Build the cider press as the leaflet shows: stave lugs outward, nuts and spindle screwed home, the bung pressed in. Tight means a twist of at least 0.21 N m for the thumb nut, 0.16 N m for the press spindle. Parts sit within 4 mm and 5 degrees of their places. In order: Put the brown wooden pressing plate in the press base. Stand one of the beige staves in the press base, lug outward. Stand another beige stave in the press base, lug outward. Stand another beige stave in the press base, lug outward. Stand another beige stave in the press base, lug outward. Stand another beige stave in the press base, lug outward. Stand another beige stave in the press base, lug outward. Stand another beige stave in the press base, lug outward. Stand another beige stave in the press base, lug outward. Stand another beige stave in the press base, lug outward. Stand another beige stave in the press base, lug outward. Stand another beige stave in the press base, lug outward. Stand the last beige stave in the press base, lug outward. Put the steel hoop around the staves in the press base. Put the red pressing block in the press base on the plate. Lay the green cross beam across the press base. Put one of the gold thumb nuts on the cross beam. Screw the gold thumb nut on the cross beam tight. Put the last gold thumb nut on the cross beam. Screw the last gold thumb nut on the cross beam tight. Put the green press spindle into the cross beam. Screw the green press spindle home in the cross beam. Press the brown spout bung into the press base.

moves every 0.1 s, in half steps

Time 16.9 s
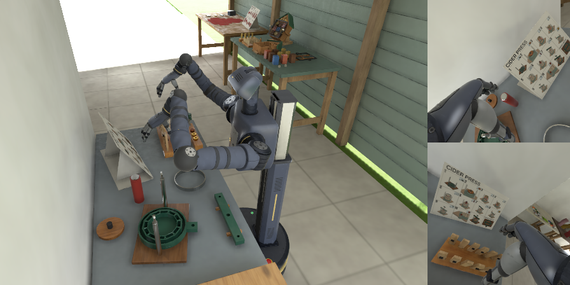C534 R436682648500600500401500485096t515488623i521606624m504606625r487607622l472604602e494694690 L437684539500600500599500515096t515512623i521394624m504394625r487393622l472396602e477662467

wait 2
Ri501500500r500489501l500498501
Ri502500500m501500500r500458494l502476507
Rm502500500r502436467l506446496
Rr503448447l507438468
Ri501500500r502475456l504461454
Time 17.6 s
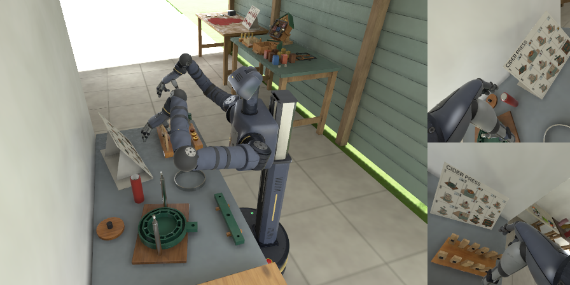C534 R436682648500600500401500485096t515488623i523606624m506606625r489543592l477551599e494694690 L437684539500600500599500515096t515512623i521394624m504394625r487393622l472396602e477662467

Rl502488462
hold
Rr500501495l501500494
R500496500l500500498 L500496500
R500486500e500488500 L500486500e500488500
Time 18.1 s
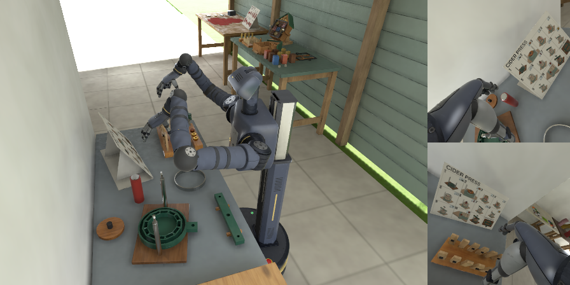C534 R436682648500600500401500485096t515488623i524605624m506606625r490540568l479539560e494694690 L437684539500600500599500515096t515512623i521394624m504394625r487393622l472396602e477662467

R500474500e502474501 L500474500e500474500
R502464499e500464500 L502464499e500464500
R502454499e493460498 L502454499e500458500
R500450500e493456496 L500450500e501454502
R500452500e495456497 L500454500e501456502
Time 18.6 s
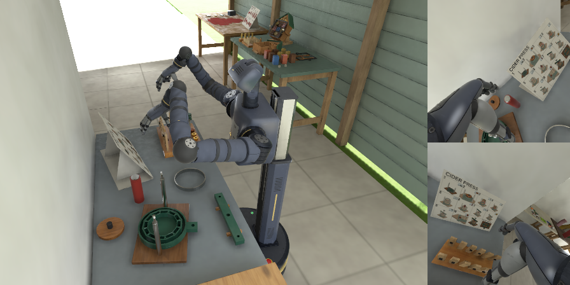C534 R436671648500600500401500485096t515488623i524605624m506606625r490540567l478539560e493684690 L437673539500600500599500515096t515512623i521394624m504394625r487393622l472396602e477652467

R500460500e500460500 L500462500e500462500
R499464498e500462500 L500462500e500462500
R499462498e499462498 L500460500e500460500
R500458500e500460500 L502458499e500458500
R502458499e502458501 L502460499e500460500
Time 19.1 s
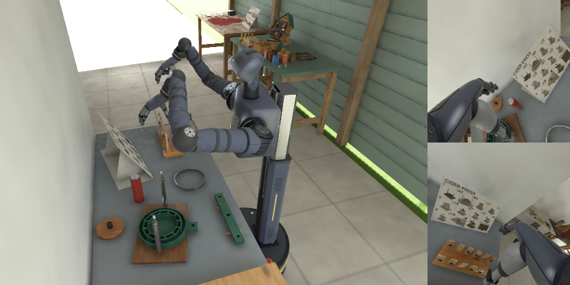C534 R436660648500600500401500485096t515488623i524605624m506606625r490540567l478539560e492673690 L437662539500600500599500515096t515512623i521394624m504394625r487393622l472396602e477641467

R502460499e500460500 L500460500e500462500
R500464500e502464499 L500464500e500464500
R500462500e500462500 L500464500e500462500
R500462500e500462500 L500462500e500462500
R500464500e502462499 L499462498e500462500
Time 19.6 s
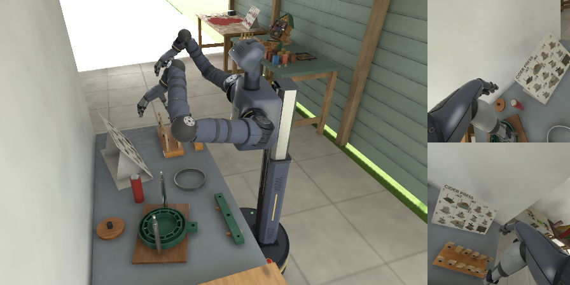C534 R436649648500600500401500485096t515488623i524605624m506606625r490540567l478539560e493663690 L437651539500600500599500515096t515512623i521394624m504394625r487393622l472396602e477630467

R500462500e502460501 L502462499e499462498
R500466500e507460504 L502468499e499462498
R500476500e512468505 L500476500e499470498
R502488499e507486504
Re500496500
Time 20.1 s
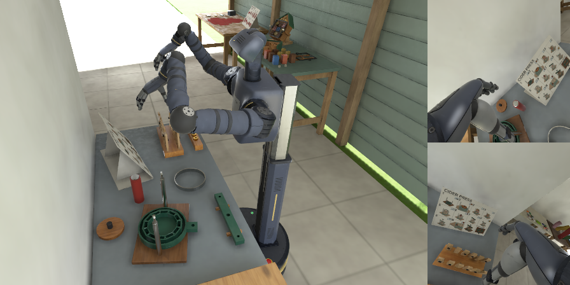C534 R436642648500600500401500485096t515488623i524605624m506606625r490540567l478539560e494654690 L437644539500600500599500515096t515512623i521394624m504394625r487393622l472396602e477622467

hold
hold
hold
hold
R500500500 B500500505
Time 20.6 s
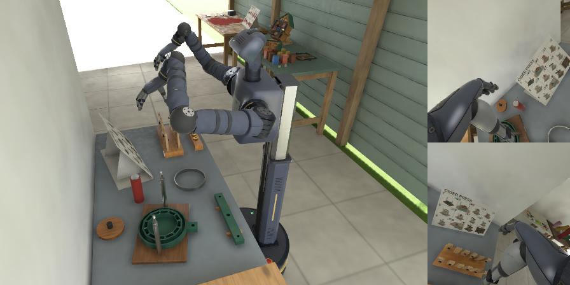C534 R436642647500600500401500485096t515488623i524605624m506606625r490540567l478539560e494654690 L437644539500600500599500515096t515512623i521394624m504394625r487393622l472396602e477622467

B500500515
B500500528
R498498494 L500500494 B500500540
B500500551
B500500560
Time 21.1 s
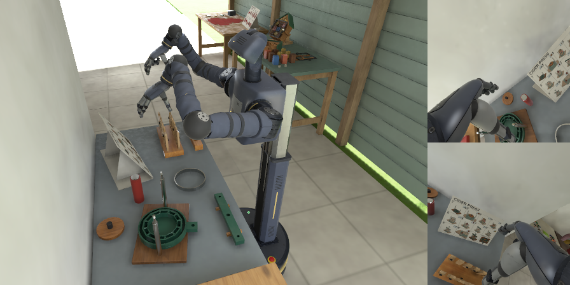C534 R425642630500600500404500471096t515488623i524605624m506606625r490540567l478539560e479654682 L442644522500600500596500529096t515512623i521394624m504394625r487393622l472396602e489622458

B500500567
B500500572
L502498499 B500500575
R501498498 B500500575
B500500574
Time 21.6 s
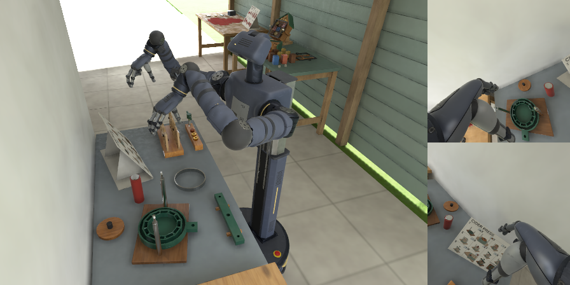C534 R412642591500600500416500446096t515488623i524605624m506606625r490540567l478539560e449654657 L458644492500600500584500554096t515512623i521394624m504394625r487393622l472396602e520622444

B500500571
B500500566
R501500502 B500500558
B500500549
B500500538
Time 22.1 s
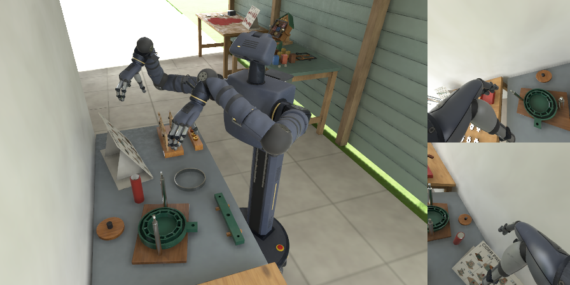C534 R409642558500600500430500428096t515488623i524605624m506606625r490540567l478539560e430654629 L476644472500600500570500572096t515512623i521394624m504394625r487393622l472396602e549622439

R499500504 L499500502 B500500526
B500500514
R499500504 L497500503
hold
hold
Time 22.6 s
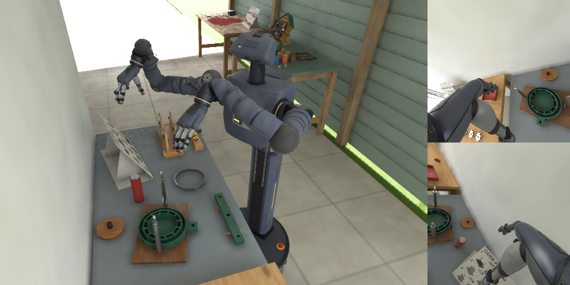C534 R409642553500600500433500426096t515488623i524605624m506606625r490540567l478539560e427654623 L479644469500600500567500574096t515512623i521394624m504394625r487393622l472396602e555622439

hold
hold
R499514488t500504501i500493501m500496500e504494507
R492532473500502500500t500512501i500485501m500488500e506494515
R488556456t500511501i500486501m500488500e507496517
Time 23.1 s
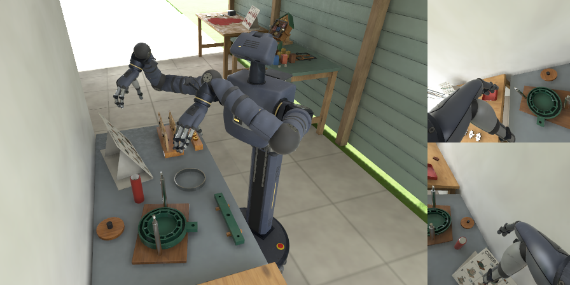C534 R408647549500600500432500426086t515495624i524594626m506599625r490540567l478539560e428653625 L479644469500600500567500574096t515512623i521394624m504394625r487393622l472396602e555622439

R485576440500504500500t500513500i500489500m500488500e501512502
R483590426t500512500i500489500m500488500
R481598416498504501500t500513500i500489500m500488500
R474604416498506501500t500512500i500491500m501488500
R467606420500506500500t500505500m501495500
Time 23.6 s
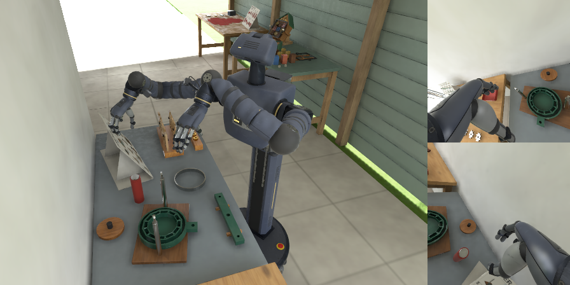C534 R402673528501600501429501429051t515513624i524579626m506581625r490540567l478539560e426662617 L479644469500600500567500574096t515512623i521394624m504394625r487393622l472396602e555623439

R469608419501504502500t500503500m500495500e498564440
R473610418499504502500i500498500m500499500e504566439
R476608415498506501500t500508499i500495499m500495499r500500498l501500498
R476604413498506501500t500501500i500499500m500499500r500500499l501500500
R478602415499506502500t500501500i500501500
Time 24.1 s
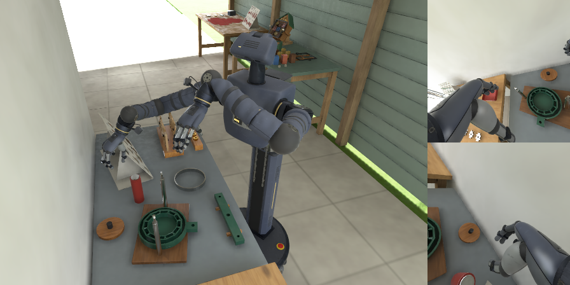C534 R395702505501600500426501432043t515518624i524575625m506577625r490540566l479539559e427678599 L479644469500600500567500574096t515512623i521394624m504394625r487393622l472396602e555622439

R481604418501506502500l500500501
R484606419t500499500
R484608419499504502500
R483606416499506502500
R481602416499506502500
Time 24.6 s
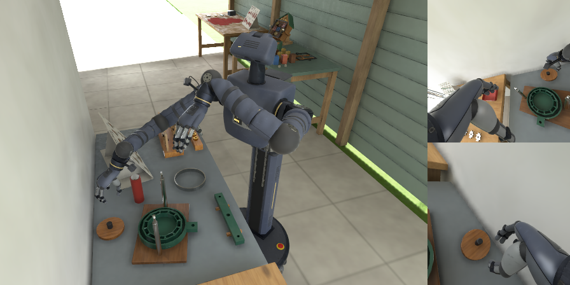C534 R390731483501600501423501436046t515516624i524577625m506577625r490540566l479539560e432690577 L479644469500600500567500574096t515512623i521394624m504394625r487393622l472396602e555622439

R483594430499504502500
R487584452499504502500
R491560475
R494536493
R496518499
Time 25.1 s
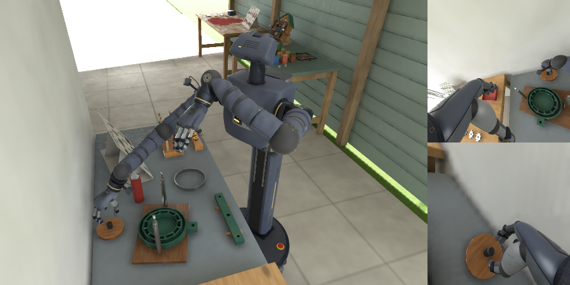C534 R387748474500600500422500438046t515516624i524577625m506577625r490540566l479539560e439693563 L479644469500600500567500574096t515512623i521394624m504394625r487393622l472396602e555622439

hold
R500500500500500500500
R500500500
hold
hold
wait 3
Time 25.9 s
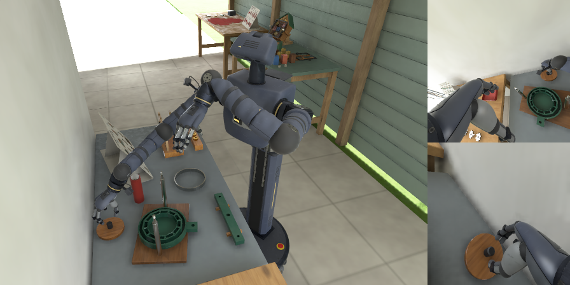C534 R387749474500600500422500438046t515516624i524577625m506577625r490540566l479539560e439693563 L479644469500600500567500574096t515512623i521394624m504394625r487393622l472396602e555622439

R501498498
hold
hold
hold
R500510500
R498522499
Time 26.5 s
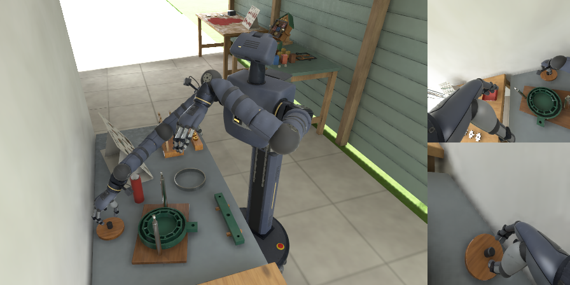C534 R387749473500600500422500438046t515516624i524577625m506577625r490540566l479539560e439694562 L479644469500600500567500574096t515512623i521394624m504394625r487393622l472396602e555622439

R498534499
R497540497
R498536499
R498524501t500504500i500496500m500496500
R499512502t500505500i500495500m500495500
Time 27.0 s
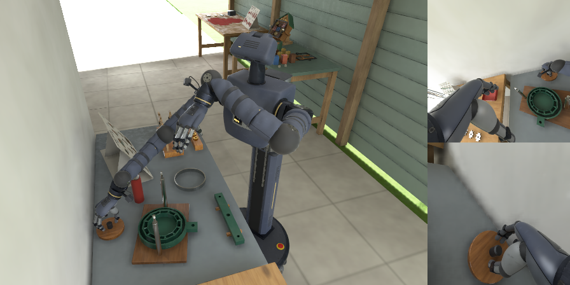C534 R386758473500600500422500438045t515517624i524576625m506577625r490540566l479539560e442695559 L479644469500600500567500574096t515512623i521394624m504394625r487393622l472396602e555622439

Rt500505500i500495500m500495500
Rt500504500i500495500m500495500
Rt500504500i500495500m500495500
Ri500495500m500495500
Rt500504500i500495500m500495500
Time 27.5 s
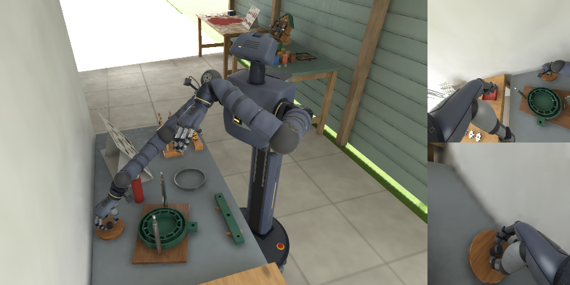C534 R386759473500600500422500438030t515523624i524568625m506568625r490540566l479539560e442695558 L479644469500600500567500574096t515512623i521394624m504394625r487393622l472396602e555622439

Rt500504500i500495500m500495500
Rt500504500i500495500m500495500
Rt500504500i500495500m500495500
Rt500504500i500494500m500495500
Rt500502500i500494500m500499500
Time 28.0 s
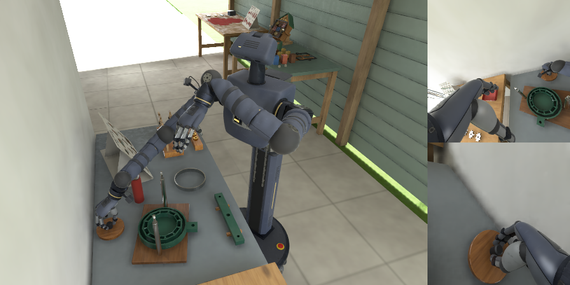C534 R386759473500600500422500438019t515528625i524561626m506562626r490540566l479539560e442695559 L479644469500600500567500574096t515512623i521394624m504394625r487393622l472396602e555622439

Rt500504499i500498499m500497499
Rt501513497i499495498m500493497r500500498l500500498
R502498499t501517495i498493497m499491496r500500497l501500497
R502482499
R502464499t501517495i498491497m499490496r500500497l501501497e487490512
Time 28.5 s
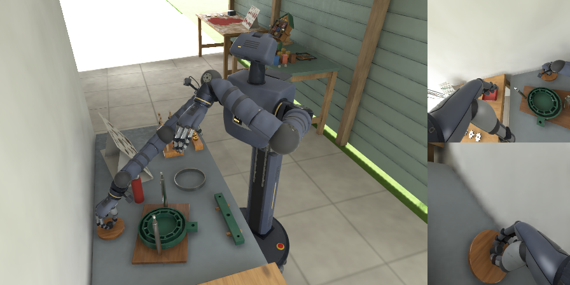C534 R386758473500600500422500437016t516530624i524560626m506561626r490540563l479539557e442695559 L479644469500600500567500574096t515512623i521394624m504394625r487393622l472396602e555622439

R506448500500502500500t501518494i499490496m500489495r500500497e482488517
R518440499500506500500t501517495i499490497m500490496l500500498
R541442499500514500500t501520494m500489496r500500497l500500498
R564452499500520500500t502522493i498490497m500488495l500500498
R595464497500528500500t502523492i497489496r500501497l500501498
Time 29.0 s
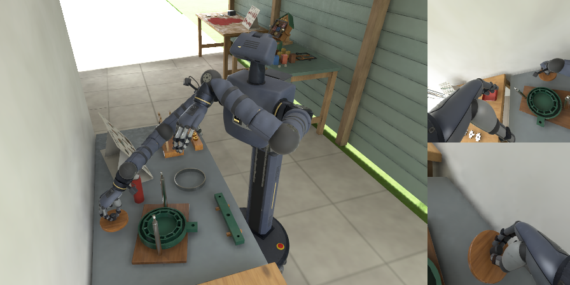C534 R395744473500600500416500445015t515530624i524559626m506561626r490540559l479540554e439695564 L479644469500600500567500574096t515512623i521394624m504394625r487393622l472396602e555622439

R617470496500536500500l500501498
R625472494499538498500m499487494r500501498
R623472493501538498500e539522462
R625474492502538499500e545518452
R621480495502538499500r500501499l500501499
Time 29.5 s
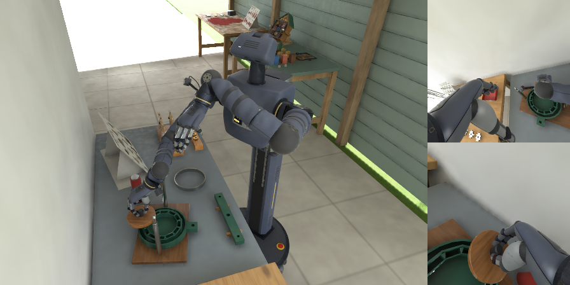C534 R427736471500600499403499477015t515530624i524559626m506561626r490541557l478541552e449702558 L479644469500600500567500574096t515512623i521394624m504394625r487393622l472396602e555622439

R605500496502532499500
R581520494502524499500
R549530497r499501499
R518528499502504499500
R502518501
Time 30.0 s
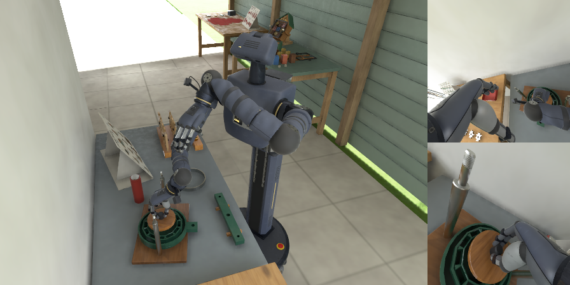C534 R445741470500600500400500496015t515530624i523559626m506561626r490542556l478542551e460707551 L479644469500600500567500574096t515512623i521394624m504394625r487393622l472396602e555622439

R501506502
R501500502
hold
hold
hold
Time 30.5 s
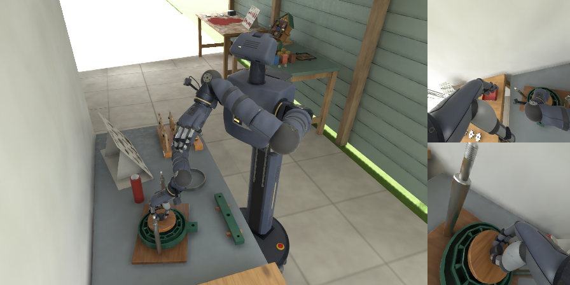C534 R445742471500600500400500496015t515530624i523559626m506561626r490543556l478542551e461708551 L479644469500600500567500574096t515512623i521394624m504394625r487393622l472396602e555622439

R502512499
R504524499499500502500
R504528499
R501524498
R502524499
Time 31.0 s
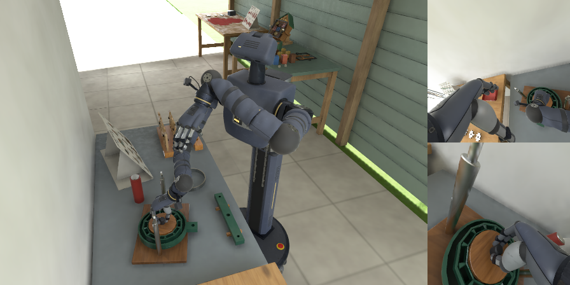C534 R446748470499600500400499496015t515530624i523559626m506561626r490543556l478542551e462709552 L479644469500600500567500574096t515512623i521394624m504394625r487393622l472396602e555622439

R502522501
R502512501
hold
hold
Rt501517495i499491497m500490496
Rt500506499i500497499m500497499
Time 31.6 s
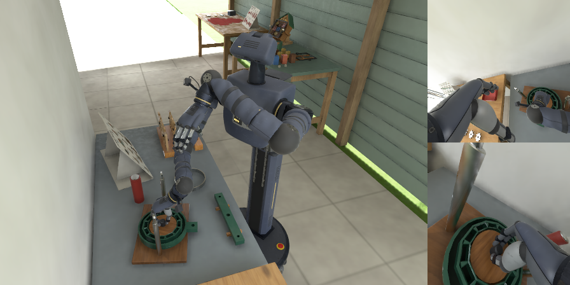C534 R446751470499600500400499496015t515530624i524559626m506561626r490543556l478542551e463710552 L479644469500600500567500574096t515512623i521394624m504394625r487393622l472396602e555622439

R501500502t500499500i500501500m500501500
Rt500498500i499502500m500502500
Rt500497500i499503500m500503500
R500498500t500496500i499504500m500504500
Rt500489500i500513499m500513499r500500503l501498504
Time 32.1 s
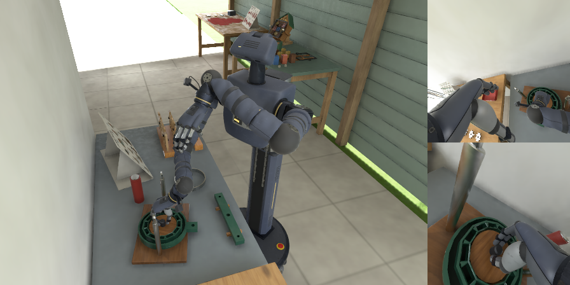C534 R446751470499600500400499496023t515526625i523563626m506565626r490543556l478542551e463710552 L479644469500600500567500574096t515512623i521394624m504394625r487393622l472396602e555622439

Rt500492500i500513500m500511499r500499503l500499503
Rr500498507l501498506
Ri500503500r500499504l500499503
Rr500500504l500500503
Rr500500502l500500502
Rr500500502
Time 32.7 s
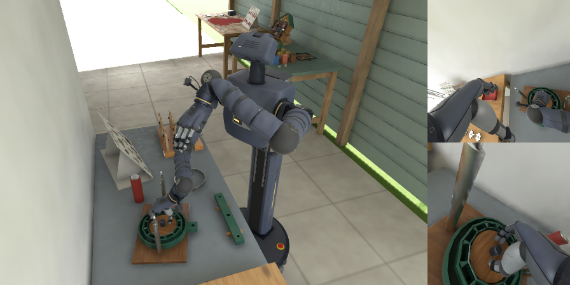C534 R446751470499600500400499496042t515518625i523575625m506576625r490541563l478540558e463710552 L479644469500600500567500574096t515512623i521394624m504394625r487393622l472396602e555622439

Rr500500502
Rr500500502l501500501
hold
Rr500499501
Rl500499501
R500494500e494490500 L500494500e500494500
R500482500e494478500 L500482500e500482500
R500468500e498468499 L501468502e500470500
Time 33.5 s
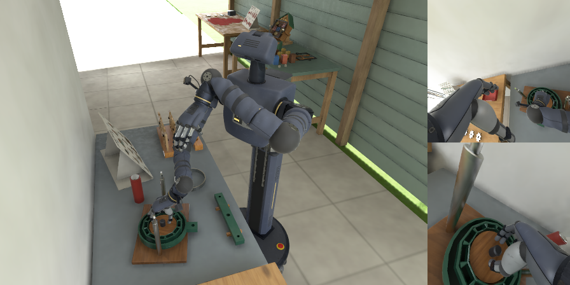C534 R446749470499600500400499496042t515518625i523575625m506576625r490540566l478539560e462708552 L479642469500600500567500574096t515512623i521394624m504394625r487393622l472396602e555621439

R501458502e500462500 L501458502e500462500
R501450502e499458498 L501450502e501454502
R501452502e499458498 L500452500e501454502
R500458500e499458498 L500458500e500460500
R500462500e500460500 L500460500e500462500
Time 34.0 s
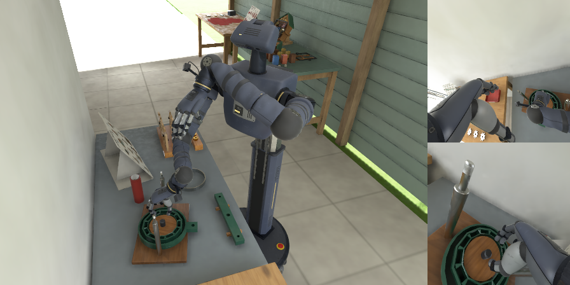C534 R446736470499600500400499496042t515518625i523575625m506576625r490540566l478539560e462696552 L479630469500600500567500574096t515512623i521394624m504394625r487393622l472396602e555609439

R500460500e502460499 L500460500e500460500
R500460500e502458499 L500460500e500460500
R502456499e499456498 L501456502e500458500
R500456500e499458498 L501456502e500458500
R500460500e500460500 L500460500e500460500
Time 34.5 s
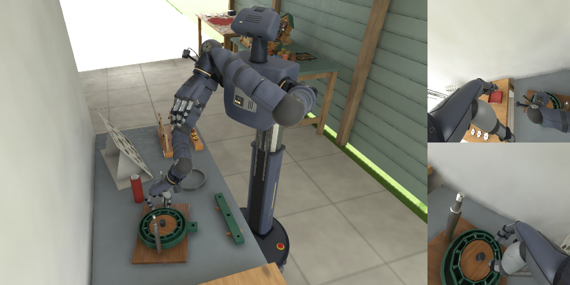C534 R446725470499600500400499496042t515518625i523575625m506576625r490540566l478539560e462685552 L479618469500600500567500574096t515512623i521394624m504394625r487393622l472396602e555597439

R501464502e500460500 L500464500e502462499
R501460502e500460500 L500460500e502460499
R500458500e500460500 L500458500e500460500
R500460500e502460499 L500460500e500460500
R500466500e502460499 L500466500e501462498
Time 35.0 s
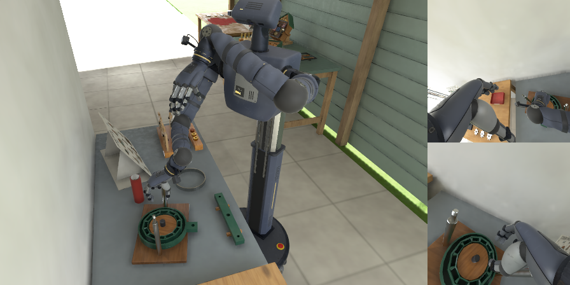C534 R446714470499600500400499496042t515518625i523575625m506576625r490540566l478539560e462674552 L479607469500600500567500574096t515512623i521394624m504394625r487393622l472396602e555586439

R500476500e502464501 L500476500e501470498
hold
R500498500 L500498500
hold
hold
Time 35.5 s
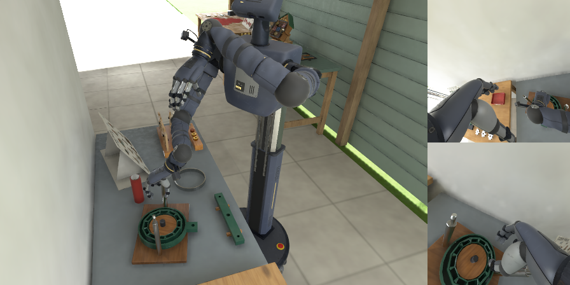C534 R446711470499600500400499496042t515518625i523575625m506576625r490540566l478539560e463669552 L479604469500600500567500574096t515512623i521394624m504394625r487393622l472396602e555583439

hold
R501480502t500503500i500498500m500497500
R500458506501496502500t500506500i500495500m500495500
R496438524500484500500m500495500
R494430545500468500500t500505500i500495500m500495500
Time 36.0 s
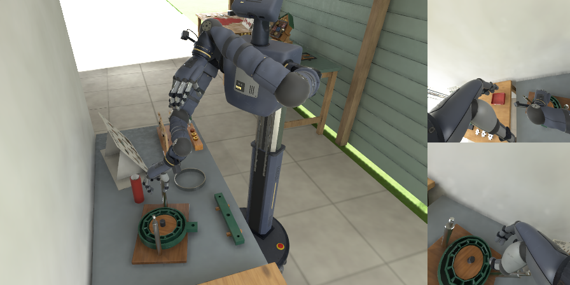C534 R446703472498600500400498490034t515523625i523571625m506572625r490540566l478539560e459669554 L479604469500600500567500574096t515512623i521394624m504394625r487393622l472396602e555582439

R488452578500450500500i500499500m500498500e435494601
R485482602501436498500t501510498i500495499m500495499r500500498l501501498e428490643
R484504614501428498500t500504499i500498499m500498499r501500500l501500500e433476668
R487516616500426500500t500509498i500495499m500495499r500501498l501501498e442456678
R490518613502426499500t499496501i500501501m500500501r500500501l500500501e451430675
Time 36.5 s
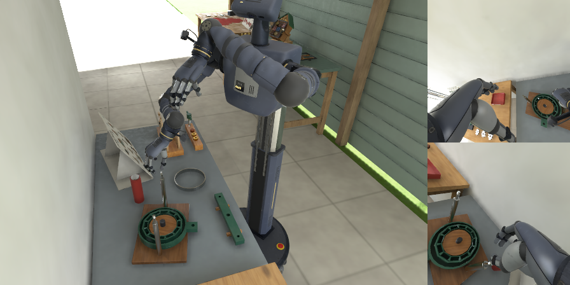C534 R442698499498600499423498436021t516531623i523566624m506567624r490540565l479539559e442663593 L479604470500600500567500574096t515512623i521394624m504394625r487393622l472396602e555583439

R493516608501426498500m500501501e462404662
R494516605501426498500e470384645
R494518605499428498500
R492514598499434496500
R489512588501440498500
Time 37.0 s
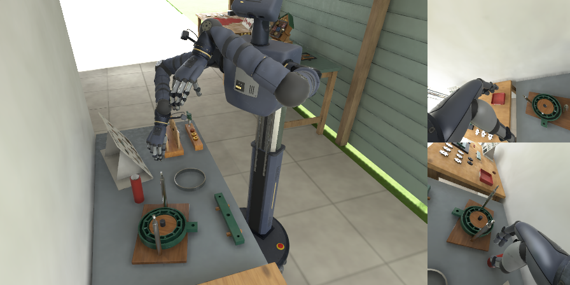C534 R441702528499600500481500402026t515526624i523567626m506567625r490540566l479539559e435633629 L479604469500600500567500574096t515512623i521394624m504394625r487393622l472396602e555582439

R487510578499446498500
R486510568499454498500 L501500498
R487510564499458498500
R489510563500460500500
R490510567500458500500
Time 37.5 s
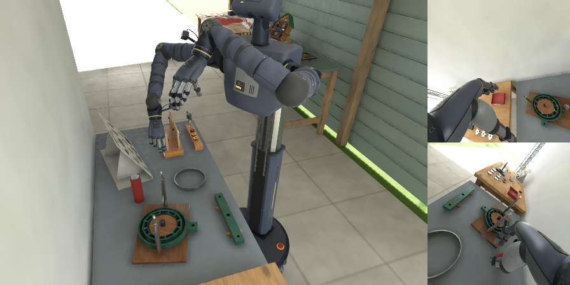C534 R438705547499600500525500403026t515526625i523567626m506567625r490540566l479539559e436616637 L479604469500600500567500574096t515512623i521394624m504394625r487393622l472396602e555582439

R493510571502454499500
R493510571500452500500
R490514582500442500500
R489516596499432498500
R486518606499428498500
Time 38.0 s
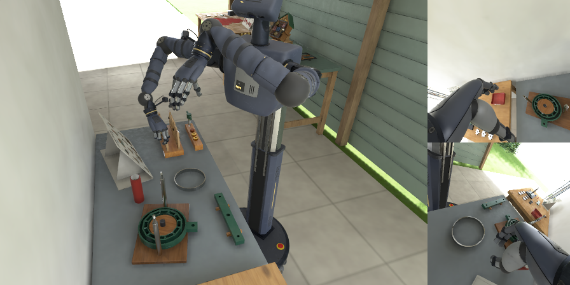C534 R436708569500600500569500428026t515526625i523567626m506567625r490540566l479539559e438609640 L479604469500600500567500574096t515512623i521394624m504394625r487393622l472396602e555582439

R482518607502426499500
R482520607502426499500
R482520609502426499500
R485518610502426501500
R489516609502426501500
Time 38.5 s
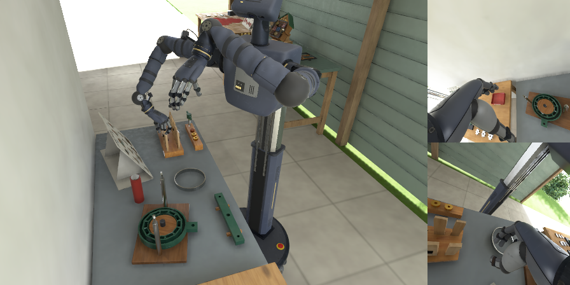C534 R431713599500600499599500489026t515526625i523567626m506567625r490540566l479539559e438609641 L479604469500600500567500574096t515512623i521394624m504394625r487393622l472396602e555582439

R492524600502434501500
R493534587502444501500
R497538557502464501500
R501534525502484501500
R502522506
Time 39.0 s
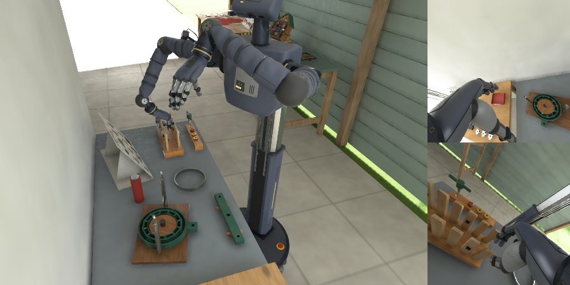C534 R430721618500600500595500530026t515526625i523567626m506567625r490540566l479539559e438611641 L479604469500600500567500574096t515512623i521394624m504394625r487393622l472396602e555582439

R500510500
R500502500500500500500
R502500499
hold
hold
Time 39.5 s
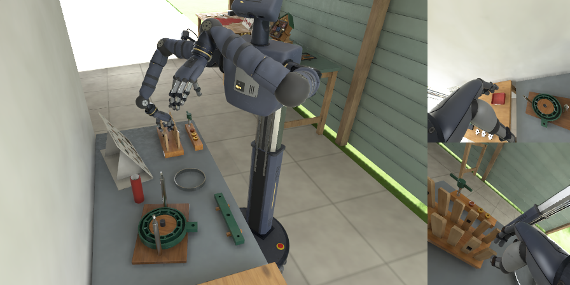C534 R430723618500600500595500530026t515526625i523567626m506567625r490540566l479539559e438612640 L479604469500600500567500574096t515512623i521394624m504394625r487393622l472396602e555582439

R500512500
R502526499
R504538499
R502542499
R502536499
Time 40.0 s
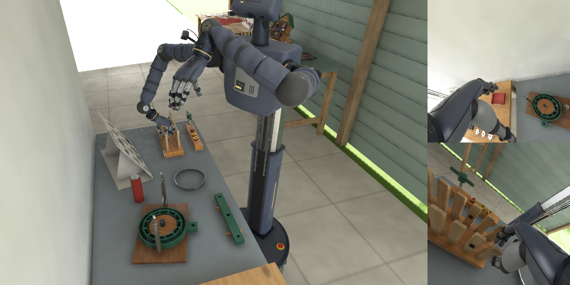C534 R431731618500600500595500530026t515526625i523567626m506567625r490540566l479539559e438618639 L479604469500600500567500574096t515512623i521394624m504394625r487393622l472396602e555582439

R499524498t500505500i500495500m500495500
R499512498t500506500i500494500
Rt500506500i500494500m500495500
Rt500505500i500494500m500494500
Rt500505500i500494500m500495500
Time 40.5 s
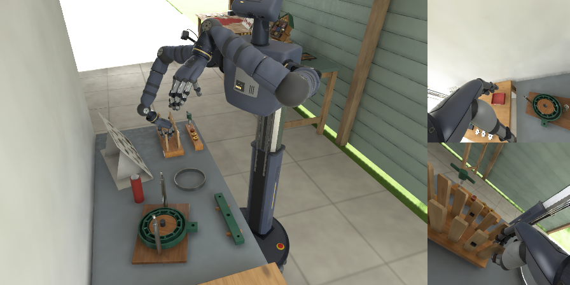C534 R431734617500600500595500531012t515533625i523560626m506560626r490540566l479539559e438621638 L479604469500600500567500574096t515512623i521394624m504394625r487393622l472396602e555582439

Rt500505500i500494500m500494500
Rt500500499i500497500m500494500
Rt501504499i500497499m500498499
Rt501510497i499496498m500498498r500500498l500500499
Rt501515495i499495497m500497497r500500497l501500497
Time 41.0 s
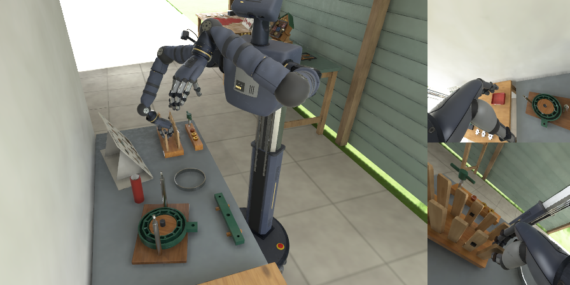C534 R431734617500600500595500531008t515534625i524557626m506558626r490540565l478539559e438621638 L479604469500600500567500574096t515512623i521394624m504394625r487393622l472396602e555582439

hold
Rt501513496i499493498m499494497r500500497
R502496499t501512497r500500497l501500498
R502482499l500500498
R499466498r500500497l500500498
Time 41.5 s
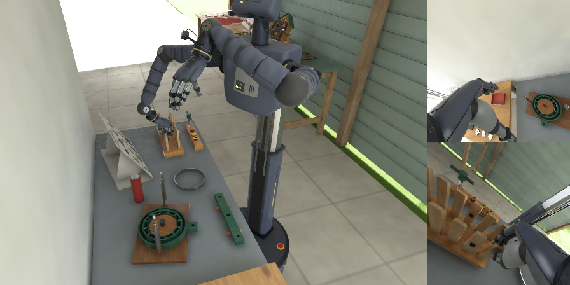C534 R431731617500600500595500530008t515535625i524557626m506558625r490540561l479539555e438620638 L479604469500600500567500574096t515512623i521394624m504394625r487393622l472396602e555582439

R496444487500504500500t502512496l500500498
R493430467500512500500r500501497l500501498
R485446425500524500500
R479472387500534500500
R475490372499538498500r500501498l500501498e482550466
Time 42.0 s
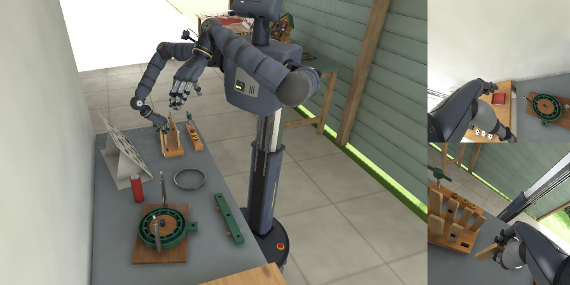C534 R427719598500600500599500510007t515535624i524557626m506558625r490541558l479540553e437616638 L480604469500600500567500574096t515512623i521394624m504394625r487393622l472396602e555582439

R473496373500540500500e483552461
R472496371498540501500e483554455
R475496372500540500500m500494498r499502499l500501499
R481492370500540500500
R489494372498540501500
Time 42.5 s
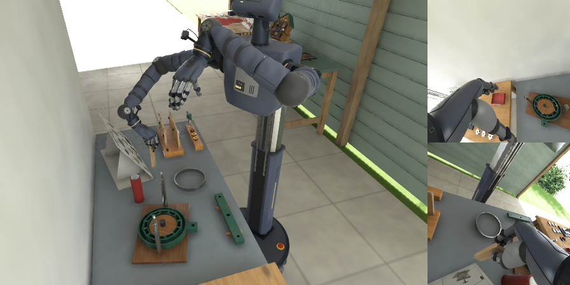C534 R420717563501600500596500472007t515535624i524557626m506558626r490543556l478542551e432631625 L479604469500600500567500574096t515512623i521394624m504394625r487393622l472396602e555582439

R494494373499542502500
R500494371499542502500
R505492368498542501500
R509492367500542500500e490526434
R515492367501542502500
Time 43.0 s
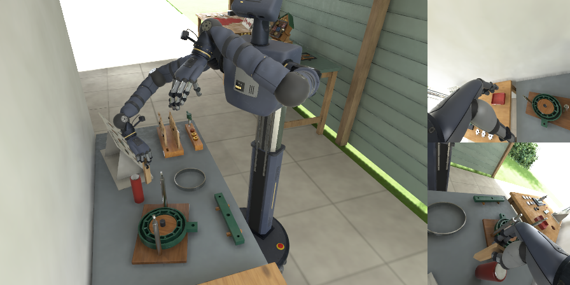C534 R421715527500600501578500437007t515535624i524557626m506558626r490543556l478542551e430641608 L479604469500600500567500574096t515512623i521394624m504394625r487393622l472396602e555582439

R526496370499540502500
R537496373499540502500
R544494376499542502500
R549492378498542501500
R550494380498540501500e507512428
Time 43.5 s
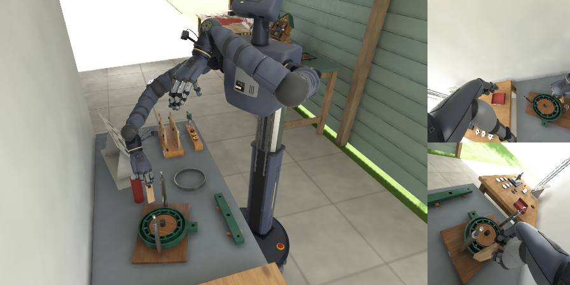C534 R431714492501600501548500412007t515535624i524557626m506558626r490543556l478542551e430647589 L479604469500600500567500574096t515512623i521394624m504394625r487393622l472396602e555582439

R550494382499540502500
R551496384499540502500
R548498383498540501500
R545500384499538502500
R537514402499532502500
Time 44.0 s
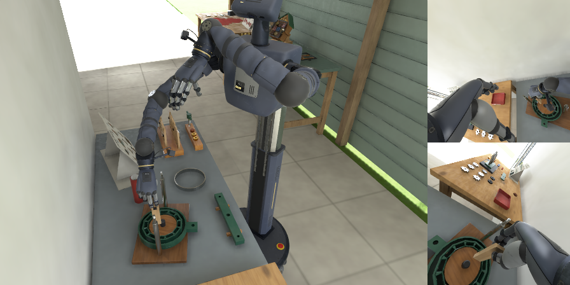C534 R444713459500600500513500401007t515535624i524557626m506558626r490543556l478542551e437651564 L479604469500600500567500574096t515512623i521394624m504394625r487393622l472396602e555582439

R528530430499524502500
R515536465499514502500
R504532493
R499522504
R499510504
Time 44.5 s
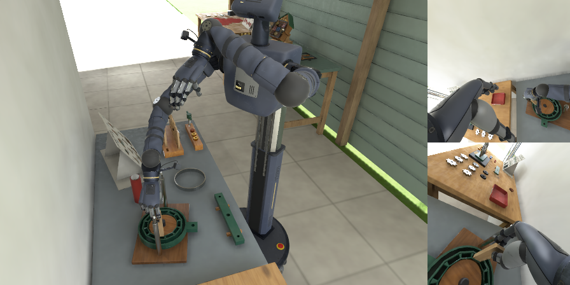C534 R446720453500600500504500400007t515535624i524557626m506558626r490543556l478542551e444654554 L479604469500600500567500574096t515512623i521394624m504394625r487393622l472396602e555582439

R499504502
hold
hold
hold
hold
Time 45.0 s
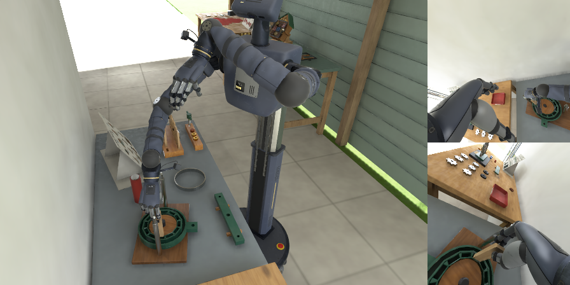C534 R446720453499600500505500400007t515535624i524557626m506558626r490543556l478542551e444655555 L479604469500600500567500574096t515512623i521394624m504394625r487393622l472396602e555583439

hold
hold
R500502500498504499500
R502504499t502512496i498492497
R502508499498504501500
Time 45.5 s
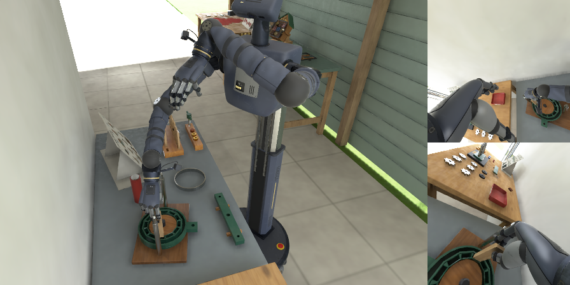C534 R446721453500600499503499400007t515535624i524557626m506558626r490543556l478542551e444655555 L479604469500600500567500574096t515512623i521394624m504394625r487393622l472396602e555583439

R502512499
R500516500
R500516500
hold
hold
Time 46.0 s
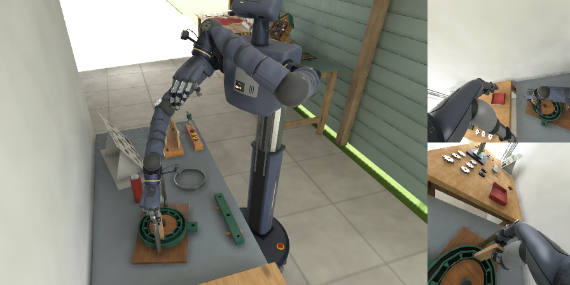C534 R446724453500600498501498400007t515534624i524557626m506557625r490543556l478542551e445657555 L479604469500600500567500574096t515512623i521394624m504394625r487393622l472396602e555583439

hold
hold
Re518520503
R501500498e532534504 L502500499
Re537536504
R502500499500500500500e538534502
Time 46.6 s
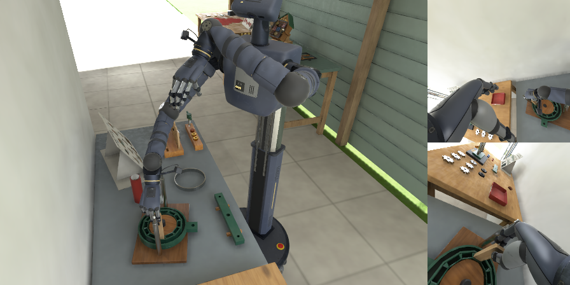C534 R446724453500600498501498400007t515534624i524557626m506557625r490543556l478542551e451662556 L479604469500600500567500574096t515512623i521394624m504394625r487393622l472396602e555582439

Re539532499
Re543530496
Re544528494 L500500500
Re545524490
Re546522487
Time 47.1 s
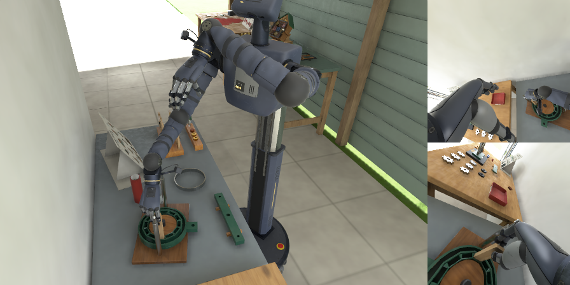C534 R446724453500600498501498400007t515534624i524557626m506557625r490543556l478542551e462670555 L479604469500600500567500574096t515512623i521394624m504394625r487393622l472396602e555582439

Re546520487
hold
Re513504494
hold
hold
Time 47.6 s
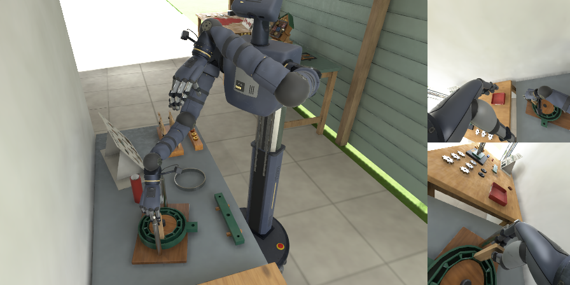C534 R446724453500600498501498400007t515534624i524557626m506557625r490543556l478542551e468673553 L479604469500600500567500574096t515512623i521394624m504394625r487393622l472396602e555582439

hold
R502506499
R502514499
R502518499
R499514498t501510497i499495498m500497498
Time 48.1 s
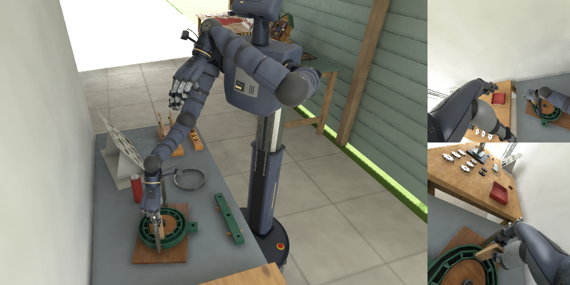C534 R446727453500600498501498400007t515534624i524557626m506557625r490543556l478542551e469673553 L479604469500600500567500574096t515512623i521394624m504394625r487393622l472396602e555582439

R499508498t500503499i500498499m500499499
Rt500499500i500501500m500501500
Rt500498500i500502500m500502500
Rt500497500i500504500m500504500
Rt500496500i500505500m500505500
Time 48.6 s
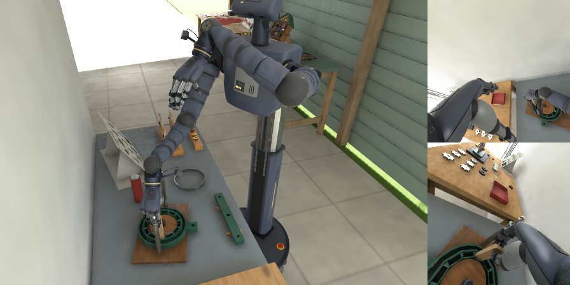C534 R446728453500600498501498400013t515531625i524560625m506558625r490543556l478542551e469673552 L479604470500600500567500574096t515512623i521394624m504394625r487393622l472396602e555582439

Rt500493500i500508500m500511500r500498504l501498504
Rt500496500m500513501r500499504l500499503
Rm501513501r500498507l501498506
Rm501511501
R507494494r500500504l500499502 L503500497
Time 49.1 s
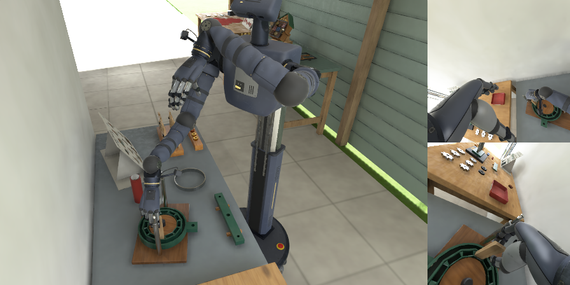C534 R445728453500600498501498400026t515526625i524567625m505568625r490540563l479539557e469673553 L479604470500600500567500574096t515512623i521394624m504394625r487393622l472396602e555582439

R509480493m502506500r500500502l500500502
R509458493r500500502
R509428493r500500502l501499502e471488508
R507406504i500501500r500500502l501500501e442478522
R499400540500506500500m501501501l501500501e437486549
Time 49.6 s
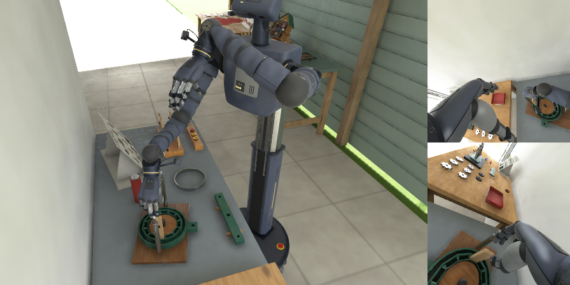C534 R446712454500600498500498400029t515526625i524567625m507573625r490541566l479539559e462671555 L479604469500600500567500574096t515512623i521394624m504394625r487393622l472396602e555582439

R487408578502514499500m501499501
R474444607502520499500m499496500
R465482622502524499500m499495500
R465504628502526499500
R467510629502528499500
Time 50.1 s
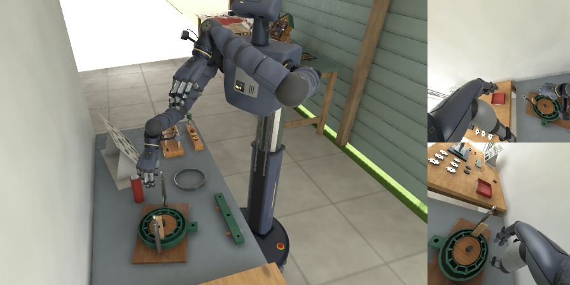C534 R439702484499600498479498402026t515526625i524568626m506568626r490541566l479539559e456674582 L479604469500600500567500574096t515512623i521394624m504394625r487393622l472396602e555583439

R467512629502528499500
R467512628502528499500
R467512629502528499500
R470512631502528499500
R474512632502526499500
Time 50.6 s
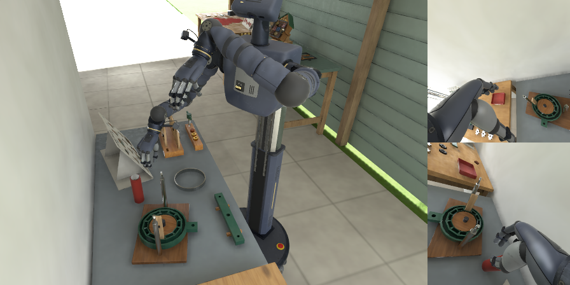C534 R431706520500600498454498411026t515526625i524568626m506567626r490541566l479539559e461672615 L479604469500600500567500574096t515512623i521394624m504394625r487393622l472396602e555583439

R479512634502526499500e545462618
R484512635502528501500
R488514634502528501500
R489514632502526499500
R489512632500526500500
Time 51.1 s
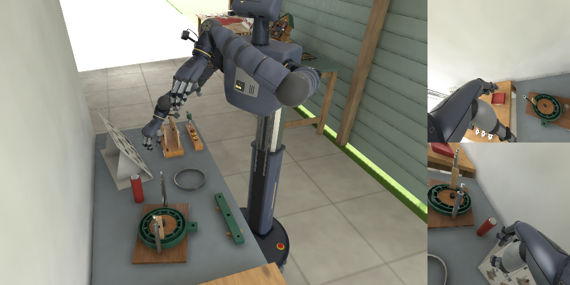C534 R427709556500600499433499426026t515526625i524568626m506567626r490541566l479539559e476659645 L479604469500600500567500574096t515512623i521394624m504394625r487393622l472396602e555582439

R491510631502528499500
R497508630502528499500
R498506627502528499500
R497506625502528499500e596474525
R499512631502528501500e615500501
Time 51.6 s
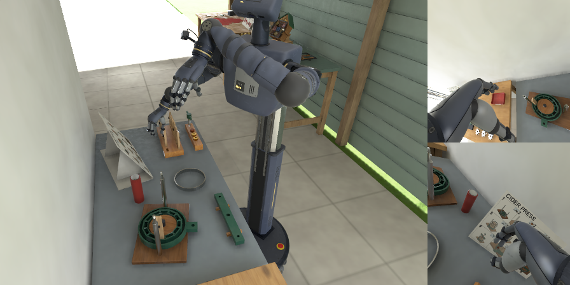C534 R426711592500600499416499446026t515526625i524568626m506567626r490541566l479539559e501647659 L479604469500600500567500574096t515512623i521394624m504394625r487393622l472396602e555582439

R503518636502526501500e617516482
R504516634502526499500e602526465
R502512628502526499500e581536455
R501522610502522499500e555542451
R501534585500518500500e528530467
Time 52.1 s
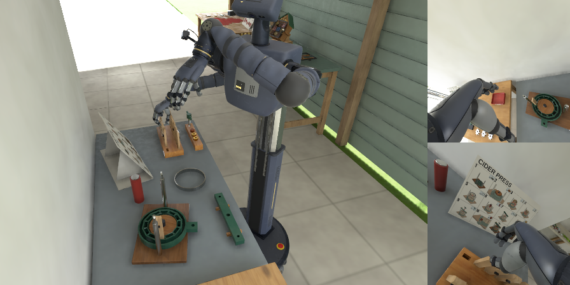C534 R427716626500600500406500466026t515526625i524568626m506567626r490541566l479539559e525654650 L480604469500600500567500574096t515512623i521394624m504394625r487393622l472396602e555582439

R499538548500510500500
R499536517502504499500
R499522502
R502510499
hold
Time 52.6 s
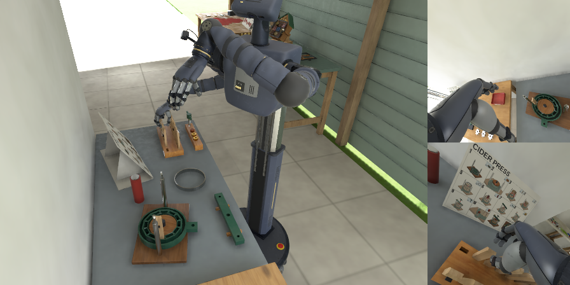C534 R427723630500600500405500470026t515526625i524568626m506567626r490541566l479539559e526657648 L479604469500600500567500574096t515512623i521394624m504394625r487393622l472396602e555582439

R501502498
hold
hold
hold
hold
R501512502
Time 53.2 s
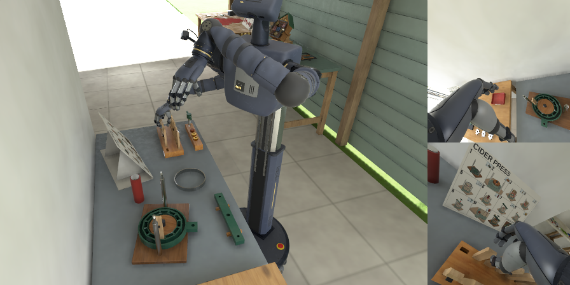C534 R427723630500600500405500470026t515526625i524568626m506567626r490541566l479539559e526657648 L479604469500600500567500574096t515512623i521394624m504394625r487393622l472396602e555582439

R501526502
R502538499
R503546497
R501538498
R500526500t500505500i500495500m500495500
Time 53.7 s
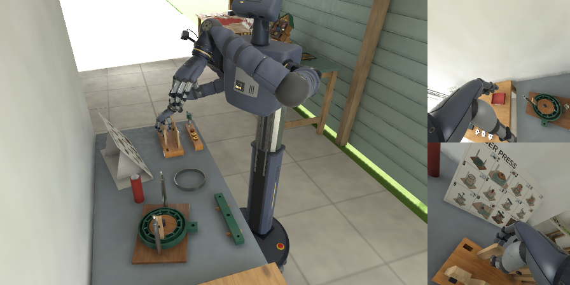C534 R427733630500600500405500470026t515526625i524568626m506567626r490541566l479539559e525660646 L479604469500600500567500574096t515512623i521394624m504394625r487393622l472396602e555582439

Rt500506500m500494500
R500502500i500494500m500494500
Rt500505500i500494500m500494500
Rt500505500i500494500m500494500
Rt500505500i500494500m500494500
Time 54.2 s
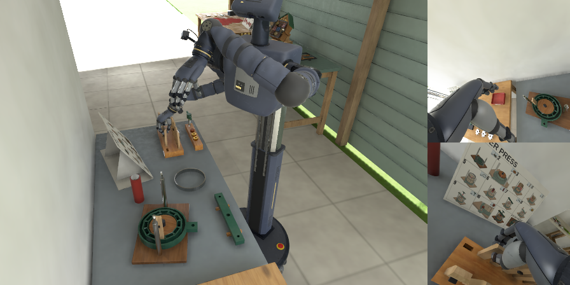C534 R427734630500600500405500470010t515534625i524559626m506558626r490541566l479539559e525661645 L479604469500600500567500574096t515512623i521394624m504394625r487393622l472396602e555582439

Rt500501500i500494500m500499500
Rt500505498i499498499m500498498
Rt501510496i499497498m500496497r500500498l500500499
Rt501515495i499496497m499494497r500500497l500500497
Ri499494498
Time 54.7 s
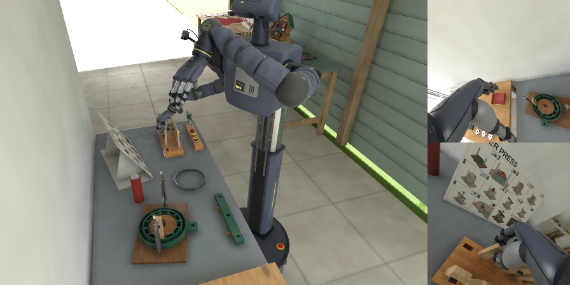C534 R427734630500600500405500470008t515535624i524558625m506558625r490541564l479539557e525661645 L479604469500600500567500574096t515512623i521394624m504394625r487393622l472396602e555582439

Rt501512496r500500497
R500496500r500500497l501501498
R500484500l501501498
R499466496r500500497l501501498
R499440482500498500500l500500498
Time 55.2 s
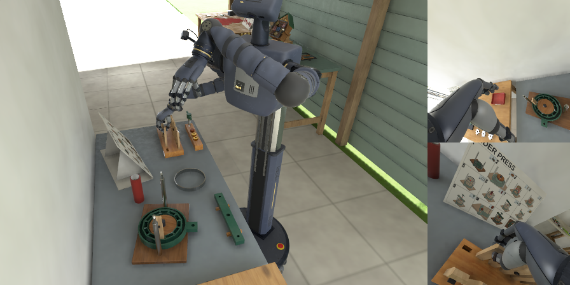C534 R427729629500600500405500469008t515535624i524557626m506557625r490541560l479540554e525660646 L479604469500600500567500574096t515512623i521394624m504394625r487393622l472396602e555582439

R497426459500494500500
R493446417500488500500r500501497l500500498
R492476382500486500500e479540470
R492492367500484500500e472552458
R492496365500482500500r500501498l500501499e463552456
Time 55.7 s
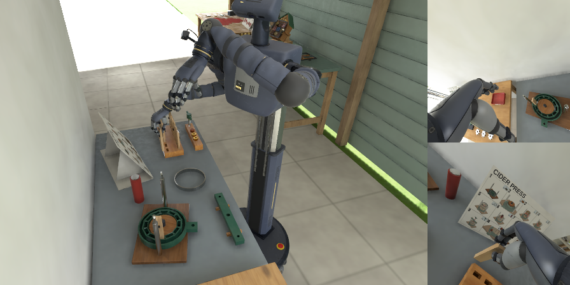C534 R425719602500600501409500458007t515535624i524557626m506558625r490541557l479540552e522665642 L479604469500600500567500574096t515512623i521394624m504394625r487393622l472396602e555582439

R491494363499482498500e456552452
R491494363498484499500
R492492365498484501500
R492492367500482500500
R493494369500482500500 L500500500
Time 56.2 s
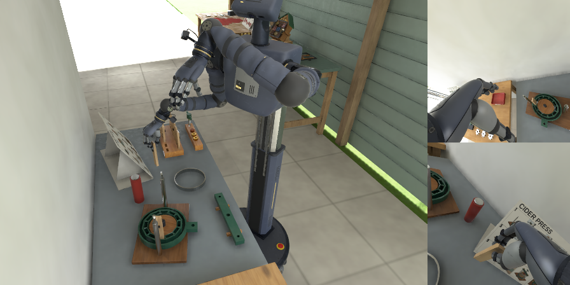C534 R423717564500600500417500444007t515535624i524557626m506558625r490542556l478541551e508679626 L479604469500600500567500574096t515512623i521394624m504394625r487393622l472396602e555582439

R496498372500482500500
R500496371500482500500
R502492366498482501500
R509490362498484501500e440514427
R516490363500484500500e444510426
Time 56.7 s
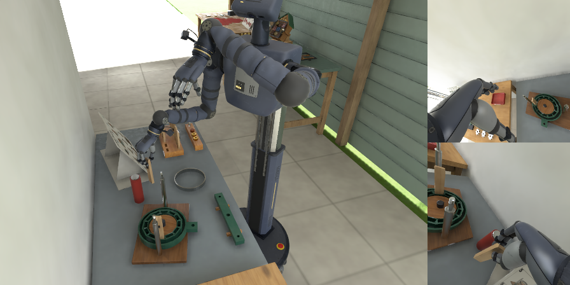C534 R423716527500600501428500431007t515535624i524557626m506558625r490542556l478541551e492686606 L479604469500600500567500574096t515512623i521394624m504394625r487393622l472396602e555582439

R518490364498482501500e440502427
R521492366498482501500e443498422
R521492367500484500500e441490423
R526494368498484499500e444484418
R530496369498482499500t501511497i498493497r500501500l500501500e446476419
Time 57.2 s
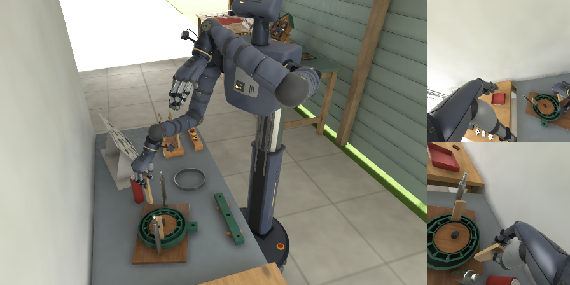C534 R429714490500600501440501420007t515535624i524557626m506558625r490542556l478541551e476684584 L479604469500600500567500574096t515512623i521394624m504394625r487393622l472396602e555582439

R534496370498482501500e440466419
R531490373498484501500e430454420
R526490378498484499500e429442418
R520508399498486499500e456450425
R518526424498490499500e493470438
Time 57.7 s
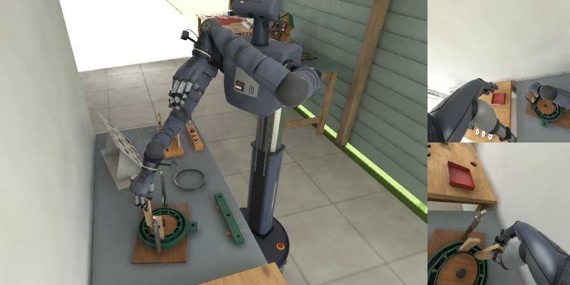C534 R436715459499600501452501412008t514535624i523557625m506557625r490543556l478542551e460672561 L479604469500600500567500574096t515512623i521394624m504394625r487393622l472396602e555582439

R513534457498494499500
R508530485
R504522499
R502512501
hold
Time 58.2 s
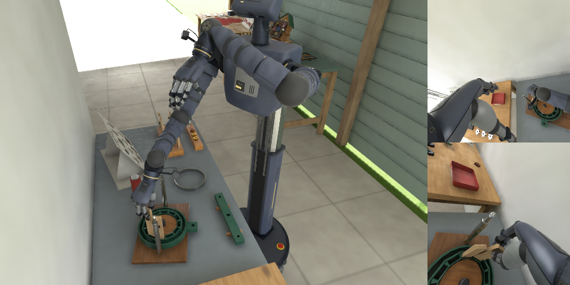C534 R437721455500600500454500411008t514535624i523557625m506557625r490543556l478542551e462670556 L479604470500600500567500574096t515512623i521394624m504394625r487393622l472396602e555582439

hold
hold
hold
R501500502
hold
hold
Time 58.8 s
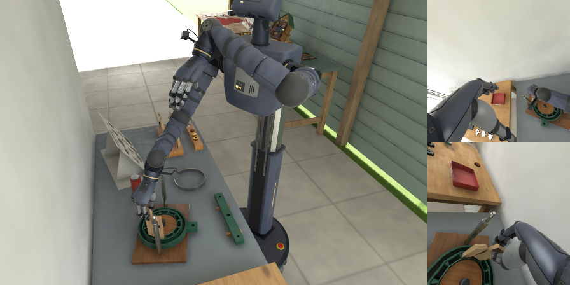C534 R437721455500600500454500411008t514535624i523557625m506557625r490543556l478542551e462671556 L479604469500600500567500574096t515512623i521394624m504394625r487393622l472396602e555582439

hold
R501502498503500503500
R503506495504500505500
R503510497
R504514499501500502500
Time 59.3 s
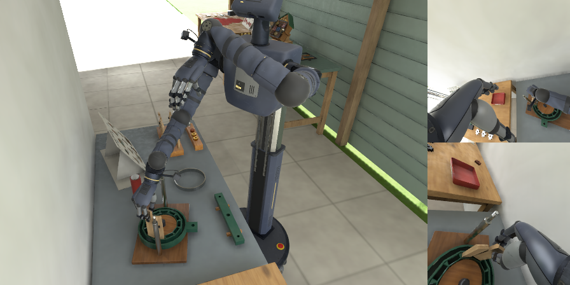C534 R438723454498600502454500411008t514535624i523557625m506557625r490543556l478542551e462670555 L479604469500600500567500574096t515512623i521394624m504394625r487393622l472396602e555582439

R502518501
R500516500
hold
R500502500
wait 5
R499500502
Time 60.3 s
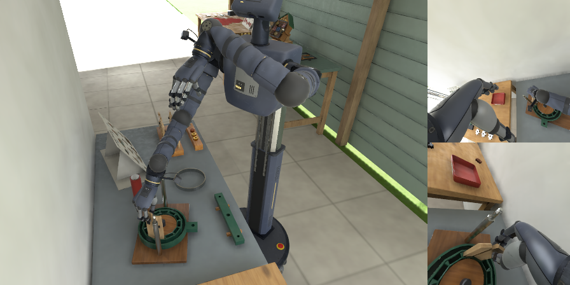C534 R438725454497600502454500411008t514535624i523557625m506557625r490543556l478542551e463671554 L479604469500600500567500574096t515512623i521394624m504394625r487393622l472396602e555582439

hold
hold
hold
R500506500
R498514501
R500516500
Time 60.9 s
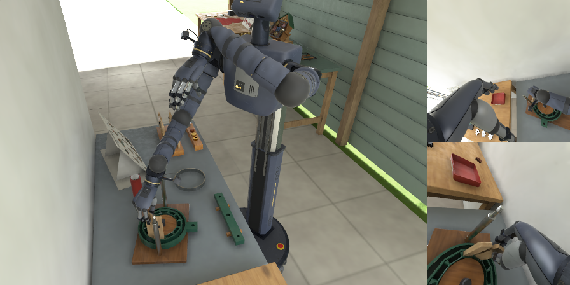C534 R437727455497600502454500411008t514535624i523557625m506557625r490543556l478542551e464671554 L479604469500600500567500574096t515512623i521394624m504394625r487393622l472396602e555582439

R502514499t500509498i500496499m500496499
R500508500t500503499i500499499m500499499
Rt500499500i500501500m500501500
Rt500498500i499502500m500502500
Rt500497500i500503500m500503500
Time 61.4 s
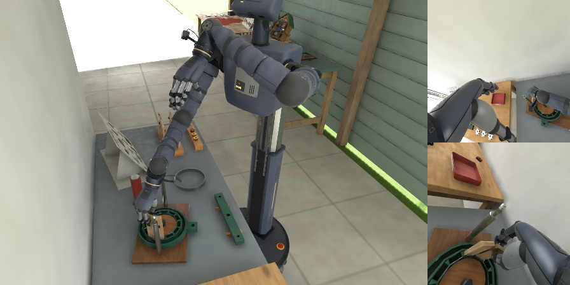C534 R438729455497600502454500411011t514533625i523558625m506559625r490543556l478542551e464671554 L479604469500600500567500574096t515512623i521394624m504394625r487393622l472396602e555582439

Rt500496500i500504500m500504500
Rt501494500i500507500m500507500r500499502l501498503
Ri500506500m500506500r500498506l500499503
Rr500499504l500499504
Rt500499500r500499503l500499502
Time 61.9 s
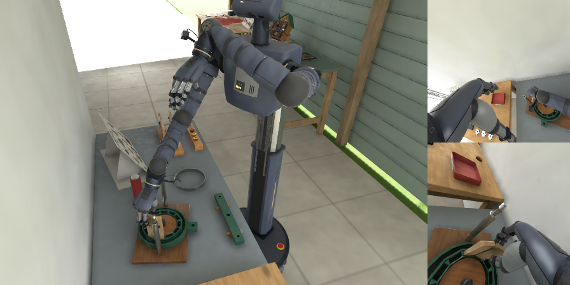C534 R438729455497600502454500411024t515527625i523566625m506566625r490541561l478541554e464671554 L479604469500600500567500574096t515512623i521394624m504394625r487393622l472396602e555582439

R500498500r500498503l501498504
R500484500r500498504l501499504
R498464501
R499434502l500500502
R497410511502502499500i500501500m500501500r500501501
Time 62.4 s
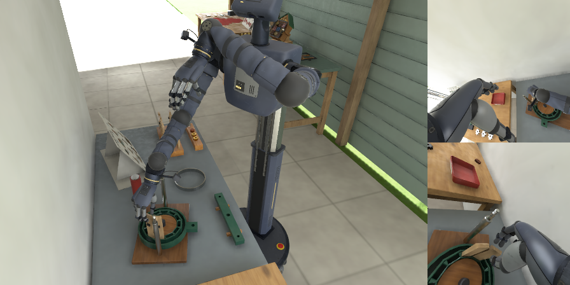C534 R437721455497600502454500411025t515526625i523566625m506567625r490539565l479539559e462671555 L479604469500600500567500574096t515512623i521394624m504394625r487393622l472396602e555582439

R495404543502504499500r500501501
R492414577500508500500
R488444607499512498500e471516591
R485476625501514498500
R482498630501516498500
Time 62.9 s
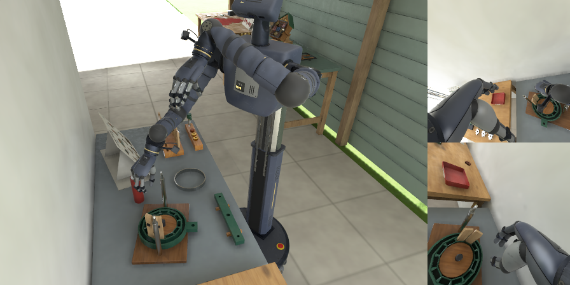C534 R435702477497600501446500416026t515526625i523567625m506568625r490540566l478539559e456673575 L479604469500600500567500574096t515512623i521394624m504394625r487393622l472396602e555583439

R482508628501516498500
R484510629502514499500
R485508633502514499500
R486508637499516498500
R487510641499516498500
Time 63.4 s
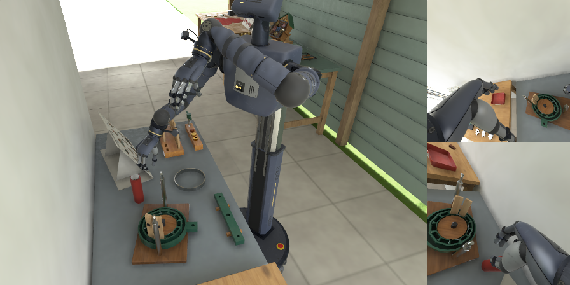C534 R430704513498600501434500425026t515526625i523567625m506568625r490540566l478539559e457672609 L479604469500600500567500574096t515512623i521394624m504394625r487393622l472396602e555583439

R491512639502516499500
R494512635502516499500
R497514632500516500500
R501516631500514500500
R505516629502514499500
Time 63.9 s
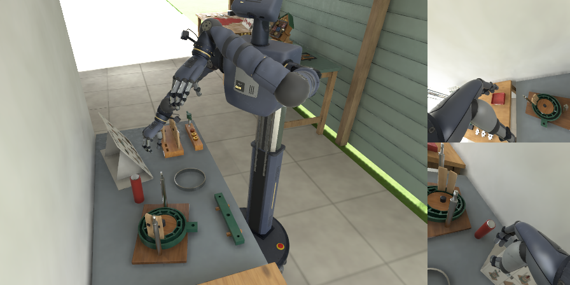C534 R429707550499600501424499435026t515526625i523567625m506568625r490540566l478539559e467655645 L479604469500600500567500574096t515512623i521394624m504394625r487393622l472396602e555583439

R504516628502516499500
R504514628502516499500
R507512629502516499500e604446560
R509514630500516500500e632470540
R512514632500516500500e641484523
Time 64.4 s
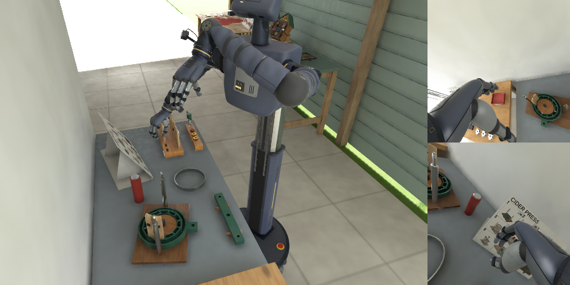C534 R431711585499600500415500447026t515526625i523567625m506568625r490540566l478539559e493639663 L479604469500600500567500574096t515512623i521394624m504394625r487393622l472396602e555582439

R514510633502516499500e640492505
R517508634502514499500e640508482
R517508630500514500500e628518468
R521510627500516500500e602516465
R521514627500514500500e576510468
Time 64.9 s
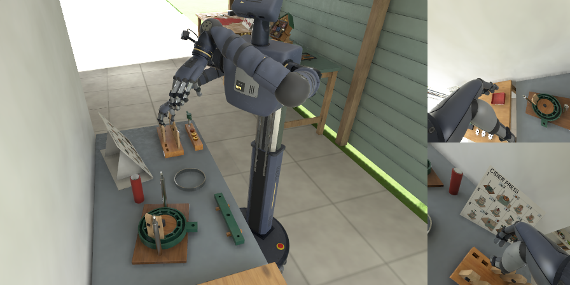C534 R435713622500600500408500460026t515526625i523567625m506568625r490540566l478539559e528640659 L479604469500600500567500574096t515512623i521394624m504394625r487393622l472396602e555583439

R518518626500514500500e554516469
R514526610500512500500e537536463
R513534586502510499500e524552458
R508534545e508540471
R502530514e498522486
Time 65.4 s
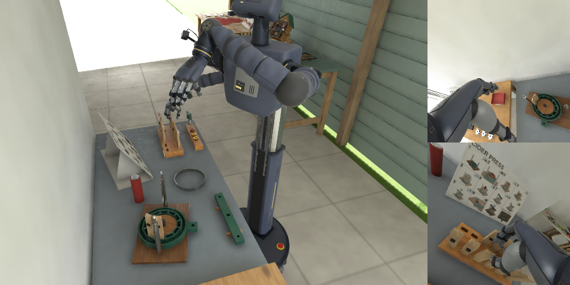C534 R440721647500600500405500469026t515526625i523567625m506568625r490540566l478539559e537648650 L479604470500600500567500574096t515512623i521394624m504394625r487393622l472396602e555583439

R499518502
R500508500500500500500
R500502500
hold
hold
hold
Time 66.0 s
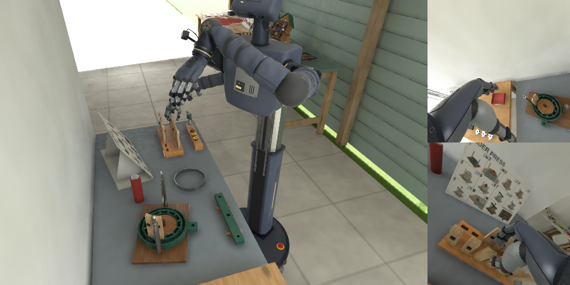C534 R439723648500600500405500469026t515526625i523567625m506568625r490540566l478539559e536650649 L479604469500600500567500574096t515512623i521394624m504394625r487393622l472396602e555582439

hold
hold
R500512500
R502524499
R500536500
R498542501
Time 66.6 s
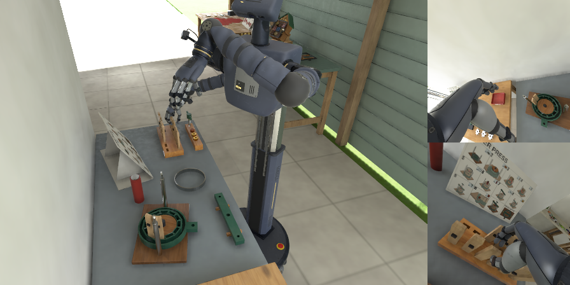C534 R439729648500600500405500469026t515526625i523567625m506568625r490540566l478539559e535652648 L479604469500600500567500574096t515512623i521394624m504394625r487393622l472396602e555582439

R498536501
R500526500t500505500i500497500m500496500
R502514499t500506500i500496500m500495500
Rt500506500m500495500
Rt500505500i500496500m500495500
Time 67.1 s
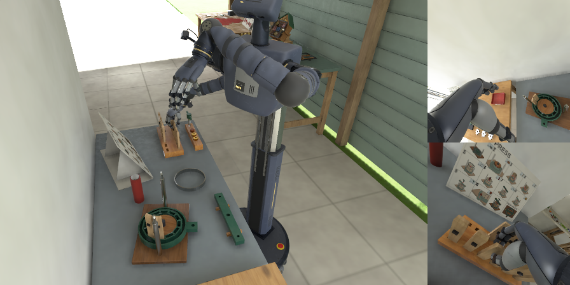C534 R439734648500600500405500469016t515532625i523564625m506563625r490540566l478539559e533655647 L479604469500600500567500574096t515512623i521394624m504394625r487393622l472396602e555582439

Rt500505500i500496500m500495500
Rt500505500i500496500m500495500
Rt500505500i500496500m500494500
Rt500500499i500496500m500500499
Rt500504499i500499500m500498499
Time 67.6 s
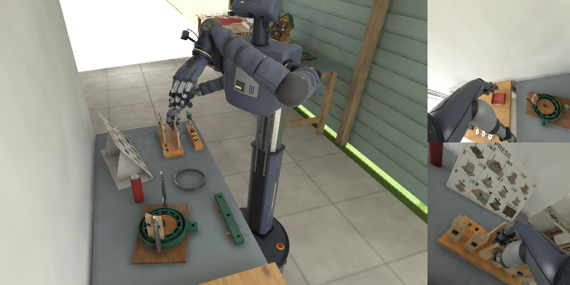C534 R439734648500600500405500469010t515534625i524559626m506559626r490540566l478539559e533654647 L479604469500600500567500574096t515512623i521394624m504394625r487393622l472396602e555582439

Rt501509497i500499499m500497498r500500499l500500499
R500498500t501514496i499498499m500494498r500500497l501500497
R500482500t501514495i499495498m500493497
R502460501t501512496r500500497
R502430501r500500497l501501498
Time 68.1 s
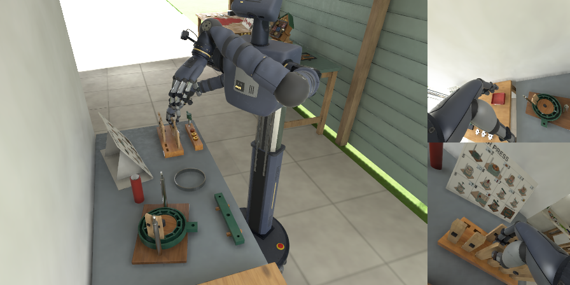C534 R440728648500600500405500469008t515537624i523560625m507559626r490540562l479539557e535652648 L479604469500600500567500574096t515512623i521394624m504394625r487393622l472396602e555582439

R504406499l501500498e523462514
R504388499r500500497l500500498e528484494
R501378498r500500497l500500498e525514477
R494374487e505534472
R488378470r499501498l500501498e481544476
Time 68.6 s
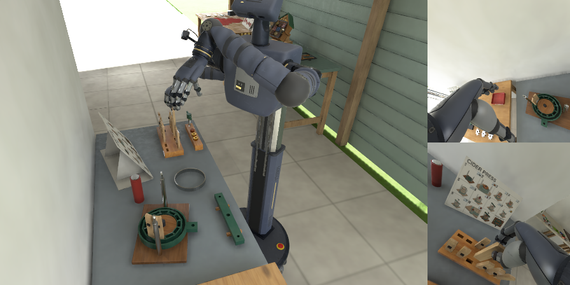C534 R439696646499600500405500469007t515537624i523560625m507559626r491540559l479540553e540651645 L479604469500600500567500574096t515512623i521394624m504394625r487393622l472396602e555582439

R476406436499498498500e467534493
R466442401499494498500e454524507
R461478382500494500500r500501499l500501499
R461504374500496500500
R460510372498496501500
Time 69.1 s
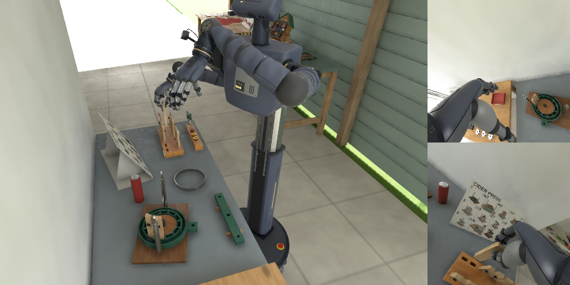C534 R430686617500600501406500466007t515537624i523560625m507559626r490541557l478541552e528660644 L479604469500600500567500574096t515512623i521394624m504394625r487393622l472396602e555582439

R462506371498494501500r500501499l500501499
R463508373500494500500e409538488
R463512375500494500500e403536479
R467512372498494501500
R472510371498494501500
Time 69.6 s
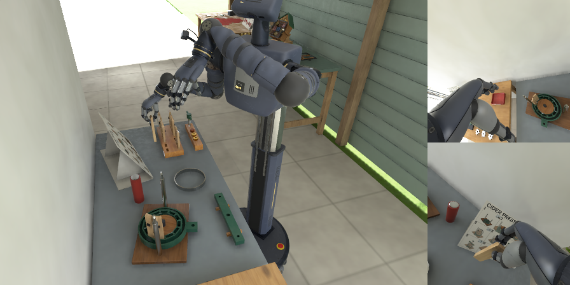C534 R420689582500600500408500461007t515537624i523560625m507559626r490542556l478542551e503672638 L479604470500600500567500574096t515512623i521394624m504394625r487393622l472396602e555582439

R478508369
R484506367500496500500
R491508370500494500500
R498512372500494500500
R504512372498494501500
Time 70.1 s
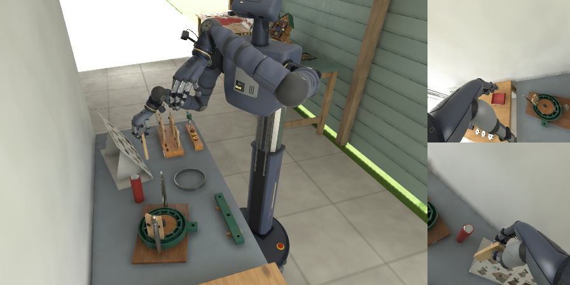C534 R416692546500600501410501457007t515537624i523560625m507559626r490542556l478542551e481680617 L479604469500600500567500574096t515512623i521394624m504394625r487393622l472396602e555582439

R508510371498494501500
R510510371498494501500
R514510372498494501500
R520514372498494501500
R528516370498494501500
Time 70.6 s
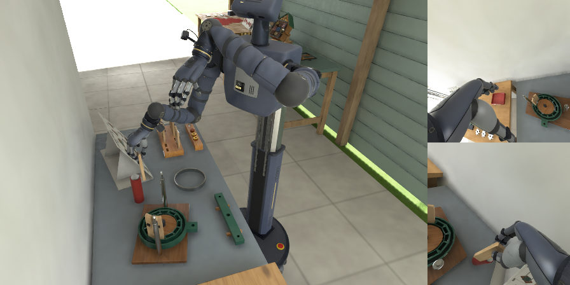C534 R420696510500600500412500452007t515537624i523560625m507559626r490542556l478542551e473683590 L479604469500600500567500574096t515512623i521394624m504394625r487393622l472396602e555582439

R531516371500494500500e480488414
R529514374500496500500e459474426
R527516372498496501500e451464427
R526520370498494501500e448454423
R524536379498494499500e451450427
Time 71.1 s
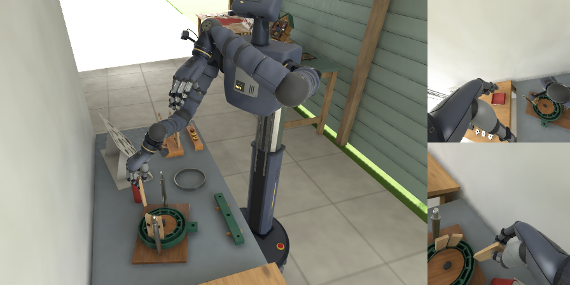C534 R428701474499600501415500447007t515537624i523560625m507559626r490542556l478542551e463675566 L479604469500600500567500574096t515512623i521394624m504394625r487393622l472396602e555582439

R521554397498496499500e479462433
R516574431e509486452
R511582464
R505568488
R502544499
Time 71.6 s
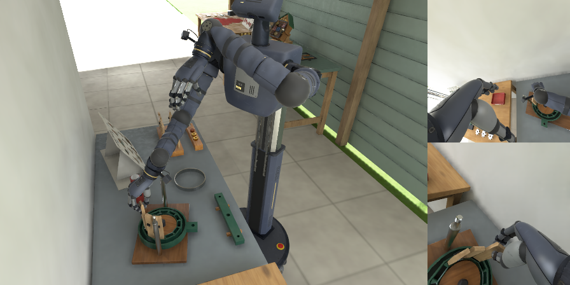C534 R430719461500600501416500446007t515537624i523560625m507559626r490542556l478542551e463671554 L479604469500600500567500574096t515512623i521394624m504394625r487393622l472396602e555583439

R501522502
R501510502
hold
hold
hold
hold
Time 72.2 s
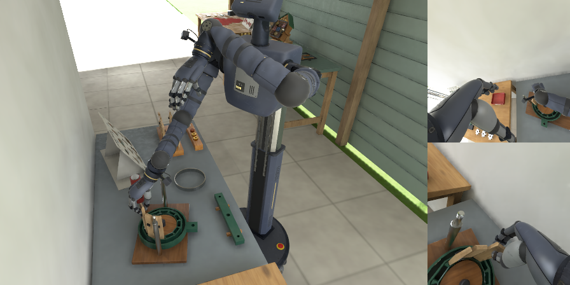C534 R430721461500600500416500446007t515537624i523560625m507559626r490542556l478542551e464671555 L479604469500600500567500574096t515512623i521394624m504394625r487393622l472396602e555583439

R501500504499496502500
R501502504499492504500
R501508502499494504500
R502512499499496504500
R502516501501498502500
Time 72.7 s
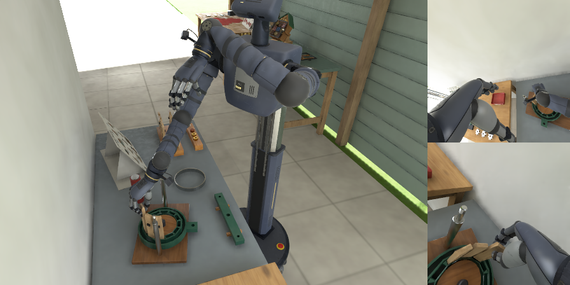C534 R430723461497600499418497443007t515537624i523560625m507559626r490542556l478542551e464672556 L479604469500600500567500574096t515512623i521394624m504394625r487393622l472396602e555583439

R501516502
R499510502
hold
R500500500
hold
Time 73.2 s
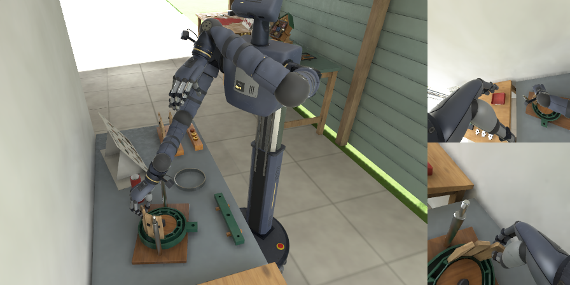C534 R430725462497600500418497443007t515537624i523560625m507559626r490542556l478542551e464673556 L479604469500600500567500574096t515512623i521394624m504394625r487393622l472396602e555583439

hold
R500506500
R500514500
R502516501
R502514501t500508498i500496499m499494498r500501500
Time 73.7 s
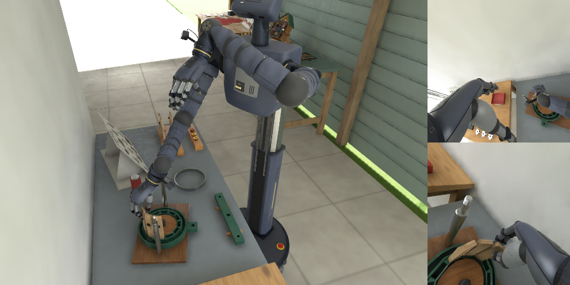C534 R431728462497600500418497443007t515537624i523560625m507559626r490542556l478542551e465673556 L479604469500600500567500574096t515512623i521394624m504394625r487393622l472396602e555583439

Rt500503499i500499499m500498499
R500502500t500499500i500501500m500501500r500499500
Rt500498500i500502500m500503500r500499500
Rt500497500i500504500m500504500
Rt500496500i500505500m500504500
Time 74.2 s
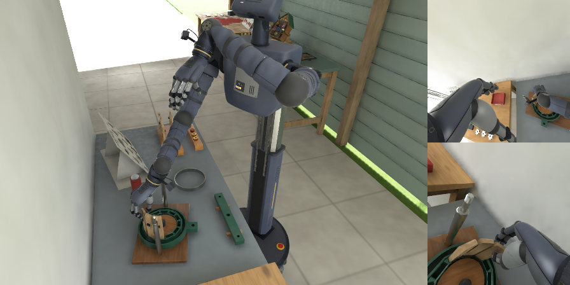C534 R431728462497600500418497443014t515534625i524562625m506562626r490542556l478542551e465673556 L479604469500600500567500574096t515512623i521394624m504394625r487393622l472396602e555583439

Rt500493500i500506500m500506500r500500503l501498502
Ri500503501r500499503l500499503
Ri500501500r500499507l501498506
Rl500499503
R500496500
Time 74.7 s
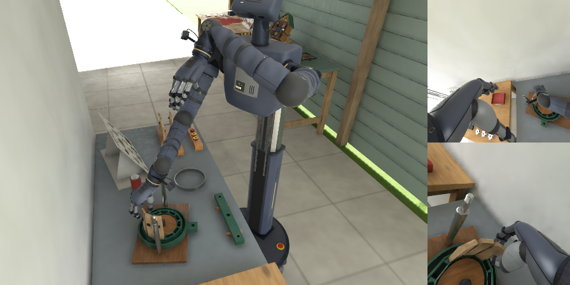C534 R431728462497600500418497443024t515527625i524566625m506567626r490541563l478540556e465673556 L479604469500600500567500574096t515512623i521394624m504394625r487393622l472396602e555583439

R500482500r500500502l500499503
R501464502r500500502l501499503
R501436504
R499412511t500499499i500501500r500500502l500500502e476490511
R497400534500502500500t500499499l500500501e469494529
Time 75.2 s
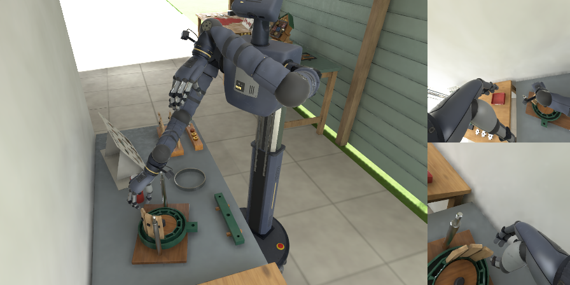C534 R430712464496600499418496443025t515527624i524567625m506567626r490541566l479539559e462672558 L479604469500600500567500574096t515512623i521394624m504394625r487393622l472396602e555582439

R495406566t500499500
R492438600501504498500
R491472625501506498500
R489496634502506499500
R489506634502506499500
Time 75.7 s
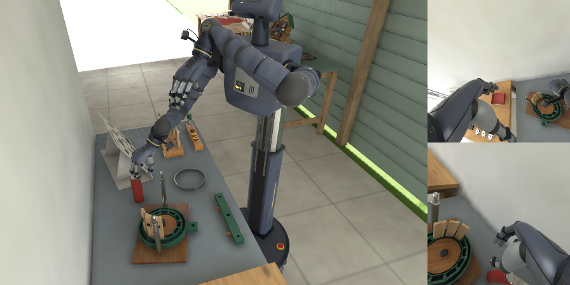C534 R428701493496600499416497446026t515526624i524567625m506567626r490541566l479539560e457675582 L479604469500600500567500574096t515512623i521394624m504394625r487393622l472396602e555583439

R488512630501506498500e495492630
R486516628501506498500
R486516630502506499500
R488516630502506499500
R490516629
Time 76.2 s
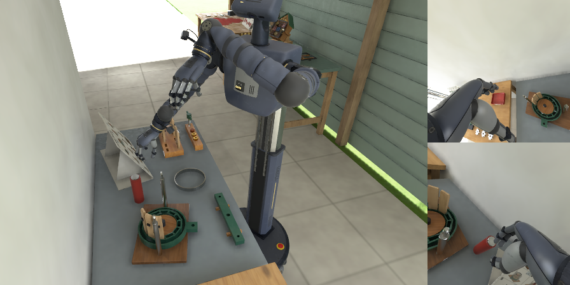C534 R425705529497600500413498451026t515526624i524567625m506567626r490541566l479539560e458669618 L479604469500600500567500574096t515512623i521394624m504394625r487393622l472396602e555582439

R492516629499506498500
R491514625499506498500
R491512623502506499500e515402606
R491508617e532412591
R490508613502504499500e573450577
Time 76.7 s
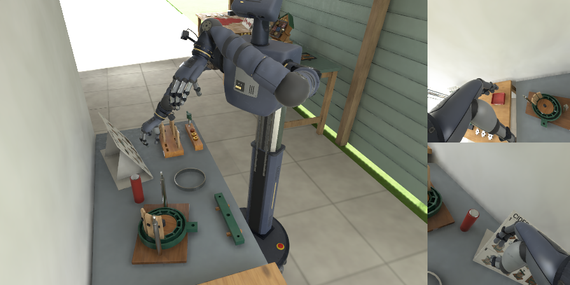C534 R423708562498600499411498455026t515526624i524567625m506567626r490541566l479539560e464646649 L479604469500600500567500574096t515512623i521394624m504394625r487393622l472396602e555582439

R490508621502506499500e598466568
R489508632502506499500e604462560
R487510632502506499500e610474544
R487510632500506500500e613490527
R489512632500506500500e604496515
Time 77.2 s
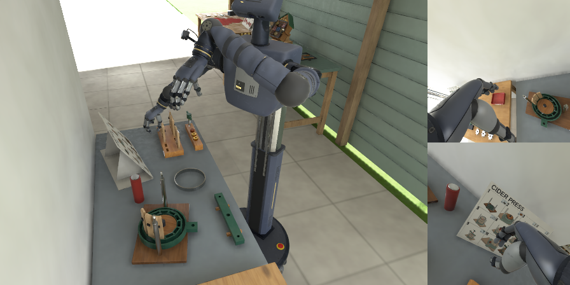C534 R420710598499600499408499460026t515526624i524567625m506567626r490541566l479539560e493638663 L479604469500600500567500574096t515512623i521394624m504394625r487393622l472396602e555582439

R491514631502506499500e585494507
R491514631502506499500e565490503
R488510634502506499500e552494500
R486506635502506499500e542508495
R486506630500506500500e537526485
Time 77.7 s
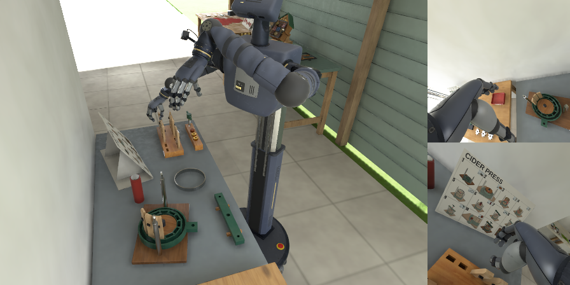C534 R417713635500600500406500465026t515526624i524567625m506567626r490541566l479539560e510637664 L479604469500600500567500574096t515512623i521394624m504394625r487393622l472396602e555583439

R490508627500504500500e530548473
R496512626502504499500e519566464
R499518615502504499500e503574458
R498528596500504500500e485566461
R497536563e476542473
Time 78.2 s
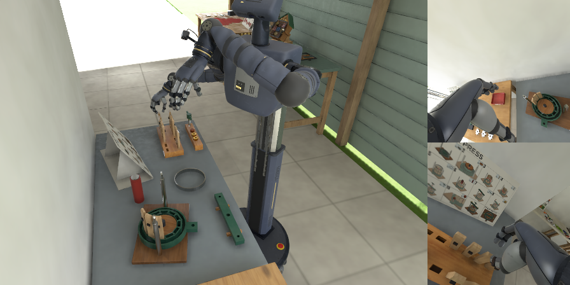C534 R416718666500600499405499470026t515526624i524567625m506567626r490541566l479539560e512653655 L479604469500600500567500574096t515512623i521394624m504394625r487393622l472396602e555582439

R497536528e482522486
R496526507
R498512501
R500502500
hold
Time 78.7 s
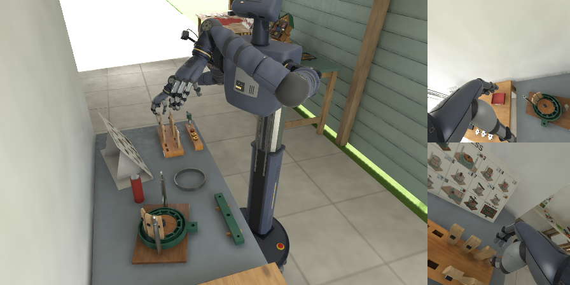C534 R415723668500600500405500469026t515526624i524567625m506567626r490541566l479539560e510657653 L479604469500600500567500574096t515512623i521394624m504394625r487393622l472396602e555582439

hold
hold
hold
R499510498
R499524498
R502536499
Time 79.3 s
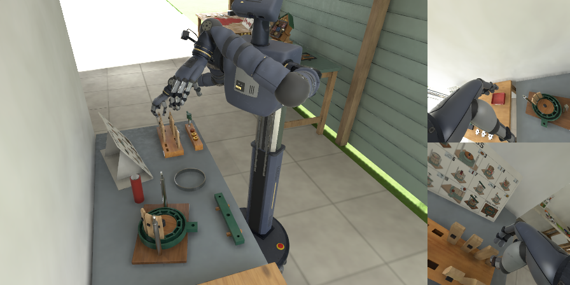C534 R415727667500600500405500469026t515526624i524567625m506567626r490541566l479539560e509658652 L479604469500600500567500574096t515512623i521394624m504394625r487393622l472396602e555582439

R502542499
R499536498
R498524499t500505500i500497500m500495499
R499512498i500496500m500494499
Rt500505500i500496500m500494500
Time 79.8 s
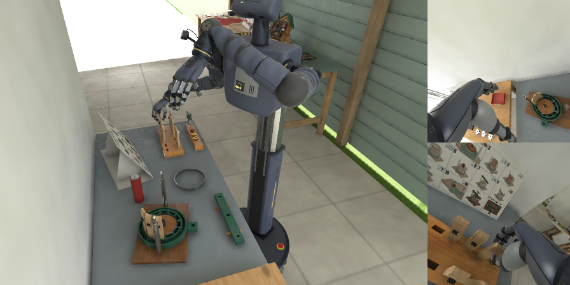C534 R415734667500600500405500469018t515530624i524564625m506563625r490541566l479539560e506661649 L479604469500600500567500574096t515512623i521394624m504394625r487393622l472396602e555582439

Rt500505500i500496500m500495500
Rt500504500i500496500m500495500
Rt500504500i500496500m500495500
Rt500505500i500495500m500495500
Rt500500499i500495500m500500499
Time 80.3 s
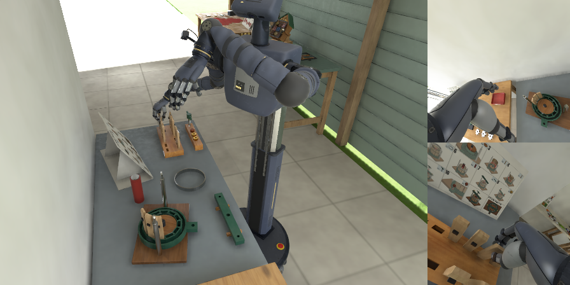C534 R415734667500600500405500469009t515534625i524559625m507558626r490541566l479539560e506661649 L479604469500600500567500574096t515512623i521394624m504394625r487393622l472396602e555582439

Rt500500499i500495500m500501499
Rt500506498i500499499m500497498
R500498500t501512498i499499499m500494499r500500498l500501498
R500484500t501516496i499497498m499492498r500500497l501500497
R500462500t501514496i499495498
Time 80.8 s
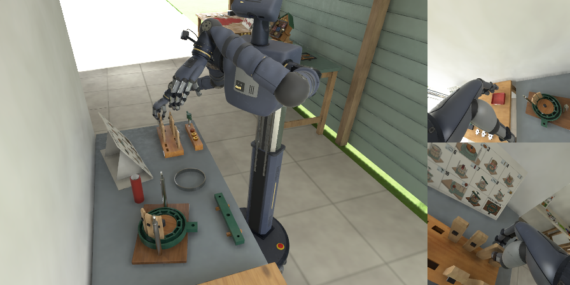C534 R415731667500600500405500469008t515535625i524558625m506557626r490541564l479539558e507660650 L479604469500600500567500574096t515512623i521394624m504394625r487393622l472396602e555582439

R502434499i499494498r500500497l501501497
R504410499r500500497l501500497
R504388499e524472518
R502372499t501512496m500492496r500500497l500500498e515494502
R503370487e510500497
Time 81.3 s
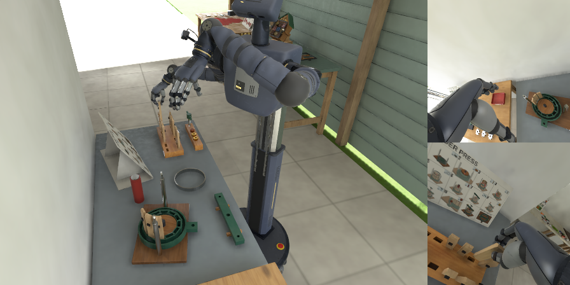C534 R416702667499600500405500469007t515535625i524558625m506557626r491540560l479539554e513654654 L479604469500600500567500574096t515512623i521394624m504394625r487393622l472396602e555582439

R504380468r499500497l500500498e506500498
R506410432499502498500e510504497
R507444398499504498500r500501498l500501498
R508482379500506500500
R508510373500506500500
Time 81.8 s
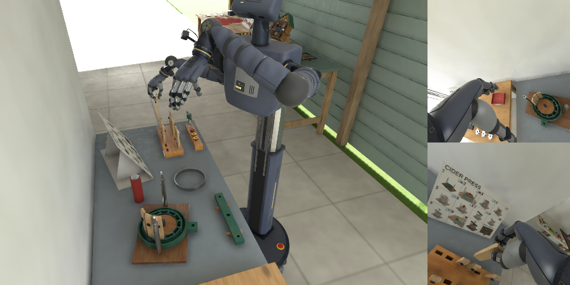C534 R417686643500600501404500473007t515535625i524558625m507557626r490541557l479540551e516656652 L479604469500600500567500574096t515512623i521394624m504394625r487393622l472396602e555583439

R511520366498504499500r499501499l500501499
R512520364498504501500
R510518364498504501500e488546456
R508516365500504500500r500502499l500501500e475540461
R507516367500506500500e465538464
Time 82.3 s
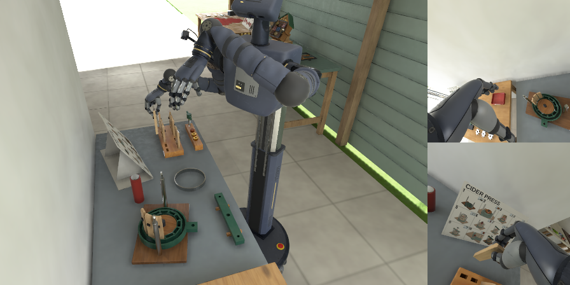C534 R420692605500600501403500477007t515535625i524558625m507557626r490543556l478542551e514667642 L479604469500600500567500574096t515512623i521394624m504394625r487393622l472396602e555582439

R505518370498506501500
R506520372498504501500
R506520372500504500500
R508520371499504498500
R510520371499504498500
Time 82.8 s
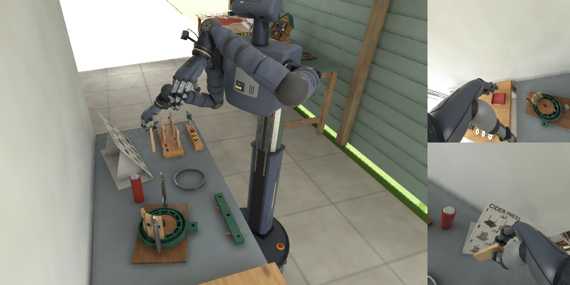C534 R421697570500600500402500482007t515535625i524558625m507557626r490543556l478542551e503680624 L479604469500600500567500574096t515512623i521394624m504394625r487393622l472396602e555582439

R509518369500506500500
R507518367e450524418
R507516369500504500500e448514425
R509516375500506500500e445508428
R511516375e448504425
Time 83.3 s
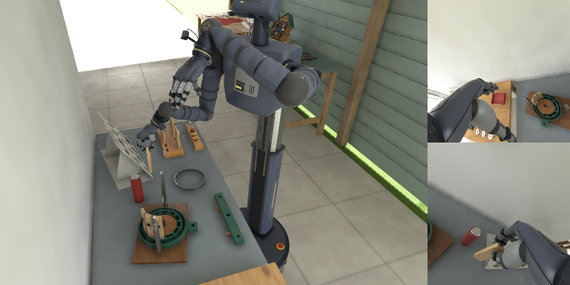C534 R423702534500600501401500487007t515535625i524558625m507557626r490543556l478542551e489686601 L479604469500600500567500574096t515512623i521394624m504394625r487393622l472396602e555582439

R511518375498504501500e448498423
R514520372498506501500e445492420
R514520370e433480417
R511518368499504498500e436472410
R510516371499506498500t500512496m499492496e438462405
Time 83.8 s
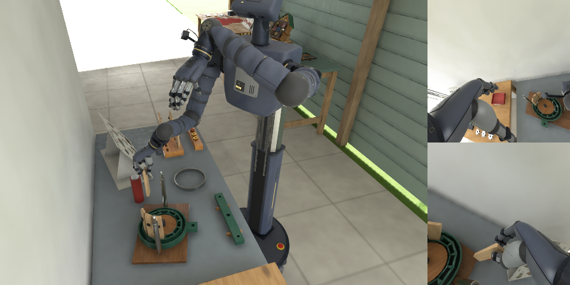C534 R426708498500600501400500492007t515535625i524558625m507557626r490543556l478542551e473683578 L479604469500600500567500574096t515512623i521394624m504394625r487393622l472396602e555582439

R509518369498506501500e458460395
R510524373498504501500e492462390
R510534395498502499500
R506544426498502499500
R502544462
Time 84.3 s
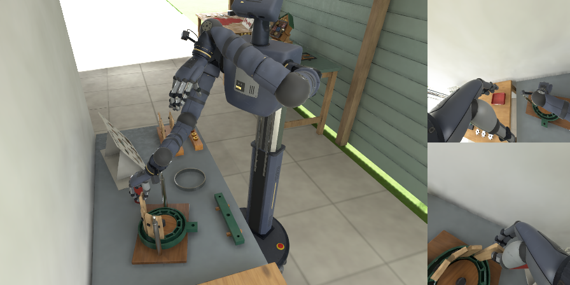C534 R428717470500600501400500496007t515535625i524558625m506557625r490543556l478542551e470673552 L479604469500600500567500574096t515512623i521394624m504394625r487393622l472396602e555582439

R499534490
R499520502
hold
R501502502
hold
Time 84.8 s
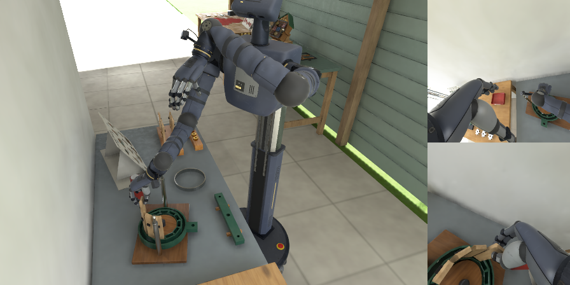C534 R428720470500600500400500496007t515535625i524558625m506557625r490543556l478542551e471673551 L479604469500600500567500574096t515512623i521394624m504394625r487393622l472396602e555582439

hold
hold
hold
R501500502500496500500
R500502500500492500500
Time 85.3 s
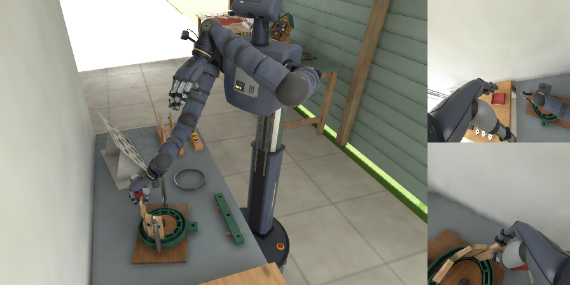C534 R428721470500600500400500493007t515535625i524558625m506557625r490543556l478542551e471673551 L479604469500600500567500574096t515512623i521394624m504394625r487393622l472396602e555582439

R500508500502490499500
R500512500502492499500t499512497m500491496
R500516500
R500516500
R502510501
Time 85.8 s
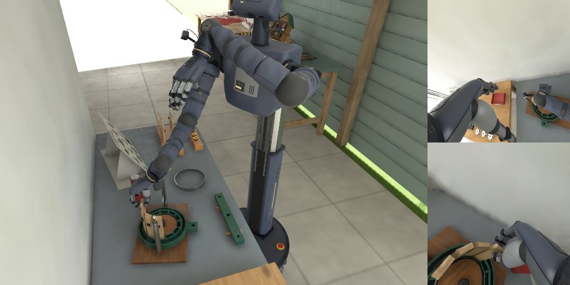C534 R427724470500600501401500489007t515534625i524557625m507556625r490543556l478542551e470673552 L479604469500600500567500574096t515512623i521394624m504394625r487393622l472396602e555582439

hold
hold
hold
R500506500
R498514499
R500516500i499496499
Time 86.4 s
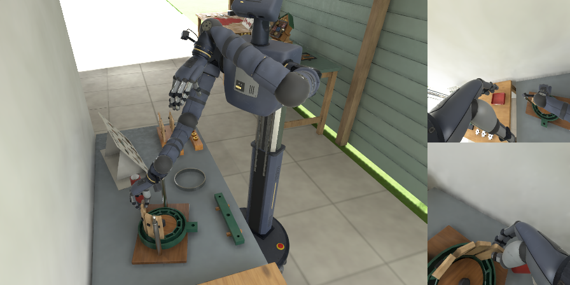C534 R428726470500600501401500489007t515534625i524557625m507556625r490543556l478542551e471673552 L479604469500600500567500574096t515512623i521394624m504394625r487393622l472396602e555582439

R500512500t500509497i499497499m499494497
R501508502t500503499i500499500m500498499
Rt500499500i500501500m500501500
Rt500498500i500502500m500502500
Rt500497500i500503500m500503500
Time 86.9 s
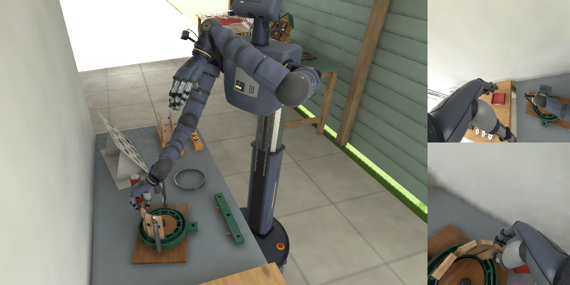C534 R428728470500600501401500489011t515533625i524559625m507558626r490543556l478542551e471673552 L479604469500600500567500574096t515512623i521394624m504394625r487393622l472396602e555582439

Rt500496500i500504500m500504500
Rt500493500i500508500m500509500r500498503l500498503
Rt500495499i500506500m500507500r500499503l500499503
Rt500498499r500498506l501498506
Rm499501500r500499503l501499503
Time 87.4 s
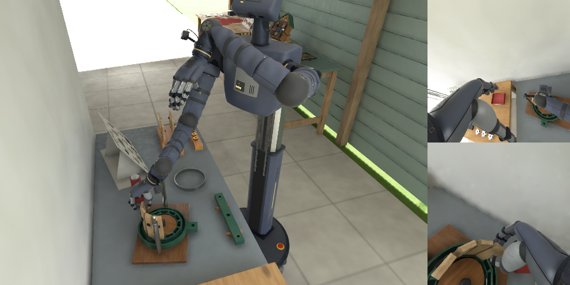C534 R428728470500600501401500489025t515526624i524567625m507566626r490542559l478541554e471673552 L479604469500600500567500574096t515512623i521394624m504394625r487393622l472396602e555582439

R500496500l501498504
R500484500r500498503l501499503
R500466500
R501434502r500499503l500500502
R501408510i500501500m500501500r500500502e480498512
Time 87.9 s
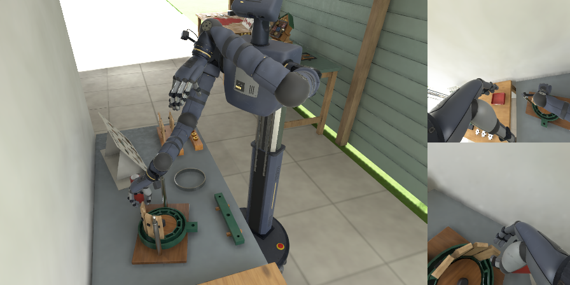C534 R428720470500600501401500489025t515527624i524567625m506567626r490539564l479539559e470673552 L479604469500600500567500574096t515512623i521394624m504394625r487393622l472396602e555582439

R501402541e475506536
R501412579500498500500r500501501
R501446610500496500500
R500482629502496499500
R501506637502496499500
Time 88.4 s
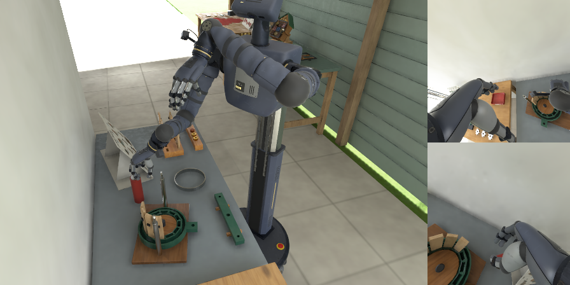C534 R428701493499600500401499487026t515527624i524568625m506568626r490540566l479539559e465678572 L479604469500600500567500574096t515512623i521394624m504394625r487393622l472396602e555583439

R501516637e501512639
R500518635501496498500e504500642
R500516633e509488643
R500512635500496500500e513474644
R498510635e516458647
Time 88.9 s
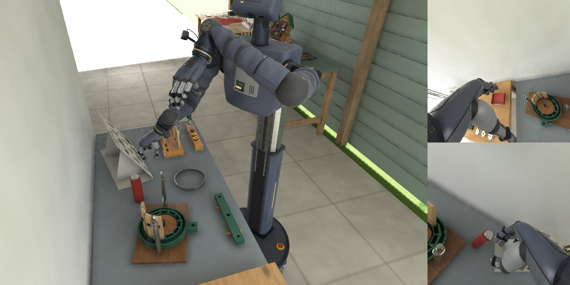C534 R428705530500600500401500483026t515527624i524568625m506568626r490540566l479539559e468677612 L479604469500600500567500574096t515512623i521394624m504394625r487393622l472396602e555582439

R497508638502498499500
R497508640502496499500
R496506636500496500500
R497506632500496500500
R500508633502496499500e587418596
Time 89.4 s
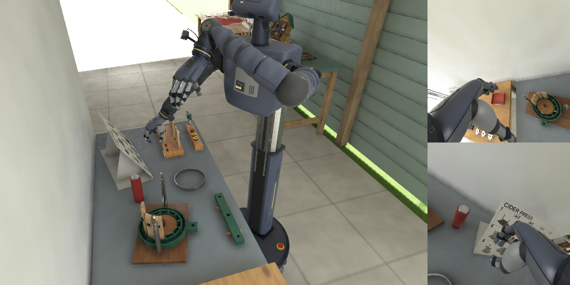C534 R427707567500600500402500480026t515527624i524568625m506568626r490540566l479539559e477654650 L479604469500600500567500574096t515512623i521394624m504394625r487393622l472396602e555583439

R502514641e607422580
R505514644502498499500e619428562
R507514643501496502500e628448535
R503514638501496502500e620468514
R500512633e607490495
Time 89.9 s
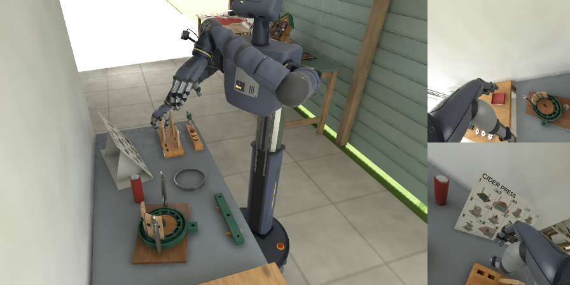C534 R428711606500600500403500476026t515527624i524568625m506568626r490540566l479539559e509638664 L479604469500600500567500574096t515512623i521394624m504394625r487393622l472396602e555583439

R500510627500498500500e593506483
R501510624502496499500e571512478
R499510629502496499500e550508484
R496512634500496500500e525504491
R495510638501496502500e511516489
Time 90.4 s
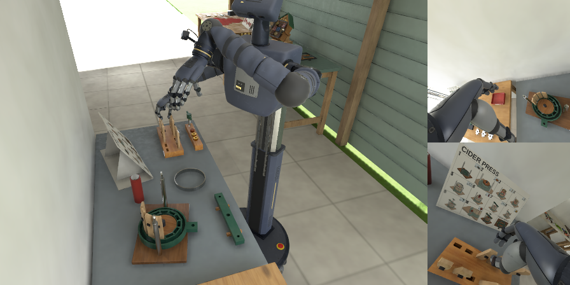C534 R428713642500600500404500474026t515527624i524568625m506568626r490540566l479539559e525639660 L479604469500600500567500574096t515512623i521394624m504394625r487393622l472396602e555582439

R495506640501496502500e502542479
R496504636502494499500e486564471
R499506629502494499500e464568468
R500520612e450552478
R500534589500498500500
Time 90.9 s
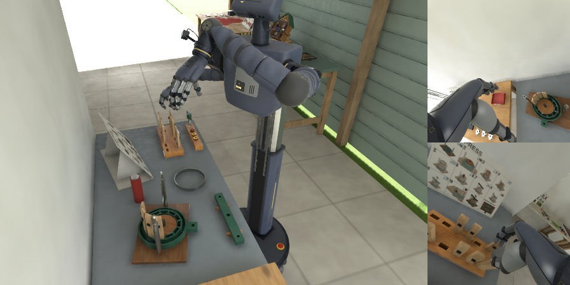C534 R427716678499600500404499470026t515527624i524568625m506568626r490540566l479539559e519653653 L479604469500600500567500574096t515512623i521394624m504394625r487393622l472396602e555582439

R499536554502498499500
R500532523
R501520504
R501508498
R499502498
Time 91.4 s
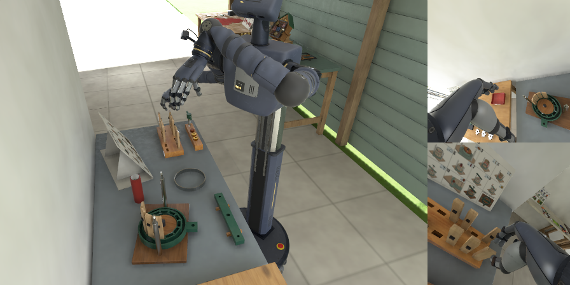C534 R427723685500600500405500470026t515527624i524568625m506568626r490540566l479539559e513655653 L479604469500600500567500574096t515512623i521394624m504394625r487393622l472396602e555582439

hold
hold
hold
hold
hold
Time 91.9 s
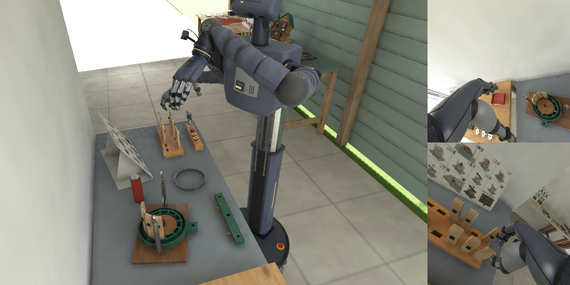C534 R427723685500600500405500470026t515527624i524568625m506568626r490540566l479539559e513656653 L479604469500600500567500574096t515512623i521394624m504394625r487393622l472396602e555582439

hold
hold
R500512500
R502524499
R502534499
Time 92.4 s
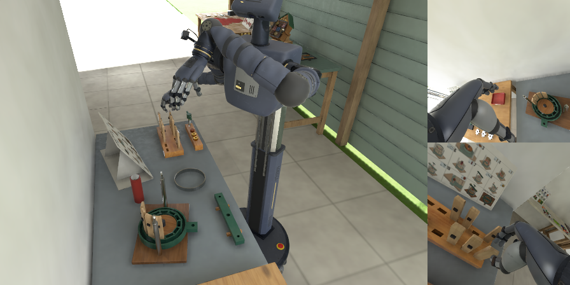C534 R428727685500600500405500470026t515527624i524568625m506568626r490540566l479539559e512657652 L479604469500600500567500574096t515512623i521394624m504394625r487393622l472396602e555582439

R500540500
R499536498
R500524500t500504500i500496500m500495500
R500512500t500505500i500495500
Ri500495500m500494500
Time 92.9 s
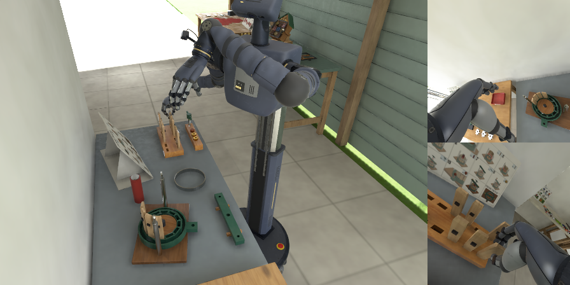C534 R427734685500600500405500470018t515530624i524564626m506563626r490540566l479539559e508660650 L479604469500600500567500574096t515512623i521394624m504394625r487393622l472396602e555582439

R502500499t500504500i500494500m500494500
Rt500504500i500495500m500494500
Ri500494500m500494500
Rt500504500i500494500m500494500
Rt500499500i500494500m500499499
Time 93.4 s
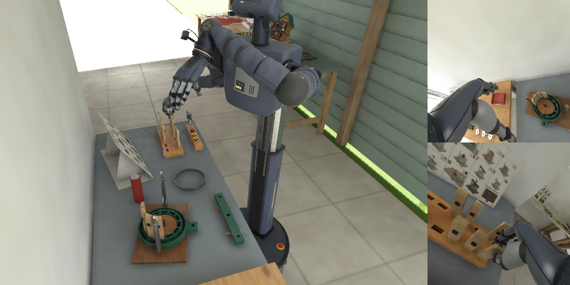C534 R427734685500600500405500470009t515533625i524557626m506557627r490540566l479539559e508660650 L479604469500600500567500574096t515512623i521394624m504394625r487393622l472396602e555582439

Rt500504499i500498499m500498498
Rt501509497i499498498m500496497r500500499l500501499
Rt501515496i499497498m500495498r500500497l501500497
Ri499496498
Rt501512496i499495498m500494498r500500497l501501497
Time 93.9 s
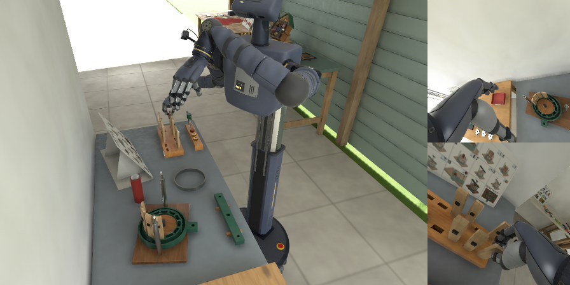C534 R428734685500600500405500470008t515534624i524557625m507557626r490540563l479539557e509660650 L479604469500600500567500574096t515512623i521394624m504394625r487393622l472396602e555582439

Ri499494498r500500497l501500497
R500496500
R500482500r500500497l500500498
R500462500
R502432499r500501497l500500498
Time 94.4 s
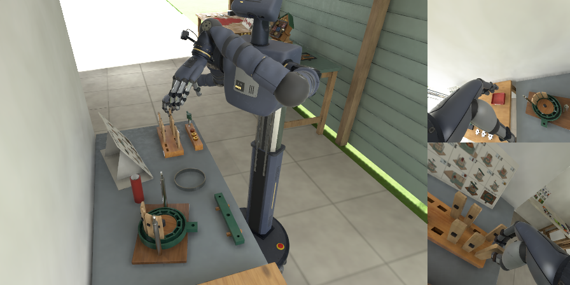C534 R427728685500600500405500470008t515534624i524557625m507556626r490540559l479540554e510658651 L479604469500600500567500574096t515512623i521394624m504394625r487393622l472396602e555582439

R502406499
R500386500l500501498e528470517
R499378498m499494497r499501498e515494502
R500376492e507508494
R499382475498502499500e502510493
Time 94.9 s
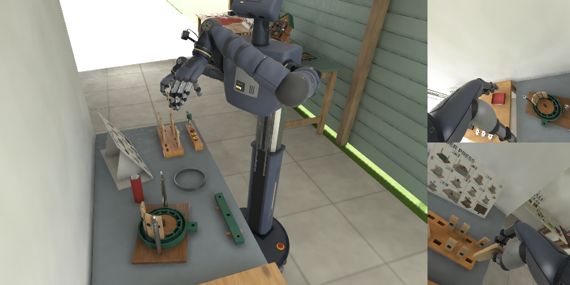C534 R428696684499600501405500470007t515534624i524557625m507556626r490541556l478541551e517654653 L479604469500600500567500574096t515512623i521394624m504394625r487393622l472396602e555583439

R491410438498506499500r500502499l500501499e504518484
R483442403499510498500e511524478
R479478381500514500500
R480506369500514500500
R482518368498514501500
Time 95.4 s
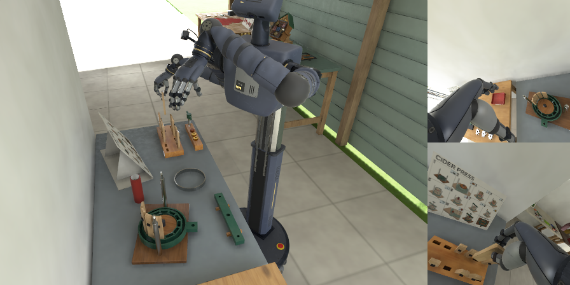C534 R423687654500600501402500481007t515534624i524557625m507556625r490543556l478542551e520661647 L479604469500600500567500574096t515512623i521394624m504394625r487393622l472396602e555582439

R484520374498514501500
R487518373498514501500e497532466
R493516369498514501500
R493514371498514501500
R487512373500514500500e468534465
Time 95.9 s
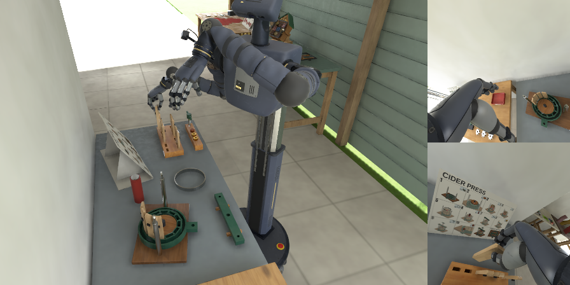C534 R420692619500600500400500494007t515534624i524557625m507556625r490543556l478542551e518671635 L479604469500600500567500574096t515512623i521394624m504394625r487393622l472396602e555582439

R488514375499514498500e460526474
R492514374499514498500e455534457
R495514371500514500500e448532456
R498518368500514500500e447532450
R501518371500512500500e452536430
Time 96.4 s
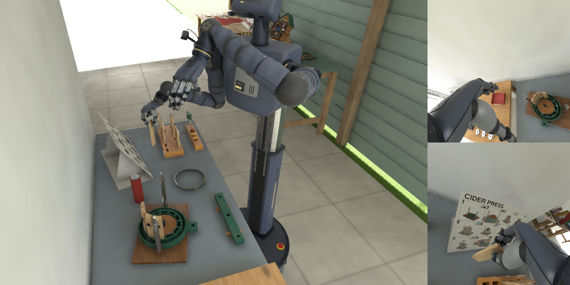C534 R418696583500600500400500508007t515534624i524557625m507556625r490543556l478542551e505680624 L479604469500600500567500574096t515512623i521394624m504394625r487393622l472396602e555582439

R504516372498512501500e454532424
R508516371498514501500e449524429
R510518371500514500500e449520421
R509520375499514498500e448512423
R510522379499514498500e448506425
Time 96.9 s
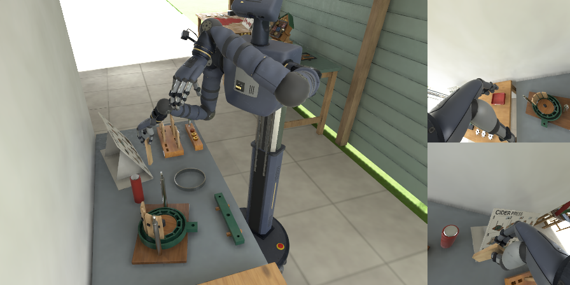C534 R420701548500600500402500521007t515534624i524557625m507556625r490543556l478542551e491686603 L479604469500600500567500574096t515512623i521394624m504394625r487393622l472396602e555582439

R514522380500514500500e465506412
R520520378500512500500e486504396
R522516378500512500500e497498391
R521516376498514501500e500490388
R518518372498514499500e498480388
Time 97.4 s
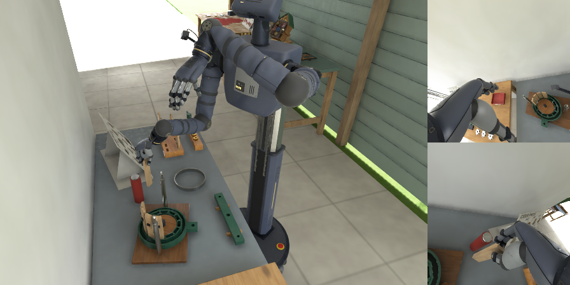C534 R425707514500600500406500534007t515534624i524557625m507556625r490543556l478542551e486686575 L479604469500600500567500574096t515512623i521394624m504394625r487393622l472396602e555582439

R518520370498512499500e474468397
R522518371500512500500e450458410
R524520379500514500500e447450413
R518532402498512501500e459452426
R511544428498508499500e472460443
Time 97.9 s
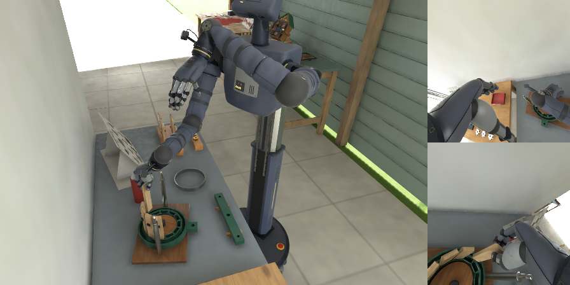C534 R430714482499600501411499545007t515534624i524557625m507556625r490543556l478542551e476674550 L479604469500600500567500574096t515512623i521394624m504394625r487393622l472396602e555582439

R504544463e479476470
R501534489e482490495
R498520501e485496504
Re488498503
hold
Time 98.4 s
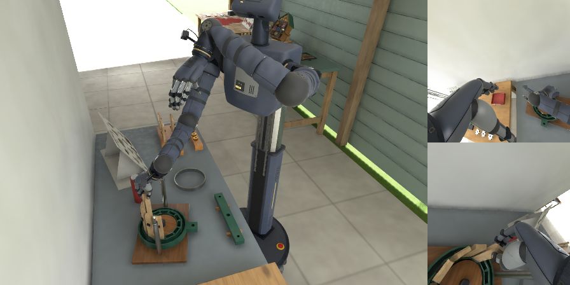C534 R430720479500600500411500546007t515534624i524557625m507556625r490543556l478542551e471671546 L479604470500600500567500574096t515512623i521394624m504394625r487393622l472396602e555582439

R502500499500500500500e490496501
Re490496501
hold
hold
hold
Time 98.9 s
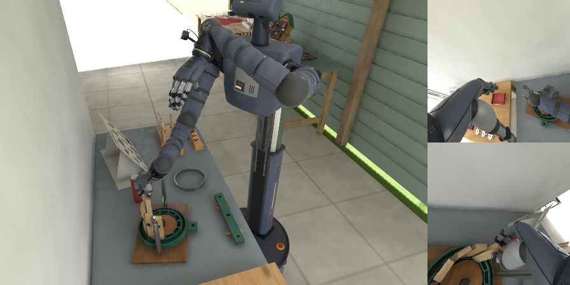C534 R430720479500600500411500546007t515534624i524557625m507556625r490543556l478542551e470670547 L479604469500600500567500574096t515512623i521394624m504394625r487393622l472396602e555582439

R498502501502500501500
R496504501505498505500
R498508501505498503500
R500514500504498501500t502512497i498494498m499495498
R500514500
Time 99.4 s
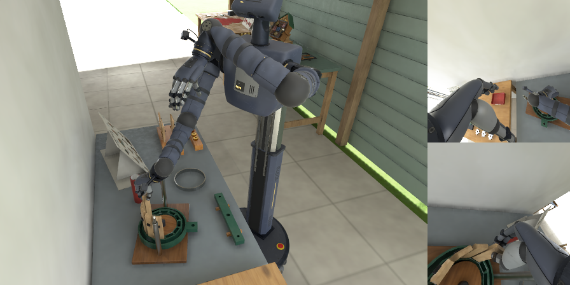C534 R429723479498600504411497545008t516534624i524557625m506556626r490543556l478542551e470669545 L479604469500600500567500574096t515512623i521394624m504394625r487393622l472396602e555582439

R500514500
hold
hold
R500500500
hold
hold
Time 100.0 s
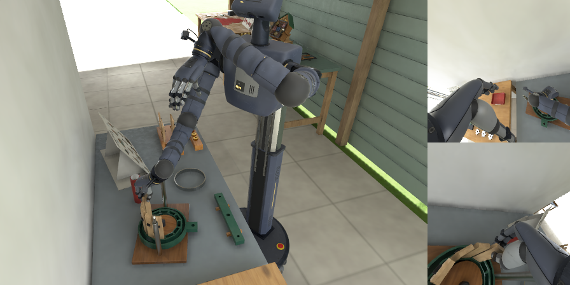C534 R429724479498600504411497545007t516534624i523557626m506557626r490543556l478542551e471669545 L479604469500600500567500574096t515512623i521394624m504394625r487393622l472396602e555582439

R500506500
R500514500e494498500
R500516500e490496501
R498514501t501509497i499495498m500496498e492496500
R498508501t500503499i500498499m500499499e496496499
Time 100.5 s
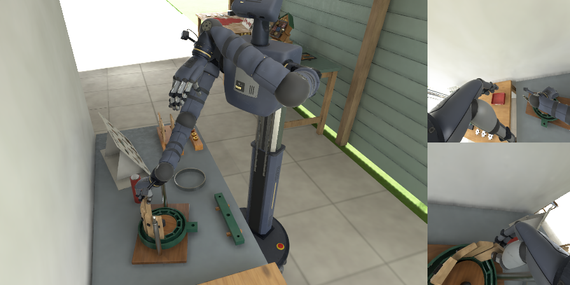C534 R429728479498600504411497545008t516534624i523557626m506557626r490543556l478542551e469669545 L479604469500600500567500574096t515512623i521394624m504394625r487393622l472396602e555582439

Rt500499500i500501500m500501500
R501502502t500498500i500502500m500502500
Rt500497500i500504500m500503500
Rt500496500i500505500m500504500
Rt500494500i500508500m500508500r500498504l500499504
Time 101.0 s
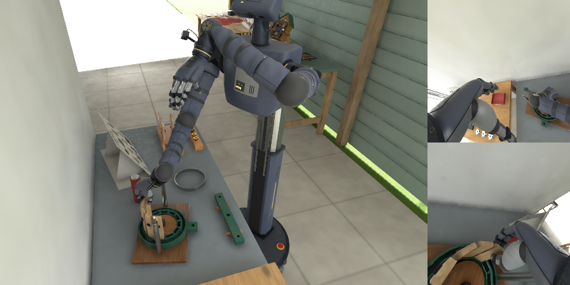C534 R429728479498600504411497545017t515530624i524562626m506561626r490543556l478542551e469668545 L479604469500600500567500574096t515512623i521394624m504394625r487393622l472396602e555582439

Rt500496500i500506500l500499503
Rr500498507l501498506
Ri500501500r500500504l501499503
R500496500r500500503
R500482500r500500502l500500502
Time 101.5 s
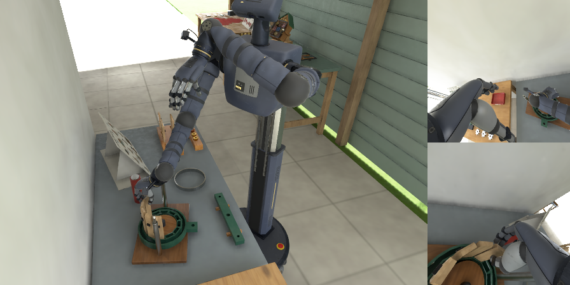C534 R429727479498600504411497545025t515527624i524567625m506567626r490541563l479540556e469668545 L479604469500600500567500574096t515512623i521394624m504394625r487393622l472396602e555582439

R498462501r500500502
R499432502r500500502
R498410509m500501500r500500502l500500502
R499410534500496500500
R502420558500490500500r500499501e483522557
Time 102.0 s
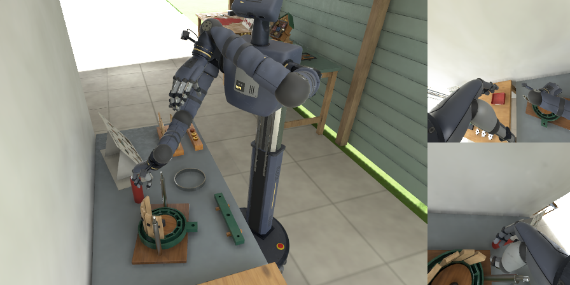C534 R429707484498600503410497542026t515527624i524567625m506568626r490541566l478539559e465669550 L479604469500600500567500574096t515512623i521394624m504394625r487393622l472396602e555582439

R501444585500488500500e513546575
R494472612500486500500e525554597
R490498629502484499500e522550623
R491512638500482500500e514536639
R491518639500482500500e509518651
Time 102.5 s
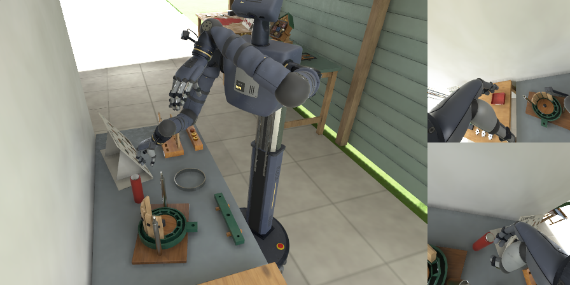C534 R427703517498600502404497528026t515527624i524567625m506568626r490540566l478539559e469681579 L479604469500600500567500574096t515512623i521394624m504394625r487393622l472396602e555583439

R491516639500482500500e506500656
R494516636501482498500e509482659
R498518634501482498500e515466660
R499516629500482500500e521448658
R496510628500484500500e524428653
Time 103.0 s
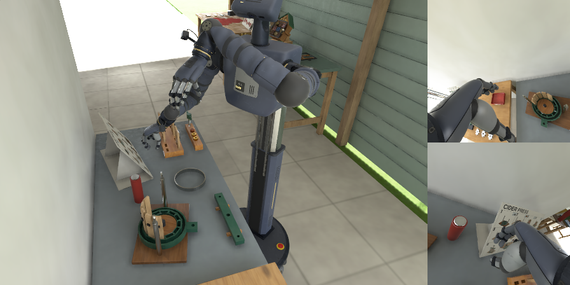C534 R426708553498600501401498511026t515527624i524567625m506568626r490540566l478539559e473675623 L479604469500600500567500574096t515512623i521394624m504394625r487393622l472396602e555583439

R492508627500484500500
R492510627500482500500
R497512623499482498500e559400614
R501512622499484498500e585416589
R502514626500484500500e608432566
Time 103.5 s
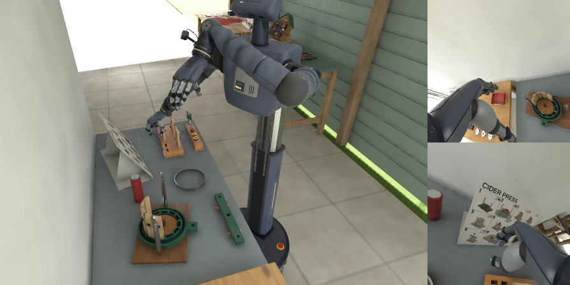C534 R425710588500600500400500494026t515527624i524567625m506568626r490540566l478539559e487649657 L479604469500600500567500574096t515512623i521394624m504394625r487393622l472396602e555583439

R500514633502482499500e618446542
R496512636502482499500e609452528
R496508636501484502500e593462514
R493508633501484502500e582486498
R490510629500482500500e563504489
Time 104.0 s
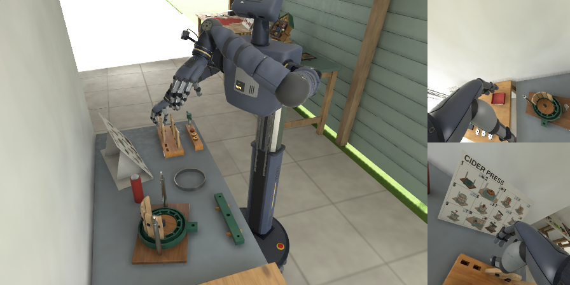C534 R424713625500600501402500478026t515527624i524567625m506568626r490540566l478539559e514637663 L479604469500600500567500574096t515512623i521394624m504394625r487393622l472396602e555582439

R492520614500484500500e533506491
R497534592500486500500e509506495
R500540560500490500500e504522491
R499538527e507540479
R500526506e506540478
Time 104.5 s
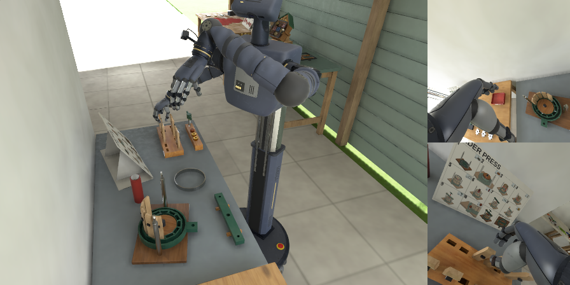C534 R423722643500600500405500470026t515527624i524567625m506568626r490540566l478539559e518642660 L479604470500600500567500574096t515512623i521394624m504394625r487393622l472396602e555582439

R499512498e506528484
R499504498e505522488
R500502500e505518488
Re504512491
hold
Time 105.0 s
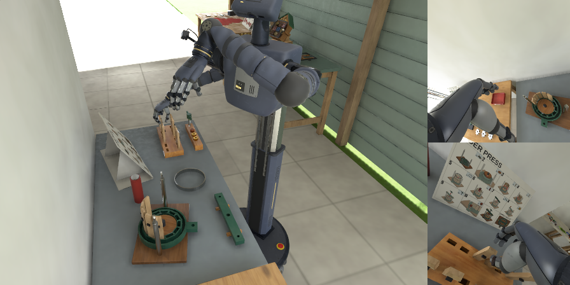C534 R423723642500600500405500469026t515527624i524567625m506568626r490540566l478539559e520648657 L479604469500600500567500574096t515512623i521394624m504394625r487393622l472396602e555582439

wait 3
R499500498
R499510498e500512494
R500522500e501526483
R502534499e501536475
R502540499e498532478
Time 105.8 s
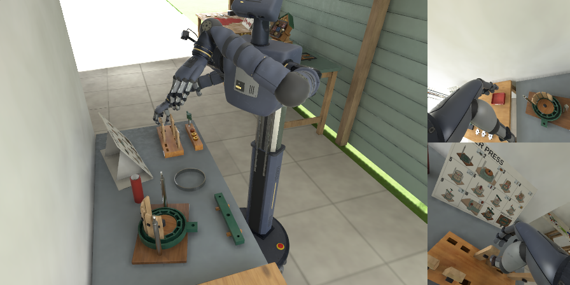C534 R423728642500600500405500469026t515527624i524567625m506568626r490540566l478539559e520653653 L479604469500600500567500574096t515512623i521394624m504394625r487393622l472396602e555582439

R502534499
R502522499t500504500i500495500m500495500
R500512500t500505500m500494500
R500504500t500505500i500494500m500494500
Rt500504500i500494500m500494500
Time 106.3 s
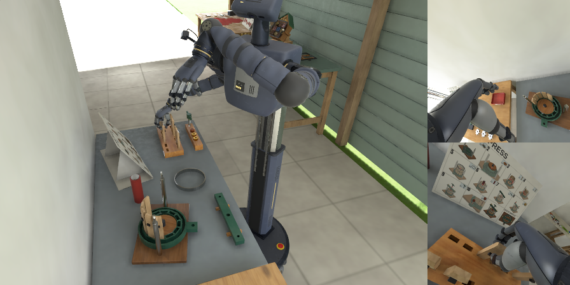C534 R423733642500600500405500469016t515531624i524562626m506562626r490540566l478539559e519656651 L479604469500600500567500574096t515512623i521394624m504394625r487393622l472396602e555582439

Rt500504500i500494500m500494500
Rt500504500i500494500m500494500
Rt499500500i500494500m500494500
Rt500504499i500498499m500498499
Rt500509497i499497498m500497497r500500498l501500499
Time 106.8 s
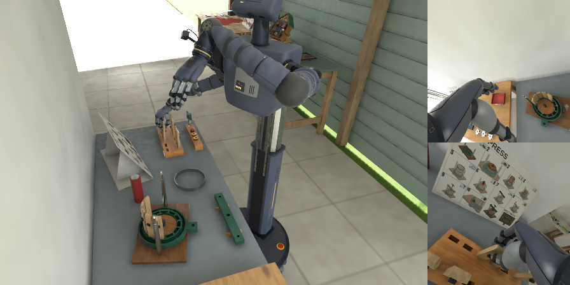C534 R423733642500600500405500469009t515531625i524556626m506556627r490540566l478539559e519656651 L479604469500600500567500574096t515512623i521394624m504394625r487393622l472396602e555582439

Rt501515496i499497498m500497497r500500497l501500497
Ri499495498m500495497
Ri499494498r500500497
R500496500t501511496m499493497r500500497l501500498
R500482500l501501498
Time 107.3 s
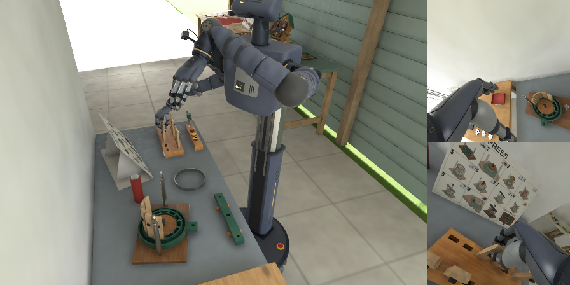C534 R423733642500600500405500470008t515534624i524557626m506557625r490540562l479539556e519656651 L479604469500600500567500574096t515512623i521394624m504394625r487393622l472396602e555582439

R500464500r500500497l500500498e512498497
R500442485500494500500m500494498l500500498e518506491
R499430461500486500500r500501497l500500498e514514484
R496448418500474500500e497516488
R494478381500464500500m500494497l500501498e476514494
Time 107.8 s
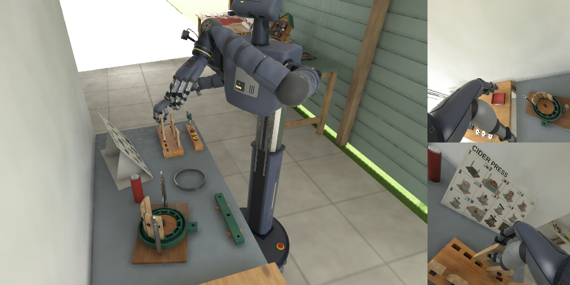C534 R423719633500600500409500459008t515534624i524557626m506557626r491541558l479540553e522657649 L479604469500600500567500574096t515512623i521394624m504394625r487393622l472396602e555582439

R492496365499458498500e458516497
R490500366499456498500r499501499
R488496368500456500500
R487490371498456501500l500501499
R493490369498456501500r500501499
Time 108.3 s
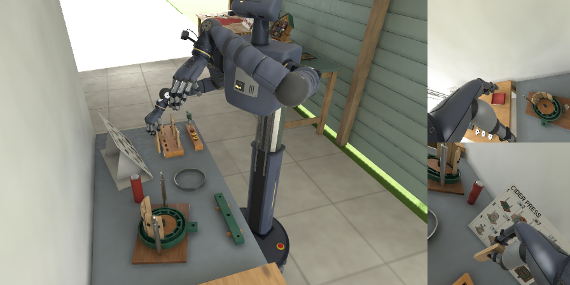C534 R420718596500600500433500426007t515534624i524557626m507557626r490541557l478541552e506662648 L479604469500600500567500574096t515512623i521394624m504394625r487393622l472396602e555582439

R500492365500456500500
R502492365500456500500
R504492366498456499500e411524456
R510492373498456499500e415524449
R516490377498456501500e420518443
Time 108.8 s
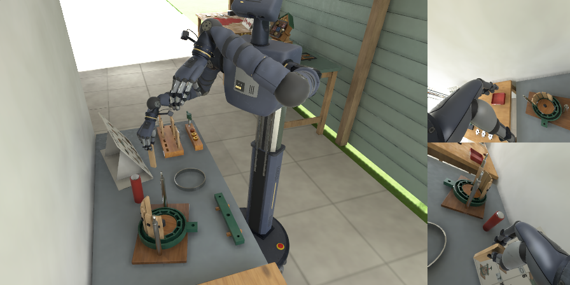C534 R420716559500600501469501405007t515534624i524557626m507557626r490542556l478542551e481668638 L479604469500600500567500574096t515512623i521394624m504394625r487393622l472396602e555582439

R520492376498456501500e423518432
R523496373498458499500e427520418
R525496373499458498500e435522408
R529492374498456501500t502512497r500501500e444520397
R536486374498456501500e454514393
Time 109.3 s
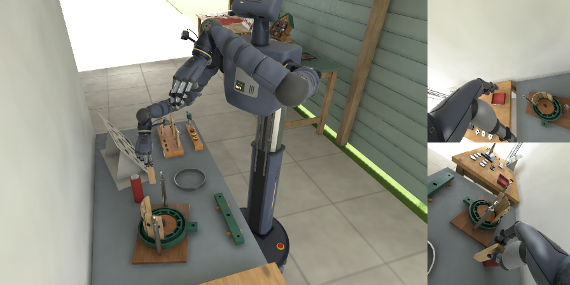C534 R427715525500600501511501401007t515534624i524557626m507557626r490542556l478542551e462673615 L479604469500600500567500574096t515512623i521394624m504394625r487393622l472396602e555582439

R538482375498456499500e460508385
R537484378498458499500
R535492380500458500500
R528510399500464500500
R516528423498474501500
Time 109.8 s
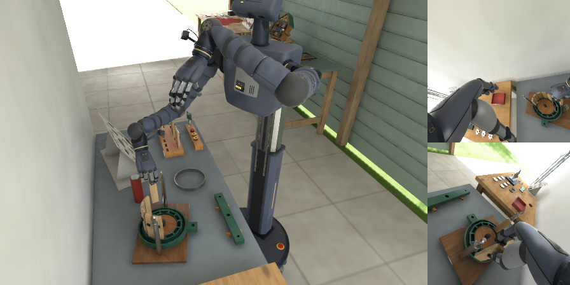C534 R436713493500600501548501413007t516534625i524557626m507557626r490543556l478542551e453673583 L479604469500600500567500574096t515512623i521394624m504394625r487393622l472396602e555582439

R507536457498486501500
R500530485
R498518499
R500508500
R499502498
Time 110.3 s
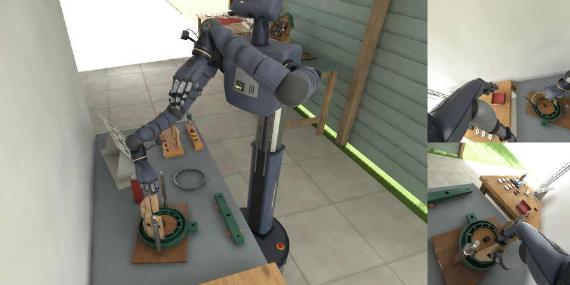C534 R436720487500600500554500416007t516534625i524557626m507557626r490543556l478542551e454672576 L479604470500600500567500574096t515512623i521394624m504394625r487393622l472396602e555582439

R499502498
hold
hold
hold
R502500499500498500500
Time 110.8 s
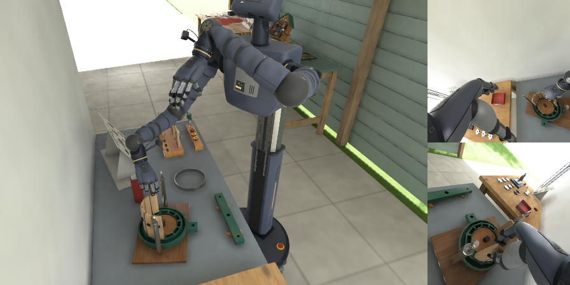C534 R436720486500600500554500416007t516534625i524557626m507557626r490543556l478542551e454672576 L479604469500600500567500574096t515512623i521394624m504394625r487393622l472396602e555582439

R503502497501496502500
R503508495
R501514498
R500516500
R499514502
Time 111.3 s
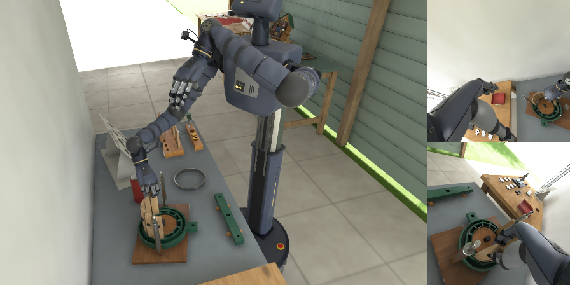C534 R436723486499600501555501417007t516534625i524557626m507557626r490543556l478542551e455672574 L479604469500600500567500574096t515512623i521394624m504394625r487393622l472396602e555582439

hold
R500502500
hold
hold
R500506500
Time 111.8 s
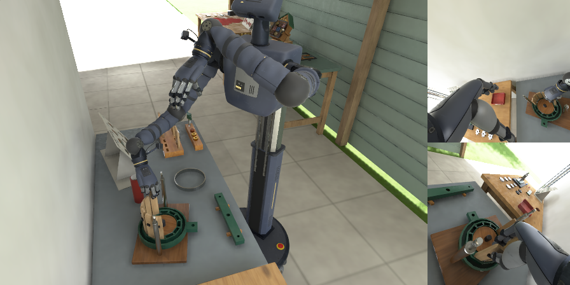C534 R436724486499600500555501417007t516534625i524557626m507557626r490543556l478542551e455672574 L479604469500600500567500574096t515512623i521394624m504394625r487393622l472396602e555582439

R500514500
R500518500
R500514500t501509497i499495498m499496498
R500508500t500503499i500498499m500499499
Rt500499500i500501500m500501500
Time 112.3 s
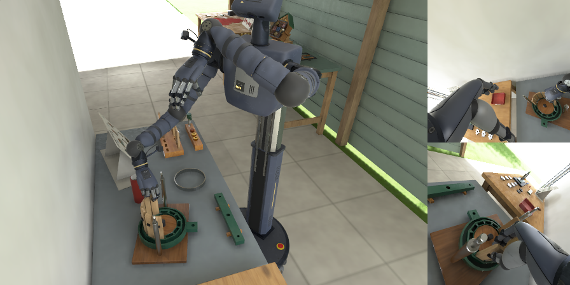C534 R436728486499600500555501417008t516534624i524557625m506557626r490543556l478542551e456673574 L479604469500600500567500574096t515512623i521394624m504394625r487393622l472396602e555582439

Rt500498500i500502500m500502500
R500500500t500497500i500504500m500503500
Rt500496500i500504500m500504500
Rt500494500i500508500m500508500r500499502l500498504
Rt500496500r500498506l500499503
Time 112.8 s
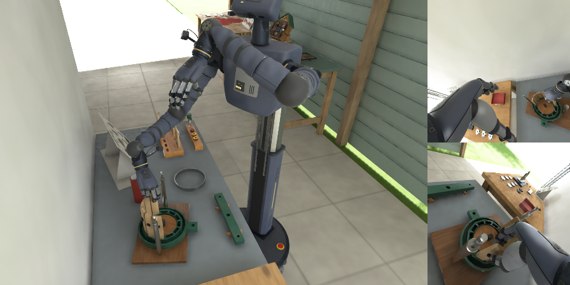C534 R436728486499600500555501417021t516528625i524564625m506564626r490542557l478541553e456673574 L479604469500600500567500574096t515512623i521394624m504394625r487393622l472396602e555582439

Rr500499504l501498506
hold
Rt499500500r500498504l500500503
Rl500500502
Rl500500502
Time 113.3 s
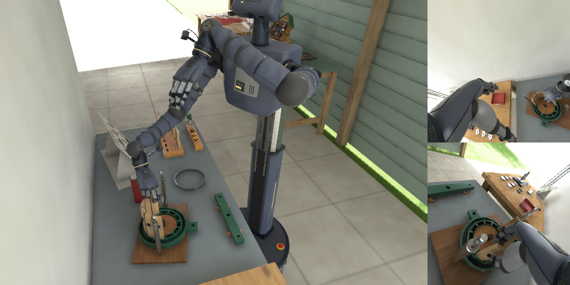C534 R436728486499600500555501417025t515527625i524567625m506567626r490539564l478539558e456673574 L479604469500600500567500574096t515512623i521394624m504394625r487393622l472396602e555582439

Rr500500502
R500498500 L502502499
R500484500r500501501 L512512492e519496495
R500468500 L525528485500498500500e542490488
R500446500 L545548477500494500500e564490482
R500424500 L562566470500494500500e576512475
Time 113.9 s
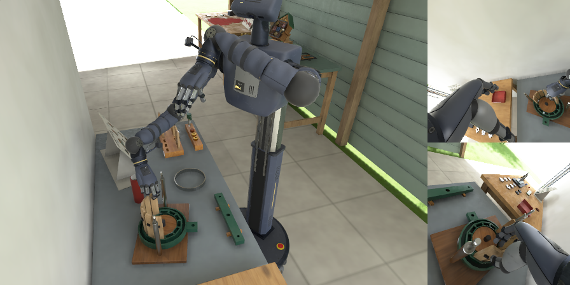C534 R436721486499600500555501417025t515527625i524567625m506567626r490540566l478539559e454672575 L484610466500600500566500575096t515512623i521394624m504394625r487393622l472396602e563581437

R500404500 L576582460500494500500e587542470
R502394499 L585594454500492500500e594556474
R503402497 L584596450500490500500
R505418496 L582594450502492499500
R503442497 L583596454502492499500
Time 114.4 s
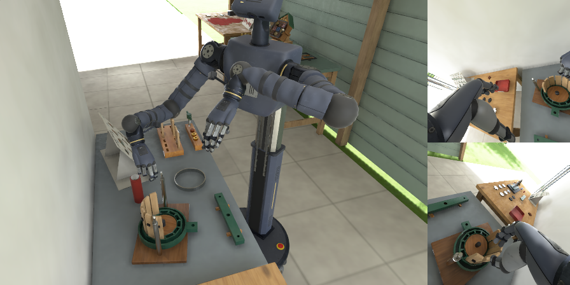C534 R437695485499600500555501417025t515527625i524567625m506567626r490540566l478539559e448667574 L506635454500600500560500580096t515512623i521394624m504394625r487393622l472396602e590596430

R500464500 L584598458500492500500
R500484500 L584596458500492500500
R500494500 L586594457499492498500
L586596459498492499500
L586598459498490501500
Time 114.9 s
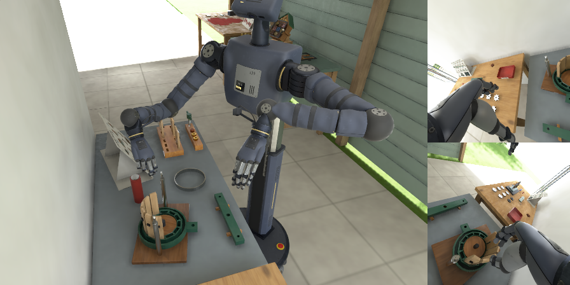C534 R437690485499600500555501417025t515527625i524567625m506567626r490540566l478539559e447666573 L530662442500600500554500584096t515512623i521394624m504394625r487393622l472396602e621609438

L585594456500490500500
L582590452500492500500
L575582456500492500500
L565570463500494500500
L547552475500496500500
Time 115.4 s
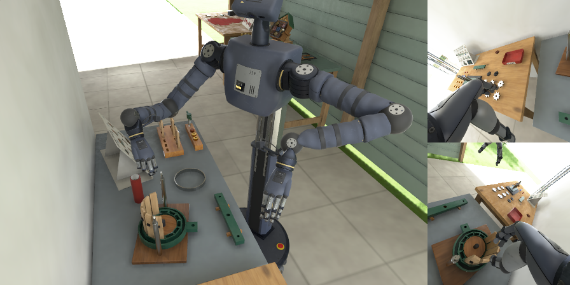C534 R437690485499600500555501417025t515527625i524567625m506567626r490540566l478539559e447666573 L551686430500600500547500588096t515512623i521394624m504394625r487393622l472396602e640610450

L531532485500496500500
L515514496
L504504499
hold
hold
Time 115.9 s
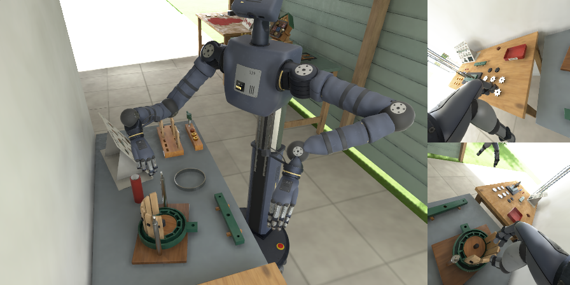C534 R437690485499600500555501417025t515527625i524567625m506567626r490540566l478539559e447666573 L555690428500600501546500589096t515512623i521394624m504394625r487393622l472396602e642610452

hold
R500500500 B496500491
B490500475
L499498504 B484501457
R500498508 L498496507 B479501443
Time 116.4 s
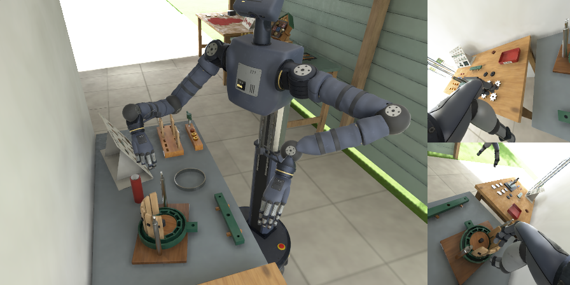C534 R434690499499600501548501412025t515527625i524567625m506567626r490540566l478539559e450666583 L547691432500600501554499584096t515512623i521394624m504394625r487393622l472396602e637610449

R498498509 B475501435
B474502433
B475502434
R502500499 B479501443
B484501457
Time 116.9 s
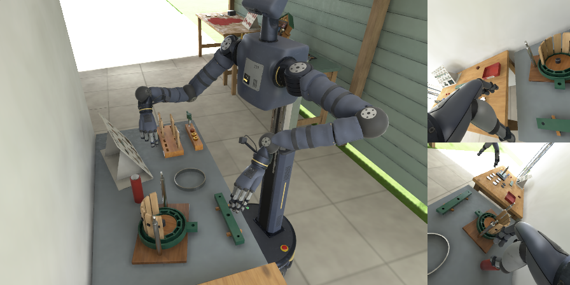C534 R432690538499600500526501404025t515527625i524567625m506567626r490540566l478539559e468666616 L527690446500600500571500570096t515512623i521394624m504394625r487393622l472396602e617610442

R499502496 B489501474
R498502494 L499502496 B497500493
L501502496 B511500514
L501502496 B527501533
R493504490 L496504493 B540502550
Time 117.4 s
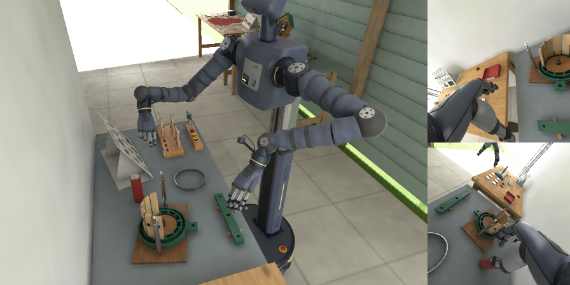C534 R429690531499600500529500404025t515527625i524567625m506567626r490540566l478539559e466666615 L527690443500600500569500572096t515512623i521394624m504394625r487393622l472396602e615610441

R492506488501498498500 L493506490 B548503558
R495504491 B550503559
B546503554
B537502543
B522501525
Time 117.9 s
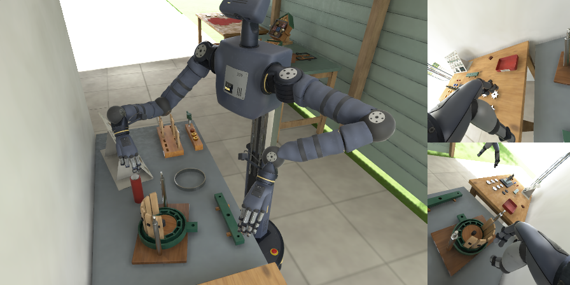C534 R420691489500600501548501412025t515527625i524567625m506567626r490540566l478539559e439666578 L533691422500600501554499584096t515512623i521394624m504394625r487393622l472396602e621610439

R505496509
R501496512 L501494510
R501496512498502501500
hold
hold
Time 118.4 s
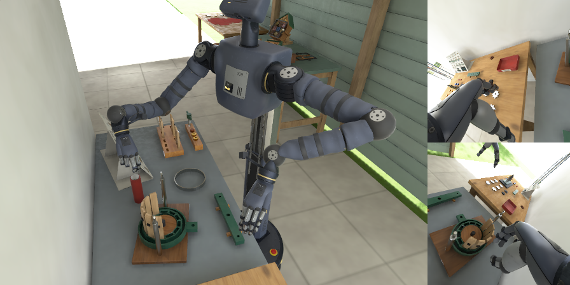C534 R420690490499600500548500412025t515527625i524567625m506567626r490540566l478539559e437666576 L533690423500600500553500585096t515512623i521394624m504394625r487393622l472396602e621610439

L498504494500500500500
hold
hold
hold
hold
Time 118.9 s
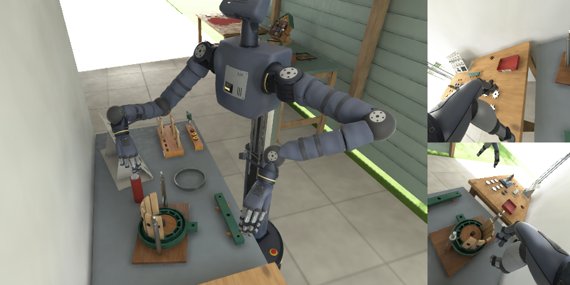C534 R420690490500600500548501412025t515527625i524567625m506567626r490540566l478539559e437666576 L533690423500600500553500585096t515512623i521394624m504394625r487393622l472396602e621610439

R499504498 L499504498
R499514498e500514500 L499514498e500514500
R500530500e500530500 L500530500e500530500
R501542502e500540500 L501542502e500540500
R500550500e502544501 L500550500e497544497
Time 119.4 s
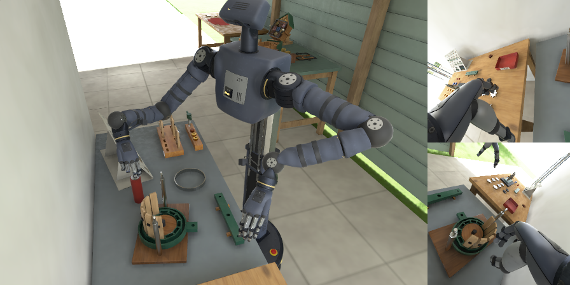C534 R420698490500600500548501412025t515527625i524567625m506567626r490540566l478539559e438671576 L533698422500600500553500585096t515512623i521394624m504394625r487393622l472396602e621615439

R500548500e502544501 L500548500e498544499
R500542500e500542500 L500542500e500542500
R500540500e500540500 L500540500e500540500
R500538500e500538500 L500536500e500540500
R500528500e498536499 L501528502e503536503
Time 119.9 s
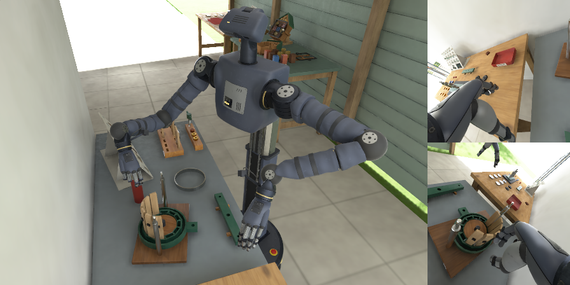C534 R420710489500600501548501412025t515527625i524567625m506567626r490540566l478539559e438683577 L533709422500600500553500585096t515512623i521394624m504394625r487393622l472396602e620627438

Re498522499 Le505522503
hold
hold
hold
hold
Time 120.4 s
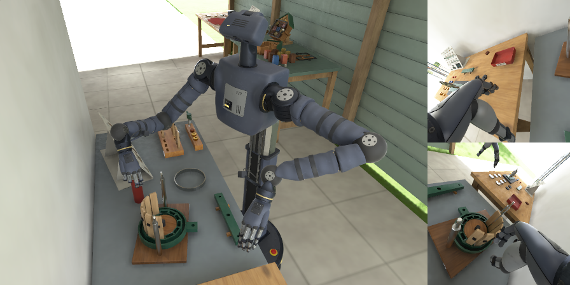C534 R420710489499600500548501412025t515527625i524567625m506567626r490540566l478539559e437686576 L533710422500600500553500585096t515512623i521394624m504394625r487393622l472396602e621630439

R502502516500496500500m500501500
R506504536500490500500
R511504563500482500500
R516504587500474500500
R522506610500468500500
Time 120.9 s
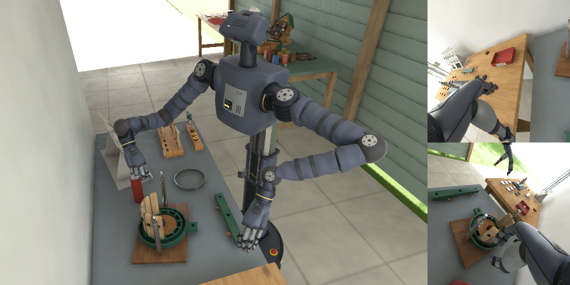C534 R423711505499600500561501421026t515527625i524567625m506568626r490540566l478539559e438686587 L533710422500600500553500585096t515512623i521394624m504394625r487393622l472396602e621630439

R526508624499464498500
R526506630501462498500
R526502630502462499500
R525502626502462499500e517476597
R526502622501462498500e516466595
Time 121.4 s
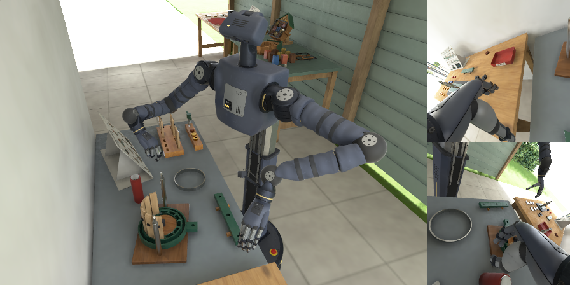C534 R430712540499600500585501447026t515527625i524567625m506568626r490540566l478539559e441682615 L533710422500600500553500585096t515512623i521394624m504394625r487393622l472396602e621630439

R526502622501462498500e506436604
R524502624502462499500e509422606
R527506625502462499500
R529508625501462498500
R529508621501464498500e538434579
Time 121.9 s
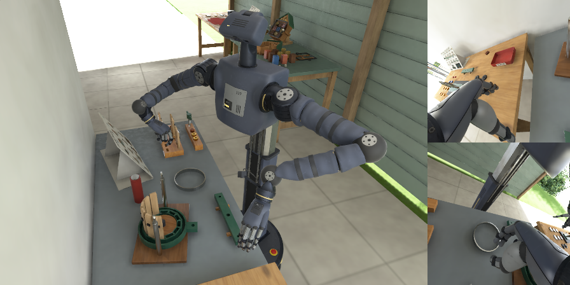C534 R438713574499600499598500480026t515527625i524567625m506568626r490540566l478539559e446663642 L533710422500600500553500585096t515512623i521394624m504394625r487393622l472396602e621630439

R530510616502466499500e554456566
R529508619502466499500e570474559
R527504627502464499500 L500500500
R526504632502462499500
R525506628502462499500
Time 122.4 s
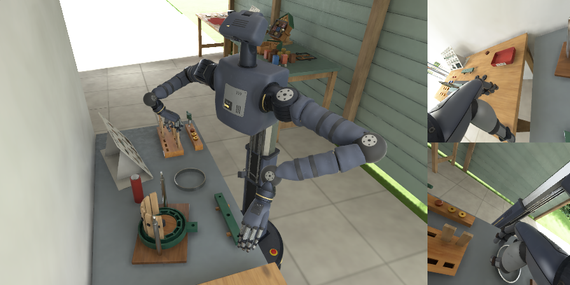C534 R446715607500600499599500514026t515527625i524567625m506568626r490540566l478539559e467656658 L533710422500600500553500585096t515512623i521394624m504394625r487393622l472396602e621630439

R525516611502468499500
R521530590504474501500
R512536557504482501500
R503534524
R498524507
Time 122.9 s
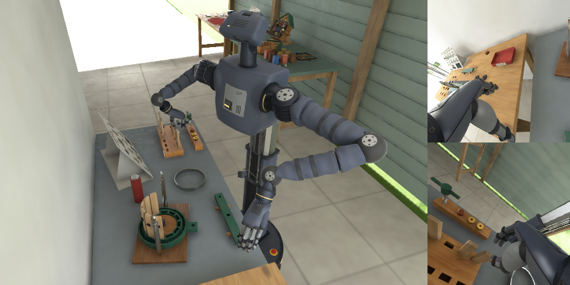C534 R449723624500600500595500531026t515527625i524567625m506568626r490540566l478539559e480652663 L533710422500600500553500585096t515512623i521394624m504394625r487393622l472396602e621630439

R496510501
R498504499
hold
hold
hold
R493510498
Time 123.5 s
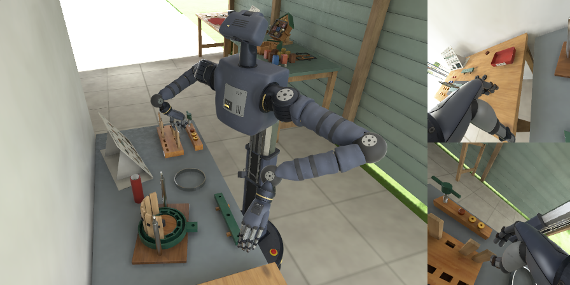C534 R449724624500600500595500531026t515527625i524567625m506568626r490540566l478539559e479652663 L533710422500600500553500585096t515512623i521394624m504394625r487393622l472396602e621630439

R489522497
R491532496
R497538497
R499534498
R500524500t500505500i499495500m500495500
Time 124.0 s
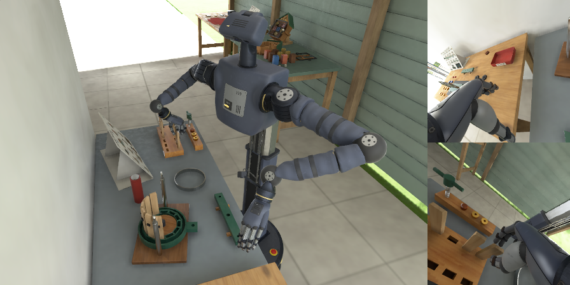C534 R447732623500600500595500531026t515527625i524567625m506568626r490540566l478539559e475655661 L533710422500600500553500585096t515512623i521394624m504394625r487393622l472396602e621630439

R500512500t500506500m500494500
Ri500494500m500494500
Rt500505500i500494500m500494500
Rt500505500i500495500m500494500
Rt500505500i500494500m500494500
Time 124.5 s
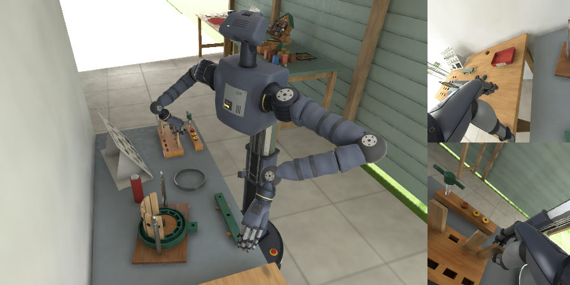C534 R447734623500600500595500531010t515534625i524559626m506559626r490540566l478539559e475655661 L533710422500600500553500585096t515512623i521394624m504394625r487393622l472396602e621630439

Rt500501499i500498499m500499499
Rt501506498i499497499m500498498
Rt501511496i499496498m500496497r500500497l501500498
Rt502513496i499495498m499494498
Rt501512496i499494498r500500497l501500497
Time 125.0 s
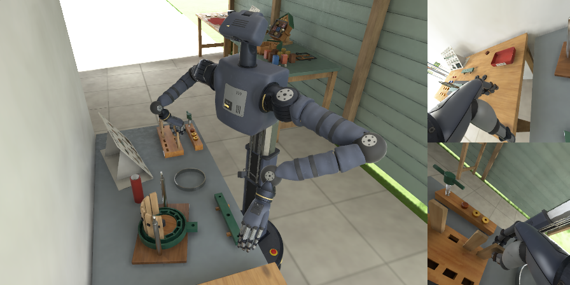C534 R447734623500600500595500531008t515535624i524558625m507558625r490540564l479539558e475655661 L533710422500600500553500585096t515512623i521394624m504394625r487393622l472396602e621630439

Rr500500497
R500498500r500500497l500500498
R499482502m500495497r500500497l500500498
R498464501
R499440490500496500500r500501497l500501498
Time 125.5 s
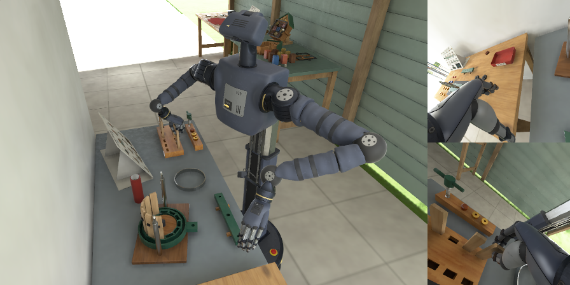C534 R447730623500600500595500531008t515535624i524558625m506558625r490540560l479540554e476654662 L533710422500600500553500585096t515512623i521394624m504394625r487393622l472396602e621630439

R498422471500492500500
R496428433500482500500
R496442397499472498500r499501498l500501498
R496452389499468498500
R496456397500470500500
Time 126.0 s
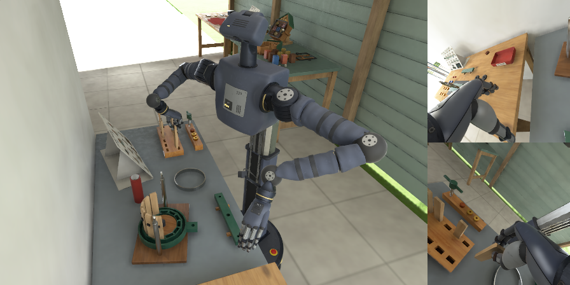C534 R446712603500600500587500549008t515535624i524558625m506558625r490541557l478541552e457649656 L533710422500600500553500585096t515512623i521394624m504394625r487393622l472396602e621630439

R497462416498476501500r500502499e370414435
R497470445498484501500e391384437
R499478461499490498500e409366428
R501482460499490498500e428392420
R500484456498490499500
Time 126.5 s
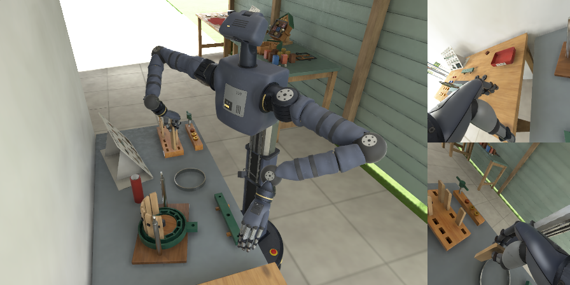C534 R446704588499600501579500562008t515535624i524558625m506558625r490543556l478541551e428620637 L533710422500600500553500585096t515512623i521394624m504394625r487393622l472396602e621630439

R500484456498490499500
R497476443498484499500
R498462409498476499500
R501452384500468500500
R499448376500466500500e480438346
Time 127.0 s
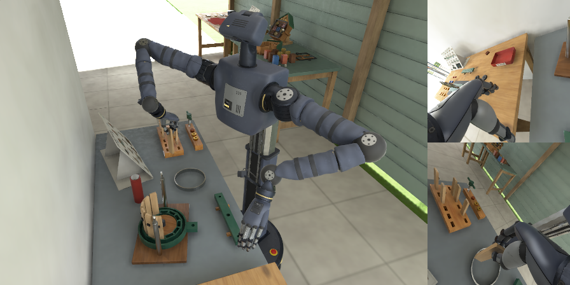C534 R445696567500600500565500576008t515535624i524558626m506558625r490543556l478541551e417603606 L533710423500600500553500585096t515512623i521394624m504394625r487393622l472396602e621630439

R496448374499466498500
R497448378498466499500
R496448383498468501500
R496448389498468501500e504516416
R497462422498478501500e490544457
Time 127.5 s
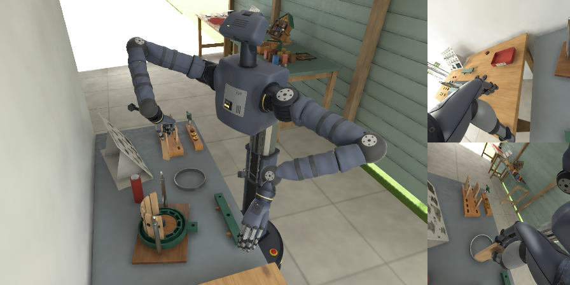C534 R445681533500600500538500593008t515535624i524558626m506558625r490543556l478541551e418596573 L533710422500600500553500585096t515512623i521394624m504394625r487393622l472396602e621630439

R495484468498492501500e491530490
hold
hold
hold
R500500500500500500500
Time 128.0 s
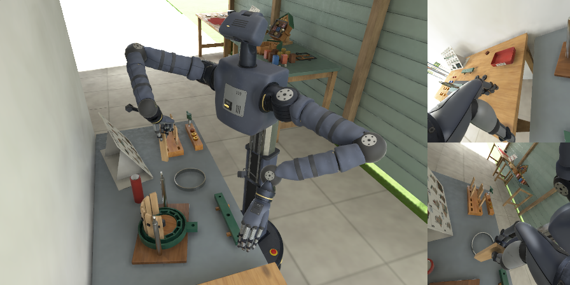C534 R444679529500600499534501594008t515535624i524558626m506558625r490543556l478541551e416600571 L533710423500600500553500585096t515512623i521394624m504394625r487393622l472396602e621630439

hold
R498500501
R493496506500504500500
R485490514500508500500
R477484521500514500500
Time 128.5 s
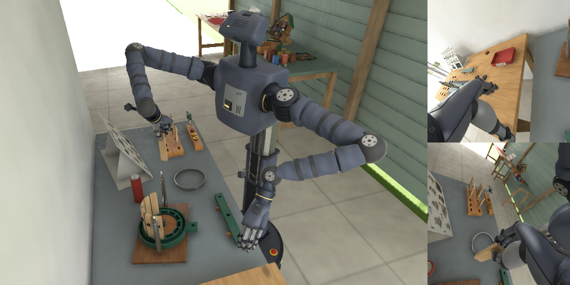C534 R442678530500600500537500593008t515535624i524558626m506558625r490543556l478541551e416600574 L533710422500600500553500585096t515512623i521394624m504394625r487393622l472396602e621630439

R470480527500518500500e498488544
R464474535500524500500e501484556
R458468545500530500500e503486570
R457464555500536500500e507488583
R460462565500542500500e512490594
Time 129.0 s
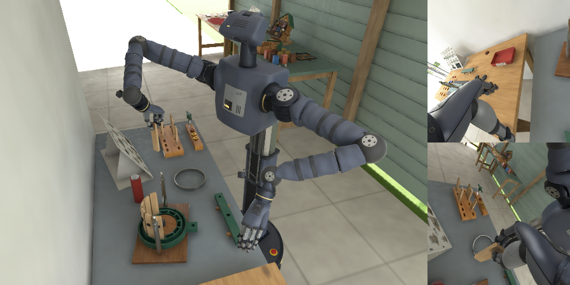C534 R432671541500600499559500581008t515535624i524558626m506558625r490543556l478541551e417596592 L533710422500600500553500585096t515512623i521394624m504394625r487393622l472396602e621630439

R464462572501548502500e518494601
R470462577502552501500e524504608
R480468578502554499500e528516608
R493476572500554500500e533526605
R504486565502552499500e535536596
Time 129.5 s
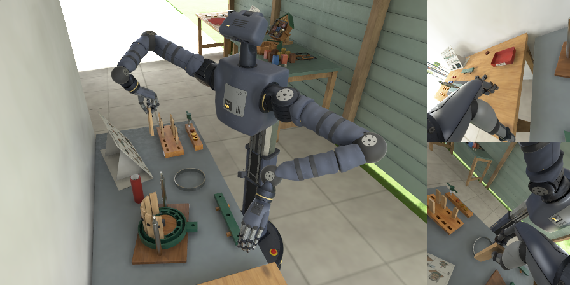C534 R426662562500600499591501543008t515535624i524558626m506558625r490543556l478541551e424599621 L533710422500600500553500585096t515512623i521394624m504394625r487393622l472396602e621630439

R511494555502548499500e534548584
R519500540502542499500e531556572
R525504530502536499500i499493498m500495499e527564559
R527508522502532499500e524572549
R528510511500528500500e518582534
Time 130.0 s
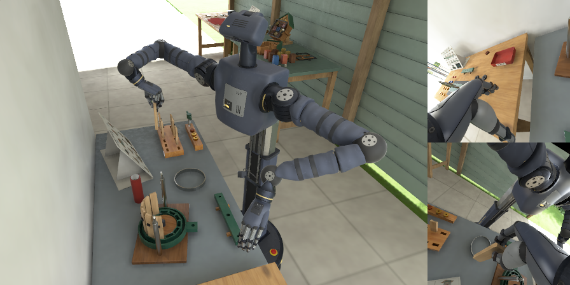C534 R431662573500600500600500505008t515535624i524557626m507558626r490543556l478541551e432616641 L533710422500600500553500585096t515512623i521394624m504394625r487393622l472396602e621630439

R532510502500524500500e514586521 Le500498500
R534510497502522499500e508590508
R536510488502518499500e506594498
R547510475500518500500e501572489
R551508467500514500500e496538487
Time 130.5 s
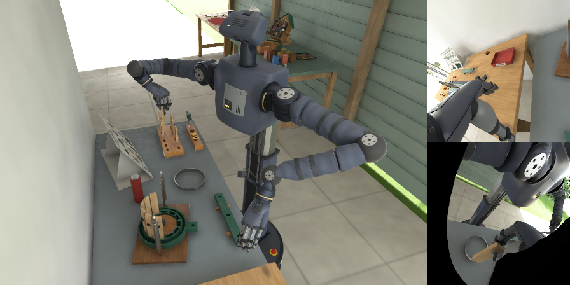C534 R441665570500600500599500484007t515535624i524557626m507558626r490543556l478541551e434639642 L533710422500600500553500585096t515512623i521394624m504394625r487393622l472396602e621629439

R539504475500508500500e492516488
R524498483e492514488
R517498487e492516488
R512500490e494516487
R509500493e495512491
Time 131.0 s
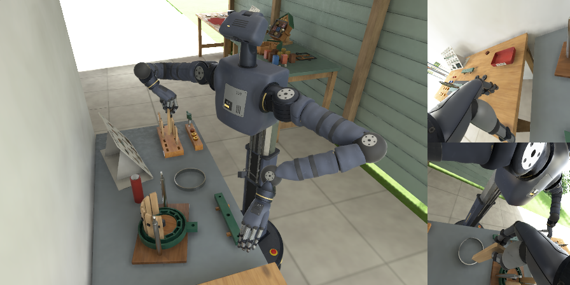C534 R448665565500600500598500481007t515535624i524557626m507558626r490543556l478541551e432644638 L533710422500600500553500585096t515512623i521394624m504394625r487393622l472396602e621629439

R505498496e498508494
hold
hold
R500500500500502500500
hold
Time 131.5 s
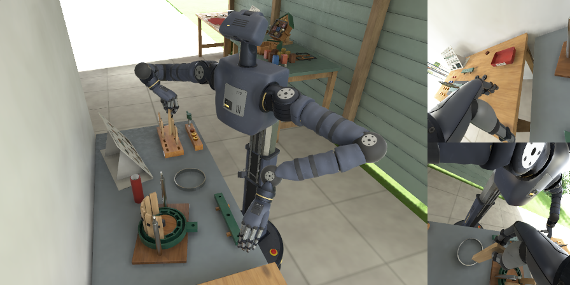C534 R449665565500600500598500480007t515535624i524557626m507558626r490543556l478541551e432645638 L533710422500600500553500585096t515512623i521394624m504394625r487393622l472396602e621629439

R499500498500500500500
R505502488500492500500t501510497i498493497m499494497
R513504473500484500500
R526508451499470498500
R539508431499454498500e449568361
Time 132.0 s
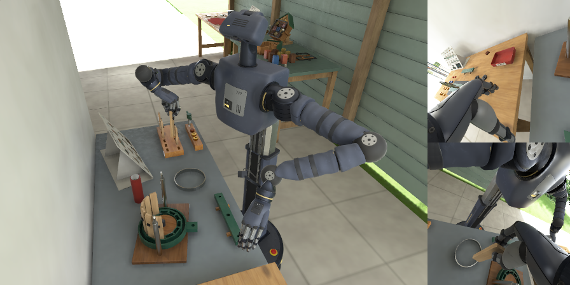C534 R452666559501600500600499493007t514535624i523557625m506558626r490543556l478541551e427652626 L533710423500600500553500585096t515512623i521394624m504394625r487393622l472396602e621629439

R544508413500442500500e446538335
R547510400502434501500e451502323
R543510393502430501500e465478323
R535508395500428500500e484464332
R519508397500428500500e497446349
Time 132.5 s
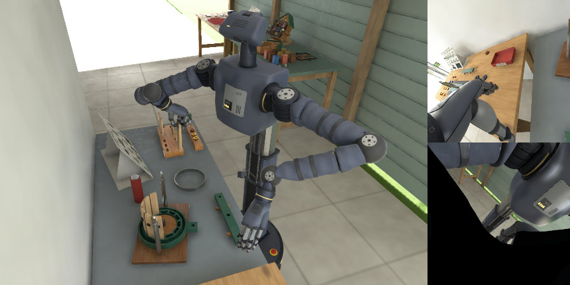C534 R463669532500600502585499553007t514535624i523557625m506558626r490543556l478541551e416653579 L533710422500600500553500585096t515512623i521394624m504394625r487393622l472396602e621630439

R501512398500428500500e503418368
R480514398500428500500e508388388
R459512397498430501500e520366399
R441520400498430501500e534380412
R431538407498430501500e545420417
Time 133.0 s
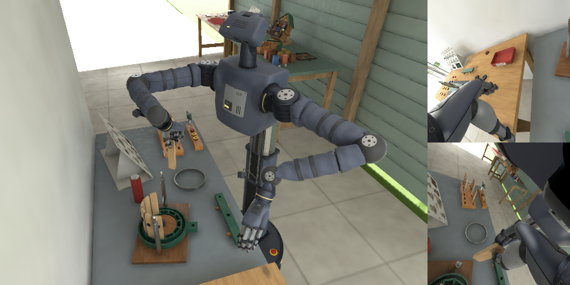C534 R456673503498600503532498595007t514535624i523557625m506558626r490543556l478541551e420624547 L533710422500600500553500585096t515512623i521394624m504394625r487393622l472396602e621630439

R441568421498440501500e548454426
R456598438498456501500e545490438
R475618461498472501500e533534454
R492632486e520570474
R500630500498496501500e514576484
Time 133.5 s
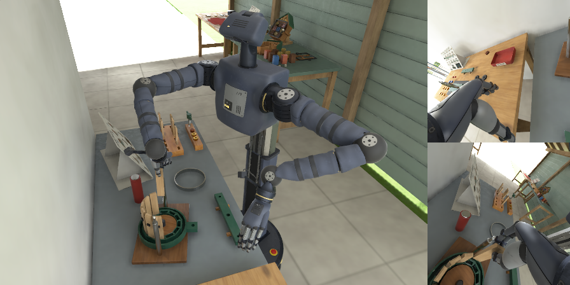C534 R445700489497600502497498600007t514535624i523557625m506558626r490543556l478541551e431626532 L533710422500600500553500585096t515512623i521394624m504394625r487393622l472396602e621630439

R502614506e512568492
R503584503e510556499
R502556501e508544500
R502530499
R500512500
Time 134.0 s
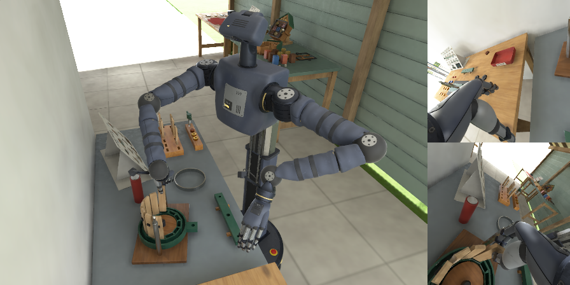C534 R445720489497600502496498600007t514535624i523557625m506558626r490543556l478541551e434639530 L533710422500600500553500585096t515512623i521394624m504394625r487393622l472396602e621629439

R500504500
hold
hold
hold
R499500502501502498500
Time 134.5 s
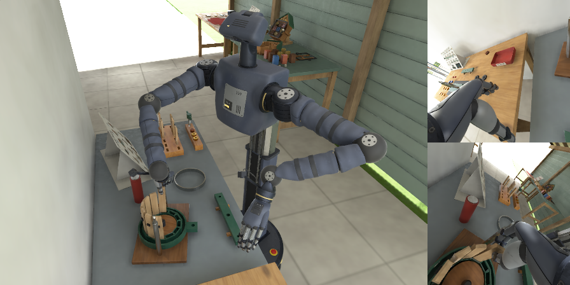C534 R445721489497600502496498600007t514535624i523557625m506558626r490543556l478541551e434640530 L533710422500600500553500585096t515512623i521394624m504394625r487393622l472396602e621629439

R499500502500504494500
R501504502
R500510500501502498500
R500516500
R500516500
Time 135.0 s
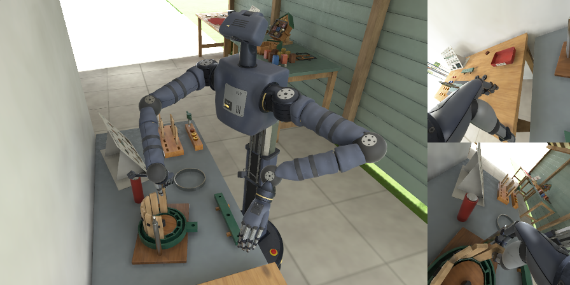C534 R445724489500600503498497600007t514535624i523557625m506557625r490543556l478541551e435642530 L533710422500600500553500585096t515512623i521394624m504394625r487393622l472396602e621629439

hold
R499504502
hold
hold
R501506502
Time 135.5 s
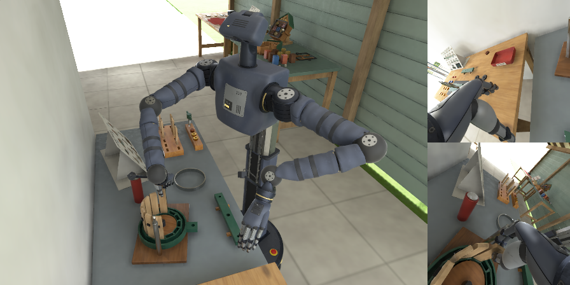C534 R445725489500600503499497600007t514535624i523557625m506557625r490543556l478541551e435643530 L533710422500600500553500585096t515512623i521394624m504394625r487393622l472396602e621629439

R501512502
R500516500
R500514500t501508498i499496499m500496498
R500508500t500503499i500499499m500499499
Rt500499500i500501500m500501500
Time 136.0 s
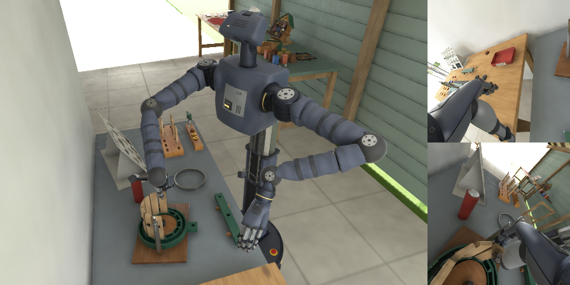C534 R445728489500600503499497600009t514534624i523557625m506558625r490543556l478541551e436645530 L533710422500600500553500585096t515512623i521394624m504394625r487393622l472396602e621629439

Rt500498500i500502500m500502500
Rt500497500i500503500m500504500
Rt500496500i500504500m500505500
Rt500494500i500507500m500510500r500498504l500499502
Rt501496500i500506500m500511500r500499504l501498505
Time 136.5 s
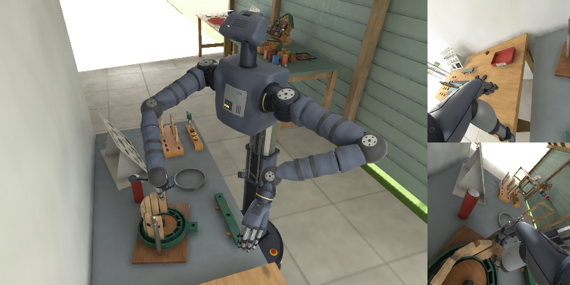C534 R446728489500600503499497600020t514528624i523563625m505562625r490542558l478541552e436645530 L533710422500600500553500585096t515512623i521394624m504394625r487393622l472396602e621629439

Rm501511500r500498507l500499504
Rm501509500
R495498504r500500503l500500502
R493484504m502506501r500500502
R493466504r500500502
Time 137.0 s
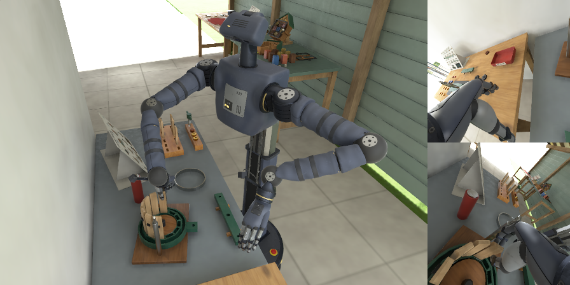C534 R446726488500600503499497600026t515527624i523566625m506569625r490541564l478540557e436645530 L533710422500600500553500585096t515512623i521394624m504394625r487393622l472396602e621629439

R492438502m502503501l500500502e481458507
R490412503m502502501r500500502e476442511
R496390507499500498500m501500501e470430521
R500382521499504498500i500501500m500499500l501500501e466432528
R500402554499514498500m499497500e455432554 Le500500500
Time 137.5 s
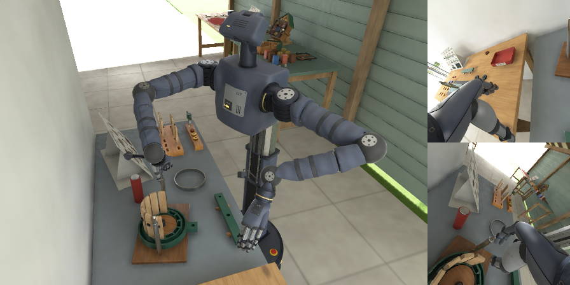C534 R445700492500600501502499600027t515527624i523567625m507571626r490541566l479540559e429629535 L533710422500600500553500584096t515512623i521394624m504394625r487393622l472396602e621630439

R499432592502522499500m499496499e448434575
R495470618502528499500l500499501e444458597
R494502628499532498500e446486611
R496518628499534498500e452502619
R497524625502534499500e463508620
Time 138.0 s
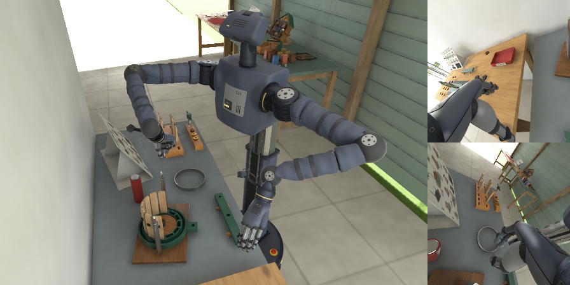C534 R445696524501600501529499596026t515527624i523567625m506567625r490541566l479539560e415620562 L533710422500600500553500585096t515512623i521394624m504394625r487393622l472396602e621629439

R498528627502532499500e473512626
R495526630502532499500e481520642
R496522634500532500500
R498520635500532500500
R497520632501532498500
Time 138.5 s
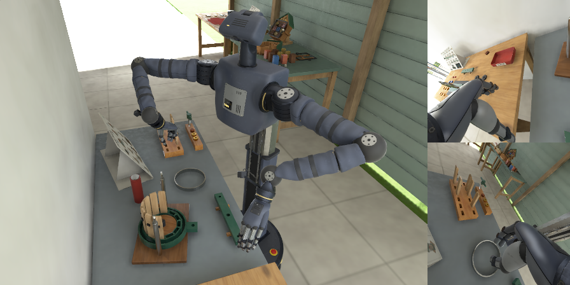C534 R444703560501600500556499583026t515527624i523567625m506567625r490541566l479539560e412624601 L533710422500600500553500585096t515512623i521394624m504394625r487393622l472396602e621629439

R496520626502532499500
R498520621500532500500
R500522620500530500500
R499522623502530501500
R497518625502532501500
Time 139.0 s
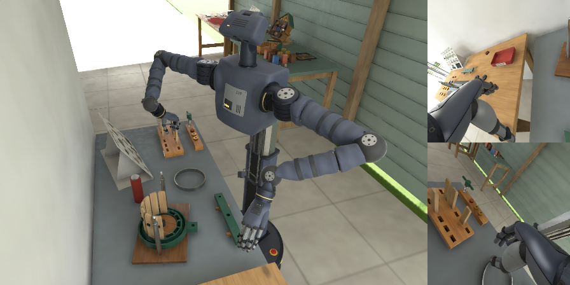C534 R443709594501600500578499562026t515527624i523567625m506567625r490541566l479539560e432628641 L533710422500600500553500585096t515512623i521394624m504394625r487393622l472396602e621629439

R497516625500532500500
R498516621500532500500
R498516621502530501500
R496520619502530501500
R499534602502526501500
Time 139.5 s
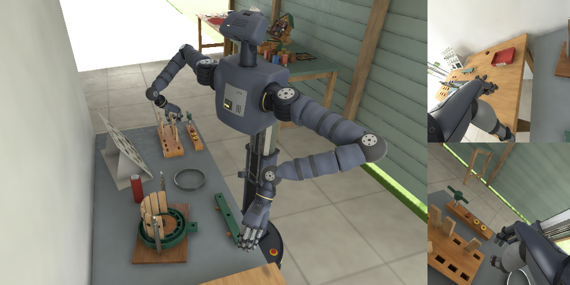C534 R443714627500600500593500536026t515527624i523567625m506567625r490541566l479539560e463626663 L533710422500600500553500585096t515512623i521394624m504394625r487393622l472396602e621629439

R502544576501518502500
R503542541500508500500
R501532512e489506497
R499518498e489508499
R501508498501502502500e498506499
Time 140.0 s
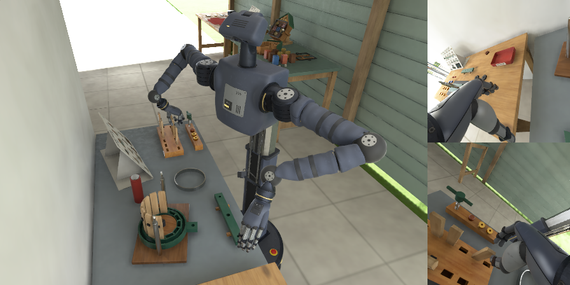C534 R443723635500600500595500531026t515527624i523567625m506567625r490541566l479539560e465626664 L533710422500600500553500585096t515512623i521394624m504394625r487393622l472396602e621630439

R502504499e498500501
R502502501500500500500e501502498
hold
hold
hold
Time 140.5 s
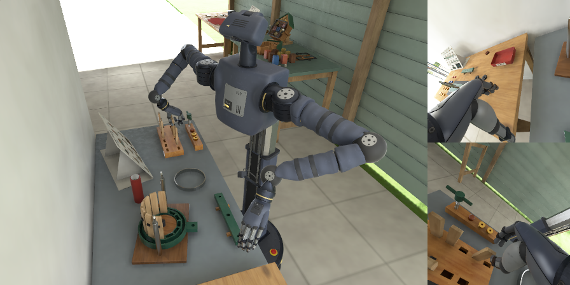C534 R444723635500600500595500531026t515527624i523567625m506567625r490541566l479539560e465626664 L533710422500600500553500585096t515512623i521394624m504394625r487393622l472396602e621629439

R502510499
R502522501
R501534502e468498488
R500542500e455494481
R500536500e459494480
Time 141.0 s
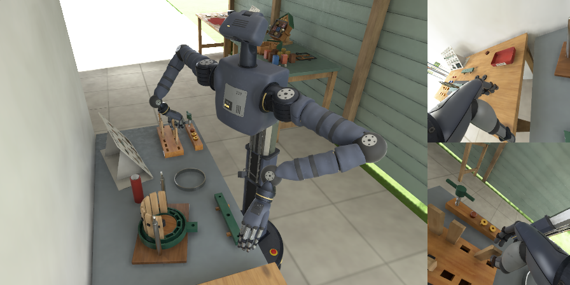C534 R444731635500600500595500531026t515527624i523567625m506567625r490541566l479539560e459626661 L533710422500600500553500585096t515512623i521394624m504394625r487393622l472396602e621630439

R499524502t500504500i500497500m500496500e473496487
R501512502t500505500i500496500
Rt500505500m500496500
Rt500504500i500496500m500496500
Rt500504500i500496500m500496500
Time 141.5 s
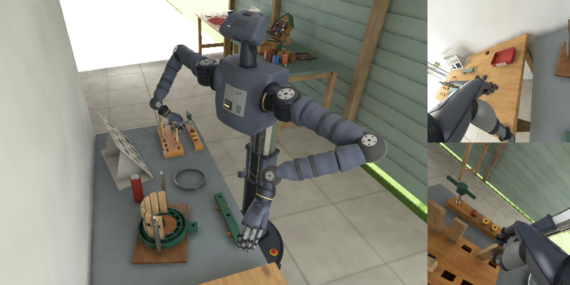C534 R444734636500600500595500531015t515532624i523562625m506562625r490541566l479539560e455625659 L533710422500600500553500585096t515512623i521394624m504394625r487393622l472396602e621629439

Rt500504500i500496500m500496500
Rt500504500i500496500m500495500
Ri500496500m500495500
Rt500500499i500497500m500501500
Rt500506498i500499499m500499499r500500499l500500499
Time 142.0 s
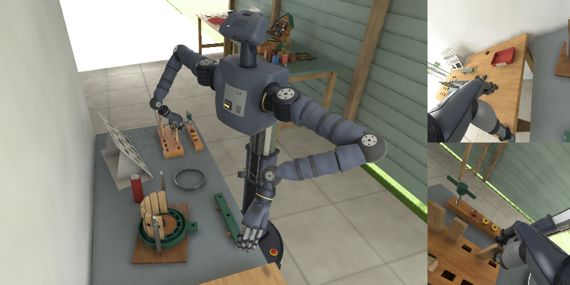C534 R444734635500600500595500531010t515533625i524558626m507559626r490541566l479539560e455625659 L533710422500600500553500585096t515512623i521394624m504394625r487393622l472396602e621629439

R500498500t501511497i500498499m499497498r500500497l501501498
R500484500t501514496i499497498m499494497l501500497e507488502
R502466499t501512496i499495498r500500497l501501497e514480506 Le498498499
R505444488500502500500i499494498r500500497
R510430468500506500500r500500497l501500497
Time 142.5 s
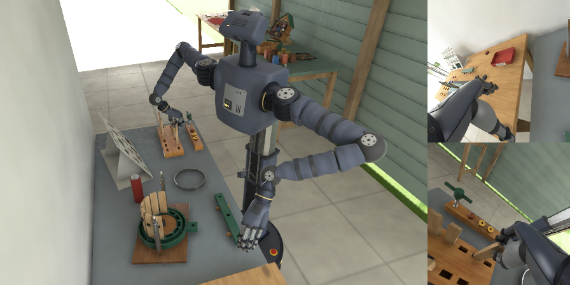C534 R444724633500600499596500529008t515536624i524559625m506559625r490541562l479540556e459622661 L533710422500600500553500585096t515512623i521394624m504394625r487393622l472396602e621629438

R518450429502516499500t501510497r500500497l500500498
R526478391502524499500
R526492370500526500500m500494498r500500497l500500498e447526473
R525494366500526500500e439528467
R526496368498528501500
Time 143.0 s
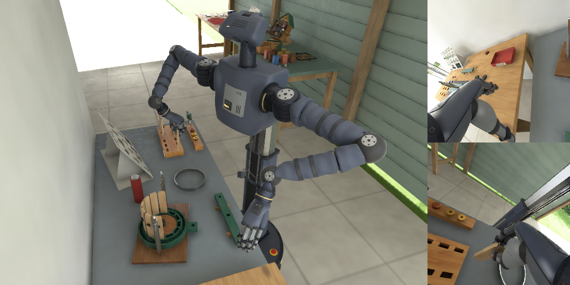C534 R451719602500600501600500508008t515536624i524558625m506558625r490540558l479539553e451625657 L533710422500600500553500585096t515512623i521394624m504394625r487393622l472396602e621630439

R526496370498528499500t501511497r499501498l500501498
R524496371498528499500
R520496370498528501500
R518490372498528501500
R517484375498528499500r500502499l500501500e435512416
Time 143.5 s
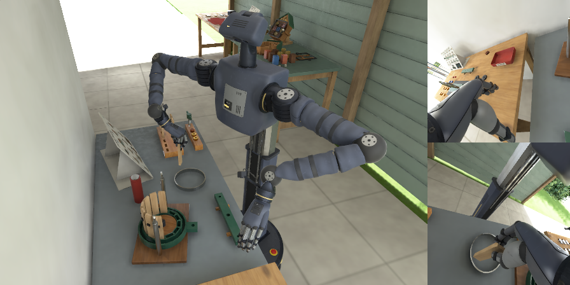C534 R457717568500600501598500482008t515536624i524559625m506558625r490541557l478541551e430630638 L533710422500600500553500585096t515512623i521394624m504394625r487393622l472396602e621630439

R515486375498528499500e439510409
R511492376498528501500e444506402
R509496375498528501500
R506496372498528501500
R505494370498528501500
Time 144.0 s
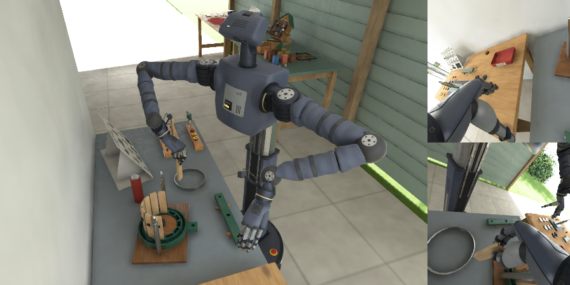C534 R459715533500600501591500458008t515536624i524559625m506558625r490543556l478541551e415633611 L533710422500600500553500585096t515512623i521394624m504394625r487393622l472396602e621630439

R505492370498528501500
R503496370498528501500e484502390
R501498369498528501500e492502390
R497498368498528501500e501504392
R492496367498528501500e508498394
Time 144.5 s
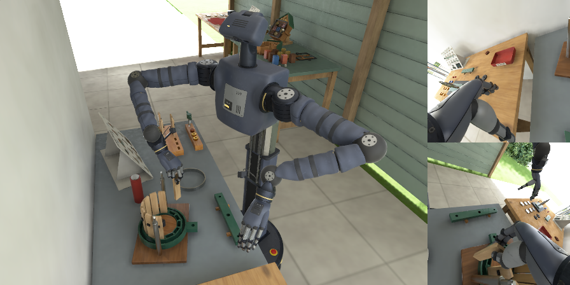C534 R459714498500600501577500436008t515536624i524559625m506558625r490543556l478541551e411634581 L533710422500600500553500585096t515512623i521394624m504394625r487393622l472396602e621630439

R490492368498528501500e515496396
R491490370498528501500e521498403
R491492372499528502500e528500405
R495496377499526502500e533500410
R494514398498522501500e536510419
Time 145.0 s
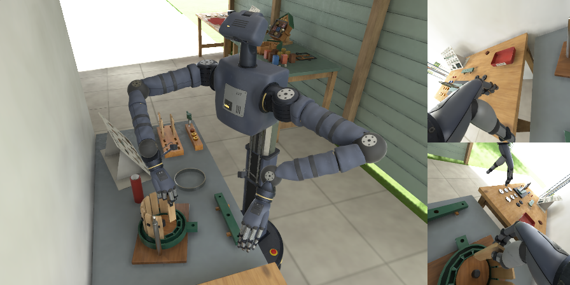C534 R458713464501600501559501419008t515536624i524559625m506558625r490543556l478541551e418635554 L533710422500600500553500585096t515512623i521394624m504394625r487393622l472396602e621630439

R493530423496516501500e533524439
R495536458497510503500
R496530485
R493518498
R496508499
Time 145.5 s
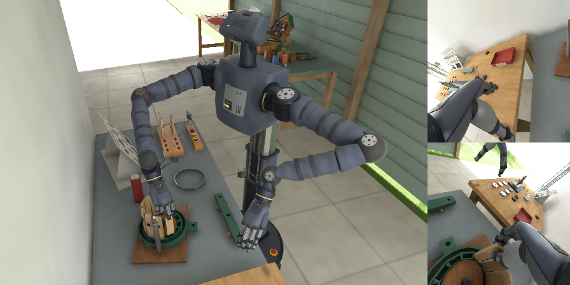C534 R456720456500600500554500416008t515536624i524559625m506558625r490543556l478541551e423640545 L533710422500600500553500585096t515512623i521394624m504394625r487393622l472396602e621629439

R498502499
hold
R498500501
hold
hold
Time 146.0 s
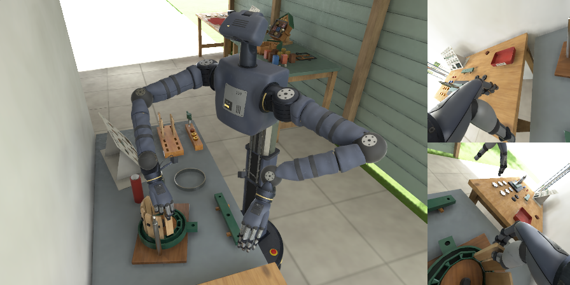C534 R456720456500600500554500416008t515536624i524559625m506558625r490543556l478541551e423640545 L533710422500600500553500585096t515512623i521394624m504394625r487393622l472396602e621629439

R500500500
hold
R498504499
R495510497498498501500
R496512499
R498514501
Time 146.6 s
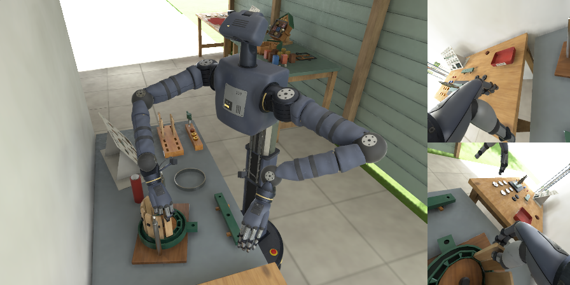C534 R455722456499600499554500416008t515536624i524559625m506558625r490543556l478541551e423642545 L533710422500600500553500585096t515512623i521394624m504394625r487393622l472396602e621629439

R500514500
R500514500
hold
hold
hold
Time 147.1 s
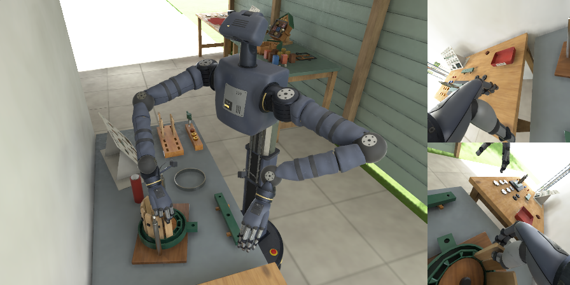C534 R455725455499600499554499416008t515536624i524559625m506558625r490543556l478541551e424644545 L533710422500600500553500585096t515512623i521394624m504394625r487393622l472396602e621629439

R498506501
R498514501
R500516500
R500514500t500508497i499496498m500496498
R500510500t500503499i500499499m500499499
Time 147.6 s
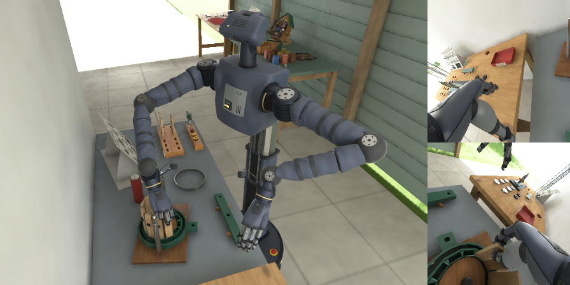C534 R455728455500600499554499416008t515536624i524558625m506558625r490543556l478541551e425647545 L533710422500600500553500585096t515512623i521394624m504394625r487393622l472396602e621629439

Rt500499500i500501500m500501500
Rt500498500i500502500m500502500
Rt500497500i500504500m500503500
Rt500496500i500505500m500505500
Rt500493500i500506501m500506500r500498504l500499501
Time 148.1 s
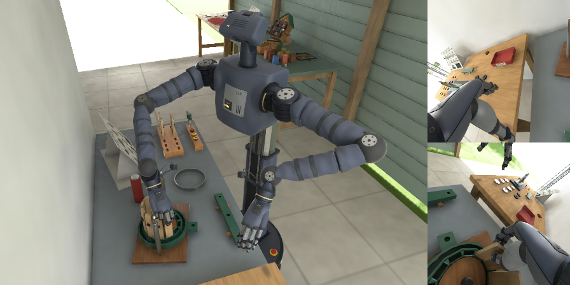C534 R455729455499600499554500416017t515531624i524563625m506563625r490543556l478541551e425647545 L533710422500600500553500585096t515512623i521394624m504394625r487393622l472396602e621629439

Rr500499504l501498505
Rr500498507l500499504
Rt500499500l500499503
R500496500r500500503l500500502
R500482500r500500502
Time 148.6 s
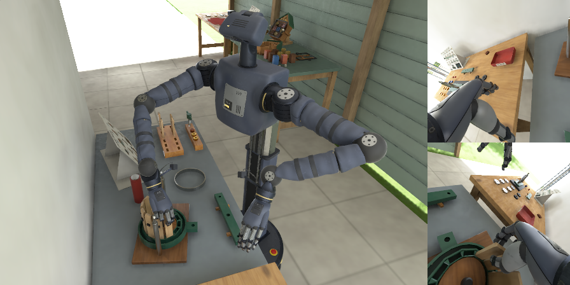C534 R455728455499600499555499416025t515527624i524566626m506566625r490541563l478540556e425647545 L533710422500600500553500585096t515512623i521394624m504394625r487393622l472396602e621629439

R498462501r500500502l501500502
R497434503e485452504
R496410509500502500500t500499500i500501500m500501500r500500502l500500502e478432512
R486402533500508500500l500500502e468420540
R474408563500518500500e459416569
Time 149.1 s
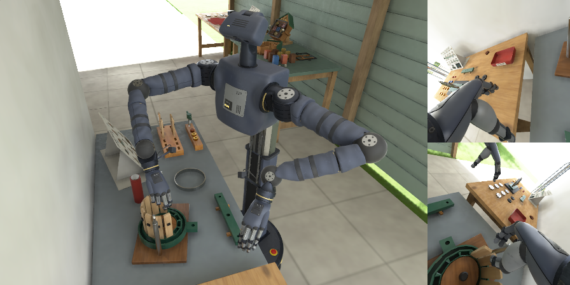C534 R453707460499600499550499414026t515526624i524567626m506567625r490541566l478539559e420632550 L533710422500600500553500585096t515512623i521394624m504394625r487393622l472396602e621629439

R460442594499526498500e460430594
R449478614501530498500e466448609
R444500619501532498500
R443508617502534499500
R441512616502534499500
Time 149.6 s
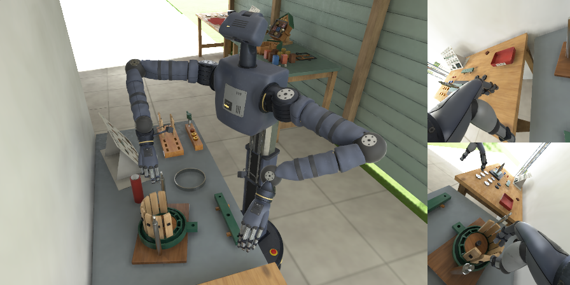C534 R438703491499600498523499403026t515526624i524567626m506567625r490541566l478539559e411620580 L533710422500600500553500585096t515512623i521394624m504394625r487393622l472396602e621630439

R438516621502532499500e503508630
R443516624502532499500
R451512622502534499500
R460510623502534499500
R462506625502532499500
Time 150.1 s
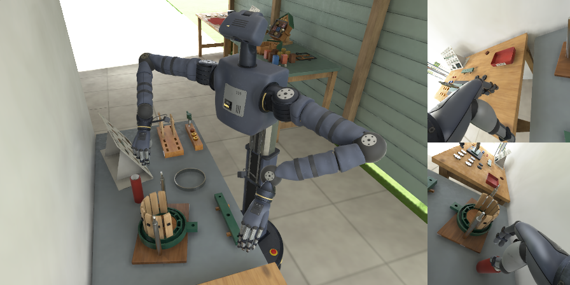C534 R425706525500600499491499400026t515526624i524567626m506567625r490541566l478539559e417624618 L533710422500600500553500585096t515512623i521394624m504394625r487393622l472396602e621629439

R465504622502532499500
R469504619502534501500
R472508624502534499500
R473512628502534499500
R480508628500534500500
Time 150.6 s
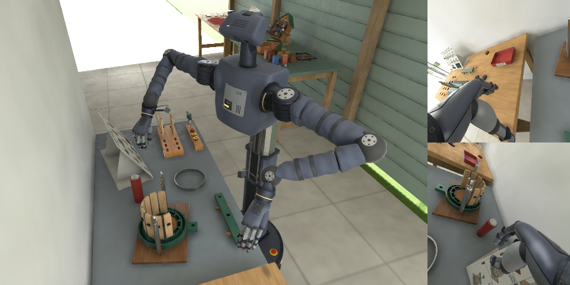C534 R417708560500600500459500409026t515526624i524567626m506567625r490541566l478539559e442629651 L533710422500600500553500585096t515512623i521394624m504394625r487393622l472396602e621629439

R485504627500534500500
R490506629502534499500
R495510632502534499500e617488546
R500516633502534499500e612486535
R502518632500534500500e598472523
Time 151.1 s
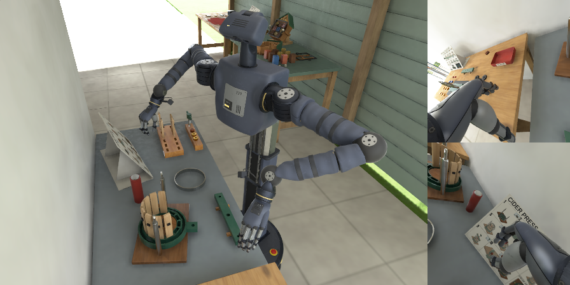C534 R415711596500600500432500427026t515526624i524567626m506567625r490541566l478539559e475627667 L533710422500600500553500585096t515512623i521394624m504394625r487393622l472396602e621629439

R504516634500532500500e582464512
R506510633502532499500
R507508629502534499500
R508510625500534500500e549470499
R506510627500532500500e556496499
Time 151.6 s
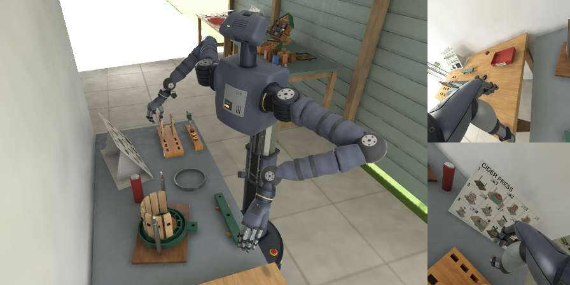C534 R417714632500600500413500452026t515526624i524567626m506567625r490541566l478539559e493616668 L533710422500600500553500585096t515512623i521394624m504394625r487393622l472396602e621630439

R506510625502532499500e549510499
R505522609500528500500e537522500
R505534584500520500500
R503536549502512499500e502524501
R501532518e486506502
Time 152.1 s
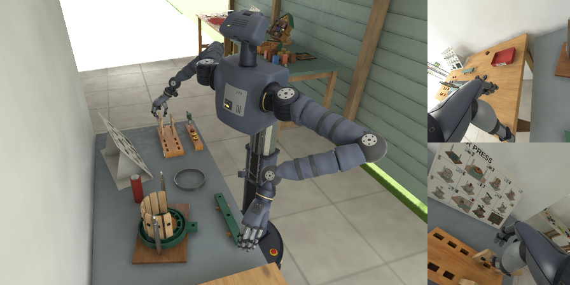C534 R419721654500600500405500469026t515526624i524567626m506567625r490541566l478539559e503623668 L533710422500600500553500585096t515512623i521394624m504394625r487393622l472396602e621629439

R499520502e486500502
R499508498e490498501
Re498496501
R501502502
hold
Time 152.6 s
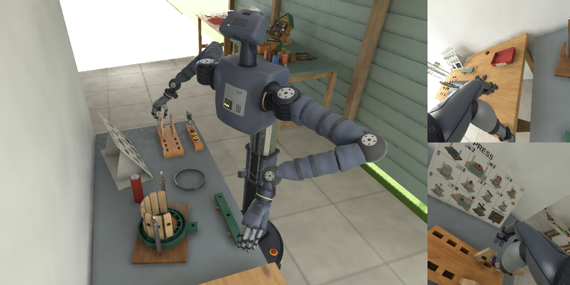C534 R419723654500600500405500469026t515526624i524567626m506567625r490541566l478539559e501624668 L533710422500600500553500585096t515512623i521394624m504394625r487393622l472396602e621629438

R500500500
hold
hold
hold
Re510512499
Re522528496
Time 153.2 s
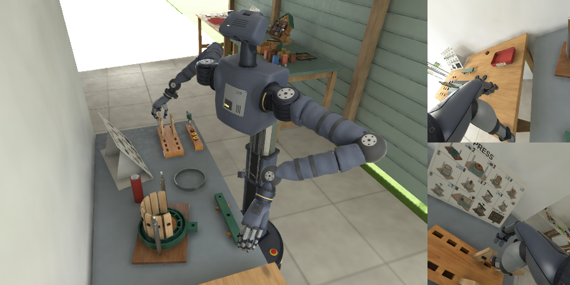C534 R419723654500600501405500469026t515526624i524567626m506567625r490541566l478539559e502625668 L533710422500600500553500585096t515512623i521394624m504394625r487393622l472396602e621629439

Re528534496
Re520526497
hold
hold
hold
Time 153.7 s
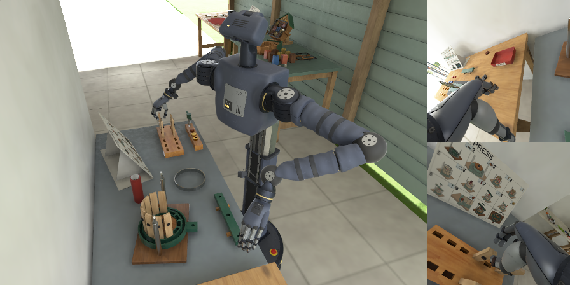C534 R419723654500600501405500469026t515526624i524567626m506567625r490541566l478539559e506630668 L533710422500600500553500585096t515512623i521394624m504394625r487393622l472396602e621629439

R500510500
R500522500e488506501
R499534502e478510502
R499540502e478510502
R499536502e482512501
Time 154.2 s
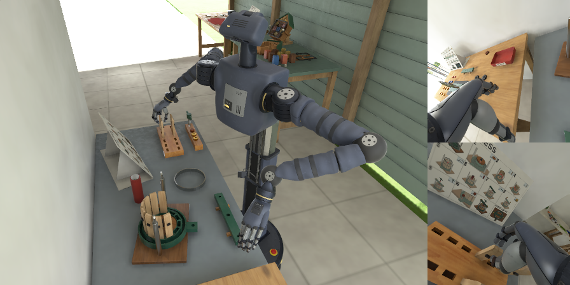C534 R418731654500600500405500469026t515526624i524567626m506567625r490541566l478539559e502632668 L533710422500600500553500585096t515512623i521394624m504394625r487393622l472396602e621630439

R501524502t500505500i500495500m500496500e485510500
R502512501t500506500i500494500m500495500e494508500
Ri500494500e498500501
Rt500505500i500494500m500495500
Rt500505500i500494500m500495500
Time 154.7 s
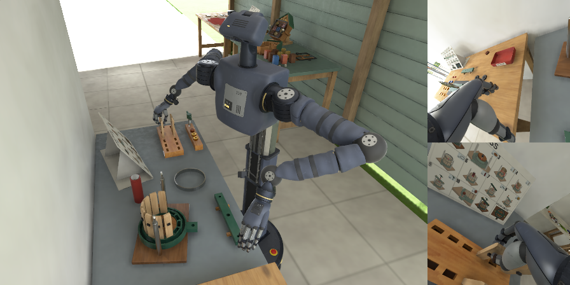C534 R419733655500600500405500469013t515533625i524560626m506561625r490541566l478539559e501633668 L533710422500600500553500585096t515512623i521394624m504394625r487393622l472396602e621630439

R498500501i500494500m500495500
Rt500501500i500497500m500495500
Rt500502499i500497499m500499500
Rt501507498i499496498m500499499r500500499
Rt501512496i499494498m500498498r500500497l501500498
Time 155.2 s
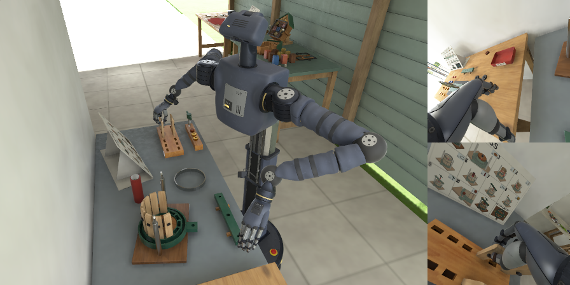C534 R418733655500600500405500469009t515534625i524557626m507558625r490541566l478539559e500633668 L533710422500600500553500585096t515512623i521394624m504394625r487393622l472396602e621630439

Rt501514496m499496498
Ri498493498r500500497l501500497
R500496500m499495498r500500497
R502482501l501500498
R504464499r500500497l500500498
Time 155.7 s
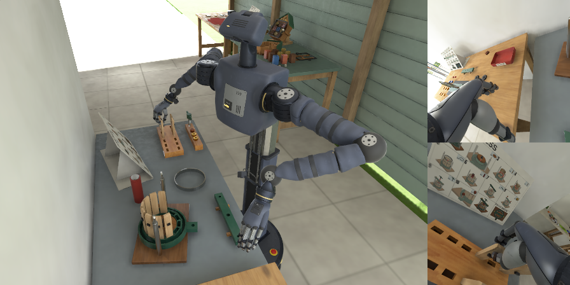C534 R419731655500600500405500469008t515535624i524557626m506558625r490540561l479540556e501632668 L533710422500600500553500585096t515512623i521394624m504394625r487393622l472396602e621630439

R503436495
R499412488t502512496m500495498r500500497l500500498
R490416455500496500500
R480432420500494500500r500501497l500501498e437396490
R479452408498492499500e437422489
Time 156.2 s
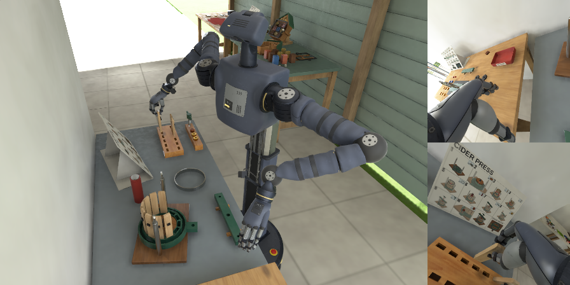C534 R416710643500600501406500466008t515535624i524557626m506558625r490541558l479540553e496610667 L533710422500600500553500585096t515512623i521394624m504394625r487393622l472396602e621629439

R482468414498492499500e474482497
R485474423498494501500r500501499l500501499e504526505
R486472421498494501500
R484466399500492500500
R478460375500490500500t502511497r499501499l500501499
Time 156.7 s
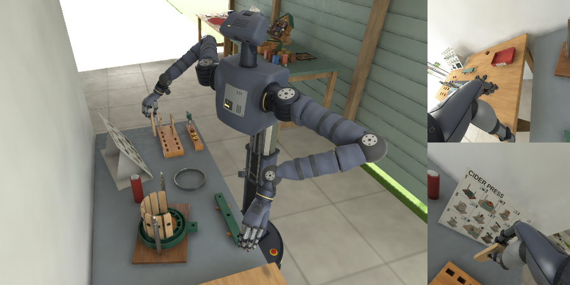C534 R412702618500600500409500459007t515535624i524557626m506558625r490542556l478541552e492615668 L533710423500600500553500585096t515512623i521394624m504394625r487393622l472396602e621629439

R475458374500490500500e444550501
R478458377500490500500
R479458379500490500500
R481458379498492501500
R487456373498494501500
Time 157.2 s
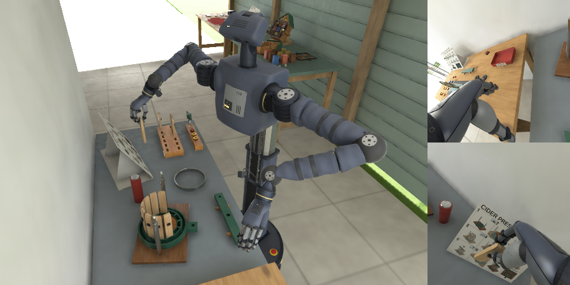C534 R405690583500600500412500452008t515535624i524557626m506558625r490543556l478542551e469624665 L533710422500600500553500585096t515512623i521394624m504394625r487393622l472396602e621630439

R495454371500498500500
R508454373500502500500
R520456376500506500500
R526458377500510500500
R530462377500514500500e378492376
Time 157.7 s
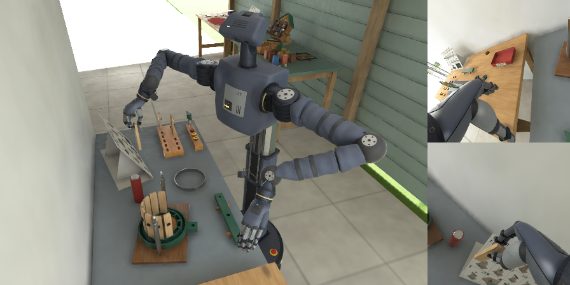C534 R409678549500600500410500456008t515535624i524557626m506558625r490543556l478542551e435626645 L533710422500600500553500585096t515512623i521394624m504394625r487393622l472396602e621630439

R539466377500518500500e391482354 Le498496499
R545468378500522500500e406478335
R554472379500526500500e428470317
R562476381500530500500e451468308
R570486385500532500500e477472305
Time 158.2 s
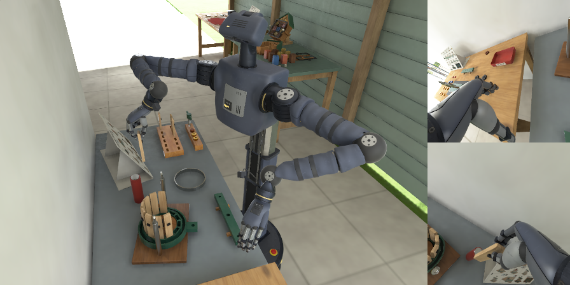C534 R423671516500600500402500480008t515535624i524557626m506558625r490543556l478542551e412620599 L533710422500600500553500585096t515512623i521394624m504394625r487393622l472396602e621630439

R575496388500534500500e505454308
R572500393500536500500e533432319
R571496397500538500500e558420334
R575496402500538500500e579420349
R577494404500538500500e592436362
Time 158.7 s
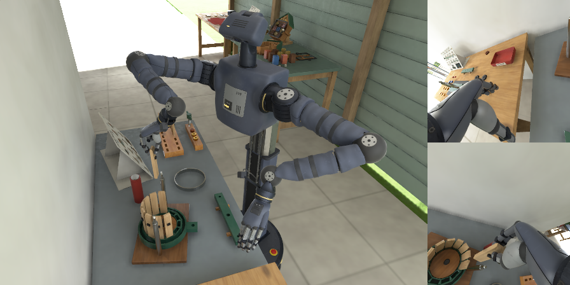C534 R443670487500600501401500515008t515535624i524557626m506558625r490543556l478542551e423602551 L533710422500600500553500585096t515512623i521394624m504394625r487393622l472396602e621630439

R577494402498538501500e594474374
R575502402498536501500e585518389
R571520414499532498500e571564404
R560542431499526498500e552598425
R534570457498516501500e530612452
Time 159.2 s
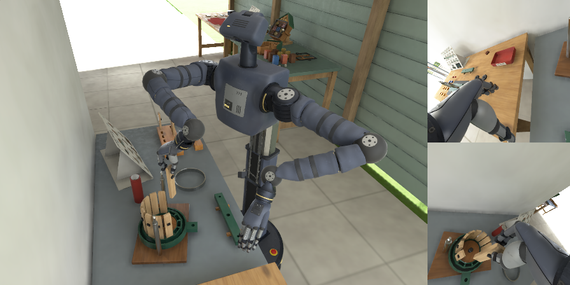C534 R462676464500600501410500544008t515535624i524557626m506558625r490543556l478542551e444611521 L533710422500600500553500585096t515512623i521394624m504394625r487393622l472396602e621630439

R511590480498508501500e516596475
R501600496e506590492
R499602502e499588504
R499598504t501511496e502588508
R501592502e510586507
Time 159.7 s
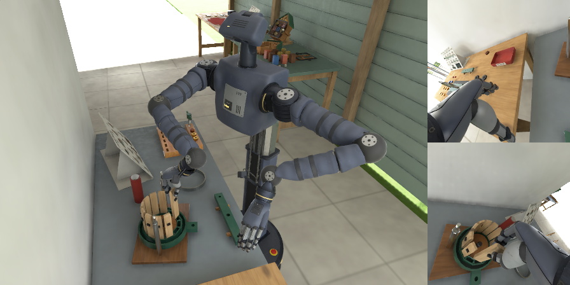C534 R462703463500600501411500546008t515535624i524557626m506558625r490543556l478542551e447637519 L533710422500600500553500585096t515512623i521394624m504394625r487393622l472396602e621630439

R502590499e517580508
R500580500e519572509
R499558502
R498536501
R498516501
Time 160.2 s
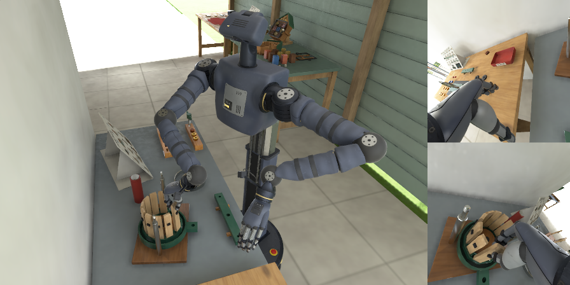C534 R462720463500600500411500546008t514535624i523557626m506558625r490543556l478542551e451653520 L533710422500600500553500585096t515512623i521394624m504394625r487393622l472396602e621629439

R498504501e501512504
hold
R498500501
hold
hold
R498502501501504502500
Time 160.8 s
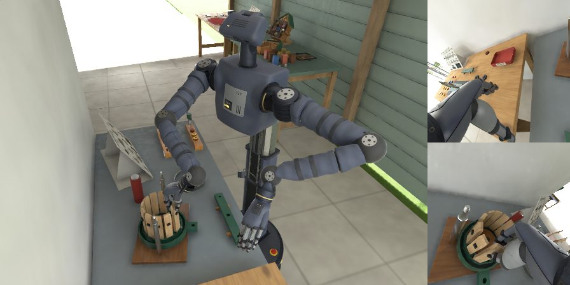C534 R462720463500600500411500546008t514535624i523557626m506558625r490543556l478542551e451654521 L533710422500600500553500585096t515512623i521394624m504394625r487393622l472396602e621630439

R498504501502508506500
R500508500502508506500
R499510498501506504500
R499514498
R500516500501500502500
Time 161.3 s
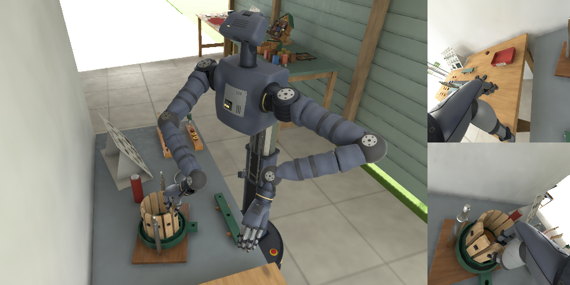C534 R461723462496600501414496551008t514535624i523557626m506558625r490543556l478542551e455656520 L533710422500600500553500585096t515512623i521394624m504394625r487393622l472396602e621630439

R501512502e507514502
hold
hold
hold
R500506500
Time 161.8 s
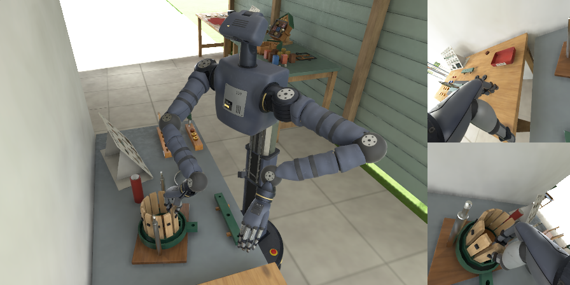C534 R461724463496600502414495551008t514535624i523557626m506558625r490543556l478542551e455657520 L533710422500600500553500585096t515512623i521394624m504394625r487393622l472396602e621630439

R501514502
R502518501
R502516501t501508498i499494498m500496498
Rt500503499i500498499m500499499e505512503
R500502500t500499500i500501500m500501500
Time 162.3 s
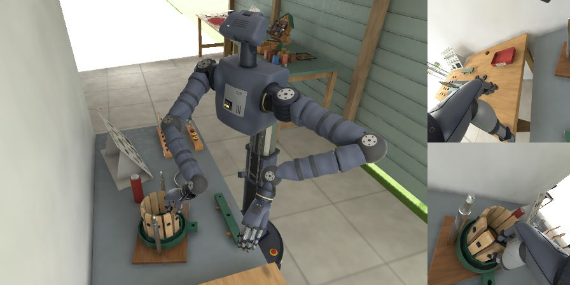C534 R462728463496600502414495550009t514534624i524557626m506558625r490543556l478542551e457660520 L533710422500600500553500585096t515512623i521394624m504394625r487393622l472396602e621630439

Rt500498500i500503500m500502500
Rt500497500i500504500m500504500
Rt500496500i500504500m500505500
Rt501494500i500509500m500506500r500500503l501498503
Rt501496500i500507499m500505500r500499504l501497504
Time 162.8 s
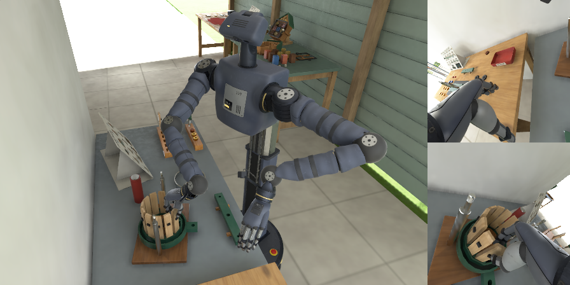C534 R461728463496600502414495551021t515528624i524564626m506565625r490542557l478541552e457660520 L533710422500600500553500585096t515512623i521394624m504394625r487393622l472396602e621630439

Rr500498507l500499504
Ri500501500r500499504l501498503
R500496500r500500504l501498503
R500482500r500500502l501499503
R498462501r500500502
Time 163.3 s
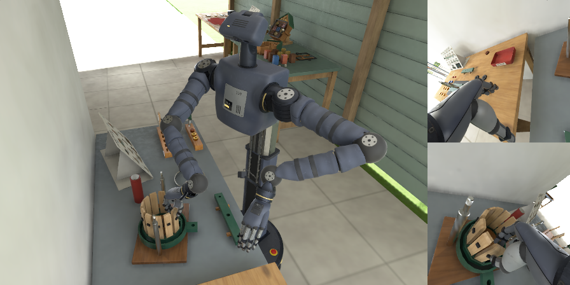C534 R461725463496600502414495550025t515527624i524567626m506567625r490541564l479538558e457660520 L533710422500600500553500585096t515512623i521394624m504394625r487393622l472396602e621630439

R498434501r500500502
R498412501l500500501e471442492
R498404501l500500501e469412486
R500404500r500499501e477402484
R502426501e487424489
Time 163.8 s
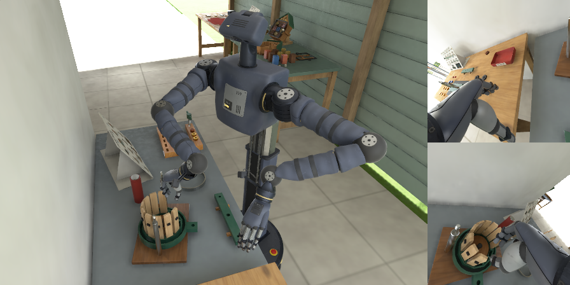C534 R461702463495600501414495550025t515527624i524567626m506567625r490540566l478539559e449642518 L533710422500600500553500585096t515512623i521394624m504394625r487393622l472396602e621629439

R502454501e493452496
R500480500
hold
hold
hold
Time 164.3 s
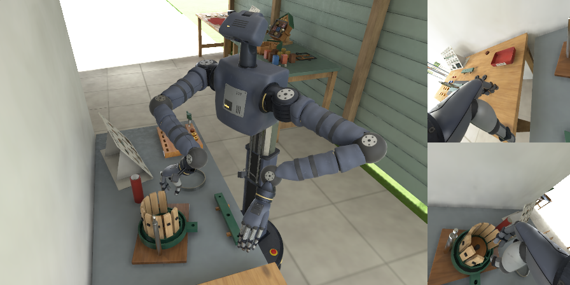C534 R461698463496600502414495551025t515527624i524567626m506567625r490540566l478539559e449636517 L533710422500600500553500585096t515512623i521394624m504394625r487393622l472396602e621630439

B499500499
B491500495
B477500488
B462500485
B452500484
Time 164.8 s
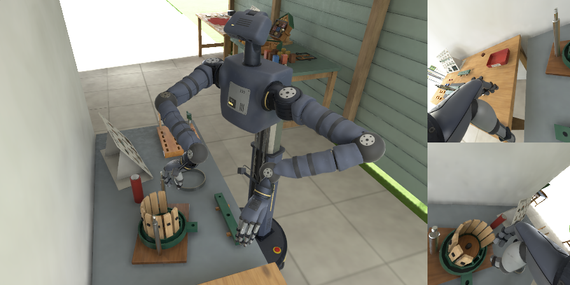C534 R464699475496600502417496556025t515527624i524567626m506567625r490540566l478539559e454636529 L533711430501600501558499581096t515512623i521394624m504394625r487393622l472396602e622630441

B447500481
B449500480
B457499482
R492504494 B470499488
B485499495
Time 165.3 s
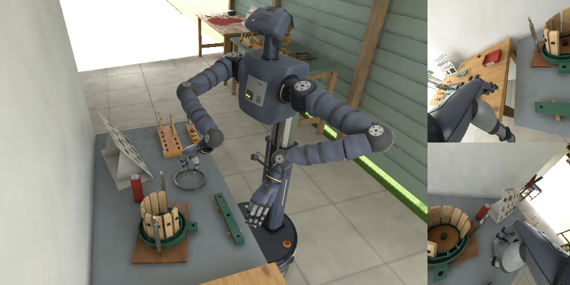C534 R478697497496600502421495561025t515527624i524567626m506567625r490540566l478539559e471636551 L543710447500600500564500577096t515512623i521394624m504394625r487393622l472396602e632630451

hold
hold
hold
hold
hold
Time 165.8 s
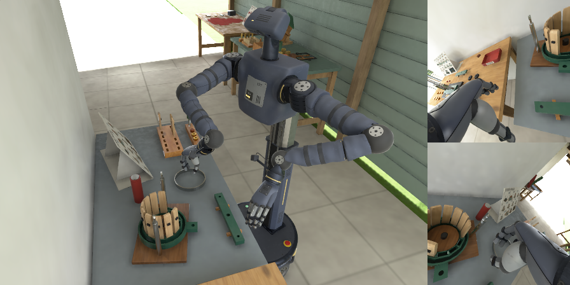C534 R477698496496600502421495561025t515527624i524567626m506567625r490540566l478539559e472636552 L543710447500600500564500577096t515512623i521394624m504394625r487393622l472396602e633630452

hold
hold
hold
hold
R492500517500498500500t500499500 B500500500
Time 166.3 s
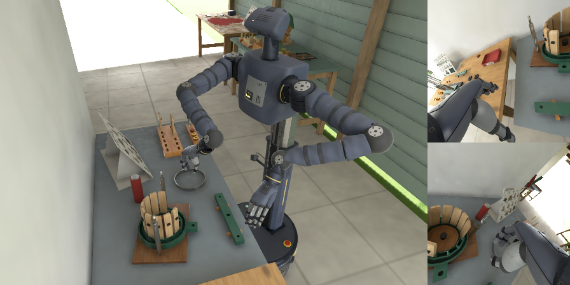C534 R477698496496600502421495561025t515527624i524567626m506567625r490540566l478539559e471636552 L543710446500600500564500577096t515512623i521394624m504394625r487393622l472396602e632630452

R481502536500494500500
R467506561500488500500e445492555
R457508585499484498500e434466568
R444512605499482498500e428438584
R435514616500482500500e429450603
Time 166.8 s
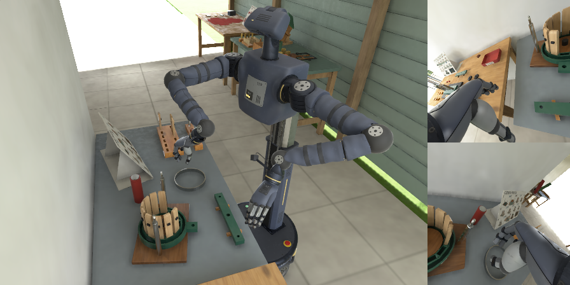C534 R465700518496600501413496550026t515526624i524567626m506567625r490540566l478539559e457629568 L543710447500600500564500577096t515512623i521394624m504394625r487393622l472396602e632630451

R434514620501480498500e435476618
R436514620501478498500e446482627
R438518619502478499500e459484628
R441518618502480499500e470496637
R444510619500480500500e483494648
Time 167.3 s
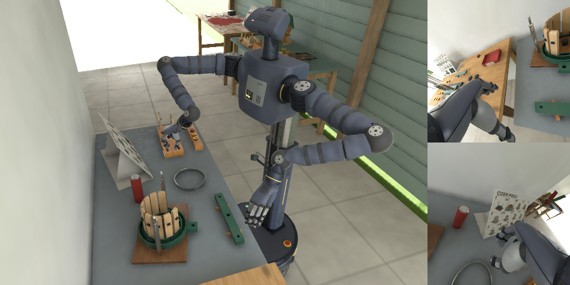C534 R448705551497600500405497531026t515526624i524567626m506567625r490540566l478539559e443624604 L543710447500600500564500577096t515512623i521394624m504394625r487393622l472396602e632630452

R447508625499478498500e499486660
R456506624499478498500e517494666
R462510625500480500500e539522676
R468514625500480500500e565536683 Le498502501
R471516626502478499500e591532678
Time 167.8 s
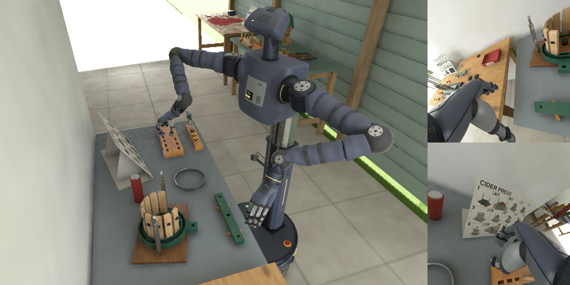C534 R438708585498600500401499511026t515526624i524567626m506567625r490540566l478539559e451627651 L543710447500600500564500577096t515512623i521394624m504394625r487393622l472396602e632630452

R476516629500478500500
R483516631500480500500
R492516635500480500500
R499520637500478500500
R502520641500478500500
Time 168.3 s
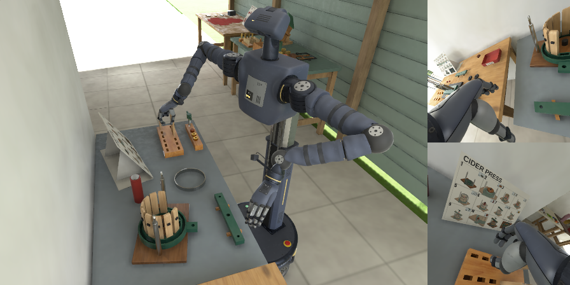C534 R435713622499600500401499490026t515526624i524567626m506567625r490540566l478539559e487628688 L543710447500600500564500577096t515512623i521394624m504394625r487393622l472396602e632630452

R503518645499480498500
R502514643499480498500
R502514632500480500500
R501522610501482502500
R500532583500486500500
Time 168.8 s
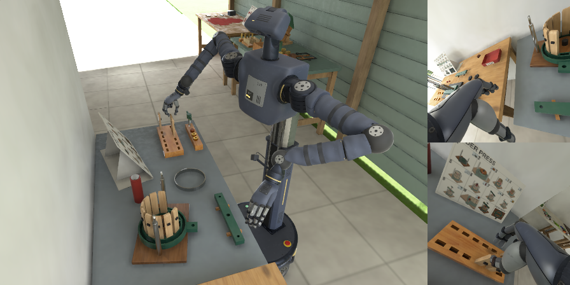C534 R436718657500600500404500472026t515526624i524567626m506567625r490540566l478539559e509616695 L543710447500600500564500577096t515512623i521394624m504394625r487393622l472396602e632630452

R500534546500492500500
R500530515
R500518500
hold
hold
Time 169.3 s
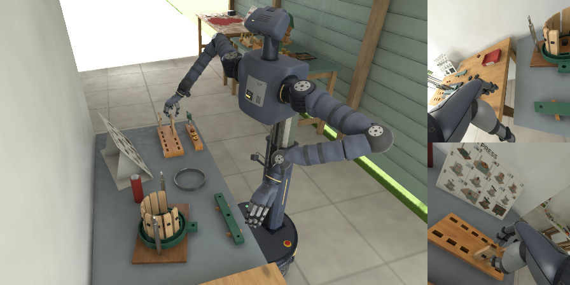C534 R436723660500600500405500470026t515526624i524567626m506567625r490540566l478539559e508618695 L543710447500600500564500577096t515512623i521394624m504394625r487393622l472396602e632630452

hold
hold
R500512500
R499524498
R497534497
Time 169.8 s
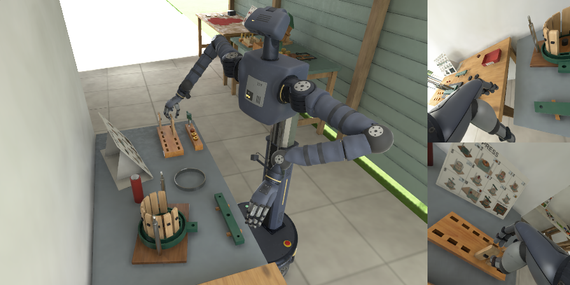C534 R436727660500600500405500470026t515526624i524567626m506567625r490540566l478539559e508621695 L543710447500600500564500577096t515512623i521394624m504394625r487393622l472396602e632630452

R495540497
R498534499
R499524498t500504500i500495499m500496500
R501512498t500505500i500494499
R500502500i500494500m500496500
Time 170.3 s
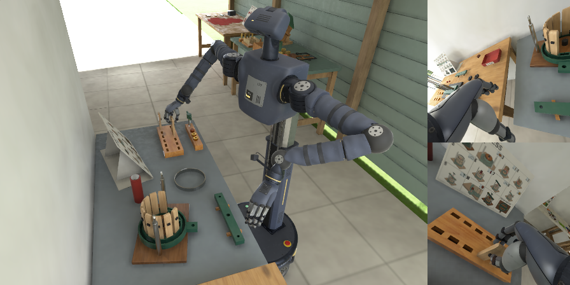C534 R435734660500600500405500470018t515530624i524562625m506564625r490540566l478539559e507628695 L543710447500600500564500577096t515512623i521394624m504394625r487393622l472396602e632630452

Rt500504500i500496500m500496500
Rt500504500i500496500m500496500
Rt500504500i500495500m500496500
Rt500504500i500496500m500495500
Rt500499500i500501500m500496500
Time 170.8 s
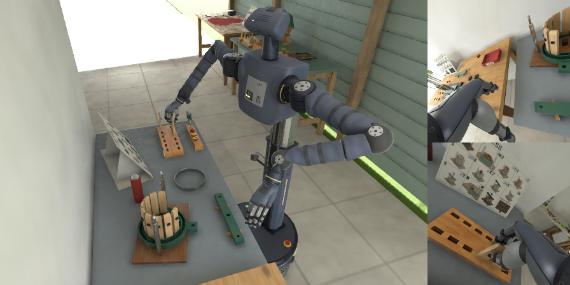C534 R435734660500600500405500470010t515533625i524557626m506558625r490540566l478539559e507628695 L543710447500600500564500577096t515512623i521394624m504394625r487393622l472396602e632630452

Ri500501500m500498500
Rt500506498i499497499m500499499
R500498500t501512497i499494499m500498499r500500497l501501498
R502482499t501514496i499493498m500496498
R503462497r500500497l501501497
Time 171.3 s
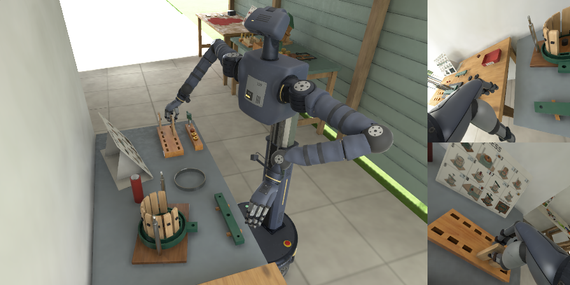C534 R435731660500600500405500470008t515535624i524557626m506558625r490540564l479540557e507627695 L543710447500600500564500577096t515512623i521394624m504394625r487393622l472396602e632630452

R503440482i499493497m500494497r500500497
R504428462i499493498r500500497l500500498
R511450420501502498500r500500497l500500498
R517480383501504498500
R517494369500506500500i498494498r500501497l500501498
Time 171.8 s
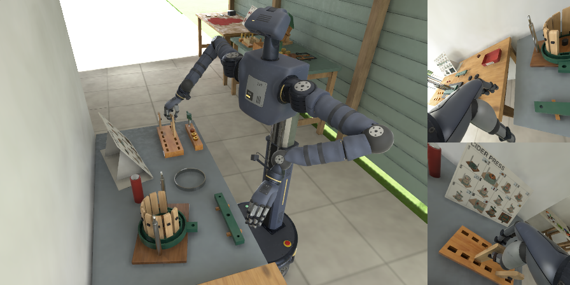C534 R438719639500600500404501472007t515535624i524556626m507558625r490540560l479540554e507623695 L543710447500600500564500577096t515512623i521394624m504394625r487393622l472396602e632630452

R516496371500506500500
R514492372500506500500e390512462
R513490368500506500500t502512497r500501498l500501498e363500439
R514494365500504500500
R517496369500504500500
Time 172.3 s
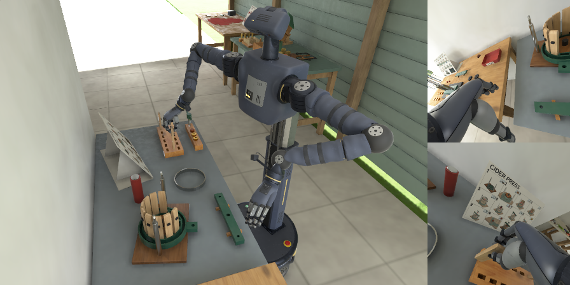C534 R442717603500600501403500477008t515535625i524557626m507557625r490541557l478542552e478629682 L543710447500600500564500577096t515512623i521394624m504394625r487393622l472396602e632630452

R522498369500506500500r500501499
R525498366500506500500
R525494364500506500500
R524492363
R523492365500504500500e443520348
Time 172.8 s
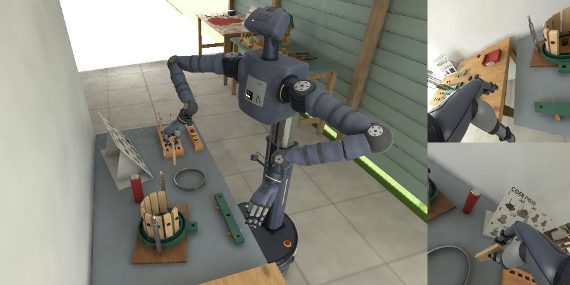C534 R448716566500600500402500482008t515535625i524557626m507557625r490542556l478542551e449636645 L543710447500600500564500577096t515512623i521394624m504394625r487393622l472396602e632630452

R523494367500506500500e460514347
R526492368500506500500e480520352
R530492367500504500500e496522358
R528492363500504500500e508516359
R526492362498504501500e524516361
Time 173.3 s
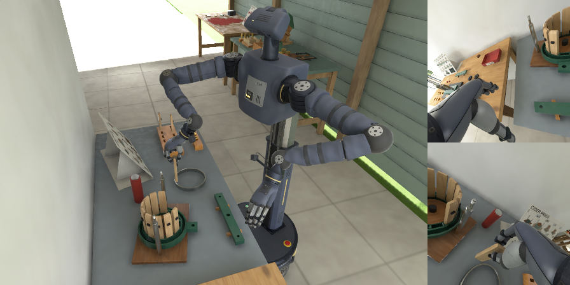C534 R455714529500600501401500488008t515535625i524557626m507557625r490542556l478542551e444641604 L543710447500600500564500577096t515512623i521394624m504394625r487393622l472396602e632630452

R525494364498504501500e533514372
R526498368500506500500e543510378
R522496369498506501500e553510384
R518494370498504501500e561508392
R515494369498504501500
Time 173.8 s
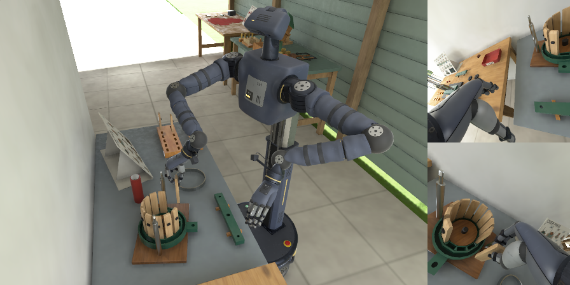C534 R461713492501600501400501493008t515535625i524557626m507557625r490542556l478542551e457644571 L543710447500600500564500577096t515512623i521394624m504394625r487393622l472396602e632630452

R516496371499504502500e589530403
R516510392499504502500e594544420
R512528422e585534439
R501534460
R495530489
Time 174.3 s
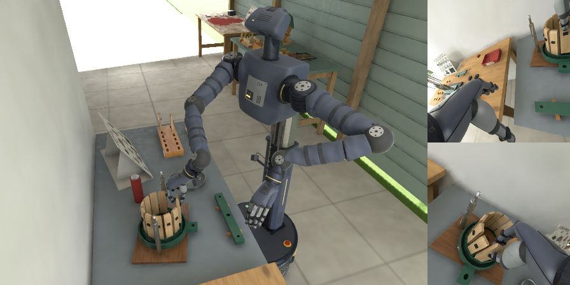C534 R464719470500600501400500496008t515535625i524557626m507557625r490542556l478542551e479652550 L543710446500600500564500577096t515512623i521394624m504394625r487393622l472396602e632630451

R492520502498500501500
R495510504e501514504
Re500514506
hold
hold
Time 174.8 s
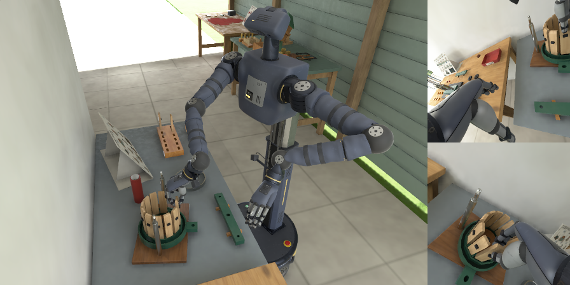C534 R464720471500600500400500496008t515535625i524557626m507557625r490542556l478542551e480655551 L543710447500600500564500577096t515512623i521394624m504394625r487393622l472396602e632630452

hold
R499500502
hold
hold
hold
R501500502496504501500
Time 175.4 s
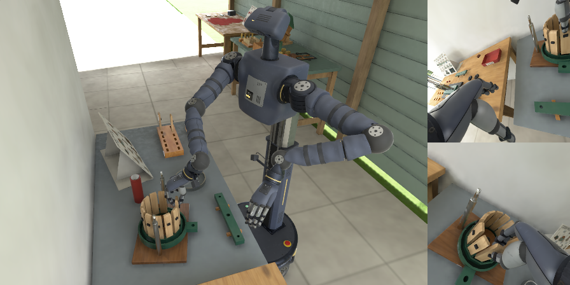C534 R463721471500600500400500496008t515535625i524557626m507557625r490542556l478542551e480655551 L543710447500600500564500577096t515512623i521394624m504394625r487393622l472396602e632630452

R499502504494506500500
R498508507496504499500
R495512505
R497516503
R498516501
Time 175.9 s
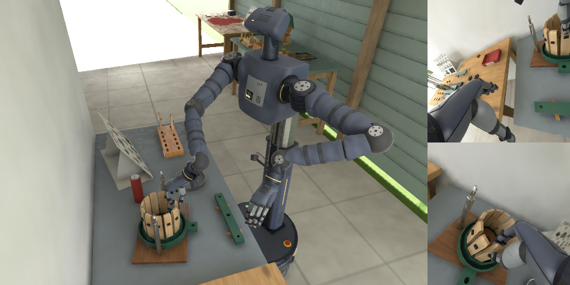C534 R463723472500600497400500499008t515535625i524557626m507557625r490542556l478542551e480657552 L543710447500600500564500577096t515512623i521394624m504394625r487393622l472396602e632630452

R500510500
hold
hold
R500508500
R500516500
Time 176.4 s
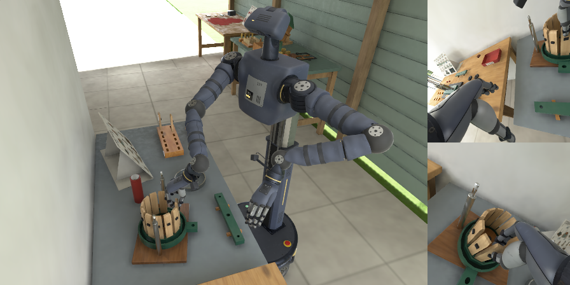C534 R463725472500600497400500498008t515535625i524557626m507557625r490542556l478542551e481657552 L543710447500600500564500577096t515512623i521394624m504394625r487393622l472396602e632630452

R500516500
R499512498t502509497i499495498m499496498
R500506500t501503499i500498499m500499499
Rt500499500i500501500m500501500
Rt500498500i500502500m500502500
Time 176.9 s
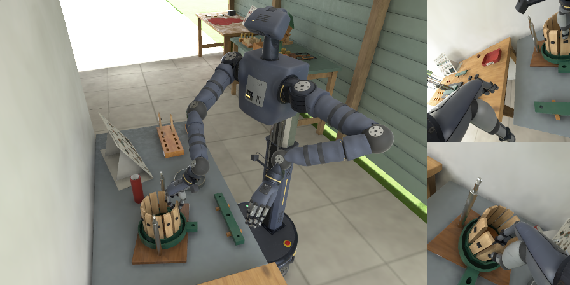C534 R463728472500600497400500498009t515534625i524557626m507558625r490542556l478542551e482659552 L543710447500600500564500577096t515512623i521394624m504394625r487393622l472396602e632630452

Rt500497500i500503500m500503500
Rt500496500i500504500m500504500
Rt500494500i500508500m500507500r500500503l500499501
R500500500r500499504l501498505
Rr500498507l500499504
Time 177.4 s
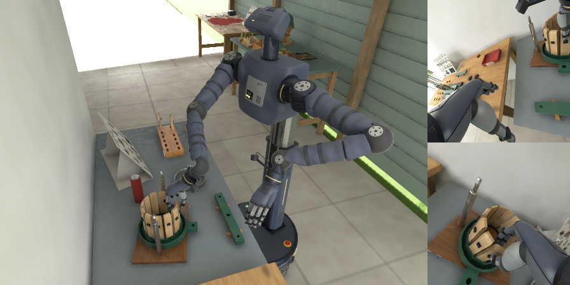C534 R463728472500600497400500498023t515527625i524565626m507565625r490542559l478540553e482659552 L543710447500600500564500577096t515512623i521394624m504394625r487393622l472396602e632630452

Rt500499500l500499503
R500498500r500500504l500500502
R500482500r500500502
R501462502r500500502l501500502
R501434504
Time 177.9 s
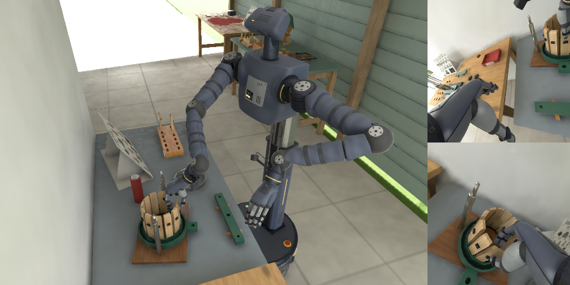C534 R463724472500600497400500498025t515526625i524567626m507567625r490540565l478540557e480657552 L543710447500600500564500577096t515512623i521394624m504394625r487393622l472396602e632630452

R499412511m500501501l500500502
R493406533r500500501
R485414564500498500500m500501500e424468556
R479442597500496500500e413478584
R478474622502494499500l501499501e417494604
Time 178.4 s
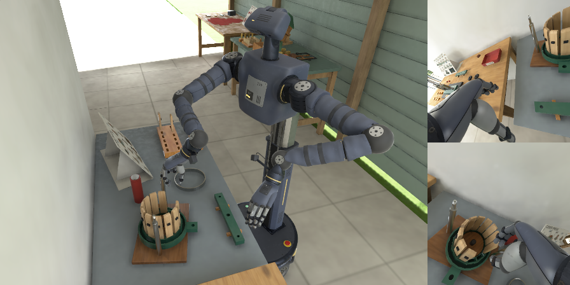C534 R461702485499600496400499497026t515526625i524567626m507567625r490540566l478540559e463649565 L543710446500600500564500577096t515512623i521394624m504394625r487393622l472396602e632630452

R478496631e430506613
R478508631501496498500e443510617
R482512630502494499500e453504621
R485512633504494499500e462500625
R486512637504494499500e470494633
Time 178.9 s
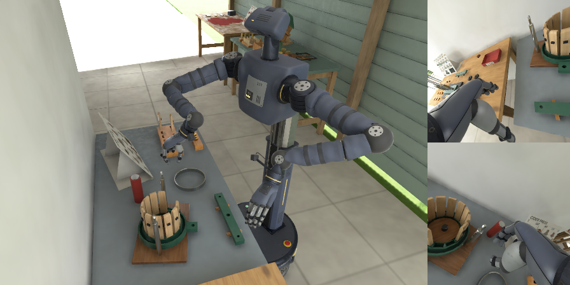C534 R455703520500600497400499492026t515526625i524567626m507568625r490540566l479539560e448650598 L543710447500600500564500577096t515512623i521394624m504394625r487393622l472396602e632630452

R485512639502494499500
R484516637502494499500
R485520631
R482520623502496499500e519476636
R482520621502494499500e532466636
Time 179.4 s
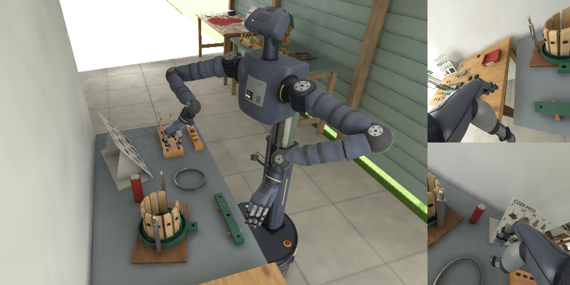C534 R451707557500600498401499487026t515526625i524567626m507568625r490540566l479539560e448647636 L543710447500600500564500577096t515512623i521394624m504394625r487393622l472396602e632630452

R479512624502494499500e547458640
R475508627502494499500
R473506626502494499500
R472506622500496500500
R474508623500496500500
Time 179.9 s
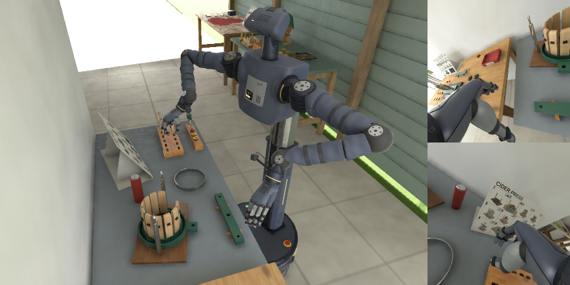C534 R444710591500600499402500481026t515526625i524567626m507568625r490540566l479539560e467633673 L543710447500600500564500577096t515512623i521394624m504394625r487393622l472396602e632630452

R477510625500494500500
R478510629500494500500
R476508631500496500500e598440554
R478506629500496500500e590448539
R480504624500494500500
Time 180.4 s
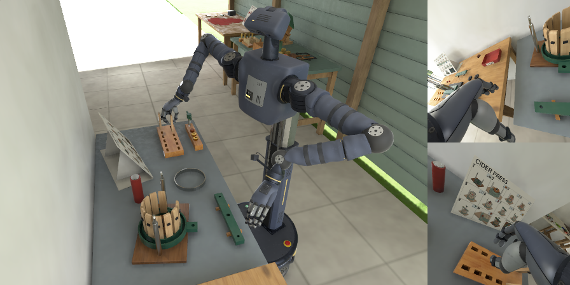C534 R438712627500600499403500476026t515526625i524567626m507568625r490540566l479539560e494617690 L543710447500600500564500577096t515512623i521394624m504394625r487393622l472396602e632630452

R485506625502494499500
R488506628500496500500
R483508633500496500500
R478512631500494500500
R481524609
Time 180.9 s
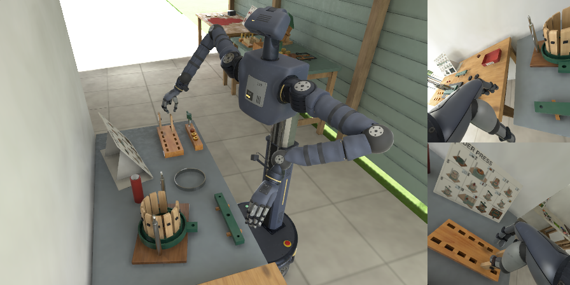C534 R434714662500600500404500471026t515526625i524567626m507568625r490540566l479539560e503605691 L543710447500600500564500577096t515512623i521394624m504394625r487393622l472396602e632630452

R487534580500496500500
R493534543
R499530513
R502518499
R501508498
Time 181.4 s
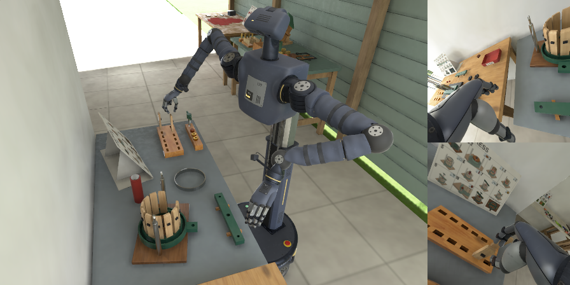C534 R432722674500600499405500469026t515526625i524567626m507568625r490540566l479539560e502611692 L543710447500600500564500577096t515512623i521394624m504394625r487393622l472396602e632630452

R499504498
hold
hold
R500500500
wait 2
R498512499
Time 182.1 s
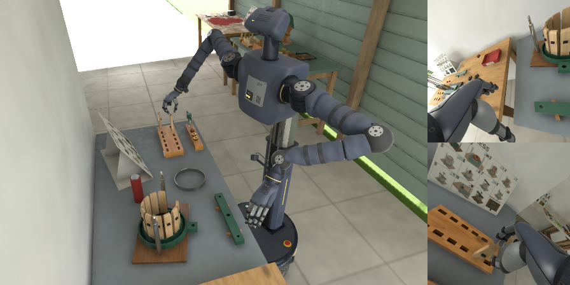C534 R432723673500600500405500469026t515526625i524567626m507568625r490540566l479539560e502612692 L543710447500600500564500577096t515512623i521394624m504394625r487393622l472396602e632630452

R496524495
R495536495
R498544499
R498538499
R497524497t500505500i500495500m500496500
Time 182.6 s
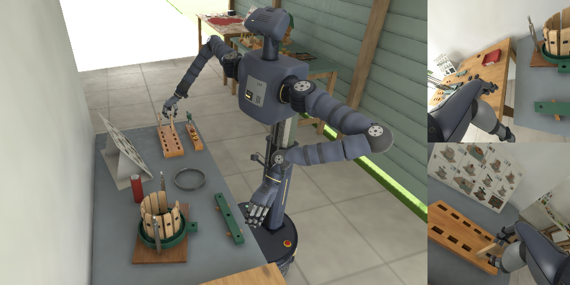C534 R431732673500600500405500469026t515526625i524567626m507568625r490540566l479539560e501621693 L543710447500600500564500577096t515512623i521394624m504394625r487393622l472396602e632630452

R499510498t500506500i500494500m500495500
Rt500506500i500494500m500495500
Rt500505500i500493500m500495500
Rt500505500i500494500m500495500
Rt500505500i500493500m500495500
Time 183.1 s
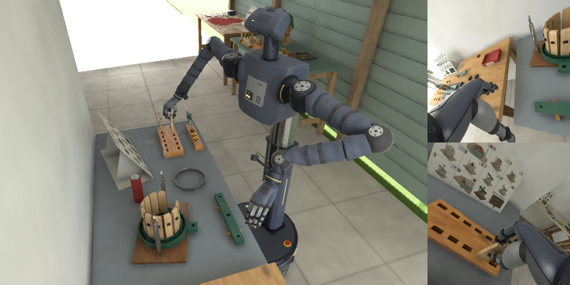C534 R431734672500600500405500469011t515533625i524558626m507560625r490540566l479539560e500623693 L543710447500600500564500577096t515512623i521394624m504394625r487393622l472396602e632630452

Rt500500499i500498499m500495500
Rt500500499m500497500
R500498500t500508498i499495498m499499499r500500499l500500499
R500484500t501514496i499494498m499498498r500500497l500500498
R501466498t501517495i498492498m499496497l501500497
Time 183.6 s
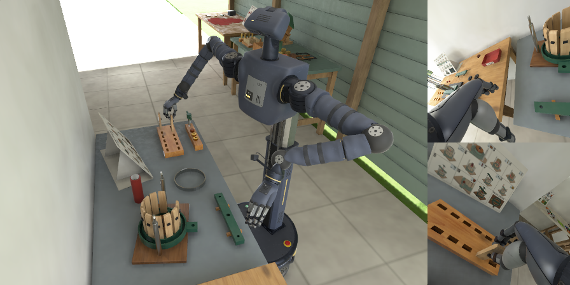C534 R431732673500600500405500469008t515534625i524557626m506558625r490540565l479539559e501621693 L543710447500600500564500577096t515512623i521394624m504394625r487393622l472396602e632630452

R506442486t502514496r500500497
R509426466r500500497l501501497
R513444428501498502500m500495498
R516474392500496500500r500500497l500500498
R518488372500494500500r500500497l500500498
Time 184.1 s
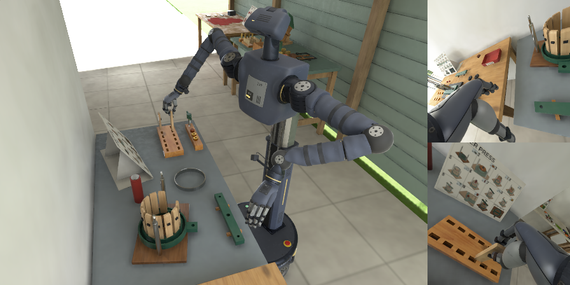C534 R434719658500600500405500468007t515535625i524557626m506558625r491540561l479540555e503611692 L543710447500600500564500577096t515512623i521394624m504394625r487393622l472396602e632630452

R522490369500494500500
R521492367500494500500r499501497l500501498
R517494369500494500500
R514492372499494498500
R515490375499496498500r500501499l500501499
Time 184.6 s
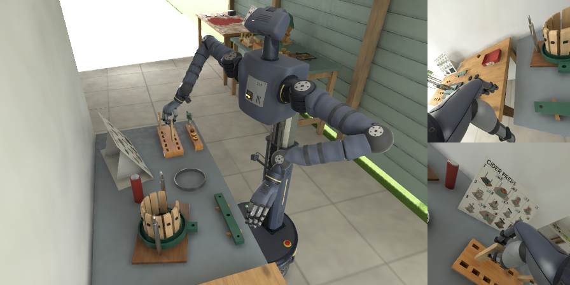C534 R439716622500600500407500463007t515535625i524557626m506558625r490541557l479540552e491621689 L543710447500600500564500577096t515512623i521394624m504394625r487393622l472396602e632630452

R517492375500496500500
R521492374498494501500
R522490371498494501500r500501499l500501499
R522488369500494500500
R522490369
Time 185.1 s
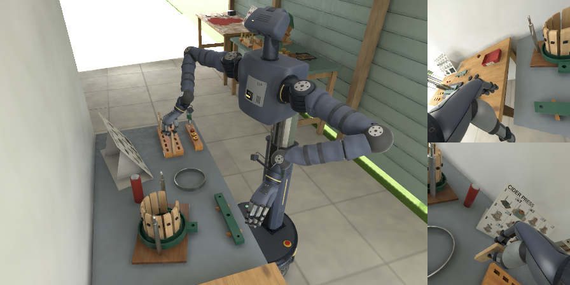C534 R444714586500600500409500459007t515535625i524557626m506558625r490542556l478542551e466633671 L543710447500600500564500577096t515512623i521394624m504394625r487393622l472396602e632630452

R522490369500496500500e414536379
R521490367500494500500
R522492369501494502500
R524492371500496500500
R523492373500496500500e467518368
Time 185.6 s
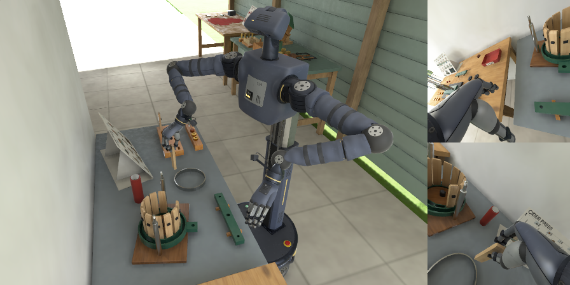C534 R450711550500600500411500455007t515535625i524557626m506558625r490542556l478542551e447643636 L543710447500600500564500577096t515512623i521394624m504394625r487393622l472396602e632630452

R521492376500494500500e480510369
R524494377498494501500e493514377
R526492377498494501500e504512379
R523490375e514508378
R519490374500496500500e522506384
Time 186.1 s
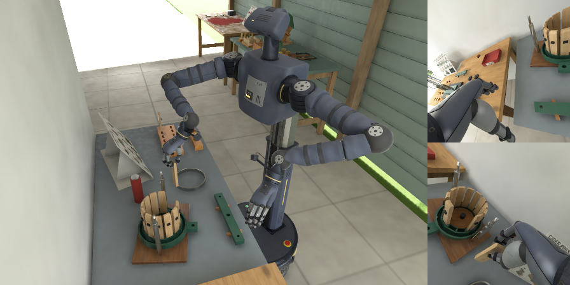C534 R456710516500600500413500451007t515535625i524557626m506558625r490542556l478542551e446646601 L543710447500600500564500577096t515512623i521394624m504394625r487393622l472396602e632630452

R518494377500494500500e530504390
R516496377498494501500e539506394
R513504382498494501500e546506398
R512532409e546518421
R509556442499498502500e541530447
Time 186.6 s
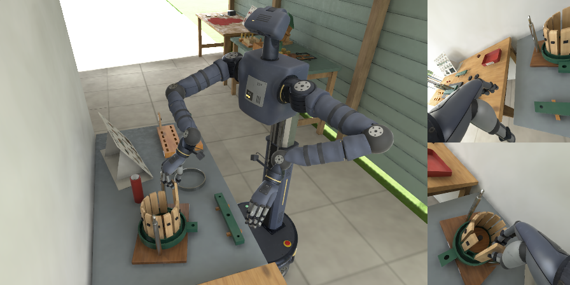C534 R460712484501600501415501447007t515535625i524557626m506558625r490542556l478542551e457648573 L543710447500600500564500577096t515512623i521394624m504394625r487393622l472396602e632630452

R503554472e527528476
R496538495e511520495
R495520504e503510503
R497510505
hold
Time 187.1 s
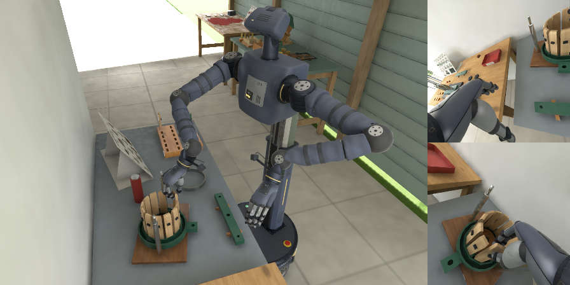C534 R460720480500600500415500447007t515535625i524557626m506558625r490542556l478542551e461653570 L543710447500600500564500577096t515512623i521394624m504394625r487393622l472396602e632630452

R499502502
R498500501
hold
hold
hold
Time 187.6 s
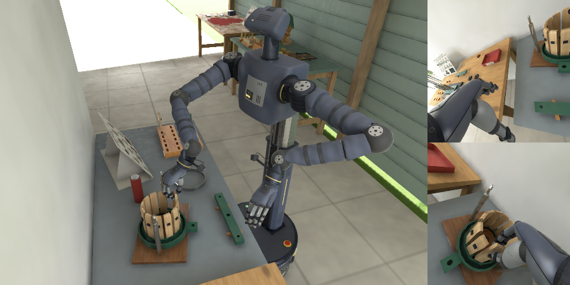C534 R460721480500600500415500447007t515535625i524557626m506558625r490542556l478542551e461653570 L543710447500600500564500577096t515512623i521394624m504394625r487393622l472396602e632630452

R501500502498502499500
R501500502496506499500
R501502502494508502500
R502504501492508502500
R503508503
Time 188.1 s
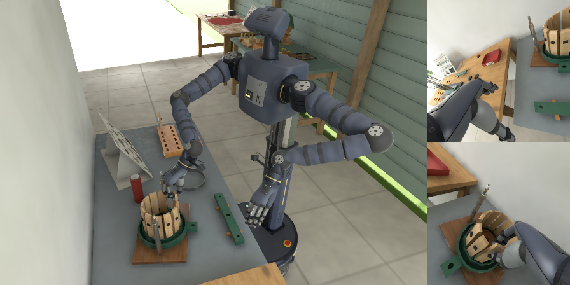C534 R460722481499600495413497452007t515535625i524557626m506558625r490542556l478542551e461654571 L543710447500600500564500577096t515512623i521394624m504394625r487393622l472396602e632630452

R502514501
R502516499
R501514502
hold
hold
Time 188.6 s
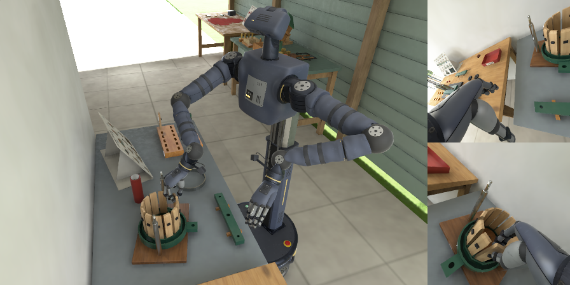C534 R461725481499600495413497451007t515535625i524557626m506558625r490542556l478542551e461656571 L543710447500600500564500577096t515512623i521394624m504394625r487393622l472396602e632630452

hold
R500500500e502510501
Re509530510
Re514546515
Re521552515
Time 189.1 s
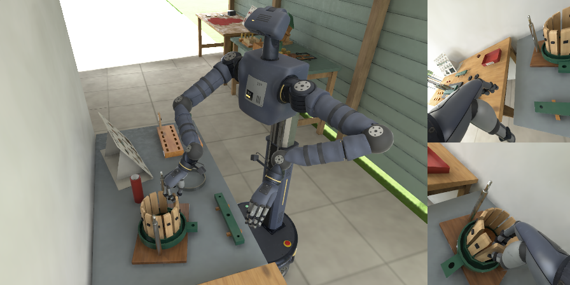C534 R461725481499600496413497452007t515535625i524557626m506558625r490542556l478542551e463662573 L543710447500600500564500577096t515512623i521394624m504394625r487393622l472396602e632630452

Re525550514
R502498499e528548511
R502500499e527546509
Re518528505
hold
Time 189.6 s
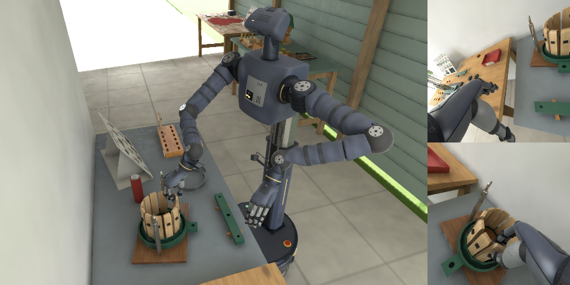C534 R461725481499600496413497452007t515535625i524557626m506558625r490542556l478542551e470674576 L543710447500600500564500577096t515512623i521394624m504394625r487393622l472396602e632630452

hold
hold
R500506500i498491496m500494497r500501500
R498514501
R498516501
R500514500t502510497i499494498m499496498
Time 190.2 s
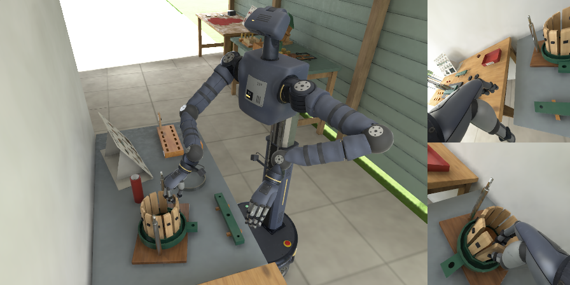C534 R460727481499600496413497451007t515535625i524556626m507558625r490543556l478542551e470675576 L543710447500600500564500577096t515512623i521394624m504394625r487393622l472396602e632630452

Rt501503499i500498499m500499499
Rt500499500i500501500m500501500
Rt500498500i500502500m500502500
Rt500497500i500503500m500503500
Rt500496500i500504500m500505500
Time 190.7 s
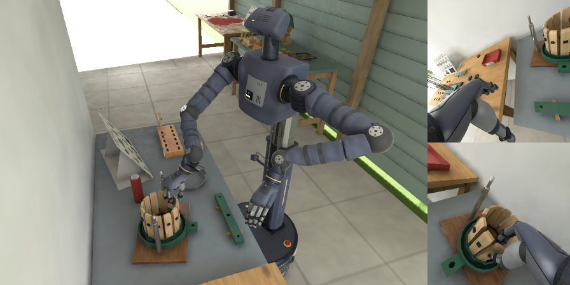C534 R461728481499600495413497451012t514532625i524559626m506560625r490543556l478542551e471675576 L543710447500600500564500577096t515512623i521394624m504394625r487393622l472396602e632630452

Rt500494500i500509500m500507501r500498503l501498502
Ri500507500r500499503l501497504
Rm500503500r500498506l500499504
Rr500500504l500499503
Rt501500500r500499503
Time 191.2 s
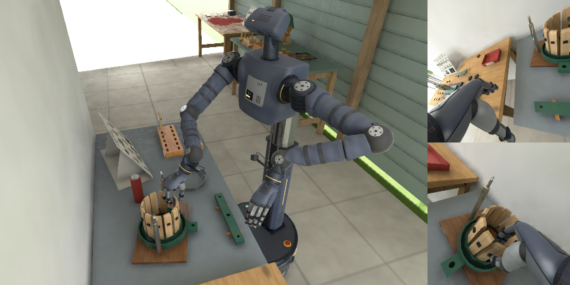C534 R461728481499600495413497451025t514527625i524567626m506567625r490541562l478540555e471675576 L543710447500600500564500577096t515512623i521394624m504394625r487393622l472396602e632630452

Rr500500502l500500502
R500498500r500500502l500500502
R500484500r500500502
R500462500r500500502l500500502
R501436502
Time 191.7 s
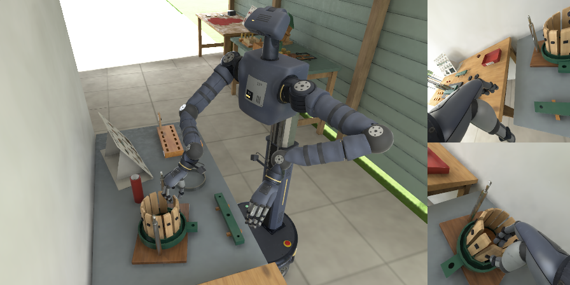C534 R461723481499600495413497452025t515527625i524567626m506567625r490541565l478539558e470674576 L543710447500600500564500577096t515512623i521394624m504394625r487393622l472396602e632630452

R498414509500502500500m500501500r500500502
R489404536l501500501e461468523
R479408568e448470552
R470440602502502499500e450488582
R466478624501504498500t500499500e457502607
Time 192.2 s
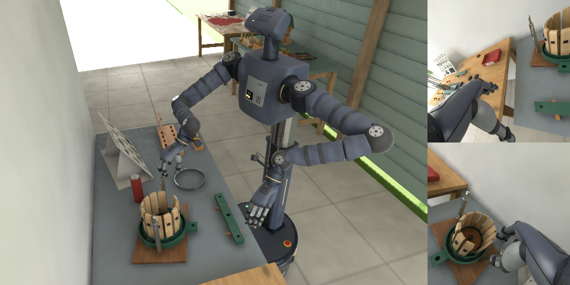C534 R456702498499600495412497453025t515527625i524567626m506568625r490541566l479540559e459668587 L543710447500600500564500577096t515512623i521394624m504394625r487393622l472396602e632630452

R467498629501504498500e467506621
R469504629502504499500e477500625
R468506631e485492631
R467506634504504499500e491484638
R469508633e501476637
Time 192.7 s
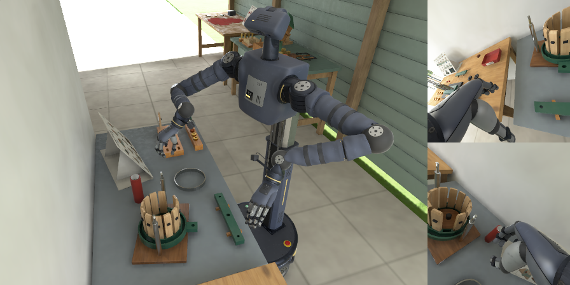C534 R447702534499600496410497456026t515526625i524567626m506568625r490541566l479540559e453667622 L543710447500600500564500577096t515512623i521394624m504394625r487393622l472396602e632630452

R472510630502504499500e511466638
R471508628502504499500e521452635
R467506628502504499500e530438631
R466504626501504498500e539426624
R466504626502504499500e545410616
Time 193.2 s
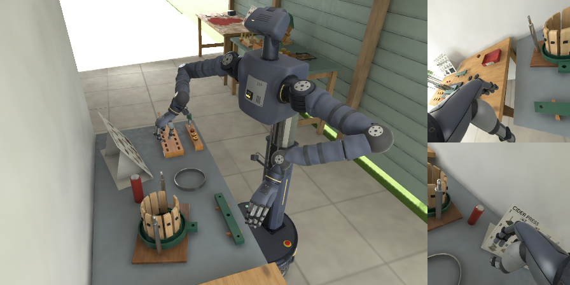C534 R439704569499600497409498460026t515526625i524567626m506568625r490541566l479540559e460652659 L543710447500600500564500577096t515512623i521394624m504394625r487393622l472396602e632630452

R465506628
R466508630502504499500
R465508628
R464512626500504500500
R464512626500504500500
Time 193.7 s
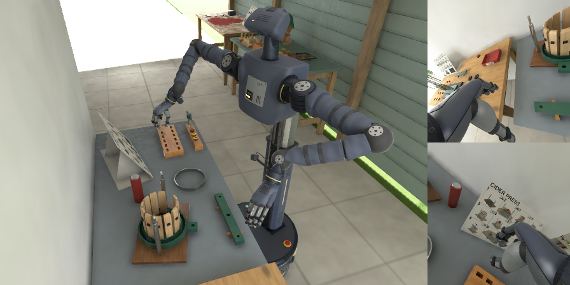C534 R429707605499600498407499463026t515526625i524567626m506568625r490541566l479540559e476624681 L543710447500600500564500577096t515512623i521394624m504394625r487393622l472396602e632630452

R467510628502504499500
R469510627502504499500
R470510625
R470508625500504500500
R469506627
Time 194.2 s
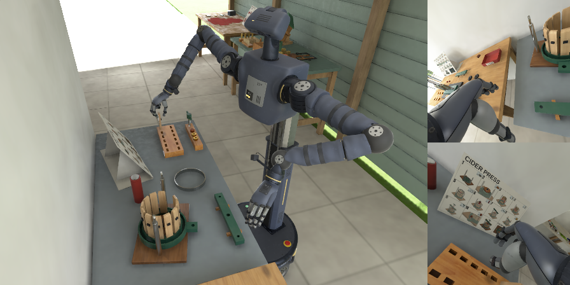C534 R421709640499600499406499466026t515526625i524567626m506568625r490541566l479540559e487606685 L543710447500600500564500577096t515512623i521394624m504394625r487393622l472396602e632630452

R468506625502504499500
R468508623502504499500
R468510623502504499500
R469514621502504499500
R474536592
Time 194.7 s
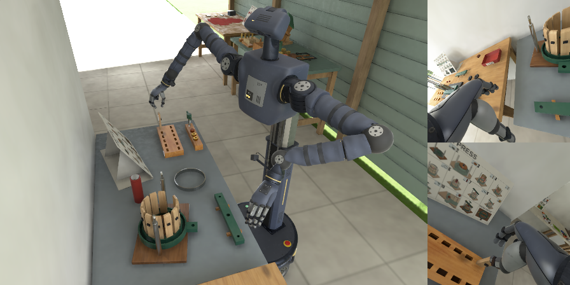C534 R412713673500600500405500469026t515526625i524567626m506568625r490541566l479540559e484602682 L543710447500600500564500577096t515512623i521394624m504394625r487393622l472396602e632630452

R482556561500502500500
R490552532
R497536511
R500518500
R502506499
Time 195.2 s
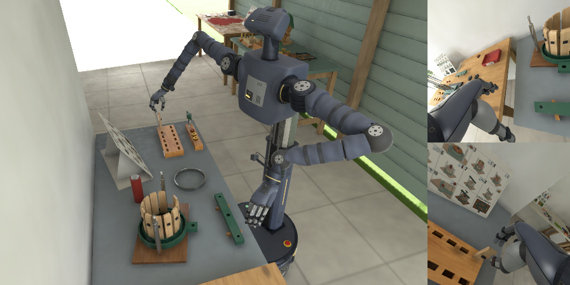C534 R411723679500600500405500469026t515526625i524567626m506568625r490541566l479540559e481612683 L543710447500600500564500577096t515512623i521394624m504394625r487393622l472396602e632630452

R502502499
hold
hold
hold
hold
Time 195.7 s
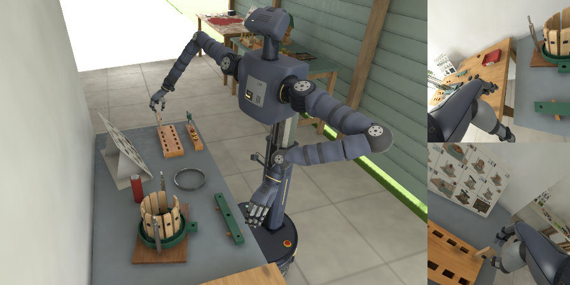C534 R411723679500600500405500469026t515526625i524567626m506568625r490541566l479540559e481613683 L543710447500600500564500577096t515512623i521394624m504394625r487393622l472396602e632630452

R502512501
R501524502
R501538502
R499544502
R498538501
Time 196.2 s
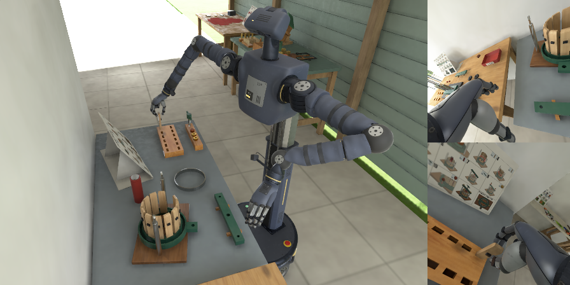C534 R411732680500600500405500469026t515526625i524567626m506568625r490541566l479540559e480619683 L543710447500600500564500577096t515512623i521394624m504394625r487393622l472396602e632630452

R498524501t500506500i500495500m500496500
R500510500i500494500m500495500
Rt500506500i500494500
Rt500506499i500493499m500495500
Rt500505499i500494499m500495500
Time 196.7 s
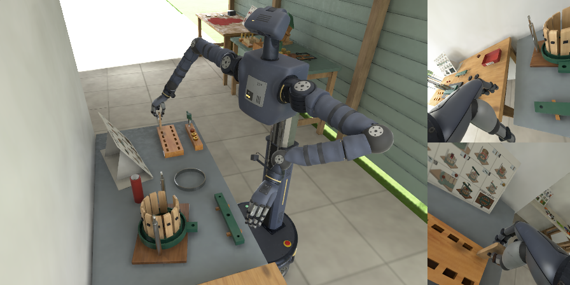C534 R411734680500600500405500469012t515533624i524559625m506562625r490541566l479540559e479622683 L543710447500600500564500577096t515512623i521394624m504394625r487393622l472396602e632630452

Rt500505500i500494500m500495500
Rt500499500i499500500m500495500
Rm500495500
R500498500t500505499i499496499m500499500r500500499
R501484502t501511497i499494498m500499498r500500498l500500499
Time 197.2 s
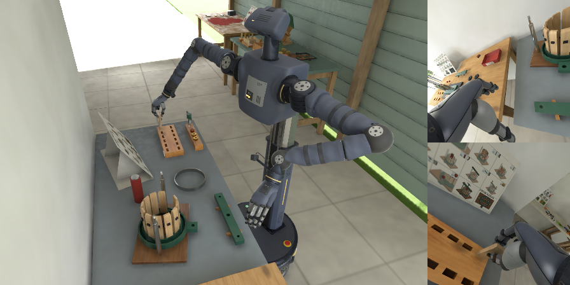C534 R411733680500600500405500469009t515533625i524557626m507557626r490541566l479540559e479622683 L543710447500600500564500577096t515512623i521394624m504394625r487393622l472396602e632630452

R502466499t501515496i499493498m499497498r500500497l500500497
R506440486500498500500i499493498m499495497r500500497
R511422466500496500500r500500497
R526432428500492500500r499500497l501501498
R540456391500488500500l501501498
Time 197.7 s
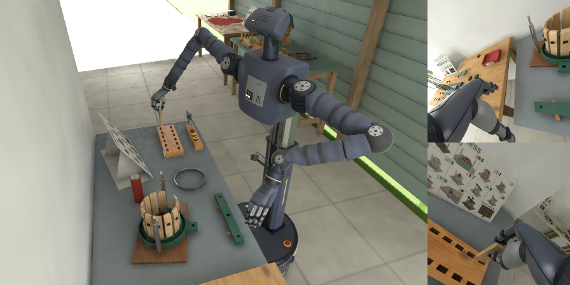C534 R415718668500600500406500465008t515535625i524556626m506558625r490541562l479540556e484608684 L543710447500600500564500577096t515512623i521394624m504394625r487393622l472396602e632630452

R542468376500486500500r500500497l500501498
R542470374499484498500
R544470376499484498500i498493497r500501497l500500498
R547472377499484498500
R547470377498486501500
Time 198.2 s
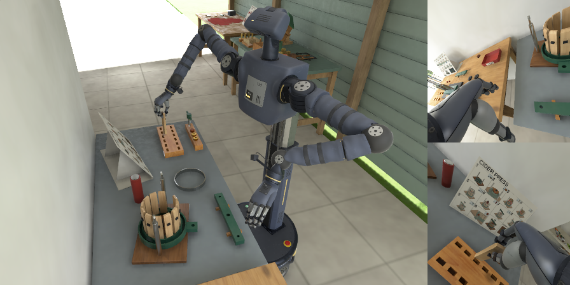C534 R427709634500600501412500452007t515535625i523556626m506558625r490541558l479541553e489605685 L543710447500600500564500577096t515512623i521394624m504394625r487393622l472396602e632630452

R550472380498486501500r500501498l500501498
R546474381498484501500
R543476380499484498500
R539476379499486498500
R537476378500486500500
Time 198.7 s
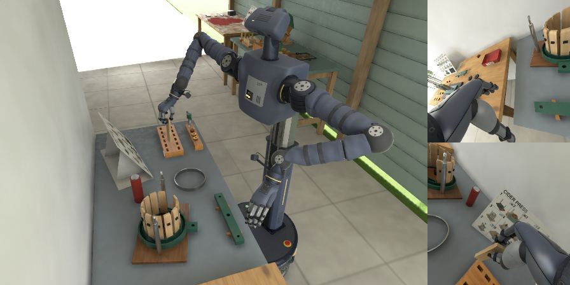C534 R439702601500600500420500441007t515535625i523556626m506558625r490542556l478542551e482614684 L543710447500600500564500577096t515512623i521394624m504394625r487393622l472396602e632630452

R534472376500484500500
R530468377498484499500
R527466372498486501500
R523466365500486500500e425618401
R518466364500484500500e427598379
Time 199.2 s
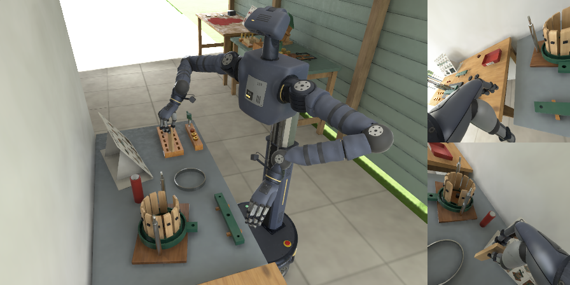C534 R446693565500600500429500430007t515535625i523556626m506558625r490542556l478542551e464643667 L543710447500600500564500577096t515512623i521394624m504394625r487393622l472396602e632630452

R516466365500484500500
R517468369500486500500
R518472370500486500500
R515472369498486501500
R514470370498486501500
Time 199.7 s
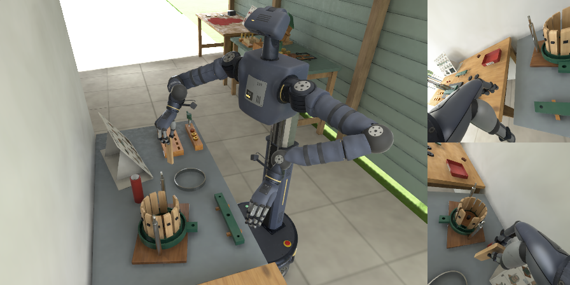C534 R450685529501600500440500420007t515535625i523556626m506558625r490542556l478542551e450658629 L543710447500600500564500577096t515512623i521394624m504394625r487393622l472396602e632630452

R514468370501484502500e485492365
R516470371499484502500e495482371
R514478372498486501500
R509496377498486501500
R505542397498488501500
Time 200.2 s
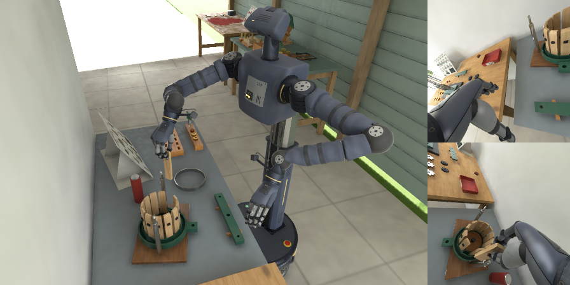C534 R453681494500600501452501412007t515535625i523556626m506558625r490542556l478542551e450655594 L543710447500600500564500577096t515512623i521394624m504394625r487393622l472396602e632630452

R502590425498492501500
R502624462
R504636491e525556510
R503626503
R500606506t503512496i499492497m500496498r499501499
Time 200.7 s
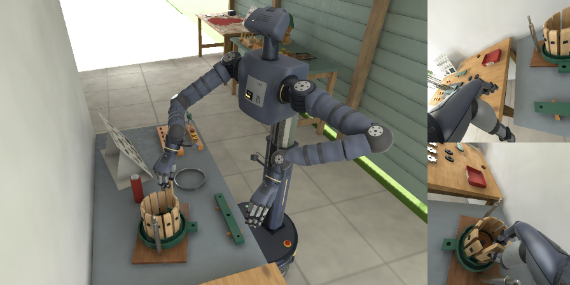C534 R454713486500600501454501411007t515535625i523556626m506558625r490542556l478542551e458667588 L543710447500600500564500577096t515512623i521394624m504394625r487393622l472396602e632630452

R500574506
R500544506
R499520504
R499506504
hold
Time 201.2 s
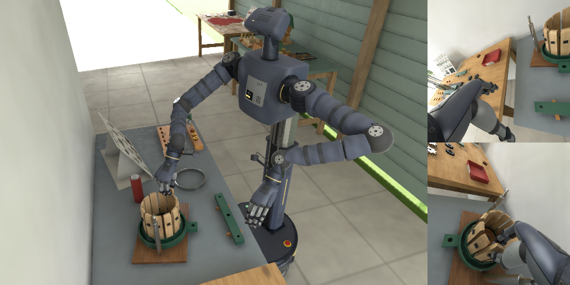C534 R454721487500600500454500411008t515534624i524556625m506558625r490543556l478542551e461672589 L543710447500600500564500577096t515512623i521394624m504394625r487393622l472396602e632630452

R499500502
hold
hold
hold
R498498501499504498500
R496500501499508498500
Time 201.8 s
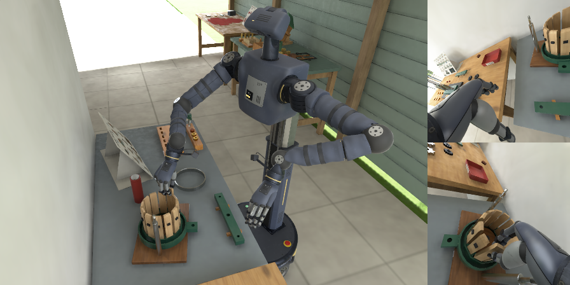C534 R454721487501600500452500412008t515534624i524556625m506558625r490543556l478542551e461672590 L543710447500600500564500577096t515512623i521394624m504394625r487393622l472396602e632630452

R498506499499508498500
R498512499499506498500
R500514500
R501514502
R501510502
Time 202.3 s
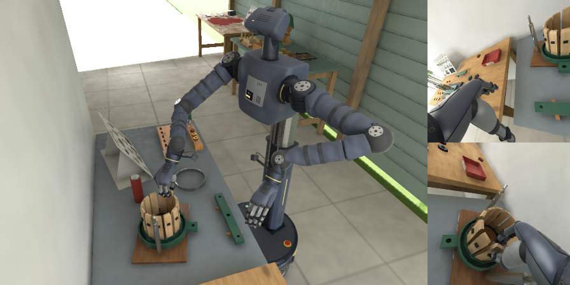C534 R453725487502600500449501414008t515534624i524556625m506558625r490543556l478542551e462673589 L543710447500600500564500577096t515512623i521394624m504394625r487393622l472396602e632630452

hold
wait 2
Lm500501500
Li498500500m500515500r500508501l500501501
Li496500500m500547485r500538496l502520507
Li495500500m501555465r502563471l505552499
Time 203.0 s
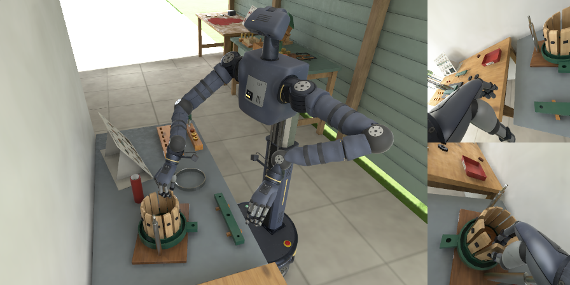C534 R453725487502600500449500414008t515534624i524556625m506558625r490543556l478542551e462674589 L543710447500600500564500577087t515512623i518395624m504426619r487417621l473407607e632630452

Lm502543453r502555450l507563472
Li498500500m502519463r502528451l505543452
Lr501505472
Ll500500481
Lr500500497
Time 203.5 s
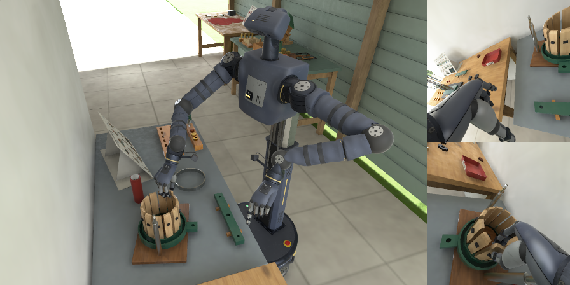C534 R453725487502600500449500414008t515534624i524556625m506558625r490543556l478542551e462674589 L543710447500600500564500577072t515512623i516395624m506457575r490460568l478461561e632630452

R500504500 Lr500500498l501500498
R500510500
R501514502
R500516500
R500512500t501506499i499496499m500498500
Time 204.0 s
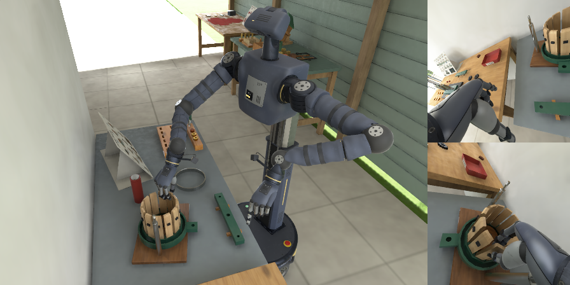C534 R453728487502600500449501414008t515534624i524556625m506558625r490543556l478542551e463675589 L543710447500600500564500577072t515512623i516395624m506457575r490460566l479461560e632630452

Rt499500500i500499500m500499500
Rt500499500i500502500m500502500
Rt500498500i500503500m500503500
R500502500t500497500i500504500m500504500
Rt500493500i500509500m500507500r500499502l500499501
Rt500495500r501497503l500500503
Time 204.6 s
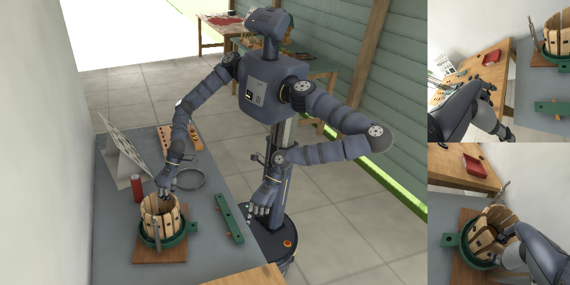C534 R453729487502600500449500414017t515530625i524561626m506562625r490543556l478542551e463675589 L543710447500600500564500577072t515512623i516395624m506457575r490460566l479461560e632630452

Rr500498506l500499503
Rr500499504l501498506
Rr500500503
Rr500500502l500500503
Rr500500502l500500502
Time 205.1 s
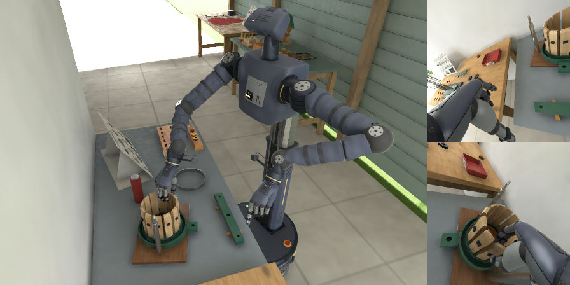C534 R453728487502600500449500414025t515527625i524567626m506566625r490540563l478540558e463675589 L543710447500600500564500577072t515512623i516395624m506457575r490460566l479461560e632630452

Rr500500502
Rr500500502
R499490502r500500502l501500501 L496502507
R499476502r500500502 L489508522501500502500
R499452502e485480504 L478516539503498503500
R499426502e476468503 L465524560505496505500
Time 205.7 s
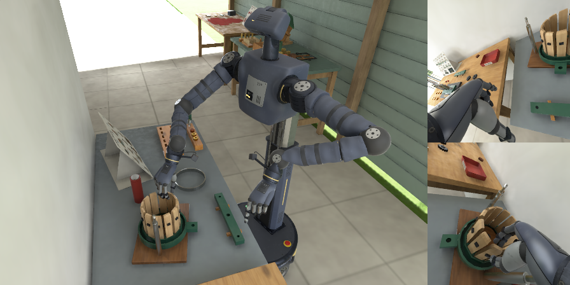C534 R453723487502600499449500414025t515527625i524567626m506566625r490540566l479539560e461673590 L540712451499600501563500577072t515512623i516394624m506457575r490460566l479461560e629632450

R484414519499500498500t500493500i499507500m500508500 L451532578506496507500
R466422549496502495500t500484500i499516500m500516500 L443540595507496509500
R450456574495502491500t500477499i500523499m500522500 L442542603507496509500
R440504589495500489500t500474499i500526499m500525500 L445542609507496509500e394574492
R439542596492500488500t501478499i500524499m500525500 L447540608507496509500e391578505
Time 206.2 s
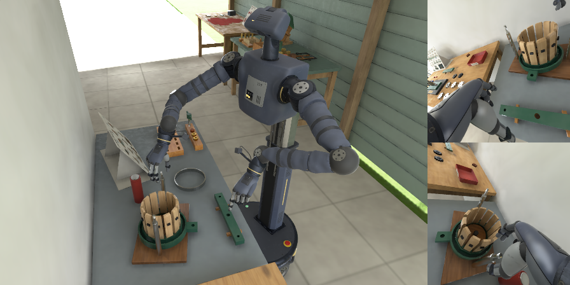C534 R444709501507600496448500414069t515505625i524590625m506589626r490540566l479539560e454667605 L526723477491599507560500580072t515512623i516394624m506457575r490460566l479461560e604648444

R446558598492500488500t500483499i500516499 L445536609507496510500e391582520
R457566599494500487500 L445536607507496510500e397584533
R472568601494500487500t500496499 L444538603507496509500e403582546
R490568607493500490500 L442540603507496509500e408580559
R507562608493500490500 L442540605507496510500e415576569
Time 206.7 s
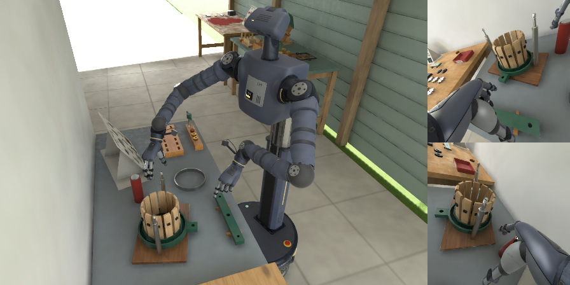C534 R435726529518598489448500414096t515488623i524606624m506606625r490540566l479539560e457669633 L510733506482597513557500582072t515512623i516394624m506457575r490460566l479461560e576671455

R524560608492500488500 L442540605505496511500e424570577
R537560604492500488500 L441540602505496511500e431562581
R543560602495500489500 L441540602507496510500e439554586
R545558602495500489500 L446540604507496509500e445550592
R540558593495500489500 L452544594507496509500e456542589
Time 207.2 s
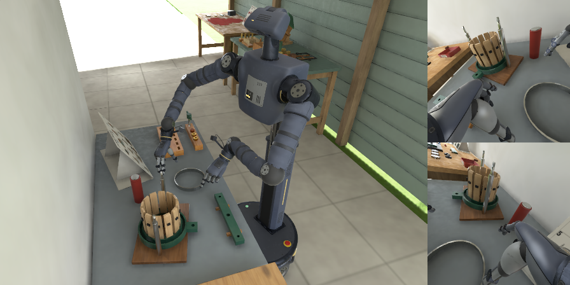C534 R445743558528595483448500415096t515488623i524606624m506606625r490540566l479539560e466665656 L493744536472594518554500584072t515512623i516394624m506457575r490460566l479461560e558687478

R533562574495500491500 L458550574504498507500e471532576
R521556546 L473548545504498505500e484522554
R512542520499500498500 L490538517
R507524502 L498526501
R504510499 L501514496
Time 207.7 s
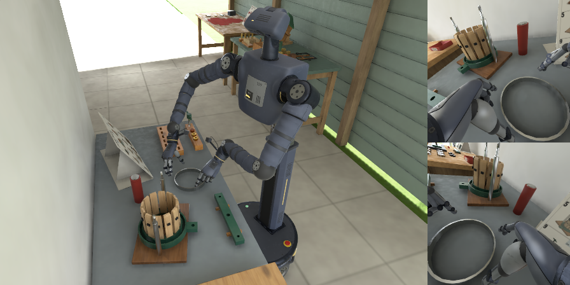C534 R450755569532593480448500415096t515488623i524606624m506606625r490540566l479539560e469666661 L487755547468593520552500585072t515512623i516394624m506457575r490460566l479461560e554693491

hold
L502500499
hold
L502500499
hold
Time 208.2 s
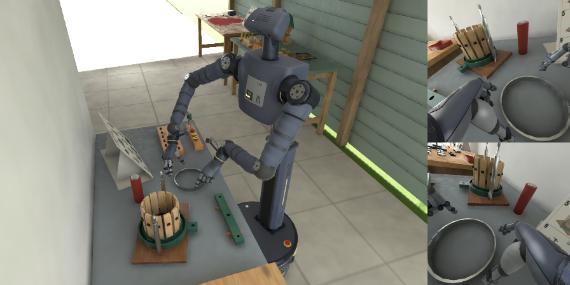C534 R450756569532593481448500415096t515488623i524606624m506606625r490540566l479539560e469666660 L487756547468593520552500585072t515512623i516394624m506457575r490460566l479461560e554693491

hold
hold
Ri499500500m500499500
Ri497500500m499485500
Ri494500500m498456487
Ri493500500m499443463
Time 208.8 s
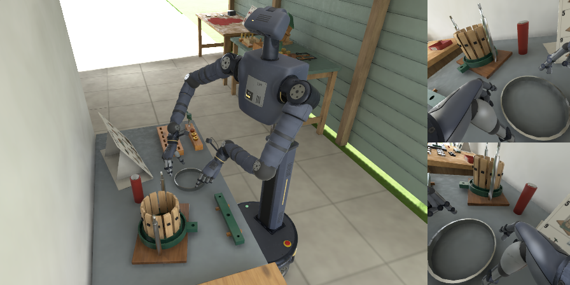C534 R450756569532593481448500415088t515488623i520606624m505575620r490540566l479539560e469666660 L487756547468593520552500585072t515512623i516394624m506457575r490460566l479461560e554693491

Ri494500500m501457454
Rm501480466
Rm501495486
Rm500498493
Rm500500495
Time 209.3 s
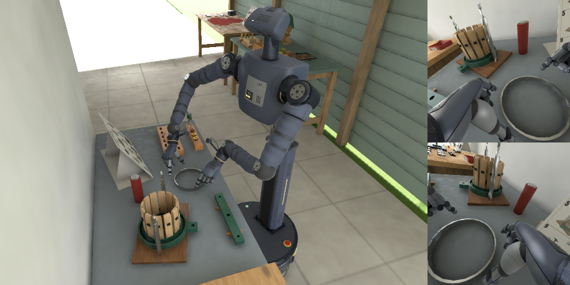C534 R450756569532593481448500415072t515488623i515605624m506543577r490540566l479539560e469666660 L487756547468593520552500585072t515512623i516394624m506457575r490460566l479461560e554693491

hold
hold
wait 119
Le521512509
Le547530520
Le560538529
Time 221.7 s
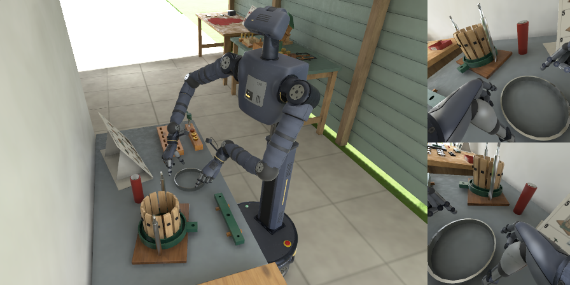C534 R450756569532593481448500415072t515488623i515605624m506544574r490540566l479539560e469666660 L487756547469593520552499585072t515512623i516394624m506457575r490460566l479461560e559696493

Le560538535
Le559534540
L500500500e558530546
Le558526550
Le555522555
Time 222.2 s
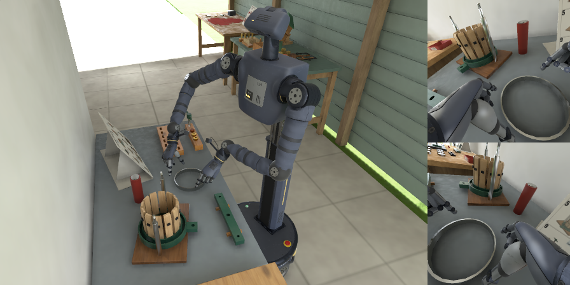C534 R450756569532593481448500415072t515488623i515605624m506544574r490540566l479539560e469666660 L487756547469593520552499585072t515512623i516394624m506457575r490460566l479461560e575705504

Le546516552
hold
hold
hold
hold
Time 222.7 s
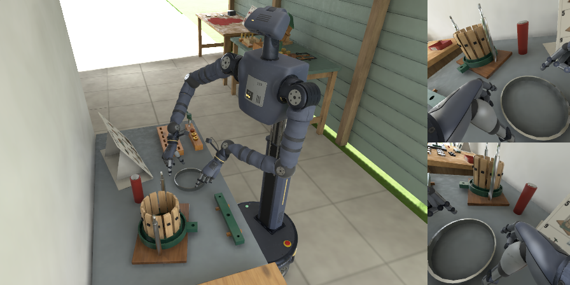C534 R450756569532593481448500415072t515488623i515605624m506544574r490540566l479539560e469666660 L487756547468593520552500585072t515512623i516394624m506457575r490460566l479461560e581707511

hold
hold
hold
hold
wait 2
R506512498 L499512502
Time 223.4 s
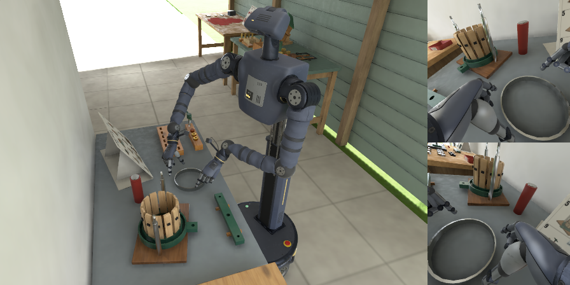C534 R450756569532593481448500415072t515488623i515605624m506544574r490540566l479539560e469666660 L487756547468593520552500585072t515512623i516394624m506457575r490460566l479461560e581707511

R509524495 L497524505
R507530496 L497532505
R502530499 L497534503
R504524499 L495526504
R507516496 L491516505
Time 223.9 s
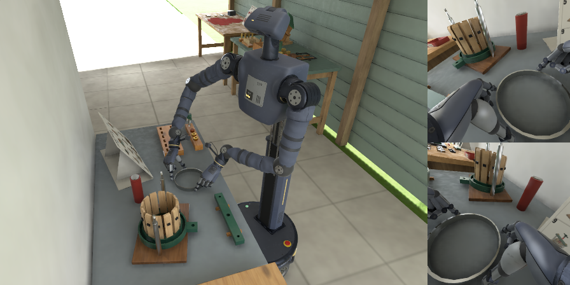C534 R452763568532593481448500415072t515488623i515605624m506544574r490540566l479539560e471671658 L486764548468593520552500585072t515512623i516394624m506457575r490460566l479461560e580707513

R511508495 L490506507
R511504495 L490500507
R510500493 L490498507
R510498493 L490498507
R509498495e496496499
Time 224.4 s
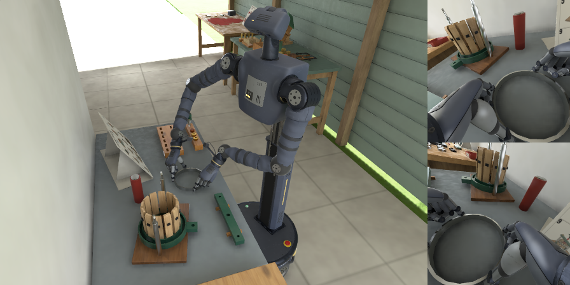C534 R454764567532593481448500415074t512486622i513607623m506544574r490540566l479539560e471672657 L483765550469593519552500586073t514513623i513393623m506457575r490460566l479461560e577707516

Ri502499501e495496497
Rt504502501 L497498505501502502500
Ri503498501 Lt502499500i503502501
R506498498t505503501i503497501 L497496505
R508496498 L497492503t503499501i504503502
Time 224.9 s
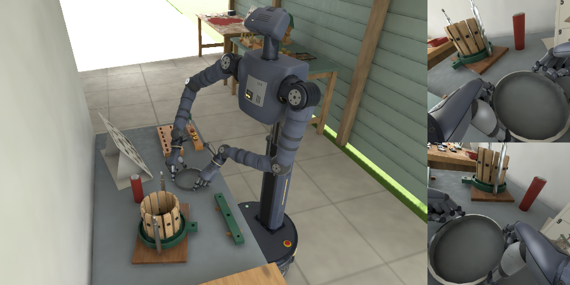C534 R455764567532593481448500415075t513486622i514607623m506544574r490540566l479539560e470671657 L483764550468593519552500585073t513513622i514393623m506457575r490460566l479461560e577707516

R508490498t505504502i503497502 L495486504
R507484496t505504502i503496502 L495480504
R507478496t506505502 L497474503i504503502
R507474496i504495502 L497472503t504496501
R505482496t506506502 L497480503
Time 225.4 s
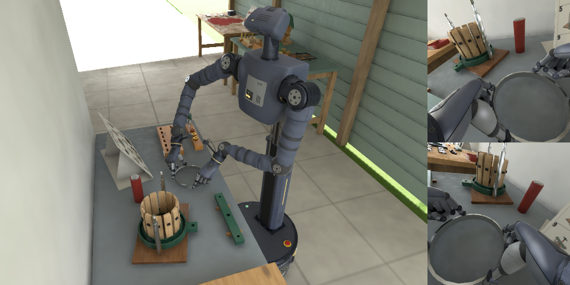C534 R455759567531593481448500415074t514486622i514607623m506544574r490540566l479539560e470668659 L483760549468593519552500585074t513514622i515394623m506457575r490460566l479461560e578707515

Rt506506502 Lt505496502i504503502
R507498494t506506502i504494502 Lt505496502
Rt507506502i503493502 Li504505502
Ri503492503 Lt506495502
Rt507507503i503491503
Rt506508503i503490503 Lt506493502
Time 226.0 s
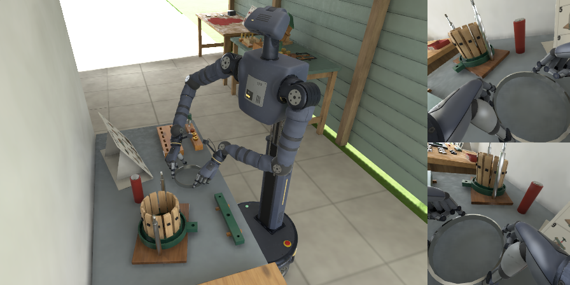C534 R454759567531593481448500415075t515485622i515606624m506544574r490540566l479539560e470668659 L483759549468593519552500585075t514515622i515395624m506457575r490460566l479461560e578707515

Rt506509503i503489503
Rt506510503i503489503 Lt505492502
Rt505511503i503488503 Lt506491503i503502501
Rt505511504i503487504
Rt505512504 Lt506491503
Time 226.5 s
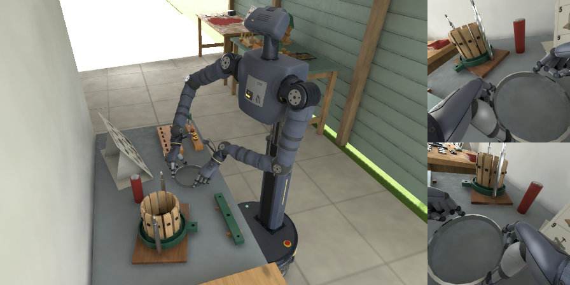C534 R454759567531593481448500415073t515485622i515604624m506544574r490540566l479539560e470668659 L483759549468593519552500585074t514514622i515395624m506457575r490460566l479461560e578707515

Lt506492502
R509500495499500498500t506512504i503488503 Lt506493502
R509490495 L493484506
R510474493t506512504 L495470505t507495501
R510462493t506513504 L495458505
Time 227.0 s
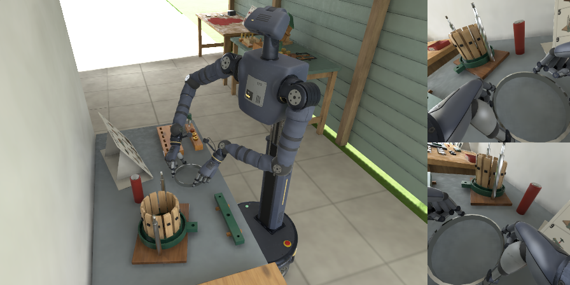C534 R454756567531593481447500415072t514486622i515603625m506544574r490540566l479539560e470667660 L483757549468593519552500585074t514514622i515394624m506457575r490460566l479461560e578707515

R509456493t507513504 L493452504e490500494
R509452493t507513504 L493448504t509496501
R509452495t507513504 L493448504
R509450493t507513504 L495446504t509496501
R509450493t508513504 L497446505
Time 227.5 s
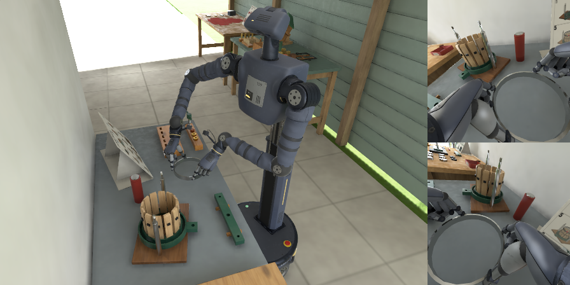C534 R454744567531593481447500415072t514487623i515604624m506544574r490540566l479539560e469661665 L483744549468593519552500585073t514513622i516393623m506457575r490460566l479461560e577707514

R509448493 L497446505i502505502
R508448492 L495446505e484496500
R509448493t508514504 L495446505e481496499
R509448493t509514504 L497448505i503506502
R509448493 L497448505t507496501
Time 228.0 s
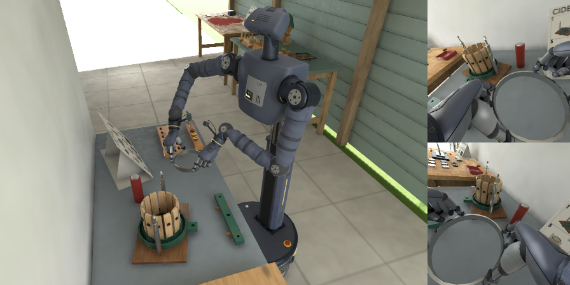C534 R454730567531593481448500415071t514487623i516603624m506544574r490540566l479539560e469654668 L484731549468593519552500585073t515512622i515393623m506457575r490460566l479461560e575707514

R510448493 L495446504
R510448493 L493444504t506495501i503506502
R510448493 L491446505t506495501
R510450491t510514504 L491448505t506495501e470492504
R509452489t510514503 L492448502t506495501i504506502e463490494
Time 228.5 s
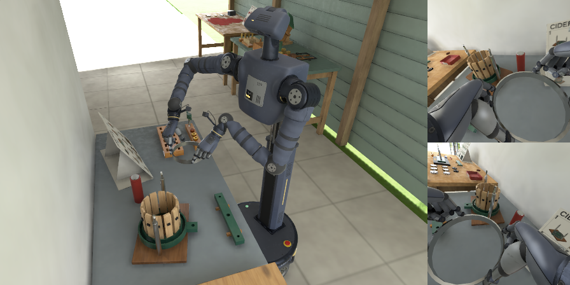C534 R454717567531593481448500415071t514487623i515603624m506544574r490540566l479539560e468647671 L483718549468593519552500585073t514513622i514394623m506457575r490460566l479461560e570706515

R510452485 L493448496e457486481
R509454479t511514503 L490450488e461484480
R505456472 L489454482e469486486
R502460464i504488503 L485458477
R498462449t511514504 L481458462i505506502
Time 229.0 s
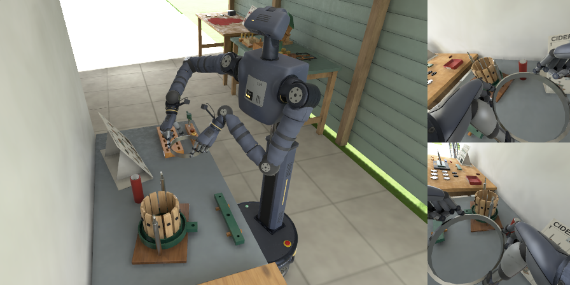C534 R453706562531593481447500415071t514488623i515603624m506544574r490540566l479539560e466646669 L482706544468593519552500586073t513513622i514395624m506457575r490460566l479461560e562703510

R493464431 L477460440t507494502
R489470414 L473468425i505505502
R488480404t510515504 L471478417
R487486400e464544406 L472488414501500502500i505503501e498486449
R489488399498498499500 L472496414i505503501e504484447
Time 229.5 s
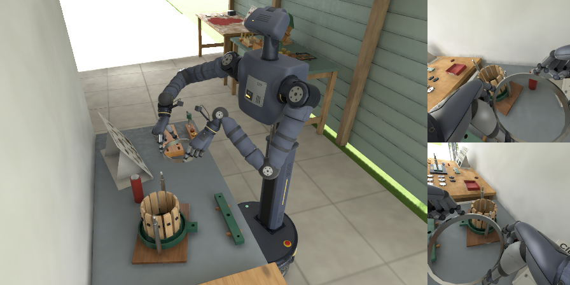C534 R447699541532593481447501415071t515487623i515603624m506544574r490540566l479539560e458658650 L476699523468593519551500586073t512514622i515395624m506457575r490460566l479461560e561700499

R487488400i504489503 L471496412i505502501
R488492397 L473492410e506478446
R489494395t510515504 L473488410t507494501i505501500e502472441
R489492395 L473488410e502474448
R488488397498498501500 L473490412t507496501e501476458
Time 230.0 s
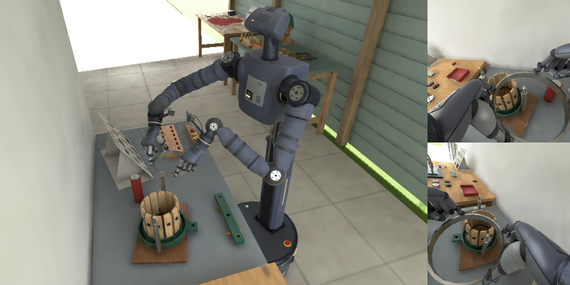C534 R440698515532593481448501415070t515488623i515604624m506544574r490540566l479539560e452664624 L469698497468593519551500586072t512512622i516393623m506457575r490460566l479461560e563694484

R487484400i505488503 L471490412i504502501e498476463
R488486404 L470492413499500502500t507497501e497476466
R490494405t509514503 L470494415t506496501
R489512408 L471510419
R489532414 L471530425
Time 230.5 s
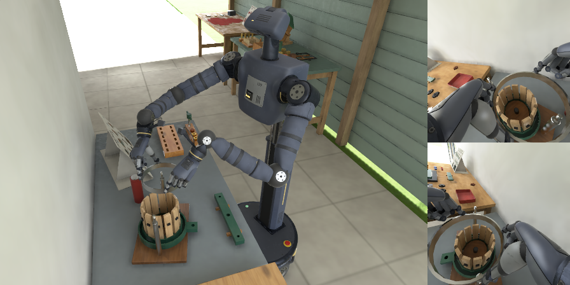C534 R434697490532593481448500414070t517489624i516605624m506544574r490540566l479539560e452662597 L463699472468593519551500586073t512512622i516393623m506457575r490460566l479461560e564688475

R493552431t507512503 L478550444
R503566451t506512503i503487504 L489566468i503501500
R508564471t505511503 L495562489501500502500
R510544485498498501500 L497544503i503501500
R510524491i503487503 L494522508t507496501i503501500
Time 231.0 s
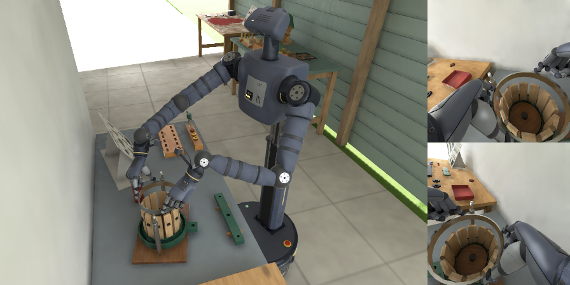C534 R431713480532593481449500414070t516488623i516604624m506544574r490540566l479539560e459665584 L460714462468593519550500586072t512512622i516393623m506457575r490460566l479461560e567690476

R510510493t506511503 L494508508
R510502493 L492500508
Rt505511503
R511498495i502488503
L494494508i503500500
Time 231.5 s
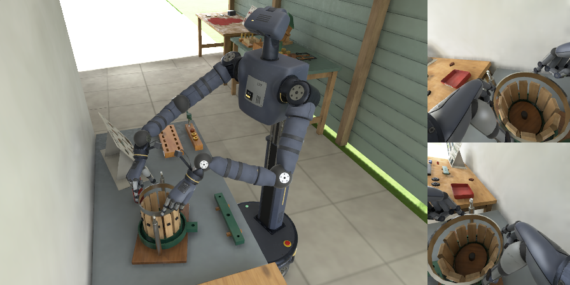C534 R431715480532593481448500414070t516488623i515603624m506544574r490540566l479539560e459666584 L460716462468593519550500586072t512512622i516393623m506457575r490460566l479461560e567690476

hold
Ri503488503 Lt507497501
Li502500500
hold
Rt505510502
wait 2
Lt508496501
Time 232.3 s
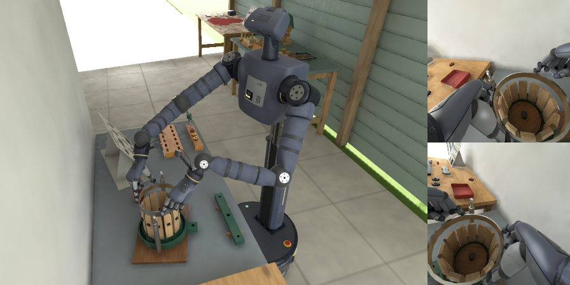C534 R431715480531593481448500414070t515489623i515603624m506544574r490540566l479539560e459666584 L460716462468593519551500586072t513512622i515393623m506457575r490460566l479461560e567690476

hold
Rt506509503
hold
hold
Lt508497501
Ri504489503
hold
hold
Li502499499
Rt506508503
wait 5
Li503499499
hold
hold
Rt506508502
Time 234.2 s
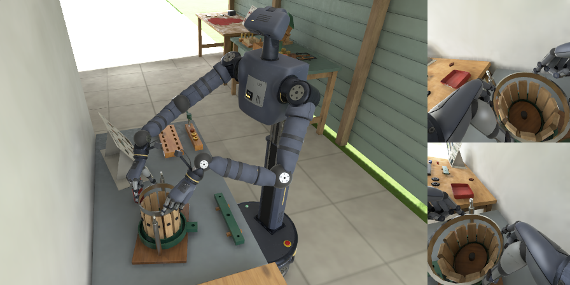C534 R431715480531593481448500414070t515488623i515603624m506544574r490540566l479539560e459666584 L460716462468593519551500586073t513512622i515392623m506457575r490460566l479461560e567690476

hold
hold
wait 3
Rt506507503
hold
hold
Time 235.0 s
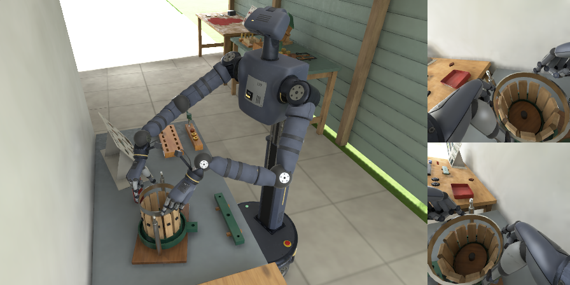C534 R431715480531593481448500414071t515487623i515602625m506544574r490540566l479539560e459666584 L460716462468593519551500586073t512512622i515392623m506457575r490460566l479461560e567690476

hold
hold
Rt507508503
Rt506508503
hold
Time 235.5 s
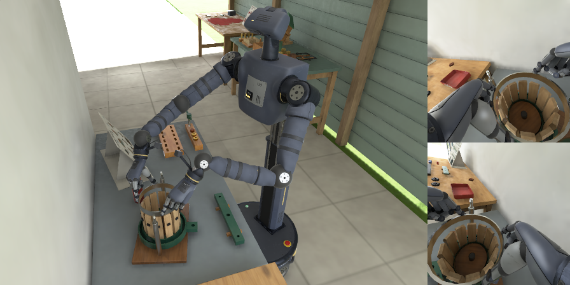C534 R431715480531593481448500414070t515488623i515602625m506544574r490540566l479539560e459666584 L460716462468593519551500586073t512512622i515392623m506457575r490460566l479461560e567690476

hold
hold
Lt509497501
hold
hold
hold
hold
hold
Rt505508502
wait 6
Lt508496501
hold
hold
hold
Ri503489503
Rt506507502
hold
Rt506506502
Rt506506501
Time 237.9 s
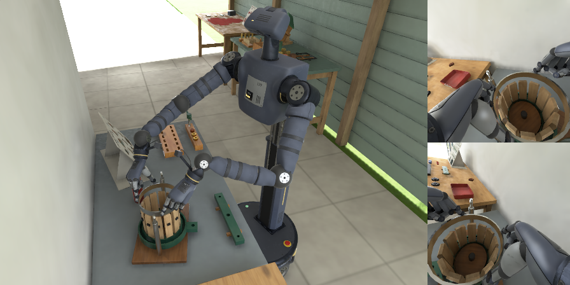C534 R431715480531593481448500414070t515487623i515602625m506544574r490540566l479539560e459666584 L460716462468593519551500586073t513512622i515392623m506457575r490460566l479461560e567690476

Rt506506501 Li502499499
R511496495t506506501
Rt506505501
hold
Lt507497501
Rt505503500
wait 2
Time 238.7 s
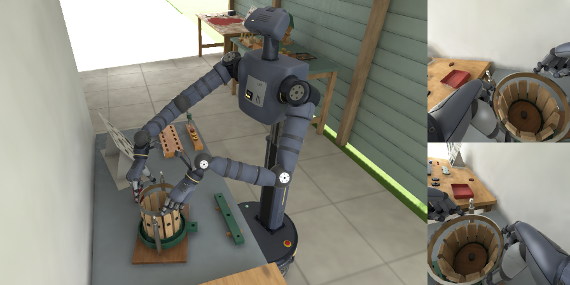C534 R431715480531593481448500414070t515488622i515603625m506544574r490540566l479539560e459666584 L460716462468593519551500586073t513512622i515392623m506457575r490460566l479461560e567690476

Rt502504501
hold
hold
Rt506503501 Li503499499
Rt505503500
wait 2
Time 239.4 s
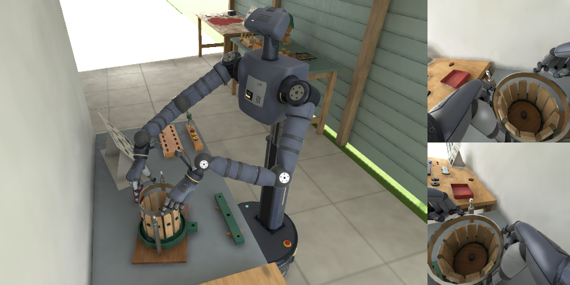C534 R431715480531593481448500414069t514489622i515602625m506544574r490540566l479539560e459666584 L460716463468593519551500586073t513512622i515392623m506457575r490460566l479461560e567690476

Ri504489503
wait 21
Li503499500
hold
hold
Li503500500
Lt507497501i503501500
hold
hold
hold
hold
hold
Li502500500
Ri504490502
R510498493 L495498505
R510506491500498500500 L494506502501500504500
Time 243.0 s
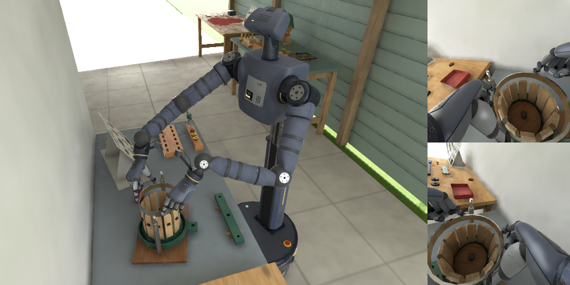C534 R431715480531593481448500414069t514489622i516602625m506544574r490540566l479539560e459666583 L460716463468593519551500586073t513512622i515393623m506457575r490460566l479461560e567690476

R510512491499498502500i503490503 L494514502
R512514492i503489503 L494516502
R513514494 L493514504t506496501
R511514495 L491512507499500502500e498500501
R511516495 L492514508t507496501
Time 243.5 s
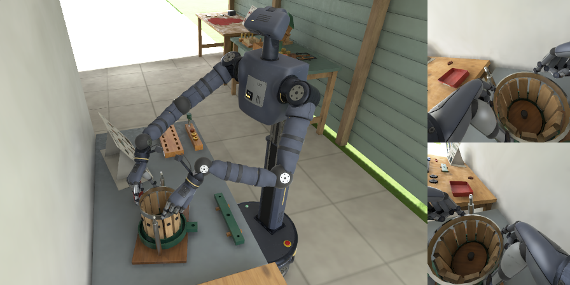C534 R431720479530594481448499415069t514489622i515602625m506544574r490540566l479539560e461667582 L460721462467593519551501586073t512512622i515393623m506457575r490460566l479461560e568691477

R511520495 L493516506
R511522495 L493518506
R511524495 L493520506
R510526493 L495522505i503499499
R510522493 L493518506
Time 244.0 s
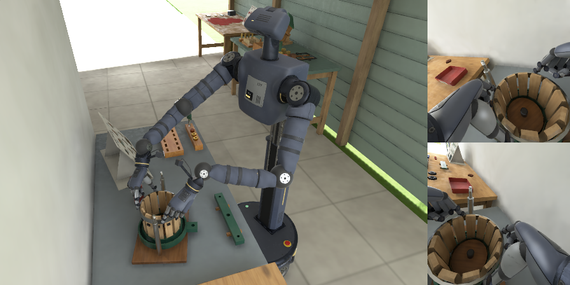C534 R430727479530593481448499414069t514489622i515602625m506544574r490540566l479539560e463669580 L460727462467593518551501586073t512512622i515393623m506457575r490460566l479461560e569693478

R513514494 L493514506
R513508494 L493506506
R513504494499498498500
R512500497 L493496506
hold
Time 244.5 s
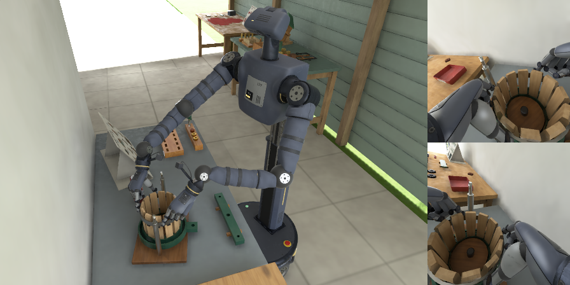C534 R430729479530593481448499415069t514489622i515602625m506544574r490540566l479539560e464670579 L460730462467593518551501586073t512512622i515392623m506457575r490460566l479461560e569693479

hold
hold
hold
Lt508496501
hold
hold
hold
hold
hold
hold
hold
hold
hold
hold
hold
hold
hold
hold
Lt509497501
Li502499499
hold
hold
hold
hold
hold
hold
Ri504489503
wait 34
Lt509496501
hold
hold
hold
hold
hold
hold
hold
hold
hold
hold
Li502500499
hold
hold
hold
hold
hold
hold
hold
hold
hold
hold
hold
hold
hold
hold
hold
hold
Li503500500
hold
hold
hold
hold
hold
hold
R504498499 L502494501
R497498503 L510494497
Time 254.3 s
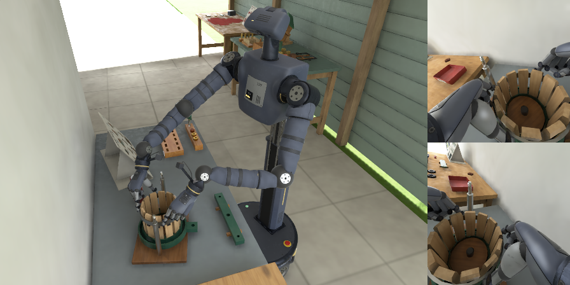C534 R430729480530593481448499414068t515489622i517600626m506544574r490540566l479539560e464670579 L460730462467593519551501586072t515512622i517393623m506457575r490460566l479461560e570693479

R493496506 L513494494i501500499
R492494508i501493501 L513492494
R494480508 L509482495i499497499
R496464507t499499501i500499500e481486520 L501466498i498498499
R495444518501502502500t497497501i499501500 L499440498t501499500
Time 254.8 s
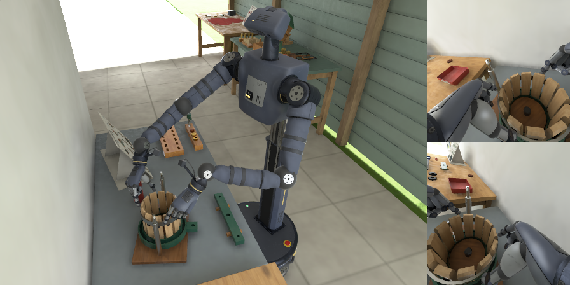C534 R428723482530593481449499414063t518490623i518593627m506544574r490540566l479539560e462668581 L462724461466592519551501586068t521509623i516394624m506457575r490460566l479461560e572693477

R494434537503506503500i498509498 L500418500t496502501
R492454575504512505500t498498500i497511497 L500404500t495503501e482474472
R488480607506518507500i498510497 L498396501t495503500
R486496622506520507500 L499404502
R486498622507520509500 L501422502
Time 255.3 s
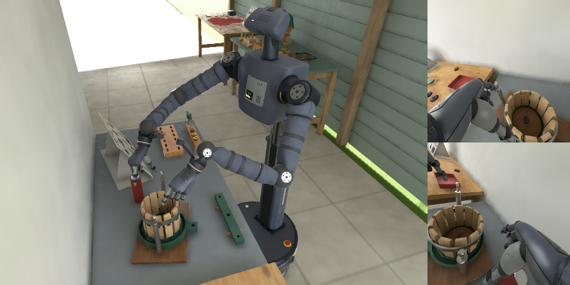C534 R425715507521596481436499423072t515488623i515605624m506544574r490540566l479539560e454668608 L462698461466592518551501586072t515512623i515394624m506457575r490460566l479461560e567686471

R491494623508522508500i500501500 L502446501
R497490623510522506500 L502464499
R506494625510520506500 L502480499
R512496625510520507500
R518498624510522507500
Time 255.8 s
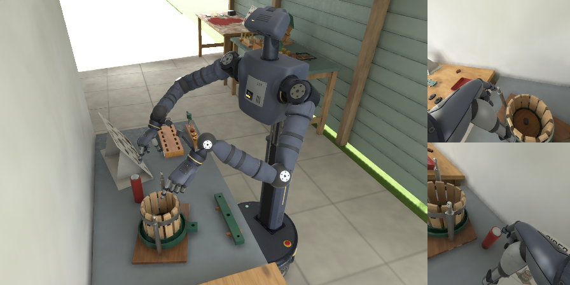C534 R425713541510598486422499437072t515488623i515606624m506544574r490540566l479539560e457665639 L463692461467592519551501586072t515512623i515394624m506457575r490460566l479461560e564684470

R524496622510522506500e523458599
R527494621512522505500
R527492621512522505500 L500500500
R528492623512520505500
R529494621511520503500
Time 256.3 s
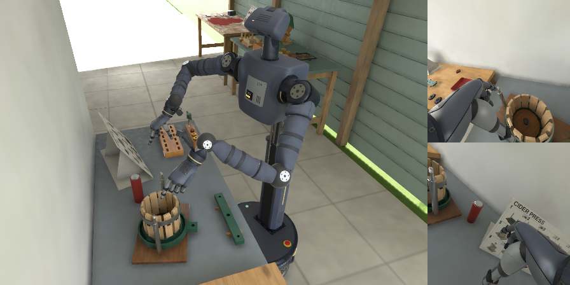C534 R433711574502600494411499455072t515488623i515606624m506544574r490540566l479539560e465650666 L463692461466592519551501586072t515512623i515394624m506457575r490460566l479461560e564684470

R529496606509518504500
R526498586509516502500
R517498562508512500500
R511498540506508500500
R505500519
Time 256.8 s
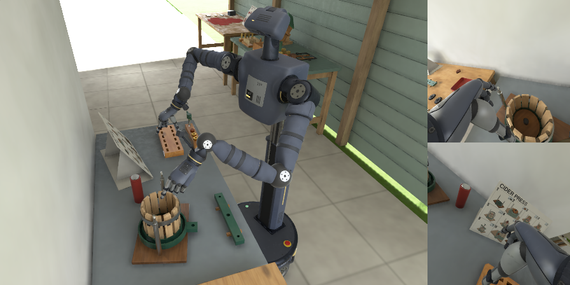C534 R439710593500600500406500465072t515488623i515606624m506544574r490540566l479539560e472634677 L463692461466592519551501586072t515512623i515394624m506457575r490460566l479461560e564684470

R500500506
hold
hold
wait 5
B500500497
B500500491
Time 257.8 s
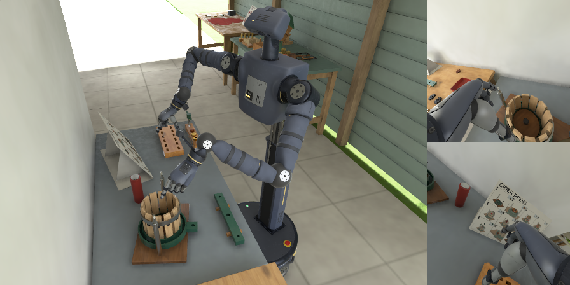C534 R438710593500600500406500466072t515488623i515606624m506544574r490540566l479539560e472633677 L462692461467592519551501586072t515512623i515394624m506457575r490460566l479461560e564684470

B500500481
B500500471
R501500504 L499500502 B500500461
B500500453
L499500502500502500500 B500500446
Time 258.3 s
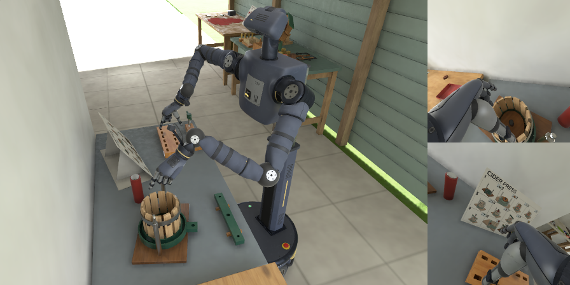C534 R441710610500600500403500477072t515488623i515606624m506544574r490540566l479539560e485633689 L449692475469592523561501579072t515512623i515394624m506457575r490460566l479461560e551684471

R501500502 L499498502 B500500440
B500500434
R501500502 B500500429
L501500502 B500500425
B500500422
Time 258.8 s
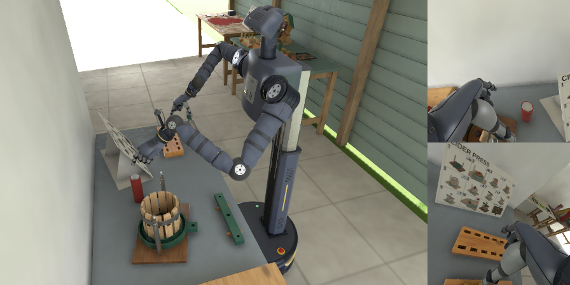C534 R454710642500600500400500503072t515488623i515606624m506544574r490540566l479539560e516633707 L426692510476592530580501560072t515512623i515394624m506457575r490460566l479461560e524684480

B500500420
B500500420
B500500421
B500500423
B500500426
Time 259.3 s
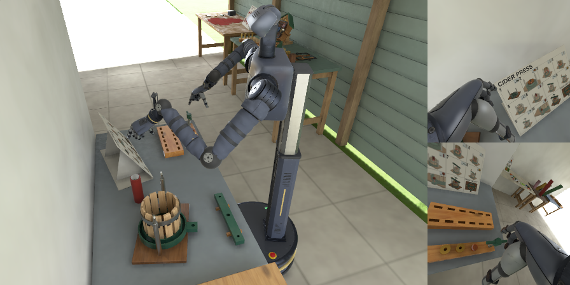C534 R478710675500600500405500533072t515488623i515606624m506544574r490540566l479539560e557633718 L412692557486592536594501534072t515512623i515394624m506457575r490460566l479461560e497684499

B500500430
B499500435
B499500442
B500500449
B500500457
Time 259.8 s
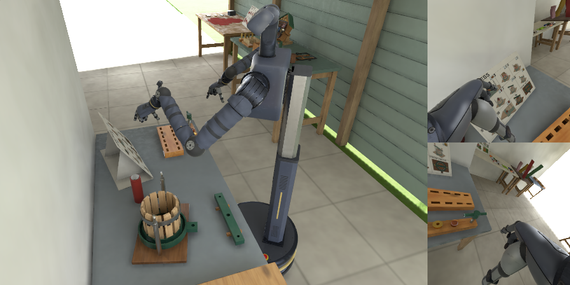C534 R504710694500600500416500554072t515488623i515606624m506544574r490540566l479539560e591633718 L412692596495592538599501510072t515512623i515394624m506457575r490460566l479461560e480684519

R498500499 L499500496 B500500465
B500500474
B500500484
R497498497 L499500496 B500500493
hold
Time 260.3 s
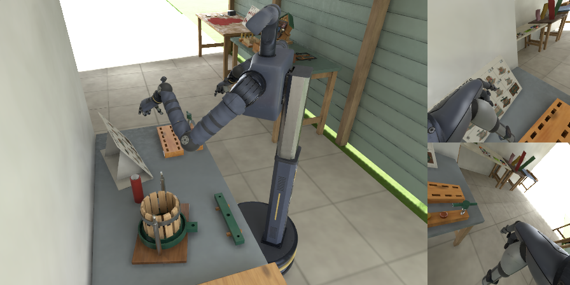C534 R514710700500600500421500561072t515488623i515606624m506544574r490540566l479539560e603633715 L414692609498592538600501502072t515512623i515394624m506457575r490460566l479461560e475684527

R498500499
hold
hold
L502500501500498500500
hold
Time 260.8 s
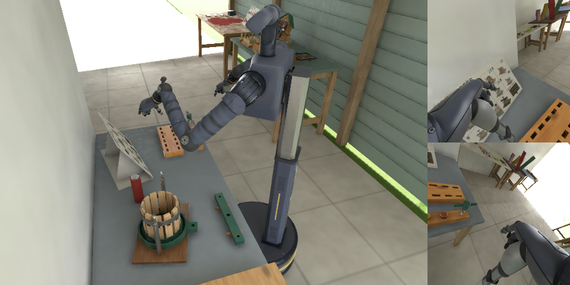C534 R514710700500600500421500561072t515488623i515606624m506544574r490540566l479539560e603634715 L414692609498592538600501502072t515512623i515394624m506457575r490460566l479461560e476684527

L500500500
hold
hold
hold
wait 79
L504504484498500501500t500495502i500506502
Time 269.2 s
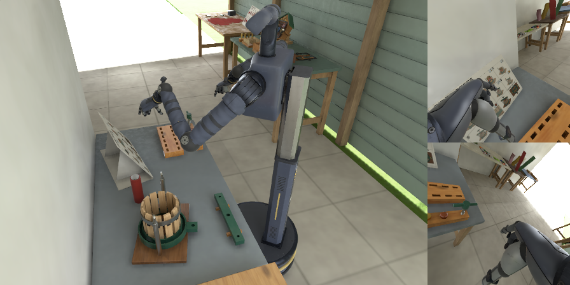C534 R513710699500600500421500561072t515488623i515606624m506544574r490540566l479539560e603634715 L414692609498592538600501503072t515512623i515394624m506457575r490460566l479461560e476684527

L507510467496498499500t500487502i500511502
L513518442494498500500t500486501
L517524420489496499500
L520528399487496497500t500498499i500504499
L517532383485496498500t500499500i500504500
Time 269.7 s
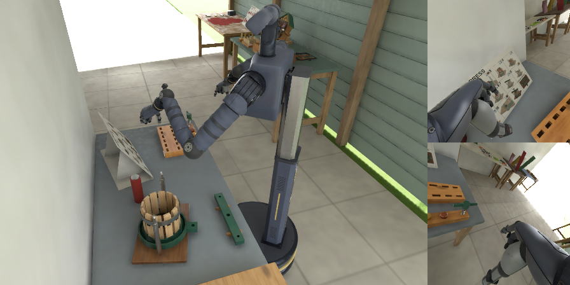C534 R513710700500600500421500561072t515488623i515606624m506544574r490540566l479539560e603633715 L418697591498595531600501505051t515498624i515406625m506457575r490460566l479461560e481686513

L512532378485496498500t500491501i500511501m500500498r500500498l500499498e535486401
L507530378485494498500t500499500i500501500m500499500r501500500l500500499e535476403
L501532377483494499500m500499500r500500501
L495536377483496499500m500500501r500500501l500500501
L483534378482496497500
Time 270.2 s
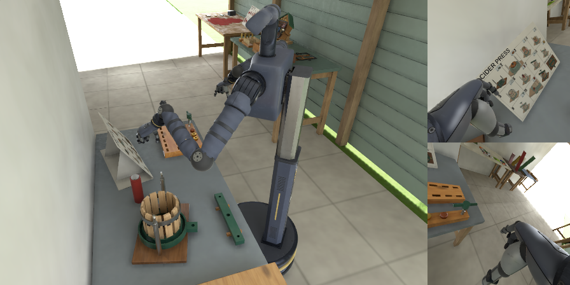C534 R514710699500600500421500561072t515488623i515606624m506544574r490540566l479539560e603633715 L419707556498599516600501510049t516496624i515410625m506456574r490460566l479461559e491679487

L471530381484494496500
L466532385485494498500
L468536391485494498500
L472540408487496497500
L478544429489498499500e508484483
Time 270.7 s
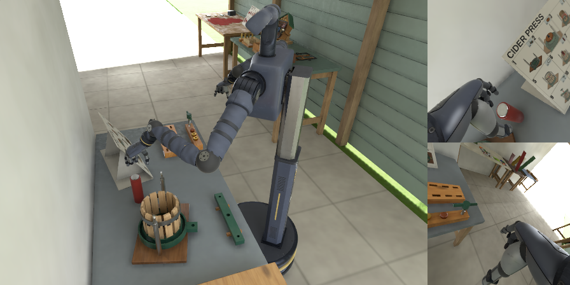C534 R513710699500600500421500561072t515488623i515606624m506544574r490540566l479539560e603633715 L411716526500600502599500514050t516497624i515409625m506456574r490460566l478461560e497671475

L487542460
L494534487498498501500
L499520502
L499506504
L498500501
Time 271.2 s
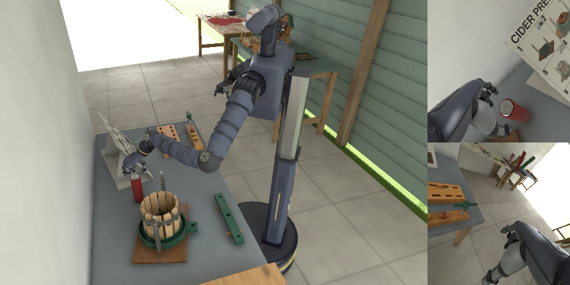C534 R513710700500600500421500561072t515488623i515606624m506544574r490540566l479539560e603633715 L409724521500600500599500515050t516497624i515409625m506456574r490460566l478461560e497671475

L498500499
hold
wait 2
Lt499501500i500499500
Lt499504500i502495500m499499511
Lt500509500i505493501m499490532
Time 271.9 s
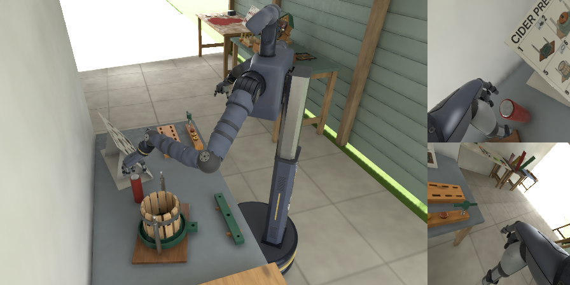C534 R514710699500600500421500561072t515488623i515606624m506544574r490540566l479539560e603633715 L408724520500600500599500516053t515499624i516406625m506457580r490460566l478461560e497671475

Lt500512499i506488499m499461547
Lt500511499i506493500m501441539
Li504493499m501455519
Lm501474502
Lm500488499
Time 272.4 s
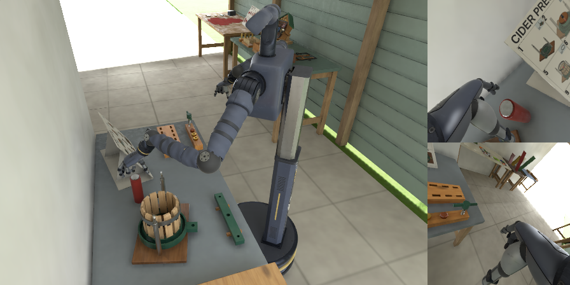C534 R513710699500600500421500561072t515488623i515606624m506544574r490540566l479539560e603633715 L408724520500600500599500516096t515512623i524396625m506400625r490460566l478461560e497671475

hold
hold
Lm500499500
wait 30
L500510500t500491501i500506500m500507500
L501520502i500512500m500512500
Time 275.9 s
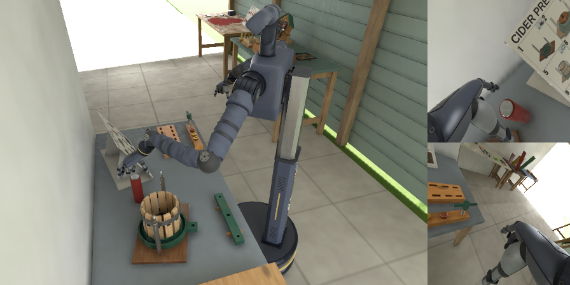C534 R514710699500600500421500561072t515488623i515606624m506544574r490540566l479539560e603633715 L408725520500600500599500516096t515510623i524397625m506395625r490460566l478461560e497672475

L501528502t500492501i500512500m500512500
L501530502t500494500i500504500m500505500
L501532502t500494500i500502500m500505500
L499534502t500492501i500504500m500503500r500500499l500500499
L499530502t500498500i500501500r500500499l501500500
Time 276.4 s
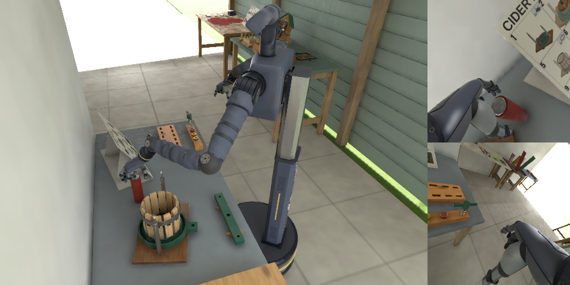C534 R514710699500600500421500561072t515488623i515606624m506544574r490540566l479539560e603633715 L408733521500600500599500515075t515498624i523409625m506408625r490460566l478461560e498676478

L498524501t500493500i500503500m500503500l501500499
L498514501t500498500i500504500m500503500r500500501l501500500
Lt500496500i500505500m501505500
Lt500496500i500505500m501505500l500500501
Li500505500m500505500
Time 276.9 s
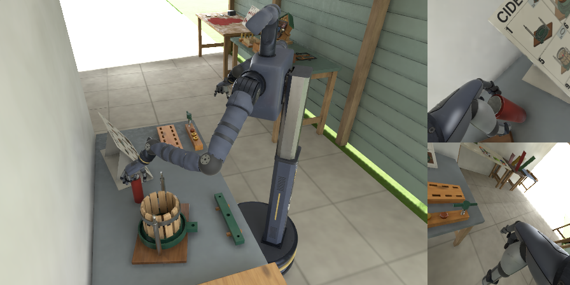C534 R513710699500600500421500561072t515488623i515606624m506544574r490540566l479539560e603633715 L408736521500600500599500515064t515492625i523415625m507413625r490460566l479461559e498677479

Lt500496500i500505500m500505500
Lt500496500i500505500m500505500
Lt500496500i500505500m500505500
Lt500496500i500505500m500505500
Lt500496500i500505500m500505500
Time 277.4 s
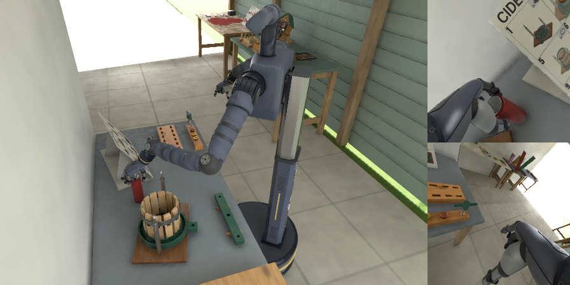C534 R513710699500600500421500561072t515488623i515606624m506544574r490540566l479539560e603633715 L408736521500600500599500516050t515486624i523422625m506421625r490460567l479461560e498677479

Lt500496500i500505500m500505500
Lt500496500i500499500m500505500
Li500502500m500502500r500500499
Lt501486498i500506499m500505498r500500497l500500498
L500498500t502477495i499512498m500510497
L502482499t502474494i499513498m499513496r500500497l501500497
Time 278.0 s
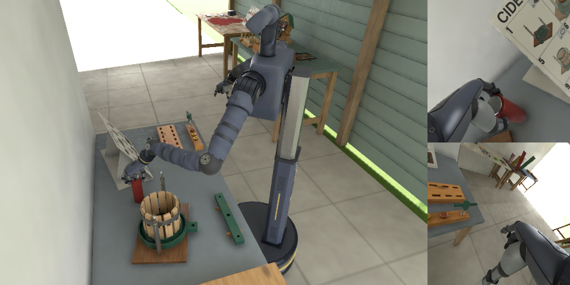C534 R513710699500600500421500561072t515488623i515606624m506544574r490540566l479539560e603633715 L408736521500600500599500516044t515483624i524425625m507424625r490460564l479461558e498677479

L502464499t502474494i498515497m499515496r500500497l501499497
L500448500r500500497
L499440502r500500497l500500498
L499438502t502473493m500513496r500500497l500500498
L501440504
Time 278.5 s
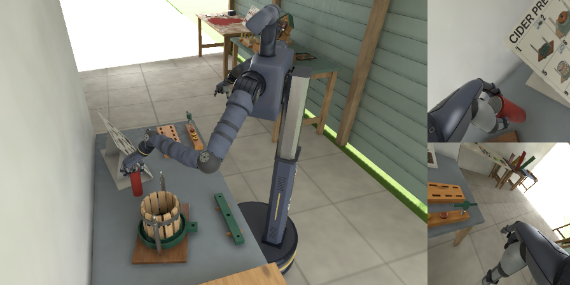C534 R513710699500600500421500561072t515488623i515606624m506544574r490540566l479539560e603633715 L408723521500600500599500516042t515483624i524426625m506425625r490460560l479460555e497672476

L502440499t501473493r500499497l500499498e489470484
L503442497
L506442490500502500500l500499498
L508442485
L513442478r499499499l500499498
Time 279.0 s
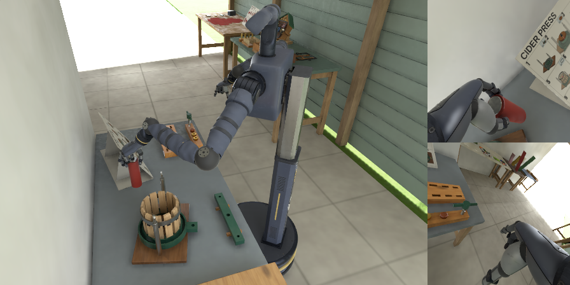C534 R513710699500600500421500561072t515488623i515606624m506544574r490540566l479539560e603633715 L409707520500600500599500515042t515483624i524426625m506425625r490459557l478459552e496664471

L517444472500502500500
L527454461e523430454
L531462456500502500500r500499499
L534464457502504499500e536444465
L536466457e553508481
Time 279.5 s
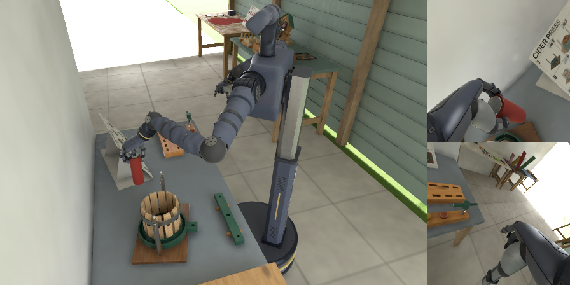C534 R513710699500600500421500561072t515488623i515606624m506544574r490540566l479539560e603633715 L416695509500600500599500512042t515483624i524426625m506425625r490458556l478458551e503648460

L541470447499504498500e567560496
L547470437e573582509
L551468430500502500500e574568511
L562462418500504500500e577550510
L574460407498506499500
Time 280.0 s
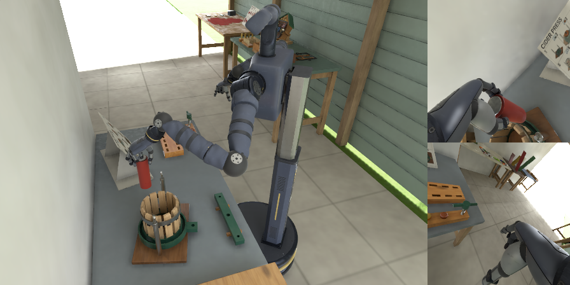C534 R513710699500600500421500561072t515488623i515606624m506544574r490540566l479539560e603633715 L429686492499600501600500509042t515483624i524426625m506425625r490458556l478458551e523664461

L578476399498506499500
L571506404499506498500
L549562430
L527606461
L512614484
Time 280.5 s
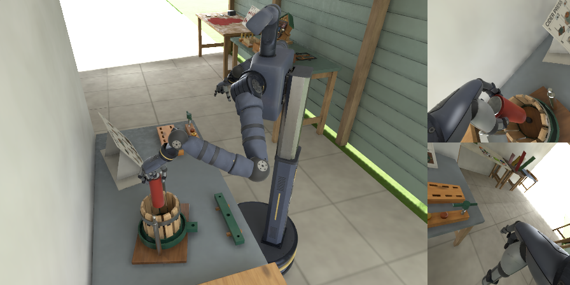C534 R514710699500600500421500561072t515488623i515606624m506544574r490540566l479539560e603633715 L445695471500600500600500505042t514482624i524426625m506425625r490458556l478458551e543675467

L505598496
L502568501
L501538504
L501516504
L503506503
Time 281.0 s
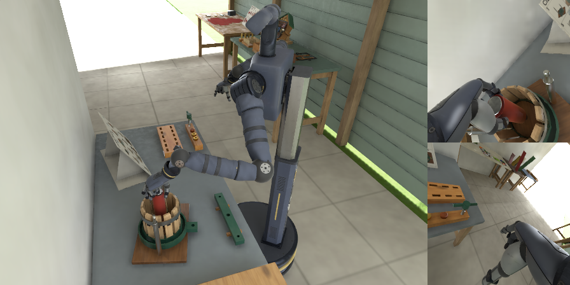C534 R513710699500600500421500561072t515488623i515606624m506544574r490540566l479539560e603633715 L445712471500600500600500505042t514482624i524426625m506425625r490458556l478458551e547680472

hold
hold
hold
L501506502501502502500
L501512502
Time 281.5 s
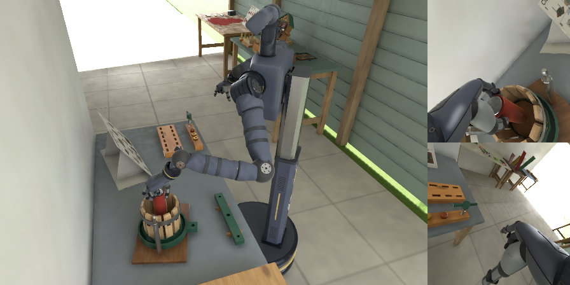C534 R513710699500600500421500561072t515488623i515606624m506544574r490540566l479539560e603633715 L446714471500600500600500504042t514482624i524426625m506425625r490458556l478458551e548680472

L501516504502500499500
L501516504
L501518504
L501518504
L501516502
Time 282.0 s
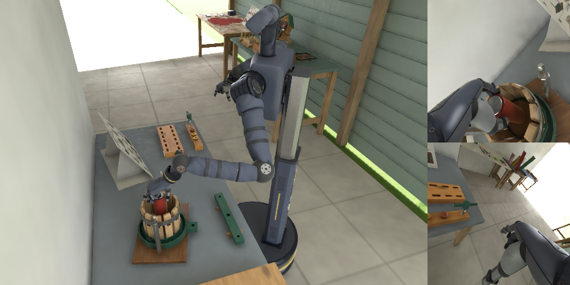C534 R513710699500600500421500561072t515488623i515606624m506544574r490540566l479539560e603633715 L446719472500600501600500505042t514482624i524426625m506425625r490458556l478458551e549682474

L502514501
L502508501
hold
L500498500
hold
L500500500
L500506500
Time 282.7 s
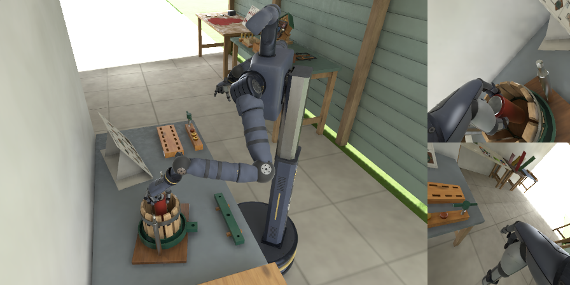C534 R513710699500600500421500561072t515488623i515606624m506544574r490540566l479539560e603633715 L446721472500600501600500505042t514482624i524426625m506425625r490458556l478458551e549682475

L498514501
L500516500
L500516500t502480496i498511498m501510497r500499500
Lt501493499i499504499m500504499r500499500
Lt500501500i500499500m500499500r500501500
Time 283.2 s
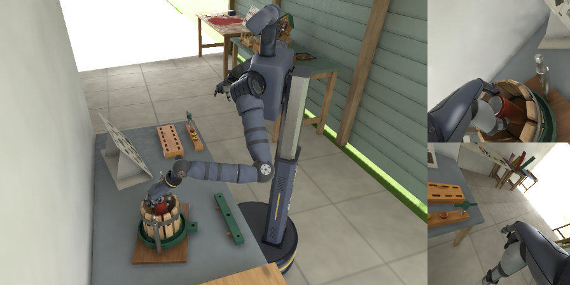C534 R514710699500600500421500561072t515488623i515606624m506544574r490540566l479539560e603633715 L446724472500600501600500505044t514484624i523426625m506425625r490457556l478458551e549683476

Lt500502500i500498500m500498500r500501500
L500502500t500503500i500496500m500497500
Lt500503500i500496500m500496500
Lt501510500i500489500m500489500r500500503l500502504
Lt501508500m500491500r500501504l500501503
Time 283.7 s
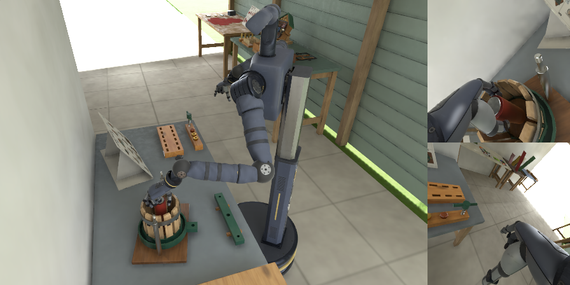C534 R514710699500600500421500561072t515488623i515606624m506544574r490540566l479539560e603633715 L446725472500600501600500505060t514491624i524417626m506416625r490458558l478459552e549683476

Lr500502508l501502506
Lt500501500l501501503
L502498499l500500502
L502482499m501500500r500500502l500500502
L502462501r500500502l501501502
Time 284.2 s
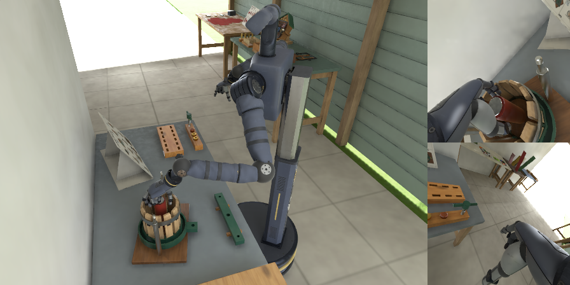C534 R513710699500600500421500561072t515488623i515606624m506544574r490540566l479539560e603633715 L446722472500600501600500505066t515494624i524413625m506413625r490460565l478460557e549683475

L502436501500504500500l501501503
L506416500500512500500
L526422505500534500500t500495500i500502500m500503500r500499500
L549444511500556500500t500498500m500502500
L560480514500566500500t500494500i500503500m500503500r500500499
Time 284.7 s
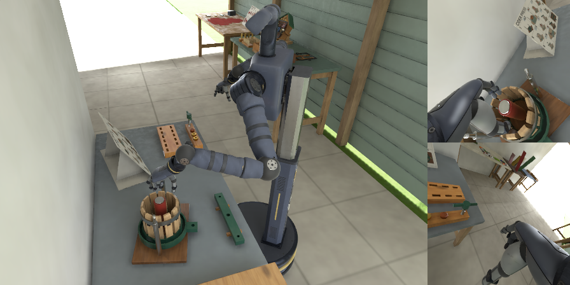C534 R513710699500600500421500561072t515488623i515606624m506544574r490540566l479539560e603633715 L453704474500600500597500474062t515491624i524414625m507415625r490460566l479461559e552675469

L562510514500570500500t500501500i500501500m499500500r499500500
L562528514502570499500t500501500r499500500
L562534514501570498500m500499500r500500501
L561536516500570500500
L561536518500570500500
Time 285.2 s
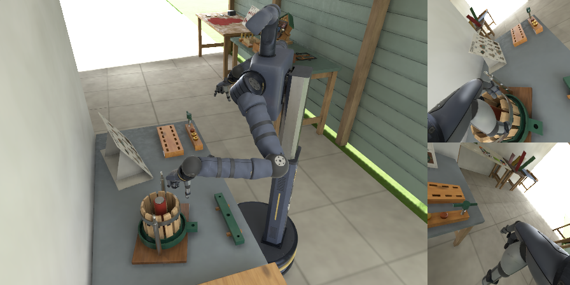C534 R513710699500600500421500561072t515488623i515606624m506544574r490540566l479539560e603633715 L470712478500600500560500420062t515491624i524415625m506415625r490460566l479461560e559670468

L563538518501570498500e498512507
L562540514501570498500e496514507
L560540514500570500500
L562538514500570500500
L562536514499570498500
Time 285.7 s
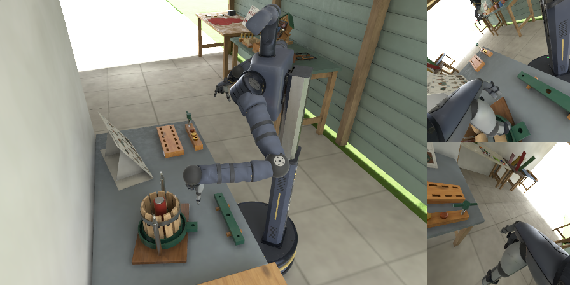C534 R513710699500600500421500561072t515488623i515606624m506544574r490540566l479539560e603633715 L488722482500600500497500400062t515492624i524415625m506414625r490460566l479461560e560670468

L562536514499570498500
L561538516500570500500
L561540516500568500500
L561540516499568498500
L561540516499570498500
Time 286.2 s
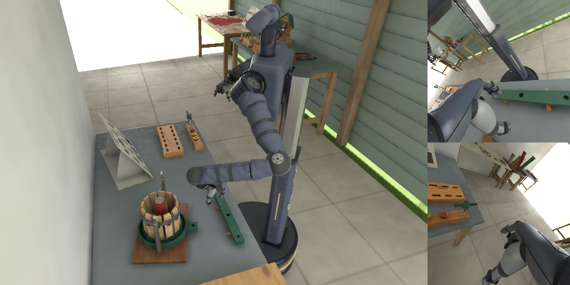C534 R514710699500600500421500561072t515488623i515606624m506544574r490540566l479539560e603633715 L505733486500600499436499423062t515492624i524415625m506414625r490460567l479461560e560665465

L562542514502570499500
L561542512502566499500
L555546510500558500500
L544550509500546500500
L524544506500528500500
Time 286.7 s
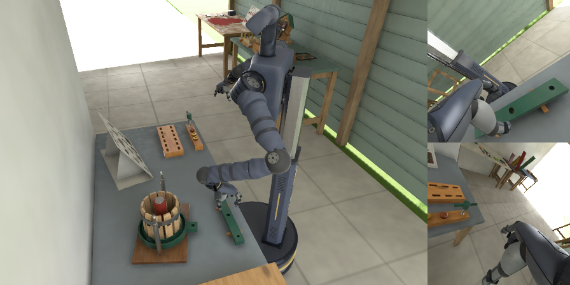C534 R514710699500600500421500561072t515488623i515606624m506544574r490540566l479539560e603634715 L519746489500600500406500467062t515492624i524415625m506414625r490460567l479461560e559661463

L507532502
L499518502
L498508501
L500502500500500500500
L500500500
hold
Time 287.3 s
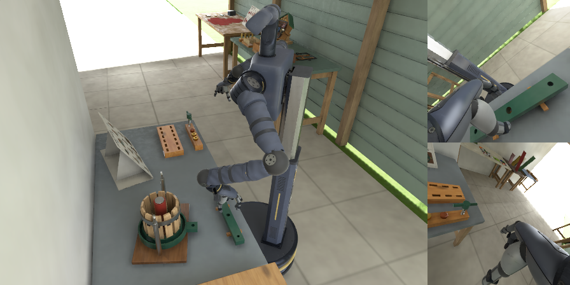C534 R514710699500600500421500561072t515488623i515606624m506544574r490540566l479539560e603634715 L519750489499600500405499469062t515492624i524415625m506414625r490460567l479461560e557663463

hold
L495512497
L492526494499502498500
L494538493
L499544496
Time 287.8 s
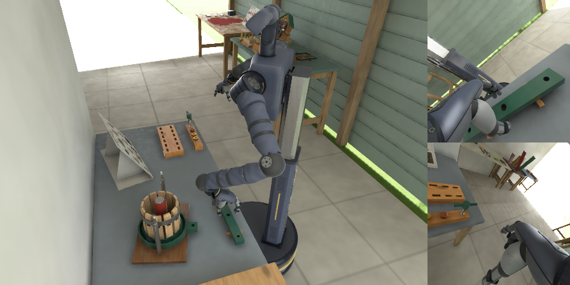C534 R513710699500600500421500561072t515488623i515606624m506544574r490540566l479539560e603633715 L518756488501600500405500470062t515492624i524415625m506414625r490460567l479461560e554666464

L500538500
L501526502
L500514500
L500504500
hold
Lt500496500i500504500m500504500
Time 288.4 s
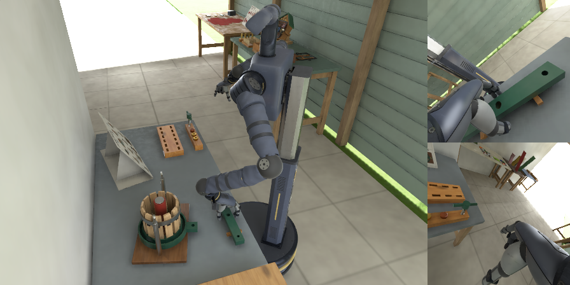C534 R513710699500600500421500561072t515488623i515606624m506544574r490540566l479539560e603633715 L518761488500600500405500470062t515492624i524415625m506414625r490460567l479461560e553669465

Lt500495500i500505500m500505500
Li500505500m500505500
Lt500496500i500505500m500505500
Lt500496500i500505500m500505500
Lt500496500i500505500m500505500
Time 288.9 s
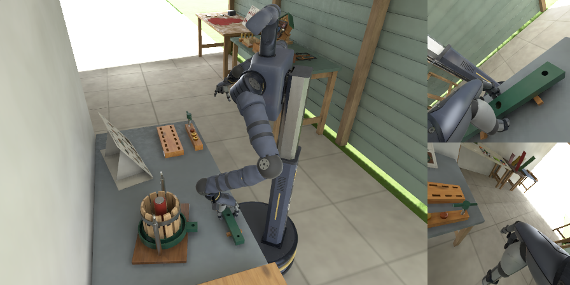C534 R514710699500600500421500561072t515488623i515606624m506544574r490540566l479539560e603633715 L518761488500600500405500470047t515485625i524423625m506423625r490460567l479461560e553669465

Lt500496500i500505500m500505500
Lt500496500i500505500m500505500
Lt500496500i501500500m500505500
Lt500496500i500499500m500500499
Lt500495500m500499500
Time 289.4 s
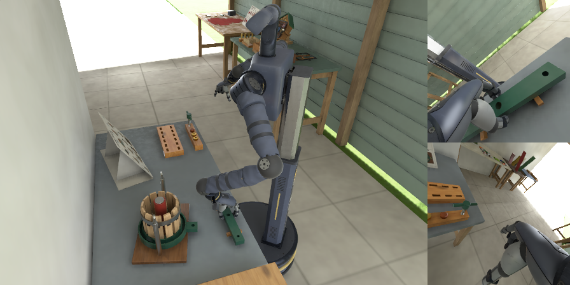C534 R514710699500600500421500561072t515488623i515606624m506544574r490540566l479539560e603634715 L518761489500600500405500470039t515479625i524425626m506426625r490460567l479461560e553669465

Lt500495500
Lt500495500
Lt501490498i499507499m500507498r500500498l500500499
L500498500t502478494i499514498m499513496r500500497l500500498
L502488499t503469489i498518496m499518494l501500497
L501478498m499516494r500500497
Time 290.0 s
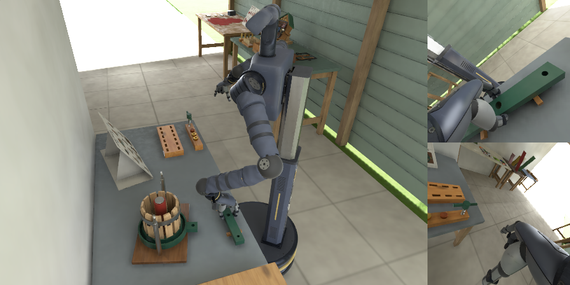C534 R513710699500600500421500561072t515488623i515606624m506544574r490540566l479539560e603634715 L518760488500600500405500470035t515476625i524427626m506427625r490460564l479461558e553668465

L499470498t503467488i498518495m500517494r500500497l501499497
L500472500r500500497
L501476502r500500497l500500498
Lr500500497l500500498
L500494500
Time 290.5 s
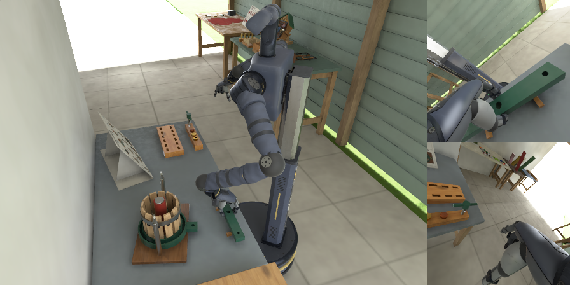C534 R513710699500600500421500561072t515488623i515606624m506544574r490540566l479539560e603633715 L518755488500600500405500470034t515476625i523427625m507427625r490460560l479461554e554665463

Lr500499497l500499498
L500494500
L501478502e508496500
L501458502r499499499l500499499
L501426502
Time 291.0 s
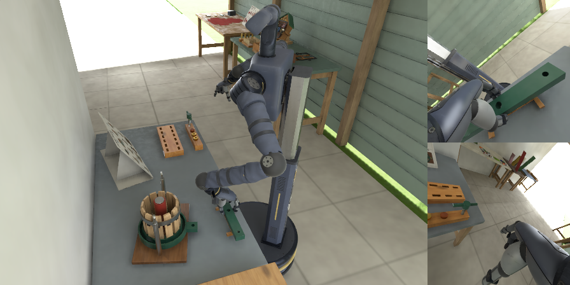C534 R513710699500600500421500561072t515488623i515606624m506544574r490540566l479539560e603634715 L518751488500600500405500470034t515476625i523427625m507427625r490459557l479460552e556664463

L499398502500496500500
L483382499500480500500r500499499l500499499
L467378493500462500500
L451396489500446500500
L440422487500434500500
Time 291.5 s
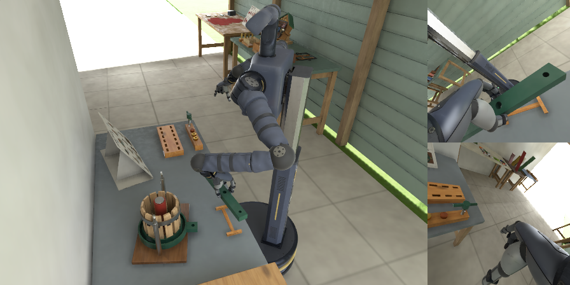C534 R514710699500600500421500561072t515488623i515606624m506544574r490540566l479539560e603634715 L511722487500600500416500446034t515476625i523427625m507427625r490458556l478458551e561655461

L436444485499428498500
L437456484499426498500
L439466484498428501500
L441472483498428501500
L440472486500428500500
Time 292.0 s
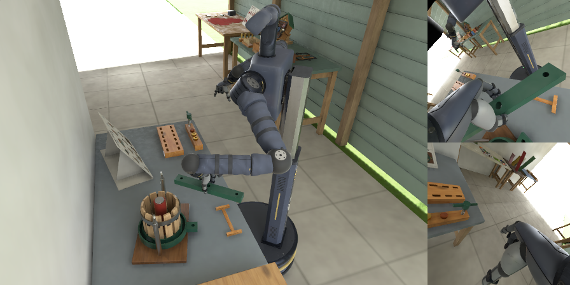C534 R513710699500600500421500561072t515488623i515606624m506544574r490540566l479539560e603634715 L494711482501600500470500405034t515476625i523427625m507427625r490458556l478458551e560661463

L436470487500428500500
L436470487498428501500
L438470486498428501500e489542522
L437468484498428501500e486544523
L435468483500428500500e487526512
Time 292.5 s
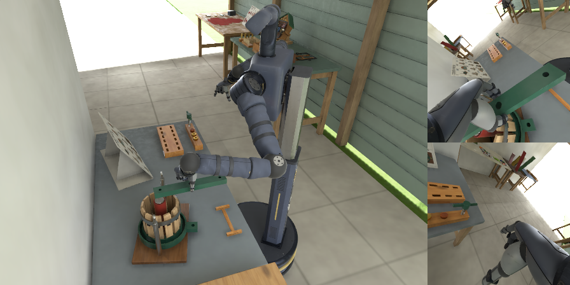C534 R513710699500600500421500561072t515488623i515606624m506544574r490540566l479539560e603633715 L476704478502600500538500407034t515476625i523427625m507427625r490458556l478458551e557670467

L437468484500428500500e489512505
L439468488498428501500e490508503
L439468488498428501500
L438468486500428500500
L437468484499428502500
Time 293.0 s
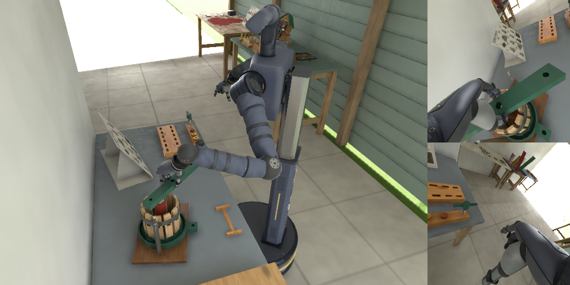C534 R513710699500600500421500561072t515488623i515606624m506544574r490540566l479539560e603633715 L459697474503600503588499453034t515476625i523427625m507427625r490458556l478458551e552672467

L439472482498428501500
L444488486498436501500
L454506492499448502500
L474520497499470502500
L492522500498490501500
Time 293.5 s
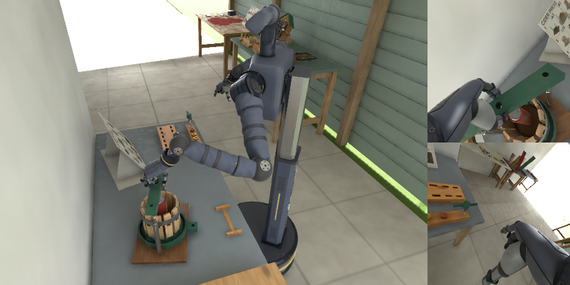C534 R513710699500600500421500561072t515488623i515606624m506544574r490540566l479539560e603633715 L445697471501600504600499503034t515476625i523427625m507427625r490458556l478458551e545674467

L502514501
L502504501
hold
hold
L502494499
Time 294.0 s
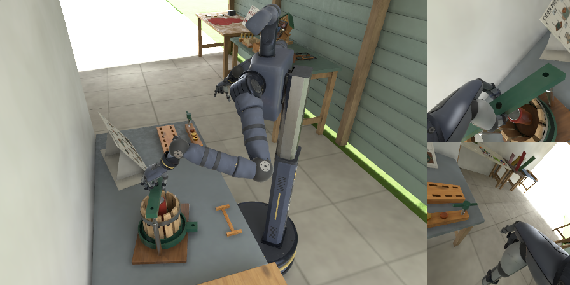C534 R513710699500600500421500561072t515488623i515606624m506544574r490540566l479539560e603633715 L445700470501600503600499503034t515476625i523427625m507427625r490458556l478458551e545675467

L502494499
hold
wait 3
L501492504
hold
hold
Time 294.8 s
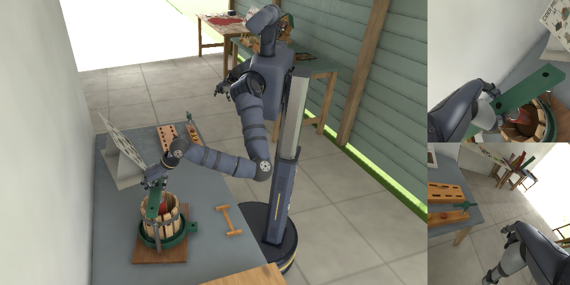C534 R513710699500600500421500561072t515488623i515606624m506544574r490540566l479539560e603633715 L446700471501600503600499503034t515476625i523427625m507427625r490458556l478458551e545675467

hold
L504500501503500503500
L506506500504500505500
L506510498
L504510499
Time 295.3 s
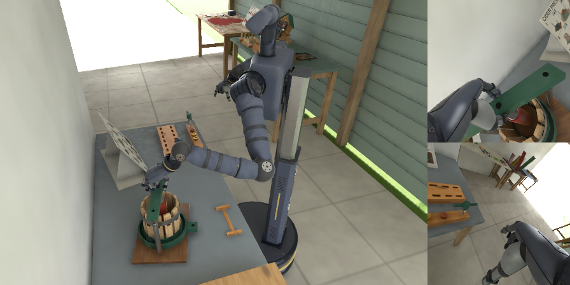C534 R513710699500600500421500561072t515488623i515606624m506544574r490540566l479539560e603633715 L446702470499600504600501503034t515476625i523427625m507427625r490458556l478458551e547676469

L502508501
L502506501i499517496m498517494r500499500
hold
hold
hold
L501488502
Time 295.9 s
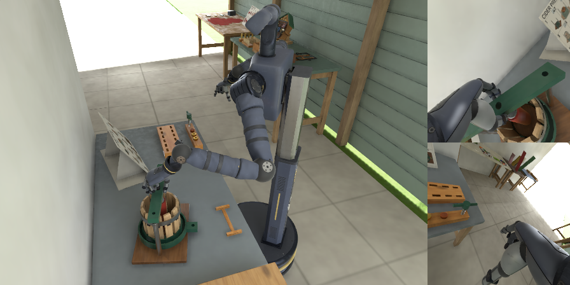C534 R513710699500600500421500561072t515488623i515606624m506544574r490540566l479539560e603633715 L446704470499600505600501503034t515476625i524427625m505427625r490457556l478458551e548677470

L501482502
L502480501
L502484501
L501488502
hold
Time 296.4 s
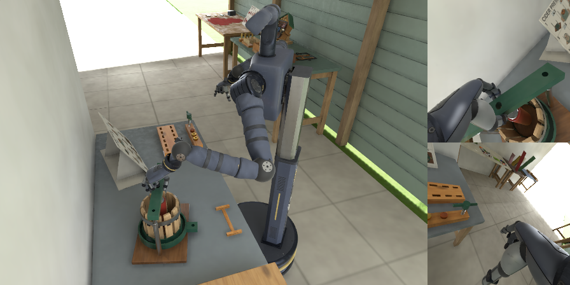C534 R513710699500600500421500561072t515488623i515606624m506544574r490540566l479539560e603633715 L446702471499600504600501503034t515476625i524427626m505427625r490457556l478458551e548676469

hold
hold
hold
L501494502498500501500
L499496502
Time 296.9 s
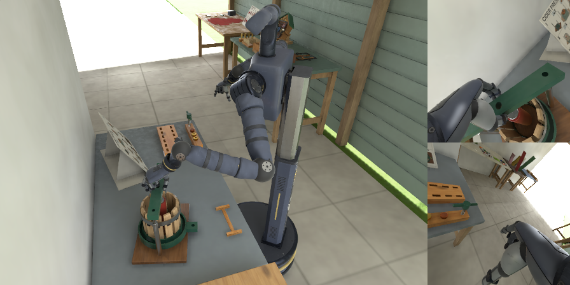C534 R513710699500600500421500561072t515488623i515606624m506544574r490540566l479539560e603633715 L446702471499600504600501503034t515476625i524427626m505427625r490457556l478458551e547676469

L499502502498500501500
L501508502
L502508501
L502504499
L502500499
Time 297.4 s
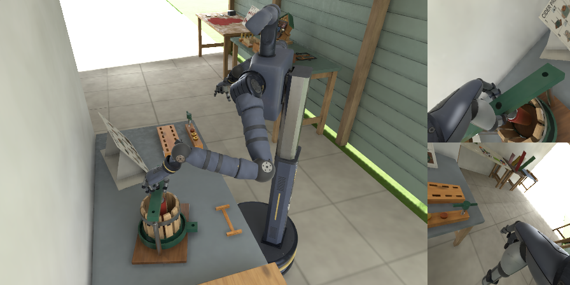C534 R513710699500600500421500561072t515488623i515606624m506544574r490540566l479539560e603633715 L446704471499600503600501503034t515476625i524427626m505427625r490457556l478458551e548677470

hold
hold
hold
L501502502
L501512502
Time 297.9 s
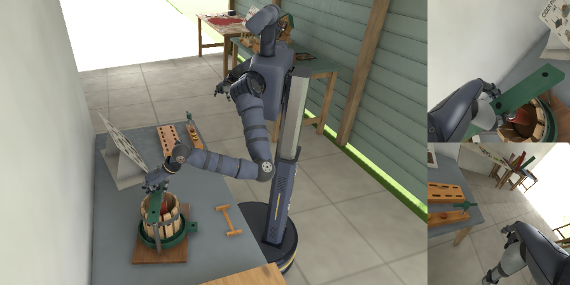C534 R513710699500600500421500561072t515488623i515606624m506544574r490540566l479539560e603633715 L446705471499600503600501503034t515476625i524427626m505427625r490457556l478458551e548677470

L502520499
L502520501
L501516502
L501516502t501475492i499513497m500513496
Lt500491498i500504499m500504499
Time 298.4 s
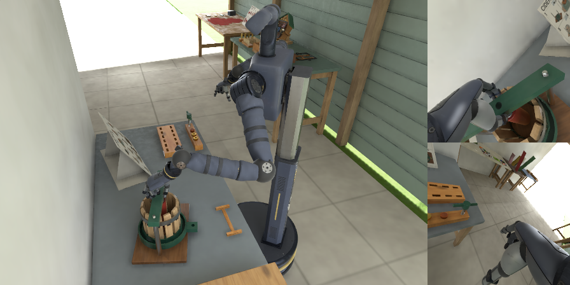C534 R513710699500600500421500561072t515488623i515606624m506544574r490540566l479539560e603633715 L446712471499600503600501503034t515476625i524427626m505427625r490457556l478458551e549679472

Lt500501500i500499500m500499500
Lt500502500i500498500m500498500
Lt500503500i500497500m500497500
Lt500503500i500496500m500496500
Lt500513500i500489500m500489500r500502503l500502504
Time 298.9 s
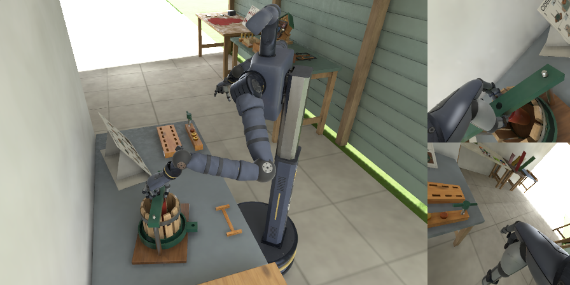C534 R514710699500600500421500561072t515488623i515606624m506544574r490540566l479539560e603633715 L446711471498600503600501503042t515480625i524423626m505423626r490457556l478458551e549679472

Lt500511500i500493500m500492500r500502506l500501503
Li500496500m501496500r500501504l501502506
Lt500502500r500500502l501500503
L500498500r500500502l500500503
L500484500l500500502
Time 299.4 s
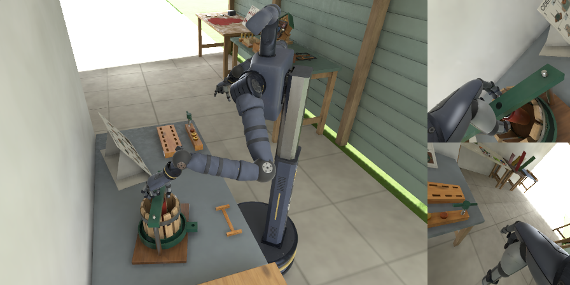C534 R514710699500600500421500561072t515488623i515606624m506544574r490540566l479539560e603633715 L446711471499600503600501503059t514490625i524416626m506416626r490459561l478460556e549679472

L501464502r500500502
L501440512r500500502
L502428529t501498500i500503500m500504500r500501503l501501502
L500448568500502500500t501497500i500504500m500505500r500501503
L500478606i500505500
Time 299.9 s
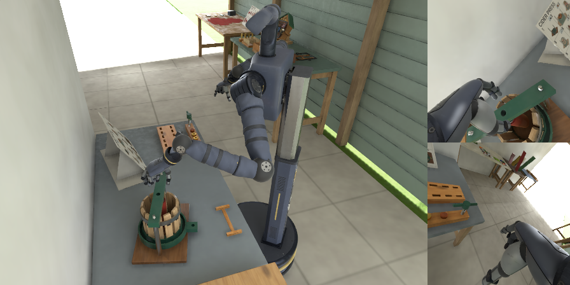C534 R514710699500600500421500561072t515488623i515606624m506544574r490540566l479539560e603633715 L446698479498600503600502503055t515489625i524419626m506419626r490460565l479461559e546676469

L501506624498504499500t500496500
L500524629t500498499m500502499e470512504
L498530627500502500500t500491499i500504500m500505499r500500498l500500498
L497530623502504499500t500499500i500501500m500501500r500499500l500500499
L499530625i500499499m500499500r500500501l500499500
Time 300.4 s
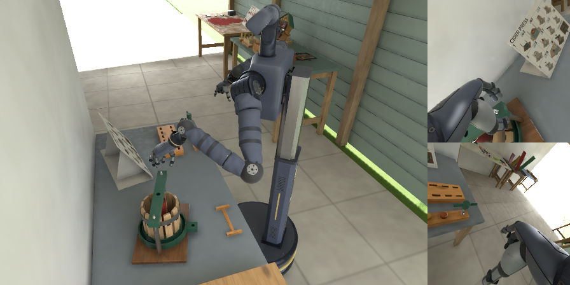C534 R514710699500600500421500561072t515488623i515606624m506544574r490540566l479539560e603634715 L446703513499600502600501500043t515482624i524424626m506424625r490460565l479461559e536681471

L502532626500504500500t500503500r500500501l500500501
L508530626i500499500
L512530625502504499500
L514532627
L516534631500504500500
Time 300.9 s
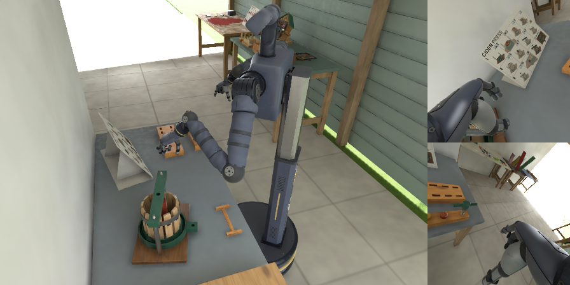C534 R513710699500600500421500561072t515488623i515606624m506544574r490540566l479539560e603634715 L449712548499600502600501498048t515485624i524422625m506422625r490460566l479461560e521693487

L517536630500504500500
L521538627500504500500
L522536625499504498500
L521534621
L525532620500504500500
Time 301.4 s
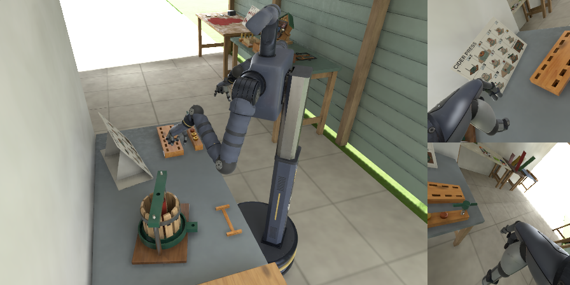C534 R514710700500600500421500561072t515488623i515606624m506544574r490540566l479539560e603634715 L454721582500600501600500495048t515485624i524422625m506422625r490460566l479461560e515704515

L527530621e484508583
L532528622500504500500e474500578
L533528619e486500585
L532532616502502499500e502500589
L532534614502504499500e508494587
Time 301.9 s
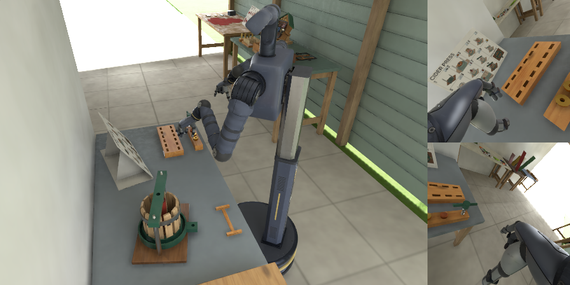C534 R513710699500600500421500561072t515488623i515606624m506544574r490540566l479539560e603634715 L463730616500600500600500492048t515485624i524422625m506422625r490460566l479461560e512705540

L531534618e487482587
L529536621500504500500e457468585
L522542600e446464569
L514546573e454466550
L510542537e466476526
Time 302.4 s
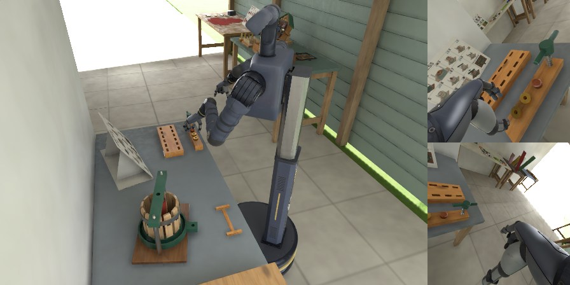C534 R513711700500600500421500561072t515488623i515606624m506544574r490540566l479539560e603634715 L470741644499600499599500489048t515485624i524422625m506422625r490460566l479461560e503698561

L507530510e476486505
L503518497e482494497
L503510497e486496496
Le486494496
hold
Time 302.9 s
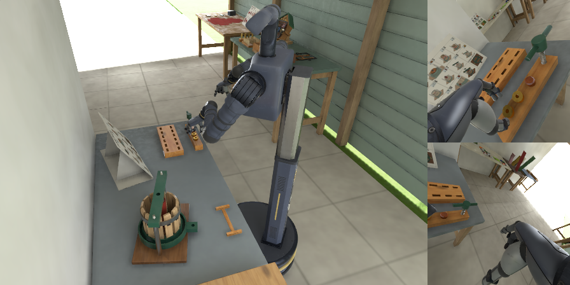C534 R514710699500600500421500561072t515488623i515606624m506544574r490540566l479539560e603634715 L471746646500600500599500489048t515485624i524422625m506422625r490460566l479461560e498695561

hold
hold
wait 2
L499502498
hold
hold
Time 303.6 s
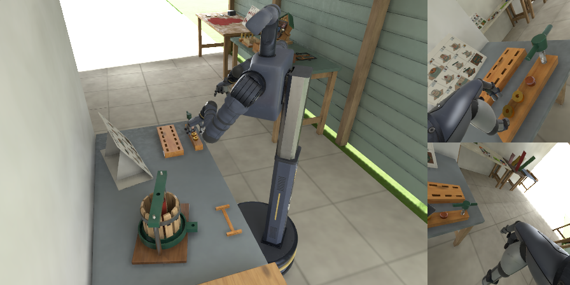C534 R514710700500600500421500561072t515488623i515606624m506544574r490540566l479539560e603634715 L471746645500600500599500489048t515485624i524422625m506422625r490460566l479461560e498695561

hold
L505516496e489494497
L509532495e484492496
L507540496e485492500
L503538497t500496500i500504500m500504500e488492503
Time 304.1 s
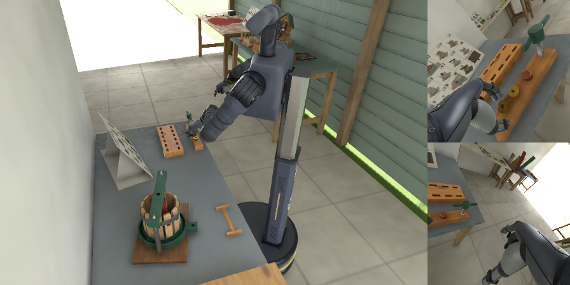C534 R513710699500600500421500561072t515488623i515606624m506544574r490540566l479539560e603634715 L472753645500600500599500489048t515485624i524422626m506422625r490460566l479461560e496694561

L499522498t500495500i500505500e492494502
Lt500495500i500505500m500504500
Lt500496500i500505500m500504500
Lt500496500i500505500m500504500
Lt500496500i500505500m500504500
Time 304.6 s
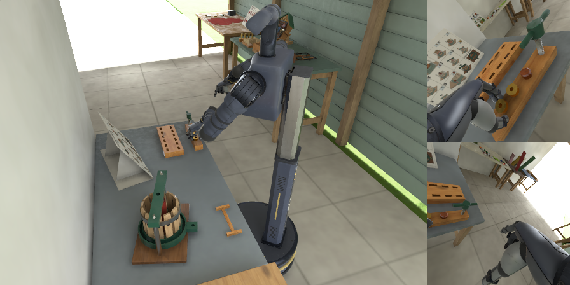C534 R514710699500600500421500561072t515488623i515606624m506544574r490540566l479539560e603634715 L472755645500600500599500489034t515478624i524430626m506429625r490460566l479461560e495693562

Lt500496500i500506500m500504500
Lt500496500i500506500m500504500
Lt500496500i500506500m500504500
Lt500501500i500501500m500504501
Lt500501500m500504500
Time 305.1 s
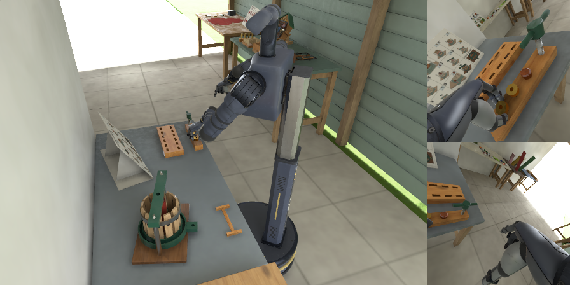C534 R514710700500600500421500561072t515488623i515606624m506544574r490540566l479539560e603634715 L472755645500600500599500489027t515476625i524434626m506434626r490460566l479461560e495693562

Lm500505500
L500498500t500497499i499504499m500501499
L499482498t500491499i499506499m500502499r500500499l500500499e483490499
L497460497t500492499i499505499m500501499r500500497l501500497e465480495
L493440483500496500500t501492499e449470487
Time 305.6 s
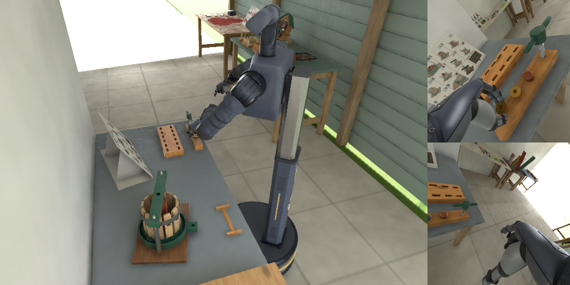C534 R514710700500600500421500561072t515488623i515606624m506544574r490540566l479539560e603634715 L472749644500600500599500490025t514475625i524435626m506436625r490460564l479461558e491691561

L492430463500492500500t501492498i499505498m500502499r500500497e450476470
L484436428500482500500t502491498i499506498m500503499r500500497l501500497e462490444
L477446396499474498500t502490497e472500421
L473452381499472498500t502489497i499507498m500504498r500500497e477502411
L470456378500470500500t501488497r500500497l500500498e481500408
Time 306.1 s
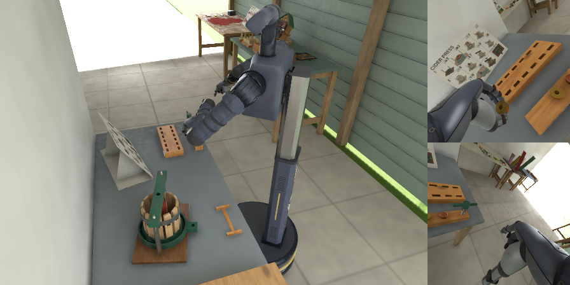C534 R514710699500600500421500561072t515488623i515606624m506544574r490540566l479539560e603633715 L466733620500600501600500510024t515474624i524435625m506436625r491460560l480461554e481688544

L471458373500468500500e486496406
L472460371498468499500r500499497l500499498e491492401
L472462369498468499500e497486399
L469462365498468501500e484462397
L469462365498468501500e464428394
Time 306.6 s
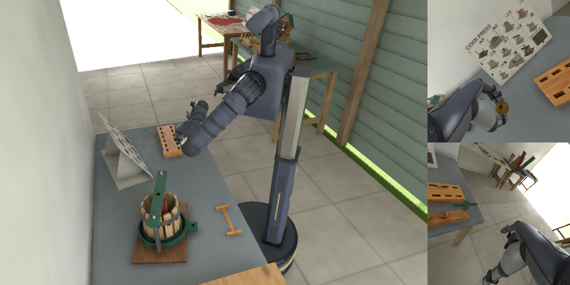C534 R514710700500600500421500561072t515488623i515606624m506544574r490540566l479539560e603633715 L458722584500600501592500539024t514474624i524435625m507436624r491459557l479460552e477683517

L471462367499468498500t502489498i499508498m499504499r499499499l500499499e471418394
L479464371499468498500e492428396
L484464374498468501500e511438399
L483462372498468501500e526438399
L483460370499468498500t502488497m500503499r500498499l500499500e539432400
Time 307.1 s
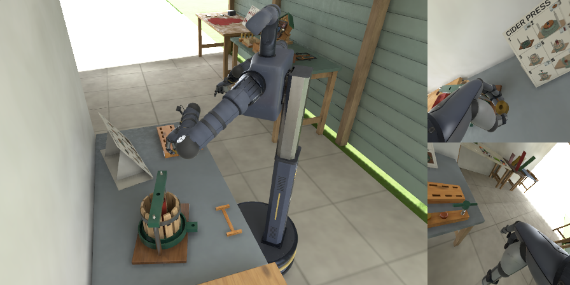C534 R514710700500600500421500561072t515488623i515606624m506544574r490540566l479539560e603634715 L452712549500600501577500564023t515474624i524435626m506437625r490459556l479459551e477664488

L483460372499468498500e544422405
L483460372500468500500
L488460368498468501500
L492460367498470501500
L493458369500470500500
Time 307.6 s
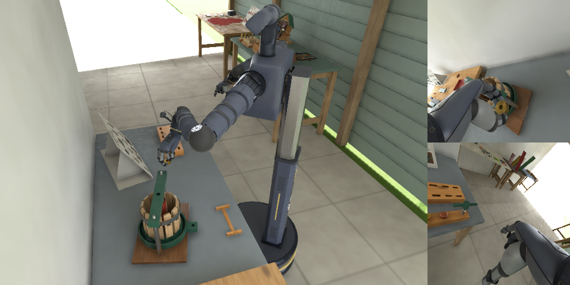C534 R513710699500600500421500561072t515488623i515606624m506544574r490540566l479539560e603633715 L449702513500600500554500584023t515474624i524435626m506437625r490457556l478458551e492639463

L495456371500468500500
L498456374500468500500
L502458379499470498500e571412478
L504462379498470499500e563426489
L503464375498470501500e557436497
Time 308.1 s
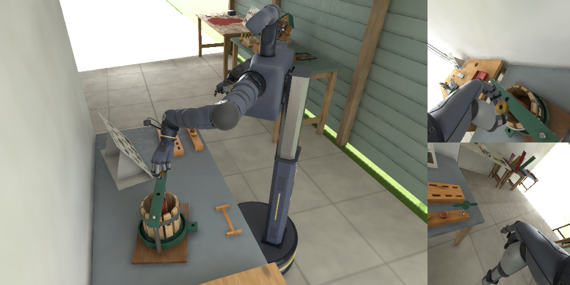C534 R514710699500600500421500561072t515488623i515606624m506544574r490540566l479539560e603634715 L449691478500600500527500596023t515474624i524435626m506437625r490457556l478458551e511611455

L500464371500470500500e553450498
L497464368500468500500e542464501
L495476369498468501500
L497496376498472501500
L498534411500480500500
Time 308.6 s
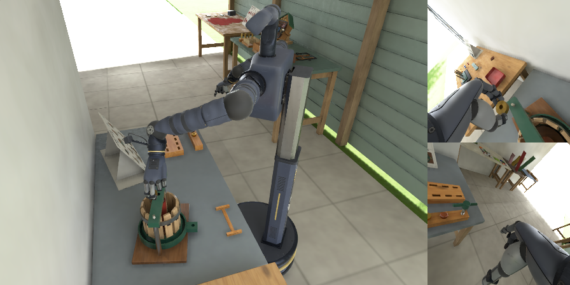C534 R514710699500600500421500561072t515488623i515606624m506544574r490540566l479539560e603634715 L448686443500600501499499600023t515474624i524435626m506437625r490457556l478458551e520603455

L499566451500488500500
L498564480498494501500
L498542494
L500522500
L502508501
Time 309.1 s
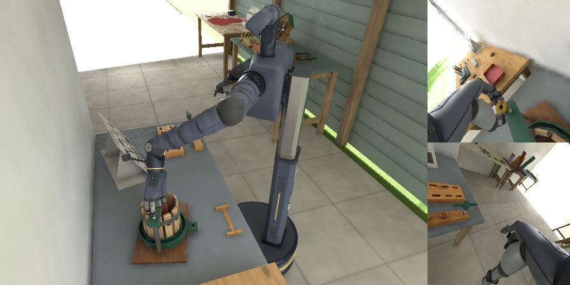C534 R513710699500600500421500561072t515488623i515606624m506544574r490540566l479539560e603634715 L447698439500600500495500600023t515474624i524435626m506437625r490457556l478458551e515607455

L502502499
hold
Lm501502500
hold
hold
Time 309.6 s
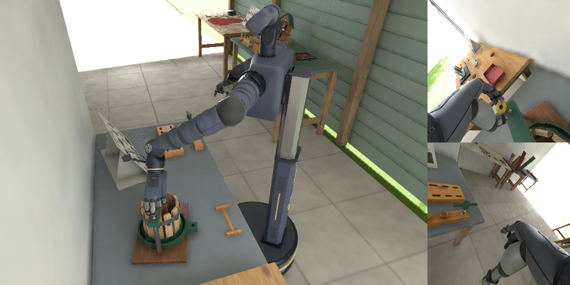C534 R513710699500600500421500561072t515488623i515606624m506544574r490540566l479539560e603634715 L448699439500600500495500600023t515474624i524435626m507436625r490457556l478458551e515608455

hold
hold
L500500500e503508497
Le509518493
Le512524492
Le512528492
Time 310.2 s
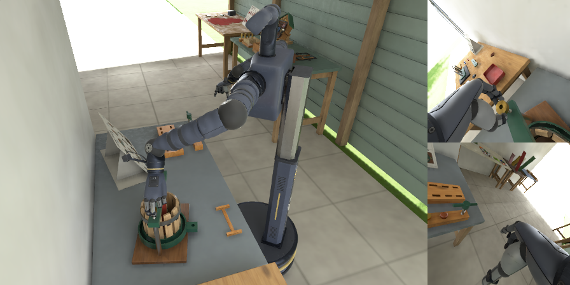C534 R513710699500600500421500561072t515488623i515606624m506544574r490540566l479539560e603634715 L447699439500600500495500600023t515474624i524435626m507436625r490457556l478458551e517611454

Le512530492
Le511524495
Le511526495
Le513526494
Le509526495
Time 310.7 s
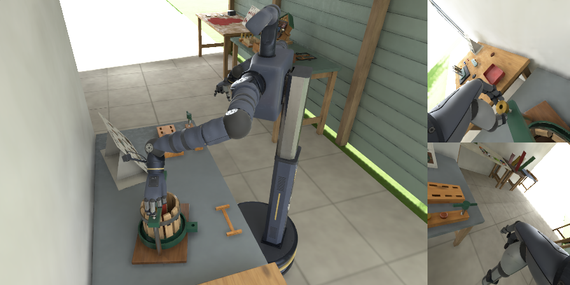C534 R513710700500600500421500561072t515488623i515606624m506544574r490540566l479539560e603633715 L447698439500600500496500600023t515474624i524435626m507436625r490457556l478458551e520618452

Le509530495
Le512526497
Le508526498
Re501504498 Le510530497
Lt503489498i499509498m499503499e508530500
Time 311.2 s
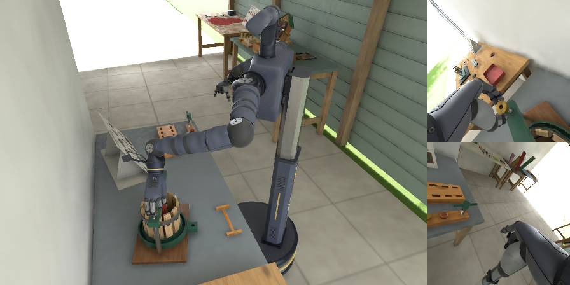C534 R513710700500600500421500561072t515488623i515606624m506544574r490540566l479539560e603634715 L448699439500600500496500600023t515474624i524435626m507436625r490457556l478458551e523626451

Re500500500 Le506530500
Le506532500
Le509534502
Le507536502
L500498500500500500500e509538504
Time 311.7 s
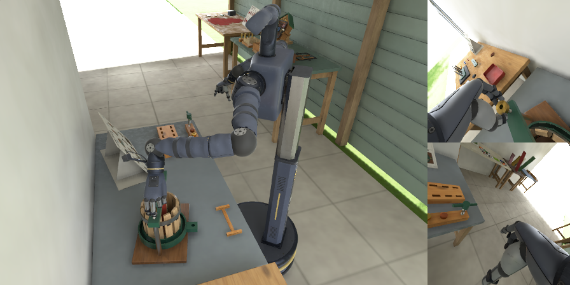C534 R513710699500600500421500561072t515488623i515606624m506544574r490540566l479539560e603634715 L447698439500600500496500600023t516474624i524435626m506437625r490457556l478458551e525635452

L502500499e505540505
Le506540507
Le504540507
hold
hold
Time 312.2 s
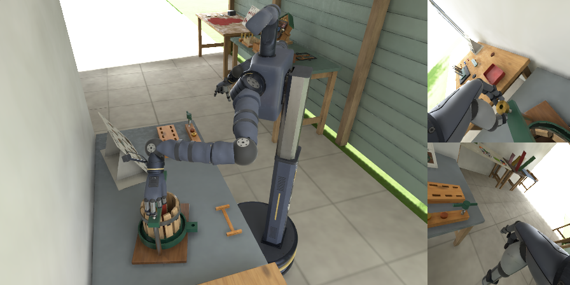C534 R513710699500600500421500561072t515488623i515606624m506544574r490540566l479539560e603634715 L448699439500600500496500600023t516474624i524435626m506437625r490457556l478458551e527644453

hold
hold
L501506502
L501512504
L501514504e498490499
L501516502e495482497
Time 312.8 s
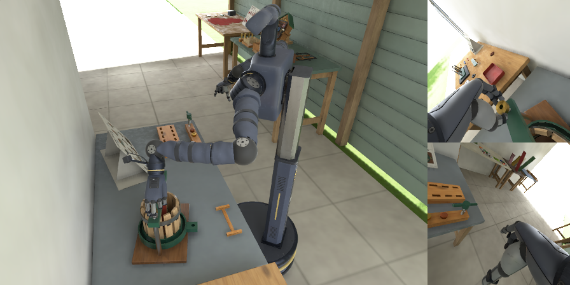C534 R513710699500600500421500561072t515488623i515606624m506544574r490540566l479539560e603634715 L448701439500600500496500600023t516474624i524435626m506437625r490457556l478458551e527643453

L500518500
L500514500
L500506500
Lt501489497i498510497m501502499
hold
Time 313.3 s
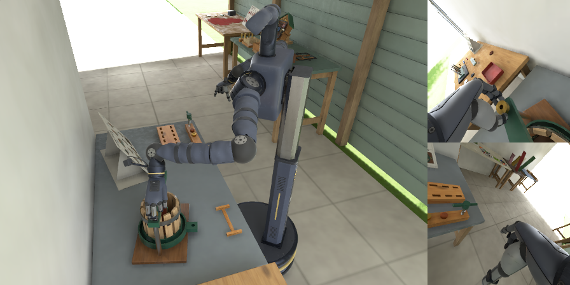C534 R513710699500600500421500561072t515488623i515606624m506544574r490540566l479539560e603634715 L448704439500600500495500600023t515474624i524435626m506437625r490457556l478458551e526642453

hold
hold
L500498500
hold
L501498502
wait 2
L498498501500544500500t500494499i499505499m500501500
L496498501500590500500t500500501i500501500m500501500e579510499
L498498501500604500500t501500500m500501500
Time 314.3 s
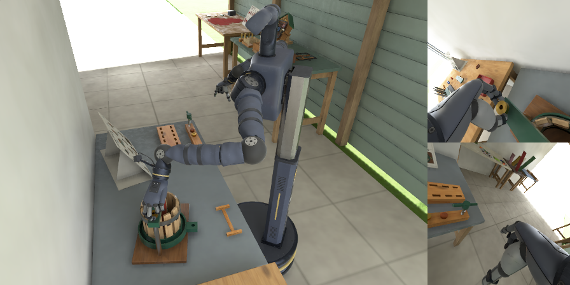C534 R513710699500600500421500561072t515488623i515606624m506544574r490540566l479539560e603634715 L447704439501600500537500593025t515476625i524435626m507437625r490457556l478458551e534642452

L496498501501604502500i500501500e576496504
L495500504502602499500
L495500505502598499500e537458498
L497500505501584502500t500498499e510432493
L499500504501566502500i500502499e492426492
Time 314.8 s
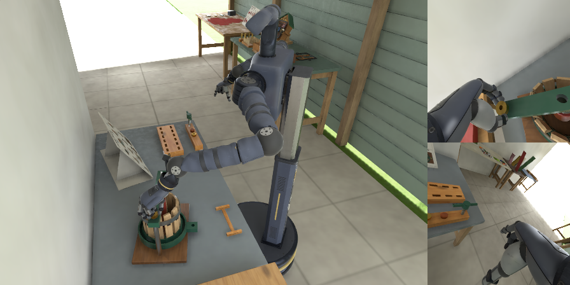C534 R514710699500600500421500561072t515488623i515606624m506544574r490540566l479539560e603634715 L447704439501600500595499530026t515476624i524435626m506436625r490457556l478458551e546633452

L499500504501558502500t501497500
L499500502501558502500t501497500i499505499r500503510l501503509
L499500502500560500500t501493499i499506499m500503499r500503509l501503508
L499500504502562499500t501488497i499507498m500505498r500501505l500501504
L499500504502566499500t500492499i499505499m500503499r500500497l500500498
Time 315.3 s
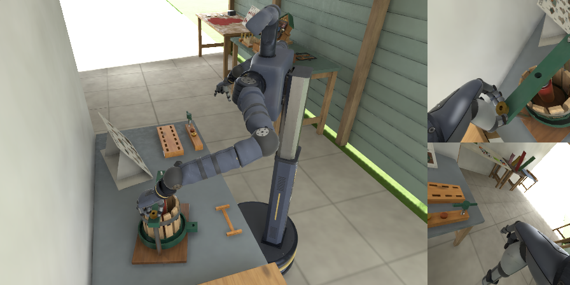C534 R514710699500600500421500561072t515488623i515606624m506544574r490540566l479539560e603634715 L446704440501600500597499475024t515476624i524437626m506437625r490459563l479461558e543634451

L497500505500578500500t501494499i499504499r500500497
L498500507500592500500t501493499r500500497l501499498
L498500507500600500500i500503499m500502499r500499498l500499498
L498502507500604500500
L500502508500606500500t500493499m500501500
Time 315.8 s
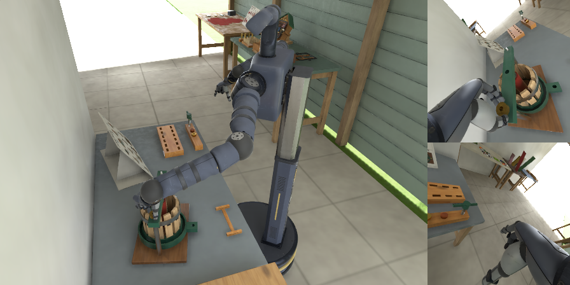C534 R514710699500600500421500561072t515488623i515606624m506544574r490540566l479539560e603634715 L446704441500600500541500409025t515478625i524438625m506438625r490459559l478460554e523638452

L502500506500604500500t500493499i500501500e366450525
L499500504499544498500t500496499
L499500502499458498500t500499500i500499500m500499500
L506500498499408498500t499500500i500498500m500498500
L509498493499394498500t501500500i500496500m500496500
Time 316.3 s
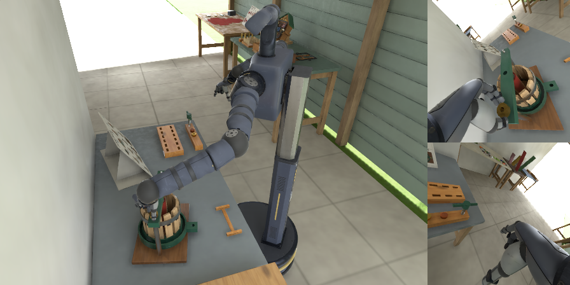C534 R513710699500600500421500561072t515488623i515606624m506544574r490540566l479539560e603634715 L446704441501600500551500414030t513481625i524437625m506437625r490459559l478460554e519636453

L507498496500392500500t502502500i500495500m500495500
L502498499498392501500t501506499i500488500m500488500r500500502l500500502
L500500500498404501500t500503499r500502503l500501504
L499500498499422502500t500500499r500502503
L501500498499434502500m500497500r500501503l501501503
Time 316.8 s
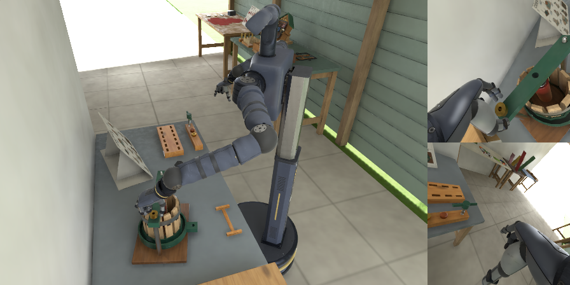C534 R514710700500600500421500561072t515488623i515606624m506544574r490540566l479539560e603634715 L446704441501600500599499483045t515484624i524424625m506425625r490461562l478461558e542630451

L502498499499440502500t500498500
L502498501500446500500r500500502l501500502e488434501
L501500504500452500500r500500502l500500501e492460502
L499500502500454500500
L498500501501452502500
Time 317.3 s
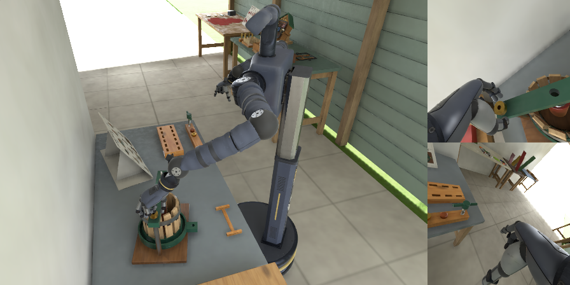C534 R513710700500600500421500561072t515488623i515606624m506544574r490540566l479539560e603634715 L447704441501600500595499531044t515483624i524424625m506424625r490460565l479461559e541617451

L500500500500442500500r500499501
L499500498500428500500e497534497
L498500499500420500500
L499500498500408500500
L499500498500398500500
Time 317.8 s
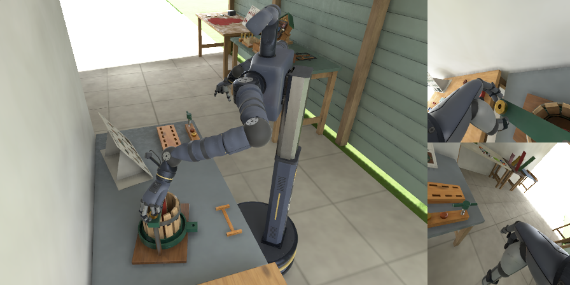C534 R514710699500600500421500561072t515488623i515606624m506544574r490540566l479539560e603634715 L447704440499600501549499587044t515483624i524424625m506424625r490460566l479461559e536624451

Re502500499 L499500498499394498500e418522502
L500500500499394498500
L502502499499394498500
L502502501501394496500t500495500i500505500m500505500
L502500501501394496500t500492500i500508500m500508500
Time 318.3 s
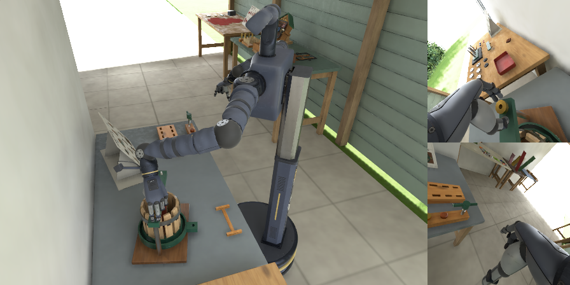C534 R513710699500600500421500561072t515488623i515606624m506544574r490540566l479539560e603634715 L447704440499600500453499588039t515480624i524427626m506427625r490460566l479461559e513627453

L501500502501404498500t501491499i499505499m500504499r500500499l500500499
L501500502501442498500t500498500i500503500m500503500r499500500l501500500
Lt500498500m500504500
L502500501500498500500i500499500m500504501r500500501l500500501
Lt500497500m500504500
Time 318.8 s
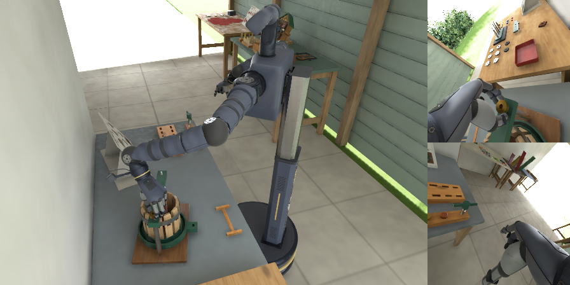C534 R514710699500600500421500561072t515488623i515606624m506544574r490540566l479539560e603634715 L447704440500600500425500566028t515474624i524430625m506433625r490460566l479461560e503628457

Lt500497500m500499500
Li500502500m500502499
Lt501488497i499507499m500507497r500500497l501500498
L499502498t501488497i499508499
Lt501488496m500508497r500500497l501500497
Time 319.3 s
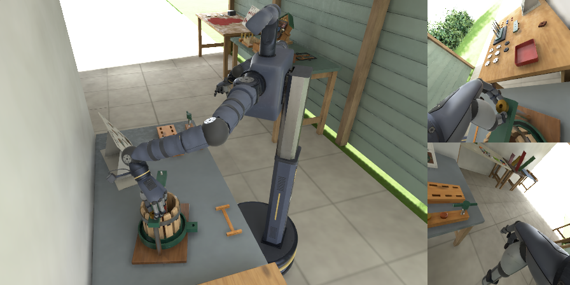C534 R514710700500600500421500561072t515488623i515606624m506544574r490540566l479539560e603634715 L447704440500600500425500566024t515472624i523432625m506434625r490460564l479461558e503628457

Lt501486496i499507499r500500497l501500497
Lt502484495i499508498m499508497r500500497
Lt501485496i499507498r500500497l501500498
Lt502482495i499508498m499509497r500500497l500500498
L499502498500528500500t502486496i500507498m500507498l500500498
L499502498500570500500t502487496i500506498m500506498r500499497l500500498
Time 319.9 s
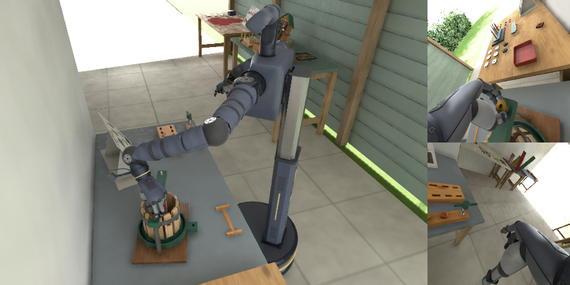C534 R513710700500600500421500561072t515488623i515606624m506544574r490540566l479539560e603634715 L447704440500600500431500572023t515471624i523432625m505435625r491460560l479461554e504628456

L499502498500598500500l500499498e575502479
L498502499500606500500t502485495i499507498m500507497
L498502499501606502500t502482495i499508498m500508497r499499498l500499499
L496502499501606502500t502480494i499510498m500510497l500499499e590490487
L496502499500606500500t503478493i499511498m500511497r499499499
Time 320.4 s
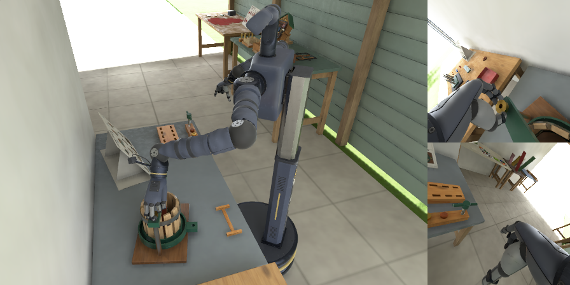C534 R514710699500600500421500561072t515488623i515606624m506544574r490540566l479539560e603634715 L447704440500600500520500598023t514471623i523433625m506435624r490459557l479460552e527626451

L496502501500604500500r500498499l500499499e582488498
L494502502502598501500t504479493i499510497m500510496
L495504504502590501500t503481494i499509497m500509496
L495504505502582501500t503485496i499507498m500507497
L496502507500564500500t503486496i499506499
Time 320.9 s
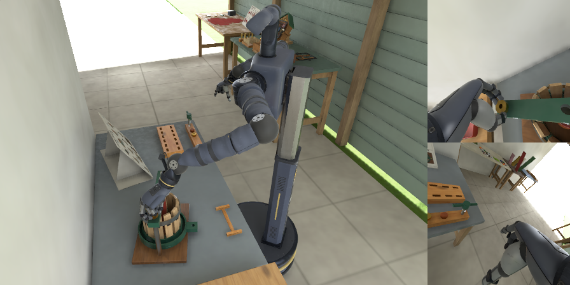C534 R514710699500600500421500561072t515488623i515606624m506544574r490540566l479539560e603634715 L447704440501600500589499546022t514471624i523433625m505435625r490457556l478459551e540619451

L496502507500548500500
L496502507502542501500m501507498
L495502505502542501500
L497502505502542499500t504485496
L498502507502548499500t503486496m500506498
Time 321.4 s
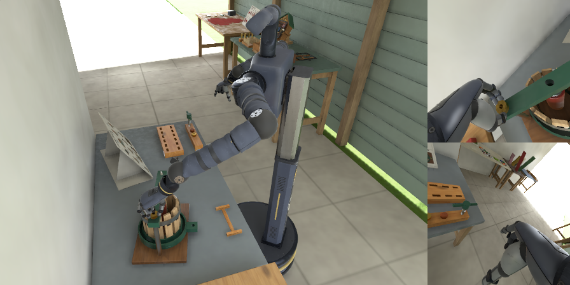C534 R514710699500600500421500561072t515488623i515606624m506544574r490540566l479539560e603634715 L447704439500600499600500505023t514472624i523433625m506436625r490457556l478459551e540618451

L496502509502556499500
L496502509502560499500t503486497
L497502511501570498500
L499502511501586498500
L499504511503598497500
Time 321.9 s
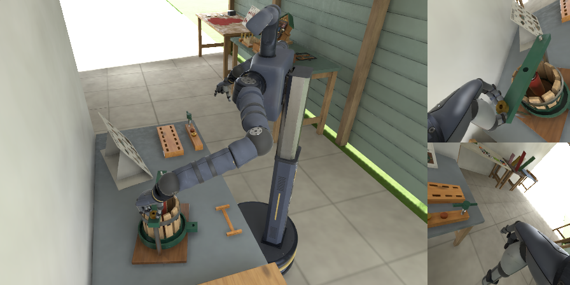C534 R514710699500600500421500561072t515488623i515606624m506544574r490540566l479539560e603634715 L447704440500600498584500445023t515473624i523434625m506436625r490457556l478459551e536634451

L501504510503604497500t503487497i500504499m500504499
L501504510501608498500i500503499
L502504508501608498500t503487497m500503499
L502502506501574498500t502492498i500501499m500501499e399470524
L502502506501492498500t500498500i500500501m500499500
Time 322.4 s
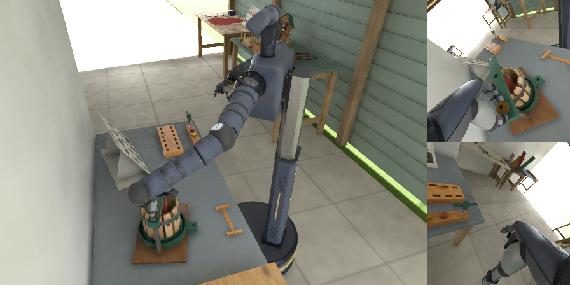C534 R513710699500600500421500561072t515488623i515606624m506544574r490540566l479539560e603634715 L447704440499600499509499400024t516474624i523434625m506437624r490457556l478459551e507631455

L504504505501424498500t498501500i500499500m500498500
L505498503504398499500t499501500i500497501m500496501
L502494501502394499500t501502500i500495500m500495501
L499496502502392499500t502505499i500493500m500492500r500501501l500501501
L499496502502398499500t501506500i500493500m500490500r500501502l501502503
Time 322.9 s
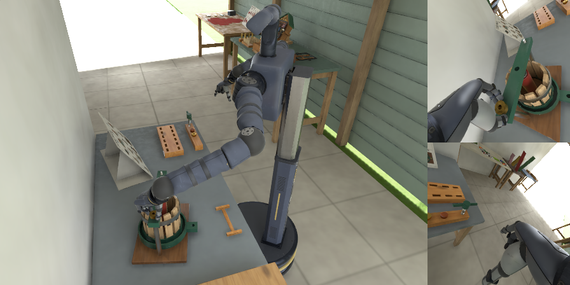C534 R514710699500600500421500561072t515488623i515606624m506544574r490540566l479539560e603634715 L447705440501600499582499443033t514478624i523429625m506431625r490457556l478459551e534632451

L499496502501416502500t501504500m500493500r500502506l501502505
L500498500501430502500r500501504
L500500500501438502500r500503504
L500500500500452500500r500501505l500500502
L499500502500466500500
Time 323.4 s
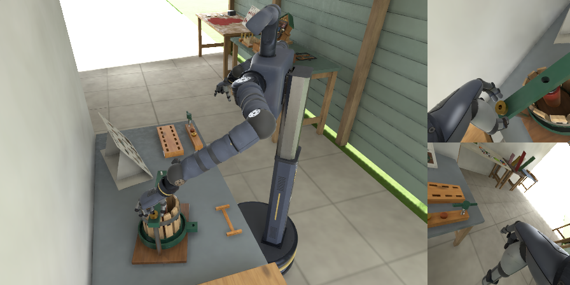C534 R514710699500600500421500561072t515488623i515606624m506544574r490540566l479539560e603634715 L447704440500600500600500504043t515482624i523425625m506424625r490461563l479461556e538615451

L498500501500470500500l500500502
L499500502502472499500l500500502
L501500504502472499500r500500501e474464509
L501500502501472502500l500500502
L499500498501472502500
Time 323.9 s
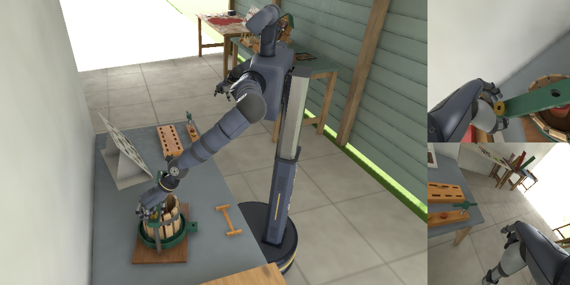C534 R513710700500600500421500561072t515488623i515606624m506544574r490540566l479539560e603634715 L447705441500600500596500530043t515482624i523425625m506424625r490460566l478461559e531605453

L501500498500462500500
L502500499499438498500
L498500499500418500500
L496500499498406501500
L498498501498398499500
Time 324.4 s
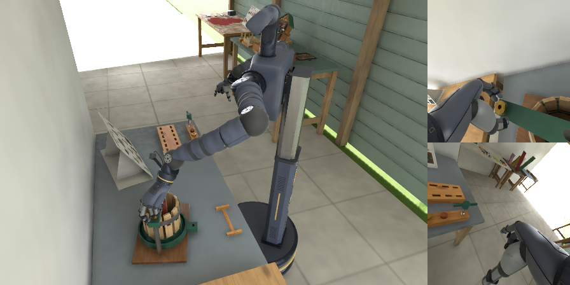C534 R514710699500600500421500561072t515488623i515606624m506544574r490540566l479539560e603634715 L447704440500600501560500580043t515482624i523425625m506424625r490460566l478461560e531615451

L500500500499396498500
L502502499500394500500
L502502499499394498500
L502502501501394498500t500496500i500503500m500503500
L501502504501394498500t500489500i500511500m500511500
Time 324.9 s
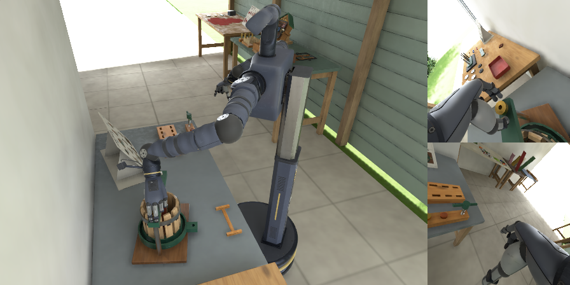C534 R514710699500600500421500561072t515488623i515606624m506544574r490540566l479539560e603634715 L447704439499600500465500594042t515482624i523425625m506425625r490460566l478461560e512623454

L501502504501398498500t500493499i500503499m500503499r500500499l501500499
L499502504501434498500t500499500i500501500m500501500r499500500l501500500
Lt500497500i501500500m500504500
L502500501500496500500t501489498i500507499m500507499r500500499l500500499
Lt502477493i499514497m500512496r500500497l500500497
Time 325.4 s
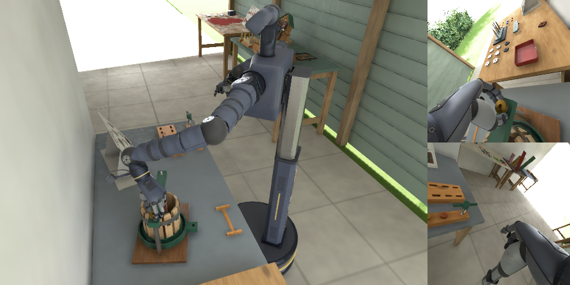C534 R513710699500600500421500561072t515488623i515606624m506544574r490540566l479539560e603634715 L447704440500600500425500566026t515473624i524431625m506432625r490460566l479461560e502627457

Lt503471489i498516496m500514494
L500500500502506499500t502479493i498512497m500509497r500500497l501499497
L500498500502540499500t501484495i498510498m500508498r500500497l501499497
L500500500500582500500t501485496m500507498
L500500500501602502500t501487496i498509498r500500497l500500498e570478476
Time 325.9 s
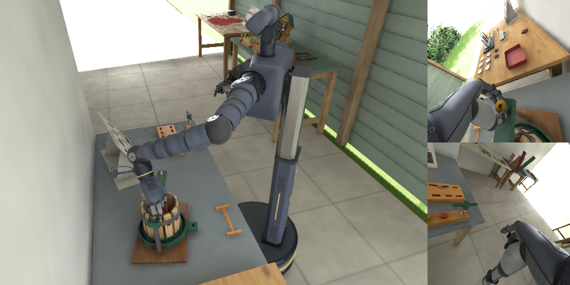C534 R513710700500600500421500561072t515488623i515606624m506544574r490540566l479539560e603634715 L447705440500600500449500586023t515471624i524432625m506434625r490460561l479460555e507624455

L500498500501604502500m500506498r500499497l500500498
L498500501500604500500l500500498
L498500501500606500500t501486496r500499498l500499498e576472489
L497500503501606502500t502487497i499508498m500505498r500499498l500499498
L497500503502604501500t502489497i499507498m500504498
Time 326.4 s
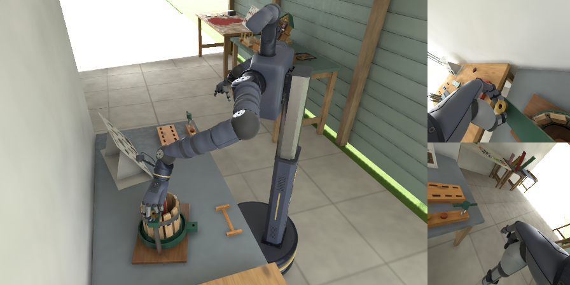C534 R513710699500600500421500561072t515488623i515606624m506544574r490540566l479539560e603634715 L447705440500600500545500589024t514472624i524433625m506434625r490459558l478459552e528617451

L497500505502598499500t503488497m500505498r500499499l500499499
L497502505502592499500t502486496i499508498m500506498r500499499
L497500505501574502500t502484496i499510498m500507498
L497500505501548504500t503483495m500508498r499499499
L497500505502532501500
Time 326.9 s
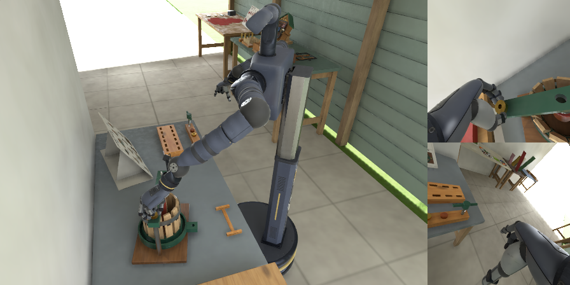C534 R514710699500600500421500561072t515488623i515606624m506544574r490540566l479539560e603634715 L447705440500600500594500535023t513472624i524433625m505434625r490458556l478458551e533606453

L498500507502526499500t504484495e474474509
L497500505500524500500t504485496i499509498m501506498r500499500
L497500503500522500500t503487496i499508498m501505498
L497500503502524499500t503487497i499507498e528542488
L497500505502526499500t502488497m500504499
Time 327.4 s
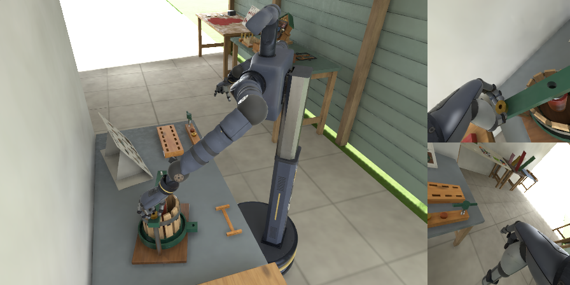C534 R514710699500600500421500561072t515488623i515606624m506544574r490540566l479539560e603634715 L447705440500600499599500512024t515473624i524434625m506435625r490457556l478458551e532607453

L497500505502528499500i499506498
L498500507502540499500m500503499e526562491
L498500507502552499500
L498500507502558499500
L498500507502570499500t503486496m500504498
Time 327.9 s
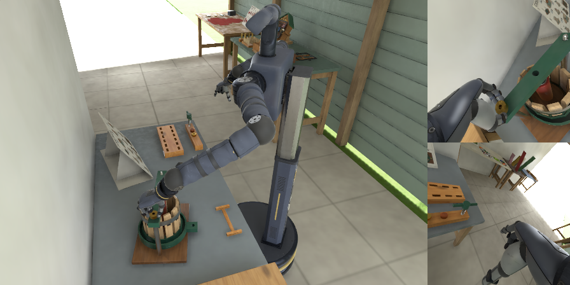C534 R514710699500600500421500561072t515488623i515606624m506544574r490540566l479539560e603634715 L447705440500600499596500472024t515473624i524434625m506434625r490457556l478458551e538623451

L498500507502590499500
L500500506502604499500
L500500508501608498500t503484495i498507498m500505498
L500500508499606498500t503482495i498508498
L500498506499606498500t503480494m501505498
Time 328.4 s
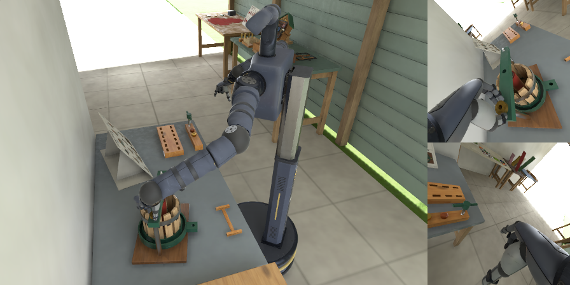C534 R513710699500600500421500561072t515488623i515606624m506544574r490540566l479539560e603634715 L447705440499600499535500406024t515473624i523434625m505435624r490457556l478458551e516631453

L500498506501584498500t503478494i499509498m501506499
L500498506501540498500t502478493
hold
Lt500482495i499507498m500503499
L502500506499470498500t500492498i499503499m500502499
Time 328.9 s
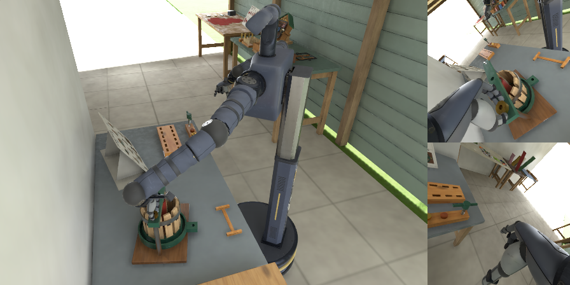C534 R514710699500600500421500561072t515488623i515606624m506544574r490540566l479539560e603634715 L447705440499600500498500400024t515474624i524435625m506436625r490457556l478458551e502629457

L502502506499426498500t501500500i500499500m500500499
L501500504501400498500t502502500i500498500m500498500e624534470
L503498503502394499500t503502500i500496500m500496500
L501498502501392502500t503502500i500495500m500495500
L501496502500392500500t502505500i500492501m500491501r500501502l500501501
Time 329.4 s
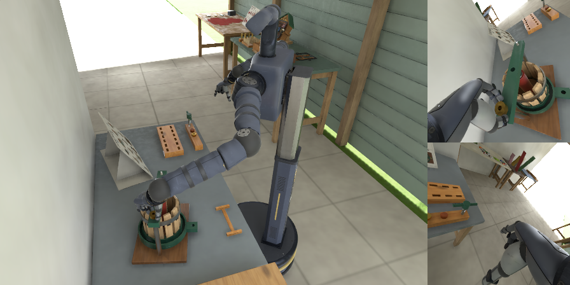C534 R514710699500600500421500561072t515488623i515606624m506544574r490540566l479539560e603634715 L447705440500600500574499433031t516478624i523432625m506433624r490457556l478458551e531634451

L501496502500406500500t500505500m500492501r500500504l501502505
L500496500501422502500t499503500i500495500r500501504l500501504
L499498498501432502500r500502506l501502504
L499500498501442502500m500499500r500502505l501501504
L500500500500454500500r500501504l501501504
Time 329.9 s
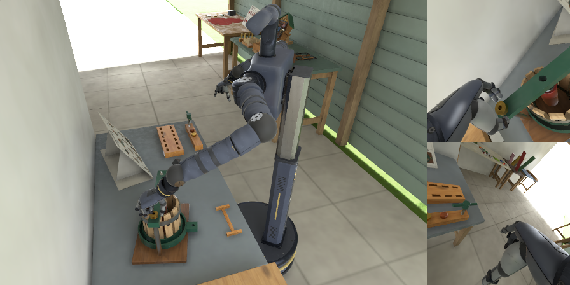C534 R514710699500600500421500561072t515488623i515606624m506544574r490540566l479539560e603634715 L447704440500600500600500500043t515482624i524425625m506425625r490459563l479461556e539618451

L499500502500464500500l500500502
L499500502500468500500r500500502l500500502e469450509
L501502502502468499500e488482503
L500500500502466499500
L499500498500464500500e519528495
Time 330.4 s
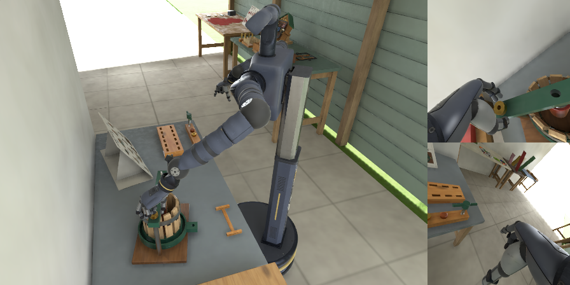C534 R513710700500600500421500561072t515488623i515606624m506544574r490540566l479539560e603634715 L447705441501600501595499531043t515482624i524424625m506425625r490459566l479461560e534609452

L501500498498448501500
L502500499498430501500
L498498501498416501500
L498500501500404500500
L498500499500398500500
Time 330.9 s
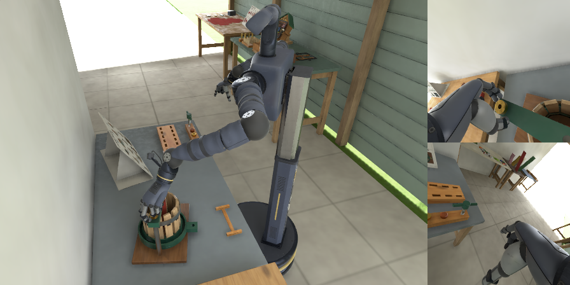C534 R514710700500600500421500561072t515488623i515606624m506544574r490540566l479539560e603634715 L447704440500600501554500584043t515482624i524424625m506425625r490459566l479461560e532619451

L499502498499394498500
L502502499499394498500
L501500502499394498500
L501500502501394498500t500493500i500506500m500507500
L501502502501394498500t500497500i500503500m500503500
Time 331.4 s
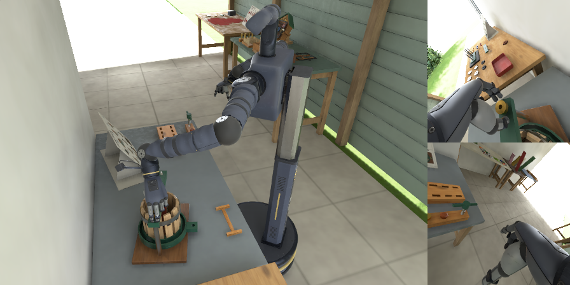C534 R513710699500600500421500561072t515488623i515606624m506544574r490540566l479539560e603634715 L447704440499600500458500591041t515481624i524425625m506426625r490459566l479461560e510625454

L501502504501410498500t500489499i500505500m500505499r500500499l500500499
L501500504501452498500t500496500i500504500m500504500r500501500l501500500
L502500501m500505500
Lt500498500i500501500
L502500501500500500500t500496499i500502499m500502499
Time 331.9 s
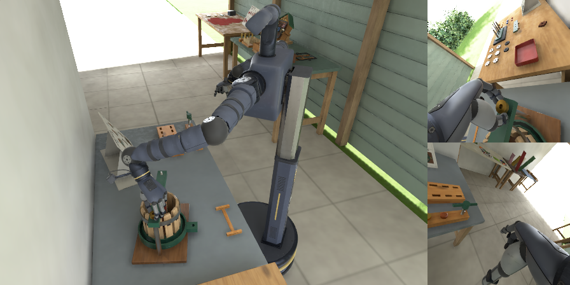C534 R514710699500600500421500561072t515488623i515606624m506544574r490540566l479539560e603634715 L447704440500600500425500566028t515474624i524431625m506433625r490460566l479461560e502627457

Lt501485496i499507499m500506498r500499498l500500498
Lt501478493i499511497m500508496r500500497l500500497
L500500500500516500500m500509496l501500497
L499500498500558500500t501479493i498512497m499510496r500500497l501500497
L499498498501592502500r500500497e564488476
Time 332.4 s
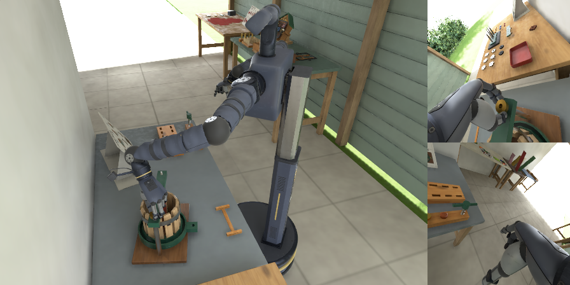C534 R513710700500600500421500561072t515488623i515606624m506544574r490540566l479539560e603634715 L447705440500600500439500579024t515471624i524432625m506434624r490460563l479461557e505626456

L499498498501604502500l500500498
L498498499500606500500t502478493r500500497l500500498e583486479
L498500501500604500500t503476492i499512497m501510497l500500498
L498500501501604502500t503477492r500499497l500499498
L498498501500606500500t503479493i499510497m501509497l500499498
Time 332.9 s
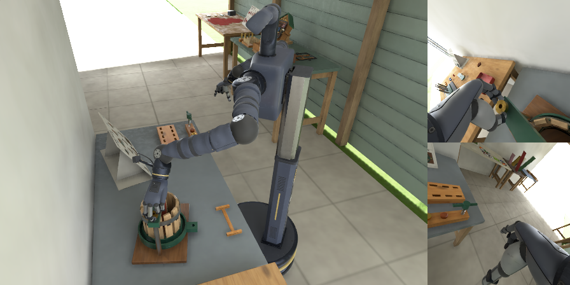C534 R514710699500600500421500561072t515488623i515606624m506544574r490540566l479539560e603634715 L447705440500600500534500594023t515472624i524433625m506434625r490460559l479461553e528621451

L496500501500602500500t503481494r500499498
L495500504502592501500t502482495i498509498m500508497r500499498l500499499
L495500505502584501500t502483495i499508498l500499499e520468505
L495500505501566502500t502484495m500507497r499499499
L495500505501546502500i499508498m500507498r499498499l500499499
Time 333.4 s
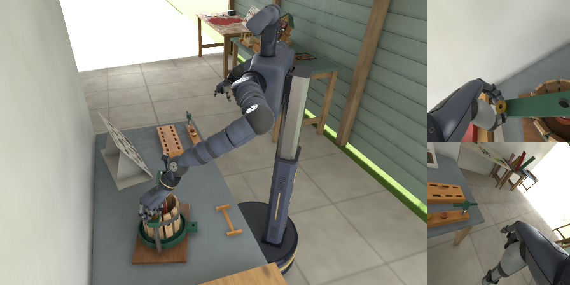C534 R514710699500600500421500561072t515488623i515606624m506544574r490540566l479539560e603634715 L447705440500600500592500540024t514472624i524433625m506433625r490459556l478459551e536612452

L496500507502536499500t503484496
L495500505502532499500t503483495e484488502
L495500504500532500500m500508497
L497500505501532502500
L497500505502536501500
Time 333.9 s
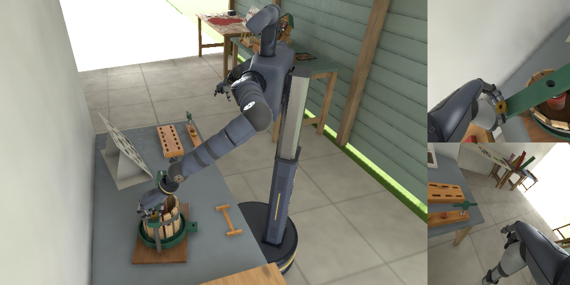C534 R514710699500600500421500561072t515488623i515606624m506544574r490540566l479539560e603634715 L447705440500600499600500509024t515473624i524434625m506434625r490457556l478458551e536612452

L495500505502548499500
L496500507501558498500m500506498
L496500507502564499500
L496502509502578499500
L498502509502596499500
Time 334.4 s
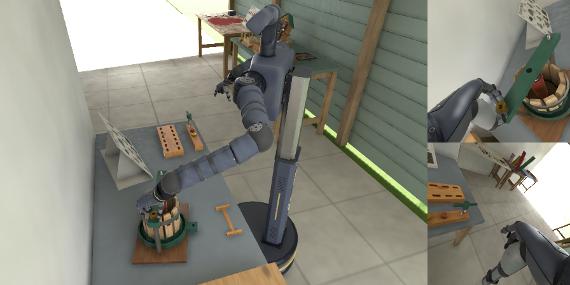C534 R514710699500600500421500561072t515488623i515606624m506544574r490540566l479539560e603634715 L447705440500600499589500454024t515473624i524434625m506434625r490457556l478458551e537630451

L498502509502606499500
L498502509501608498500
L500502508501608498500
L500500508501602498500t502484496i499504499m500505499
L500500506501536498500t501493499i500501500m500502500e447482513
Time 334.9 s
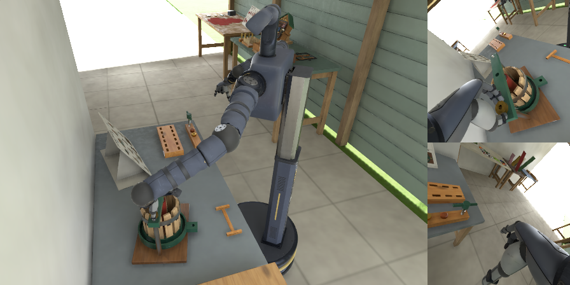C534 R514710699500600500421500561072t515488623i515606624m506544574r490540566l479539560e603634715 L447705440499600499512500401024t516474624i523435625m506435624r490457556l478458551e508631455

L500502506501452498500t499500500i500499500m500499500
L502502506501406498500t499501500i500498500m500497500
L501500504502394499500t500501500i500496500m500496500
L501498502502392499500t501502499i500495500m500495500
L499496502502394499500t501506499i500493500m500492500r500501504l500501503
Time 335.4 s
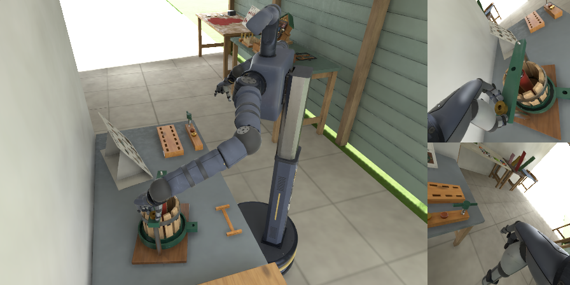C534 R514710699500600500421500561072t515488623i515606624m506544574r490540566l479539560e603634715 L447705440501600499576499435031t515477624i523431625m506431625r490457556l478458551e531631451

L499494504501410502500t501506500i500494501
L501496504501430502500t500504501m500495501r500502507l501502506e525442501
L502500499500442500500l500501503
L499502498500446500500i500499500r500500504l500500503
L498500501501458502500r500500502l500500502
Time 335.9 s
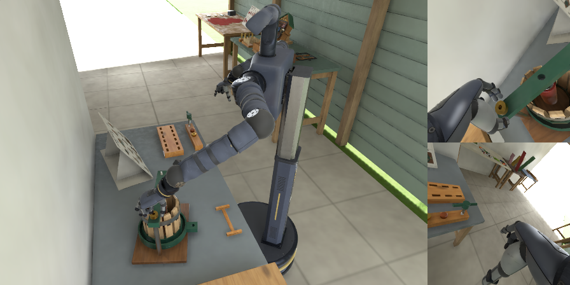C534 R514710699500600500421500561072t515488623i515606624m506544574r490540566l479539560e603634715 L447705440501600499600499497043t515483625i523425626m506424626r490459563l478460556e536614451

L499500502501472502500r500500502e479456508
L501498502500476500500
L500498500500476500500r500500502l501500501e462454513
L501502502502478499500l501500501e470466511
L501502502502478499500e490490503
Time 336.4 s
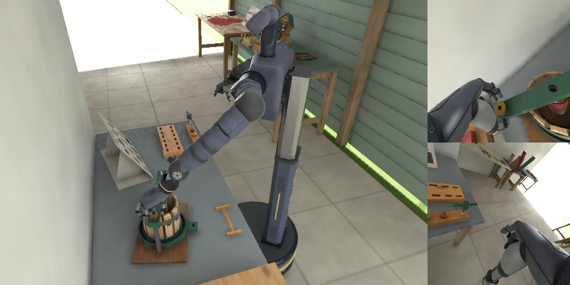C534 R514710700500600500421500561072t515488623i515606624m506544574r490540566l479539560e603634715 L447705440500600500598500521044t515483625i524424626m506424626r490459566l479460559e528603454

L500500500500478500500l500501501
L499500498500476500500
L501498498500476500500
L501500498500456500500
L499500498500428500500
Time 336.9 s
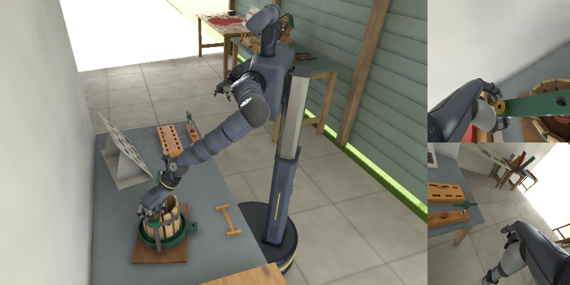C534 R514710699500600500421500561072t515488623i515606624m506544574r490540566l479539560e603634715 L447705440501600501588499547044t515483625i524424626m506424626r490459566l478461560e534609452

L496498499500410500500
L498500499500400500500
L498502499499396498500
L499502498499394498500
L502502501499394498500
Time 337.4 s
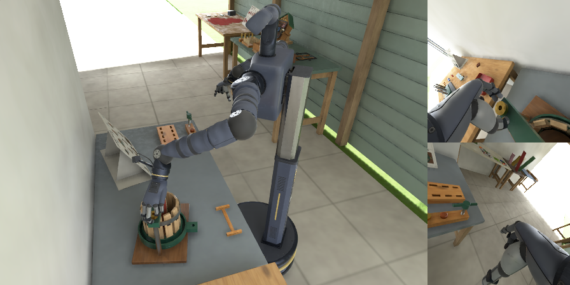C534 R513710700500600500421500561072t515488623i515606624m506544574r490540566l479539560e603634715 L447705439499600501515500599044t515483625i524424626m506424626r490459566l478461560e522619452

L503500503499394498500
L503500503501394498500t500491500i500508500m500508500
L501502504501394498500t500496499i500502499m500502499
L499502504501414498500t501486497i500507499m500507498r500500498l501499499
L499502504501456498500t500495500i500505500m500505500r500501500l501500500
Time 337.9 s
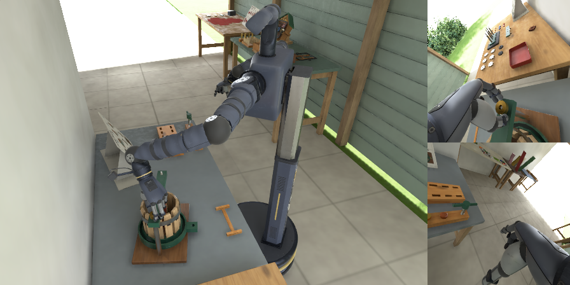C534 R513710699500600500421500561072t515488623i515606624m506544574r490540566l479539560e603634715 L447705440499600500428500570032t515476624i524429625m506428625r490459566l478461559e503626457

Lt500498501i500503501m500504501
Lt500505501i500499501m500503501r500500501
Lt500492498i500503499m500503499r500500499l500500499
Lt501480494i499509497m500508496r500500497l500500498
L500500500500506500500t501478494i499511497m500509497l501500497
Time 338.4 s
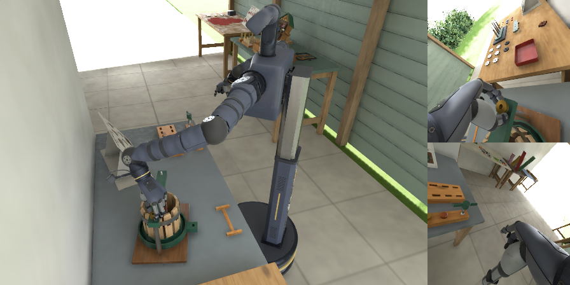C534 R514710699500600500421500561072t515488623i515606624m506544574r490540566l479539560e603634715 L447705440500600500425500566025t515473624i524433625m506434625r490460565l479461559e502626457

L499500498500540500500t501484496i499508498m500507498r500500497
L501498498500580500500t501484496i499509498m500507498r500500497l501499497
L501498498500602500500m500508497r500500497e570480476
L499500498501606502500i499508498m500507497r500500497l500500498
L498500501501604502500r500500497l500500498
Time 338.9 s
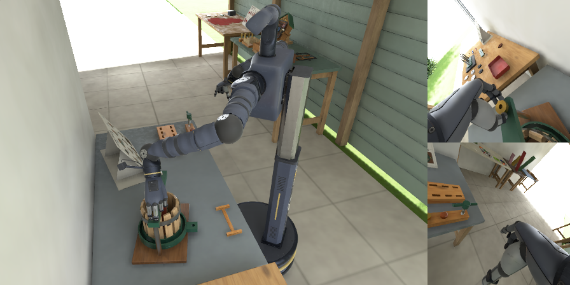C534 R514710700500600500421500561072t515488623i515606624m506544574r490540566l479539560e603634715 L447705440500600500486500599024t515473624i524434625m506434625r490460561l479460555e516622453

L496500501500604500500
L496500501500606500500t502485496i499506498m500505498r500499497l500499498e571470495
L496500501501604502500t502488497i499505499m500504499l500499498
L496500501502598501500t502489497
L499502502502592499500t502487497m500505499r500499499l500499499
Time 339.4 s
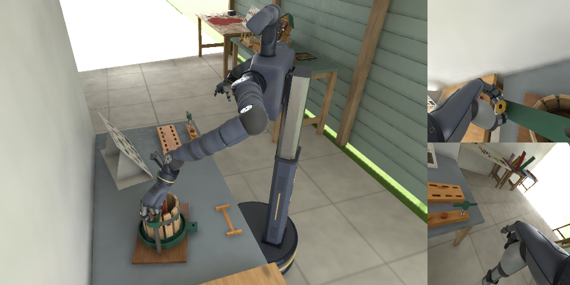C534 R514710699500600500421500561072t515488623i515606624m506544574r490540566l479539560e603634715 L447705440501600500575499567025t515473624i524433625m506434625r490459557l479459552e533613452

L497502503501574502500t502486496i499507498m500506498
L497500503501548502500t502485496i499508498r500498499l500499499
L497500505501530502500
L496502507502526501500e473478508
L495500504502524499500
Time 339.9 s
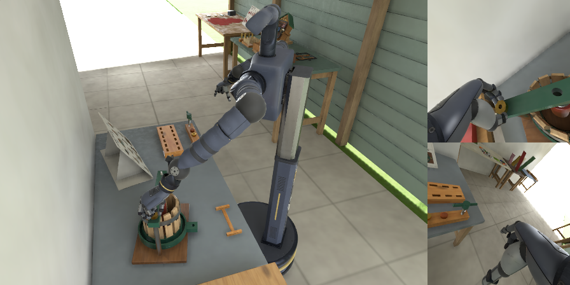C534 R514710699500600500421500561072t515488623i515606624m506544574r490540566l479539560e603634715 L447705440500600500597500526024t515473624i524434625m506434625r490458556l478458551e529603454

L497500503500522500500
L497500503501524502500e534538488
L497500505501526502500
L497500505502526499500
L495500505501536498500e526558491
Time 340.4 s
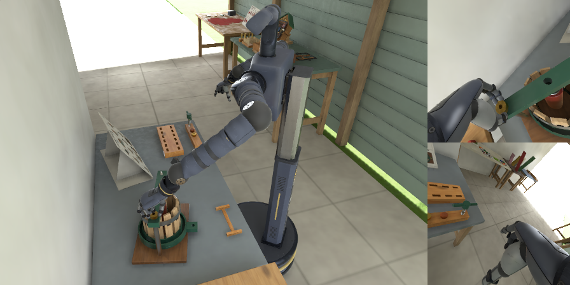C534 R514710699500600500421500561072t515488623i515606624m506544574r490540566l479539560e603634715 L447705440500600500600500504024t516473624i524434625m506435625r490458556l478458551e535612452

L495502505502550499500
L498502507502558499500
L498502507502566499500t500485496i499505498r499499500
L498502507502584499500
L498502507502600499500
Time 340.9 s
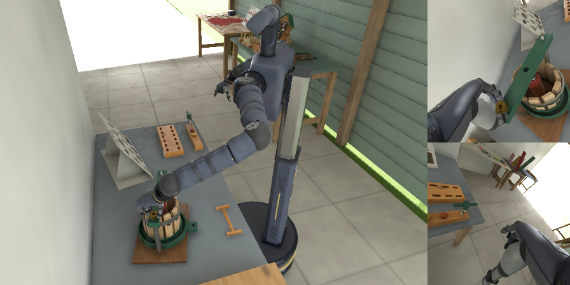C534 R514710699500600500421500561072t515488623i515606624m506544574r490540566l479539560e603634715 L447705440500600499585500447024t516473624i523434625m506435625r490457556l478458551e535629451

L498502507502606499500t501483495i499506499
L498502507501608498500t501482495m500506498
L498502507501608498500t501481495i500507499
L500500506501594498500i500506499
L500498506499554498500t501482495
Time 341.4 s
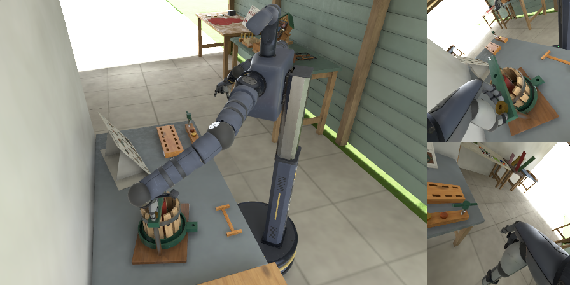C534 R514710699500600500421500561072t515488623i515606624m506544574r490540566l479539560e603634715 L447705440499600500506500400024t516474624i524435625m506435624r490457556l478458551e504630456

Lt501483496i499505499m500505499
Lt500484496i499504499m500504499
L502500506501482498500t500491498i499502499m500502499
L500502506501440498500t500499500i500501500m500500499
L500502506501406498500t501501500i500498500m500499500e624530470
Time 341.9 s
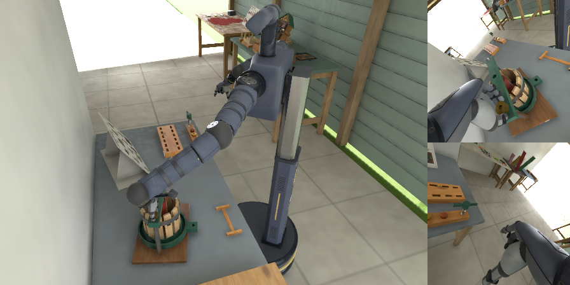C534 R513710699500600500421500561072t515488623i515606624m506544574r490540566l479539560e603634715 L447705440500600499518499402025t515476625i524436625m506435624r490457556l478458551e509631455

L501498504500394500500t501502500i500497500m500497500
L501496502501392502500t501502499i500495500m500496500
L501496502501392502500t501505499i500492500m500492500r500501502l500501501
L499496502501402502500t500506500i500492501m500492501r500502503l500501503
L499496502502420501500t500504500i500494500r500502507l501502506
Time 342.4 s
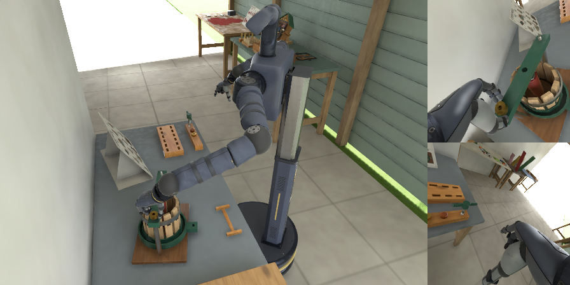C534 R514710700500600500421500561072t515488623i515606624m506544574r490540566l479539560e603634715 L447705440501600499592499460039t516481624i524427625m506427625r490458558l478459552e538630451

L500498500502432499500t499501500r500500504l500500504
L502502499500438500500m500499500r500501503l500500502
L500502500499450502500r500500502l500500502
L499500502501462502500
L499500502500468500500r500500502e467446509
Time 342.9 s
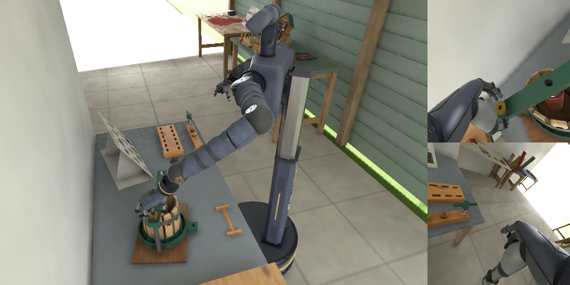C534 R514710699500600500421500561072t515488623i515606624m506544574r490540566l479539560e603634715 L447705440500600500599500512043t515482624i524424625m506425625r490459563l478460557e536611452

L501500502502468499500r500500502l501500502e479470506
L501500502502468499500e502502499
L501500498500466500500
L501500498500454500500r500501501l500501501
L501500498500434500500
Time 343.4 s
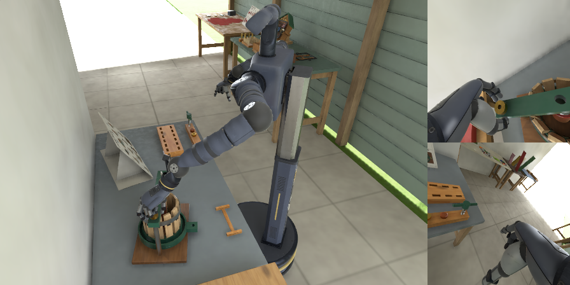C534 R514710699500600500421500561072t515488623i515606624m506544574r490540566l479539560e603634715 L447705440501600501590499544043t515482624i524424625m506425625r490459565l479460559e536612452

L498500501498418501500
L498500501498406501500
L498500501500398500500
L500500500499396498500e430530503
Re496496501 L502500499499394498500
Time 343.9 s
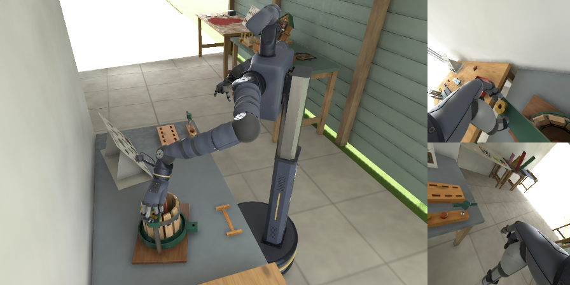C534 R514710700500600500421500561072t515488623i515606624m506544574r490540566l479539560e603634715 L447705440499600500523500597043t515482624i524424625m506425625r490460566l478461560e525621451

L500500500501394498500e414530511
L501500502501394498500t500496500i500504500m500504500
L501502504501394498500t500489500i500511500m500511500
L501502504501402498500t501492499i500503500m500503499r500500499l501500499
L499500504501438498500t500499500i500501500m500502500r501500500l501500500
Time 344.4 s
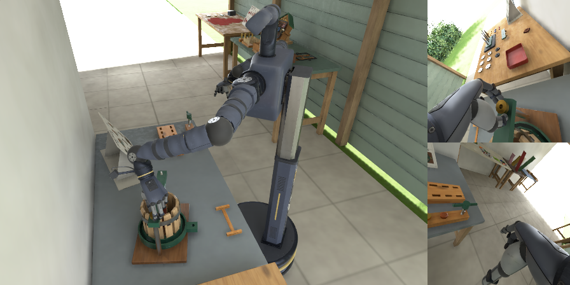C534 R513710699500600500421500561072t515488623i515606624m506544574r490540566l479539560e603634715 L447705440499600500432499573028t515475624i524432625m506432625r490460566l478461559e504627456

L501500502t500501500i500504500m500503500r501500500
Lt501490498i499507499m500507499r500500499l500500499
L502500499500500500500t502477494i498513497m499512496r499500497l500500498
Lt503470489i498515495m499514494l501500497
L500500500500508500500t502477492i499512496m499510496r500500497
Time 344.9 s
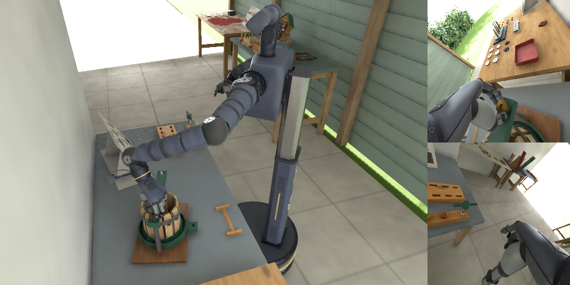C534 R514710699500600500421500561072t515488623i515606624m506544574r490540566l479539560e603634715 L447705440500600500425500566023t515472623i523433625m506435624r490460563l479461557e502627457

L500500500500544500500t502482495i499511497m500508497r500500497l501499497
L499500498500584500500t502484496
L499500498500602500500t502485496i498510498m500507498r500500497l500500498
L498500499500606500500r500499497l500500498e581486477
L496500499501606502500t502483495l500500498
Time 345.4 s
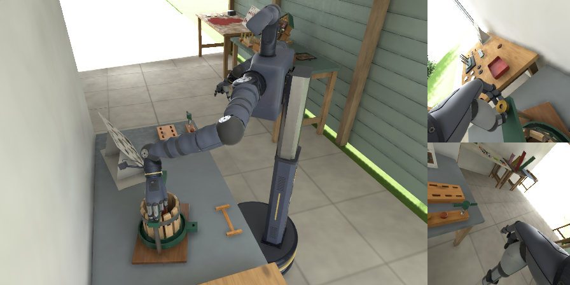C534 R514710700500600500421500561072t515488623i515606624m506544574r490540566l479539560e603634715 L447705440501600500488500599023t515472624i523433625m506435625r490460560l479461554e517624452

L496500501502604501500t501489497i500507498m500504498r500499497l500499498
L496500501500604500500i500507498
L494502502500604500500t501491498i500506498m501503499r500499498l500499499
L495502504502596501500t501490498m501504499l500499499
L497502505502586501500t502486496i499507498m501505498r500498499
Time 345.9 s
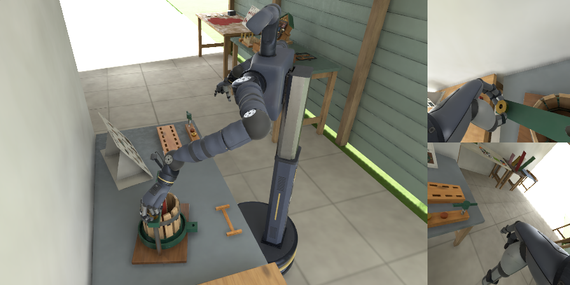C534 R514710699500600500421500561072t515488623i515606624m506544574r490540566l479539560e603633715 L447705440501600500575499566024t514473624i524434625m506435625r490459556l478459552e535616451

L497500505501572502500t503483495i499509498m500507498l500499499
L495500505501552502500m500508497e489470505
L496500507502538501500t503483495i498510497r499499500
L496500507502532501500
L497500505500530500500e498506499
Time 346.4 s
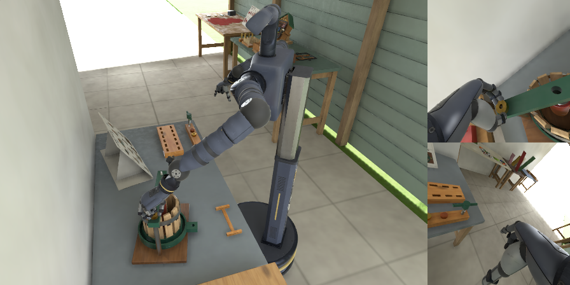C534 R514710699500600500421500561072t515488623i515606624m506544574r490540566l479539560e603634715 L447705439500600500597500523023t514472624i523434625m506435624r490457556l478458551e533607453

L497500505500530500500
L498500507502532499500
L498500507502542499500
L498502507502554499500
L498502509502560499500
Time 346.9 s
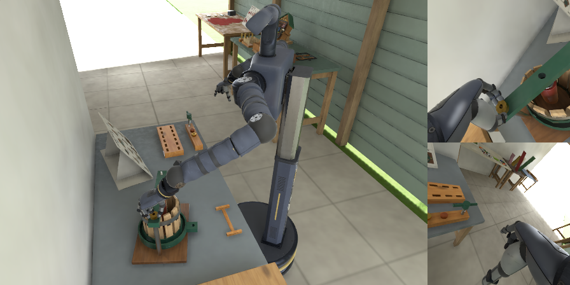C534 R514710699500600500421500561072t515488623i515606624m506544574r490540566l479539560e603634715 L447705439500600499599500486023t515473624i523434625m506436624r490457556l478458551e540622451

L498500509502570499500
L498502509503588497500
L499502511503602497500
L501502510502606499500t503481495i499509498m500506498
L501502510502606499500t504480494
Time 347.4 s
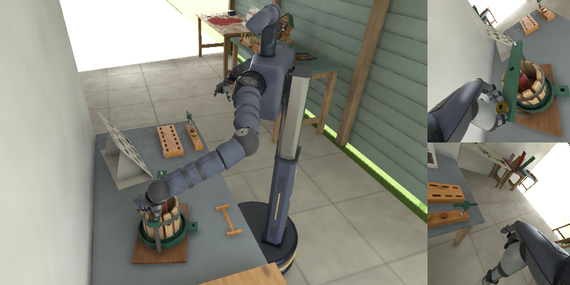C534 R514710699500600500421500561072t515488623i515606624m506544574r490540566l479539560e603634715 L447705440499600499556500417023t514473624i523435625m506436624r490457556l478458551e525634452

L503502510501604498500
L502500508501578496500t502486497i500505499m500503499
L502500506501500496500t500496500i500501500m500501500e496494501
L504502507501428498500t499500500i500498500m500498500e589514475
L507500504502398499500t500501499i500496500m500496500e624512474
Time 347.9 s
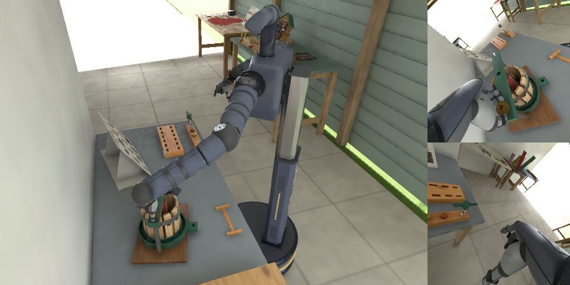C534 R513711700501600500421500561072t515488623i515606624m506544574r490540566l479539560e603634715 L446706440500600499533499406025t512477624i523436625m506437624r490457556l478458551e515632453

L504498501502392499500t502501499i500495500m500495500
L499496502502392499500t503503499i500494500m500492500r500501501l500500501
L497496503501398502500t501505501i500493501m500490501r500502503l500501504
L499498502501418502500m500492501r501504505l501503504
L501498502502434501500i500496500m500496501r500502506l501501504
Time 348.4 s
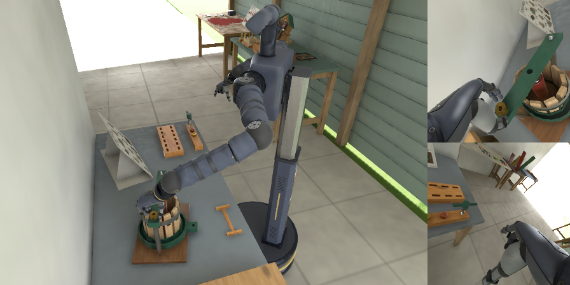C534 R514710700500600500421500561072t515488623i515606624m506544574r490540566l479539560e603634715 L446705440500600499595499470041t514481624i523426626m506425625r490459559l478460554e538626451

L500500500502440499500t501501500
L500500500500448500500l500500502
L499500502500462500500r500500502l500500502e473440508
L499500502500468500500r500500502e471454508
L500500500500470500500r500500502l500500502e469460509
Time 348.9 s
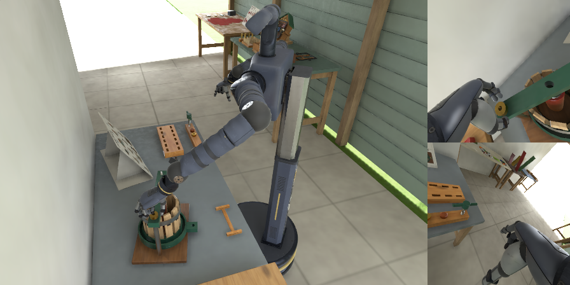C534 R513710700500600500421500561072t515488623i515606624m506544574r490540566l479539560e603634715 L446705440501600500599499513043t515482624i523425625m506424625r490460564l478460557e533609452

L502502501500470500500r500500502
L502502499502470499500
L499500498501470502500l501500501
L499500498500458500500
L501500498500436500500
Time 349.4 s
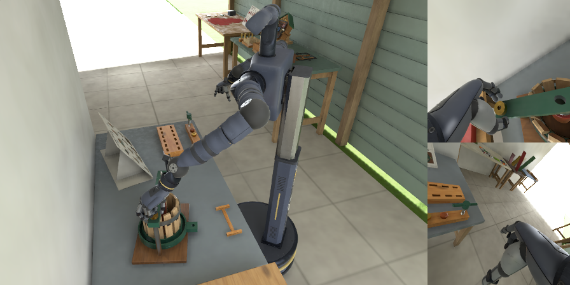C534 R514710699500600500421500561072t515488623i515606624m506544574r490540566l479539560e603634715 L447705440501600501590499543043t515482624i523425625m506424625r490460566l479460559e534610452

L499498498498418501500l500501501
L498498501498404501500
L498500501500396500500
L498502501499394498500
L500502500499394498500
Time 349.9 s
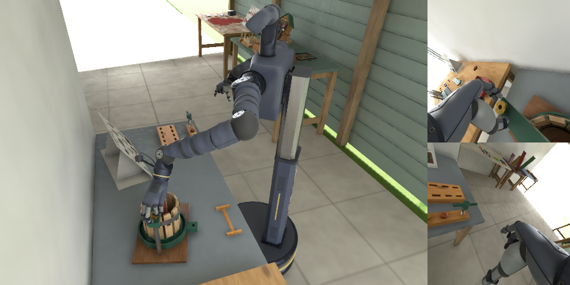C534 R514710700500600500421500561072t515488623i515606624m506544574r490540566l479539560e603634715 L447705440499600500522500598043t515482624i523425625m506424625r490460566l478461560e524619452

L502502501501394498500
L502502501501394498500t500496500i500503500m500504500
L501502502501394498500t500489500i500511500m500511500
L501502504501402498500t500492499i500503500m500503499r500500499l501500499
L501500504501440498500t500499500i500501500m500502500r501500500l501500500
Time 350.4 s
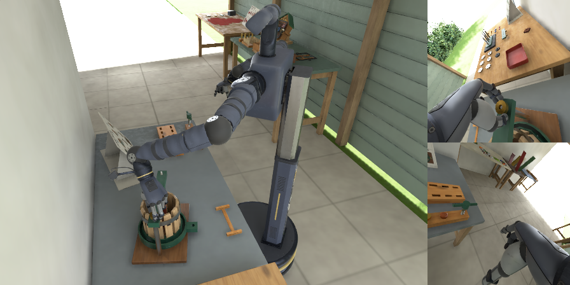C534 R513710700500600500421500561072t515488623i515606624m506544574r490540566l479539560e603634715 L447705440499600500431500573028t515474624i523431625m506431625r490460566l478461560e504626457

Lt500497500i500499500m500504500r500499500
L502500499500496500500t501491498i500507499m500506499r500500499l500500499
Lt502478493i499513497m500511496r500500497l500500498
Lt502475491i499514496m500511495r500500497l501500497
L500500500500508500500t502478492i499511497m500509496r500500497
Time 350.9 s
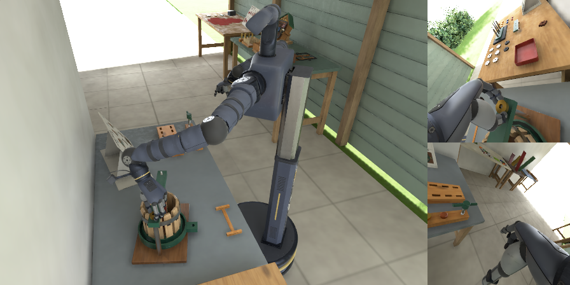C534 R514710700500600500421500561072t515488623i515606624m506544574r490540566l479539560e603634715 L447705440500600500425500566023t515471623i524432625m506434624r490460564l479461558e502627457

L500500500500546500500t502477493i498513497m499510497r500500497l501499497
L499500498500584500500t502478493r500500497
L499500498500602500500r500500497l500500498e570480476
L498502499500606500500i499512497r500500497l500500498
L498502499502604501500t503481494i499510497m501507497l500500498
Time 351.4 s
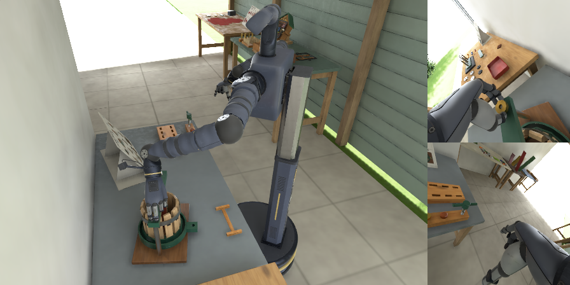C534 R514710700500600500421500561072t515488623i515606624m506544574r490540566l479539560e603634715 L447705440500600500488500599023t514471624i523433625m505435624r491460560l479461554e516622453

L498502501502604501500t503484495i499509498m501506498r500499497l500499498
L496502501500606500500t503485496i499508498m501505498l500499498e573476494
L495502504500604500500t503487496i499507498
L495502504502598501500m500505498r499499499l500499499
L497502505502592501500
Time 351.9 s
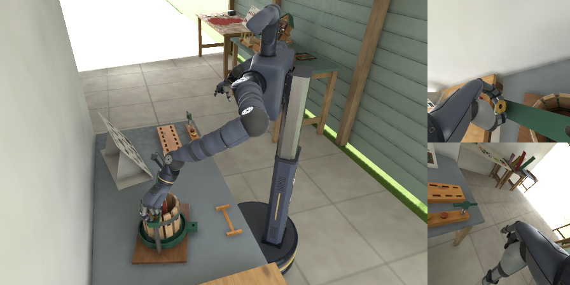C534 R514710699500600500421500561072t515488623i515606624m506544574r490540566l479539560e603634716 L447705440501600500576499565024t514472624i523433625m506434624r490459557l479459552e534614451

L498500507501572502500t503485496i499508498r499498499l500499499
L496500507501544502500t504482495i499510498m500507498
L496500507502528501500t504481494i499511497m500508497
L496502507502526499500t504479494i499511497m500509497e473476508
L496502507500524500500t505480494
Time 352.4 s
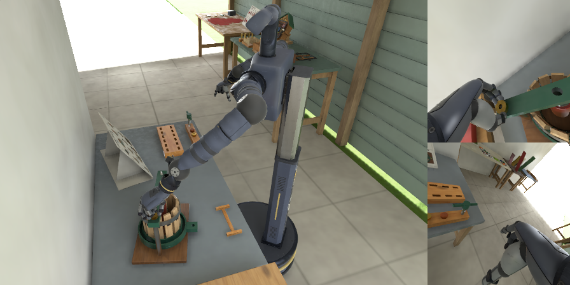C534 R514710699500600500421500561072t515488623i515606624m506544574r490540566l479539560e603634715 L447705440500600500597500526023t514472624i524433625m506434624r490457556l478458551e530604454

L495500505500522500500
L495500505502522499500t505481495i499510498m500508498e526532491
L496500507502524499500t504482495i499509498m500506498
L496502507502526499500t504483495i499508498m500505498e528548490
L498502507502536499500t504485496i499507498m500504499
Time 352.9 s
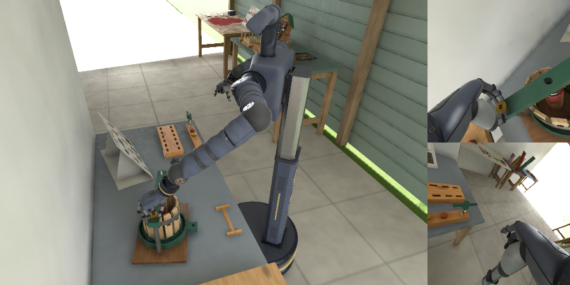C534 R514710699500600500421500561072t515488623i515606624m506544574r490540566l479539560e603634715 L447705440500600499600500504023t515473624i524434625m506435625r490457556l478458551e535612452

L498502509502550499500t503486496i499506498m500503499e523572492
L498502509504558499500t503487497
L498502509504566499500t503488497
L498502509502584499500t503486497
L498502509501600498500t503485496m500504499
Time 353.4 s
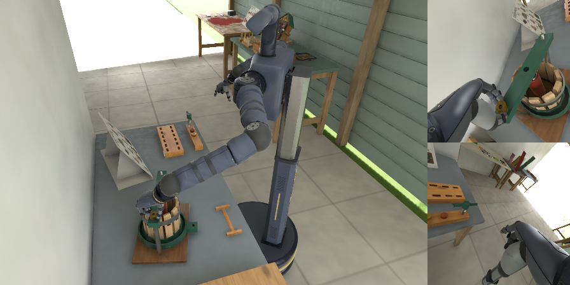C534 R514710699500600500421500561072t515488623i515606624m506544574r490540566l479539560e603634715 L447705440499600499585500447024t515473624i524433625m506435625r490457556l478458551e535629451

L498502509501606498500t503484496i499507499
L500502508501608498500
L502500508501608498500t503485496
L502500508501582498500t501490498i499505499m500502500
L502500508501504498500t500497500i500501500m500501500e492492500
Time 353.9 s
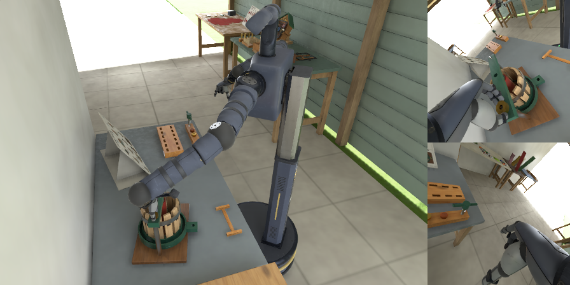C534 R513710699500600500421500561072t515488623i515606624m506544574r490540566l479539560e603634715 L447705440499600499509500400024t517474624i523434625m505436625r490457556l478458551e506630456

L502500508501432498500t499500500i500499500m500498500
L504500505502404499500t499500500i500496500m500496500
L503498503502398499500t501501499i500495500m500495500
L499496502502398499500t502503499i500493500m500493500r500500501l500500501
L497496503502402501500t501506499i500493500m500492500r500502504l500501504
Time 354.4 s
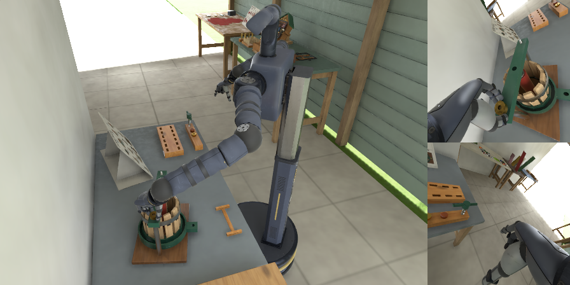C534 R514710699500600500421500561072t515488623i515606624m506544574r490540566l479539560e603634715 L447706440501600499578499438032t515477624i523430625m506431625r490457556l478458551e531629451

L499496502501414502500t500505500r500501504l501503504
L501498502500428500500r500502506l500501504
L500498500500438500500m501498500
L500500500501456502500r500500504l500500502
L499500502501474502500r500500502
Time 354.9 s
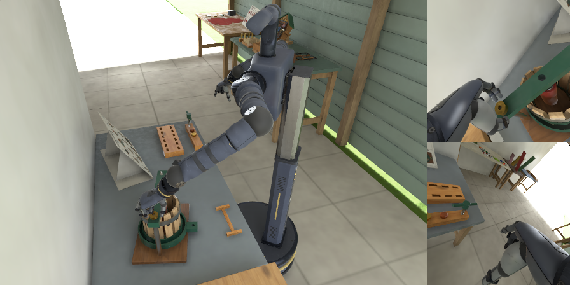C534 R514710699500600500421500561072t515488623i515606624m506544574r490540566l479539560e603634715 L447705440500600500600500497043t515482624i523424625m506425625r490460563l478460556e535613452

L498500501500482500500r500500502l501500502e488480503
L500500500500484500500r500500502
L502500499500482500500r500500502l501500502
L501500498500482500500e472462510
L498500501500482500500
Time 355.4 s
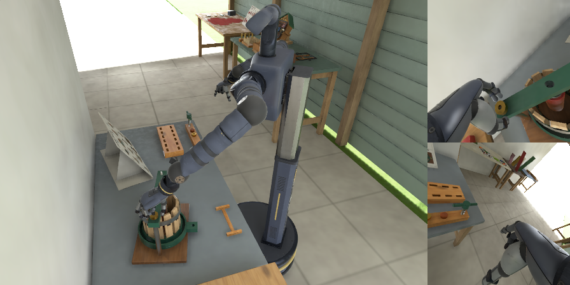C534 R514710699500600500421500561072t515488623i515606624m506544574r490540566l479539560e603634715 L447705440500600500599500514043t515482624i523424625m506424625r490460566l479460559e530605453

L499500504502484499500l500501501e474472509
L501502504502484499500e504502499
L499500498500482500500
L503500495500480500500
L501500498500466500500
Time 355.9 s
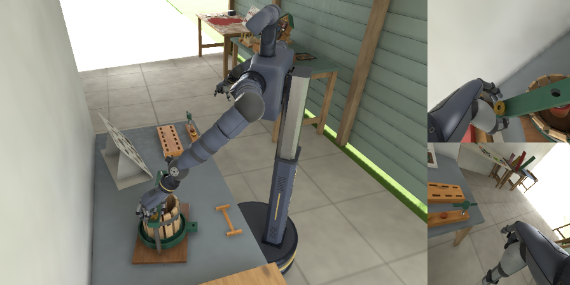C534 R514710699500600500421500561072t515488623i515606624m506544574r490540566l479539560e603634715 L447705440500600501595499530043t515482624i523424625m506424625r490460566l478461560e530604454

L500500500500446500500
L498498501498436501500
L499498498498424501500
L498500499500408500500
L498502501500400500500
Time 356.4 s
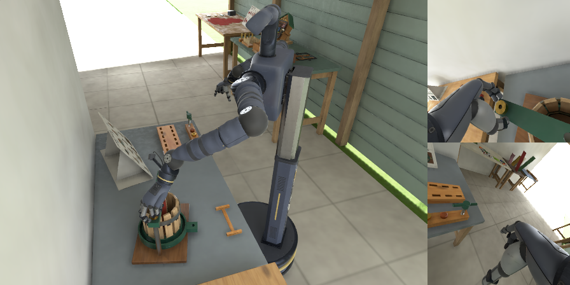C534 R514710700500600500421500561072t515488623i515606624m506544574r490540566l479539560e603634715 L447705440499600501557500582043t515482624i523424625m507424625r490460566l478461560e531616451

L500502500499400498500t500499500i500501500m500501500
L502502499499400498500t500490500i500510500m500509500
L502502501501400498500t500488500i500512500m500511500
L501500504501428498500t500489500i500511500m500511500
L501500504501470498500t500495499i500502499m500501500
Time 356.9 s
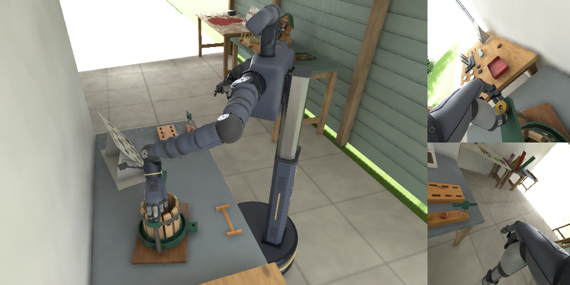C534 R513710699500600500421500561072t515488623i515606624m506544574r490540566l479539560e603634715 L447705440499600500474500596026t514474625i524433626m507433625r490460566l478461560e513623453

L501502502t502485495i499508497m499506497r500500497l501499498
Lt504473490i498513495m499511495
Lt504471489i498515495m499513494r500500497l501499497
Lt504471489i497518495m500513495r500500497l501500497e503508497
Lm500513495r500500497e505516496
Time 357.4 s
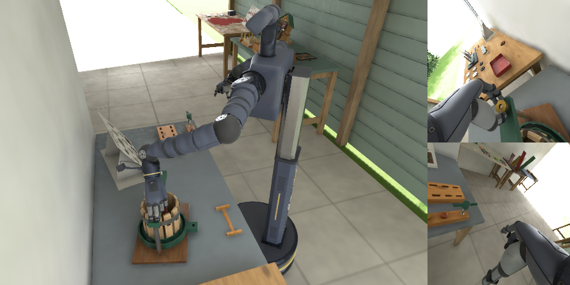C534 R513710700500600500421500561072t515488623i515606624m506544574r490540566l479539560e603634715 L447705440500600500471500596022t514471624i524433625m506434624r490460563l479460556e513624454

Lr500500497l500500498e507516496
Re499502498 Lr500500497l500500498e508518498
L500500500t504473490i498516495m500511496l500500498e506518500
Re499502498 Lt504475491i498515495r500499497l500499498e508518498
Lt504476491m500510496l500499498e508522500
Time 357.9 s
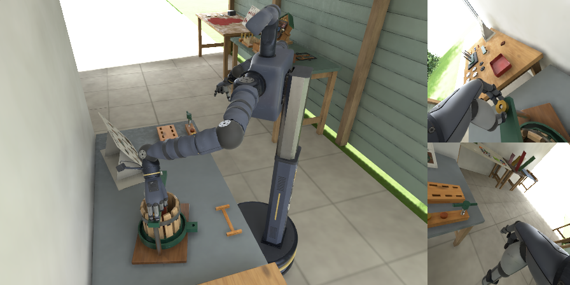C534 R513710699500600500421500561072t515488623i515606624m506544574r490540566l479539560e603634715 L447705440500600500471500596022t515471624i524433626m506435624r490460559l479460553e515629453

Lt504477492i498514495m500509496e508522500
Lt504478493i498513496m500509497r500499499l500499499e508522500
Lr500499499l500499499e506522500
Le506524500
Lr499499499e509528502
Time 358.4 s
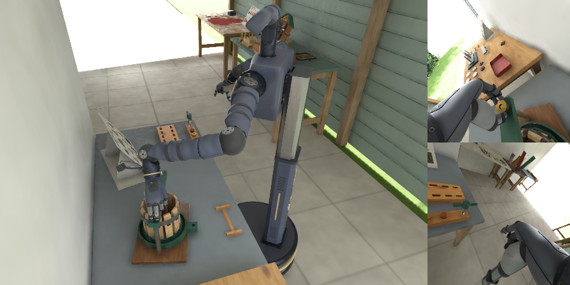C534 R514710699500600500421500561072t515488623i515606624m506544574r490540566l479539560e603634715 L447705440500600500471500596023t515471624i524434625m506435625r490458557l478459551e517635453

Le511534503
Le507534504
hold
hold
hold
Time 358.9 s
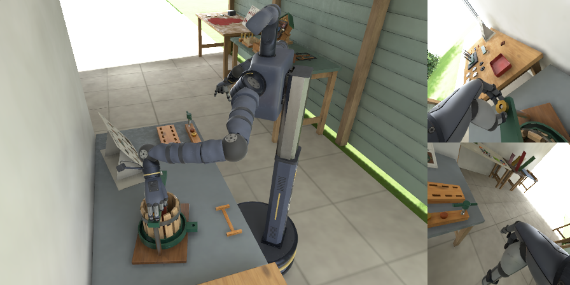C534 R514710699500600500421500561072t515488623i515606624m506544574r490540566l479539560e603634715 L447705440500600500471500596023t515471624i524433625m506435625r490458556l478458551e518641454

L500502500500540500500
L498502501500580500500e575520494
L498502501501596502500
L496502501501598502500
L495502504500600500500t499477492i498515495e580502503
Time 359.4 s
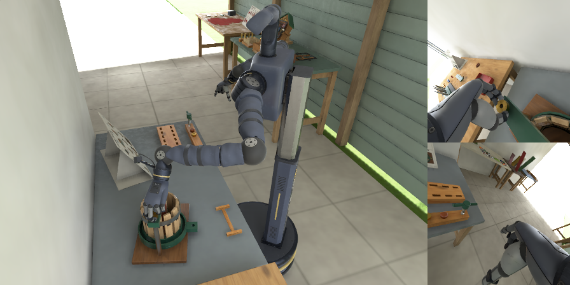C534 R514710699500600500421500561072t515488623i515606624m506544574r490540566l479539560e603634715 L448705439501600501535499594022t521471624i524432625m506436624r490458556l478458551e536643452

L493502504501600502500
L491502507501596502500t493478492i498517495m501506497
L491502511501592502500t490477491m501506497
L489500513502584501500t486477492i497518495e504444493
L489500513503572503500t484478492i497519494e492444492
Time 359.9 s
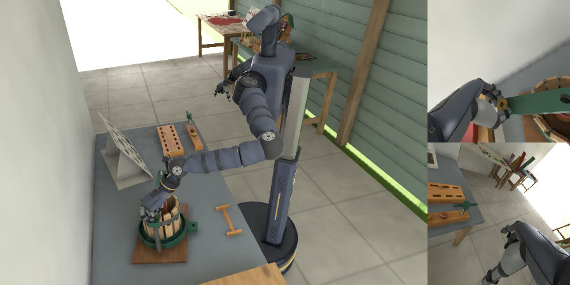C534 R514710699500600500421500561072t515488623i515606624m506544574r490540566l479539560e603634715 L448706438502600500593498537018t529469623i524431626m504440623r490458556l478458551e547635452

L490500515501564504500t481479492e488464495
R499502504 L490500517501564502500t477479492i499519494m503501499e485502498
R499502504 L489498520502566499500t486480492i500516496m502499500e484530500
L492498523502568499500t507483494m501502499e482544503
R500504506 L500498523502556499500t512487497i500514497m500503500
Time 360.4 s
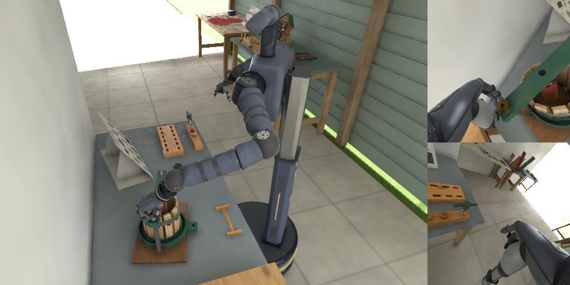C534 R513710699500600500421500561072t515488623i515606624m506544574r490540566l479539560e603634715 L446706438500600499598500480007t503460619i522435625m506442622r490458556l478458551e543637452

L504496522502530501500t513490498i500512497
R502502506 Lt512490498m500501500
Lt511493499i500509497m500499500r500499499
Lt511497501i499507498m500497501
L506492521t511501502i499505499m500496502r500499500
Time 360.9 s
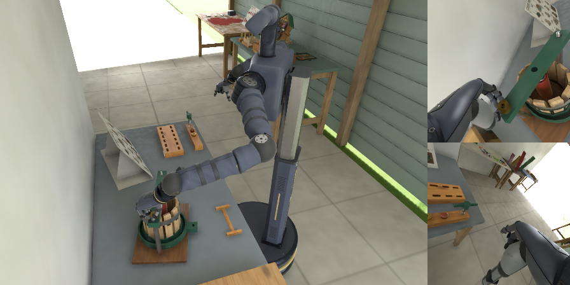C534 R513710699500600500421500561072t515488623i515606624m506544574r490540566l479539560e603634715 L446706438499600499595501468010t504463621i524435625m506443622r490457556l478458551e542639452

L507478519t511501502m501496502r500500501
L506468515501502498500t513500502i500502500r500501502l501500502
L506464513t511499501i500503499m500498500r500501503l501501503
L504472505r500500502l500501501
Lt500510501i501491501m500491501r500502503l500500502
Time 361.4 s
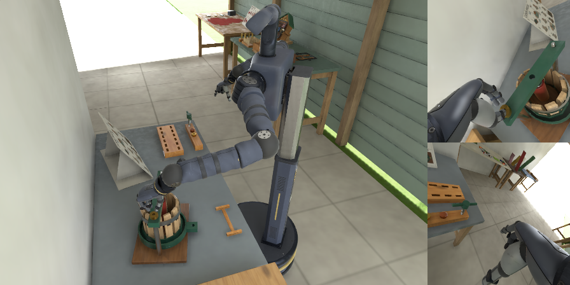C534 R514710700500600500421500561072t515488623i515606624m506544574r490540566l479539560e603634715 L447698441500600500594500467013t515466624i523439625m506437624r490458559l478459553e543637452

Lt500521501i501481501m500481501r500501503l500500503
Lt500524501i500479501m500479501r500503505l500501504
Li500484500m500485500
Lr500501503l500500502
Lr500500502l501500502
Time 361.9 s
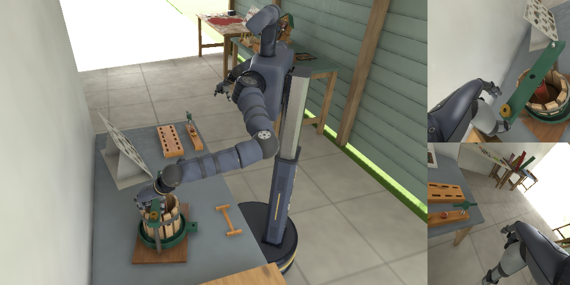C534 R514710700500600500421500561072t515488623i515606624m506544574r490540566l479539560e603634715 L447698441500600500594500467061t515491625i524415626m506415626r490461564l478460557e543637452

hold
Lr500499501
Lr500499501l500501501
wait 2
L500498500
L500500500500496500500t500499500i500502500m500503500
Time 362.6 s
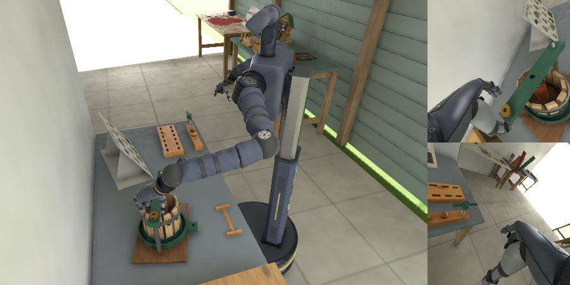C534 R514710700500600500421500561072t515488623i515606624m506544574r490540566l479539560e603634715 L447698441500600500594500467062t515492625i524415626m506415625r490460566l478461559e543637452

L499500498500476500500t500490500i500510500m500505500
L498500499500450500500m500505500
L498500499500438500500t500497500i500504500m500505500
L498500501500436500500t500497500i500502500m500505500e504460499
L498500501500438500500t500496499i499504499m500503499e506480500
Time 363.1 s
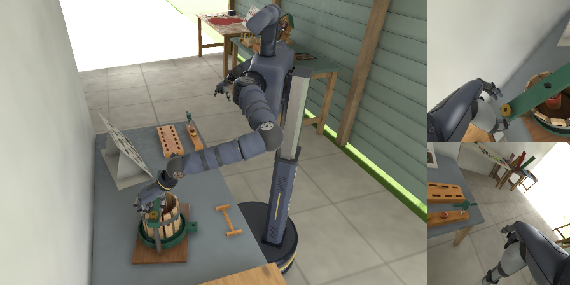C534 R514710700500600500421500561072t515488623i515606624m506544574r490540566l479539560e603634715 L447699440501600500600499510048t515485625i524423626m506422626r490460566l478461559e546628452

L498500501500438500500t500498500i500502500m500503500
Re500500500 L499500498500438500500m500501500e494506500
L497500497500428500500t500501500
L497500497500418500500i500499500
L499498496500408500500e453518496
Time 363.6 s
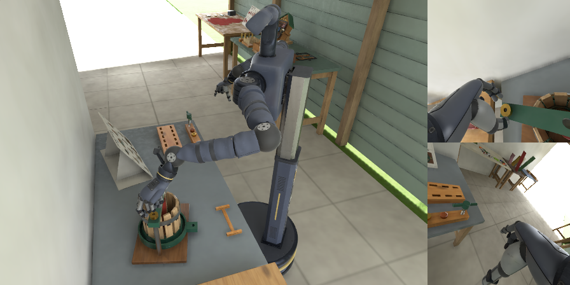C534 R514710699500600500421500561072t515488623i515606624m506544574r490540566l479539560e603634715 L446699440500600501573499568043t515482625i524425626m506424625r490460566l478461559e543629451

L499500498500398500500
L499500498499392498500
L501500498499390498500
L502500499499388498500e397500512
L502500501499388498500
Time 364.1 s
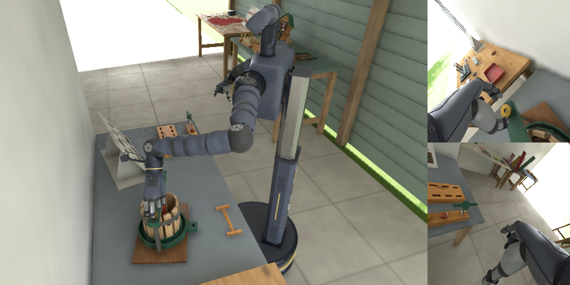C534 R514710699500600500421500561072t515488623i515606624m506544574r490540566l479539560e603634715 L447698439499600500481499598043t515482625i524424626m506424625r490460566l478461559e520631452

L501504504499410498500
L501514504501454496500
L502522501
L502526499
L502528499
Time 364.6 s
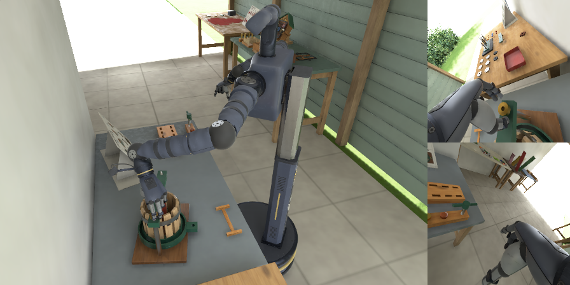C534 R514710699500600500421500561072t515488623i515606624m506544574r490540566l479539560e603634715 L447703439500600500443500582043t515482625i524424626m506424625r490460566l478461559e508629455

L499524502
L499518502t500492500i500509500m500508500
Lt500488500i500513500m500512500
Lt500488500m500512500
Lt500493499i499504499m500503499r500500499
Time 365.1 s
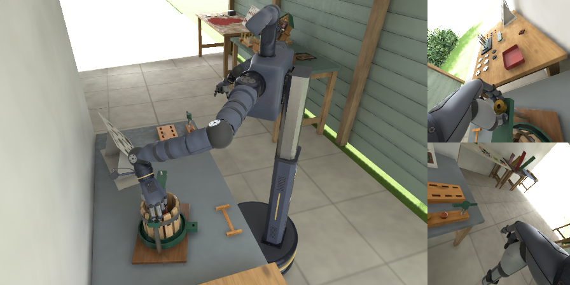C534 R513710700500600500421500561072t515488623i515606624m506544574r490540566l479539560e603634715 L447707440501600500443500582026t515474625i524434626m506433626r490460566l478461559e506629455

Lt501482495i498508497m500507497r500500497l501499498
Lt503472489i498513495m500511494
Lr500500497l501499497
Lt503472489i498515495m499514494r500500497
Lt502471489i498516495m499515494l500500498
Lr500500497l500500498
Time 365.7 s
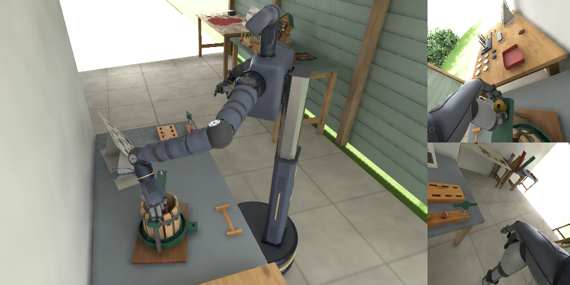C534 R513710699500600500421500561072t515488623i515606624m506544574r490540566l479539560e603634715 L447707440500600500443500582023t516472624i524435625m506434625r490460561l479460556e506629456

Lt501477493i498512497m500511497l500500498
Lt501478493i498511497m500510497r500499497l500499498
Lt501477492m500511496r500499497l500499498
L502498499t500483495i499509497m500508497l500499498
L502496499t500484496i499508498r500499498l500499498
Lt500485496m500507497l500499498
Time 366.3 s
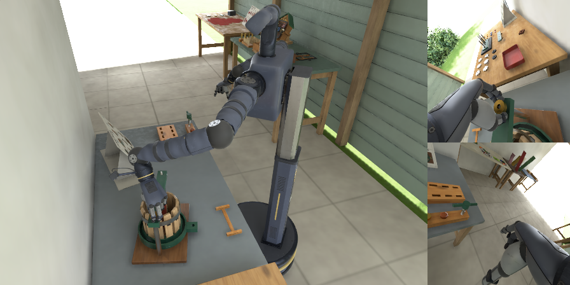C534 R513710699500600500421500561072t515488623i515606624m506544574r490540566l479539560e603634715 L447707440501600500443500582024t515473624i524435625m506434625r490459557l478458552e507629455

Lt500483495r500499499
hold
L500498500501504502500t501479494i498510497m500509497r499498499
L500498500501530502500t501477493i498511497m500510496
L500496500500560500500
L499496498500550500500e545508490
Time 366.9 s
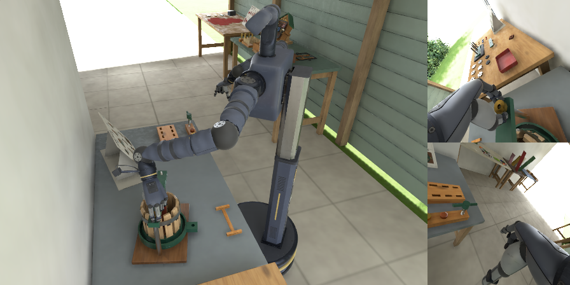C534 R513710700500600500421500561072t515488623i515606624m506544574r490540566l479539560e603634715 L447707440501600501463500593023t518473625i523434626m506435625r490457556l478458551e512629454

Lt498478493i499512496m500508497
Lt495478493m500506497
L496498499498502501500
Lt494479493i499511497m500505498
L496496499500506500500
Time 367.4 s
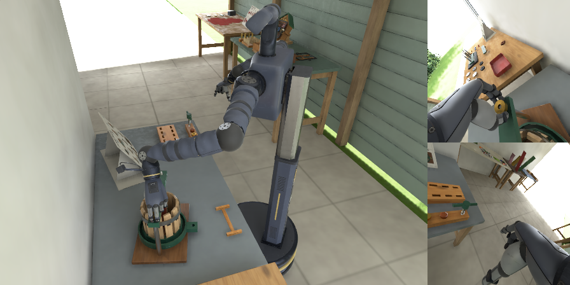C534 R513710700500600500421500561072t515488623i515606624m506544574r490540566l479539560e603634715 L447707440500600500471500596023t519473625i524434626m506436625r489457556l478458551e515630453

L496496499500532500500t494478493m500506498
L498498499501564502500
L498498499501582502500
L501498498500582500500t494480493i498508497m501509496
L506498498498552501500t493482494i499507498e553502496
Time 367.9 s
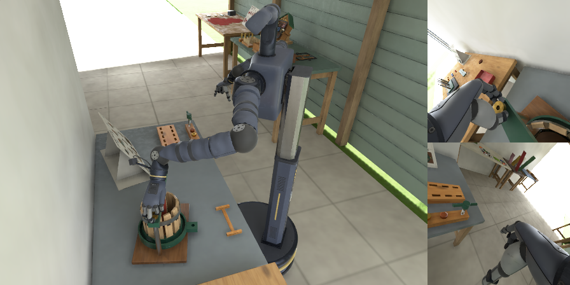C534 R513710700500600500421500561072t515488623i515606624m506544574r490540566l479539560e603634715 L446706440500600501525499597020t520471624i524437625m505434625r489457556l478458551e528630451

L506498498498520501500t491483494i499506498
Lt488483494
hold
Lt494487496i499505499m501507498
Lt496495499i500502500m500503499
Lt500501500i500499500m500499500
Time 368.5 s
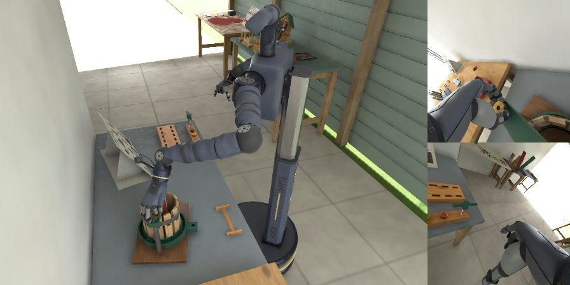C534 R513710700500600500421500561072t515488623i515606624m506544574r490540566l479539560e603634715 L446706440500600500533500595020t522471624i524437625m505434625r489457556l478458551e530630451

Lt499502500i500498500m500498500
Lt499503500i500496500m500497500
Lt498503500i500496500m500496500
Lt496511500i500488500m500490500r500501502l500501501
Lt493512500m501492500r500502506l501502505
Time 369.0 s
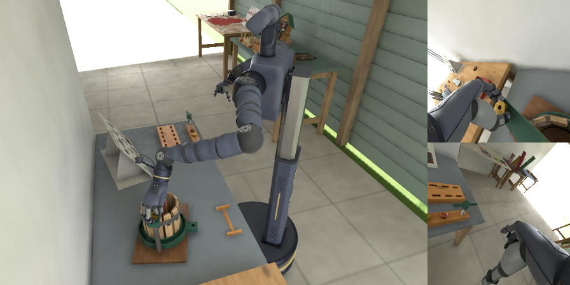C534 R514710699500600500421500561072t515488623i515606624m506544574r490540566l479539560e603634715 L447706439500600500533500594032t521477625i524431625m505429625r490457556l478458551e531630451

Lt493510499m501494500r500502504l500502504
Lt496503500i499497500r500502506l501502506
L500498500t499499500r500501505l500500503
L498488501l500499503
L498474501l501500502
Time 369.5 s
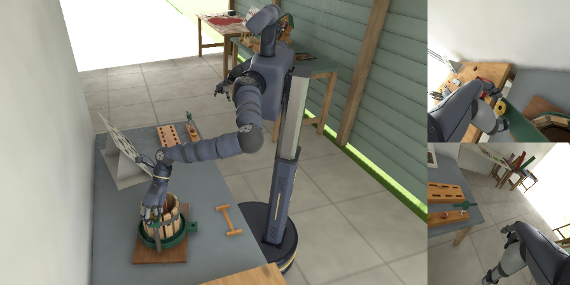C534 R513710699500600500421500561072t515488623i515606624m506544574r490540566l479539560e603634715 L447705439500600500533500594047t515485624i523423625m506423625r490460564l478460557e531630451

L499452502t500499500r500500502l501501502
L501434502
L500428500
L498430499e508504500
Re496496501 L498446499
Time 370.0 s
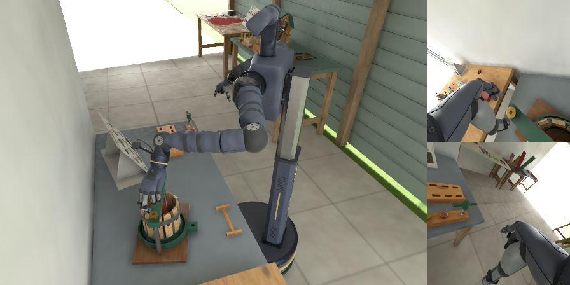C534 R514710700500600500421500561072t515488623i515606624m506544574r490540566l479539560e603634715 L446688439500600500533500594046t515484624i523423625m506423625r490460566l479461559e534630451

L499466498e506506500
L499484498e500504500
L500496500
hold
hold
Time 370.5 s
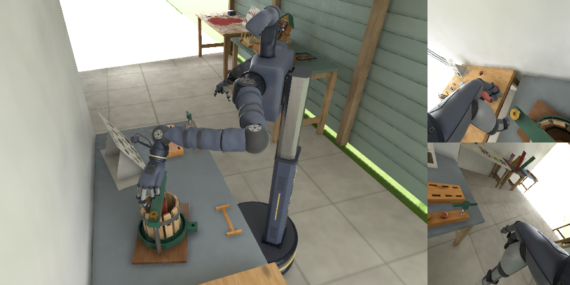C534 R514710700500600500421500561072t515488623i515606624m506544574r490540566l479539560e603634716 L446684439500600500533500594046t515484624i523423625m506423625r490460566l479461559e535630451

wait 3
L498502499
hold
L500500500
hold
hold
B500500498
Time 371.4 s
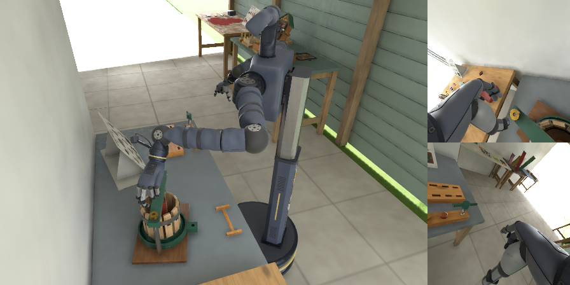C534 R514710699500600500421500561072t515488623i515606624m506544574r490540566l479539560e603634716 L446684439500600500533500594046t515484624i523423625m506423625r490460566l479461559e535630451

B500500490
B500500477
L499500502 B500500464
B500500454
R503502503 L499498504 B500500445
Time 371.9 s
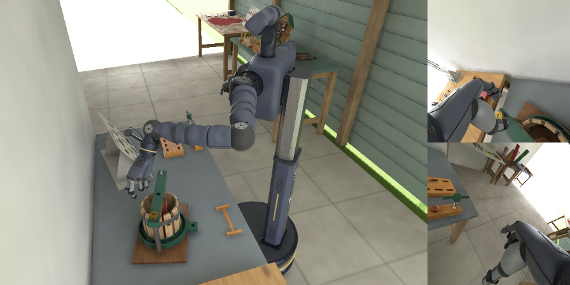C534 R526710705500600500427500569072t515488623i515606624m506544574r490540566l479539560e616634712 L432684453500600500542500591046t515484624i523423625m506423625r490460566l479461559e522630455

L499498502 B500500437
B500500431
R502498499 L500500500500502500500 B500500427
L501500502 B500500424
B501500424
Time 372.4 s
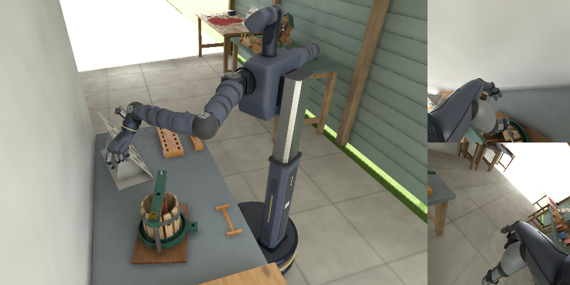C534 R561710712500600500448500585072t515488623i515606624m506544574r490540566l479539560e650633695 L404684494500600500565500576046t515484624i523423625m506423625r490460566l479461559e491630473

B501500427
B500500431
B500500437
B500500446
R500500500 B500500456
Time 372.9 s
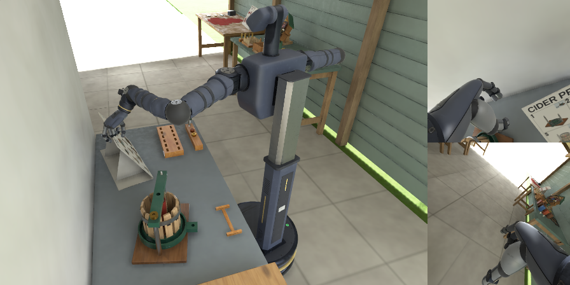C534 R595710711500600500471500596072t515488623i515606624m506544574r490540566l479539560e677633672 L388684539500600500582500557046t515484624i523423625m506423625r490460566l479461559e467630496

R498500501 L499500496 B501500466
B501500477
L499500498 B500500489
R498500501 L501500496502498499500 B506500499
R498500499 B518501505
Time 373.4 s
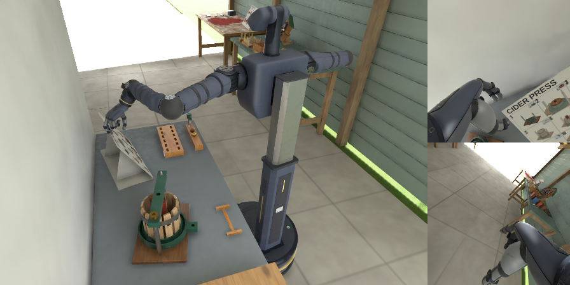C534 R604710709500600500478500598072t515488623i515606624m506544574r490540566l479539560e683634665 L386684553500600500586500551046t515484624i523423625m506423625r490460566l479461559e461630505

B531501507
L493504512 B543500506
R494504510 B553500506
B558501510
B559501513
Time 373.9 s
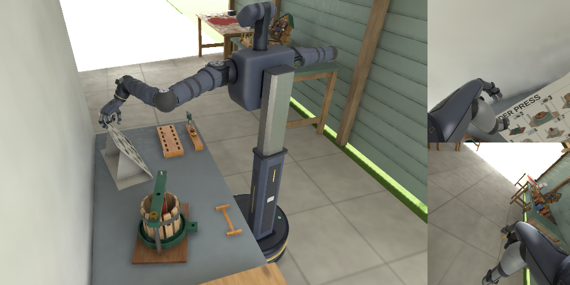C534 R587711733500600500475500597072t515488623i515606624m506544574r490540566l479539560e668634690 L375684568500600500584500555046t515484624i523423625m506423625r490460566l479461559e452630522

B557501511
B551500509
B541500507
B529500506
B515500504
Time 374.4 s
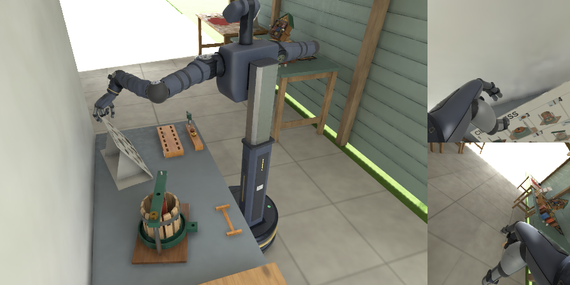C534 R569711755501600499471501596072t515488623i515606624m506544574r490540566l479539560e652634716 L363684583500600500582500558046t515484624i523423625m506423625r490460566l479461559e442630540

B504500505
B499500514
B499500528
R496500501 L499500498 B500500542
L496502501 B500500552
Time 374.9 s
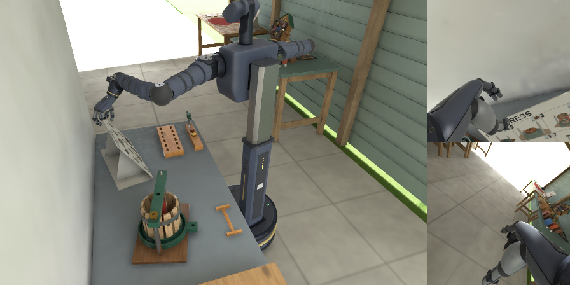C534 R560710756500600500464500593072t515488623i515606624m506544574r490540566l479539560e644634724 L366684570500600500577500563046t515484624i523423625m506423625r490460566l479461559e448630533

L498502501 B500500560
B500500566
R501498498 L505500495 B500500572
R499500498 B499500575
L500500500 B499500575
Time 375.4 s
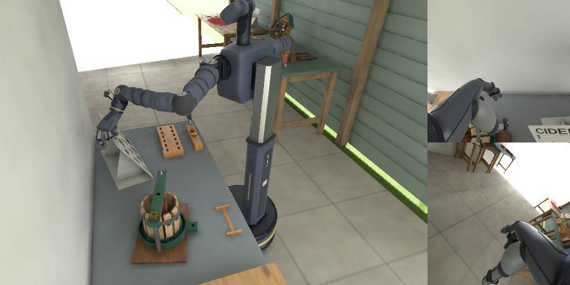C534 R525710755500600500442500581072t515488623i515606624m506544574r490540566l479539560e615634746 L386684525500600501559500581046t515484624i523423625m506423625r490460566l479461559e475630511

B500500573
B500500570
B500500564
B500500555
B500500545
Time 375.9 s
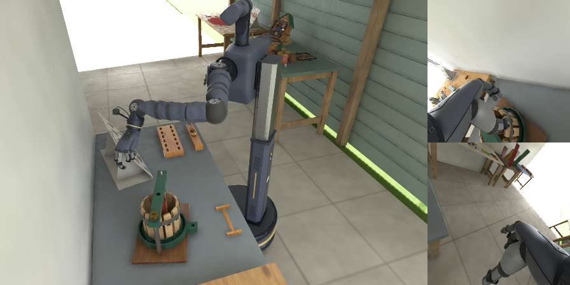C534 R492710746500600500423500564072t515488623i515606624m506544574r490540566l479539560e582635759 L416684488500600501536499593046t515484624i523423625m506423625r490460566l479461559e505630497

R501500502 L499498502 B500500534
R503500503 L497498503 B500500522
B499500510
L499500502
hold
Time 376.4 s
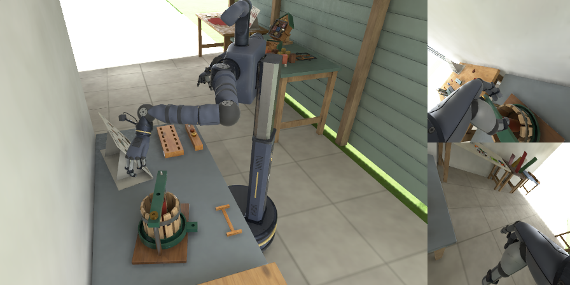C534 R483710741500600500419500558072t515488623i515606624m506544574r490540566l479539560e572634761 L426684479500600501529500596046t515484624i523423625m506423625r490460566l479461559e515630494

hold
R500500500
hold
hold
hold
L499498502
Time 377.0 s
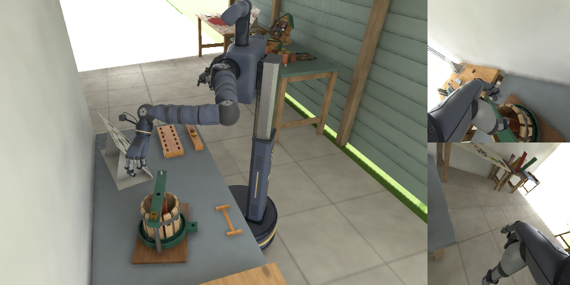C534 R484710742500600500419500558072t515488623i515606624m506544574r490540566l479539560e572634761 L426684479500600500529500596046t515484624i523423625m506423625r490460566l479461559e514630494

L486492516498506501500
L465482545494516500500e470484498
L444474582491526498500e448478498
Re500500500 L430474621491536498500e426478504
L427480657492544500500e411480510
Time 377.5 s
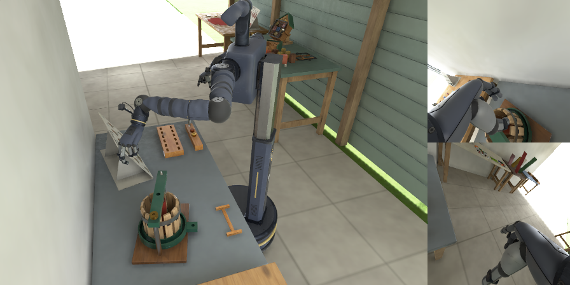C534 R484710741500600500419500558072t515488623i515606624m506544574r490540566l479539560e572634761 L415679496500600495547505588046t515484624i523423625m506423625r490460566l479461559e504626494

Re501498502 L437492686494550500500e399488516
L458504701497552497500e395502527
L483516702501552496500
L505520690506548498500
Re499500498 L523522666510542497500e428530532
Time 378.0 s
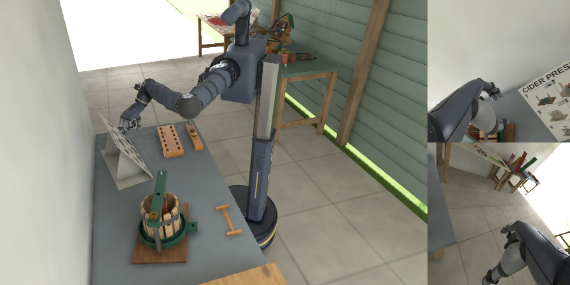C534 R483710742500600500419500558072t515488623i515606624m506544574r490540566l479539560e572634761 L406681549498600493582505557046t515484624i523423625m506423625r490460566l479461559e476627501

L533520632511534495500e446534530
L530514591509522495500e463530523
L518506549508512498500
L509504516504506499500
hold
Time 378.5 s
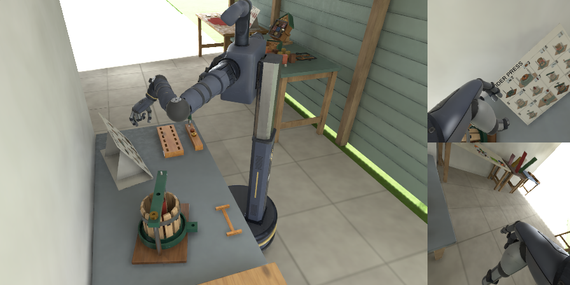C534 R483710742500600500419500558072t515488623i515606624m506544574r490540566l479539560e572634761 L412684571500600500592500540046t515484624i523423625m506423625r490460566l479461559e467633506

L500498500
hold
L501500502t500501500i500499500m500499500
L503508512500502500500
L510516528500504500500
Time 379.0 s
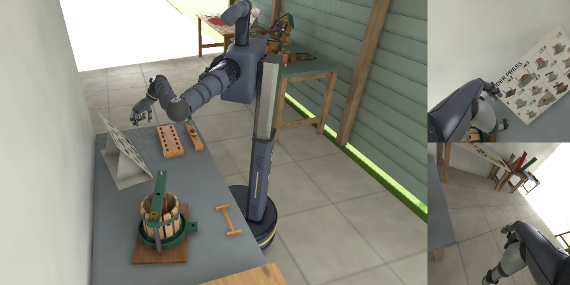C534 R483710742500600500419500558072t515488623i515606624m506544574r490540566l479539560e572634761 L413685572500600500592500539047t515484624i523422625m506422625r490460566l479461559e466634507

L518526549500506500500
L526538570500510500500
L533550588500514500500
L536558600500516500500
L542562598500516500500
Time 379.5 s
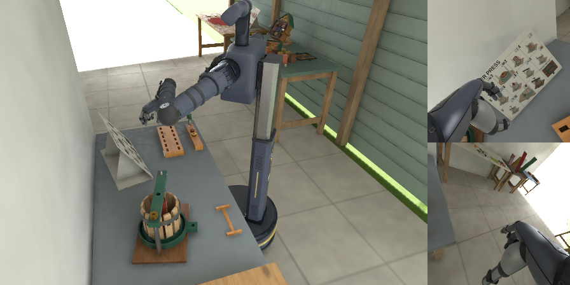C534 R484710742500600500419500558072t515488623i515606624m506544574r490540566l479539560e572634761 L420696593500600500596500529048t515485624i523422625m506422625r490460566l479461559e454646519

L547562593500516500500
L549558592500516500500e462560581
L547554595500516500500e468558588
L547558595500516500500e479560589
L551566594502516499500e489560588
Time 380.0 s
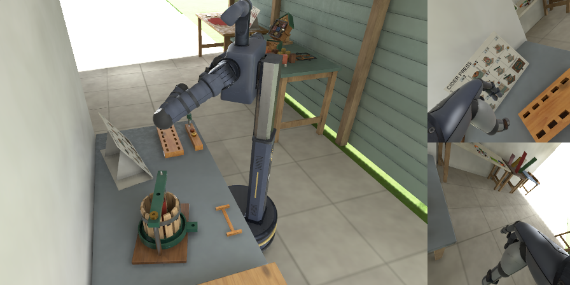C534 R483710742500600500419500558072t515488623i515606624m506544574r490540566l479539560e572633761 L433712619500600500599500514048t515485624i523422625m506422625r490460566l479461559e445664543

L560564589500516500500e497558588
L570558586500516500500e506558590
L577556582502516499500e516556587
L582556579502516499500e522552585
L584556578500516500500e530548587
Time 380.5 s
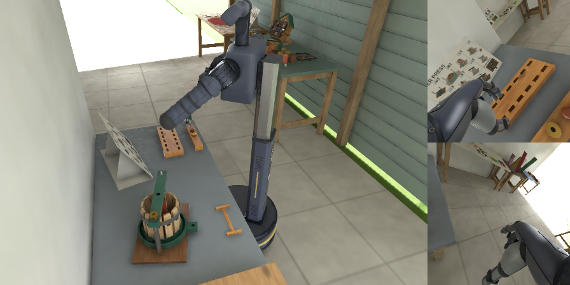C534 R484710742500600500419500558072t515488623i515606624m506544574r490540566l479539560e572634761 L453729642500600500600500499048t515485624i523422625m506422625r490460566l479461559e447680567

L582558577501516502500e536544585
L565558561502512501500e535536565
L545556542502508499500
L522544521
L505530505500502500500
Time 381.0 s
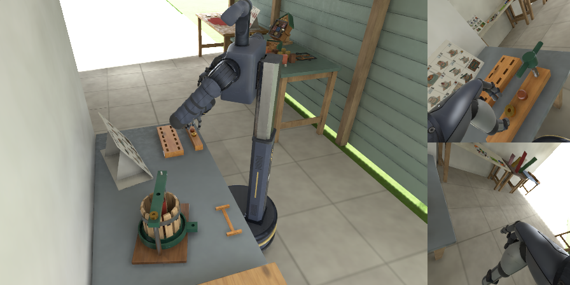C534 R484710742500600500419500558072t515488623i515606624m506544574r490540566l479539560e572634761 L468744657500600500599500490048t515485624i523422625m506422625r490460566l479461559e456689583

L499516498
L498508499
hold
L500500500
hold
hold
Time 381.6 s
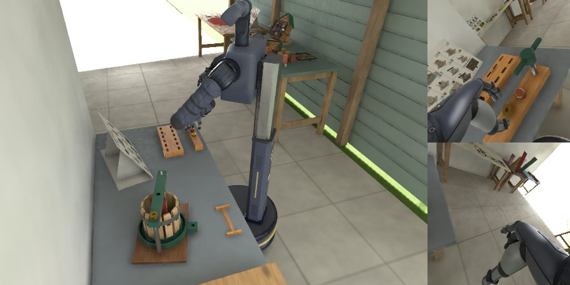C534 R484710742500600500419500558072t515488623i515606624m506544574r490540566l479539560e572634761 L468747657500600500599500489048t515485624i523422625m506422625r490460566l479461559e457689582

Le510508491
Le533528478
Le552542471
Le561544473
Le566540475
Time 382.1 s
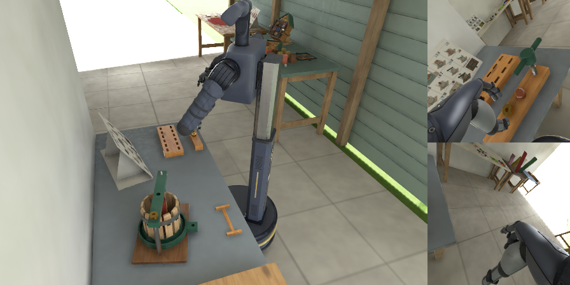C534 R484710742500600500419500558072t515488623i515606624m506544574r490540566l479539560e572634761 L468746657500600500599500489048t515485624i523422625m506422625r490460566l479461559e467697577

Le569538479
Le572534482
Le575532487
Le578528491
Le569522495
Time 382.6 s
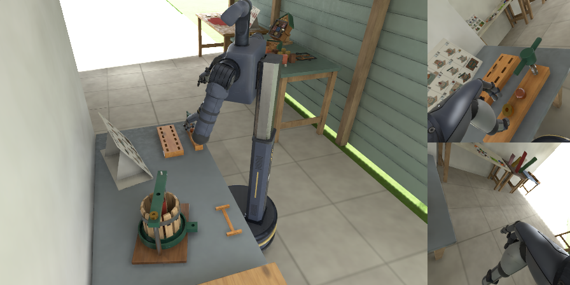C534 R484710742500600500419500558072t515488623i515606624m506544574r490540566l479539560e572634761 L468746657500600500599500489048t515485624i523422625m506422625r490460566l479461559e487706573

hold
hold
hold
hold
hold
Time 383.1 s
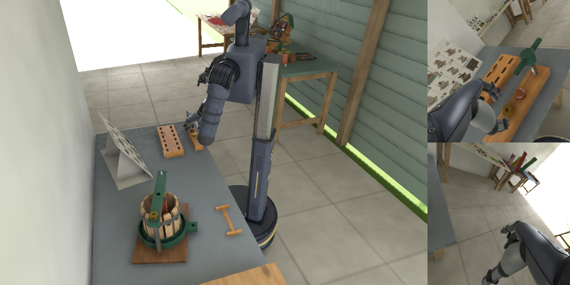C534 R483710742500600500419500558072t515488623i515606624m506544574r490540566l479539560e572634761 L468746657500600500599500489048t515485624i523422625m506422625r490460566l479461559e491707573

R502498499
R500492500e502494499 L500502500e508492498
R500482500e502484499 L500502500e509482495
R500474500e500474500 Le505474496
R499468498e500470500 Le503468495
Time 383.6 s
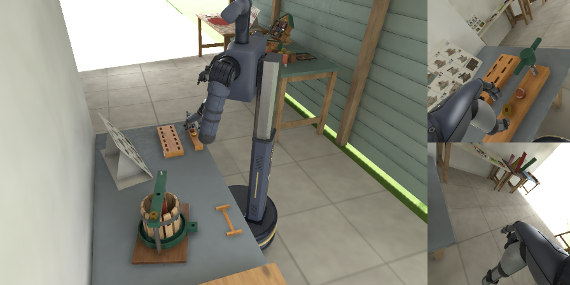C534 R484707742500600500419500558072t515488623i515606624m506544574r490540566l479539560e572630761 L468747657500600500599500489048t515485624i523422625m506422625r490460566l479461559e492704573

R499466498e500466500 Le503466497
R500468500e500466500 Le505468496
R498470501e500472500 Le503472497
R500478500e500478500 L500498500e502478499
R500486500e500486500 Le501486498
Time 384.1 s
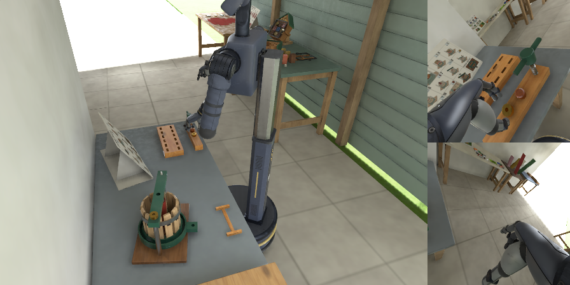C534 R484698742500600500419500558072t515488623i515606624m506544574r490540566l479539560e572622761 L468747657500600500599500489048t515485624i523422625m506422625r490460566l479461559e493696573

hold
hold
hold
hold
L502516499
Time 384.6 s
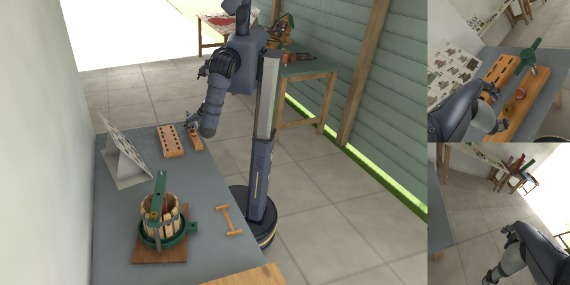C534 R483698742500600500419500558072t515488623i515606624m506544574r490540566l479539560e572621761 L468747657500600500599500489048t515485624i523422625m506422625r490460566l479461559e493695573

L502534499
L504540501501502498500
L503534503t500496500i500504500m500504500
L501520502500500500500t500495500i500505500m500505500
Lt500495500m500505500
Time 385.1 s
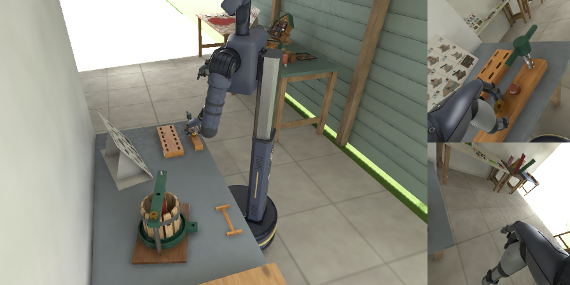C534 R483698742500600500419500558072t515488623i515606624m506544574r490540566l479539560e572621761 L469755657501600500599499488041t515481624i523426625m506426625r490460566l479461559e495696573

Lt500495500i500505500m500505500
Lt500496500i500505500m500505500
Lt500496500m500505500
L500500500t500496500i500505500m500505500
Lt500496500i500505500m500506500
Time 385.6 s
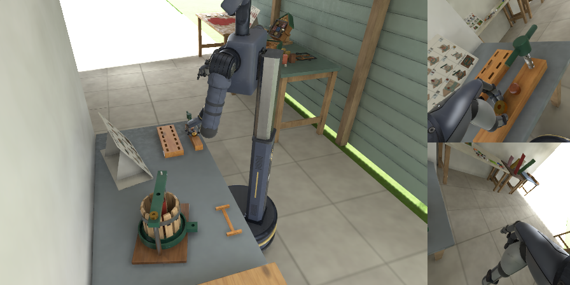C534 R483698742500600500419500558072t515488623i515606624m506544574r490540566l479539560e572621761 L469755657500600500599500489028t515476625i523432625m506432626r490460566l479461559e495696573

Lt500495500i500505500m500506500
Lt499500500i500502500m500500499
Lt500495499m500502499r500500499
Lt501490498i500503499m500504498r500500497l500500498
Lt501487497i499505499m500506498l501500497
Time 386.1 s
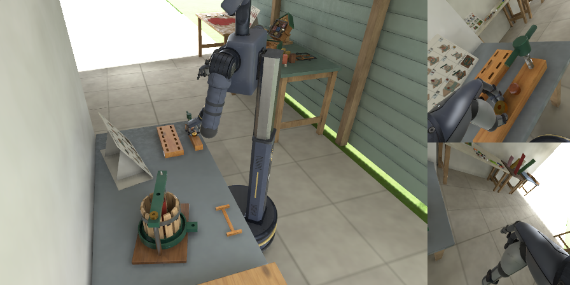C534 R483698742500600500419500558072t515488623i515606624m506544574r490540566l479539560e572621761 L469755657500600500599500488025t515474625i524434626m506434625r490460565l479461558e495696573

Li499505498r500500497
L499498498t501487497i499506498m500507498r500500497l501499497
L499482498t501488497r500500497
L496466493500498500500r500500497l500500498
L486452473500492500500r500500497l500500498
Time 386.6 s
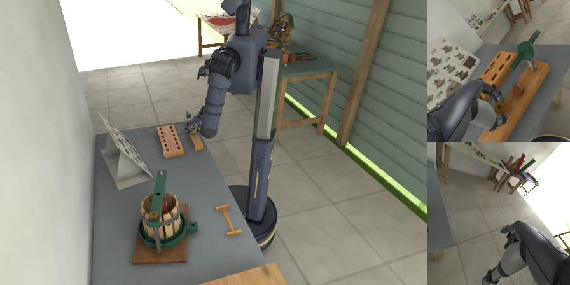C534 R483698742500600500419500558072t515488623i515606624m506544574r490540566l479539560e572621761 L468750656500600500599500490024t515474624i524434625m506434626r490460560l479460555e495695572

L475446447500486500500e486494458
L463450419500478500500r500499497l500499498e485490440
L456456400500472500500e493486429
L450460394500468500500e494484427
L447464392500468500500r500499499l500499499e493480429
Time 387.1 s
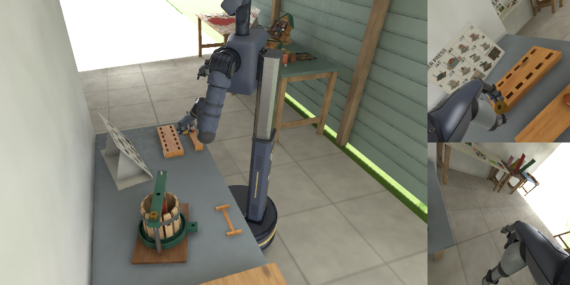C534 R483698742500600500419500558072t515488623i515606624m506544574r490540566l479539560e572621761 L456737631500600501599500514024t515474624i524434625m506434626r490459557l478459552e492692556

L445464391498470501500e493474429
L444460389498470499500e493470431
L449456390499468498500r500499499l500499499e494468433
L453454391498468501500e494466435
L460454387498468501500e500460432
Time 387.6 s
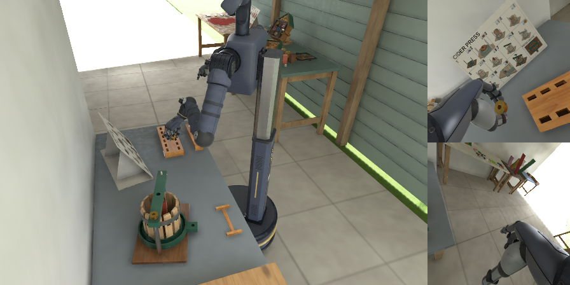C534 R483698742500600500419500558072t515488623i515606624m506544574r490540566l479539560e572621761 L442726601501600501591499543024t515474624i524434625m506434626r490458556l478458551e490684536

L467454381498468501500e504450426
L472454377498468501500e508444423
L478456377500468500500e512438424
L487458379500468500500e517432427
L494458381498468501500e522424430
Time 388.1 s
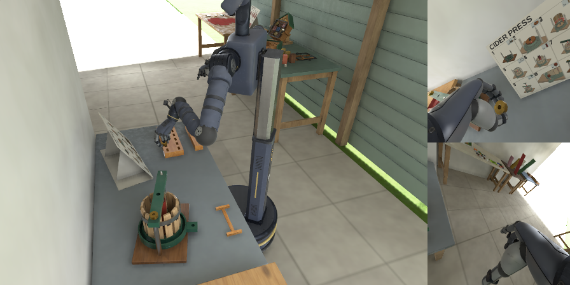C534 R483698742500600500419500558072t515488623i515606624m506544574r490540566l479539560e572622761 L436713567500600501573499568024t515474624i524434625m506434626r490458556l478458551e493667515

L500458380498468501500
L504458379498468501500
L509458383498470499500
L513460389498470499500
L517458389498470501500
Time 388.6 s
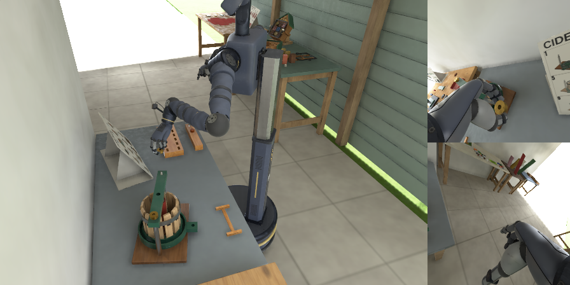C534 R483698742500600500419500558072t515488623i515606624m506544574r490540566l479539560e572621761 L438702535500600501551499586024t515474624i524434625m506434626r490458556l478458551e505646500

L520454384498468501500
L521458382498468499500
L519466383498468499500
L517486396498472501500e550530522
L515506419498478501500e534528519
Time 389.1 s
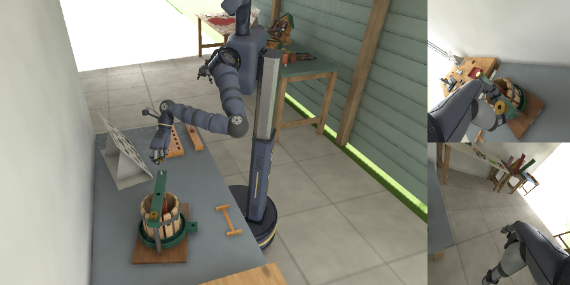C534 R483698742500600500419500558072t515488623i515606624m506544574r490540566l479539560e572621761 L442694506500600501526499597024t515474624i524434625m506434626r490458556l478458551e525649503

L510522454e516516512
L503530482498496499500
L502522499
L501508504
L502502501
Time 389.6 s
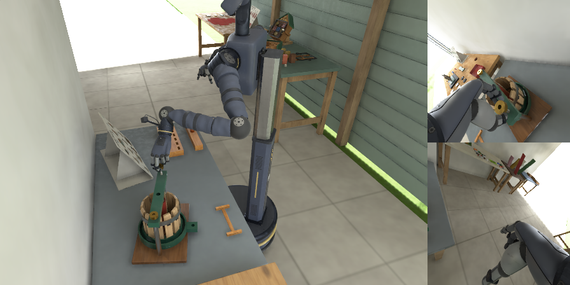C534 R483698742500600500419500558072t515488623i515606624m506544574r490540566l479539560e572622761 L443699502501600500522500597024t515474624i524434625m506434626r490458556l478458551e527652504

hold
hold
hold
L502506501
L504514501
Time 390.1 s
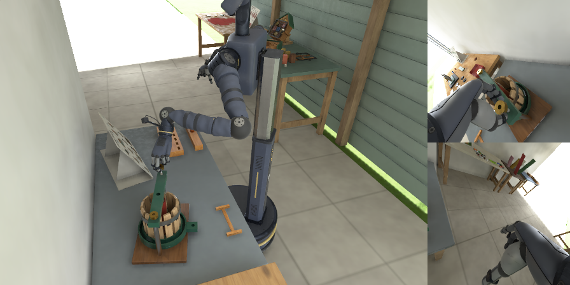C534 R483698742500600500419500558072t515488623i515606624m506544574r490540566l479539560e572622761 L444700502501600500522500597024t515474624i524434625m506434626r490458556l478458551e527652504

L504518501501498502500
L502518501
L501518502
L500516500t502488497r499499500
L500510500
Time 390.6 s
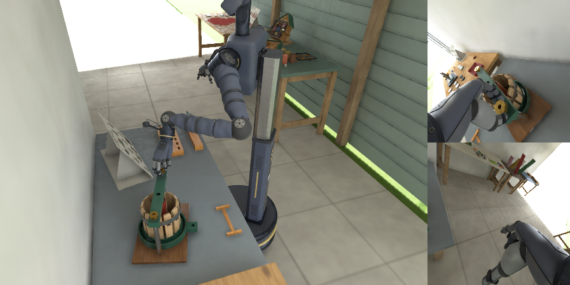C534 R483698742500600500419500558072t515488623i515606624m506544574r490540566l479539560e572621761 L444705502500600500521500598024t516473624i524434625m506434626r490457556l478458551e528653506

hold
hold
L500494500
L500488500
L500486500
L501484502500500500500
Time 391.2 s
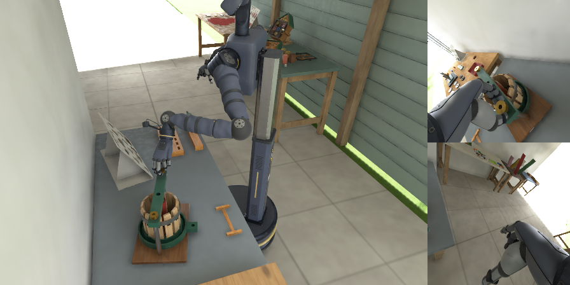C534 R483698741500600500419500558072t515488623i515606624m506544574r490540566l479539560e572622761 L444704502500600500522500598024t516474624i524434625m506435626r489457556l478458551e528654506

L501484502e498490494
hold
hold
L499502498
hold
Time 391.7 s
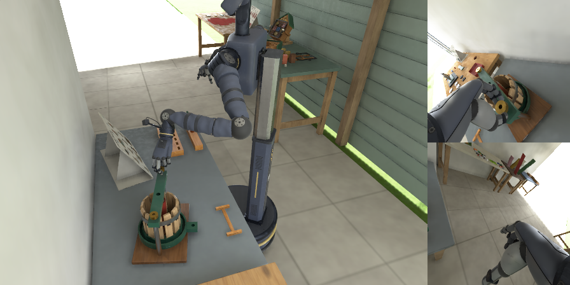C534 R483698742500600500419500558072t515488623i515606624m506544574r490540566l479539560e572621761 L444702502500600500522500598024t516473624i524434625m506435626r489457556l478458551e528652505

hold
hold
hold
L501504498
L503508495
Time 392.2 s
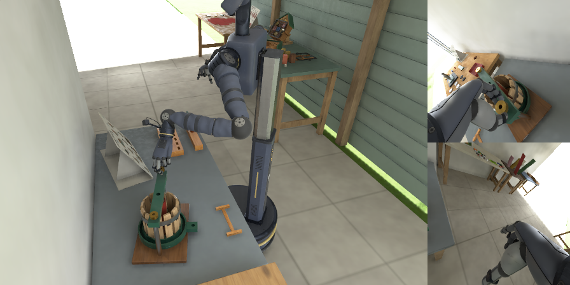C534 R483698742500600500419500558072t515488623i515606624m506544574r490540566l479539560e572621761 L444702502500600500522500598024t516473624i524434625m506435626r489457556l478458551e528652505

L503510497
L502512499
hold
Lt499488497
hold
hold
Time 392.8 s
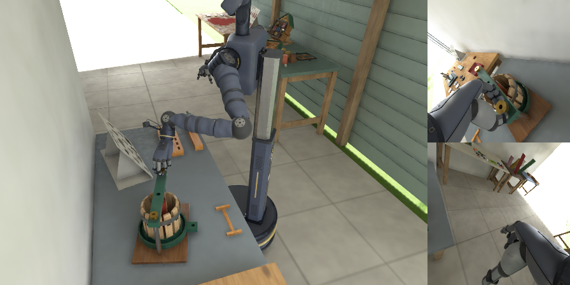C534 R483698742500600500419500558072t515488623i515606624m506544574r490540566l479539560e572621761 L444704502500600500522500598024t517474624i524434625m506436625r489457556l478458551e529653505

L500504500500544500500e546518525
L500504500502588499500e586532549
L502502501501604502500e588514546
L501502502499604502500
L501502502499592502500
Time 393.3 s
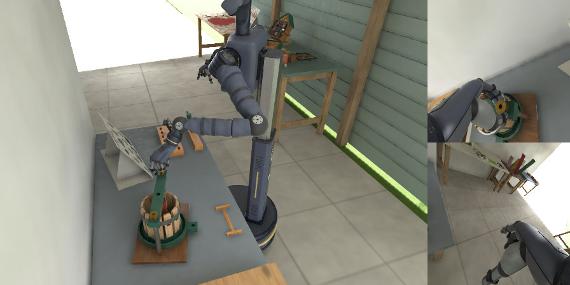C534 R484698742500600500419500558072t515488623i515606624m506544574r490540566l479539560e572621761 L444704502500600500585500553024t516473624i524434625m506435625r489457556l478458551e545653511

L501502504500580500500e520428474
L501502504502576499500e506462486
L501502504502576499500e498486492
L503502503501576502500e490494493
L503502503501576502500e479522500
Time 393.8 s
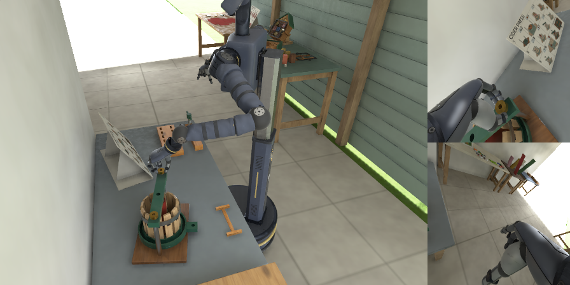C534 R483698742500600500419500558072t515488623i515606624m506544574r490540566l479539560e572621761 L444704502500600500599500484024t515473624i524434625m506435625r489457556l478458551e546642507

L503502503500580500500e465558510
L504502505502584499500e449568510
L504502505502594499500e431536492
L504502507502602499500
L504502505501604498500
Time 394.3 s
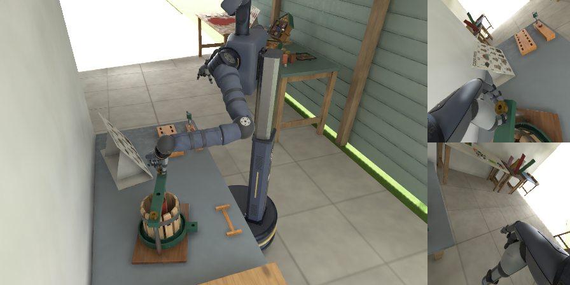C534 R483698741500600500419500558072t515488623i515606624m506544574r490540566l479539560e572621761 L444704502499600500553500415024t513474624i523435625m506435625r489457556l478458551e531652506

L504504505499606498500t503487497
L504502505500606500500
L505502503501606498500e410456475
L505502503501606498500t503485497
L505500503499606498500m500504499
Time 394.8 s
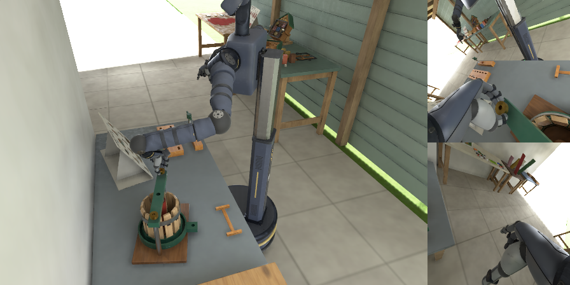C534 R483698742500600500419500558072t515488623i515606624m506544574r490540566l479539560e572621761 L445704503499600500458500409024t515475625i523436625m506437625r489457556l478458551e507642498

L505500503500604500500m500503499e431448490
L504500501499604498500
L504502501499606498500t500486497
L504502501501596498500t500489498i500503500m500502500
R502500499 L504502501501526498500t500496499i500502500m500501500
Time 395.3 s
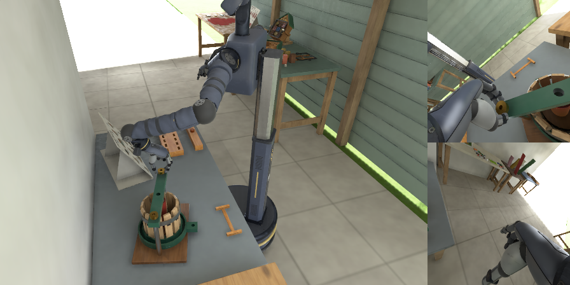C534 R483698742500600500419500558072t515488623i515606624m506544574r490540566l479539560e572621761 L445704503500600500403500475024t517475625i524435625m506437625r489457556l478458551e492630497

L504502501502444499500t500501500i500499500m500499500e521520500
L504504501500402500500t500502500i500498500m500498500
L504504501500392500500t501503500i500496500m500496500e555548503
L502502501502392499500t501503500i500495500m500495500
L502500501502392499500t500506499i500492500m500490500r500500503l500500502e575546510
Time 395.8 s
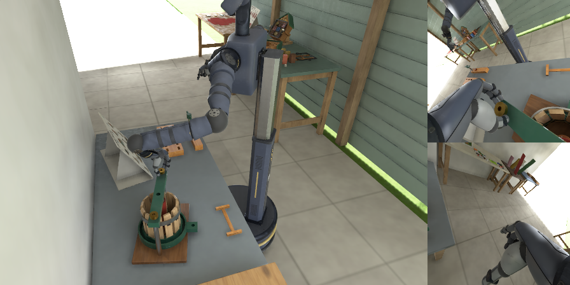C534 R484698741500600500419500558072t515488623i515606624m506544574r490540566l479539560e572621761 L445705503500600500461500408034t516480625i524431625m506432625r489457556l478458551e504640498

L501500502500392500500t500504500r500500504l501502505
L498500501500394500500t499502500i500495500m500494500r500501504l501503506
L498498501500394500500r501502506l501501503e589558536
L499498498500394500500m500499500r501503504l500500502
L498498499500394500500t500499500r500502503l500500502
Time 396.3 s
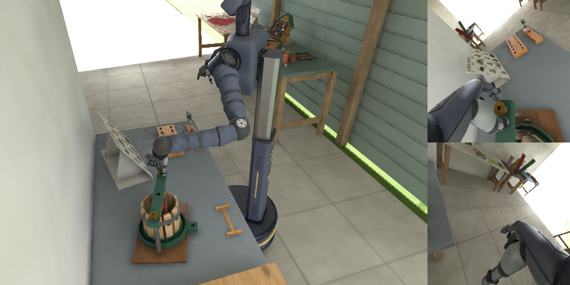C534 R484698741500600500419500558072t515488623i515606624m506544574r490540566l479539560e572621761 L445705503501600500558500419044t515483625i524425625m506425625r490460564l478460556e527654505

L498500499500394500500r500500502
L500502500498394501500r500500502e573534552
L501502502498394501500l501500501e560540558
L499500502499394502500e535566573
L499498502500394500500e507580579
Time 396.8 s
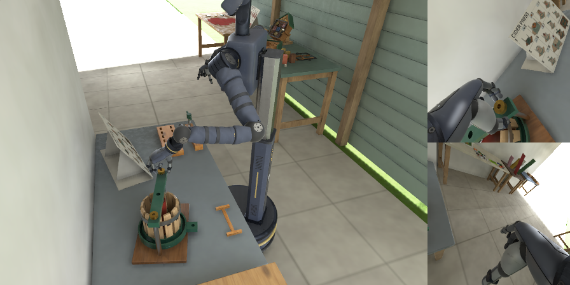C534 R484698742500600500419500558072t515488623i515606624m506544574r490540566l479539560e572621761 L445705503500600500600500506043t515482625i524425625m506424625r490460566l479460559e544666521

L498498501500394500500l500501501
L498500501498394499500
L498502501499394498500
L498500501499394498500t500496500i500503500m500503500
L498500501499394498500t500489500i500511500m500511500
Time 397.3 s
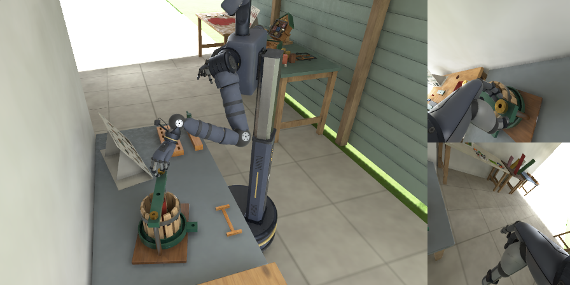C534 R484698742500600500419500558072t515488623i515606624m506544574r490540566l479539560e572621761 L445705502499600501548500588040t515481625i524426625m506426625r490460566l479461559e532685539

L500500500499398498500t500492499i500503500m500503499
L501500502499432496500t500498500i500501500m500502500
L499500502t500499500i500502500m500501500
Lt501487497i499508499m500508499r500500499l500500499
L502500499499500498500t502475492i498514497m500513496r500500497l501500497
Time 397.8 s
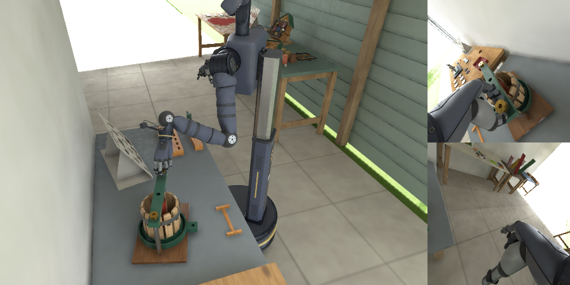C534 R484698742500600500419500558072t515488623i515606624m506544574r490540566l479539560e572621761 L445705502500600500509500600025t515473624i524432625m506433625r490460566l478461559e518691546

Lt503470488i498515495m499514494
L500500500500506500500t502475491i498513496m499511496r500500497l501499497
L499500498500542500500t502478493r500500497l501499497
L499500498500582500500t502485496i499509498m500507498r500500497
L499500498500602500500r500500497l500500498
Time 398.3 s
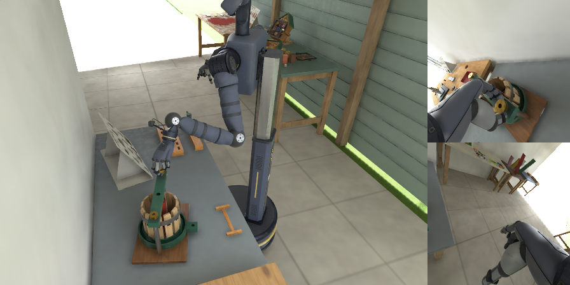C534 R484698742500600500419500558072t515488623i515606624m506544574r490540566l479539560e572621761 L445705502500600500549500587024t515472624i523433625m505434625r491460561l479460554e527688543

L498500501502606499500r500500497l500500498
L497500503502608501500l500500498
L497502503501608502500t500485496m501506498r500499498l500499498
L499500504501606502500t500486496i499508498
L499500504502606501500i499507498m501505498r499499499
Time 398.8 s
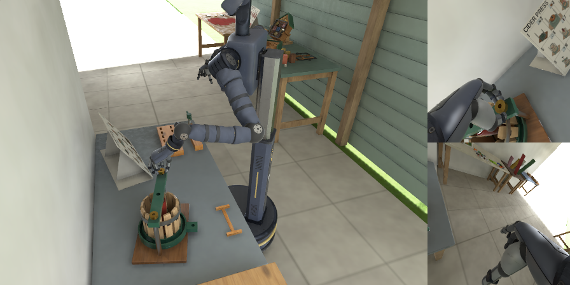C534 R484698741500600500419500558072t515488623i515606624m506544574r490540566l479539560e572621761 L445705502501600499600499505024t514472624i524433625m506434625r491459558l479459552e544669524

L499502504502606501500t502487497m500506498r499499499l500499499e478442436
L500500506502606501500
L502500506502608499500
L502502506502608499500t503485496r500499499
L502502506502608499500
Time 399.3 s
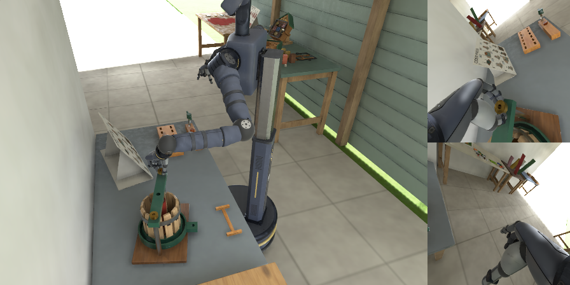C534 R484698741500600500419500558072t515488623i515606624m506544574r490540566l479539560e572621761 L444705502500600500557500418024t514474624i523434625m506435625r490458556l478458551e531656508

L504500507500608500500
L504502507500608500500
L504502505501608498500
L504500505501608496500
L504500505499608498500e422440480
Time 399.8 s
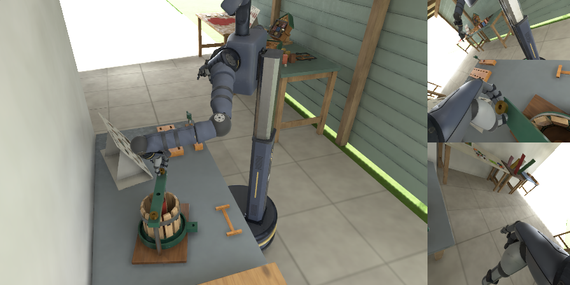C534 R483698741500600500419500558072t515488623i515606624m506544574r490540566l479539560e572621761 L444705502499600500460500408024t515475624i523435625m506436624r490458556l478458551e507646500

L505502505499608498500e429426482
L507502504499608498500t501482495m500503499r500499499
L507500502499606498500e449450496
L507500502499596498500t500485496i500504499m500502499r500499500
L507500502499526498500t500495499i500502500m500501500
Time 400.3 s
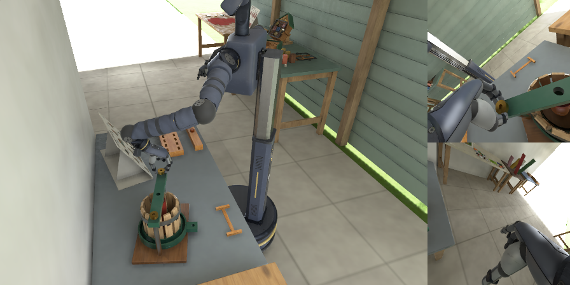C534 R483698742500600500419500558072t515488623i515606624m506544574r490540566l479539560e572622761 L444705503499600500403499475024t517474624i524435625m506436624r490457556l478458551e492630497

L505500503499444498500t499501500i500499500m500499500r500501500
L504500501499402498500t500502500i499498500m500498500r500501500e538538502
L504500501499392498500t500503500i499497500m500496500
L504502499499392498500t501503500i500496500m500495500
L502500501500392500500t500506499i500493500m500491500r500501502l500501501e577548510
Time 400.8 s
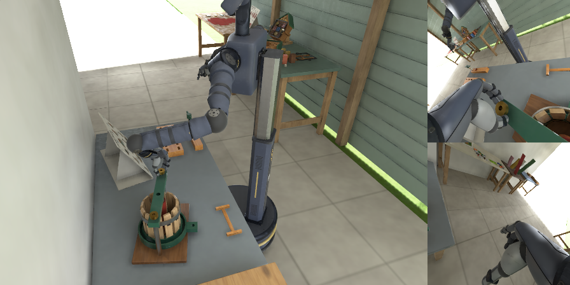C534 R484698741500600500419500558072t515488623i515606624m506544574r490540566l479539560e572621761 L445705503500600500461500408034t515480625i523431625m506432624r490458556l478458551e503640498

L501500502500392500500t500506500m500492501r500501506l500502505
L502500499500394500500t500504500i500495501r500501505l500501504
L500500500500394500500t500500501i500498500l501502504
L499500498500394500500t500498500r500500502l501501504e587558544
L499500498500394500500r500500502l501501504
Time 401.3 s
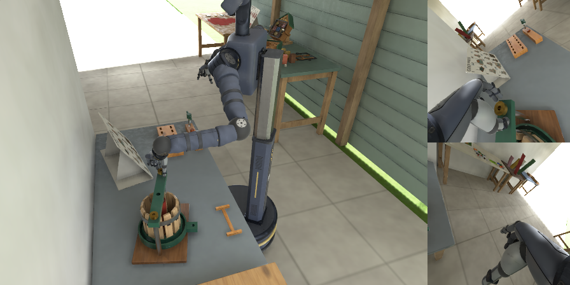C534 R484698742500600500419500558072t515488623i515606624m506544574r490540566l479539560e572621761 L445705503500600500558500419043t515483625i523425625m506425625r490459562l479461557e527654505

L500502500500394500500i500499500r500500502
L500502500498394501500r500500502
L500500500498394501500r500500502e561536556
L501500502500394500500r500500502e534568576
L499502502500394500500e508582583
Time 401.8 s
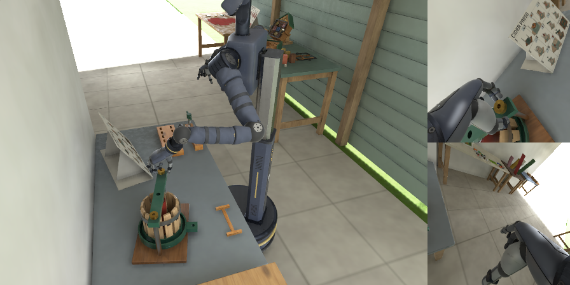C534 R484698742500600500419500558072t515488623i515606624m506544574r490540566l479539560e572621761 L445705503500600501600500506043t515482624i523424625m506425625r490460565l479461559e544666521

L498502501498394501500
L498500501498394499500
L500500500498394499500
L500500500498394499500t500497500i500503500m500503500
L498500501499392498500t500489500i500511500m500510500
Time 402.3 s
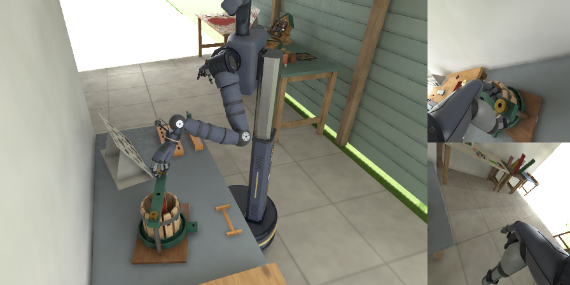C534 R484698742500600500419500558072t515488623i515606624m506544574r490540566l479539560e572621761 L445705502499600501548500588040t515481624i523426625m506426625r490460566l479461559e533686540

L498500501499398496500t500493499i500503500m500503499
L498500501499434496500t500499500i500501500m500502500
L498498501499474496500t500499500i501500500m500504500
Lt501489498i500507499m500507499r500500499l500499499
Lt502476493i499513497m500512496r500500497l500500498
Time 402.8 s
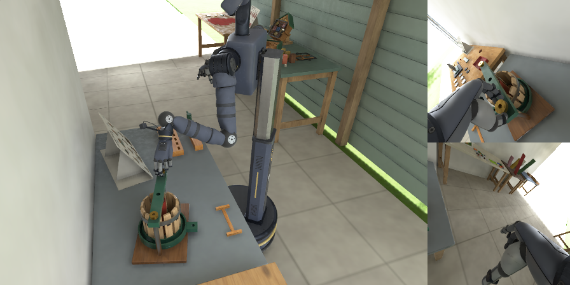C534 R484698742500600500419500558072t515488623i515606624m506544574r490540566l479539560e572621761 L445705502500600500509500600026t516473624i524432625m506433625r490459565l479461559e517691547

L500500500500502500500t502473490i498514496m500512494l501500497
Lt501477492i498512497m500511495r500500497l501500497
L500498500500520500500t501477492i498512497m499512496r500500497
L500500500500562500500l500500498
L500500500500596500500r500500497l500500498e593462455
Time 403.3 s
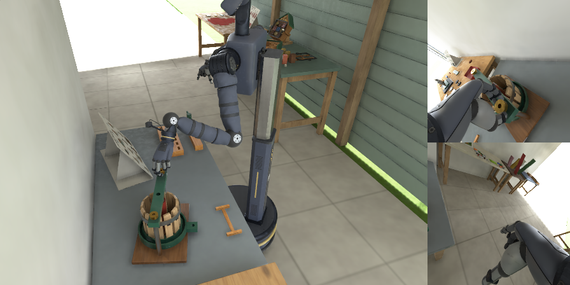C534 R483698742500600500419500558072t515488623i515606624m506544574r490540566l479539560e572621761 L445705502500600500539500592023t515471624i524433625m505434625r491460561l479461555e524690545

L500500500500606500500t502479493i499511497m500510496l500500498
L501500502501608502500t501482494i499510497m501509496r499500497l500499498
L499500502502608501500t501484496i499509498m501509497l500499498
L499500504502606499500t501485496m501508497r500499498
L499500504501606502500t501486496i498508498l500499499e519422426
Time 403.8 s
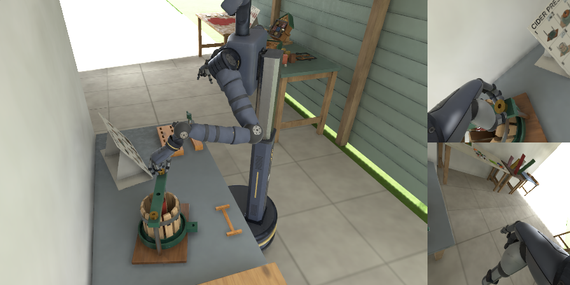C534 R484698741500600500419500558072t515488623i515606624m506544574r490540566l479539560e572621761 L445705502501600500599499515024t514472624i524433625m506433625r490459557l479460552e544671526

L501500504502608501500t502486496i498507498e492436434
L502500506502608501500t502487496m500508497r499499499l500499499
L502500506502606499500i499506498l500499499
L502498506500606500500t502486496r499499499
L502498506502608499500t503483495i499507498m500509497r500498499
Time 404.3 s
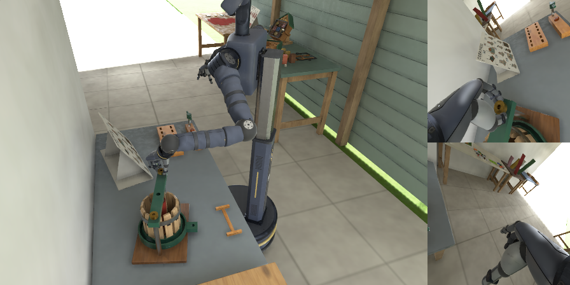C534 R483698741500600500419500558072t515488623i515606624m506544574r490540566l479539560e572621761 L445705502500600499565499424024t514473624i523435624m506434625r490458556l478458551e534657510

L502498506502608499500t503481495m500509497
L502498506500608500500t503480494
L502498506500608500500t503479494
L504498505501608498500t502480494
L504498505499606498500e419450479
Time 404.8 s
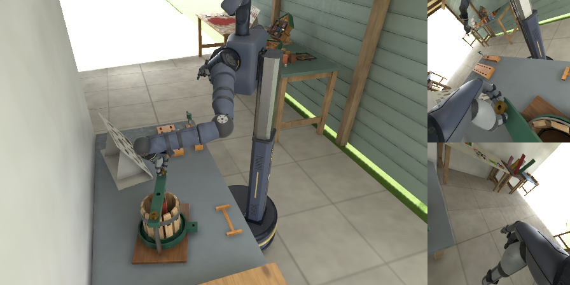C534 R483698741500600500419500558072t515488623i515606624m506544574r490540566l479539560e572621761 L445705502499600500469500405023t516474624i523436624m506436625r490457556l478458551e510647500

L504498505499606498500t501481495i500504500m500506498e426430479
L505498505499608498500e434428485
L505498505499608498500t499482495i500504499m500505498
L505498505499608498500t498484496i500503499m500504499
L505498503499566498500t499491498i500501499m500502499
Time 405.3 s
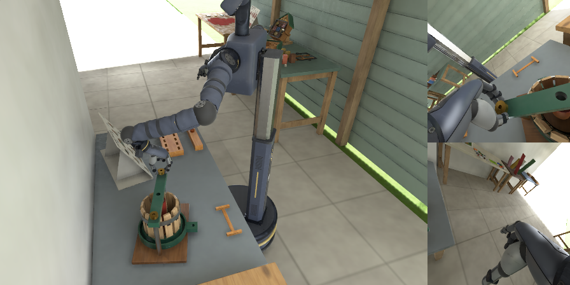C534 R483698741500600500419500558072t515488623i515606624m506544574r490540566l479539560e572621761 L445705502500600500404500472024t517474624i524436625m506436625r490457556l478458551e493632497

L505498503499482498500t500499500i499500500m500501500e502500499
L503498503500418500500t500501500i499499500m500499500
L503500503500396500500t500502500i500498501m500497500
L502502501500392500500t500502499i500496500m500496499e559548504
L502502499500392500500t500505499i500492500m500492500r500501502l500501501
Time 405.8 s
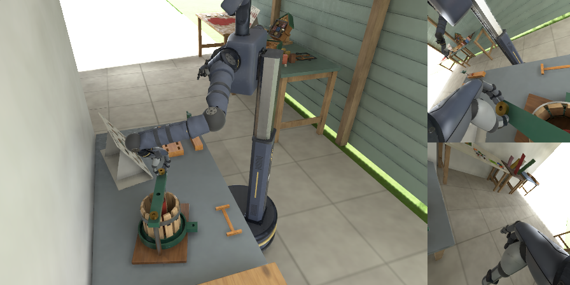C534 R484698742500600500419500558072t515488623i515606624m506544574r490540566l479539560e572621761 L445705503500600500452500412032t516479624i524432625m506432624r490457556l478458551e501639498

L502500499499392498500t500506499i500492500m500492500r500502504l500501504
L501498502499392498500t499505500i500494500m500493501r500504505l501502506e586544518
L501498502500394500500t499501500i500497500r500502506l500501504
L502500499498394501500r500500504l500500502e592560541
L501502498498394501500r500499503l500500502
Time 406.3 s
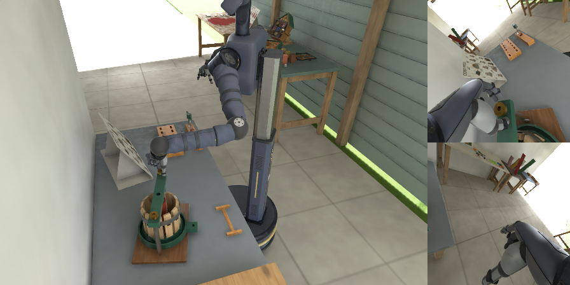C534 R484698742500600500419500558072t515488623i515606624m506544574r490540566l479539560e572621761 L445705503501600500550500413044t515483624i523425625m506424625r490460563l478460556e525652504

L499502498500394500500r500500502
L499500498500394500500r500500502
L498500499498394501500r500500502l501500502e568532552
L498500501498394501500e546556568
L498500501498394501500e521576581
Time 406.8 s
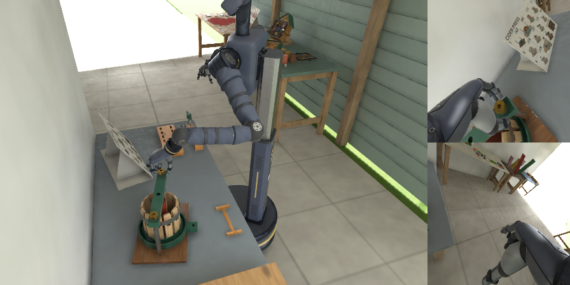C534 R484698742500600500419500558072t515488623i515606624m506544574r490540566l479539560e572621761 L445705503501600501600499496044t515483624i523425625m506424625r490459566l479460559e543664519

L498500501498394501500l500501501
L498500501498394501500e475576573
L498500501498392501500
L498500499499392498500
L498500499499394498500t500493500i500507500m500508500
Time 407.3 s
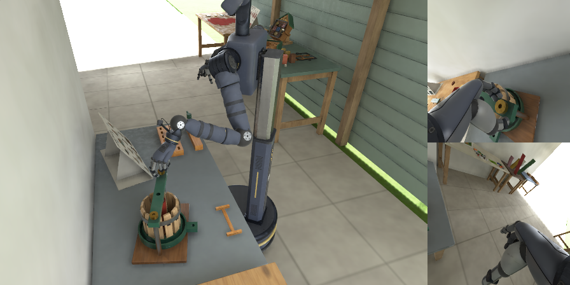C534 R484698742500600500419500558072t515488623i515606624m506544574r490540566l479539560e572621761 L444705502499600501556500583043t515483624i523425625m506424625r490459566l478461560e534684539

L500500500499394496500t500496500i500503500m500503500
L501500502499414496500t500488498i500505499m500505498r500500499l500500498
L499500502499456496500t500497500i500504500m500505500r500501500l501500500
L501500502499488498500m500504500
Lt500500501i500500501m500503501r500500501l500500501
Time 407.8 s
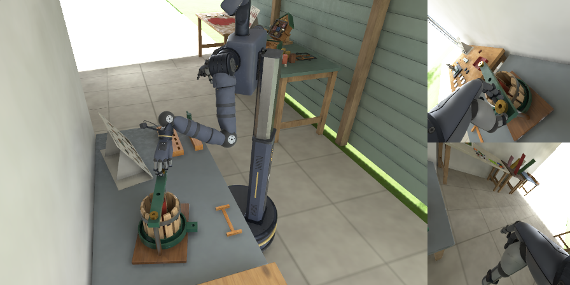C534 R483698742500600500419500558072t515488623i515606624m506544574r490540566l479539560e572621761 L445705502499600500509500600029t515475624i524431625m506432625r490460566l479461560e518692547

L502500499499500498500t500498501i500497500m500498500
Lt500497501
Lt500499500i500502500m500502500
L498500501t501487496i499509498m500509497r500500498l501499498
Lt502476491i499516496m499515495r500500497l501500497
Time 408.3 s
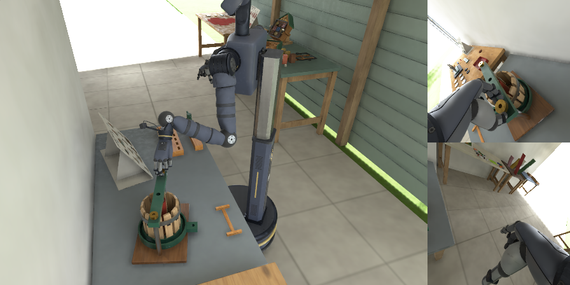C534 R483698742500600500419500558072t515488623i515606624m506544574r490540566l479539560e572621761 L445705502500600500509500600025t515472624i524432625m506433625r490460565l479461559e517692547

L500500500500522500500t502478492l501500497
L500500500500564500500t502479493i499512497m500511496r500500497l501500497e567478471
L501500502500594500500t502481494i498510498m500509497r500500497
L501500502501604502500t501484495i498509498m500508497l501500498
L499500502502608501500t501483495r500500497l500500498
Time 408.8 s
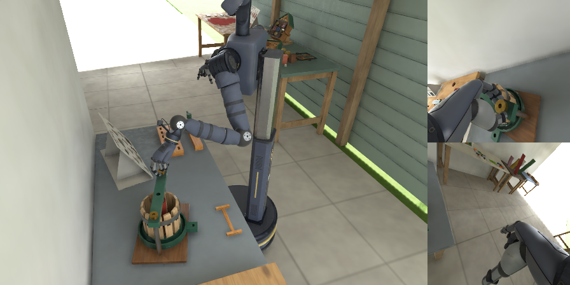C534 R484698741500600500419500558072t515488623i515606624m506544574r490540566l479539560e572621761 L445705502500600500572500569023t515471624i524432625m505434625r490460561l480461555e534684539

L499500502502608499500i498511497l500500498
L499500504501608502500
L499500504502606501500t502484495i499510497r500499497l500499498
L501500504502606501500e493432431
L501500504502608501500
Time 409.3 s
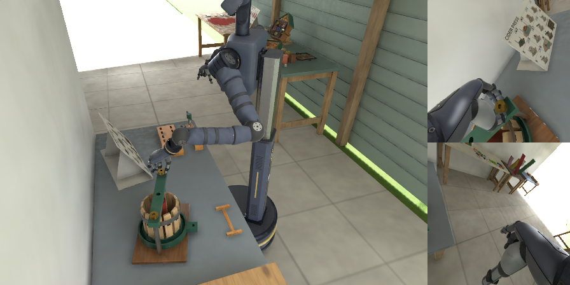C534 R484698741500600500419500558072t515488623i515606624m506544574r490540566l479539560e572621761 L445705502500600500597500475023t514471624i524433625m505434625r491459557l479460552e543664518

L502500506502608499500i498508498r499499499l500499499
L502500506500608500500
L502500506502608499500
L502500506502608499500t504482495i499508498r500498499l500499499
L504500505502608499500
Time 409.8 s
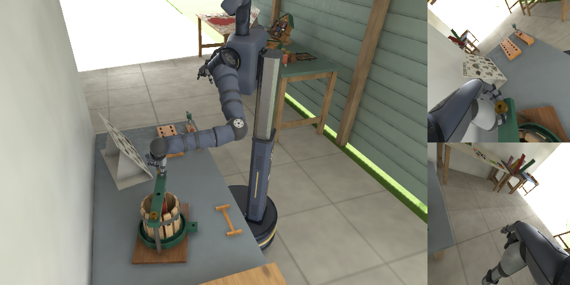C534 R484698741500600500419500558072t515488623i515606624m506544574r490540566l479539560e572621761 L444705502499600500530500405023t514473624i523434625m505435624r490458556l478458551e524653505

L504500505501608498500
L505500505499608498500
L507500504499608498500m501506498
L507498502499608498500e424430480
L507498502499608498500
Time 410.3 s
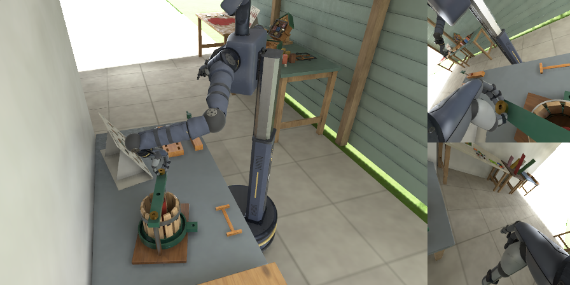C534 R483698741500600500419500558072t515488623i515606624m506544574r490540566l479539560e572621761 L444705502499600500434499425024t515473624i524434625m506436624r490457556l478458550e502640498

L507500502499608498500t502482495m500505498e440440492
L507500502499608498500
L507500502499566496500t501490498i499503499m500502499
L507500502501482498500t499499500i500501500m501500500
L504500501501418498500t498501500i500499500m500498500
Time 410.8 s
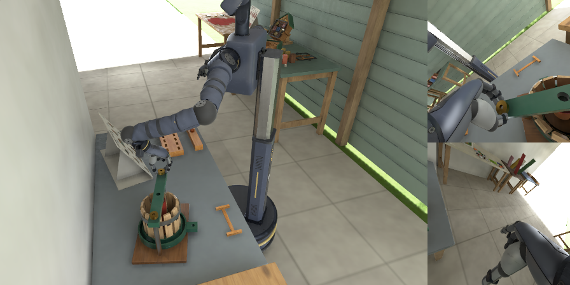C534 R483698742500600500419500558072t515488623i515606624m506544574r490540566l479539560e572621761 L445705503499600501410499456025t516476625i524434625m506437624r490457556l478458550e493632497

L504500501499394498500t499502499i500497500m500497500e544542502
L504502499499392498500t501502499i500495500m500495500
L504502499499392498500t502505500i500492501m500491501r500501502l500501501
L502502499500392500500t502505500m500491501r500502504l500501503e582548512
L502500499500392500500r500503505l501502506
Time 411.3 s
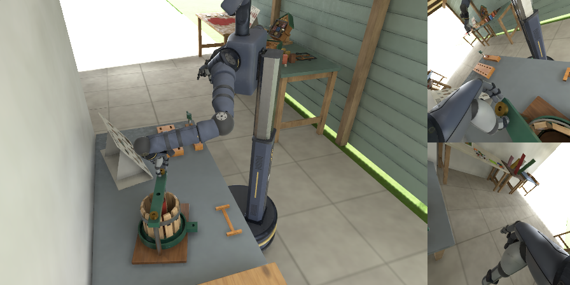C534 R484698741500600500419500558072t515488623i515606624m506544574r490540566l479539560e572621761 L445706503500600500490500400041t516482624i524426626m506426625r490459558l478459552e510644499

L502498499500392500500t500501500i500498500r500501506l500501504
L499500498500392500500e590558541
L499500498500394500500m500499500r500500504l500500502
L500502500500394500500r500500502
L500502500500394500500r500500502
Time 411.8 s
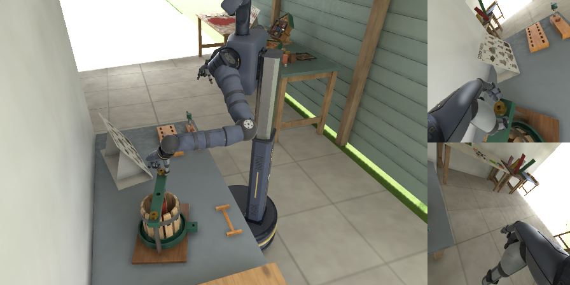C534 R484698742500600500419500558072t515488623i515606624m506544574r490540566l479539560e572621761 L445706503501600500580499440043t516482624i524425626m506424625r490460565l478460557e534657509

L501500502498394501500l500500502e569534554
L501500502498394501500r500500501e548558570
L500500500498394501500e521578581
L498500499500394500500l501501501
L496500499500394500500e473576574
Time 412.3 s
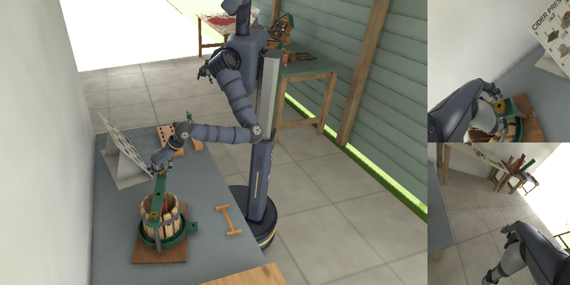C534 R484698742500600500419500558072t515488623i515606624m506544574r490540566l479539560e572621761 L445705502500600501593500536043t516482624i524425626m506424625r490459566l478461559e544672527

L498502499498394499500
L498500501498392499500
L498498501499392498500t499493500i500508500m500507500
L500500500499392498500t500498500i500502500m500501500
L501502502499414496500t500488498i499506499m500506499r500500499l500500499
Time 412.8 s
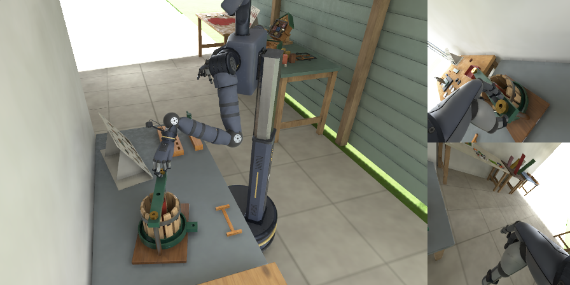C534 R484698742500600500419500558072t515488623i515606624m506544574r490540566l479539560e572621761 L445705502498600501521499598036t515479624i524429626m506427625r490460566l479461559e524690546

L499500504499456496500t500496500i500506500m500505500r500500501l500500501
Li500505500m500504500l500500501
L502500499t500505501i500499500m500504500r500500501l500500501
Lt500497499i500503499m500502499r500500499l500500499
Lt501488497i499507498m500505498r500500497l501500497
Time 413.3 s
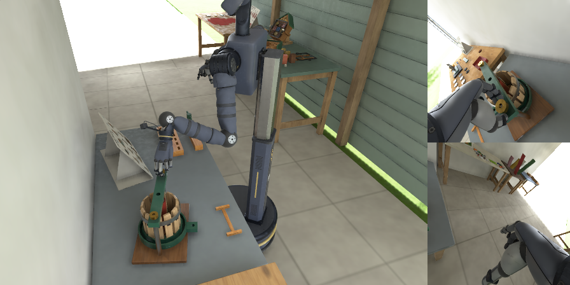C534 R484698742500600500419500558072t515488623i515606624m506544574r490540566l479539560e572621761 L445706502500600500509500600027t515475624i524432625m506433625r490460566l479461559e518692548

Lt502480494i499512497m500507497
L500500500500504500500t502480494i498512497m500508497r500500497l501499497
L500500500500540500500i498513497m500509498r500500497l501500497e544486479
L499500498500584500500t502482495m500508498r500500497
L500500500500604500500t502483495i499512497r500500497l500500498
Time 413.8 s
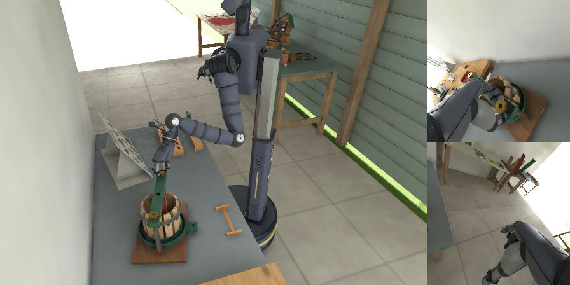C534 R484698742500600500419500558072t515488623i515606624m506544574r490540566l479539560e572621761 L445706502501600500549500587023t515471623i523433625m506435624r490460561l480461555e527688543

L499502502501606502500t502481494r500500497l500500498
L497502503502606501500i499513496l500500498
L497500505502606499500r500499497l500499498
L498500507501608502500t503483495i498512497
L498500507502608501500t504484496i498510497m499507497l500499499e507428428
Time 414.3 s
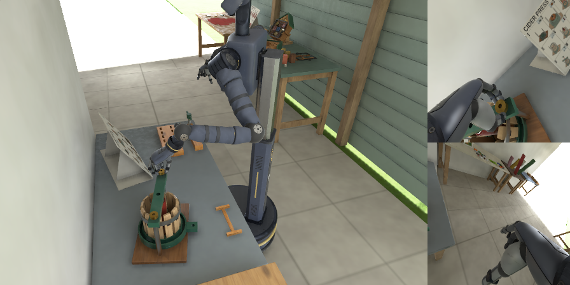C534 R484698741500600500419500558072t515488623i515606624m506544574r490540566l479539560e572621761 L445706502500600499600500505022t513471623i524434625m506435625r491459558l479460552e544669524

L500500506502606499500t505485496r499499499l500499499
L500500508502606499500t505486497i499509498m500505498r499499499
L502500508502608499500i499508498l500499499
L502500508502608499500t504486496r500499499
L502500508502608499500t504486496m500504499
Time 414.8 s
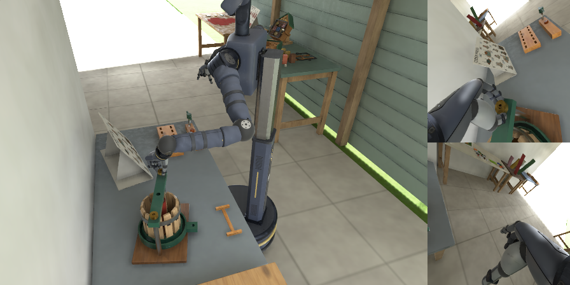C534 R483698741500600500419500558072t515488623i515606624m506544574r490540566l479539560e572621761 L444706502500600499557499418023t514473624i523434625m506436624r490458556l478458551e531656508

L504500507502608499500t504487496i499507498m500503499r500499499
L506500507501610498500i499506498
L505500505501610498500t504484496
L505500505501608498500t504481495i499507498m500503499
L505500503499608498500t503480494m500504498e422440480
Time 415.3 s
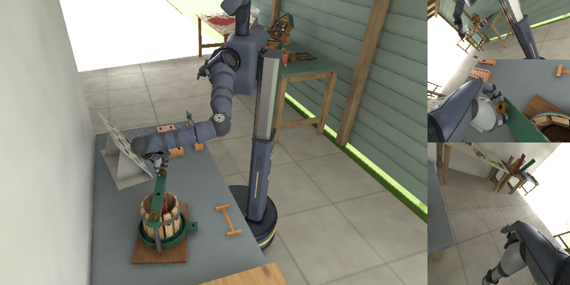C534 R483698741500600500419500558072t515488623i515606624m506544574r490540566l479539560e572621761 L444706503499600500460500408023t516474624i523435625m506437624r490457556l478458551e507646500

L507500502499608498500t503479494i499508498e426426481
L507500502499606498500t502479494m500503499
L507500502499608498500e445450497
L506500500499598498500t500483495i500507498m500502499
L506500500499526498500t500494498i500503499m500501499
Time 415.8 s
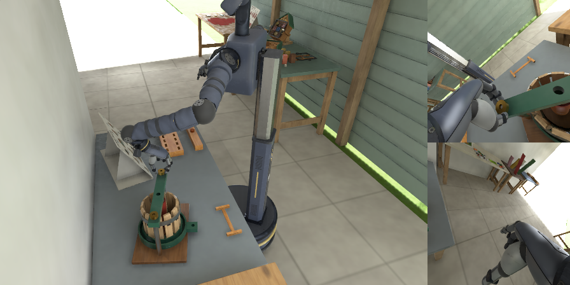C534 R483698742500600500419500558072t515488623i515606624m506544574r490540566l479539560e572621761 L444706503499600501403499475023t517473624i524434625m506437624r490457556l478458551e492630497

L506500500499442498500t499501500i500499500m500499500
L504500501499402498500t500502500i499498500m500498500e538538502
L504500499499394498500t501502500i499496500m500496500
L505500496499392498500t502503500i500495500m500495500
L504500499501390498500t501505500i500493500m500491501r500502503l500501501e577548510
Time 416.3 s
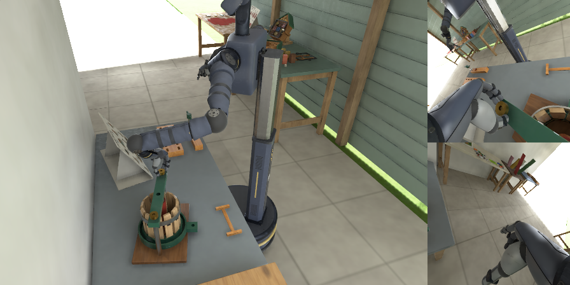C534 R483698741500600500419500558072t515488623i515606624m506544574r490540566l479539560e572621761 L445706503500600500461500408033t516479624i523430625m506433623r490457556l478458551e503641498

L502500501500392500500t500505500i501494500m500492501r500502506l501502505
L500500500500394500500t499504500m501494501r500501505l500501504
L499500498500392500500t499501500m501497501r500500503l500501503
L499500498500394500500t499499500i500499500r500500502l500500502e589556544
L500500500500394500500r500500502
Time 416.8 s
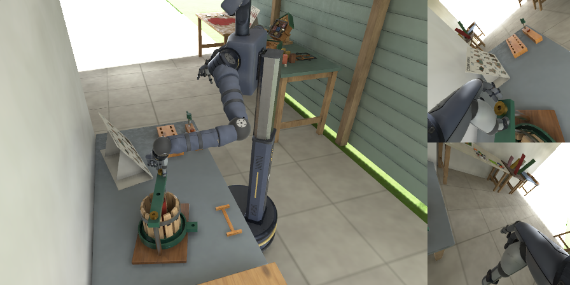C534 R484698742500600500419500558072t515488623i515606624m506544574r490540566l479539560e572621761 L445706503500600500558500419043t515483624i524425625m507425625r490459562l478460556e527654505

L501500502500394500500r500500502
L502500501500394500500r500500502l500500502
L500500500498394501500r500500502e559538556
L500500500498394501500r500500502e532570576
L500500500500394500500l501500501e507582585
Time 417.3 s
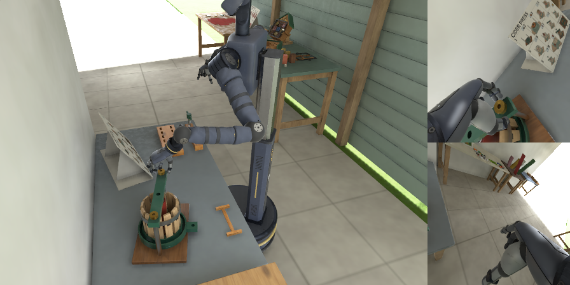C534 R484698742500600500419500558072t515488623i515606624m506544574r490540566l479539560e572621761 L445705503500600501600500506042t515482624i524425625m507425625r490459565l478460558e544666521

L498502501500394500500r500501501l501500501
L498502501499394498500
L498500501499392498500l500501501
L498500501498392499500t500497500i500502500m500503500
L498500501497394497500t500489500i500511500m500510500
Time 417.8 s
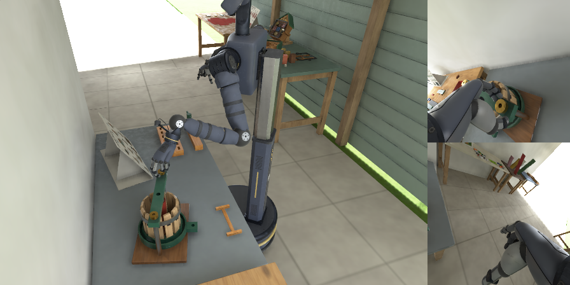C534 R484698742500600500419500558072t515488623i515606624m506544574r490540566l479539560e572621761 L445705502499600501547500588040t515481624i524426625m507426625r490460566l479461559e533686541

L500500500499398496500t500494499i500503500m500503499
L500500500499434498500t500499500m500502500
L500500500499476498500t500498500i500499500m500504500
Lt500498501i500499501m500504501
L502500499i500499500m500505500
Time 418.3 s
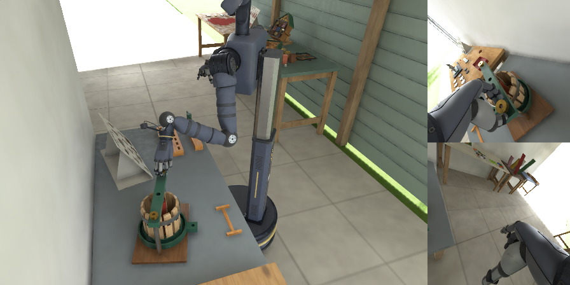C534 R484698742500600500419500558072t515488623i515606624m506544574r490540566l479539560e572621761 L445705502499600500509500600029t515475624i524429626m507433626r490460566l478461560e518692548

Lt500498500i500501500m500501500
Lt501490497i499506499m499505498r500499498l501499498
L498500501499520498500t501488497i499507499m499505498r500500497
L498502501499562498500t501488497i500506499m500507498l501499497
L498502499502594499500t502487497i500506499m500508498r500500497
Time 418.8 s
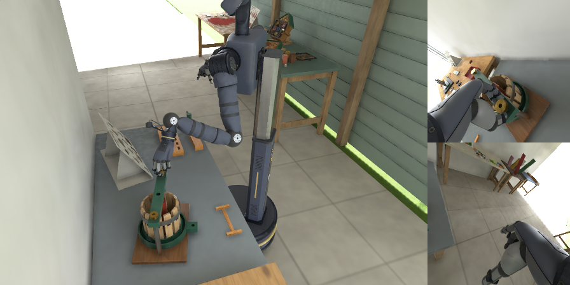C534 R483698742500600500419500558072t515488623i515606624m506544574r490540566l479539560e572621761 L445706502501600500540500592024t515472624i523432625m506435625r490460563l479460557e524690545

L500500500502606501500t501485496i500507498m500508497r500500497l500500498e595446440
L498502501501608502500t501484495m500509496r500500497l500500498
L497502503501606502500i499508498r500500497l500500498
L497500505502606501500t501483495l500499498
L498500507502606501500m500509497r500499497l500499498e517424427
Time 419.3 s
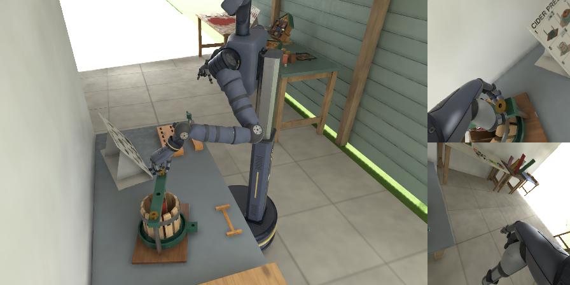C534 R484698741500600500419500558072t515488623i515606624m506544574r490540566l479539560e572621761 L445706502501600499599499515023t514471624i524432625m506435625r490460559l479460554e544671526

L498500509502606501500i499508498l500499498
L498500509502606501500l500499498e465454441
L500500508502608499500t503484496i499507499r500499499l500499498e444468447
L501500510502608499500
L503500510502608499500t503485496i499505499m500508497r499499499
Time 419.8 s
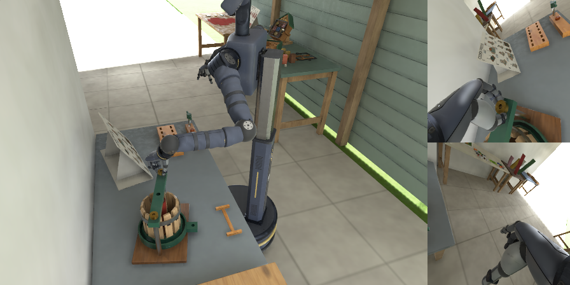C534 R483698741500600500419500558072t515488623i515606624m506544574r490540566l479539560e572621761 L444706502499600499565500424023t514473624i523434625m506436625r490459557l478458551e533658510

L505500509501608498500t503486496i499503499m500506498r499499499
L507502509501608498500t503487497i500502499m500504499
L508502508501608498500t503488497r500499499
L508502506501608498500i500501500m500503499e414454474
L507502504499608496500e419448479
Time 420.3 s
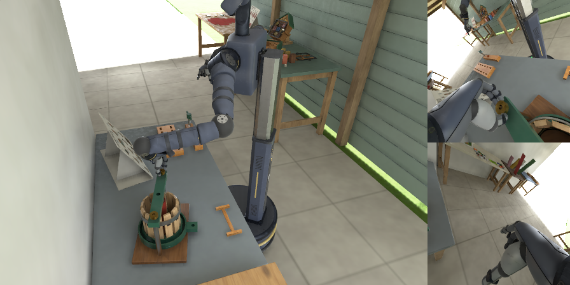C534 R483698741500600500419500558072t515488623i515606624m506544574r490540566l479539560e572621761 L444706503498600500470500405024t515474624i523434625m506437625r490457556l478458551e510647500

L509500504499608496500t502486497i500501500e422432480
L509502504499608496500t501484496i500502499e432430486
L507502502499608498500t500485496e440444494
L508500500499608498500
L508500500499568496500t499492499i500502500m500502500
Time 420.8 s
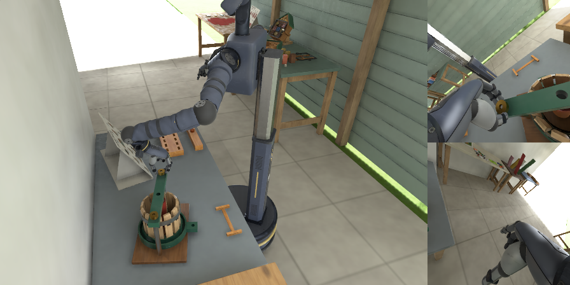C534 R483698742500600500419500558072t515488623i515606624m506544574r490540566l479539560e572621761 L444706503498600500404499472023t517474624i523434625m506437625r490457556l478458551e493631497

L506500500499484496500t499500500i500501500m500501500
L504500501499420498500t500502500i500499500m500499500e527530501
L506500498501398498500t500503500i500497500m500497500
L505500496499396498500t502503500i500496500m500496500
L506500498499394498500t502505500i500492501m500490500r500501502l500501501e571548507
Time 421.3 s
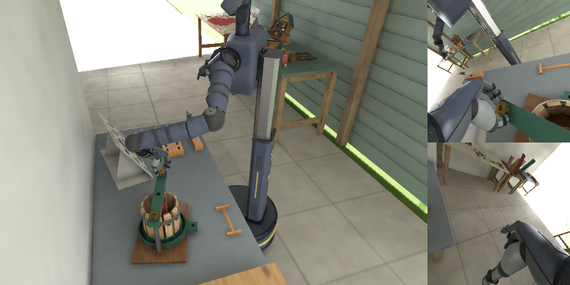C534 R484698741500600500419500558072t515488623i515606624m506544574r490540566l479539560e572621761 L445706503499600500449500414032t516479625i524431625m506434625r490457556l478458551e501639498

L504500501499394498500m500490500r500501504l500502504
L502500499500396500500t499503499r500503505l501503504
L500500500500398500500t499501500r500501506l501501505e585540522
L500500500500398500500
L500500500500398500500r500500504l500500502e586558547
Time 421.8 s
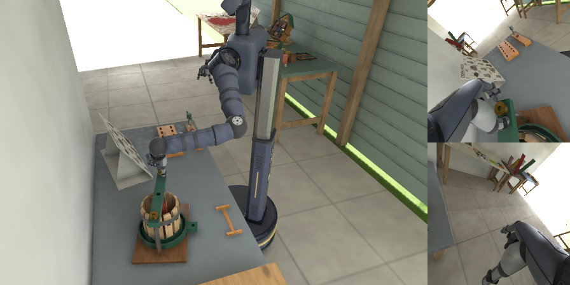C534 R484698742500600500419500558072t515488623i515606624m506544574r490540566l479539560e572621761 L445706503500600500544500410043t515482625i524425626m506425625r490460563l479460557e523650503

L500500500500398500500l500500502
L500500500500396500500r500500502
L500500500500396500500l500500502
L501500502500398500500r500500501
L501502502498398501500e540542555
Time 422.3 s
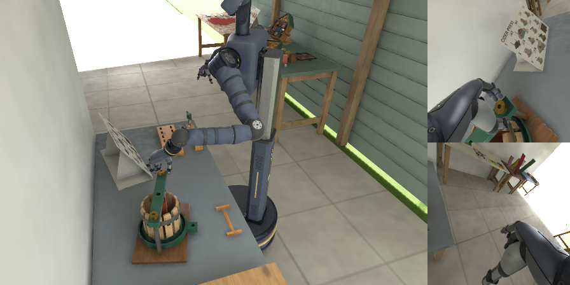C534 R484698742500600500419500558072t515488623i515606624m506544574r490540566l479539560e572621761 L445706502501600501599499488043t515482625i524425626m506425625r490460566l478461559e543661516

L499504502498398501500t500492500i500508500m501507501
L499502502500398500500t500487500i500513500m501511501e490572567
L498500501500416500500t500488500m500512500
L498500501498456499500t500494499i499503499m500502499l501500500
Lt501487495i499505497m499505496r500500497l501500498
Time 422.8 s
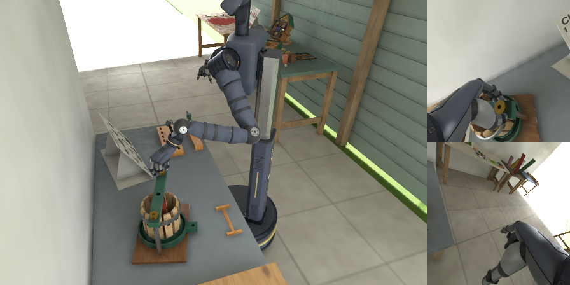C534 R483698742500600500419500558072t515488623i515606624m506544574r490540566l479539560e572621761 L444706503500600500585500553026t515473625i524433626m506432626r490460566l479461559e542676531

Lt503480492i498507496m499507495
Lt503478492i499510496m499509495r500500497l501500497
L500500500500520500500t503474490i498514496m500512495r500500497
L500500500500560500500r500500497l501500498
L500500500500590500500t503473490i498516496m500514496r500500497l500500498
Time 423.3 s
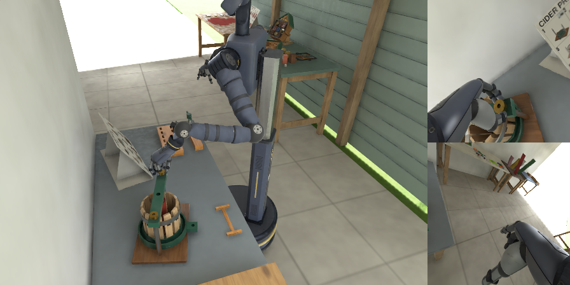C534 R483698742500600500419500558072t515488623i515606624m506544574r490540566l479539560e572621761 L445706503501600500597500525023t515471623i524433625m506432624r490460561l479461555e545671526

L500500500502598499500r500500497l500500498e502428433
L498500501502600499500l500500498e475454447
L499500502500600500500t503472489m500514495r500499497l500499498e452486463
L499500502501600502500
L499500504502602501500t502473490i498513496m500512496l500499498
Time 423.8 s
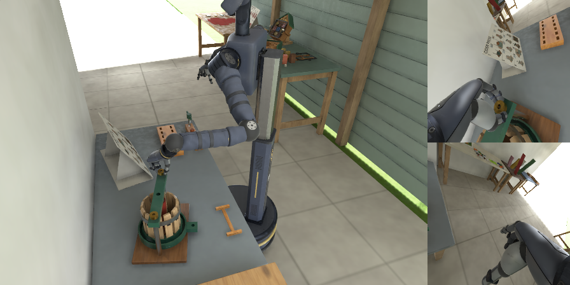C534 R484698741500600500419500558072t515488623i515606624m506544574r490540566l479539560e572621761 L445706502500600500577500437022t516471624i524435625m506434625r490459557l479460552e537660512

L499500504500602500500t502474490i498512496m500511496r499499499
L499500504500602500500t501475491m500510496l500499499
L500500506499602498500t499476491i498511496m500509496r500499499
L502500508499602498500t496476491m500507497r500498499e414452466
L506500507501582498500t494476491m501504498e430454474
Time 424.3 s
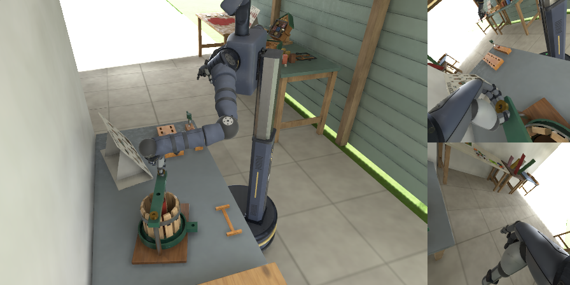C534 R483698741500600500419500558072t515488623i515606624m506544574r490540566l479539560e572621761 L444706502499600500495500400021t523472624i524435625m505437623r490458556l478459551e515649502

L507500504501544498500t491474491i498512497m501503499
Lt491473490m501506498
Lt492473489i499510497m500508497
Lt492474490
L498500507498516501500t492476491i499509497m500508497
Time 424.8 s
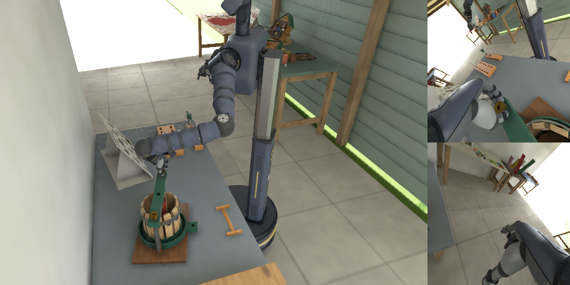C534 R484698741500600500419500558072t515488623i515606624m506544574r490540566l479539560e572621761 L445706502500600501483501401020t520471624i523437624m506435624r490457556l478459551e510646500

L500500506498550501500t491476491i499508497
L499500504500560500500t490477491i499507498m500507498
L495498505499534498500t489477491
Li500503499m500508497
Lt488480492i500502500
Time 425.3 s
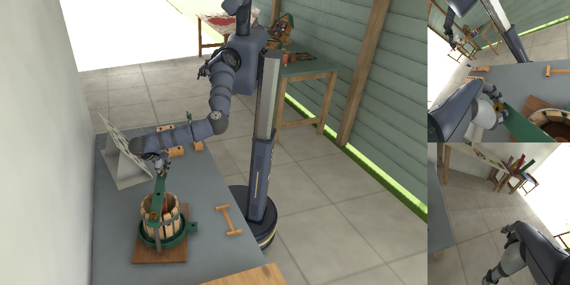C534 R484697741500600500419500558072t515488623i515606624m506544574r490540566l479539560e572621761 L446706502501600501455501411017t520469623i523441623m506434625r490457556l478459551e504643499

L494498508499502502500
Lt488481492i500501500
L493498510t488481493
L491498511500516500500t488482493i500500499m500508497
L493498510500550500500i500499500m500507498
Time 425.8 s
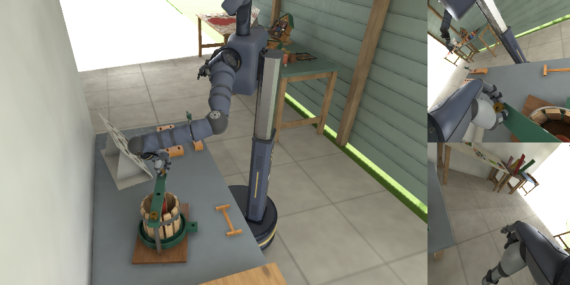C534 R484697741500600500419500558072t515488623i515606624m506544574r490540566l479539560e572621761 L446706501501600500446501416016t520469623i523441623m506435624r490457556l478459551e503642499

L493498510501574502500t488483494e452462493
L491498511501584502500t498483494i499503499m500507497
L491496513500570500500
L492496515498536501500t494484495i499507499m500510497
L495496512i499506499
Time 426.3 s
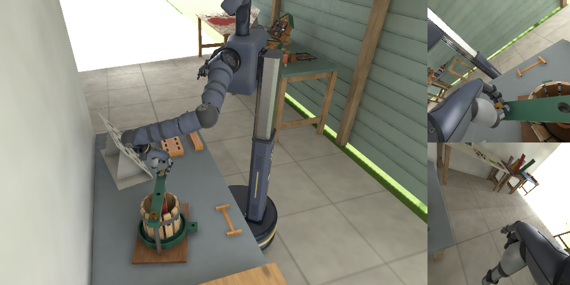C534 R484698741500600500419500558072t515488623i515606624m506544574r490540566l479539560e572621761 L446706501501600500411501454010t528463622i523441624m507436624r490457556l478459551e494635498

Lt490487496
hold
L493490510t489492498i500503499m499507498
L494476510t489495499i500502500m499505499
L494464510t489497499i500501500
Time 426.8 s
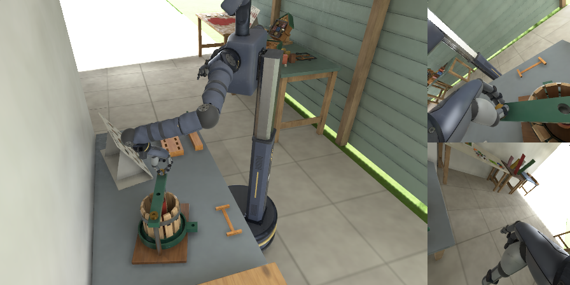C534 R484697741500600500419500558072t515488623i515606624m506544574r490540566l479539560e572621761 L446704501501600500411501455008t526462622i523442624m506436626r490457556l478459551e495635498

L494460510t489501500i500499500m500503498
L494468510t493503501i500497501m500500499r500500501
L499486504t497513503i501488502m501489502r500500503l501501503
R497500497 L501498498t498524503i501479502m501479502r500503505l501502507
Lt497526501i500477500m500479501r500502508l500501505
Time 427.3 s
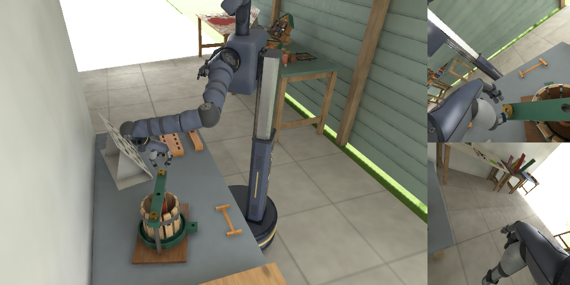C534 R483698742500600500419500558072t515488623i515606624m506544574r490540566l479539560e572622761 L445699503500600500411500455036t516478625i524427626m507426626r490459560l479460555e496635498

Li500483500m500485500l500501503
Lr500500504l500500502
Li500497500m500497500r500500502
R501500502 Ll500500502
R502500501 L498500501
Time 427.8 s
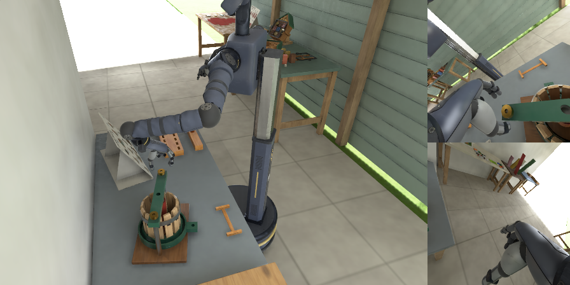C534 R483698742500600500419500558072t515488623i515606624m506544574r490540566l479539560e572622761 L445699502500600500411500455062t515491624i524415626m506415625r490460566l478461559e496635497

hold
hold
hold
hold
hold
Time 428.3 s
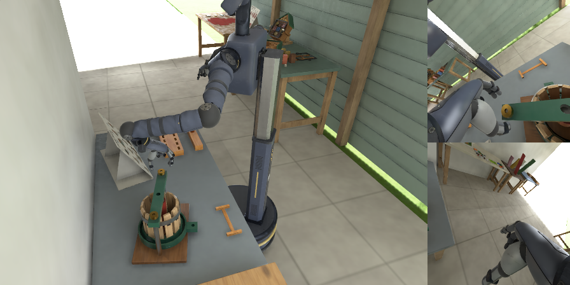C534 R484698742500600500419500558072t515488623i515606624m506544574r490540566l479539560e572621761 L445699502500600500411500455062t515492624i524415626m506415625r490460566l478461559e496635497

L501502502500454500500t500496500i500503500m500503500e514504498
L499502502500408500500t500495500i500504500m500505500e535516499
L501500502502392499500t500495500i500504500m500505500
L500500500501390502500t500495500i500505500m500505500e571546509
L498500501500390500500t500496500i500505500m500505500
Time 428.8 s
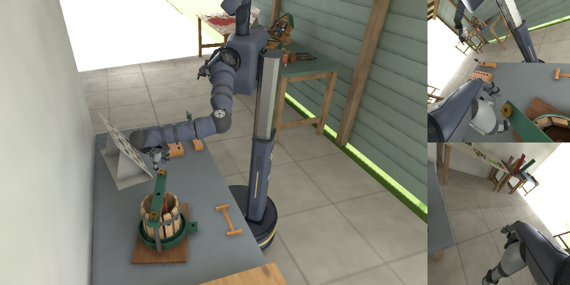C534 R484698742500600500419500558072t515488623i515606624m506544574r490540566l479539560e572621761 L445699503500600500477500403050t515486624i524421626m506421625r490460566l478461559e507641498

L499500502500390500500t500496500i500505500
L498500501500390500500t500497500i500502500
L498500499500392500500t501489499i500505499m500505499r500500498l501500499
L500500500500392500500t500499500i500502500m500502500r500500501l501500500
L502500499498390501500i500500499m500499500r500500501e581552554
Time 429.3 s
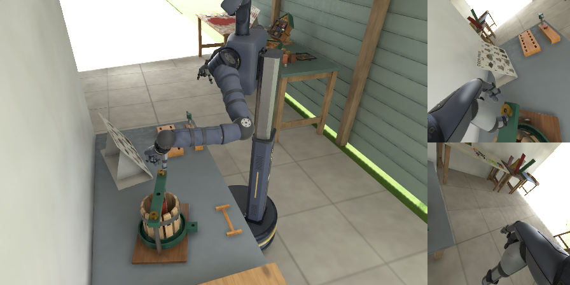C534 R484698742500600500419500558072t515488623i515606624m506544574r490540566l479539560e572621761 L444699503501600500572500431038t515478624i524426625m506426625r490460566l479461559e531654507

L500500500498390501500i500498500m500498500r500500501
L499502502499398502500
L499516502501438502500
L498530501500480500500
L498534501
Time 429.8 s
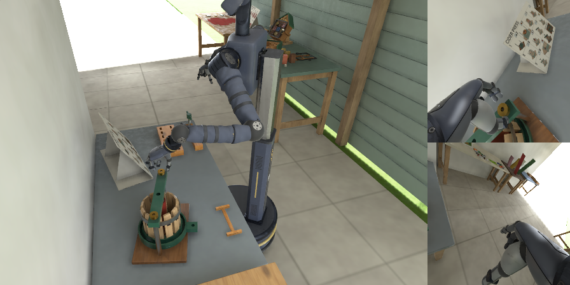C534 R484698742500600500419500558072t515488623i515606624m506544574r490540566l479539560e572622761 L444703503500600500599500484043t515482624i524424625m506424625r490460566l479461559e543663517

L500532500
L501518502
hold
hold
Lt500495500i500504500m500504500
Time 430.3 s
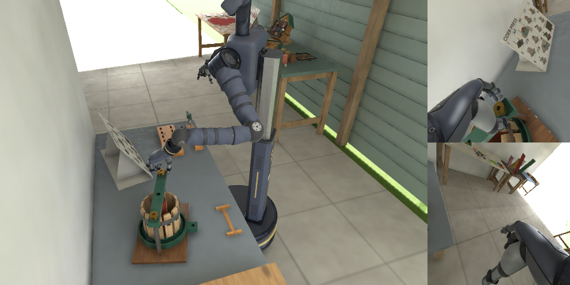C534 R484698742500600500419500558072t515488623i515606624m506544574r490540566l479539560e572622761 L444706503500600500599500483043t515482624i524424625m506424625r490460566l479461559e543664519

Lt500487500i500511500m500511500
Li500511500m500511500
Lt500497500i500501500m500501500
L500500500t501490497i499501499m500501499r500500498l500500499
Lt502478492i499506497m500507496r500500497l500500497
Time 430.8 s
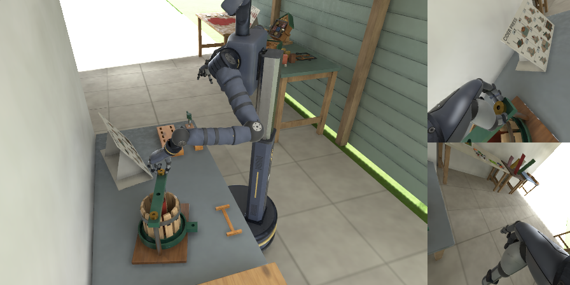C534 R484698742500600500419500558072t515488623i515606624m506544574r490540566l479539560e572622761 L444706503500600500599500483026t516473624i523433625m506432625r490460565l479461559e543664519

Lt502475491i499510497m499510496
Lt502474490i499509497m499511495r500500497
Lt502474490r500500497l501499498
Lt502471489i499512497m500515495l501499498
Li499512497r500500497l500499498
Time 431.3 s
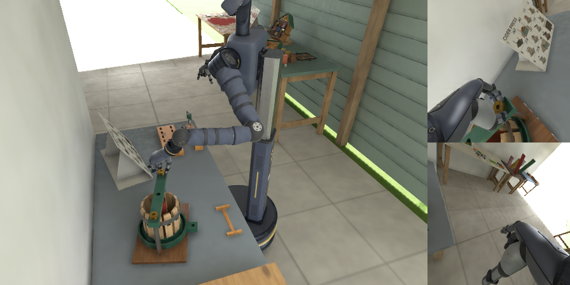C534 R484698742500600500419500558072t515488623i515606624m506544574r490540566l479539560e572622761 L445707503500600500599500483022t516471624i523436624m506433624r490460561l479460555e543664519

L496498499501504502500l500500498
L496500499500534500500r500499497l500500498
L496500501500566500500t501472489i498510497m499513495l500499498
L498500501500580500500t499473489m500512495r500499498l500499498
L499500502501578502500t495474490i498509497m500510496r499499498
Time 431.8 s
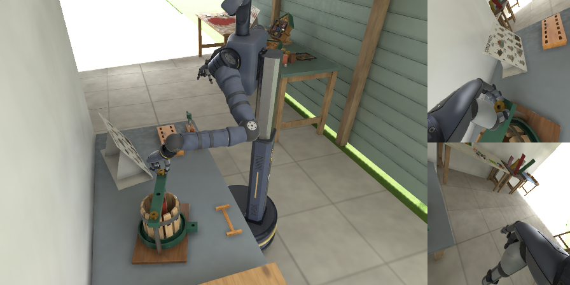C534 R484698741500600500419500558072t515488623i515606624m506544574r490540566l479539560e572622761 L444707503500600500580500440019t524470623i523436624m505435624r490459557l478459552e537660512

L499498504501550502500t491476491
L496498501500518500500t489478492r499499499
L494498500500504500500t489479492i500506498m501510496r500498499
L493498498t488479492i500505499
Lt492485495i500504499m501508497r500499500
Lt497495499i499501500m500503499r500501500
Lt500501500i499499500m499499500
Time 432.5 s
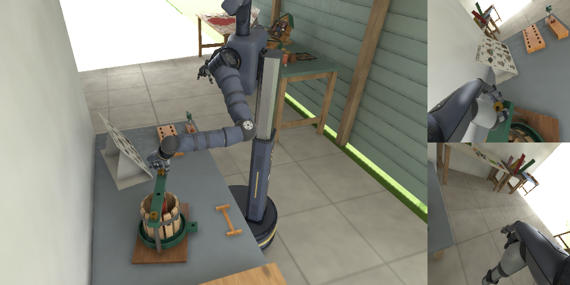C534 R484698742500600500419500558072t515488623i515606624m506544574r490540566l479539560e572622761 L445707504500600500570500429018t523469623i523439624m506435624r490457556l478459551e533658510

Lt500502500i499497500m499498500
Lt499502500i500496500m499496500
Lt498503500i500495500m499495500
Lt493512500i501489501m500490500r500500503l500500503
Lt490514500i501490501m501492500r500501504l500501503
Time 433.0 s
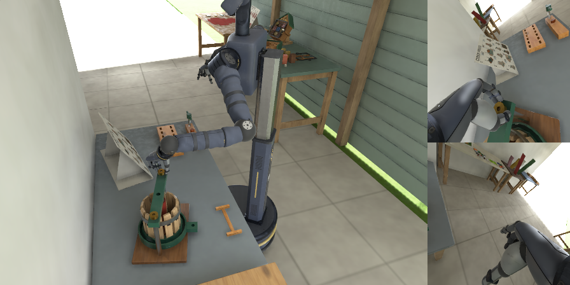C534 R484698742500600500419500558072t515488623i515606624m506544574r490540566l479539560e572622761 L444706503500600500570500429031t524476624i522432624m505429624r490458557l478459552e533658510

Lt488513500i501492501m502494501r500502507l501502506
Lt495504501i501496501
L500496500t499499501r500501504l500500503
L499482498r500500502l500500502
L499468502500502500500t501502500i500495500m500496500r500500502l500500502
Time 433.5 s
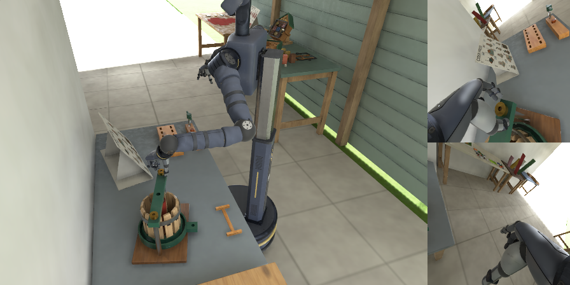C534 R484698742500600500419500558072t515488623i515606624m506544574r490540566l479539560e572622761 L444705503500600500570500429047t515485625i524423625m506423625r490460564l478460558e532658509

L503466532500512500500r500500502
L507472569500522500500
L509488601500530500500
L511504623500536500500
L511510630500540500500
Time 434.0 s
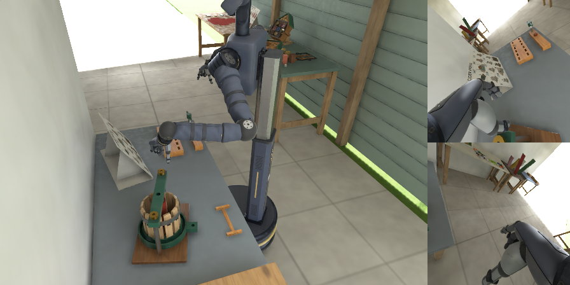C534 R484698742500600500419500558072t515488623i515606624m506544574r490540566l479539560e572622761 L446700524500600500553500415054t515488625i524419625m506419625r490460566l479461559e534657509

L509512628502540499500
L507516629502540499500
L507520629502540499500
L509518628502540499500
L511518630502540499500
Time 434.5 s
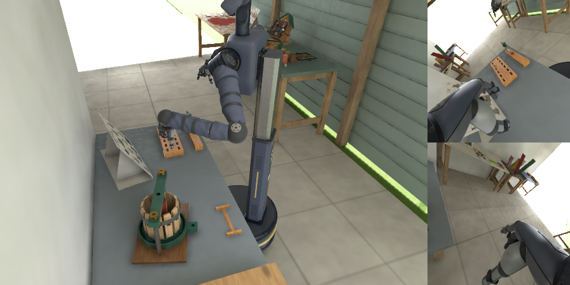C534 R484698742500600500419500558072t515488623i515606624m506544574r490540566l479539560e572622761 L449704559500600500517500401054t515488625i524419625m506419625r490460566l479461559e523659508

L509516628501540502500
L506514627501540502500
L508514626502540499500
L512514625502540499500e402548552
L510512624502540501500e414564578
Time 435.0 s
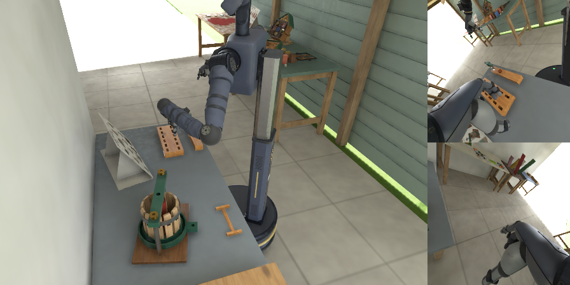C534 R483698742500600500419500558072t515488623i515606624m506544574r490540566l479539560e572621761 L452709594500600499479499402054t515488625i524419625m506419625r490460566l479461559e496666514

L508512625502540501500e419568595
L510514626502540499500e424564608
L513516627502540499500e431556619
L512514632502540499500e436544628
L508512633500540500500e438530636
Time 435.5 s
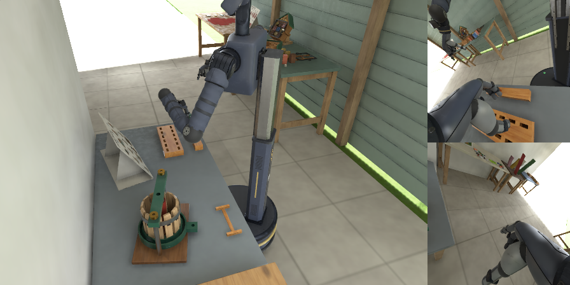C534 R484698742500600500419500558072t515488623i515606624m506544574r490540566l479539560e572622761 L455713629500600500443500418054t515488625i524419625m506419625r490460566l479461559e475682545

L508512633501540502500e447516637
L509516630502538501500e457504637
L511520628502538499500e455488631
L513522627502540499500e453468629
L510518626502540501500e465460634
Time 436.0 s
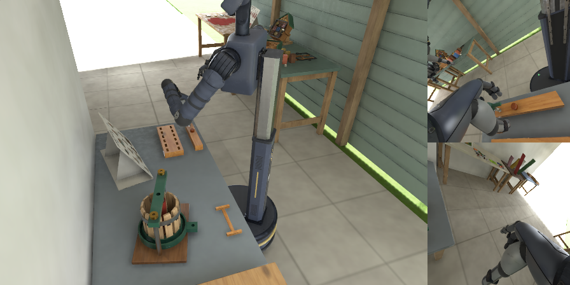C534 R484698742500600500419500558072t515488623i515606624m506544574r490540566l479539560e572621761 L458718665500600499416500445054t515488625i524419625m506419625r490460566l479461559e462681583

L507516621502538501500e480452638
L508524604502532499500e484444621
L507534579502524499500e485442594
L501536541502512501500e490462553
L495532512e493482519
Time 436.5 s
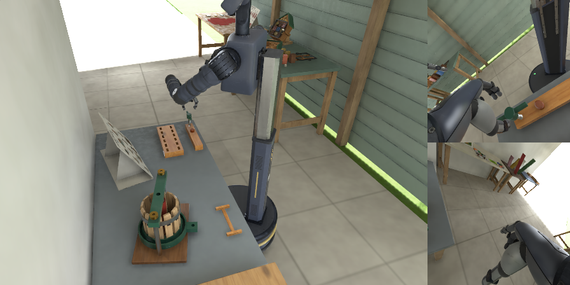C534 R484698742500600500419500558072t515488623i515606624m506544574r490540566l479539560e572622761 L460725690500600500405500469054t515488625i524419625m506419625r490460566l479461559e458667612

L495522497e493492504
L497510497e494496500
L498504501500500500500e494494502
Le494492502
hold
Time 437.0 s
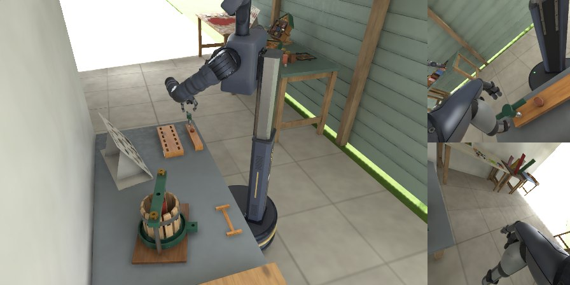C534 R484698742500600500419500558072t515488623i515606624m506544574r490540566l479539560e572621761 L459728690500600500405500469054t515488625i524419625m506419625r490460566l479461559e456665613

hold
hold
hold
hold
hold
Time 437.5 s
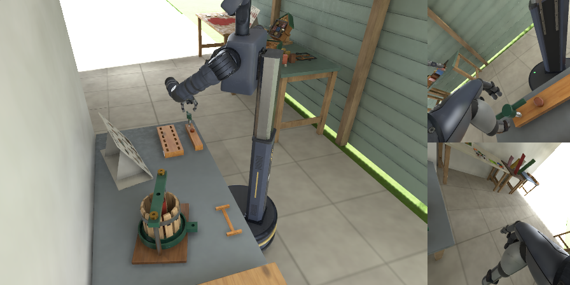C534 R484698742500600500419500558072t515488623i515606624m506544574r490540566l479539560e572621761 L459728690500600500405500469054t515488625i524419625m506419625r490460566l479461559e456665613

Le515514502
L500500500e526524505
Le529524507
Le527520507
Le522516506
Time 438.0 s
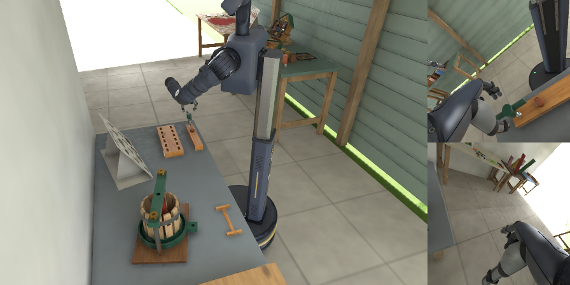C534 R484698742500600500419500558072t515488623i515606624m506544574r490540566l479539560e572621761 L459728690500600500405500469054t515488625i524419625m506419625r490460566l479461559e462670614

hold
hold
hold
hold
Le482486495
Le468476490
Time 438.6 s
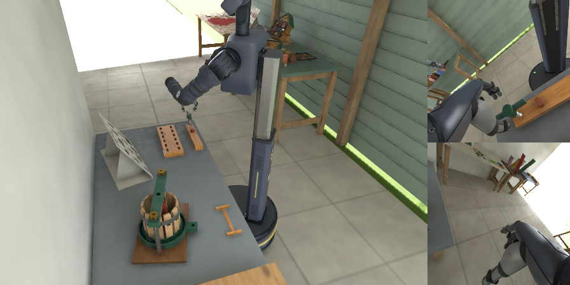C534 R484698742500600500419500558072t515488623i515606624m506544574r490540566l479539560e572621761 L459728690500600500405500470054t515488625i524419625m506419625r490460566l479461559e462669614

Le466472491
Le469472494
Le470470496
Le470468498
Le473466501
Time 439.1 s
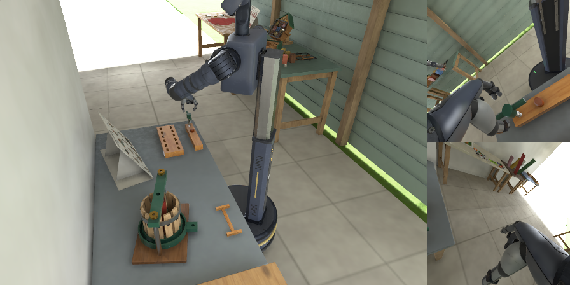C534 R484698742500600500419500558072t515488623i515606624m506544574r490540566l479539560e572622761 L459729690500600500405500469054t515488625i524419625m506419625r490460566l479461559e453661613

Le476464503
Le478464504
Le485472504
hold
hold
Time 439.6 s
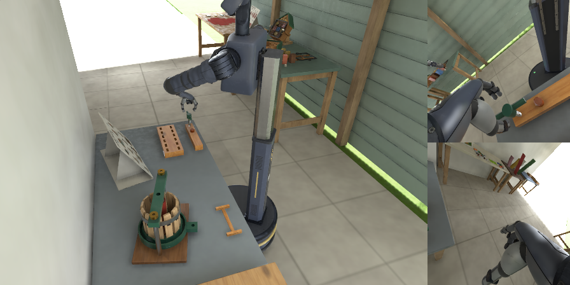C534 R484698742500600500419500558072t515488623i515606624m506544574r490540566l479539560e572621761 L459728690500600500405500469054t515488625i524419625m506419625r490460566l479461559e448654614

hold
L498512499
L496524499
L496534501
L496538501
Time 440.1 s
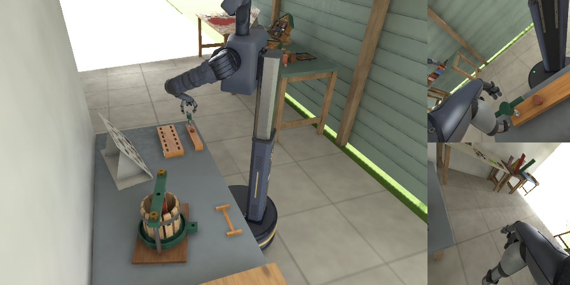C534 R484698742500600500419500558072t515488623i515606624m506544574r490540566l479539560e572621761 L458733690500600500405500469054t515488625i524419625m506419625r490460566l479461559e451656616

L500536500
L500524500t500495500i500504500m500504500
L500512500t500494500i500505500m500505500
Lt500494500i500505500m500505500
Lt500495500i500505500m500505500
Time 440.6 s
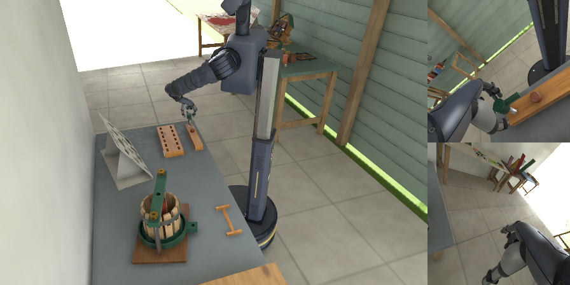C534 R484698742500600500419500558072t515488623i515606624m506544574r490540566l479539560e572621761 L458739690500600500405500469045t515483625i524423625m506423625r490460566l479461559e454658618

Lt500496500i500505500m500505500
L499500498t500496500i500505500m500505500
Lt500496500i500505500m500505500
Lt500496500i500505500m500505500
L500500500t500495500i500505500m500505500
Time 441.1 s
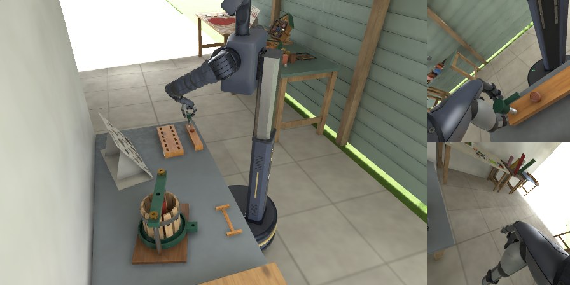C534 R484698742500600500419500558072t515488623i515606624m506544574r490540566l479539560e572621761 L458739690500600500405500469032t515477625i524430625m506431625r490460566l479461559e454658618

Lt500495500i500505500m500505500
Lt500498500i500501500m500505500
Li500501500m500501500
Lt501488497i499505498m500504498r500500499l500500499
Lt502479494i499510497m500507496r500500497l500500497
Ll501500497
Li499510498m499508497r500500497
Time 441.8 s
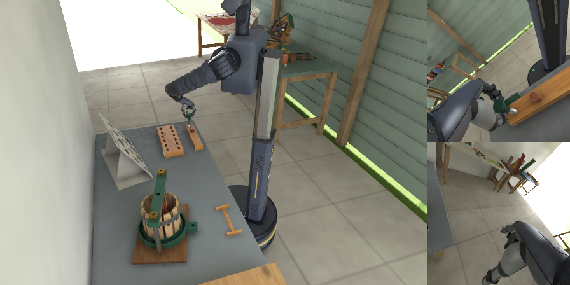C534 R484698742500600500419500558072t515488623i515606624m506544574r490540566l479539560e572621761 L458739690500600500405500469025t515473624i524433625m507435625r490460564l479460557e454658618

L500496500i498511497r500500497l501499498
L500480500t501481494m499509497l500500498
L498462501t501480494r500500497l500500498
L498448499t502478493i498513496m500509496r500500497l500500498e469474479
L501442496500498500500t502475492i498514496m500511496l500499498e466472476
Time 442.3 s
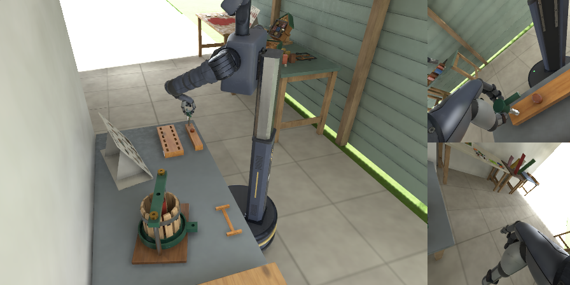C534 R483698742500600500419500558072t515488623i515606624m506544574r490540566l479539560e572621761 L458732690500600500405500469024t515473624i524433625m506435625r490460560l479460554e450655615

L499444482500494500500r500499498l500499498e462476459
L496450464500488500500r500499498l500499498e456480438
L493456431499480498500e449484400
L492460403499470498500e448482367
L490458382500464500500r499499499l500499499e458476348
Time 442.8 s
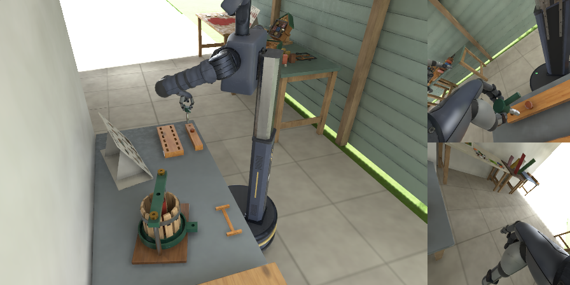C534 R484698742500600500419500558072t515488623i515606624m506544574r490540566l479539560e572621761 L456719676499600500411499455024t515473624i523433625m506435625r490459557l478459551e437650593

L492456375501462498500e474470341
L496460374501460498500e493466340
R502500499 L500464373499460498500r500498499e510464343
L500462371499462498500e528462347
L498460372499462498500e546458350
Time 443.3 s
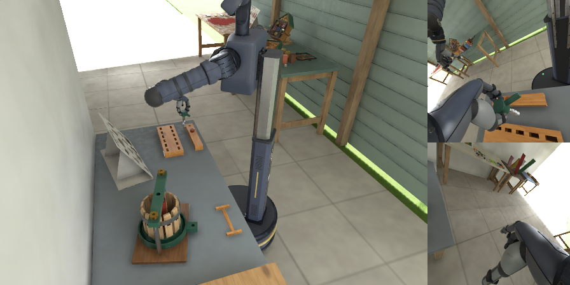C534 R483698742500600500419500558072t515488623i515606624m506544574r490540566l479539560e572621761 L455709641500600501434500425024t515473624i523433625m506435625r490457556l478458551e437640548

L497460370498462501500e563452354
L500462367498462501500e581444359
L500464367499460498500
L499464369499460498500
L496464374498462499500
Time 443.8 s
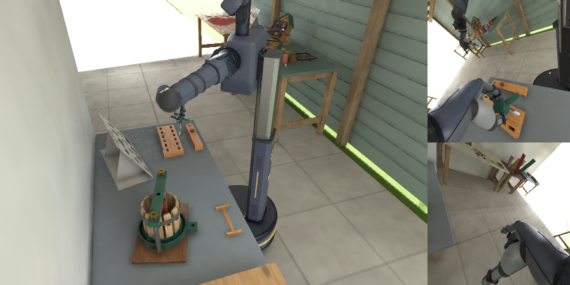C534 R483698742500600500419500558072t515488623i515606624m506544574r490540566l479539560e572621761 L454698605500600501467501406024t515473624i523433625m506435625r490457556l478458551e462625510

L495462377498462499500
L494462373500460500500
L493466369500460500500
L489468370498462499500e636452473
L487466373498462499500e625464488
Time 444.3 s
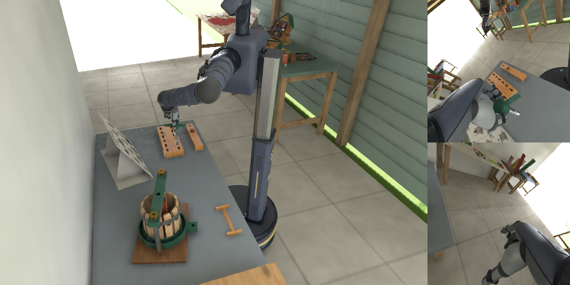C534 R484698742500600500419500558072t515488623i515606624m506544574r490540566l479539560e572621761 L452689570500600500503500400024t515473624i523433625m506435625r490457556l478458551e500607495

L487464373500460500500e618470498
L490462368500460500500
L492460367499460498500
L494460367498460499500
L493460371498462501500
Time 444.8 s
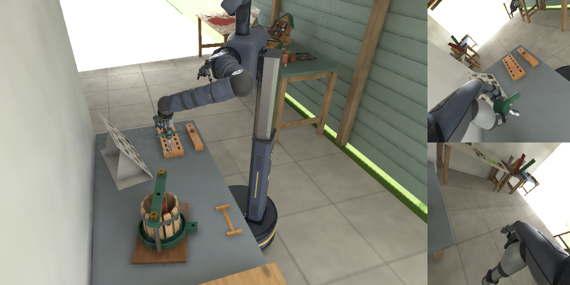C534 R484698742500600500419500558072t515488623i515606624m506544574r490540566l479539560e572621761 L449678534500600501541501409024t515473624i523433625m506435625r490457556l478458551e528602496

L492462375500462500500
L490460376499460498500
L488456375498460499500
L488460375498460499500
L490468374500460500500
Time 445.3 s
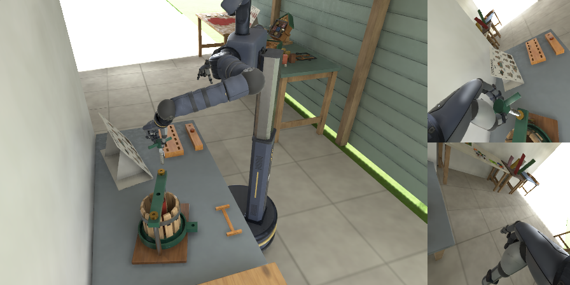C534 R484698742500600500419500558072t515488623i515606624m506544574r490540566l479539560e572621761 L446668499500600501572500430024t515473624i523433625m506435625r490457556l478458551e535601498

L492484374500462500500
L492502380498464501500
L494538412498474499500
L496568449498484499500
L498564480e484522494
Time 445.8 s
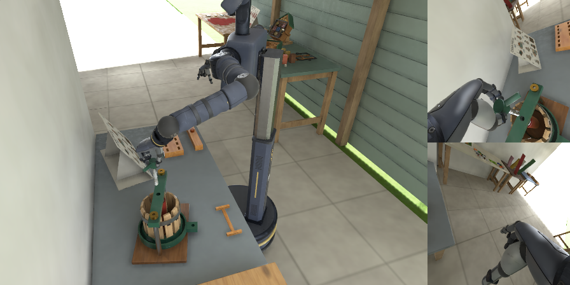C534 R483698741500600500419500558072t515488623i515606624m506544574r490540566l479539560e572621761 L444674472500600501588500453024t515473624i523433625m506435625r490457556l478458551e529606496

L501542498t504475492i498514496e493512498
L505520505498500501500e500502500
Le502502499
L502500501
L500500500
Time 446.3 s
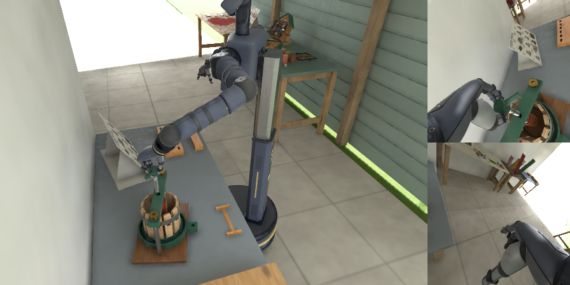C534 R484698742500600500419500558072t515488623i515606624m506544574r490540566l479539560e572621761 L445680471500600500589500454024t516473624i523433626m506435625r490457556l478458551e529608496

hold
hold
hold
hold
hold
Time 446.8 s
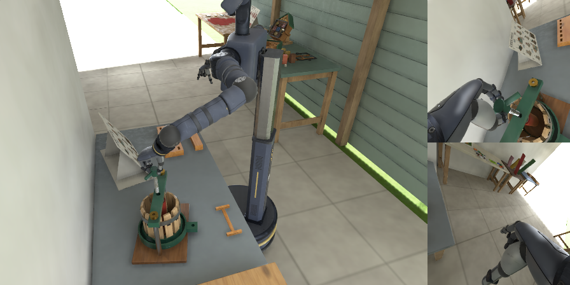C534 R484698742500600500419500558072t515488623i515606624m506544574r490540566l479539560e572621761 L445680471500600500589500454024t516473624i523433626m506435625r490457556l478458551e529608496

hold
L502498501
hold
Lt502475492
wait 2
L504500499502500499500
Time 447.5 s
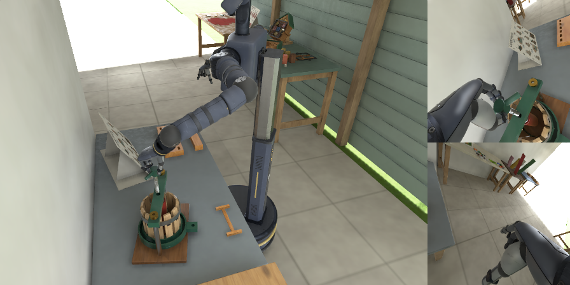C534 R483698742500600500419500558072t515488623i515606624m506544574r490540566l479539560e572621761 L445680471500600500589500454024t515473624i523433626m506435625r490457556l478458551e529608496

L505504496504500499500
L503510497
L502512499
L501510502
L501510502499506498500
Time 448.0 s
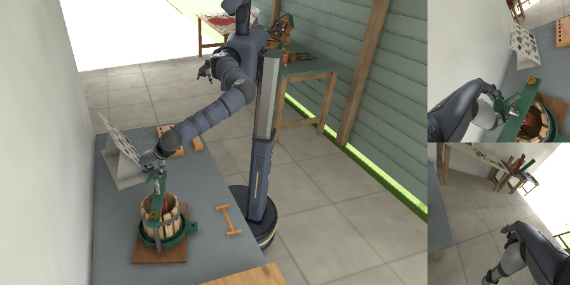C534 R483698741500600500419500558072t515488623i515606624m506544574r490540566l479539560e572621761 L446683471501600502588500453024t515473624i523433626m506435625r490457556l478458551e528610496

L500506500499542498500
L501500502500582500500
L503500503500598500500
L503500503499600498500
L503500503499602498500
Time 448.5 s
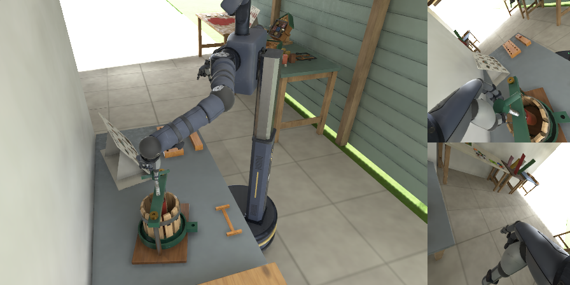C534 R483698741500600500419500558072t515488623i515606624m506544574r490540566l479539560e572621761 L446684471501600500529500404024t514473624i523433626m506435625r490457556l478458551e509615494

L503500503499594498500
L503498503499558498500
L504498501
hold
L504498501500500500500
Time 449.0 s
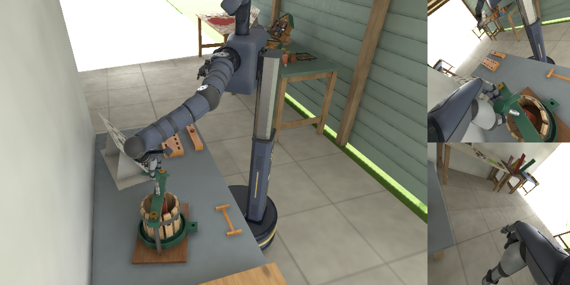C534 R483698742500600500419500558072t515488623i515606624m506544574r490540566l479539560e572621761 L445684471502600500494500400024t514473624i523434625m506435625r490457556l478458551e496616495

hold
L504498501
L504500501t502481494i499511497m500508497
Lt501493498i500504499m500503499
Lt500501500i500499500m500499500
Lt500502500i500497500m500498500
Lt500502500i499496500m500496500
Lt501503500i500496500m500496500
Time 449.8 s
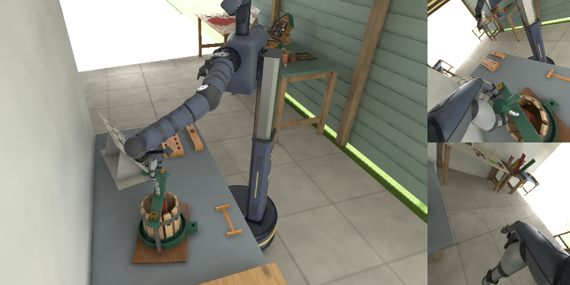C534 R483698742500600500419500558072t515488623i515606624m506544574r490540566l479539560e572621761 L446684471502600500494500400031t514477625i523430626m505432625r490457556l478458551e496616495

Lt501511500i500489500m500487500r500502504l500502503
Lt501518500i500482500m501480500l500501503
Lt500523500i500476500m501476500r500502507l501502506
Lt500525499i500478500m501474500r500501505l501501503
Lt500519498i500484499m500480500r500500503
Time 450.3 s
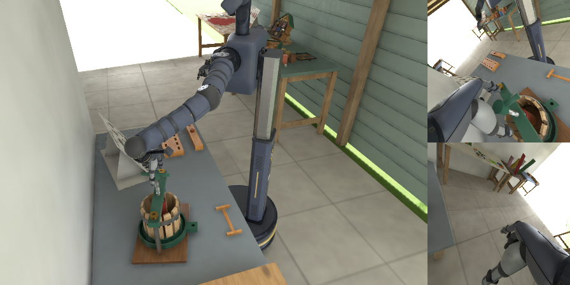C534 R483698742500600500419500558072t515488623i515606624m506544574r490540566l479539560e572621761 L446684471502600500494500400089t515505625i523401626m506401626r490460563l479460556e496616495

Lr500500502l500500502
Li500495499r500500502
hold
Lr500500502l500500502
hold
hold
Ll501501501
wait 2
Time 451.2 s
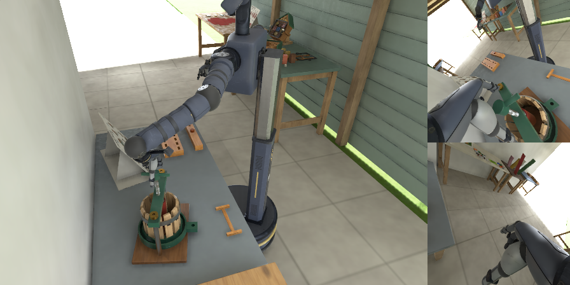C534 R484698742500600500419500558072t515488623i515606624m506544574r490540566l479539560e572621761 L446684471502600500494500400096t515512623i523396625m506394626r490460566l479461560e496616495

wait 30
L497500503
L476500519500496500500
L455500540500492500500
L445502565501488502500
L452502582501486502500
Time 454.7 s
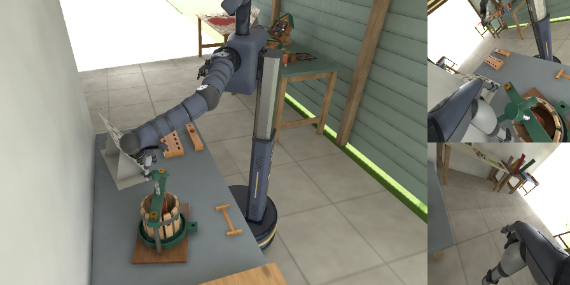C534 R483698742500600500419500558072t515488623i515606624m506544574r490540566l479539560e572621761 L438684479502600500499500400096t515512623i523396625m506394626r490460566l479461560e496616495

L486498585501484502500
L523496577501484502500
L557496547501484502500
L574498513501482502500t501498501
L571502472501482502500
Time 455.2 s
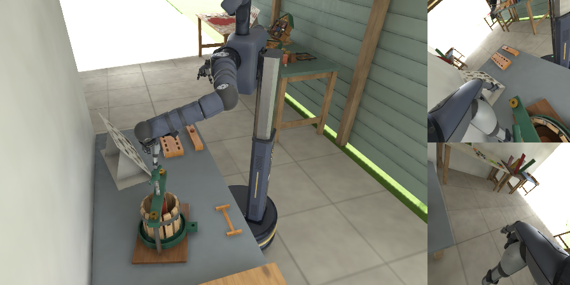C534 R484698742500600500419500558072t515488623i515606624m506544574r490540566l479539560e572621761 L445684495500600499515499401096t513512623i523396625m506393626r490460566l479461560e515614494

L552504442502484501500t503500500
L514506423502484499500t503501500
L476506420500482500500t502502499
L437506439500484500500t503503499
L413504464499484498500t501503499
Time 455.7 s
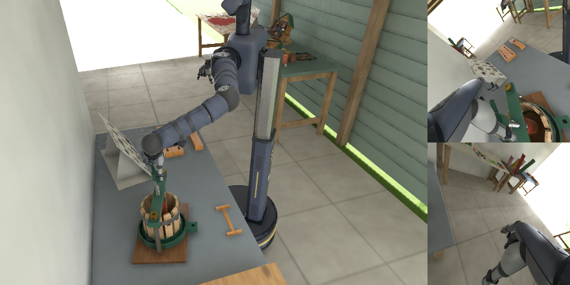C534 R484698741500600500419500558072t515488623i515606624m506544574r490540566l479539560e572621761 L445685477499600501530501405096t519511623i523396625m506393626r490460566l479461560e511616494

L412500504498484499500t498502499
L424498540498484501500t497501499
L461498567498484501500t497500500
L501500579500484500500t498499500
L542502567501484502500t498497501
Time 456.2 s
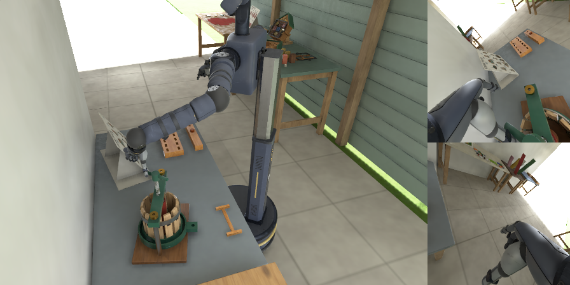C534 R483698742500600500419500558072t515488623i515606624m506544574r490540566l479539560e572621761 L430685488501600500545500411096t515516621i523396625m506393626r490460566l479461560e507616494

L569502545501484502500t500496501
L576502504501484502500t499496501
L566502463500482500500t499498500
L541502431502482499500t504500499
L507502415502484499500t501501499
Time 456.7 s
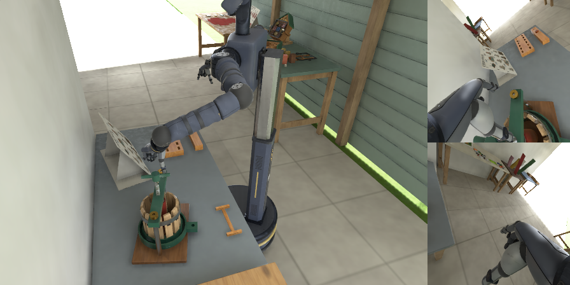C534 R484698742500600500419500558072t515488623i515606624m506544574r490540566l479539560e572621761 L446686486500600500559500419096t513509623i523396625m506393626r490460566l479461560e525614495

L465506420500484500500t505503499
L429506439500484500500t501502499
L412504475500484500500t500501500
L410502513498484501500t495499500
L433500550498484501500t500498501
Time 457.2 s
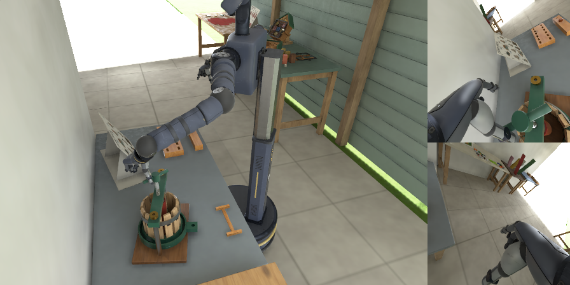C534 R483698741500600500419500558072t515488623i515606624m506544574r490540566l479539560e572621761 L429687474500600501571500429096t517513621i523396625m506393626r490460566l479461560e508617494

L466498572498484501500t501497501
L512498572498484501500t502497501
L548500559500484500500t500497501
L573500525501484502500t498498500
L582500490501484502500t503500500
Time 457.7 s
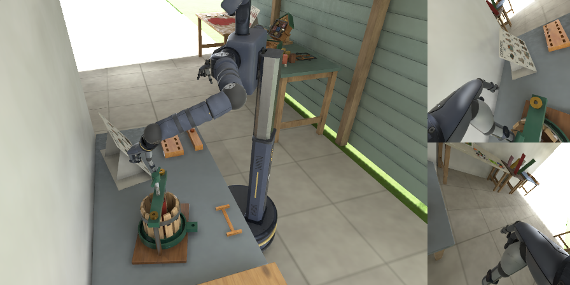C534 R484698742500600500419500558072t515488623i515606624m506544574r490540566l479539560e572621761 L433687489500600499580500441096t515508623i523396625m506393626r490460566l479461560e522613494

L567500450502482499500t503501500
L537500423502484499500t504502500
L495502414500484500500t500503499
L457504419500484500500
L425502446499484498500
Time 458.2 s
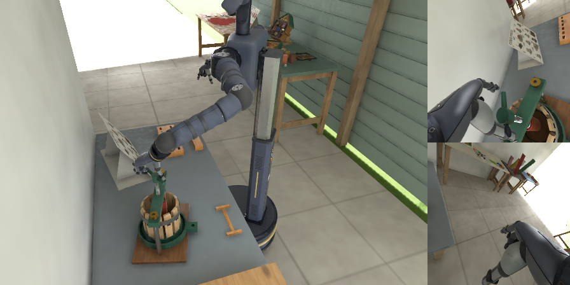C534 R484698742500600500419500558072t515488623i515606624m506544574r490540566l479539560e572621761 L439687471499600501589501455096t521510622i523396625m506393626r490460566l479461560e523616495

L412502483499484498500t498501500
L424502525498484501500t498499500
Re500502500 L448500558498484501500t498498501e485476500
L485502573498484501500t501497501e517466501
L522504573500484500500t502497501e545466504
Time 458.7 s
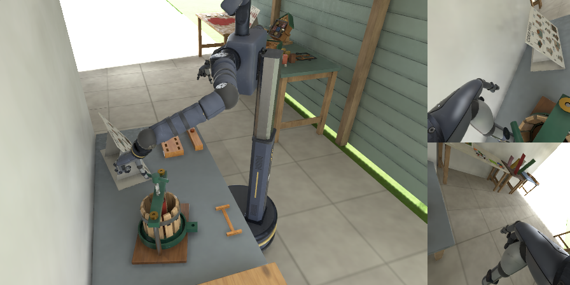C534 R483698742500600500419500558072t515488623i515606624m506544574r490540566l479539560e572622761 L423688478501600500595499469096t516512622i523396625m506393626r490460566l479461560e514612494

L555502547501484502500e562466508
L573500515501482502500t501499500
L574500473500482500500t499500500
L560500438500484500500t497501500
L526500414500484500500t501502500
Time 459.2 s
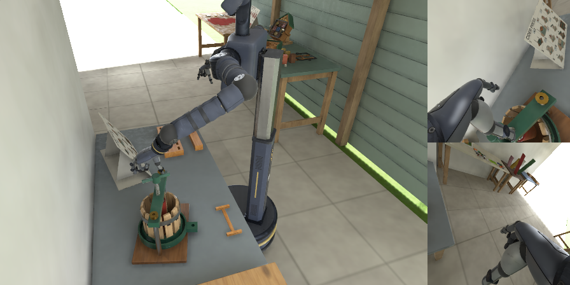C534 R484698742500600500419500558072t515488623i515606624m506544574r490540566l479539560e572622761 L439688478500600500599500485096t518508623i523396625m506393626r490460566l479461560e529607496

L487500410502484499500t500503499
L451502428502484499500
L428504456499484498500t495501499
L420504495498484499500t495499500
L428504531498484501500t501498501
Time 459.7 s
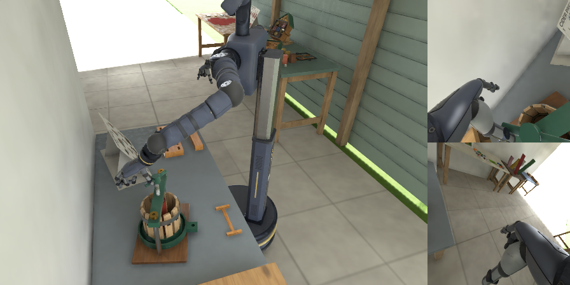C534 R483698741500600500419500558072t515488623i515606624m506544574r490540566l479539560e572621761 L427689463501600501600499500096t516513621i523396625m506393626r490460566l479461560e515610494

L459502561498484501500t503498501
L496500576498484501500t503498501
L537500566501484502500t498498500
L568500541501484502500t502499500
L581498500500484500500
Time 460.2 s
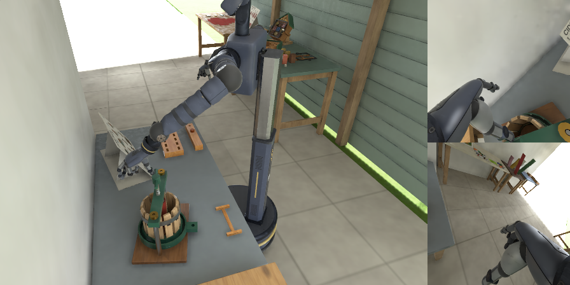C534 R483698742500600500419500558072t515488623i515606624m506544574r490540566l479539560e572622761 L429689478500600500599500515096t515508622i523396625m506393626r490460566l479461560e516595496

L579498463502482499500t499501500
L553500429502482499500t497502499
L522502409500484500500t500503499
L493502421500488500500e489534491
L477502448499492498500t500501500e471518492
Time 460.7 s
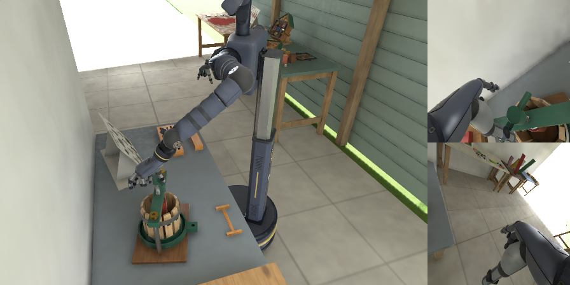C534 R484698742500600500419500558072t515488623i515606624m506544574r490540566l479539560e572621761 L440689461499600501595500530096t518511621i523396625m506393626r490460566l479461560e523599496

L483502478499496498500
L501500502t498498501
L518500526t497498501
L527500544t499492504i500504501m500504500
L530500550t499485503i500512501m500512500
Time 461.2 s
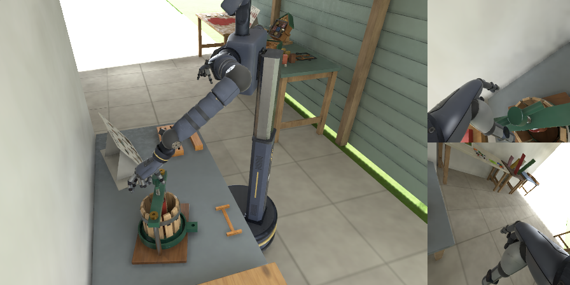C534 R484698742500600500419500558072t515488623i515606624m506544574r490540566l479539560e572621761 L441690463500600500595500532096t516509623i523397625m506394626r490460566l479461560e523596497

L527500546
L520498536m500511500
L513498523t499494499i501506499m500511500
L507500510t499492499i500509499m500512500
Lt500492499i500509499m500511499
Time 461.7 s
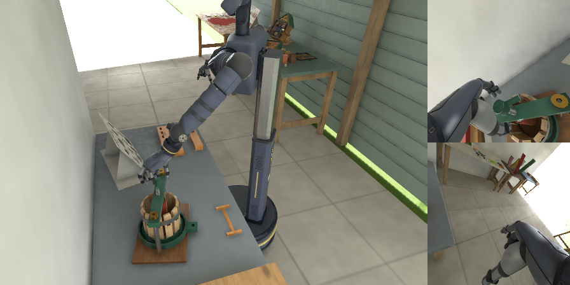C534 R484698742500600500419500558072t515488623i515606624m506544574r490540566l479539560e572621761 L446689471500600500595500532065t515492625i524413626m506413626r490460566l479461560e523588499

Lt500497500i500504500m500505500
Lt500494500i500508500m500507500
Lt500490500i500512500m500512500
Lt500490500i500512500m500512500
Lt500490500i500512500m500512500
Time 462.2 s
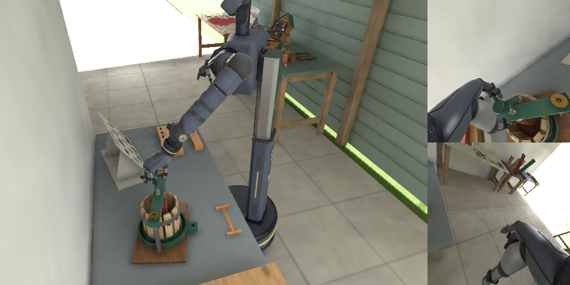C534 R483698742500600500419500558072t515488623i515606624m506544574r490540566l479539560e572621761 L446689471500600500595500532038t515481624i524428625m506428625r490460566l479461560e524588499

Lt500490500i500510500
Lt500490500i500505500m500505500
Lt500499499i500502499m500502499
Lt501488496i499507498m500507497r500500498l500499498
Lt502477491i498513495m500513494r500500497l500500497
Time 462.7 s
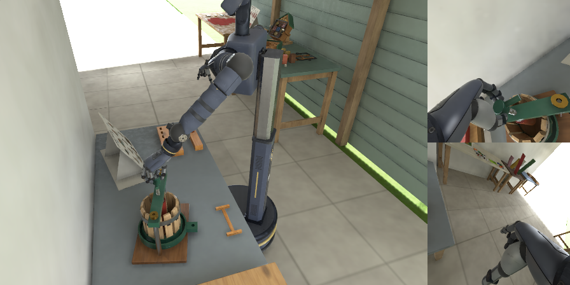C534 R484698742500600500419500558072t515488623i515606624m506544574r490540566l479539560e572621761 L446689471500600500595500532027t515475624i524433625m506433626r490460566l479461560e524588499

Lt503471489i498516495m499515493l501500497
Lt503470489i498517494m499517493r500500497l501500497
Lr500500497
Li497516495m500516494l500500498
Lr500500497l500500498
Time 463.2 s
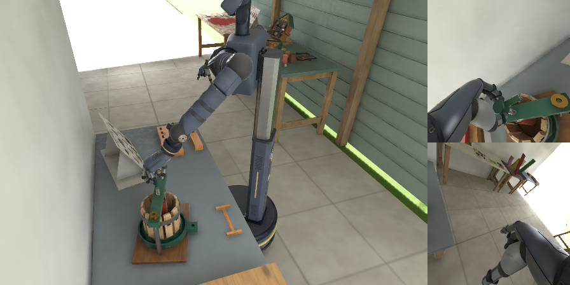C534 R483698742500600500419500558072t515488623i515606624m506544574r490540566l479539560e572621761 L446690471500600500595500532023t515473624i524435625m506435625r490460561l479461555e524588499

hold
Lt503471490r500499497l500499498
Lt503472490i497515495m500515494l500499498
Lt503473490r500499498
Lt503474491i498514496m500514495l500499499
L502500499500508500500t502475492r499499499l500499499
L502500499500524500500e546554493
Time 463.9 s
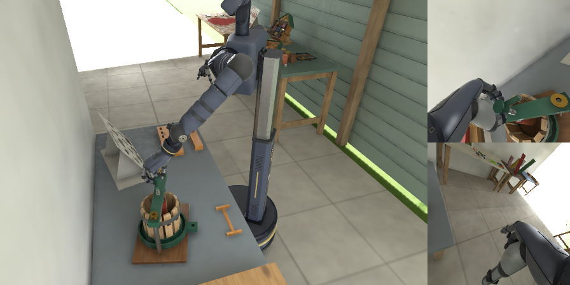C534 R483698742500600500419500558072t515488623i515606624m506544574r490540566l479539560e572621761 L446690471500600500596500530024t516473624i524435625m506435625r490459557l478459552e526590499

L502500499500534500500t502476492i498513496m500513495r499499499l500499499
L502500499500538500500r500499499
L502500499500544500500t501478493i497512496m500512495e528576496
L502500499500560500500r500499499
L502500499500574500500
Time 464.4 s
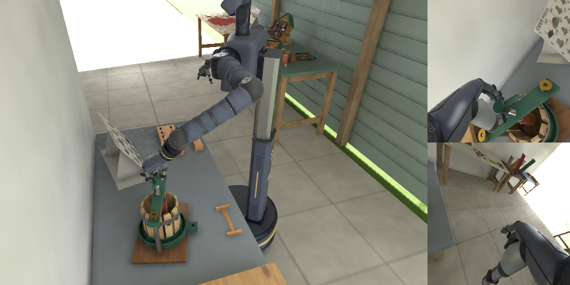C534 R484698742500600500419500558072t515488623i515606624m506544574r490540566l479539560e572621761 L446690471500600500599500488024t517473624i524434625m506435625r490457556l478458551e535611497

L502500499500580500500t499477493i498514496
L502500501500582500500t498475491i498515495m500513494
L503500503499582498500t496474491i498516495
L503500503499568498500t493474491m500513495
L503500503500538500500t492473490i499517494m500514494
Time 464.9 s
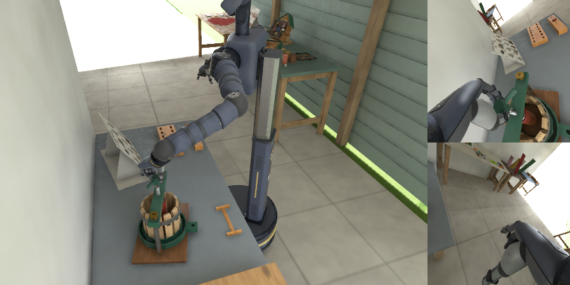C534 R483698741500600500419500558072t515488623i515606624m506544574r490540566l479539560e572621761 L446690471500600500567500426023t522473624i523434626m506436625r490457556l478458551e521622495

hold
Lt489473490m500512495
Li498516495
Lt493484495i498509497m501507497
Lt499497500i499501500m501502500
Lt501501500i500498500m501499500
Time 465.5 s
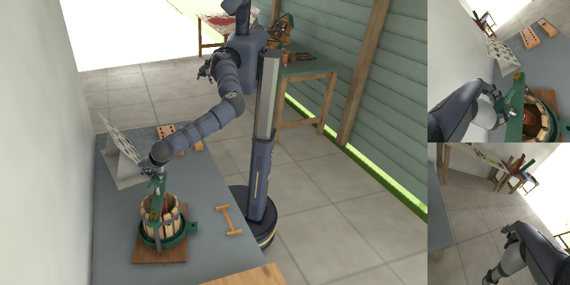C534 R483698742500600500419500558072t515488623i515606624m506544574r490540566l479539560e572621761 L446690471499600500564500423024t523474624i524434625m505435625r490457556l478458551e519622495

Lt501503500i500497500m500498500
Lt500503500i500496500m500497500
Lt498506500i500494500m500493500r500501501l500501501
Lt495511500i500488500m501485499r500501502
Lt494510500r500502506l501502505
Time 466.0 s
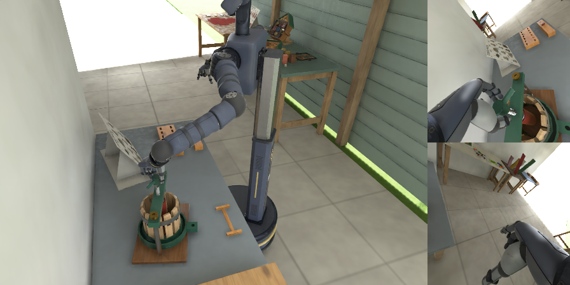C534 R484698742500600500419500558072t515488623i515606624m506544574r490540566l479539560e572621761 L446690471500600500563500422044t520482624i524424626m505424625r490458557l478459552e519622495

Lt495506500m501492500r500501505l501501503
Lt496502500m501499500l501501506
Lr500502503
Lm500501500r500502503l500501504
L500492500r500501503l500500502
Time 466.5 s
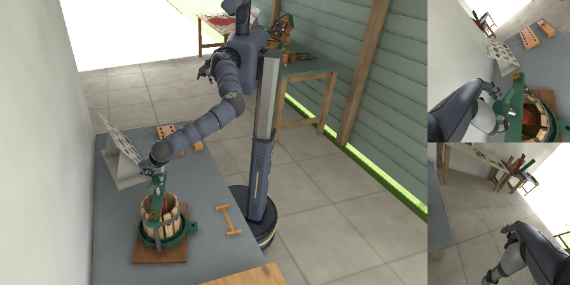C534 R484698742500600500419500558072t515488623i515606624m506544574r490540566l479539560e572621761 L446690471500600500563500423052t515486624i524420625m506420625r490461564l478461559e519622495

L500476500l500500501
L500456506t500498500i500501500r500499502
L500438523t500492500i500504500m500503500r500499500
Re498500501 L501442549499498498500t500498500i500501500m500501500r500499501e537470504
L499478585t500491499i499505499m500505499r500499499l501500499e546478508
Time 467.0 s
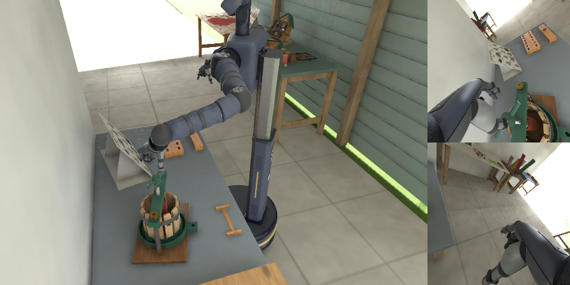C534 R483698742500600500419500558072t515488623i515606624m506544574r490540566l479539560e572621761 L446677479500600499564499423045t515482624i524422625m506422625r490460565l478461559e525617495

L496514613502496499500t500502500i500501500m500501500r500500501l501500500e546490510
L495530624502494501500
L495536624m500499501
L494540622500496500500i500499500
L494542622500494500500
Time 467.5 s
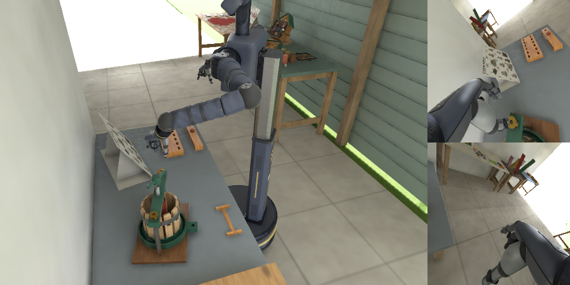C534 R484698742500600500419500558072t515488623i515606624m506544574r490540566l479539560e572621761 L445686513501600499567499426046t515483624i524423625m506423625r490460566l479461559e533614497

L493544622
L493542622502496501500
L496538621501496502500
L501534616500496500500e435472489
L504532605500496500500e428488493
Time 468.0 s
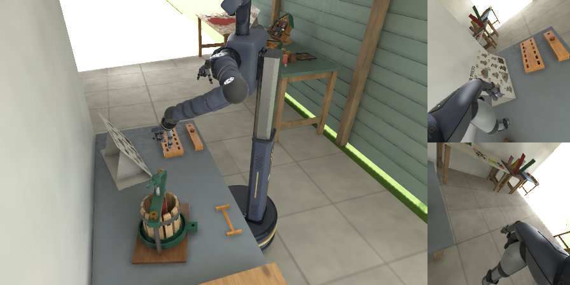C534 R484698742500600500419500558072t515488623i515606624m506544574r490540566l479539560e572621761 L444697545501600499570499428046t515483624i524422625m506423625r490460566l479461559e521608495

L503530595502496501500e434512495
L505530592502496501500e449546496
Re499500498 L507532592e449562497
L507532592500496500500
L505528584500496500500
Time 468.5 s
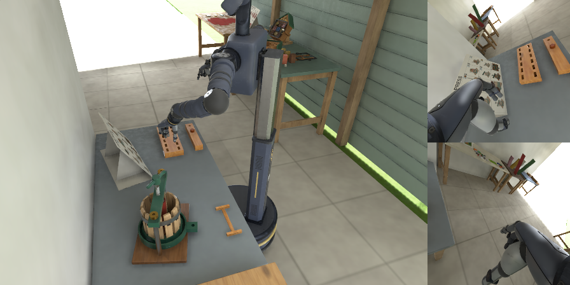C534 R484698742500600500419500558072t515488623i515606624m506544574r490540566l479539560e572621761 L446706571501600500572500430046t515483624i524422625m506423625r490460566l479461559e504619494

L503526572500496500500e403514517
L506524567500496500500e375486529
L508526575498496501500e345480554
L513530590501496502500e337502579
L514532604502496501500e357538592
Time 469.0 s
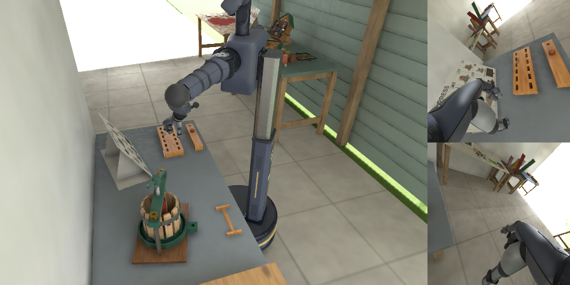C534 R483698742500600500419500558072t515488623i515606624m506544574r490540566l479539560e572621761 L449714592500600499574500433046t515483624i524422625m506423625r490460566l479461559e467619506

L519534619502496499500e383578603
L523536628502494499500e409604613
L527538625
L527538621501496502500
L526536617501496502500e460578634
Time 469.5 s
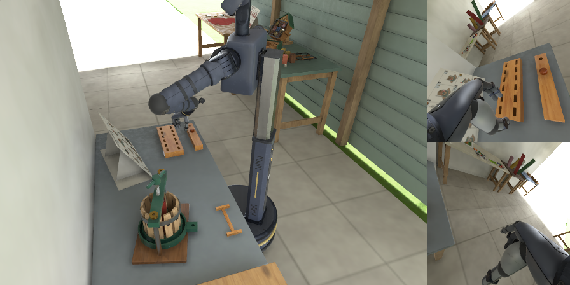C534 R484698742500600500419500558072t515488623i515606624m506544574r490540566l479539560e572621761 L455724626500600500577500436046t515483624i524422625m506423625r490460566l479461559e443643538

L528536617500496500500e476570631
L528540617500496500500e492566629
L526542617500496500500e506560627
L524540616501496502500e517552620
L522540610501496502500e527546611
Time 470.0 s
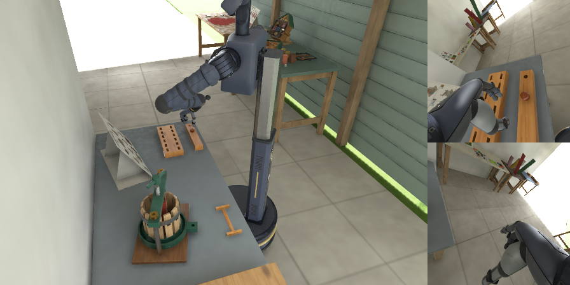C534 R484698742500600500419500558072t515488623i515606624m506544574r490540566l479539560e572621761 L462735658500600499580500439046t515483624i524422625m506423625r490460566l479461559e442660574

L519544592e532540591
L517548568502498499500e533534566
L508544535e524524535
L500534508e515514510
L499518498
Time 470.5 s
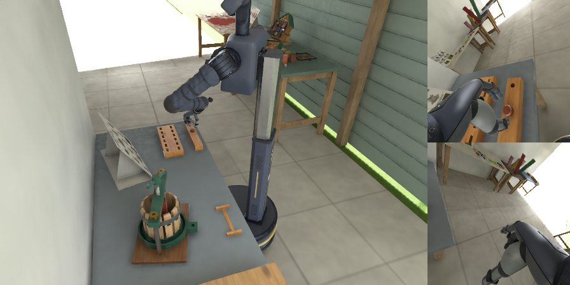C534 R484698742500600500419500558072t515488623i515606624m506544574r490540566l479539560e572621761 L465746671500600500581500441046t515483624i524422625m506423625r490460566l479461559e449668589

L501508498
hold
hold
hold
L498500499
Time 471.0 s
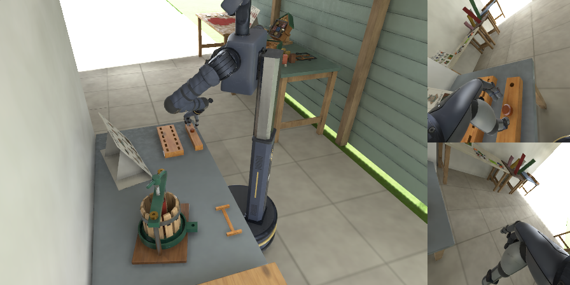C534 R484698742500600500419500558072t515488623i515606624m506544574r490540566l479539560e572621761 L465747671500600500580500440046t515483624i524422625m506423625r490460566l479461559e450669589

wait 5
L499500498
hold
hold
hold
Le511516489
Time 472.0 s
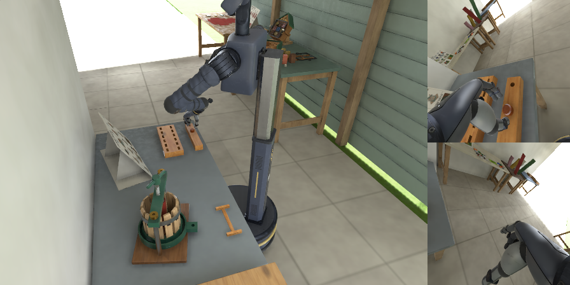C534 R484698742500600500419500558072t515488623i515606624m506544574r490540566l479539560e572621761 L465747671500600500580500440046t515483624i524422625m506423625r490460566l479461559e450669589

Le531538471
L502500499e548552462
Le556554464
Le561550466
Le565548472
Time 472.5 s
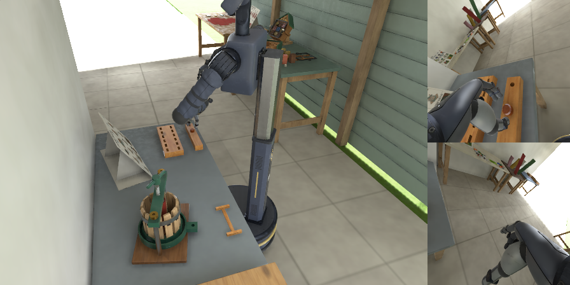C534 R484698742500600500419500558072t515488623i515606624m506544574r490540566l479539560e572621761 L465747671500600500580500440046t515483624i524422625m506423625r490460566l479461559e462681580

Le568546475
Le571542480
L500500500e577536487
Le581532492
Le582530498
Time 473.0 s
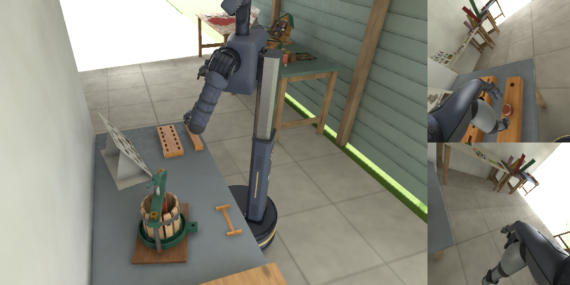C534 R484698742500600500419500558072t515488623i515606624m506544574r490540566l479539560e572621761 L465747671501600500580500440046t515483624i524422625m506423625r490460566l479461559e482692575

Le584526502
Le577520508
L500500500
Le517502501
hold
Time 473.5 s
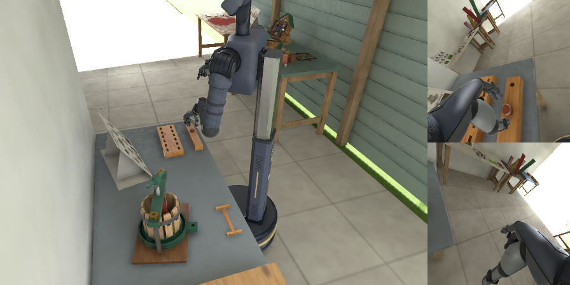C534 R484698742500600500419500558072t515488623i515606624m506544574r490540566l479539560e572621761 L465747671500600500580500440046t515483624i524422625m506423625r490460566l479461559e497696575

hold
hold
L498516499
L496532499
L496536499
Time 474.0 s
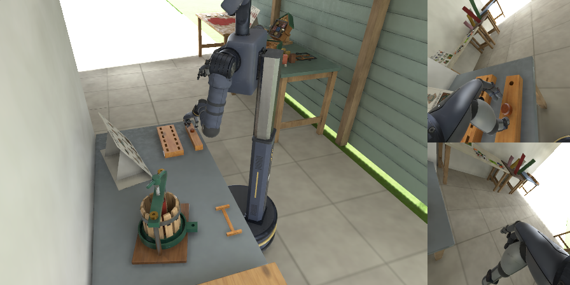C534 R484698742500600500419500558072t515488623i515606624m506544574r490540566l479539560e572621761 L464751671500600500580500440046t515483624i524422625m506423625r490460566l479461559e497696576

L498532501t500496500i500504500m500504500
L500518500t500495500i500505500m500505500
Lm500505500
Lt500496500i500505500m500505500
Lt500496500i500505500m500505500
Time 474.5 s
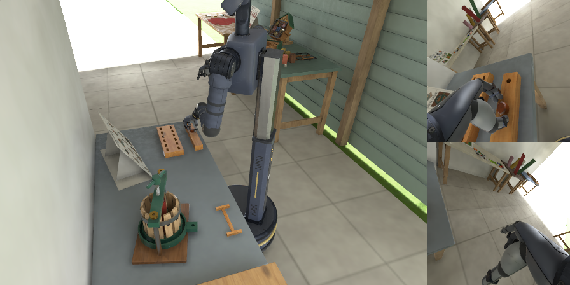C534 R484698742500600500419500558072t515488623i515606624m506544574r490540566l479539560e572621761 L464755671500600500580500440036t515479624i524428625m506428625r490460566l479461559e498696576

Li500505500m500505500
Lt499496500i500505500m500505500
Lt499496500i500505500m500505500
Lt500496500i500505500m500505500
Lt500496500i500505500m500505500
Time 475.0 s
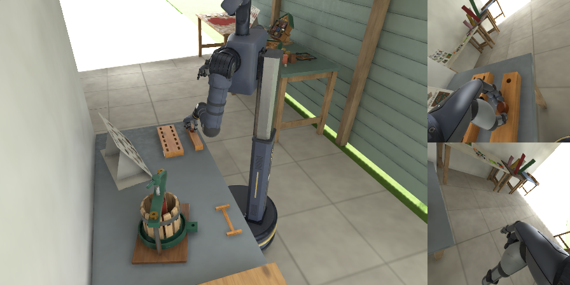C534 R484698742500600500419500558072t515488623i515606624m506544574r490540566l479539560e572621761 L464755671500600500580500441023t515474625i524435626m506436626r490460566l479461559e498696576

Lt500498500i500501500m500501500
Lt501493498i499502499m500502498r500500499
L500498500t501488497i499504499m500504498r500500497l500500497
L500484500t501486496i499506498m500506497
L498466499t501488497r500500497
L496454493500496500500t501487497i499508498m500507498r500500497l501500498
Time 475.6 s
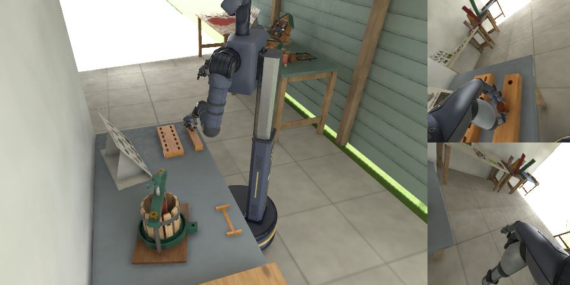C534 R484698742500600500419500558072t515488623i515606624m506544574r490540566l479539560e572621761 L464751671500600500580500441021t515472624i524436625m506437625r490460563l479461557e498696576

L495454483500490500500l501499498
L494466464500482500500r500500497l501499498e509502479
L492478448500474500500r500500497l500500498e517502470
L491488436500468500500e528502465
L490494428498464501500r500499497l500500498e532500464
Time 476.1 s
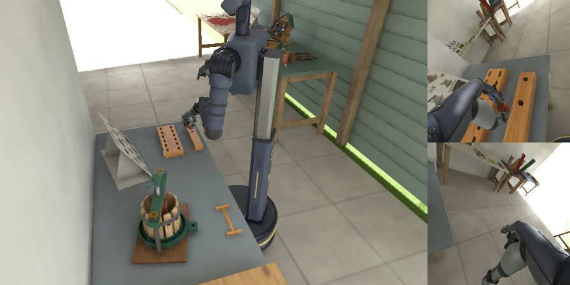C534 R484698742500600500419500558072t515488623i515606624m506544574r490540566l479539560e572621761 L462743660500600501591500457021t515472624i524436626m507437625r490460559l479460554e502696569

L489494424498462501500
L487492425500462500500
L485492425500462500500r499499499l500499499
L486494427498462501500
L488492428498462501500
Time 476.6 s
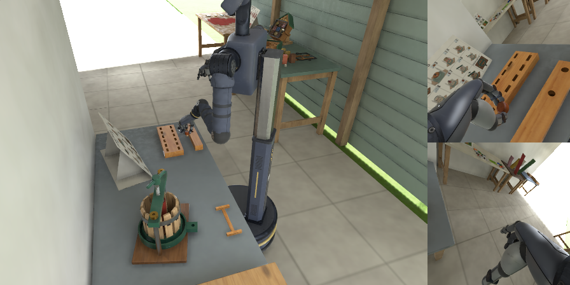C534 R484698742500600500419500558072t515488623i515606624m506544574r490540566l479539560e572621761 L458741639500600500600500493021t515472624i524436626m507437625r490459557l478459552e511696560

L491490430500462500500r500498499l500499499e523494477
L492492427500462500500e520492476
L489494424498462501500
L491494424498462501500
L493494423500462500500
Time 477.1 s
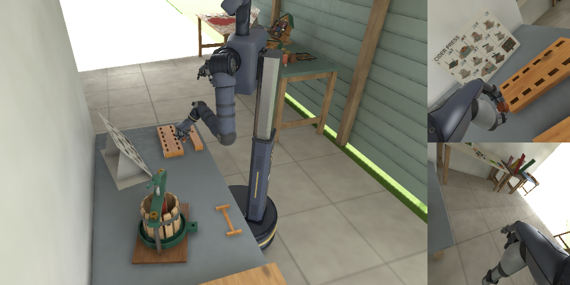C534 R484698742500600500419500558072t515488623i515606624m506544574r490540566l479539560e572621761 L456739618500600501596500529021t515472624i524436626m507437625r490457556l478458551e518693553

L493494417500462500500
L495494408498462499500e522486467
L501496400498464499500e524482458
L509498392500464500500e537474452
L523498381500466500500e548464441
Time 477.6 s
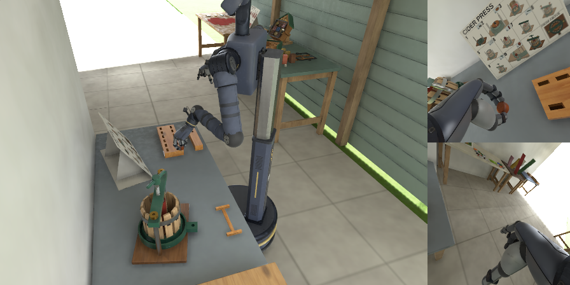C534 R483698742500600500419500558072t515488623i515606624m506544574r490540566l479539560e572621761 L455737592500600501580499561021t515472624i524436626m507437625r490457556l478458551e526689543

L536496376498470501500e552450432
L540498375498474501500e553440429
L537500373498476501500e552430432
L539500373498478501500e551424436
L544498374500478500500e550418442
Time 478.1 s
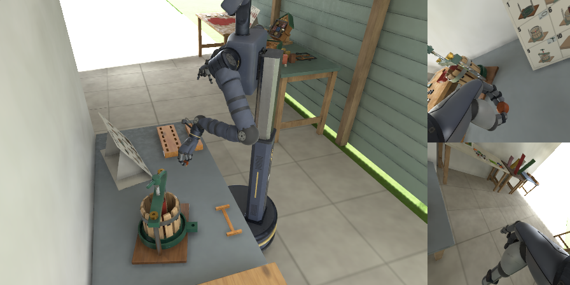C534 R484698742500600500419500558072t515488623i515606624m506544574r490540566l479539560e572621761 L465737557500600500562500578021t515472624i524436626m507437625r490457556l478458551e541671524

L545500371500480500500e548414449
L542502368498482501500e542412457
L537504365498484501500e532416464
L530504367500488500500e534432482
L524508371499492498500e553470520
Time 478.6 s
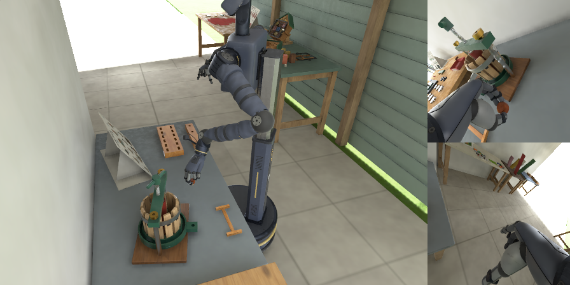C534 R484698742500600500419500558072t515488623i515606624m506544574r490540566l479539560e572621761 L476738521500600501549499587021t515472624i524436626m507437625r490457556l478458551e552648513

L525510373498494499500e560500545
L521506374e542510538
L515504375e522516527
L509506381e506528523
L504510393e495536520
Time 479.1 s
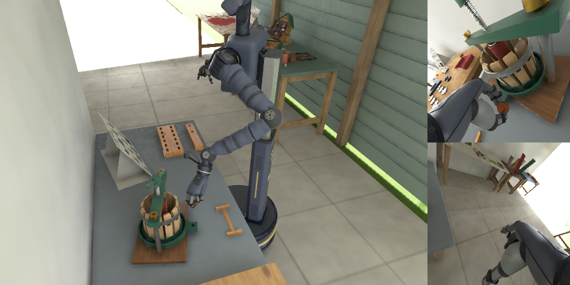C534 R484698742500600500419500558072t515488623i515606624m506544574r490540566l479539560e572621761 L480739486500600501546499589021t515472624i524436626m507437625r490457556l478458551e561650521

L498526418e483550519
L493542446e472556520
L490542472e473546514
L490532488
L493518498
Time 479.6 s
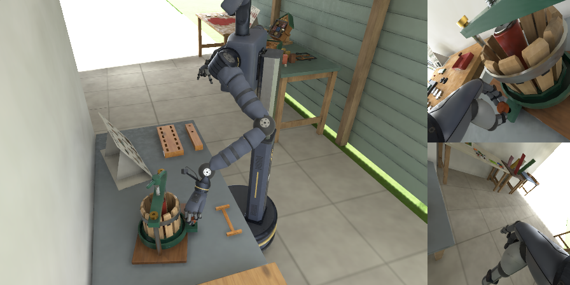C534 R484698742500600500419500558072t515488623i515606624m506544574r490540566l479539560e572621761 L479748472500600500547499589021t515472624i524436626m507437625r490457556l478458551e554661524

L498508501
hold
hold
hold
L502502499501500502500
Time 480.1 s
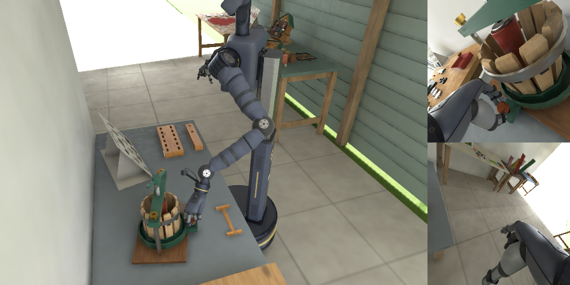C534 R484698742500600500419500558072t515488623i515606624m506544574r490540566l479539560e572621761 L478749472500600500546500589021t515472624i524436626m507437625r490457556l478458551e554662524

L504504501503500503500
L506508500503500503500
L504512499
L500514500
L500514500
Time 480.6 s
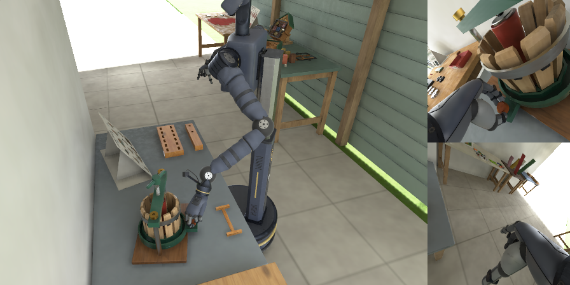C534 R484698742500600500419500558072t515488623i515606624m506544574r490540566l479539560e572621761 L479752472498600501547500589021t515472624i524436626m507437625r490457556l478458551e554663525

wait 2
L500504500
hold
Lt502484496i499509497m499507497
Lt503475491i498513495m499511495r500500501l500500501
L500504500t504472490i497515495m499513494
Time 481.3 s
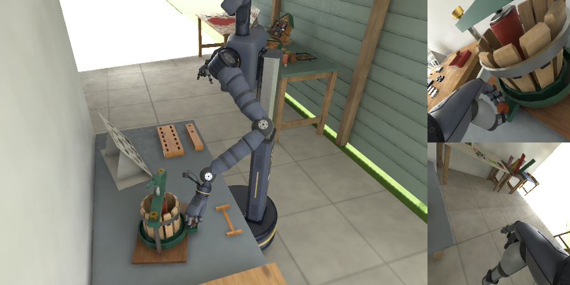C534 R484698742500600500419500558072t515488623i515606624m506544574r490540566l479539560e572621761 L479752472498600501547500589020t515472624i524437625m506438625r490457556l478458551e553663525

L500508500t504471490i497515495
L501512502r500500499l501500500
L500516500
L500520500
L500522500
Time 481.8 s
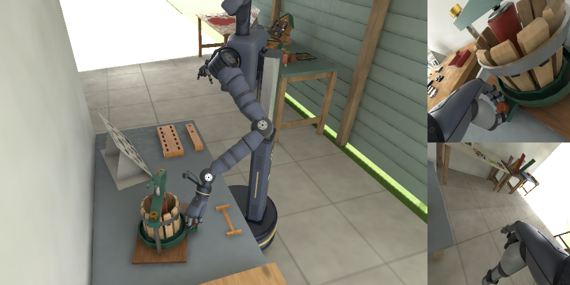C534 R484698742500600500419500558072t515488623i515606624m506544574r490540566l479539560e572621761 L479754472498600501547500588019t515471624i524437625m505438625r490457556l478458551e553664525

L501520502
hold
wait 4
L500510500
L500502500t502478493i498512496m500509497
L500502500t501493498i499504499m500503499
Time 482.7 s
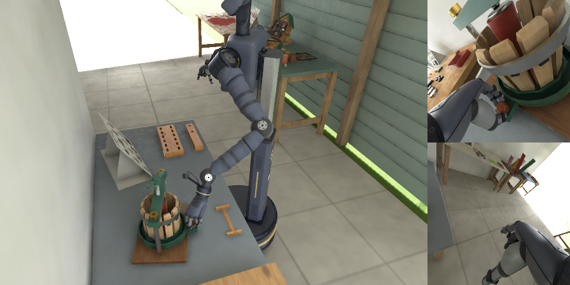C534 R484698742500600500419500558072t515488623i515606624m506544574r490540566l479539560e572621761 L479754472498600501547500589019t515471624i524437625m505438625r490457556l478458551e553664526

Lt500501500i500499500m500499500
Lt500502500i500498500m500498500
Lt500503500i500497500m500497500
Lt500504500i500496500m500496500
Lt500509500i500489500m500488500r500500503l500502502
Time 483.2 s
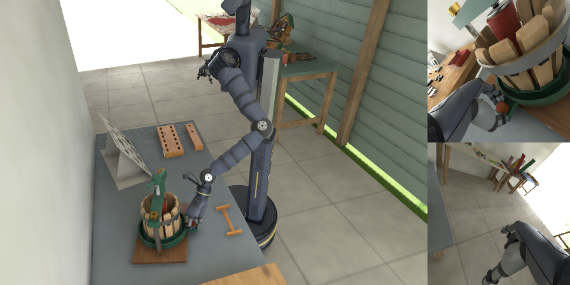C534 R484698742500600500419500558072t515488623i515606624m506544574r490540566l479539560e572621761 L479754472498600501546499589027t515475624i524433625m505435625r490457556l478458551e553665526

Li500491500m501489500r500501504l500501502
Lt500505500r500502507l501502505
Lm501498500r500501504l500501503
L500496500r500499504
L502482499r500500502l500500502
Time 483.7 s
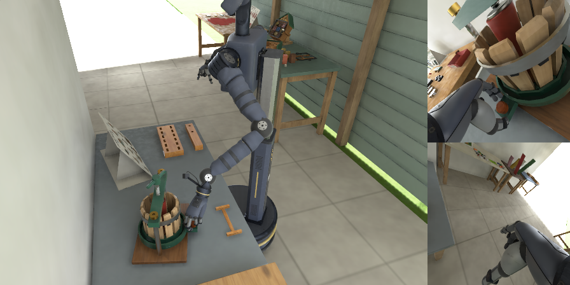C534 R484698742500600500419500558072t515488623i515606624m506544574r490540566l479539560e572621761 L479754472498600501547500589044t514482624i524424626m506424625r490459563l478460556e553664526

L506466498
L521444502r500501501e535466501
L541424505r500501501l500500502e554468524
L568418506r500501501e570474551
L589422506r500501501e576460556
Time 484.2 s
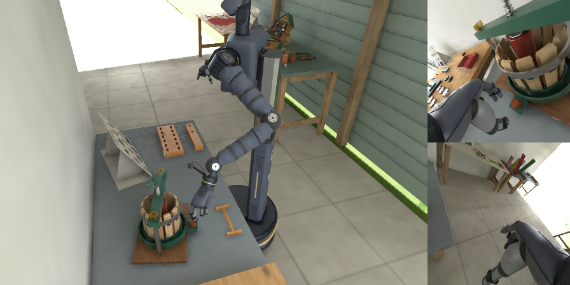C534 R483698741500600500419500558072t515488623i515606624m506544574r490540566l479539560e572621761 L488738473498600501546500589044t514482624i524424626m506424625r490460565l478460559e565657531

L587432505r500500501e564460553
L571446501l501501501e548478553
L550464501e529494546
L533476499e515502533
L515490500
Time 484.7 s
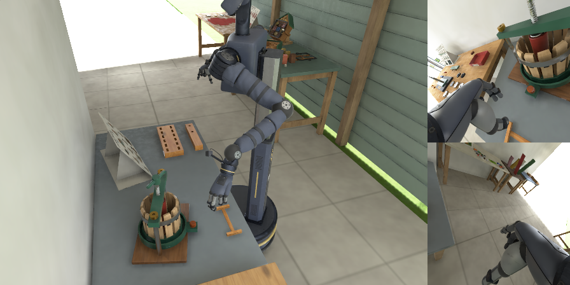C534 R484698742500600500419500558072t515488623i515606624m506544574r490540566l479539560e572621761 L505724473498600501547500589044t514482624i524424626m506424625r490460566l479461560e577652544

hold
hold
hold
hold
hold
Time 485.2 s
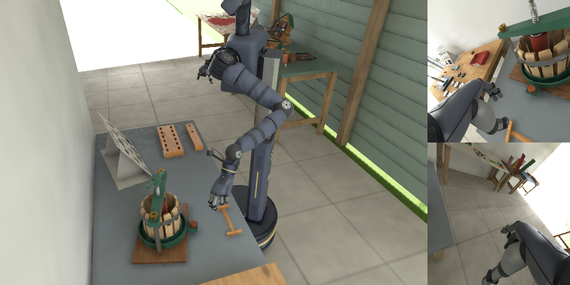C534 R484698742500600500419500558072t515488623i515606624m506544574r490540566l479539560e572621761 L506724473498600501547499589044t514482624i524424626m506424625r490460566l479461560e577652544

hold
hold
hold
hold
hold
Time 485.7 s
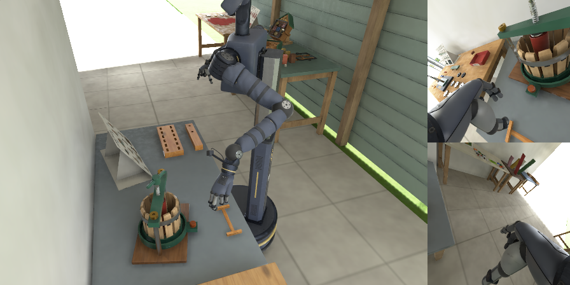C534 R484698742500600500419500558072t515488623i515606624m506544574r490540566l479539560e572621761 L506724474498600501546499589044t514482624i524424626m506424625r490460566l479461560e577652544

done
